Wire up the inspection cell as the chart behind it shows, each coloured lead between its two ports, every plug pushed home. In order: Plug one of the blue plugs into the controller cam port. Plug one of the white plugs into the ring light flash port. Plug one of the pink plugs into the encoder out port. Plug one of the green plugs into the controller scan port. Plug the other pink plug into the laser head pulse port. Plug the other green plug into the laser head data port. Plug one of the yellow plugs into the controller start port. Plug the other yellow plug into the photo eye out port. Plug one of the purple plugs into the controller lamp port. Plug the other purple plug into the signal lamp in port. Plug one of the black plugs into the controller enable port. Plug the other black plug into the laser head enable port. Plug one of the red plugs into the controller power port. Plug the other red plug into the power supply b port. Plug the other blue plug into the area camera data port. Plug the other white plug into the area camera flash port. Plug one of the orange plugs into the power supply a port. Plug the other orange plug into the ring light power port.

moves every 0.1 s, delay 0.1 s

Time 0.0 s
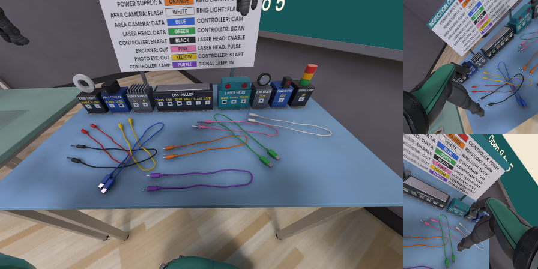C545 R521504346500600499517501599096t515488623i521606624m504606625r487607622l472604602e571502275 L408510314500600500484500401096t515512623i521394624m504394625r487393622l472396602e373525246

hold
R500496499e501495497 L500496499
R500487497501500500500e500482492 L500488497501500500500e499487495
R500476496e499471488 L500478496e499476490
R500470496e496466487 L500472496e499466487
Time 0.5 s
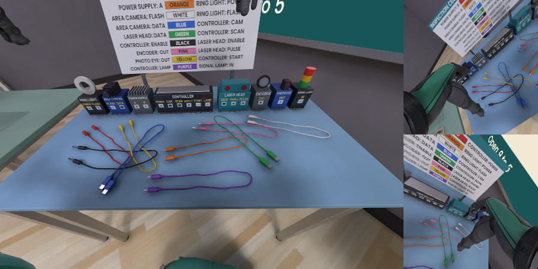C545 R521503347501600500517500599096t515488623i521606624m504606625r487607622l472604602e572501275 L408509314500600500484500401096t515512623i521394624m504394625r487393622l472396602e373525246

R499471498e494466488 L500472498e499462486
R500477500e495470490 L500476500e499465487
R501481503e496474491 L500480503e499468488
R501485504e497476493 L500484504e499472490
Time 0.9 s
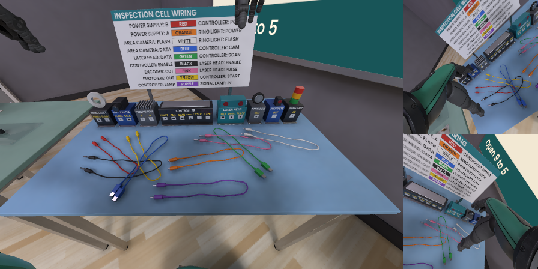C541 R523504352500600500517500599096t515488623i521606624m504606625r487607622l472604602e571500276 L410510320500600500484500401096t515512623i521394624m504394625r487393622l472396602e374523247

R500492503500500500500e500481494 L501490503499500500500e498480493
R500499501499500500500 L501497501e499490497
R500502501
hold
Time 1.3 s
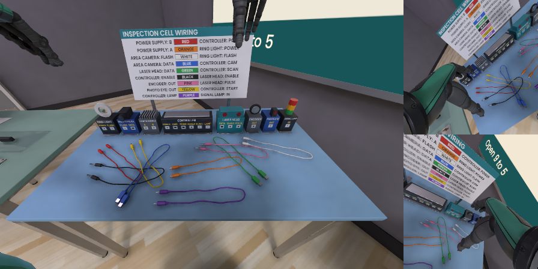C539 R523509356500600499517501599096t515488623i521606624m504606625r487607622l472604602e571500277 L410515325500600499484499401096t515512623i521394624m504394625r487393622l472396602e374522247

hold
hold
L500498499
Li498500500m500512501r500507501l500501500
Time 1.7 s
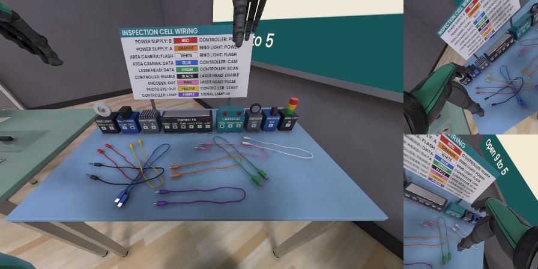C540 R523509356500600499517501599096t515488623i521606624m504606625r487607622l472604602e570500277 L410515324500600499484499401096t515512623i521394624m504394625r487393622l472396602e374522247

Li496500500m500543488r500533498l502518507
Li495500500m501558464r502561474l505549500
Lm502544455r502555453l507562474
Li498500500m502520465r504531452l505544455
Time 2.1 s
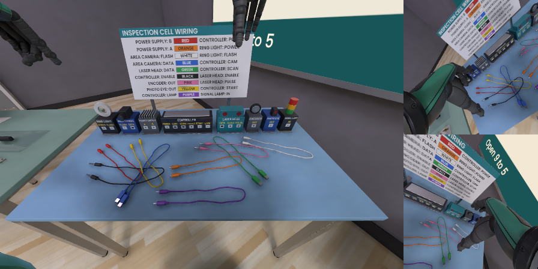C540 R523509356500600499517501599096t515488623i521606624m504606625r487607622l472604602e570500277 L410515324500600499484499401076t515512623i517395624m505446602r486444609l473431608e374521247

Lm501505485r502506471l503515461
Lm500502493r500501488l501500480
Lm500500495r500500495
R504502497500501500500 L501505499499503500500t500495501i500505501r500500497l501500496
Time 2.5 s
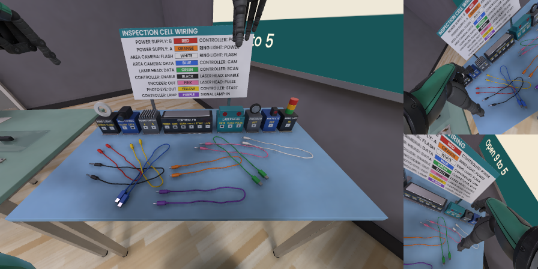C540 R523509356500600499517501599096t515488623i521606624m504606625r487607622l472604602e570500277 L410515324500600499484499401072t515512623i516395624m506456577r490460568l478461562e374521247

R513507491501504501500 L504515497498508499500t500490501i500510501
R524514484501508502500 L508528496495515497500t500488501i500511501
R535521478501511503500 L512540495493522496500t500487500i500513500
R542526474500513503500 L514548494491526496500t500487500i500513500
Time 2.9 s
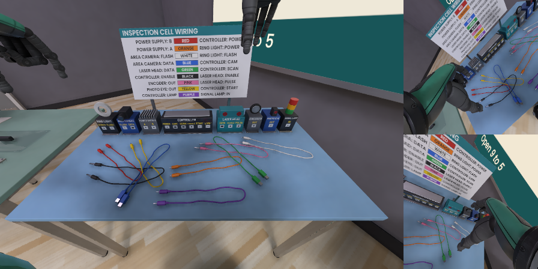C540 R530513352499600501525500597096t515488623i521606624m504606625r487607622l472604602e578502275 L412523323502600495469496405055t515501624i516406625m506456574r490460566l479461559e373530250

R546528471500514503500 L514552494491528496500t500487500i500513500e507547514
R547528470501515503500 L514552493491529497500t500486500i500513500e504529501
R547528469501515503500 L514552492490529497500t500488500i500512500e501518494
R547527469501515503500 L516552492490529498500t500490500i500512500e499506494
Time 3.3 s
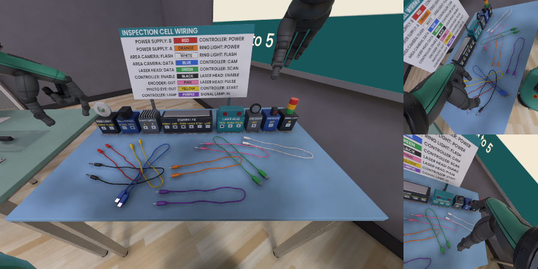C540 R548524340495600504544499590096t515488623i521606624m504606625r487607622l472604602e598509266 L418544320502598481434487426031t515485624i516423625m506456574r490460566l479461559e376549257

R546528470501515503500 L519553494490528499500t500492500i500504500e497495494
R545529471501514503500 L520552494490528500500t500497500i500504500e498486501
R543529471500514502500 L518549494491527500500t500497500i499503500e502494509
R543529471501514502500 L516548493491526501500t500499500i500502500e508513517
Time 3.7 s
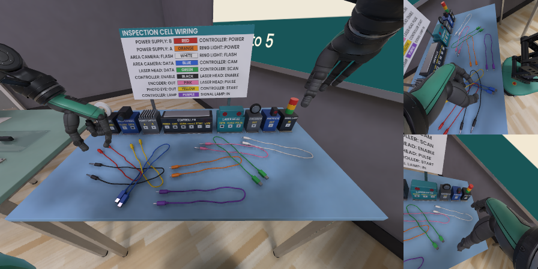C540 R566536328491599508561499579096t515488623i521606624m504606625r487607622l472604602e614517252 L425566317493594467411479460018t515477624i516430625m506456574r490460566l479461559e375548255

R545529471501514502500 L516550493491527502500t501489498i501510498m500500499r500500499l500500499e515527525
R547528471502514503500 L517551493491528503500t500498500i500501500m500500501r499500500l500501500e517526526
R547527469501515503500 L518551493491528503500t500492498i500508498m500500499r500500499l500500499e518521524
R546527468502515502500 L516546492492525503500t499504501i499496501m500500501r500500501l500500501e517517521
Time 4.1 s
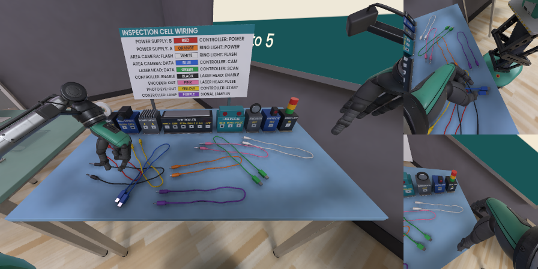C540 R585548316489599512576500565096t515488623i521606624m504606625r487607622l472604602e624526234 L431586314476589461403474500010t516471624i516436625m506456574r490460565l479461559e380555264

R545527469502514501500 L513536493494520503500e514511517
R545528469502514501500 L509525495496514502500e509506512
R545528470502515502500 L504511498
R544529470503515502500 L501503499
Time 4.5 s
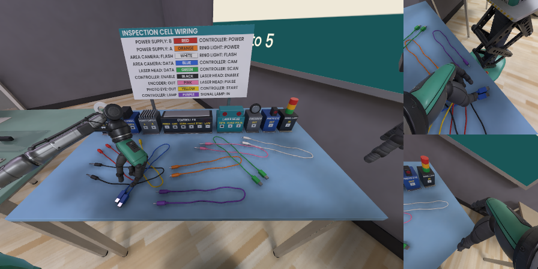C540 R604559303490598518588500548096t515488623i521606624m504606625r487607622l472604602e627534212 L435600312463585462408472528014t515474624i515433625m506456574r490460566l479461560e386561272

R543527470503514501500
R540524473502513501500
R531519480502510501500
R520513488501507500500
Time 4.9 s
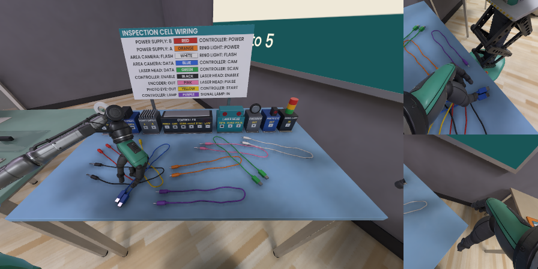C540 R621570292492597523595501530096t515488623i521606624m504606625r487607622l472604602e623538193 L435600312463585462408472527014t515474624i515433625m506456574r490460566l479461560e386561272

R509507494
hold
R500499500
hold
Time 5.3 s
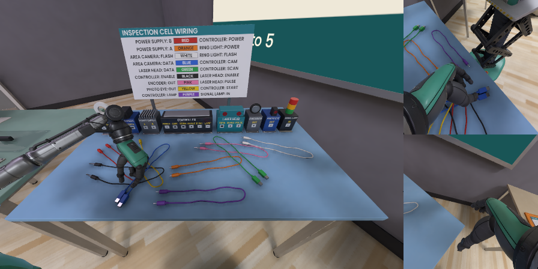C540 R625573290493597524596500526096t515488623i521606624m504606625r487607622l472604602e621539188 L435600312463585462408472527014t515474624i515433625m506456574r490460566l479461560e386561272

hold
L496504493502501495500t501498500i500501500
L491509485505501489500t501496499i500502499
L486513476508501483500t501488497i501510497m500500498r500500498l500500498
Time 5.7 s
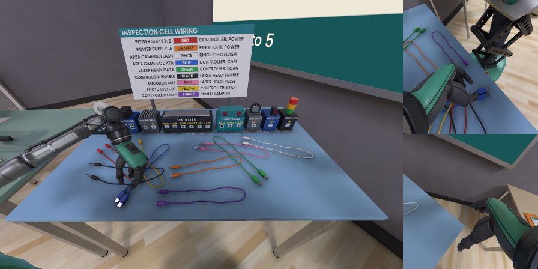C540 R625573290493597524596500526096t515488623i521606624m504606625r487607622l472604602e621538188 L434601310466587464407476528013t515473624i515434625m506456574r490460566l479461560e385560270

L484515472510502480500t500498500i500502500m500501500r500500499l500500499
L486517476508502482500t500491498i501508498m500500498r500500498l500500499
L490518483506501487500t501485495i502515495m500500497r500500497l501500497
L495518492503500493500t500501501i500499501m500500501r500500501l501500501
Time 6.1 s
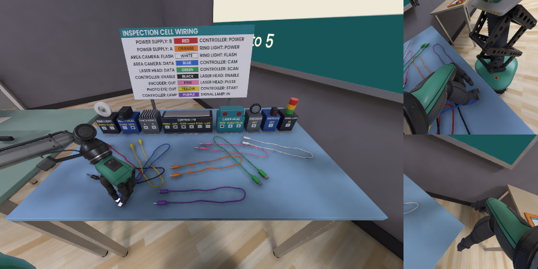C539 R625572290493597524596500526096t515488623i521606624m504606625r487607622l472604602e622539188 L430608302488596475404496528001t515464623i516441623m506456573r490460565l478461559e374543255

L498515497t499509503i498491503m500500502
L499509500i498490503r500500502l500500502
Lt496512503r500500501
Lt496513503
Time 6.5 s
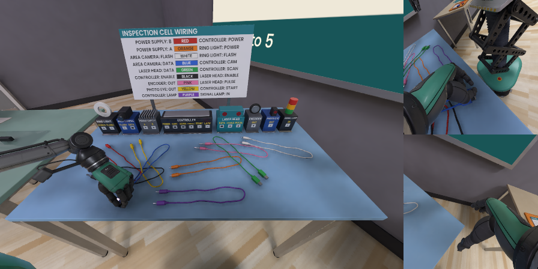C539 R624573290493597524596500526096t515488623i521606624m504606625r487607622l472604602e621539188 L429612300492597477404499528000t519461622i515437625m506456574r490460566l479461559e373539254

Lt495515503
Lt495508503i500502500
Lt498498501i501504500
Lt500492499
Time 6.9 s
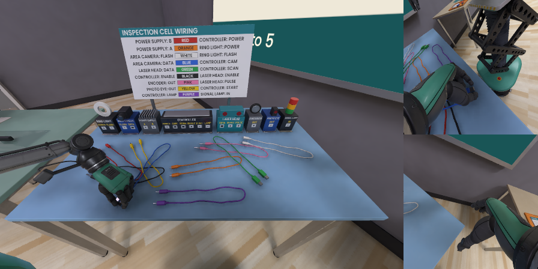C540 R625573290493597524596500526096t515488623i521606624m504606625r487607622l472604602e621539188 L428613300492597477404499528009t516471625i515438625m506456574r490460566l479461559e374539253

Lt499491499i500504500
Lt500493499i500504500
Lt500499500i500501500
R500500500 Lt502485494i503515494m500500499r500500499l500500499
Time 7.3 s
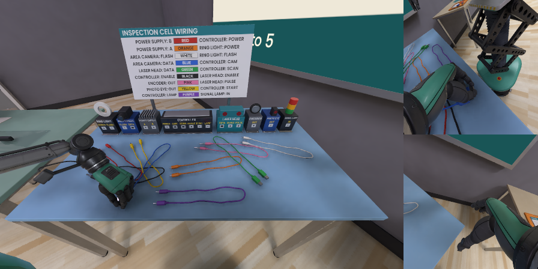C540 R625573290493597524596500526096t515488623i521606624m504606625r487607622l472604602e621539188 L428613300492597477404499528001t515465625i516441626m506456574r490460566l479461559e373539253

Lt503470486i506529485m500500497r500500497l500500497
Lt505461477i508538476l501500497
Lt505464481i507534480m500500497r500500497
Lt504471486i506528485m500500497r500500497l501499498
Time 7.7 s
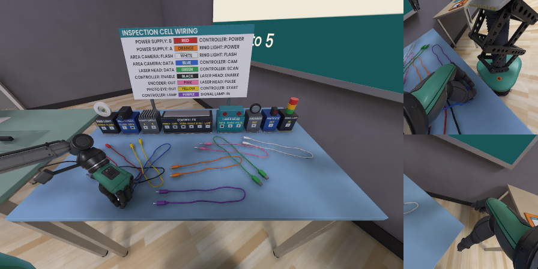C540 R625573290493597524596500526096t515488623i521606624m504606625r487607622l472604602e621539188 L428613300492597477404499528000t515462624i516443625m506456572r490460563l479461557e374539253

Lt503479492i504522491m500500497l501499498
L501500500t502483493i503518492m500500497r500500497l500500498
L507501498m500500497r500500497l500500498
L513502496m500500497l500500498
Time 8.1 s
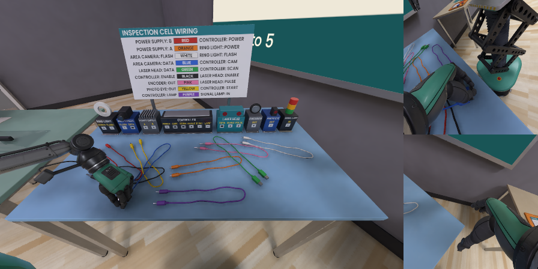C540 R625573290493597524596500526096t515488623i521606624m504606625r487607622l472604602e621539188 L429613300492597477404499528000t515463624i516442625m507456568r490460560l479460554e374539253

L516502494500500499500
L517503494t503477491i504521491m500500497r500499498l500499498
L517504494t504473488i505525488
L515505495t504469485i506528485m500499497
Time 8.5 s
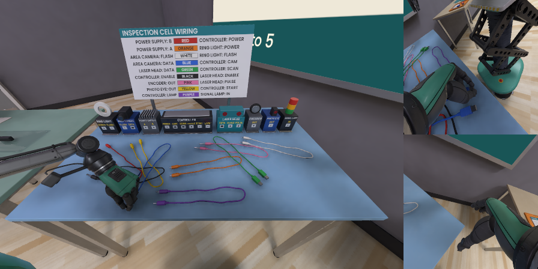C540 R625573290493597524596500526096t515488623i521606624m504606625r487607622l472604602e621539188 L435614298492597477404499528000t516464624i516443625m507456565r491460558l479460552e374541254

L509505496t504465482i507532482r499499499l500499499
Lt504462480i507535479
Lt504461478i508536477r499498499
hold
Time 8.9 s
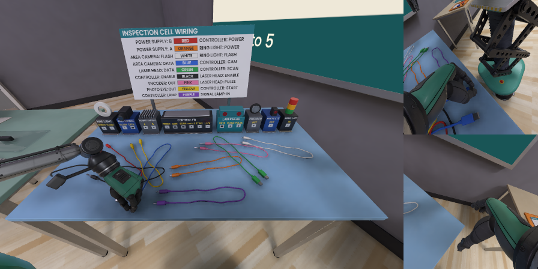C540 R625573290493597524596500526096t515488623i521606624m504606625r487607622l472604602e621539188 L438614297492597477404499528000t516463624i516444625m507455563r490459556l478458551e374543254

hold
Lt503469486i506529485
Lt501489496i502510496
Lt500501500i500499500r500501500
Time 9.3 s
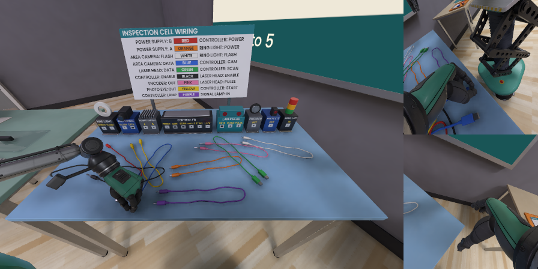C540 R625573290493597524596500526096t515488623i521606624m504606625r487607622l472604602e621539188 L438614297492597477404499528000t516463624i516443625m507455562r490458556l478458551e374543254

Lt500501500i500499500
Lt500502500i500498500
Lt500502500i500498500
Lt500507500i500494500m500500502r500500501l500501501
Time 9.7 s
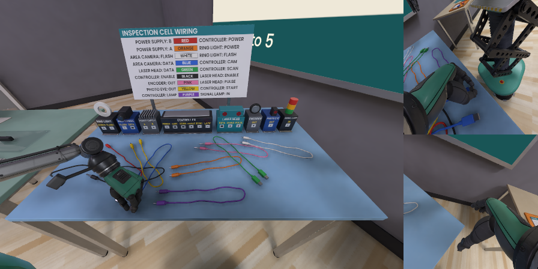C540 R625573290493597524596500526096t515488623i521606624m504606625r487607622l472604602e621539188 L438614297493597477404499528002t516465624i516441625m507455562r490458556l478458551e374543254

Lt499510501i499490501r500501504
Lt498512501i498488501m500501507r500499505l500501504
Lt498512502i498488501m500502508r500501506l501502505
L499503500499499500500t498511502i498489501l501501506
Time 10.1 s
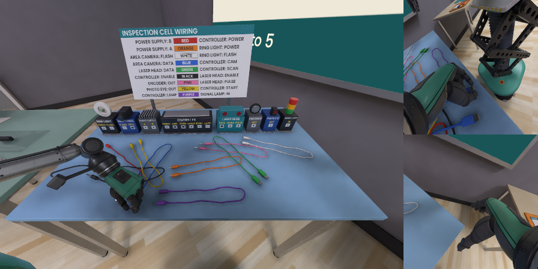C540 R625573290493597524596500526096t515488623i521606624m504606625r487607622l472604602e621539188 L439614297493597477404500528009t516470623i516435624m507456567r490459560l478460553e374543255

L499501500499495500500t498510502i498491501m499499503r500500502l500500503
L498497501500490500500t499503501i500497501m499500503r500500503l500500503
L497491501500484500500t500492499i501510499m500500501r500500502l501500501
L499484504499481501500t502478494i503521495m500500498r500500499l501500499
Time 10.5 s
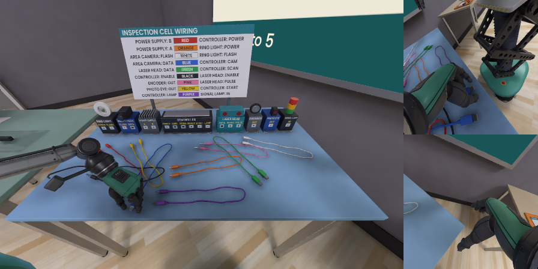C540 R625573290493597524596500526096t515488623i521606624m504606625r487607622l472604602e621538188 L439613297495597476402500519020t515476625i515426626m506456573r490459564l478461558e374540253

L504480515495484506500t503471490i504529490m500500497r500500497l501500497
L508479528490489511500t499507501i499496501m500500502r500500501l500500501
L510481537487493515500m500500502r500500502l500500502
L510484539487495516500m500500502r500500502l500500502
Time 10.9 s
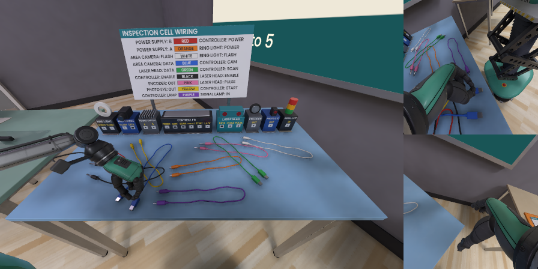C539 R625573290493597524596500526096t515488623i521606624m504606625r487607622l472604602e621539188 L440605304491594466401490499000t516462621i516442623m506457572r490460564l479461558e374541255

L509487532489498514500t500507502m500500501r500500501l500500501
L507491521492500510500
L504495510496500506500m500500501r500500501
hold
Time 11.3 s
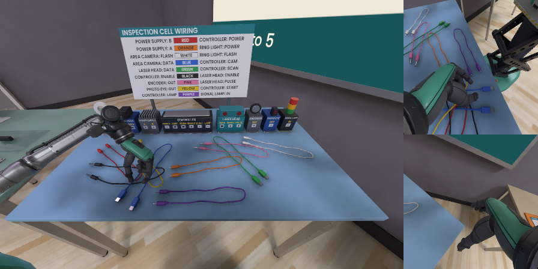C540 R625573290493597524596500526096t515488623i521606624m504606625r487607622l472604602e621539188 L443600314477585452404474499014t515474625i515433625m506456574r490460566l478461559e386563270

hold
hold
L499503496500504497500
L498507491499507493500
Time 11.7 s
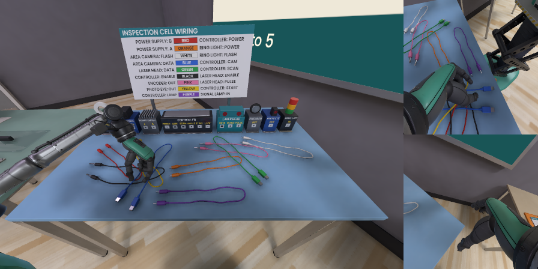C540 R625573290493597524596500526096t515488623i521606624m504606625r487607622l472604602e621539188 L443599315476585452404473499014t515474625i515433625m506456574r490460566l478461559e387564271

L496513484499511488500
L494517480499514485500
L493520480499514485500e492498486
Re500503502 L494520483499512487500
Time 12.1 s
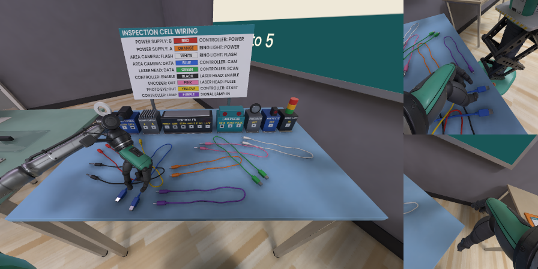C540 R625573290493597524596500526096t515488623i521606624m504606625r487607622l472604602e621539188 L441605308483588455402490516014t515474625i515433625m506456574r490460566l479461559e385564267

L496519489499507492500
L499518494
L500510498
hold
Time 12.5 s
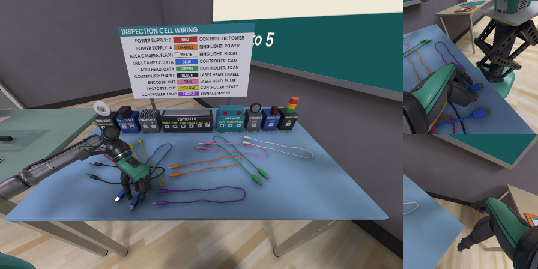C540 R625572290493597524596500526096t515488623i521606624m504606625r487607622l472604602e621539188 L440613304488588455403499524014t515474625i515433625m506456574r490460566l479461559e383564263

hold
Lt499494500i500504501
hold
Li500505500
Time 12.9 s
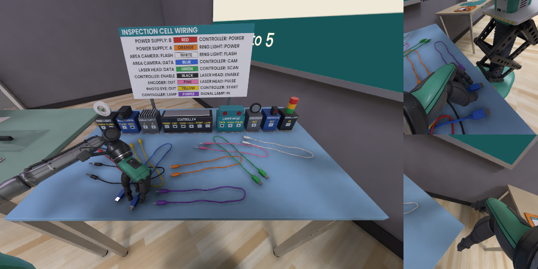C540 R625572290493597524596500526096t515488623i521606624m504606625r487607622l472604602e621539188 L440613304488588455403499524012t516472625i515434626m506456574r490460566l479461559e383565263

Lt500494499i501508499
Lt500494500i501507500
L500500501i501506500
Lt501485495i503514494m500500499r500500499l500500499
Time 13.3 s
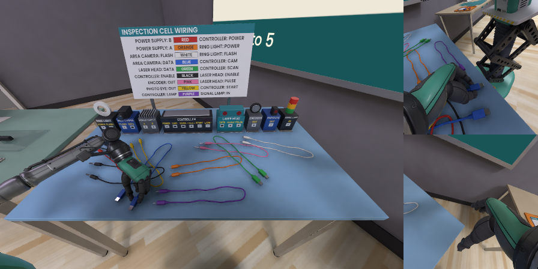C540 R625572290493597524596500526096t515488623i521606624m504606625r487607622l472604602e621539188 L440613304488588455403499524004t516467625i516439626m506456574r490460566l479461559e383565263

L500501500t503471486i506529485m500500497r500500497l501500497
L500501500t505459476i508539475
Lt503466483i506532483m500500497r500500497
L500493500t502473488i505526487m500500497r500500497l501500498
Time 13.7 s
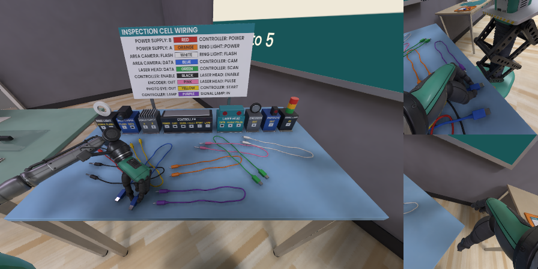C540 R625572290493597524596500526096t515488623i521606624m504606625r487607622l472604602e621539188 L440613304488588455403499524001t516465624i516441625m506456572r490460563l479461557e383565264

L500480500t501481493i504519492m500500497l500500498
L500465502500499500500t501482494i503518493m500500497r500500497l500500498
L500455505499496500500m500500497r500500497l500500498
L500451512497490500500t503482493m500500497l500499498
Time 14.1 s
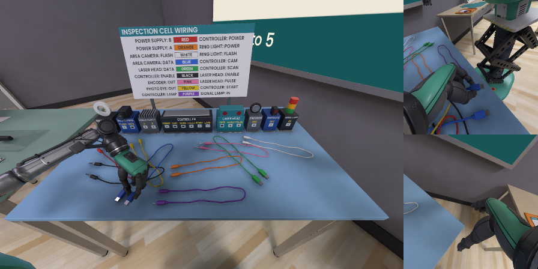C540 R625572290493597524596500526096t515488623i521606624m504606625r487607622l472604602e621539188 L440603305488588455403499523002t514466624i518441625m506456568r490460560l479461554e382563264

L500450521495484500500t504477491i503522490m500500497r500499497l500499498
L501451528494479499500t505473488i505526488m500500497l500499498e503491511
L501450530494478499500t504475489i504525488
L500450529494477499500t505474489i504526488m500499498r500499499l500499499
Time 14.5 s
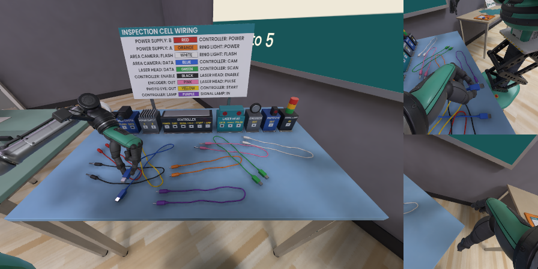C540 R625572290493597524596500526096t515488623i521606624m504606625r487607622l472604602e621539188 L441583314501585448400500499002t515466624i516441625m507456564r490459557l478459552e383559267

L499451528494477499500t505470486i506529485
L499451527494478498500t506466483i506533482r499499499
L499450527494479497500t506463480i507536479r499499499
L499450526493479496500t507462479i508537477
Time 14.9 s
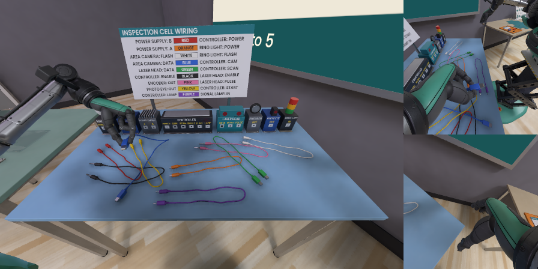C540 R625573290493597524596500526096t515488623i521606624m504606625r487607622l472604602e621539188 L442562325520580444405501468002t515465624i516441625m507455563r490458556l478459551e385556272

L500451526493479495500r500499500
L501452525493480495500
L500453524493480494500
L500454523493481493500e504485509
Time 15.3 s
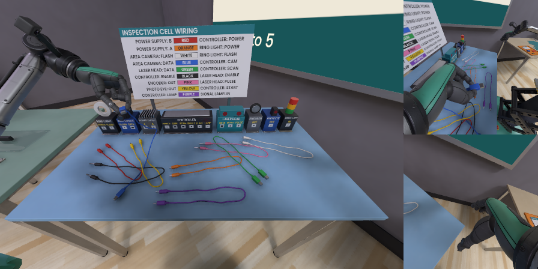C540 R625573290493597524596500526096t515488623i521606624m504606625r487607622l472604602e621539188 L443542335541572445419502442002t515465624i516441625m507455563r490457556l478459551e388552279

L500455522493481493500e504485508
L499455521494481493500
L498455520494481493500
L498456519494482492500
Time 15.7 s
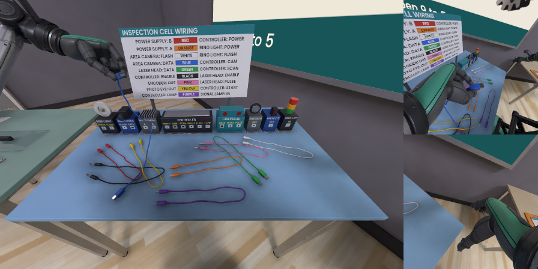C540 R625573290493597524596500526096t515488623i521606624m504606625r487607622l472604602e621539188 L443523345562562452438503422002t515465624i516441625m507455563r490457556l478459551e390546283

L499457518495483492500
L500459517496484493500
L500460515496485494500
L500462512496485494500
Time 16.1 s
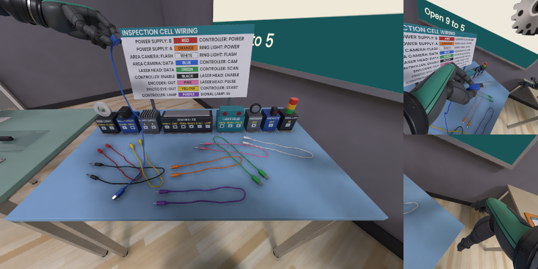C540 R625573290493597524596500526096t515488623i521606624m504606625r487607622l472604602e621539188 L444505352578552465458502409002t515465624i516441625m507455563r490457556l478459551e393540286

L500463510497486494500
L500464508498487495500
L500465507499488495500t506468485i507532483r500499499l500499499
L500465507499488495500t504474489i505527487e503482502
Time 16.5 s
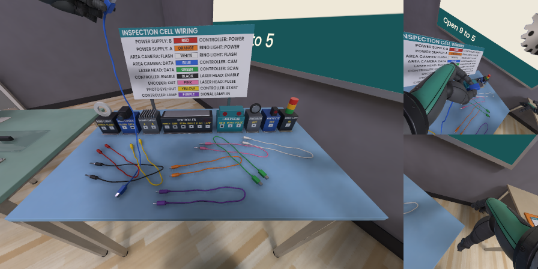C540 R625573290493597524596500526096t515488623i521606624m504606625r487607622l472604602e621539188 L444489357587544478476500403002t516465624i516441625m507455563r490457556l478458551e395534288

L500466508499489495500t503482493i503519492m500499499e504481502
L500466508500490496500t502483494i503518493
L500468507500490496500t502480493i504520492
L501466506500490496500m500501500
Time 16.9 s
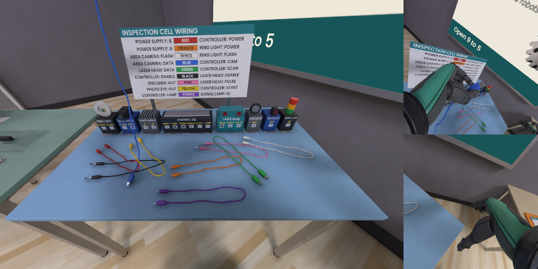C540 R625573290493597524596500526096t515488623i521606624m504606625r487607622l472604602e621539188 L444475361592538491491500400003t517466624i516441625m507454562r490456555l478458550e397526290

L501467506500490496500
L500468506500490496500t501482493i500518492l501501501
L500469505500490496500t502480492i500521491m500500501
L500471505500490496500t503476490i503524489
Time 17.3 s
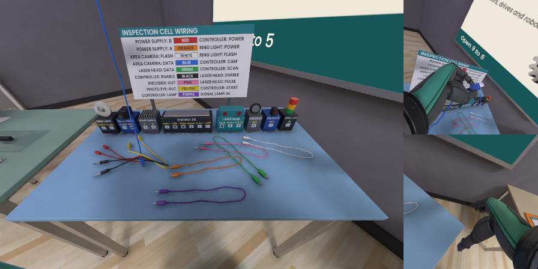C540 R625573290493597524596500526096t515488623i521606624m504606625r487607622l472604602e621539188 L444462364594533504505500400003t517466624i516441625m507455562r490456555l478458551e401519291

L500473505500491497500t504471488i506527487
L501480504500493498500t504468485i507531484
L501490501t504465482i507534481
L500498500500499499500t504461478i508537477
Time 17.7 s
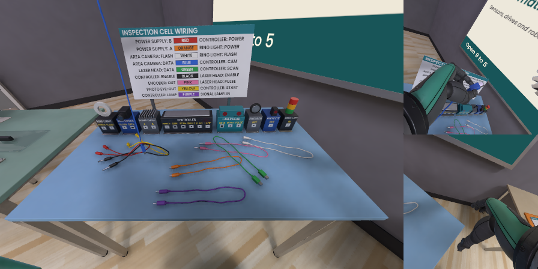C540 R625573290493597524596500526096t515488623i521606624m504606625r487607622l472604602e621539188 L445452366594530515516499401002t517465624i516441625m507455563r490456555l478458551e405512291

Lt504462479
hold
Li508538477
hold
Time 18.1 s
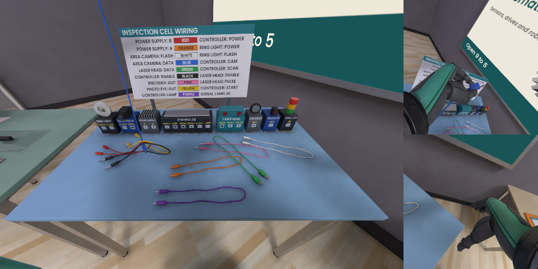C540 R625573290493597524596500526096t515488623i521606624m504606625r487607622l472604602e621539188 L445452366595529515516499401002t517465624i516441625m507455563r490456555l478458551e405512291

hold
L500499500
hold
hold
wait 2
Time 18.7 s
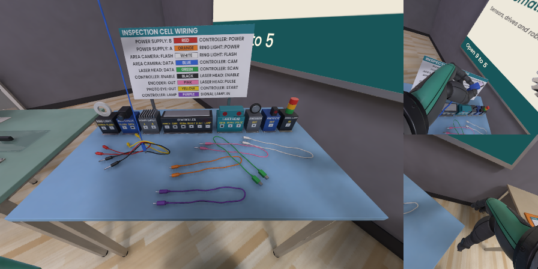C540 R625573290493597524596500526096t515488623i521606624m504606625r487607622l472604602e621539188 L445452366595529515516499401002t517465624i516441625m507455563r490456555l478458551e405512291

hold
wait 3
L499489499500497498500
L497477498501494496500
L497464495502491493500
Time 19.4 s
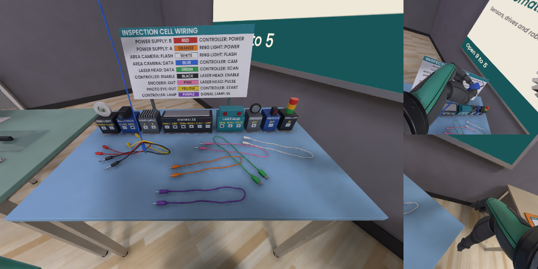C540 R625573290493597524596500526096t515488623i521606624m504606625r487607622l472604602e621539188 L445451366595528516517499401002t517465624i516441625m507455563r490456555l478458551e405511291

L498458494502490492500t503463480i508538476
L499462494502491493500
L499472497501492494500
L498485499
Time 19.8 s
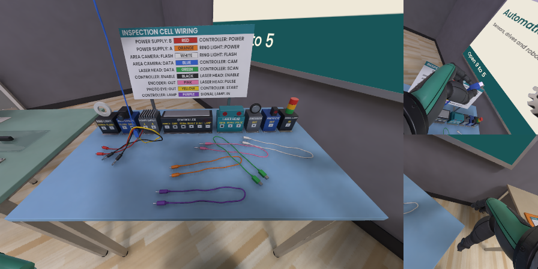C540 R625573290493597524596500526096t515488623i521606624m504606625r487607622l472604602e621539188 L444435365594518528529499404002t517465624i516441625m507455563r490456555l478458551e409503289

hold
hold
hold
hold
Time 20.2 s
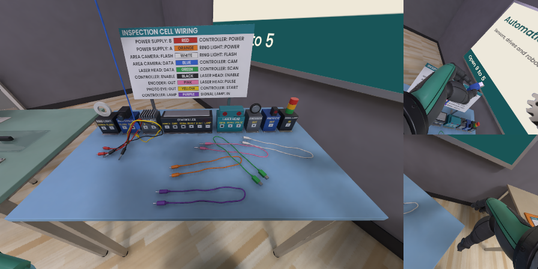C540 R625573290493597524596500526096t515488623i521606624m504606625r487607622l472604602e621539188 L443432365593515532533498405002t517465624i516441625m507455563r490456555l478458551e410501288

hold
hold
hold
hold
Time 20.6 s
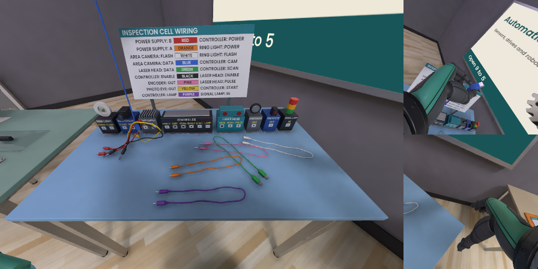C540 R625573290493597524596500526096t515488623i521606624m504606625r487607622l472604602e621539188 L443432365593515532533498405002t517465624i516441625m507455563r490456555l478458551e410501288

hold
hold
hold
hold
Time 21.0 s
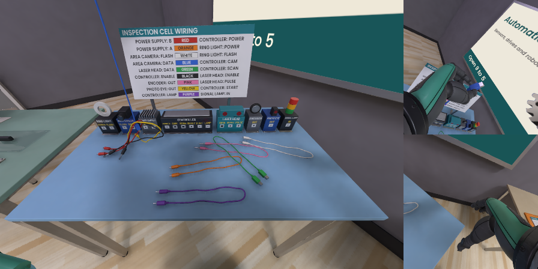C540 R625573290493597524596500526096t515488623i521606624m504606625r487607622l472604602e621539188 L443432365593515532533498405002t517465624i516441625m507455563r490456555l478458551e410501288

hold
hold
hold
hold
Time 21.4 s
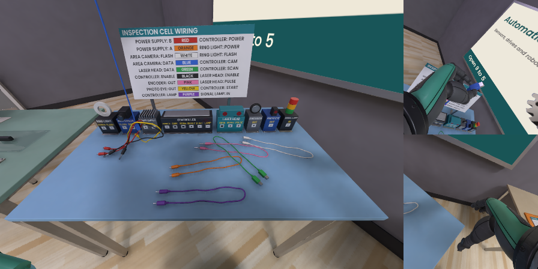C540 R625573290493597524596500526096t515488623i521606624m504606625r487607622l472604602e621539188 L443432365593515532533498405002t517465624i516441625m507455563r490456555l478458551e410501288

L502508494e487513498
L503518487
L503528481
L504533478
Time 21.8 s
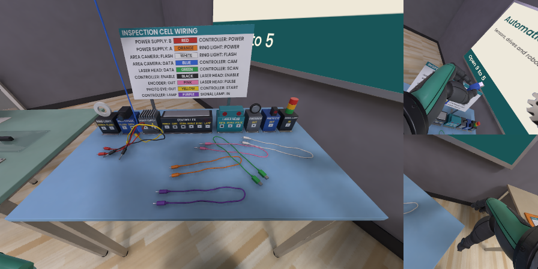C540 R625573290493597524596500526096t515488623i521606624m504606625r487607622l472604602e621539188 L444435363593515532533498406002t517465624i516441625m507455563r490456555l478458551e405506288

L505536476
L505536475
L505532474500501501500
L504527473500501502500
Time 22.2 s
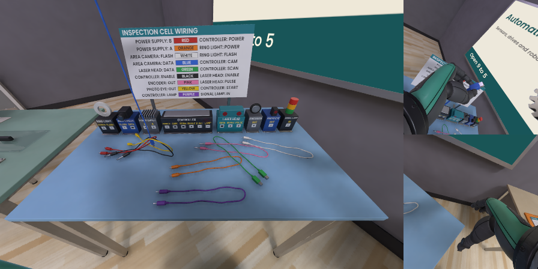C540 R625573290493597524596500526096t515488623i521606624m504606625r487607622l472604602e621539188 L446449353593515533533499406002t517465624i516441625m507455563r490456555l478458551e393521284

L503521472499501503500e479513476
L503517471499501504500
L503514471499500504500
L503513471498500504500
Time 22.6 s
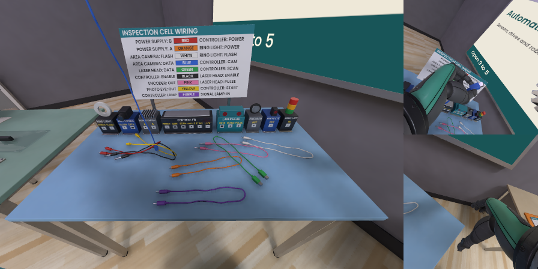C540 R625573290493597524596500526096t515488623i521606624m504606625r487607622l472604602e621539188 L447459342593518532533499406002t517465624i516441625m507455563r490456555l478458551e384527274

L502511471498501504500
L503511472498501504500
L503511472499501504500t502463480i508539476
L502512472499500504500
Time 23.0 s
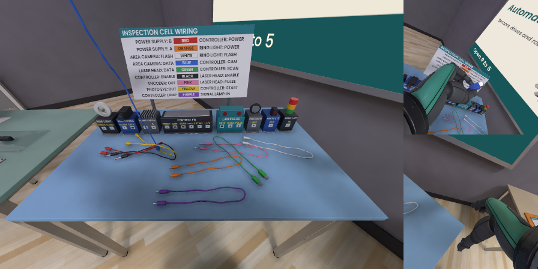C540 R625573290493597524596500526096t515488623i521606624m504606625r487607622l472604602e621539188 L448464330592523532533499406002t517465624i516441625m507455563r490456555l478458551e379529267

L501511474499500504500
L501509478498500503500
L501505487499501502500t507464481
Lt509468484i507536479
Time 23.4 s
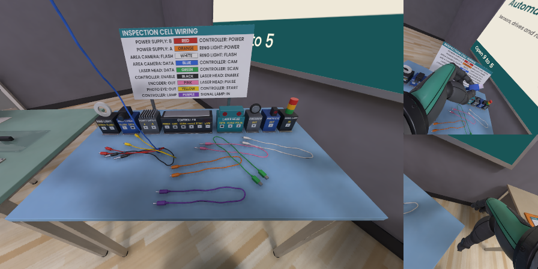C540 R625573290493597524596500526096t515488623i521606624m504606625r487607622l472604602e621539188 L449469320590528532534499406001t511464623i516441625m507455563r490456555l478458551e376529259

Lt510474489i505530484m500500499l500499499
Lt510482494i504523490m500499498r500500499
Lt509484495i502519492m500500499
hold
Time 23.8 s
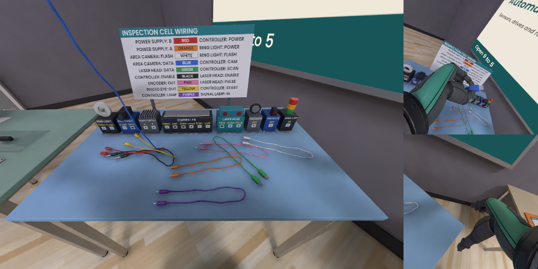C540 R625573290493597524596500526096t515488623i521606624m504606625r487607622l472604602e621539188 L449470319591529531533499406002t511466624i516441625m507455562r490456555l478458550e375530258

Li503518493l500500501
hold
Lt501481493m500500501r500500501
hold
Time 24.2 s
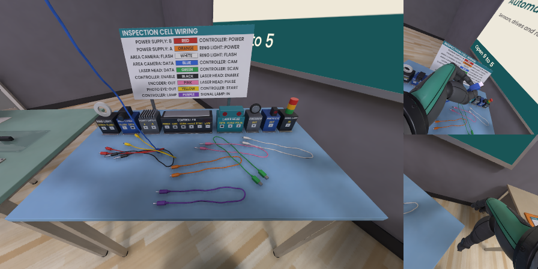C540 R625573290493597524596500526096t515488623i521606624m504606625r487607622l472604602e621539188 L449470319591529531533499406003t517467624i516441625m507455562r490456555l478457550e375530258

hold
hold
hold
hold
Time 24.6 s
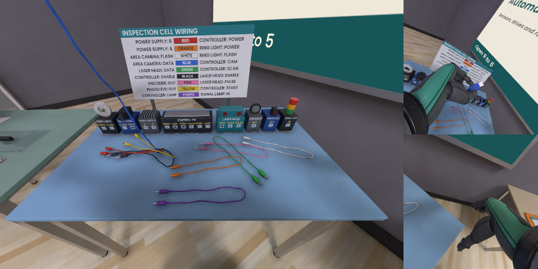C540 R625573290493597524596500526096t515488623i521606624m504606625r487607622l472604602e621539188 L449470319591529531533499406003t516466624i516441625m507455562r490457556l478457551e375530258

hold
hold
hold
hold
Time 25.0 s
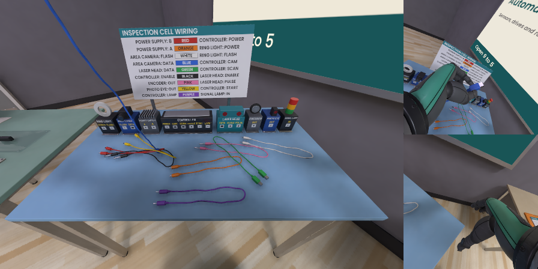C540 R625573290493597524596500526096t515488623i521606624m504606625r487607622l472604602e621539188 L449470319591529531533499406003t516466624i516441625m507455562r490457556l478457551e375530258

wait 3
L500505495
L500510490
L500514487
L500516486
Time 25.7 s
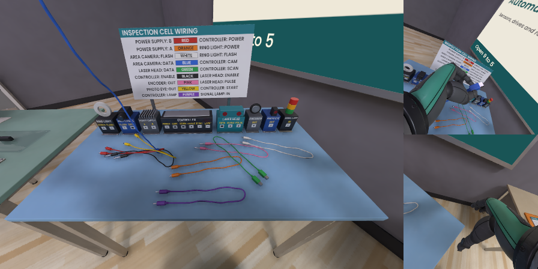C540 R625573290493597524596500526096t515488623i521606624m504606625r487607622l472604602e621539188 L449472317590529531533499406003t516466624i516441625m507455562r490457556l478457551e374530254

L500516488
L500513490
L500508494
hold
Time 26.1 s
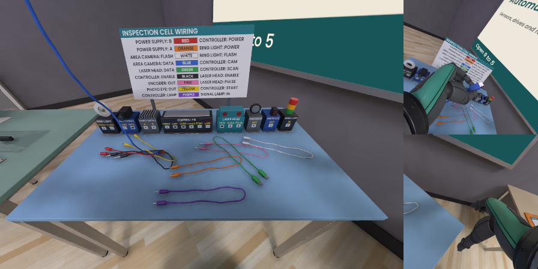C540 R625573290493597524596500526096t515488623i521606624m504606625r487607622l472604602e621539188 L449478312591529531533499406003t516466624i516441625m507455562r490457556l478457551e372531240

hold
hold
hold
hold
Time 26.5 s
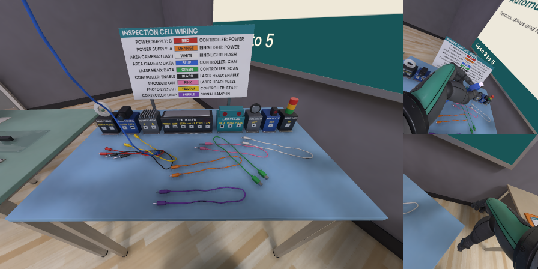C540 R625573290493597524596500526096t515488623i521606624m504606625r487607622l472604602e621539188 L449479312591529531533499406003t516466624i516441625m507455562r490457556l478457551e371531238

hold
hold
hold
hold
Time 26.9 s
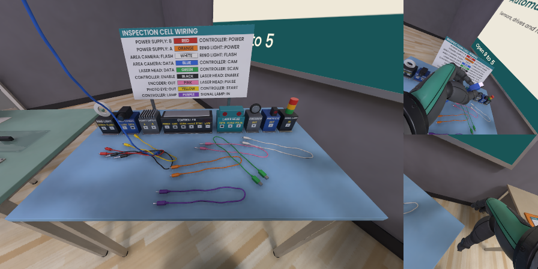C540 R625573290493597524596500526096t515488623i521606624m504606625r487607622l472604602e621539188 L449479312591529531533499406003t516466624i516441625m507455562r490457556l478457551e371531238

hold
hold
hold
hold
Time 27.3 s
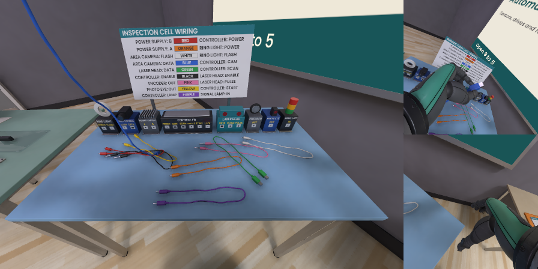C540 R625573290493597524596500526096t515488623i521606624m504606625r487607622l472604602e621539188 L449479312591529531533499406003t516466624i516441625m507455562r490457556l478457551e371531238

hold
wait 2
L502496511
L505492523
L508489535
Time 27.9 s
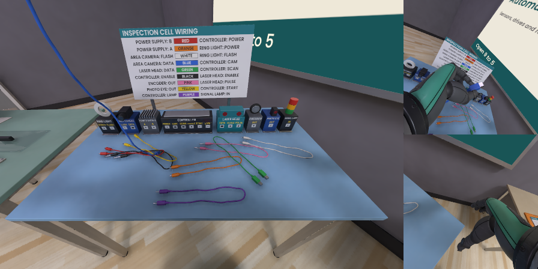C539 R625573290493597524596500526096t515488623i521606624m504606625r487607622l472604602e621539188 L450478314590529531533500406003t516466624i516441625m507455562r490457556l478457551e372531240

L508488541
L508486542t503477491i504522490l501501500e520499554
Re500503500 L508486541t503473489i505526488e519495547
L508486539500499499500t504470486i506529484e520493539
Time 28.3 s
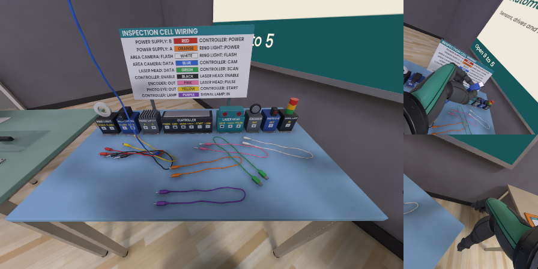C539 R625573290493597524596500526096t515488623i521606624m504606625r487607622l472604602e621539188 L453473331591529531532499405003t516466624i518441625m507455562r490457556l478458551e377531263

L508487538t505466483i504533481e521493534
L508485536501499498500t506463481i507536479
L507484535501499497500t506461479i508537477
L505486533501499497500
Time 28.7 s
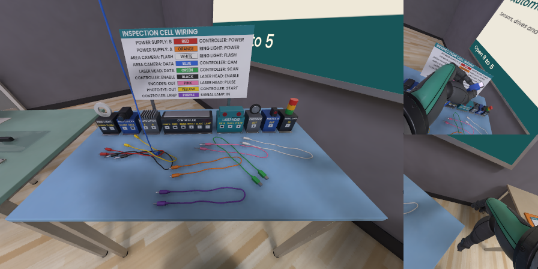C539 R625573290493597524596500526096t515488623i521606624m504606625r487607622l472604602e621540188 L456467346591528531533498405002t515466624i516442625m507455563r490457556l478458551e386528278

L504485531502500497500
L504482526502500496500
L503478520502499496500
L502474512502499496500
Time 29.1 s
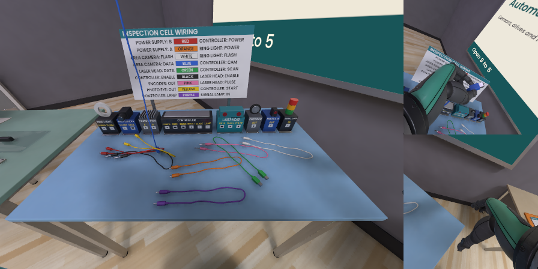C539 R625573290493597524596500526096t515488623i521606624m504606625r487607622l472604602e621540188 L458460358592523531532498405002t515465624i516442625m507455563r490457556l478458551e394525286

L501473506501499496500t506465482i507534480
L501472501501499497500t507462479i508537477
L500473500501499497500
L500475499501500497500
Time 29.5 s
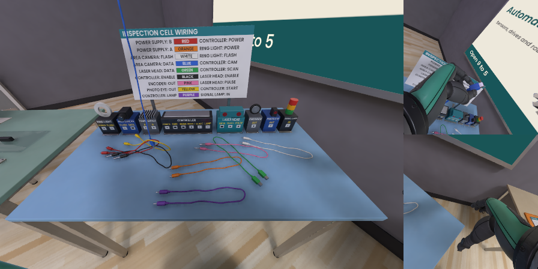C539 R625573290493597524596500526096t515488623i521606624m504606625r487607622l472604602e621540188 L459449361593519532533498406002t516465624i516442625m507455563r490457556l478458551e401518290

L500479500501500498500
L500487500
hold
hold
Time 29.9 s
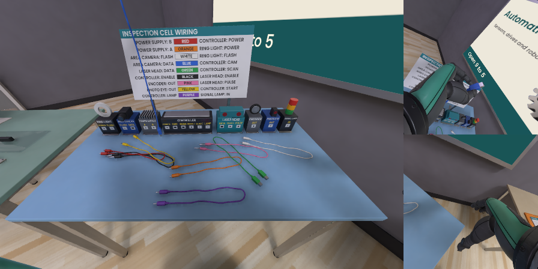C539 R625573290493597524596500526096t515488623i521606624m504606625r487607622l472604602e621540188 L459442361593517532533499405002t516465624i516442625m507455563r490457556l478458551e405513291

L499499499501500499500
hold
hold
L501500500
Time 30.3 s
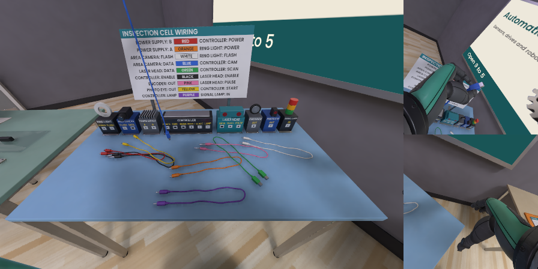C539 R625573290493597524596500526096t515488623i521606624m504606625r487607622l472604602e621540188 L459442361593515532533499405002t516465624i516442625m507455563r490457556l478458551e405513291

Le498498498
hold
hold
hold
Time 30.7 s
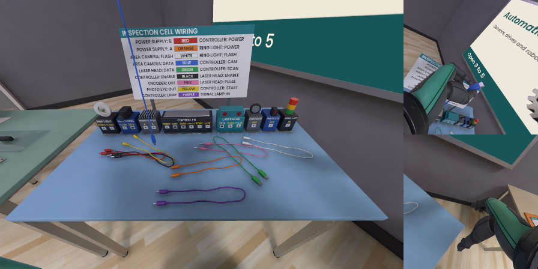C540 R625573290493597524596500526096t515488623i521606624m504606625r487607622l472604602e621540188 L459442361593515532533499406002t516465624i516442625m507455563r490457556l478458551e404513291

hold
hold
hold
hold
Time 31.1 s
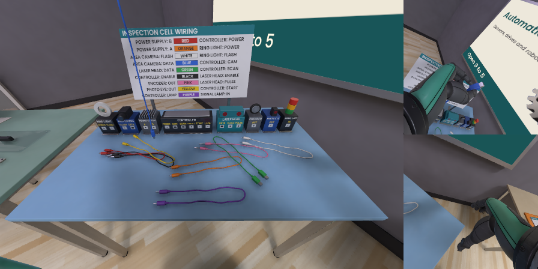C540 R625573290493597524596500526096t515488623i521606624m504606625r487607622l472604602e621540188 L459442361593515532533499405002t516465624i516442625m507455563r490457556l478458551e404513291

hold
hold
hold
hold
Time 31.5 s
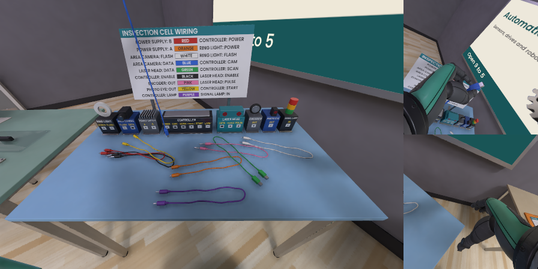C540 R625573290493597524596500526096t515488623i521606624m504606625r487607622l472604602e621540188 L459442361593515532533499405002t516465624i516442625m507455563r490457556l478458551e404513291

hold
hold
hold
hold
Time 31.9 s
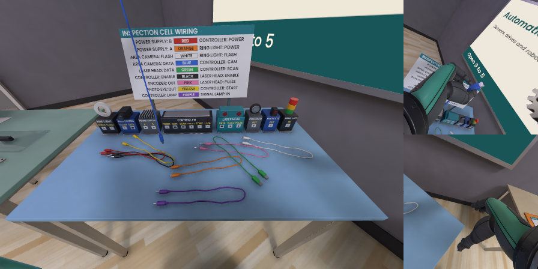C540 R625573290493597524596500526096t515488623i521606624m504606625r487607622l472604602e621540188 L459442361593515532533499405002t516465624i516442625m507455563r490457556l478458551e404513291

hold
hold
hold
hold
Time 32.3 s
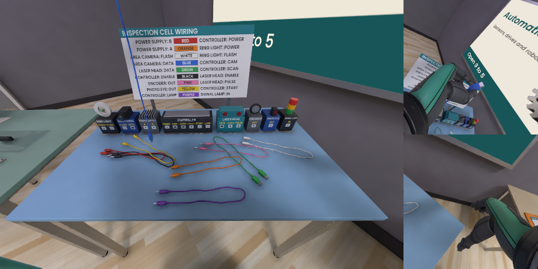C540 R625573290493597524596500526096t515488623i521606624m504606625r487607622l472604602e621540188 L459442361593515532533499405002t516465624i516442625m507455563r490457556l478458551e404513291

hold
hold
hold
hold
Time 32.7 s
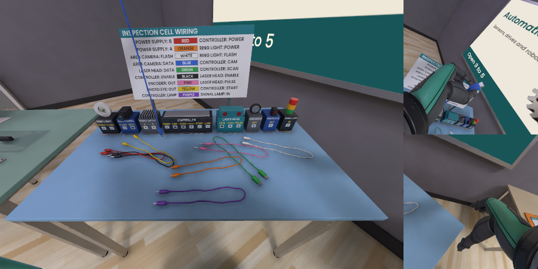C540 R625573290493597524596500526096t515488623i521606624m504606625r487607622l472604602e621540188 L459442361593515532533499405002t516465624i516442625m507455563r490457556l478458551e404513291

hold
hold
hold
hold
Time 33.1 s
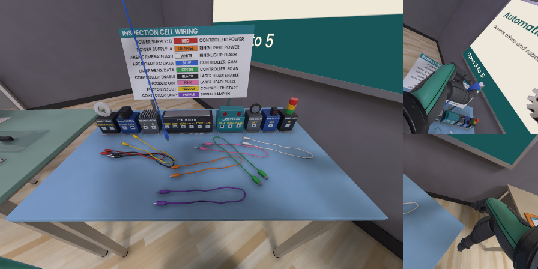C540 R625573290493597524596500526096t515488623i521606624m504606625r487607622l472604602e621540188 L459442361593515532533499405002t516465624i516442625m507455563r490457556l478458551e404513291

hold
hold
hold
hold
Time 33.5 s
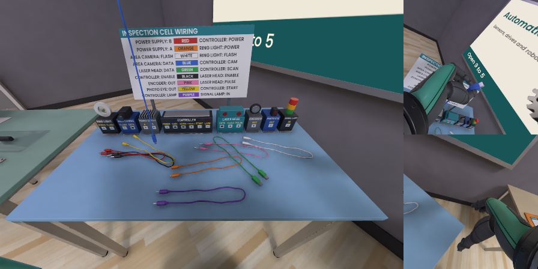C540 R625573290493597524596500526096t515488623i521606624m504606625r487607622l472604602e621540188 L459442361593515532533499405002t516465624i516442625m507455563r490457556l478458551e404513291

hold
hold
hold
hold
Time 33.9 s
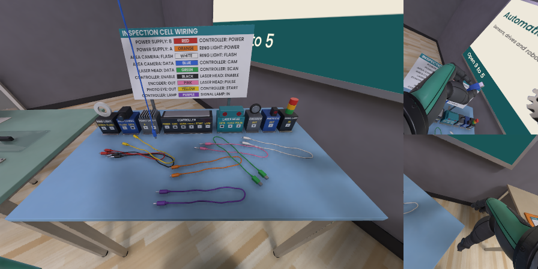C540 R625573290493597524596500526096t515488623i521606624m504606625r487607622l472604602e621540188 L459442361593515532533499405002t516465624i516442625m507455563r490457556l478458551e404513291

hold
hold
hold
hold
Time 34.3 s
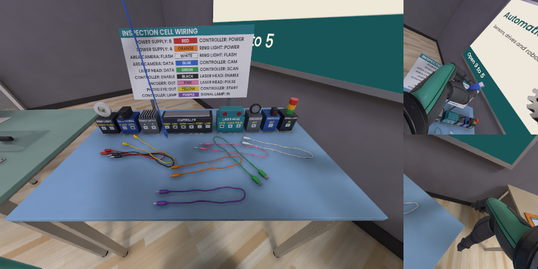C540 R625573290493597524596500526096t515488623i521606624m504606625r487607622l472604602e621540188 L459442361593515532533499405002t516465624i516442625m507455563r490457556l478458551e404513291

hold
hold
hold
hold
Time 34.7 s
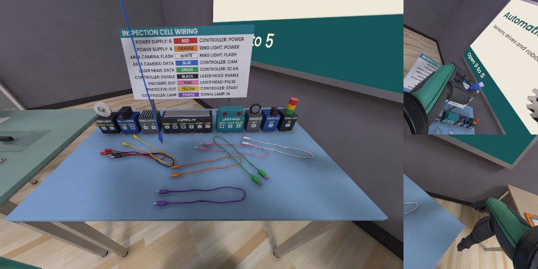C540 R625573290493597524596500526096t515488623i521606624m504606625r487607622l472604602e621540188 L459442361593515532533499405002t516465624i516442625m507455563r490457556l478458551e404513291

hold
hold
hold
hold
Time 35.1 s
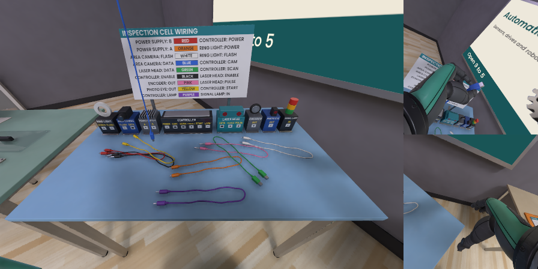C540 R625573290493597524596500526096t515488623i521606624m504606625r487607622l472604602e621540188 L459442361593515532533499405002t516465624i516442625m507455563r490457556l478458551e404513291

hold
hold
hold
hold
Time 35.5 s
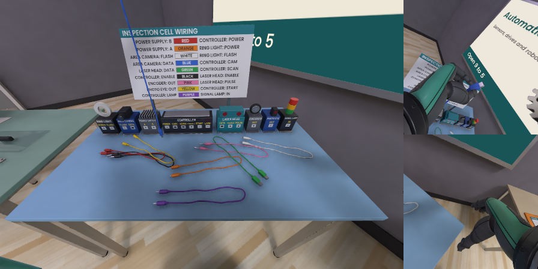C540 R625573290493597524596500526096t515488623i521606624m504606625r487607622l472604602e621540188 L459442361593515532533499405002t516465624i516442625m507455563r490457556l478458551e404513291

hold
hold
hold
hold
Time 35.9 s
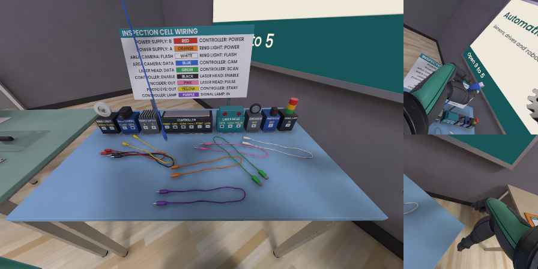C540 R625573290493597524596500526096t515488623i521606624m504606625r487607622l472604602e621540188 L459442361593515532533499405002t516465624i516442625m507455563r490457556l478458551e404513291

hold
hold
hold
hold
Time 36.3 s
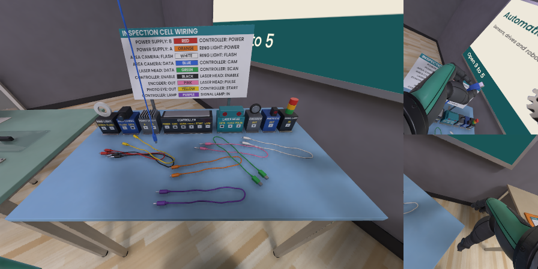C540 R625573290493597524596500526096t515488623i521606624m504606625r487607622l472604602e621540188 L459442361593515532533499405002t516465624i516442625m507455563r490457556l478458551e404513291

hold
hold
hold
hold
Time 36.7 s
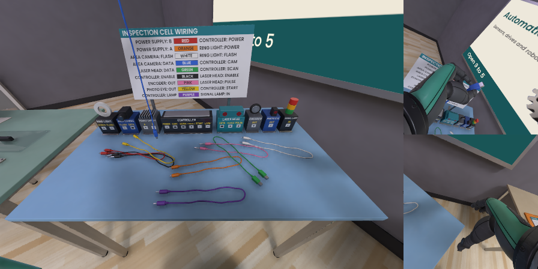C540 R625573290493597524596500526096t515488623i521606624m504606625r487607622l472604602e621540188 L459442361593515532533499405002t516465624i516442625m507455563r490457556l478458551e404513291

hold
hold
hold
hold
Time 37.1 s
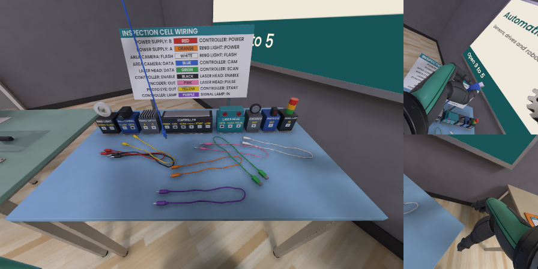C540 R625573290493597524596500526096t515488623i521606624m504606625r487607622l472604602e621540188 L459442361593515532533499405002t516465624i516442625m507455563r490457556l478458551e404513291

hold
L492501490500499500500
L485503481500499499500
L478505473500499499500
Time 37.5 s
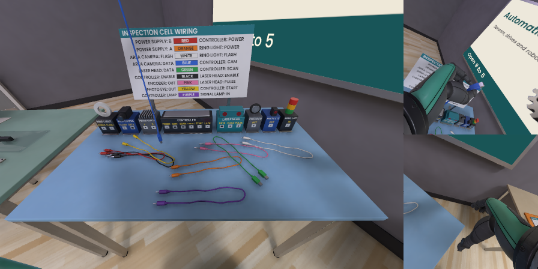C540 R625573290493597524596500526096t515488623i521606624m504606625r487607622l472604602e621540188 L457442358593515533534499406002t516465624i516442625m507455563r490457556l478458551e403513290

L476506470500499499500
L476507468500498499500
L478507469501498499500
L478507469
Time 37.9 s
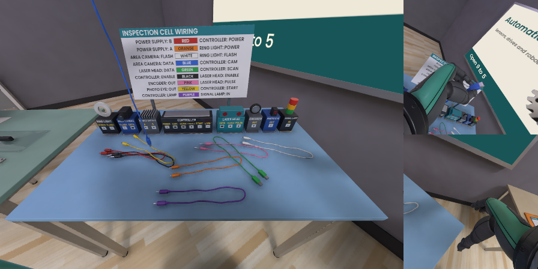C540 R625573290493597524596500526096t515488623i521606624m504606625r487607622l472604602e621540188 L448445346593513536536499407002t516465624i516442625m507455563r490457556l478458551e394519284

L477507470500499499500e477510475
L477507469500499499500e478511474
L477506469500499499500e481510475
L477507469500499499500
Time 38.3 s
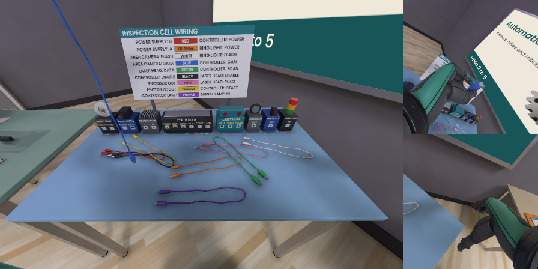C540 R625573290493597524596500526096t515488623i521606624m504606625r487607622l472604602e621540188 L438448334592511538538499408002t516465624i516442625m507455563r490457556l478458551e385523275

L478506470500499499500
L478506470500499500500t504462479
L480508470500499501500
L487515473499499503500
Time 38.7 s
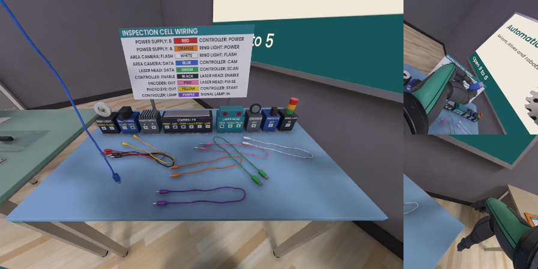C540 R625573290493597524596500526096t515488623i521606624m504606625r487607622l472604602e621540188 L429451322591510540540499408002t516465624i516441625m507455563r490457556l478458551e378527263

L496524479497499507500
L506530486495500510500
L514533492493501511500
L521534496491501510500
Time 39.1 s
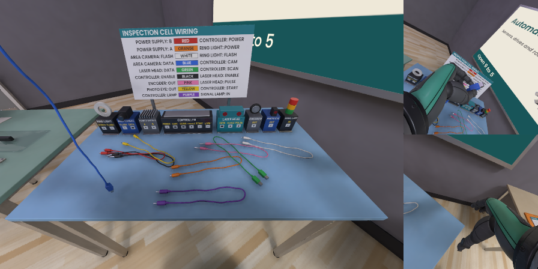C540 R625573290493597524596500526096t515488623i521606624m504606625r487607622l472604602e621540188 L429461314589520540541498409002t515465624i516441625m507455563r490457556l478458551e373530248

L525535497490502509500
L528536497488502508500
L532537498486503507500
L535537498485503506500
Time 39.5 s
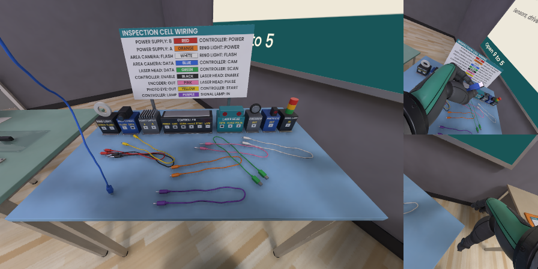C540 R625573290493597524596500526096t515488623i521606624m504606625r487607622l472604602e621540188 L439476312587537534540489409002t515465624i516441625m507455563r490457556l478458551e372530245

L533534498486502505500
L521522498491501503500
hold
Lt505466483i507534481
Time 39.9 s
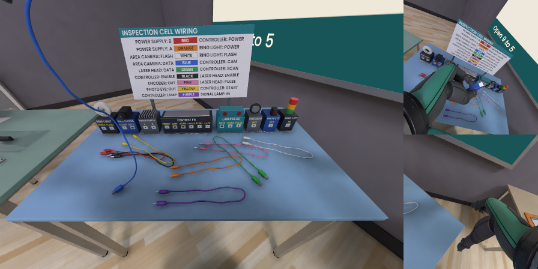C540 R625573290493597524596500526096t515488623i521606624m504606625r487607622l472604602e621540188 L450488311585546525539477411002t515465624i516441625m507455563r490457556l478458551e374530253

Lt505472488i506528486m500500499
Lt504479492i504521491r499499499l500499499
L500500501t502483494i503518493r499500499
hold
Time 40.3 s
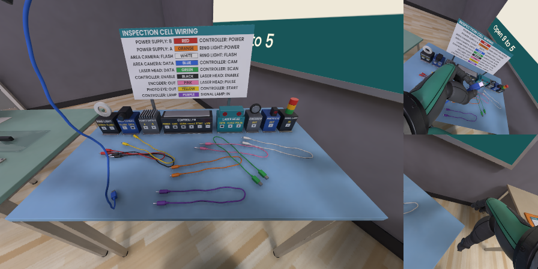C540 R625573290493597524596500526096t515488623i521606624m504606625r487607622l472604602e621540188 L450488311585546525538477411003t517466624i516441625m507455562r490456555l478458550e374530253

Lm500500501
hold
hold
L509508499496501502500
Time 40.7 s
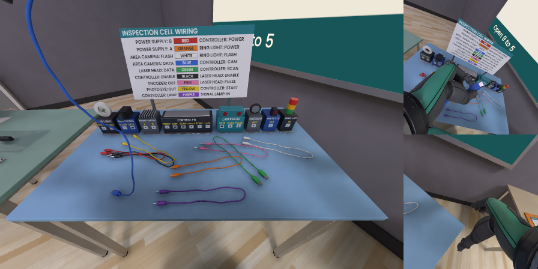C540 R625573290493597524596500526096t515488623i521606624m504606625r487607622l472604602e621540188 L450488311585546525538477411003t516467624i516441625m507455562r489457555l478457550e374530253

L522522499491502504500e507499519
L533533500487502505500
L535538500486501505500
L533540504487500506500
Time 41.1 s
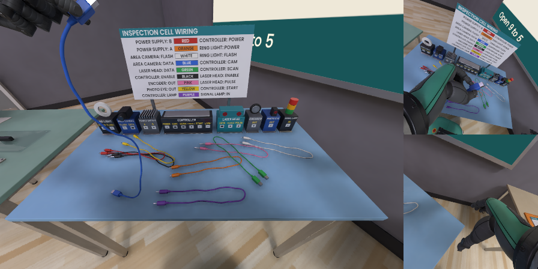C540 R625573290493597524596500526096t515488623i521606624m504606625r487607622l472604602e621540188 L459498311583553517538467413003t516466624i516441625m507455562r489457555l478457550e376530260

L531541509488499506500
L530542514490498506500
L529543517492497506500
L526544521493495506500
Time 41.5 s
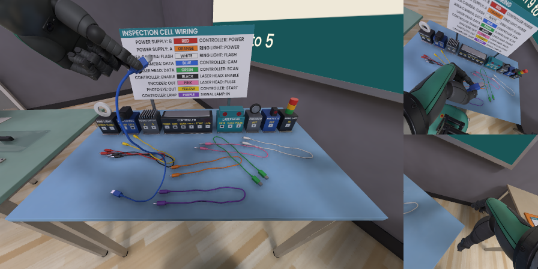C540 R625573290493597524596500526096t515488623i521606624m504606625r487607622l472604602e621540188 L472516315578562509543458420003t516466624i516441625m507455562r489457555l478457550e382531272

L523545524495493506500t502477491i504522490r500500501l501501501
L518546527496491506500t503473489i505526488e516508520
L513546529497489505500t504469486i506529485e512509515
L507546530498486504500t505466483i505533481
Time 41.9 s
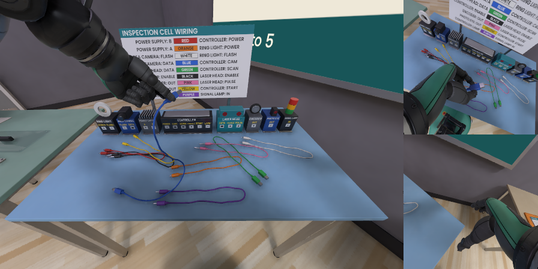C540 R625573290493597524596500526096t515488623i521606624m504606625r487607622l472604602e621540188 L480535325571569512554456429003t515466624i517441625m507455563r490457556l478458551e389535282

L502546531498485503500t506463481i507536479
L497546533499483502500t506461479i508537477
L492545535500481501500
L488545534500480501500t506462479
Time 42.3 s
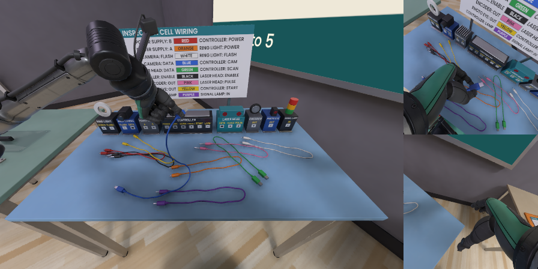C540 R625573290493597524596500526096t515488623i521606624m504606625r487607622l472604602e621540188 L481554339565572524570456443002t516465624i516441625m507455563r490457556l478458551e393540286

L484544532500480501500
L482543532500480504500e508511506
L480542533500479508500
L480538534499480513500
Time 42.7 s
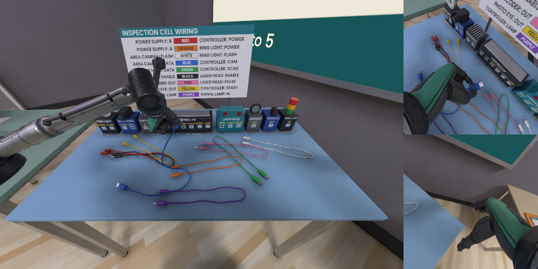C540 R625573290493597524596500526096t515488623i521606624m504606625r487607622l472604602e621540188 L475572353553575540584459465002t516465624i516441625m507455563r490457556l478458551e396546288

L481534532497481518500
L482529529496482521500
L484526525496483521500
L487521520497486518500
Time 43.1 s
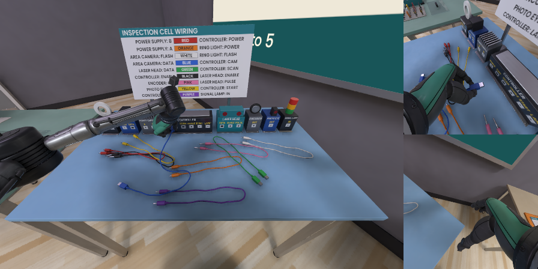C540 R625573290493597524596500526096t515488623i521606624m504606625r487607622l472604602e621540188 L466587366521586546598481490002t516465624i516441625m507455563r490457556l478458551e407550296

L490516516498489515500
L493509510499493510500
hold
Lt506466482i507535480
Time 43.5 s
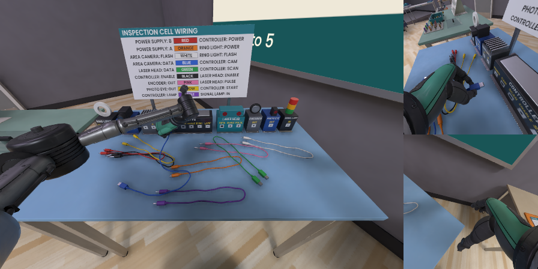C540 R625573290493597524596500526096t515488623i521606624m504606625r487607622l472604602e621540188 L462593371499589545600499503002t516465624i516441625m507455563r490457556l478458551e419551301

L499499500t505473488i506528486m500500499r500500499l500499499
Lt504481493i504521491m500499498r500499498
L500505505t503483494i503518493m500500499r500499499
L501513512500499500500e509501503
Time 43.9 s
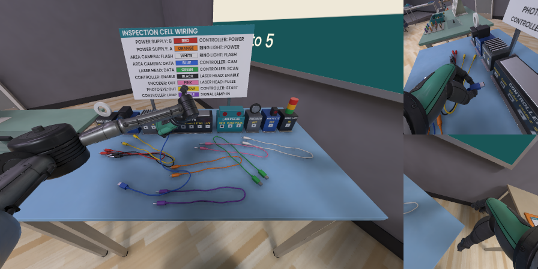C540 R625573290493597524596500526096t515488623i521606624m504606625r487607622l472604602e621540188 L462593372499589545600499503003t517466624i523442625m507454561r490456555l478458550e419551302

L502523520i496519491m500500501r500500501e515504504
L502530526500499499500t504480492i502520491r500501501e521507505
L501527527t504475490i505524489m500500501l501501501
L500516525t503471488i505527487
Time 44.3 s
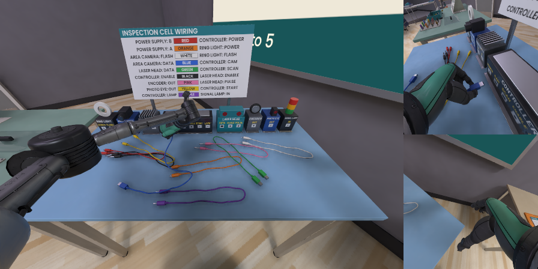C540 R625573290493597524596500526096t515488623i521606624m504606625r487607622l472604602e621540188 L463604380499589545600499505003t517466624i516441625m507454562r490457556l478457550e425553303

L500506517t504468485i507530484
Lt504464482i508534481
Lt504461479i508537478
L500499500t503468485i507531484
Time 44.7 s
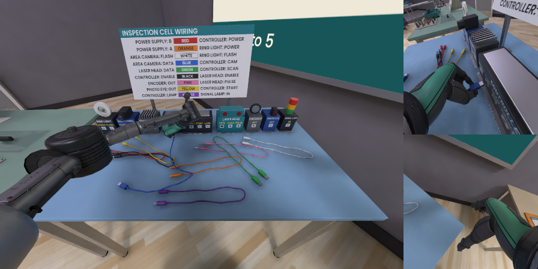C540 R625573290493597524596500526096t515488623i521606624m504606625r487607622l472604602e621540188 L463606386499589545600499505002t518466624i516442625m507455562r490457556l478458551e431554304

Lt502476490i505524489m500500499r500499498l500499499
Lt501483494i503518493
Lr500500499
L499499500501502501500m500500501
L499499502502507501500
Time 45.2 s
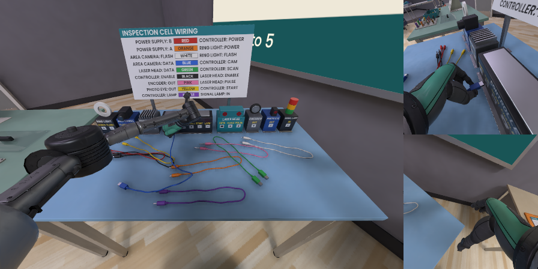C540 R625573290493597524596500526096t515488623i521606624m504606625r487607622l472604602e621540188 L463606386499589545600499505003t518466624i516441625m507455561r490456555l478458550e431554304

L499499504502507500500
L499499505501504500500
L500499505
L500499506
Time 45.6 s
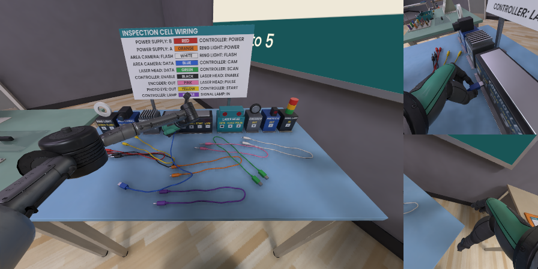C540 R625573290493597524596500526096t515488623i521606624m504606625r487607622l472604602e621540188 L463606388502588547600499497003t518466624i516441625m507455562r490457555l478458550e429554304

L500500505t500482494r500500501l500501501
hold
L500499501t501480492i504520491
Lt502476490i505524489l501500500
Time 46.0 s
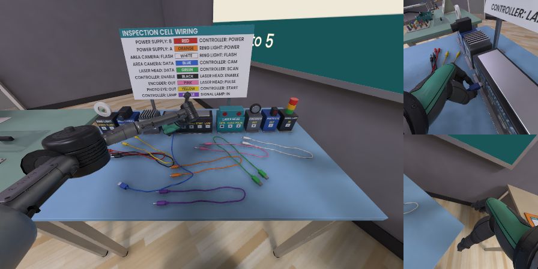C540 R625573290493597524596500526096t515488623i521606624m504606625r487607622l472604602e621540188 L462606389502588547600500497003t516466624i516441625m507455562r490457556l478458551e430554304

Lt503471487i506529485
Lt503467484i506533482
L500499502t504464481i508536479
L500499503t505462480i509538477
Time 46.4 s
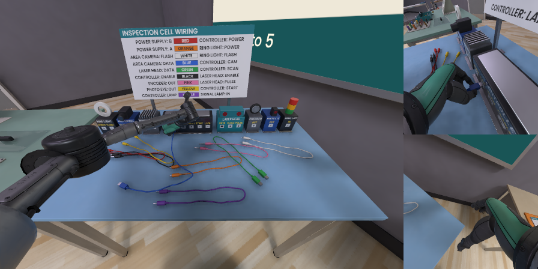C540 R625573290493597524596500526096t515488623i521606624m504606625r487607622l472604602e621540188 L462606389502588547600500497002t516465624i516441625m507455562r490457556l478458551e430554304

hold
hold
hold
hold
L502500502
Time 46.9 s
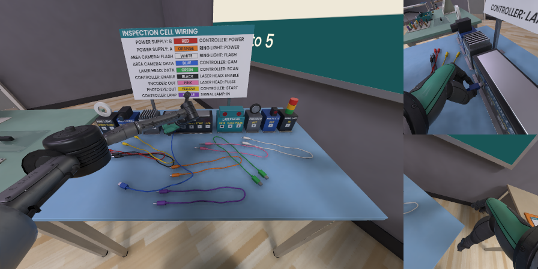C540 R625573290493597524596500526096t515488623i521606624m504606625r487607622l472604602e621540188 L462606390502588547600500497002t516465624i516441625m507455562r490457556l478458551e430554304

L504500503
L504500505
L503500508
L502500510
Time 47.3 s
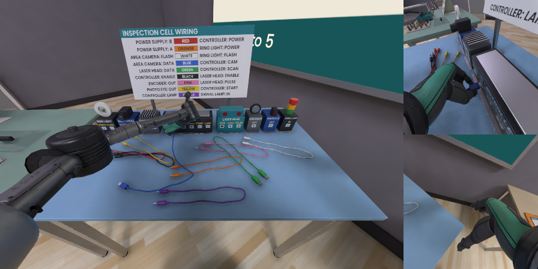C539 R625573290493597524596500526096t515488623i521606624m504606625r487607622l472604602e622540188 L463606391501588547600500498002t516465624i516441625m507455562r490457556l478458551e432554305

L502499511
L503499510
L505500508
L504498507
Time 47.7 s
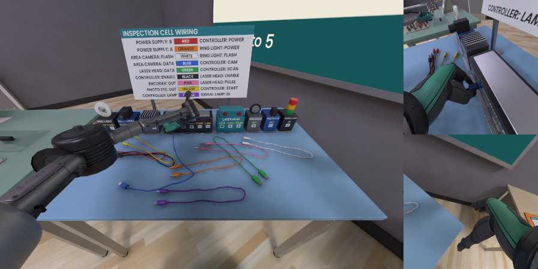C539 R625573290493597524596500526096t515488623i521606624m504606625r487607622l472604602e621540189 L463606393501589546600500498001t514464623i516440625m507455562r490457556l478458551e434554305

L502497507t507465481i509540475
L500499507
L499500507
L500502507t508464480i509540477
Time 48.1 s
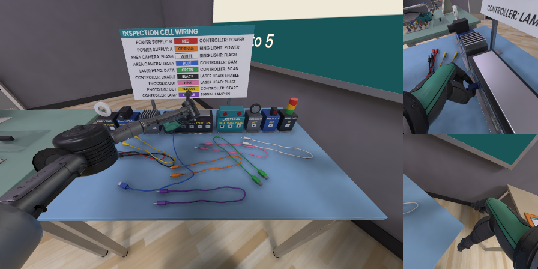C539 R625573290493597524596500526096t515488623i521606624m504606625r487607622l472604602e621540189 L463606394501589546600500498001t513463623i515439625m507455562r490457556l478458551e435554305

L501502508
L502501508
L502500508
L502500504
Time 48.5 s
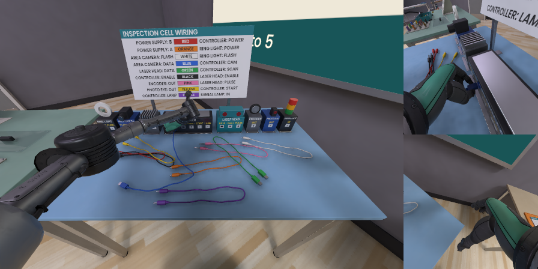C539 R625573290493597525596500526096t515488623i521606624m504606625r487607622l472604602e621540189 L463606394501589546600500498001t512462623i515438625m507455562r490457556l478458551e435554306

L501500500
L501500499
hold
hold
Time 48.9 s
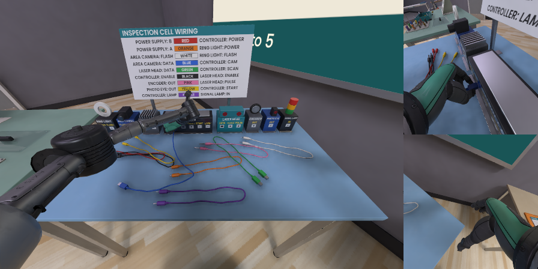C540 R625573290493597524596500526096t515488623i521606624m504606625r487607622l472604602e621540188 L463606393502588547600500498001t513462623i515438625m507455562r490457556l478458551e434554305

hold
Rm500499500
Ri498500500m500485500r500492501l500499501 Lt507465480
Ri496500500m500453485r500462496l502480507
Ri495500500m501445465r502437471l505448498
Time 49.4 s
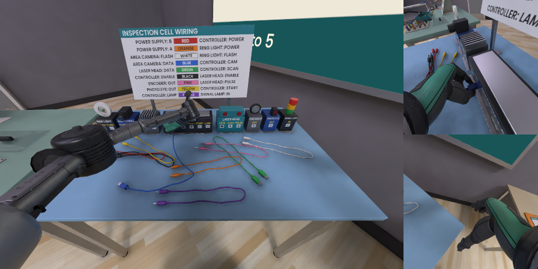C540 R625573290493597524596500526096t515488623i520606624m504597625r487601622l472603603e621540188 L463606393502588547600500497001t513462623i515438625m507455562r490457556l478458551e434554305

Rm502458453r502446450l507437471
Ri498500500m502482464r502473451l505458452
Rr501495473l502486464
Rl500501482
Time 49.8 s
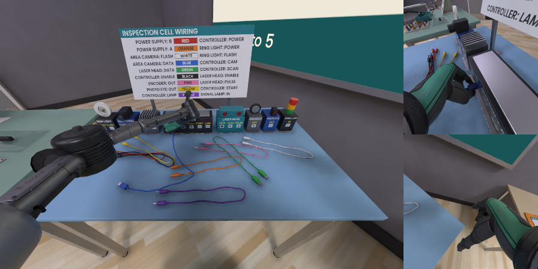C540 R625573290493597524596500526072t515488623i516604624m506544577r489540571l479537570e621540188 L463606393502588547600500497001t513462623i515438625m507455562r490457556l478458551e434554305

Rr500501497l500501496
R496502506500499501500t500505501i500495501l501501496 Lt503481492i504522491
R489507515500496501500t500511501i500489501 Lt500501500i500501500
R481511527501491501500t500512501i500489501 L501495497i500499500
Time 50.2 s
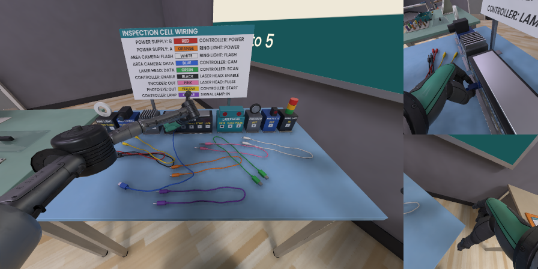C539 R623573292492597524596501528067t515491624i516602625m506543575r490540566l479539560e622540189 L463606393502588547600500497002t513463623i515438625m507455562r490457556l478458551e434554305

R474513538501488502500t500511500i500488496 L500486491t500501500i500498500e488492500
R469515545501486503500t500510494i500487487 L497476479t500502500e475489497
R466517548500485503500t500512487i500486483 L493470465499501500500t500503500i500499500e463489493
R465518550501484503500t501511483i501489487 L483469457498504500500t501507501i500498500m500500502r500501502l500501501e453490487
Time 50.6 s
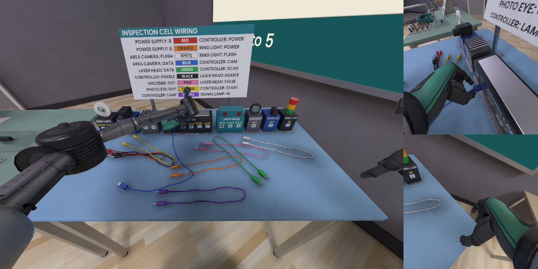C540 R612579307485596523590504544042t515506622i516583617m506543575r490541566l479539559e625538202 L463599387502588547600500497005t513465623i515436625m507455562r490457556l478458551e428552304

R465518551501484503500t501509487i501490494 L471470458497508500500t502506501i500499500m500502507r500502506l501502505e445488480
R465517551501484503500t501511494i501490499 L461472461495510501500m500501505r500502504l500502504e443486473
R465517550500484503500t501511498i501495500 L457477461494511501500m499501507r500503504l501501506e444487467
R466515550500484503500t501510499i501495500 L455479461494512501500m499500505r500502504e445487460
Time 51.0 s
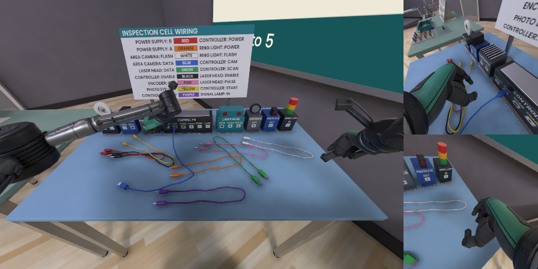C540 R598587328476595518577507563022t517520607i517570608m506543575r490541566l479539559e626536223 L451587370507590543599500485011t514471624i515434626m507456568r490459561l478460555e407547297

R467516549501485503500t499499499i500498499m500500499 L453484460494513501500m499500505l501500504e448488453
R466515549501485502500t500504498i502491496m500500497r500500498l500500498 L452486459495512501500l500500502e451486446
R465516549500484502500t500498500i500498500m500501500r501500500l500499500 L452488458495512502500m500500502r500499502
R465518551500484503500t501502500m500500501l500500501 L453489459494513502500
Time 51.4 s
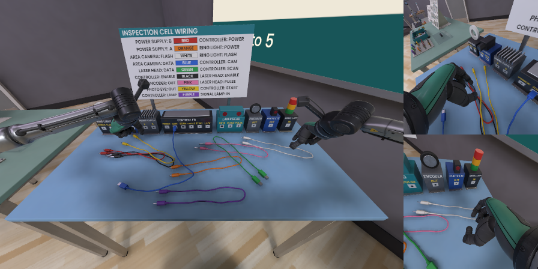C540 R583593348469595511561511578013t517526605i518564606m506543573r490540565l479539559e621536243 L432581353512593535595500468011t514471624i515434626m506457573r490461564l479461559e386541278

R466518553500485503500i499500501r500500501l500500501 L455487461494513502500t501501501
R467518552500485503500t500509497i501491496m500500498r500500498l500501498 L457487463495512502500
R467517549500485502500t500501500i500501500m499500500r499500500l501500500 L458486465496512502500
R472514542501488502500t500500501m500500501 L463487470496510502500
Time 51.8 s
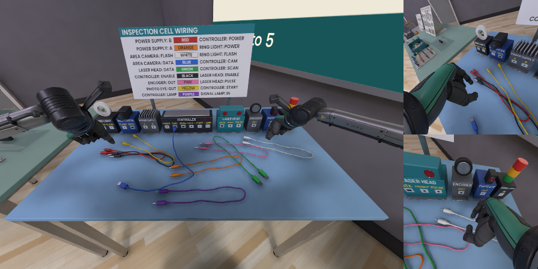C540 R569601369464593502541515590007t517530605i518560605m506543573r490540565l478539558e609541264 L414576337515595526588500452012t515472625i515434626m506457574r490460566l479461559e373536251

R478510532501491502500r500500501l500500501 L472489476497507501500
R488506521501494501500 L484493485498505501500
R495502510 L493497493
L499499498
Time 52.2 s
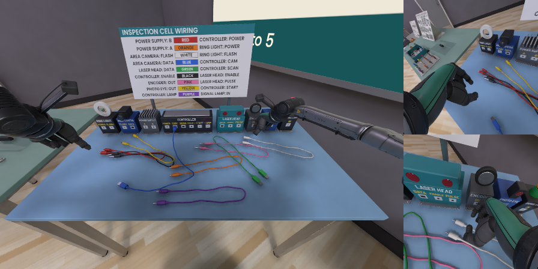C540 R561605381462592497529515594012t517528606i518566607m506543575r490540566l479539559e594546276 L404572328515596522582500443012t515472625i515434626m506457574r490460566l479461559e371533231

hold
hold
hold
R494510499500503500500
R488521498499505500500
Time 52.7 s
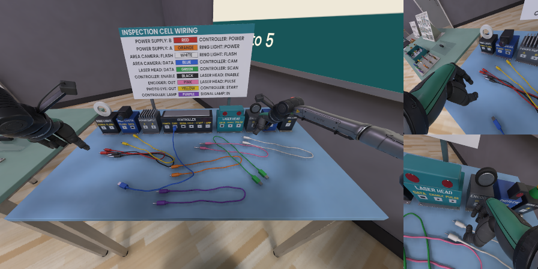C540 R561605381462592497530515594012t517528606i518566607m506543575r490540566l478539559e594546276 L404572328515596521582500443012t515472625i515434626m506457574r490460566l479461559e371533231

R486528497499504500500
R489527498499503500500
R495521500501503500500
R499511503503502499500
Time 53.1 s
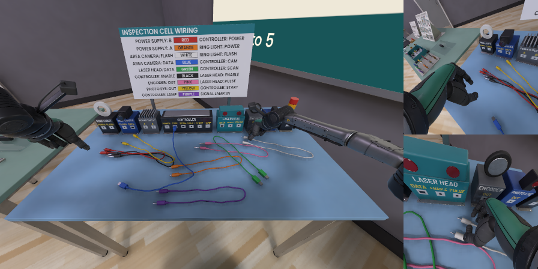C540 R556615380462592498535516592012t517528606i518566607m506543575r490540566l478539559e591549277 L404572328515597521582500443012t515472625i515434626m506457574r490460566l479461559e371533231

R502505503506502498500
R502504502508503496500
R502506501508504496500
R500507501508503496500t499501500
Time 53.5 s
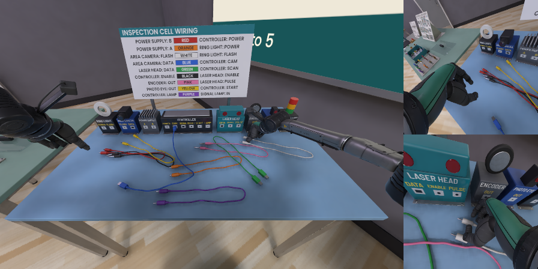C540 R557617382464593507539508592012t519528606i518566607m506543575r490540566l478539559e591550277 L404572328515596521582500443012t515472625i515434626m506457574r490460566l479461559e371533231

Re502499498
R499509499502501499500t498500500
hold
hold
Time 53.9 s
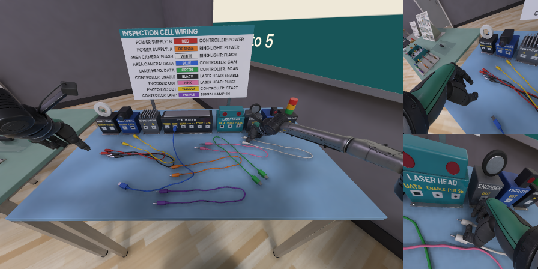C539 R557617383467593514541501591011t519528606i518566607m506543575r490540566l478539559e593549277 L404572328515596522582500443012t515472625i515434626m506457574r490460566l479461559e371533231

R497510499501498498500t498500501
R496511498501496498500
R495514496501495498500t497499501
R495517496501496498500
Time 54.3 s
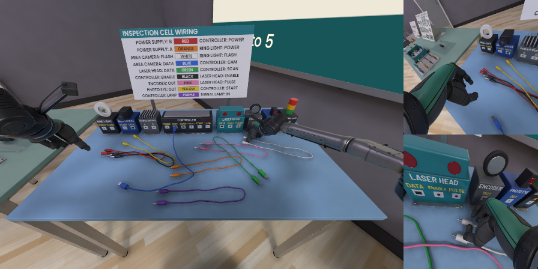C539 R557617383467593513539501592010t518530606i518566607m506543575r490540566l478539559e593549277 L404573328515596521582500443012t515472625i515434626m506457574r490460566l479461559e371533231

R496518496501497499500
R497518497t497496502
hold
Rt497495503
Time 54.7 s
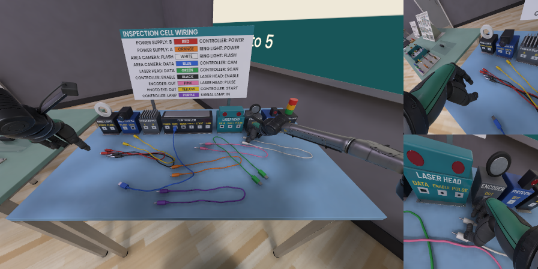C539 R556617382466593512535501594009t518531605i518566607m506543575r490540566l478539559e593549277 L404572328515596522582500443012t515472625i515434626m506457574r490460566l479461559e371533232

Rt497496502
hold
hold
hold
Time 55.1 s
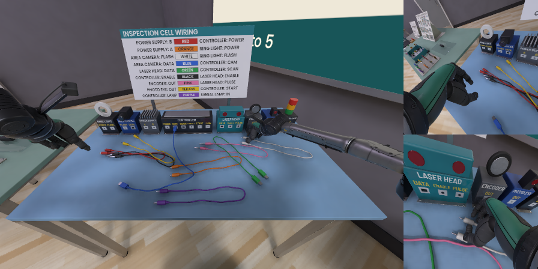C539 R556616382466593511535502594012t518528606i518566607m506543575r490540566l478539559e593549277 L404572328515596522582500443012t515472625i515434626m506457574r490460566l479461559e371533232

hold
hold
hold
R499519500501501495500t496499502
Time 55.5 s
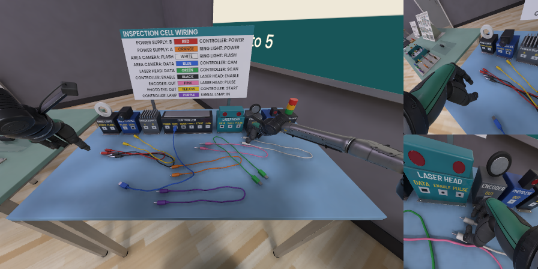C539 R556616382466593511535502594013t518527606i518566607m506543575r490540566l478539559e593549277 L404572328515596522582500443012t515472625i515434626m506457574r490460566l479461559e371533232

R499519500500501493500
R499520500500500492500t496500501
R499520500500500492500
R499521499500500492500
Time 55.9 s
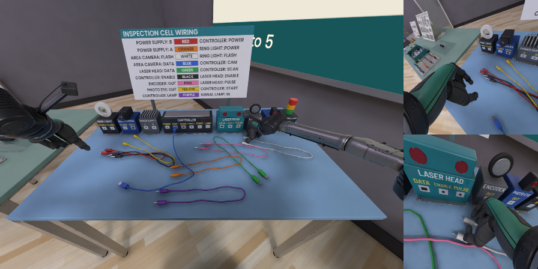C539 R556616382471595510535501594013t517527607i518566607m506543575r490540566l478539559e592548278 L404572328515596522582500443012t515472625i515434626m506457574r490460566l479461559e371533232

R499521499500501493500
R499522499500501493500t498500500
R500522499500500493500
hold
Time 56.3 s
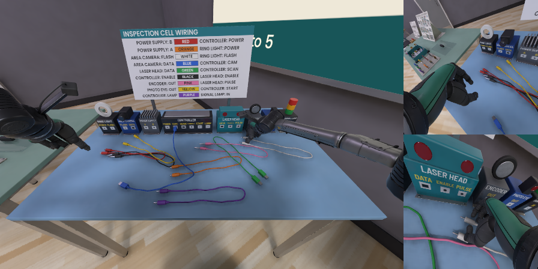C539 R555616382478597507535501594012t516528607i518566607m506543575r490540566l478539559e590547280 L404572328515596522582500443012t515472625i515434626m506457574r490460566l479461559e371533232

Rt499500501
R501522500502501497500
Rt500499501
hold
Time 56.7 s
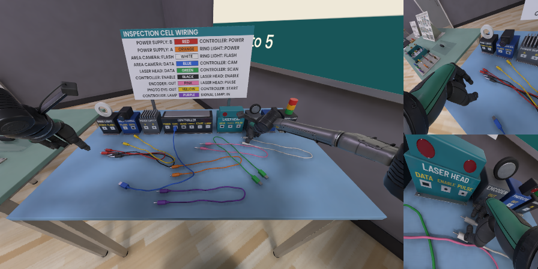C539 R556616382481598506535501594011t516528606i518566607m506543575r490540566l478539559e589547280 L404572328515596522582500443012t515472625i515434626m506457574r490460566l479461559e372533232

R501521500
R501514499t500499501
R503506499501501499500
R509497501498501500500t500499501
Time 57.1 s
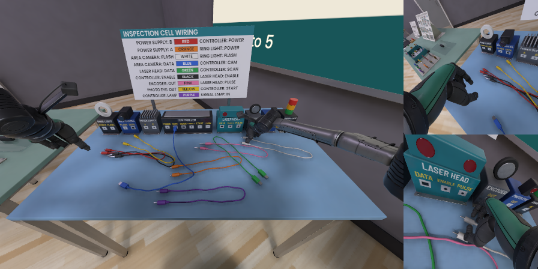C539 R556616382481598506535501594011t517529606i518566607m506543575r490540566l478539559e589547280 L404572328515596522582500443012t515472625i515434626m506457574r490460566l479461559e371533232

R515489501494501502500
R516485501493500503500
R513489499494500503500t500500499
R507496499496499501500
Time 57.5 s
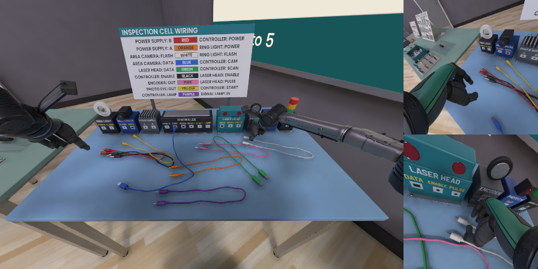C540 R560613380479598499536509593012t517528607i518566607m506543575r490540566l478539559e590545279 L404572328515596521582500443012t515472625i515434626m506457574r490460566l479461559e371533231

hold
R500501501500500500500
hold
hold
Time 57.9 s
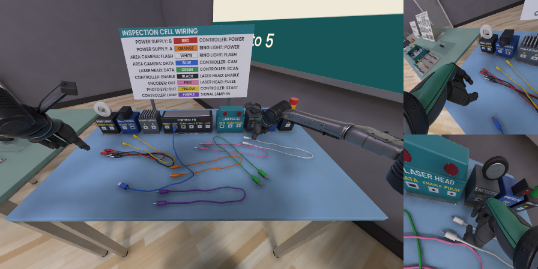C540 R562612380478597495535513593012t517528606i518566607m506543575r490540566l478539559e589545279 L404572328515596521582500443012t515472625i515434626m506457574r490460566l479461559e371533231

R497501500500496503500
R493502501500491506500
R490502502500485509500
R489504502500482510500
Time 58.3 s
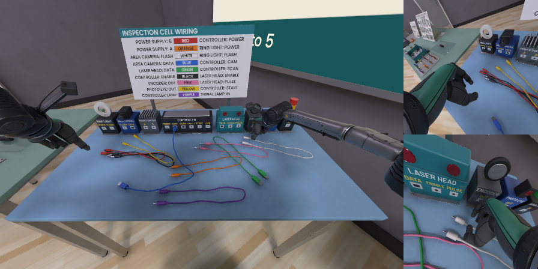C540 R560612381474596494529514595012t517528606i518566607m506543575r490540566l478539559e589546279 L404572328515596521582500443012t515472625i515434626m506457574r490460566l479461559e371533231

R490509501500485509500
R492515500500490506500
R494515501502495503500
R498511503504499501500
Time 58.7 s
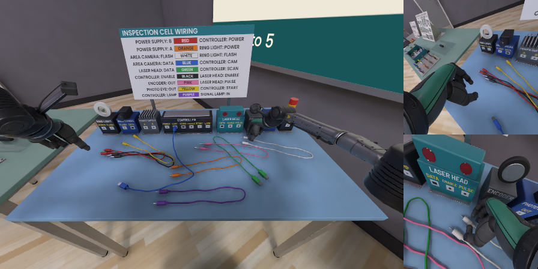C540 R556616381465593487507516598012t517528606i518566607m506543575r490540566l478539559e585552280 L404572328515596521582500443012t515472625i515434626m506457574r490460566l479461559e371533231

R500506503506502500500 L500500500
R501503502508502499500
R502503501509502499500i499502501
R502503501508502500500i499502502
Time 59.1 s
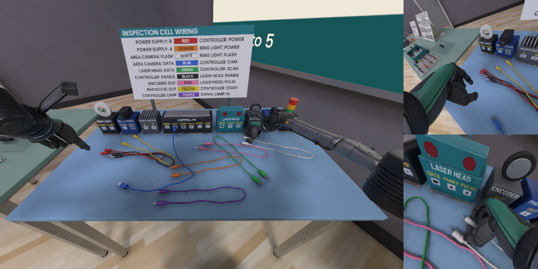C539 R555618383465593495508508599011t517528606i518564607m506543575r490540566l478539559e587554279 L404572328515596521582500443012t515472625i515434626m506457574r490460566l479461559e371533231

R501502500505502500500
hold
R500502500500500500500
Rt500500501
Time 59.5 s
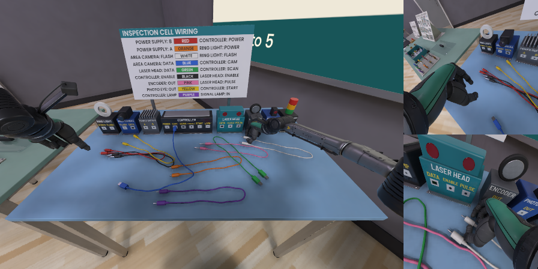C539 R556618383465594503510500600012t517528606i517565608m506543575r490540566l478539559e590554277 L404572328515596521582500443012t515472625i515434626m506457574r490460566l479461559e371533231

hold
Rt500501501
hold
hold
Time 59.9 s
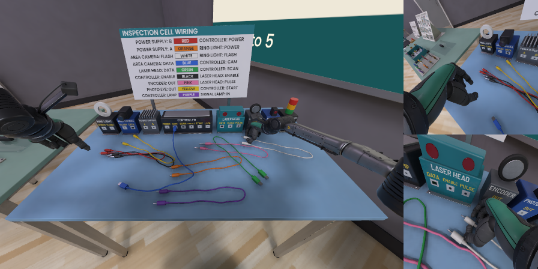C540 R556618383465594503509500600012t517528606i517566608m506543575r490540566l478539559e590554277 L404572328515596521582500443012t515472625i515434626m506457574r490460566l479461559e371533231

hold
R500503500
Rt500504500i501495500
Rt500505500
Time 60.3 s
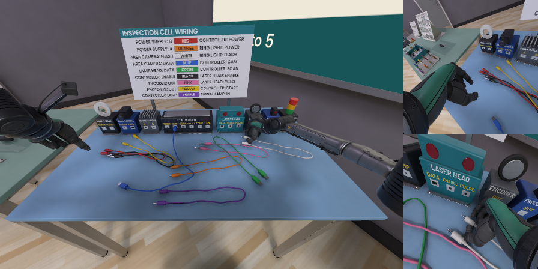C539 R556618383465594503509500600011t518529607i517566608m506543575r490540566l478539559e590554277 L404572328515596521582500443012t515472625i515434626m506457574r490460566l479461559e371533231

Ri501495500
Ri500495500
Ri500495500
Rt500503498i501494497m500500499r500500499
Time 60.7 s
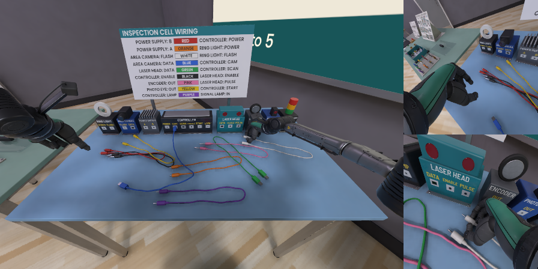C540 R556618383465594503510500600004t518533606i518560608m506543575r490540566l478539559e590554277 L404572328515596521582500443012t515472625i515434626m506457574r490460566l479461559e371533231

Rt501512493i503487492m500500497r500500497l500500498
Rt502520487i504481486l501500497
R500497499m500500497r500500497
R500485497t503521489i502480487m500500497r500500497l501501498
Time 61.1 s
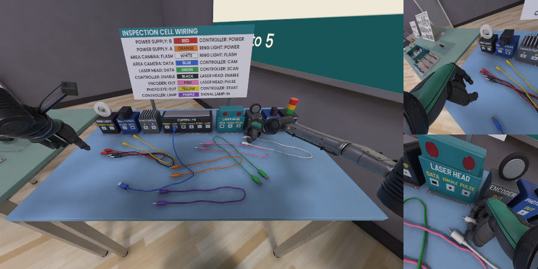C540 R556619383465594503510500600000t517535604i520557607m506543572r490540563l479539557e590554277 L404573328515596521582500443012t515472625i515434626m506457574r490460566l479461559e371533231

R500470496t503517492i502482490m500500497l501501498
R501457495500501502500t503513494i502486492m500500497r500500497l500500498
R503450493501502504500t503509496i501490494m500500497l500500498
R506445490501504507500t503510495i501488493m500500497r500501497l500500498
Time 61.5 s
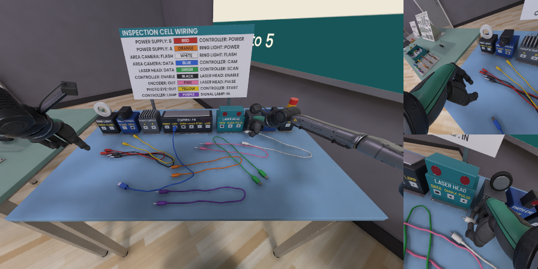C540 R556606381463593504511500599000t517535605i519557608m506543568r490540560l479540555e595549275 L404572328515596521582500443012t515472625i515434626m506457574r490460566l479461559e371533231

R507444488501505509500t503513493i503486492m500500497l500501498e523477484
R508443489501506510500t503516491i504484490m500500497r500501498l500501498
R507442489501507510500t503518489i504482488r499501498l500501498
R507443489501507510500t503520488i504481486m500501498
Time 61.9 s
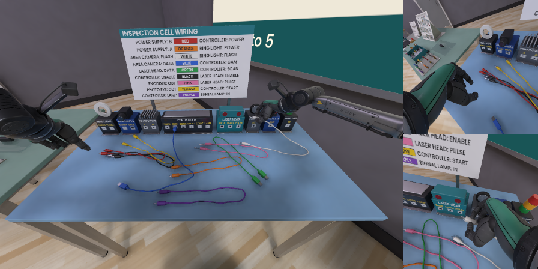C539 R558583377453588509519500598000t517535605i518557608m506544564r490541557l478541552e604541269 L404573328515596521582500443012t515472625i515434626m506457574r490460566l479461559e371533231

R507444489502506509500t504521488i505480486r499501499l500501499
R508444489502506509500m500501499r500502499
R509443490502507508500t504518489i504482487
R509443491502507508500t503516491i503484489
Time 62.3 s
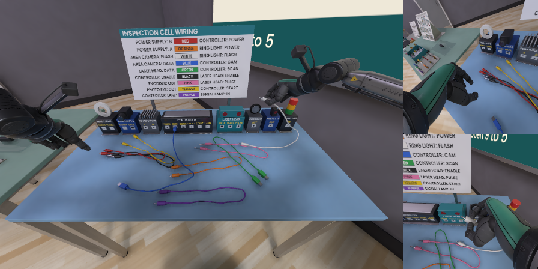C540 R561559373443581517528500596001t517535605i518557607m506545563r490543556l478542551e610534262 L404573328515596521582499443012t515472625i515434626m506457574r490460566l479461559e371533231

R508443491502507507500t503513493i503486492m500501499
R507443491502507506500t502509496i502490495r500500499l500500499
R507442491502507506500e502480493
R507443491502507506500t502509496e500480495
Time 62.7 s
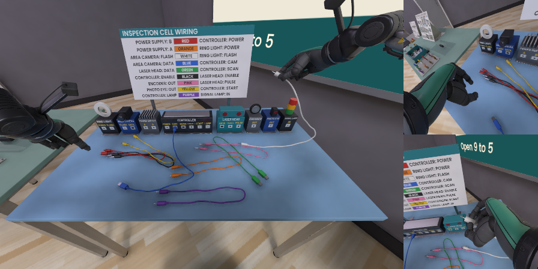C540 R564536370438574526538500592002t518535606i519557608m506546562r490543555l478542550e613528258 L404573328515596521582500443012t515472625i515434626m506457574r490460566l479461559e371533231

R505451493502506504500e499483497
R502472496501503502500
R500492499
hold
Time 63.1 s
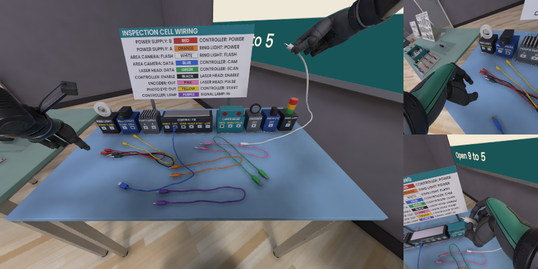C540 R566519367436571531544500590002t518535606i520557608m506546562r490543555l478542550e613521256 L404572328515596521582500443012t515472625i515434626m506457574r490460566l479461559e371533231

hold
hold
hold
hold
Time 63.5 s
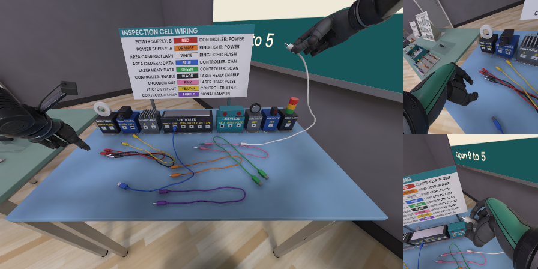C540 R566519367436570531544500590002t518534606i520557608m506546562r490543555l478542550e612521256 L404572328515596521582500443012t515472625i515434626m506457574r490460566l479461559e371533231

R502478497501503502500
R503456493502506504500
R503443490503508505500t503510495i501489493m500499501r500500501l501500501
R503446490503508505500t503509496i501490494
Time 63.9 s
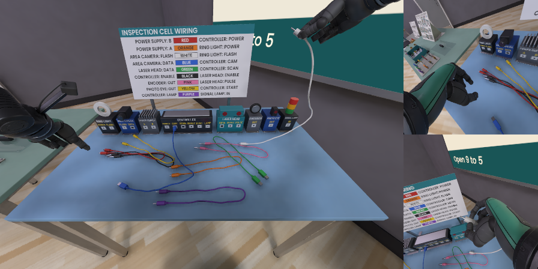C540 R566508366436567536549500587002t518534606i520557608m506546562r490543555l478542550e612518256 L404572328515597521582500443012t515472625i515434626m506457574r490460566l479461559e371533231

R504447491504507505500
R503448492504507505500i498490493
R503449492503507505500e490478498
R502450491503507505500
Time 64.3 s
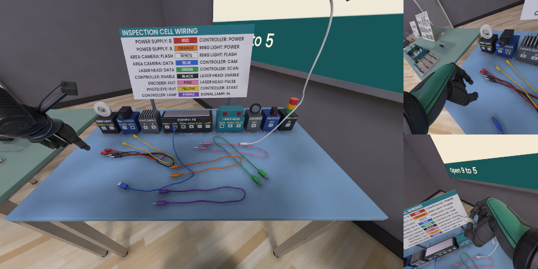C540 R568486363435561546558500582002t519534606i518557608m506545563r490543556l478542551e609511256 L404572328515597521582500443012t515472625i515434626m506457574r490460566l479461559e371533231

R503450489504508504500i502491495
R502451487504508504500
R503453483504508505500
R504457479504507505500
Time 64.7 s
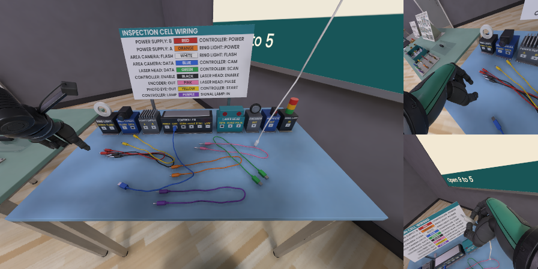C540 R569466358437554556566500575002t519534606i519557608m506545563r490543556l478542551e604502255 L404573328515596521582500443012t515472625i515434626m506457574r490460566l479461559e371533231

R505464472504507504500
R506472467505507504500
R507480464505507504500
R507487463504506503500
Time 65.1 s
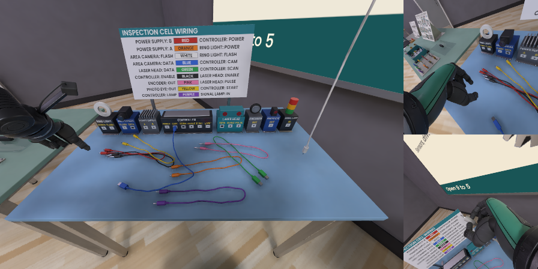C540 R571452347440546565574500568002t519534606i519557608m506545563r490543556l478542551e604497251 L404573328515596521582499443012t515472625i515434626m506457574r490460566l479461559e371533231

R506492463503505502500t501512494i502489493
R505495463503505502500t502514492i503487491
R505496462503505503500t502517491i504485490
R505496462503504503500t502519489i504483488e513505477
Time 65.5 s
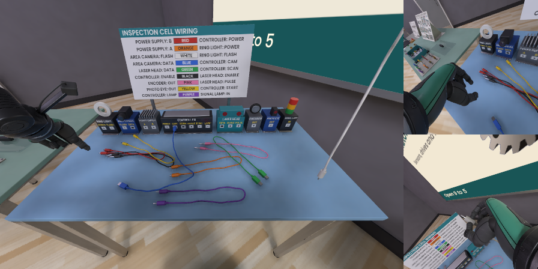C540 R574448332444540573579499561002t519534606i518557607m506545563r490543556l478542551e610499242 L404572328515596521582499443012t515472625i515434626m506457574r490460566l479461559e371533231

R505496462502504503500t502520488i504481487
R504496462502505502500t503521487i505480486
R505496463503505502500
R505495464503504502500
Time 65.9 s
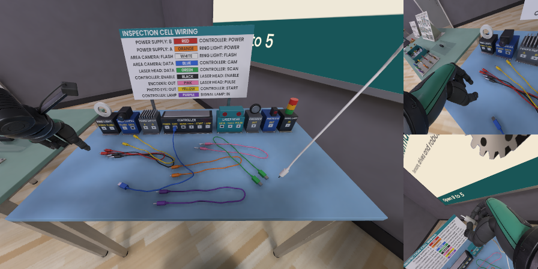C539 R576447316448534578583500556001t519535605i519557607m506545563r490543556l478542551e615501233 L404573328515596521582500443012t515472625i515434626m506457574r490460566l479461559e371533231

R505496468502504502500
R504497473502503502500
R503499484501502501500
Rt501519490i504481487
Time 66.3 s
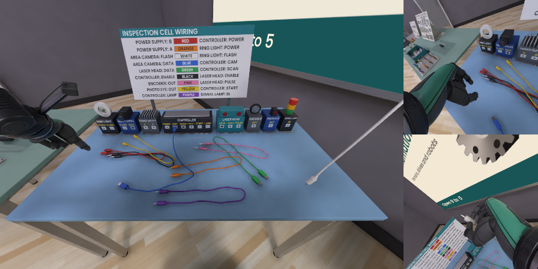C539 R578445304451530582586500551001t520535605i518557607m506545563r490543556l478542551e617503228 L404573328515596521582500443012t515472625i515434626m506457574r490460566l479461559e371533231

R500500500t501514493i503485490m500501499r499501499l500500499
Rt500510495i502489493m500501498
Rt501508496i502490494m500501499
hold
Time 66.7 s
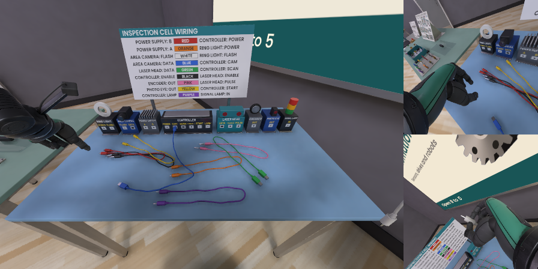C540 R578445303451530582586500551002t519535606i518557608m506546561r489544555l478542550e618504227 L404573328515597521582500443012t515472625i515434626m506457574r490460566l479461559e371533231

hold
hold
hold
hold
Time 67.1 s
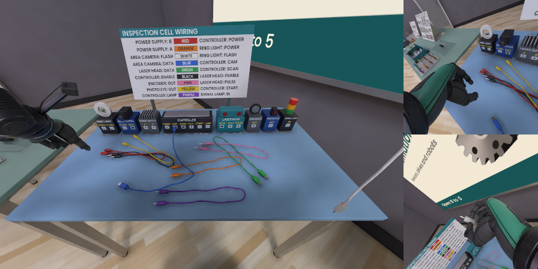C540 R578445304451530582586500551002t519534606i521557608m506546562r489544555l478542550e618504227 L404573328515596521582500443012t515472625i515434626m506457574r490460566l479461559e371533231

hold
Rm500499501r500499501l500500501
hold
hold
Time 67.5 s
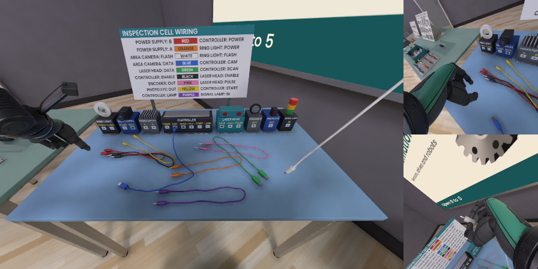C540 R578445304451530582586500551002t519534606i521557608m506545562r490543556l478542550e618504227 L404573328515596521582500443012t515472625i515434626m506457574r490460566l479461559e371533231

B500501502
B502504509
B504510519
B506515530
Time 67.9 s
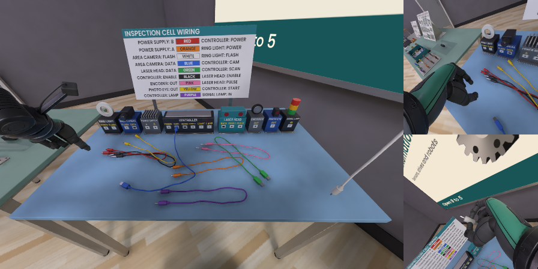C539 R578445303451530582586500551002t519534606i521557608m506545562r490543556l477542551e618504226 L404572328515596522582500443012t515472625i515434626m506457574r490460566l479461559e371533232

B508520540
B509525549
B511530558
B512533566
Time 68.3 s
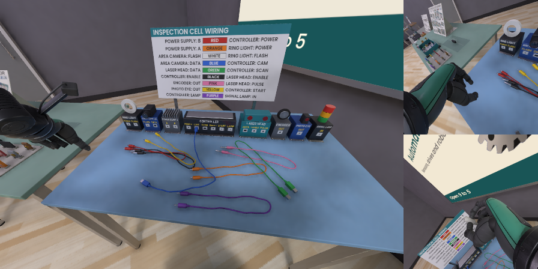C540 R578446304451530582586501551002t519534606i521557608m506545562r490543556l477542551e619504224 L404573328515597521582500443012t515472625i515434626m506457574r490460566l479461559e373533233

B513536572
B513539577
B514541581
B514543584
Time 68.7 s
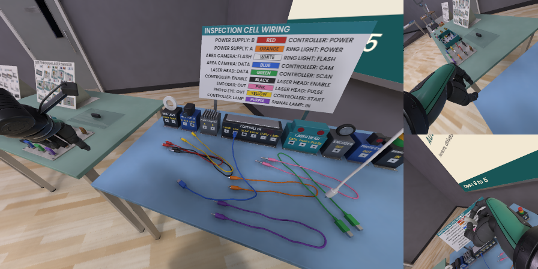C540 R578445304451530582586501551002t519534606i521557608m506545562r490543556l477542551e620504222 L404573328515597521582500443012t515472625i515434626m506457574r490460566l479461559e373533233

B514544585
B514543585
Rt503509496 B514542583
B514541580
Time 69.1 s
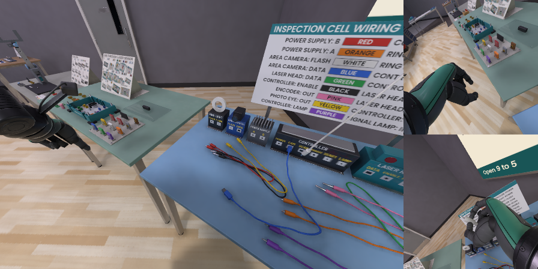C540 R578445304451530582586500551002t519534606i521557608m506545562r490543556l477542551e620504222 L404573328515597521582499443012t515472625i515434626m506457574r490460566l479461559e374533233

B514538576
B513535570
B511532563
B510528555
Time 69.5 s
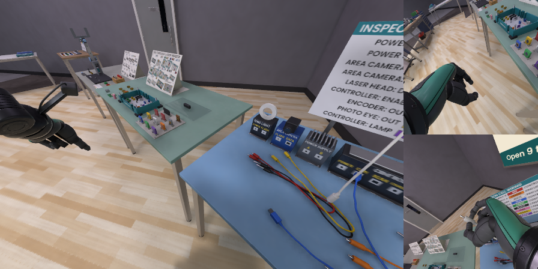C540 R578445304451530582586500551002t520534606i521557608m506545562r490543556l477542551e620503223 L404573328515596521582499443012t515472625i515434626m506457574r490460566l479461559e373533232

B509523547
B507519537
B505514527
B503508516
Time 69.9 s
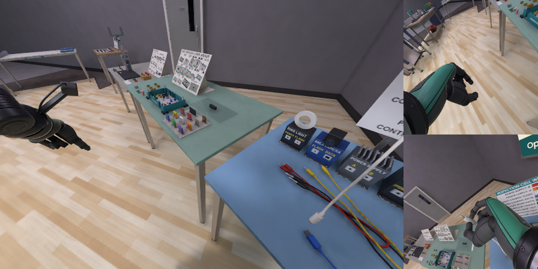C540 R578445304451530582586500551002t520534606i521557608m506545562r490543556l477542551e619503225 L404573328515596521582499443012t515472625i515434626m506457574r490460566l479461559e372533231

hold
hold
hold
hold
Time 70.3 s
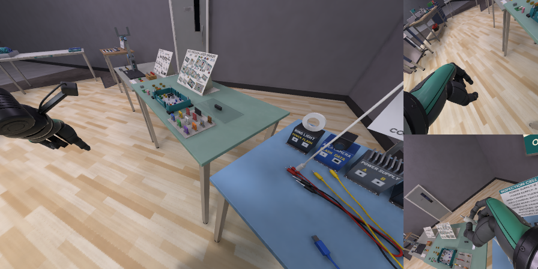C539 R578445304451530582586500551002t520534606i521557608m506545562r490543556l477542551e617504227 L404573328515596521582500443012t515472625i515434626m506457574r490460566l479461559e371533231

hold
hold
hold
hold
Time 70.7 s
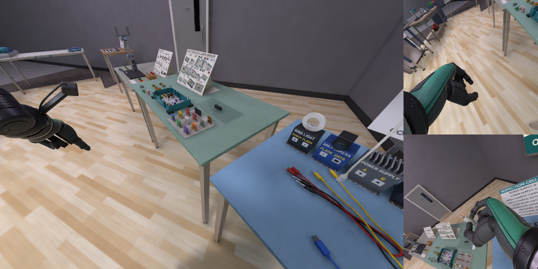C540 R578445304451530582586500551002t520534606i521557608m506545562r490543556l477542551e618504227 L404573328515596521582499443012t515472625i515434626m506457574r490460566l479461559e371533231

hold
hold
hold
hold
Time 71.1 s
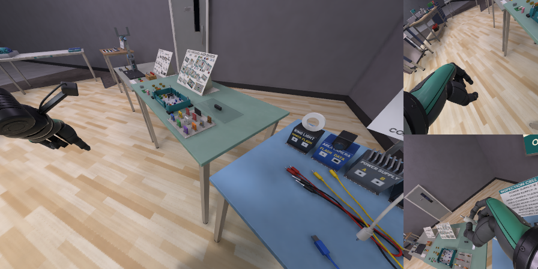C540 R578445304451530582586500551002t520534606i521557608m506545562r490543556l477542551e618504227 L404573328515596521582500443012t515472625i515434626m506457574r490460566l479461559e371533231

hold
hold
hold
hold
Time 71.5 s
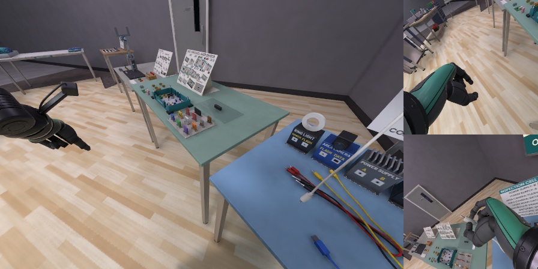C540 R578445304451530582586500551002t520534606i521557608m506545562r490543556l477542551e618504227 L404573328515596521582500443012t515472625i515434626m506457574r490460566l479461559e371533231

hold
hold
hold
hold
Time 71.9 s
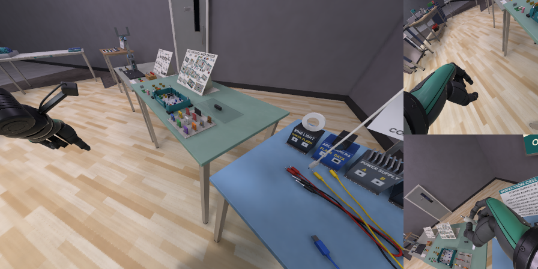C540 R578445304451530582586500551002t520534606i521557608m506545562r490543556l477542551e618504227 L404573328515596521582500443012t515472625i515434626m506457574r490460566l479461559e371533231

hold
hold
hold
hold
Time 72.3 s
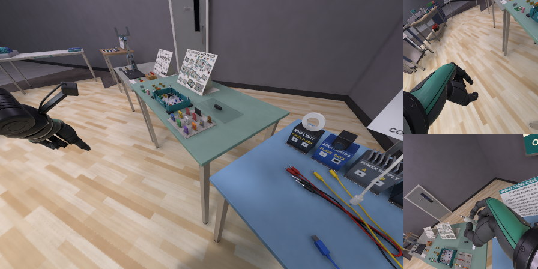C540 R578445304451530582586500551002t520534606i521557608m506545562r490543556l477542551e618504227 L404573328515596521582500443012t515472625i515434626m506457574r490460566l479461559e371533231

hold
hold
hold
hold
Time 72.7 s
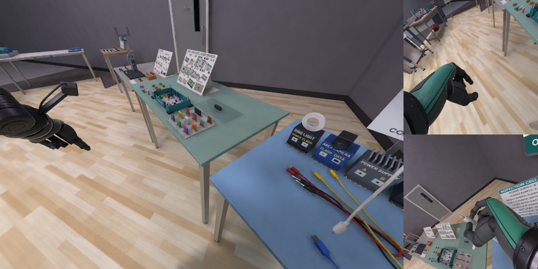C540 R578445304451530582586500551002t520534606i521557608m506545562r490543556l477542551e618504227 L404573328515596521582500443012t515472625i515434626m506457574r490460566l479461559e371533231

hold
hold
hold
hold
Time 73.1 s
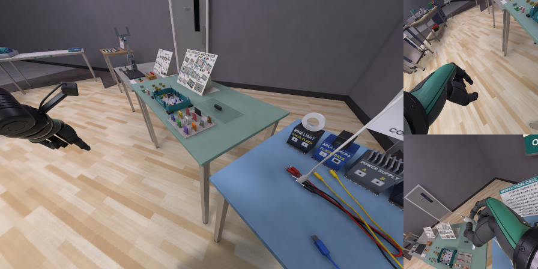C540 R578445304451530582586500551002t520534606i521557608m506545562r490543556l477542551e618504227 L404573328515596521582500443012t515472625i515434626m506457574r490460566l479461559e371533231

hold
hold
hold
hold
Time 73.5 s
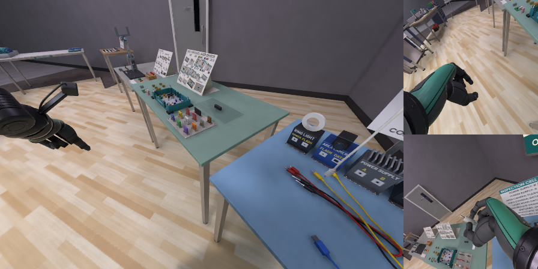C540 R578445304451530582586500551002t520534606i521557608m506545562r490543556l477542551e618504227 L404573328515596521582500443012t515472625i515434626m506457574r490460566l479461559e371533231

hold
hold
hold
hold
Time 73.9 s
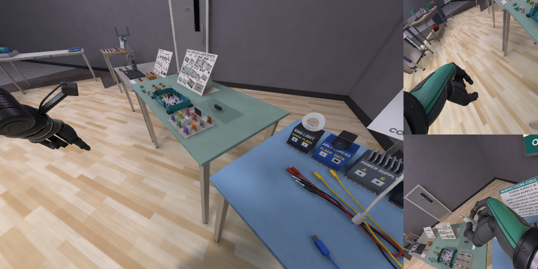C540 R578445304451530582586500551002t520534606i521557608m506545562r490543556l477542551e618504227 L404573328515596521582500443012t515472625i515434626m506457574r490460566l479461559e371533231

hold
hold
hold
hold
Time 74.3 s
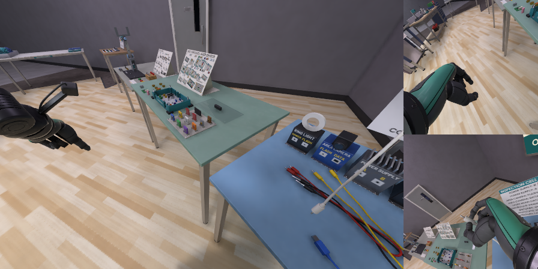C540 R578445304451530582586500551002t520534606i521557608m506545562r490543556l477542551e618504227 L404573328515596521582500443012t515472625i515434626m506457574r490460566l479461559e371533231

hold
hold
hold
hold
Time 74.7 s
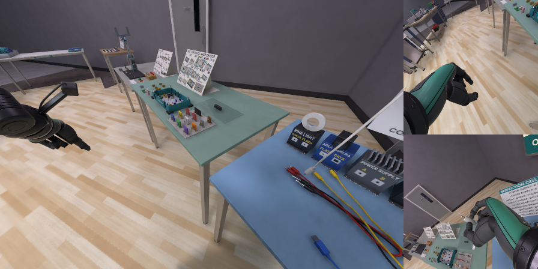C540 R578445304451530582586500551002t520534606i521557608m506545562r490543556l477542551e618504227 L404573328515596521582500443012t515472625i515434626m506457574r490460566l479461559e371533231

hold
hold
hold
R496509503500499500500
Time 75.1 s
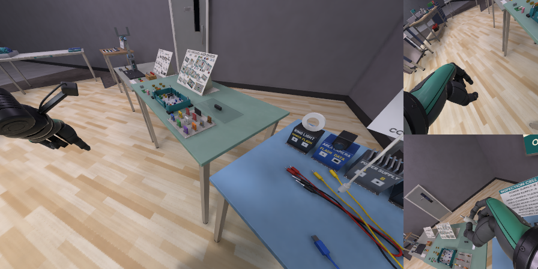C540 R578445304451530582586500551002t520534606i521557608m506545562r490543556l477542551e618504227 L404573328515596521582500443012t515472625i515434626m506457574r490460566l479461559e371533231

R492518507500498500500
R490524509500498500500
R490525509500498500500
R489525508500497500500
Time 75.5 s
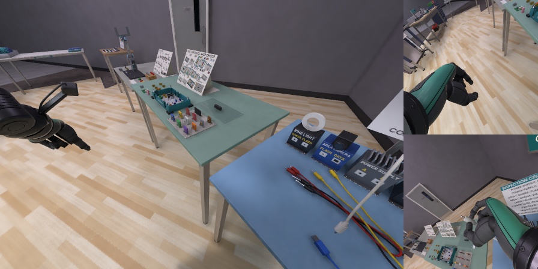C540 R575453306450530581585500553002t520534606i521557608m506545562r490543556l477542551e619507226 L404573328515597521582500443012t515472625i515434626m506457574r490460566l479461559e371533231

R489524508499497500500
R488525507498497501500
R486527506497497502500
R482529502495497503500
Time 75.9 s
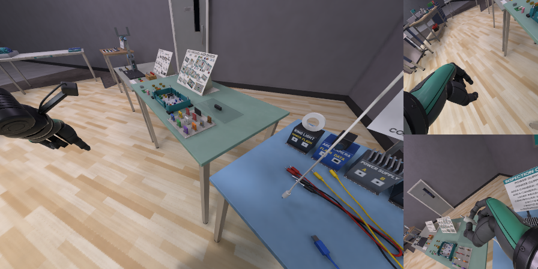C540 R570463310446530579583502556002t520534606i521557608m506545562r490543556l477542551e621512226 L404573328515596521582500443012t515472625i515434626m506457574r490460566l479461559e371533231

R478529498492497504500
R474530492488498506500t502511495i500489493
R471530487485498508500t503513494i501487492e497493503
R470530486483498509500t503515492i502485490e496491504
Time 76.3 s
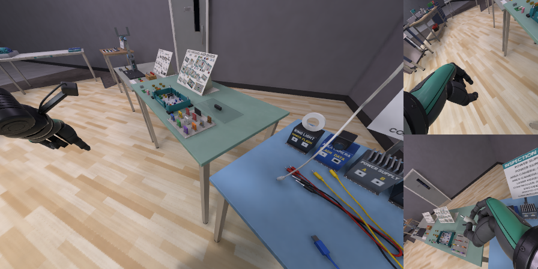C540 R560476308441536573580515558002t520534606i518557607m506545562r490543556l477542551e622513226 L404573328515597521582500443012t515472625i515434626m506457574r490460566l479461559e371533231

R469530488483498508500t502517491
R468533493484497506500t502519489i504483488
R466535498485497504500t502521488i505481486
R467536506487496501500
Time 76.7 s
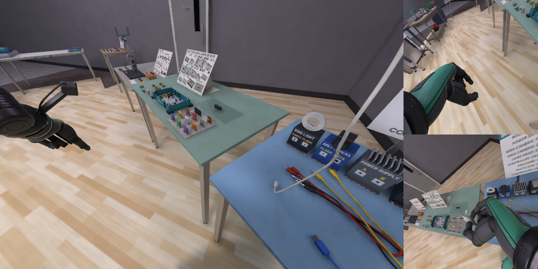C540 R547490303435544562576536554001t521535605i519557607m506545563r490543556l477542551e620510229 L404572328515596521582500443012t515472625i515434626m506457574r490460566l479461559e371533231

R468536513488496498500i505480487
R471536520490496497500t501518491i504482489r500500499
R474536524492498496500t500513494i503486492m500501499r500501499l501500499e486492526
R479538527494502496500t500511495i502488493e486493524
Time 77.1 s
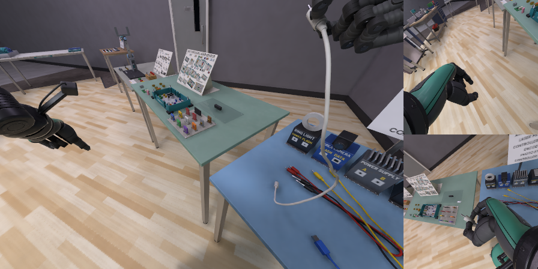C540 R534505309433555551574543551001t521535606i518557608m506545562r490543556l477542551e616507239 L404572328515596521582500443012t515472625i515434626m506457574r490460566l479461559e371533231

R484539527496506497500t501513493i503486491
R492540530498509499500t501516492i501483488
R498538532499512500500t503519489i499481485m500499501l500500501
R505540533499514500500t503521488i502480485
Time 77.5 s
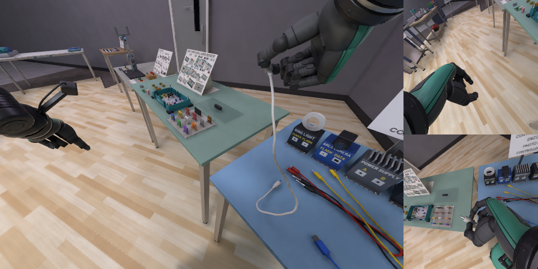C540 R529521321440560553580543542002t519535606i520557608m506546562r490544555l478542550e610505249 L404572328515596521582500443012t515472625i515434626m506457574r490460566l479461559e371533231

R510541532499515499500t503523486i504479484
R519542529497515499500
R526542526496514499500t503522486e499511509
R532542524496513500500e503512504
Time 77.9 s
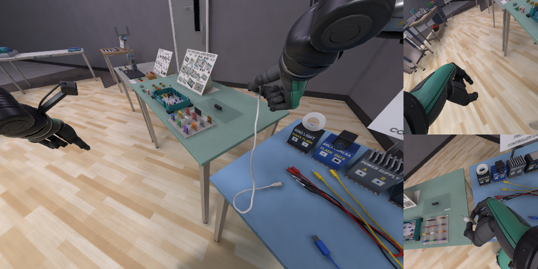C540 R535539334452562562587544523001t520535606i519557608m506545563r490544555l478542551e607509257 L404572328515596521582500443012t515472625i515434626m506457574r490460566l479461559e371533231

R534542523495513500500
R534542523494513499500
R532541523494513499500
R533541522494514500500
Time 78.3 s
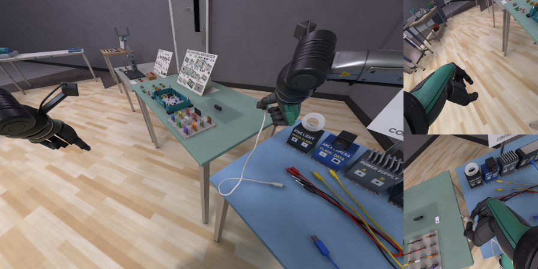C539 R548557344464568564590544504001t520535606i519557608m506545563r490544555l478542551e607515260 L404573328515596521582500443012t515472625i515434626m506457574r490460566l479461559e371533231

R535542520494516501500
R537543515493518501500
R538543509491520502500
R540541503490522504500
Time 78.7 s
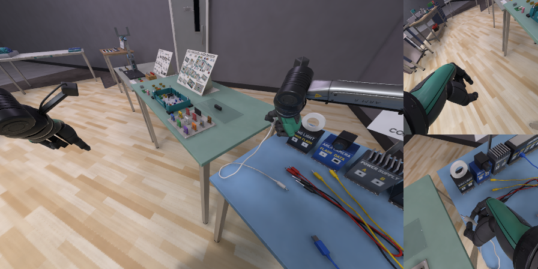C539 R564575351478574564587545478001t520535606i519557608m506545563r490544555l478542551e607521264 L404573328515596521582500443012t515472625i515434626m506457574r490460566l479461559e371533231

R541539498490523505500t502520488i505480486
R540536494490524506500t502516491i504484489m500501499l500500499e500513503
R538533492490523506500t501512494i503488492m500501498r500500499e500510502
R531526493491519505500t500510496i502489494m500500499
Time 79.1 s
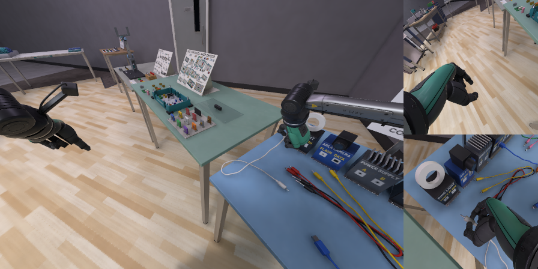C540 R580591350492581558570545445001t520535606i518557608m506545562r490544555l477542550e606528265 L404573328515596521582500443012t515472625i515434626m506457574r490460566l479461559e371533231

R523518495494513503500l501500500
R512509497497507501500i502489493m500500501r500500501
hold
hold
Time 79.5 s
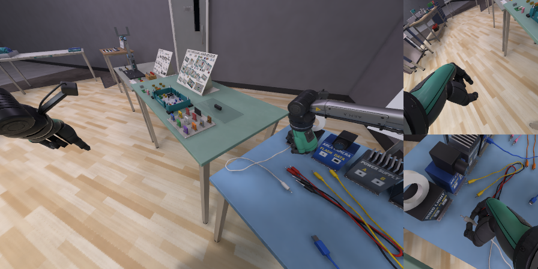C540 R589598348498585552559543431002t519534607i518557608m506545562r490544555l478542550e606531266 L404573328515597521582500443012t515472625i515434626m506457574r490460566l479461559e371533231

R499500500500500500500
R501501501
R507508503500501500500
R514516506500502499500
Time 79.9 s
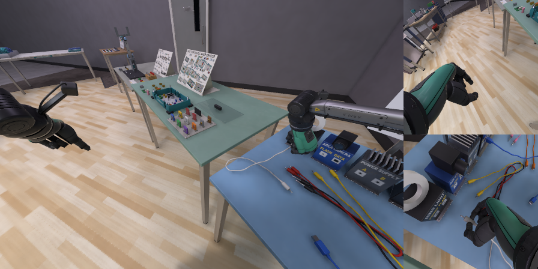C540 R589598348498585552558543431002t519534607i518557608m506546562r490544556l478542550e606531266 L404573328515596521582500443012t515472625i515434626m506457574r490460566l479461559e371533231

R522525509501503499500
R528528512502503499500
R527522512501502499500t501513493i503487492l500500501
R521512511t501516491i503485490
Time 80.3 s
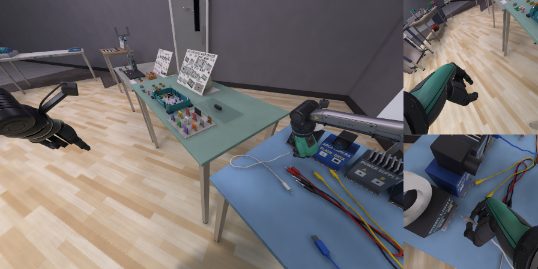C540 R599609352501585553556543429002t519534607i518557608m506546562r490544556l478542550e605535268 L404573328515597521582500443012t515472625i515434626m506457574r490460566l479461559e371533231

R511503507t502518489i504483488
R504500503t502517490i504484489
Rt501512494i502487492r500500499l501500499
Rt500510495i502489493
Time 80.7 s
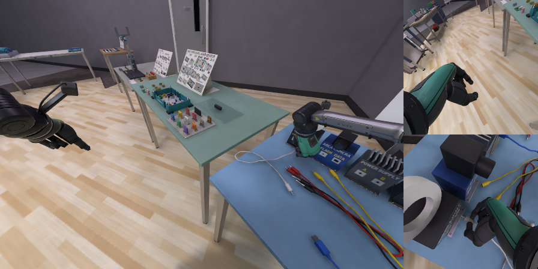C540 R603610355502585553556543429001t520535606i518557608m506546562r490544556l478542551e604537269 L404573328515596521582500443012t515472625i515434626m506457574r490460566l479461559e371533231

Rl501500500
R503500499t501510495
R506500498
R506499499
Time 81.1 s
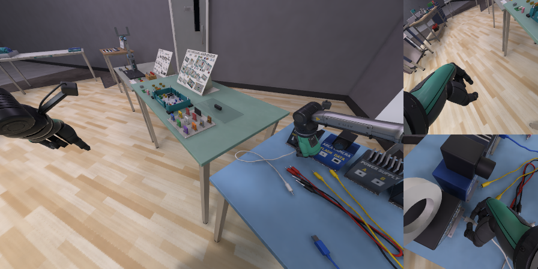C540 R604610354502585553556543429002t519534606i518557608m506546562r490544555l478542550e604537269 L404573328515596521582500443012t515472625i515434626m506457574r490460566l479461559e371533231

R505499501
R505499503
R505500504
Rt501512494i503488493
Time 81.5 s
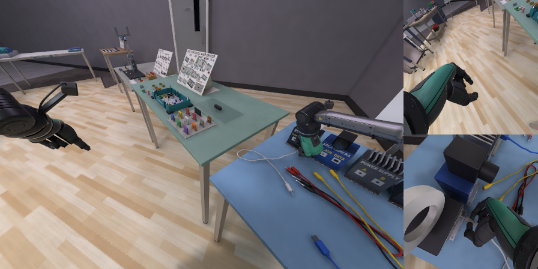C540 R606610355502585553556543429002t519534606i518557608m506546562r490544555l478542550e604537269 L404573328515596521582500443012t515472625i515434626m506457574r490460566l479461559e371533231

Rt502514492i503486491
Rt502517491i504484489
Rt502519490i504482488
Rt503521487i505480485
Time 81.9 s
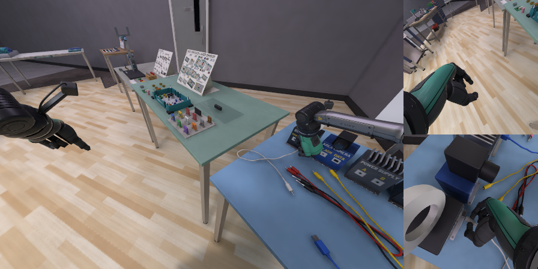C540 R606610355502585553556543429002t519535606i518557608m506546562r490544555l478542550e604538269 L404573328515596521582500443012t515472625i515434626m506457574r490460566l479461559e371533231

R498499498t503522486i505479484
R494499495
R494500495500500500500t503520488i505480486
Rt502516491i504484489
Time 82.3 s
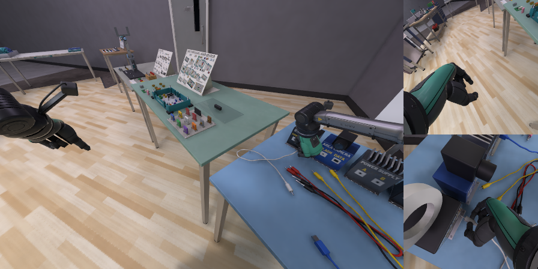C540 R604610354502585553556543429001t519535606i518557608m506546562r490544555l478542550e604537268 L404573328515597521582500443012t515472625i515434626m506457574r490460566l479461559e371533231

Rt501512494i503487492m500500499l500500499
Rt500510496i502489494
R500500501l500500501
R501501502500499500500t500510495m500500501l500500501
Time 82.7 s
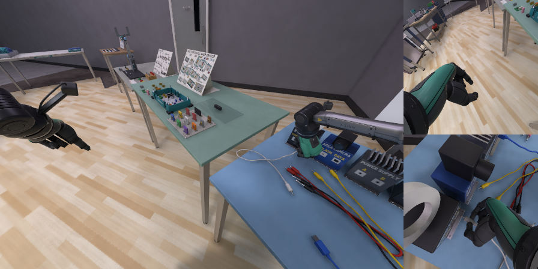C540 R604610354502585553556543429002t519534607i518557608m506546561r490544555l478542550e605537268 L404573328515596521582500443012t515472625i515434626m506457574r490460566l479461559e371533231

R501503504
R502502504500499500500
R503500504
R505499503
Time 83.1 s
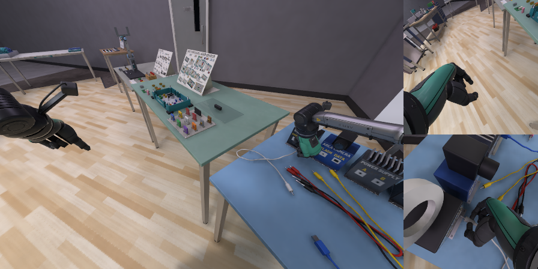C540 R605611355502585553557543430002t519534607i518557608m506546562r490544555l478542551e604538269 L404573328515597521582500443012t515472625i515434626m506457574r490460566l479461559e371533231

R505499503
R504499503
Rt501512494i503488492r500500501
R502500501t501514493i503486491
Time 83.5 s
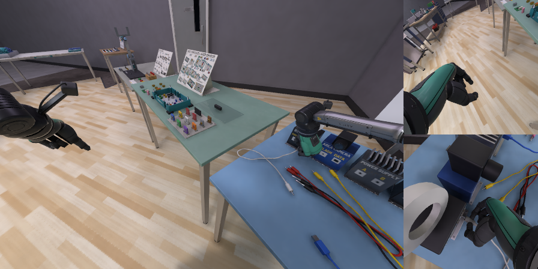C539 R606611356502585553557543430002t518534606i518557608m506546562r490544555l478542551e603538270 L404573328515596521582500443012t515472625i515434626m506457574r490460566l479461559e371533231

Rt502516491i504484489
Rt502520488i504481486
R503498500t503521487i505479485
R504496499t503522486i505479484
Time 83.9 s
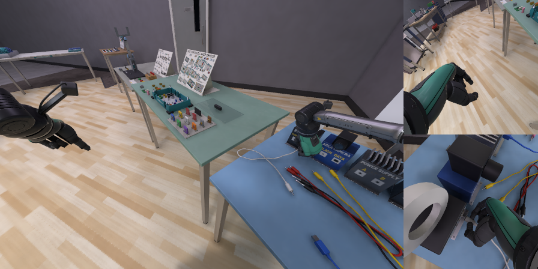C540 R606611356502585553557543430001t518535606i519557608m506546562r490544556l478542551e603538270 L404573328515596521582500443012t515472625i515434626m506457574r490460566l479461559e371533231

R506496500
R507498502
R508498504
R508498504
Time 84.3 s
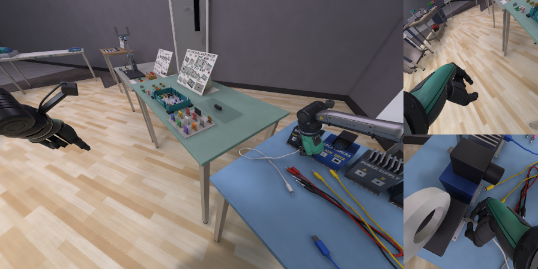C540 R607610356501585553557543430001t518535606i518557608m506546562r490544556l478542551e604538269 L404573328515596521582500443012t515472625i515434626m506457574r490460566l479461559e371533231

R509498505
R510499505
R511499506
R511499505
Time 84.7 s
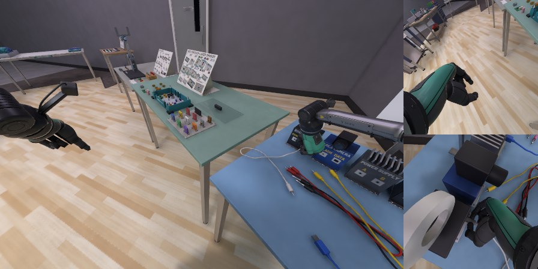C539 R609610357501585553557543430001t517535606i518557608m506546562r490544556l478542551e603538270 L404573328515596521582499443012t515472625i515434626m506457574r490460566l479461559e372533231

R510499505502501498500
R509500504504502496500
R505500502505503495500
R502500500504504494500
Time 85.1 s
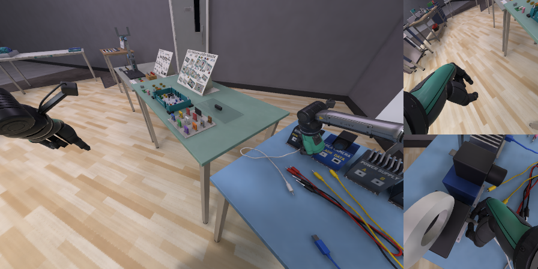C539 R610610358505583555557543430001t516535606i518557608m506546562r490544556l478542551e603538270 L404573328515596522582499443012t515472625i515434626m506457574r490460566l479461559e372533231

R501500500503503496500
hold
hold
R503499500
Rt503517490i504483489
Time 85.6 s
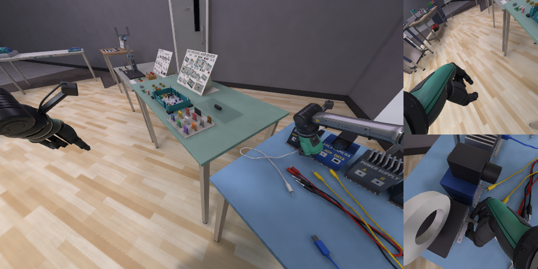C540 R609610357510581558557543430001t517535606i518557608m506546562r490544556l478542551e603538270 L404573328515596521582500443012t515472625i515434626m506457574r490460566l479461559e371533231

Rt501506497i501493497
Rt500499500i500501500
Rt500499500
Rt500498500i500502500
Rt500497501i500502500
Rt500494500i499507499m500499502r500499501l500499501
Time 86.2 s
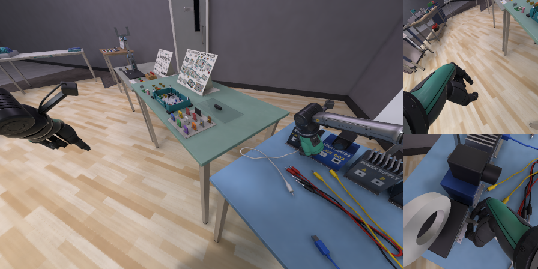C540 R609610358510581558557543430004t516533606i518559609m506546562r490544556l478542551e603538269 L404573328515596521582500443012t515472625i515434626m506457574r490460566l479461559e371533231

Rt500493500m500498506r500500503l501498504
Rt501495500m500498507r500499504l501499503
Rt501500500i500501500m500499507r500496505l501498505
R499498498m500500506r500498506l500500503
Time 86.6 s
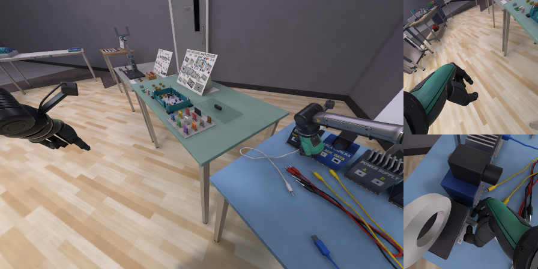C540 R610610358510581558557543430014t517526606i517566608m506544568r490543559l478541554e603538269 L404573328515596521582500443012t515472625i515434626m506457574r490460566l479461559e371533231

R497490492l500500503
R492481485500499500500t500501500m500500503r500501503l500500502
R479475478499495500500r500500502
R466475475499489500500
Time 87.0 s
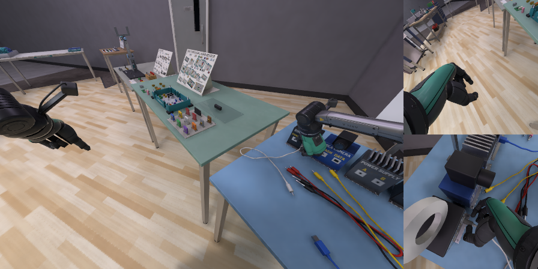C540 R608606354510581558557543430012t517528606i517566608m506543573r490541565l478540557e606536266 L404573328515597521582500443012t515472625i515434626m506457574r490460566l479461559e371533231

R459480485499481499500l501500501e508485489
R457487497498474499500
R457492505497470499500
R458495507497469499500l500499501
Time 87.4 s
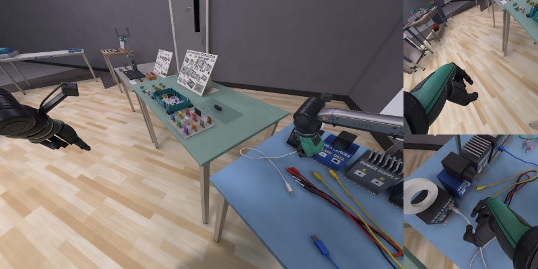C539 R593598349497582558573541446011t517528606i517566608m506543574r490540566l479540559e610530262 L404573328515596521582500443012t515472625i515434626m506457574r490460566l479461559e371533231

R458496507498470499500
R458496507498470499500
R458497509499470498500
R458497510499470498500
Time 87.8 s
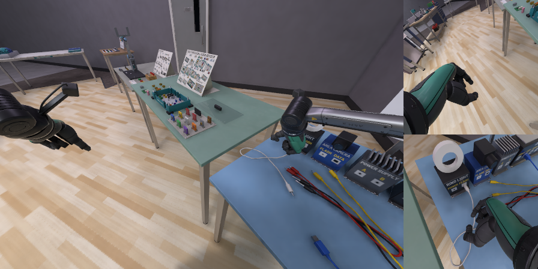C539 R574597351475584548590538480011t517528606i517566608m506543574r490540566l479539560e608529264 L404573328515597521582500443012t515472625i515434626m506457574r490460566l479461559e371533231

R458498509499470498500
R458498508499470498500e489495510
R457499508500470498500
R456498509500470498500
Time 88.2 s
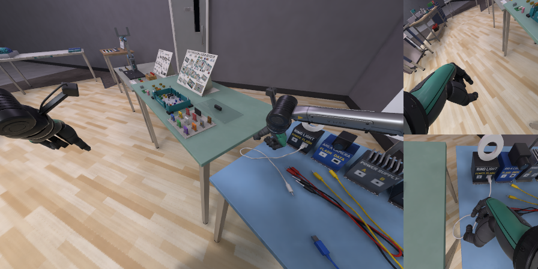C539 R557596354460586533592535519011t517528606i517566608m506543574r490540566l478539560e603528269 L404573328515597521582500443012t515472625i515434626m506457574r490460566l479461559e371533231

R457499509500470498500
R458499509500470498500
R458500509500470498500
R457500509500470499500
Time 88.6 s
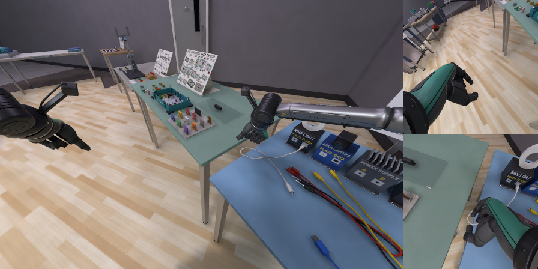C540 R538596358453587513576533556011t517528606i517566608m506543574r490540566l478539560e597529274 L404573328515596521582500443012t515472625i515434626m506457574r490460566l479461559e371533231

R456500508501470499500
R455500508502470498500
R455500508502471498500
R458501507502473498500
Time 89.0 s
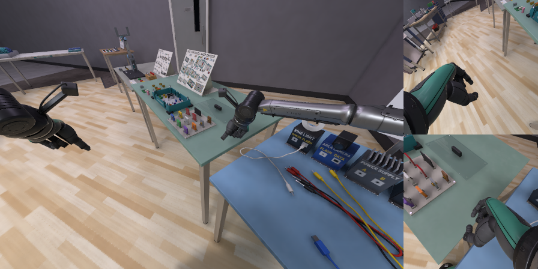C540 R520596361454589493547531583011t517528606i517566608m506543574r490540566l478539560e588531280 L404573328515597521582500443012t515472625i515434626m506457574r490460566l479461559e371533231

R467501506501478499500
R477501504501484499500
R488500502501492500500
hold
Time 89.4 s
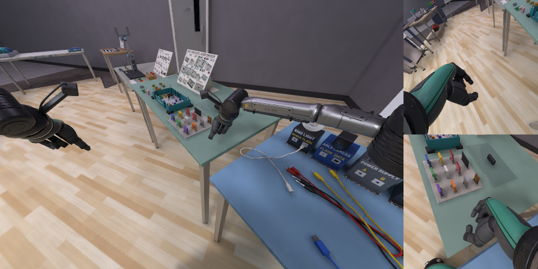C540 R506596363461590480518529594011t517528606i517566608m506543574r490540566l478539560e578535285 L404573328515597521582500443012t515472625i515434626m506457574r490460566l479461559e371533231

hold
R501500500500500500500
hold
hold
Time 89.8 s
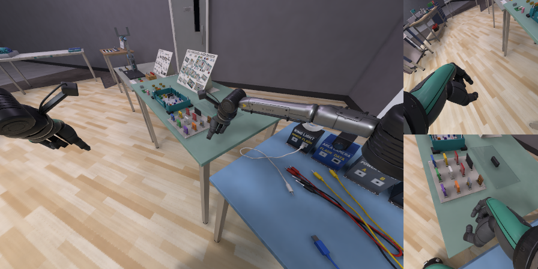C539 R505596363461590480516528595011t517528606i517566608m506543574r490540566l478539560e577535285 L404573328515596521582500443012t515472625i515434626m506457574r490460566l479461559e371533231

hold
B499497496
B497491489
B494483481
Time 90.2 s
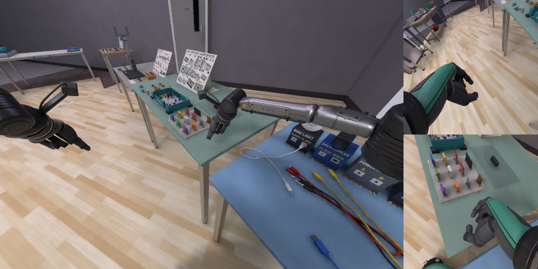C540 R505596363461590480516528595011t517528606i517566608m506543574r490540566l478539560e577535285 L404573328516596521582499443012t515472625i515434626m506457574r490460566l479461559e371533230

B492476473
B490469466
B487463459
B485457452
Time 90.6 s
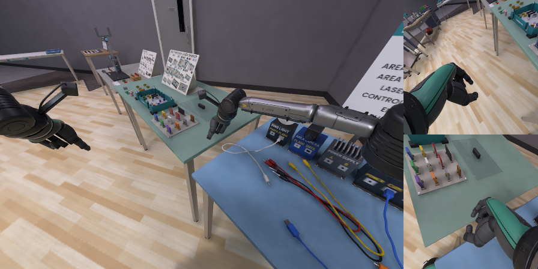C540 R505596363461590480516528595011t517528606i517566608m506543574r490540566l478539560e574535287 L404573328515596521582499443012t515472625i515434626m506457574r490460566l479461559e369533230

B483453446
B481449442
R501499499 B479446438
B479443435
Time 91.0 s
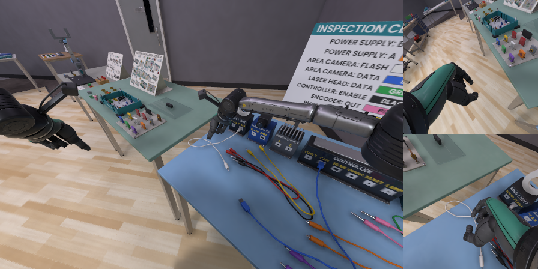C540 R505597363461590480516528595011t517528606i517566608m506543574r490540566l478539560e573535288 L404573328515597521582499443012t515472625i515434626m506457574r490460566l479461559e368533229

B478442433
B477441432
B477441432
B478442434
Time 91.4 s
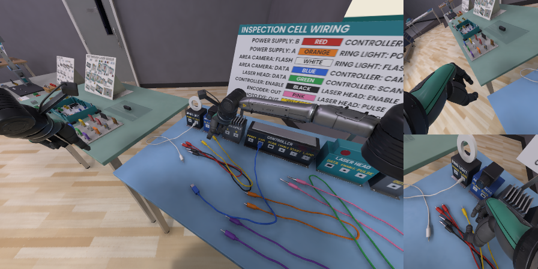C540 R505596363461590480516528595011t517528606i517566608m506543574r490540566l478539560e572535288 L404573328515597521582499443012t515472625i515434626m506457574r490460566l479461559e368533229

B479444436
B481447440
B482451444
B484456449
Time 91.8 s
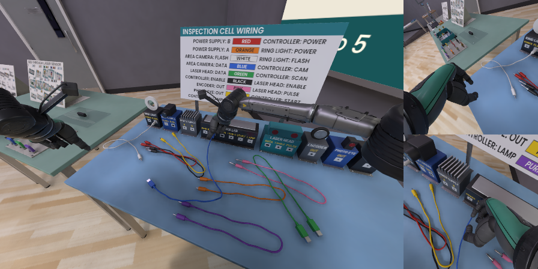C539 R505596363461590480516528595011t517528606i517566608m506543574r490540566l478539560e573535288 L404573328515597521582500443012t515472625i515434626m506457574r490460566l479461559e368533230

B486461455
B489466462
B490472469
B493479477
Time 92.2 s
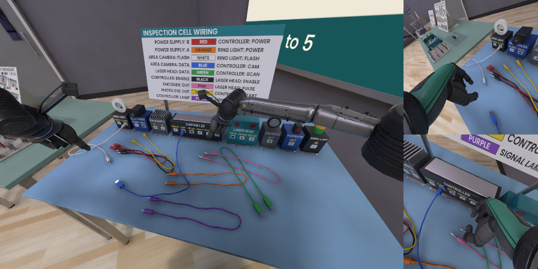C539 R505596363461590480516528595011t517528606i517566608m506543574r490540566l478539560e574535287 L404573328515597521582500443012t515472625i515434626m506457574r490460566l479461559e369533230

B496487485
B498494493
hold
hold
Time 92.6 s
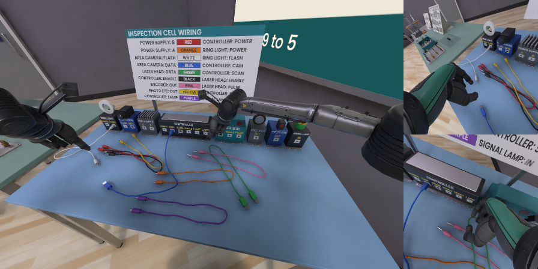C539 R505596363461590480516528595011t517528606i517566608m506543574r490540566l478539560e576535285 L404573328515597521582500443012t515472625i515434626m506457574r490460566l479461559e371533231

hold
hold
R498507497504500499500
R494517494508500499500
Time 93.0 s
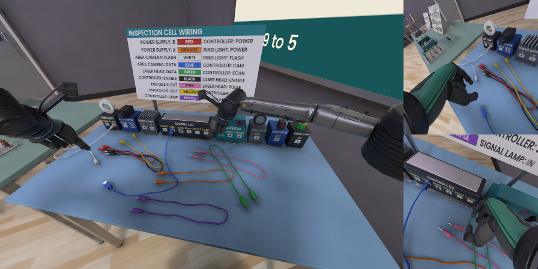C539 R505596363461590480516528595011t517528606i517566608m506543574r490540566l478539560e577535285 L404573328515597521582500443012t515472625i515434626m506457574r490460566l479461559e371533231

R490528490513500498500
R488534489516500497500
R487536488515500498500
R489534490512500499500
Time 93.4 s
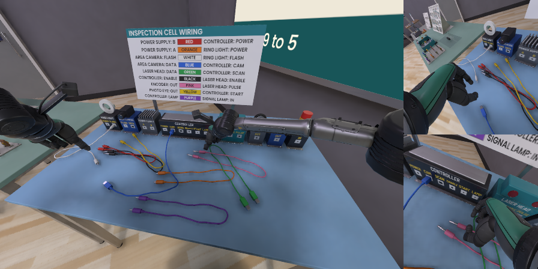C540 R501608360464593497516509598011t517528606i517566608m506543574r490540566l478539560e579537285 L404573328515596521582500443012t515472625i515434626m506457574r490460566l479461559e371533231

R493526495
R496518499503500499500
R498509501
R499503500500500500500
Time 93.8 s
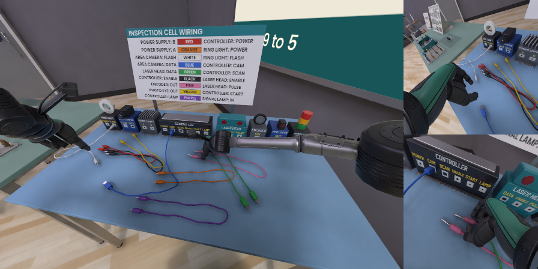C540 R498618359465594505516501599011t517528606i517566608m506543574r490540566l478539560e577543285 L404573328515597521582500443012t515472625i515434626m506457574r490460566l479461559e371533231

hold
hold
hold
hold
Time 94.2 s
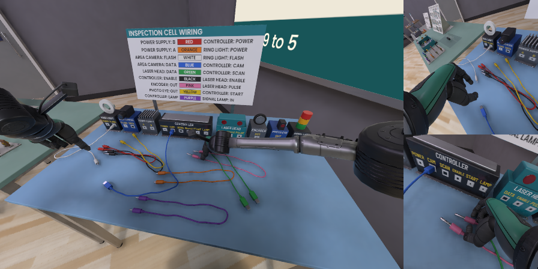C539 R498618359465594505517501599011t517528606i517566608m506543574r490540566l478539560e577543285 L404573328515596521582500443012t515472625i515434626m506457574r490460566l479461559e371533231

Rt500503500i500497500
Rt500505500i500495500
R500501500i500495500
Ri501495500
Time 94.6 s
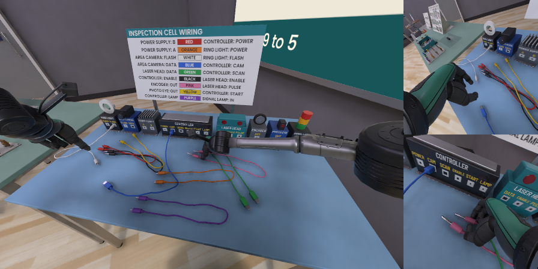C539 R498618359465594505516501599007t517531606i518562608m506543574r490540566l478539560e577543285 L404573328515596521582500443012t515472625i515434626m506457574r490460566l479461559e371533231

Rt500502500i501495500
Rt500502500i501495500
Rt500502499i500496498
Rt501512494i502488493m500500497r500500498l500501498
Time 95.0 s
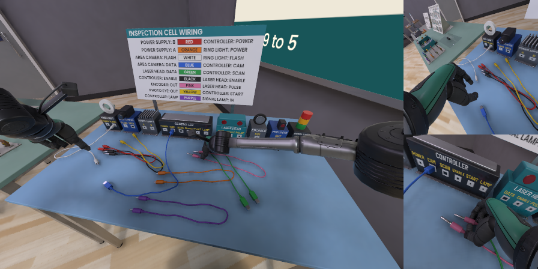C539 R498618359465594505517501599004t518532607i519558609m506543574r490540566l478539560e577543285 L404573328515596521582500443012t515472625i515434626m506457574r490460566l479461559e371533231

Rt502521487i504480486r500500497l501500497
Rt503523486i505479485m500500497l501501497
Rt502519490i504482489m500500497r500500497l501501497
R500501500t502514493i503486492m500500497r500500497
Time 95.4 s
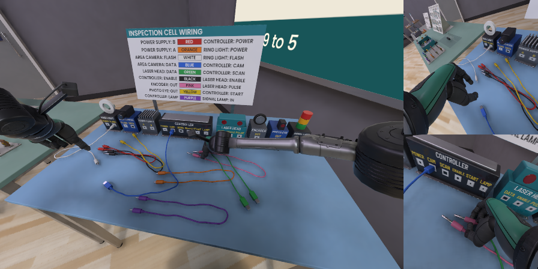C539 R498619359465594505517501599000t518534605i519556607m507543571r490540563l479540557e577543285 L404573328515596521582500443012t515472625i515434626m506457574r490460566l479461559e371533231

R500499499t501510496i502489495m500500497l500500498
R501489500t501513494i502487493m500500497r500500497l500500498
R501476500t501516492i503485491m500500497l500500498
R503463499500503500500t501512494i502487493m500500497r500501497l500501498
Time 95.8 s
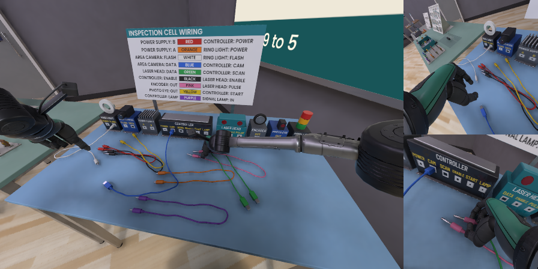C540 R499616358465594505517501599001t517534606i521557608m507543567r490540560l479540554e577543285 L404573328515597521582500443012t515472625i515434626m506457574r490460566l479461559e371533231

R507457497500506500500i500488493m500500497r500501497l500501498
R516455496499513500500i502487492
R525455495498519500500t503515492i503485490m500501498r499501498l500501499
R531456493497523500500t503517491i504483489l500501499
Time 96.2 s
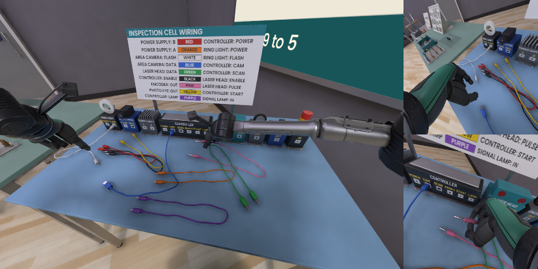C539 R503599357466594509529501596001t517534606i518557609m507543564r490541557l478541552e581534283 L404573328515596521582500443012t515472625i515434626m506457574r490460566l479461559e371533231

R533456492497524500500t503519489i504481487m500501499r499502499
R532455492497524500500t503521487i504480485e510475491
R530457493497523500500t504523485i505478483r500501500e508476491
R523465494498519500500i505478484e504480493
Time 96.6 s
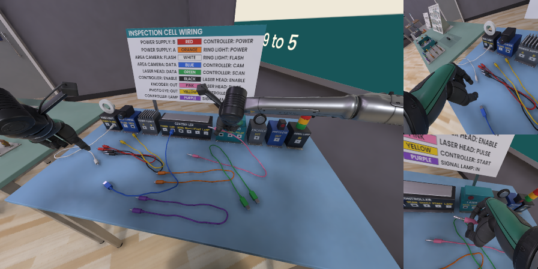C540 R516581354469594517559505581001t516535606i519556608m507545563r489543556l478542551e587524280 L404573328515596521582500443012t515472625i515434626m506457574r490460566l479461559e371533231

R516477495498513500500
R508488497499507500500
Rt504521487i505479485
R501499500t504517491i504483489m500501499r500501499l500500499
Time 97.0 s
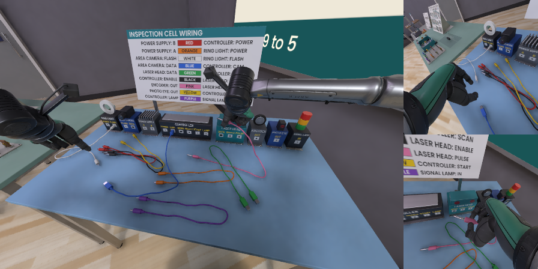C539 R522573353472594520571506570001t516535606i519556608m507545563r490543556l478542551e588519278 L404573329515596521582500443012t515472625i515434626m506457574r490460566l479461559e371533231

Rt503512494i503487492m500501498r500501498
R501500500500501500500t502510495i502488494m500501499r500501499
R507505498499505500500
R515510497499511500500m500500501r500500501l501500501
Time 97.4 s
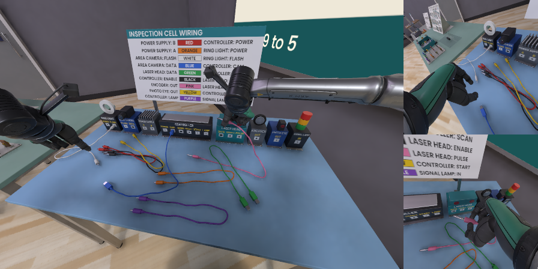C539 R523573353472594520572506569002t517534606i519557609m507546561r490544555l478542550e588519278 L404573328515596521582500443012t515472625i515434626m506457574r490460566l479461559e371533231

R523516496499517501500
R527520495498522502500
R530523494498524502500
R530524494498525501500
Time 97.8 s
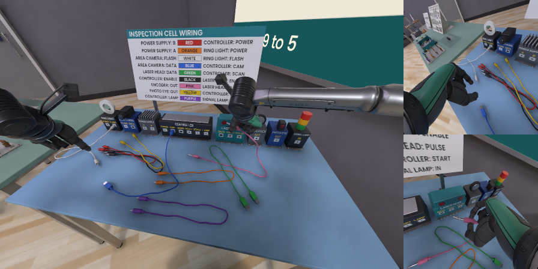C539 R532580351476594525587509548002t517534606i520557609m507546562r490544556l478542551e590521278 L404573328515596521582500443012t515472625i515434626m506457574r490460566l479461559e371533231

R530524493498525501500i501488492
R530523492498525501500
R532523493498525501500
R531523494498525502500
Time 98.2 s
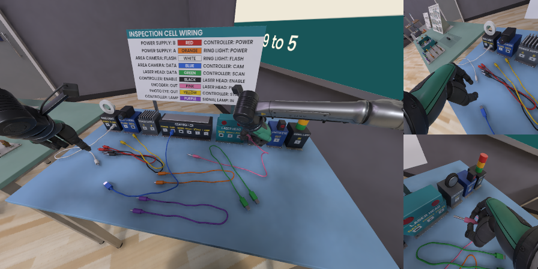C539 R545590348484594530598512515002t517534606i518557609m507546562r490544556l478542551e591526278 L404573328515596521582500443012t515472625i515434626m506457574r490460566l479461559e371533231

R531526496498525502500
R529529500498523501500
R522534511498516501500
R514535521499509500500
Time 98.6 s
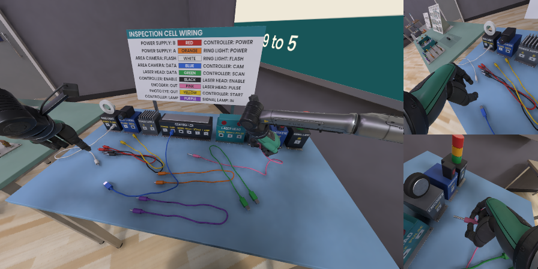C539 R558601348492595531597514481002t517534606i518557609m507546562r490544556l478542551e592532278 L404573328515596521582500443012t515472625i515434626m506457574r490460566l479461559e371533231

R508526525500504500500t502513494i503487492
R505513523t502515492i503485490
R503503514t503517491i504483489
Rt503519489i504481487
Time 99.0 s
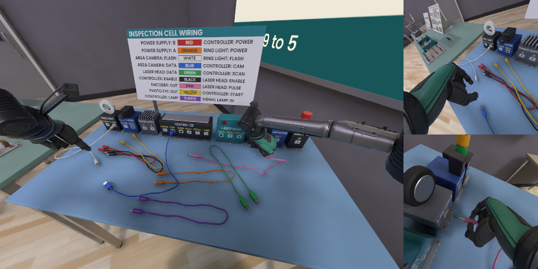C539 R561611357494595531596514475002t517534606i518557609m507546562r490544556l478542551e586539281 L404573328515597521582500443012t515472625i515434626m506457574r490460566l479461559e371533231

hold
Rt502514493i503485491r500500499l500500499
Rt502511495i502488493
hold
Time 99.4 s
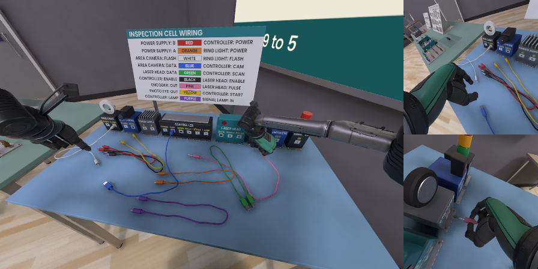C539 R561611357494595531596514475002t517534606i519557609m507546562r490544555l478542550e585539282 L404573328515596521582500443012t515472625i515434626m506457574r490460566l479461559e371533231

Rl500500501
R500499500
hold
R501499502
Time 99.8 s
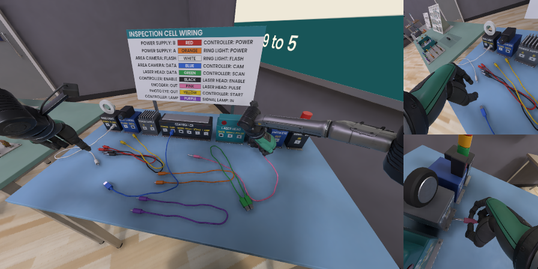C539 R561610357494595531596514476002t516534606i522556609m507546562r490544555l478542551e585539282 L404573328515596521582500443012t515472625i515434626m506457574r490460566l479461559e371533231

R504500504
R505500506
R503500505
R501500505
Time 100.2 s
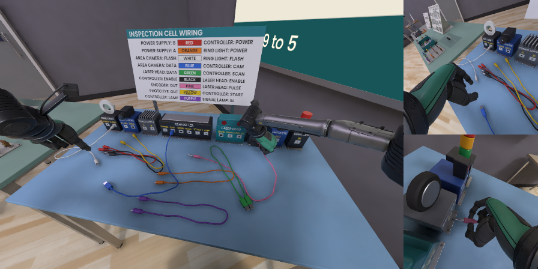C539 R563610359494595531596514476002t516534606i522556609m507546562r490544555l478542551e585539282 L404573328515596521582500443012t515472625i515434626m506457574r490460566l479461559e371533231

R502500506
R502499506
hold
hold
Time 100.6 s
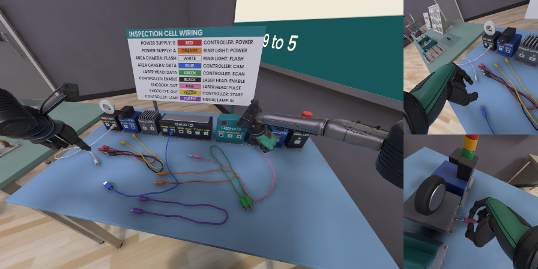C539 R563610361494595531596514475002t516534606i522556609m507546562r490544555l478542551e583540283 L404573328515596521582500443012t515472625i515434626m506457574r490460566l479461559e371533231

R499500500
hold
R498499501
R496498502
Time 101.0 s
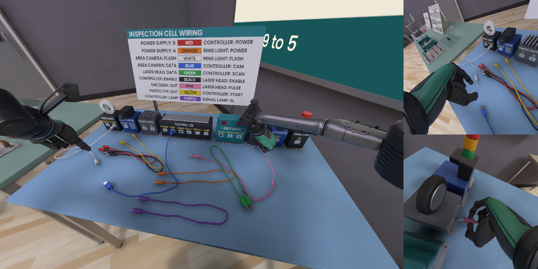C539 R563611362494595531596514476002t516534606i522556609m507546562r490544555l478542551e583540283 L404573328515596521582500443012t515472625i515434626m506457574r490460566l479461559e371533231

R495498504
R497499506t503514493i500486491r500500501
R499500507t503517491i500484489
R501500508t503519489i502482487
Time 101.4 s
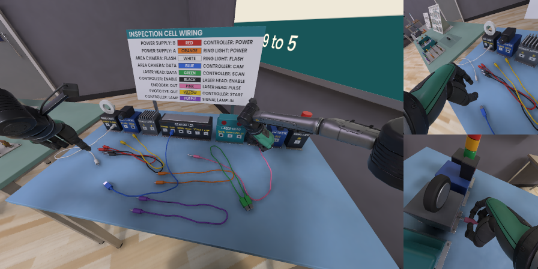C539 R562610363494595531596514475002t517534606i519557609m507546562r490544556l478542551e581540284 L404573329515596521582500443012t515472625i515434626m506457574r490460566l479461559e371533231

R502500508t504521488i505480486
R503500509t504522486i505478484
R502499510t505523485i505477483
R502499510
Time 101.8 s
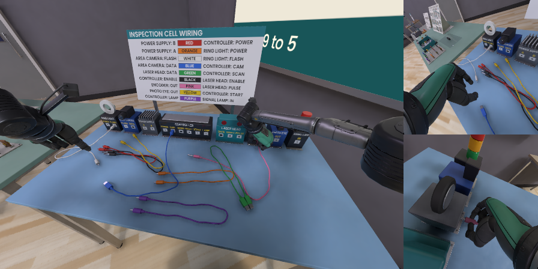C539 R562611366494595531596514476001t516535606i518556608m507546562r490544556l478542551e579541285 L404573329515596521582500443012t515472625i515434626m506457574r490460566l479461559e371533231

R503498510t505523486
R504498511
R504498512
R504499514
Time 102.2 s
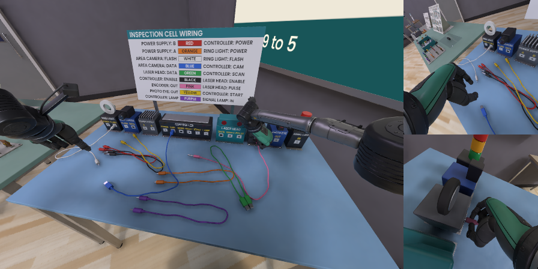C539 R562611368494595531596514475001t514535605i519557609m507546562r490544556l478542551e577541286 L404573329515596522582500443012t515472625i515434626m506457574r490460566l479461559e371533232

R503498512502500499500
R502498508505500498500
R502498504509501498500
R501499499511501498500
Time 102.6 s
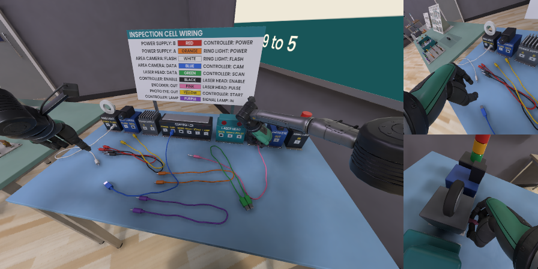C539 R563611370496594535596514475001t514536605i519557609m507546562r490544556l478542551e575542286 L404573329515596522582500443012t515472625i515434626m506457574r490460566l479461559e371533232

R501499497509501498500
R501498498505500499500
hold
hold
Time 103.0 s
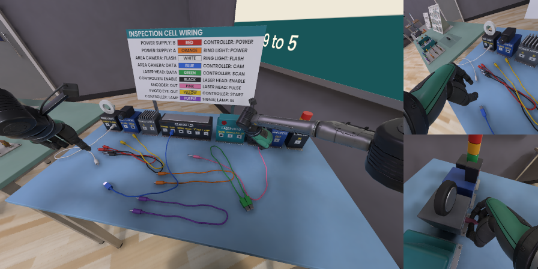C539 R563611369497589545596515476001t515535606i519557609m507546562r490544556l478542551e580541284 L404573328515597521582499443012t515472625i515434626m506457574r490460566l479461559e371533231

Rt504518490i504482488 L510502503500506500500t500501500i500499500
R500497498t501506497i501493497 L523505507499512499500
R500489493t500499500i501500500 L538509512498519498500
R501479485i500501499 L547510515497524497500
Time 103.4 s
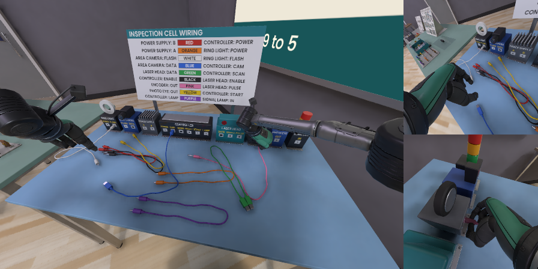C539 R563610368498589545596515476002t515534607i518557610m507546562r490544556l478542551e580540284 L410575330518597518576498435013t515473625i515433626m506457574r490460566l479461559e371533233

R501470471t500498500i500502499 L553511514497528497500
R505468460499498499500t501495500i499507500m500499503r500499502l500499501 L556512512497529497500
R517468457497495498500t501493500i499509499m500498507r500498506l501498504e540476475 L558513506497529498500
R530470458496493498500t502495500m500498507r500499504l501499503e544477467 L559512499497528498500
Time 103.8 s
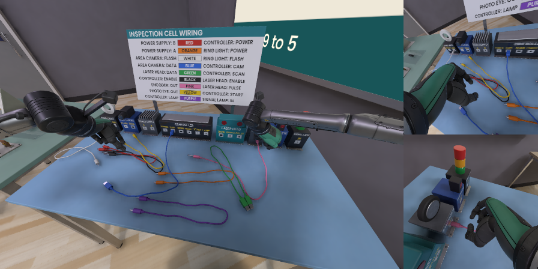C539 R564598356498589545597514478007t515531606i518561609m507545564r490543557l478542552e590534279 L432580335526596505545492411013t515473625i516433626m506457574r490460566l479461559e372535246

R538473460496492499500t501498500i499503499m500499507r500497504l501498505e545481460 L560511492497527498500
R540474460496491499500t501500500m500500505r500498504l500500503 L561509486497527498500
R540478459495490498500m500500504r500499504l500500503 L560510481497526499500
R540482459495490497500r500501503l500500502 L558511480497525499500
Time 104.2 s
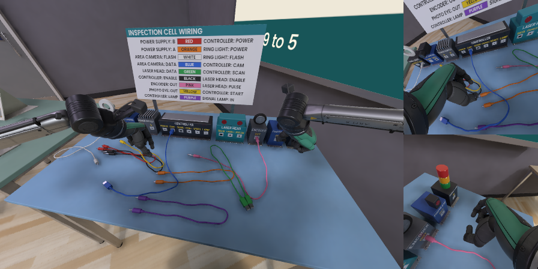C540 R579586340494591540599511489012t517528606i517566608m507543572r490540563l478540557e608525263 L456584330527596489507487401013t515473625i516433626m506457574r490460566l479461559e375538258

R540487458495490497500r500500502 L557512479497525499500e518507535
R542491457496490497500 L557512479497525500500
R543492457496490497500l501500501 L557510481497525500500
R543492456496490497500 L558510482496525500500
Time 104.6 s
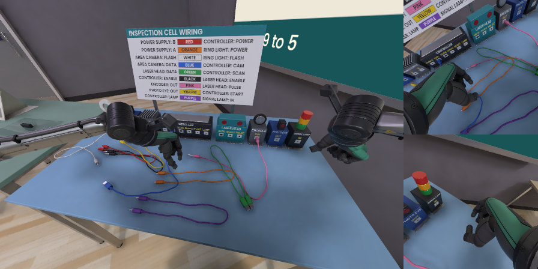C540 R596581322493594534600506503012t517528606i517566608m507543574r490540566l478540558e622526240 L480589321521595476472483406013t515473625i516433626m506457574r490460566l479461559e383541273

R543490456496490497500 L559510484497526500500e539510542
R542488457496490497500l500499501 L560511484497526501500e547509542
R539487459496490496500 L561512485497526501500e552510539
R536486462497491496500 L561513486497527501500e557511534
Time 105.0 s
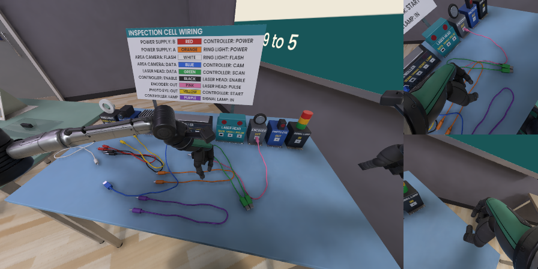C540 R613577304492596528598503517012t517528606i517566608m507543574r490540566l479539560e627536211 L503593314508594466440477423013t515473625i516433626m506457574r490460566l479461559e399546291

R529488470498493497500 L559513488497526502500e560510529
R521491479498495498500 L556512489498525502500e561509523
R511496489 L545510492498520501500e550507515
L532506495499514500500
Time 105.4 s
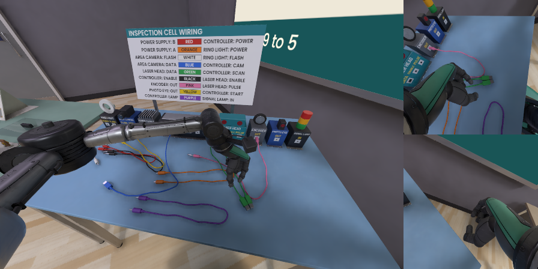C540 R624572293493597525596500527012t517528606i517566608m507543574r490540566l479539560e623545193 L526598309491592462417472452013t515473625i516433626m506457574r490460566l479461559e423550303

R500499500 L516502498500507500500
hold
hold
hold
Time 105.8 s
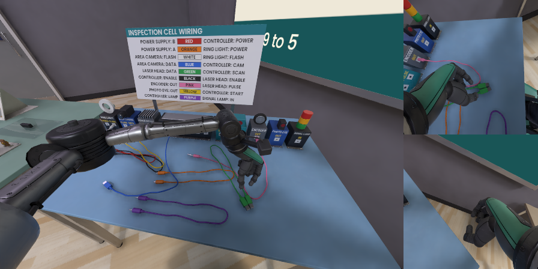C540 R625572292493597524596500527012t517528606i517566608m507543574r490540566l479539560e622546192 L532599308487592462413471460013t515473625i516433626m506457574r490460566l479461559e433551305

hold
L495506499501499494500
L490513497501499487500
L483519494502499482500
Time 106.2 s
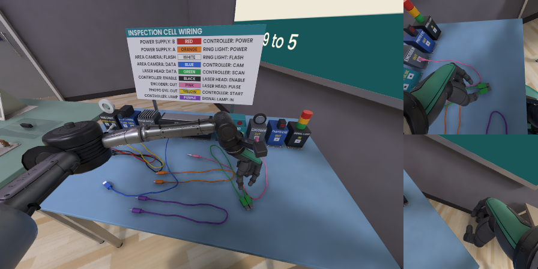C540 R624572292493597524596500527012t517528606i517566608m507543574r490540566l479539560e622546192 L531601308493592463412476459013t515473625i516433626m506457574r490460566l479461559e431552305

L482522492503500480500
L487523494502500485500
L493521496501500492500
L496516495
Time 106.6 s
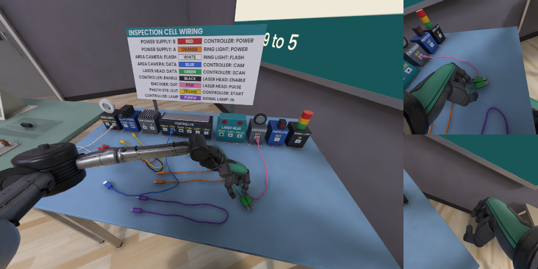C540 R625572292493597524596500527012t517528606i517566608m507543574r490540566l479539560e623546192 L526610306514593465409498458013t515473625i516433626m506457574r490460566l479461559e416561297

L495511491
L491505487
L488501485499500500500
L492491489499500501500t499503500
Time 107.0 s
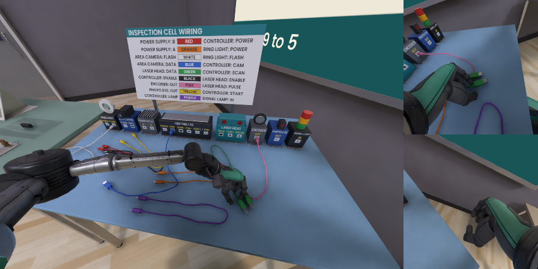C540 R625572292493597524596500527012t517528606i517566608m507543574r490540566l479539560e622546192 L523613302515593466409500458011t516471624i515433626m506457574r490460566l479461559e412563295

L499480496497500503500t499504500e501488505
L507476505491499509500t499502500
L512479510486499514500
L513484510486499514500t500499500
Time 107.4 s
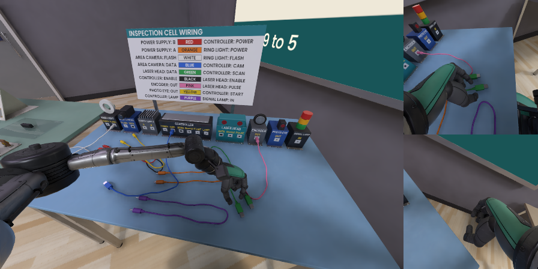C539 R625572293493597524596500527012t517528606i517566608m507543574r490540566l479539560e623546193 L524607301508590458410489458015t515475625i515433626m506457574r490460566l479461559e413560296

L510488507489500511500
L505493503494500506500
hold
L499499500
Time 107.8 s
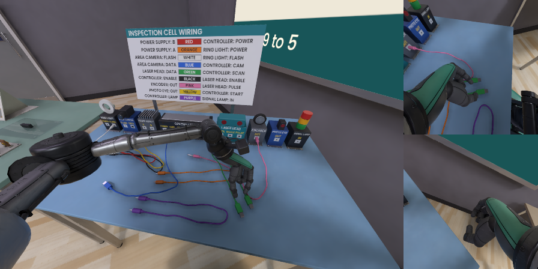C540 R625573292493597524596500527012t517528606i517566608m507543574r490540566l479539560e622546192 L527602303497584447413472460014t515474624i515433626m506457574r490460566l479461559e424557302

hold
hold
L499502498501502497500
L498505495503504493500
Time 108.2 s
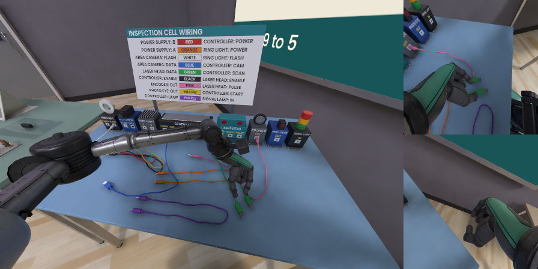C539 R625573293493597524596500527012t517528606i517566608m507543574r490540566l479539560e622546192 L526602303497585447413472460014t515474624i515433626m506457574r490460566l479461559e424557302

L496509492505507488500
L494511490505510486500
L494514490505510486500
L496516492504508488500
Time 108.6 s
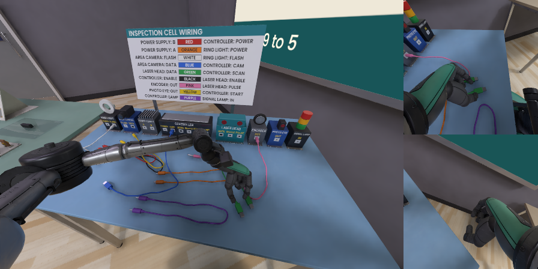C539 R625573293493597524596500527012t517528606i517566608m507543574r490540566l479539560e622546192 L525606300506588452405489469014t515474624i515433626m506457574r490460566l479461559e418561298

L498517494502504493500
L499515497501502497500
L500509499
hold
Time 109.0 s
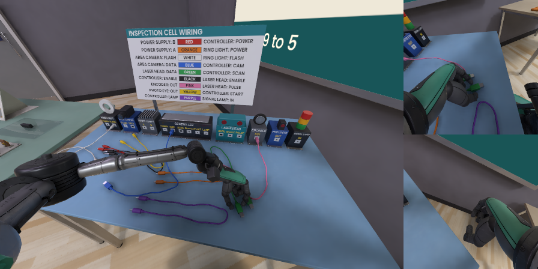C539 R625573293493597524596500527012t517528606i517566608m507543574r490540566l479539560e622546192 L524613298511588455403499475014t515474624i515433626m506457574r490460566l479461559e415566295

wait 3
Lt500497500i499503500
L500500500t500495500i500505500
Lt500495500i500506500
Lt500495500i501506500
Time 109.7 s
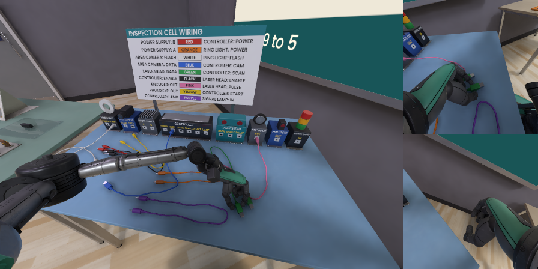C539 R625573293493597524596500527012t517528606i517566608m507543574r490540566l479539560e622546192 L524613298511588455403499475009t515470625i515436626m506457574r490460566l479461559e415566295

Lt500495500i501506500
Lt500495500
Lt501485495i502516494m500500499r500500499l500500499
Lt503470487i505530485m500500497r500500497l500500497
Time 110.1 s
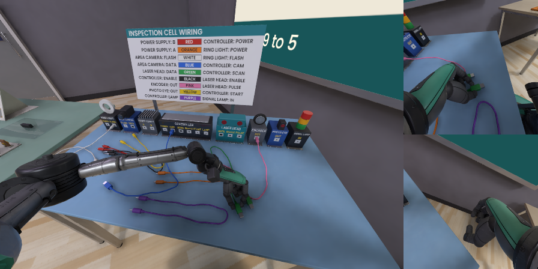C539 R625573293493597524596500527012t517528606i517566608m507543574r490540566l479539560e622546192 L525613298511588455403499475004t515467625i516440626m506457574r490460566l479461559e415566295

Lt506460477i509540475l501500497
Li508538476m500500497r500500497
L500500499t506459477i508540475m500500497r500500497l501499498
Lt506460478m500500497l500499498
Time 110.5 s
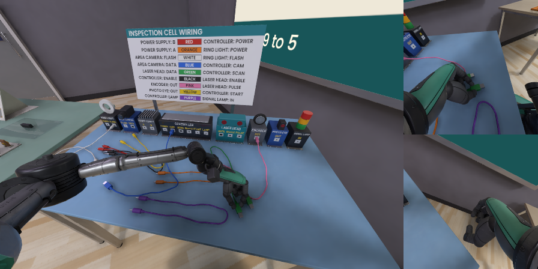C539 R625573293493597524596500527012t517528606i517566608m507543574r490540566l479539560e622546192 L524613298511588454403499475001t515465624i516442626m506456571r490460562l479461556e415566295

Lm500500497r500500497l500500498
L500501500m500500497r500500497l500500498
L500499500
L499487500t507460478m500500497r500499498l500499498e498492503
L499473500500499500500e496487504
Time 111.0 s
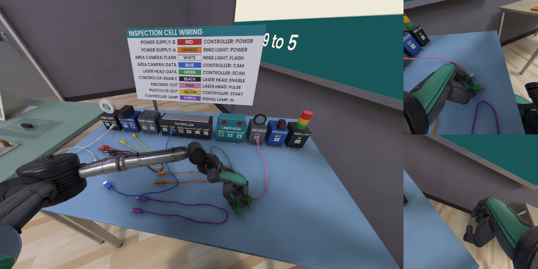C539 R625573293493597524596500527012t517528606i517566608m507543574r490540566l479539560e622546192 L525613298511588454403499475001t514465624i516441626m506456567r491460558l479460553e415567295

L498460502499497500500m500500497e494483504
L497453503498494499500m500499498r499499499l500499499e492481503
L495446506497490498500
L493443509496485498500
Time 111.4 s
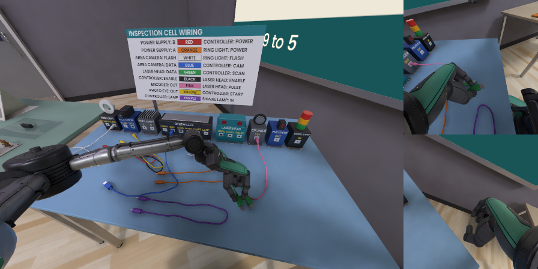C539 R625573293493597524596500527012t517528606i517566608m507543574r490540566l479539560e622546192 L524599299514588454404499470001t514465624i516441626m506456564r490459557l478459552e412560296

L493443511495482497500r500498499
L493443512495481497500
L493443511495481497500e488476498
L493443509495482497500e489474498
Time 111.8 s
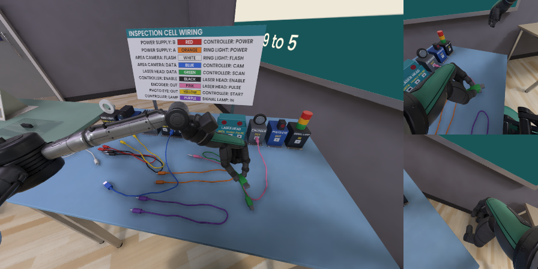C539 R625573293493597524596500527012t517528606i517566608m507543574r490540566l479539560e622546192 L522575303528584454414501449002t514465624i516441626m506455563r490457556l478458551e406552295

L492444509495483496500e490476497
L492444509495483496500e493478497
L491444508495483496500e494478497
L491443507496484495500e496478497
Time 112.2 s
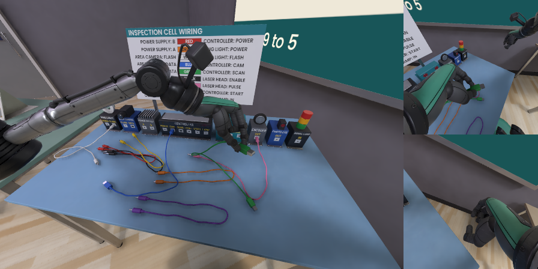C540 R625572292493597524596500527012t517528606i517566608m507543574r490540566l479539560e622546192 L519552307544579458430500428002t514465624i516441626m506455563r490457556l478458551e402541294

L491444506497485495500e494478496
L491448504497486495500
L494467501498491497500
L497487500
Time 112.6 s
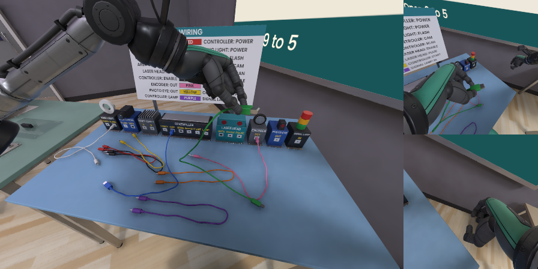C539 R625573293493597524596500527012t517528606i517566608m507543574r490540566l479539560e622546192 L516529309558574465448501415002t514465624i516441626m506455563r490457556l478458551e400532292

hold
Lt508460478
hold
hold
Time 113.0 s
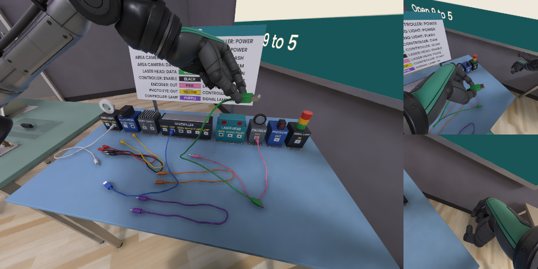C539 R625573293493597524596500527012t517528606i517566608m507543574r490540566l479539560e622546192 L516526309560573466450500413002t514465624i516441626m506455563r490457556l478458551e400531292

hold
hold
L496478503498494498500
L491457506497487496500
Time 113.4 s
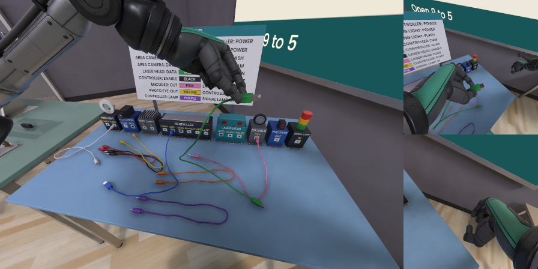C539 R625573293493597524596500527012t517528606i517566608m507543574r490540566l479539560e622546192 L516526310559573466450500413002t515465624i516441626m506455563r490457556l478458551e400531292

L484450508494481495500
L480459508491478495500
L477475508489477496500
L477493508487477498500e490489488
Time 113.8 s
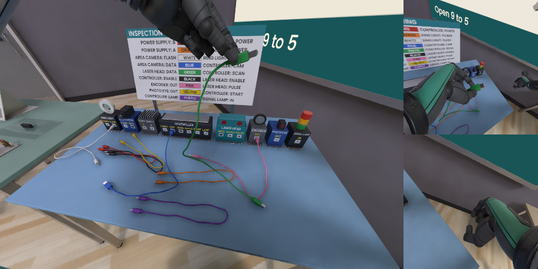C539 R625573293493597524596500527012t517528606i517566608m507543574r490540566l479539560e622546192 L511508313571566476472495404002t515465624i516441626m506455563r490457556l478458551e399524291

L476511509484478500500
L474523509483479500500
L473534511484479501500
L472539514485478502500
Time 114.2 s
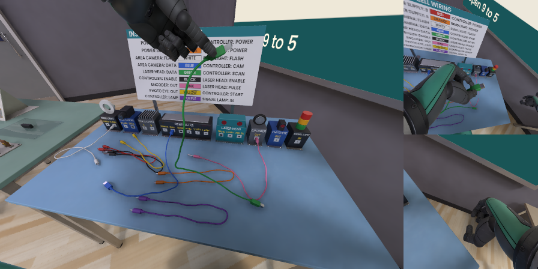C539 R625573293493597524596500527012t517528606i517566608m507543574r490540566l479539560e622546192 L501510317578561486503475403002t515465624i516441626m506455563r490457556l478458551e394523286

L473543518487478503500
L475546520489479504500
L477547521492480506500
L478546521494481507500
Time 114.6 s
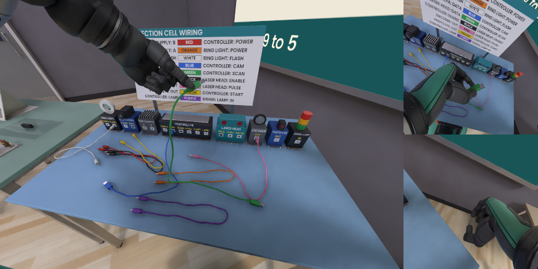C539 R625573293493597524596500527012t517528606i517566608m507543574r490540566l479539560e622546192 L490528325579562499532458415002t515465624i516441626m506455563r490457556l478458551e388528281

L479545523496481508500e498505499
L480544524497481509500
L481546525498481511500
L483547526499481512500
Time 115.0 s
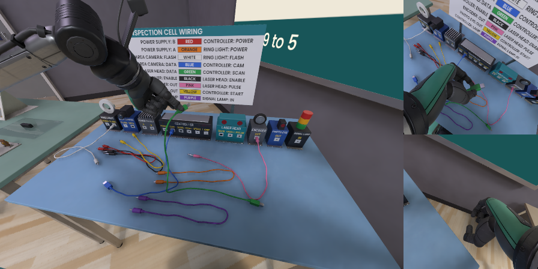C540 R625572292493597524596500527012t517528606i517566608m507543574r490540566l479539560e622546192 L481546335570570515558457431002t515465624i516441626m506455563r490457556l478458551e387530280

L485548527500480513500
L487547527501480514500
L489547527501479516500e527508526
L490547527501479517500e531508527
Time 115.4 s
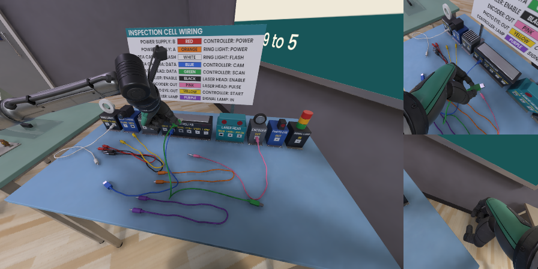C540 R625572292493597524596500527012t517528606i517566608m507543574r490540566l479539560e622546192 L474567346550581531581469450002t515465624i516441626m506455563r490457556l478458551e393534287

L491546528502479517500e538510528
L493544527502480516500
L494535523502484513500
L495526517501489510500
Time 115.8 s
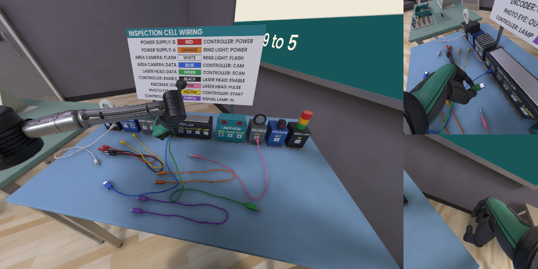C539 R625573293493597524596500526012t517528606i517566608m507543574r490540566l479539560e622546192 L469586358520588543597490476002t515465624i516441626m506455563r490457556l478458551e407539297

L497513509501494506500
L499504503
Lt508460478i509540475
hold
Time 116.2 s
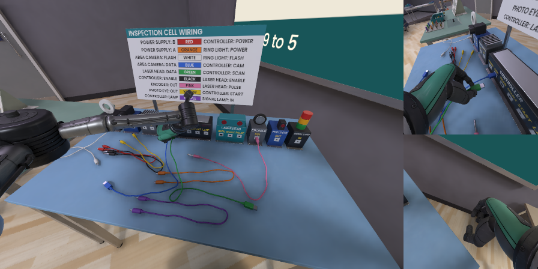C540 R625573293493597524596500527012t517528606i517566608m507543574r490540566l479539560e622546192 L467593363506589545599500487002t515465624i516441626m506455563r490457556l478458551e414542301

hold
hold
hold
Lt502461478
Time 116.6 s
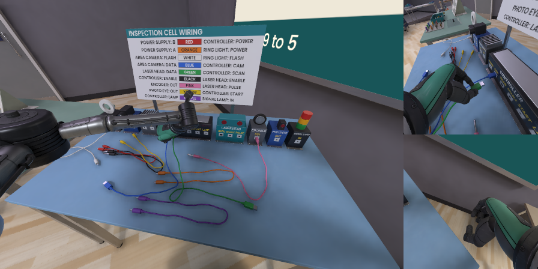C539 R625573293493597524596500527012t517528606i517566608m507543574r490540566l479539560e622546192 L467593363506589545599500486002t520465624i516442626m506455563r490457556l478458551e414542301

hold
hold
L501506504
L502514510499502500500t500462479i509541474
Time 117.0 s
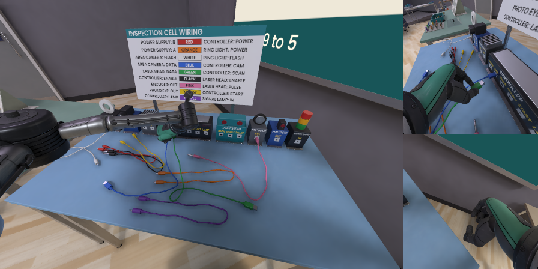C539 R625573293493597524596500527012t517528606i517566608m507543574r490540566l479539560e622546192 L467593363507589545599500486001t521465624i516441626m506455563r490457556l478458551e414542301

L503523517499504499500
L504528523500505499500e511508504
L504523524
L504512523t499462479
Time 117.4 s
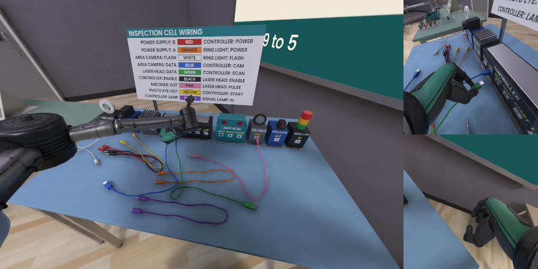C539 R625573293493597524596500527012t517528606i517566608m507543574r490540566l479539560e622546192 L469602370509589544598499482001t521465624i516441626m506455563r490457556l478458551e417545302

L503504515500501500500
hold
L500499501
L499499500
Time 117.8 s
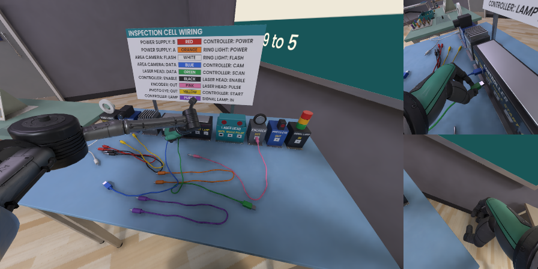C540 R625573292493597524596500527012t517528606i517566608m507543574r490540566l479539560e622546192 L470605376510589544598499481001t519464624i516441626m506455563r490457556l478458551e421546303

hold
Lt500462480
L500499503501501500500
L500499506501502500500i509543473
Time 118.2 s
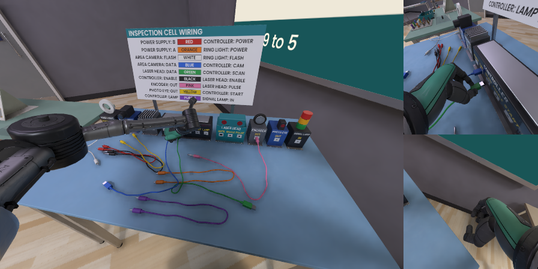C540 R625573293493597524596500527012t517528606i517566608m507543574r490540566l479539560e622546192 L470605376510589544598499481001t518464624i516441626m506455563r490457556l478458551e421546303

L500499507500502500500
L500499506
L501499506
L501499506
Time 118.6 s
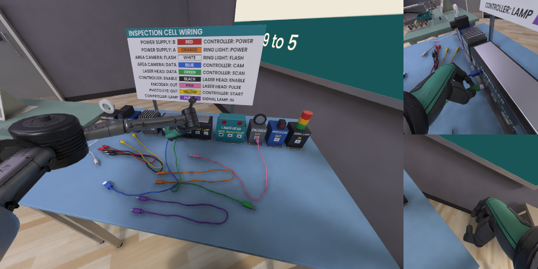C540 R625572293493597524596500527012t517528606i517566608m507543574r490540566l479539560e622546192 L470605379511589544598499478001t512464623i516441626m506455563r490457556l478458551e422546303

L501500504t510463481
hold
Lt515464481i508542473
hold
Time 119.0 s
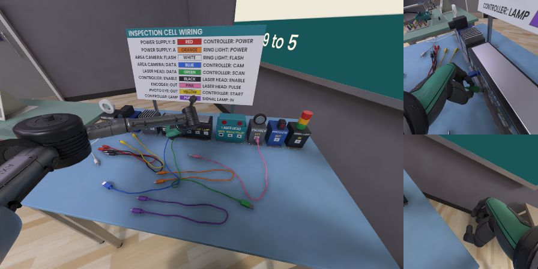C540 R625573293493597524596500527012t517528606i517566608m507543574r490540566l479539560e622546192 L470605380511589544598499478000t506463622i517441626m506455563r490457556l478458551e423546304

hold
Lt516464481
hold
Lt517463480
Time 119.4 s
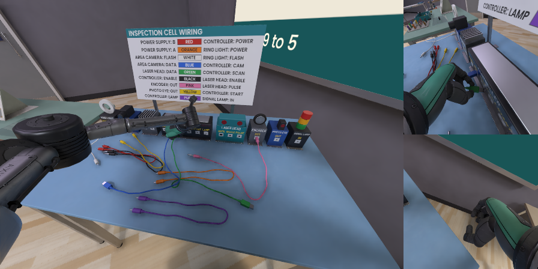C540 R625573293493597524596500527012t517528606i517566608m507543574r490540566l479539560e622546192 L470605380511589544598499478000t507463623i517441626m506455563r490457556l478458551e423546304

hold
hold
hold
hold
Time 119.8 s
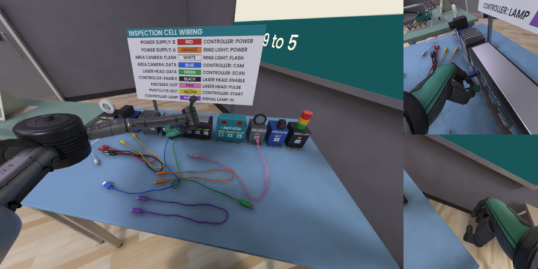C539 R625572293493597524596500527012t517528606i517566608m507543574r490540566l479539560e622546192 L470605380511589544598499478001t511464623i517441626m506455563r490457556l478458551e423546304

L499499497
L499499494t514462479i509541474
L499500494
hold
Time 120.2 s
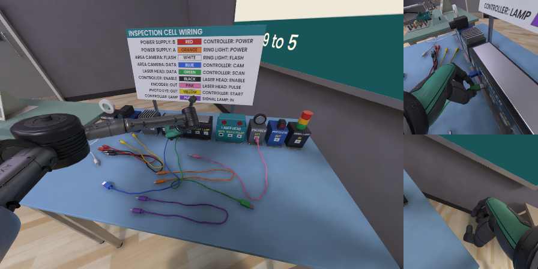C540 R625573293493597524596500527012t517528606i517566608m507543574r490540566l479539560e622546192 L470605379511589544598499478002t517465624i516441626m506455563r490457556l478458551e422546303

Lt502462480
Lt497464481
Lt493466482i510541474
hold
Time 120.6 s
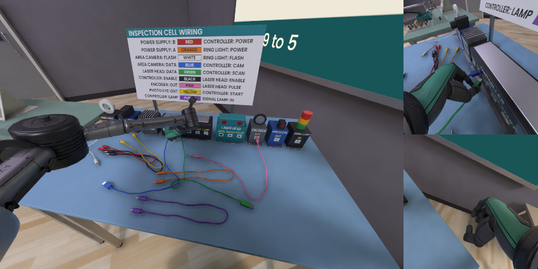C540 R625573293493597524596500527012t517528606i517566608m507543574r490540566l479539560e622546192 L470605378511589544598499478000t528462623i516441625m506455563r490457556l478458551e421546303

L499501499t491466482i510542473
L499503498
L499503500
L500501502t491466482
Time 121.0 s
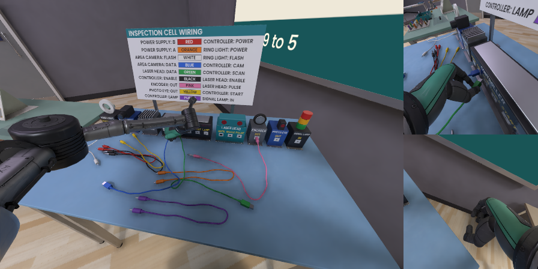C539 R625573293493597524596500527012t517528606i517566608m507543574r490540566l479539560e622546192 L470606378511589544598499478000t527462623i516441626m506455563r490457556l478458551e421547303

L501500504
L501500504t490466482i510543472
L501499504
hold
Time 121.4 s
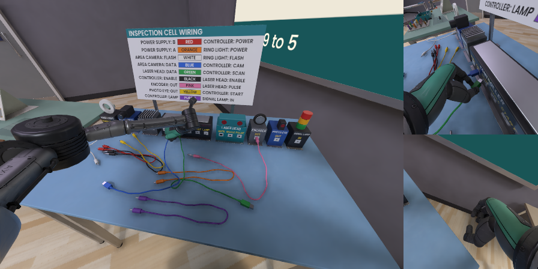C539 R625572293493597524596500527012t517528606i517566608m507543574r490540566l479539560e622546193 L470606379511589544598499479000t524462623i515440626m506455563r490457556l478458551e422547304

Lt494466482i510545470
hold
hold
Lt510465482i509543472
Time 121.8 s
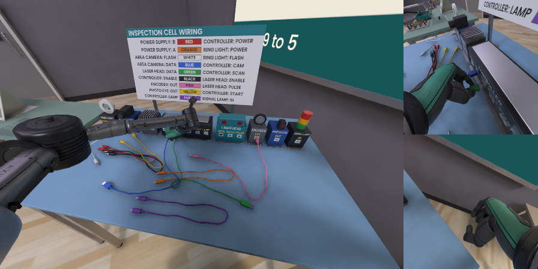C540 R625573292493597524596500527012t517528606i517566608m507543574r490540566l479539560e622546192 L470606380511589544598499478000t508463623i516441625m506455563r490457556l478458551e423547303

Lt519466483i508540474
L500499499t520475487i503514492
Lt509486493i498496507m500501500
Lt505521511i493468520m500502512r500503510l501503509
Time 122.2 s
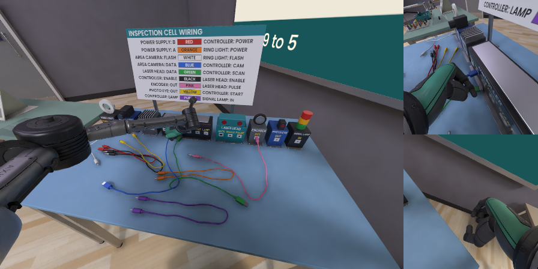C539 R625573293493597524596500527012t517528606i517566608m507543574r490540566l479539560e622546192 L470606380511589544598499478000t510442613i523477606m506454563r490457556l478458551e423547304

Lt506518511i495475516
Lm500502510
L499500498l500500502
L499500494t506508504
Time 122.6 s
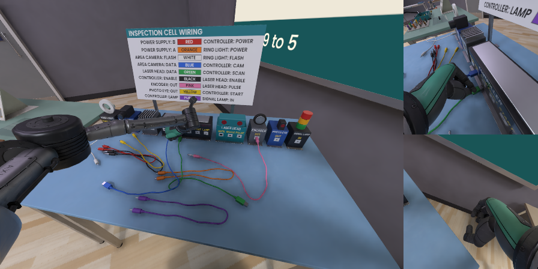C539 R625573293493597524596500527012t517528606i517566608m507543574r490540566l479539560e622546192 L470606380511589544598499478000t509449620i519461621m506456574r490460565l479461560e422547304

L499500493i498489504e496496499
hold
L499499499
Lt513466478i507529478m500500497r500500497l500500498
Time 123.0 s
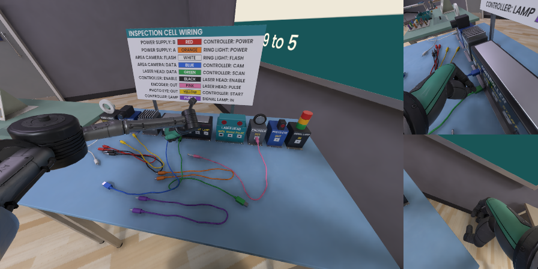C539 R625573293493597524596500527012t517528606i517566608m507543574r490540566l479539560e622546192 L470606378511589544598499478000t508451621i519459622m506456574r490460566l479461560e421546303

Ll501500497
L499495495500499498500t511472483i505522484r500500498l501500498
L496487486500497495500t509496498i500498500m500502500r500500501l501500500
L492481481499494490500t506520505i496473508m500501501r500500502l500500502
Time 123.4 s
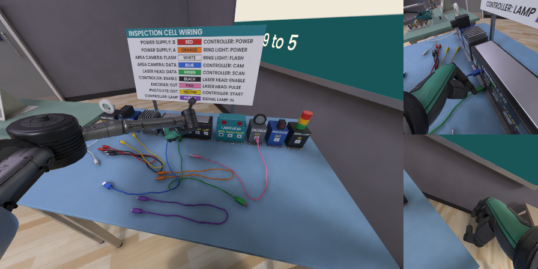C540 R625573293493597524596500527012t517528606i517566608m507543574r490540566l479539560e622546192 L469605377511589544598498479000t508444618i520468617m506455572r490460563l479461557e420546303

L489480481499490485500t504528506i495470508r500500502
L490488491499489484500t505526506i496471508m500500501r500500502
L493502505499491486500t506521505i496475506m500501501
L497509512499494490500t504508501i499490501
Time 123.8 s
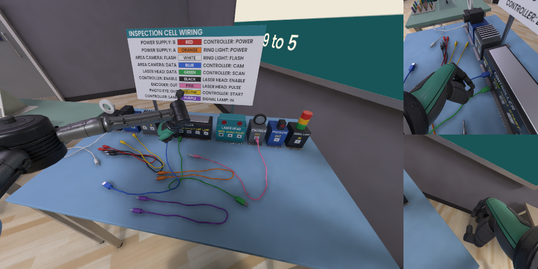C539 R625573293493597524596500527012t517528606i517566608m507543574r490540566l479539560e622546193 L466598371522586546598480490001t511466623i516443624m506456573r490460565l479461559e411544299

L499506508
hold
L500499500
hold
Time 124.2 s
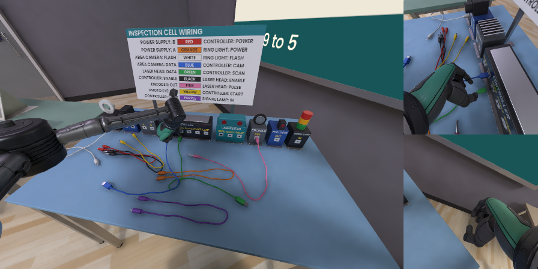C540 R625573292493597524596500527012t517528606i517566608m507543574r490540566l479539560e622546192 L466600374527585546596472496013t515473624i515433625m506457574r490460566l479461559e411546299

L502503502500499503500
L505508506500497508500
L509515510499494515500
L513521513499493520500e554506518
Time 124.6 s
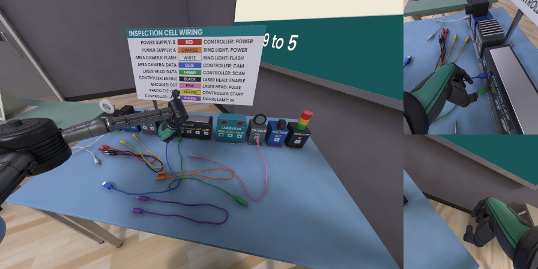C539 R625572293493597524596500527012t517528606i517566608m507543574r490540566l479539560e623546192 L466602375522586546597476497014t515474624i515433625m506457574r490460566l479461559e415547301

L513523512500494518500e552508513
L507522508501496511500e534510506
L501517503
L498509501
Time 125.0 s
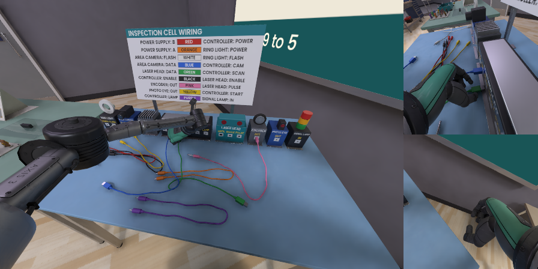C540 R624573292493597524596500526012t517528606i517566608m507543574r490540566l479539560e622546192 L470611380499588547600499506014t515474624i515433625m506457574r490460566l479461559e432550305

hold
hold
hold
hold
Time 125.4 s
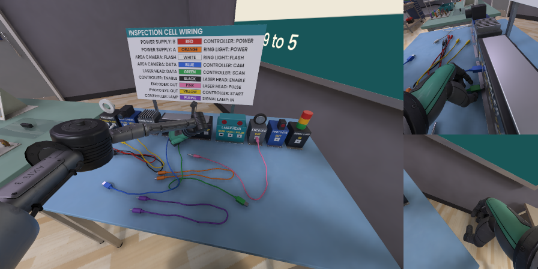C540 R625572292493597524596500527012t517528606i517566608m507543574r490540566l479539560e622546192 L469613380498588547600499506014t515474624i515433625m506457574r490460566l479461559e434551305

Lt500498500i499502500
L500500500t500496500i500504500
Li500504500
Lt500496500i500505500
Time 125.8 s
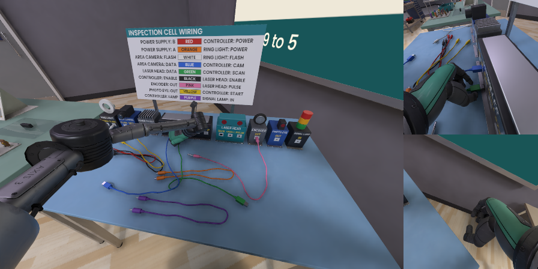C540 R625572292493597524596500527012t517528606i517566608m507543574r490540566l479539560e622546192 L469613380498588547600499506010t515471624i515435625m506457574r490460566l479461559e434551305

Lt500497500i500505500
Lt500497500i500505500
Lt500497500i501505500
Lt501493498i502508497
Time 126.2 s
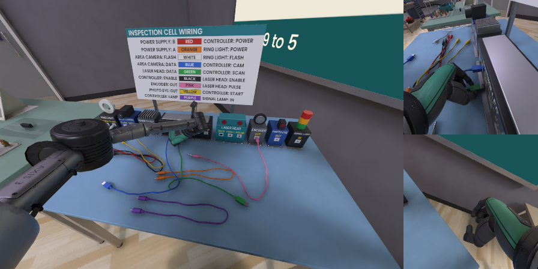C540 R625572292493597524596500527012t517528606i517566608m507543574r490540566l479539560e622546192 L469613380498588547600499506005t515468624i515440626m506457574r490460566l479461559e434551305

Lt502478492i504523490m500500498r500500498l500499498
Lt505464482i507535480m500500497r500500497l501500497
Lt505461479i507537477m500500497l501500497
Lt506461479i508538477m500500497r500500497l501500497
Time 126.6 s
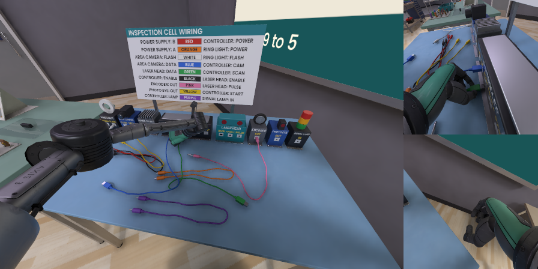C540 R625572292493597524596500527012t517528606i517566608m507543574r490540566l479539560e622546192 L469613380498588547600499506002t515466624i516442625m506457572r490460564l479461557e434551305

L501500500i508538477m500500497r500500497
Lm500500497l500500498
Lm500500497r500500497l500500498
L499500500
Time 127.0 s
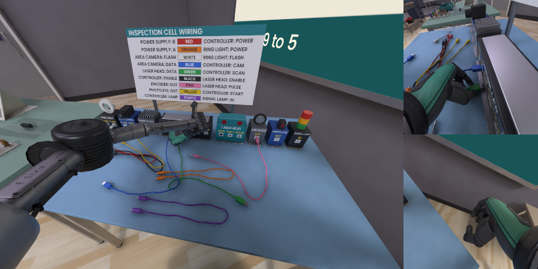C540 R625572292493597524596500527012t517528606i517566608m507543574r490540566l479539560e622546192 L470613380498588547600499506001t515465623i516441625m506456568r490460560l479461554e434551305

L499499499m500500497r500499497l500499498
L498489497
L498478494m500500497
L498466490m500499498r499499499l500499499
L498461485500501500500e483481499
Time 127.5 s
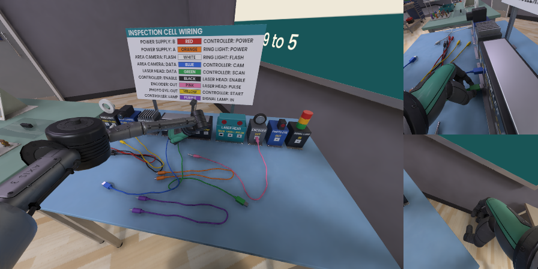C540 R625572292493597524596500527012t517528606i517566608m507543574r490540566l479539560e622546192 L469609379498588547600499506001t515465623i516441625m507456565r490459558l479460552e432549305

L497458480500503500500e478478497
L496460477499505500500m500499499r500499499l500499499
L496468479499505500500
L497478483499503501500
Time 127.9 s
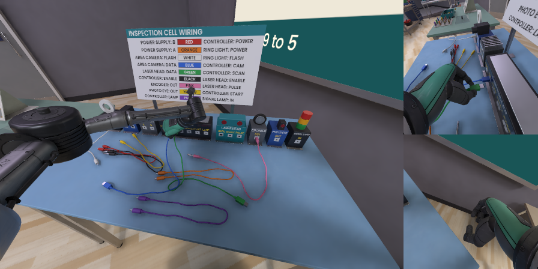C539 R625573293493597524596500527012t517528606i517566608m507543574r490540566l479539560e622546192 L468593371500588547600499502002t515465623i516441625m507455563r490459557l478459551e423542304

L499489491
L500496497499501500500
hold
hold
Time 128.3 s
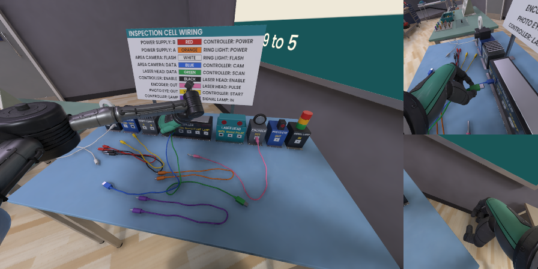C539 R625573293493597524596500527012t517528606i517566608m507543574r490540566l479539560e622546192 L468587367501589546600499499002t515465623i516441625m507454563r490458556l478458551e419539303

hold
hold
L500511503500501500500
L500524507500502500500
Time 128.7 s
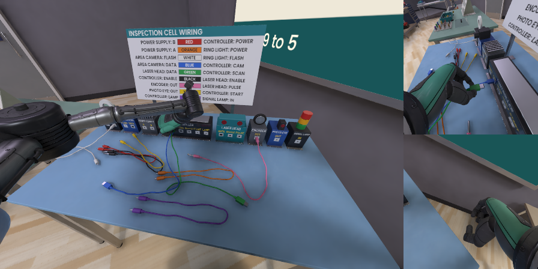C539 R625573293493597524596500527012t517528606i517566608m507543574r490540566l479539560e622546192 L468587367502589546600499498002t515465623i516441625m507454563r490458556l478458551e419539303

L499537513499504500500
L499541517499505500500e507513501
L501532520
L504517520
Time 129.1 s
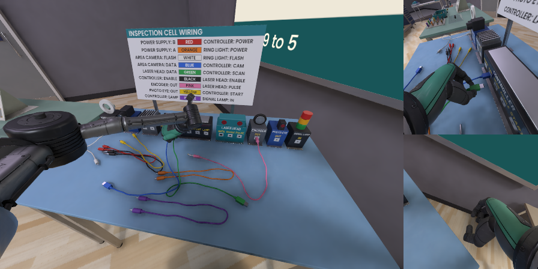C539 R625573293493597524596500527012t517528606i517566608m507543574r490540566l479539560e622546192 L468603373504589545600499493002t515465623i516441625m507454563r490458556l478458551e421545303

L503506513501501500500
hold
L500499500
hold
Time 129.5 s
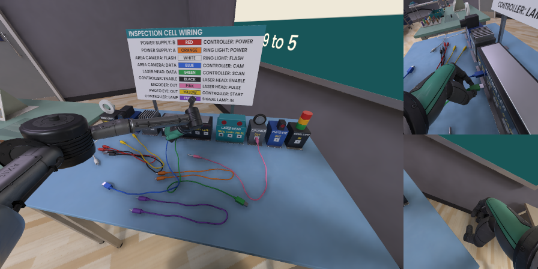C539 R625573293493597524596500527012t517528606i517566608m507543574r490540566l479539560e622546192 L468605377504589545600500492002t515465623i516441625m507454563r490458556l478458551e425546304

hold
hold
L501500500
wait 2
L500500500
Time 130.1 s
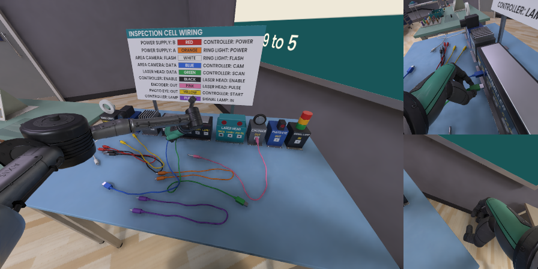C539 R625573293493597524596500527012t517528606i517566608m507543574r490540566l479539560e622546192 L469605377504589546600499492002t515465623i516441625m507454563r490458556l478458551e425546304

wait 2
Lt508462480r500499499
L500500502499499500500
L501500505497497500500
L502500506496496500500
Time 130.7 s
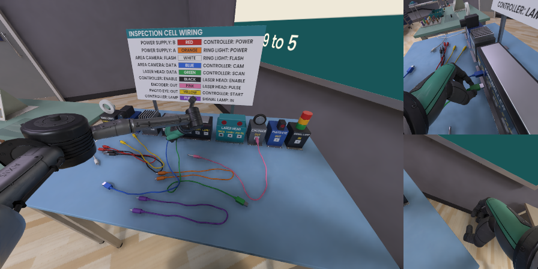C539 R625573293493597524596500527012t517528606i517566608m507543574r490540566l479539560e622546192 L469605378504589545600499492002t516465624i516442625m507454563r490457556l478458551e426547305

L502500506
L501500505t503463480
L500500506
L500499505
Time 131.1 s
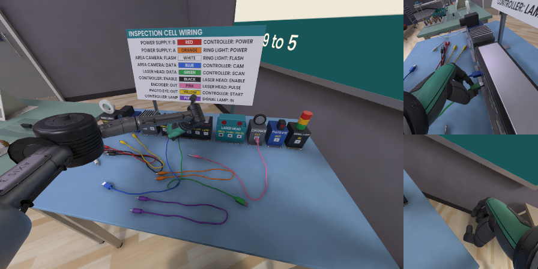C539 R625573293493597524596500527012t517528606i517566608m507543574r490540566l479539560e622546192 L469606380502591542600499496002t519465624i516441625m507454563r490457556l478458551e430547305

hold
hold
hold
L499500497t502463480
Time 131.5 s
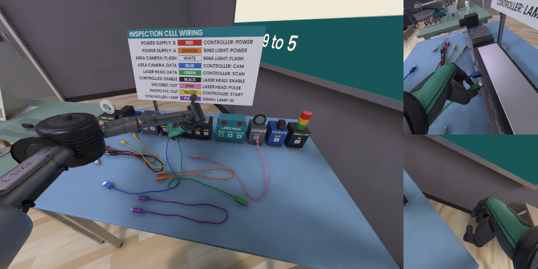C539 R625573293493597525596500527012t517528606i517566608m507543574r490540566l479539560e622546193 L469606381502591542600499496002t518465624i516441625m507454563r490457556l478458551e430547306

L498500492
L498501492
hold
L500499499
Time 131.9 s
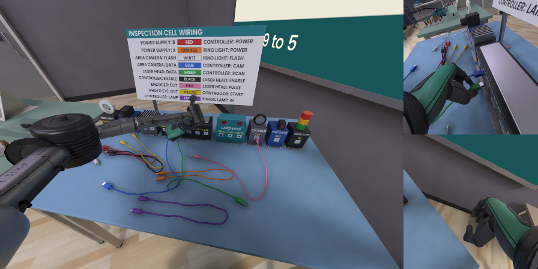C539 R625573293493597524596500527012t517528606i517566608m507543574r490540566l479539560e622546192 L469606378502591542600499496002t518465624i516441625m507454563r490457556l478458551e428547305

hold
L500499498
L498498490
L497496480500501500500e485495497
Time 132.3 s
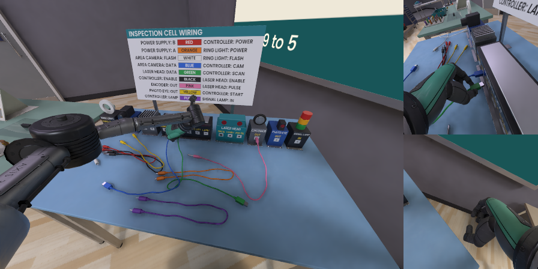C539 R625573293493597524596500527012t517528606i517566608m507543574r490540566l479539560e622546192 L469606378502591542600499496002t518465624i516441625m507454563r490457556l478458551e428547305

L498498466501503500500t501463480i509539476e477496494
L498501456502505500500e472499491
L498504449503507500500e469502488
L499506449503507500500e473504488
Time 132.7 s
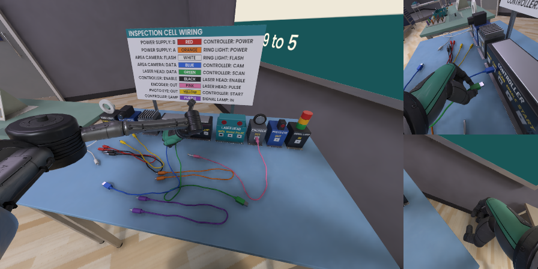C539 R625573293493597524596500527012t517528606i517566608m507543574r490540566l479539560e622546192 L468605365504590544600499492002t518465624i516441625m507454563r490457556l478458551e419546302

L499511460502506500500e482505491
L498517475501504500500e490506494
L499520489
L500517497
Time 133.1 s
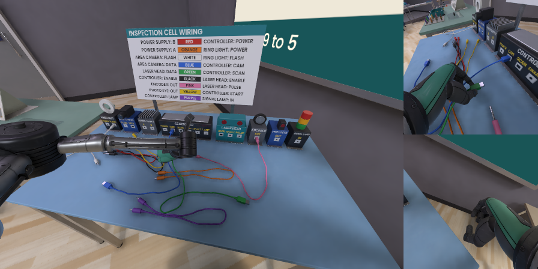C539 R625572293493597524596500527012t517528606i517566608m507543574r490540566l479539560e622546193 L468609349508588546599500483002t517465624i516441625m507454563r490457556l478458551e411548299

L500510500499500500500
L500503500t504461479i509540476
hold
hold
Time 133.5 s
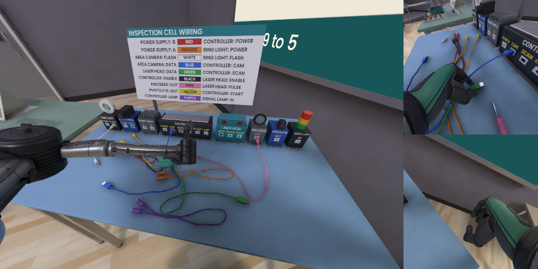C540 R625572293493597524596500527012t517528606i517566608m507543574r490540566l479539560e622546192 L468614348508588546599500483002t518465624i516441625m507454563r490457556l478458551e411550298

hold
Lt503462480
Lt501472487i506531484m500500502r500501502l500501501
Lt498492497i502510496m500502507r500501504l501502505
Lt497507501i499494500m500501507r500502508l500501506
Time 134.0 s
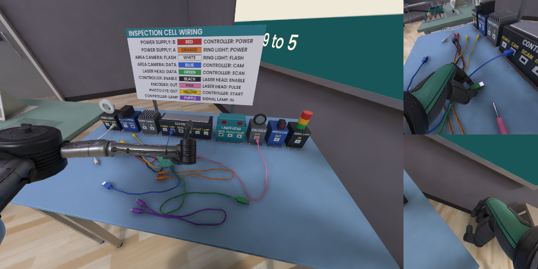C539 R625573293493597524596500527012t517528606i517566608m507543574r490540566l479539560e622546192 L468614348508588546599500483002t518465624i516441625m507455563r490458556l478458551e411550298

Lt497509501i499491500m500501508r500501505l501502507
Lt497509500i499491500
Lt498508500m499501504r500500502
Lt498506500i500499500m499500502l500500501
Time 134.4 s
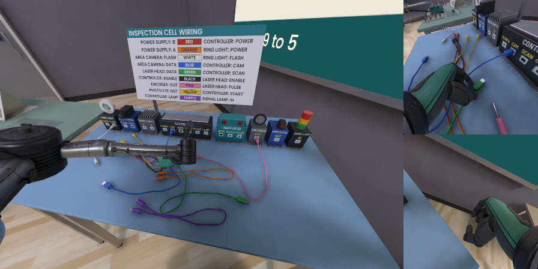C539 R625572293493597524596500527012t517528606i517566608m507543574r490540566l479539560e622546192 L468614348508588546599499483012t516472624i515433625m507456572r490459563l479461558e411550298

Lr500500502
Lr500500502
hold
L500501501t499501501
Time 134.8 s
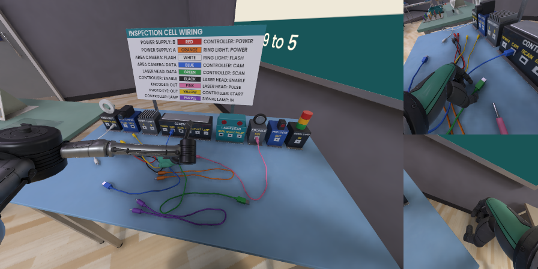C539 R625572293493597524596500527012t517528606i517566608m507543574r490540566l479539560e622546192 L468614348508588546599499483017t515476624i515432625m506456574r490460565l479461559e411550298

L500501502501500500500t499500501
L500501502
Lt500499500
hold
L500502501t500499500
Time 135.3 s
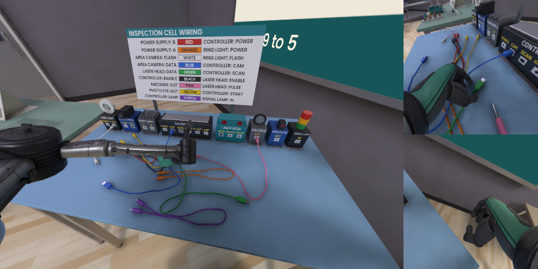C539 R625573293493597524596500527012t517528606i517566608m507543574r490540566l479539560e622546193 L468613349509588547599499483016t514475625i515432625m506456574r490460566l479461559e411550299

Lt500499500
L500501501500497500500t500499500
L500501502500495500500t500499500
L501501503500494500500
L500500503500493501500t500499500
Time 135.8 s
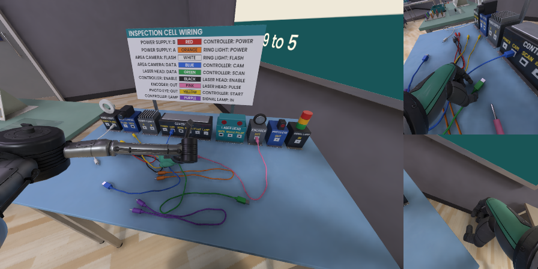C539 R625572293493597524596500527012t517528606i517566608m507543574r490540566l479539560e622546192 L468614349507588547599499487015t515474625i515432625m506456574r490460566l479461559e412550299

L500500502500493501500e507510501
L501500502500493500500e506514499
L501500502500493500500e506515499
L501500502500493500500e507514499
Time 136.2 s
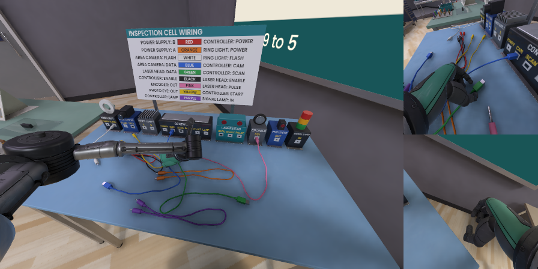C539 R625573293493597524596500527012t517528606i517566608m507543574r490540566l479539560e622546192 L468614350502588547600499497014t515473624i515432625m506456574r490460566l479461559e415554299

L502499502500494500500e507514499
L501499502500494500500
L500500502
L500500501500498500500e503505499
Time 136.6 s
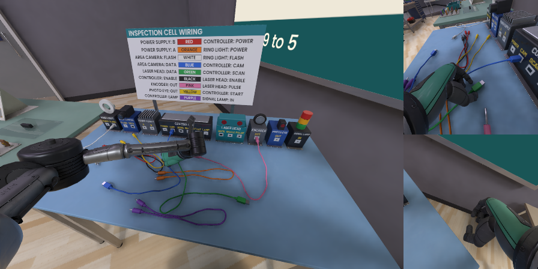C540 R625572292493597524596500527012t517528606i517566608m507543574r490540566l479539560e622546192 L468613351498588547600499506014t515473625i515432625m506456574r490460566l479461559e418559299

L500500501500498500500
L499500501
L500501502500499499500
L500501502
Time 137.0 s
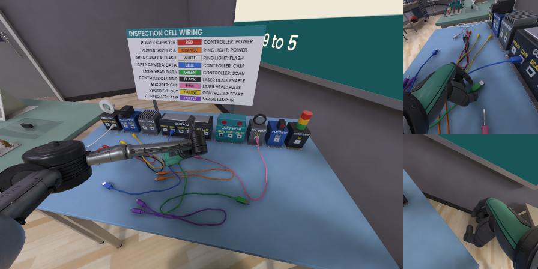C539 R625573293493597524596500527012t517528606i517566608m507543574r490540566l479539560e622546192 L468614352497588547600499508014t515473625i515432625m506456574r490460566l479461559e419560299

L500501502500499500500
L499501502500499500500t500501500
L499501502500498500500
L499501502
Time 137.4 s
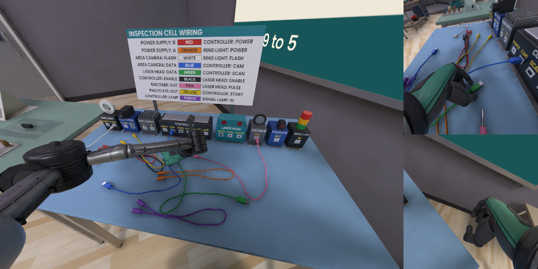C539 R625573293493597524596500527012t517528606i517566608m507543574r490540566l479539560e622546193 L468614353497588547600498509014t515473624i515432625m506456574r490460566l479461559e419560299

L500502502499499500500t500501500
L500502502499499500500
L499502502
L499502502500499500500
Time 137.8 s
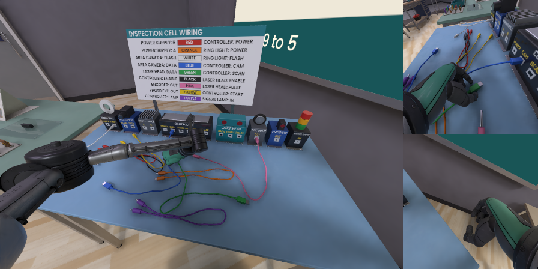C539 R625573293493597524596500527012t517528606i517566608m507543574r490540566l479539560e622546193 L468614353496589546599498511014t515473624i515432625m506456574r490460566l479461559e420561299

hold
L500502501t500497500i500503500
Lt501493499i501507499m500500498r500500498l500500498
Lt501490498i501509498m500500497r500500497l501500497
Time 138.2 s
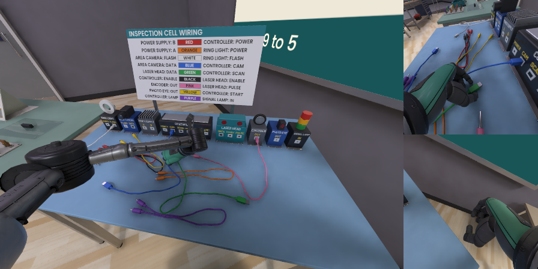C539 R625573293493597524596500527012t517528606i517566608m507543574r490540566l479539560e622546193 L468614354496589546599498512013t515473624i515433625m506456574r490460566l479461559e420561299

Lt500488497i501511497m500500497
Lt501478492i503519492m500500497r500500497l501499497
Lt503467484i506531484m500500497r500500497
L500501500t504465482i506534481m500500497l500500498
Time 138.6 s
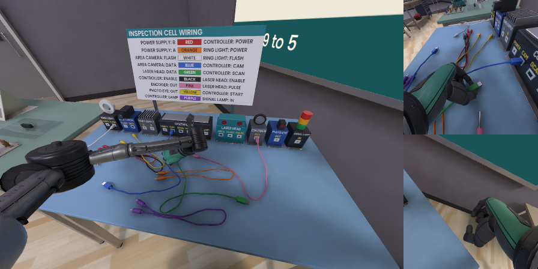C539 R625573293493597524596500527012t517528606i517566608m507543574r490540566l479539560e622546192 L468614354496589546599498512002t516465623i517440624m506456570r490460562l479460556e420561299

Lt504468484i506532483m500500497r500500497l500500498
Lt503475489i505526488m500500497l500500498
Lt503472487i505529486m500500497r500499497l500499498
Lt504468484i507533483m500500497l500499498
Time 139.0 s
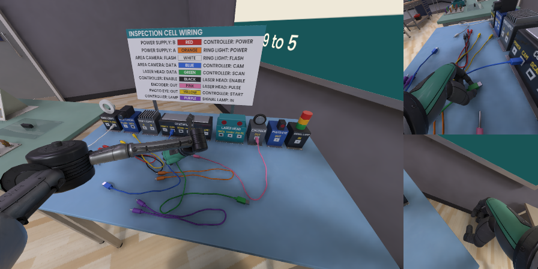C539 R625573293493597524596500527012t517528606i517566608m507543574r490540566l479539560e622546192 L468614354496589546599498512001t516465623i516440624m506456566r490460559l479460553e420561299

Lt504466482i507534481
L500502500m500499498r499499499l500499499
L500500501r499499499l500499499
L500495501
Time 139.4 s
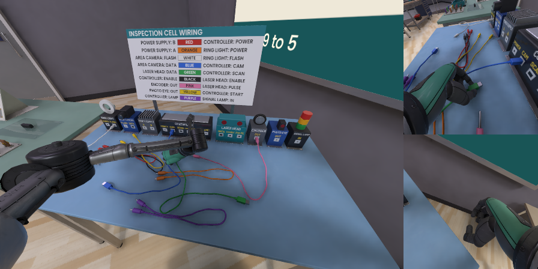C539 R625573293493597524596500527012t517528606i517566608m507543574r490540566l479539560e622546193 L468614354496589546599498512001t516465623i516440624m506456563r490458557l478459551e420561299

L500494501
Lt504472487i505528486m500499499r500499499
Lt504480492i504521491m500499498r500499498l500499499
Lt503487496i502514495
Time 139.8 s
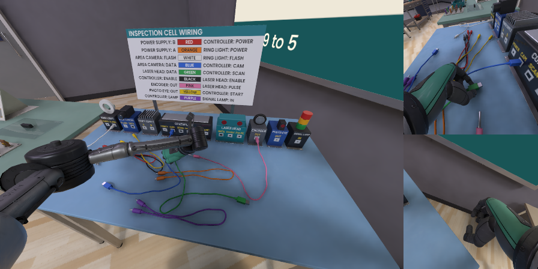C539 R625573293493597524596500527012t517528606i517566608m507543574r490540566l479539560e622546192 L468613354496589546599498512002t515465623i517440624m506455562r490458556l478458551e420560299

Li499515494r500499499
Lt505487496i496515494m500500501r500499500
hold
Li502513495l501501501
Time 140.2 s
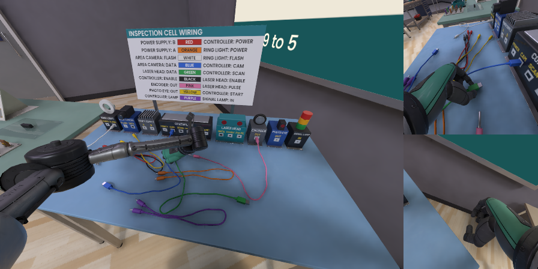C539 R625573293493597524596500527012t517528606i517566608m507543574r490540566l479539560e622546192 L468613354496589546599498512004t515466623i516440624m506454562r490457555l478457550e420560299

Lt503482494i502516494
R498500502500499500500i500499500 L499499501500501500500
R490503509501496501500 L499495503500506500500
R480507518503492502500 L499491506501511500500e489489500
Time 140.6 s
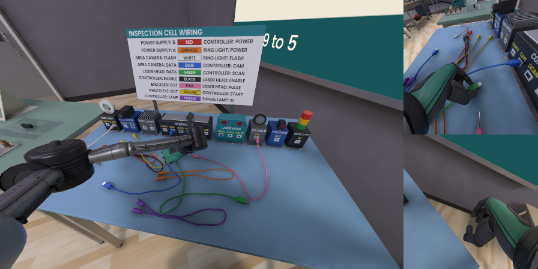C539 R624573293493597524596500527012t517528606i517566608m507543574r490540566l479539560e622546193 L468613354497589546599498511003t516466623i516440624m506454562r490457555l478458551e420560299

R470512529504487502500 L499488510502516500500
R462514537505484502500 L499487514502518500500
R456514541505483503500 L499487524500515501500
R453514541506482504500 L500488533499510501500
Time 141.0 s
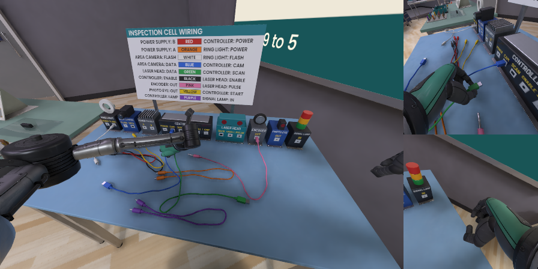C540 R611577306485595528589501545012t517528606i517565608m507543574r490540566l479539560e625542199 L468607359507588547599498488003t516465623i516440624m506454562r490457555l478458551e414555299

R451513539506481504500 L502492538498504500500
R450511536505481504500 L503495538498500500500t503479492i504520492e520494510
R448509533505481505500e500484537 L504499533t503475490i505524490e521495509
R446508531505481506500 L503501525t503472487i505528486
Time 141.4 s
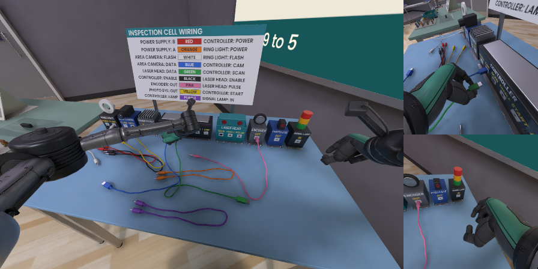C540 R590583322473592528574502567012t517528606i517565608m507543574r490540566l479539560e627536214 L469605374508589544599499483003t516465623i517440624m506454562r490457555l478458551e418553301

R445507528505480506500 L501502513t504468485i506532484
R444508525505480506500 Lt505465482i508534481
R444508526505481506500 Lt504472487i506528486
R444511527504481506500e485492546 Lt503479492i504520492m500500499l500499499
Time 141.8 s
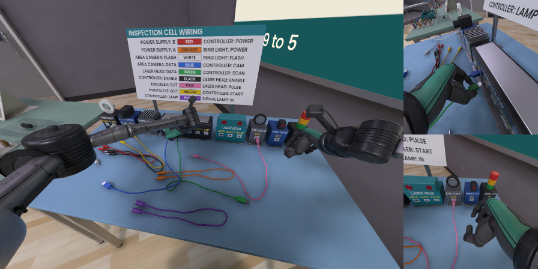C540 R567586333458588524553502585012t517528606i517565608m507543574r490540566l479539560e625530230 L469605379509589544599499483002t516465623i516440624m506454562r490457555l478458551e423552303

R445515529503481506500 Lt502484494i503516494
R446518529503482506500
R448521529503482506500 Li501517493m500500501l500501500
R450523530503482507500e470507547
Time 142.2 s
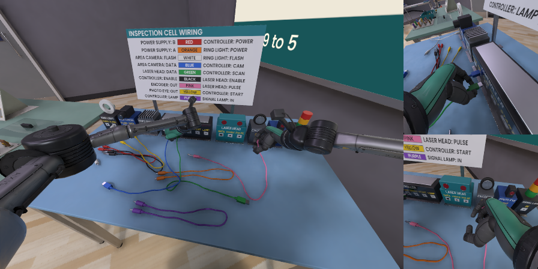C539 R544593345446583514529502596012t517528606i517565608m507543574r490540566l479539560e618529249 L469606379508589545599499484003t516465623i517440625m506454561r490456555l478457550e423552303

R452525531502483507500e464503547
R456525530501485506500e461504543
R466518525501488504500e467508532 L500499500
R477511518502492503500e478513520
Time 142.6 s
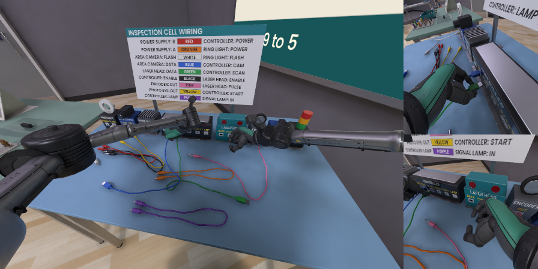C540 R525603356438578501505502600012t517528606i517565608m507543574r490540566l479539560e604530268 L469605379509589545599499484003t516465623i517440625m506454562r490456555l478458550e423552302

R489505510502496502500
hold
hold
hold
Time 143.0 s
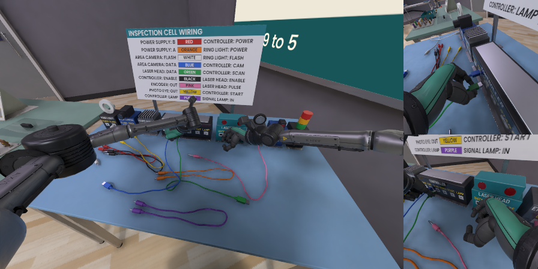C540 R520605360436577499500501600012t517528606i517565608m507543574r490540566l479539560e598534274 L469605379509589545599499484003t516465623i517440625m506454562r490456555l478458550e423552303

hold
hold
hold
hold
L500500501
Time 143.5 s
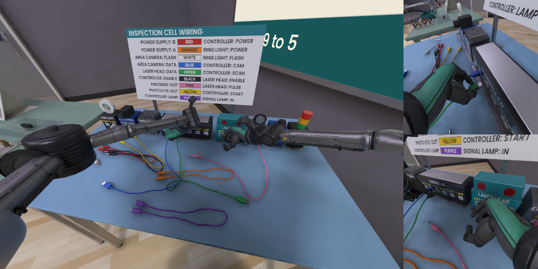C540 R520605360436577499500501600012t517528606i517565608m507543574r490540566l479539560e598534274 L469605379509589545599499484003t516465623i517440625m506454562r490456555l478458550e423552303

L500500503
L501500504500501500500
L501500504
hold
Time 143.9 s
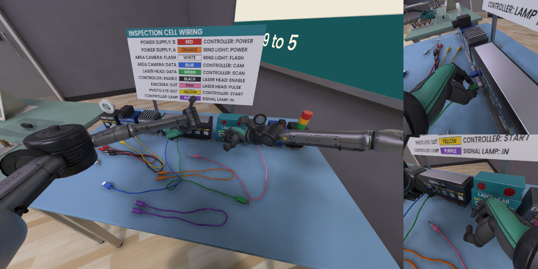C540 R520605360436577499500501600012t517528606i517565608m507543574r490540566l479539560e598534274 L470606380509589544599499483003t516465623i517440625m506454562r490456555l478458550e423552303

hold
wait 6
L500501500
L501501501
L502500502
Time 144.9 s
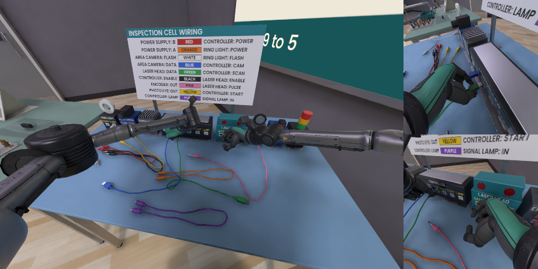C539 R520605360436577499500501600012t517528606i517565608m507543574r490540566l479539560e598534274 L470606380509589544598499483003t516465623i517440625m506454562r490456555l478458550e424552303

L501499504
R501499500 L501499504
L501499503500500500500t504482493i503519492r500500501l501500501
Lt505477491i504523490
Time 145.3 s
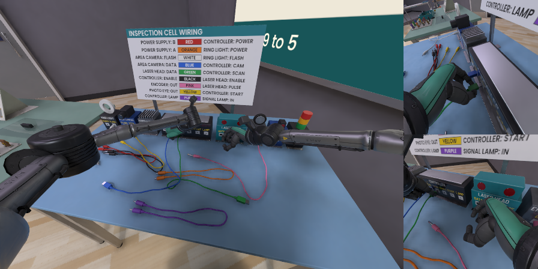C539 R520605360436577499500501600012t517528606i517565608m507543574r490540566l479539560e598534274 L470606381509589544599499483003t515465623i516440625m506454562r490456555l478458550e425553303

Lt505474489i504526488
L500500503t505470486i506529485
Lt506466483i507532482
Lt507463480i508536479
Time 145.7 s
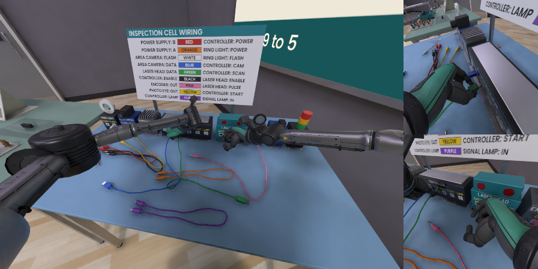C539 R521605360436577499500501600012t517528606i517565608m507543574r490540566l479539560e598534274 L470606381509589544599499483003t516465623i516440624m506454562r490457556l478458551e425553303

L500500502501502500500
L499501502502503500500
L499501503503504499500
L499501503503505499500
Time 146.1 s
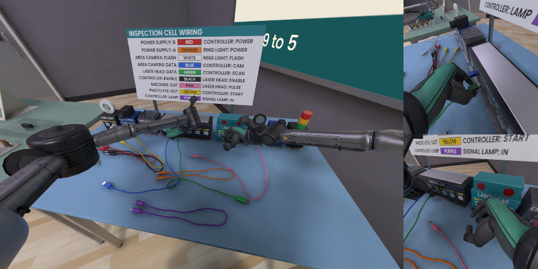C539 R521605360436577499500501600012t517528606i517565608m507543574r490540566l479539560e598534274 L470606381509589545598499481002t516465623i516440624m506454562r490457556l478458551e424553303

L498500503503505499500
L498500503503504499500
R500501501
L500500503501501500500
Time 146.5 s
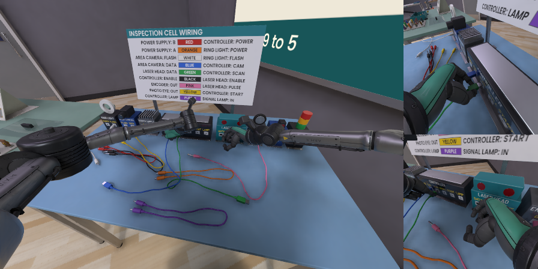C539 R521605360436577499500501600012t517528606i517565608m507543574r490540566l479539560e598534274 L469606381513587547597499475002t516465623i516440624m506454562r490457556l478458551e420553302

hold
hold
L500500501
L500500499
L500500498
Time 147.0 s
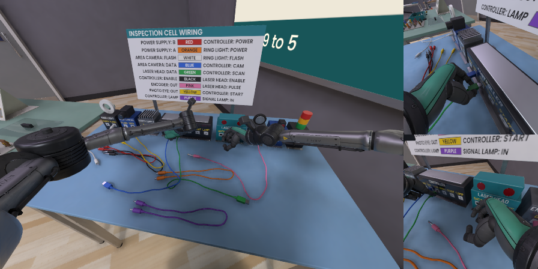C539 R521605360436577499500501600012t517528606i517565608m507543574r490540566l479539560e598534274 L469606381514587548597499474002t516465623i516440624m506454562r490457556l478458551e420553302

L501499497
L502499498t503470486i506530485r500500499
R500499499 Lt502478491i504523490m500500499r500499498l500499499
Lt501485495i503516494
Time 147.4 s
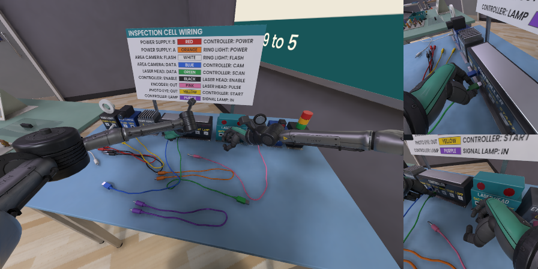C540 R520605360436577499500501600012t517528606i517565608m507543574r490540566l479539560e598534274 L470606380514587548597499474002t517465623i516440624m506454562r490457556l478458551e419553301

Lr500500499
Li500517493r500501500l500501500
hold
hold
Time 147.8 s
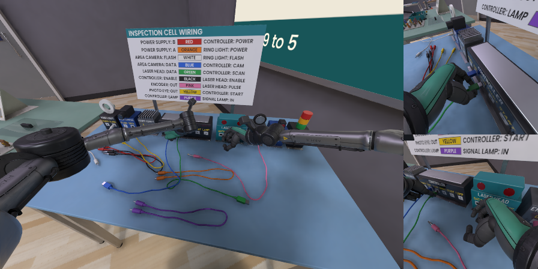C540 R520605360436577499500501600012t517528606i517565608m507543574r490540566l479539560e598534274 L470606380514587548597499474003t517466624i516440624m506454561r490456555l478457550e420553301

hold
L500499501t502483494i503516494m500500501r499500501l501500501
L500499503
L500499504
L501499505
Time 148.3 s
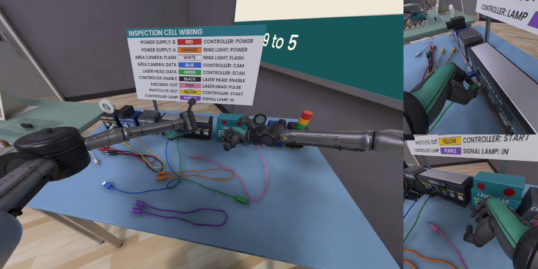C539 R521605360436577499500501600012t517528606i517565608m507543574r490540566l479539560e598534274 L470606381514587548597499474003t517466624i516440624m506455562r490457556l478458551e420553301

hold
Lt503481493i503518493
Lt504477491i504522490
Lt504473488i504526487
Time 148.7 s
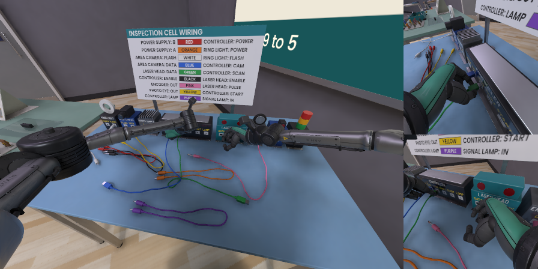C539 R521605360436577499500501600012t517528606i517565608m507543574r490540566l479539560e598534274 L470606382514587548597499474003t516466624i516440624m506455562r489457556l478458551e421553302

Lt505468484i506531483
L501499502t505464481i507534481
L502499503t505463480i507536479
L503498505t506464480
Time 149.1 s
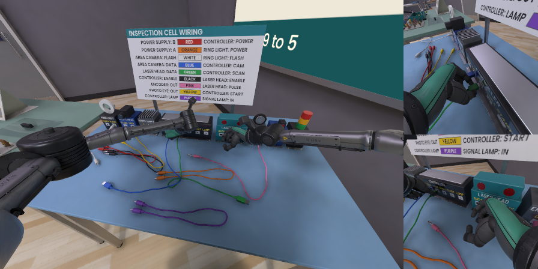C539 R521605360436577499500501600012t517528606i517565608m507543574r490540566l479539560e598534274 L470606382513587548597499474002t516465623i516441624m506454562r489457556l478458551e421553302

L503499507
L503499509
L503500510
L505500509
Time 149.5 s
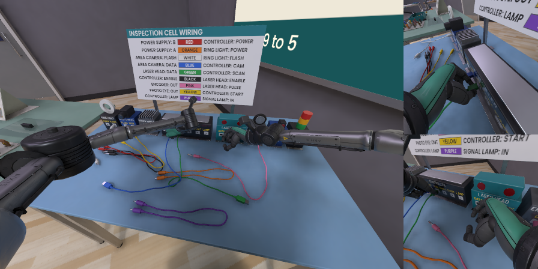C539 R521605360436577500500501600012t517528606i517565608m507543574r490540566l479539560e598534274 L470606384513587547597499474002t515464623i516440624m506454562r489457556l478458551e423553303

L505500506
L504498506
L502497507e502495502
L501498507
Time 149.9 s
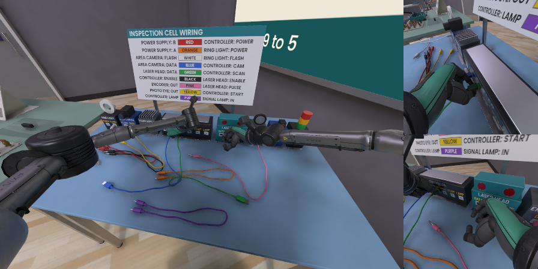C539 R521605360436577500500501600012t517528606i517565608m507543574r490540566l479539560e598534274 L471606385513587547597499475002t515464623i516439624m506454562r489457556l478458551e424553303

L500500507t506464480i508536479
L501501508
L503503508
L503502508
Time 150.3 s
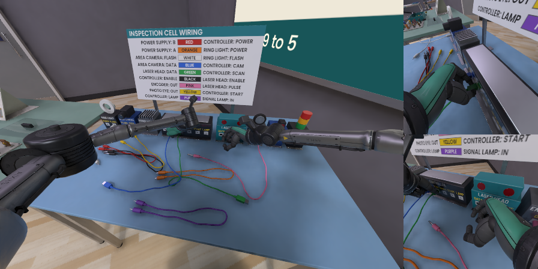C539 R521605360436577500500500600012t517528606i517565608m507543574r490540566l479539560e598534274 L471606386513587547597499475002t513464623i516440624m506454562r489457556l478458551e424552304

L503500507
L502500504
L501500500
L501500499
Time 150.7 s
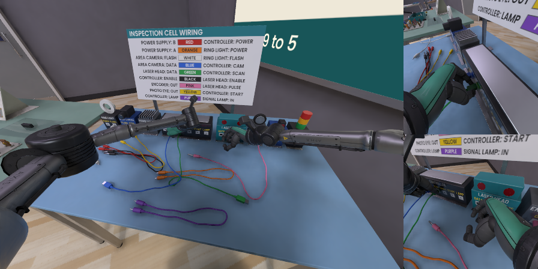C539 R521605360436577500500501600012t517528606i517565608m507543574r490540566l479539560e598534274 L471606385513587547597499475001t513463623i516439624m506454562r489457556l478458551e424552304

hold
hold
hold
Lt503481492i504520492
Lt499500500i500501500
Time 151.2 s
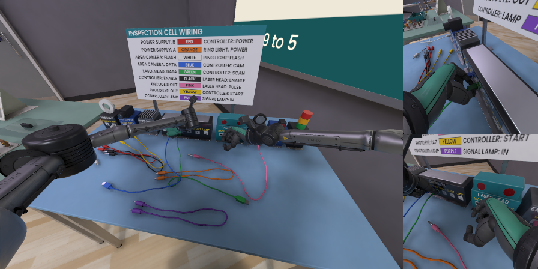C539 R521605360436577499500501600012t517528606i517565608m507543574r490540566l479539560e598534274 L471606385513587548597499475002t514464623i516439624m506454562r489457556l478458551e423552303

L501500501t500501500i500499500
Lt500501500i499499500
Lt500501500i500499500
Lt500502500i500498500
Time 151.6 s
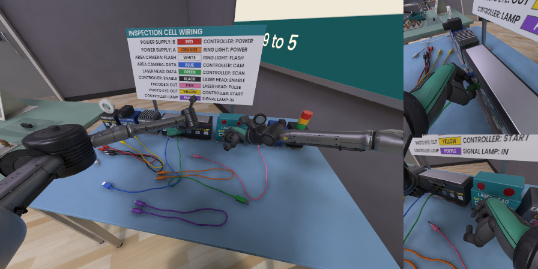C540 R521605360436577499500501600012t517528606i517565608m507543574r490540566l479539560e598534274 L471606385514587548597499474005t513466623i516436625m506454562r489457556l478458551e423552303

Lt500502500
Li500499499
L499494496t501504500m500501503r500501502l500501501
L498485489t501504501i499500500m500502507r500500504l501503503
L493476479m500502507r500501504l501502505
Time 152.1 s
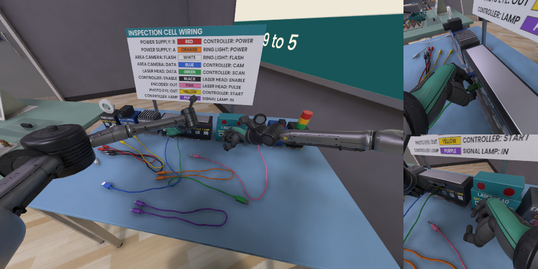C540 R520605360436577499500501600012t517528606i517565608m507543574r490540566l479539560e598534273 L471604384514587548597499474009t514469623i516435624m506455564r490458557l478459552e422552302

L488472467499501500500t501502501m500500505l501501503e471487491
L477471462498502501500m500499504r501503504l500500502e462485485
L465472463496504501500m500499503r500502505l500500502e454485477
L456475466495506501500e450485469
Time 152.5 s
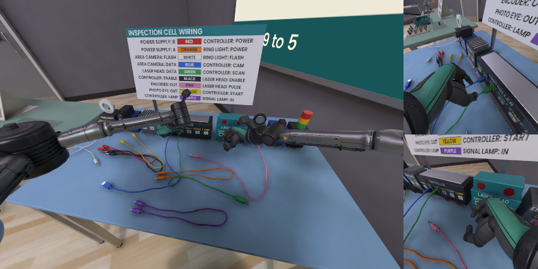C540 R520605360436577499500501600012t517528606i517565608m507543574r490540566l479539560e598534273 L464593371514587546596499472012t515472624i515434625m506456571r490460562l478461556e411548299

L452477467494507502500m500500502r500500502
R495496498498501498500 L451480467494507502500r500500501l501500502
R487490495495504495500e492486505 L450483467494507502500m500500502r500500501
R477484493492507491500 L448486468494508502500
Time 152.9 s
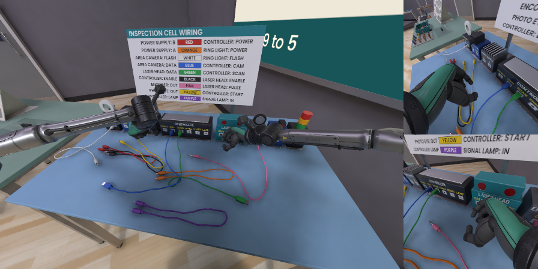C539 R519604359437578499501503600012t517528606i517565608m507543574r490540566l479539560e598533274 L445585357516591538593499463012t515472624i515434625m507456573r490460565l479461558e391542285

R469482491488510488500 L446487469494508503500l500500501
R464489490486512486500 L447487469495507503500l500500501
R463505490485513486500 L449487469495507503500
R468517491486511488500 L452487468495507503500
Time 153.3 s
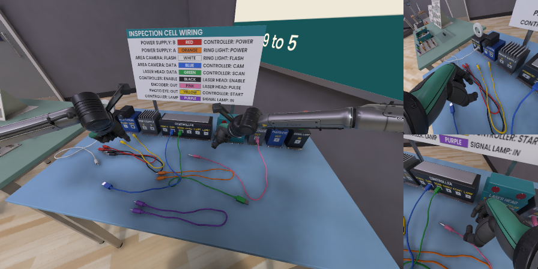C539 R507600356450586493517518597012t517528606i517565608m507543574r490540566l479539560e588525279 L423579344517594530588499453012t515472624i515435625m507456574r490460566l479461559e377538262

R476519493489508492500 L455487469495507503500
R485512496493505495500 L463488472496506502500e494498448
R494505498 L472490478497504501500
L483493486498503501500
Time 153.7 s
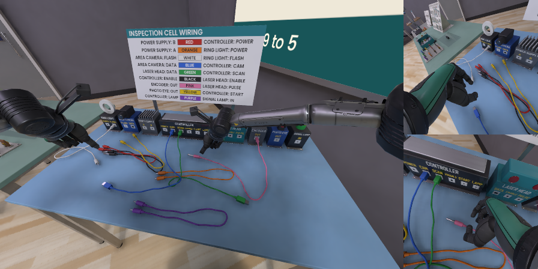C539 R499606353458590485530529591012t517528606i517565608m507543574r490540566l479539560e574525285 L406575331516596523584499445012t515472624i515435625m507456574r490460566l479461559e371535238

L492497494
R500500500
hold
hold
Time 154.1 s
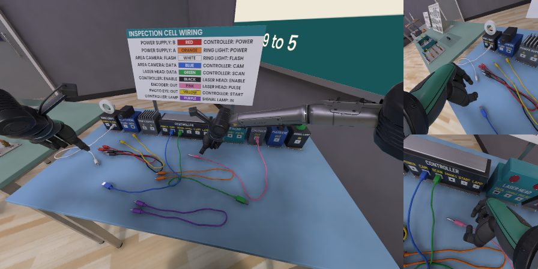C539 R499607353458590485530529591012t517528606i517565608m507543574r490540566l479539560e573525285 L403574329516596521583499444012t515472624i515435625m507456574r490460566l479461559e371535231

hold
R495505498506500498500e498502501
R490511497512499496500e497508502
R484519495517498495500e495519504
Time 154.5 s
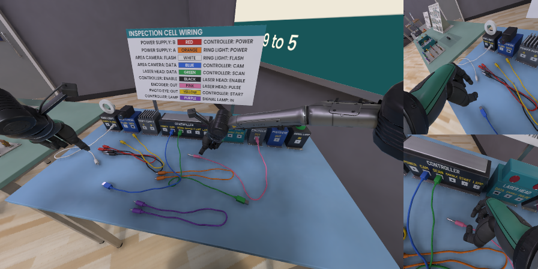C539 R497608352460591490530523593012t517528606i517565608m507543574r490540566l479539560e573525285 L403573329515597521583499444012t515472624i515435625m507456574r490460566l479461559e371535231

R483522495519498495500e494527504
R486524495514499497500e495530503
R493520498507499499500e496524502
R498513500
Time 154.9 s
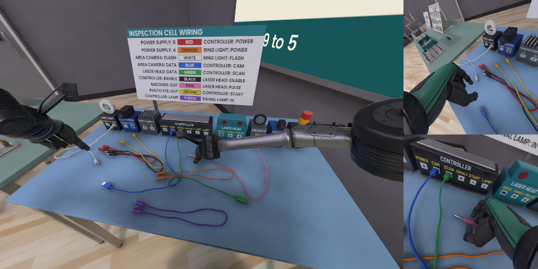C539 R492617352466593509529502596012t517528606i517565608m507543574r490540566l479539560e571535287 L403573329515596521583499444012t515472624i515435625m507456574r490460566l479461559e371535231

R500505500501500500500
hold
Rt501501501
Rt500502501i500497500
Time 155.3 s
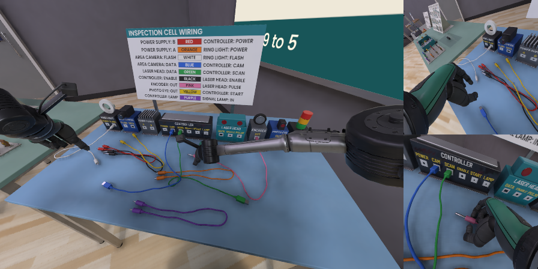C540 R492618352466593510528500596011t517528606i517565608m507543574r490540566l479539560e570538287 L403573329515596521583499444012t515472624i515435625m507456574r490460566l479461559e371535231

R500501500t500504500i500495500
Rt500504500i501495500
Rt500504500i501495500
Ri501495500
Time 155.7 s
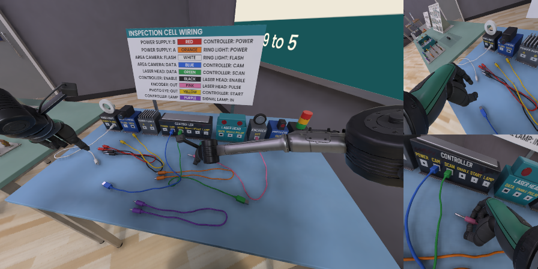C539 R492619352466593510528500596006t518532606i518561608m507543574r490540566l479539560e570538287 L403573329515596521583499444012t515472624i515435625m507456574r490460566l479461559e371535231

Rt500502500i501495500
Rt500502499i500496498l500500499
Rt501511494i502489493m500500498r500501498l500500498
R500499500t502519488i504483487m500500497r500500497l501500497
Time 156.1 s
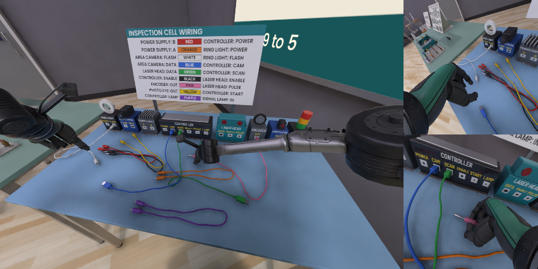C540 R492619352466593510528500596003t518533606i519558608m507543574r490540566l479539560e570538287 L403573329515596521583499444012t515472624i515435625m507456574r490460566l479461559e371535231

R500487500t502521488i504481487m500500497r500500497
R500473500500501500500t502518491i503483490m500500497r500500497l501501497
R505460499499506500500t501513494i502487493m500500497r500500497
R512455498499512500500t501509496i502490496m500500497r500500497l501500498
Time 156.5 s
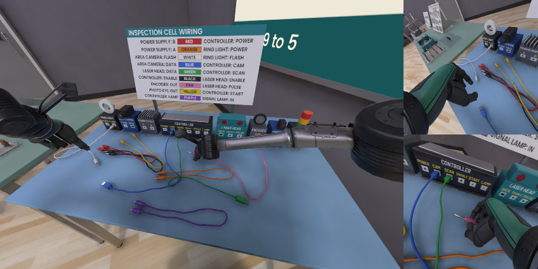C540 R492612352466593510530501596000t518535605i519557607m507543570r490540562l479539556e571535287 L403573329515597521583499444012t515472624i515435625m507456574r490460566l479461559e371535231

R521459497498519500500t501511494i501489494m500500497r500500497l500500498
R527466496497524500500t502513493i500487493m500500497l500500498
R529470497497527500500t503515491i501485490m500500497r500501497l500500498
R528473498497526500500t503518490i503483489m500500497l500501498
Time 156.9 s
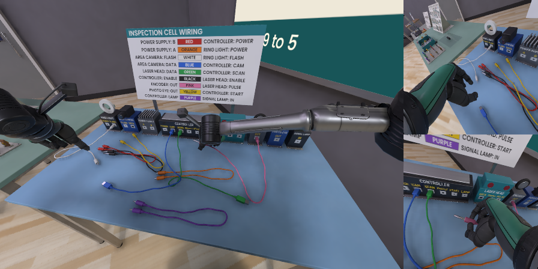C540 R501596350469594517555503583001t517534606i518557608m507543566r491540559l479540553e575526285 L403573329516596521583499444012t515472624i515435625m507456574r490460566l479461559e371535231

R523478499497522500500t503520488i504481487m500501498
R517484499498516500500t503522486i504480485r499501499
R509491500499509500500m500501499l500501499
Rt504520487i504481487m500501499r499501499
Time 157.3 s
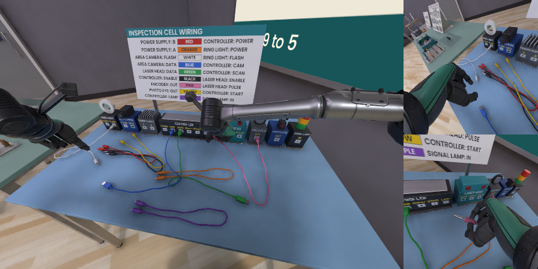C540 R510588350474594522576506565001t517535606i519557607m507544563r490541557l479541552e576522284 L403573329515596521583499444012t515472624i515435625m507456574r490460566l479461559e371535231

R500499500t503516491i503485491m500501498r500501499l500501499
Rt502511494i502489494r500501498l500501499
Rt502509495i502491495r500501499
Rr500501499
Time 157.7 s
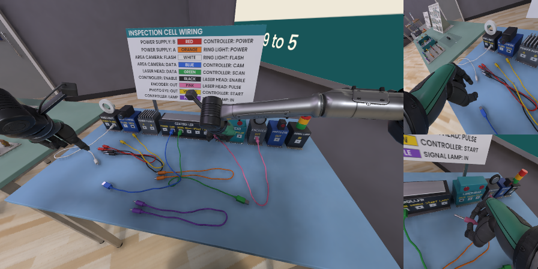C540 R510587350474594522576506564002t518535606i518557608m507545561r490542555l478542550e576521284 L403573329515597521583499444012t515472624i515435625m507456574r490460566l479461559e371535231

R504501500499503500500i502490494m500500501r500501500
R510503500499508501500
R517507500499515502500
R523510499499521502500
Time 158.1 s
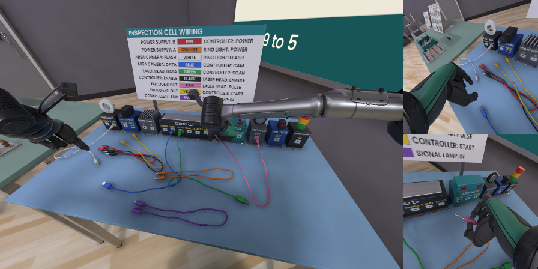C540 R512588350475594523581507558002t519535606i518557608m507545562r490543555l478542550e576522284 L403573329516596521583499444012t515472624i515435625m507456574r490460566l479461559e371535231

R526512498499524502500
R528513499498525502500
R528513499498525502500
R528513499498526502500
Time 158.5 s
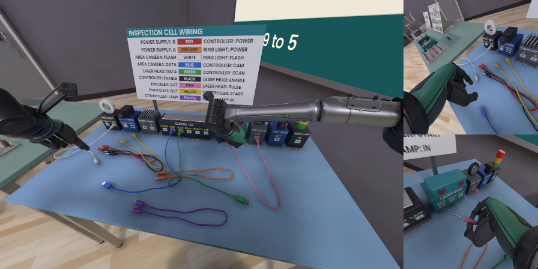C540 R523593350481594529595511528002t519534606i518557608m507545562r490543555l478542550e577525284 L403573329515596521583499444012t515472624i515435625m507456574r490460566l479461559e371535231

R528513500498526502500
R528516501498526502500
R524521508499521501500
R518530519499514501500
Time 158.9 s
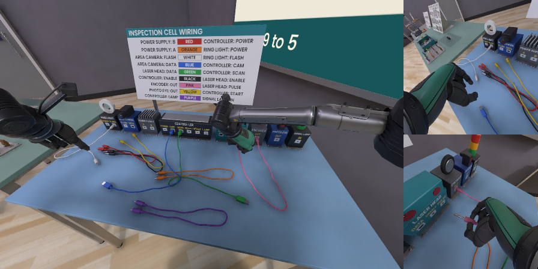C540 R535600350489594532599514491002t519534606i518557608m507545562r490543555l478542550e577530285 L403573329515596521583499444012t515472624i515435625m507456574r490460566l479461559e371535231

R512529526499508501500
R508519527500503500500t501512494i503488492l500500501
R504507520t501514493i503486491
R502501510t501516491i503484489
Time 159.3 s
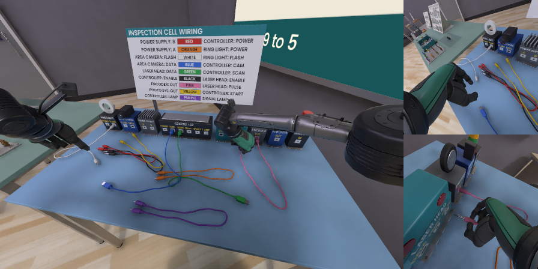C540 R540610360492594532597515481002t519535606i518557608m507545562r490543555l478542551e571537287 L403573329515597521583499444012t515472624i515435625m507456574r490460566l479461559e371535231

Ri503484490
Rt501511494i502488493m500500499l501500499
Rt501509496i501490495
Ri500490494m499500500
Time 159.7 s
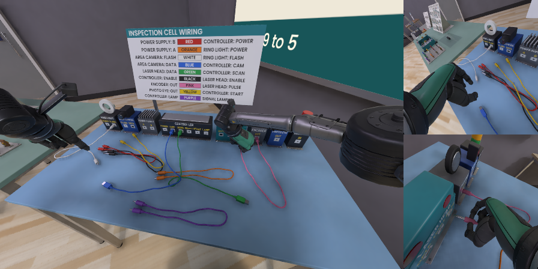C540 R540610361492594532597515482002t518535606i521557608m507545562r490543555l478542551e569538287 L403573329515596521583499444012t515472624i515435625m507456574r490460566l479461559e371535231

Rm500500501
hold
hold
R501501502499502500500
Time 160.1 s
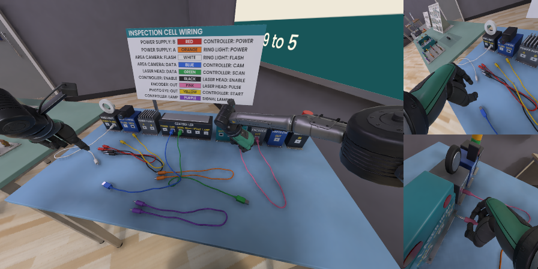C540 R540610361492594533597515482002t518534606i518557608m507545562r490543555l478542550e569538287 L403573329515596521583499444012t515472624i515435625m507456574r490460566l479461559e371535231

R503502505499503500500
R502501506
R501500505500501500500
R501499505
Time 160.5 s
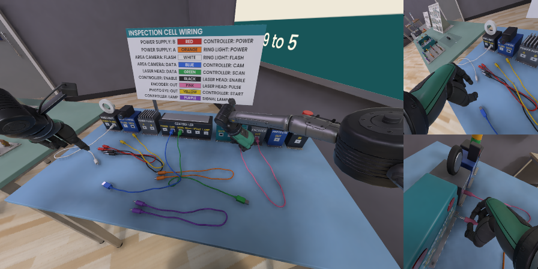C540 R541610363493595532597515479002t518534606i518557608m507545563r490543555l478542550e567539288 L403573329515597521583499444012t515472624i515435625m507456574r490460566l479461559e371535231

R502499506
hold
hold
hold
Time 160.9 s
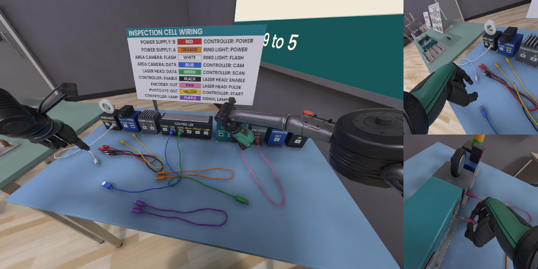C540 R542610365493595532597515479002t517534606i518557608m507545563r490543555l478542550e565539288 L403573329515597521583499444012t515472624i515435625m507456574r490460566l479461559e371535231

hold
R500499503
R500499506
R501499506
R502499506
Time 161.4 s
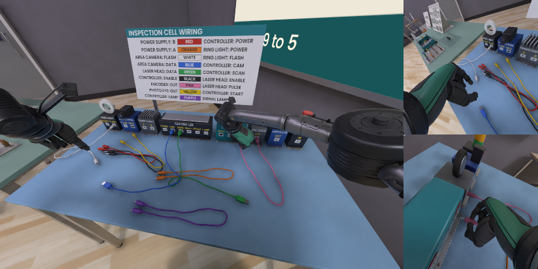C540 R542610366493595532597515479002t518534606i518557608m507545563r490543555l478542550e564540288 L403573329515597521583499444012t515472624i515435625m507456574r490460566l479461559e371535231

R502499507t502511494i502489494l500500501
R502500508t503513492i503487492
R502500508t503516491i503485491
R502499508t504518490i504483489
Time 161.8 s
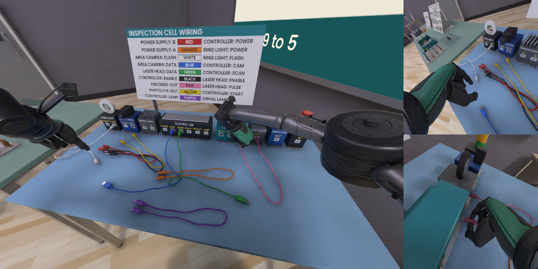C539 R542610369493595532597515479002t517534606i518557608m507545563r490543555l478542551e562541289 L403573329515596521583499444012t515472624i515435625m507456574r490460566l479461559e371535232

R502499509t504520488i504481487
R503499510t505521486i505479485
R503499511t505521487
R503498511
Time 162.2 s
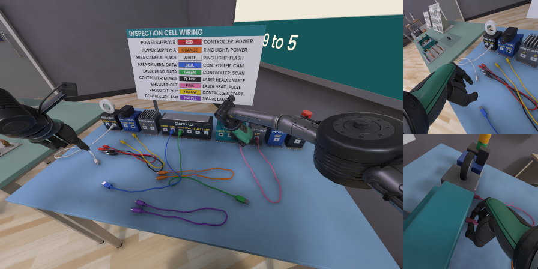C539 R542610371493595532597515479001t516535605i519557608m507545563r490543555l478542551e559542289 L403573329515596521583499444012t515472624i515435625m507456574r490460566l479461559e371535232

R503498511
R503499509501500500500
R503499508504501499500
R503499507508501498500e509502499
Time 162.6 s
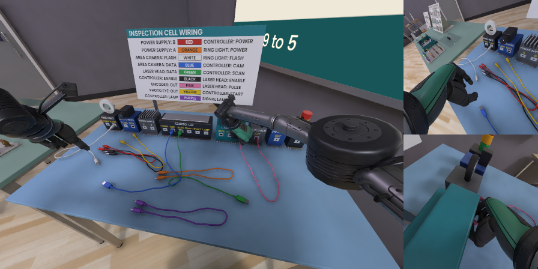C539 R543610373493595532597515479001t515535605i518557608m507545563r490543555l478542551e557543289 L403573329516596521583499444012t515472624i515435625m507456574r490460566l479461559e371535232

R502499503510501498500
R501499499511501498500
R501499498507501499500
hold
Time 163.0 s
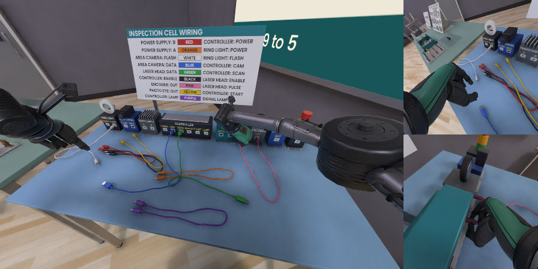C539 R543610373496590544597515479001t516535606i518557608m507545563r490543555l478542551e563542288 L403573329516596521583499444012t515472624i515435625m507456574r490460566l479461559e371535231

hold
hold
Rt502511494i502488493 L512502504500504499500t500502500i500498500
R501497499t500500499i500499500 L526506510499509498500
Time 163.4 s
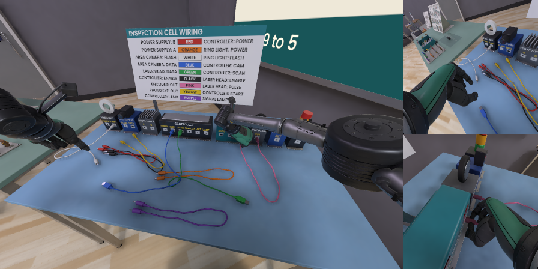C540 R543610372496589545597515479001t516535606i519557608m507545563r490543555l478542551e564542288 L403573329516596521582499443012t515472624i515435625m507456574r490460566l479461559e371535231

R501488494t500499500i499500500 L542510517499515496500t500501500
R502479486t499498500i497501499 L552512521499519495500
R505472471500499499500t499498500i499502499 L558513518500520495500
R511470460499498499500t500494500i499508499m500499504r500498504l501498502 L561514512499521495500
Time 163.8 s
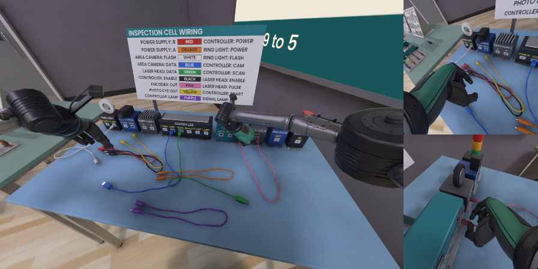C540 R543604368496589546597515479003t516533606i518558608m507545563r490543555l478542551e568539287 L421578336525596515568494427014t515474624i515433625m507456574r490460566l479461559e371535241

R524470458498496499500t501495500m500498507l500499502 L561514505499521494500
R536472461497494499500m500498507r500498507l500499504 L561513501498520494500
R543474463496493499500m500499507r500500504l500499503 L561513496498519495500
R545476464495492498500i500501500r500500503l501497504 L561512492498519496500
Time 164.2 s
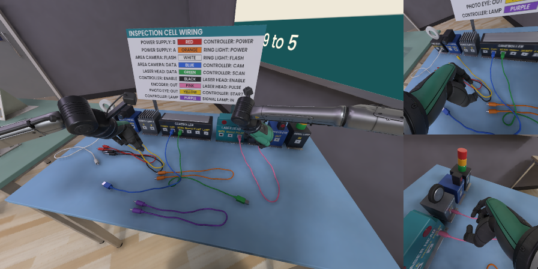C539 R554592352495590544598513485011t517528606i518565607m507543570r490541561l478541554e587529280 L446583337535594504544488411014t515474624i515433625m507456574r490460566l479461559e374537255

R547480463495492498500m500501503r500500502l501498503 L561512488498519496500
R548485462496492498500r500500502l501500504 L561511486498518496500e518504535
R549489460496492497500m500500501r500500502 L560512484497518496500
R548492460496492497500r500500502 L559512483497518496500
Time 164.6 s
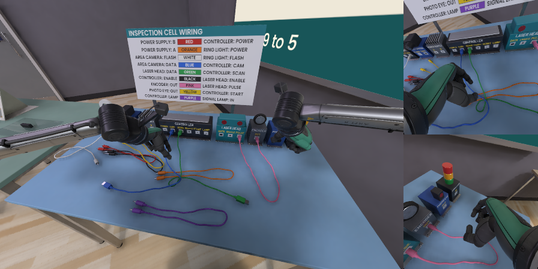C540 R573584337492592539599510496012t517528606i518566607m507544573r490541564l479539559e607524264 L471588332539592491518483403014t515474624i515433625m507456574r490460566l479461559e380540269

R548492460495492497500 L559514481496518496500
R547492461496492497500r500499501 L560513480497519496500
R547491461496492497500 L560513477496519497500e533510534
R546491459496492497500 L560514475496519497500e538509533
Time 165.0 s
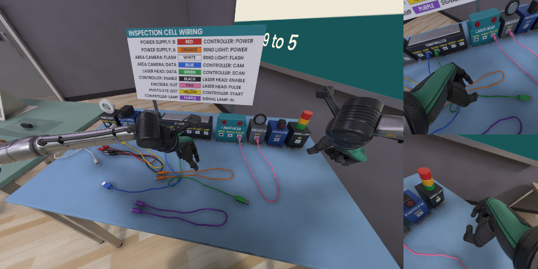C540 R592581320492594533600506508012t517528606i518566607m507543574r490541566l479539560e622526240 L496594323539589476491478403014t515474624i515433625m507456574r490460566l479461559e391544284

R547489459497492497500 L558514474496519497500e540509530
R547488460497492497500 L555514475496519497500
R545488461497492497500 L544512480497515498500
R542488464497492497500 L531508486498510498500
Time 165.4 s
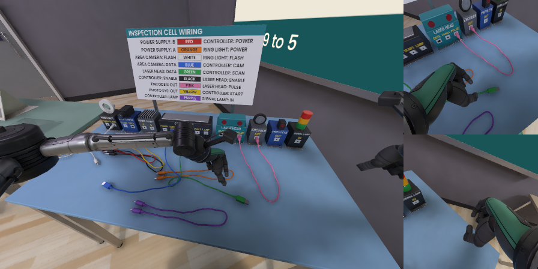C540 R612576304492596528598503519012t517528606i518566607m507543574r490540566l479539560e626536211 L519600312533586460464472411014t515474624i515433625m507456574r490460566l479461559e407548296

R533489472498494498500e489524460 L515504493499505499500
R524491480498496498500 L505501498
R512495490
R504499496
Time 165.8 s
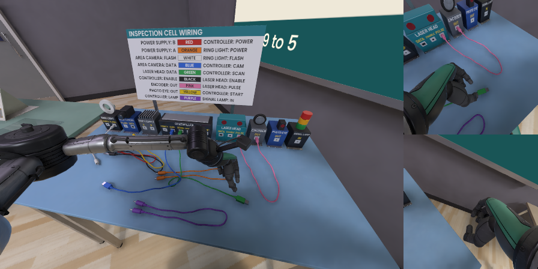C539 R624573293492597525596501527012t517528606i518566607m507543574r490540566l479539560e623546194 L525602310531585457458471414014t515474624i515433625m507456574r490460566l479461559e414550300

hold
hold
L501505495505500497500
L503511489511500494500
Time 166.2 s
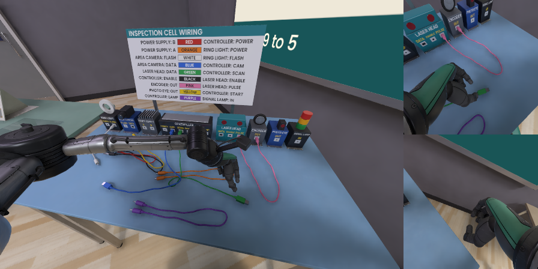C539 R625573293493597525596500527012t517528606i518566607m507543574r490540566l479539560e622547192 L525602309531585458458472413014t515474624i515433625m507456574r490460566l479461559e414550300

L504518484516500492500
L504520484518500491500
L504521487512500493500
L503519493506500496500
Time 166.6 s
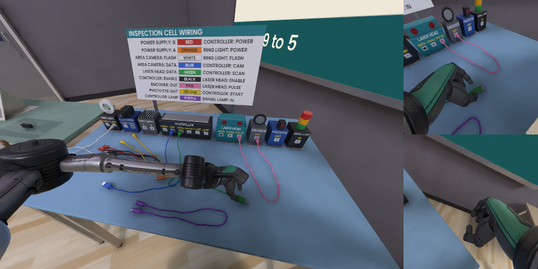C539 R625573293493597525596500527012t517528606i518566607m507543574r490540566l479539560e622547192 L527609304541588476456496410014t515474624i515433625m507456574r490460566l479461559e411557296

L502513498
hold
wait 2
Lt500495500i500503500
hold
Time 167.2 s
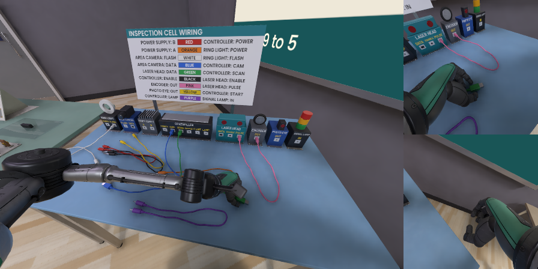C539 R625573293493597525596500527012t517528606i518566607m507543574r490540566l479539560e622547192 L527614303543588479456500410014t515473624i515433625m507456574r490460566l479461559e411562295

Lt500495500i500503500
Lt500496500i500503500
Lt499496500i500503500
Lt499496500i500503500
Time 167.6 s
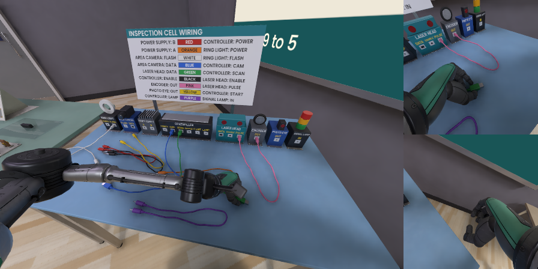C539 R625573293493597525596500527012t517528606i518566607m507543574r490540566l479539560e622547192 L527614303543588479456499410007t516468624i515436625m507456574r490460566l479461559e411562295

Lt499496500i500504500
Lt500493498i501506499
Lt502478491i504521492m500501498r500499498l500500498
Lt505465482i507533483m500500497r500500497l501500497
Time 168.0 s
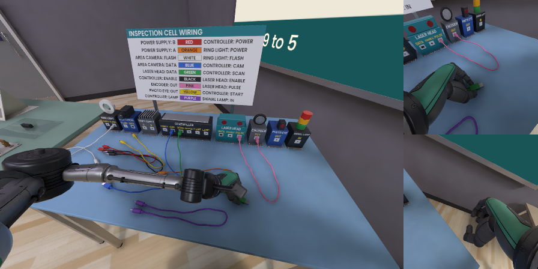C539 R625573293493597525596500527012t517528606i518566607m507543574r490540566l479539560e622547192 L527614303543588479456499410003t515465625i515438626m507456574r490460566l479461559e411562295

Lt503473487i505527487m500500497
Lt502482493i503519492m500500497r500500497l501499497
Lt501484494i503518493m500500497r500500497
Lt502483494m500500497l500500498
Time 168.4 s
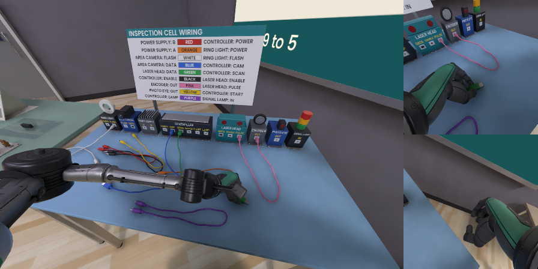C539 R625573293493597525596500527012t517528606i518566607m507543574r490540566l479539560e622547192 L527614303543588479456499410001t515464624i516439625m507456570r490460562l479460556e411562295

Lm500500497r500500497l500500498
hold
L500493500m500500497r500499497l500499498e501494503
L500481500e500488505
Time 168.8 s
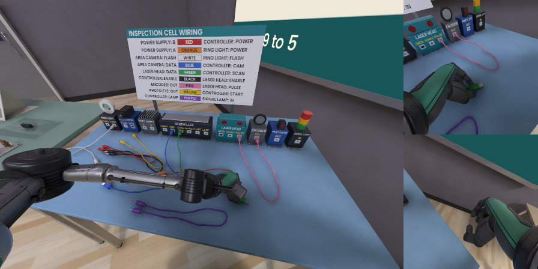C539 R625573293493597525596500527012t517528606i518566607m507543574r490540566l479539560e622547192 L527614303543588479456499410002t515464624i515439625m507456567r490460559l479460553e411562295

L500468503500497500500m500500497r500499498l500499498e500484506
L499459508500492500500e502483506
L497460513500485501500t502480492i503519492m500499498r500499499l500499499e505486507
L495469518500478501500t503476490i504523490e509492507
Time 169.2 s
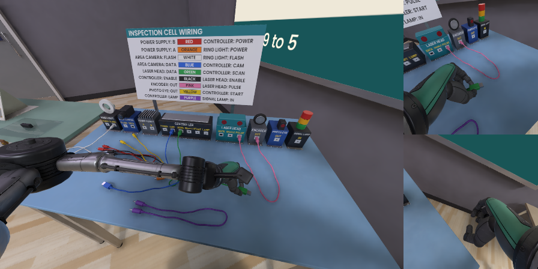C539 R625573293493597525596500527012t517528606i518566607m507543574r490540566l479539560e622547192 L527600306544588482463500407002t515464624i515439625m507456564r490459557l478459551e411556297

L494477521500474500500t503472487i505527487r500499499e514496508
L494480522500473500500t504469485i506530485r499499499e517496509
L495481523500473501500t505466482i507533482
L495480523500474501500t506463479i507537478
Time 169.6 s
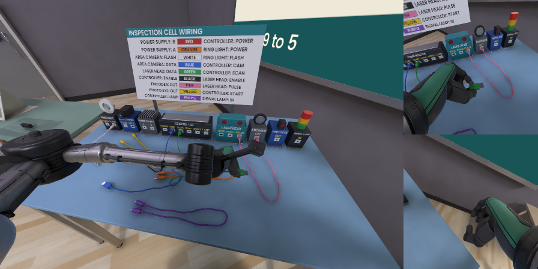C540 R625573292493597525596500527012t517528606i518566607m507543574r490540566l479539560e622547192 L525590314547588498498499400001t515464624i516439625m507455563r490458556l478458551e416553300

L496483520500477501500
L497487516500482501500
L498491510500488500500
L499496505500494500500t504470485i506532484m500500499r500499499
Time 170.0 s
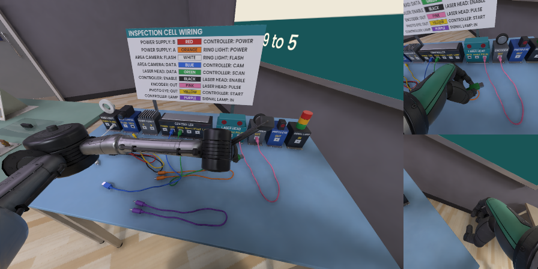C540 R625573292493597525596500527012t517528606i518566607m507543574r490540566l479539560e622547192 L524584323545589512527499404001t516463623i516439625m507455563r489458556l478458551e424552303

Lt503477490i504525489m500499498l500499499
Lt502484494i503518493
Lt502484494
Lm500501501
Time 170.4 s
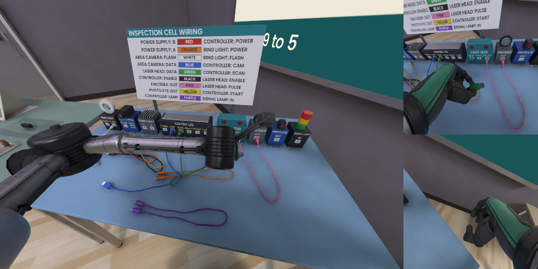C540 R625573292493597525596500527012t517528606i518566607m507543574r490540566l479539560e622547192 L524583323545588513530499405002t515464624i517439625m507454561r490457555l478457550e425552303

hold
hold
hold
hold
L499502505500494500500
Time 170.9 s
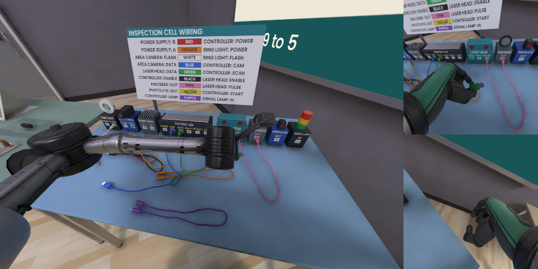C540 R625573292493597525596500527012t517528606i518566607m507543574r490540566l479539560e622547192 L524583323545588513530499405002t515464624i516439625m507455562r490457555l478457550e425552303

L498505512500487500500e512500503
L498507518500480500500e519501504
L497508522500476501500e525503504
L497509524500473501500t503483494i502517493l501501501e529506503
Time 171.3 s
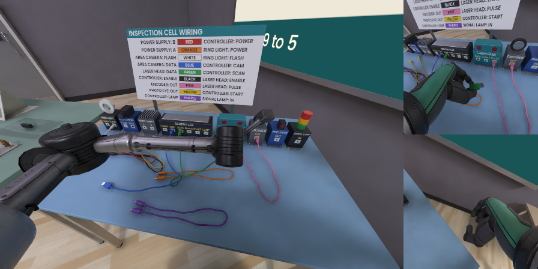C539 R625573293493597525596500527012t517528606i518566607m507543574r490540566l479539560e622547192 L523586329541588522549499413002t515464624i516439625m507455562r490457555l478457550e430552304

L497509525500473501500e530506502
L497509525500472500500t504479491i504521491e530506501
L497510525500472500500t503482494i503517494e530506500
L496511525500473501500e530499500
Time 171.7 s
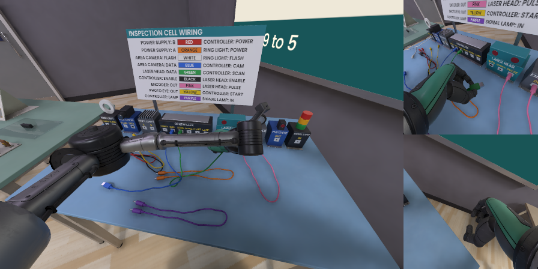C539 R625573293493597525596500527012t517528606i518566607m507543574r490540566l479539560e622547192 L521590341529589535579499438002t517464624i518439625m507455562r490457555l478458551e441555305

L496511525500473501500t502483494e529488501
L496511526500473500500t502481492i502519492e531484501
L497513528500474500500t503477490i504523490e534489498
L500521532500480500500t503473488i505527487e535499494
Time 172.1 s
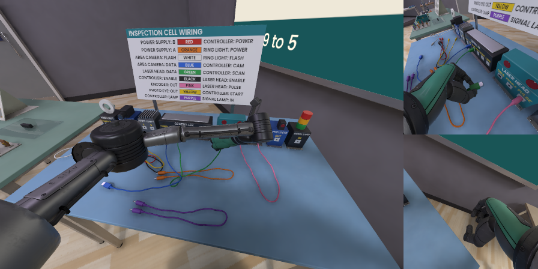C540 R625573292493597525596500527012t517528606i518566607m507543574r490540566l479539560e622547192 L520595352513589543596499473002t517464624i515439625m507455562r490457555l478458551e454552305

L503529535500487500500t504469485i506530484e536506490
L504526533501494500500t504466482i506534481e531506489
L503515527501498500500t505462479i507536478e524502491
L502505516i507536479
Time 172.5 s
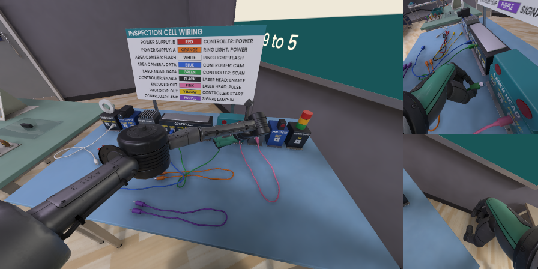C540 R625573293493597525596500527012t517528606i518566607m507543574r490540566l479539560e622547192 L520605366505589545599500490001t517464624i516440624m507455562r490457555l478458551e468553302

Lt505463479
Lt504466482i507534482
Lt503473488i505527487m500499499l500500499
L500500500500501500500t502481493i504520492r500499499l500499499
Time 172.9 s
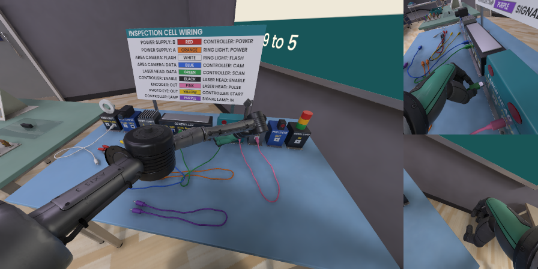C539 R625573293493597525596500527012t517528606i518566607m507543574r490540566l479539560e622547192 L521605368505589545599500490001t517463624i516439625m507455562r490457555l478458551e472552300

L499500503501504500500t501484494i503517493
L498500506502508499500
L498500507m500501501l501501501
L500500506t502483494r500501501
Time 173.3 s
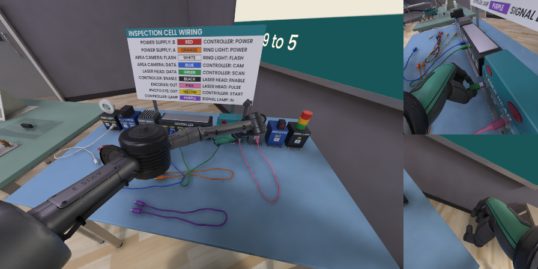C539 R625573293493597525596500527012t517528606i518566607m507543574r490540566l479539560e622547192 L520606370509588546598499483003t516464624i517439625m507454561r490456555l478457550e469553302

L501499506
L501499506
L501499504
L500499502
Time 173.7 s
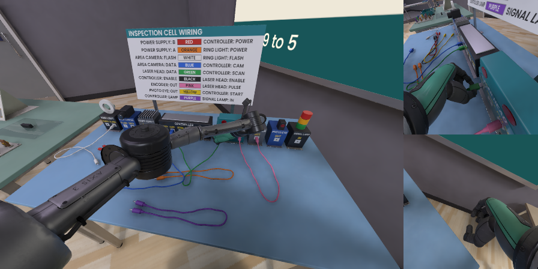C539 R625573293493597525596500527012t517528606i518566607m507543574r490540566l479539560e622547192 L521606372509588546598499482002t515465624i516439624m507455562r490457556l478458551e470552301

Lt504478491i503521491
Lt505474489i504525489
L500500501t506469485i506530486
L502500502t507465482i507533482
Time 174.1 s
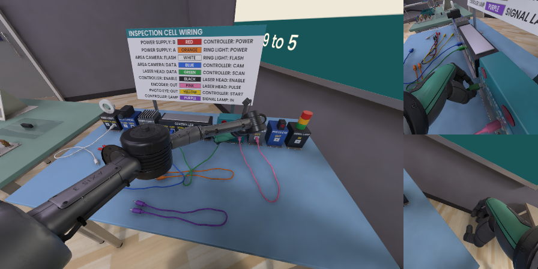C539 R625573293493597525596500527012t517528606i518566607m507543574r490540566l479539560e622547192 L521605372509588546598499482002t515464624i516440624m507455562r490457556l478458551e470552301

L503500503t507462479i508536479
L503500505
L502500507
L502500509
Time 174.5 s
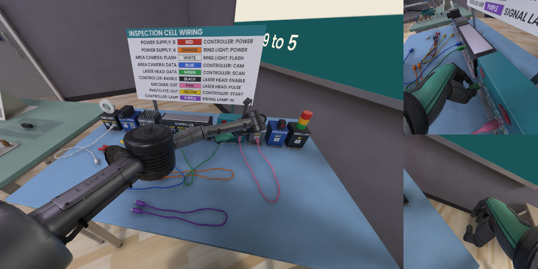C539 R625573293493597525596500527012t517528606i518566607m507543574r490540566l479539560e622547192 L522605373509588546598499483001t515463623i516439624m507455562r490457556l478458551e472552301

L502500511
L503501510
L505501507
L503499506501501500500
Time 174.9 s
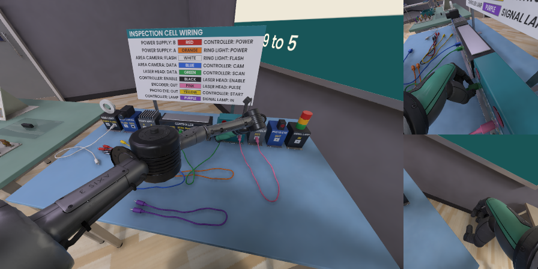C539 R625573293493597525596500527012t517528606i518566607m507543574r490540566l479539560e622547193 L522605376509589546599499483001t513462623i515438625m507455562r490457556l478458551e476552300

L500498507t509465481i508538478
L498500507
L498501508t507464480i508538479
L499503508
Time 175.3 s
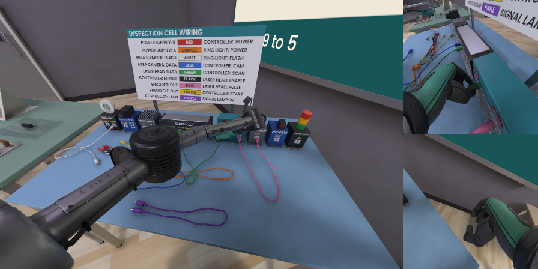C539 R625573293493597525596500527012t517528606i518566607m507543574r490540566l479539560e622547193 L522605376509589546598499482001t513462623i515438625m507455562r490457556l478458551e476552300

L501504508
L501503508
L501501507
L500501503
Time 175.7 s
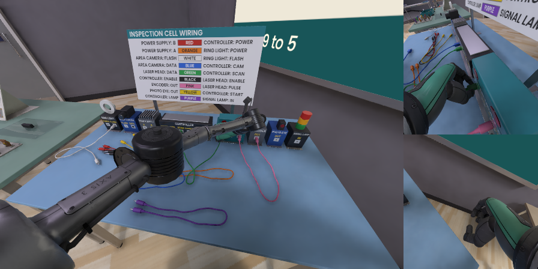C539 R625573293493597525596500527012t517528606i518566607m507543574r490540566l479539560e622547193 L523605377509588546598499483000t510462622i515438625m507455562r490457556l478458551e477552299

L499501499
L499501498
hold
hold
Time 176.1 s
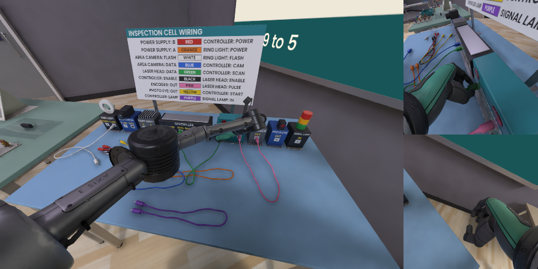C540 R625573293493597525596500527012t517528606i518566607m507543574r490540566l479539560e622547192 L522605375509588546598499482000t512462623i516438625m507455562r490457556l478458551e474552299

R492500509501499499500 Lt506472486i506530486
R483501520 L500499499t502490497i502511497
R472502531502498498500 L499490494t500501500i500499500
R465502537502498497500 L495480486t500501500i500499500
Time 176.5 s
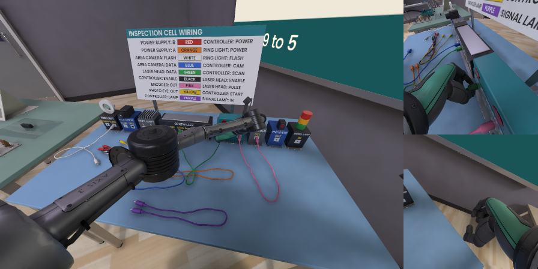C539 R620573298494596525596499528012t517528606i518566607m507543574r490540566l479539560e624544196 L522605375509588546598499482002t512463623i516437625m507455562r490457556l478458551e474552300

R459502540503497496500 L488471472499501500500t499501499i500499499e462489515
R457501541503497497500 L477470463t500506500i500496500m500500502r500501502l500501501e451489516
R456502542503497497500 L462474466498503501500t502508501m500500504r500502504l500501504
R455503543503497497500e489473561 L449480475497505501500i499499501m499500507r500501503l500501503
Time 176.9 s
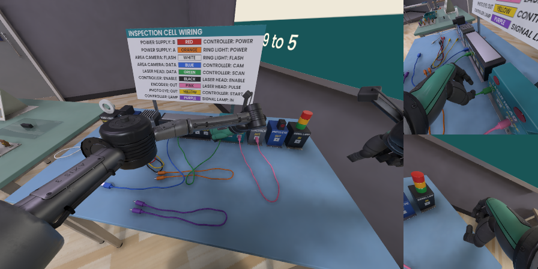C539 R604574315497596529595494531012t517528606i518566607m507543574r490540566l479539560e626533217 L516594363510588546598499480006t512466623i516435625m507455563r490458557l478459551e460549305

R455503543504497496500 L441483482496506501500t502504501r500501506l501501505
R456501541504497496500 L440485484496505501500m500501504r500501505l500500503
R456502539503497497500 L440487484495505501500m500500502r500501505l500500503e437492490
R455502539503497497500 L441487485496506502500m500500502r500500502l500500502e438490485
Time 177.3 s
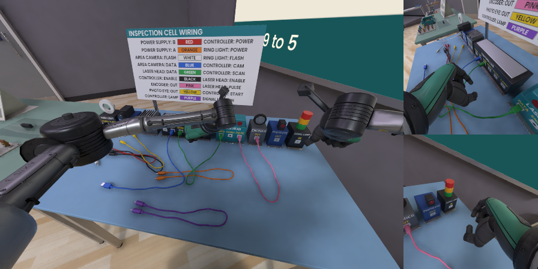C539 R586575332501594533593487535012t517528606i518566607m507543574r490540566l479539560e620524242 L493588355513590541596499472011t514472624i515434626m506456570r490460563l478460557e433547306

R455502539504497497500 L440488486496506502500m500500502r500500502e438491478
R455503539504497497500 L439491486496506502500m500500502e440492472
R456503540504497497500 L438492486496506501500m500500502l501500501e442491465
R457504539503497497500 L438494486496506502500m500500502e444492459
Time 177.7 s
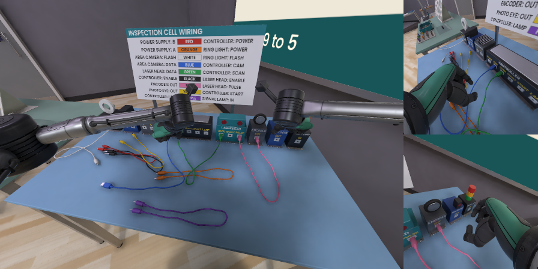C540 R568577349504593537591481538012t517528606i518566607m507543574r490540566l479539560e607521263 L468583349514592536593499464012t514472624i515434626m506456572r490460566l478460558e408543297

R459502539504497497500 L439493486496506502500l500501501e449492454
R462503536503497497500 L440492486496506502500m500500502l500501501e453492449
R470502529503497498500 L441490484497506502500e458491444
R479501521 L441490482497506502500
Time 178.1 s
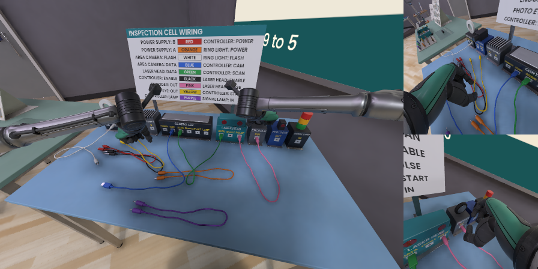C540 R551578365506591540588476540012t517528606i518566607m507543574r490540566l479539560e589522278 L443580343515594529590499456011t514472624i515435626m507456574r490460566l478461559e386540279

R490500511502499499500 L442489480497505502500
L443489479497505501500
L445489478497505501500
L447491479497505502500
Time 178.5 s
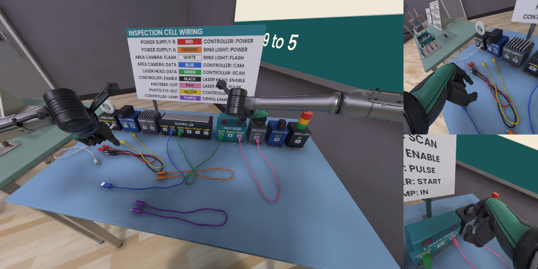C540 R547578369507590542588474541012t517528606i518566607m507543574r490540566l479539560e582523282 L419576335516596524586499449011t514472624i515435626m507456575r490460566l478461560e374536253

L457493484498504502500
L470495489499503501500
L485497495
L495498498
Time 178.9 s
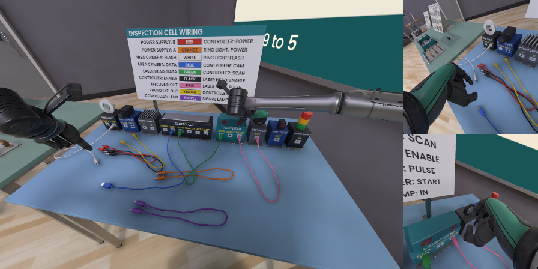C539 R547578369507590542588474541012t517528606i518566607m507543574r490540566l479539560e583523282 L404574329515597521583499444011t514472624i515435626m507456575r490460566l478461560e371534233

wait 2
L500500500
B500505506
B501515517
B501526530
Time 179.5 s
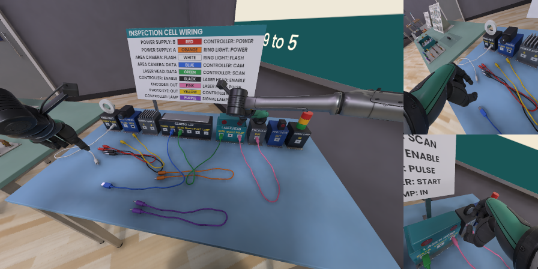C539 R547578369506590542588475541012t517528606i518566607m507543574r490540566l479539560e582523282 L403573329515597521583500444011t514472624i515435626m507456575r490460566l478461560e370534232

B501536542
B501544552
R497499500 B501551560
B501555566
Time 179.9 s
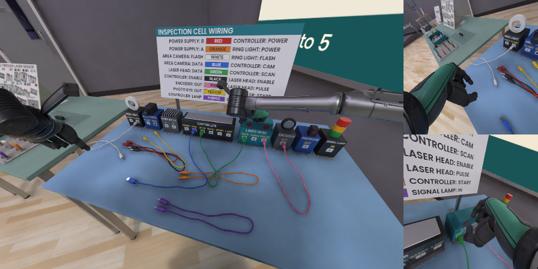C540 R547578369506590542588475541012t517528606i518566607m507543574r490540566l479539560e582523281 L403573329515597521583499444011t514472624i515435626m507456575r490460566l478461560e371534232

B501558569
R499499499500500500500 B501559570
B500558568
B500554563
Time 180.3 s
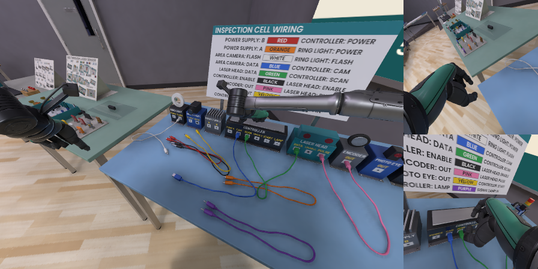C540 R547579369507590542588475541012t517528606i518566607m507543574r490540566l479539560e582523281 L403574329515597521583499444011t514472624i515435626m507456575r490460566l478461560e371534231

B501547556
B501539547
B501530536
B501520523
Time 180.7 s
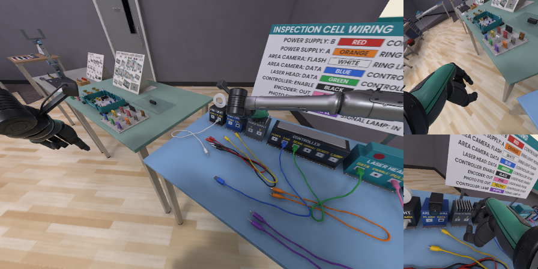C540 R547578369507590542587474541012t517528606i518566607m507543574r490540566l479539560e584524281 L403574329516596521583499444011t514472624i515435626m507456575r490460566l478461560e372534231

hold
hold
hold
hold
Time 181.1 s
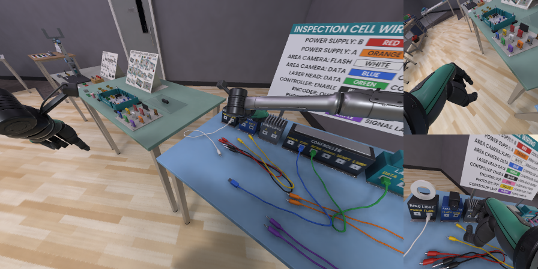C540 R547578369507590542588474541012t517528606i518566607m507543574r490540566l479539560e583524282 L403574329516596521583499444011t514472624i515435626m507456575r490460566l478461560e372534231

hold
hold
hold
hold
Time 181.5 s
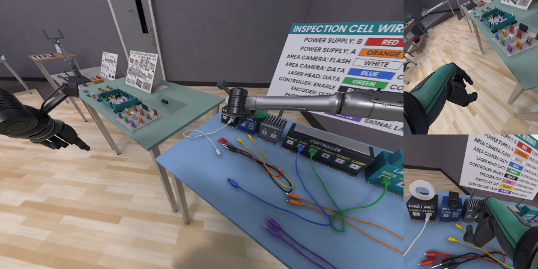C540 R547578369507590542588474541012t517528606i518566607m507543574r490540566l479539560e583524281 L403574329515597521583499444011t514472624i515435626m507456575r490460566l478461560e371534232

hold
hold
hold
R503509504
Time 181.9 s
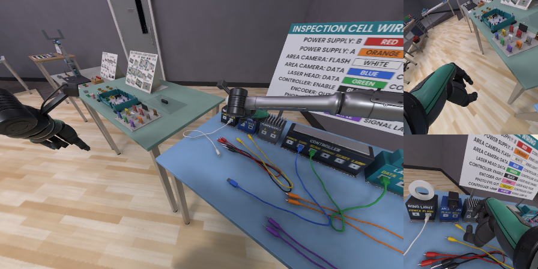C540 R547578369506590542588475541012t517528606i518566607m507543574r490540566l479539560e582524282 L403573329515597521583499444011t514472624i515435626m507456575r490460566l478461560e371534232

R508520508
R515532513
R518539516
R520542516
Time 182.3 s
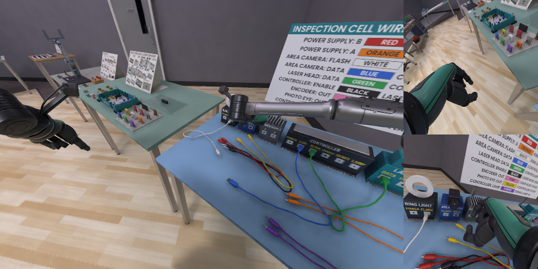C539 R550586372507590542588475541012t517528606i518566607m507543574r490540566l479539560e582527282 L403574329515597521583499444011t514472624i515435626m507456575r490460566l478461560e371534232

R519540514
R515532511
R510523507500501500500
R505511504
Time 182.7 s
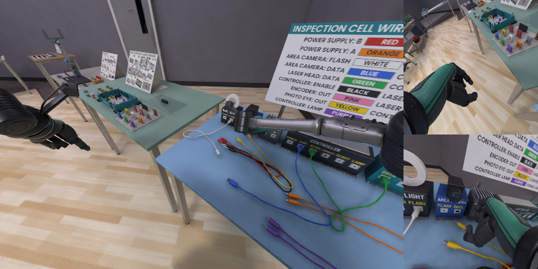C540 R558602378506591542588475541012t517528606i518566607m507543574r490540566l479539560e581536284 L403573329515597521583499444011t514472624i515435626m507456575r490460566l478461560e371534232

R502504501
hold
hold
R501503501499504503500
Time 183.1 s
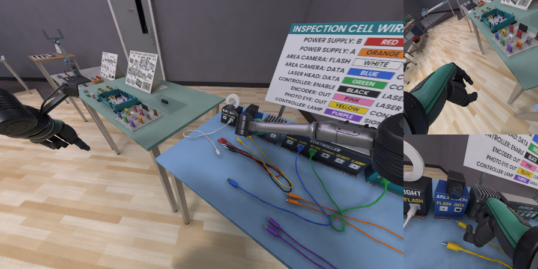C540 R559605379507591542588475540012t517528606i518566607m507543574r490540566l479539560e580538284 L403573329515597521583499444011t514472624i515435626m507456575r490460566l478461560e371534232

R502507503498508507500
R502512505497512511500
R503515507497516513500
R503517508497517513500
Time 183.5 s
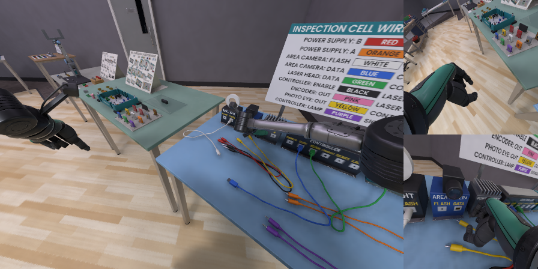C540 R560609380502592538595486529012t517528606i518566607m507543574r490540566l479539560e577541285 L403573329515597521583499444011t514472624i515435626m507456575r490460566l478461560e371534232

R503519506497515512500
R501519504498509508500
R500517502
R499510501
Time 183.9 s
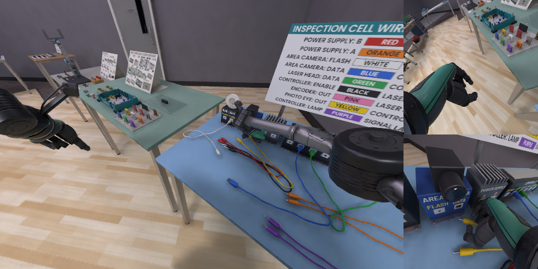C540 R560617383495593535599501512012t517528606i518566607m507543574r490540566l479539560e569547286 L403574329515597521583499444011t514472624i515435626m507456575r490460566l478461560e371534232

hold
hold
hold
Rt500505500i500495500
hold
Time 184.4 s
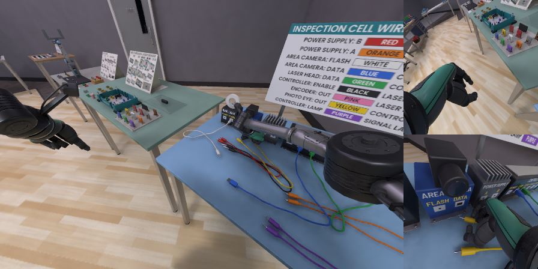C540 R560618383495593535599501512012t517528606i518566607m507543574r490540566l479539560e567549287 L403574329515597521583499444011t514472624i515435626m507456575r490460566l478461560e371534232

hold
Ri501495500
Ri501495500
Rt501501500i501495500
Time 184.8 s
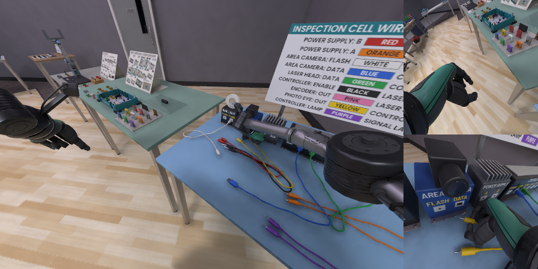C540 R560618383495593535599501512004t517533606i518560608m507543574r490540566l479539560e567549287 L403574329515597521583499444011t514472624i515435626m507456575r490460566l478461560e371534232

Rt501502498i500497498
Rt502512494i502490493m500500498r500500498l500500498
Rt503520489i504483488m500500497r500500497
Rt502521488i504482487m500500497l501500497
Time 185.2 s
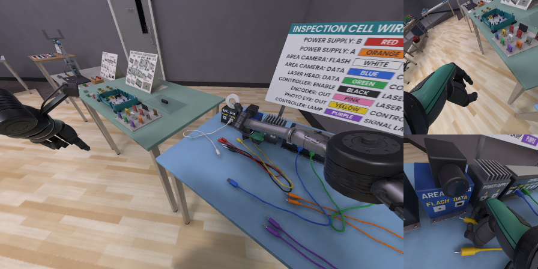C540 R560618383495593535599501512002t518534605i519557607m507543573r490540565l479539559e567549287 L403574329515597521583499444011t514472624i515435626m507456575r490460566l478461560e371534232

Rt502522487i504480487m500500497r500500497
Rm500500497r500500497l501500498
R500500499m500500497r500500497l500500498
Rm500500497r500500497l500500498
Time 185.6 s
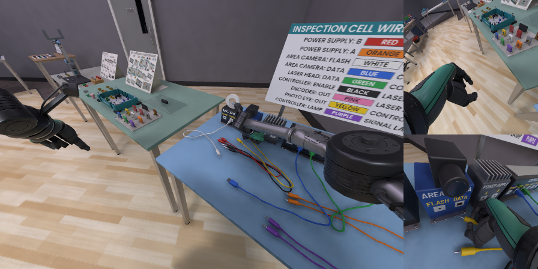C540 R560618383495593535599501512000t518535606i519558607m507543569r490540561l479539556e567549287 L403573329515597521583499444011t514472624i515435626m507456575r490460566l478461560e371534232

R500501500
Ri505479485m500500497r500501497l500501498
R499494499
R498482497
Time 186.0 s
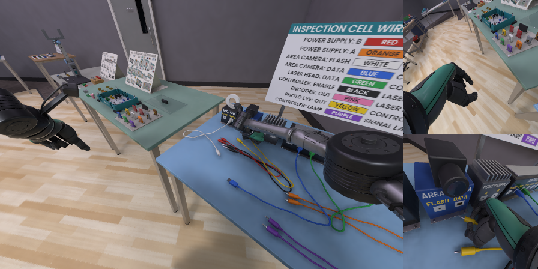C539 R560618383495593535599501512000t518535606i518558607m507543566r491540558l479540553e567549287 L403574329515597521583499444011t514472624i515435626m507456575r490460566l478461560e371534232

R499468494500501500500m500501498r499501498l500501498
R501459489500502500500
R506454483499504500500
R512453477499507500500m500501499r500502499
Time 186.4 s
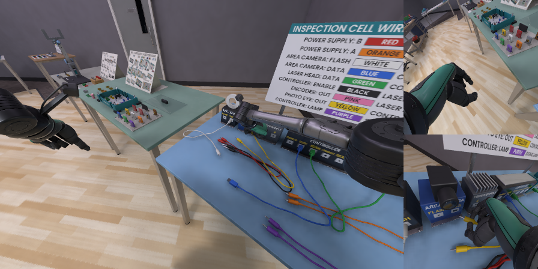C540 R560605379496593536599500511001t518535606i518557608m507544563r490541556l478541551e573542286 L403574329515597521583499444011t514472624i515435626m507456575r490460566l478461560e371534232

R517454472499509500500
R520455469498510500500
R521455468498511500500
R521454469498511500500
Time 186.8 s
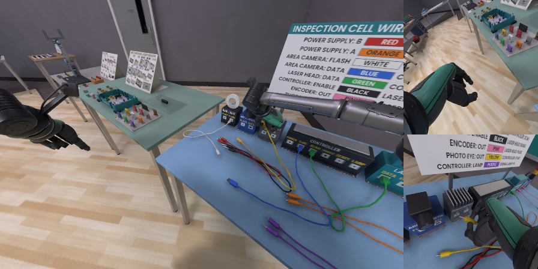C540 R567586368500594535600500498001t518535606i518557608m507545563r490543556l478541551e585532282 L403574329515597521583499444011t514472624i515435626m507456575r490460566l478461560e371534232

R521455470498511500500
R521457469498510500500
R518463473498509500500e515475483
R513470479499507500500e508475487 Le500500500
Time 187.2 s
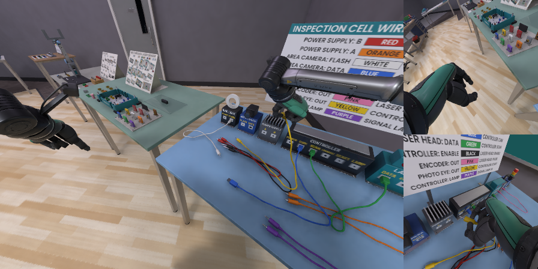C540 R575569355505594533599500484001t518535606i518557608m507545563r490543556l478541551e594523275 L403574329515597521583499444011t514472624i515435626m507456575r490460566l478461560e371534232

R508481487499505500500e503481491
R503492494
R501498499
hold
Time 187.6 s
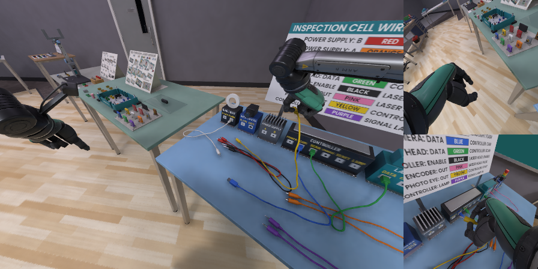C540 R578562350507594532598500478001t518535606i518557608m507545563r490543556l478541551e597515271 L403573329515597521583499444011t514472624i515435626m507456575r490460566l478461560e371534232

hold
R509503492499503500500e503493495
R520507484499507500500e509489488
R530512475500511501500e516489481
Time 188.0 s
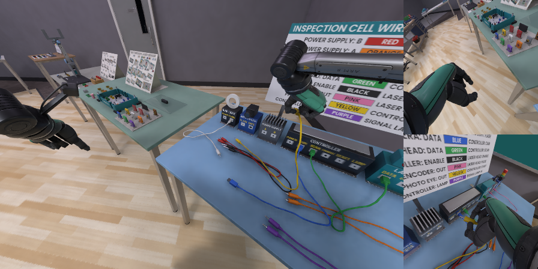C539 R580563348508595531597500476001t518535606i518557608m507545563r490543556l478541551e597515270 L403574329515597521583499444011t514472624i515435626m507456575r490460566l478461560e371534232

R536518469499513501500
R538521468499514500500
R537525470499514500500
R535532472499513500500
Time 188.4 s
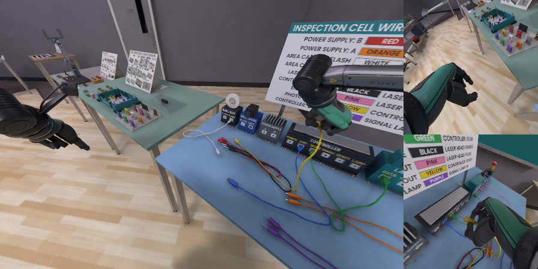C540 R595570336513595529591501458001t518535606i518557608m507545563r490543556l478541551e605513262 L403573329515597521583499444011t514472624i515435626m507456575r490460566l478461560e371534232

R533538473499512500500
R531541474499511500500
R530542476499510500500
R528544479499510501500
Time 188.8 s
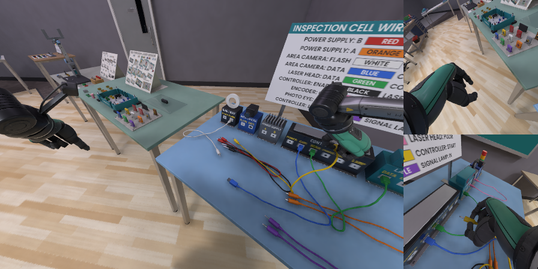C540 R608586325517595526583500444001t518535606i518557608m507545563r490543556l478541551e613520255 L403573329515597521583499444011t514472624i515435626m507456575r490460566l478461560e371534231

R527546484499509501500
R525545498500506500500
R524541511500503500500
R521527518500501500500
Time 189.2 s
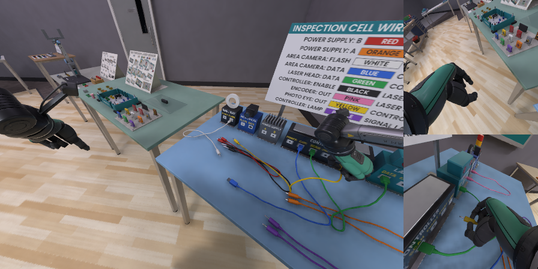C540 R619605321519595523576501435001t518535606i518557608m507545563r490543556l478541551e616528253 L403573329515597521583499444011t514472624i515435626m507456575r490460566l478461560e371534232

R517513518
R509503512
hold
hold
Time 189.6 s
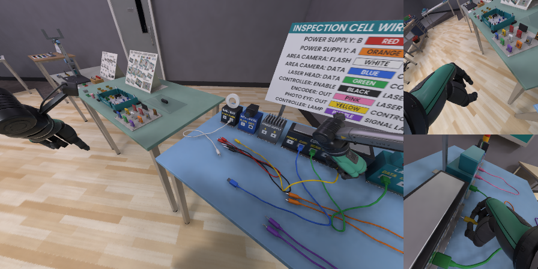C540 R625611327519596523576501435001t518535606i518557608m507545563r490543556l478541551e613532258 L403573329515597521583499444011t514472624i515435626m507456575r490460566l478461560e371534231

R500499500
hold
hold
hold
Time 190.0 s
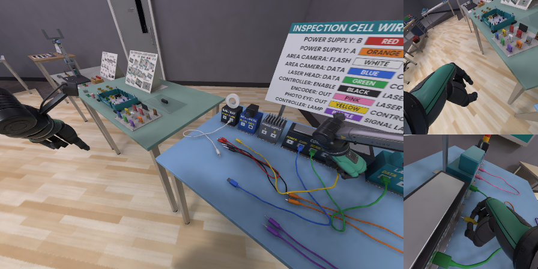C540 R625611327519596523576501435001t518535606i518557608m507545563r490543556l478541551e613532258 L403573329515597521583499444011t514472624i515435626m507456575r490460566l478461560e371534232

hold
hold
hold
R502499501t501520486
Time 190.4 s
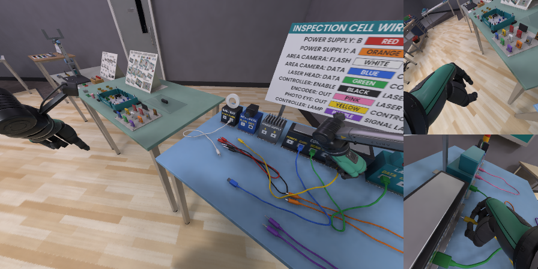C540 R625611327519596523576501435001t518535606i518557608m507545563r490543556l478541551e613532258 L403573329515597521583499444011t514472624i515435626m507456575r490460566l478461560e371534232

R504498502
R504498503
R503499504
R503500504
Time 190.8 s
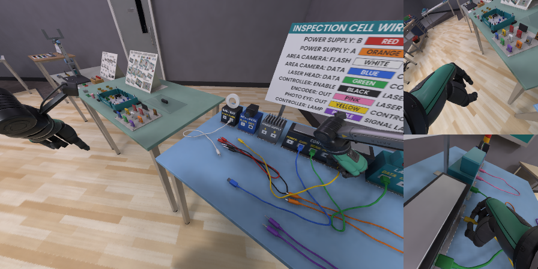C540 R626610328519596523576501435001t518535606i518558608m507545563r490543556l478541551e613532258 L403573329515597521583499444011t514472624i515435626m507456575r490460566l478461560e371534232

R504499504
R503499503
hold
hold
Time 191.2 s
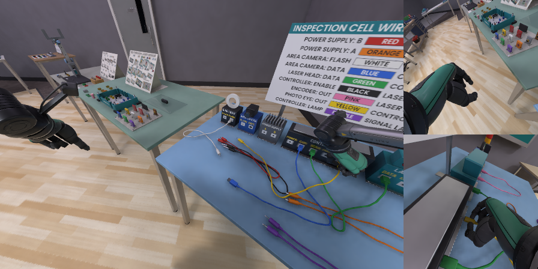C540 R628610329519596523576501435001t518535606i518557608m507545563r490543556l478541551e612532259 L403573329515597521583499444011t514472624i515435626m507456575r490460566l478461560e371534232

hold
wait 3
R501499501
R501499502
R502499504
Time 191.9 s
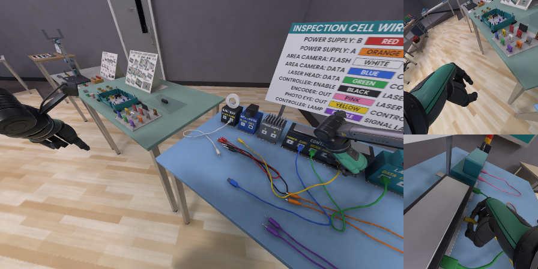C540 R628610329519595523576501435001t517535606i518557608m507545563r490543556l478541551e612532259 L403573329515597521583499444011t514472624i515435626m507456575r490460566l478461560e371534232

R503500506
R504500507
R505499506
R506499507
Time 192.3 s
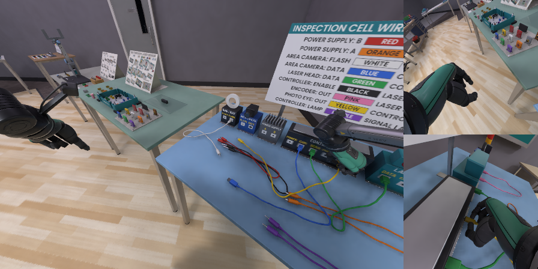C540 R628610331519596523576500435001t517536605i518558608m507545563r490543556l478541551e611533260 L403573329515597521583499444011t514472624i515435626m507456575r490460566l478461560e371534232

R506499508
R506500509
R506500508501500499500
R505500507504500497500
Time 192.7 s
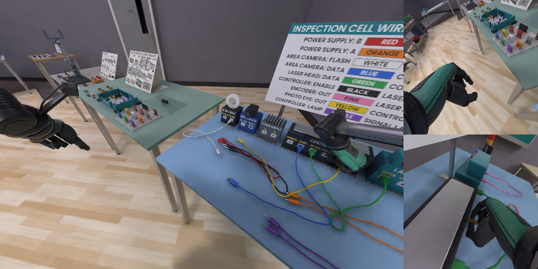C539 R630610333519596522576500435001t515536605i518558608m507545563r490543556l478541551e611533262 L403573329515596521583499444011t514472624i515435626m507456575r490460566l478461560e371534232

R504500506506500495500
R501500502508500494500
R499500499509500493500
R498500499506499496500
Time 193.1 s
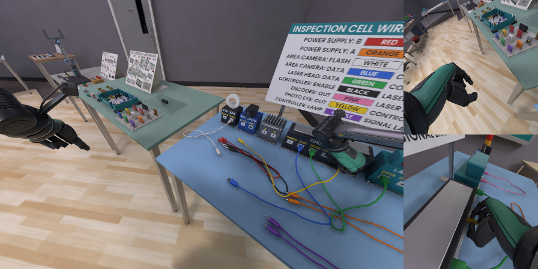C539 R630610333525592529575500434000t514536605i518558608m507545563r490543556l478541551e612533261 L403573329515596521583499444011t514472624i515435626m507456575r490460566l478461560e371534232

hold
R499499500
hold
Rt504516491i504483489
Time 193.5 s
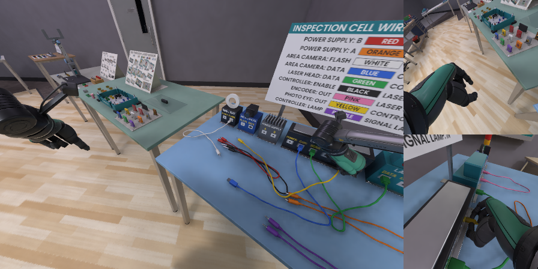C540 R630610332528590534576501435001t515536605i518558608m507545563r490543556l478541551e613533259 L403573329515597521583499444011t514472624i515435626m507456575r490460566l478461560e371534232

Rt501506497i501494497
Rt500499500i500501500
hold
Rt500498500i500501500
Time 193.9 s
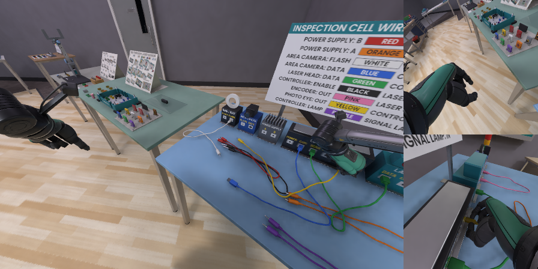C540 R630610332528590534576501435002t515535605i518559609m507545563r490543556l478541551e613533259 L403573329515597521583499444011t514472624i515435626m507456575r490460566l478461560e371534232

Rt500497500i500501499
Rt499494500i499506499m500499502r500499501l500499501
Rt501493501i499507499m500499505r500499502l501498503
Rt501497501i499505500m500499506r500498506l500498505
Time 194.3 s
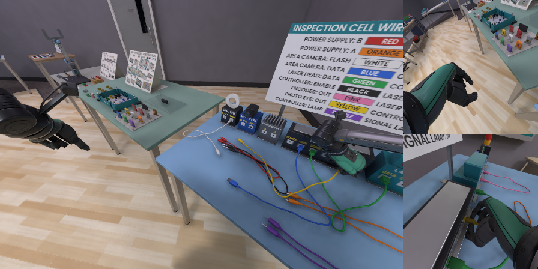C540 R630610332528590534576501435007t515531606i518562608m507545563r490543556l478541551e613533259 L403573329515597521583499444011t514472624i515435626m507456575r490460566l478461560e371534232

Rt502499500i500501500m500500506r500499504l500499503
R499498499m499500506l500500502
R496489495t501500500m499500505r500498503l501500502
R489479489r500498503
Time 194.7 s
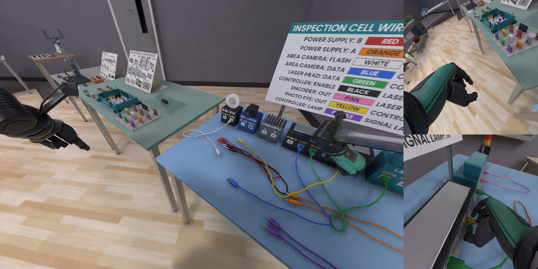C540 R629610332528590534576501435012t517528606i517566608m507544571r490541561l478539555e613532258 L403573329515597521583499444011t514472624i515435626m507456575r490460566l478461560e371534232

R476473484500497500500r500499503
R463472484500492501500m500500501r500500502l500500502
R453479497501484503500
R448488513501478505500r500501502l500500502e497489502
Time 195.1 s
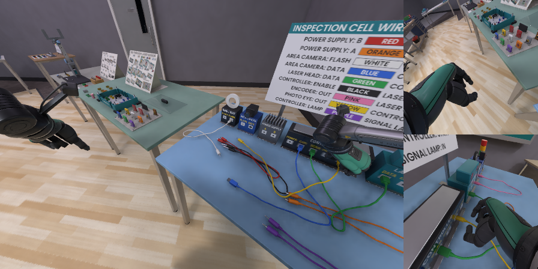C540 R620600327526590536579502439012t517528606i518566608m506544574r490539564l479539558e616528253 L403573329515597521583499444011t514472624i515435626m507456575r490460566l478461560e371534232

R446494525500474506500
R447495530499473507500
R450496533499472507500
R451497536499472507500
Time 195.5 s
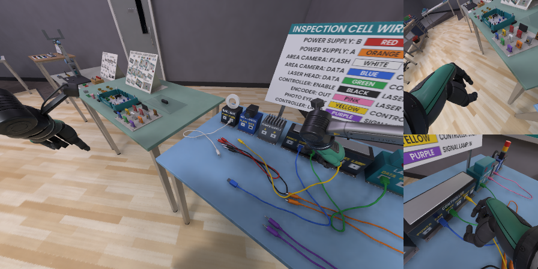C539 R598597336505591541595509469012t517528606i518566608m506544574r490540566l479539560e613525256 L403574329515597521583499444011t514472624i515435626m507456575r490460566l478461560e371534232

R452500539499472507500
R453505541499472506500
R454509542498472506500e479503523
R455513542498473506500
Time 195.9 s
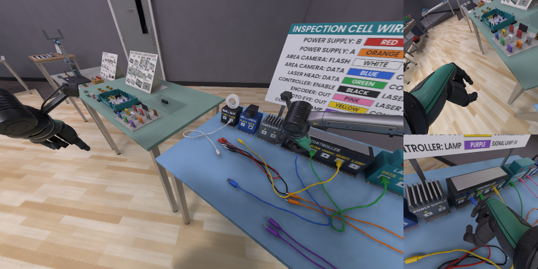C539 R578597351481591537598517507012t517528606i518566608m506544574r490540566l479539560e607526264 L403574329515597521583499444011t514472624i515435626m507456575r490460566l478461560e371534232

R457516540498474506500
R460518536497476505500
R469516529498480504500
R478511521499486503500
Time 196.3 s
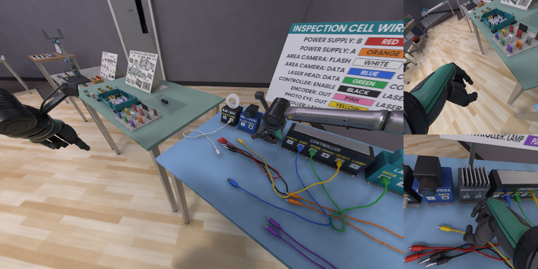C540 R559603367464590522588525541012t517528606i518566608m506544574r490540566l479539560e596530275 L403573329515597521583499444011t514472624i515435626m507456575r490460566l478461560e371534232

R489506511500493501500
hold
R500500500
hold
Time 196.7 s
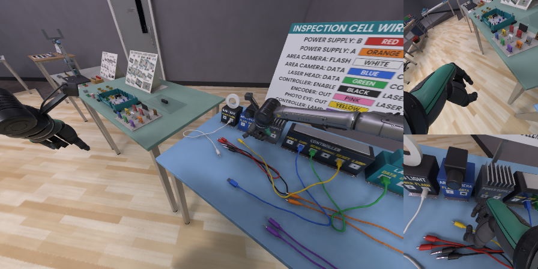C540 R553606372459590516581528552012t517528606i518566608m506544574r490540566l479539560e591533278 L403573329515597521583499444011t514472624i515435626m507456575r490460566l478461560e371534232

R500501500
R496505501503500496500
R490511502506500490500
R484517504509500485500
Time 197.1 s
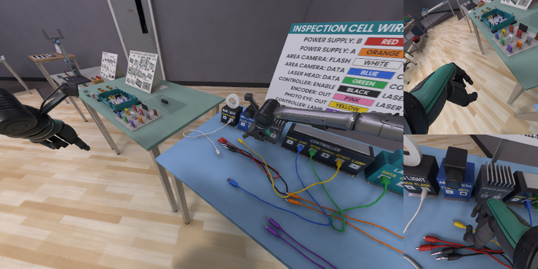C540 R552607372461590517582525552012t517528606i518566608m506544574r490540566l479539560e590534279 L403573329515597521583499444011t514472624i515435626m507456575r490460566l478461560e371534232

R483521505511500484500
R487522504508501489500
R493519503504501495500
R498511501
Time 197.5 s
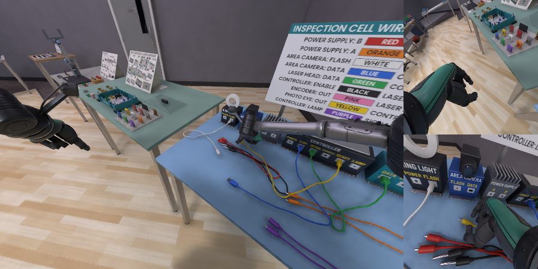C540 R547615375479593529584503554012t517528606i518566608m506544574r490540566l479539560e582536283 L403573329515597521583499444011t514472624i515435626m507456575r490460566l478461560e371534232

R501504500
hold
R500500500
Rt500503500i500497500
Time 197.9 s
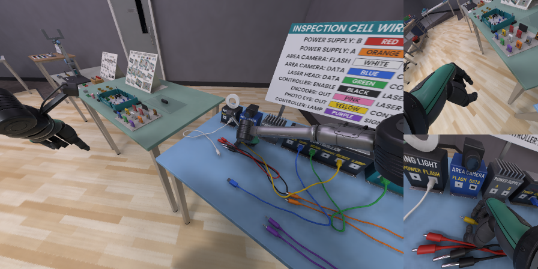C540 R547618375480593530585501553012t517528606i518566608m506544574r490540566l479539560e580538284 L403573329515597521583499444011t514472624i515435626m507456575r490460566l478461560e371534232

Rt500505500i500495500
hold
Ri501495500
Ri501495500
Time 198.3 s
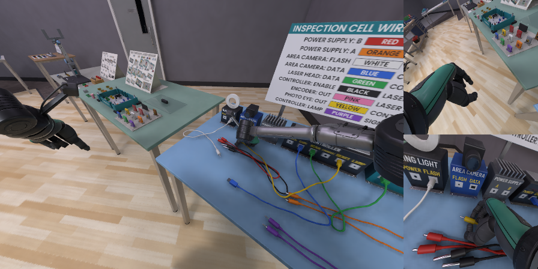C540 R547618375480593530585501553006t517532606i518562608m506544574r490540566l479539560e580538284 L403573329515597521583499444011t514472624i515435626m507456575r490460566l478461560e371534232

Rt501501500i501495500
Ri500499500
R500500499t501507496i501493495m500500499r500500499l500500499
Rt502515491i503485490m500500497r500500497l501500497
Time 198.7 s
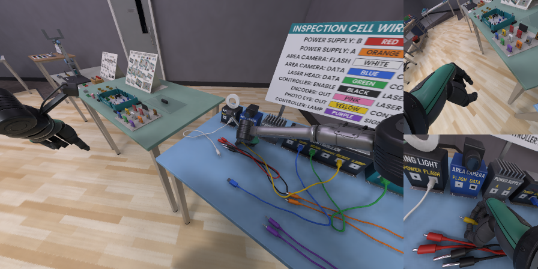C540 R547618375480593530585501553004t518533607i519559608m506544574r490540566l479539560e580538284 L403573329515597521583499444011t514472624i515435626m507456575r490460566l478461560e371534232

Rt502521487i504480486
R500500500m500500497r500500497
Rt502521488i504480487m500500497r500500497l501500498
R500498500m500500497l500500498
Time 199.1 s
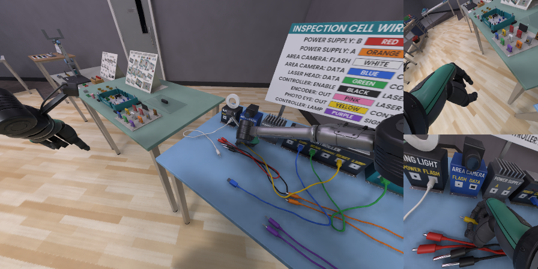C540 R547618375480593530585501553001t518535605i519558607m506544571r490540563l479539557e580538284 L403573329515597521583499444011t514472624i515435626m507456575r490460566l478461560e371534232

R500487499t502521487i504479486m500500497r500500497l500500498
R501474499m500500497r500500497l500500498
R502462497
R503455494501500500500t503521486m500500497r500501498l500501498
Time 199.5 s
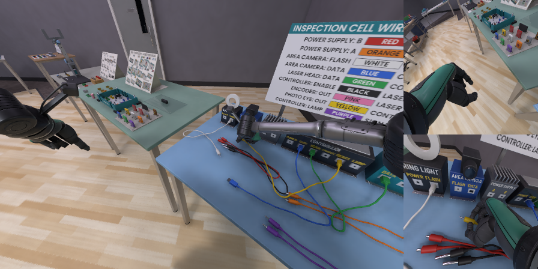C540 R547611375480593530585501553000t518535606i519557608m506544567r491540559l479539554e581535283 L403573329515597521583499444011t514472624i515435626m507456575r490460566l478461560e371534231

R505451487502501500500
R508450480502501501500e523469483
R511450476503501502500m500501498r499501499l500501499e526470479
R513450474503501502500
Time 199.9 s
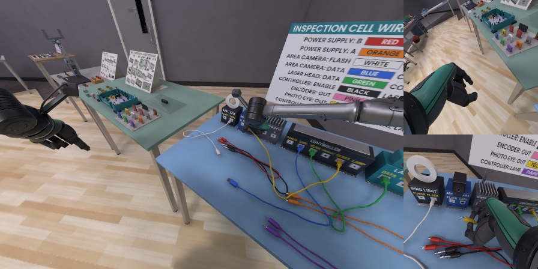C540 R549592369479592533585500552000t518535606i519557608m506544564r491541558l479540552e589525278 L403573329515597521583499444011t514472624i515435626m507456575r490460566l478461560e371534232

R514452473503501502500
R515452473504501503500r500501499l500501499
R515454472504501503500
R516455470504500503500
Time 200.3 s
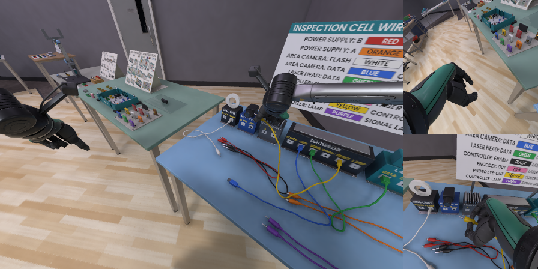C540 R555571358477589539586500551001t518535606i519557608m506545563r490542557l478542551e601515267 L403573329515597521583499444011t514472624i515435626m507456575r490460566l478461560e371534231

R518455468505500503500
R519456467505500503500e525492460
R520456467505501504500
R521457468504501505500
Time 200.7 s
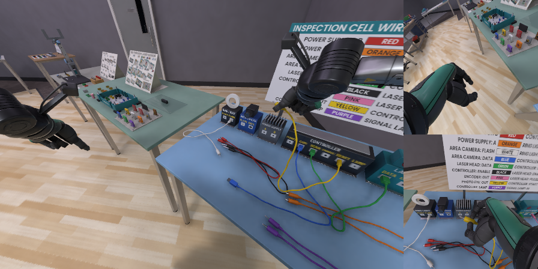C540 R562553345473585546586500551001t518535606i519557608m506545563r490542556l478542551e612511252 L403573329515597521583499444011t514472624i515435626m507456575r490460566l478461560e371534232

R523461467504503508500
R526464466504505510500
R531469464503507513500
R536473463502509516500
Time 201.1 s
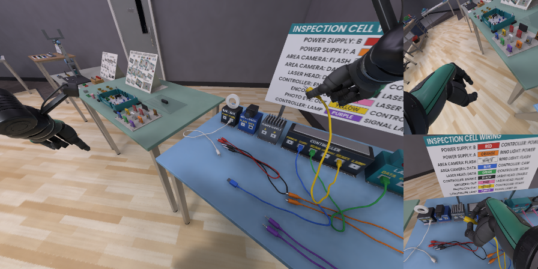C540 R571537332466578553588507546001t518535606i519557608m506545563r490542556l478542551e620514235 L403574329515597521583499444011t514472624i515435626m507456575r490460566l478461560e371534232

R539479461501512518500
R540485461500513519500
R542493462498513518500
R544499464496513515500
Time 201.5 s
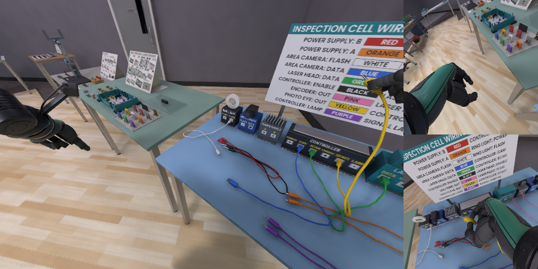C539 R587529316457567560590529532001t518536606i519557608m506545563r490542556l478542551e626525217 L403573329515597521583499444011t514472624i515435626m507456575r490460566l478461560e371534232

R545508466494513511500
R545515469493512506500
R544521473492510502500e496525479
R542523477491509500500e496522485
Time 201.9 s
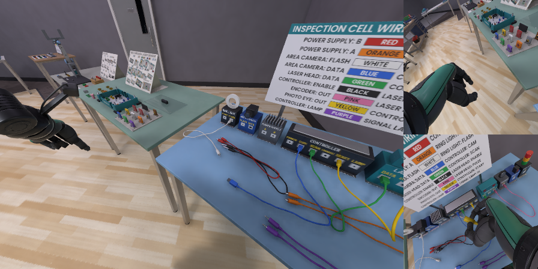C539 R605533303459566563589543514000t518536606i519557608m506545563r490542556l478542551e626537204 L403573329515597521583499444011t514472624i515435626m507456575r490460566l478461560e371534232

R534519482492507499500
R524513488494505499500
R512507493496503499500
R504502498
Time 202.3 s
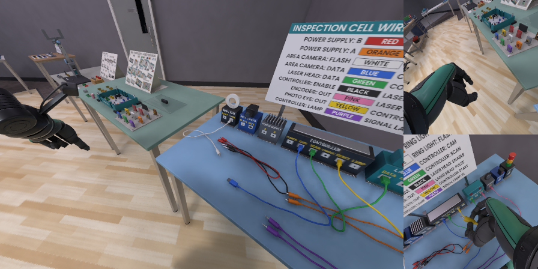C540 R617540296464572560590543502000t518536606i519557608m506545563r490542556l478542551e624544199 L403573329515597521583499444011t514472624i515435626m507456575r490460566l478461560e371534232

R501500500
hold
Rt502520487i505479484r500501499
hold
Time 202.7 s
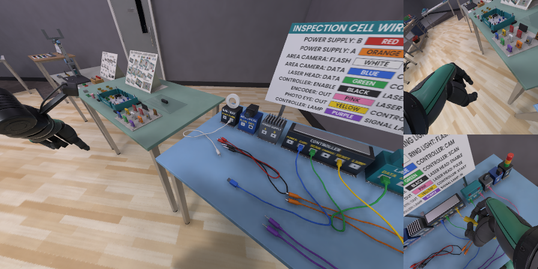C540 R618540295465573559591542501000t518536606i519557608m506545563r490542556l478542551e624544198 L403573329515597521583499444011t514472624i515435626m507456575r490460566l478461560e371534232

hold
B498496500
B494490500
B490482500
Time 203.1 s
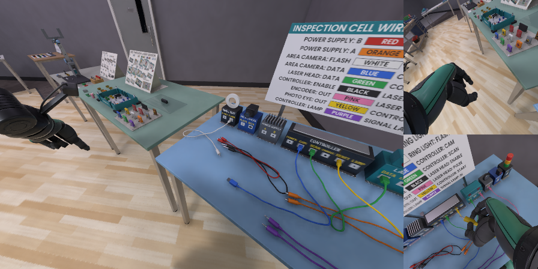C540 R618540295465573559591542501000t518536606i518557608m506545563r490543556l478542551e625544198 L403574329515597521583499444011t514472624i515435626m507456575r490460566l478461560e371534231

B486475500
B483468500
B480464500
B478460499
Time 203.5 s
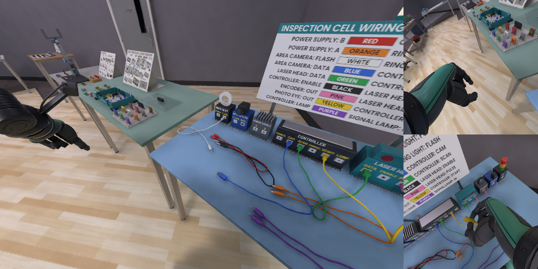C540 R618540295465573559591542501000t518536606i518557608m506545563r490543556l478542551e623544200 L403573329515597521583499444011t514472624i515435626m507456575r490460566l478461560e370534233

B475457499
B475455500
B475455500
B476456500
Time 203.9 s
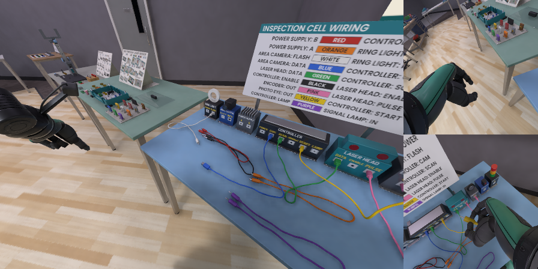C539 R618540295465573559591542501000t518536606i518557608m506545563r490543556l478542551e622544200 L403573329515597521583499444011t514472624i515435626m507456575r490460566l478461560e369534233

B477459499
B480464500
B483469500
B486475500
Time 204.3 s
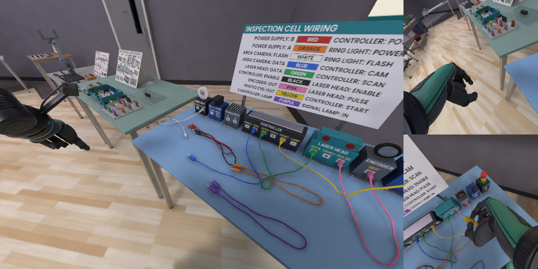C539 R618540295465572559590543501000t518536606i518557608m506545563r490543556l478542551e622544200 L403573329515597521583500444011t514472624i515435626m507456575r490460566l478461560e369534233

B490482499
B494490500
hold
hold
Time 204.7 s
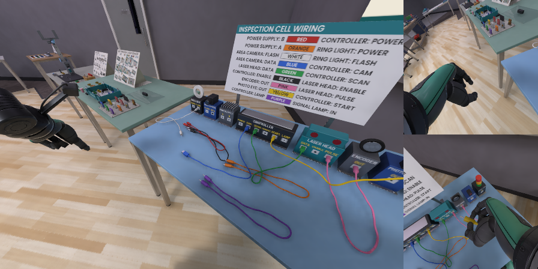C539 R618540295465572559590543501000t518536606i518557608m506545563r490543556l478542551e623544199 L403573329515597521583500444011t514472624i515435626m507456575r490460566l478461560e370534232

hold
hold
hold
hold
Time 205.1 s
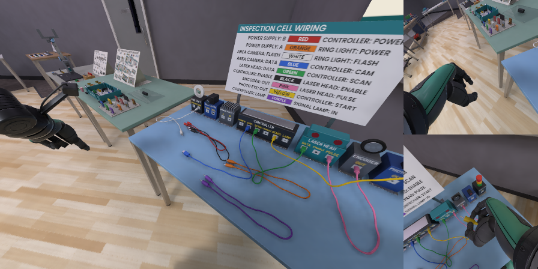C540 R618540295465573559591542501000t518536606i518557608m506545563r490543556l478542551e624544198 L403573329515597521583499444011t514472624i515435626m507456575r490460566l478461560e371534232

hold
hold
R504511500498503500500
R510524500496507499500
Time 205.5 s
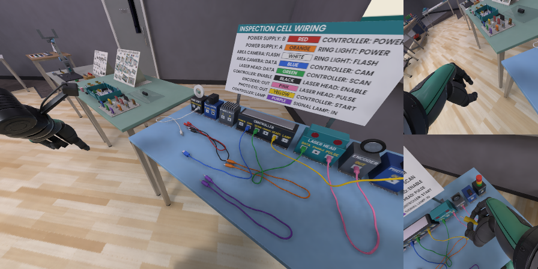C540 R618540295465573559591542501000t518536606i518557608m506545563r490543556l478542551e624544198 L403573329515597521583499444011t514472624i515435626m507456575r490460566l478461560e371534231

R516537499493511499500
R519545499491513499500
R520550500491514499500
R520551501491515499500e500500503
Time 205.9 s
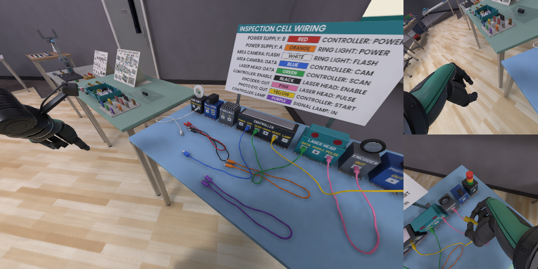C540 R625557295475579556590541482000t518536606i518557608m506545563r490543556l478542551e624545197 L403573329515597521583499444011t514472624i515435626m507456575r490460566l478461560e371534232

R521551501490516498500e502499508
R521551502490515498500
R521553500490515498500
R520552500491515499500
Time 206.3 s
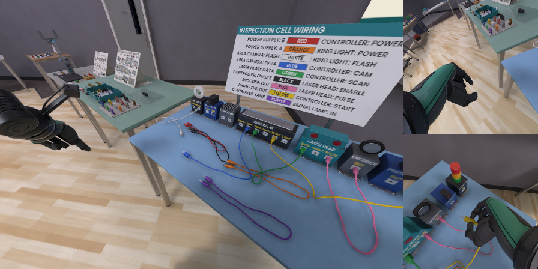C539 R634579296488587549584535458000t518536606i518557608m506545563r490543556l478542551e624545199 L403574329515597521583499444011t514472624i515435626m507456575r490460566l478461560e371534232

R521550502492514499500
R521548506492512499500
R521545512494509499500
R520541518497505499500e501492534
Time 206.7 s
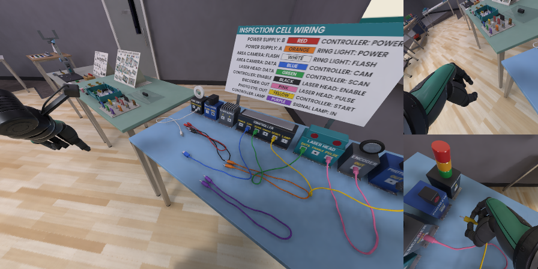C539 R643600297497592539575528440000t518536606i518557608m506545563r490543556l478542551e626539208 L403574329515597521583499444011t514472624i515435626m507456575r490460566l478461560e371534232

R519528521e500496530
R515515519
R509503513
hold
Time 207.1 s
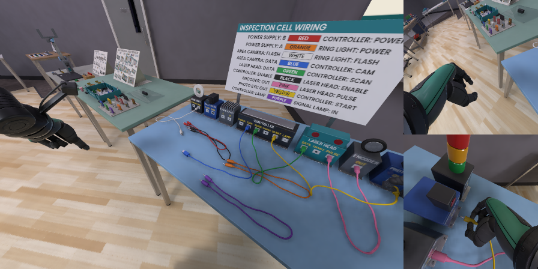C540 R650610304499593538573526437000t518536606i518557608m506545563r490543556l478542551e626536220 L403573329515597521583499444011t514472624i515435626m507456575r490460566l478461560e371534231

hold
hold
hold
hold
R502499502
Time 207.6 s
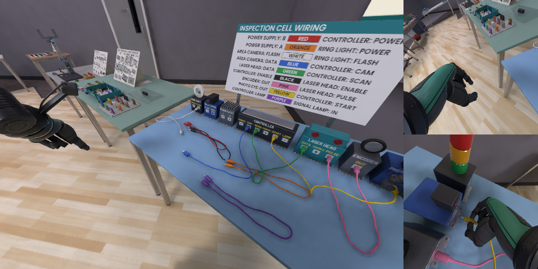C540 R650610304499593538573526437000t518536606i518557608m506545563r490543556l478542551e626535221 L403573329515597521583499444011t514472624i515435626m507456575r490460566l478461560e371534231

R504498504
R505498506
R504499505
R504500505
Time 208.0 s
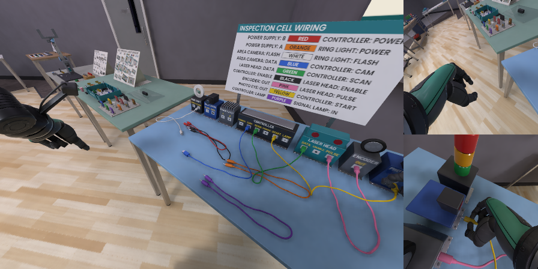C540 R652609306499593538573526437000t518536606i518557608m506545563r490543556l478542551e626535223 L403573329515597521583499444011t514472624i515435626m507456575r490460566l478461560e371534231

R504499505t501520488i505479483
R503499503
hold
hold
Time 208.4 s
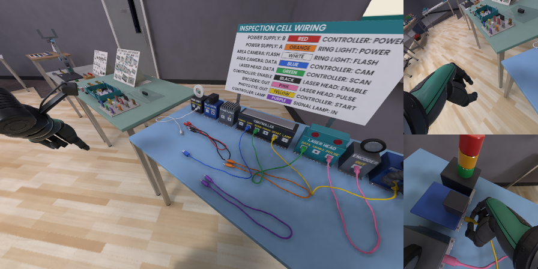C540 R653609308499593538573526437000t517536606i518557608m506545563r490543556l478542551e626534225 L403573329515597521583499444011t514472624i515435626m507456575r490460566l478461560e371534232

hold
R501499503
R502499505
R503498507
R504499507500500500500
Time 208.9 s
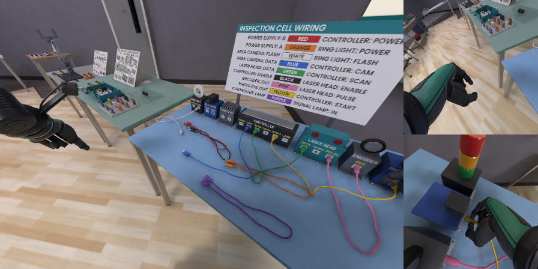C540 R654609308499593538573526437000t516536606i519557608m506545563r490543556l478542551e626534226 L403573329515597521583499444011t514472624i515435626m507456575r490460566l478461560e371534232

R505499507
R505499508
R505499509
R506499509501500499500
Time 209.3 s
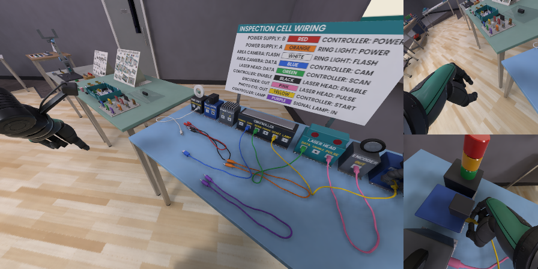C540 R655609310499593538573526437000t515536605i518558608m506545563r490543556l478542551e626534228 L403573329515596521583499444011t514472624i515435626m507456575r490460566l478461560e371534232

R504499508503500497500
R503499506506501495500
R500499503508502493500t507520487i505479485
R498499500509502493500
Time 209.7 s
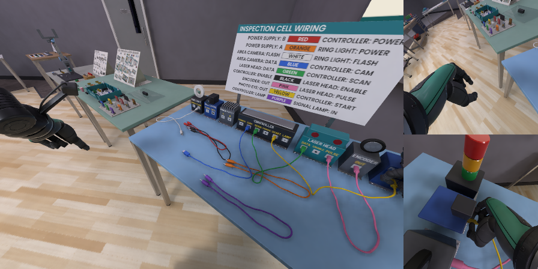C540 R656610311503591541573526437000t513536605i518558608m506545563r490543556l478542551e626534228 L403573329515596521583499444011t514472624i515435626m507456575r490460566l478461560e371534232

R498499499506501496500
R499498500
hold
hold
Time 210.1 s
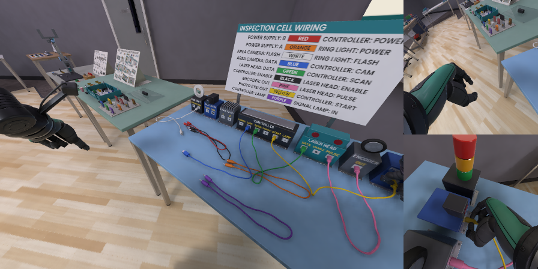C540 R655610310509587548573527437000t515536606i518558608m506545563r490543556l478542551e626535223 L403573329515597521583499444011t514472624i515435626m507456575r490460566l478461560e371534231

Rt502511494i502488493
Rt500500499i500499500
Rt500499500i500501500
Rt500498500i500501500
Rt500498500i500501499
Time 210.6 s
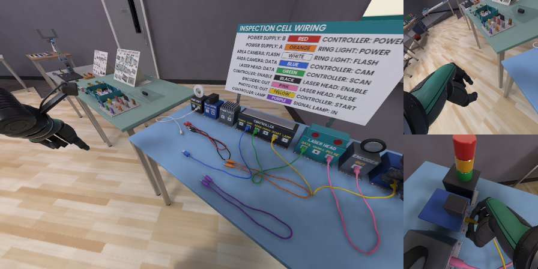C540 R655609310509587548573527437003t515535606i518560609m506545563r490543556l478542551e626535223 L403573329515597521583499444011t514472624i515435626m507456575r490460566l478461560e371534232

Rt500497500i500501499
Rt501494502i500506499m500499504r500499504l501498502
Rt501496501i499507499m500499506r500499503l500499503
Rt502497500i500505499m500500507r500498507l501498506
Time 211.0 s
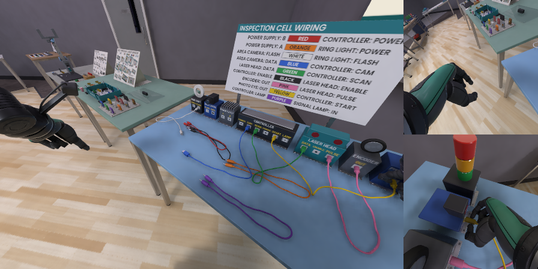C540 R655609310509587548573527437009t516530607i518564608m506544565r490542557l479541552e626535223 L403573329515597521583499444011t514472624i515435626m507456575r490460566l478461560e371534231

Ri499501500m500500506r500499504l500500504
R499495496i500499500m500500505l500500502
R497486490m500500504r500500502l500500502
R488477482500499500500i500499500m500500502
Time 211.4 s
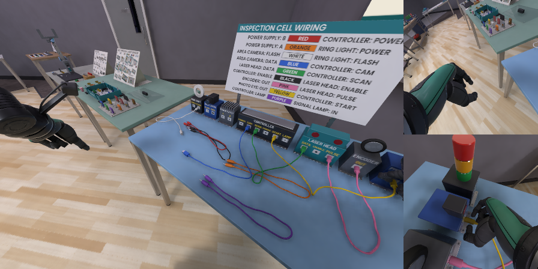C540 R655608309509587548573527437012t517528606i517566608m506544572r490541562l478540556e626535222 L403573329515597521583499444011t514472624i515435626m507456575r490460566l478461560e371534231

R475473474500497500500m500500501r500500502
R461477477500492500500r500500502l500500501
R450485490499486500500
R444493503498482501500
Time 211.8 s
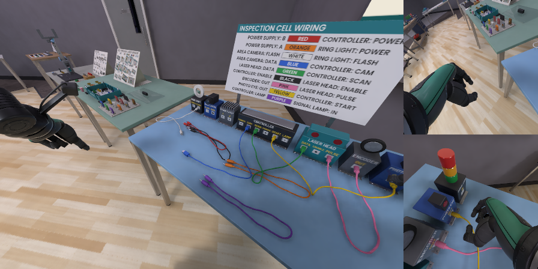C540 R643598301506587549578527443012t517528606i517566608m506544574r490541565l478540558e626538210 L403573329515597521583499444011t514472624i515435626m507456575r490460566l478461560e371534232

R442496509498481501500l500499501
R441496509498480501500
R441496508498480501500
R441497508498480502500l501500500
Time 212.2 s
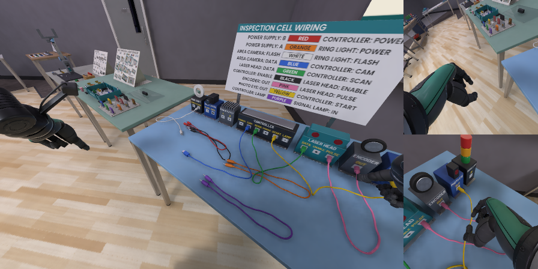C540 R619596304492588546590526465012t517528606i517566608m506544574r490541565l478539559e627538211 L403573329515597521583499444011t514472624i515435626m507456575r490460566l478461560e371534231

R441497509498480502500
R441497511498480501500
R441496513498480501500e497487535
R441496515499480501500e493484540
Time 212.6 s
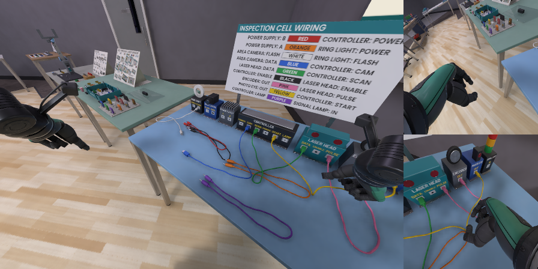C540 R594595308479590539596526491012t517528606i517566608m506544574r490541565l479539559e627535220 L403573329515597521583499444011t514472624i515435626m507456575r490460566l478461560e371534232

R442498515499481501500
R441500514498481500500
R440501513498481500500
R440502511499480501500
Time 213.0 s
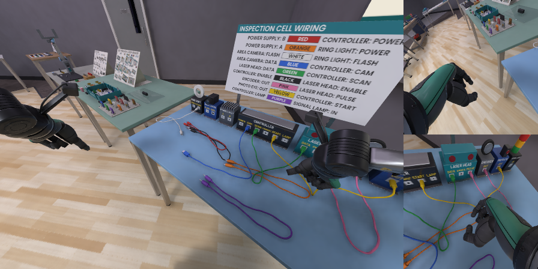C540 R569595314470590530595526517012t517528606i517566608m506544574r490541565l479539559e623529238 L403573329515597521583499444011t514472624i515435626m507456575r490460566l478461560e371534232

R441504509499480501500
R442506507498480500500e476495540
R442508505498480500500e471495540
R442510503499480500500e470498537
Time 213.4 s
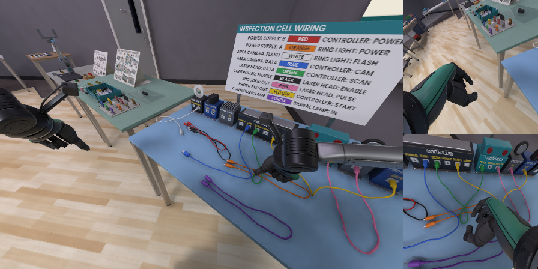C540 R545597317463591518587527542012t517528606i517566608m506544574r490541565l479539559e614527256 L403573329515597521583499444011t514472624i515435626m507456575r490460566l478461560e371534232

R442511500499480500500e469500534
R443511499499481500500
R444511499499482500500
R452510499499484500500
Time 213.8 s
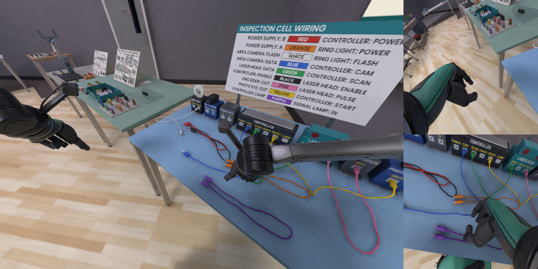C540 R521602317460592505572528564012t517528606i517566608m506544574r490541565l479539559e600527271 L403573329515597521583499444011t514472624i515435626m507456575r490460566l478461560e371534232

R464507499499487500500
R478503500500492500500
R491501500
hold
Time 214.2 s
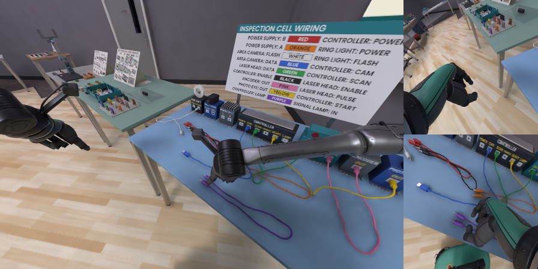C540 R507604316461592498561528574012t517528606i517566608m506544574r490541565l479539559e590529279 L403573329515597521583499444011t514472624i515435626m507456575r490460566l478461560e371534232

hold
hold
R496503499504500496500t500501500i500499500
R492507498510499491500t501505498i501495498m500500499r500500499l500500499
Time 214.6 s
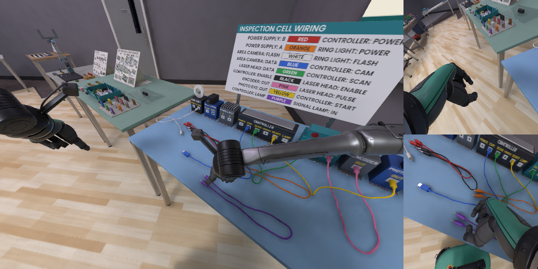C540 R507605316461592499561527574012t517528606i517566608m506544574r490541565l479539559e589529279 L403573329515597521583499444011t514472624i515435626m507456575r490460566l478461560e371534232

R487512497516499486500t500501500i500499500m500500501r500500501l500500501
R485515497520499484500t501505499i501495498m500500499r500500499l500500499
R484517498520499484500t500499501i500500501m500500501r500500501l500500501
R486517499518499486500t500501500i500498500m500500499l500500499
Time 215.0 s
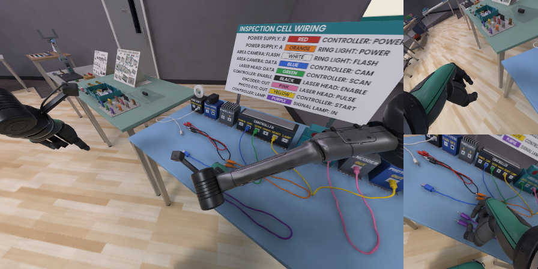C540 R503610316479596520562497578006t518532605i518562607m506543573r490541565l479539559e576529285 L403573329515597521583499444011t514472624i515435626m507456575r490460566l478461560e371534232

R492516500511499491500t499498501i499502501m500500501l500500501
R498515500t500499501
R500511499500500501500
R498506497497500503500
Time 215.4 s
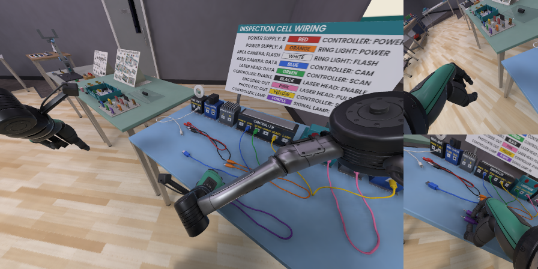C540 R500616317489594532560481577008t518531606i518564607m506543574r490541566l479539560e562534288 L403573329515597521583499444011t514472624i515435626m507456575r490460566l478461560e371534232

R497502496495498504500
R498502495493495504500
R499502496492493505500
R500503496492492505500i500499501
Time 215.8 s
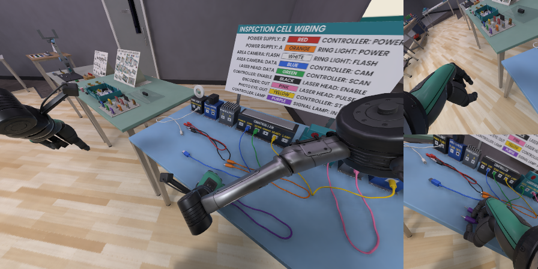C539 R499617315483595525558489581009t518530607i518564607m506543574r490541566l479539560e565534288 L403573329515597521583499444011t514472624i515435626m507456575r490460566l478461560e371534232

R500505497492492505500
R500506497493493504500
R500506498494496503500
hold
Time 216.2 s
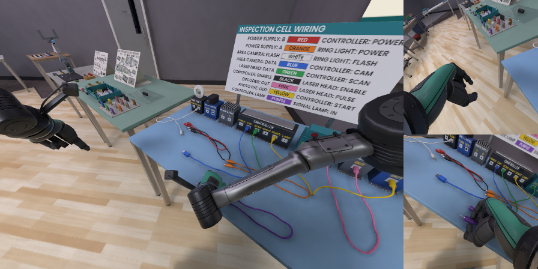C539 R498617314476596516550498587007t518530607i518561607m506543574r490541566l479539560e571532287 L403573329515597521583499444011t514472624i515435626m507456575r490460566l478461560e371534232

hold
hold
hold
hold
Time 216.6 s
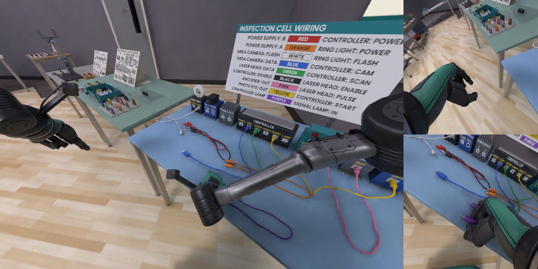C540 R498618313475596513550501587008t518530607i518563608m506543574r490541566l479539560e572532286 L403573329515597521583499444011t514472624i515435626m507456575r490460566l478461560e371534232

hold
R500500499
hold
hold
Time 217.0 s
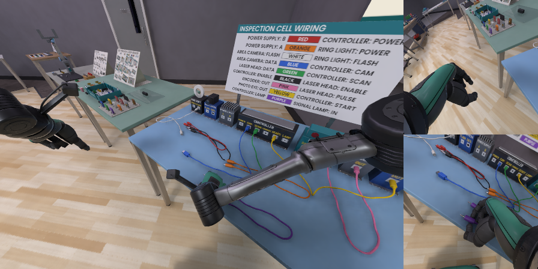C540 R498618313475596513550501587008t518530607i518563608m506543574r490541566l479539560e572532286 L403573329515597521583499444011t514472624i515435626m507456575r490460566l478461560e371534231

hold
hold
hold
hold
Rt500505500i501495500
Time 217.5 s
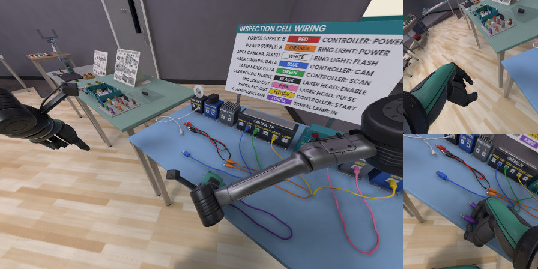C540 R498618313475596513550501587008t518530607i518563608m506543574r490541566l479539560e572532286 L403573329515597521583499444011t514472624i515435626m507456575r490460566l478461560e371534232

hold
Ri501494500
Rt500498499i500499499
Rt500507495i501491494m500500498r500500498l500500498
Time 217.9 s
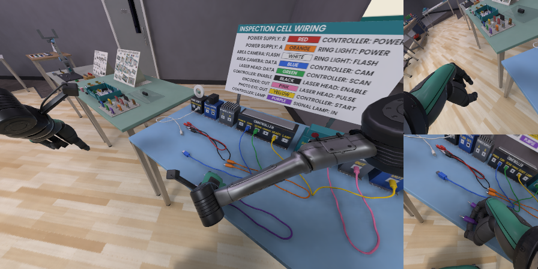C540 R498618313475596513550501587003t518534607i519560609m506543574r490541566l479539560e572532286 L403573329515597521583499444011t514472624i515435626m507456575r490460566l478461560e371534232

Rt502516490i503484489m500500497r500500497
Rt503522487i505480486m500500497l501500497
Ri504481487m500500497r500500497l501501497
Rt503521488i505480488m500500497r500500497
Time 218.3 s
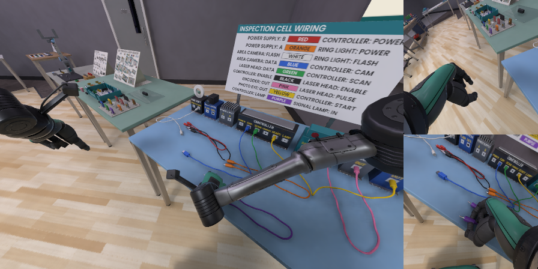C540 R498618313475596513550501587000t518535605i519557607m506543571r490541564l479539558e572532286 L403573329515597521583499444011t514472624i515435626m507456575r490460566l478461560e371534232

R500500500m500500497l500500498
Ri505480487m500500497r500500497l500500498
hold
R500500500t503521486m500500497r499500497l500501498
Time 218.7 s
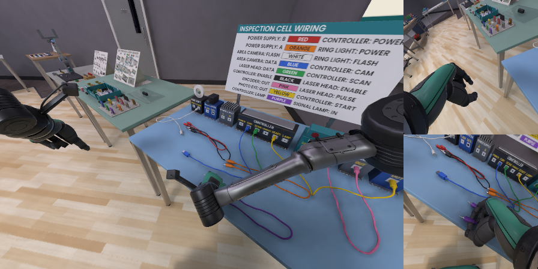C540 R498618313475596513550501587000t518535606i518557608m506544567r491541560l479540554e572532286 L403573329515597521583499444011t514472624i515435626m507456575r490460566l478461560e371534232

hold
R500493500i505480486m500500497r500501498l500501498
R500481500
R503468501500501500500
R507457503499504501500m500501499r499501499l500501499
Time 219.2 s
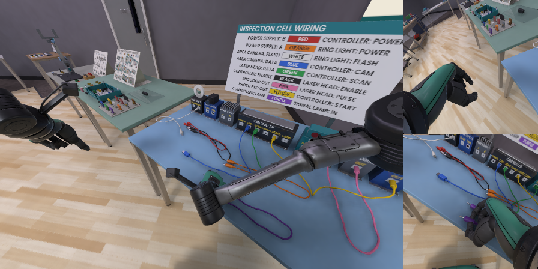C540 R498615313475596513550501587000t518536606i518557608m506544564r490541557l478541552e573531286 L403573329515597521583499444011t514472624i515435626m507456575r490460566l478461560e371534232

R514451506498509502500
R522449510497514502500
R528450513496518503500
R532451514496520503500
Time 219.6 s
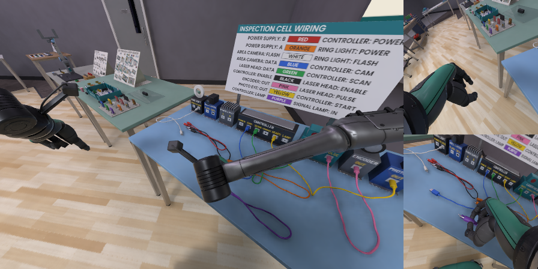C540 R504596315474596514559504580000t518536606i518557608m506544563r490542556l478542551e580521282 L403573329515597521583499444011t514472624i515435626m507456575r490460566l478461560e371534232

R534452514496521503500
R533453514495521503500e516481484
R532453514495520503500
R531452514496520503500
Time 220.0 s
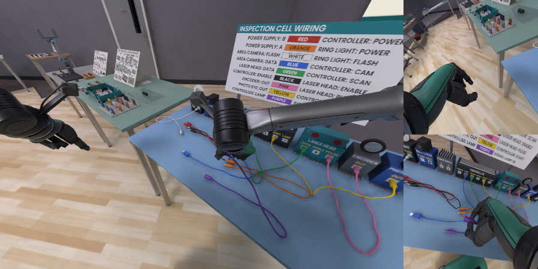C540 R517576321474595516579512560000t518536606i518557608m506545563r490542556l478542551e589514275 L403573329515597521583499444011t514472624i515435626m507456575r490460566l478461560e371534232

R527457513496518502500
R522468510497514502500
R514480507498508501500
R507491503499504500500
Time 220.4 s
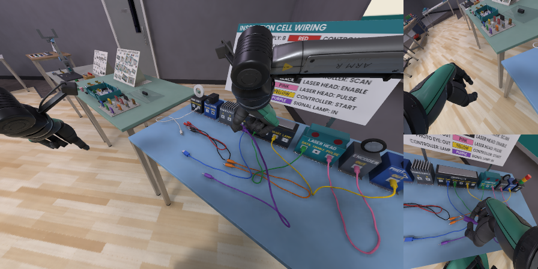C540 R528559326474595517591518538000t518536606i518557608m506545563r490542556l478542551e593508270 L403573329515597521583499444011t514472624i515435626m507456575r490460566l478461560e371534231

hold
hold
hold
hold
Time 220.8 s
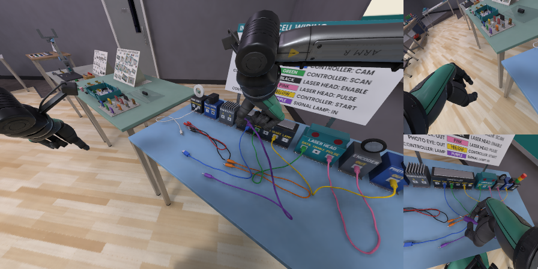C540 R530557326475595517592518535000t518536606i518557608m506545563r490542556l478542551e593508270 L403573329515597521583499444011t514472624i515435626m507456575r490460566l478461560e371534231

R500500500
R500500501
hold
hold
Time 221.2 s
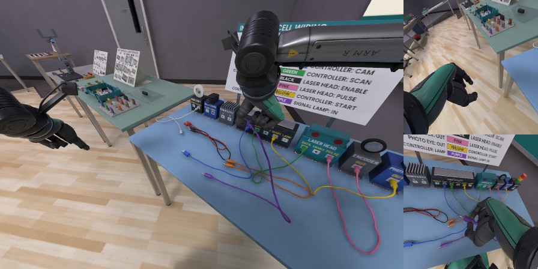C540 R530557327475595518592518535000t518536606i518557608m506545563r490542556l478542551e593508270 L403573329515597521583499444011t514472624i515435626m507456575r490460566l478461560e371534231

hold
hold
hold
R509503503500505502500
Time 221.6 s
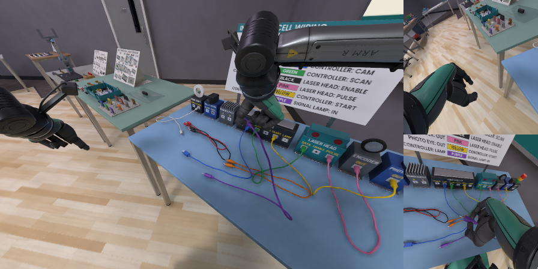C540 R530557327475595518592518535000t518536606i518557608m506545563r490542556l478542551e593508270 L403573329515597521583499444011t514472624i515435626m507456575r490460566l478461560e371534231

R519506508500512503500
R529509512500519504500
R535511514500523505500
R538515516501525506500
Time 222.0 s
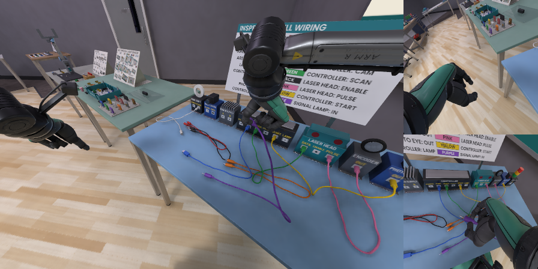C540 R536559330474594521595521521000t518536606i518557608m506545563r490542556l478542551e595510269 L403573329515597521583499444011t514472624i515435626m507456575r490460566l478461560e371534231

R539519517501525506500
R538526517501525506500
R538532517502525506500e509514498
R536538515502524505500
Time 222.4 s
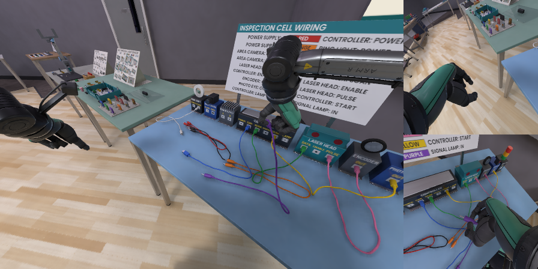C540 R552567337475592531594530487000t518536606i518557608m506545563r490542556l478542551e600516268 L403573329515597521583499444011t514472624i515435626m507456575r490460566l478461560e371534231

R534542514503523504500
R531545513503522504500
R530545514503521504500
R530544514503519504500
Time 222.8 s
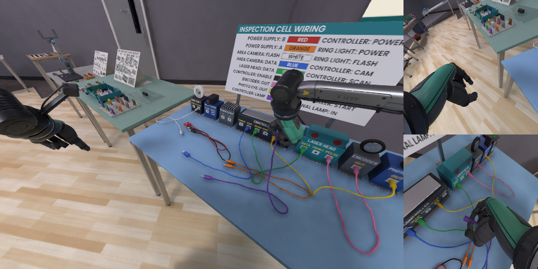C539 R566585344481589542583537458000t518536606i518557608m506545563r490542556l478542551e603524268 L403574329515597521583499444011t514472624i515435626m507456575r490460566l478461560e371534232

R529543515503517503500
R527542518502512502500
R524539522501507501500
R521527523
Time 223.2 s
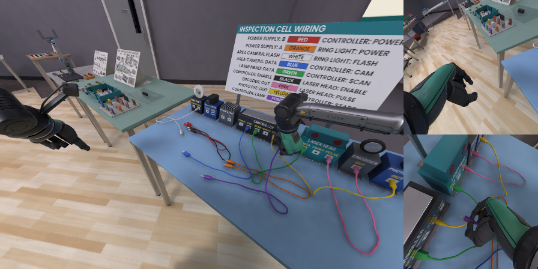C540 R578603350488587548569542441000t518536606i518557608m506545563r490542556l478542551e602533270 L403573329515597521583499444011t514472624i515435626m507456575r490460566l478461560e371534232

R516513520
R509503512
hold
hold
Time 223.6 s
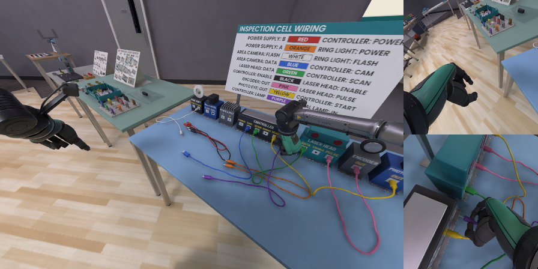C540 R585611358489587549567543439000t518536606i518557608m506545563r490542556l478542551e598538274 L403573329515597521583499444011t514472624i515435626m507456575r490460566l478461560e371534231

hold
hold
hold
R501499502
R502499504
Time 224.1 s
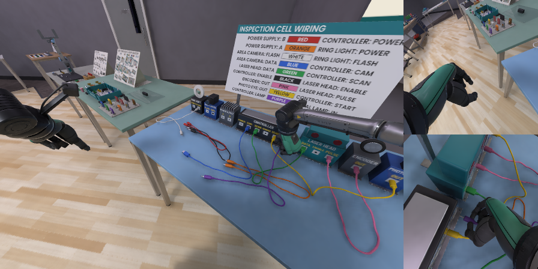C540 R585611358489587549567543440000t518536606i518557608m506545563r490542556l478542551e598538274 L403573329515597521583499444011t514472624i515435626m507456575r490460566l478461560e371534232

R502500505
R503500505
R503500505t503520487i505479485r500501499
R504500504
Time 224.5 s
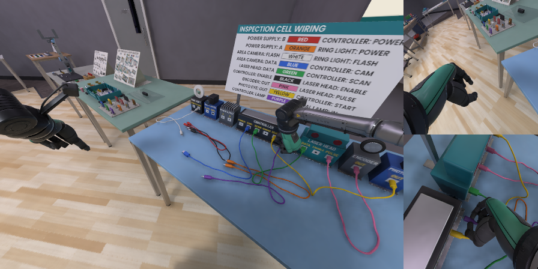C540 R587610360489587549567543440000t518536606i518557608m506545563r490542556l478542551e597538275 L403573329515597521583499444011t514472624i515435626m507456575r490460566l478461560e371534232

R503500502
hold
hold
R501498500
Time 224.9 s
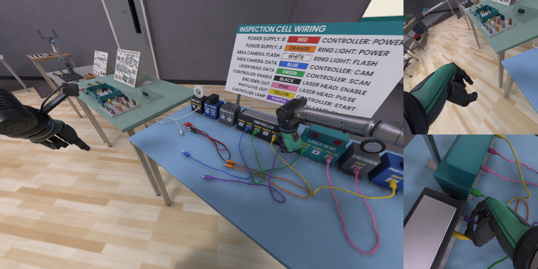C540 R587611361489587549567543440000t518536606i518557608m506545563r490543556l478542551e596538275 L403573329515597521583499444011t514472624i515435626m507456575r490460566l478461560e371534232

R502497500
R503497502
R505499504
R505500505
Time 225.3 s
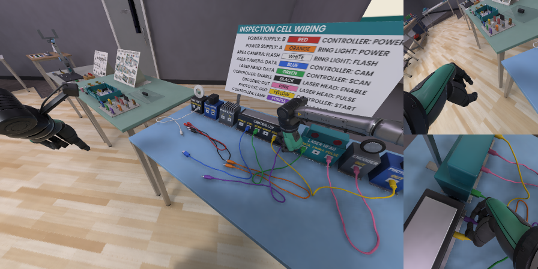C540 R588610361489587549567543440000t518536606i518557608m506545563r490543556l478542551e597538275 L403573329515597521583499444011t514472624i515435626m507456575r490460566l478461560e371534232

R505500506
R506499507
R507499508
R508499509
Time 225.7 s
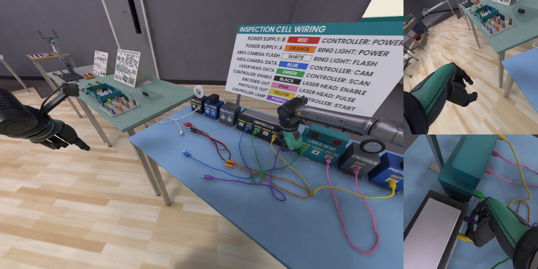C539 R590610363489587549567543439000t517536606i518557608m506545563r490543556l478542551e596539276 L403573329515596521583499444011t514472624i515435626m507456575r490460566l478461560e371534232

R507499508501500500500
R507499507503501499500
R505499506504502497500
R503499503505503495500
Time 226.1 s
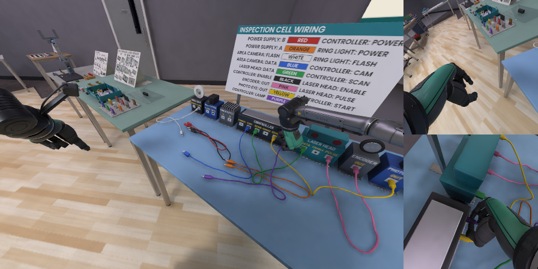C539 R591610364490586550567543440000t516536605i518558608m506545563r490543556l478542551e595539277 L403573329515596521583499444011t514472624i515435626m507456575r490460566l478461560e372534232

R501500500505503495500
R500500500504502497500
hold
R501499501
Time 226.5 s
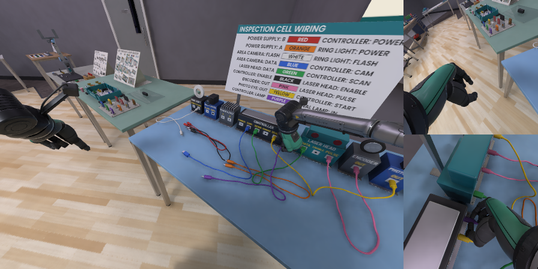C540 R590610363496583556567543440000t516536606i518557608m506545563r490543556l478542551e596538275 L403573329515597521583499444011t514472624i515435626m507456575r490460566l478461560e371534232

hold
Rt503516491i504484490
Rt501506497i501494497
Rt500499500i500500501
Rt500499500i500501500
Rt500498500i500501499
Rt500497500i500501499
Rt500494500i499506499m500500502r500499501l500499501
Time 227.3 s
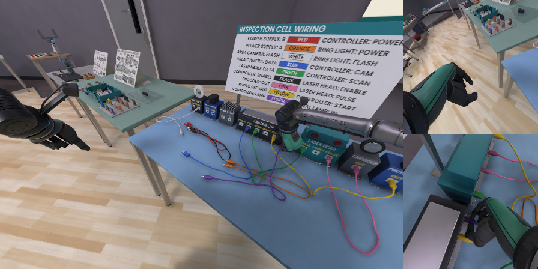C540 R590610364496583556567543440004t516533606i518560608m506545563r490543556l478542551e596538275 L403573329515597521583499444011t514472624i515435626m507456575r490460566l478461560e371534232

Rt501494500i499507499m500499506r500499502l500500503
Rt501497501i499505500r500498506l500499504
Rm500500506r500499504l501498506
R500498498i500499500m500500506
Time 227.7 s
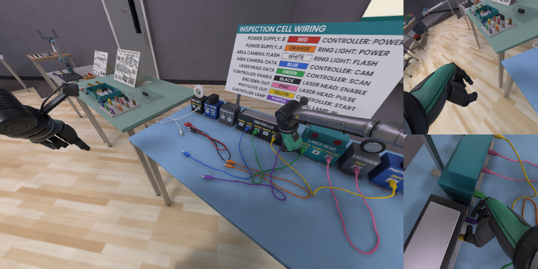C540 R590610364496583556567543440012t517528606i517566608m506543568r490541560l478541554e596538275 L403573329515597521583499444011t514472624i515435626m507456575r490460566l478461560e371534232

R499490491i500499500r500498503l501499502
R496481482500499500500r500498503l500500502
R486474470499495500500m500500501r500499503e522480481
R476474464499489500500e522479479
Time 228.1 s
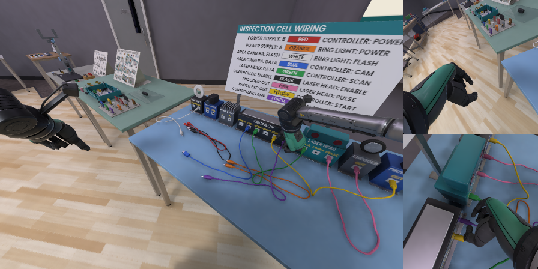C540 R589605359496583556568543441012t517528607i517566608m506543574r490539563l478540558e600536272 L403573329515597521583499444011t514472624i515435626m507456575r490460566l478461560e371534231

R469480470499481499500r500501501l501500501
R465487480498474498500r500501501
R464493486498470498500r500501501
R464494489498469498500
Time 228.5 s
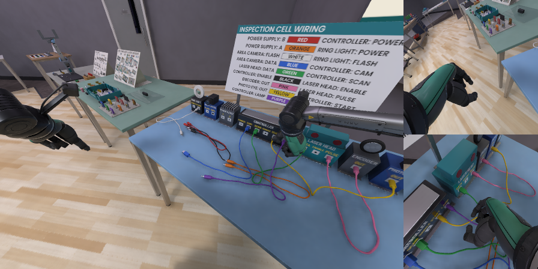C539 R576598348482584551583541462012t517528607i517566608m506543574r490540565l479540559e607529266 L403573329515597521583499444011t514472624i515435626m507456575r490460566l478461560e371534232

R464495489499469498500r500500501
R464496488499470498500
R464497487499470498500
R463498488500469498500
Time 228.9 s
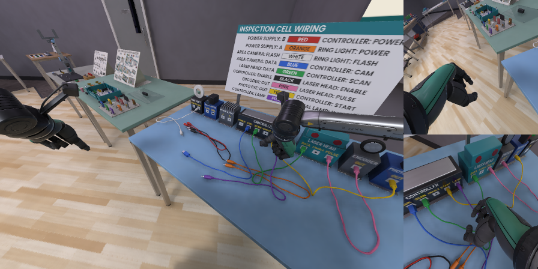C540 R560596343465586538593537501012t517528607i517566608m506543574r490540566l479540560e608528263 L403573329515597521583499444011t514472624i515435626m507456575r490460566l478461560e371534232

R462499489500469498500
R462500489500470498500e497497503
R463501489500470498500e496497504
R464502490500470498500e495498505
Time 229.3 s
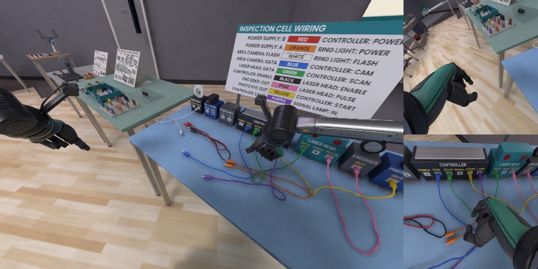C540 R544596337455587520585534540012t517528607i517566608m506543574r490540566l479540560e608527264 L403573329515597521583499444011t514472624i515435626m507456575r490460566l478461560e371534232

R464505490501470498500e493500507
R463508490501470499500e492500508
R462511490501470499500e491504510
R462512491502470499500
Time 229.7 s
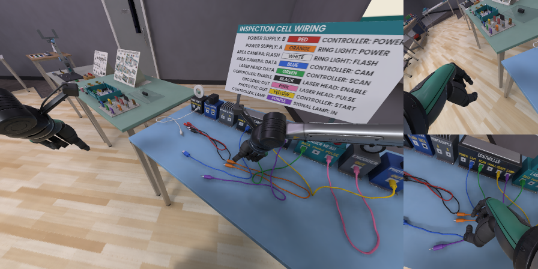C540 R529598333453588500561532573012t517528607i517566608m506543574r490540566l479540560e605526267 L403573329515597521583499444011t514472624i515435626m507456575r490460566l478461560e371534232

R463515489502470499500
R466514488502472499500
R473511489501478499500
R481508493501484499500
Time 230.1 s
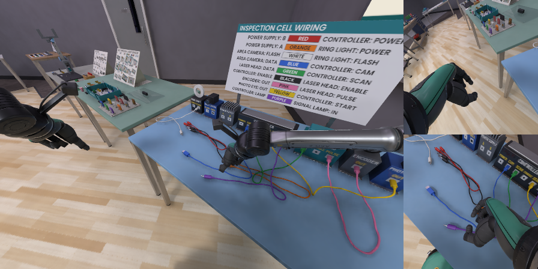C540 R514604328459590484527529592012t517528607i517566608m506543574r490540566l479540560e600529271 L403573329515597521583499444011t514472624i515435626m507456575r490460566l478461560e371534231

R490504497501492500500
hold
hold
hold
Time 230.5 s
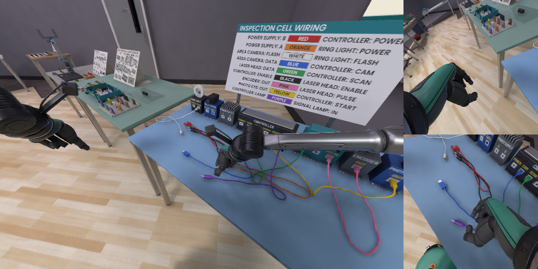C540 R511606326461590481518528594012t517528607i517566608m506543574r490540566l479540560e598530273 L403573329515597521583499444011t514472624i515435626m507456575r490460566l478461560e371534231

R495506498505500499500
R490512496511500498500
R485519493517500497500
R484522493520500497500
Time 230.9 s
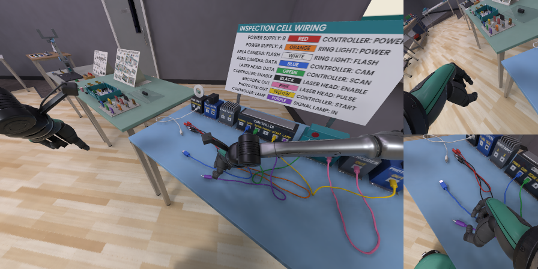C540 R508609326463592490518518597012t517528607i517566608m506543574r490540566l479540560e597531274 L403573329515597521583499444011t514472624i515435626m507456575r490460566l478461560e371534231

R487523494514500498500
R493520496507500500500
R498513499
hold
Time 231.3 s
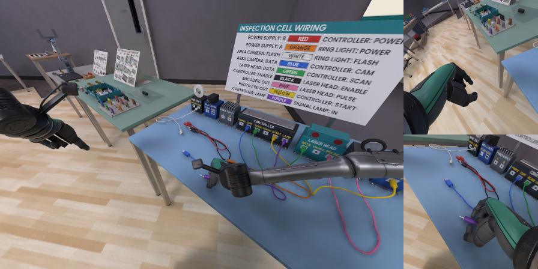C540 R504618324465593505518501598012t517528607i517566608m506543574r490540566l479540560e593539277 L403573329515597521583499444011t514472624i515435626m507456575r490460566l478461560e371534231

hold
hold
Rt500503500i500497500
Rt501505500i501495500
Rt500505500
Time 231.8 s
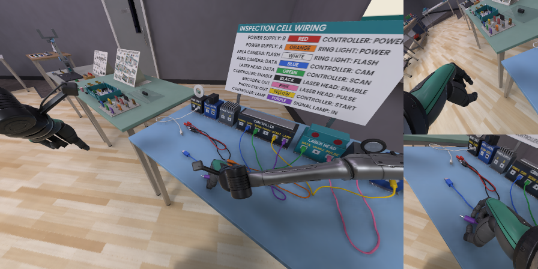C540 R504618325465593506518501598010t517529607i517565608m506543574r490540566l479540560e593540277 L403573329515597521583499444011t514472624i515435626m507456575r490460566l478461560e371534232

Rt500503500i501495500
Ri501495500
Rt500501500i500495500
Rt500501498i500496498
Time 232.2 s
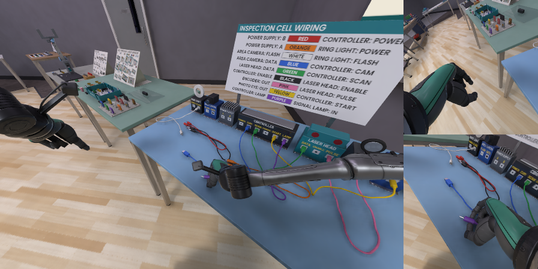C540 R504618325465593506518501598004t518533607i519560608m506543574r490540566l479540560e593540277 L403573329515597521583499444011t514472624i515435626m507456575r490460566l478461560e371534232

R499501500t501512494i502487493m500500498r500501498l500500498
Rt502520488i504480487m500500497r500500497
Rt503522487i505479486m500500497l501500497
R500501500t503522487m500500497r500500497
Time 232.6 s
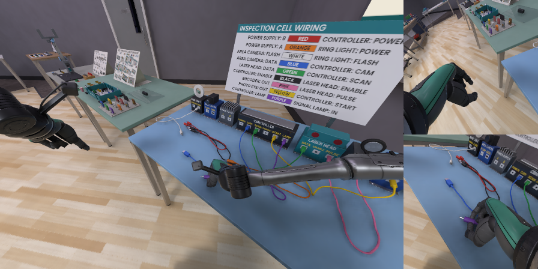C540 R504618325465593506518501598001t517535605i519557607m507543571r490540564l479540558e593540277 L403573329515597521583499444011t514472624i515435626m507456575r490460566l478461560e371534231

Rm500500497r500500497l501501498
R500499500i505479486m500500497l500500498
R500488500t504522486m500500497r500500497l500500498e500489500
R501474500
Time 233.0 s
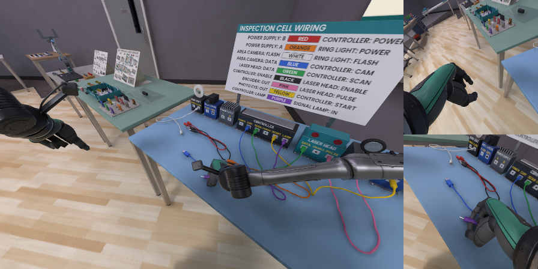C540 R504618325465593506518501598000t517535606i518557608m507543568r490540561l479540555e593540277 L403573329515597521583499444011t514472624i515435626m507456575r490460566l478461560e371534232

R508461500499503500500m500500497r500501497l500501498
R519458499499508500500
R534461499498513500500
R545468498497517500500i505478485m500501498r500501498l500501498
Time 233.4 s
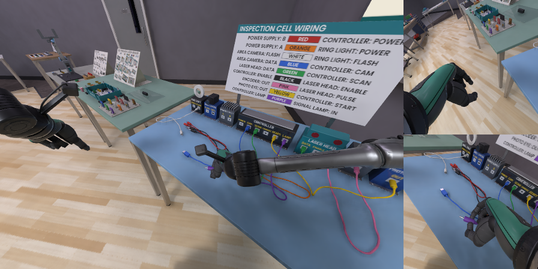C540 R509603325465593508525502597000t518535606i518557608m507543565r490541558l478541553e597532275 L403573329515597521583499444011t514472624i515435626m507456575r490460566l478461560e371534232

R552472498497519500500
R553474497497520500500
R553473498497520501500t503523485m500501499r499502499e525488468
R553472499497520501500e523488467
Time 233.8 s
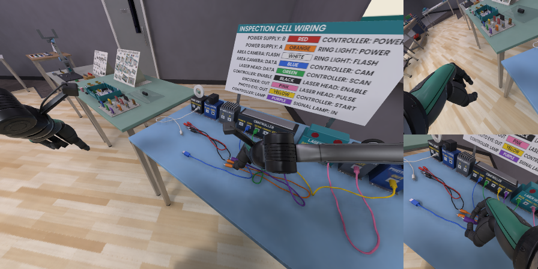C540 R530591324467593513550506586000t518535606i518557608m507545563r490541556l478542551e608526263 L403573329515597521583499444011t514472624i515435626m507456575r490460566l478461560e371534232

R553472498497520500500
R553472498497520500500
R551473497497519500500
R548474498497519500500
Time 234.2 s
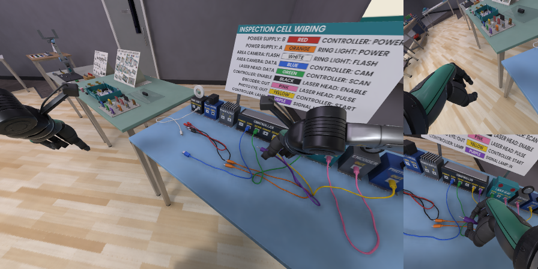C539 R551580323470594519572509569001t518535606i518557608m507545562r490543556l478542551e617523250 L403574329515597521583499444011t514472624i515435626m507456575r490460566l478461560e371534232

R540479498497516500500
R530484499498512500500
R517491500
hold
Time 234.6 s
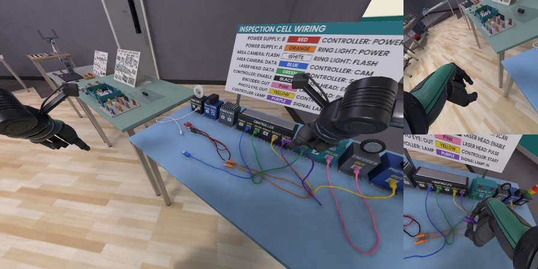C540 R566572322473594521584512553001t518535606i518557608m507545562r490543556l478542551e621523241 L403573329515597521583499444011t514472624i515435626m507456575r490460566l478461560e371534232

hold
hold
R512502495500505500500
R525504489499511501500
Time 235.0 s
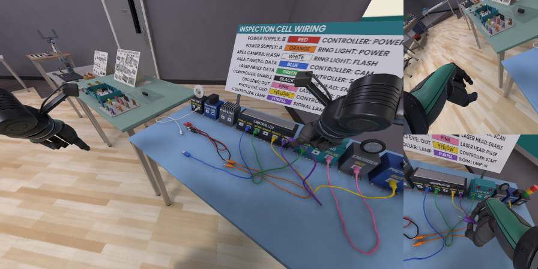C540 R567572322474594521584512553001t518535606i518557608m507545562r490543556l478542551e621523241 L403573329515597521583499444011t514472624i515435626m507456575r490460566l478461560e371534232

R539506482499516502500
R548508477499519502500
R552509475499521502500
R552509475499521502500
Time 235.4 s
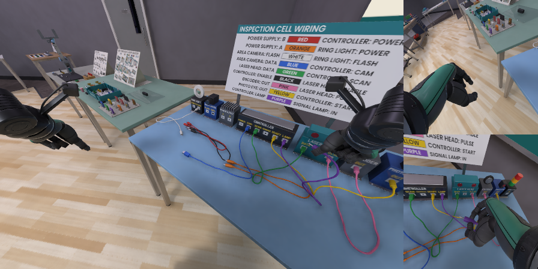C540 R584575315477594526594514531001t518535606i518557608m507545562r490543556l478542551e625528230 L403573329515597521583499444011t514472624i515435626m507456575r490460566l478461560e371534232

R552510476499521502500
R553511475499521502500
R552513475499521502500
R551514476499521502500
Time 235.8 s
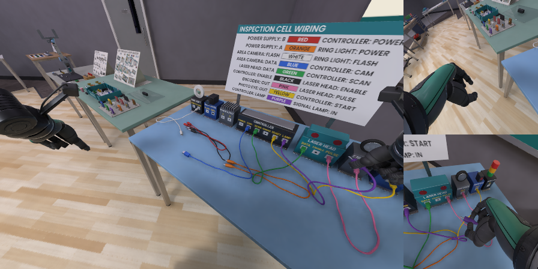C540 R606579305482593532598518502001t518535606i518557608m507545562r490543556l478542551e627535214 L403573329515597521583499444011t514472624i515435626m507456575r490460566l478461560e371534232

R550516478499521502500e496513475
R550517478500521501500e495513478
R551518479500521501500e496512480
R552518479500520502500
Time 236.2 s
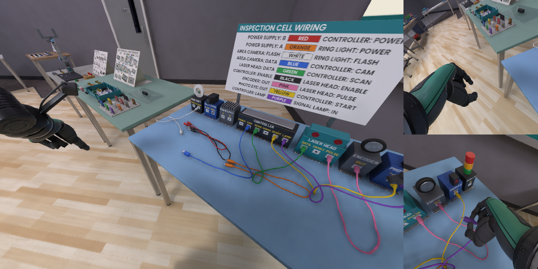C540 R627586295489593536594521473001t518535606i518557608m507545562r490543556l478542551e626540203 L403573329515597521583499444011t514472624i515435626m507456575r490460566l478461560e371534231

R551520478500520502500
R550521478501520502500
R550523480501520501500
R549526484500518501500
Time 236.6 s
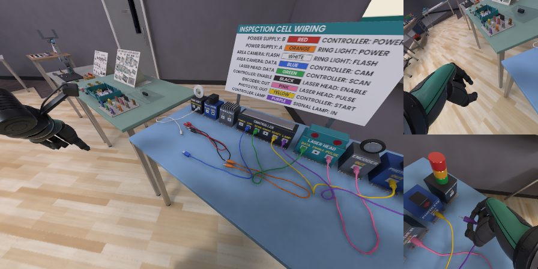C540 R648595287496592539582525448001t518535606i518557608m507545562r490543556l478542551e624543197 L403573329515597521583499444011t514472624i515435626m507456575r490460566l478461560e371534232

R542531496500513501500
R534534508500508501500
R526527517500504500500
R519515519
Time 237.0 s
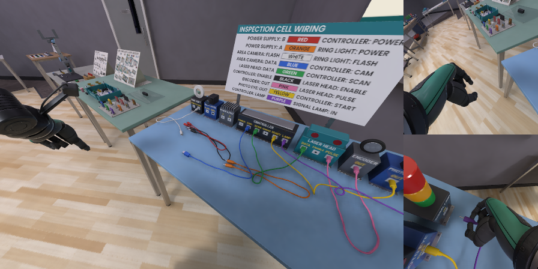C540 R665608286501592539571526435001t518535606i518557608m507545562r490543556l478542551e625541202 L403573329515597521583499444011t514472624i515435626m507456575r490460566l478461560e371534232

R509505514
hold
hold
hold
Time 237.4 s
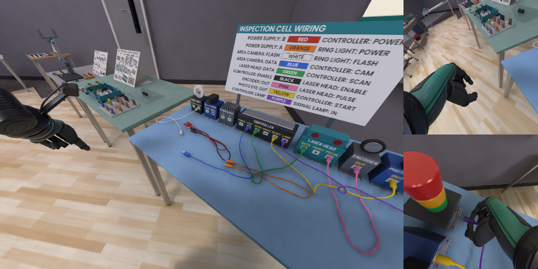C540 R668610290502592538571526435001t518535606i518557608m507545562r490543556l478542551e626539209 L403573329515597521583499444011t514472624i515435626m507456575r490460566l478461560e371534232

hold
hold
hold
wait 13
R501499502
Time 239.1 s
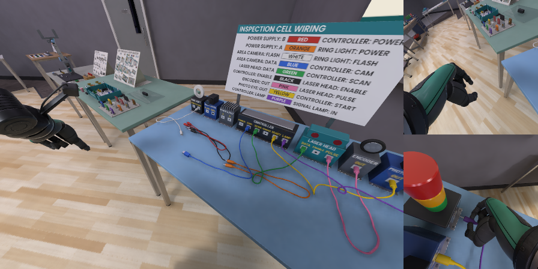C540 R668610290502592539571526435001t518535606i518557608m507545562r490543556l478542551e626539209 L403573329515597521583499444011t514472624i515435626m507456575r490460566l478461560e371534232

R501499504
R502500504
R503500504
R504500505
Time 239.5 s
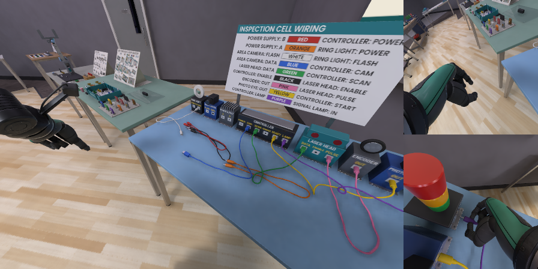C540 R669610291502592539571526435001t518535606i518557608m507545562r490543556l478542551e627539210 L403573329515597521583499444011t514472624i515435626m507456575r490460566l478461560e371534232

R504499506
hold
hold
hold
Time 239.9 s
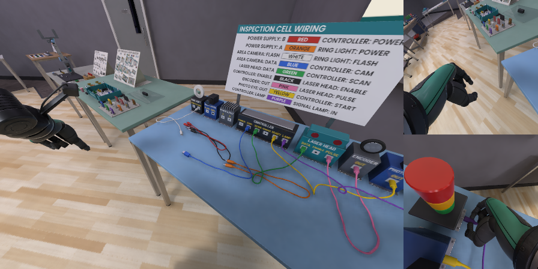C540 R670610293502592538571526435001t518535606i518557608m507545562r490543556l478542551e627538213 L403573329515597521583499444011t514472624i515435626m507456575r490460566l478461560e371534232

hold
hold
hold
R501500501
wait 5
R501499500
R501498500
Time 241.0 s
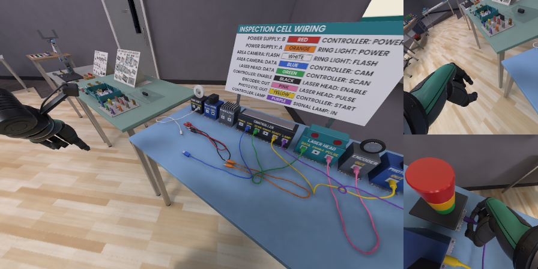C540 R670610293502592539571526435001t518535606i518557608m507545562r490543556l478542551e627538213 L403573329515597521583499444011t514472624i515435626m507456575r490460566l478461560e371534232

R503498502
R504499504
R505499506
R505499506
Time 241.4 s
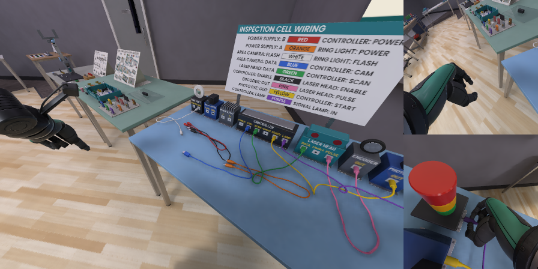C539 R671610294502592539571526435001t517535606i518557608m507545562r490543556l478542551e627538214 L403573329515597521583499444011t514472624i515435626m507456575r490460566l478461560e371534232

R505499506
R506500507i505478483
R506500508
R506500509501500499500
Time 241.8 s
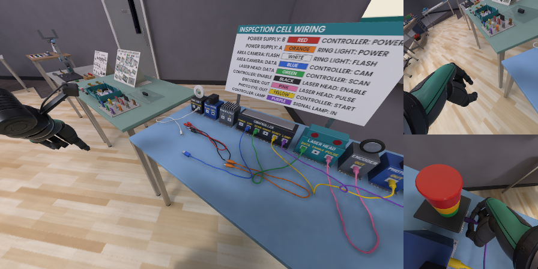C539 R672610295502592538571526435001t515536606i518557608m507545562r490543556l478542551e627538216 L403573329515596521583499444011t514472624i515435626m507456575r490460566l478461560e371534232

R505499507502500498500
R504499505504501497500
R501499502506501495500
R498499499506501495500
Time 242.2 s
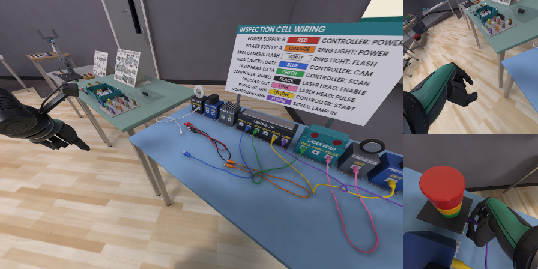C539 R673610296504591540571526434001t514536606i518557608m507545562r490543556l478542551e627538216 L403573329515596521583499444011t514472624i515435626m507456575r490460566l478461560e372534232

R498499499504501497500
hold
hold
Rt503518489i503482488
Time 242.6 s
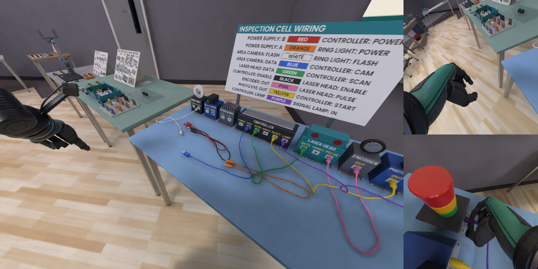C540 R672610295509589545571526435001t516536606i519557608m507545562r490543556l478542551e626539212 L403573329515597521583499444011t514472624i515435626m507456575r490460566l478461560e371534232

Rt501506497i501493497
Rt500499500i499500500
Rt500499500i500501500
Rt500498500i500501499
Rt500498500i500501499
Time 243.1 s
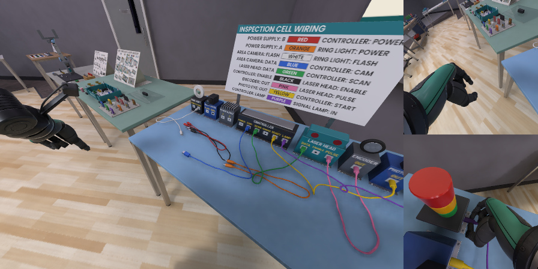C540 R672610296509589546571526435003t516534607i518559609m507545562r490543556l478542551e627539212 L403573329515597521583499444011t514472624i515435626m507456575r490460566l478461560e371534232

Rt500494500i499506499m500499502r500499501l500499501
Rt501494501i499507498m500499505r500499502l500500503
Rt501497500i499506499m500499506r500498506l501498505
Ri500502500m500500506r500499504l500499503
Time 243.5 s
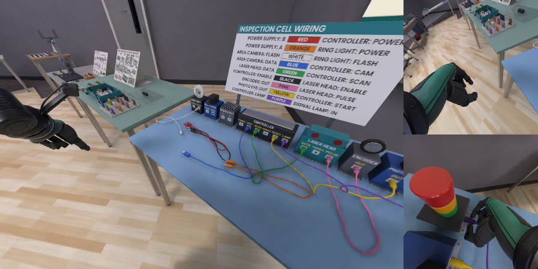C540 R672610296509589546571526435011t516529607i518565608m507544564r490542557l478541552e627539212 L403573329515597521583499444011t514472624i515435626m507456575r490460566l478461560e371534232

R500498498i500499500m500500506r501497504l501498505
R498490492m500500505r500498503l501499504
R493479486t501500500i500499500r500499503l501499503
R479473481500496500500m500500502
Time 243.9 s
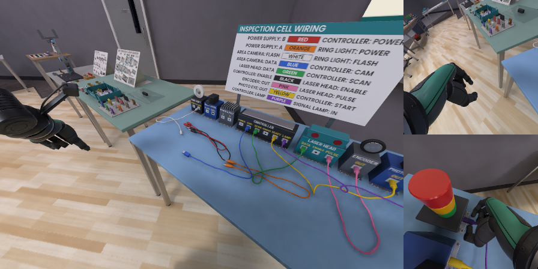C540 R672608294509589545571526435012t517528607i517566608m507544572r490539563l479539558e626539210 L403573329515597521583499444011t514472624i515435626m507456575r490460566l478461560e371534231

R465473481500492500500r500501502l500500501
R452480496499487500500e494509476
R445489514499482501500
R443495525499479501500
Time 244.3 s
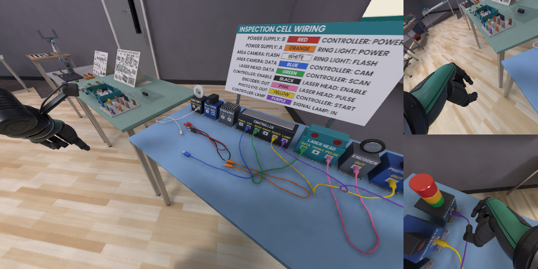C539 R659598289505589546577526442012t518528607i517566608m507544574r490540565l479539560e624542198 L403573329515597521583499444011t514472624i515435626m507456575r490460566l478461560e371534232

R443497526499478501500r500500501
R442496526500478501500
R442495526500478501500
R443496527499479501500
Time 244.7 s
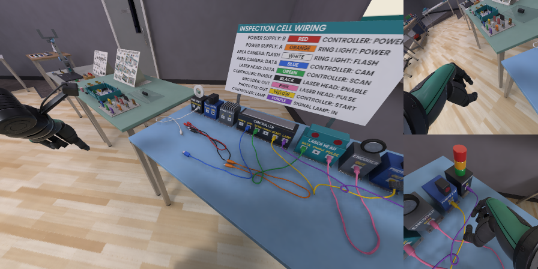C540 R635596299491589544591526468012t518528607i517566608m507544574r490540566l478539560e625540201 L403573329515597521583499444011t514472624i515435626m507456575r490460566l478461560e371534231

R444499527499479501500
R443500527499478501500
R442500527500478501500
R442500526500479501500e500488537
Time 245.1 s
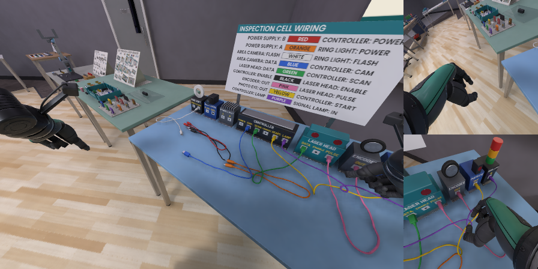C540 R611595310477590538596526496012t518528607i517566608m507544574r490540566l479539560e627537213 L403573329515597521583499444011t514472624i515435626m507456575r490460566l478461560e371534232

R442500525500479501500e496486540
R443499525499479501500
R442500526499478501500
R442499526500478500500
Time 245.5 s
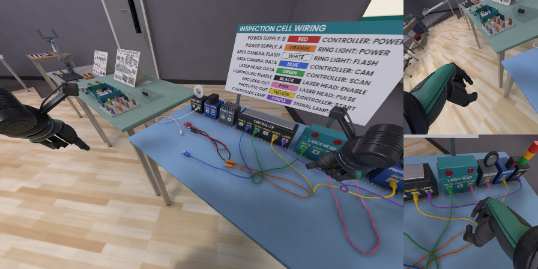C540 R587595320466590529593527525012t518528607i517566608m507544574r490540566l479539560e625532229 L403573329515597521583499444011t514472624i515435626m507456575r490460566l478461560e371534232

R442499525500479500500
R444500525500480501500e480489543
R447500525500481501500e478492541
R457500521500484500500e480495533
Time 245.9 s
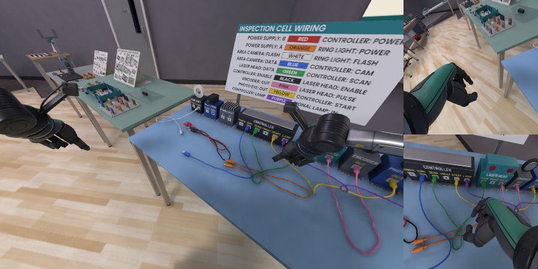C540 R563596330459590516581528551012t518528607i517566608m507544574r490540566l479539560e619529248 L403573329515597521583499444011t514472624i515435626m507456575r490460566l478461560e371534232

R469501514500489500500
R484499508501494501500
R495500502
R500499500500500500500
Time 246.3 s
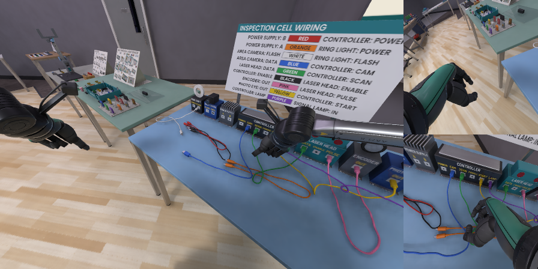C540 R549596337457590509571528564012t518528607i517566608m507544574r490540566l479539560e612527258 L403573329515597521583499444011t514472624i515435626m507456575r490460566l478461560e371534231

hold
hold
hold
B503504500
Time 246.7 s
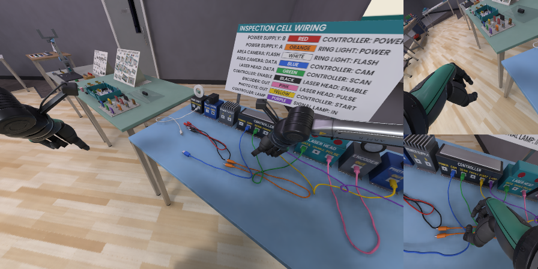C540 R549595337457590509571528564012t518528607i517566608m507544574r490540566l479539560e612527258 L403573329515597521583499444011t514472624i515435626m507456575r490460566l478461560e371534231

B509512500
B517521500
B524529501
B530536501
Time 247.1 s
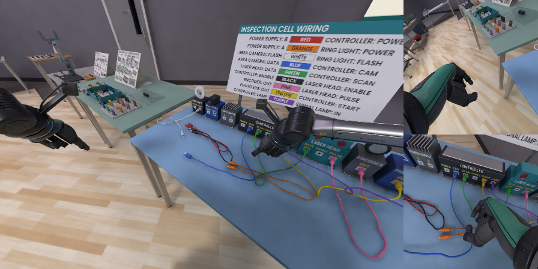C539 R549595337457590509571528564012t518528607i517566608m507544574r490540566l479539560e611527260 L403572329515596522583500444011t514472624i515435626m507456575r490460566l478461560e370534233

B534542501
B538547501
B541551502
B542552502
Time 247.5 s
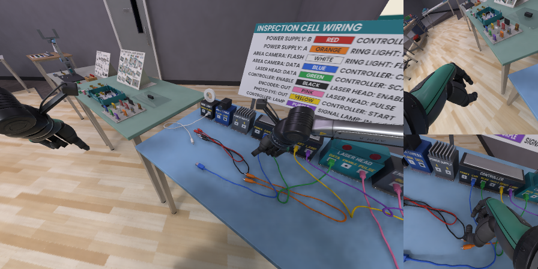C540 R549595337457590509571528564012t518528607i517566608m507544574r490540566l479539560e612527259 L403573329515597521583500444011t514472624i515435626m507456575r490460566l478461560e371534232

B542552501
B542551501
B540549501
B536544501
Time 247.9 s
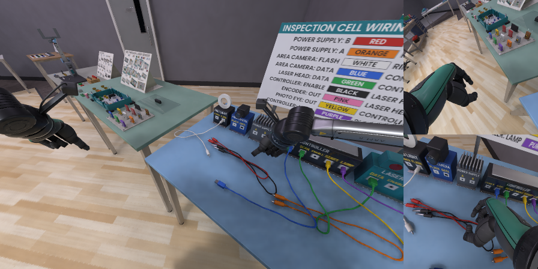C540 R549595337457590509571528564012t518528607i517566608m507544574r490540566l479539560e612527258 L403573329515597521583499444011t514472624i515435626m507456575r490460566l478461560e371534231

B531539501
B525532501
B519523501
B512514500
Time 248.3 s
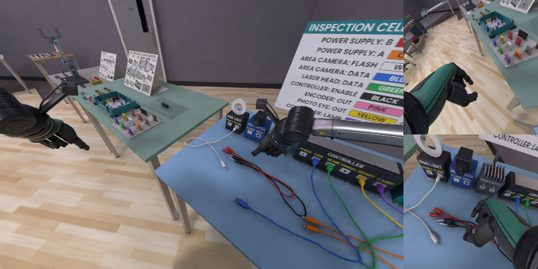C540 R549596337457590509571528564012t518528607i517566608m507544574r490540566l479539560e613527258 L403573328515597521583499444011t514472624i515435626m507456575r490460566l478461560e372534231

hold
hold
hold
hold
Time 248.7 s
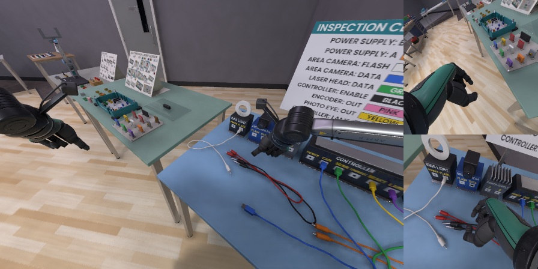C540 R549596337457590509571528564012t518528607i517566608m507544574r490540566l479539560e612527258 L403573329515597521583499444011t514472624i515435626m507456575r490460566l478461560e371534231

hold
hold
hold
hold
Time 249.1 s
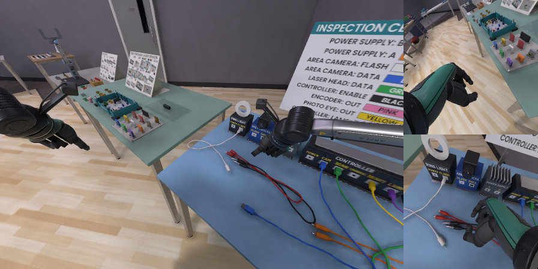C540 R549596337457590509571528564012t518528607i517566608m507544574r490540566l479539560e612527258 L403573329515597521583499444011t514472624i515435626m507456575r490460566l478461560e371534231

R497505499503498496500t500501500
R493512498507495492500t500503499i500497499m500500499r500500499l500500499
R488521497511491487500t500502500i500498500m499500500r500501500l501500500
R485525496514489484500t500503499i501497499r500500499l500500499
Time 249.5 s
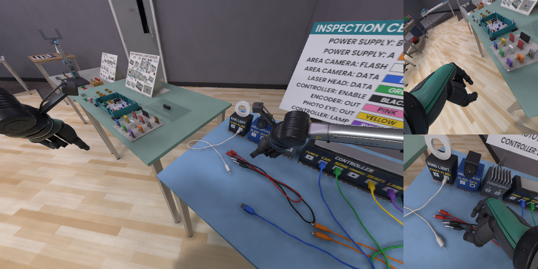C540 R548598337462592512571521568011t518529606i517565608m507544574r490540566l478539560e611528260 L403573329515597521583499444011t514472624i515435626m507456575r490460566l478461560e371534232

R484527495516489482500t500500501i500500501m500500501r500500501l501500500
R484527495515489483500t500502499i500497499m500500499r500500499
R487526497512491487500t500499500i499500500m500500501r500500501
R492523499508494492500
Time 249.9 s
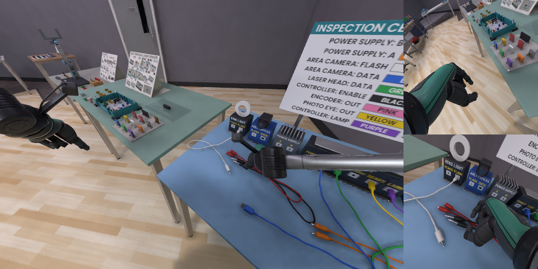C540 R542609335481595526560490579007t518531606i518563608m506544574r490540566l479539559e606532267 L403573329515597521583499444011t514472624i515435626m507456575r490460566l478461560e371534232

R497518501m500500501
R499513501
R498507498498500501500
R497503495495499503500
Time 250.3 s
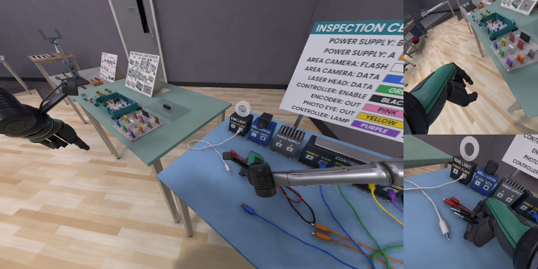C540 R540616336486594532555481581008t518531606i518564607m506544574r490540566l479539559e602537270 L403573329515597521583499444011t514472624i515435626m507456575r490460566l478461560e371534231

R497500495494497504500
R499500496494495504500
R499501497493493504500
R500501497493492504500
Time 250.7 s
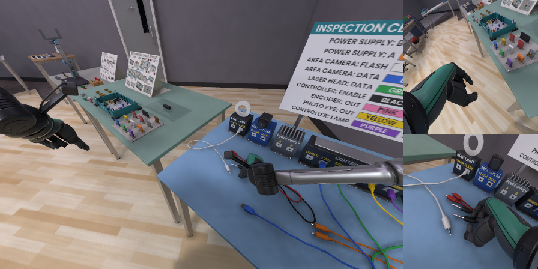C540 R539617334481595524552489584008t518531606i518564607m506544574r490540566l479539559e604536269 L403573329515597521583499444011t514472624i515435626m507456575r490460566l478461560e371534231

R499501497494493503500e505492495
R499502497494494503500
R499502498496496502500i500500501
hold
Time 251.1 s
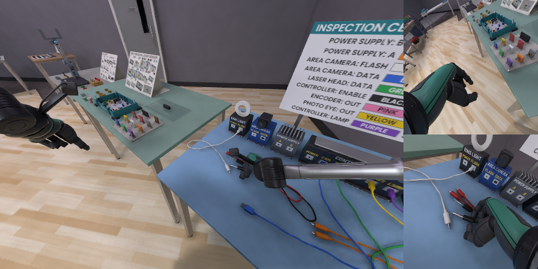C540 R539617332475596514544499590008t518530606i518564607m506544574r490540566l479539559e606533266 L403573329515597521583499444011t514472624i515435626m507456575r490460566l478461560e371534232

Ri500499501
hold
hold
Ri500499500
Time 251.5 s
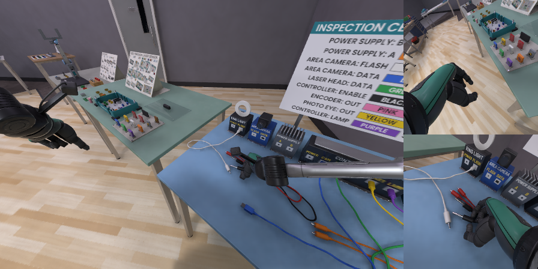C540 R539617332474596512543500590008t518530606i518564608m506544574r490540566l479539559e607533266 L403573329515597521583499444011t514472624i515435626m507456575r490460566l478461560e371534232

hold
Rt500502500i501496499
Rt500505500i501494499
Ri501495500
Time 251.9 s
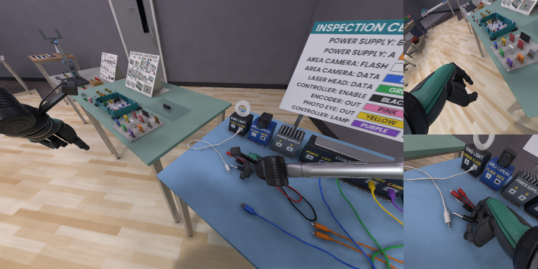C540 R539617332474596512543500590008t518531606i518563608m506544574r490540566l479539559e607533266 L403573329515597521583499444011t514472624i515435626m507456575r490460566l478461560e371534232

R499502500i500495500
Rt500498500i500499500
Rt501506496i502491495m500500498r500501498l500500499
Rt502516491i504484490m500500497r500500497l500500497
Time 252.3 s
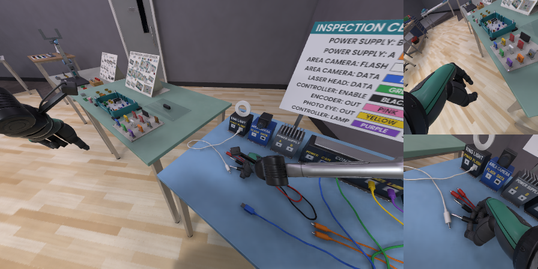C540 R539617332474596512543500590003t518534606i518560608m506544574r490540566l479539559e607533266 L403573329515597521583499444011t514472624i515435626m507456575r490460566l478461560e371534232

R500502500t503522487i505479486m500500497r500500497
Rm500500497r500500497l501500497
Rt502522486m500500497r500500497l501501497
Ri505479486m500500497r500500497
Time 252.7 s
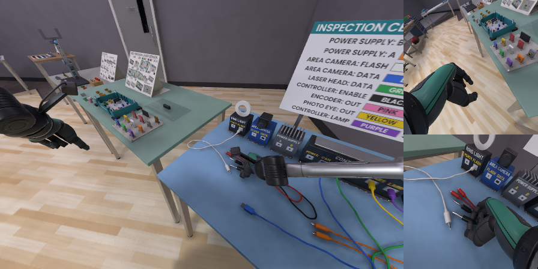C540 R539617332474596512543500590001t519535606i518558607m506544571r490540563l479539556e607533266 L403573329515597521583499444011t514472624i515435626m507456575r490460566l478461560e371534232

Ri505479485m500500497r500500497l500500498
R500503500t502522485m500500497r500500497l500500498
hold
R500501500i505478485m500500497r500501498l500501498
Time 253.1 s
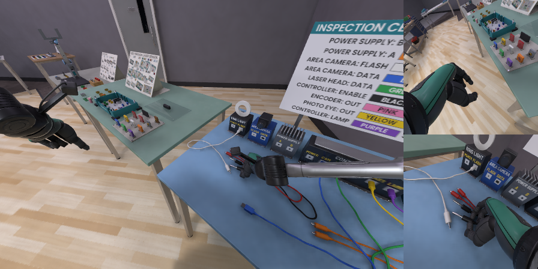C540 R539617332474596512543500590000t519535606i518558608m506544567r491540559l479540553e607533266 L403573329515597521583499444011t514472624i515435626m507456575r490460566l478461560e371534232

R500490501
R501476501499500500500
R502462498495501501500t502523485i505478484m500501498r499501499l500501499
R505457493490502503500
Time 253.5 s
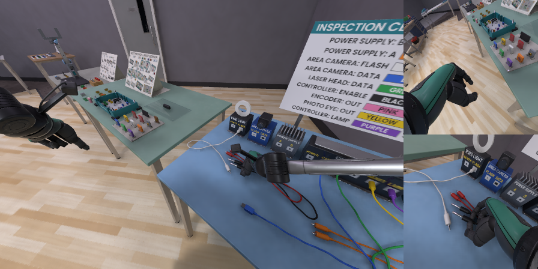C540 R539613332474596512543501590000t519536606i518558608m506544564r491541557l479541552e607530265 L403573329515597521583499444011t514472624i515435626m507456575r490460566l478461560e371534231

R509459487483503506500t502521486i505479485r499501499
R514463482478503507500t502523484i505478483r500501499
R518460478478503507500r500502499
R520455475481503506500e514486473
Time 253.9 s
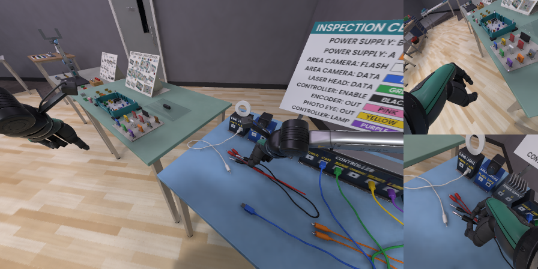C540 R542597327467594493545522586000t518536606i518558608m506545563r490542556l478541551e612522258 L403573329515597521583499444011t514472624i515435626m507456575r490460566l478461560e371534231

R521452472487502505500e514487469
R522451472491500503500
R525454473495500501500
R528455475498501500500
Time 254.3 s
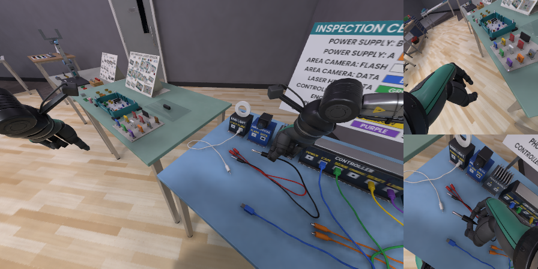C540 R550578316460589477546541579000t518536606i518558608m506545563r490543556l478541551e618517245 L403573329515597521583499444011t514472624i515435626m507456575r490460566l478461560e371534232

R533459475499503500500
R538463475499506500500
R545473477499510500500
R551485479499514499500
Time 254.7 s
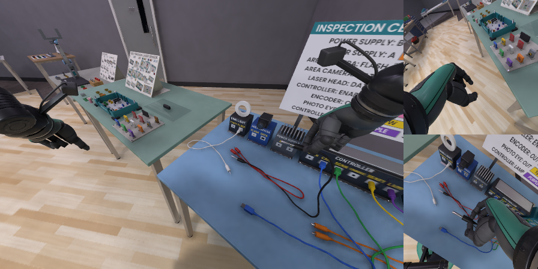C540 R563561305458588478549542576000t518536606i518558608m506545563r490543556l478541551e623520230 L403573329515597521583499444011t514472624i515435626m507456575r490460566l478461560e371534231

R555501483498518499500
R555514485499522500500
R551524489499525500500
R544530493499527499500
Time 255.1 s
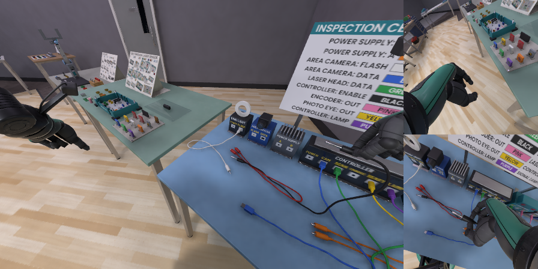C540 R584560298454588488565543562000t518536606i518558608m506545563r490543556l478541551e626531214 L403573329515597521583499444011t514472624i515435626m507456575r490460566l478461560e371534231

R536533496499527498500
R530533497499527498500
R525530497500528497500
R520527498500528496500
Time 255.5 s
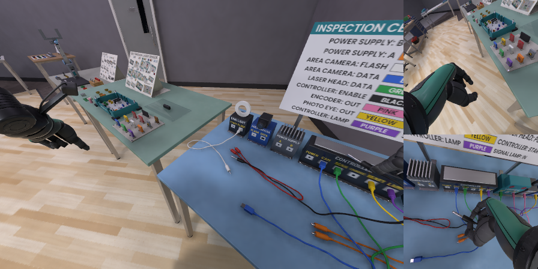C540 R599573296453588504584543534000t518536606i518558608m506545563r490543556l478541551e626538206 L403573329515597521583499444011t514472624i515435626m507456575r490460566l478461560e371534231

R515524498500527496500
R511522498499527496500t503521486i505479485
R508520498499527495500t502517490i504483489m500501499r500501499l500501499
R506519499499526494500t501513493i503486492m500501498
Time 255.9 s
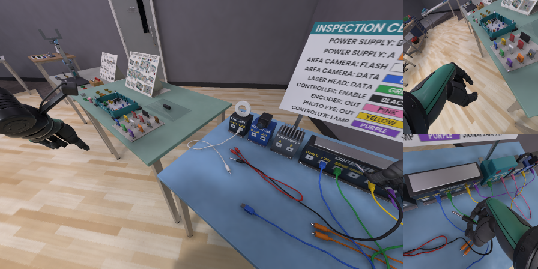C540 R606583296462590521592539499000t518536606i518558608m506545563r490543556l478541551e626539205 L403573329515597521583499444011t514472624i515435626m507456575r490460566l478461560e371534232

R505519499500526494500t500511494i502488493m500501499
R505518499500526495500
R504517499499526495500t501511494m500500501r500499500l500500501
R504517499499525495500e501490524
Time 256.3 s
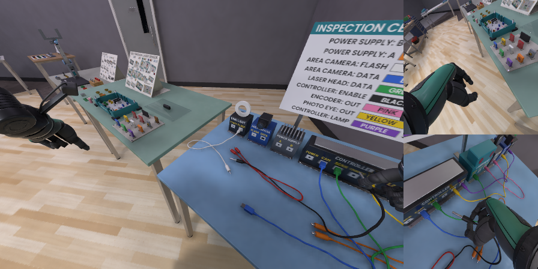C540 R609591296479592532588532464001t518535607i518558609m506546561r490544555l478542550e627537211 L403573329515597521583499444011t514472624i515435626m507456575r490460566l478461560e371534232

R503514500500520496500e501491520
R502509500500515497500e500493514
R501506499e500497509
R500501500500503500500
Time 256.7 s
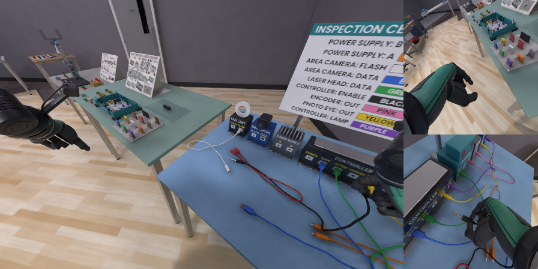C540 R611597296494593535575527440001t518535606i518557609m506546562r490543555l478542551e627534219 L403574329515597521583499444011t514472624i515435626m507456575r490460566l478461560e371534232

hold
hold
hold
R500500500
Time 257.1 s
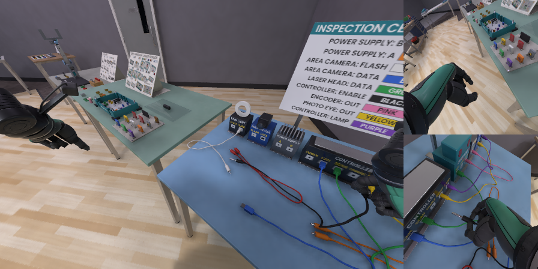C540 R611597296495593535574527438001t518535606i518557608m506546562r490543555l478542551e627533220 L403573329515597521583499444011t514472624i515435626m507456575r490460566l478461560e371534232

hold
R499500500
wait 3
R504508505501500499500
R509518511501500498500
R514526516502500497500
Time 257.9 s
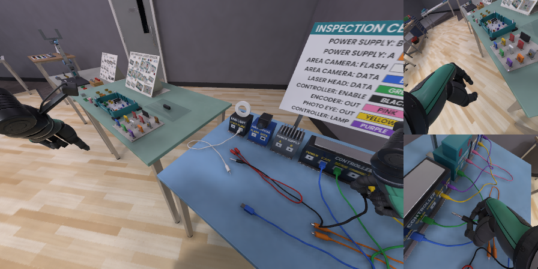C540 R611599297496593536574527438001t518535606i518557609m506546562r490543555l478542551e627533220 L403573329515597521583499444011t514472624i515435626m507456575r490460566l478461560e371534232

R517528520503500497500t501514492i503486491
R517521519t501516491i503484490
R514511515t502518489i504482488
R508503509t502520487i504480486
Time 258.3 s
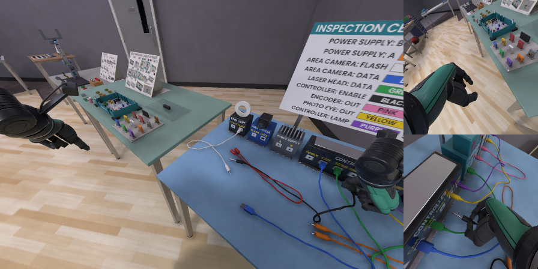C540 R617609304499593538575526439001t518535606i519558609m506546562r490543555l478542551e626533227 L403573329515597521583499444011t514472624i515435626m507456575r490460566l478461560e371534231

Ri504481487
Rt501516491i503485490m500500499r499501499l500500499
Rt501511494i502488493
hold
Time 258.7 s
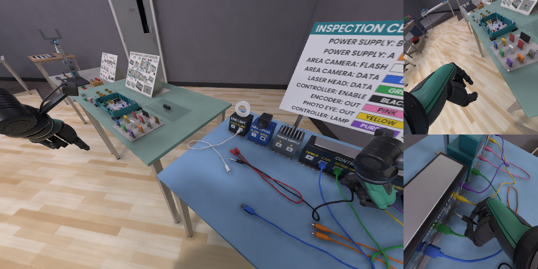C540 R620610307499592538575526439001t518535606i518558609m506546562r490543555l478542551e625533229 L403573329515597521583499444011t514472624i515435626m507456575r490460566l478461560e371534232

Rm500500501r500500501l501500501
R501500502
R503500503
R503500504
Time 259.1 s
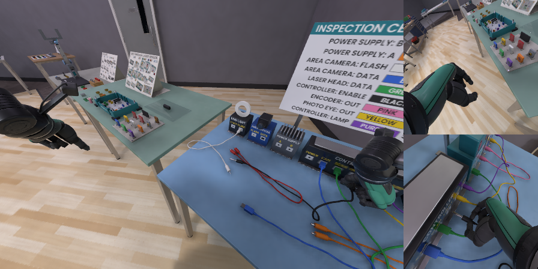C540 R620610307499592538575526439002t518535607i518557609m506546562r490544556l478542551e625533229 L403573329515597521583499444011t514472624i515435626m507456575r490460566l478461560e371534232

R503500504
R504500505
R504500505
R503500503
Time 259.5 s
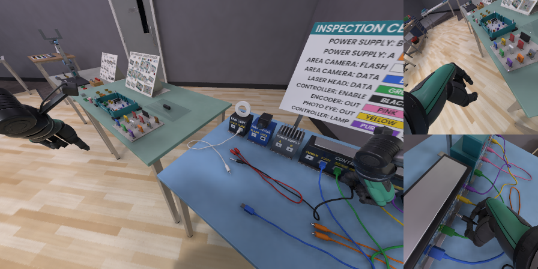C540 R621610309499592538575526439002t518535607i518557609m506546562r490544556l478543551e625532230 L403573329515597521583499444011t514472624i515435626m507456575r490460566l478461560e371534232

hold
hold
hold
hold
R502498501
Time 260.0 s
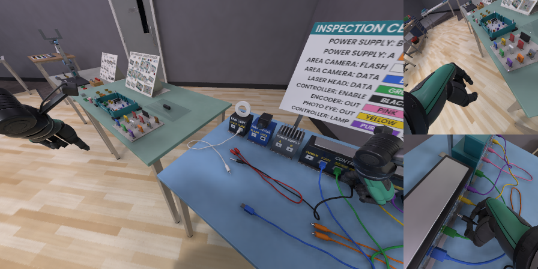C540 R622610309499592538575526439002t519535607i518557609m506546562r490544556l478543551e625532231 L403573329515597521583499444011t514472624i515435626m507456575r490460566l478461560e371534232

R504496502
R505496504
R505498505
R505500505
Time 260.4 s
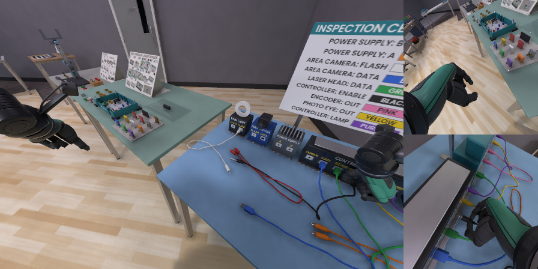C540 R623609310499592538575526439002t518535607i518557609m506546562r490544556l478543551e625532231 L403573329515597521583499444011t514472624i515435626m507456575r490460566l478461560e371534232

R505500506t502513493i503487492m500499500l500499500
R505500506t502515491i503485491
R505499506t503518489i504483489
R505499506t503520488i504482488
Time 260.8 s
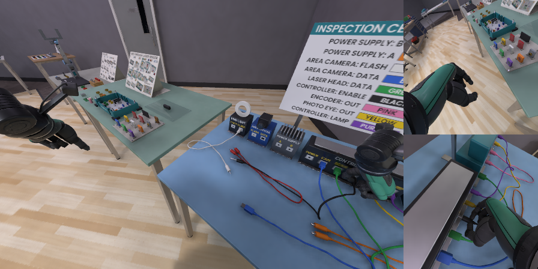C540 R625609312499593538575526439001t518535606i518557609m506545562r490544556l478542551e625532233 L403573329515597521583499444011t514472624i515435626m507456575r490460566l478461560e371534232

R506500507t504522486i505480485
R507500508t504523484i505478483
R508500509
R508501510501500500500
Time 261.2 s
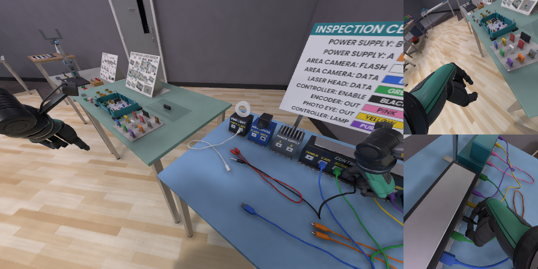C539 R626609314499593538574526438001t517535606i518557609m506545562r490544556l478542551e625532234 L403573329515596521583499444011t514472624i515435626m507456575r490460566l478461560e372534232

R509500511502500499500
R509500510503500498500
R509501509505500497500
R506501506506500497500
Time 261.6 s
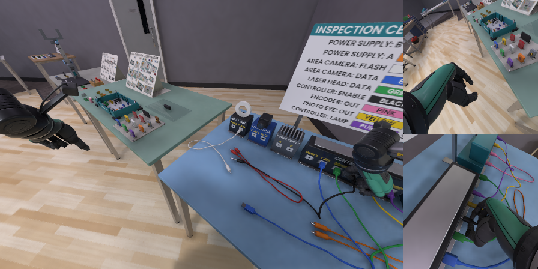C539 R627609315502592539574525437000t516536606i518558609m506545562r490544556l478542551e625532236 L403573329515596521583499444011t514472624i515435626m507456575r490460566l478461560e372534232

R503501502507500496500
R502501502
hold
hold
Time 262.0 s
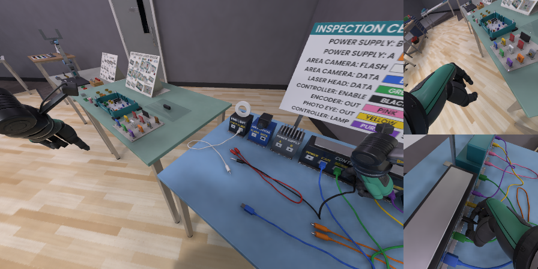C540 R626609314507589545574525438001t516536606i518558609m506545562r490544556l478542551e625533233 L403573329515597521583499444011t514472624i515435626m507456575r490460566l478461560e371534232

R501500501t503518489i504482488
R500500499501499501500t501507497i501493497
R499500498499499503500t500499500i500501500
R497501496497498505500t500499500
R496502496496497506500t500498499i500502499
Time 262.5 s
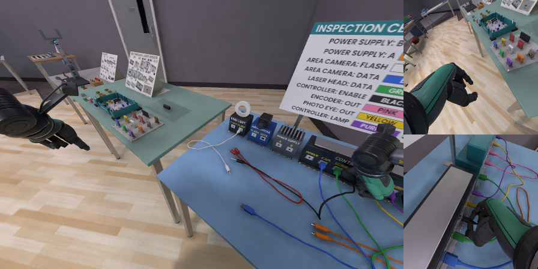C540 R626609314506589544574526438002t517535607i518558609m506545562r490544556l478542551e625533232 L403573329515597521583499444011t514472624i515435626m507456575r490460566l478461560e371534231

R496502496496498506500t500497500i500503500
R498502497497499504500t500494500i499507500m500499502r500499501l500499501
Rt500495500i499508499m500499506r500500503
Rt500497500i499508499m500498507r500499505l501498505
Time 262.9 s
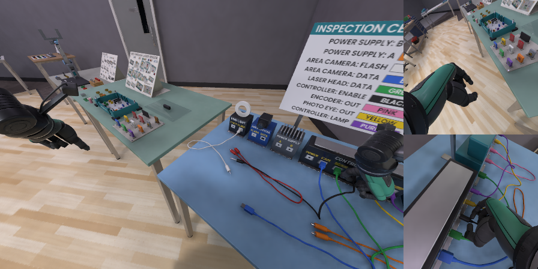C540 R624609312498592540574528438006t517531607i518560608m506545563r490543556l478541551e625533232 L403573329515597521583499444011t514472624i515435626m507456575r490460566l478461560e371534232

Ri499507500m500499507r500496505l501499503
Rt501503500i500500501m500500507r500497507l501499507
Rt500505500i500497501
hold
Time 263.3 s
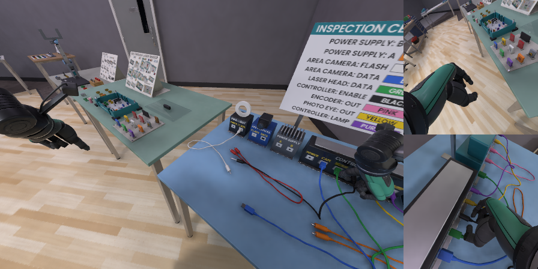C540 R624609312498592539574528438010t517529607i518565607m506543572r490540562l478539556e625533232 L403573329515597521583499444011t514472624i515435626m507456575r490460566l478461560e371534232

R502502500t500503500i500496501
Rt500502500i500496501
Ri500495500
Rt500502500i500495500
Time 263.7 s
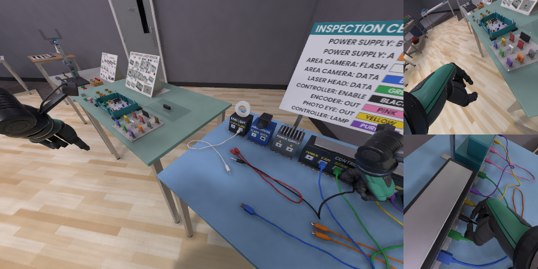C540 R624610312498592539574528438003t517534607i518559608m506543574r490540566l478539560e625533232 L403573329515597521583499444011t514472624i515435626m507456575r490460566l478461560e371534232

Rt501503500i501495500
Rt500499500i500499500
Rt501507495i501493495m500500498r500500499l501500499
Rt502516490i503485489m500500497r500500497l501500497
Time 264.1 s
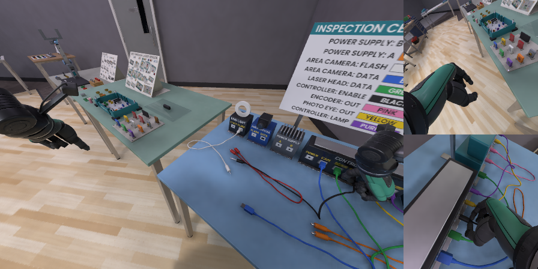C540 R625610312498592539574528438000t517535607i519555609m506543574r490540566l478539560e625533232 L403573329515597521583499444011t514472624i515435626m507456575r490460566l478461560e371534232

Rt503522485i505480484m500500497
Rt503523485i505479484m500500497r500500497l501500497
Rm500500497r500500497l501500498
R501499501i505480485m500500497l501500498
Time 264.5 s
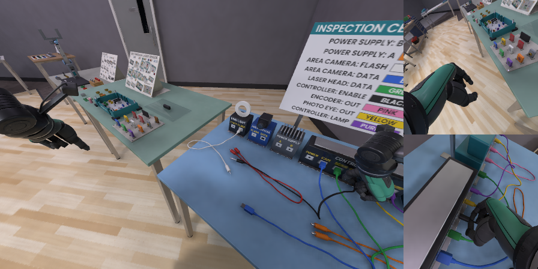C540 R624610312498592539574528438000t517538605i519554607m506543571r490540563l479539557e625533232 L403573329515597521583499444011t514472624i515435626m507456575r490460566l478461560e371534232

Ri505479485m500500497r500500497l500500498
R501500500m500500497l500500498
Rm500500497r500501497l500500498
hold
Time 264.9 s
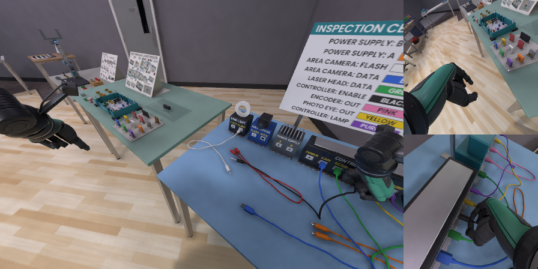C540 R624610312498592539574528438000t517538605i519553608m507543567r490540559l479539554e625533232 L403573329515597521583499444011t514472624i515435626m507456575r490460566l478461560e371534232

Rt504521486i505479484m500500497l500501498
hold
R501500501m500501498r500501499l500501499
R503499503
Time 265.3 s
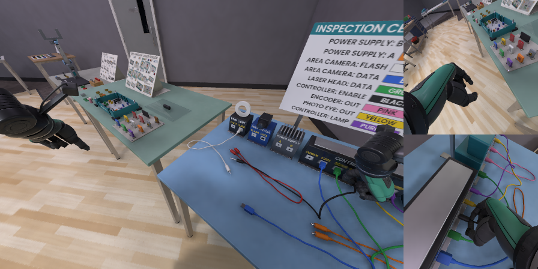C540 R624610312498592539574528438000t517538605i519553608m507543564r490540557l478540552e625533232 L403573329515597521583499444011t514472624i515435626m507456575r490460566l478461560e371534232

R505499506
R507499509m500501500r500501499l500501499
R508499511
R508500509501500499500
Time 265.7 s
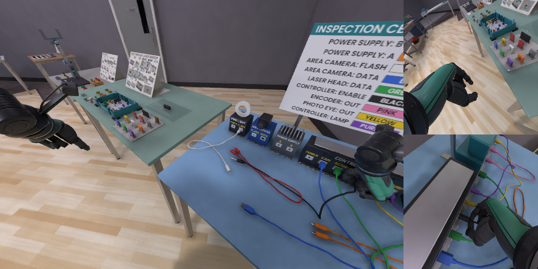C539 R625610313498592539574528438000t517538605i519553608m507545563r490541557l478541551e625533233 L403573329515596521583499444011t514472624i515435626m507456575r490460566l478461560e372534232

R507500507503500498500t504521486i505478483r499501499
R504500504504500498500
R501500501504501498500
R501500501
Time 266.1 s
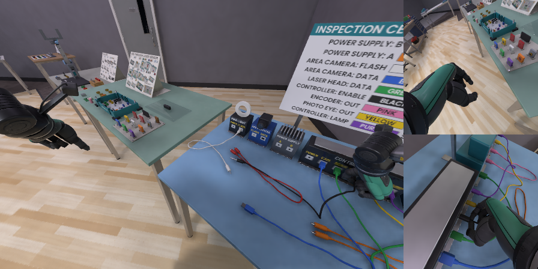C539 R626610313501591541574527438000t516538605i519554608m507545563r490542556l478542551e625533233 L403573329515596521583499444011t514472624i515435626m507456575r490460566l478461560e372534232

hold
hold
Rr500501500
Rt503515491i503485488m500499502r500499502l500499501
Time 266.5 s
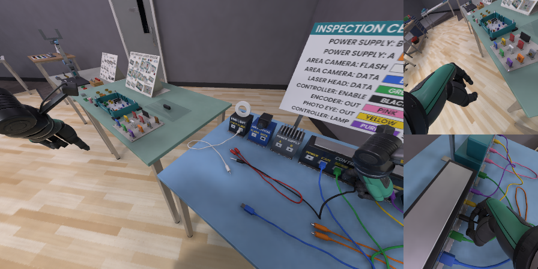C540 R625610313502591542574527438000t517539605i519554608m507545563r490543555l478542550e625533232 L403573329515597521583499444011t514472624i515435626m507456575r490460566l478461560e371534232

Rt502501498i501500496m500499506r500499504l501499503
Rt501491503i499511499m500498508r500498508l501498507
Rt500490501i498512499m500499508r500499505l501499505
Rt500489502i498512500m499500506
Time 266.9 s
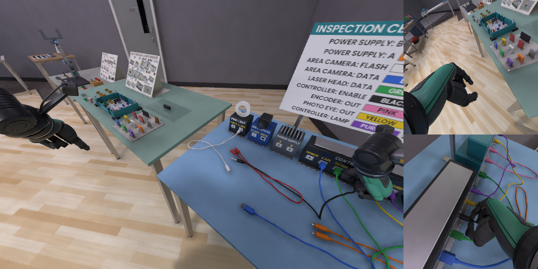C540 R625610313502590543574527438001t517534606i519558607m507543570r490541561l479540555e625533232 L403573329515597521583499444011t514472624i515435626m507456575r490460566l478461560e371534232

Rt500495500i498510501m500500502r500500502l500500502
Rt500499500i498509501m500501502
R503500497i498508502r500500502
R502492492r500500502l500500502
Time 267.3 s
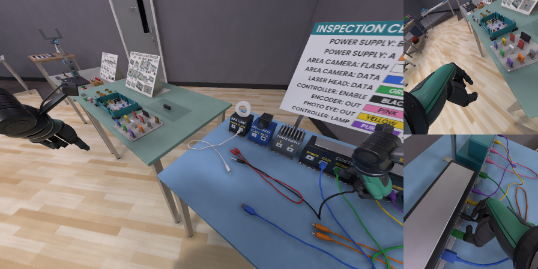C540 R625610314502590543574527438012t517528606i518565606m507543574r490541564l478539558e625533232 L403573329515597521583499444011t514472624i515435626m507456575r490460566l478461560e372534231

R499482486500499501500i499507502
R488474480501495501500i499505501l501500501
R476470479501490500500i499501500
R466477493500483500500i500495500
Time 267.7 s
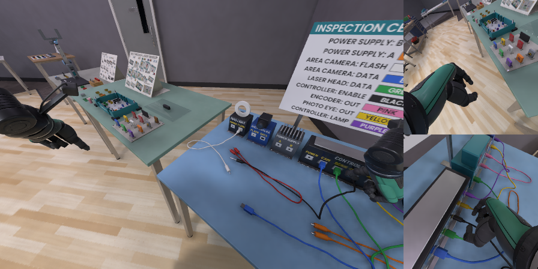C540 R622602308500590543576528442015t517528606i517572608m506544575r490541566l479539560e626533226 L403573329515597521583499444011t514472624i515435626m507456575r490460566l478461560e371534232

R460487510500476500500i501494499
R458494522500472500500
R459495524500471500500
R459495524500471501500i500499500e497490519
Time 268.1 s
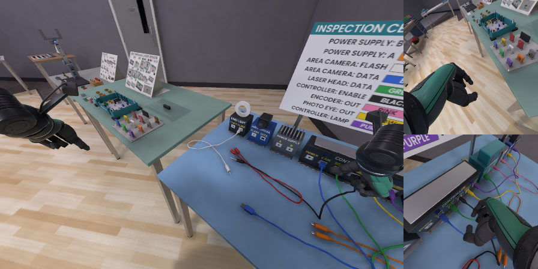C540 R606597312486590541591527470012t517528606i517566607m506544575r490541566l479539560e626533225 L403573329515597521583499444011t514472624i515435626m507456575r490460566l478461560e371534231

R459497523500471501500
R459498523501472501500
R459499522501472501500
R459500522500471500500
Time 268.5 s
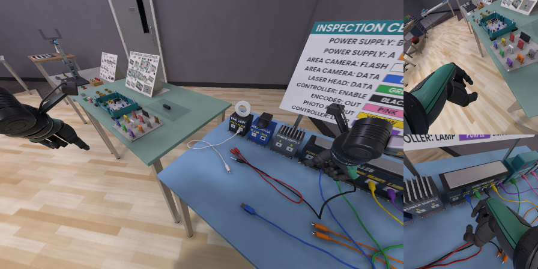C540 R588595321471590532596528509012t517528606i517566608m506544575r490541566l479539560e624529233 L403573329515597521583499444011t514472624i515435626m507456575r490460566l478461560e371534232

R460501523500471500500
R460504524501472501500e489493526
R459507523501472501500
R458510523501472501500
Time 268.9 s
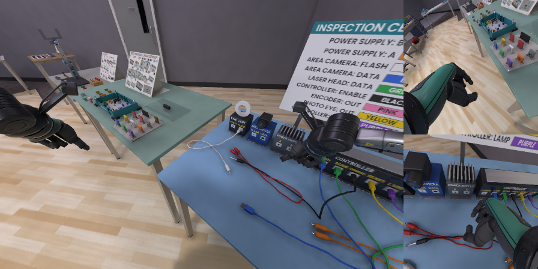C540 R571596330460590518584528546012t517528606i517566608m506544575r490541566l479539560e621526243 L403573329515597521583499444011t514472624i515435626m507456575r490460566l478461560e371534231

R459513523500472501500
R460515523500472501500
R461515521501474501500
R469513517501480501500
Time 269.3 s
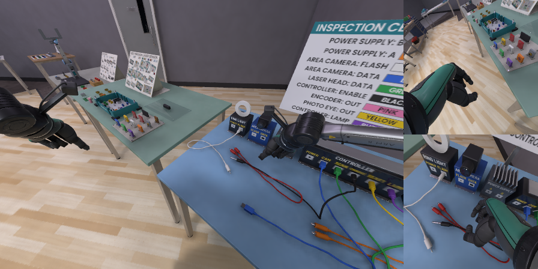C540 R554602339456590500559529575012t517528606i517566608m506544575r490541566l479539560e614527255 L403573329515597521583499444011t514472624i515435626m507456575r490460566l478461560e371534231

R479510512501486500500
R490505506501493500500
hold
R500500500
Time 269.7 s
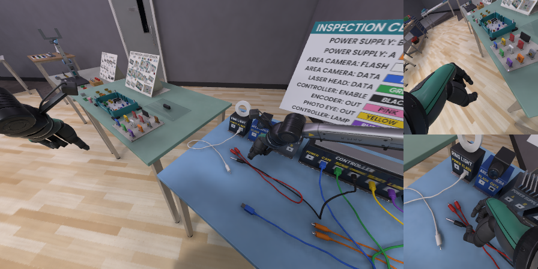C540 R546605343457590493545528585012t517528606i517566608m506544575r490541566l479539560e609529263 L403573329515597521583499444011t514472624i515435626m507456575r490460566l478461560e371534231

hold
R499500500t500502500i500498500
R497502499504500497500t500503499i500497499m500500499e498497502
R494505497509500493500t500502500i500498500m500499500
R490509495515501488500t500502499i500497499m500500499
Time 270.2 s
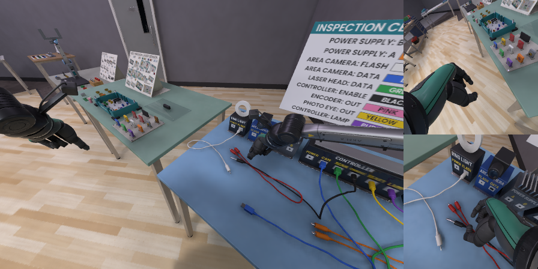C540 R545606343458590495545526585010t517529606i518564608m507544574r490541566l479539560e609528263 L403573329515597521583499444011t514472624i515435626m507456575r490460566l478461560e371534231

R486511495520501485500t501506498i501494498m500500497r500500497l500500497
R484512494521501485500t500499500i500499500m499500500r500499500l500499500
R485512495519501487500t500498501i499502501m500500501l500500501
R490514498513501491500i499504502m500500502r500500502
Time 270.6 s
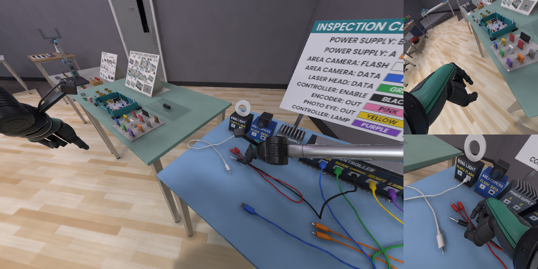C540 R541610342475595518548496588003t518533605i518560606m506544572r490541564l479539558e605530267 L403572328515597521583499444011t514472624i515435626m507456575r490460566l478461560e371534231

R495515501507500495500t500499501
R499513501502500499500
R500510500498500501500
R500505499495499502500
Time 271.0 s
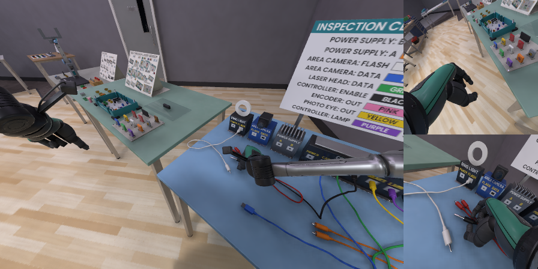C540 R539615342484594530548481586008t517530606i518564608m506544574r490540566l479539560e601535271 L403573328515597521583499444011t514472624i515435626m507456575r490460566l478461560e371534231

R499502498494498503500
R499501498493497504500
R500501498492496504500
R501501498492496504500
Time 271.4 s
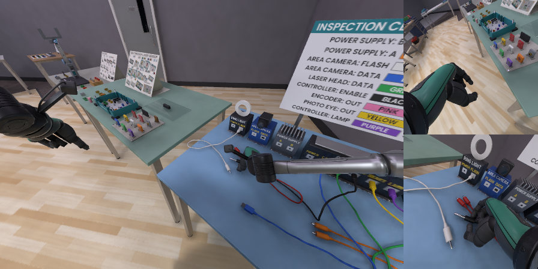C540 R538617341479595522546490588008t517531606i518564608m506544574r490540566l479539560e602535270 L403573328515597521583499444011t514472624i515435626m507456575r490460566l478461560e371534231

R500501498493496504500
R500501499495497503500
Ri500499499
hold
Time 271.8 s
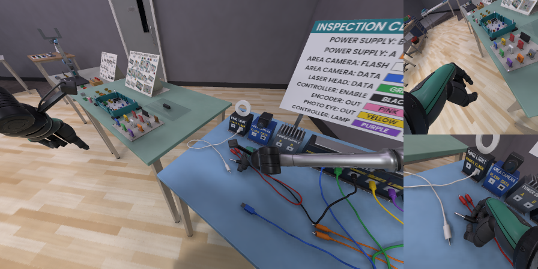C540 R538617340473596512542501591009t517531606i517564608m506544574r490540566l479539560e604533269 L403572328515597521583499444011t514472624i515435626m507456575r490460566l478461560e371534231

hold
hold
Rt500505500i500496501
hold
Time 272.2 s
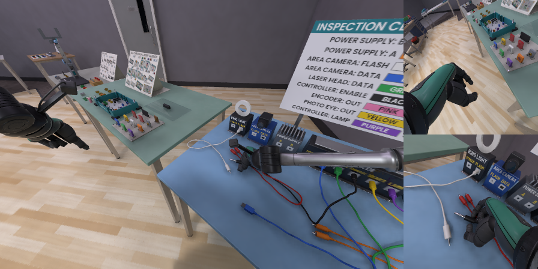C540 R538617340473596511541501591009t517530606i518564607m506544574r490540566l479539560e604533269 L403573328515597521583499444011t514472624i515435626m507456575r490460566l478461560e371534231

R499501500i500495500
Ri501495500
Rt501500498i501496498l500500499
Rt501510494i502488493m500500498r500500497l500500498
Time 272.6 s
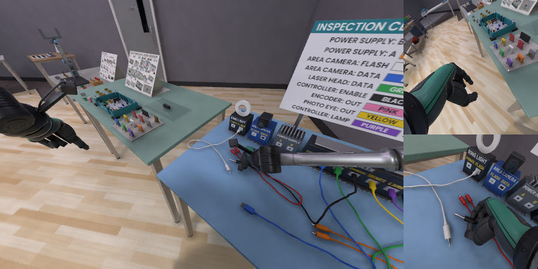C540 R538617340473596511541501591003t517534607i518561608m506544574r490540566l479539560e604533269 L403572328515597521583499444011t514472624i515435626m507456575r490460566l478461560e371534231

Rt502519488i504481487m500500497l501500497
Rt503521487i505480487m500500497r500500497
Rm500500497r500500497l501501497
Rm500500497r500500497
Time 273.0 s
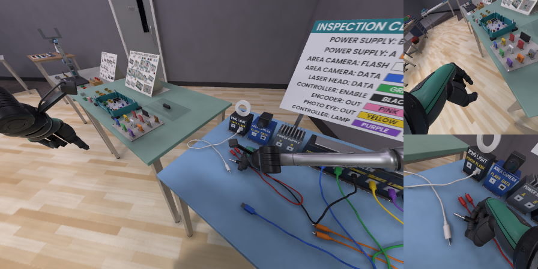C540 R538618340473596511541501591000t518536605i519558606m506544571r490540563l479539557e604533269 L403573328515597521583499444011t514472624i515435626m507456575r490460566l478461560e371534231

Rt502521488i504480488m500500497r500500497l500500498
Rm500500497r500500497l500500498
hold
Rt503521486i505479486m500500497r500501497l500501498
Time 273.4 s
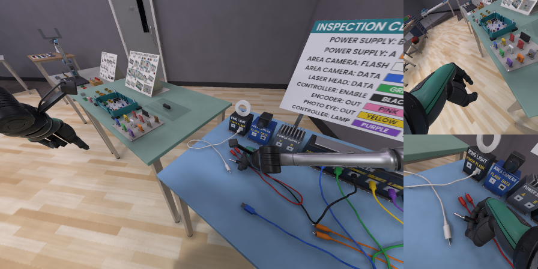C540 R538618340473596511541501591000t518536605i519558607m507544568r490540560l479540554e604533269 L403572328515597521583499444011t514472624i515435626m507456575r490460566l478461560e371534231

R500493499e500493499
R500480499m500500497l500501498e502485496
R506466500501501501500
R515457500502503503500i505479486m500501498r500501499
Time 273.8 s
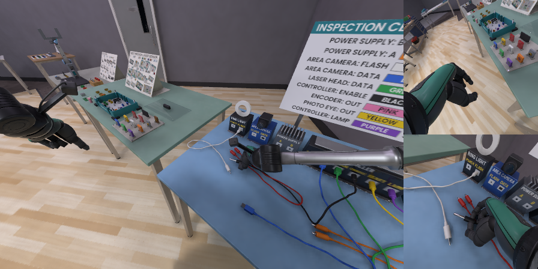C540 R538615340473596511541501591000t518536605i518558607m507544565r490541557l478541552e604531268 L403573329515597521583499444011t514472624i515435626m507456575r490460566l478461560e371534231

R528457500502505505500
R541462499501508509500
R549467494497510511500r499501499
R550467489493512512500
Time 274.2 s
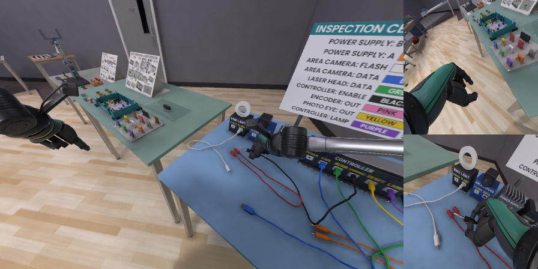C540 R548598340467593516548502588000t518536606i518558607m507545563r490542556l478541551e613526257 L403573329515597521583499444011t514472624i515435626m507456575r490460566l478461560e371534232

R548466484489512512500
R546465481486513512500
R543465478485512512500
R541465474487512510500
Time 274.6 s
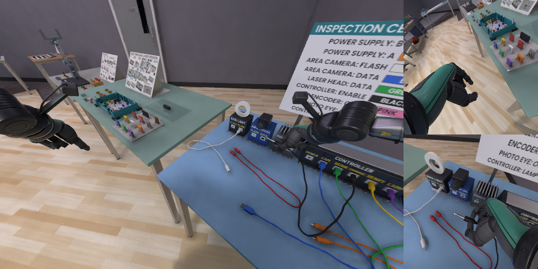C540 R568585334454588511560522576000t518536606i518558607m507545563r489542556l478541551e622525239 L403573329515597521583499444011t514472624i515435626m507456575r490460566l478461560e371534232

R540466470490512508500
R539466466492511505500
R538466463495511503500
R536467461497511502500
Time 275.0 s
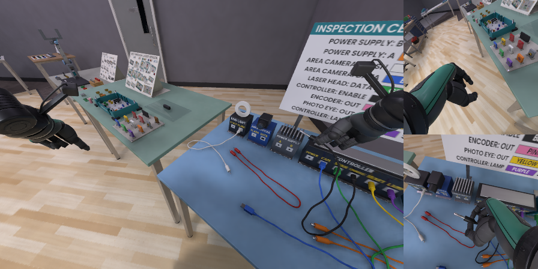C540 R584570322444583508568540561000t518536606i518558607m507545563r489542556l478541551e626528223 L403573329515597521583499444011t514472624i515435626m507456575r490460566l478461560e371534231

R536470460498511501500
R537474458498511500500
R538480456499512499500e495528466
R539486454499512499500e493532468
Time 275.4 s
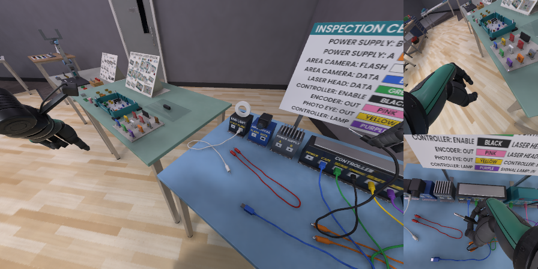C540 R599558306444582515576543548000t518536606i518558607m507545563r489542556l478541551e626536207 L403573329515597521583499444011t514472624i515435626m507456575r490460566l478461560e371534232

R539493454499513500500e490534470
R538498454498513500500e488529471
R537507454497515499500e486524469
R538516456495517499500e484515466
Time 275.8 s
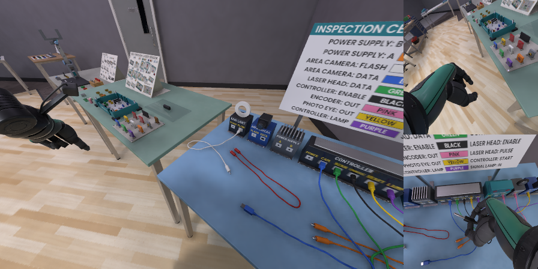C540 R614554287448582525584543534000t518536606i518558607m507545563r489542556l478541551e622550194 L403573329515597521583499444011t514472624i515435626m507456575r490460566l478461560e371534232

R539524460494519499500e483503465
R538530466492522499500e484496467
R536538472490524499500e488496477
R533541479490525498500e492496485
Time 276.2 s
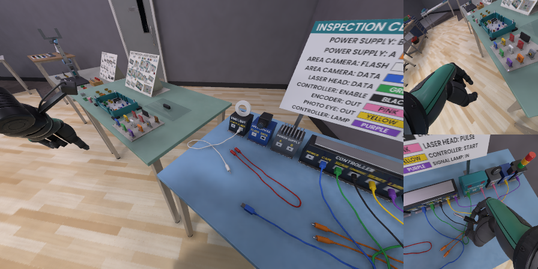C540 R630563271456584532589544507000t518536606i518558607m507545563r489542556l478541551e615553180 L403573329515597521583499444011t514472624i515435626m507456575r490460566l478461560e371534231

R529544484490526497500e496497492
R526543489492527495500e499495497
R522541494494527492500e502493501
R520539497495526491500e505494506
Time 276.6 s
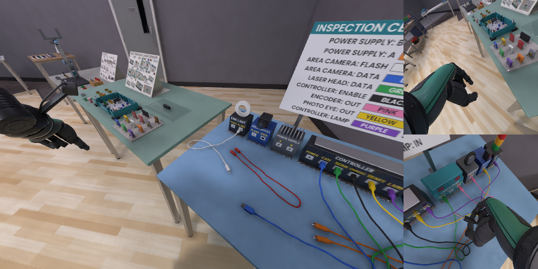C540 R643581263471589535586540470000t518536605i518558607m507545563r489542556l478541551e613552175 L403573329515597521583499444011t514472624i515435626m507456575r490460566l478461560e371534231

R516534499496523491500e507496510
R511527501497518493500
R506518501498511495500
R503507501499505498500
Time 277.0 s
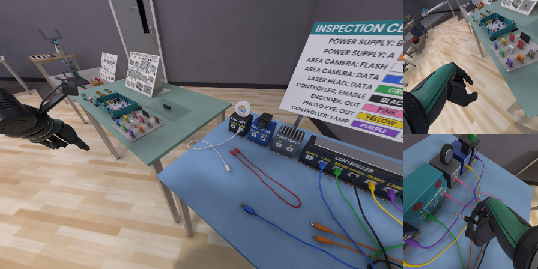C540 R650595263492593535576529441000t518536605i518558607m507545563r489542556l478541551e615550178 L403573329515597521583499444011t514472624i515435626m507456575r490460566l478461560e371534232

hold
hold
hold
R503509505500501499500
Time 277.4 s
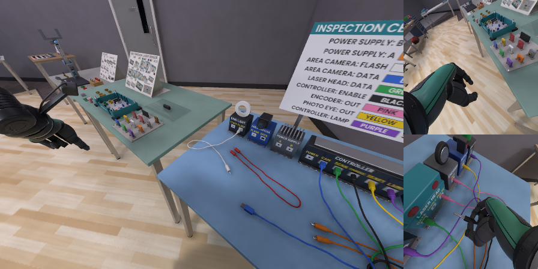C540 R651597263495594535574527438000t518536605i518558607m507545563r489542556l478541551e616549179 L403573329515597521583499444011t514472624i515435626m507456575r490460566l478461560e371534232

R508519511501501498500
R514528517502502498500
R518531520502502498500
R518523520502502499500e511495524
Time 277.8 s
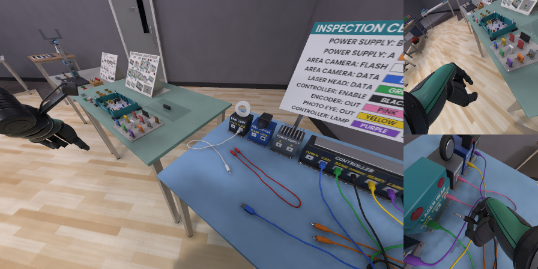C540 R655605268498593536573526436000t518536605i518558607m507545563r489542556l478541551e618547183 L403573329515597521583499444011t514472624i515435626m507456575r490460566l478461560e371534232

R515512517501501499500e508499520
R508503511e505499513
hold
hold
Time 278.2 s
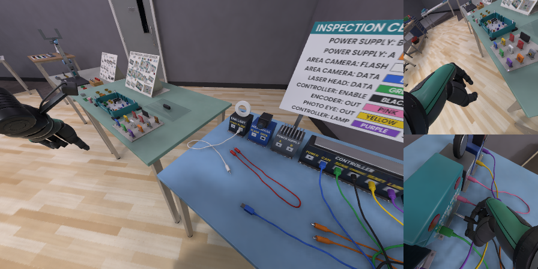C540 R660610274499593537572526436000t518536605i518558607m507545563r489542556l478541551e622546191 L403573329515597521583499444011t514472624i515435626m507456575r490460566l478461560e371534231

hold
R502498501
R503497503
R503497505
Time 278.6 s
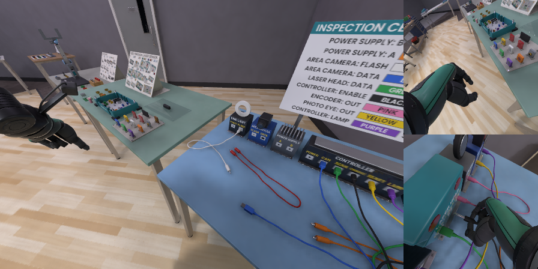C540 R661610274500593537572526436000t518536605i518558607m507545563r489542556l478541551e622546191 L403573329515597521583499444011t514472624i515435626m507456575r490460566l478461560e371534231

R503498505
R504499505
R505500505
hold
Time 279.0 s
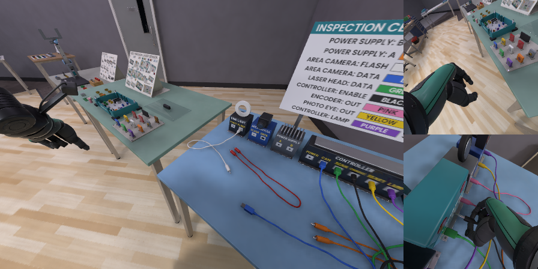C540 R662609276500593537572526436000t517536605i518558607m507545563r489542556l478541551e623545193 L403573329515597521583499444011t514472624i515435626m507456575r490460566l478461560e371534231

hold
hold
R500499500
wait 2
R501499502
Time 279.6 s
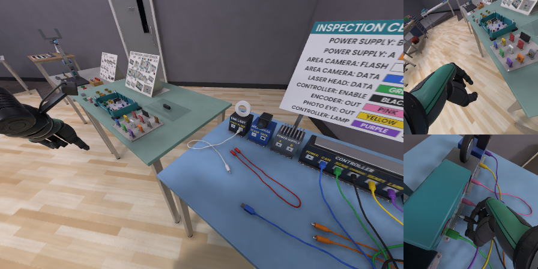C540 R663609277500593537572526436000t518536606i518558608m507545563r489542556l478541551e623544194 L403573329515597521583499444011t514472624i515435626m507456575r490460566l478461560e371534231

R502499505
R504499506
R504500505
R504499505
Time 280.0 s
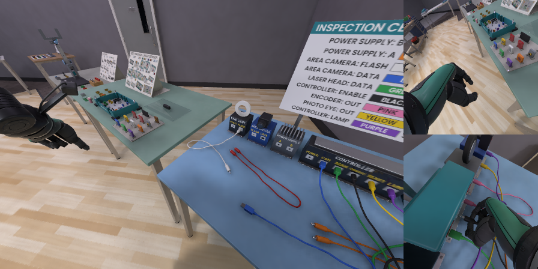C540 R664609278499593537572526436000t518536606i518558608m507545563r489542556l478541551e624544196 L403573329515597521583499444011t514472624i515435626m507456575r490460566l478461560e371534231

R505499506
R506499507
R506499507
R506499508
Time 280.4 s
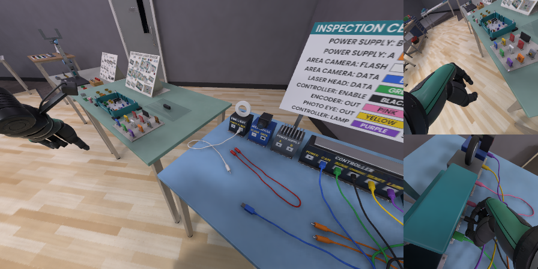C540 R665609280500593537572526435000t517536606i518558608m507545563r489542556l478541551e625543198 L403573329515596521583499444011t514472624i515435626m507456575r490460566l478461560e371534232

R507499509
R508500510
R509500511
R510500512
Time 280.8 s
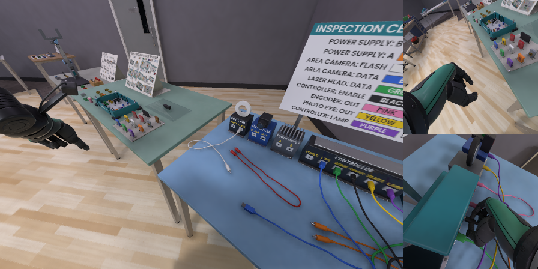C539 R666609281500593536571525435000t515537605i518558608m507545563r489542556l478541551e626542200 L403573329515596521583499444011t514472624i515435626m507456575r490460566l478461560e372534232

R511500514502498500500
R511500514504498498500
R510500513507499496500
R507500509509499494500
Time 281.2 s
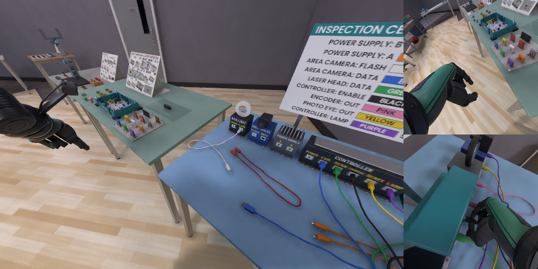C539 R667609282504592538571525434000t515537605i518558608m507545563r489542556l478541551e626542202 L403573329516596522583499444011t514472624i515435626m507456575r490460566l478461560e372534233

R505500506509499493500
R504500506506498496500
Rt506521486i505478484r500501500
hold
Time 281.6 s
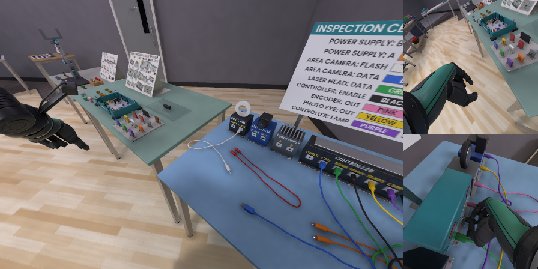C540 R667609281512588546571525434000t515537605i518558608m507545563r489542556l478541551e624544196 L403573329515596521583499444011t514472624i515435626m507456575r490460566l478461560e372534232

hold
R503500504t503512494i503487493
R501499500t500500499i500499500r500499500
R501500498500496502500t499499500i499501500
R501500498498494505500t498498499i497501498
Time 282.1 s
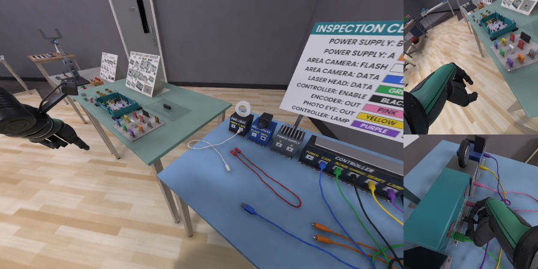C540 R666609281512588546571525434000t517536606i521559610m507545563r490543556l478541551e624544195 L403573329515596521583499444011t514472624i515435626m507456575r490460566l478461560e372534232

R498502495496494506500t499498500i499501498e498505496
R496502493496495506500t500497501i500502499
R495502492496496506500t501494501i499507499m500499504r500499502l500499501
R495502493496497506500t502495501m500498507r500498506l501498505
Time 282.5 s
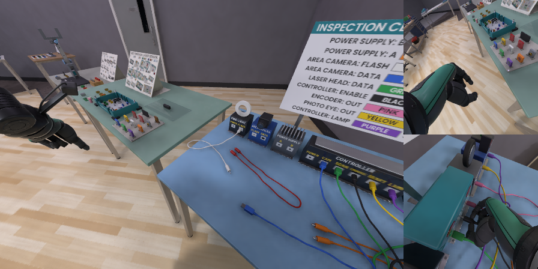C540 R665609279503590543574527438004t514534606i518560608m507545563r490542556l478541551e623545193 L403573329515597521583499444011t514472624i515435626m507456575r490460566l478461560e371534231

Rt502497500i498507499m500498508
Rt502499500m500500506l500499503
Ri499504500m500501505r500500502l500500502
Ri499503501r500500502
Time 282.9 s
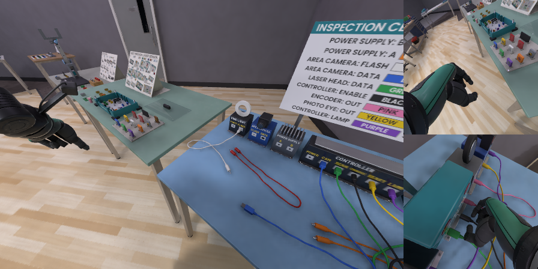C540 R663609278498592540574528439010t517529606i518566607m507543571r490540562l478539556e623545193 L403573329515597521583499444011t514472624i515435626m507456575r490460566l478461560e371534231

Rt501503500i500500501r500500504l501500503
R500501497t500505500i500497501
R500502497500500500500i500496501
Ri500496501l500500501
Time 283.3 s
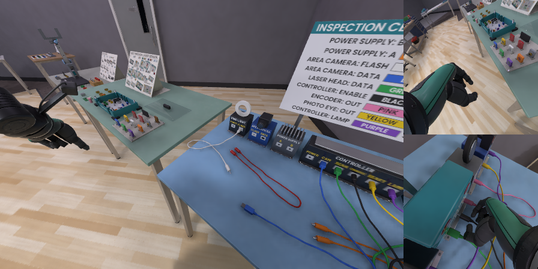C540 R663609277498592540575528439008t518531606i518565607m507544574r490540566l479539559e623545193 L403573329515597521583499444011t514472624i515435626m507456575r490460566l478461560e371534231

Ri500496500
Rt500501500i500495500
Rt500502500i500495500
Rt500503500i500495500
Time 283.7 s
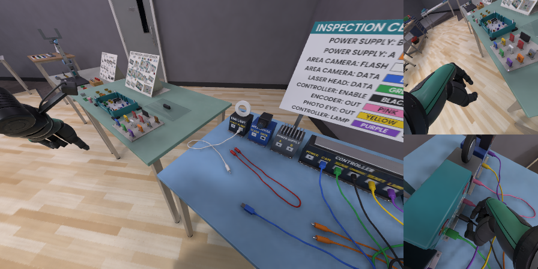C540 R663609277498592539575528440003t517534606i518559608m507544574r490540566l478539560e623545192 L403573329515597521583499444011t514472624i515435626m507456575r490460566l478461560e371534231

Ri500495500
Rt500501500i501495500
Rt501503498i501495498
Rt502513492i503487491m500500498r500500497l500500498
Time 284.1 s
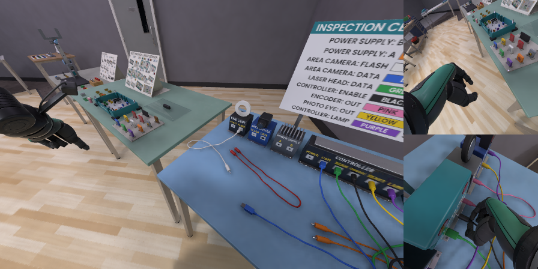C540 R663610277498592540575528439000t517536607i519555609m507544574r490540566l478539560e623545192 L403573329515597521583499444011t514472624i515435626m507456575r490460566l478461560e371534231

Rt503521486i504480484m500500497l501500497
Rt503522485i505479484m500500497r500500497
Rm500500497r500500497l501501497
Rm500500497r500500497
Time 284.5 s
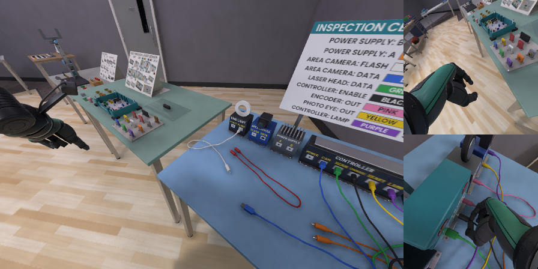C540 R663610277498592540574528439000t518538605i519553607m507544571r490540563l479539557e622545192 L403573329515597521583499444011t514472624i515435626m507456575r490460566l478461560e371534231

Rt503522486m500500497r500500497l500500498
R500500500m500500497r500500497l500500498
hold
Rt503522485i505479484m500500497r500501497l500501498
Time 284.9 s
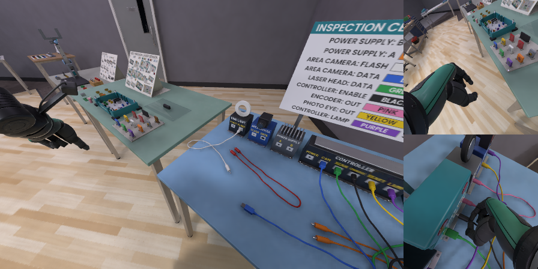C540 R663610277498592540574528439000t518538606i519553608m507544567r490540559l479540554e622545192 L403573329515597521583499444011t514472624i515435626m507456575r490460566l478461560e371534231

hold
Rm500500497l500501498
hold
R501500501m500501498r500501499l500501499
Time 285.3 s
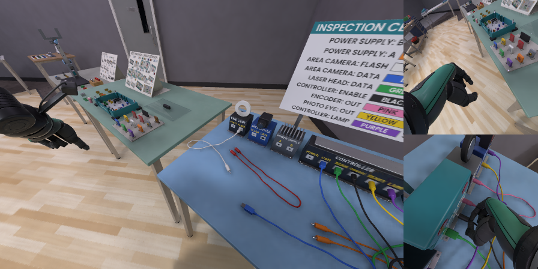C540 R663610277498592540574528439000t518538606i519553608m507544564r490541557l478541552e622545192 L403573329515597521583499444011t514472624i515435626m507456575r490460566l478461560e371534231

R503500504
R506499508
R508499511r500502499
R509499513
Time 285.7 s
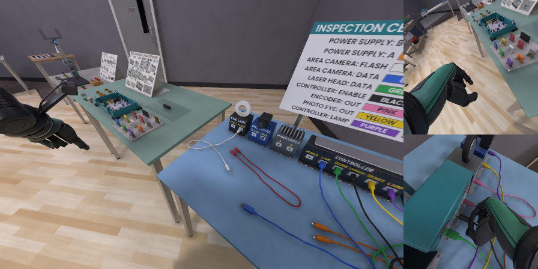C540 R664610278498592540574528439000t517538605i519553608m507545563r490542556l478542551e623545194 L403573329515596521583499444011t514472624i515435626m507456575r490460566l478461560e371534232

R508500511501500499500
R506500507503500499500
R503501504504500498500
R501501502504500498500
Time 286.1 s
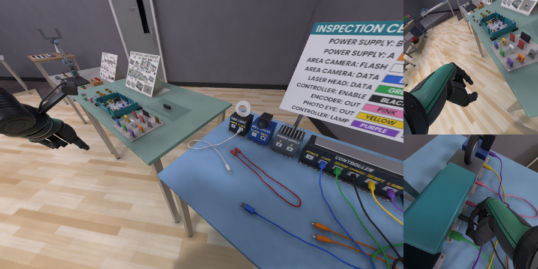C540 R665610280499591541574528439000t517538606i519553608m507545563r490543556l478542551e624544196 L403573329515596521583499444011t514472624i515435626m507456575r490460566l478461560e372534232

R501501501
R501501502
hold
hold
Rt504519487i505481486m500500501r499500501
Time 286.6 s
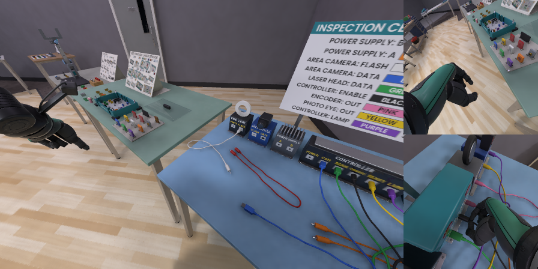C540 R665610279501590543574528439000t517538606i519553608m507545563r490543556l478542551e623544193 L403573329515597521583499444011t514472624i515435626m507456575r490460566l478461560e371534232

Rt502509494i502492493m500499505r499499502l501499503
Rt501496500i500507499m500498508r500498505l501498507
Rt500490502i498512500m499500507r500497508l500498505
Rt500488503i498513500m499500504
Rt500491502i499512501m500500502r500499505l500500502
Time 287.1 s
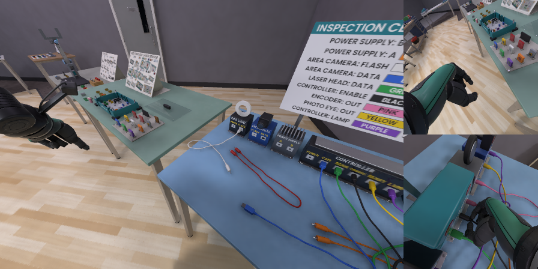C540 R665609279501590543575528440004t518533606i518559607m506544570r490540562l478540557e623544193 L403573329515597521583499444011t514472624i515435626m507456575r490460566l478461560e372534232

Rt500498499i499510501m500500502
Ri499509502m500500502
R504497494i499509502m500500502l501500501
R502487488m500500502
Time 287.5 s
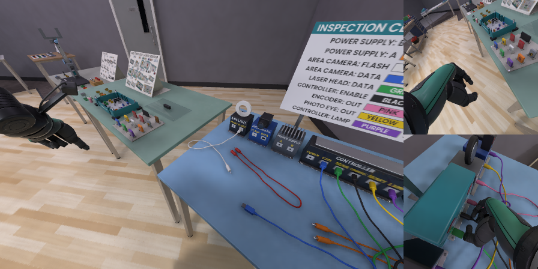C540 R664609280501590543575528440011t518528606i518565607m506543573r490540566l478540558e624544194 L403573329515597521583499444011t514472624i515435626m507456575r490460566l478461560e372534231

R493478483500499501500e491509478
R479473479500497500500e487512472
R464474491501493500500i500496500e489510478
R455483511501488500500i501494499e497501494
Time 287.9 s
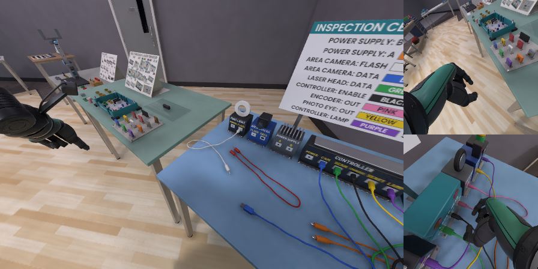C540 R659600273500590543576528441015t518528606i517572608m506543574r490540566l479540559e619548186 L403573329515597521583499444011t514472624i515435626m507456575r490460566l478461560e371534232

R451491528500486501500e506495512
R450495535499485501500e510493520
R449497535500485500500i500499500
R449496533500485500500
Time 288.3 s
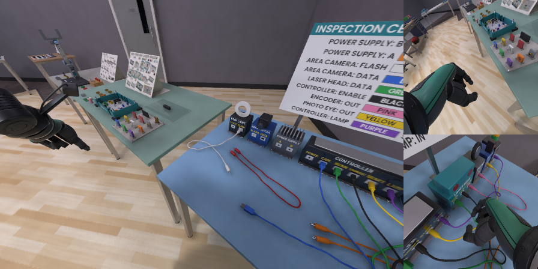C540 R639597284492590543586528458012t518528606i518567607m506543574r490540566l479540559e621547188 L403574329515597521583499444011t514472624i515435626m507456575r490460566l478461560e371534231

R449498532500485501500
R451498533500484501500i500499500
R452499534500484501500
R451498534501485500500
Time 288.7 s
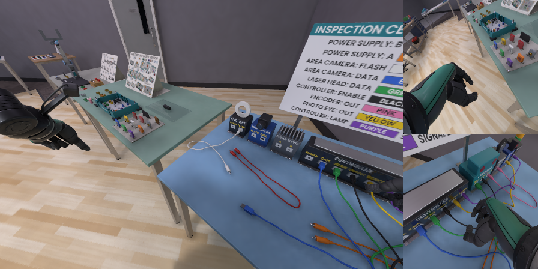C539 R618596298483590540593528477011t517528606i518566608m506543574r490540566l479540559e625541202 L403574329515597521583499444011t514472624i515435626m507456575r490460566l478461560e371534232

R450499534501485500500
R449499534500485501500
R450499535500485501500
R451499535501485500500e491482551
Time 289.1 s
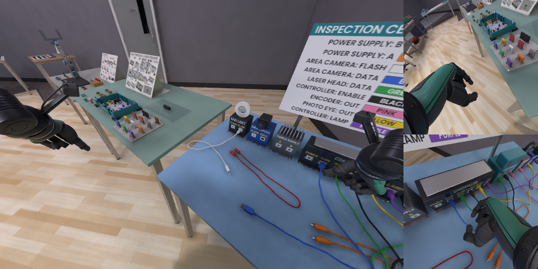C539 R597596312474590535596528497011t517528606i518565608m506543574r490540566l479540559e627535221 L403574329515597521583499444011t514472624i515435626m507456575r490460566l478461560e371534232

R451501535501485500500e486484551
R451503535500485500500e483488550
R450506535500485501500e480494548
R451508534501485501500e477496545
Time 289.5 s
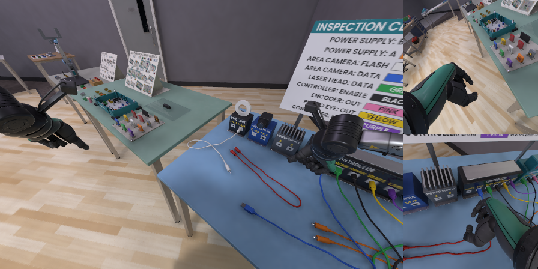C540 R576595326468590529594528518011t517528606i518565608m506543574r490540566l479540559e621527241 L403572328515597521583499444011t514472624i515435626m507456575r490460566l478461560e371534231

R452510533501485501500e475499542
R453511534501485500500e471499541
R454512533501486500500
R454510534501486501500
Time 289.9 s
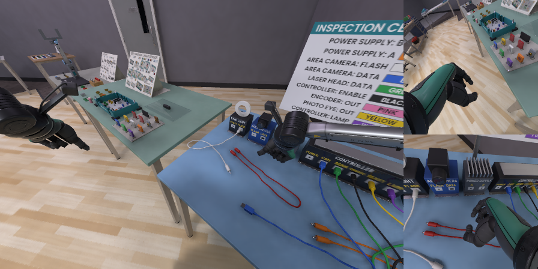C540 R556601341462590522588528537011t517528606i518565608m506543574r490540566l479540559e611527260 L403573329515597521583499444011t514472624i515435626m507456575r490460566l478461560e371534232

R460510529500488501500
R470506522501491500500
R482502513501495500500
hold
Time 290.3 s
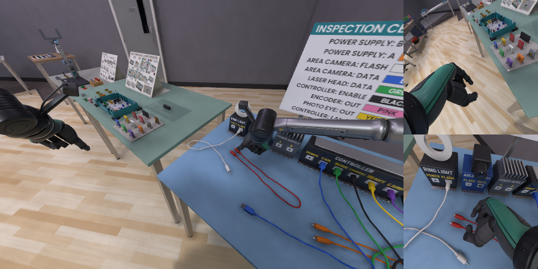C540 R541604351459590516581529550011t517528606i518565608m506543574r490540566l479540559e599530272 L403573329515597521583499444011t514472624i515435626m507456575r490460566l478461560e371534231

hold
hold
hold
hold
hold
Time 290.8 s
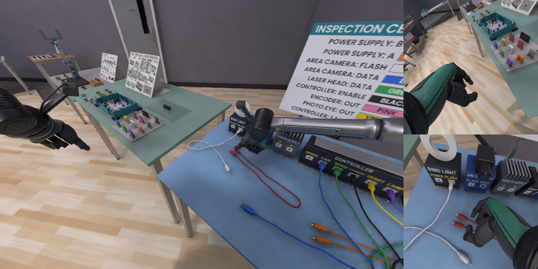C540 R540604352458590516581529551011t517528606i518565608m506543574r490540566l479540559e597530274 L403573329515597521583499444011t514472624i515435626m507456575r490460566l478461560e371534232

hold
R498503501503499495500
R494506501507499489500
R488510501511499483500
R486512502513500479500
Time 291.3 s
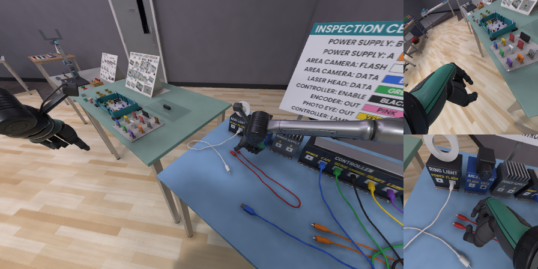C540 R539606352465592519582521553011t517528606i518565608m506543574r490540566l479540559e595530275 L403573329515597521583499444011t514472624i515435626m507456575r490460566l478461560e371534232

R485514502515500478500
R485515501515500478500
R490518502511500484500
R495520503506500491500
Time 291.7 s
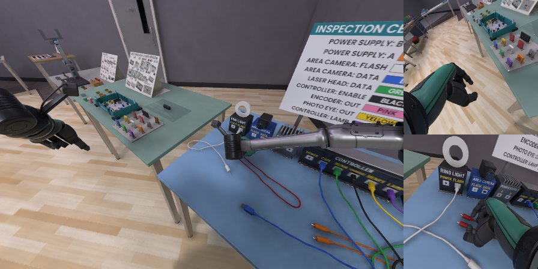C540 R535611354492593537583485554011t517528606i518565608m506543574r490540566l479540559e581532283 L403573329515597521583499444011t514472624i515435626m507456575r490460566l478461560e371534232

R499516502502500498500
R499509500499500502500
R498504499497500505500
R497504498496500505500
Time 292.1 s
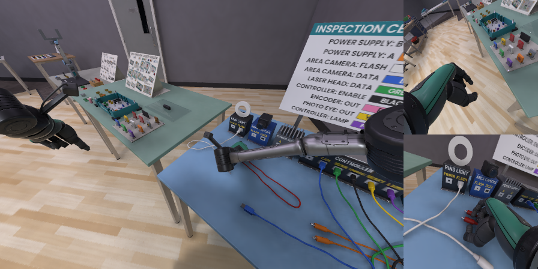C540 R533617355498591542582477553011t518529606i518565608m506543574r490540566l479540559e576536285 L403573329515597521583499444011t514472624i515435626m507456575r490460566l478461560e371534232

R497503497495498506500
R497503496495496506500t500498501
R497504496495495507500
R498506497494494508500
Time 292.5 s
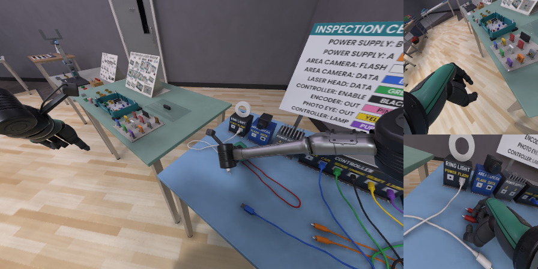C539 R532617354491593537582486556011t518528606i518566607m506543574r490540566l479540559e579536284 L403573329515597521583499444011t514472624i515435626m507456575r490460566l478461560e371534232

R498507497493494508500t499500500i499500501
R498507497493494508500t500501500
R499508498
hold
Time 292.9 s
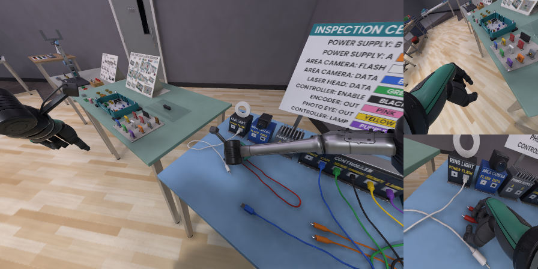C539 R530617353480593530578497563011t517528606i518565607m506543574r490540566l479540559e584535283 L403573329515596521583499444011t514472624i515435626m507456575r490460566l478461560e371534232

Ri499502503
Ri500501501
hold
Rt499500500i500501500
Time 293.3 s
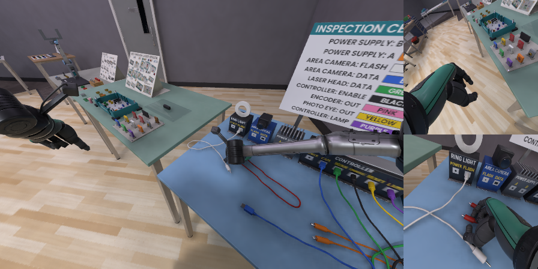C540 R530618352478594527577500564011t518529606i517565608m506543574r490540566l479540559e585535282 L403573329515597521583499444011t514472624i515435626m507456575r490460566l478461560e371534232

Rt499503500i500497500
R500502500t499505500i500495500
hold
Ri501495500
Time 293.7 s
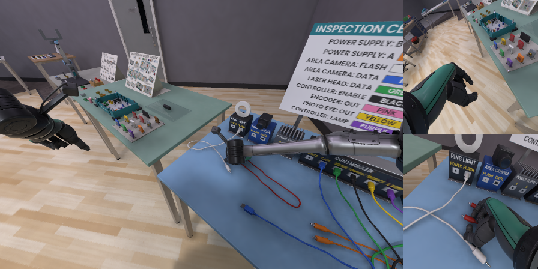C540 R530618352477593527577500563008t518531606i518563608m506543574r490540566l479540559e585535282 L403573329515597521583499444011t514472624i515435626m507456575r490460566l478461560e371534232

Ri501495500
R500503500t500499500i500499500
Rt500505497i501493496m500500499r500500499
Rt502515492i503486491m500500497r500500497l500500498
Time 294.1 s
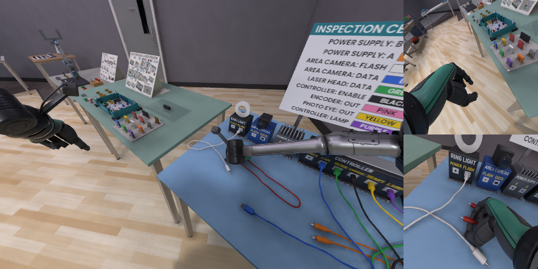C540 R530618352477593527577500563003t518533606i519559608m506543574r490540566l479540559e585535282 L403573329515597521583499444011t514472624i515435626m507456575r490460566l478461560e371534232

R499500500t502521488i504481487
R500488500m500500497r500500497l501500497e502490499
R501474499t502521488i504480488m500500497r500500497
R506460498500503500500t503519490i504482490m500500497l501501498
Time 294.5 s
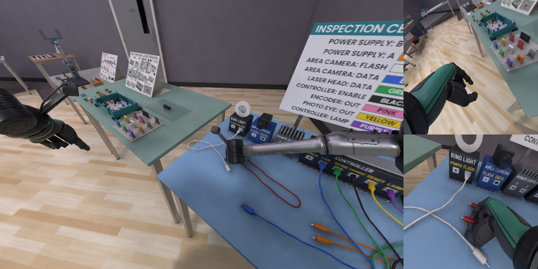C540 R530617352477594527577501564000t518535605i519557606m506543571r490540563l479540557e585534282 L403573329515597521583499444011t514472624i515435626m507456575r490460566l478461560e371534231

R511452496500506500500t502515493i503485492m500500497r500500497l500500498
R518451490499512500500t502515492m500500497l500500498
R524452485499517500500t503517490i504484490m500500497r500501497l500500498
R528452484499520500500t503519488i504482488m500500497r500501497l500501498
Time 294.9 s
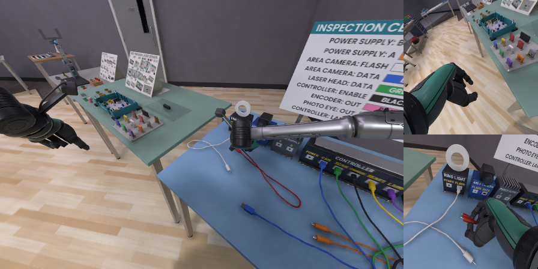C540 R534599350480593529583501556000t517535606i518557608m506544567r490540560l479540554e590524278 L403573329515597521583499444011t514472624i515435626m507456575r490460566l478461560e371534231

R530452485499521500500t503521486i505480486m500500497l500501498
R529453485499521500500m500501498r500501498
R527456485499520500500l500501499e506478487
R522464488499516499500m500501499r500501499e504483490
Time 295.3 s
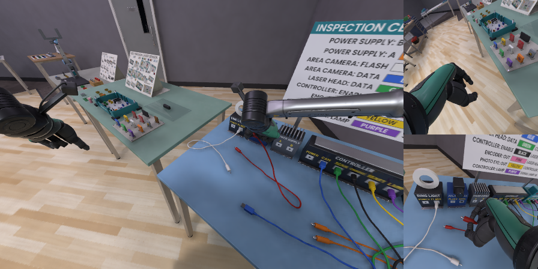C540 R546580344488594533595501531000t518535605i519557607m507544564r490541557l478541552e595516272 L403573329515597521583499444011t514472624i515435626m507456575r490460566l478461560e371534231

R517473491499512499500e502488493
R510486495r499502499e502495496
R504495499499503500500t502519488i504481487
Rt502515491i503485490m500501499l500501499
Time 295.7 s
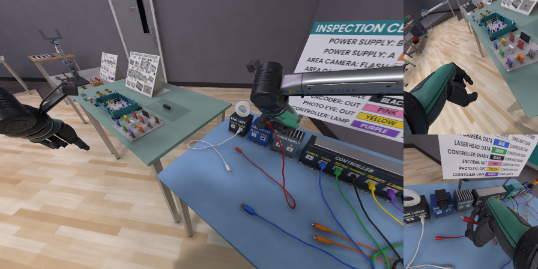C540 R554568340494594534599501514001t518535605i519557607m506545563r490542556l478542551e597511269 L403573329515597521583499444011t514472624i515435626m507456575r490460566l478461560e371534232

Rt501511494i502489493m500501498r500501498
Rt501509495i501491495m500500499r500501499l500500499
hold
R500500499i502490495m500500501r500500501
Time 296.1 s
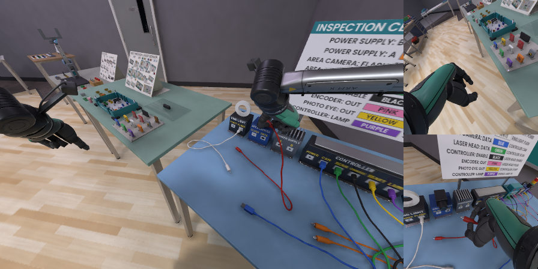C540 R554568340494594533599501513002t517535606i518557608m506546561r490543555l478543550e596511269 L403573329515597521583499444011t514472624i515435626m507456575r490460566l478461560e371534231

hold
hold
hold
R508505495500505500500
R517513490500511500500
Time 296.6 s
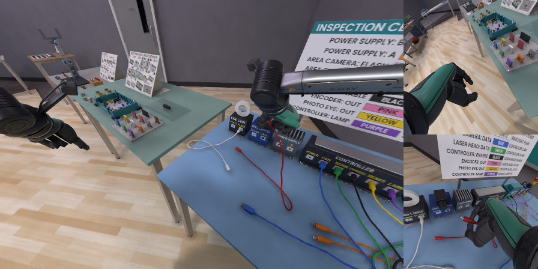C540 R554568340495594533599501513002t517535606i518557608m506546562r490543556l478542550e596511269 L403573329515597521583499444011t514472624i515435626m507456575r490460566l478461560e371534231

R528522485500518500500
R535527483499523500500
R538531482499525500500
R539532482499526500500l501500501
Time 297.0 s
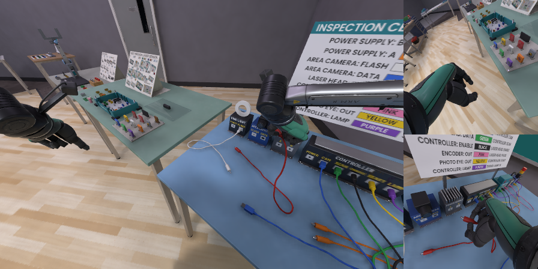C540 R564576334502594534600501490002t517535606i518557608m506546562r490543556l478542550e600515268 L403573329515597521583499444011t514472624i515435626m507456575r490460566l478461560e371534231

R539533481499526500500
R539533482499526500500
R539534485499525500500
R538535490499523500500
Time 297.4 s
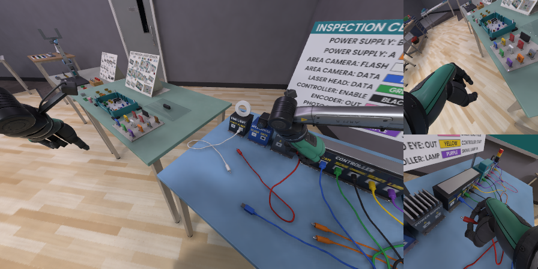C540 R580590327514594530589501455002t517535606i518557608m506546562r490543556l478542551e605522266 L403573329515597521583499444011t514472624i515435626m507456575r490460566l478461560e371534231

R533537502500516500500e500514503
R528536513500509500500t501510495i502489494e495515508
R521525518t502513493i503487492e493512509
R516513517t502515492i503485491
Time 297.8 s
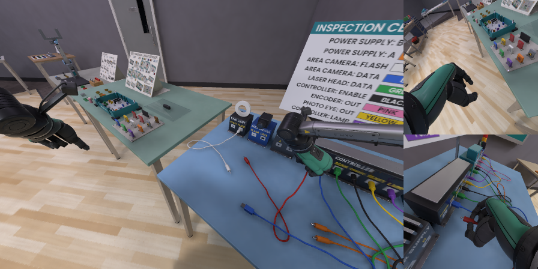C540 R595605326520595525576501434002t517535606i518557608m506546562r490543556l478542551e606529266 L403573329515597521583499444011t514472624i515435626m507456575r490460566l478461560e371534231

R509503511t503517490i504483489
Rt503519488i504482487
Rt502515491i503485490r500500499
Rt501511495i502489494m500500499l500500499
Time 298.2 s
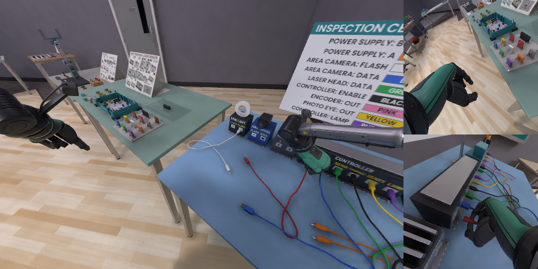C540 R599609331520595524575501434002t518535606i519557607m506546562r490543556l478542551e604531268 L403573329515597521583499444011t514472624i515435626m507456575r490460566l478461560e371534232

R500499501t501509496i502491495
hold
R500500502m500500501l500500501
R501502503500501500500
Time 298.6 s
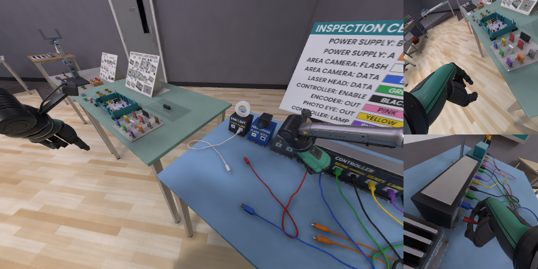C540 R599609331520595525575501434002t518534606i520557608m506546561r490543555l478542550e604531268 L403573329515597521583499444011t514472624i515435626m507456575r490460566l478461560e371534231

R503502504
R504501504
R504500505
R504500505
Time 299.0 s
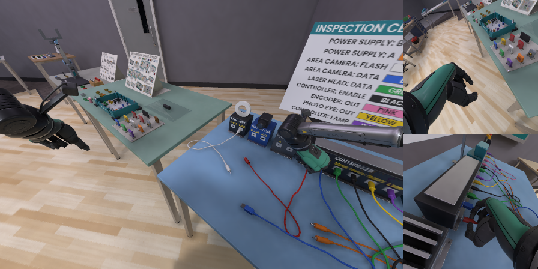C540 R600609333520595525575501434002t517534606i520557608m506546562r490543555l478542551e603532269 L403573329515597521583499444011t514472624i515435626m507456575r490460566l478461560e371534231

R503500504
Rt502512493i500489493r500500501
Rt503515492i501487492
Rt504517490i503485490
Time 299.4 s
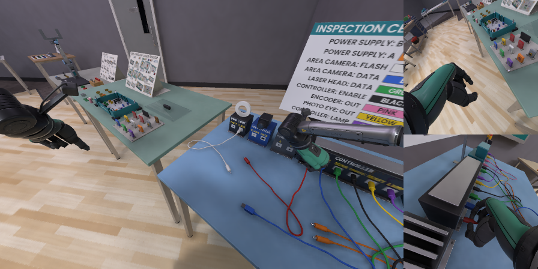C540 R601609334521595525575501434002t517534606i519557607m506546562r490543555l478542551e603532270 L403573329515597521583499444011t514472624i515435626m507456575r490460566l478461560e371534232

Rt503514492i503487492
Rt503517491i503485491
Rt503520488i504482488
R500499501t503522486i504480486
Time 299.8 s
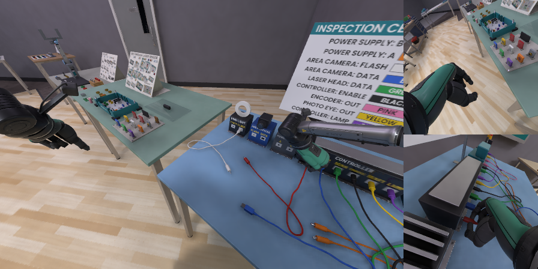C540 R601610334521595525575501434002t518535606i519557607m506546562r490543556l478542551e603532270 L403573329515597521583499444011t514472624i515435626m507456575r490460566l478461560e371534232

R501499503
R503499505
R505499506i504480486
R507500507
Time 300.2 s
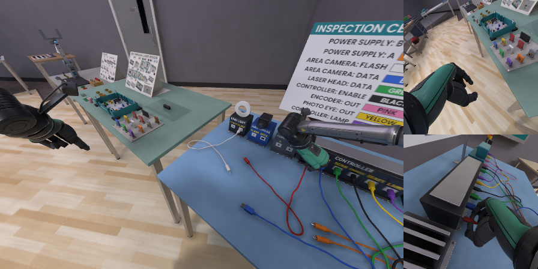C540 R601609335521595524575501433001t518535606i519557608m506546562r490543556l478542551e602532270 L403573329515597521583499444011t514472624i515435626m507456575r490460566l478461560e371534232

R507500508
R505500508
R505499508
R505498507
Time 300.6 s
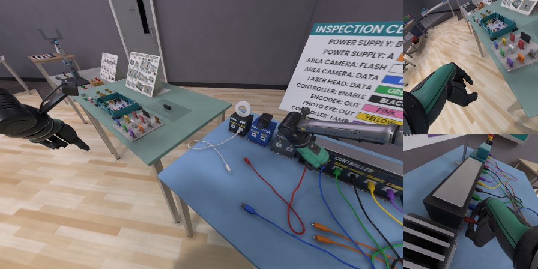C539 R603609336521595524575500433001t517536605i518558608m506546562r490543556l478542551e602533271 L403573329515596521583499444011t514472624i515435626m507456575r490460566l478461560e372534232

R506498505
R507499504
R507501504
R506503506
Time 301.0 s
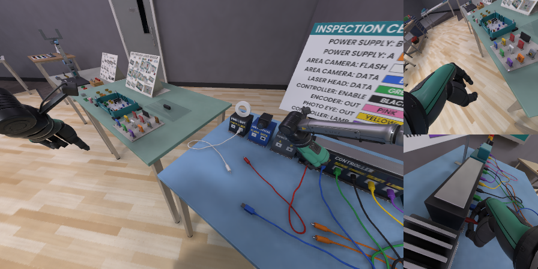C540 R603609336521595524575501434001t516536606i518557608m506546562r490543556l478542551e602533271 L403573329515596521583499444011t514472624i515435626m507456575r490460566l478461560e372534232

R505502507
R506501507
R504500505503500498500
R501500501507500494500
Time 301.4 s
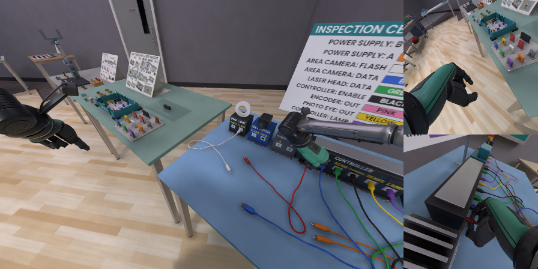C539 R603610337521595524575500433001t516536605i518557608m506546562r490543556l478542551e602533272 L403573329515596521583499444011t514472624i515435626m507456575r490460566l478461560e372534232

R500500499508499494500
hold
hold
Rt504520486i505479484
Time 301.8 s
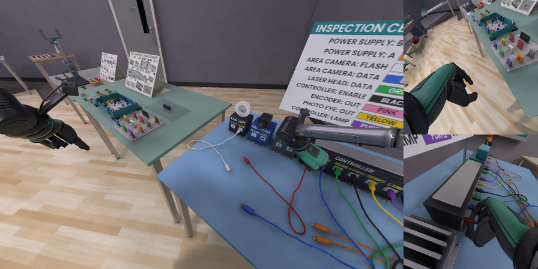C540 R603609336527591531575500434001t517536606i519557608m506546562r490543556l478542551e602532270 L403573329515597521583499444011t514472624i515435626m507456575r490460566l478461560e371534231

hold
Rt502511494i502488493
Rt500501500i501500500
Rt500499500i500501500
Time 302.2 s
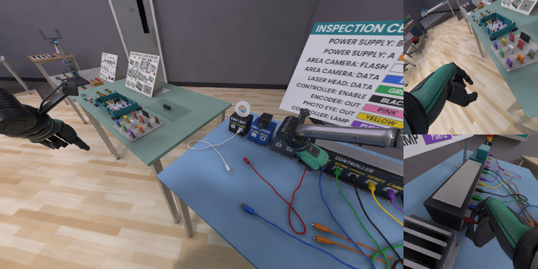C540 R603609336527591531575500434002t517535606i518557608m506546562r490543556l478542551e602532270 L403573329515597521583499444011t514472624i515435626m507456575r490460566l478461560e371534232

Rt500498500i500502500
R501500500t500498500i500502500
Rt500497500i500502499
Rt500494500i499508499m500499504r500498503l501498502
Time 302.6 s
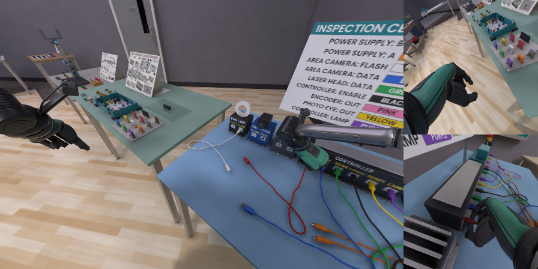C540 R603609336527591532575501434005t516533606i518559608m506546562r490543556l478542551e603532270 L403573329515597521583499444011t514472624i515435626m507456575r490460566l478461560e371534231

Rt501496500i499509499m500499506r500499503l500499502
Ri499509500m500500506r500498506l500499504
Ri499508501m500500506l500499503
R499495496m500499505l501498504
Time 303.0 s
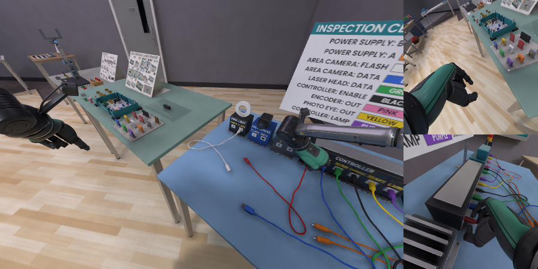C540 R603609337527591532575501434012t517528606i518564606m506545569r490541561l478541554e603532270 L403573329515597521583499444011t514472624i515435626m507456575r490460566l478461560e371534231

R495486491i498506502m500499504r500500502l501498503
R486476484500499501500i499505502m500499503r500500502l501499504
R474470478501495501500i500499501r500500502l501500502
R465473481501488503500i501496500r500500502
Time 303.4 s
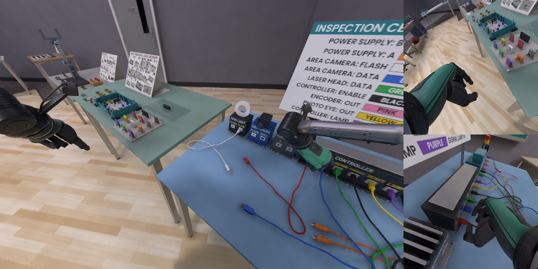C540 R598602332526591532576501435014t517528606i517570608m506543574r490541564l479538559e604530268 L403573329515597521583499444011t514472624i515435626m507456575r490460566l478461560e371534232

R462482491501480505500l500501501
R462490502501474507500r500499501
R464495508501472507500i500499500
R464497510501472507500e502493496
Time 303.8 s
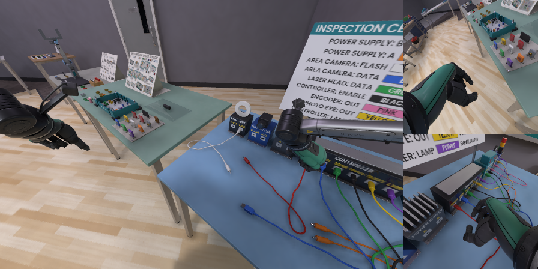C540 R583596330509592539591508460012t517528606i518566608m506543574r490540566l479539560e608525264 L403573329515597521583499444011t514472624i515435626m507456575r490460566l478461560e371534232

R463499510500473507500
R463502510499473508500
R464506511499472508500
R467513510498472507500
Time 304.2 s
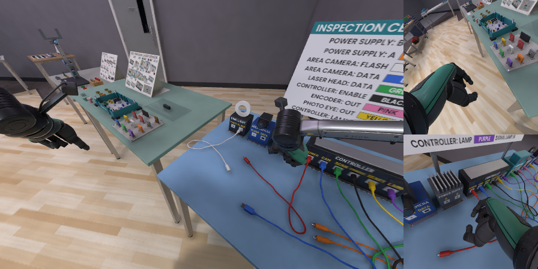C540 R567596334484591537598518498012t517528606i518566608m506543574r490540566l479539560e608523263 L403573329515597521583499444011t514472624i515435626m507456575r490460566l478461560e371534231

R468519509498473507500
R472521508498477506500
R479518507498483505500
R487512504499490503500
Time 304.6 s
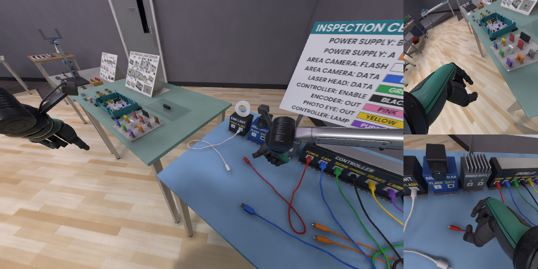C540 R553603338465590525591526531012t517528606i518566608m506543574r490540566l479539560e607526264 L403573329515597521583499444011t514472624i515435626m507456575r490460566l478461560e371534231

hold
hold
hold
R496505503502499495500
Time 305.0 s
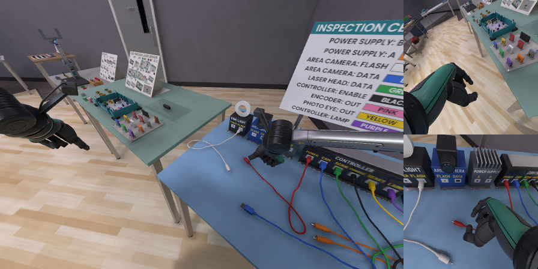C540 R551605338462590523589528536012t517528606i518566608m506543574r490540566l479539560e607528265 L403573329515597521583499444011t514472624i515435626m507456575r490460566l478461560e371534231

R490512507505499489500
R485519509507499483500e468502529
R484523509508499481500
R489522508506499487500
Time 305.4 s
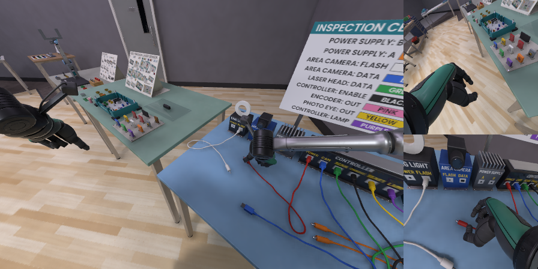C540 R548611341477593529592510539012t517528606i518566608m506543574r490540566l479539560e600528272 L403573329515597521583499444011t514472624i515435626m507456575r490460566l478461560e371534231

R495520504503500494500
R499512501
hold
hold
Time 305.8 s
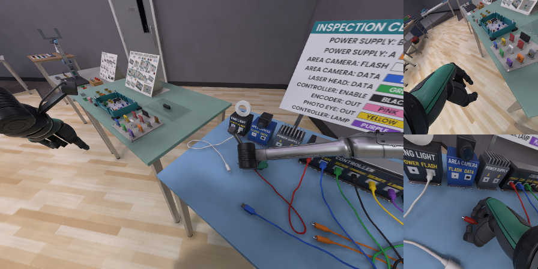C540 R546618343485594532592501539012t517528606i518566608m506543574r490540566l479539560e591532278 L403573329515597521583499444011t514472624i515435626m507456575r490460566l478461560e371534231

hold
R500500500t500502500i500497500
Rt500504500i500495500
Rt500504500i500495500
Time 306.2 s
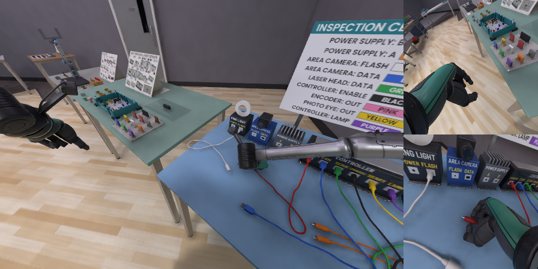C540 R546618343485593532592501539010t517529606i518565608m506543574r490540566l479539560e591532278 L403573329515597521583499444011t514472624i515435626m507456575r490460566l478461560e371534231

Rt500503500i501495500
Rt500502500i501495500
Rt500502500i501495500
Rt500498499i500499499
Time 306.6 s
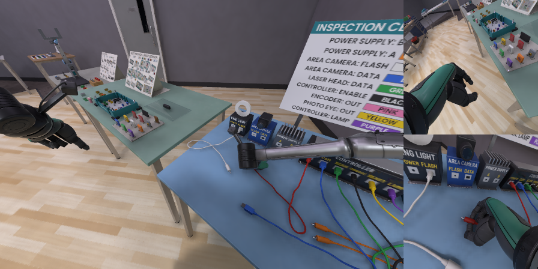C540 R546618343485593532592501539004t517533607i518559608m506543574r490540566l479539560e591532278 L403573329515597521583499444011t514472624i515435626m507456575r490460566l478461560e371534231

Rt501507496i501492495m500500498r500501499l500500498
R499500500t502516491i503485490m500500497r500500497
Rt503522487i504481486m500500497l501500497
Rt503520488i504482487m500500497r500500497
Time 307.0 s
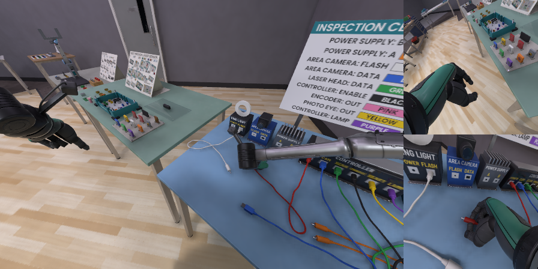C540 R545618343485594532592501539001t518534605i519557607m507543572r490540564l478539558e591532278 L403573329515597521583499444011t514472624i515435626m507456575r490460566l478461560e371534231

R500500500t503521488i505480487m500500497r500500497l501501498
R500499500m500500497r500500497l501500498
R500488499t502521487m500500497r500500497l500500498
R501474498m500500497r500500497l500500498
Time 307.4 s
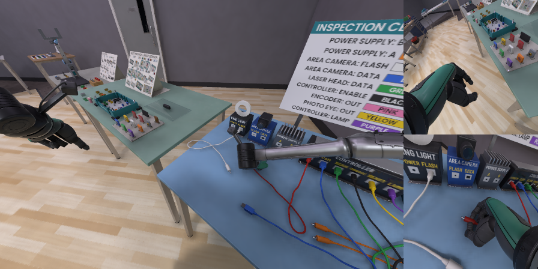C540 R545617343485594532592501539000t518535606i519557607m507543568r490540561l479540555e591532278 L403573329515597521583499444011t514472624i515435626m507456575r490460566l478461560e371534231

R505461498500505500500
R509456497499511500500i505479485m500500497r500501498l500501498
R516461495499518500500
R521469493499523500500
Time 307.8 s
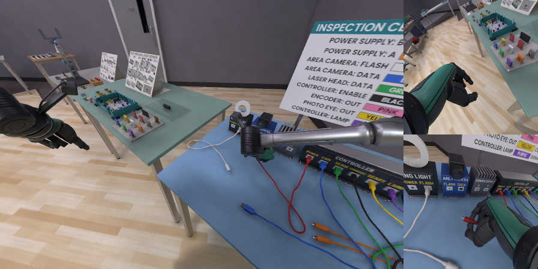C540 R548602342488594533595501530000t518535606i519557608m507543565r490540558l479541553e594526276 L403573329515597521583499444011t514472624i515435626m507456575r490460566l478461560e371534231

R524474492499526500500m500501498r499501499l500501498
R523475492499525499500
R519480493499521499500
R514485496499516500500m500501500r500501499
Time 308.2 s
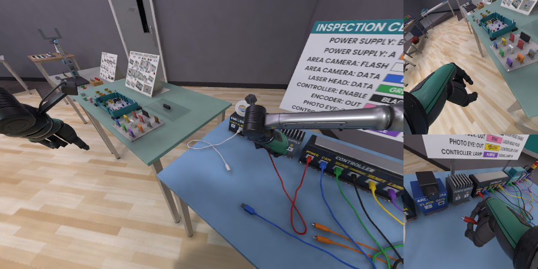C540 R558591339500594534600501496000t518535606i519557608m507544563r490541557l478542551e595522274 L403573329515597521583499444011t514472624i515435626m507456575r490460566l478461560e371534231

R508492498499509500500
hold
hold
hold
R506504499500506500500
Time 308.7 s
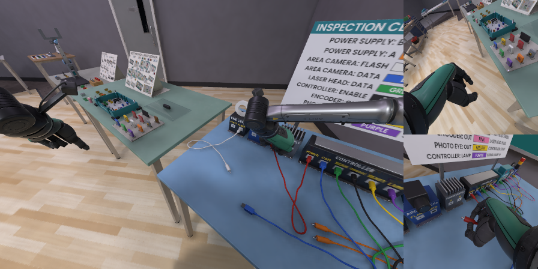C540 R561588338504594533599501485001t518535606i519557608m507545563r490542556l478542551e595521274 L403573329515597521583499444011t514472624i515435626m507456575r490460566l478461560e371534231

R514509498500513500500
R522513496499520500500
R526516494499524500500e498507503
R529519495499527500500e495503504
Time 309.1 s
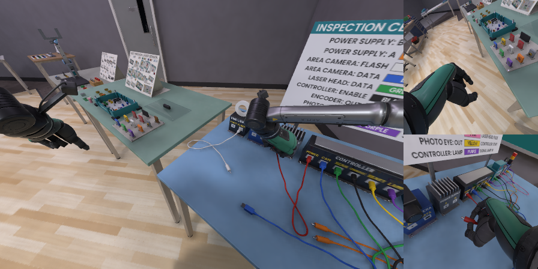C540 R566592337509594532595501470001t518535606i519557608m507545563r490542556l478542551e595524275 L403573329515597521583499444011t514472624i515435626m507456575r490460566l478461560e371534231

R529523498499526500500e493506506
R529530507499520500500
R528536515500513500500
R524528521500506500500
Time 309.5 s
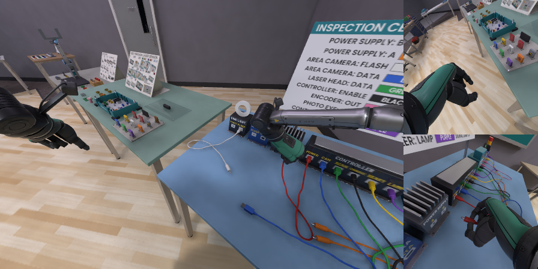C540 R578601337519595526579500439001t518535606i519557608m507545563r490542556l478542551e592527277 L403573329515597521583499444011t514472624i515435626m507456575r490460566l478461560e371534232

R518516520
R510505513
hold
hold
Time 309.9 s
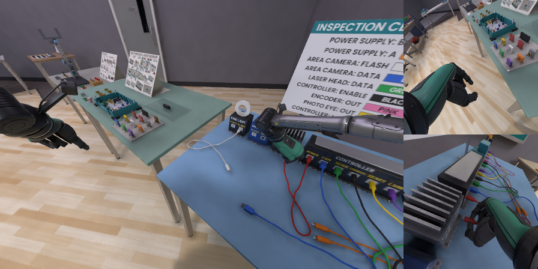C540 R586610344521595524576500435001t518535606i519557608m507545563r490542556l478542551e589533279 L403573329515597521583499444011t514472624i515435626m507456575r490460566l478461560e371534231

hold
hold
R501499501
R502498502500501500500
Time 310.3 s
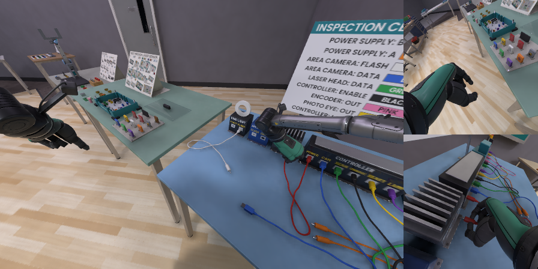C540 R586610344521595525576500435001t518535606i519557608m507545563r490542556l478542551e589533279 L403573329515597521583499444011t514472624i515435626m507456575r490460566l478461560e371534231

R503498503
R503498504
R503499505
R503499504
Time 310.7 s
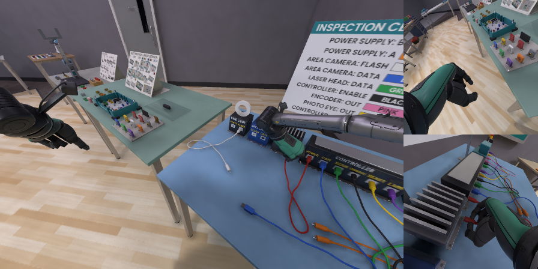C540 R587609345521595524575500434001t518535606i519557608m507545563r490542556l478542551e588533280 L403573329515597521583499444011t514472624i515435626m507456575r490460566l478461560e371534231

R502500503
hold
hold
hold
R499498501
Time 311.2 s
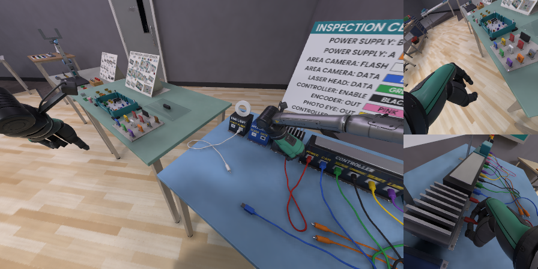C540 R588609346521595524575500434001t517535606i518557608m507545563r490542556l478542551e588534280 L403573329515597521583499444011t514472624i515435626m507456575r490460566l478461560e371534231

hold
R501498503
R503498505
R504498507
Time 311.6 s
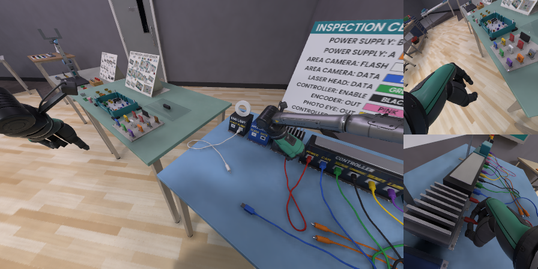C540 R588609347521595524575500434001t517535606i518557608m507545563r490542556l478542551e587534280 L403573329515597521583499444011t514472624i515435626m507456575r490460566l478461560e371534231

R505498507
R504498508
hold
R504497507
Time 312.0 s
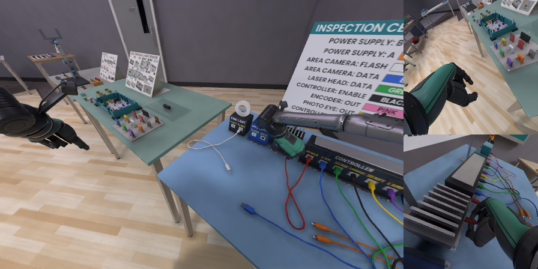C540 R589609348521595524575500434001t516536606i518558608m507545563r490542556l478542551e587534281 L403573329515596521583499444011t514472624i515435626m507456575r490460566l478461560e371534232

R505497506
R507498506
R507500505
R506501506
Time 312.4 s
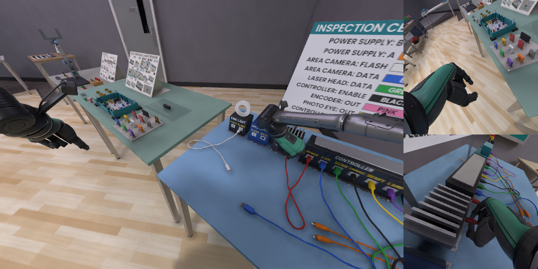C540 R589609348521595524575500434001t515536605i518558608m507545563r490542556l478542551e587534281 L403573329515596521583499444011t514472624i515435626m507456575r490460566l478461560e371534232

R505502508
R505501508
R504499506501500499500
R501498502505500496500
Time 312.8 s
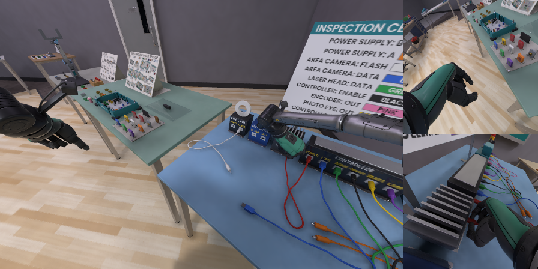C540 R590609349521595524575500434000t514536605i518558608m507545563r490542556l478542551e586535282 L403573329515596521583499444011t514472624i515435626m507456575r490460566l478461560e371534232

R498499499508499493500
R498499499507499495500
hold
hold
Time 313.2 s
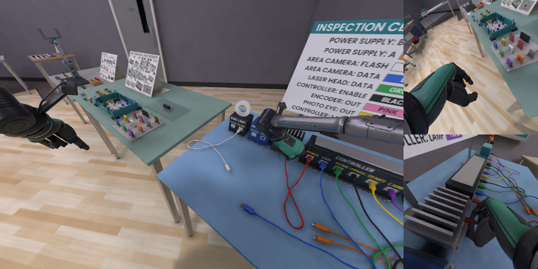C540 R589609348527591532576500435001t516536606i518557608m507545563r490542556l478542551e587534280 L403573329515597521583499444011t514472624i515435626m507456575r490460566l478461560e371534231

R499498500
Rt504516491i504483489r500501500 Lt501502501i500498500
Rt501506497i501493497
Rt500499500i500500501r500499500 Lt501501500
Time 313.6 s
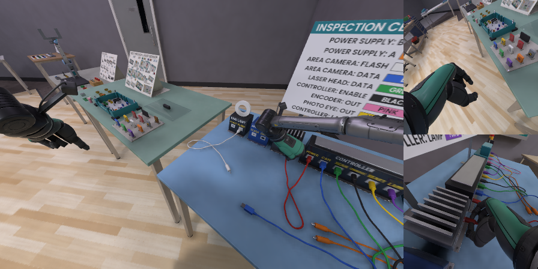C540 R589609348527591532576501435001t516536606i518558608m507545563r490543556l478542551e588534280 L403573329515597521583499444013t515473625i515434626m507456575r490460566l478461560e371534231

Rt500499500i500501500r500499500
Rt500498499i500501499
Rt500498500i500502499
Rt500494500i499506499m500499502r500500501l500499501
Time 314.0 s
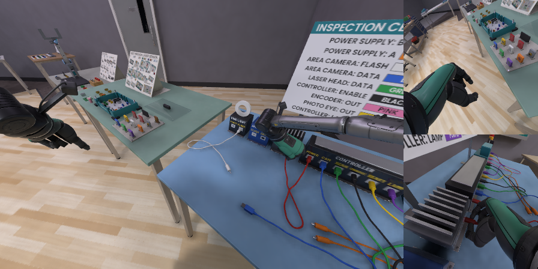C540 R589609348527591533576501435005t516533606i518560609m507545563r490542556l478542551e588533280 L403573329515597521583499444014t515473624i515433626m507456575r490460566l478461560e371534231

Rt501494501i499508498m500499505r500498503
Rt501496500i499505499m500498507r500499506l501498505
Rm500499507l501499504
R499498499t501500500i500499500m500500506r500500503
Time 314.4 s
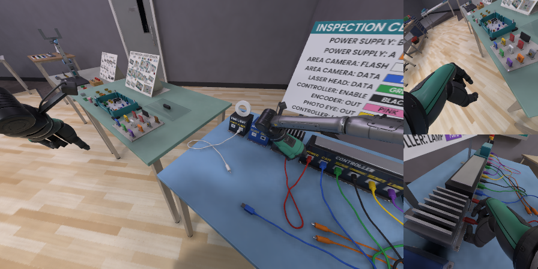C540 R589609348527591533576501435013t516527606i517567607m507543569r490540561l479540554e588533280 L403573329515597521583499444014t515473624i515433626m507456575r490460566l478461560e371534231

R496490495i500499500r500500502l500500502
R491479488r500500502
R486470477499499500500m500500501r500500502l500500502
R485465466499496500500r500500502l500500502
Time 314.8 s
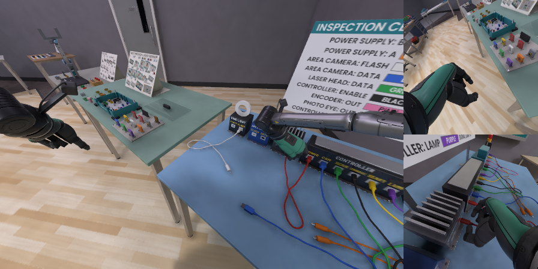C540 R586603345527591533576501435013t517527606i517566608m507544573r490541564l478540557e589531279 L403573329515597521583499444014t515473624i515433626m507456575r490460566l478461560e371534231

R496463458498490501500r500500502
R511463454497484502500l500500502
R525467453496479502500
R533471455495476502500e548485434
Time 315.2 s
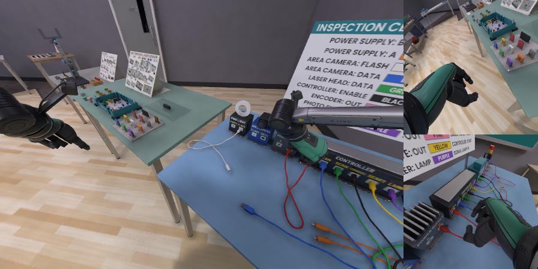C540 R586589328520592534586500449012t517528606i517566608m507543574r490540566l478540559e603520267 L403573329515597521583499444014t515473624i515433626m507456575r490460566l478461560e371534231

R541478460494474501500
R546483465494473501500
R548487465494473501500
R546488464495473501500
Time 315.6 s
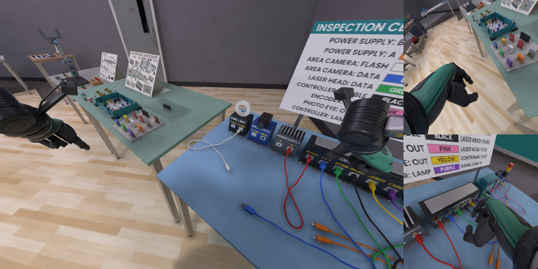C540 R603580312505595532599500484012t517528606i517566608m507543574r490541566l478540559e621520238 L403573329515597521583499444014t515473624i515433626m507456575r490460566l478461560e371534231

R542486464495474500500
R538483465496477498500e496551429
R530485470497483498500e489537449
R521490477497488498500
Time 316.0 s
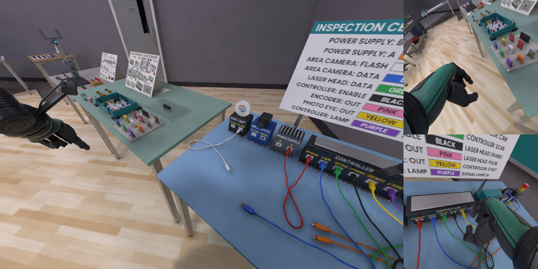C540 R619574298495596526598500519012t517528606i517566608m507543574r490541566l478540559e625542204 L403573329515597521583499444014t515473624i515433626m507456575r490460566l478461560e371534232

R510495489499493499500
hold
hold
hold
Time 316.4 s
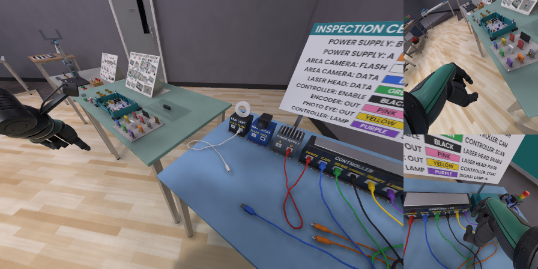C540 R623573294493597524596500527012t517528606i517566608m507543574r490541566l478540559e623549194 L403573329515597521583499444014t515473624i515433626m507456575r490460566l478461560e371534232

R500499500
L501499501501501500500
L503499505502502500500
L506499510504504500500
L510498516506507501500
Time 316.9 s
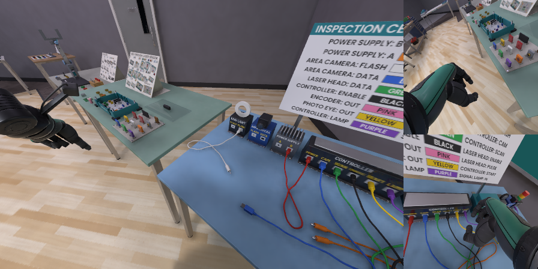C540 R623573294494597524596500527012t517528606i517566608m507543574r490541566l478540559e623549195 L404573330515596522582500443014t515473624i515433626m507456575r490460566l478461560e371534232

L514496521508510501500
L519495526510512501500e500506513
L525493529512515501500
L531491531515518502500
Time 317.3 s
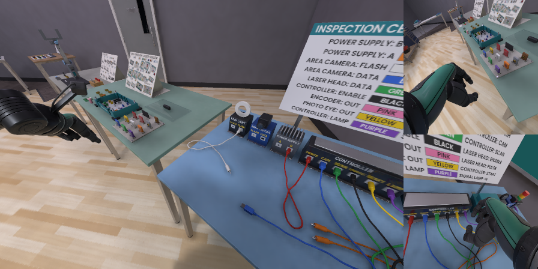C540 R623572294494597524596500527012t517528606i517566608m507543574r490541566l478540559e623549195 L409572338518594530574507433014t515473624i515433626m507456575r490460566l478461560e371535236

L537490532516521502500
L544488531517524503500
L551487528518527503500
L558487523520530504500
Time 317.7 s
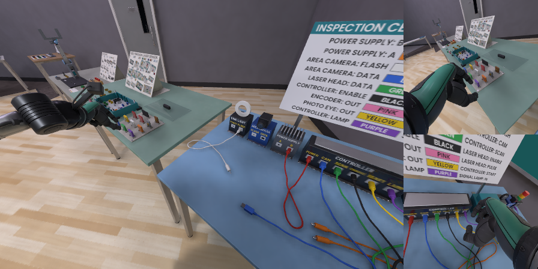C540 R623572293494597524596500527012t517528606i517566608m507543574r490541566l478540559e623549195 L424567351525587543552525418014t515473624i515433626m507456575r490460566l478461560e372536243

L565488516520533505500
L572490507520536506500
L576493496520538507500
L578497484520541508500e508503527
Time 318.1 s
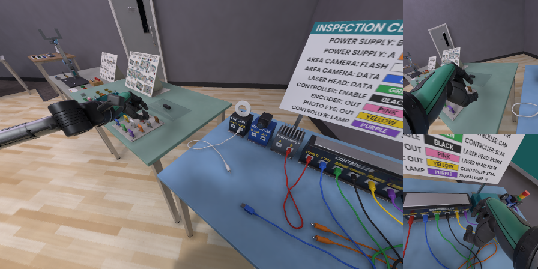C540 R623572293494597524596500527012t517528606i517566608m507543574r490541566l478540559e623549195 L450562359541577550510551414014t515473624i515433626m507456575r490460566l478461560e373537253

L579502472520544509500e509499528
L579505461519547509500e513496532
L579507451518549509500e518495538
L579503445516551508500e527495546
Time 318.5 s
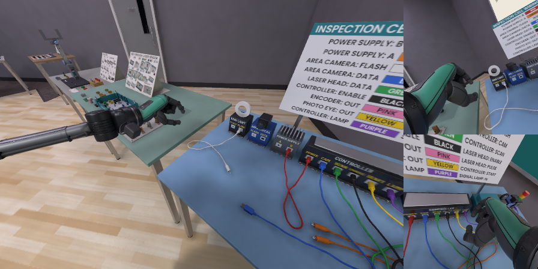C540 R623572294494597524596500527012t517528606i517566608m507543574r490541566l478540559e623549195 L483563348559571539456569442014t515473624i515433626m507456575r490460566l478461560e378537265

L575503440513552509500e534493550
L564507435511551511500e540491549
L550513433510550513500e545490546
L536520436510548516500e547491541
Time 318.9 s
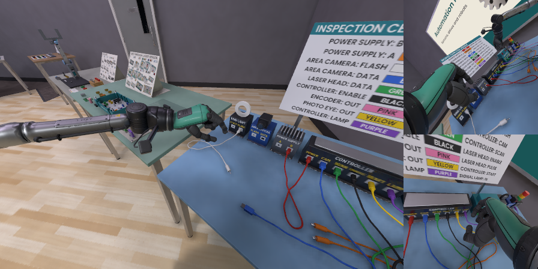C540 R623572294494597524596500527012t517528606i517566608m507543574r490541566l478540559e623549195 L512566324567574507426567501014t515473624i515433626m507456575r490460566l478461560e391534284

L522524442510546519500e550489536
L511526449510543521500e551487530
L501526458510540523500e552487525
L495524467511537524500e551489520
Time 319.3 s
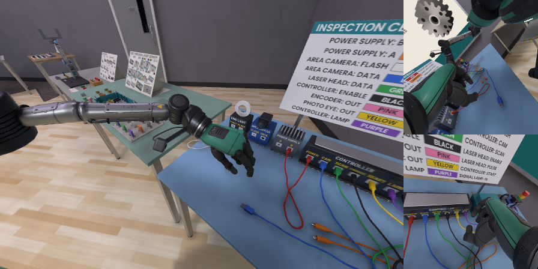C540 R623572293494597524596500527012t517528606i517566608m507543574r490541566l478540559e623548194 L522575299541589482431543558014t515473624i515433626m507456575r490460566l478461560e410530298

L490521477512534525500e549489515
L488516486512530524500e549490511
L488512493512527523500e546490507
L489508497513524522500e544492504
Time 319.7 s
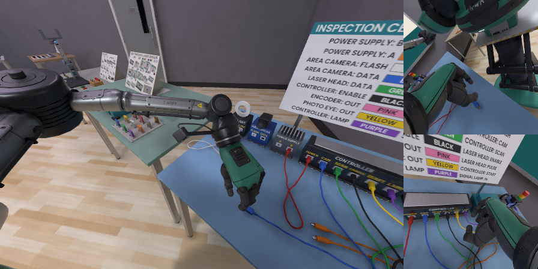C540 R623572293494597524596500527012t517528606i517566608m507543574r490541566l478540559e623548195 L517585290500599487459511590014t515473624i515433626m507456575r490460566l478461560e430525305

L491504501513520521500e540492501
L493501503512517519500e535493499
L494498504511515516500e531495498
L496497505510512514500e527495497
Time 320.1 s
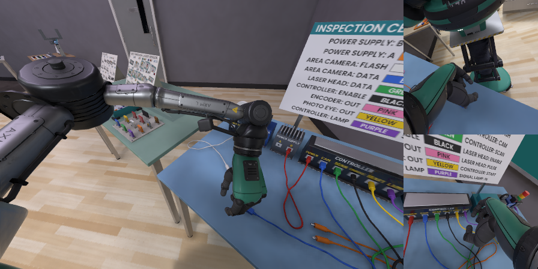C540 R623572294494597524596500527012t517528606i517566608m507543574r490541566l478540559e623549195 L512587291470595509488487598014t515473624i515433626m507456575r490460566l478461560e447523306

L497496505509509511500e521496497
L498497503507507509500e516496497
L499497502505505506500
L500498501503503504500
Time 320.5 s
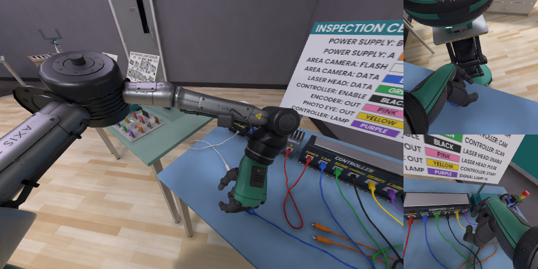C540 R623572294494597524596500527012t517528606i517566608m507543574r490541566l478540559e623548195 L510585293458587526505474596014t515473624i515433626m507456575r490460566l478461560e455521305

hold
hold
hold
hold
L499500500
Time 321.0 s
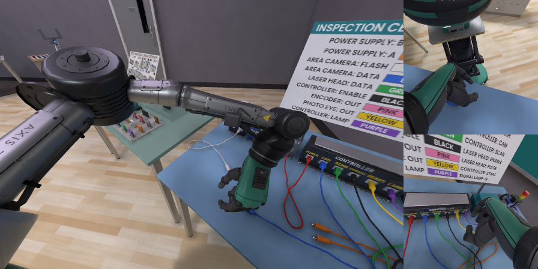C540 R623572293494597524596500527012t517528606i517566608m507543574r490541566l478540559e623548195 L511584294455585529509472595014t515473624i515433626m507456575r490460566l478461560e458520304

L499500501
hold
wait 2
B500501497
B501503487
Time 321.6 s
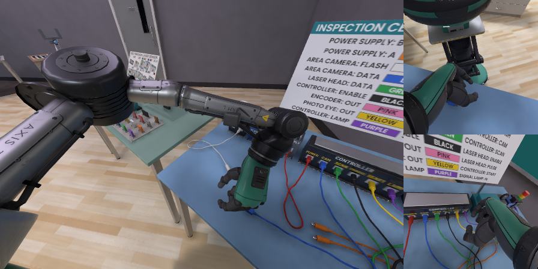C540 R623572293494597524596500527012t517528606i517566608m507543574r490541566l478540559e623549195 L510584294455585529509472595014t515473624i515433626m507456575r490460566l478461560e457520304

B502507473
B503510459
B504513447
B505515437
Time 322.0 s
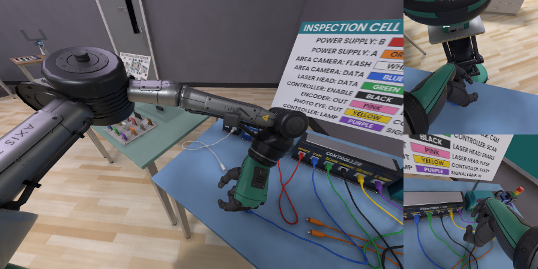C540 R623572293494597524596500527012t517528606i517566608m507543574r490541566l478540559e622548195 L510584294455585529509472595014t515473624i515433626m507456575r490460566l478461560e457520304

B505517429
B505518423
B506518421
B506518422
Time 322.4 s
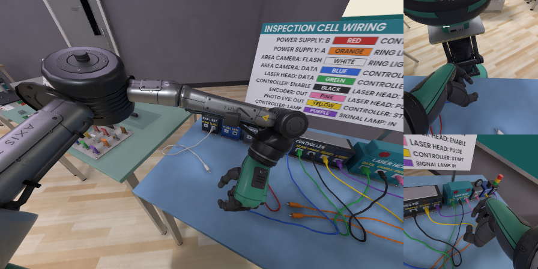C540 R623572293494597524596500527012t517528606i517566608m507543574r490541566l478540559e623549194 L510584294455585529509472595014t515473624i515433626m507456575r490460566l478461560e457520304

B506518426
B505516432
B504514442
B503511454
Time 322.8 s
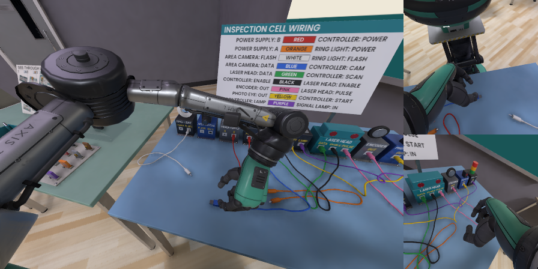C540 R623572293494597524596500527012t517528606i517566608m507543574r490541566l478540559e623549194 L510584294455585529509472595014t515473624i515433626m507456575r490460566l478461560e457520304

B502508467
B501504481
hold
hold
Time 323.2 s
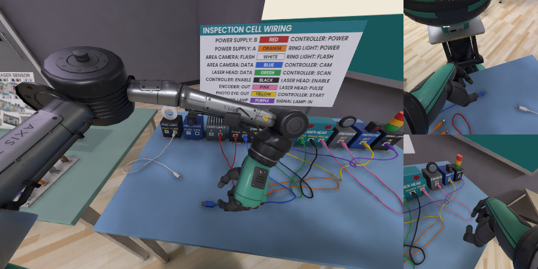C540 R623572293494597524596500527012t517528606i517566608m507543574r490541566l478540559e623549194 L510584294455585529509472595014t515473624i515433626m507456575r490460566l478461560e457520304

hold
L498511503497500500500
L495523506492500501500
L492536509488500501500
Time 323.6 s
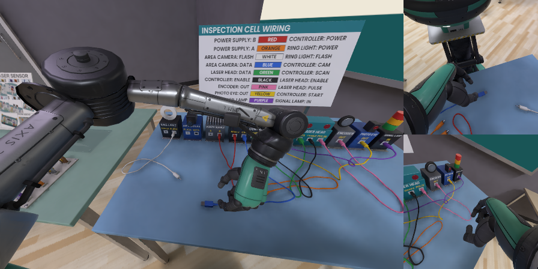C540 R623572293494597524596500527012t517528606i517566608m507543574r490541566l478540559e623549195 L510586294455585528509473596014t515473624i515433626m507456575r490460566l478461560e457521305

L491544512485501501500
L490547513485501501500
L492544511487501501500
L495534507493500501500
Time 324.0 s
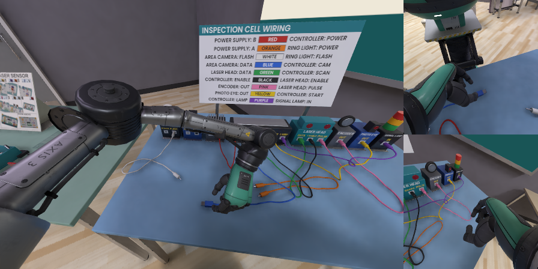C540 R623572293494597524596500527012t517528606i517566608m507543574r490541566l478540559e623548194 L507603298454588511510492599014t515473624i515433626m507456575r490460566l478461560e458534306

L498523503
L499511501
hold
hold
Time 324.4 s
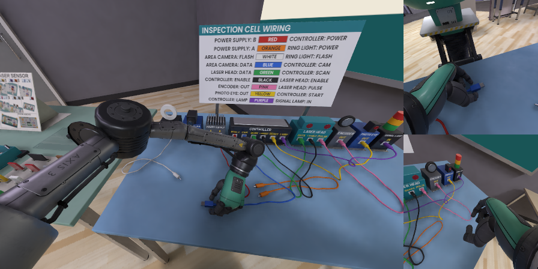C540 R623572293494597524596500527012t517528606i517566608m507543574r490541566l478540559e623549195 L505613300453588505510499600014t516473624i515433626m507456575r490460566l478461560e459542306

Lt499500500
Lt499497500i500503500
Lt499495500i500505500
L499502501500500500500
L499502501t499495500i500506500
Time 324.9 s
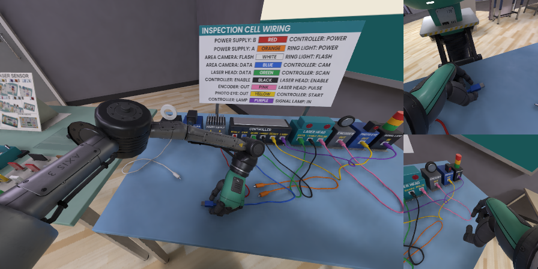C540 R623572294494597524596500527012t517528606i517566608m507543574r490541566l478540559e623549195 L505613300453588506510499600010t516471624i515435626m507456575r490460566l478461560e459542306

Lt499496500i500506500
Lt499496500i500506500
Lt499495500i501507500
L499502501t500493498i502510497m500500499
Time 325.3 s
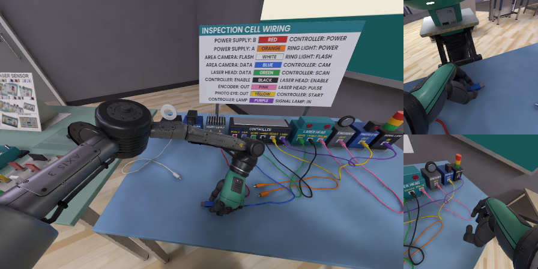C540 R623572294494597524596500527012t517528606i517566608m507543574r490541566l478540559e623549195 L505613300453588505510499600005t516468625i515439627m507456575r490460566l478461560e459542306

L499500501t502476491i505525489m500500497r500500498l501500498
L499489501t504463481i507537478r500500497
L499474501t505459477i509539475m500500497l501500497
L499460501502502499500t504465483i507533482m500500497r500500497l501500497
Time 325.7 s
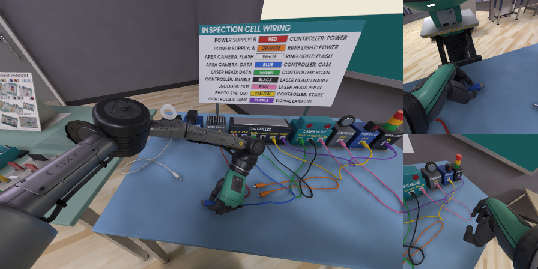C540 R623572293494597524596500527012t517528606i517566608m507543574r490541566l478540559e623548194 L505610300453588505510499600002t516466624i516442626m507456572r490460564l479461558e459541306

L497453501504505499500t503473488i505526487m500500497r500500497
L494448502507509498500t502481493i504520492m500500497r500500497l500500498
L492446505509514498500t502477491i504524489m500500497r500500497l500500498
L491445508510517497500t503473488i504528486m500500497l500500498e490458494
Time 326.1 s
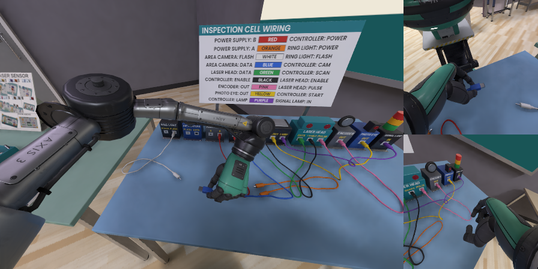C540 R623572293494597524596500527012t517528606i517566608m507543574r490541566l478540559e623549195 L504591301456589516519491598002t516466624i519441626m507456568r490460561l479461555e455530306

Re500501500 L491445510510519497500t504470486i502532483m500500497r500499497l500499498e491448488
L489445512510520497500t507466483i504535480m500500497l500499498e489443482
L487447515509522497500t509462480i507538477m500500497e486445478
L486451519507523496500t509461478i508539475m500499498r500499499l500499499e483449474
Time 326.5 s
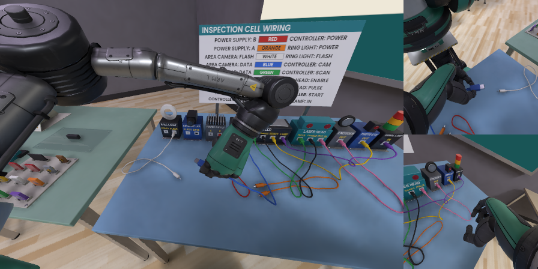C540 R623572293494597524596500527012t517528606i517566608m507543574r490541566l478540559e623549195 L500568307469586540544476586002t513465624i516442626m507456565r490459558l479460552e450509302

L486456522506524497500t509463480i508537478m500499498l500499499e482454472
L485468526504525499500t508467484i507534482r499499499e481472480
L486479531502526500500t508466483i507535480r499499499l500499499e480489491
L487494536499526502500t507462480i508538478e481502500
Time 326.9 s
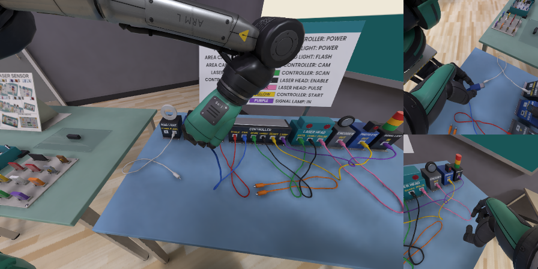C540 R623572294494597524596500527012t517528606i517566608m507543574r490541566l478540559e623549195 L495552317489584554570468564002t516466624i516442626m507455562r490458557l478459551e442492292

L488504539498526504500t506461478i509539476r500498499
L488516539498526506500
L490525537498525507500
L493535535498524509500
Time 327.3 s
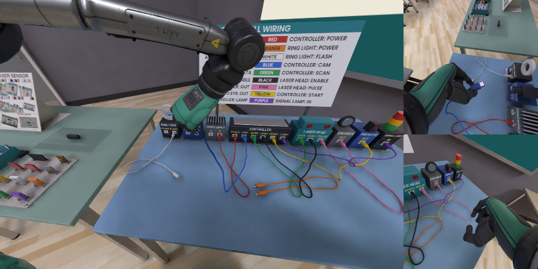C540 R623572293494597524596500527012t517528606i517566608m507543574r490541566l478540559e623549195 L491555332504585552590474535002t517465624i516441626m507455562r490457556l478458551e435494293

L497544533498522510500
L498550532498519510500
L498551530499516510500t503463479i509540475e514521513
L497551529499514509500e515521512
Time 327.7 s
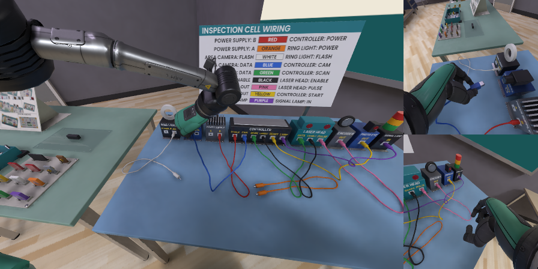C540 R623572293494597524596500527012t517528606i517566608m507543574r490541566l478540559e623549195 L490573345507588547599488507001t519464623i516441626m507455562r490457556l478458551e436502298

L497548526499512508500e514522511
L498539521499509506500e511520509
L500529515500506504500e509517507
L500516509e507507503
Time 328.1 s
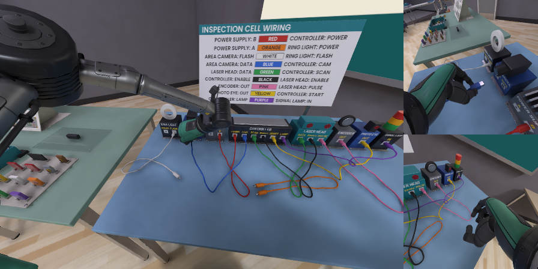C540 R623572293494597524596500527012t517528606i517566608m507543574r490541566l478540559e623549194 L489590355505589545600499492001t518464623i516441626m507455562r490457556l478458551e442510302

L500506503500501500500e504502501
hold
Lt501469485i508536480
Lt499477490i506529486m500500499r500499499l500499499
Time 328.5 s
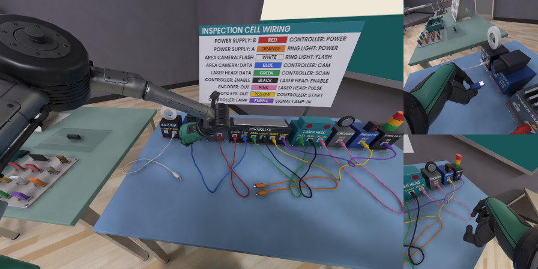C540 R623572294494597524596500527012t517528606i517566608m507543574r490541566l478540559e623549195 L489593357505589545600500490001t518464623i516441626m507455562r490457556l478458551e444512303

Lt498484494i504522491
Li504521491r500500499
L501500499t499482494r500501500l501501501
hold
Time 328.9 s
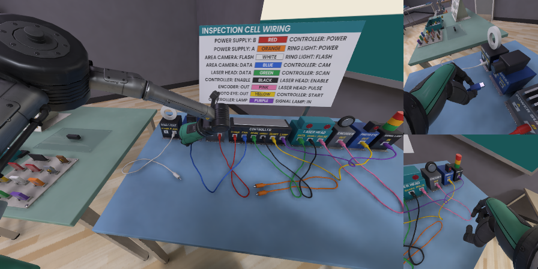C540 R623572294494597524596500527012t517528606i517566608m507543574r490541566l478540559e623549195 L489593357505589545600499490003t516466624i517441626m507455561r490456555l478457550e444512303

hold
Lt504480493i502519492m500500501
hold
hold
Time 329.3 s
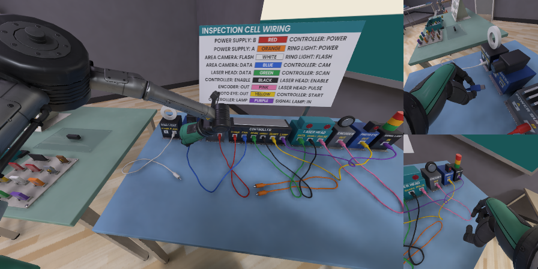C540 R623572294494597524596500527012t517528606i517566608m507543574r490541566l478540559e623549195 L489593357505589545600499490003t514467624i518442625m507455562r490457555l478458550e444512303

hold
hold
L499508506500498500500t505480493
L499518513500495500500
L499527520500493500500e510532509
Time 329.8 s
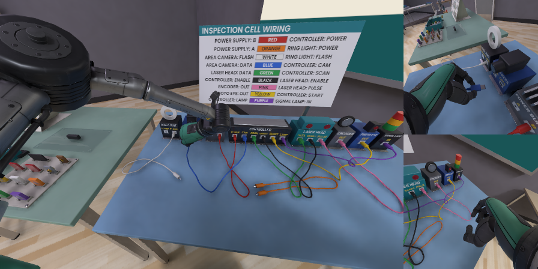C540 R623572294494597524596500527012t517528606i517566608m507543574r490541566l478540559e623549195 L489594358505589545600499491003t514467624i519442626m507455562r490457555l478458550e444513304

L500528524501493500500t505479493e507540509
L499522524501495500500t506475490i501523489e506537507
L500511520t506471488i502527487e504524503
L500503512t507468485i503530484e501512501
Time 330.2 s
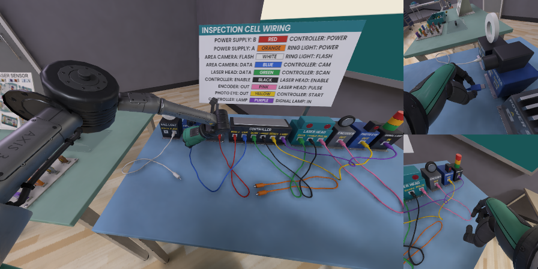C540 R623572293494597524596500527012t517528606i517566608m507543574r490541566l478540559e623549194 L489604366500589545600500500003t515467624i519442626m507455562r490457555l478458550e448527306

Lt507464482i505534481
Lt506465483i506532483
Lt503473489i505525489m500500499l500499499
L500500500t500481493i503518493
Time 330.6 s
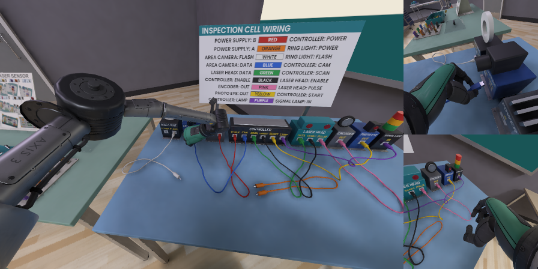C540 R623572294494597524596500527012t517528606i517566608m507543574r490541566l478540559e623549195 L489605370500589545600499501002t520466624i516442625m507455562r490457555l478458550e449530307

hold
Li503520492m500500501l500500501
L501499500500504500500
L501499500501508500500
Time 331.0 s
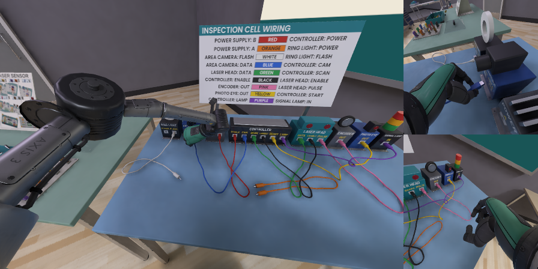C540 R623572293494597524596500527012t517528606i517566608m507543574r490541566l478540559e623549195 L489605370500589546600499501003t520466624i516441626m507455562r490457555l478457550e449530307

L501499500501510499500t499481493i504520492
L500499501501510499500
L500499501501511500500t498481493
L501499501502511500500
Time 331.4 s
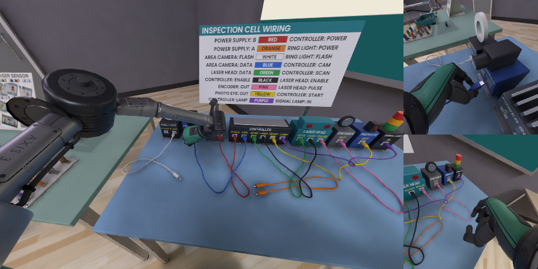C540 R623572293494597524596500527012t517528606i517566608m507543574r490541566l478540559e623549195 L489605370507589546599499488003t519466624i517441626m507455562r490457555l478458551e445528307

L502498501502510500500
L501498501501508500500
L500499500500505500500
hold
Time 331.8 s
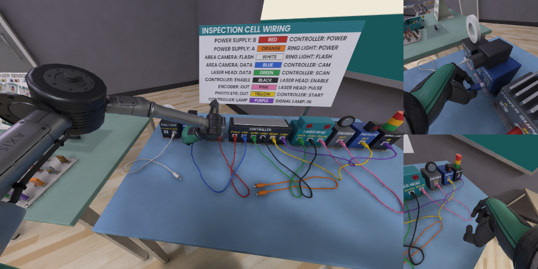C540 R623572293494597524596500527012t517528606i517566608m507543574r490541566l478540559e623549195 L490605370513588547597499474003t517466624i518441626m507455563r490457555l478458551e441526307

hold
hold
L501500502501494500500
L502500504501489500500
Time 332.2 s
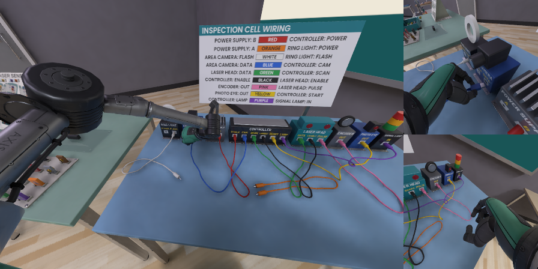C540 R623572293494597524596500527012t517528606i517566608m507543574r490541566l478540559e623549195 L490605370514588546596499473003t516466624i518441626m507455563r490457555l478458551e441526307

L502500502500491500500t503481493
L501500501
hold
hold
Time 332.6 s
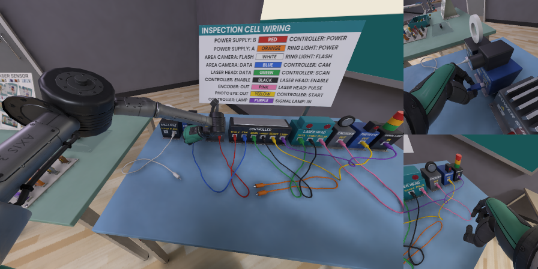C540 R623572293494597524596500527012t517528606i517566608m507543574r490541566l478540559e622549195 L490605371509587548599499483003t517466624i518441626m507455563r490457555l478458551e444528307

L501500499500495500500
L502500500500490500500e510510501
L502501501500492500500
L500501503e501510501
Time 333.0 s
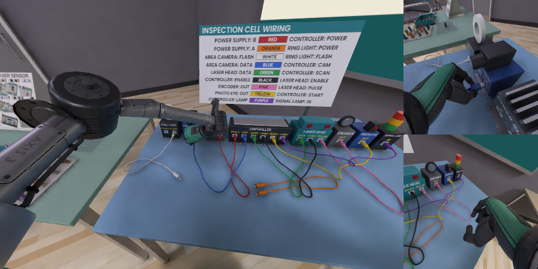C540 R623572293494597524596500527012t517528606i517566608m507543574r490541566l478540559e623549195 L491605371505587548600499491003t517466624i518441626m507455563r490457555l478458551e447529307

L499500505
L499500505
L501499504
Lt505478491i502525488r500500501
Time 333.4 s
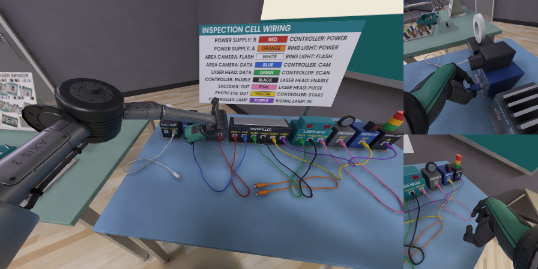C540 R623572293494597524596499527012t517528606i517566608m507543574r490541566l478540559e623549195 L491605373504587548600499493003t515466624i518441626m507455563r490457555l478458551e448532308

Lt506474489i504529486
Lt507470486i505533483
Lt507465482i506537478
L499499500t508461479i509539476
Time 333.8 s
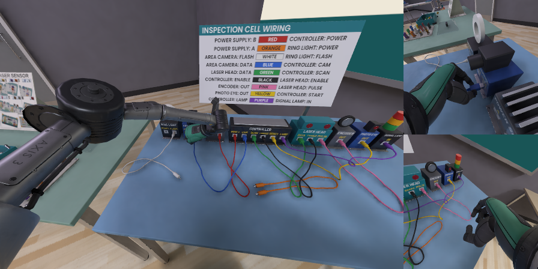C540 R623572293494597524596500527012t517528606i517566608m507543574r490541566l478540559e623549195 L491605373504587548600499492002t515465624i516441626m507455563r490457556l478458551e448532307

L499499498500499500500
L499500498500498500500
L500501499500497500500t505468484i507534481r499500499
L500500499500497500500t502475489i506527487m500500499r499499498l500500499
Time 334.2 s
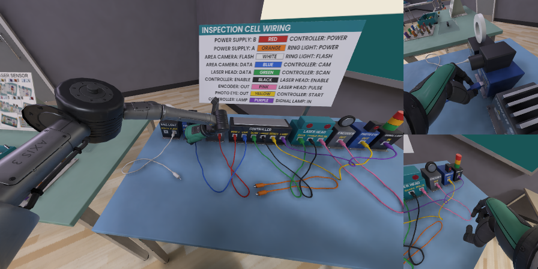C540 R623572293494597524596500527012t517528606i517566608m507543574r490541566l478540559e623549194 L491605372504587548600499494002t519465624i516441626m507455563r490457556l478458551e447532307

Lt500483494i504520492
Lt499483494
Lt498482494r500500501l501500500
hold
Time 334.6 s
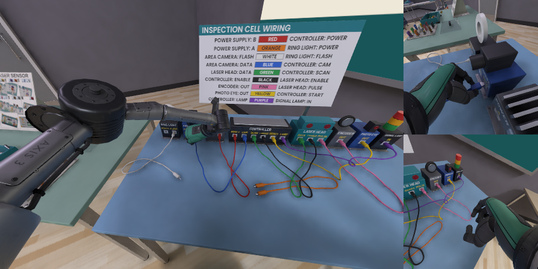C540 R623572293494597524596500527012t517528606i517566608m507543574r490541566l478540559e623549195 L491605372502588548600499496003t519466624i519441626m507455562r489456554l477458550e448532307

Lt500481493i500521491m500500501l501501501
Lt502481493
Lt503481493
Li502520492
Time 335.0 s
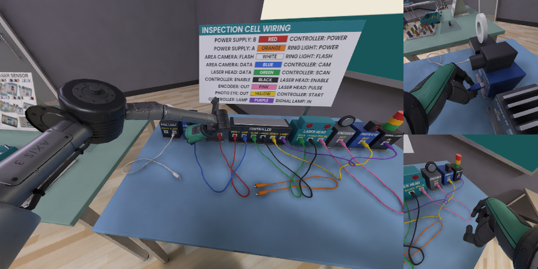C540 R623572293494597524596500527012t517528606i517566608m507543574r490541566l478540559e623549195 L491605372502587548600499496003t517466624i517441626m507455562r490456556l478458551e448532307

hold
hold
hold
L500499500500506500500
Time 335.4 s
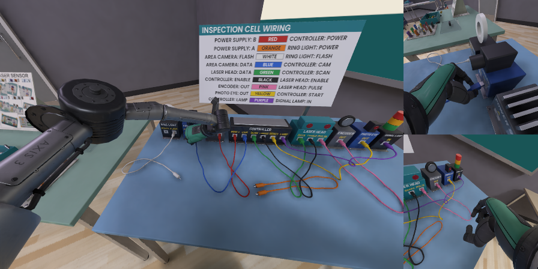C540 R623572293494597524596500527012t517528606i517566608m507543574r490541566l478540559e623549195 L491605372502587548600499496003t519466624i516441626m507455562r490456556l478458551e448532307

L500499500500511500500
L499499500500509500500t500481493
hold
hold
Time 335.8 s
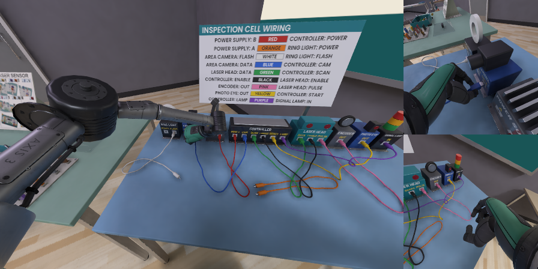C540 R623572293494597524596500527012t517528606i517566608m507543574r490541566l478540559e623549195 L491605372508587548599499486003t519466624i516441626m507455562r490456556l478458551e445531307

hold
L500500499500503500500
L500500499500505500500
L499500500500504500500t499481493
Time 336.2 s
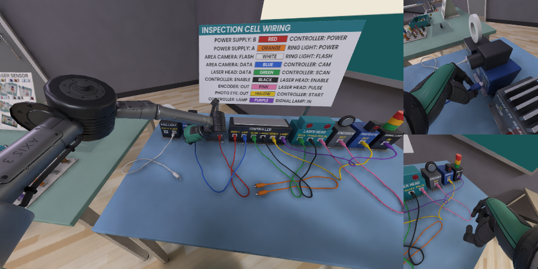C540 R623572293494597524596500527012t517528606i517566608m507543574r490541566l478540559e623549194 L491605372509588548599499483003t518466624i516441626m507455562r490456556l478458551e444531307

L500500502
L500500503
L501500503
L501500503t501479492i505523490
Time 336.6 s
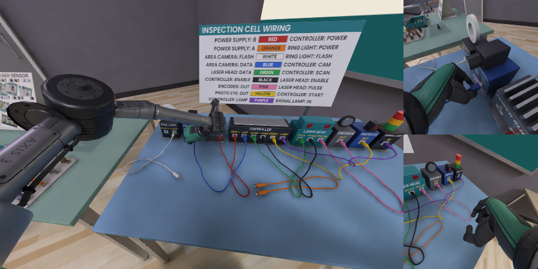C540 R623572293494597524596500527012t517528606i517566608m507543574r490541566l478540559e623549195 L491605373510588547598500481003t517466624i516441626m507455562r490456556l478458551e444530307

Lt502475490i505527488
Lt502472488i506530485
Lt503468485i507534482
Lt505463480i509539477
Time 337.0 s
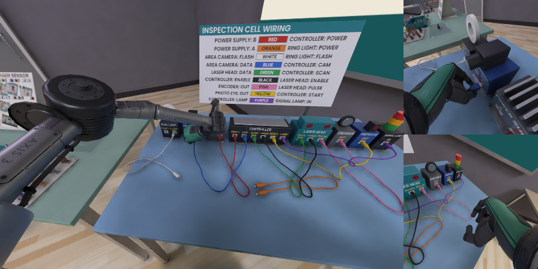C540 R623572293494597524596500527012t517528606i517566608m507543574r490541566l478540559e623549195 L491605373510588547598499481003t516466624i516441626m507455562r490456556l478458551e444531307

L500499500t505461479i509540475
L500499499t505462479
L499499499
Lt503468485i507535481
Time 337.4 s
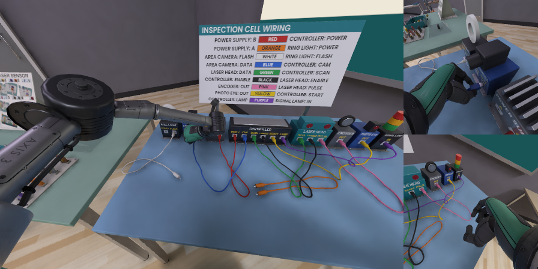C540 R623572293494597524596500527012t517528606i517566608m507543574r490541566l478540559e623549195 L491605372510588547598499481002t516465624i516441626m507455562r490456556l478458551e443530307

L498499501t502476490i506528486m500500499r500500499l500499499
L499500503t501483494i504521491
L499500504
L500500504t503479492i504523490l501500500
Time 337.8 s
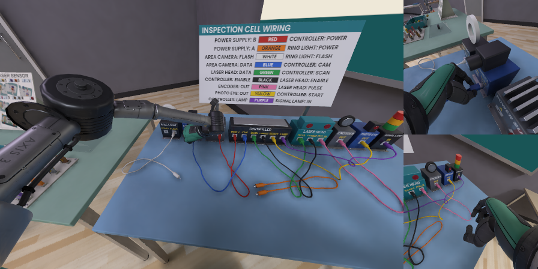C540 R623572293494597524596500527012t517528606i517566608m507543574r490541566l478540559e623549195 L490605373510588547598500481003t515466624i517441626m507455562r490457555l478457550e443530307

L501499504t504476490i503527487m500500501l501501501
Lt506472488i504530485r500500501
L501500503t507468485i506534482
Lt508464482i507537479
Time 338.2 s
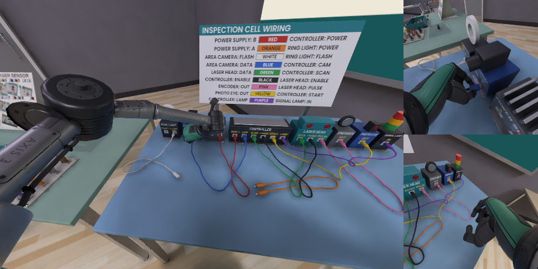C540 R623572293494597524596500527012t517528606i517566608m507543574r490541566l478540559e623549195 L490605374510588547598499481002t513466624i516441625m507455562r490457556l478458551e443530307

Lt509461479i509540476
hold
L501500502t509464481i508537478
L501499500t509469485i507534482
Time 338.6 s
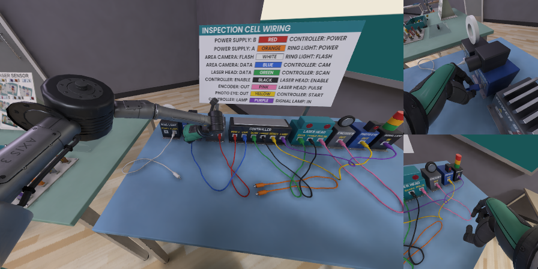C540 R623572293494597524596500527012t517528606i517566608m507543574r490541566l478540559e623549195 L490605374510588547598499481002t513465624i516441626m507455562r490457556l478458551e443530307

L501499499t508472488i506531485
L500500497t507474489i505528487
L499500496t506476490i505526488
Lt505480492i504523490
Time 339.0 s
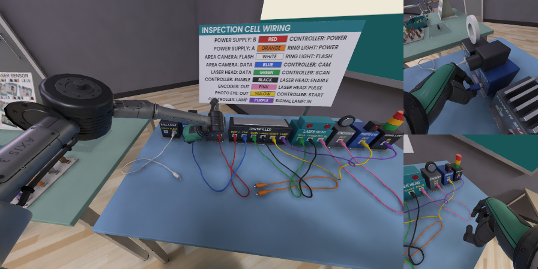C540 R623572293494597524596500527012t517528606i517566608m507543574r490541566l478540559e623549195 L490605372510588547598499481002t517465624i516441626m507455562r490457556l478458551e443530307

Lt502488496i502515494r500500499
Lt500492497i502512496
Lt498491498i502511497
L501500499
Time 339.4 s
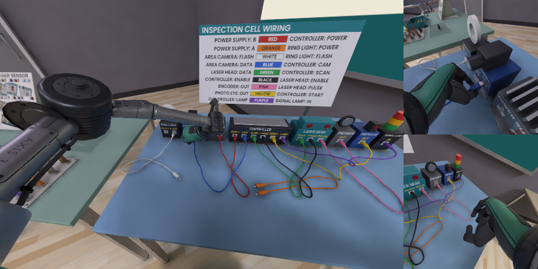C540 R623572293494597524596500527012t517528606i517566608m507543574r490541566l478540559e623549195 L490605372510588547598499481004t519467624i516441625m507455563r490457556l478458551e442530307

L503499498501500504500
L505499498501500508500
L504499499501500507500
hold
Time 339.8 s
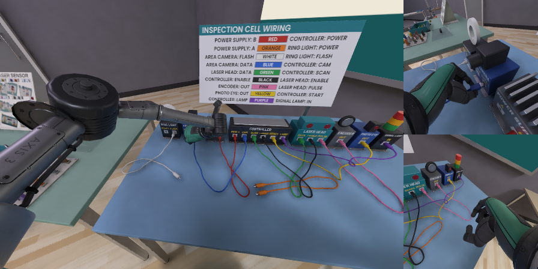C540 R623572293494597524596500527012t517528606i517566608m507543574r490541566l478540559e623549195 L491605372504588548598506481004t517467625i516441626m507455563r490457556l478458551e446530307

L500500500500500501500
hold
hold
L499499500500497500500
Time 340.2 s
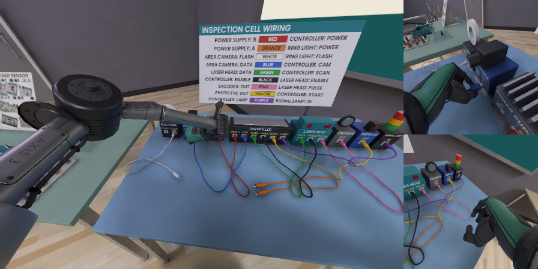C540 R623572293494597524596500527012t517528606i517566608m507543574r490541566l478540559e623549195 L491605372502588548598508481004t517467625i516441626m507455563r490457556l478458551e447531307

L498500500500495500500
L499500501500496500500
L500500502
L500499504
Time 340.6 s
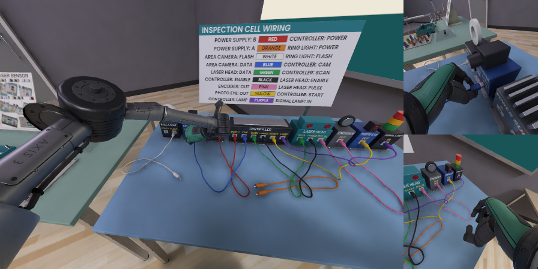C540 R623572293494597524596500527012t517528606i517566608m507543574r490541566l478540559e623549195 L491605372500588548599508486004t517467625i516441626m507455563r490457556l478458551e449531307

L500499504
L500499503
hold
hold
L502500501t500488496i502513495r500500501
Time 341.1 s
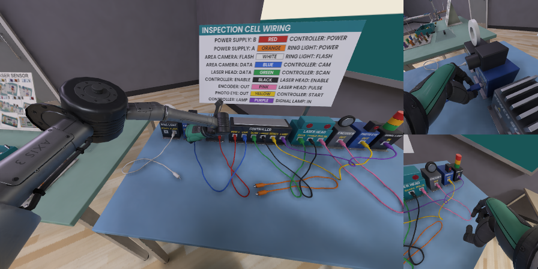C540 R623572293494597524596500527012t517528606i517566608m507543574r490541566l478540559e623549195 L491605373500588548599508486004t517467625i516441626m507455563r490457556l478458551e449532307

L503500502t501482493i503519492
L503500505t501478491i504522490
L502500508t502475490i505527488
L501500509t502472488i506531485r500500499
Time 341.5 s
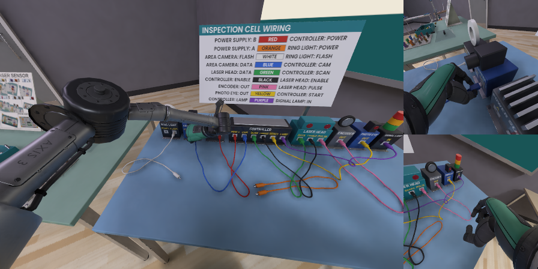C540 R623572293494597524596500527012t517528606i517566608m507543574r490541566l478540559e623549195 L491605374500588548599508486003t517466624i516441626m507455563r490457556l478458551e450532307

L501500510t503469485i507534481
L503500509t504465482i508538478
L504500508t506462480i509541475
L503499507t507463480
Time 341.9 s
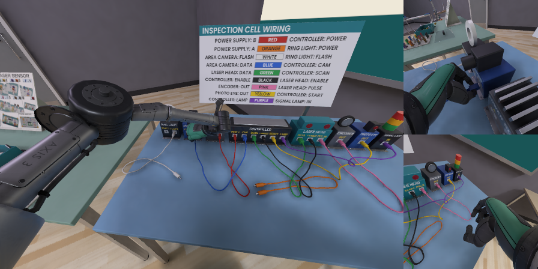C540 R623572294494597525596499527012t517528606i517566608m507543574r490541566l478540559e623549195 L492605376500588548599508486002t514464623i516440626m507455563r490457556l478458551e452533308

L501498506i510542474
L499499506
L499501506
L500503507
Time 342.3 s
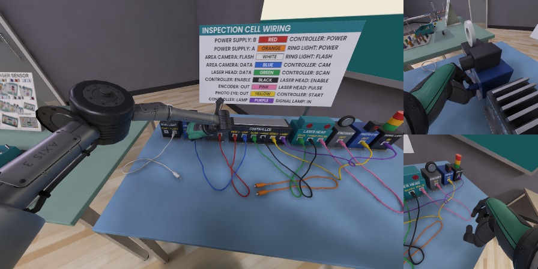C540 R623572293494597524596500527012t517528606i517566608m507543574r490541566l478540559e623549195 L492605377500588548599508486001t514463623i515439626m507455563r490457556l478458551e452533307

L502503507
L502501508
L501500508
L501499503t506464480i509542475
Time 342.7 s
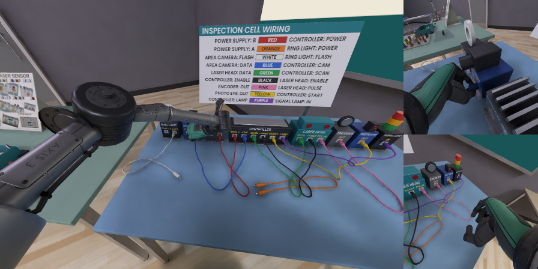C539 R623572294494597525596499527012t517528606i517566608m507543574r490541566l478540559e623549195 L492605378499588548599508486001t514463623i515439626m507455563r490457556l478458551e453534308

L500499499
L500499499
L500499499
hold
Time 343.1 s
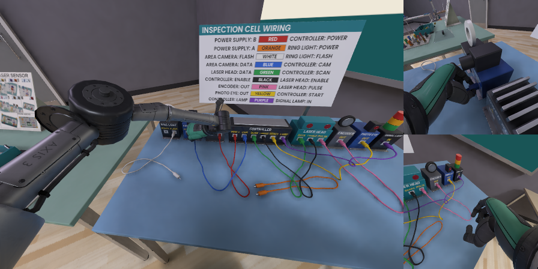C540 R623572293494597524596500527012t517528606i517566608m507543574r490541566l478540559e623549194 L492605376500588548599508486001t514463623i515439626m507455563r490457556l478458551e452533307

hold
Lt504471486i507533483
Lt501490496i502512496
Lt500501500i500499500
Lt500501500i500499500
Lt500501500i500499500
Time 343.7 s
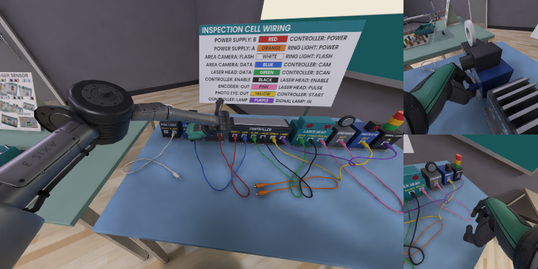C540 R623572293494597524596500527012t517528606i517566608m507543574r490541566l478540559e623549195 L492605376500588548599508486003t514464623i515438626m507455563r490457556l478458551e452533307

Lt500502500i500499500
Lt500506500i500496499m500500502r500501501l500501501
Lm500499504r500501502
Lt501505501i500498499m499501505r500502506l500501504
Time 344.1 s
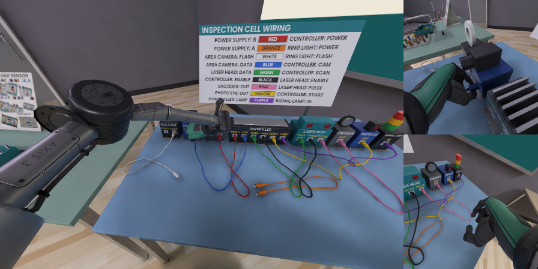C540 R623572293494597524596500527012t517528606i517566608m507543574r490541566l478540559e623549195 L492605376500588548599508485009t514469623i515434626m507455564r490458556l478459551e451533307

Lm499502507r500501504
L500499499i500501500m500501504r500503504l501501506
L499495493m500499503r500502503
L499489485m500500502r500501503l501501504
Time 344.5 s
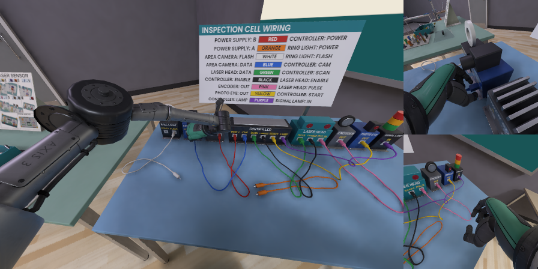C540 R623572293494597524596500527012t517528606i517566608m507543574r490541566l478540559e623549195 L492604376500588548599508485013t515472624i515433625m506456570r490460562l478460557e451533307

L498484474i500501500m500500502r500500502
L496479466m500500502r500500502
L496473462m500500502r500499501
L497468462r500499501
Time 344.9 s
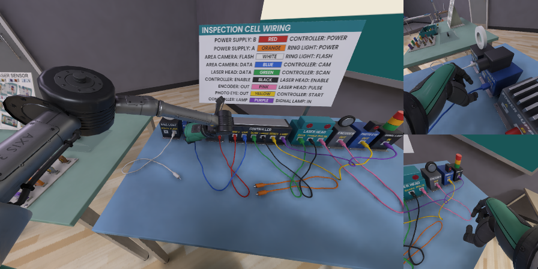C540 R623572293494597524596500527012t517528606i517566608m507543574r490541566l478540559e623549195 L491597365500587549599508485013t515472624i515434625m506456572r490461565l479461559e446527307

L498464466r500499501
L497464472m500500501e489473493
L497470480e495471491
L498479486e497479493
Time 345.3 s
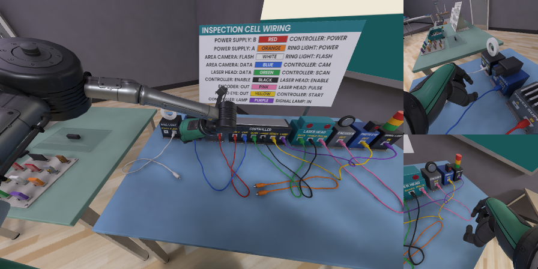C540 R623572293494597524596500527012t517528606i517566608m507543574r490541566l478540559e623549195 L490583352501587549599508485012t515472624i515434625m507456574r490460566l479461559e439517305

L499490492e498492497
Le500497499
hold
hold
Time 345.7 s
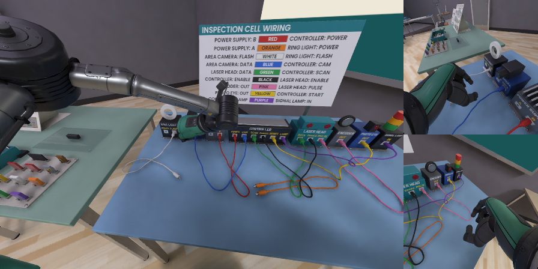C540 R623572293494597524596500527012t517528606i517566608m507543574r490541566l478540559e623549195 L489580349500588548599508485012t515472624i515434625m507456574r490460566l479461559e438512303

hold
L500499500t500504501i499495501
Lt500516502i499482502
Lt500530501i500469500
Lt500534498i500470498
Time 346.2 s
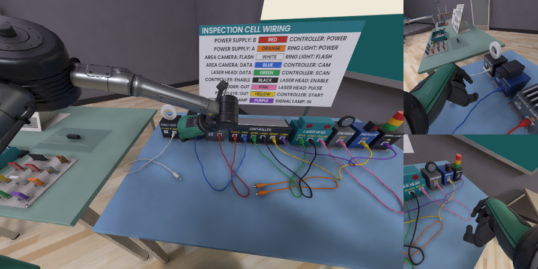C540 R623572293494597524596500527012t517528606i517566608m507543574r490541566l478540559e623549195 L489580349500588548599508485021t515477625i515427627m507456574r490460566l479461559e438512303

Lt500525496i501478496
hold
hold
hold
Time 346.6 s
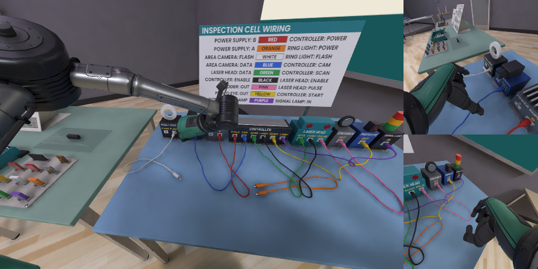C540 R623572293494597524596500527012t517528606i517566608m507543574r490541566l478540559e623549195 L489579349500588548599508485069t515511623i515397625m506456574r490460566l479461559e438512303

hold
Li500497499
hold
hold
L498502499499505499500t500491502i500504501
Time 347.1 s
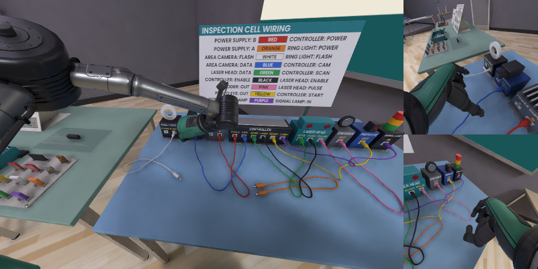C540 R623572293494597524596500527012t517528606i517566608m507543574r490541566l478540559e623549195 L489579349500588548599508485072t515512623i515395624m506456574r490460566l479461559e438512303

L495506497498512498500t500485502i500510502
L490509496497520498500t501484499i500512501
L488511494496525497500t500488494i500508499
L487512494495527497500t500489487
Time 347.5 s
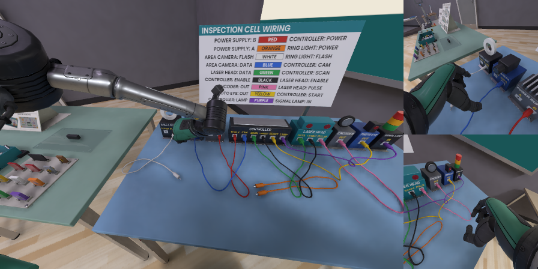C540 R623572293493597524596500527012t517528606i517566608m507543574r490541566l478540559e623549195 L487582348511589544594505466049t515497624i515408627m506456574r490460566l479461559e431511301

L488512494495528497500t501490485i500506491
L488512494495529497500t501490488i500510483
L488511494495529497500t501488494i500510484
L488512494495529497500t501490497i501509490e451519475
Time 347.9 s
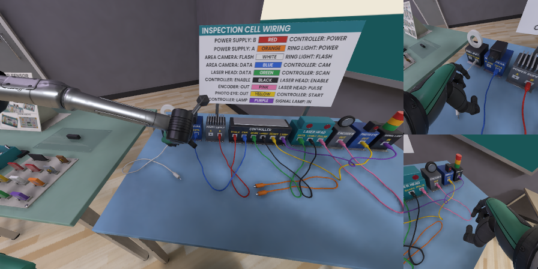C540 R623572293493597524596500527012t517528606i517566608m507543574r490541566l478540559e623549195 L483587344530591529573498431030t516483608i516420613m506456574r490460566l479461559e412513295

L488513494495529498500t500495499i501510497e455524474
L488513493495528499500t501494499i502510499e460528474
L489513493494528499500t499502500i500502499e467524474
L490512494494529500500t500494498i501507497m500500498r500500498l500500498e474522476
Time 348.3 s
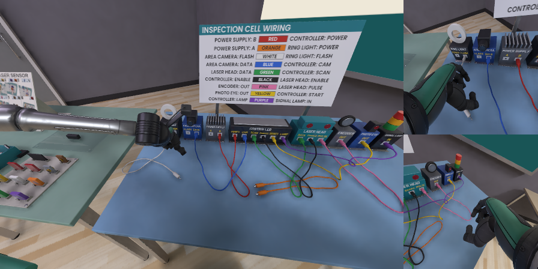C540 R623572293494597524596500527012t517528606i517566608m507543574r490541566l478540559e623549195 L478593341540591508540490409016t517474606i517431608m506456574r490460566l479461559e394521285

L489513494494529501500t500502500i500503500m499500500r500500501l500500501e481517481
L490513495495529501500t501498500r500500501l500500501
L491513495495529501500i500500501m500500501r500500501l500500501
L491513495495529502500t501490497i502509496m500500498r500500498l500499498
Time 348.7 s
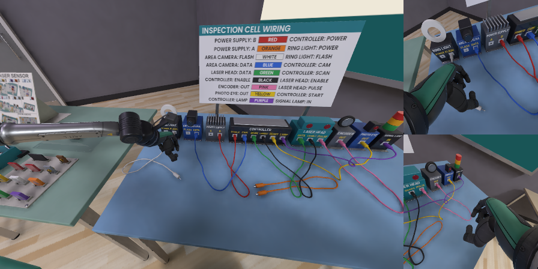C540 R623572293494597524596500527012t517528606i517566608m507543574r490541566l478540559e623549195 L474598337537591484500483402014t517474606i517434607m506456574r490460566l479461560e386528277

L491512495495528502500t500500501i500501500m500500501r499500500l501500500
L492512495495528502500t500498500i500502500m500500501
L492511495495527502500t500503502i499495503r500500501l500500501
L494509495496522502500
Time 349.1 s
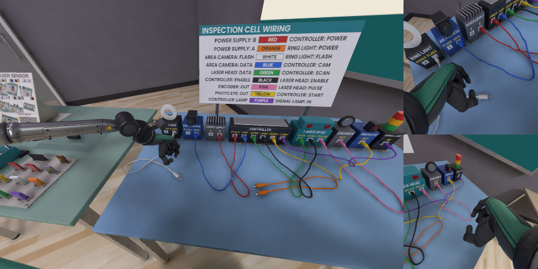C540 R623572293494597524596500527012t517528606i517566608m507543574r490541566l478540559e623549195 L470603335524590465463475411008t517470606i518437607m506456574r490460566l479461560e386530278

L495506496498515501500
L497503498499508501500
hold
L500500499500501500500
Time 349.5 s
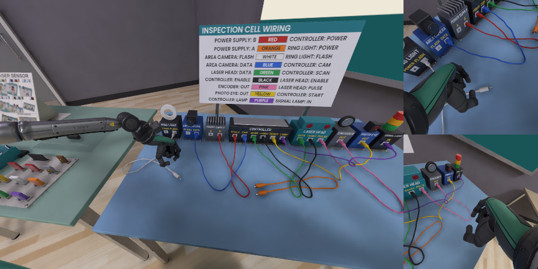C540 R623572293494597524596500527012t517528606i517566608m507543574r490541566l478540559e623549195 L467605333515590458447472420011t518471606i518434608m506456574r490460566l478461560e387531280

hold
hold
L502505495505500497500
L504511490510500494500
L505517485514500490500
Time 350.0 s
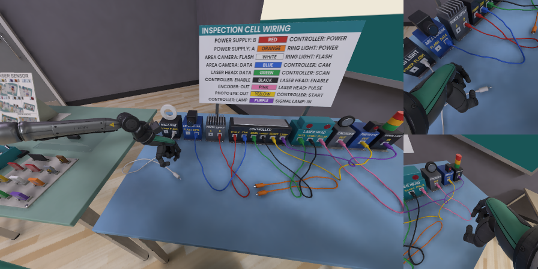C540 R623572293494597524596500527012t517528606i517566608m507543574r490541566l478540559e623549195 L468606333516590460446474420011t518471607i518434608m506456574r490460566l478461560e386532279

L506520484516501489500
L506522487512500492500
L504520493506500496500
L502513498
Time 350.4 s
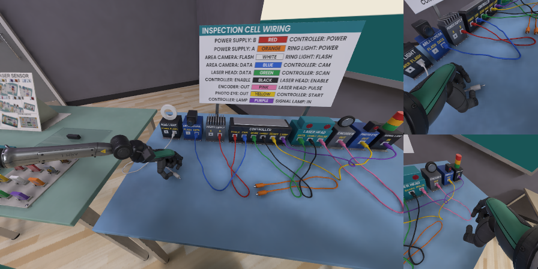C540 R623572294494597524596500527012t517528606i517566608m507543574r490541566l478540559e623549195 L470614328528593478444497417011t518471607i518434608m506456574r490460566l478461560e381537272

hold
hold
hold
hold
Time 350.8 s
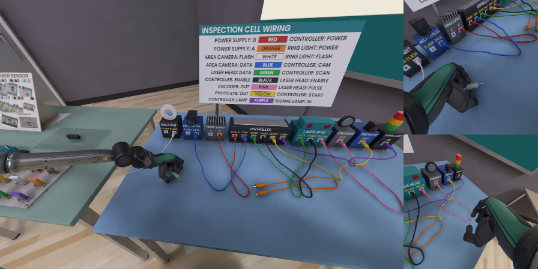C540 R623572293494597524596500527012t517528606i517566608m507543574r490541566l478540559e623549195 L471618327529593479444499417011t518471607i518434608m506456574r490460566l478461560e382537272

Lt500497500i500503500
Lt500495500i500505500
Li501505500
L500500500i501506500
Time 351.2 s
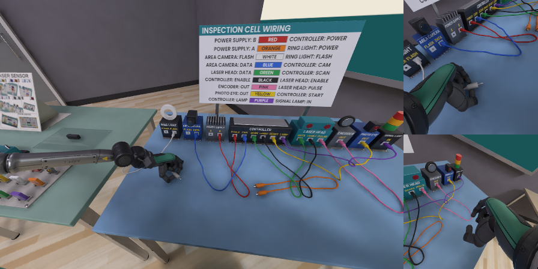C540 R623572293494597524596500527012t517528606i517566608m507543574r490541566l478540559e623549195 L471618327529593479444499417006t518468607i518437608m506456574r490460566l478461560e382537272

Li501506500
Lt500501500i500501500
Lt501494496i501507495m500500498r500500499l500500499
Lt502485491i503514490m500500497r500500497l501500497
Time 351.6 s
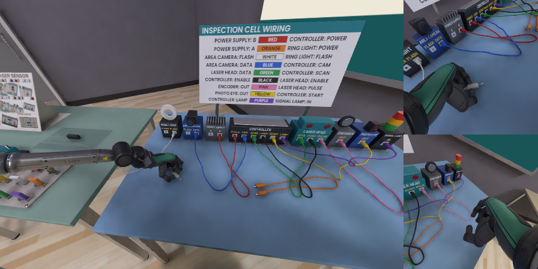C540 R623572293494597524596500527012t517528606i517566608m507543574r490541566l478540559e623549195 L471618327529593479444499417004t518468607i519441609m506456574r490460566l478461560e382537272

Lt502479487i504520486m500500497
Li504518488m500500497r500500497
Lt502479487i504520488m500500497r500500497l501500498
Lm500500497l500500498
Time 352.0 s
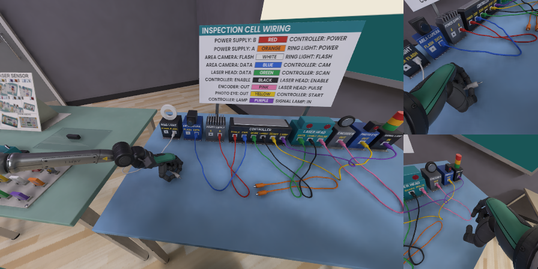C540 R623572293494597524596500527012t517528606i517566608m507543574r490541566l478540559e623549195 L471618327529593479444499417001t518465605i519443606m506456570r490460563l479461557e382537272

L500500499i504520487m500500497r500500497l500500498
Lm500500497r500500497l500500498
L500499499
L500488500m500500497r500499497l500499498
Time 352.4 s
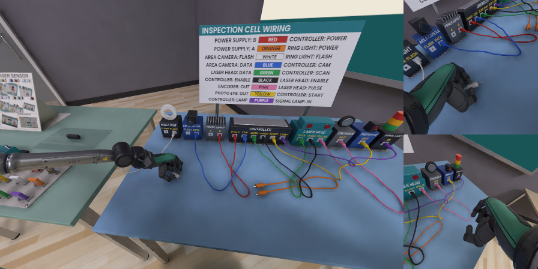C540 R623572293494597524596500527012t517528606i517566608m507543574r490541566l478540559e623549195 L471618327529593479444499417000t518465606i519443607m506456567r490460559l479460554e382538272

L501475501
L501464503498495500500
L500460506496490501500m500499498r499499499l500499499
L501468509494484501500
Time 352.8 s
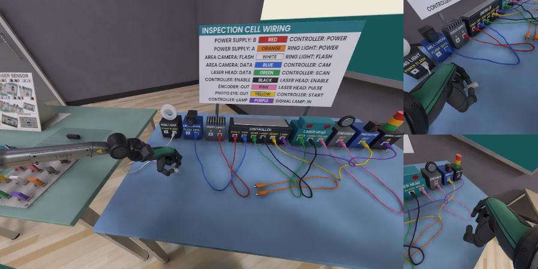C540 R623572293494597524596500527012t517528606i517566608m507543574r490541566l478540559e623549195 L471607328530593479448497415000t518465606i519443607m506456564r490459557l478460552e380536270

L503479511492479502500
L504486512490476502500r500498499l500499499
L503487512490476502500
L502486513491476502500
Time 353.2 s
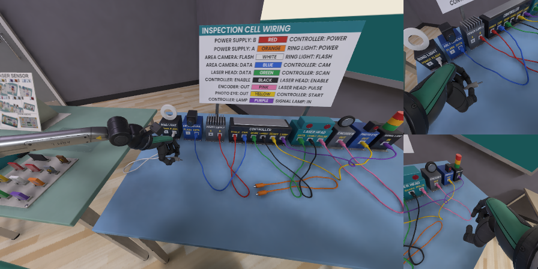C540 R623572293494597524596500527012t517528606i517566608m507543574r490541566l478540559e623549195 L472598332534591477475486404001t518465606i519443607m506455563r490458556l478458551e381534271

L502486512491476503500
L502486512491476503500
L503487512491476502500e514486517
L503487512491476502500
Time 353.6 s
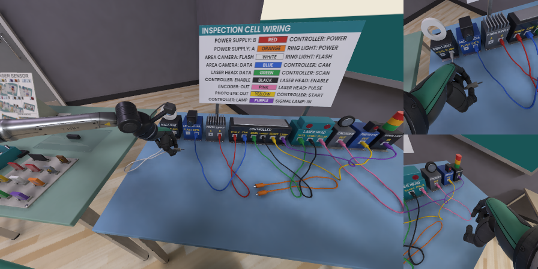C540 R623572293494597524596500527012t517528606i517566608m507543574r490541566l478540559e623549195 L474592337539590478509473404001t518465606i519443607m506455563r490457556l478458551e385530277

L503487511491477503500
L503490508493482502500
L502492506495487501500
L501496503497493501500
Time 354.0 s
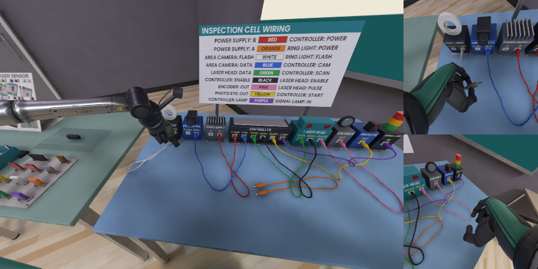C540 R623572294494597524596500527012t517528606i517566608m507543574r490541566l478540559e623549195 L475588341543588480537463415001t518465606i519443607m506455563r490457556l478458551e391525283

hold
hold
hold
L500502503499495498500
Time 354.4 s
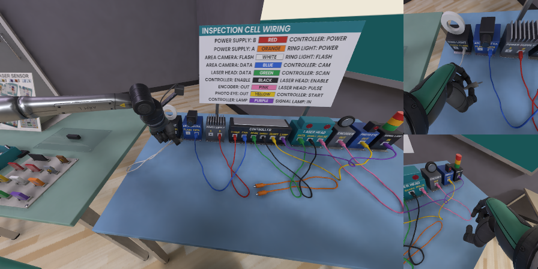C540 R623572294494597524596500527012t517528606i517566608m507543574r490541566l478540559e623549195 L476587342543588481541462417001t518465606i519443607m506455563r490457556l478458551e393524285

L501505506498488496500
L502507509496481495500
L502508511495477493500
L503509511495475492500e506500506
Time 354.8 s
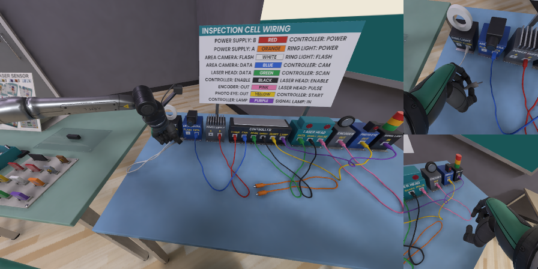C540 R623572294494597524596500527012t517528606i517566608m507543574r490541566l478540559e623549195 L477589345551585486554456428001t518465606i519443607m506455563r490457556l478458551e394525286

L503510511495474492500
L502509512495474493500
L502510512495474493500
L501510512495474492500
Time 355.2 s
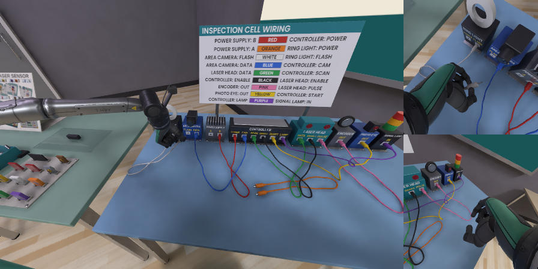C540 R623572294494597524596500527012t517528606i517566608m507543574r490541566l478540559e623549195 L478593351563578501570445455001t518465606i519443607m506455563r490457556l478458551e397526289

L502510511495474492500
L503511512494475492500
L504514515495476493500
L505524524496481494500e517508513
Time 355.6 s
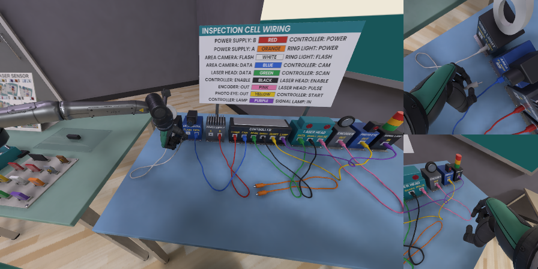C540 R623572294494597524596500527012t517528606i517566608m507543574r490541566l478540559e623549195 L479597357567571519574434486001t518465606i519443607m506455563r490457556l478458551e400528292

L505531531498487496500e524511517
L504526532499493498500
L504514526
L502505515
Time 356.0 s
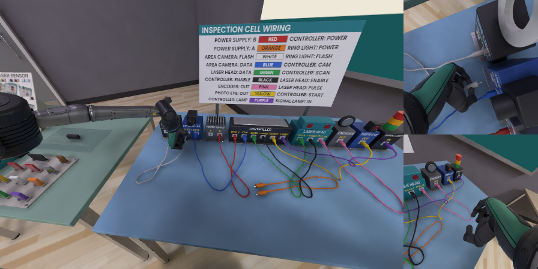C540 R623572293494597524596500527012t517528606i517566608m507543574r490541566l478540559e623549194 L481608369567569528572430501001t518465606i519443607m506455563r490457556l478458551e409533298

hold
hold
L500499500
hold
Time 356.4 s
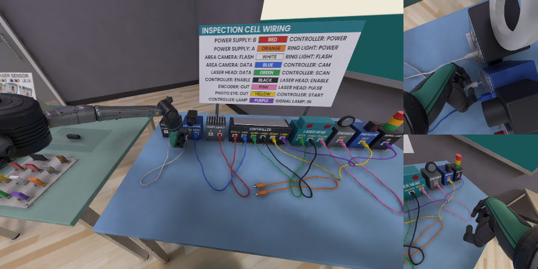C540 R623572293494597524596500527012t517528606i517566608m507543574r490541566l478540559e623549195 L482608372567569528572430500001t518465606i519443607m506455563r490457556l478458551e412534300

L500500504
L499500507
L499501507
L500501506
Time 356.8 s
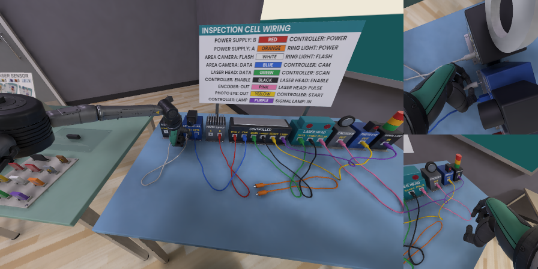C540 R623572293494597524596500527012t517528606i517566608m507543574r490541566l478540559e623549195 L482608374567569528572430500001t518465606i519443607m506455563r490457556l478458551e413534300

L500500506
L500500506
L500500504
hold
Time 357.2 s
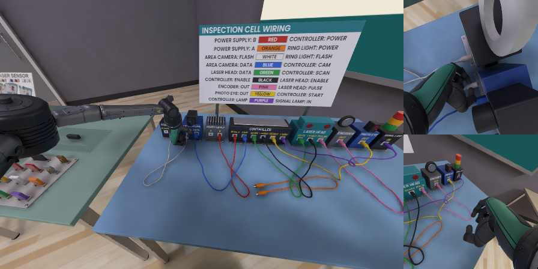C540 R623572293494597524596500527012t517528606i517566608m507543574r490541566l478540559e623549195 L482609376567569528572430500001t517465606i519443607m506455563r490457556l478458551e414535301

hold
L500498503
L500497504
L500497505
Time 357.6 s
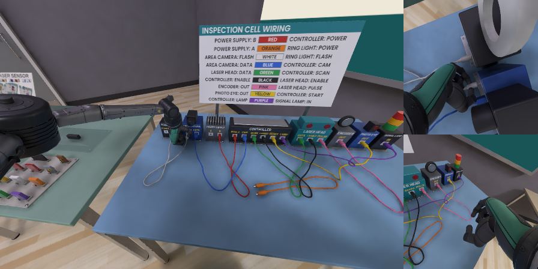C540 R623572293494597524596500527012t517528606i517566608m507543574r490541566l478540559e623549195 L482609376567569528572430500001t517465606i519443607m506455563r490457556l478458551e415535301

L500498506
L500498507
L501498508
L501498510
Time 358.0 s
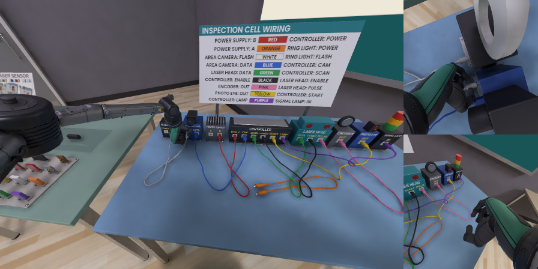C540 R623572294494597524596500527012t517528606i517566608m507543574r490541566l478540559e623549195 L482608378567569528572430501001t516464606i519443607m506455563r490457556l478458551e416535302

L501498511t505479486
L502498511
L502498511
L501498511503497500500t505480487i505521486
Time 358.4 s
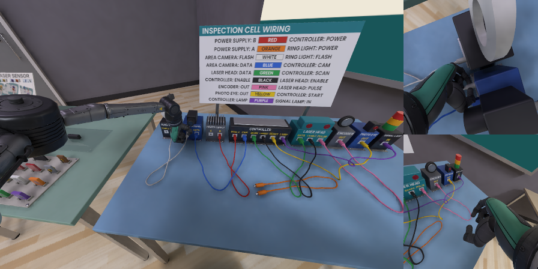C539 R623572294494597525596499527012t517528606i517566608m507543574r490541566l478540559e623549195 L482608380567569528572431501000t515464605i519442607m506455563r490457556l478458551e417536303

L501498509506494500500
L500499505508493500500
L500499500509493500500
L500499500506495500500
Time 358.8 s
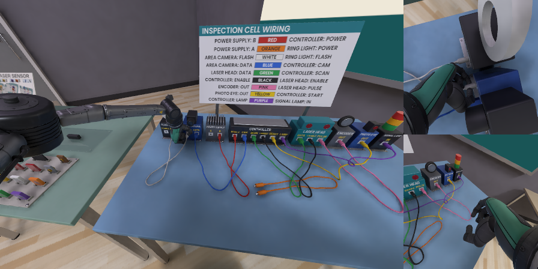C540 R623572294494597525596500527012t517528606i517566608m507543574r490541566l478540559e623549195 L482608380564566539572430501000t514464605i518442608m506455563r490457556l478458551e416535302

hold
Lt506478486i505523484
hold
Li505522484
Lt505484492i503516490m500500503r500501502l500501501
Lt504496498i501503497m500501506r500501504l501502505
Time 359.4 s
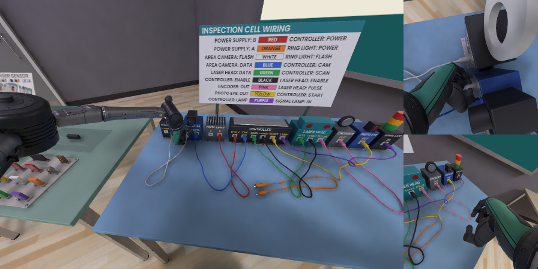C540 R623572293494597524596500527012t517528606i517566608m507543574r490541566l478540559e623549195 L482608380563565543572431501000t515464606i519443608m506455563r490457556l478458551e415534301

Lt503506501i499493500m500501510r500502508l501503506
Lt502508501i498492500m500501508r500501505l501502506
L500499501t502508502i498492500m500500506
Lt500504501i499496500m500500502r500500502
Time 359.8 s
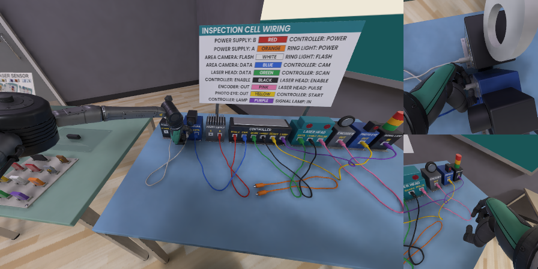C540 R623572293494597524596500527012t517528606i517566608m507543574r490541566l478540559e623549195 L482608380563565543572431500007t517469606i518437608m506457572r490459563l479461557e415534301

Lt500501500i500499500l500500502
L499499498t500499499i500501500m500500501r500500502
L495495491r500500502
L491489481
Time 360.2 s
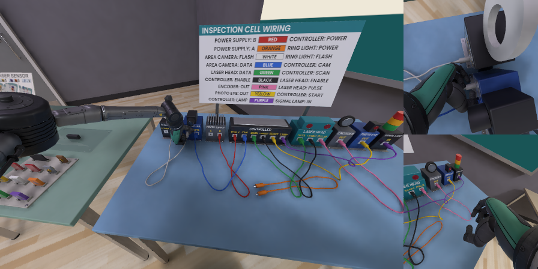C540 R623572293494597524596500527012t517528606i517566608m507543574r490541566l478540559e623549195 L482608380563565543572430500012t517472607i517434608m506457574r490459565l478461559e414534301

L487482468r500501501
L487479458499497500500e471484481
L495479456498488502500
L506482460497480505500
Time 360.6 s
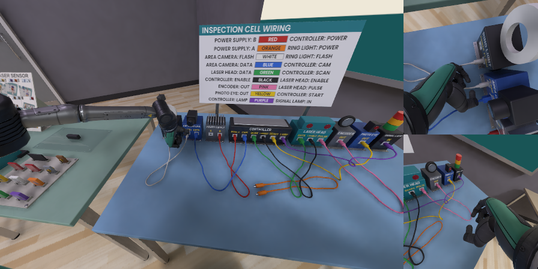C540 R623572293494597524596500527012t517528606i517566608m507543574r490541566l478540559e623549195 L477602368562565544572430502011t518472606i517434608m506457574r490460566l478461560e404530295

L513487468497475507500
L516490473497472507500
L515492475496471506500
L515493476495471506500
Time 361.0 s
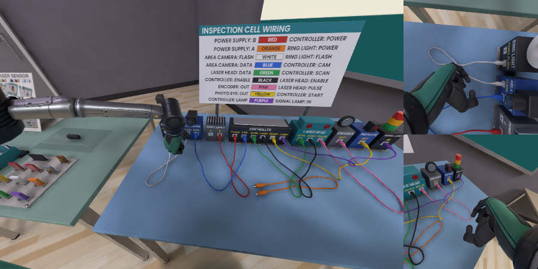C540 R623572293494597524596500527012t517528606i517566608m507543574r490541566l478540559e623549195 L479596355540571559572437528011t518472606i517434608m506457575r490460566l478461560e409525297

L515495477494472505500
L515497476494472505500e535495512
L515498477493472504500
L514498478493472504500
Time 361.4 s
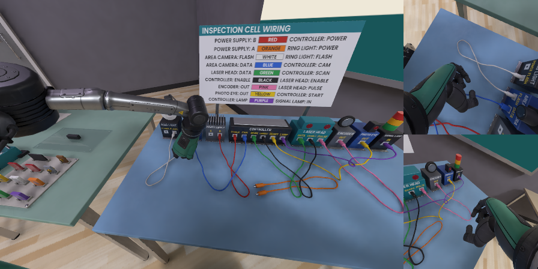C540 R623572293494597524596500527012t517528606i517566608m507543574r490541566l478540559e623549195 L484594345509577563559445559011t518472606i517434608m506457575r490460566l478461560e422523303

L514500478493472503500
L514500478493472503500
L513500478493472502500
L513500478493472501500
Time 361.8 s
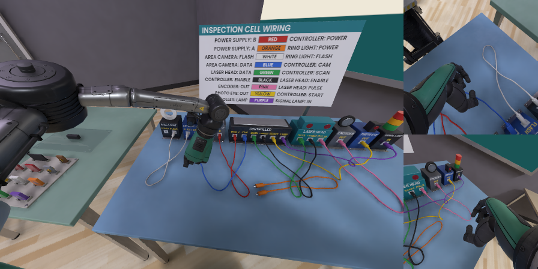C540 R623572293494597524596500527012t517528606i517566608m507543574r490541566l478540559e623549195 L489594336481583553532454583011t518472606i517434608m506457575r490460566l478461560e433524305

L513500479493472500500
L512501480493472500500
L511500481493473499500
L510501482493475499500
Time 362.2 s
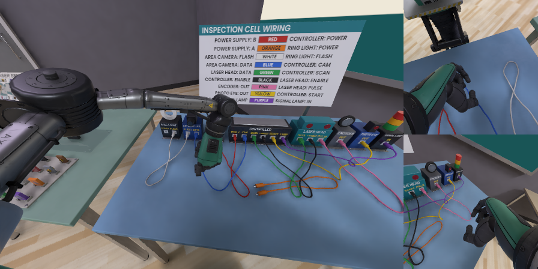C540 R623572293494597524596500527012t517528606i517566608m507543574r490541566l478540559e623549195 L493594326463587533497463593011t518472606i517434608m506457575r490460566l478461560e438527307

L507500486495480499500
L505500491496486499500
L503500495498492499500
hold
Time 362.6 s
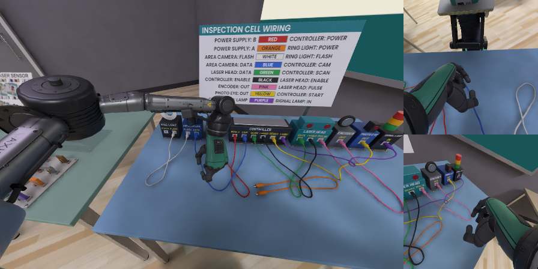C540 R623572293494597524596500527012t517528606i517566608m507543574r490541566l478540559e623549195 L496594320457589514470471591011t518472606i517434608m506457575r490460566l478461560e437530307

hold
hold
B501497497
B502487489
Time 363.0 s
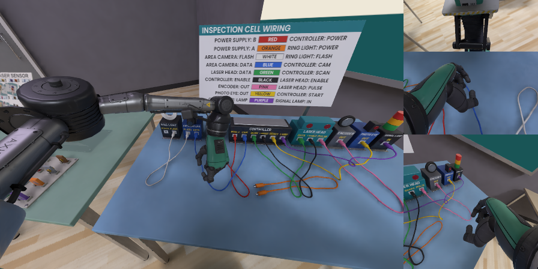C540 R623572293494597524596500527012t517528606i517566608m507543574r490541566l478540559e623549195 L496595319457589513467471590011t518472606i517434608m506457575r490460566l478461560e437530307

B504473478
B505460468
B506450460
B507445456
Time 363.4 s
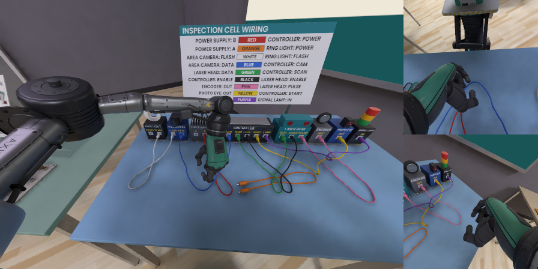C540 R623572293494597524596499527012t517528606i517566608m507543574r490541566l478540559e621549196 L496595319457589512467471590011t518472606i517434608m506457575r490460566l478461560e434530306

B507446456
B506452461
B505461468
B504473478
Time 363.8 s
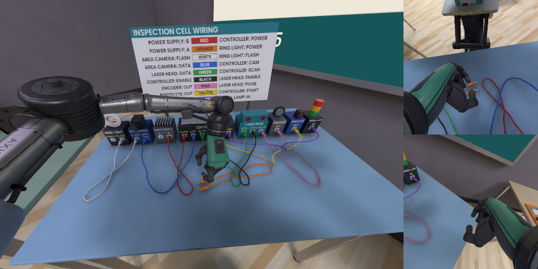C540 R623572293493597524596500527012t517528606i517566608m507543574r490541566l478540559e620549196 L496595319456589513467471590011t518472606i517434608m506457575r490460566l478461560e433530306

hold
hold
hold
hold
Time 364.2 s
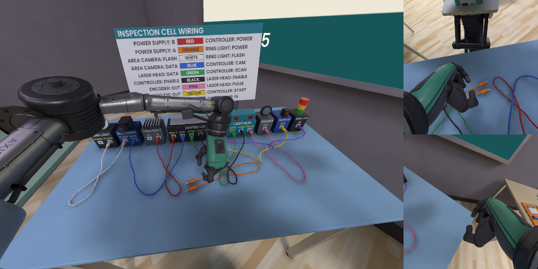C540 R623572293493597524596500527012t517528606i517566608m507543574r490541566l478540559e623549194 L496595319457589513467471590011t518472606i517434608m506457575r490460566l478461560e437530307

hold
hold
hold
hold
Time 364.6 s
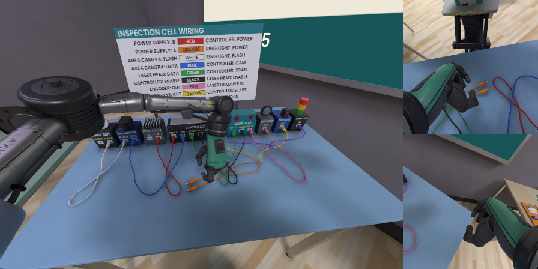C540 R623572293493597524596500527012t517528606i517566608m507543574r490541566l478540559e622549195 L496595319457589513467471590011t518472606i517434608m506457575r490460566l478461560e436530307

hold
hold
hold
L497505502495500498500
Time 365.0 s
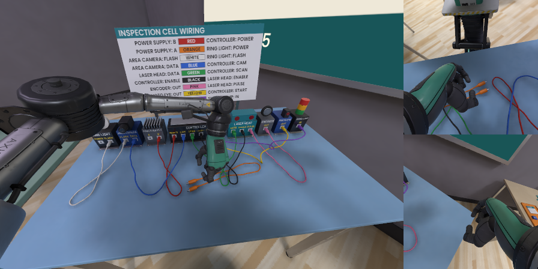C540 R623572293494597524596500527012t517528606i517566608m507543574r490541566l478540559e623549195 L496595319457589513467471590011t518472606i517434608m506457575r490460566l478461560e437530307

L493512504488500496500
L488521507481499493500
L487527508477499491500
L486530509475499490500
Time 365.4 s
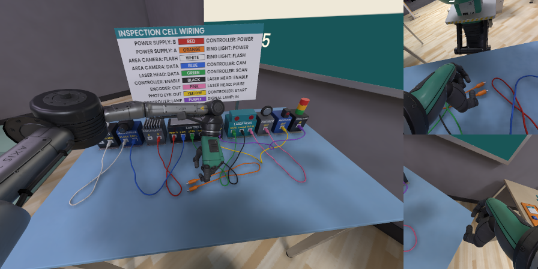C540 R623572293494597524596500527012t517528606i517566608m507543574r490541566l478540559e623549195 L493601321463593495465491593011t518472606i517434608m506457575r490460566l478461560e436536307

L488529508476499491500
L491528503482500493500
L494527498490500496500
L497519498498500500500
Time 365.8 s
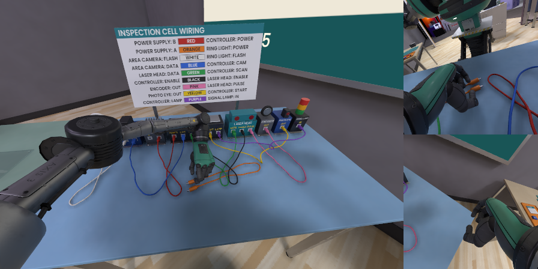C540 R623572293494597524596500527012t517528606i517566608m507543574r490541566l478540559e623549194 L489613322474591466465524591011t518472606i517434608m506457575r490460566l478461560e441550306

L498509501504500502500
L498503503506500502500
L498502503506500502500
L498502504507502503500t499502501
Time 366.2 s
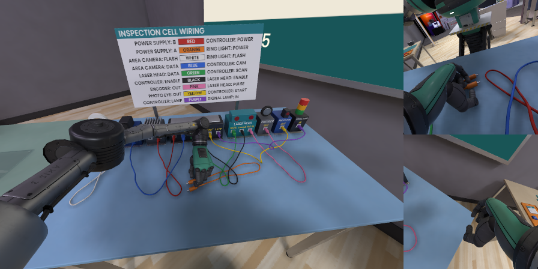C540 R623572294494597524596500527012t517528606i517566608m507543574r490541566l478540559e623549195 L488617322473591470464520591010t518471606i517434608m506457575r490460566l478461560e441552306

L499502504508503503500
L499503503509505503500
L499504503509506503500
L499505503509506503500
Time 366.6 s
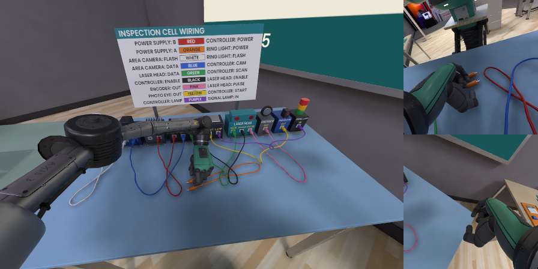C540 R623572294494597524596500527012t517528606i517566608m507543574r490541566l478540559e623549195 L488616324469593481469509595012t517472607i517434607m506457575r490460566l478461560e440549307

L498507503508505503500i500501501
L498507502506503502500t500499500i500501501
hold
Li499500502
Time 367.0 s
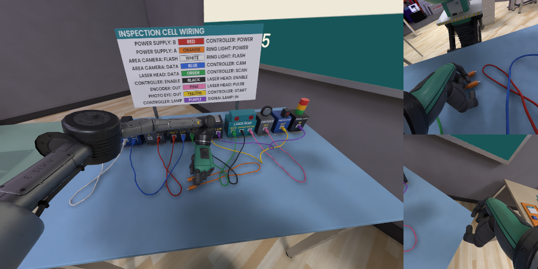C540 R623572294494597524596500527012t517528606i517566608m507543574r490541566l478540559e623549195 L488616326466593489474502597011t517472607i518435607m506457575r490460566l478461560e441547307

hold
hold
L497508499503501500500i499499503
L497509499504500498500
L497509499505500496500
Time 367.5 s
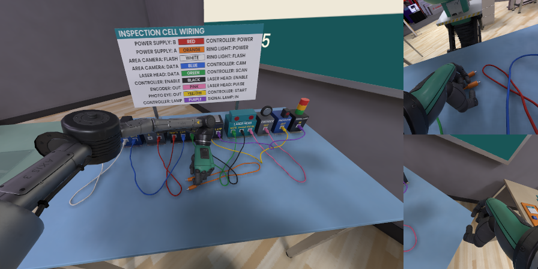C540 R623572294494597524596500527012t517528606i517566608m507543574r490541566l478540559e623549195 L488616325467594490475502597010t517471607i518436607m506457575r490460566l478461560e440547307

L497510499505500496500
L497511498505500496500i499497503
L496511499505500496500
L496512498505500497500
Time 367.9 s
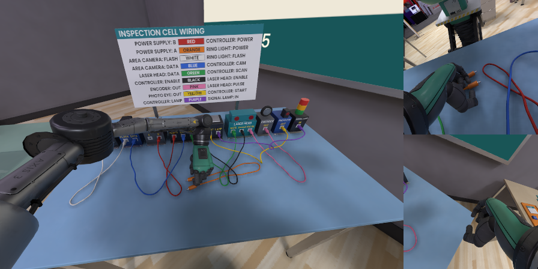C540 R623572294494597525596500527012t517528606i517566608m507543574r490541566l478540559e623549195 L488616325474596493474500597009t517471607i518437607m506457575r490460566l478461560e435546307

L496513498505501498500i498495503
L496513498504501499500
L496513499i498494503
hold
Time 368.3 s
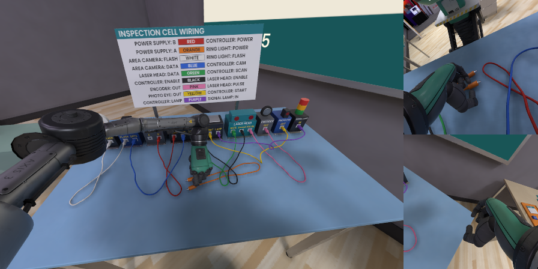C540 R623572294494597524596500527012t517528606i517566608m507543574r490541566l478540559e622549195 L488616325479598495474499597009t517471607i518437607m506457575r490460566l478461560e432546306

Li498493503
L497511498
L497500498i498493504
L498488497506501503500i498493504
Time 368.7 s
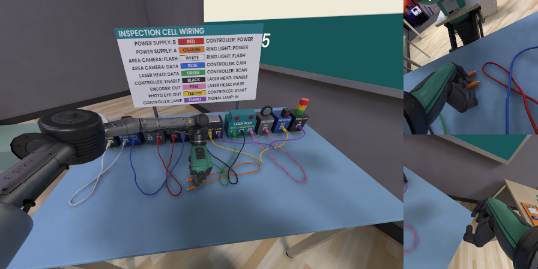C540 R623572294494597524596500527012t517528606i517566608m507543574r490541566l478540559e622549195 L488616325480598495474500597009t517471607i518437607m506457575r490460566l478461560e432546306

L505482495514501504500
L514480493521500505500i500501499
L515487493520500505500i501504497
L512493495515500504500i501504497
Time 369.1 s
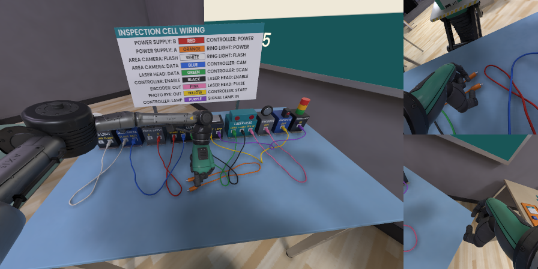C540 R623572293494597524596500527012t517528606i517566608m507543574r490541566l478540559e623549194 L490610323475596511475483595013t517471607i516430611m506457575r490460566l478461560e429539306

L507498498508500502500
hold
Li500501500
hold
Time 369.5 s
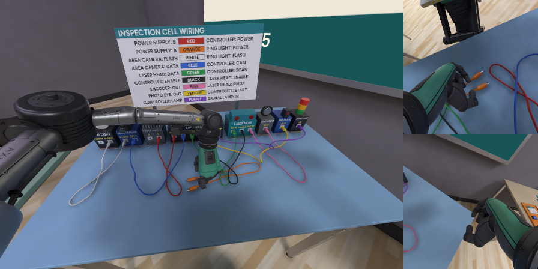C540 R623572293494597524596500527012t517528606i517566608m507543574r490541566l478540559e623549195 L493608323471593524476469592011t517471607i517434608m506457575r490460566l478461560e430536306

L499500500499500500500
L498501502493500500500
L496503503487500501500
L493506505479499501500
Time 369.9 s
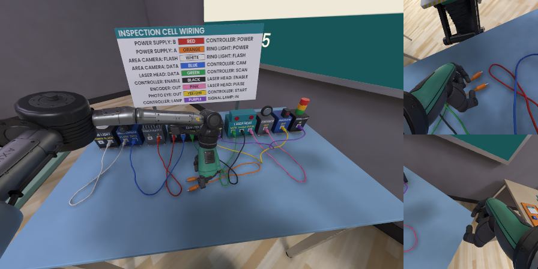C540 R623572293494597524596500527012t517528606i517566608m507543574r490541566l478540559e623549195 L493608323471594521476472593011t517471607i517434608m506457575r490460566l478461560e431537306

L491508506474499502500
L490510506474499502500
L492513504477499501500
L494515502486499501500
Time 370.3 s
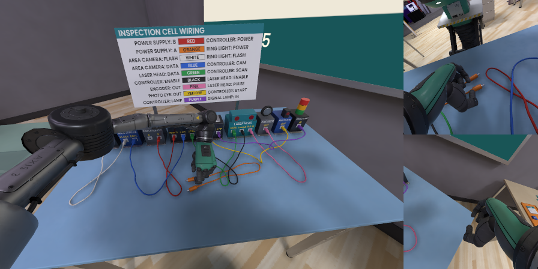C540 R623572293494597524596500527012t517528606i517566608m507543574r490541566l478540559e623549195 L489611324469595489475503597011t517471607i517434608m506457575r490460566l478461560e439545307

L496516502
L497510505
L497504507503501501500
L498501505506503501500t500501500
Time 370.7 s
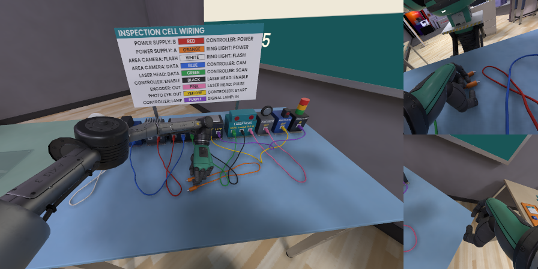C540 R623572293494597524596500527012t517528606i517566608m507543574r490541566l478540559e623549195 L487617325469592477474515595011t517471607i517434608m506457575r490460566l478461560e444551306

L500502501509504502500
L501502499510504502500t500501500
L501501498509503502500
L500501499505502501500
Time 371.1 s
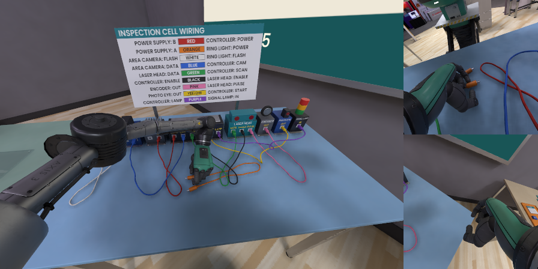C540 R623572293494597524596500527012t517528606i517566608m507543574r490541566l478540559e623549195 L487617327466593488478504598011t518471606i517434608m506457575r490460566l478461560e443548307

L500500500
hold
hold
hold
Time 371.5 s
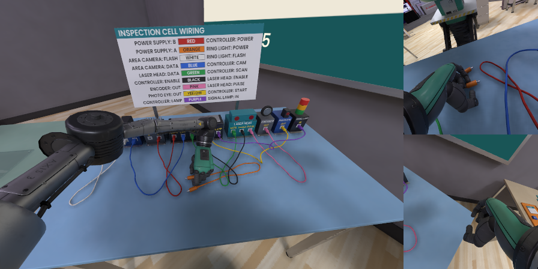C540 R623572293494597524596500527012t517528606i517566608m507543574r490541566l478540559e623549195 L487618327465593493480500598011t518472606i517434608m506457575r490460566l478461560e442547307

L500500499
Lt500495500i501505500
hold
Li501505500
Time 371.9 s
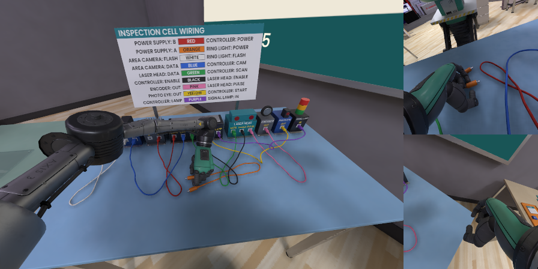C540 R623572293494597524596500527012t517528606i517566608m507543574r490541566l478540559e623549195 L487618326465593493480500598010t518471606i518435608m506457575r490460566l478461560e442547307

Li500505500
Lt500499500i500505500
Lt500502500i500501499
Lt501494496i502508495m500500498r500500499l501500499
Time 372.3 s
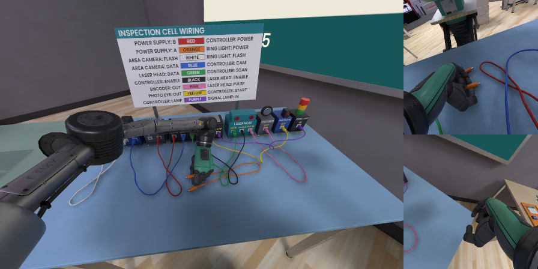C540 R623572293494597524596500527012t517528606i517566608m507543574r490541566l478540559e623549195 L487618326465593493480500598003t518467607i518441609m506457575r490460566l478461560e442547307

Lt502484491i504515490m500500497r500500497l501500497
Lt503478487i504519487m500500497
Lt502480488m500500497r500500497l501500497
Lt502478487i504520487m500500497r500500497l501500497
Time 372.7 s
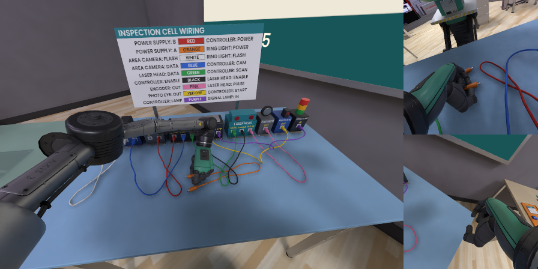C540 R623572293494597524596500527012t517528606i517566608m507543574r490541566l478540559e623549195 L487618326465593493480500598001t518466605i519443606m506457572r490460564l479461557e442547307

Lt502480489i504519489m500500497
Lt501485492i503515492m500500497r500500497l500500498
L500500501t501489494i502512494m500500497r500500497l500500498
Lt501491495i502510495m500500497l500500498
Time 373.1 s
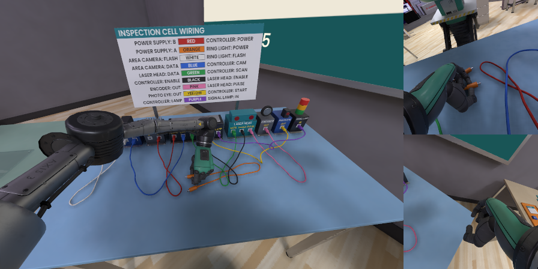C540 R623572293494597524596500527012t517528606i517566608m507543574r490541566l478540559e623549195 L487618326465593493480500598000t518465606i519443608m507456568r490460561l479461555e442547307

Lm500500497r500499497l500499498
L500494500m500500497
L500481500e496487501
L493469500500502500500
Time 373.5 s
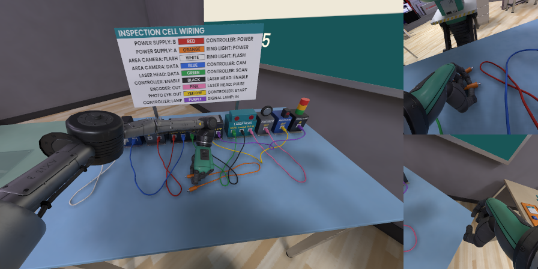C540 R623572293494597524596500527012t517528606i517566608m507543574r490541566l478540559e623549195 L487617327465593493480500598001t518466606i519443608m507456564r490460557l479460552e442547307

L482464500501505500500m500499499r499498499l500499499
L469468501501511500500
L457477503501518500500t502488493i502512493e472473496
L455486506502523500500t502485492i503514491m500499500r500499500l500499500e478466495
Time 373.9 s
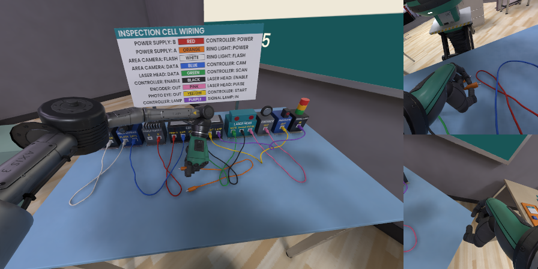C540 R623572293494597524596500527012t517528606i517566608m507543574r490541566l478540559e623549195 L481604327465594497488499599001t518466606i519443608m507456563r490458556l478459551e434539307

L461490508503526500500t502483490i503516490e482470494
L468491509504527500500t502481488i504518488e483478493
L472492509505527499500t502479487i504519487
L475493510505527498500t503478486i505520486
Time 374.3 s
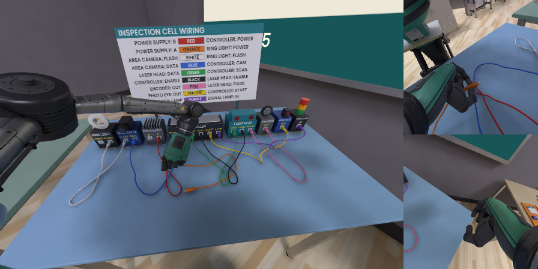C540 R623572293494597524596500527012t517528606i517566608m507543574r490541566l478540559e623549195 L465599331467594513523494597001t518465606i519443608m507455563r490457556l478458551e425527304

L476495511504527498500
L476495513504527498500
L477496513504527498500t502480487i504519487r500499499
L477498514503527497500
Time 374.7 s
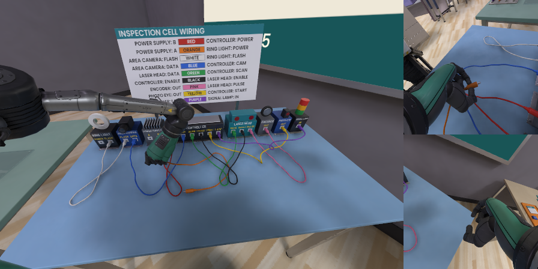C540 R623572294494597524596500527012t517528606i517566608m507543574r490541566l478540559e623549195 L455597336479593530557487581001t518465606i519443608m507455563r490457556l478458551e416523300

L478499515502527497500t503479486i505520486
L479500516502527496500
L479501517501526496500
L479500518501526496500
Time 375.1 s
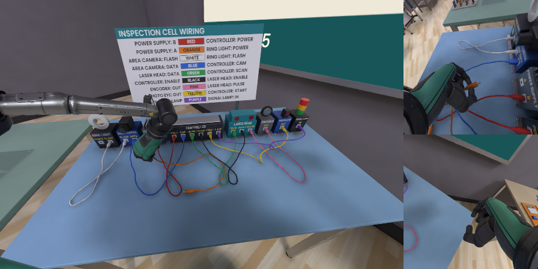C540 R623572294494597524596500527012t517528606i517566608m507543574r490541566l478540559e623549195 L447597342497592538583481553001t518465606i519443608m507455563r490457556l478458551e405522294

L480501518501526496500
L483500516502523496500
L486500512501518497500
L491500508501512499500
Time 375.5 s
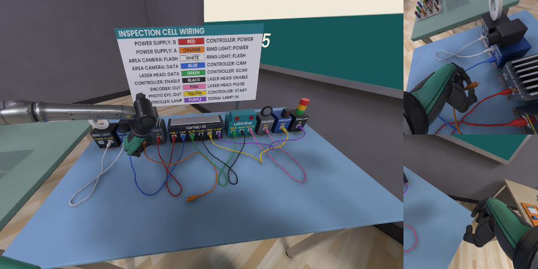C540 R623572294494597524596500527012t517528606i517566608m507543574r490541566l478540559e623549195 L440597349517592537595475520001t519465606i519443608m507455563r490457556l478458551e394523286

L496500504
hold
hold
hold
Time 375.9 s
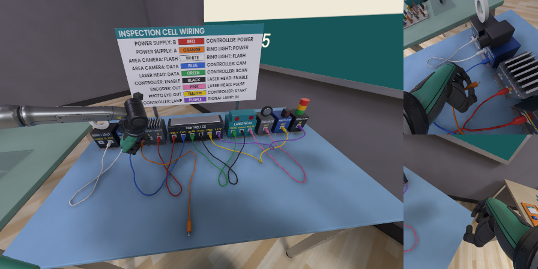C540 R623572294494597524596500527012t517528606i517566608m507543574r490541566l478540559e623549195 L438597351521591535596474510001t519465606i519443608m507455563r490457556l478458551e391524283

hold
L499508506
L499517513500500499500
L498526521
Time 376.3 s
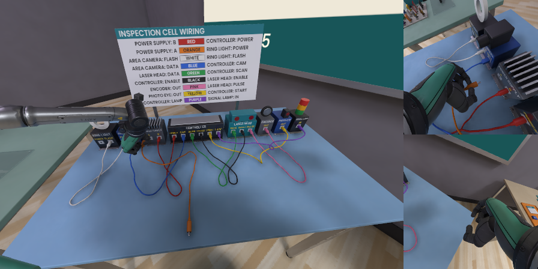C540 R623572294494597524596500527012t517528606i517566608m507543574r490541566l478540559e623549195 L438599353521591536596474510001t519465606i519443608m507455563r490457556l478458551e392525284

L497528526
L497521525
L497510521501501500500
L498502512
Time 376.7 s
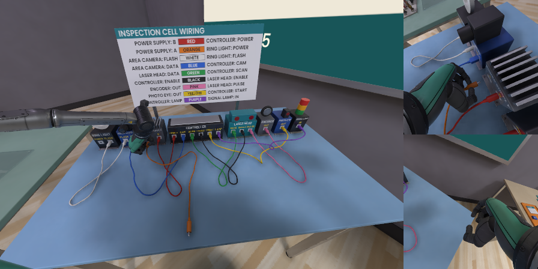C540 R623572293494597524596500527012t517528606i517566608m507543574r490541566l478540559e623549194 L437609362522591535596473510001t519465606i519443608m507455563r490457556l478458551e397528289

L499500504
hold
hold
L500500503
L499499506
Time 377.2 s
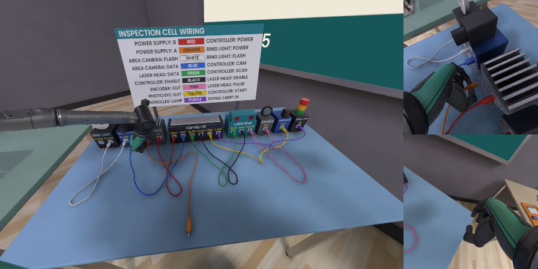C540 R623572294494597524596500527012t517528606i517566608m507543574r490541566l478540559e623549195 L437609365522591536596473509001t519465606i519443608m507455563r490457556l478458551e398528291

L499499507
L500499505
L500499505
L501499506
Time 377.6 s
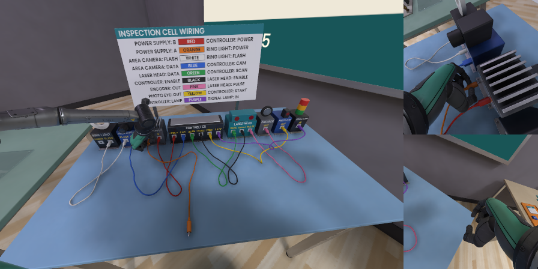C540 R623572294494597524596500527012t517528606i517566608m507543574r490541566l478540559e623549195 L436609367522591536596473509001t519465606i519443608m507455563r490457556l478458551e399529292

hold
L500499503t502479487i505521485
hold
hold
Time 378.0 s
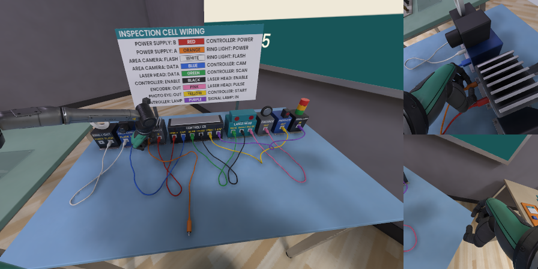C540 R623572294494597524596500527012t517528606i517566608m507543574r490541566l478540559e623549195 L437609368522591536596473509001t518465605i518443608m507455563r490457556l478458551e400529293

hold
L501499496
L501498491
L501498492
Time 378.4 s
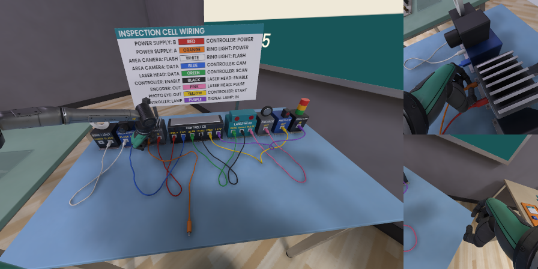C540 R623572293494597524596500527012t517528606i517566608m507543574r490541566l478540559e623549194 L436609368522591536596473509001t518465606i518443608m507455563r490457556l478458551e400529292

L500499496
L500500499
Lt501481488i504519486
Lt500485491i503516489m500500498r500499499l500499499
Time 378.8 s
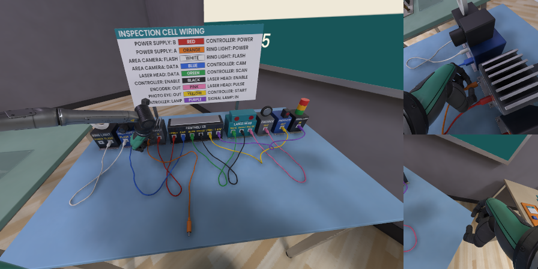C540 R623572294494597524596500527012t517528606i517566608m507543574r490541566l478540559e623549195 L437609366522591536596473509001t518465606i518443608m507455563r490457556l478458551e399529291

L500502501t500489495i503512493m500499498r500499498l500499498
L499504502t500491495i502510494m500500499r500500499l500500499
L499503503i502510494
L499501504
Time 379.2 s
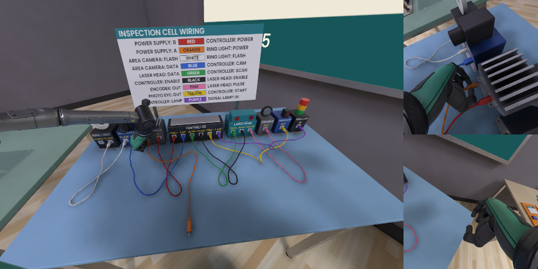C540 R623572294494597524596500527012t517528606i517566608m507543574r490541566l478540559e623549195 L437610366522591536596473509002t517466606i518443608m507454561r490456554l478457550e399529291

L499500505
L499499505
hold
L500499502t501490494i502511493m500500501r499500501l501500501
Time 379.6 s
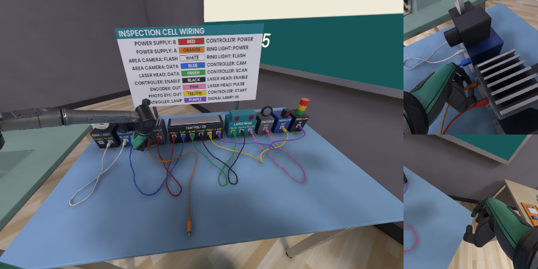C540 R623572294494597524596500527012t517528606i517566608m507543574r490541566l478540559e623549195 L436610368522591536596473509002t517465606i518443608m507455561r490456554l478458550e400529292

Lt502488494i503512492
Li503513492
Lt502484491i504516489
L501498501t502482490i504518488
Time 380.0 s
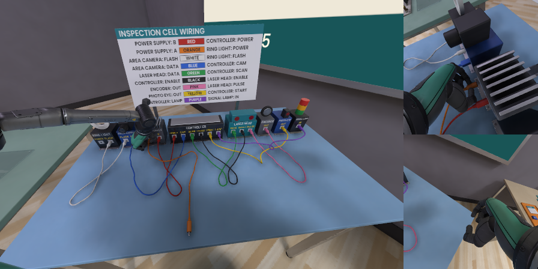C540 R623572294494597524596500527012t517528606i517566608m507543574r490541566l478540559e623549195 L436610368522591536596473509001t517465606i518443607m507455562r489457556l478458551e400529292

L501497502t503480488i505520486
L501497505500500500500t503479487i505521485
L501498507
L501498509
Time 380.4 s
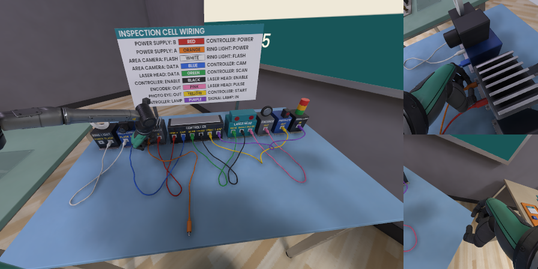C540 R623572294494597524596500527012t517528606i517566608m507543574r490541566l478540559e623549195 L436609369522591536596473510001t517465605i518443607m507455562r489457556l478458551e401529293

L501498511
L502498511
L503498509
L501496507
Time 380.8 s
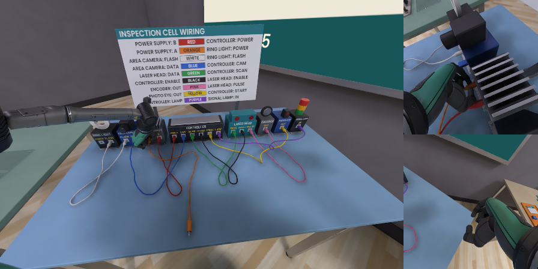C540 R623572294494597525596500527012t517528606i517566608m507543574r490541566l478540559e623549195 L436609371522591535596473510001t517464605i518443608m507455562r489457556l478458551e402530294

L500496508
L498497508
L498499508
L499501508
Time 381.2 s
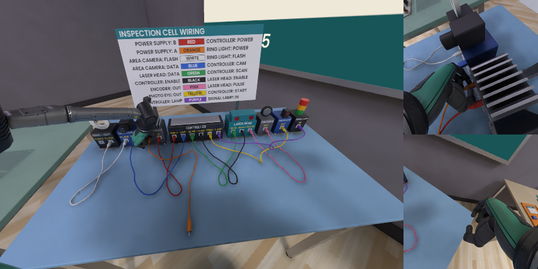C539 R623572294494597525596500527012t517528606i517566608m507543574r490541566l478540559e623549195 L436609371522591535596473510001t516464605i518443608m507455562r489457556l478458551e402529294

L501502509
L501500510
L501499509501500500500
L501499504506499500500e499495499
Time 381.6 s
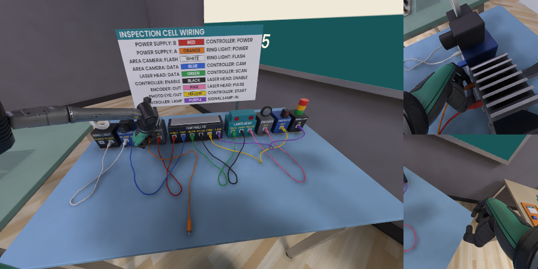C539 R623572294494597525596499527012t517528606i517566608m507543574r490541566l478540559e623549196 L436609372522591536596473510001t515464605i518443608m507455562r489457556l478458551e402530295

L501500500510498501500e495496496
L502500500508499501500
hold
hold
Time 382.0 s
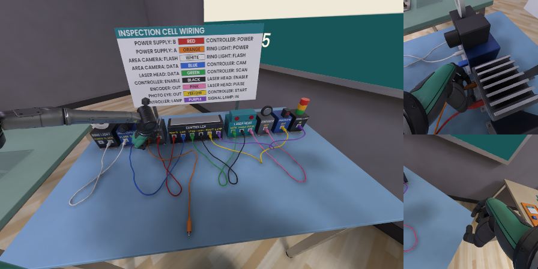C540 R623572293494597524596500527012t517528606i517566608m507543574r490541566l478540559e623549195 L436609371520587545596473510001t516464605i518442608m507455562r489457556l478458551e401528293

Lt503484491i504517489
Lt501494497i501506497
Lt500501500i500500501
L501499501t500502500i500499500
Lt500502500i500499499
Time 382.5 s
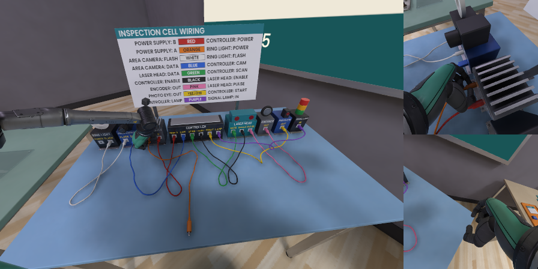C540 R623572293494597524596500527012t517528606i517566608m507543574r490541566l478540559e623549195 L436609371520587545596473509002t516465605i518441608m507455562r489457556l478458551e401529293

Lt500503500i500499499
Lt500506501i499494499m500501502r500501501l500501501
Lt501505501i499494499m500502506r500501502l501503503
Li499495500m500502507r500501505l500501504
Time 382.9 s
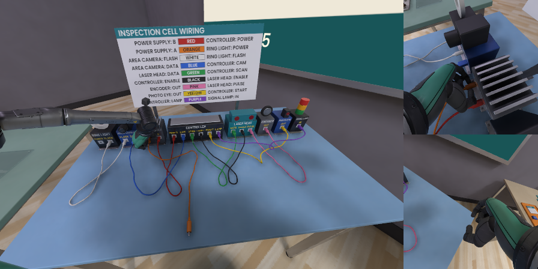C540 R623572293494597524596500527012t517528606i517566608m507543574r490541566l478540559e623549195 L436609371520587545596473509007t516469605i518438608m507455563r489457556l478458551e401528292

Li500499500m500501507r501503505l501502504
L500498499t501500500m500500506r500502506l501501505
L498490493r500501505l501501504
L496480484500499500500l500500503
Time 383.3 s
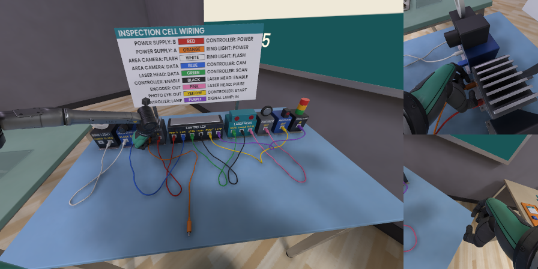C540 R623572293494597524596500527012t517528606i517566608m507543574r490541566l478540559e623549195 L436609371520587545596473509011t517472606i517434608m507457571r490460562l479461556e401528292

L498473469500495499500m500500501r500500502
L504472458499490499500l500500501
L514480456498482499500r500500501
L522489461497475499500
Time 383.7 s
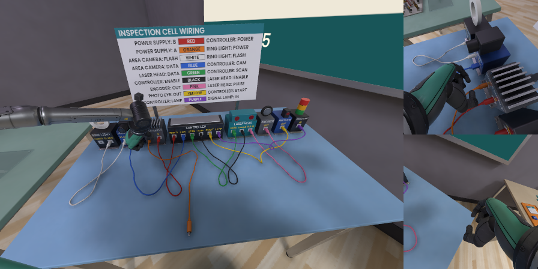C540 R623572293494597524596500527012t517528606i517566608m507543574r490541566l478540559e623549195 L436599360518587546595472516011t517472606i517434608m507457574r490460565l478461559e394525286

L526495466497471499500e521492517
L526496468497470499500
L524495468497470499500
L523496468497470499500
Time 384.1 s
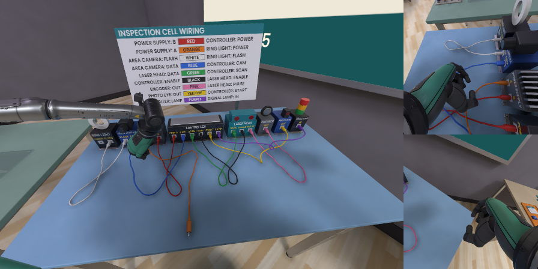C540 R623572293494597524596500527012t517528606i517566608m507543574r490541566l478540559e623549194 L445596346501588548582472550011t517472606i518434608m507457574r490460566l478461559e400523291

L522497471498470499500
L522499474498470499500
L521500476498470499500
L520500478499469499500
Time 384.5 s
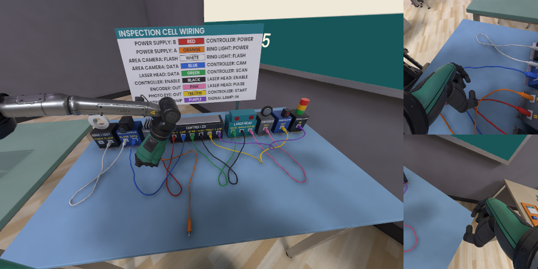C540 R623572293494597524596500527012t517528606i517566608m507543574r490541566l478540559e623549195 L453594334484589542554472580011t517472606i518434608m507457574r490460566l478461559e407523296

L519501479499469500500e510501506
L519501480499470500500
L519502481499470500500
L519502481500470499500
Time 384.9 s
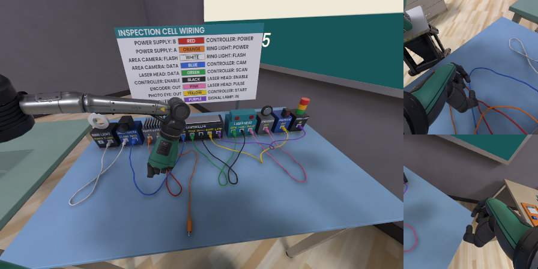C540 R623572293494597524596500527012t517528606i517566608m507543574r490541566l478540559e623549195 L460594324468589531516473595011t517472606i518434608m507457574r490460566l478461559e411524298

L518502481500470499500
L517502480500470499500
L517503480500470500500
L517505481500470500500
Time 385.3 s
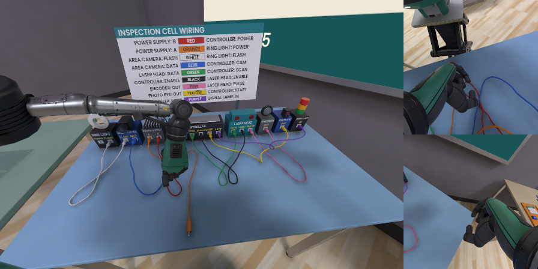C540 R623572293494597524596500527012t517528606i517566608m507543574r490541566l478540559e623549195 L466595316458590515475473593011t517472606i518434608m507457574r490460566l478461559e412526299

L519506482500471500500e496501498
L520507482500471499500e495499497
L520507481500470499500e493501496
L520508480500470500500
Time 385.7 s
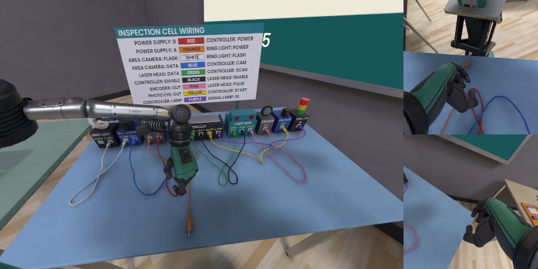C540 R623572293494597524596500527012t517528606i517566608m507543574r490541566l478540559e623549195 L474597307455589497439472574011t517472606i518434608m507457574r490460566l478461559e410526298

L521510480501470500500
L522510481501471500500
L521510481500471499500
L520509482500473499500
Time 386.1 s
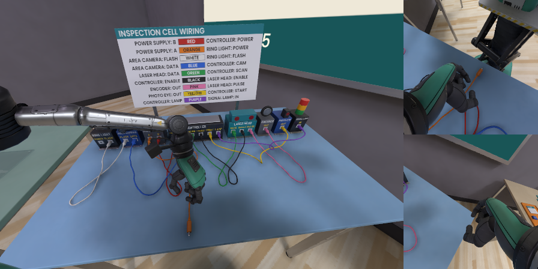C540 R623572293494597524596500527012t517528606i517566608m507543574r490541566l478540559e623549195 L483601298460589479414471542011t517472606i518434608m507457574r490460566l478461559e407528297

L516508485500478500500
L511505489501484500500
hold
L501501498
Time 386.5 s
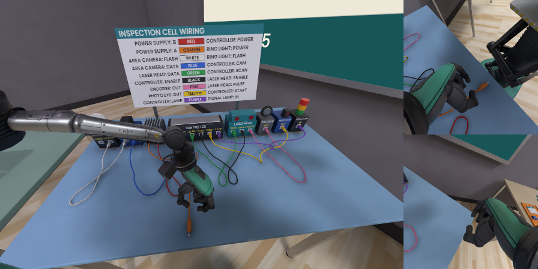C540 R623572293494597524596500527012t517528606i517566608m507543574r490541566l478540559e623549195 L490605291468589468405471513011t517472606i518434608m507457574r490460566l478461559e406528296

L500500499500500500500
L500500500
L500501500500500499500
L497506495499500494500
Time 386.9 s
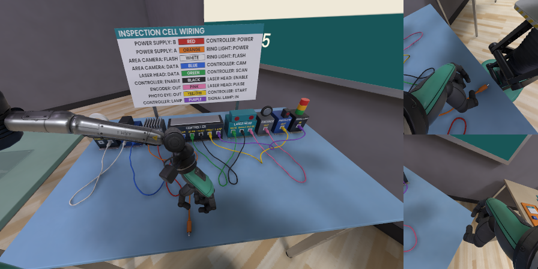C540 R623572293494597524596500527012t517528606i517566608m507543574r490541566l478540559e623549195 L490605291469589467405471511011t517472606i518434608m507457574r490460566l478461559e405528296

L493511490498500488500
L489518487498499482500
L488523485498499480500
L492524488498499486500
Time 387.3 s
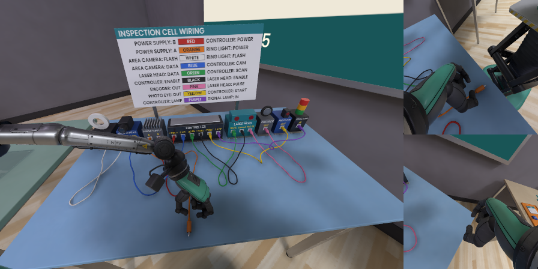C540 R623572293493597524596500527012t517528606i517566608m507543574r490541566l478540559e623549195 L488609288483592465402486511011t517472606i518434608m507457574r490460566l478461559e397534290

L497521493499500494500
L500513498
hold
hold
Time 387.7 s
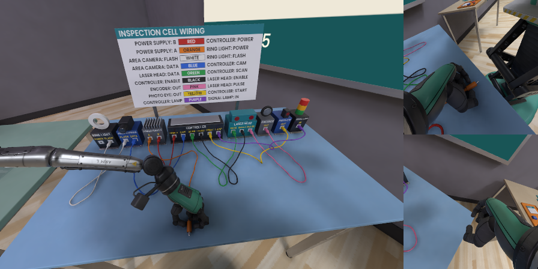C540 R623572293494597524596500527012t517528606i517566608m507543574r490541566l478540559e623549195 L487618284495593464401499511011t517472606i518434607m507457574r490460566l478461559e393540286

hold
Lt500495500i500504500
hold
L500500500i501504500
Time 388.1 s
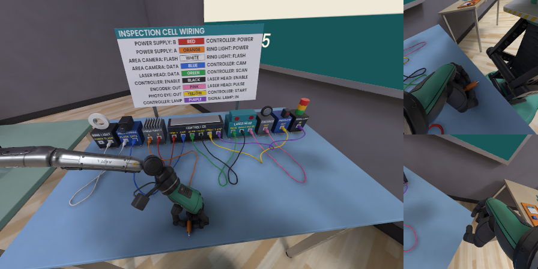C540 R623572294494597524596500527012t517528606i517566608m507543574r490541566l478540559e623549195 L487618284495593464401499511010t518471606i518435607m507457574r490460566l478461559e393540286

L500500500500500499500i501504500
Li501504500
Lt500499500i500504500
Lt500498499i500503498
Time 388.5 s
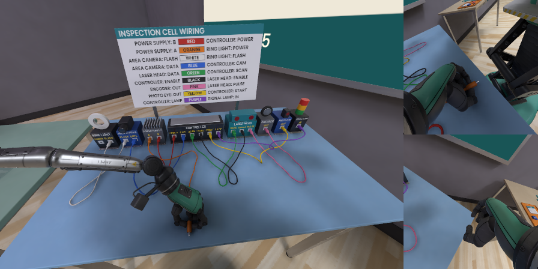C540 R623572294494597524596500527012t517528606i517566608m507543574r490541566l478540559e623549195 L487618284496593464401500511003t518467606i519440608m507457574r490460566l478461559e392540286

Lt501489494i502511493m500500498r500500497l501500498
L499493500t502481489i504517488m500500497
L499480500m500500497r500500497l501499497
L497466502500503501500t502485493i503514493m500500497r500500497l501499497
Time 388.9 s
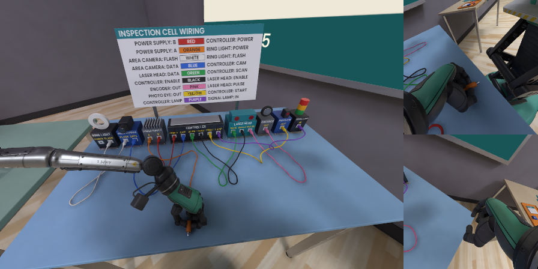C540 R623572293494597524596500527012t517528606i517566608m507543574r490541566l478540559e623549195 L486617284496593464401499511001t517465605i519442606m507457572r490460564l479461558e392540286

L494457504501508501500t502490496i502511496m500500497e496482496
L489457507501514502500t502489495i502511495m500500497r500500497l500500498
L483463511501521503500t503487493i503513493m500500497r500500497l500500498
L477470512501526504500t502484491i503515490m500500497l500500498
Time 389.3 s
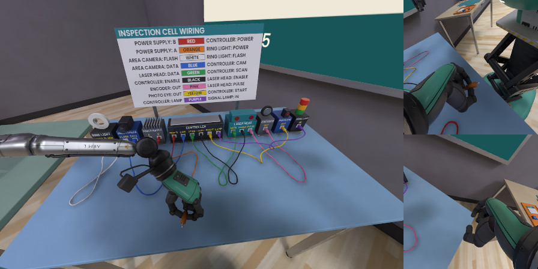C540 R623572293494597524596500527012t517528606i517566608m507543574r490541566l478540559e623549195 L484601286491594466402498521000t517465606i518442607m507457568r490460561l479460555e390534284

L474474512502527504500t503482489i504517488m500500497r500499497l500499498
L472476512502527504500t503480488i504519487m500500497l500499498
L471477511503527504500t503479487i504520486m500499498
L471478511504527504500r500499499l500499499
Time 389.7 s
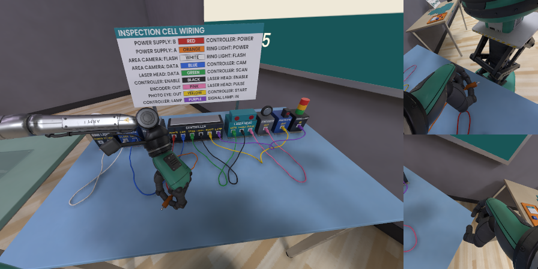C540 R623572293494597524596500527012t517528606i517566608m507543574r490541566l478540559e623549195 L473590292475594475416492554000t517464605i519442607m507457565r490459557l478459552e393530285

L471479511505527505500m500499499l500499499
L470480511506527505500
L469482511506527504500m500499499r500499499e499489497
L468484510507527504500
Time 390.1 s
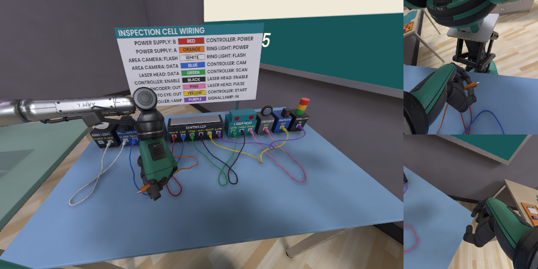C540 R623572293494597524596500527012t517528606i517566608m507543574r490541566l478540559e623549195 L461581297464593494443484580000t517464605i519442607m507456563r490458557l478458551e393526286

L467484510507527504500
L467485511507527503500
L467486511506527503500
L466488512506527503500
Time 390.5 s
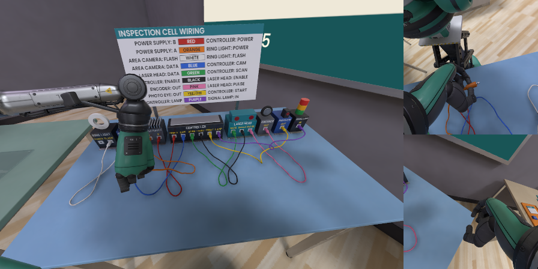C540 R623572293494597524596500527012t517528606i517566608m507543574r490541566l478540559e623549195 L448575302463591517477473593001t517464605i519442607m507455562r490458556l478458551e390524282

L465491512506527502500
L464495513506527501500e482503474
L464498514506527500500e482502470
L464502516505527499500e481507467
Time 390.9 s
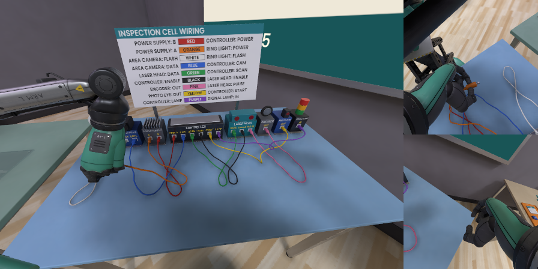C540 R623572293494597524596500527012t517528606i517566608m507543574r490541566l478540559e623549195 L434571308472588538513465593001t517464605i519442607m507455562r490457556l478458551e383525273

L464505517505527499500e481517465
L464507517505527498500
L463509517504527498500
L463510518504527498500
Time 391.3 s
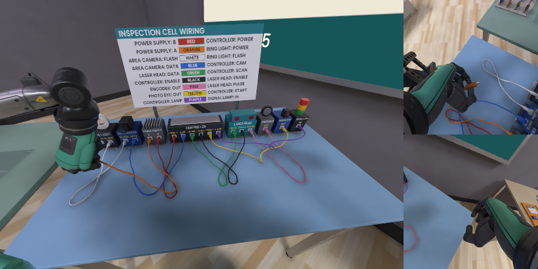C540 R623572293493597524596500527012t517528606i517566608m507543574r490541566l478540559e623549195 L421572316492585551545457579001t517464605i519442607m507455562r490457556l478458551e375531259

L462511520505527498500
L461513522505527498500
L461516524504527498500e498525468
L461521528503527497500e500520477
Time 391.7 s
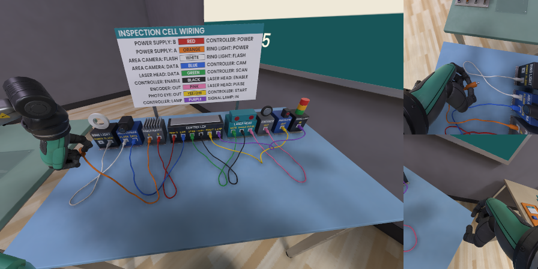C540 R623572293494597524596500527012t517528606i517566608m507543574r490541566l478540559e623549195 L407577324516582555568451554001t517464605i519442607m507455562r490458556l478458551e372543243

L460526532503527497500e501513486
L460530534503526497500
L461532535503524497500
L466529532503521497500
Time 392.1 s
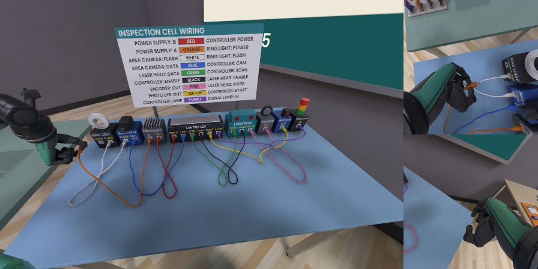C540 R623572293494597524596500527012t517528606i517566608m507543574r490541566l478540559e623549195 L392586336539579547580446524001t517464605i519442607m507455562r490457556l478458551e372548237

L473522525502516498500t504480487
L483513516502510499500
L492506507
L497502501501501501500
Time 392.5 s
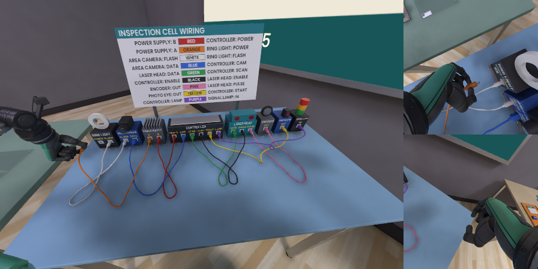C540 R623572293494597524596500527012t517528606i517566608m507543574r490541566l478540559e623549194 L382595345553576538581442503001t518464605i519442607m507455562r490457556l478458551e372545242

Lt503484491i503517489r499499499
L500500500t503488494i503513492m500500499l500499499
Lt502492496i501509495
L500504504
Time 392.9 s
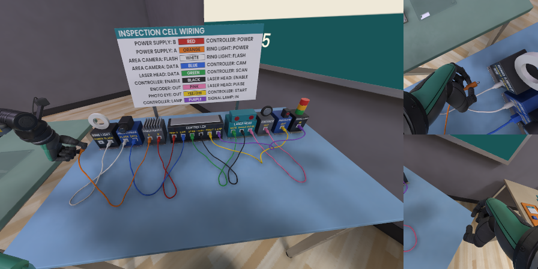C540 R623572293494597524596500527012t517528606i517566608m507543574r490541566l478540559e623549195 L381596346553576538582442502001t518464605i518442607m507455562r490457555l478458550e372545242

L500512509500499500500l501501500
L499521516500497500500
L499529524499496500500t501490495i502510494m500500501r500500501
L499527527499496500500t502487494i503512493l500500501
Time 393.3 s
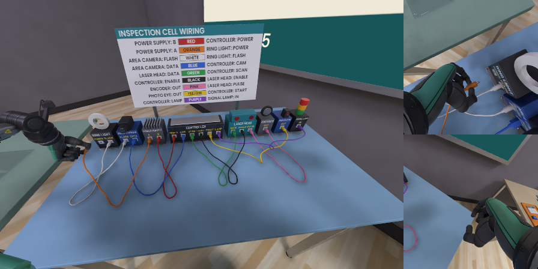C540 R623572293494597524596500527012t517528606i517566608m507543574r490541566l478540559e623549195 L381601350552576539582442504001t519465606i518442607m507455562r490457555l478458550e372542246

L499517526t502485492i503514491
L498506518t502483491i503516490
Lt503481489i504518488
L499499501t502482489i503517488
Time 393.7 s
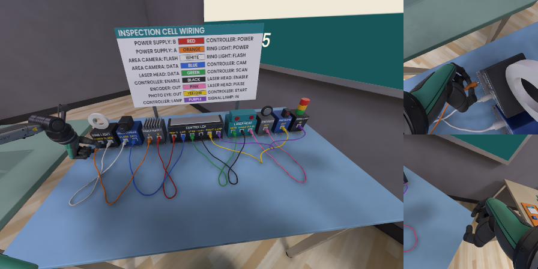C540 R623572293494597524596500527012t517528606i517566608m507543574r490541566l478540559e623549194 L381608359551576540581442507001t518465605i519442607m507455562r490457556l478458551e375536259

Lt502486493i502514491m500500499r500499499l500500499
Lt502491496i502510495r500499498
L500500501500501500500t501492496i501509495r500500499
L499501503499502499500l501500500e503502504
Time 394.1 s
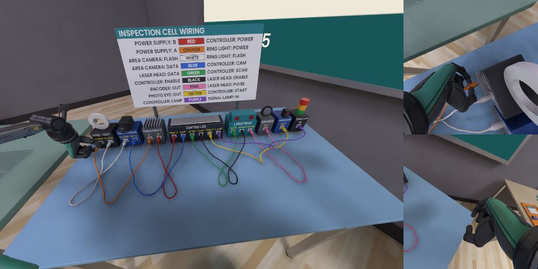C540 R623572293494597524596500527012t517528606i517566608m507543574r490541566l478540559e623549195 L380608360551576540581442507001t518465606i520442607m507455562r490456555l477458550e376536259

L499501505499502499500m500500501e503503507
L499501505
L499499505
L499499506
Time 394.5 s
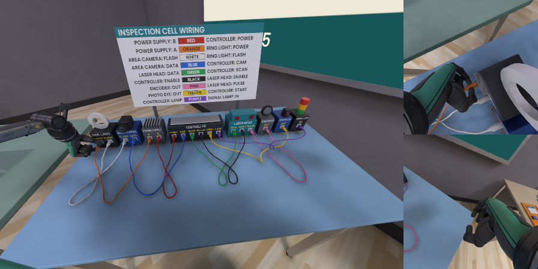C540 R623572293494597524596500527012t517528606i517566608m507543574r490541566l478540559e623549194 L380608361552576538581442506001t518465606i518442607m507455562r490457555l478458550e376536261

L500499505
hold
Lt502490495i502510494r500500501l500500501
Lt502487494i503512493
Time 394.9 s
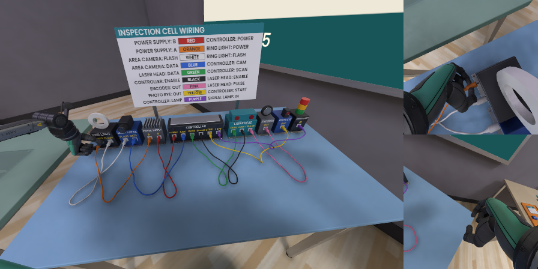C540 R623572293494597524596500527012t517528606i517566608m507543574r490541566l478540559e623549195 L380608363552576538581442506001t518465606i518442607m507455562r490457555l478458550e377536263

Lt502485492i503514491
L501499502t503482490i503517488
L502497503500501500500t503481488i502520485
L502497504t504480488i504520485
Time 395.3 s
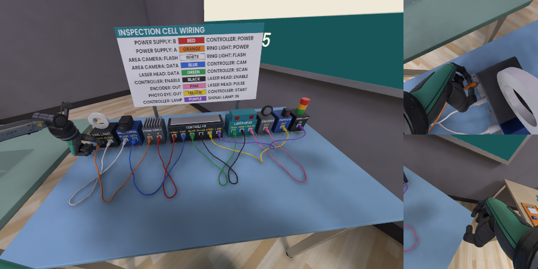C540 R623572293494597524596500527012t517528606i517566608m507543574r490541566l478540559e623549195 L380609363552576538581442506001t518464605i519442608m507455562r490457556l478458551e377536263

L501498506
L501498509
L500498510
L501498510
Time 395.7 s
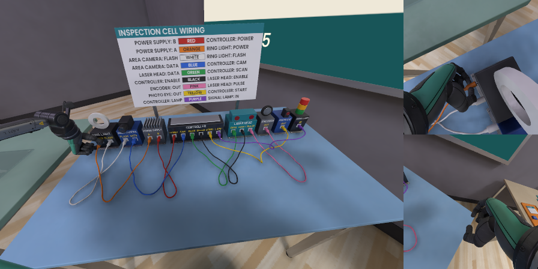C540 R623572293494597524596500527012t517528606i517566608m507543574r490541566l478540559e623549195 L380608364552577537581442506001t518464605i518442607m507455562r490457556l478458551e378536265

L503498509
L502497507
L501496507
L499496507
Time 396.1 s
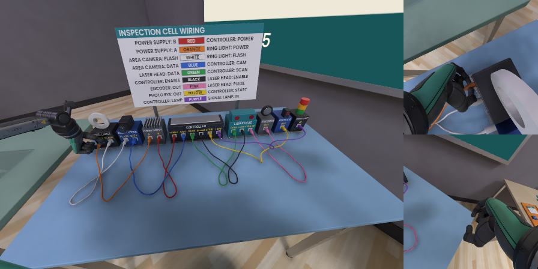C540 R623572293494597525596500527012t517528606i517566608m507543574r490541566l478540559e623549195 L380608366552577537581442506001t518464605i518442607m507455562r490457556l478458551e379535267

L498498508
L499499508
L500500508t504480487i505520486
L501500509
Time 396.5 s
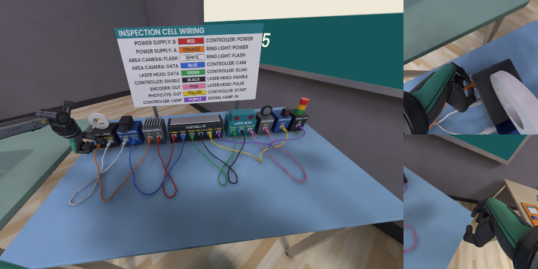C540 R623572293494597525596500527012t517528606i517566608m507543574r490541566l478540559e622549195 L379608366552577537581442506001t517464605i518442607m507455562r490457556l478458551e378535267

L501499509
L501499507503498500500
L501499502507495501500
L502498499509495501500
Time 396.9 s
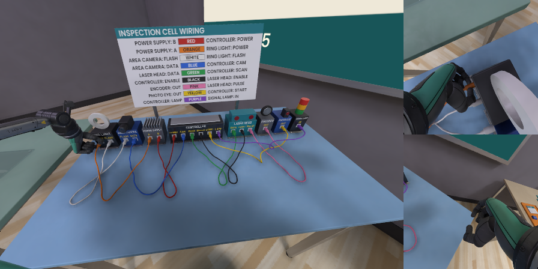C540 R623572293494597525596500527012t517528606i517566608m507543574r490541566l478540559e623549195 L379608366551576540581442507001t516464605i518442607m507455562r490457556l478458551e378535267

hold
hold
hold
Lt503485492i504516490
Lt501495497i501506497
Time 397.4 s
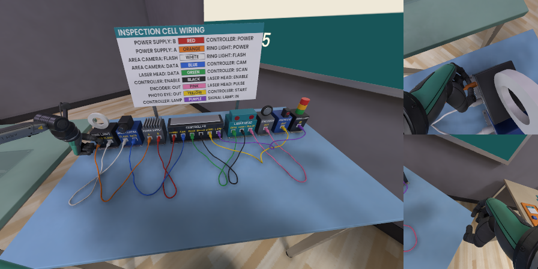C540 R623572293494597524596500527012t517528606i517566608m507543574r490541566l478540559e623549195 L380608365549574547581442506001t517464605i518442608m507455562r490457556l478458551e376536262

Lt500501500i500500501
Lt500502500i500499500
Lt500502500i500499499
Lt500503501i500499499
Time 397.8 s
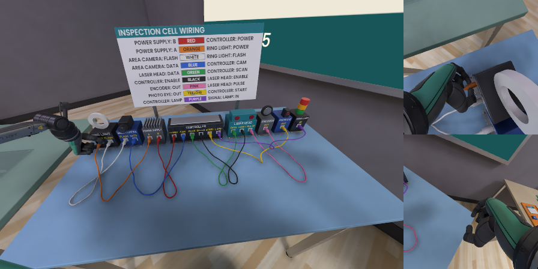C540 R623572293494597524596500527012t517528606i517566608m507543574r490541566l478540559e623549195 L380608366549574547581442506003t517466605i518440609m507455562r490457556l478458551e376536262

Lt500505500i499495499m500501502r500501501l500501501
Lt500506502i499493500m500501505r500500503l500500503
L500500500t500505501i499493500m500501506r500501504l501501504
Li500497500m500500506r500501503l501502506
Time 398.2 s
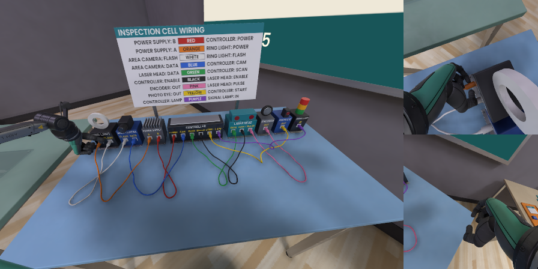C540 R623572293494597524596500527012t517528606i517566608m507543574r490541566l478540559e623549195 L380607366549573547581442505012t517471606i517433608m507456566r490457558l477458553e376536262

L498499498i500501500m500500506r500502506
L494491492m500500505l500500502
L489482484i500501500r500502503l500500502
L488474469r500500502
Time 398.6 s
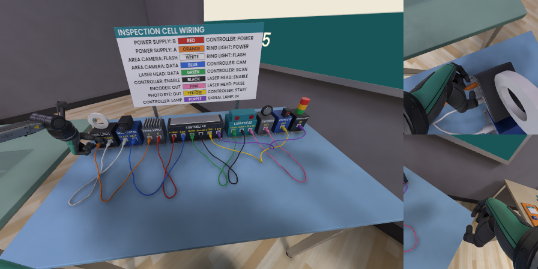C540 R623572293494597524596500527012t517528606i517566608m507543574r490541566l478540559e623549194 L378605364549573547581442505014t517473607i517433608m507456573r490459564l478460558e376537260

L490468456
L495463449r500500501l501500501
L500459449l501501501
L505459451
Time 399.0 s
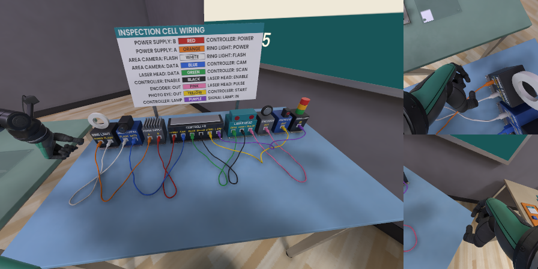C540 R623572293494597524596500527012t517528606i517566608m507543574r490541566l478540559e623549195 L375592346549573547581442506014t517473607i517433608m507456574r490460566l478460559e372542242

L507462454
L506470462
L504479472
L502490485
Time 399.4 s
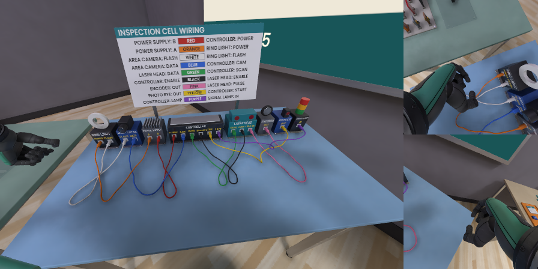C540 R623572293494597524596500527012t517528606i517566608m507543574r490541566l478540559e623549195 L377578329548573548582443506014t517473607i517433608m507456574r490460566l479461560e372547225

L501497495
hold
hold
hold
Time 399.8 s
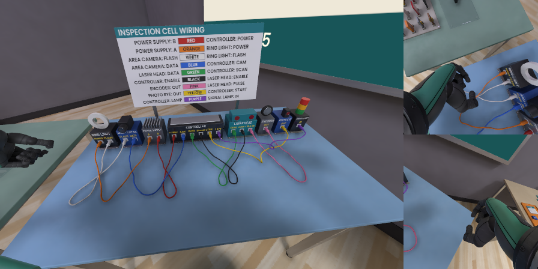C540 R623572293494597524596500527012t517528606i517566608m507543574r490541566l478540559e623549194 L377576327549573547581442505014t517473607i517433608m507456574r490460566l479461560e373548222

hold
hold
hold
hold
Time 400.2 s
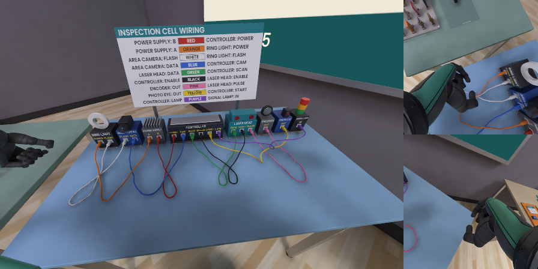C540 R623572293494597524596500527012t517528606i517566608m507543574r490541566l478540559e623549195 L377576327549573547581442505014t517473607i517433608m507456574r490460566l479461560e373548222

hold
hold
hold
hold
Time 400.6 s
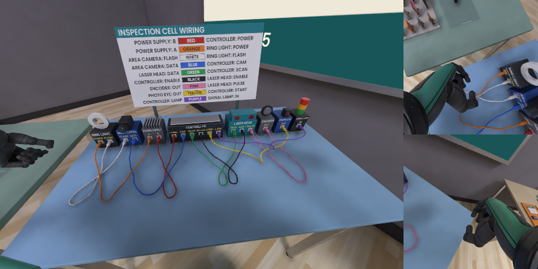C540 R623572293494597524596500527012t517528606i517566608m507543574r490541566l478540559e623549195 L377576327549573547581442505014t517473607i517433608m507456574r490460566l479461560e373548222

done
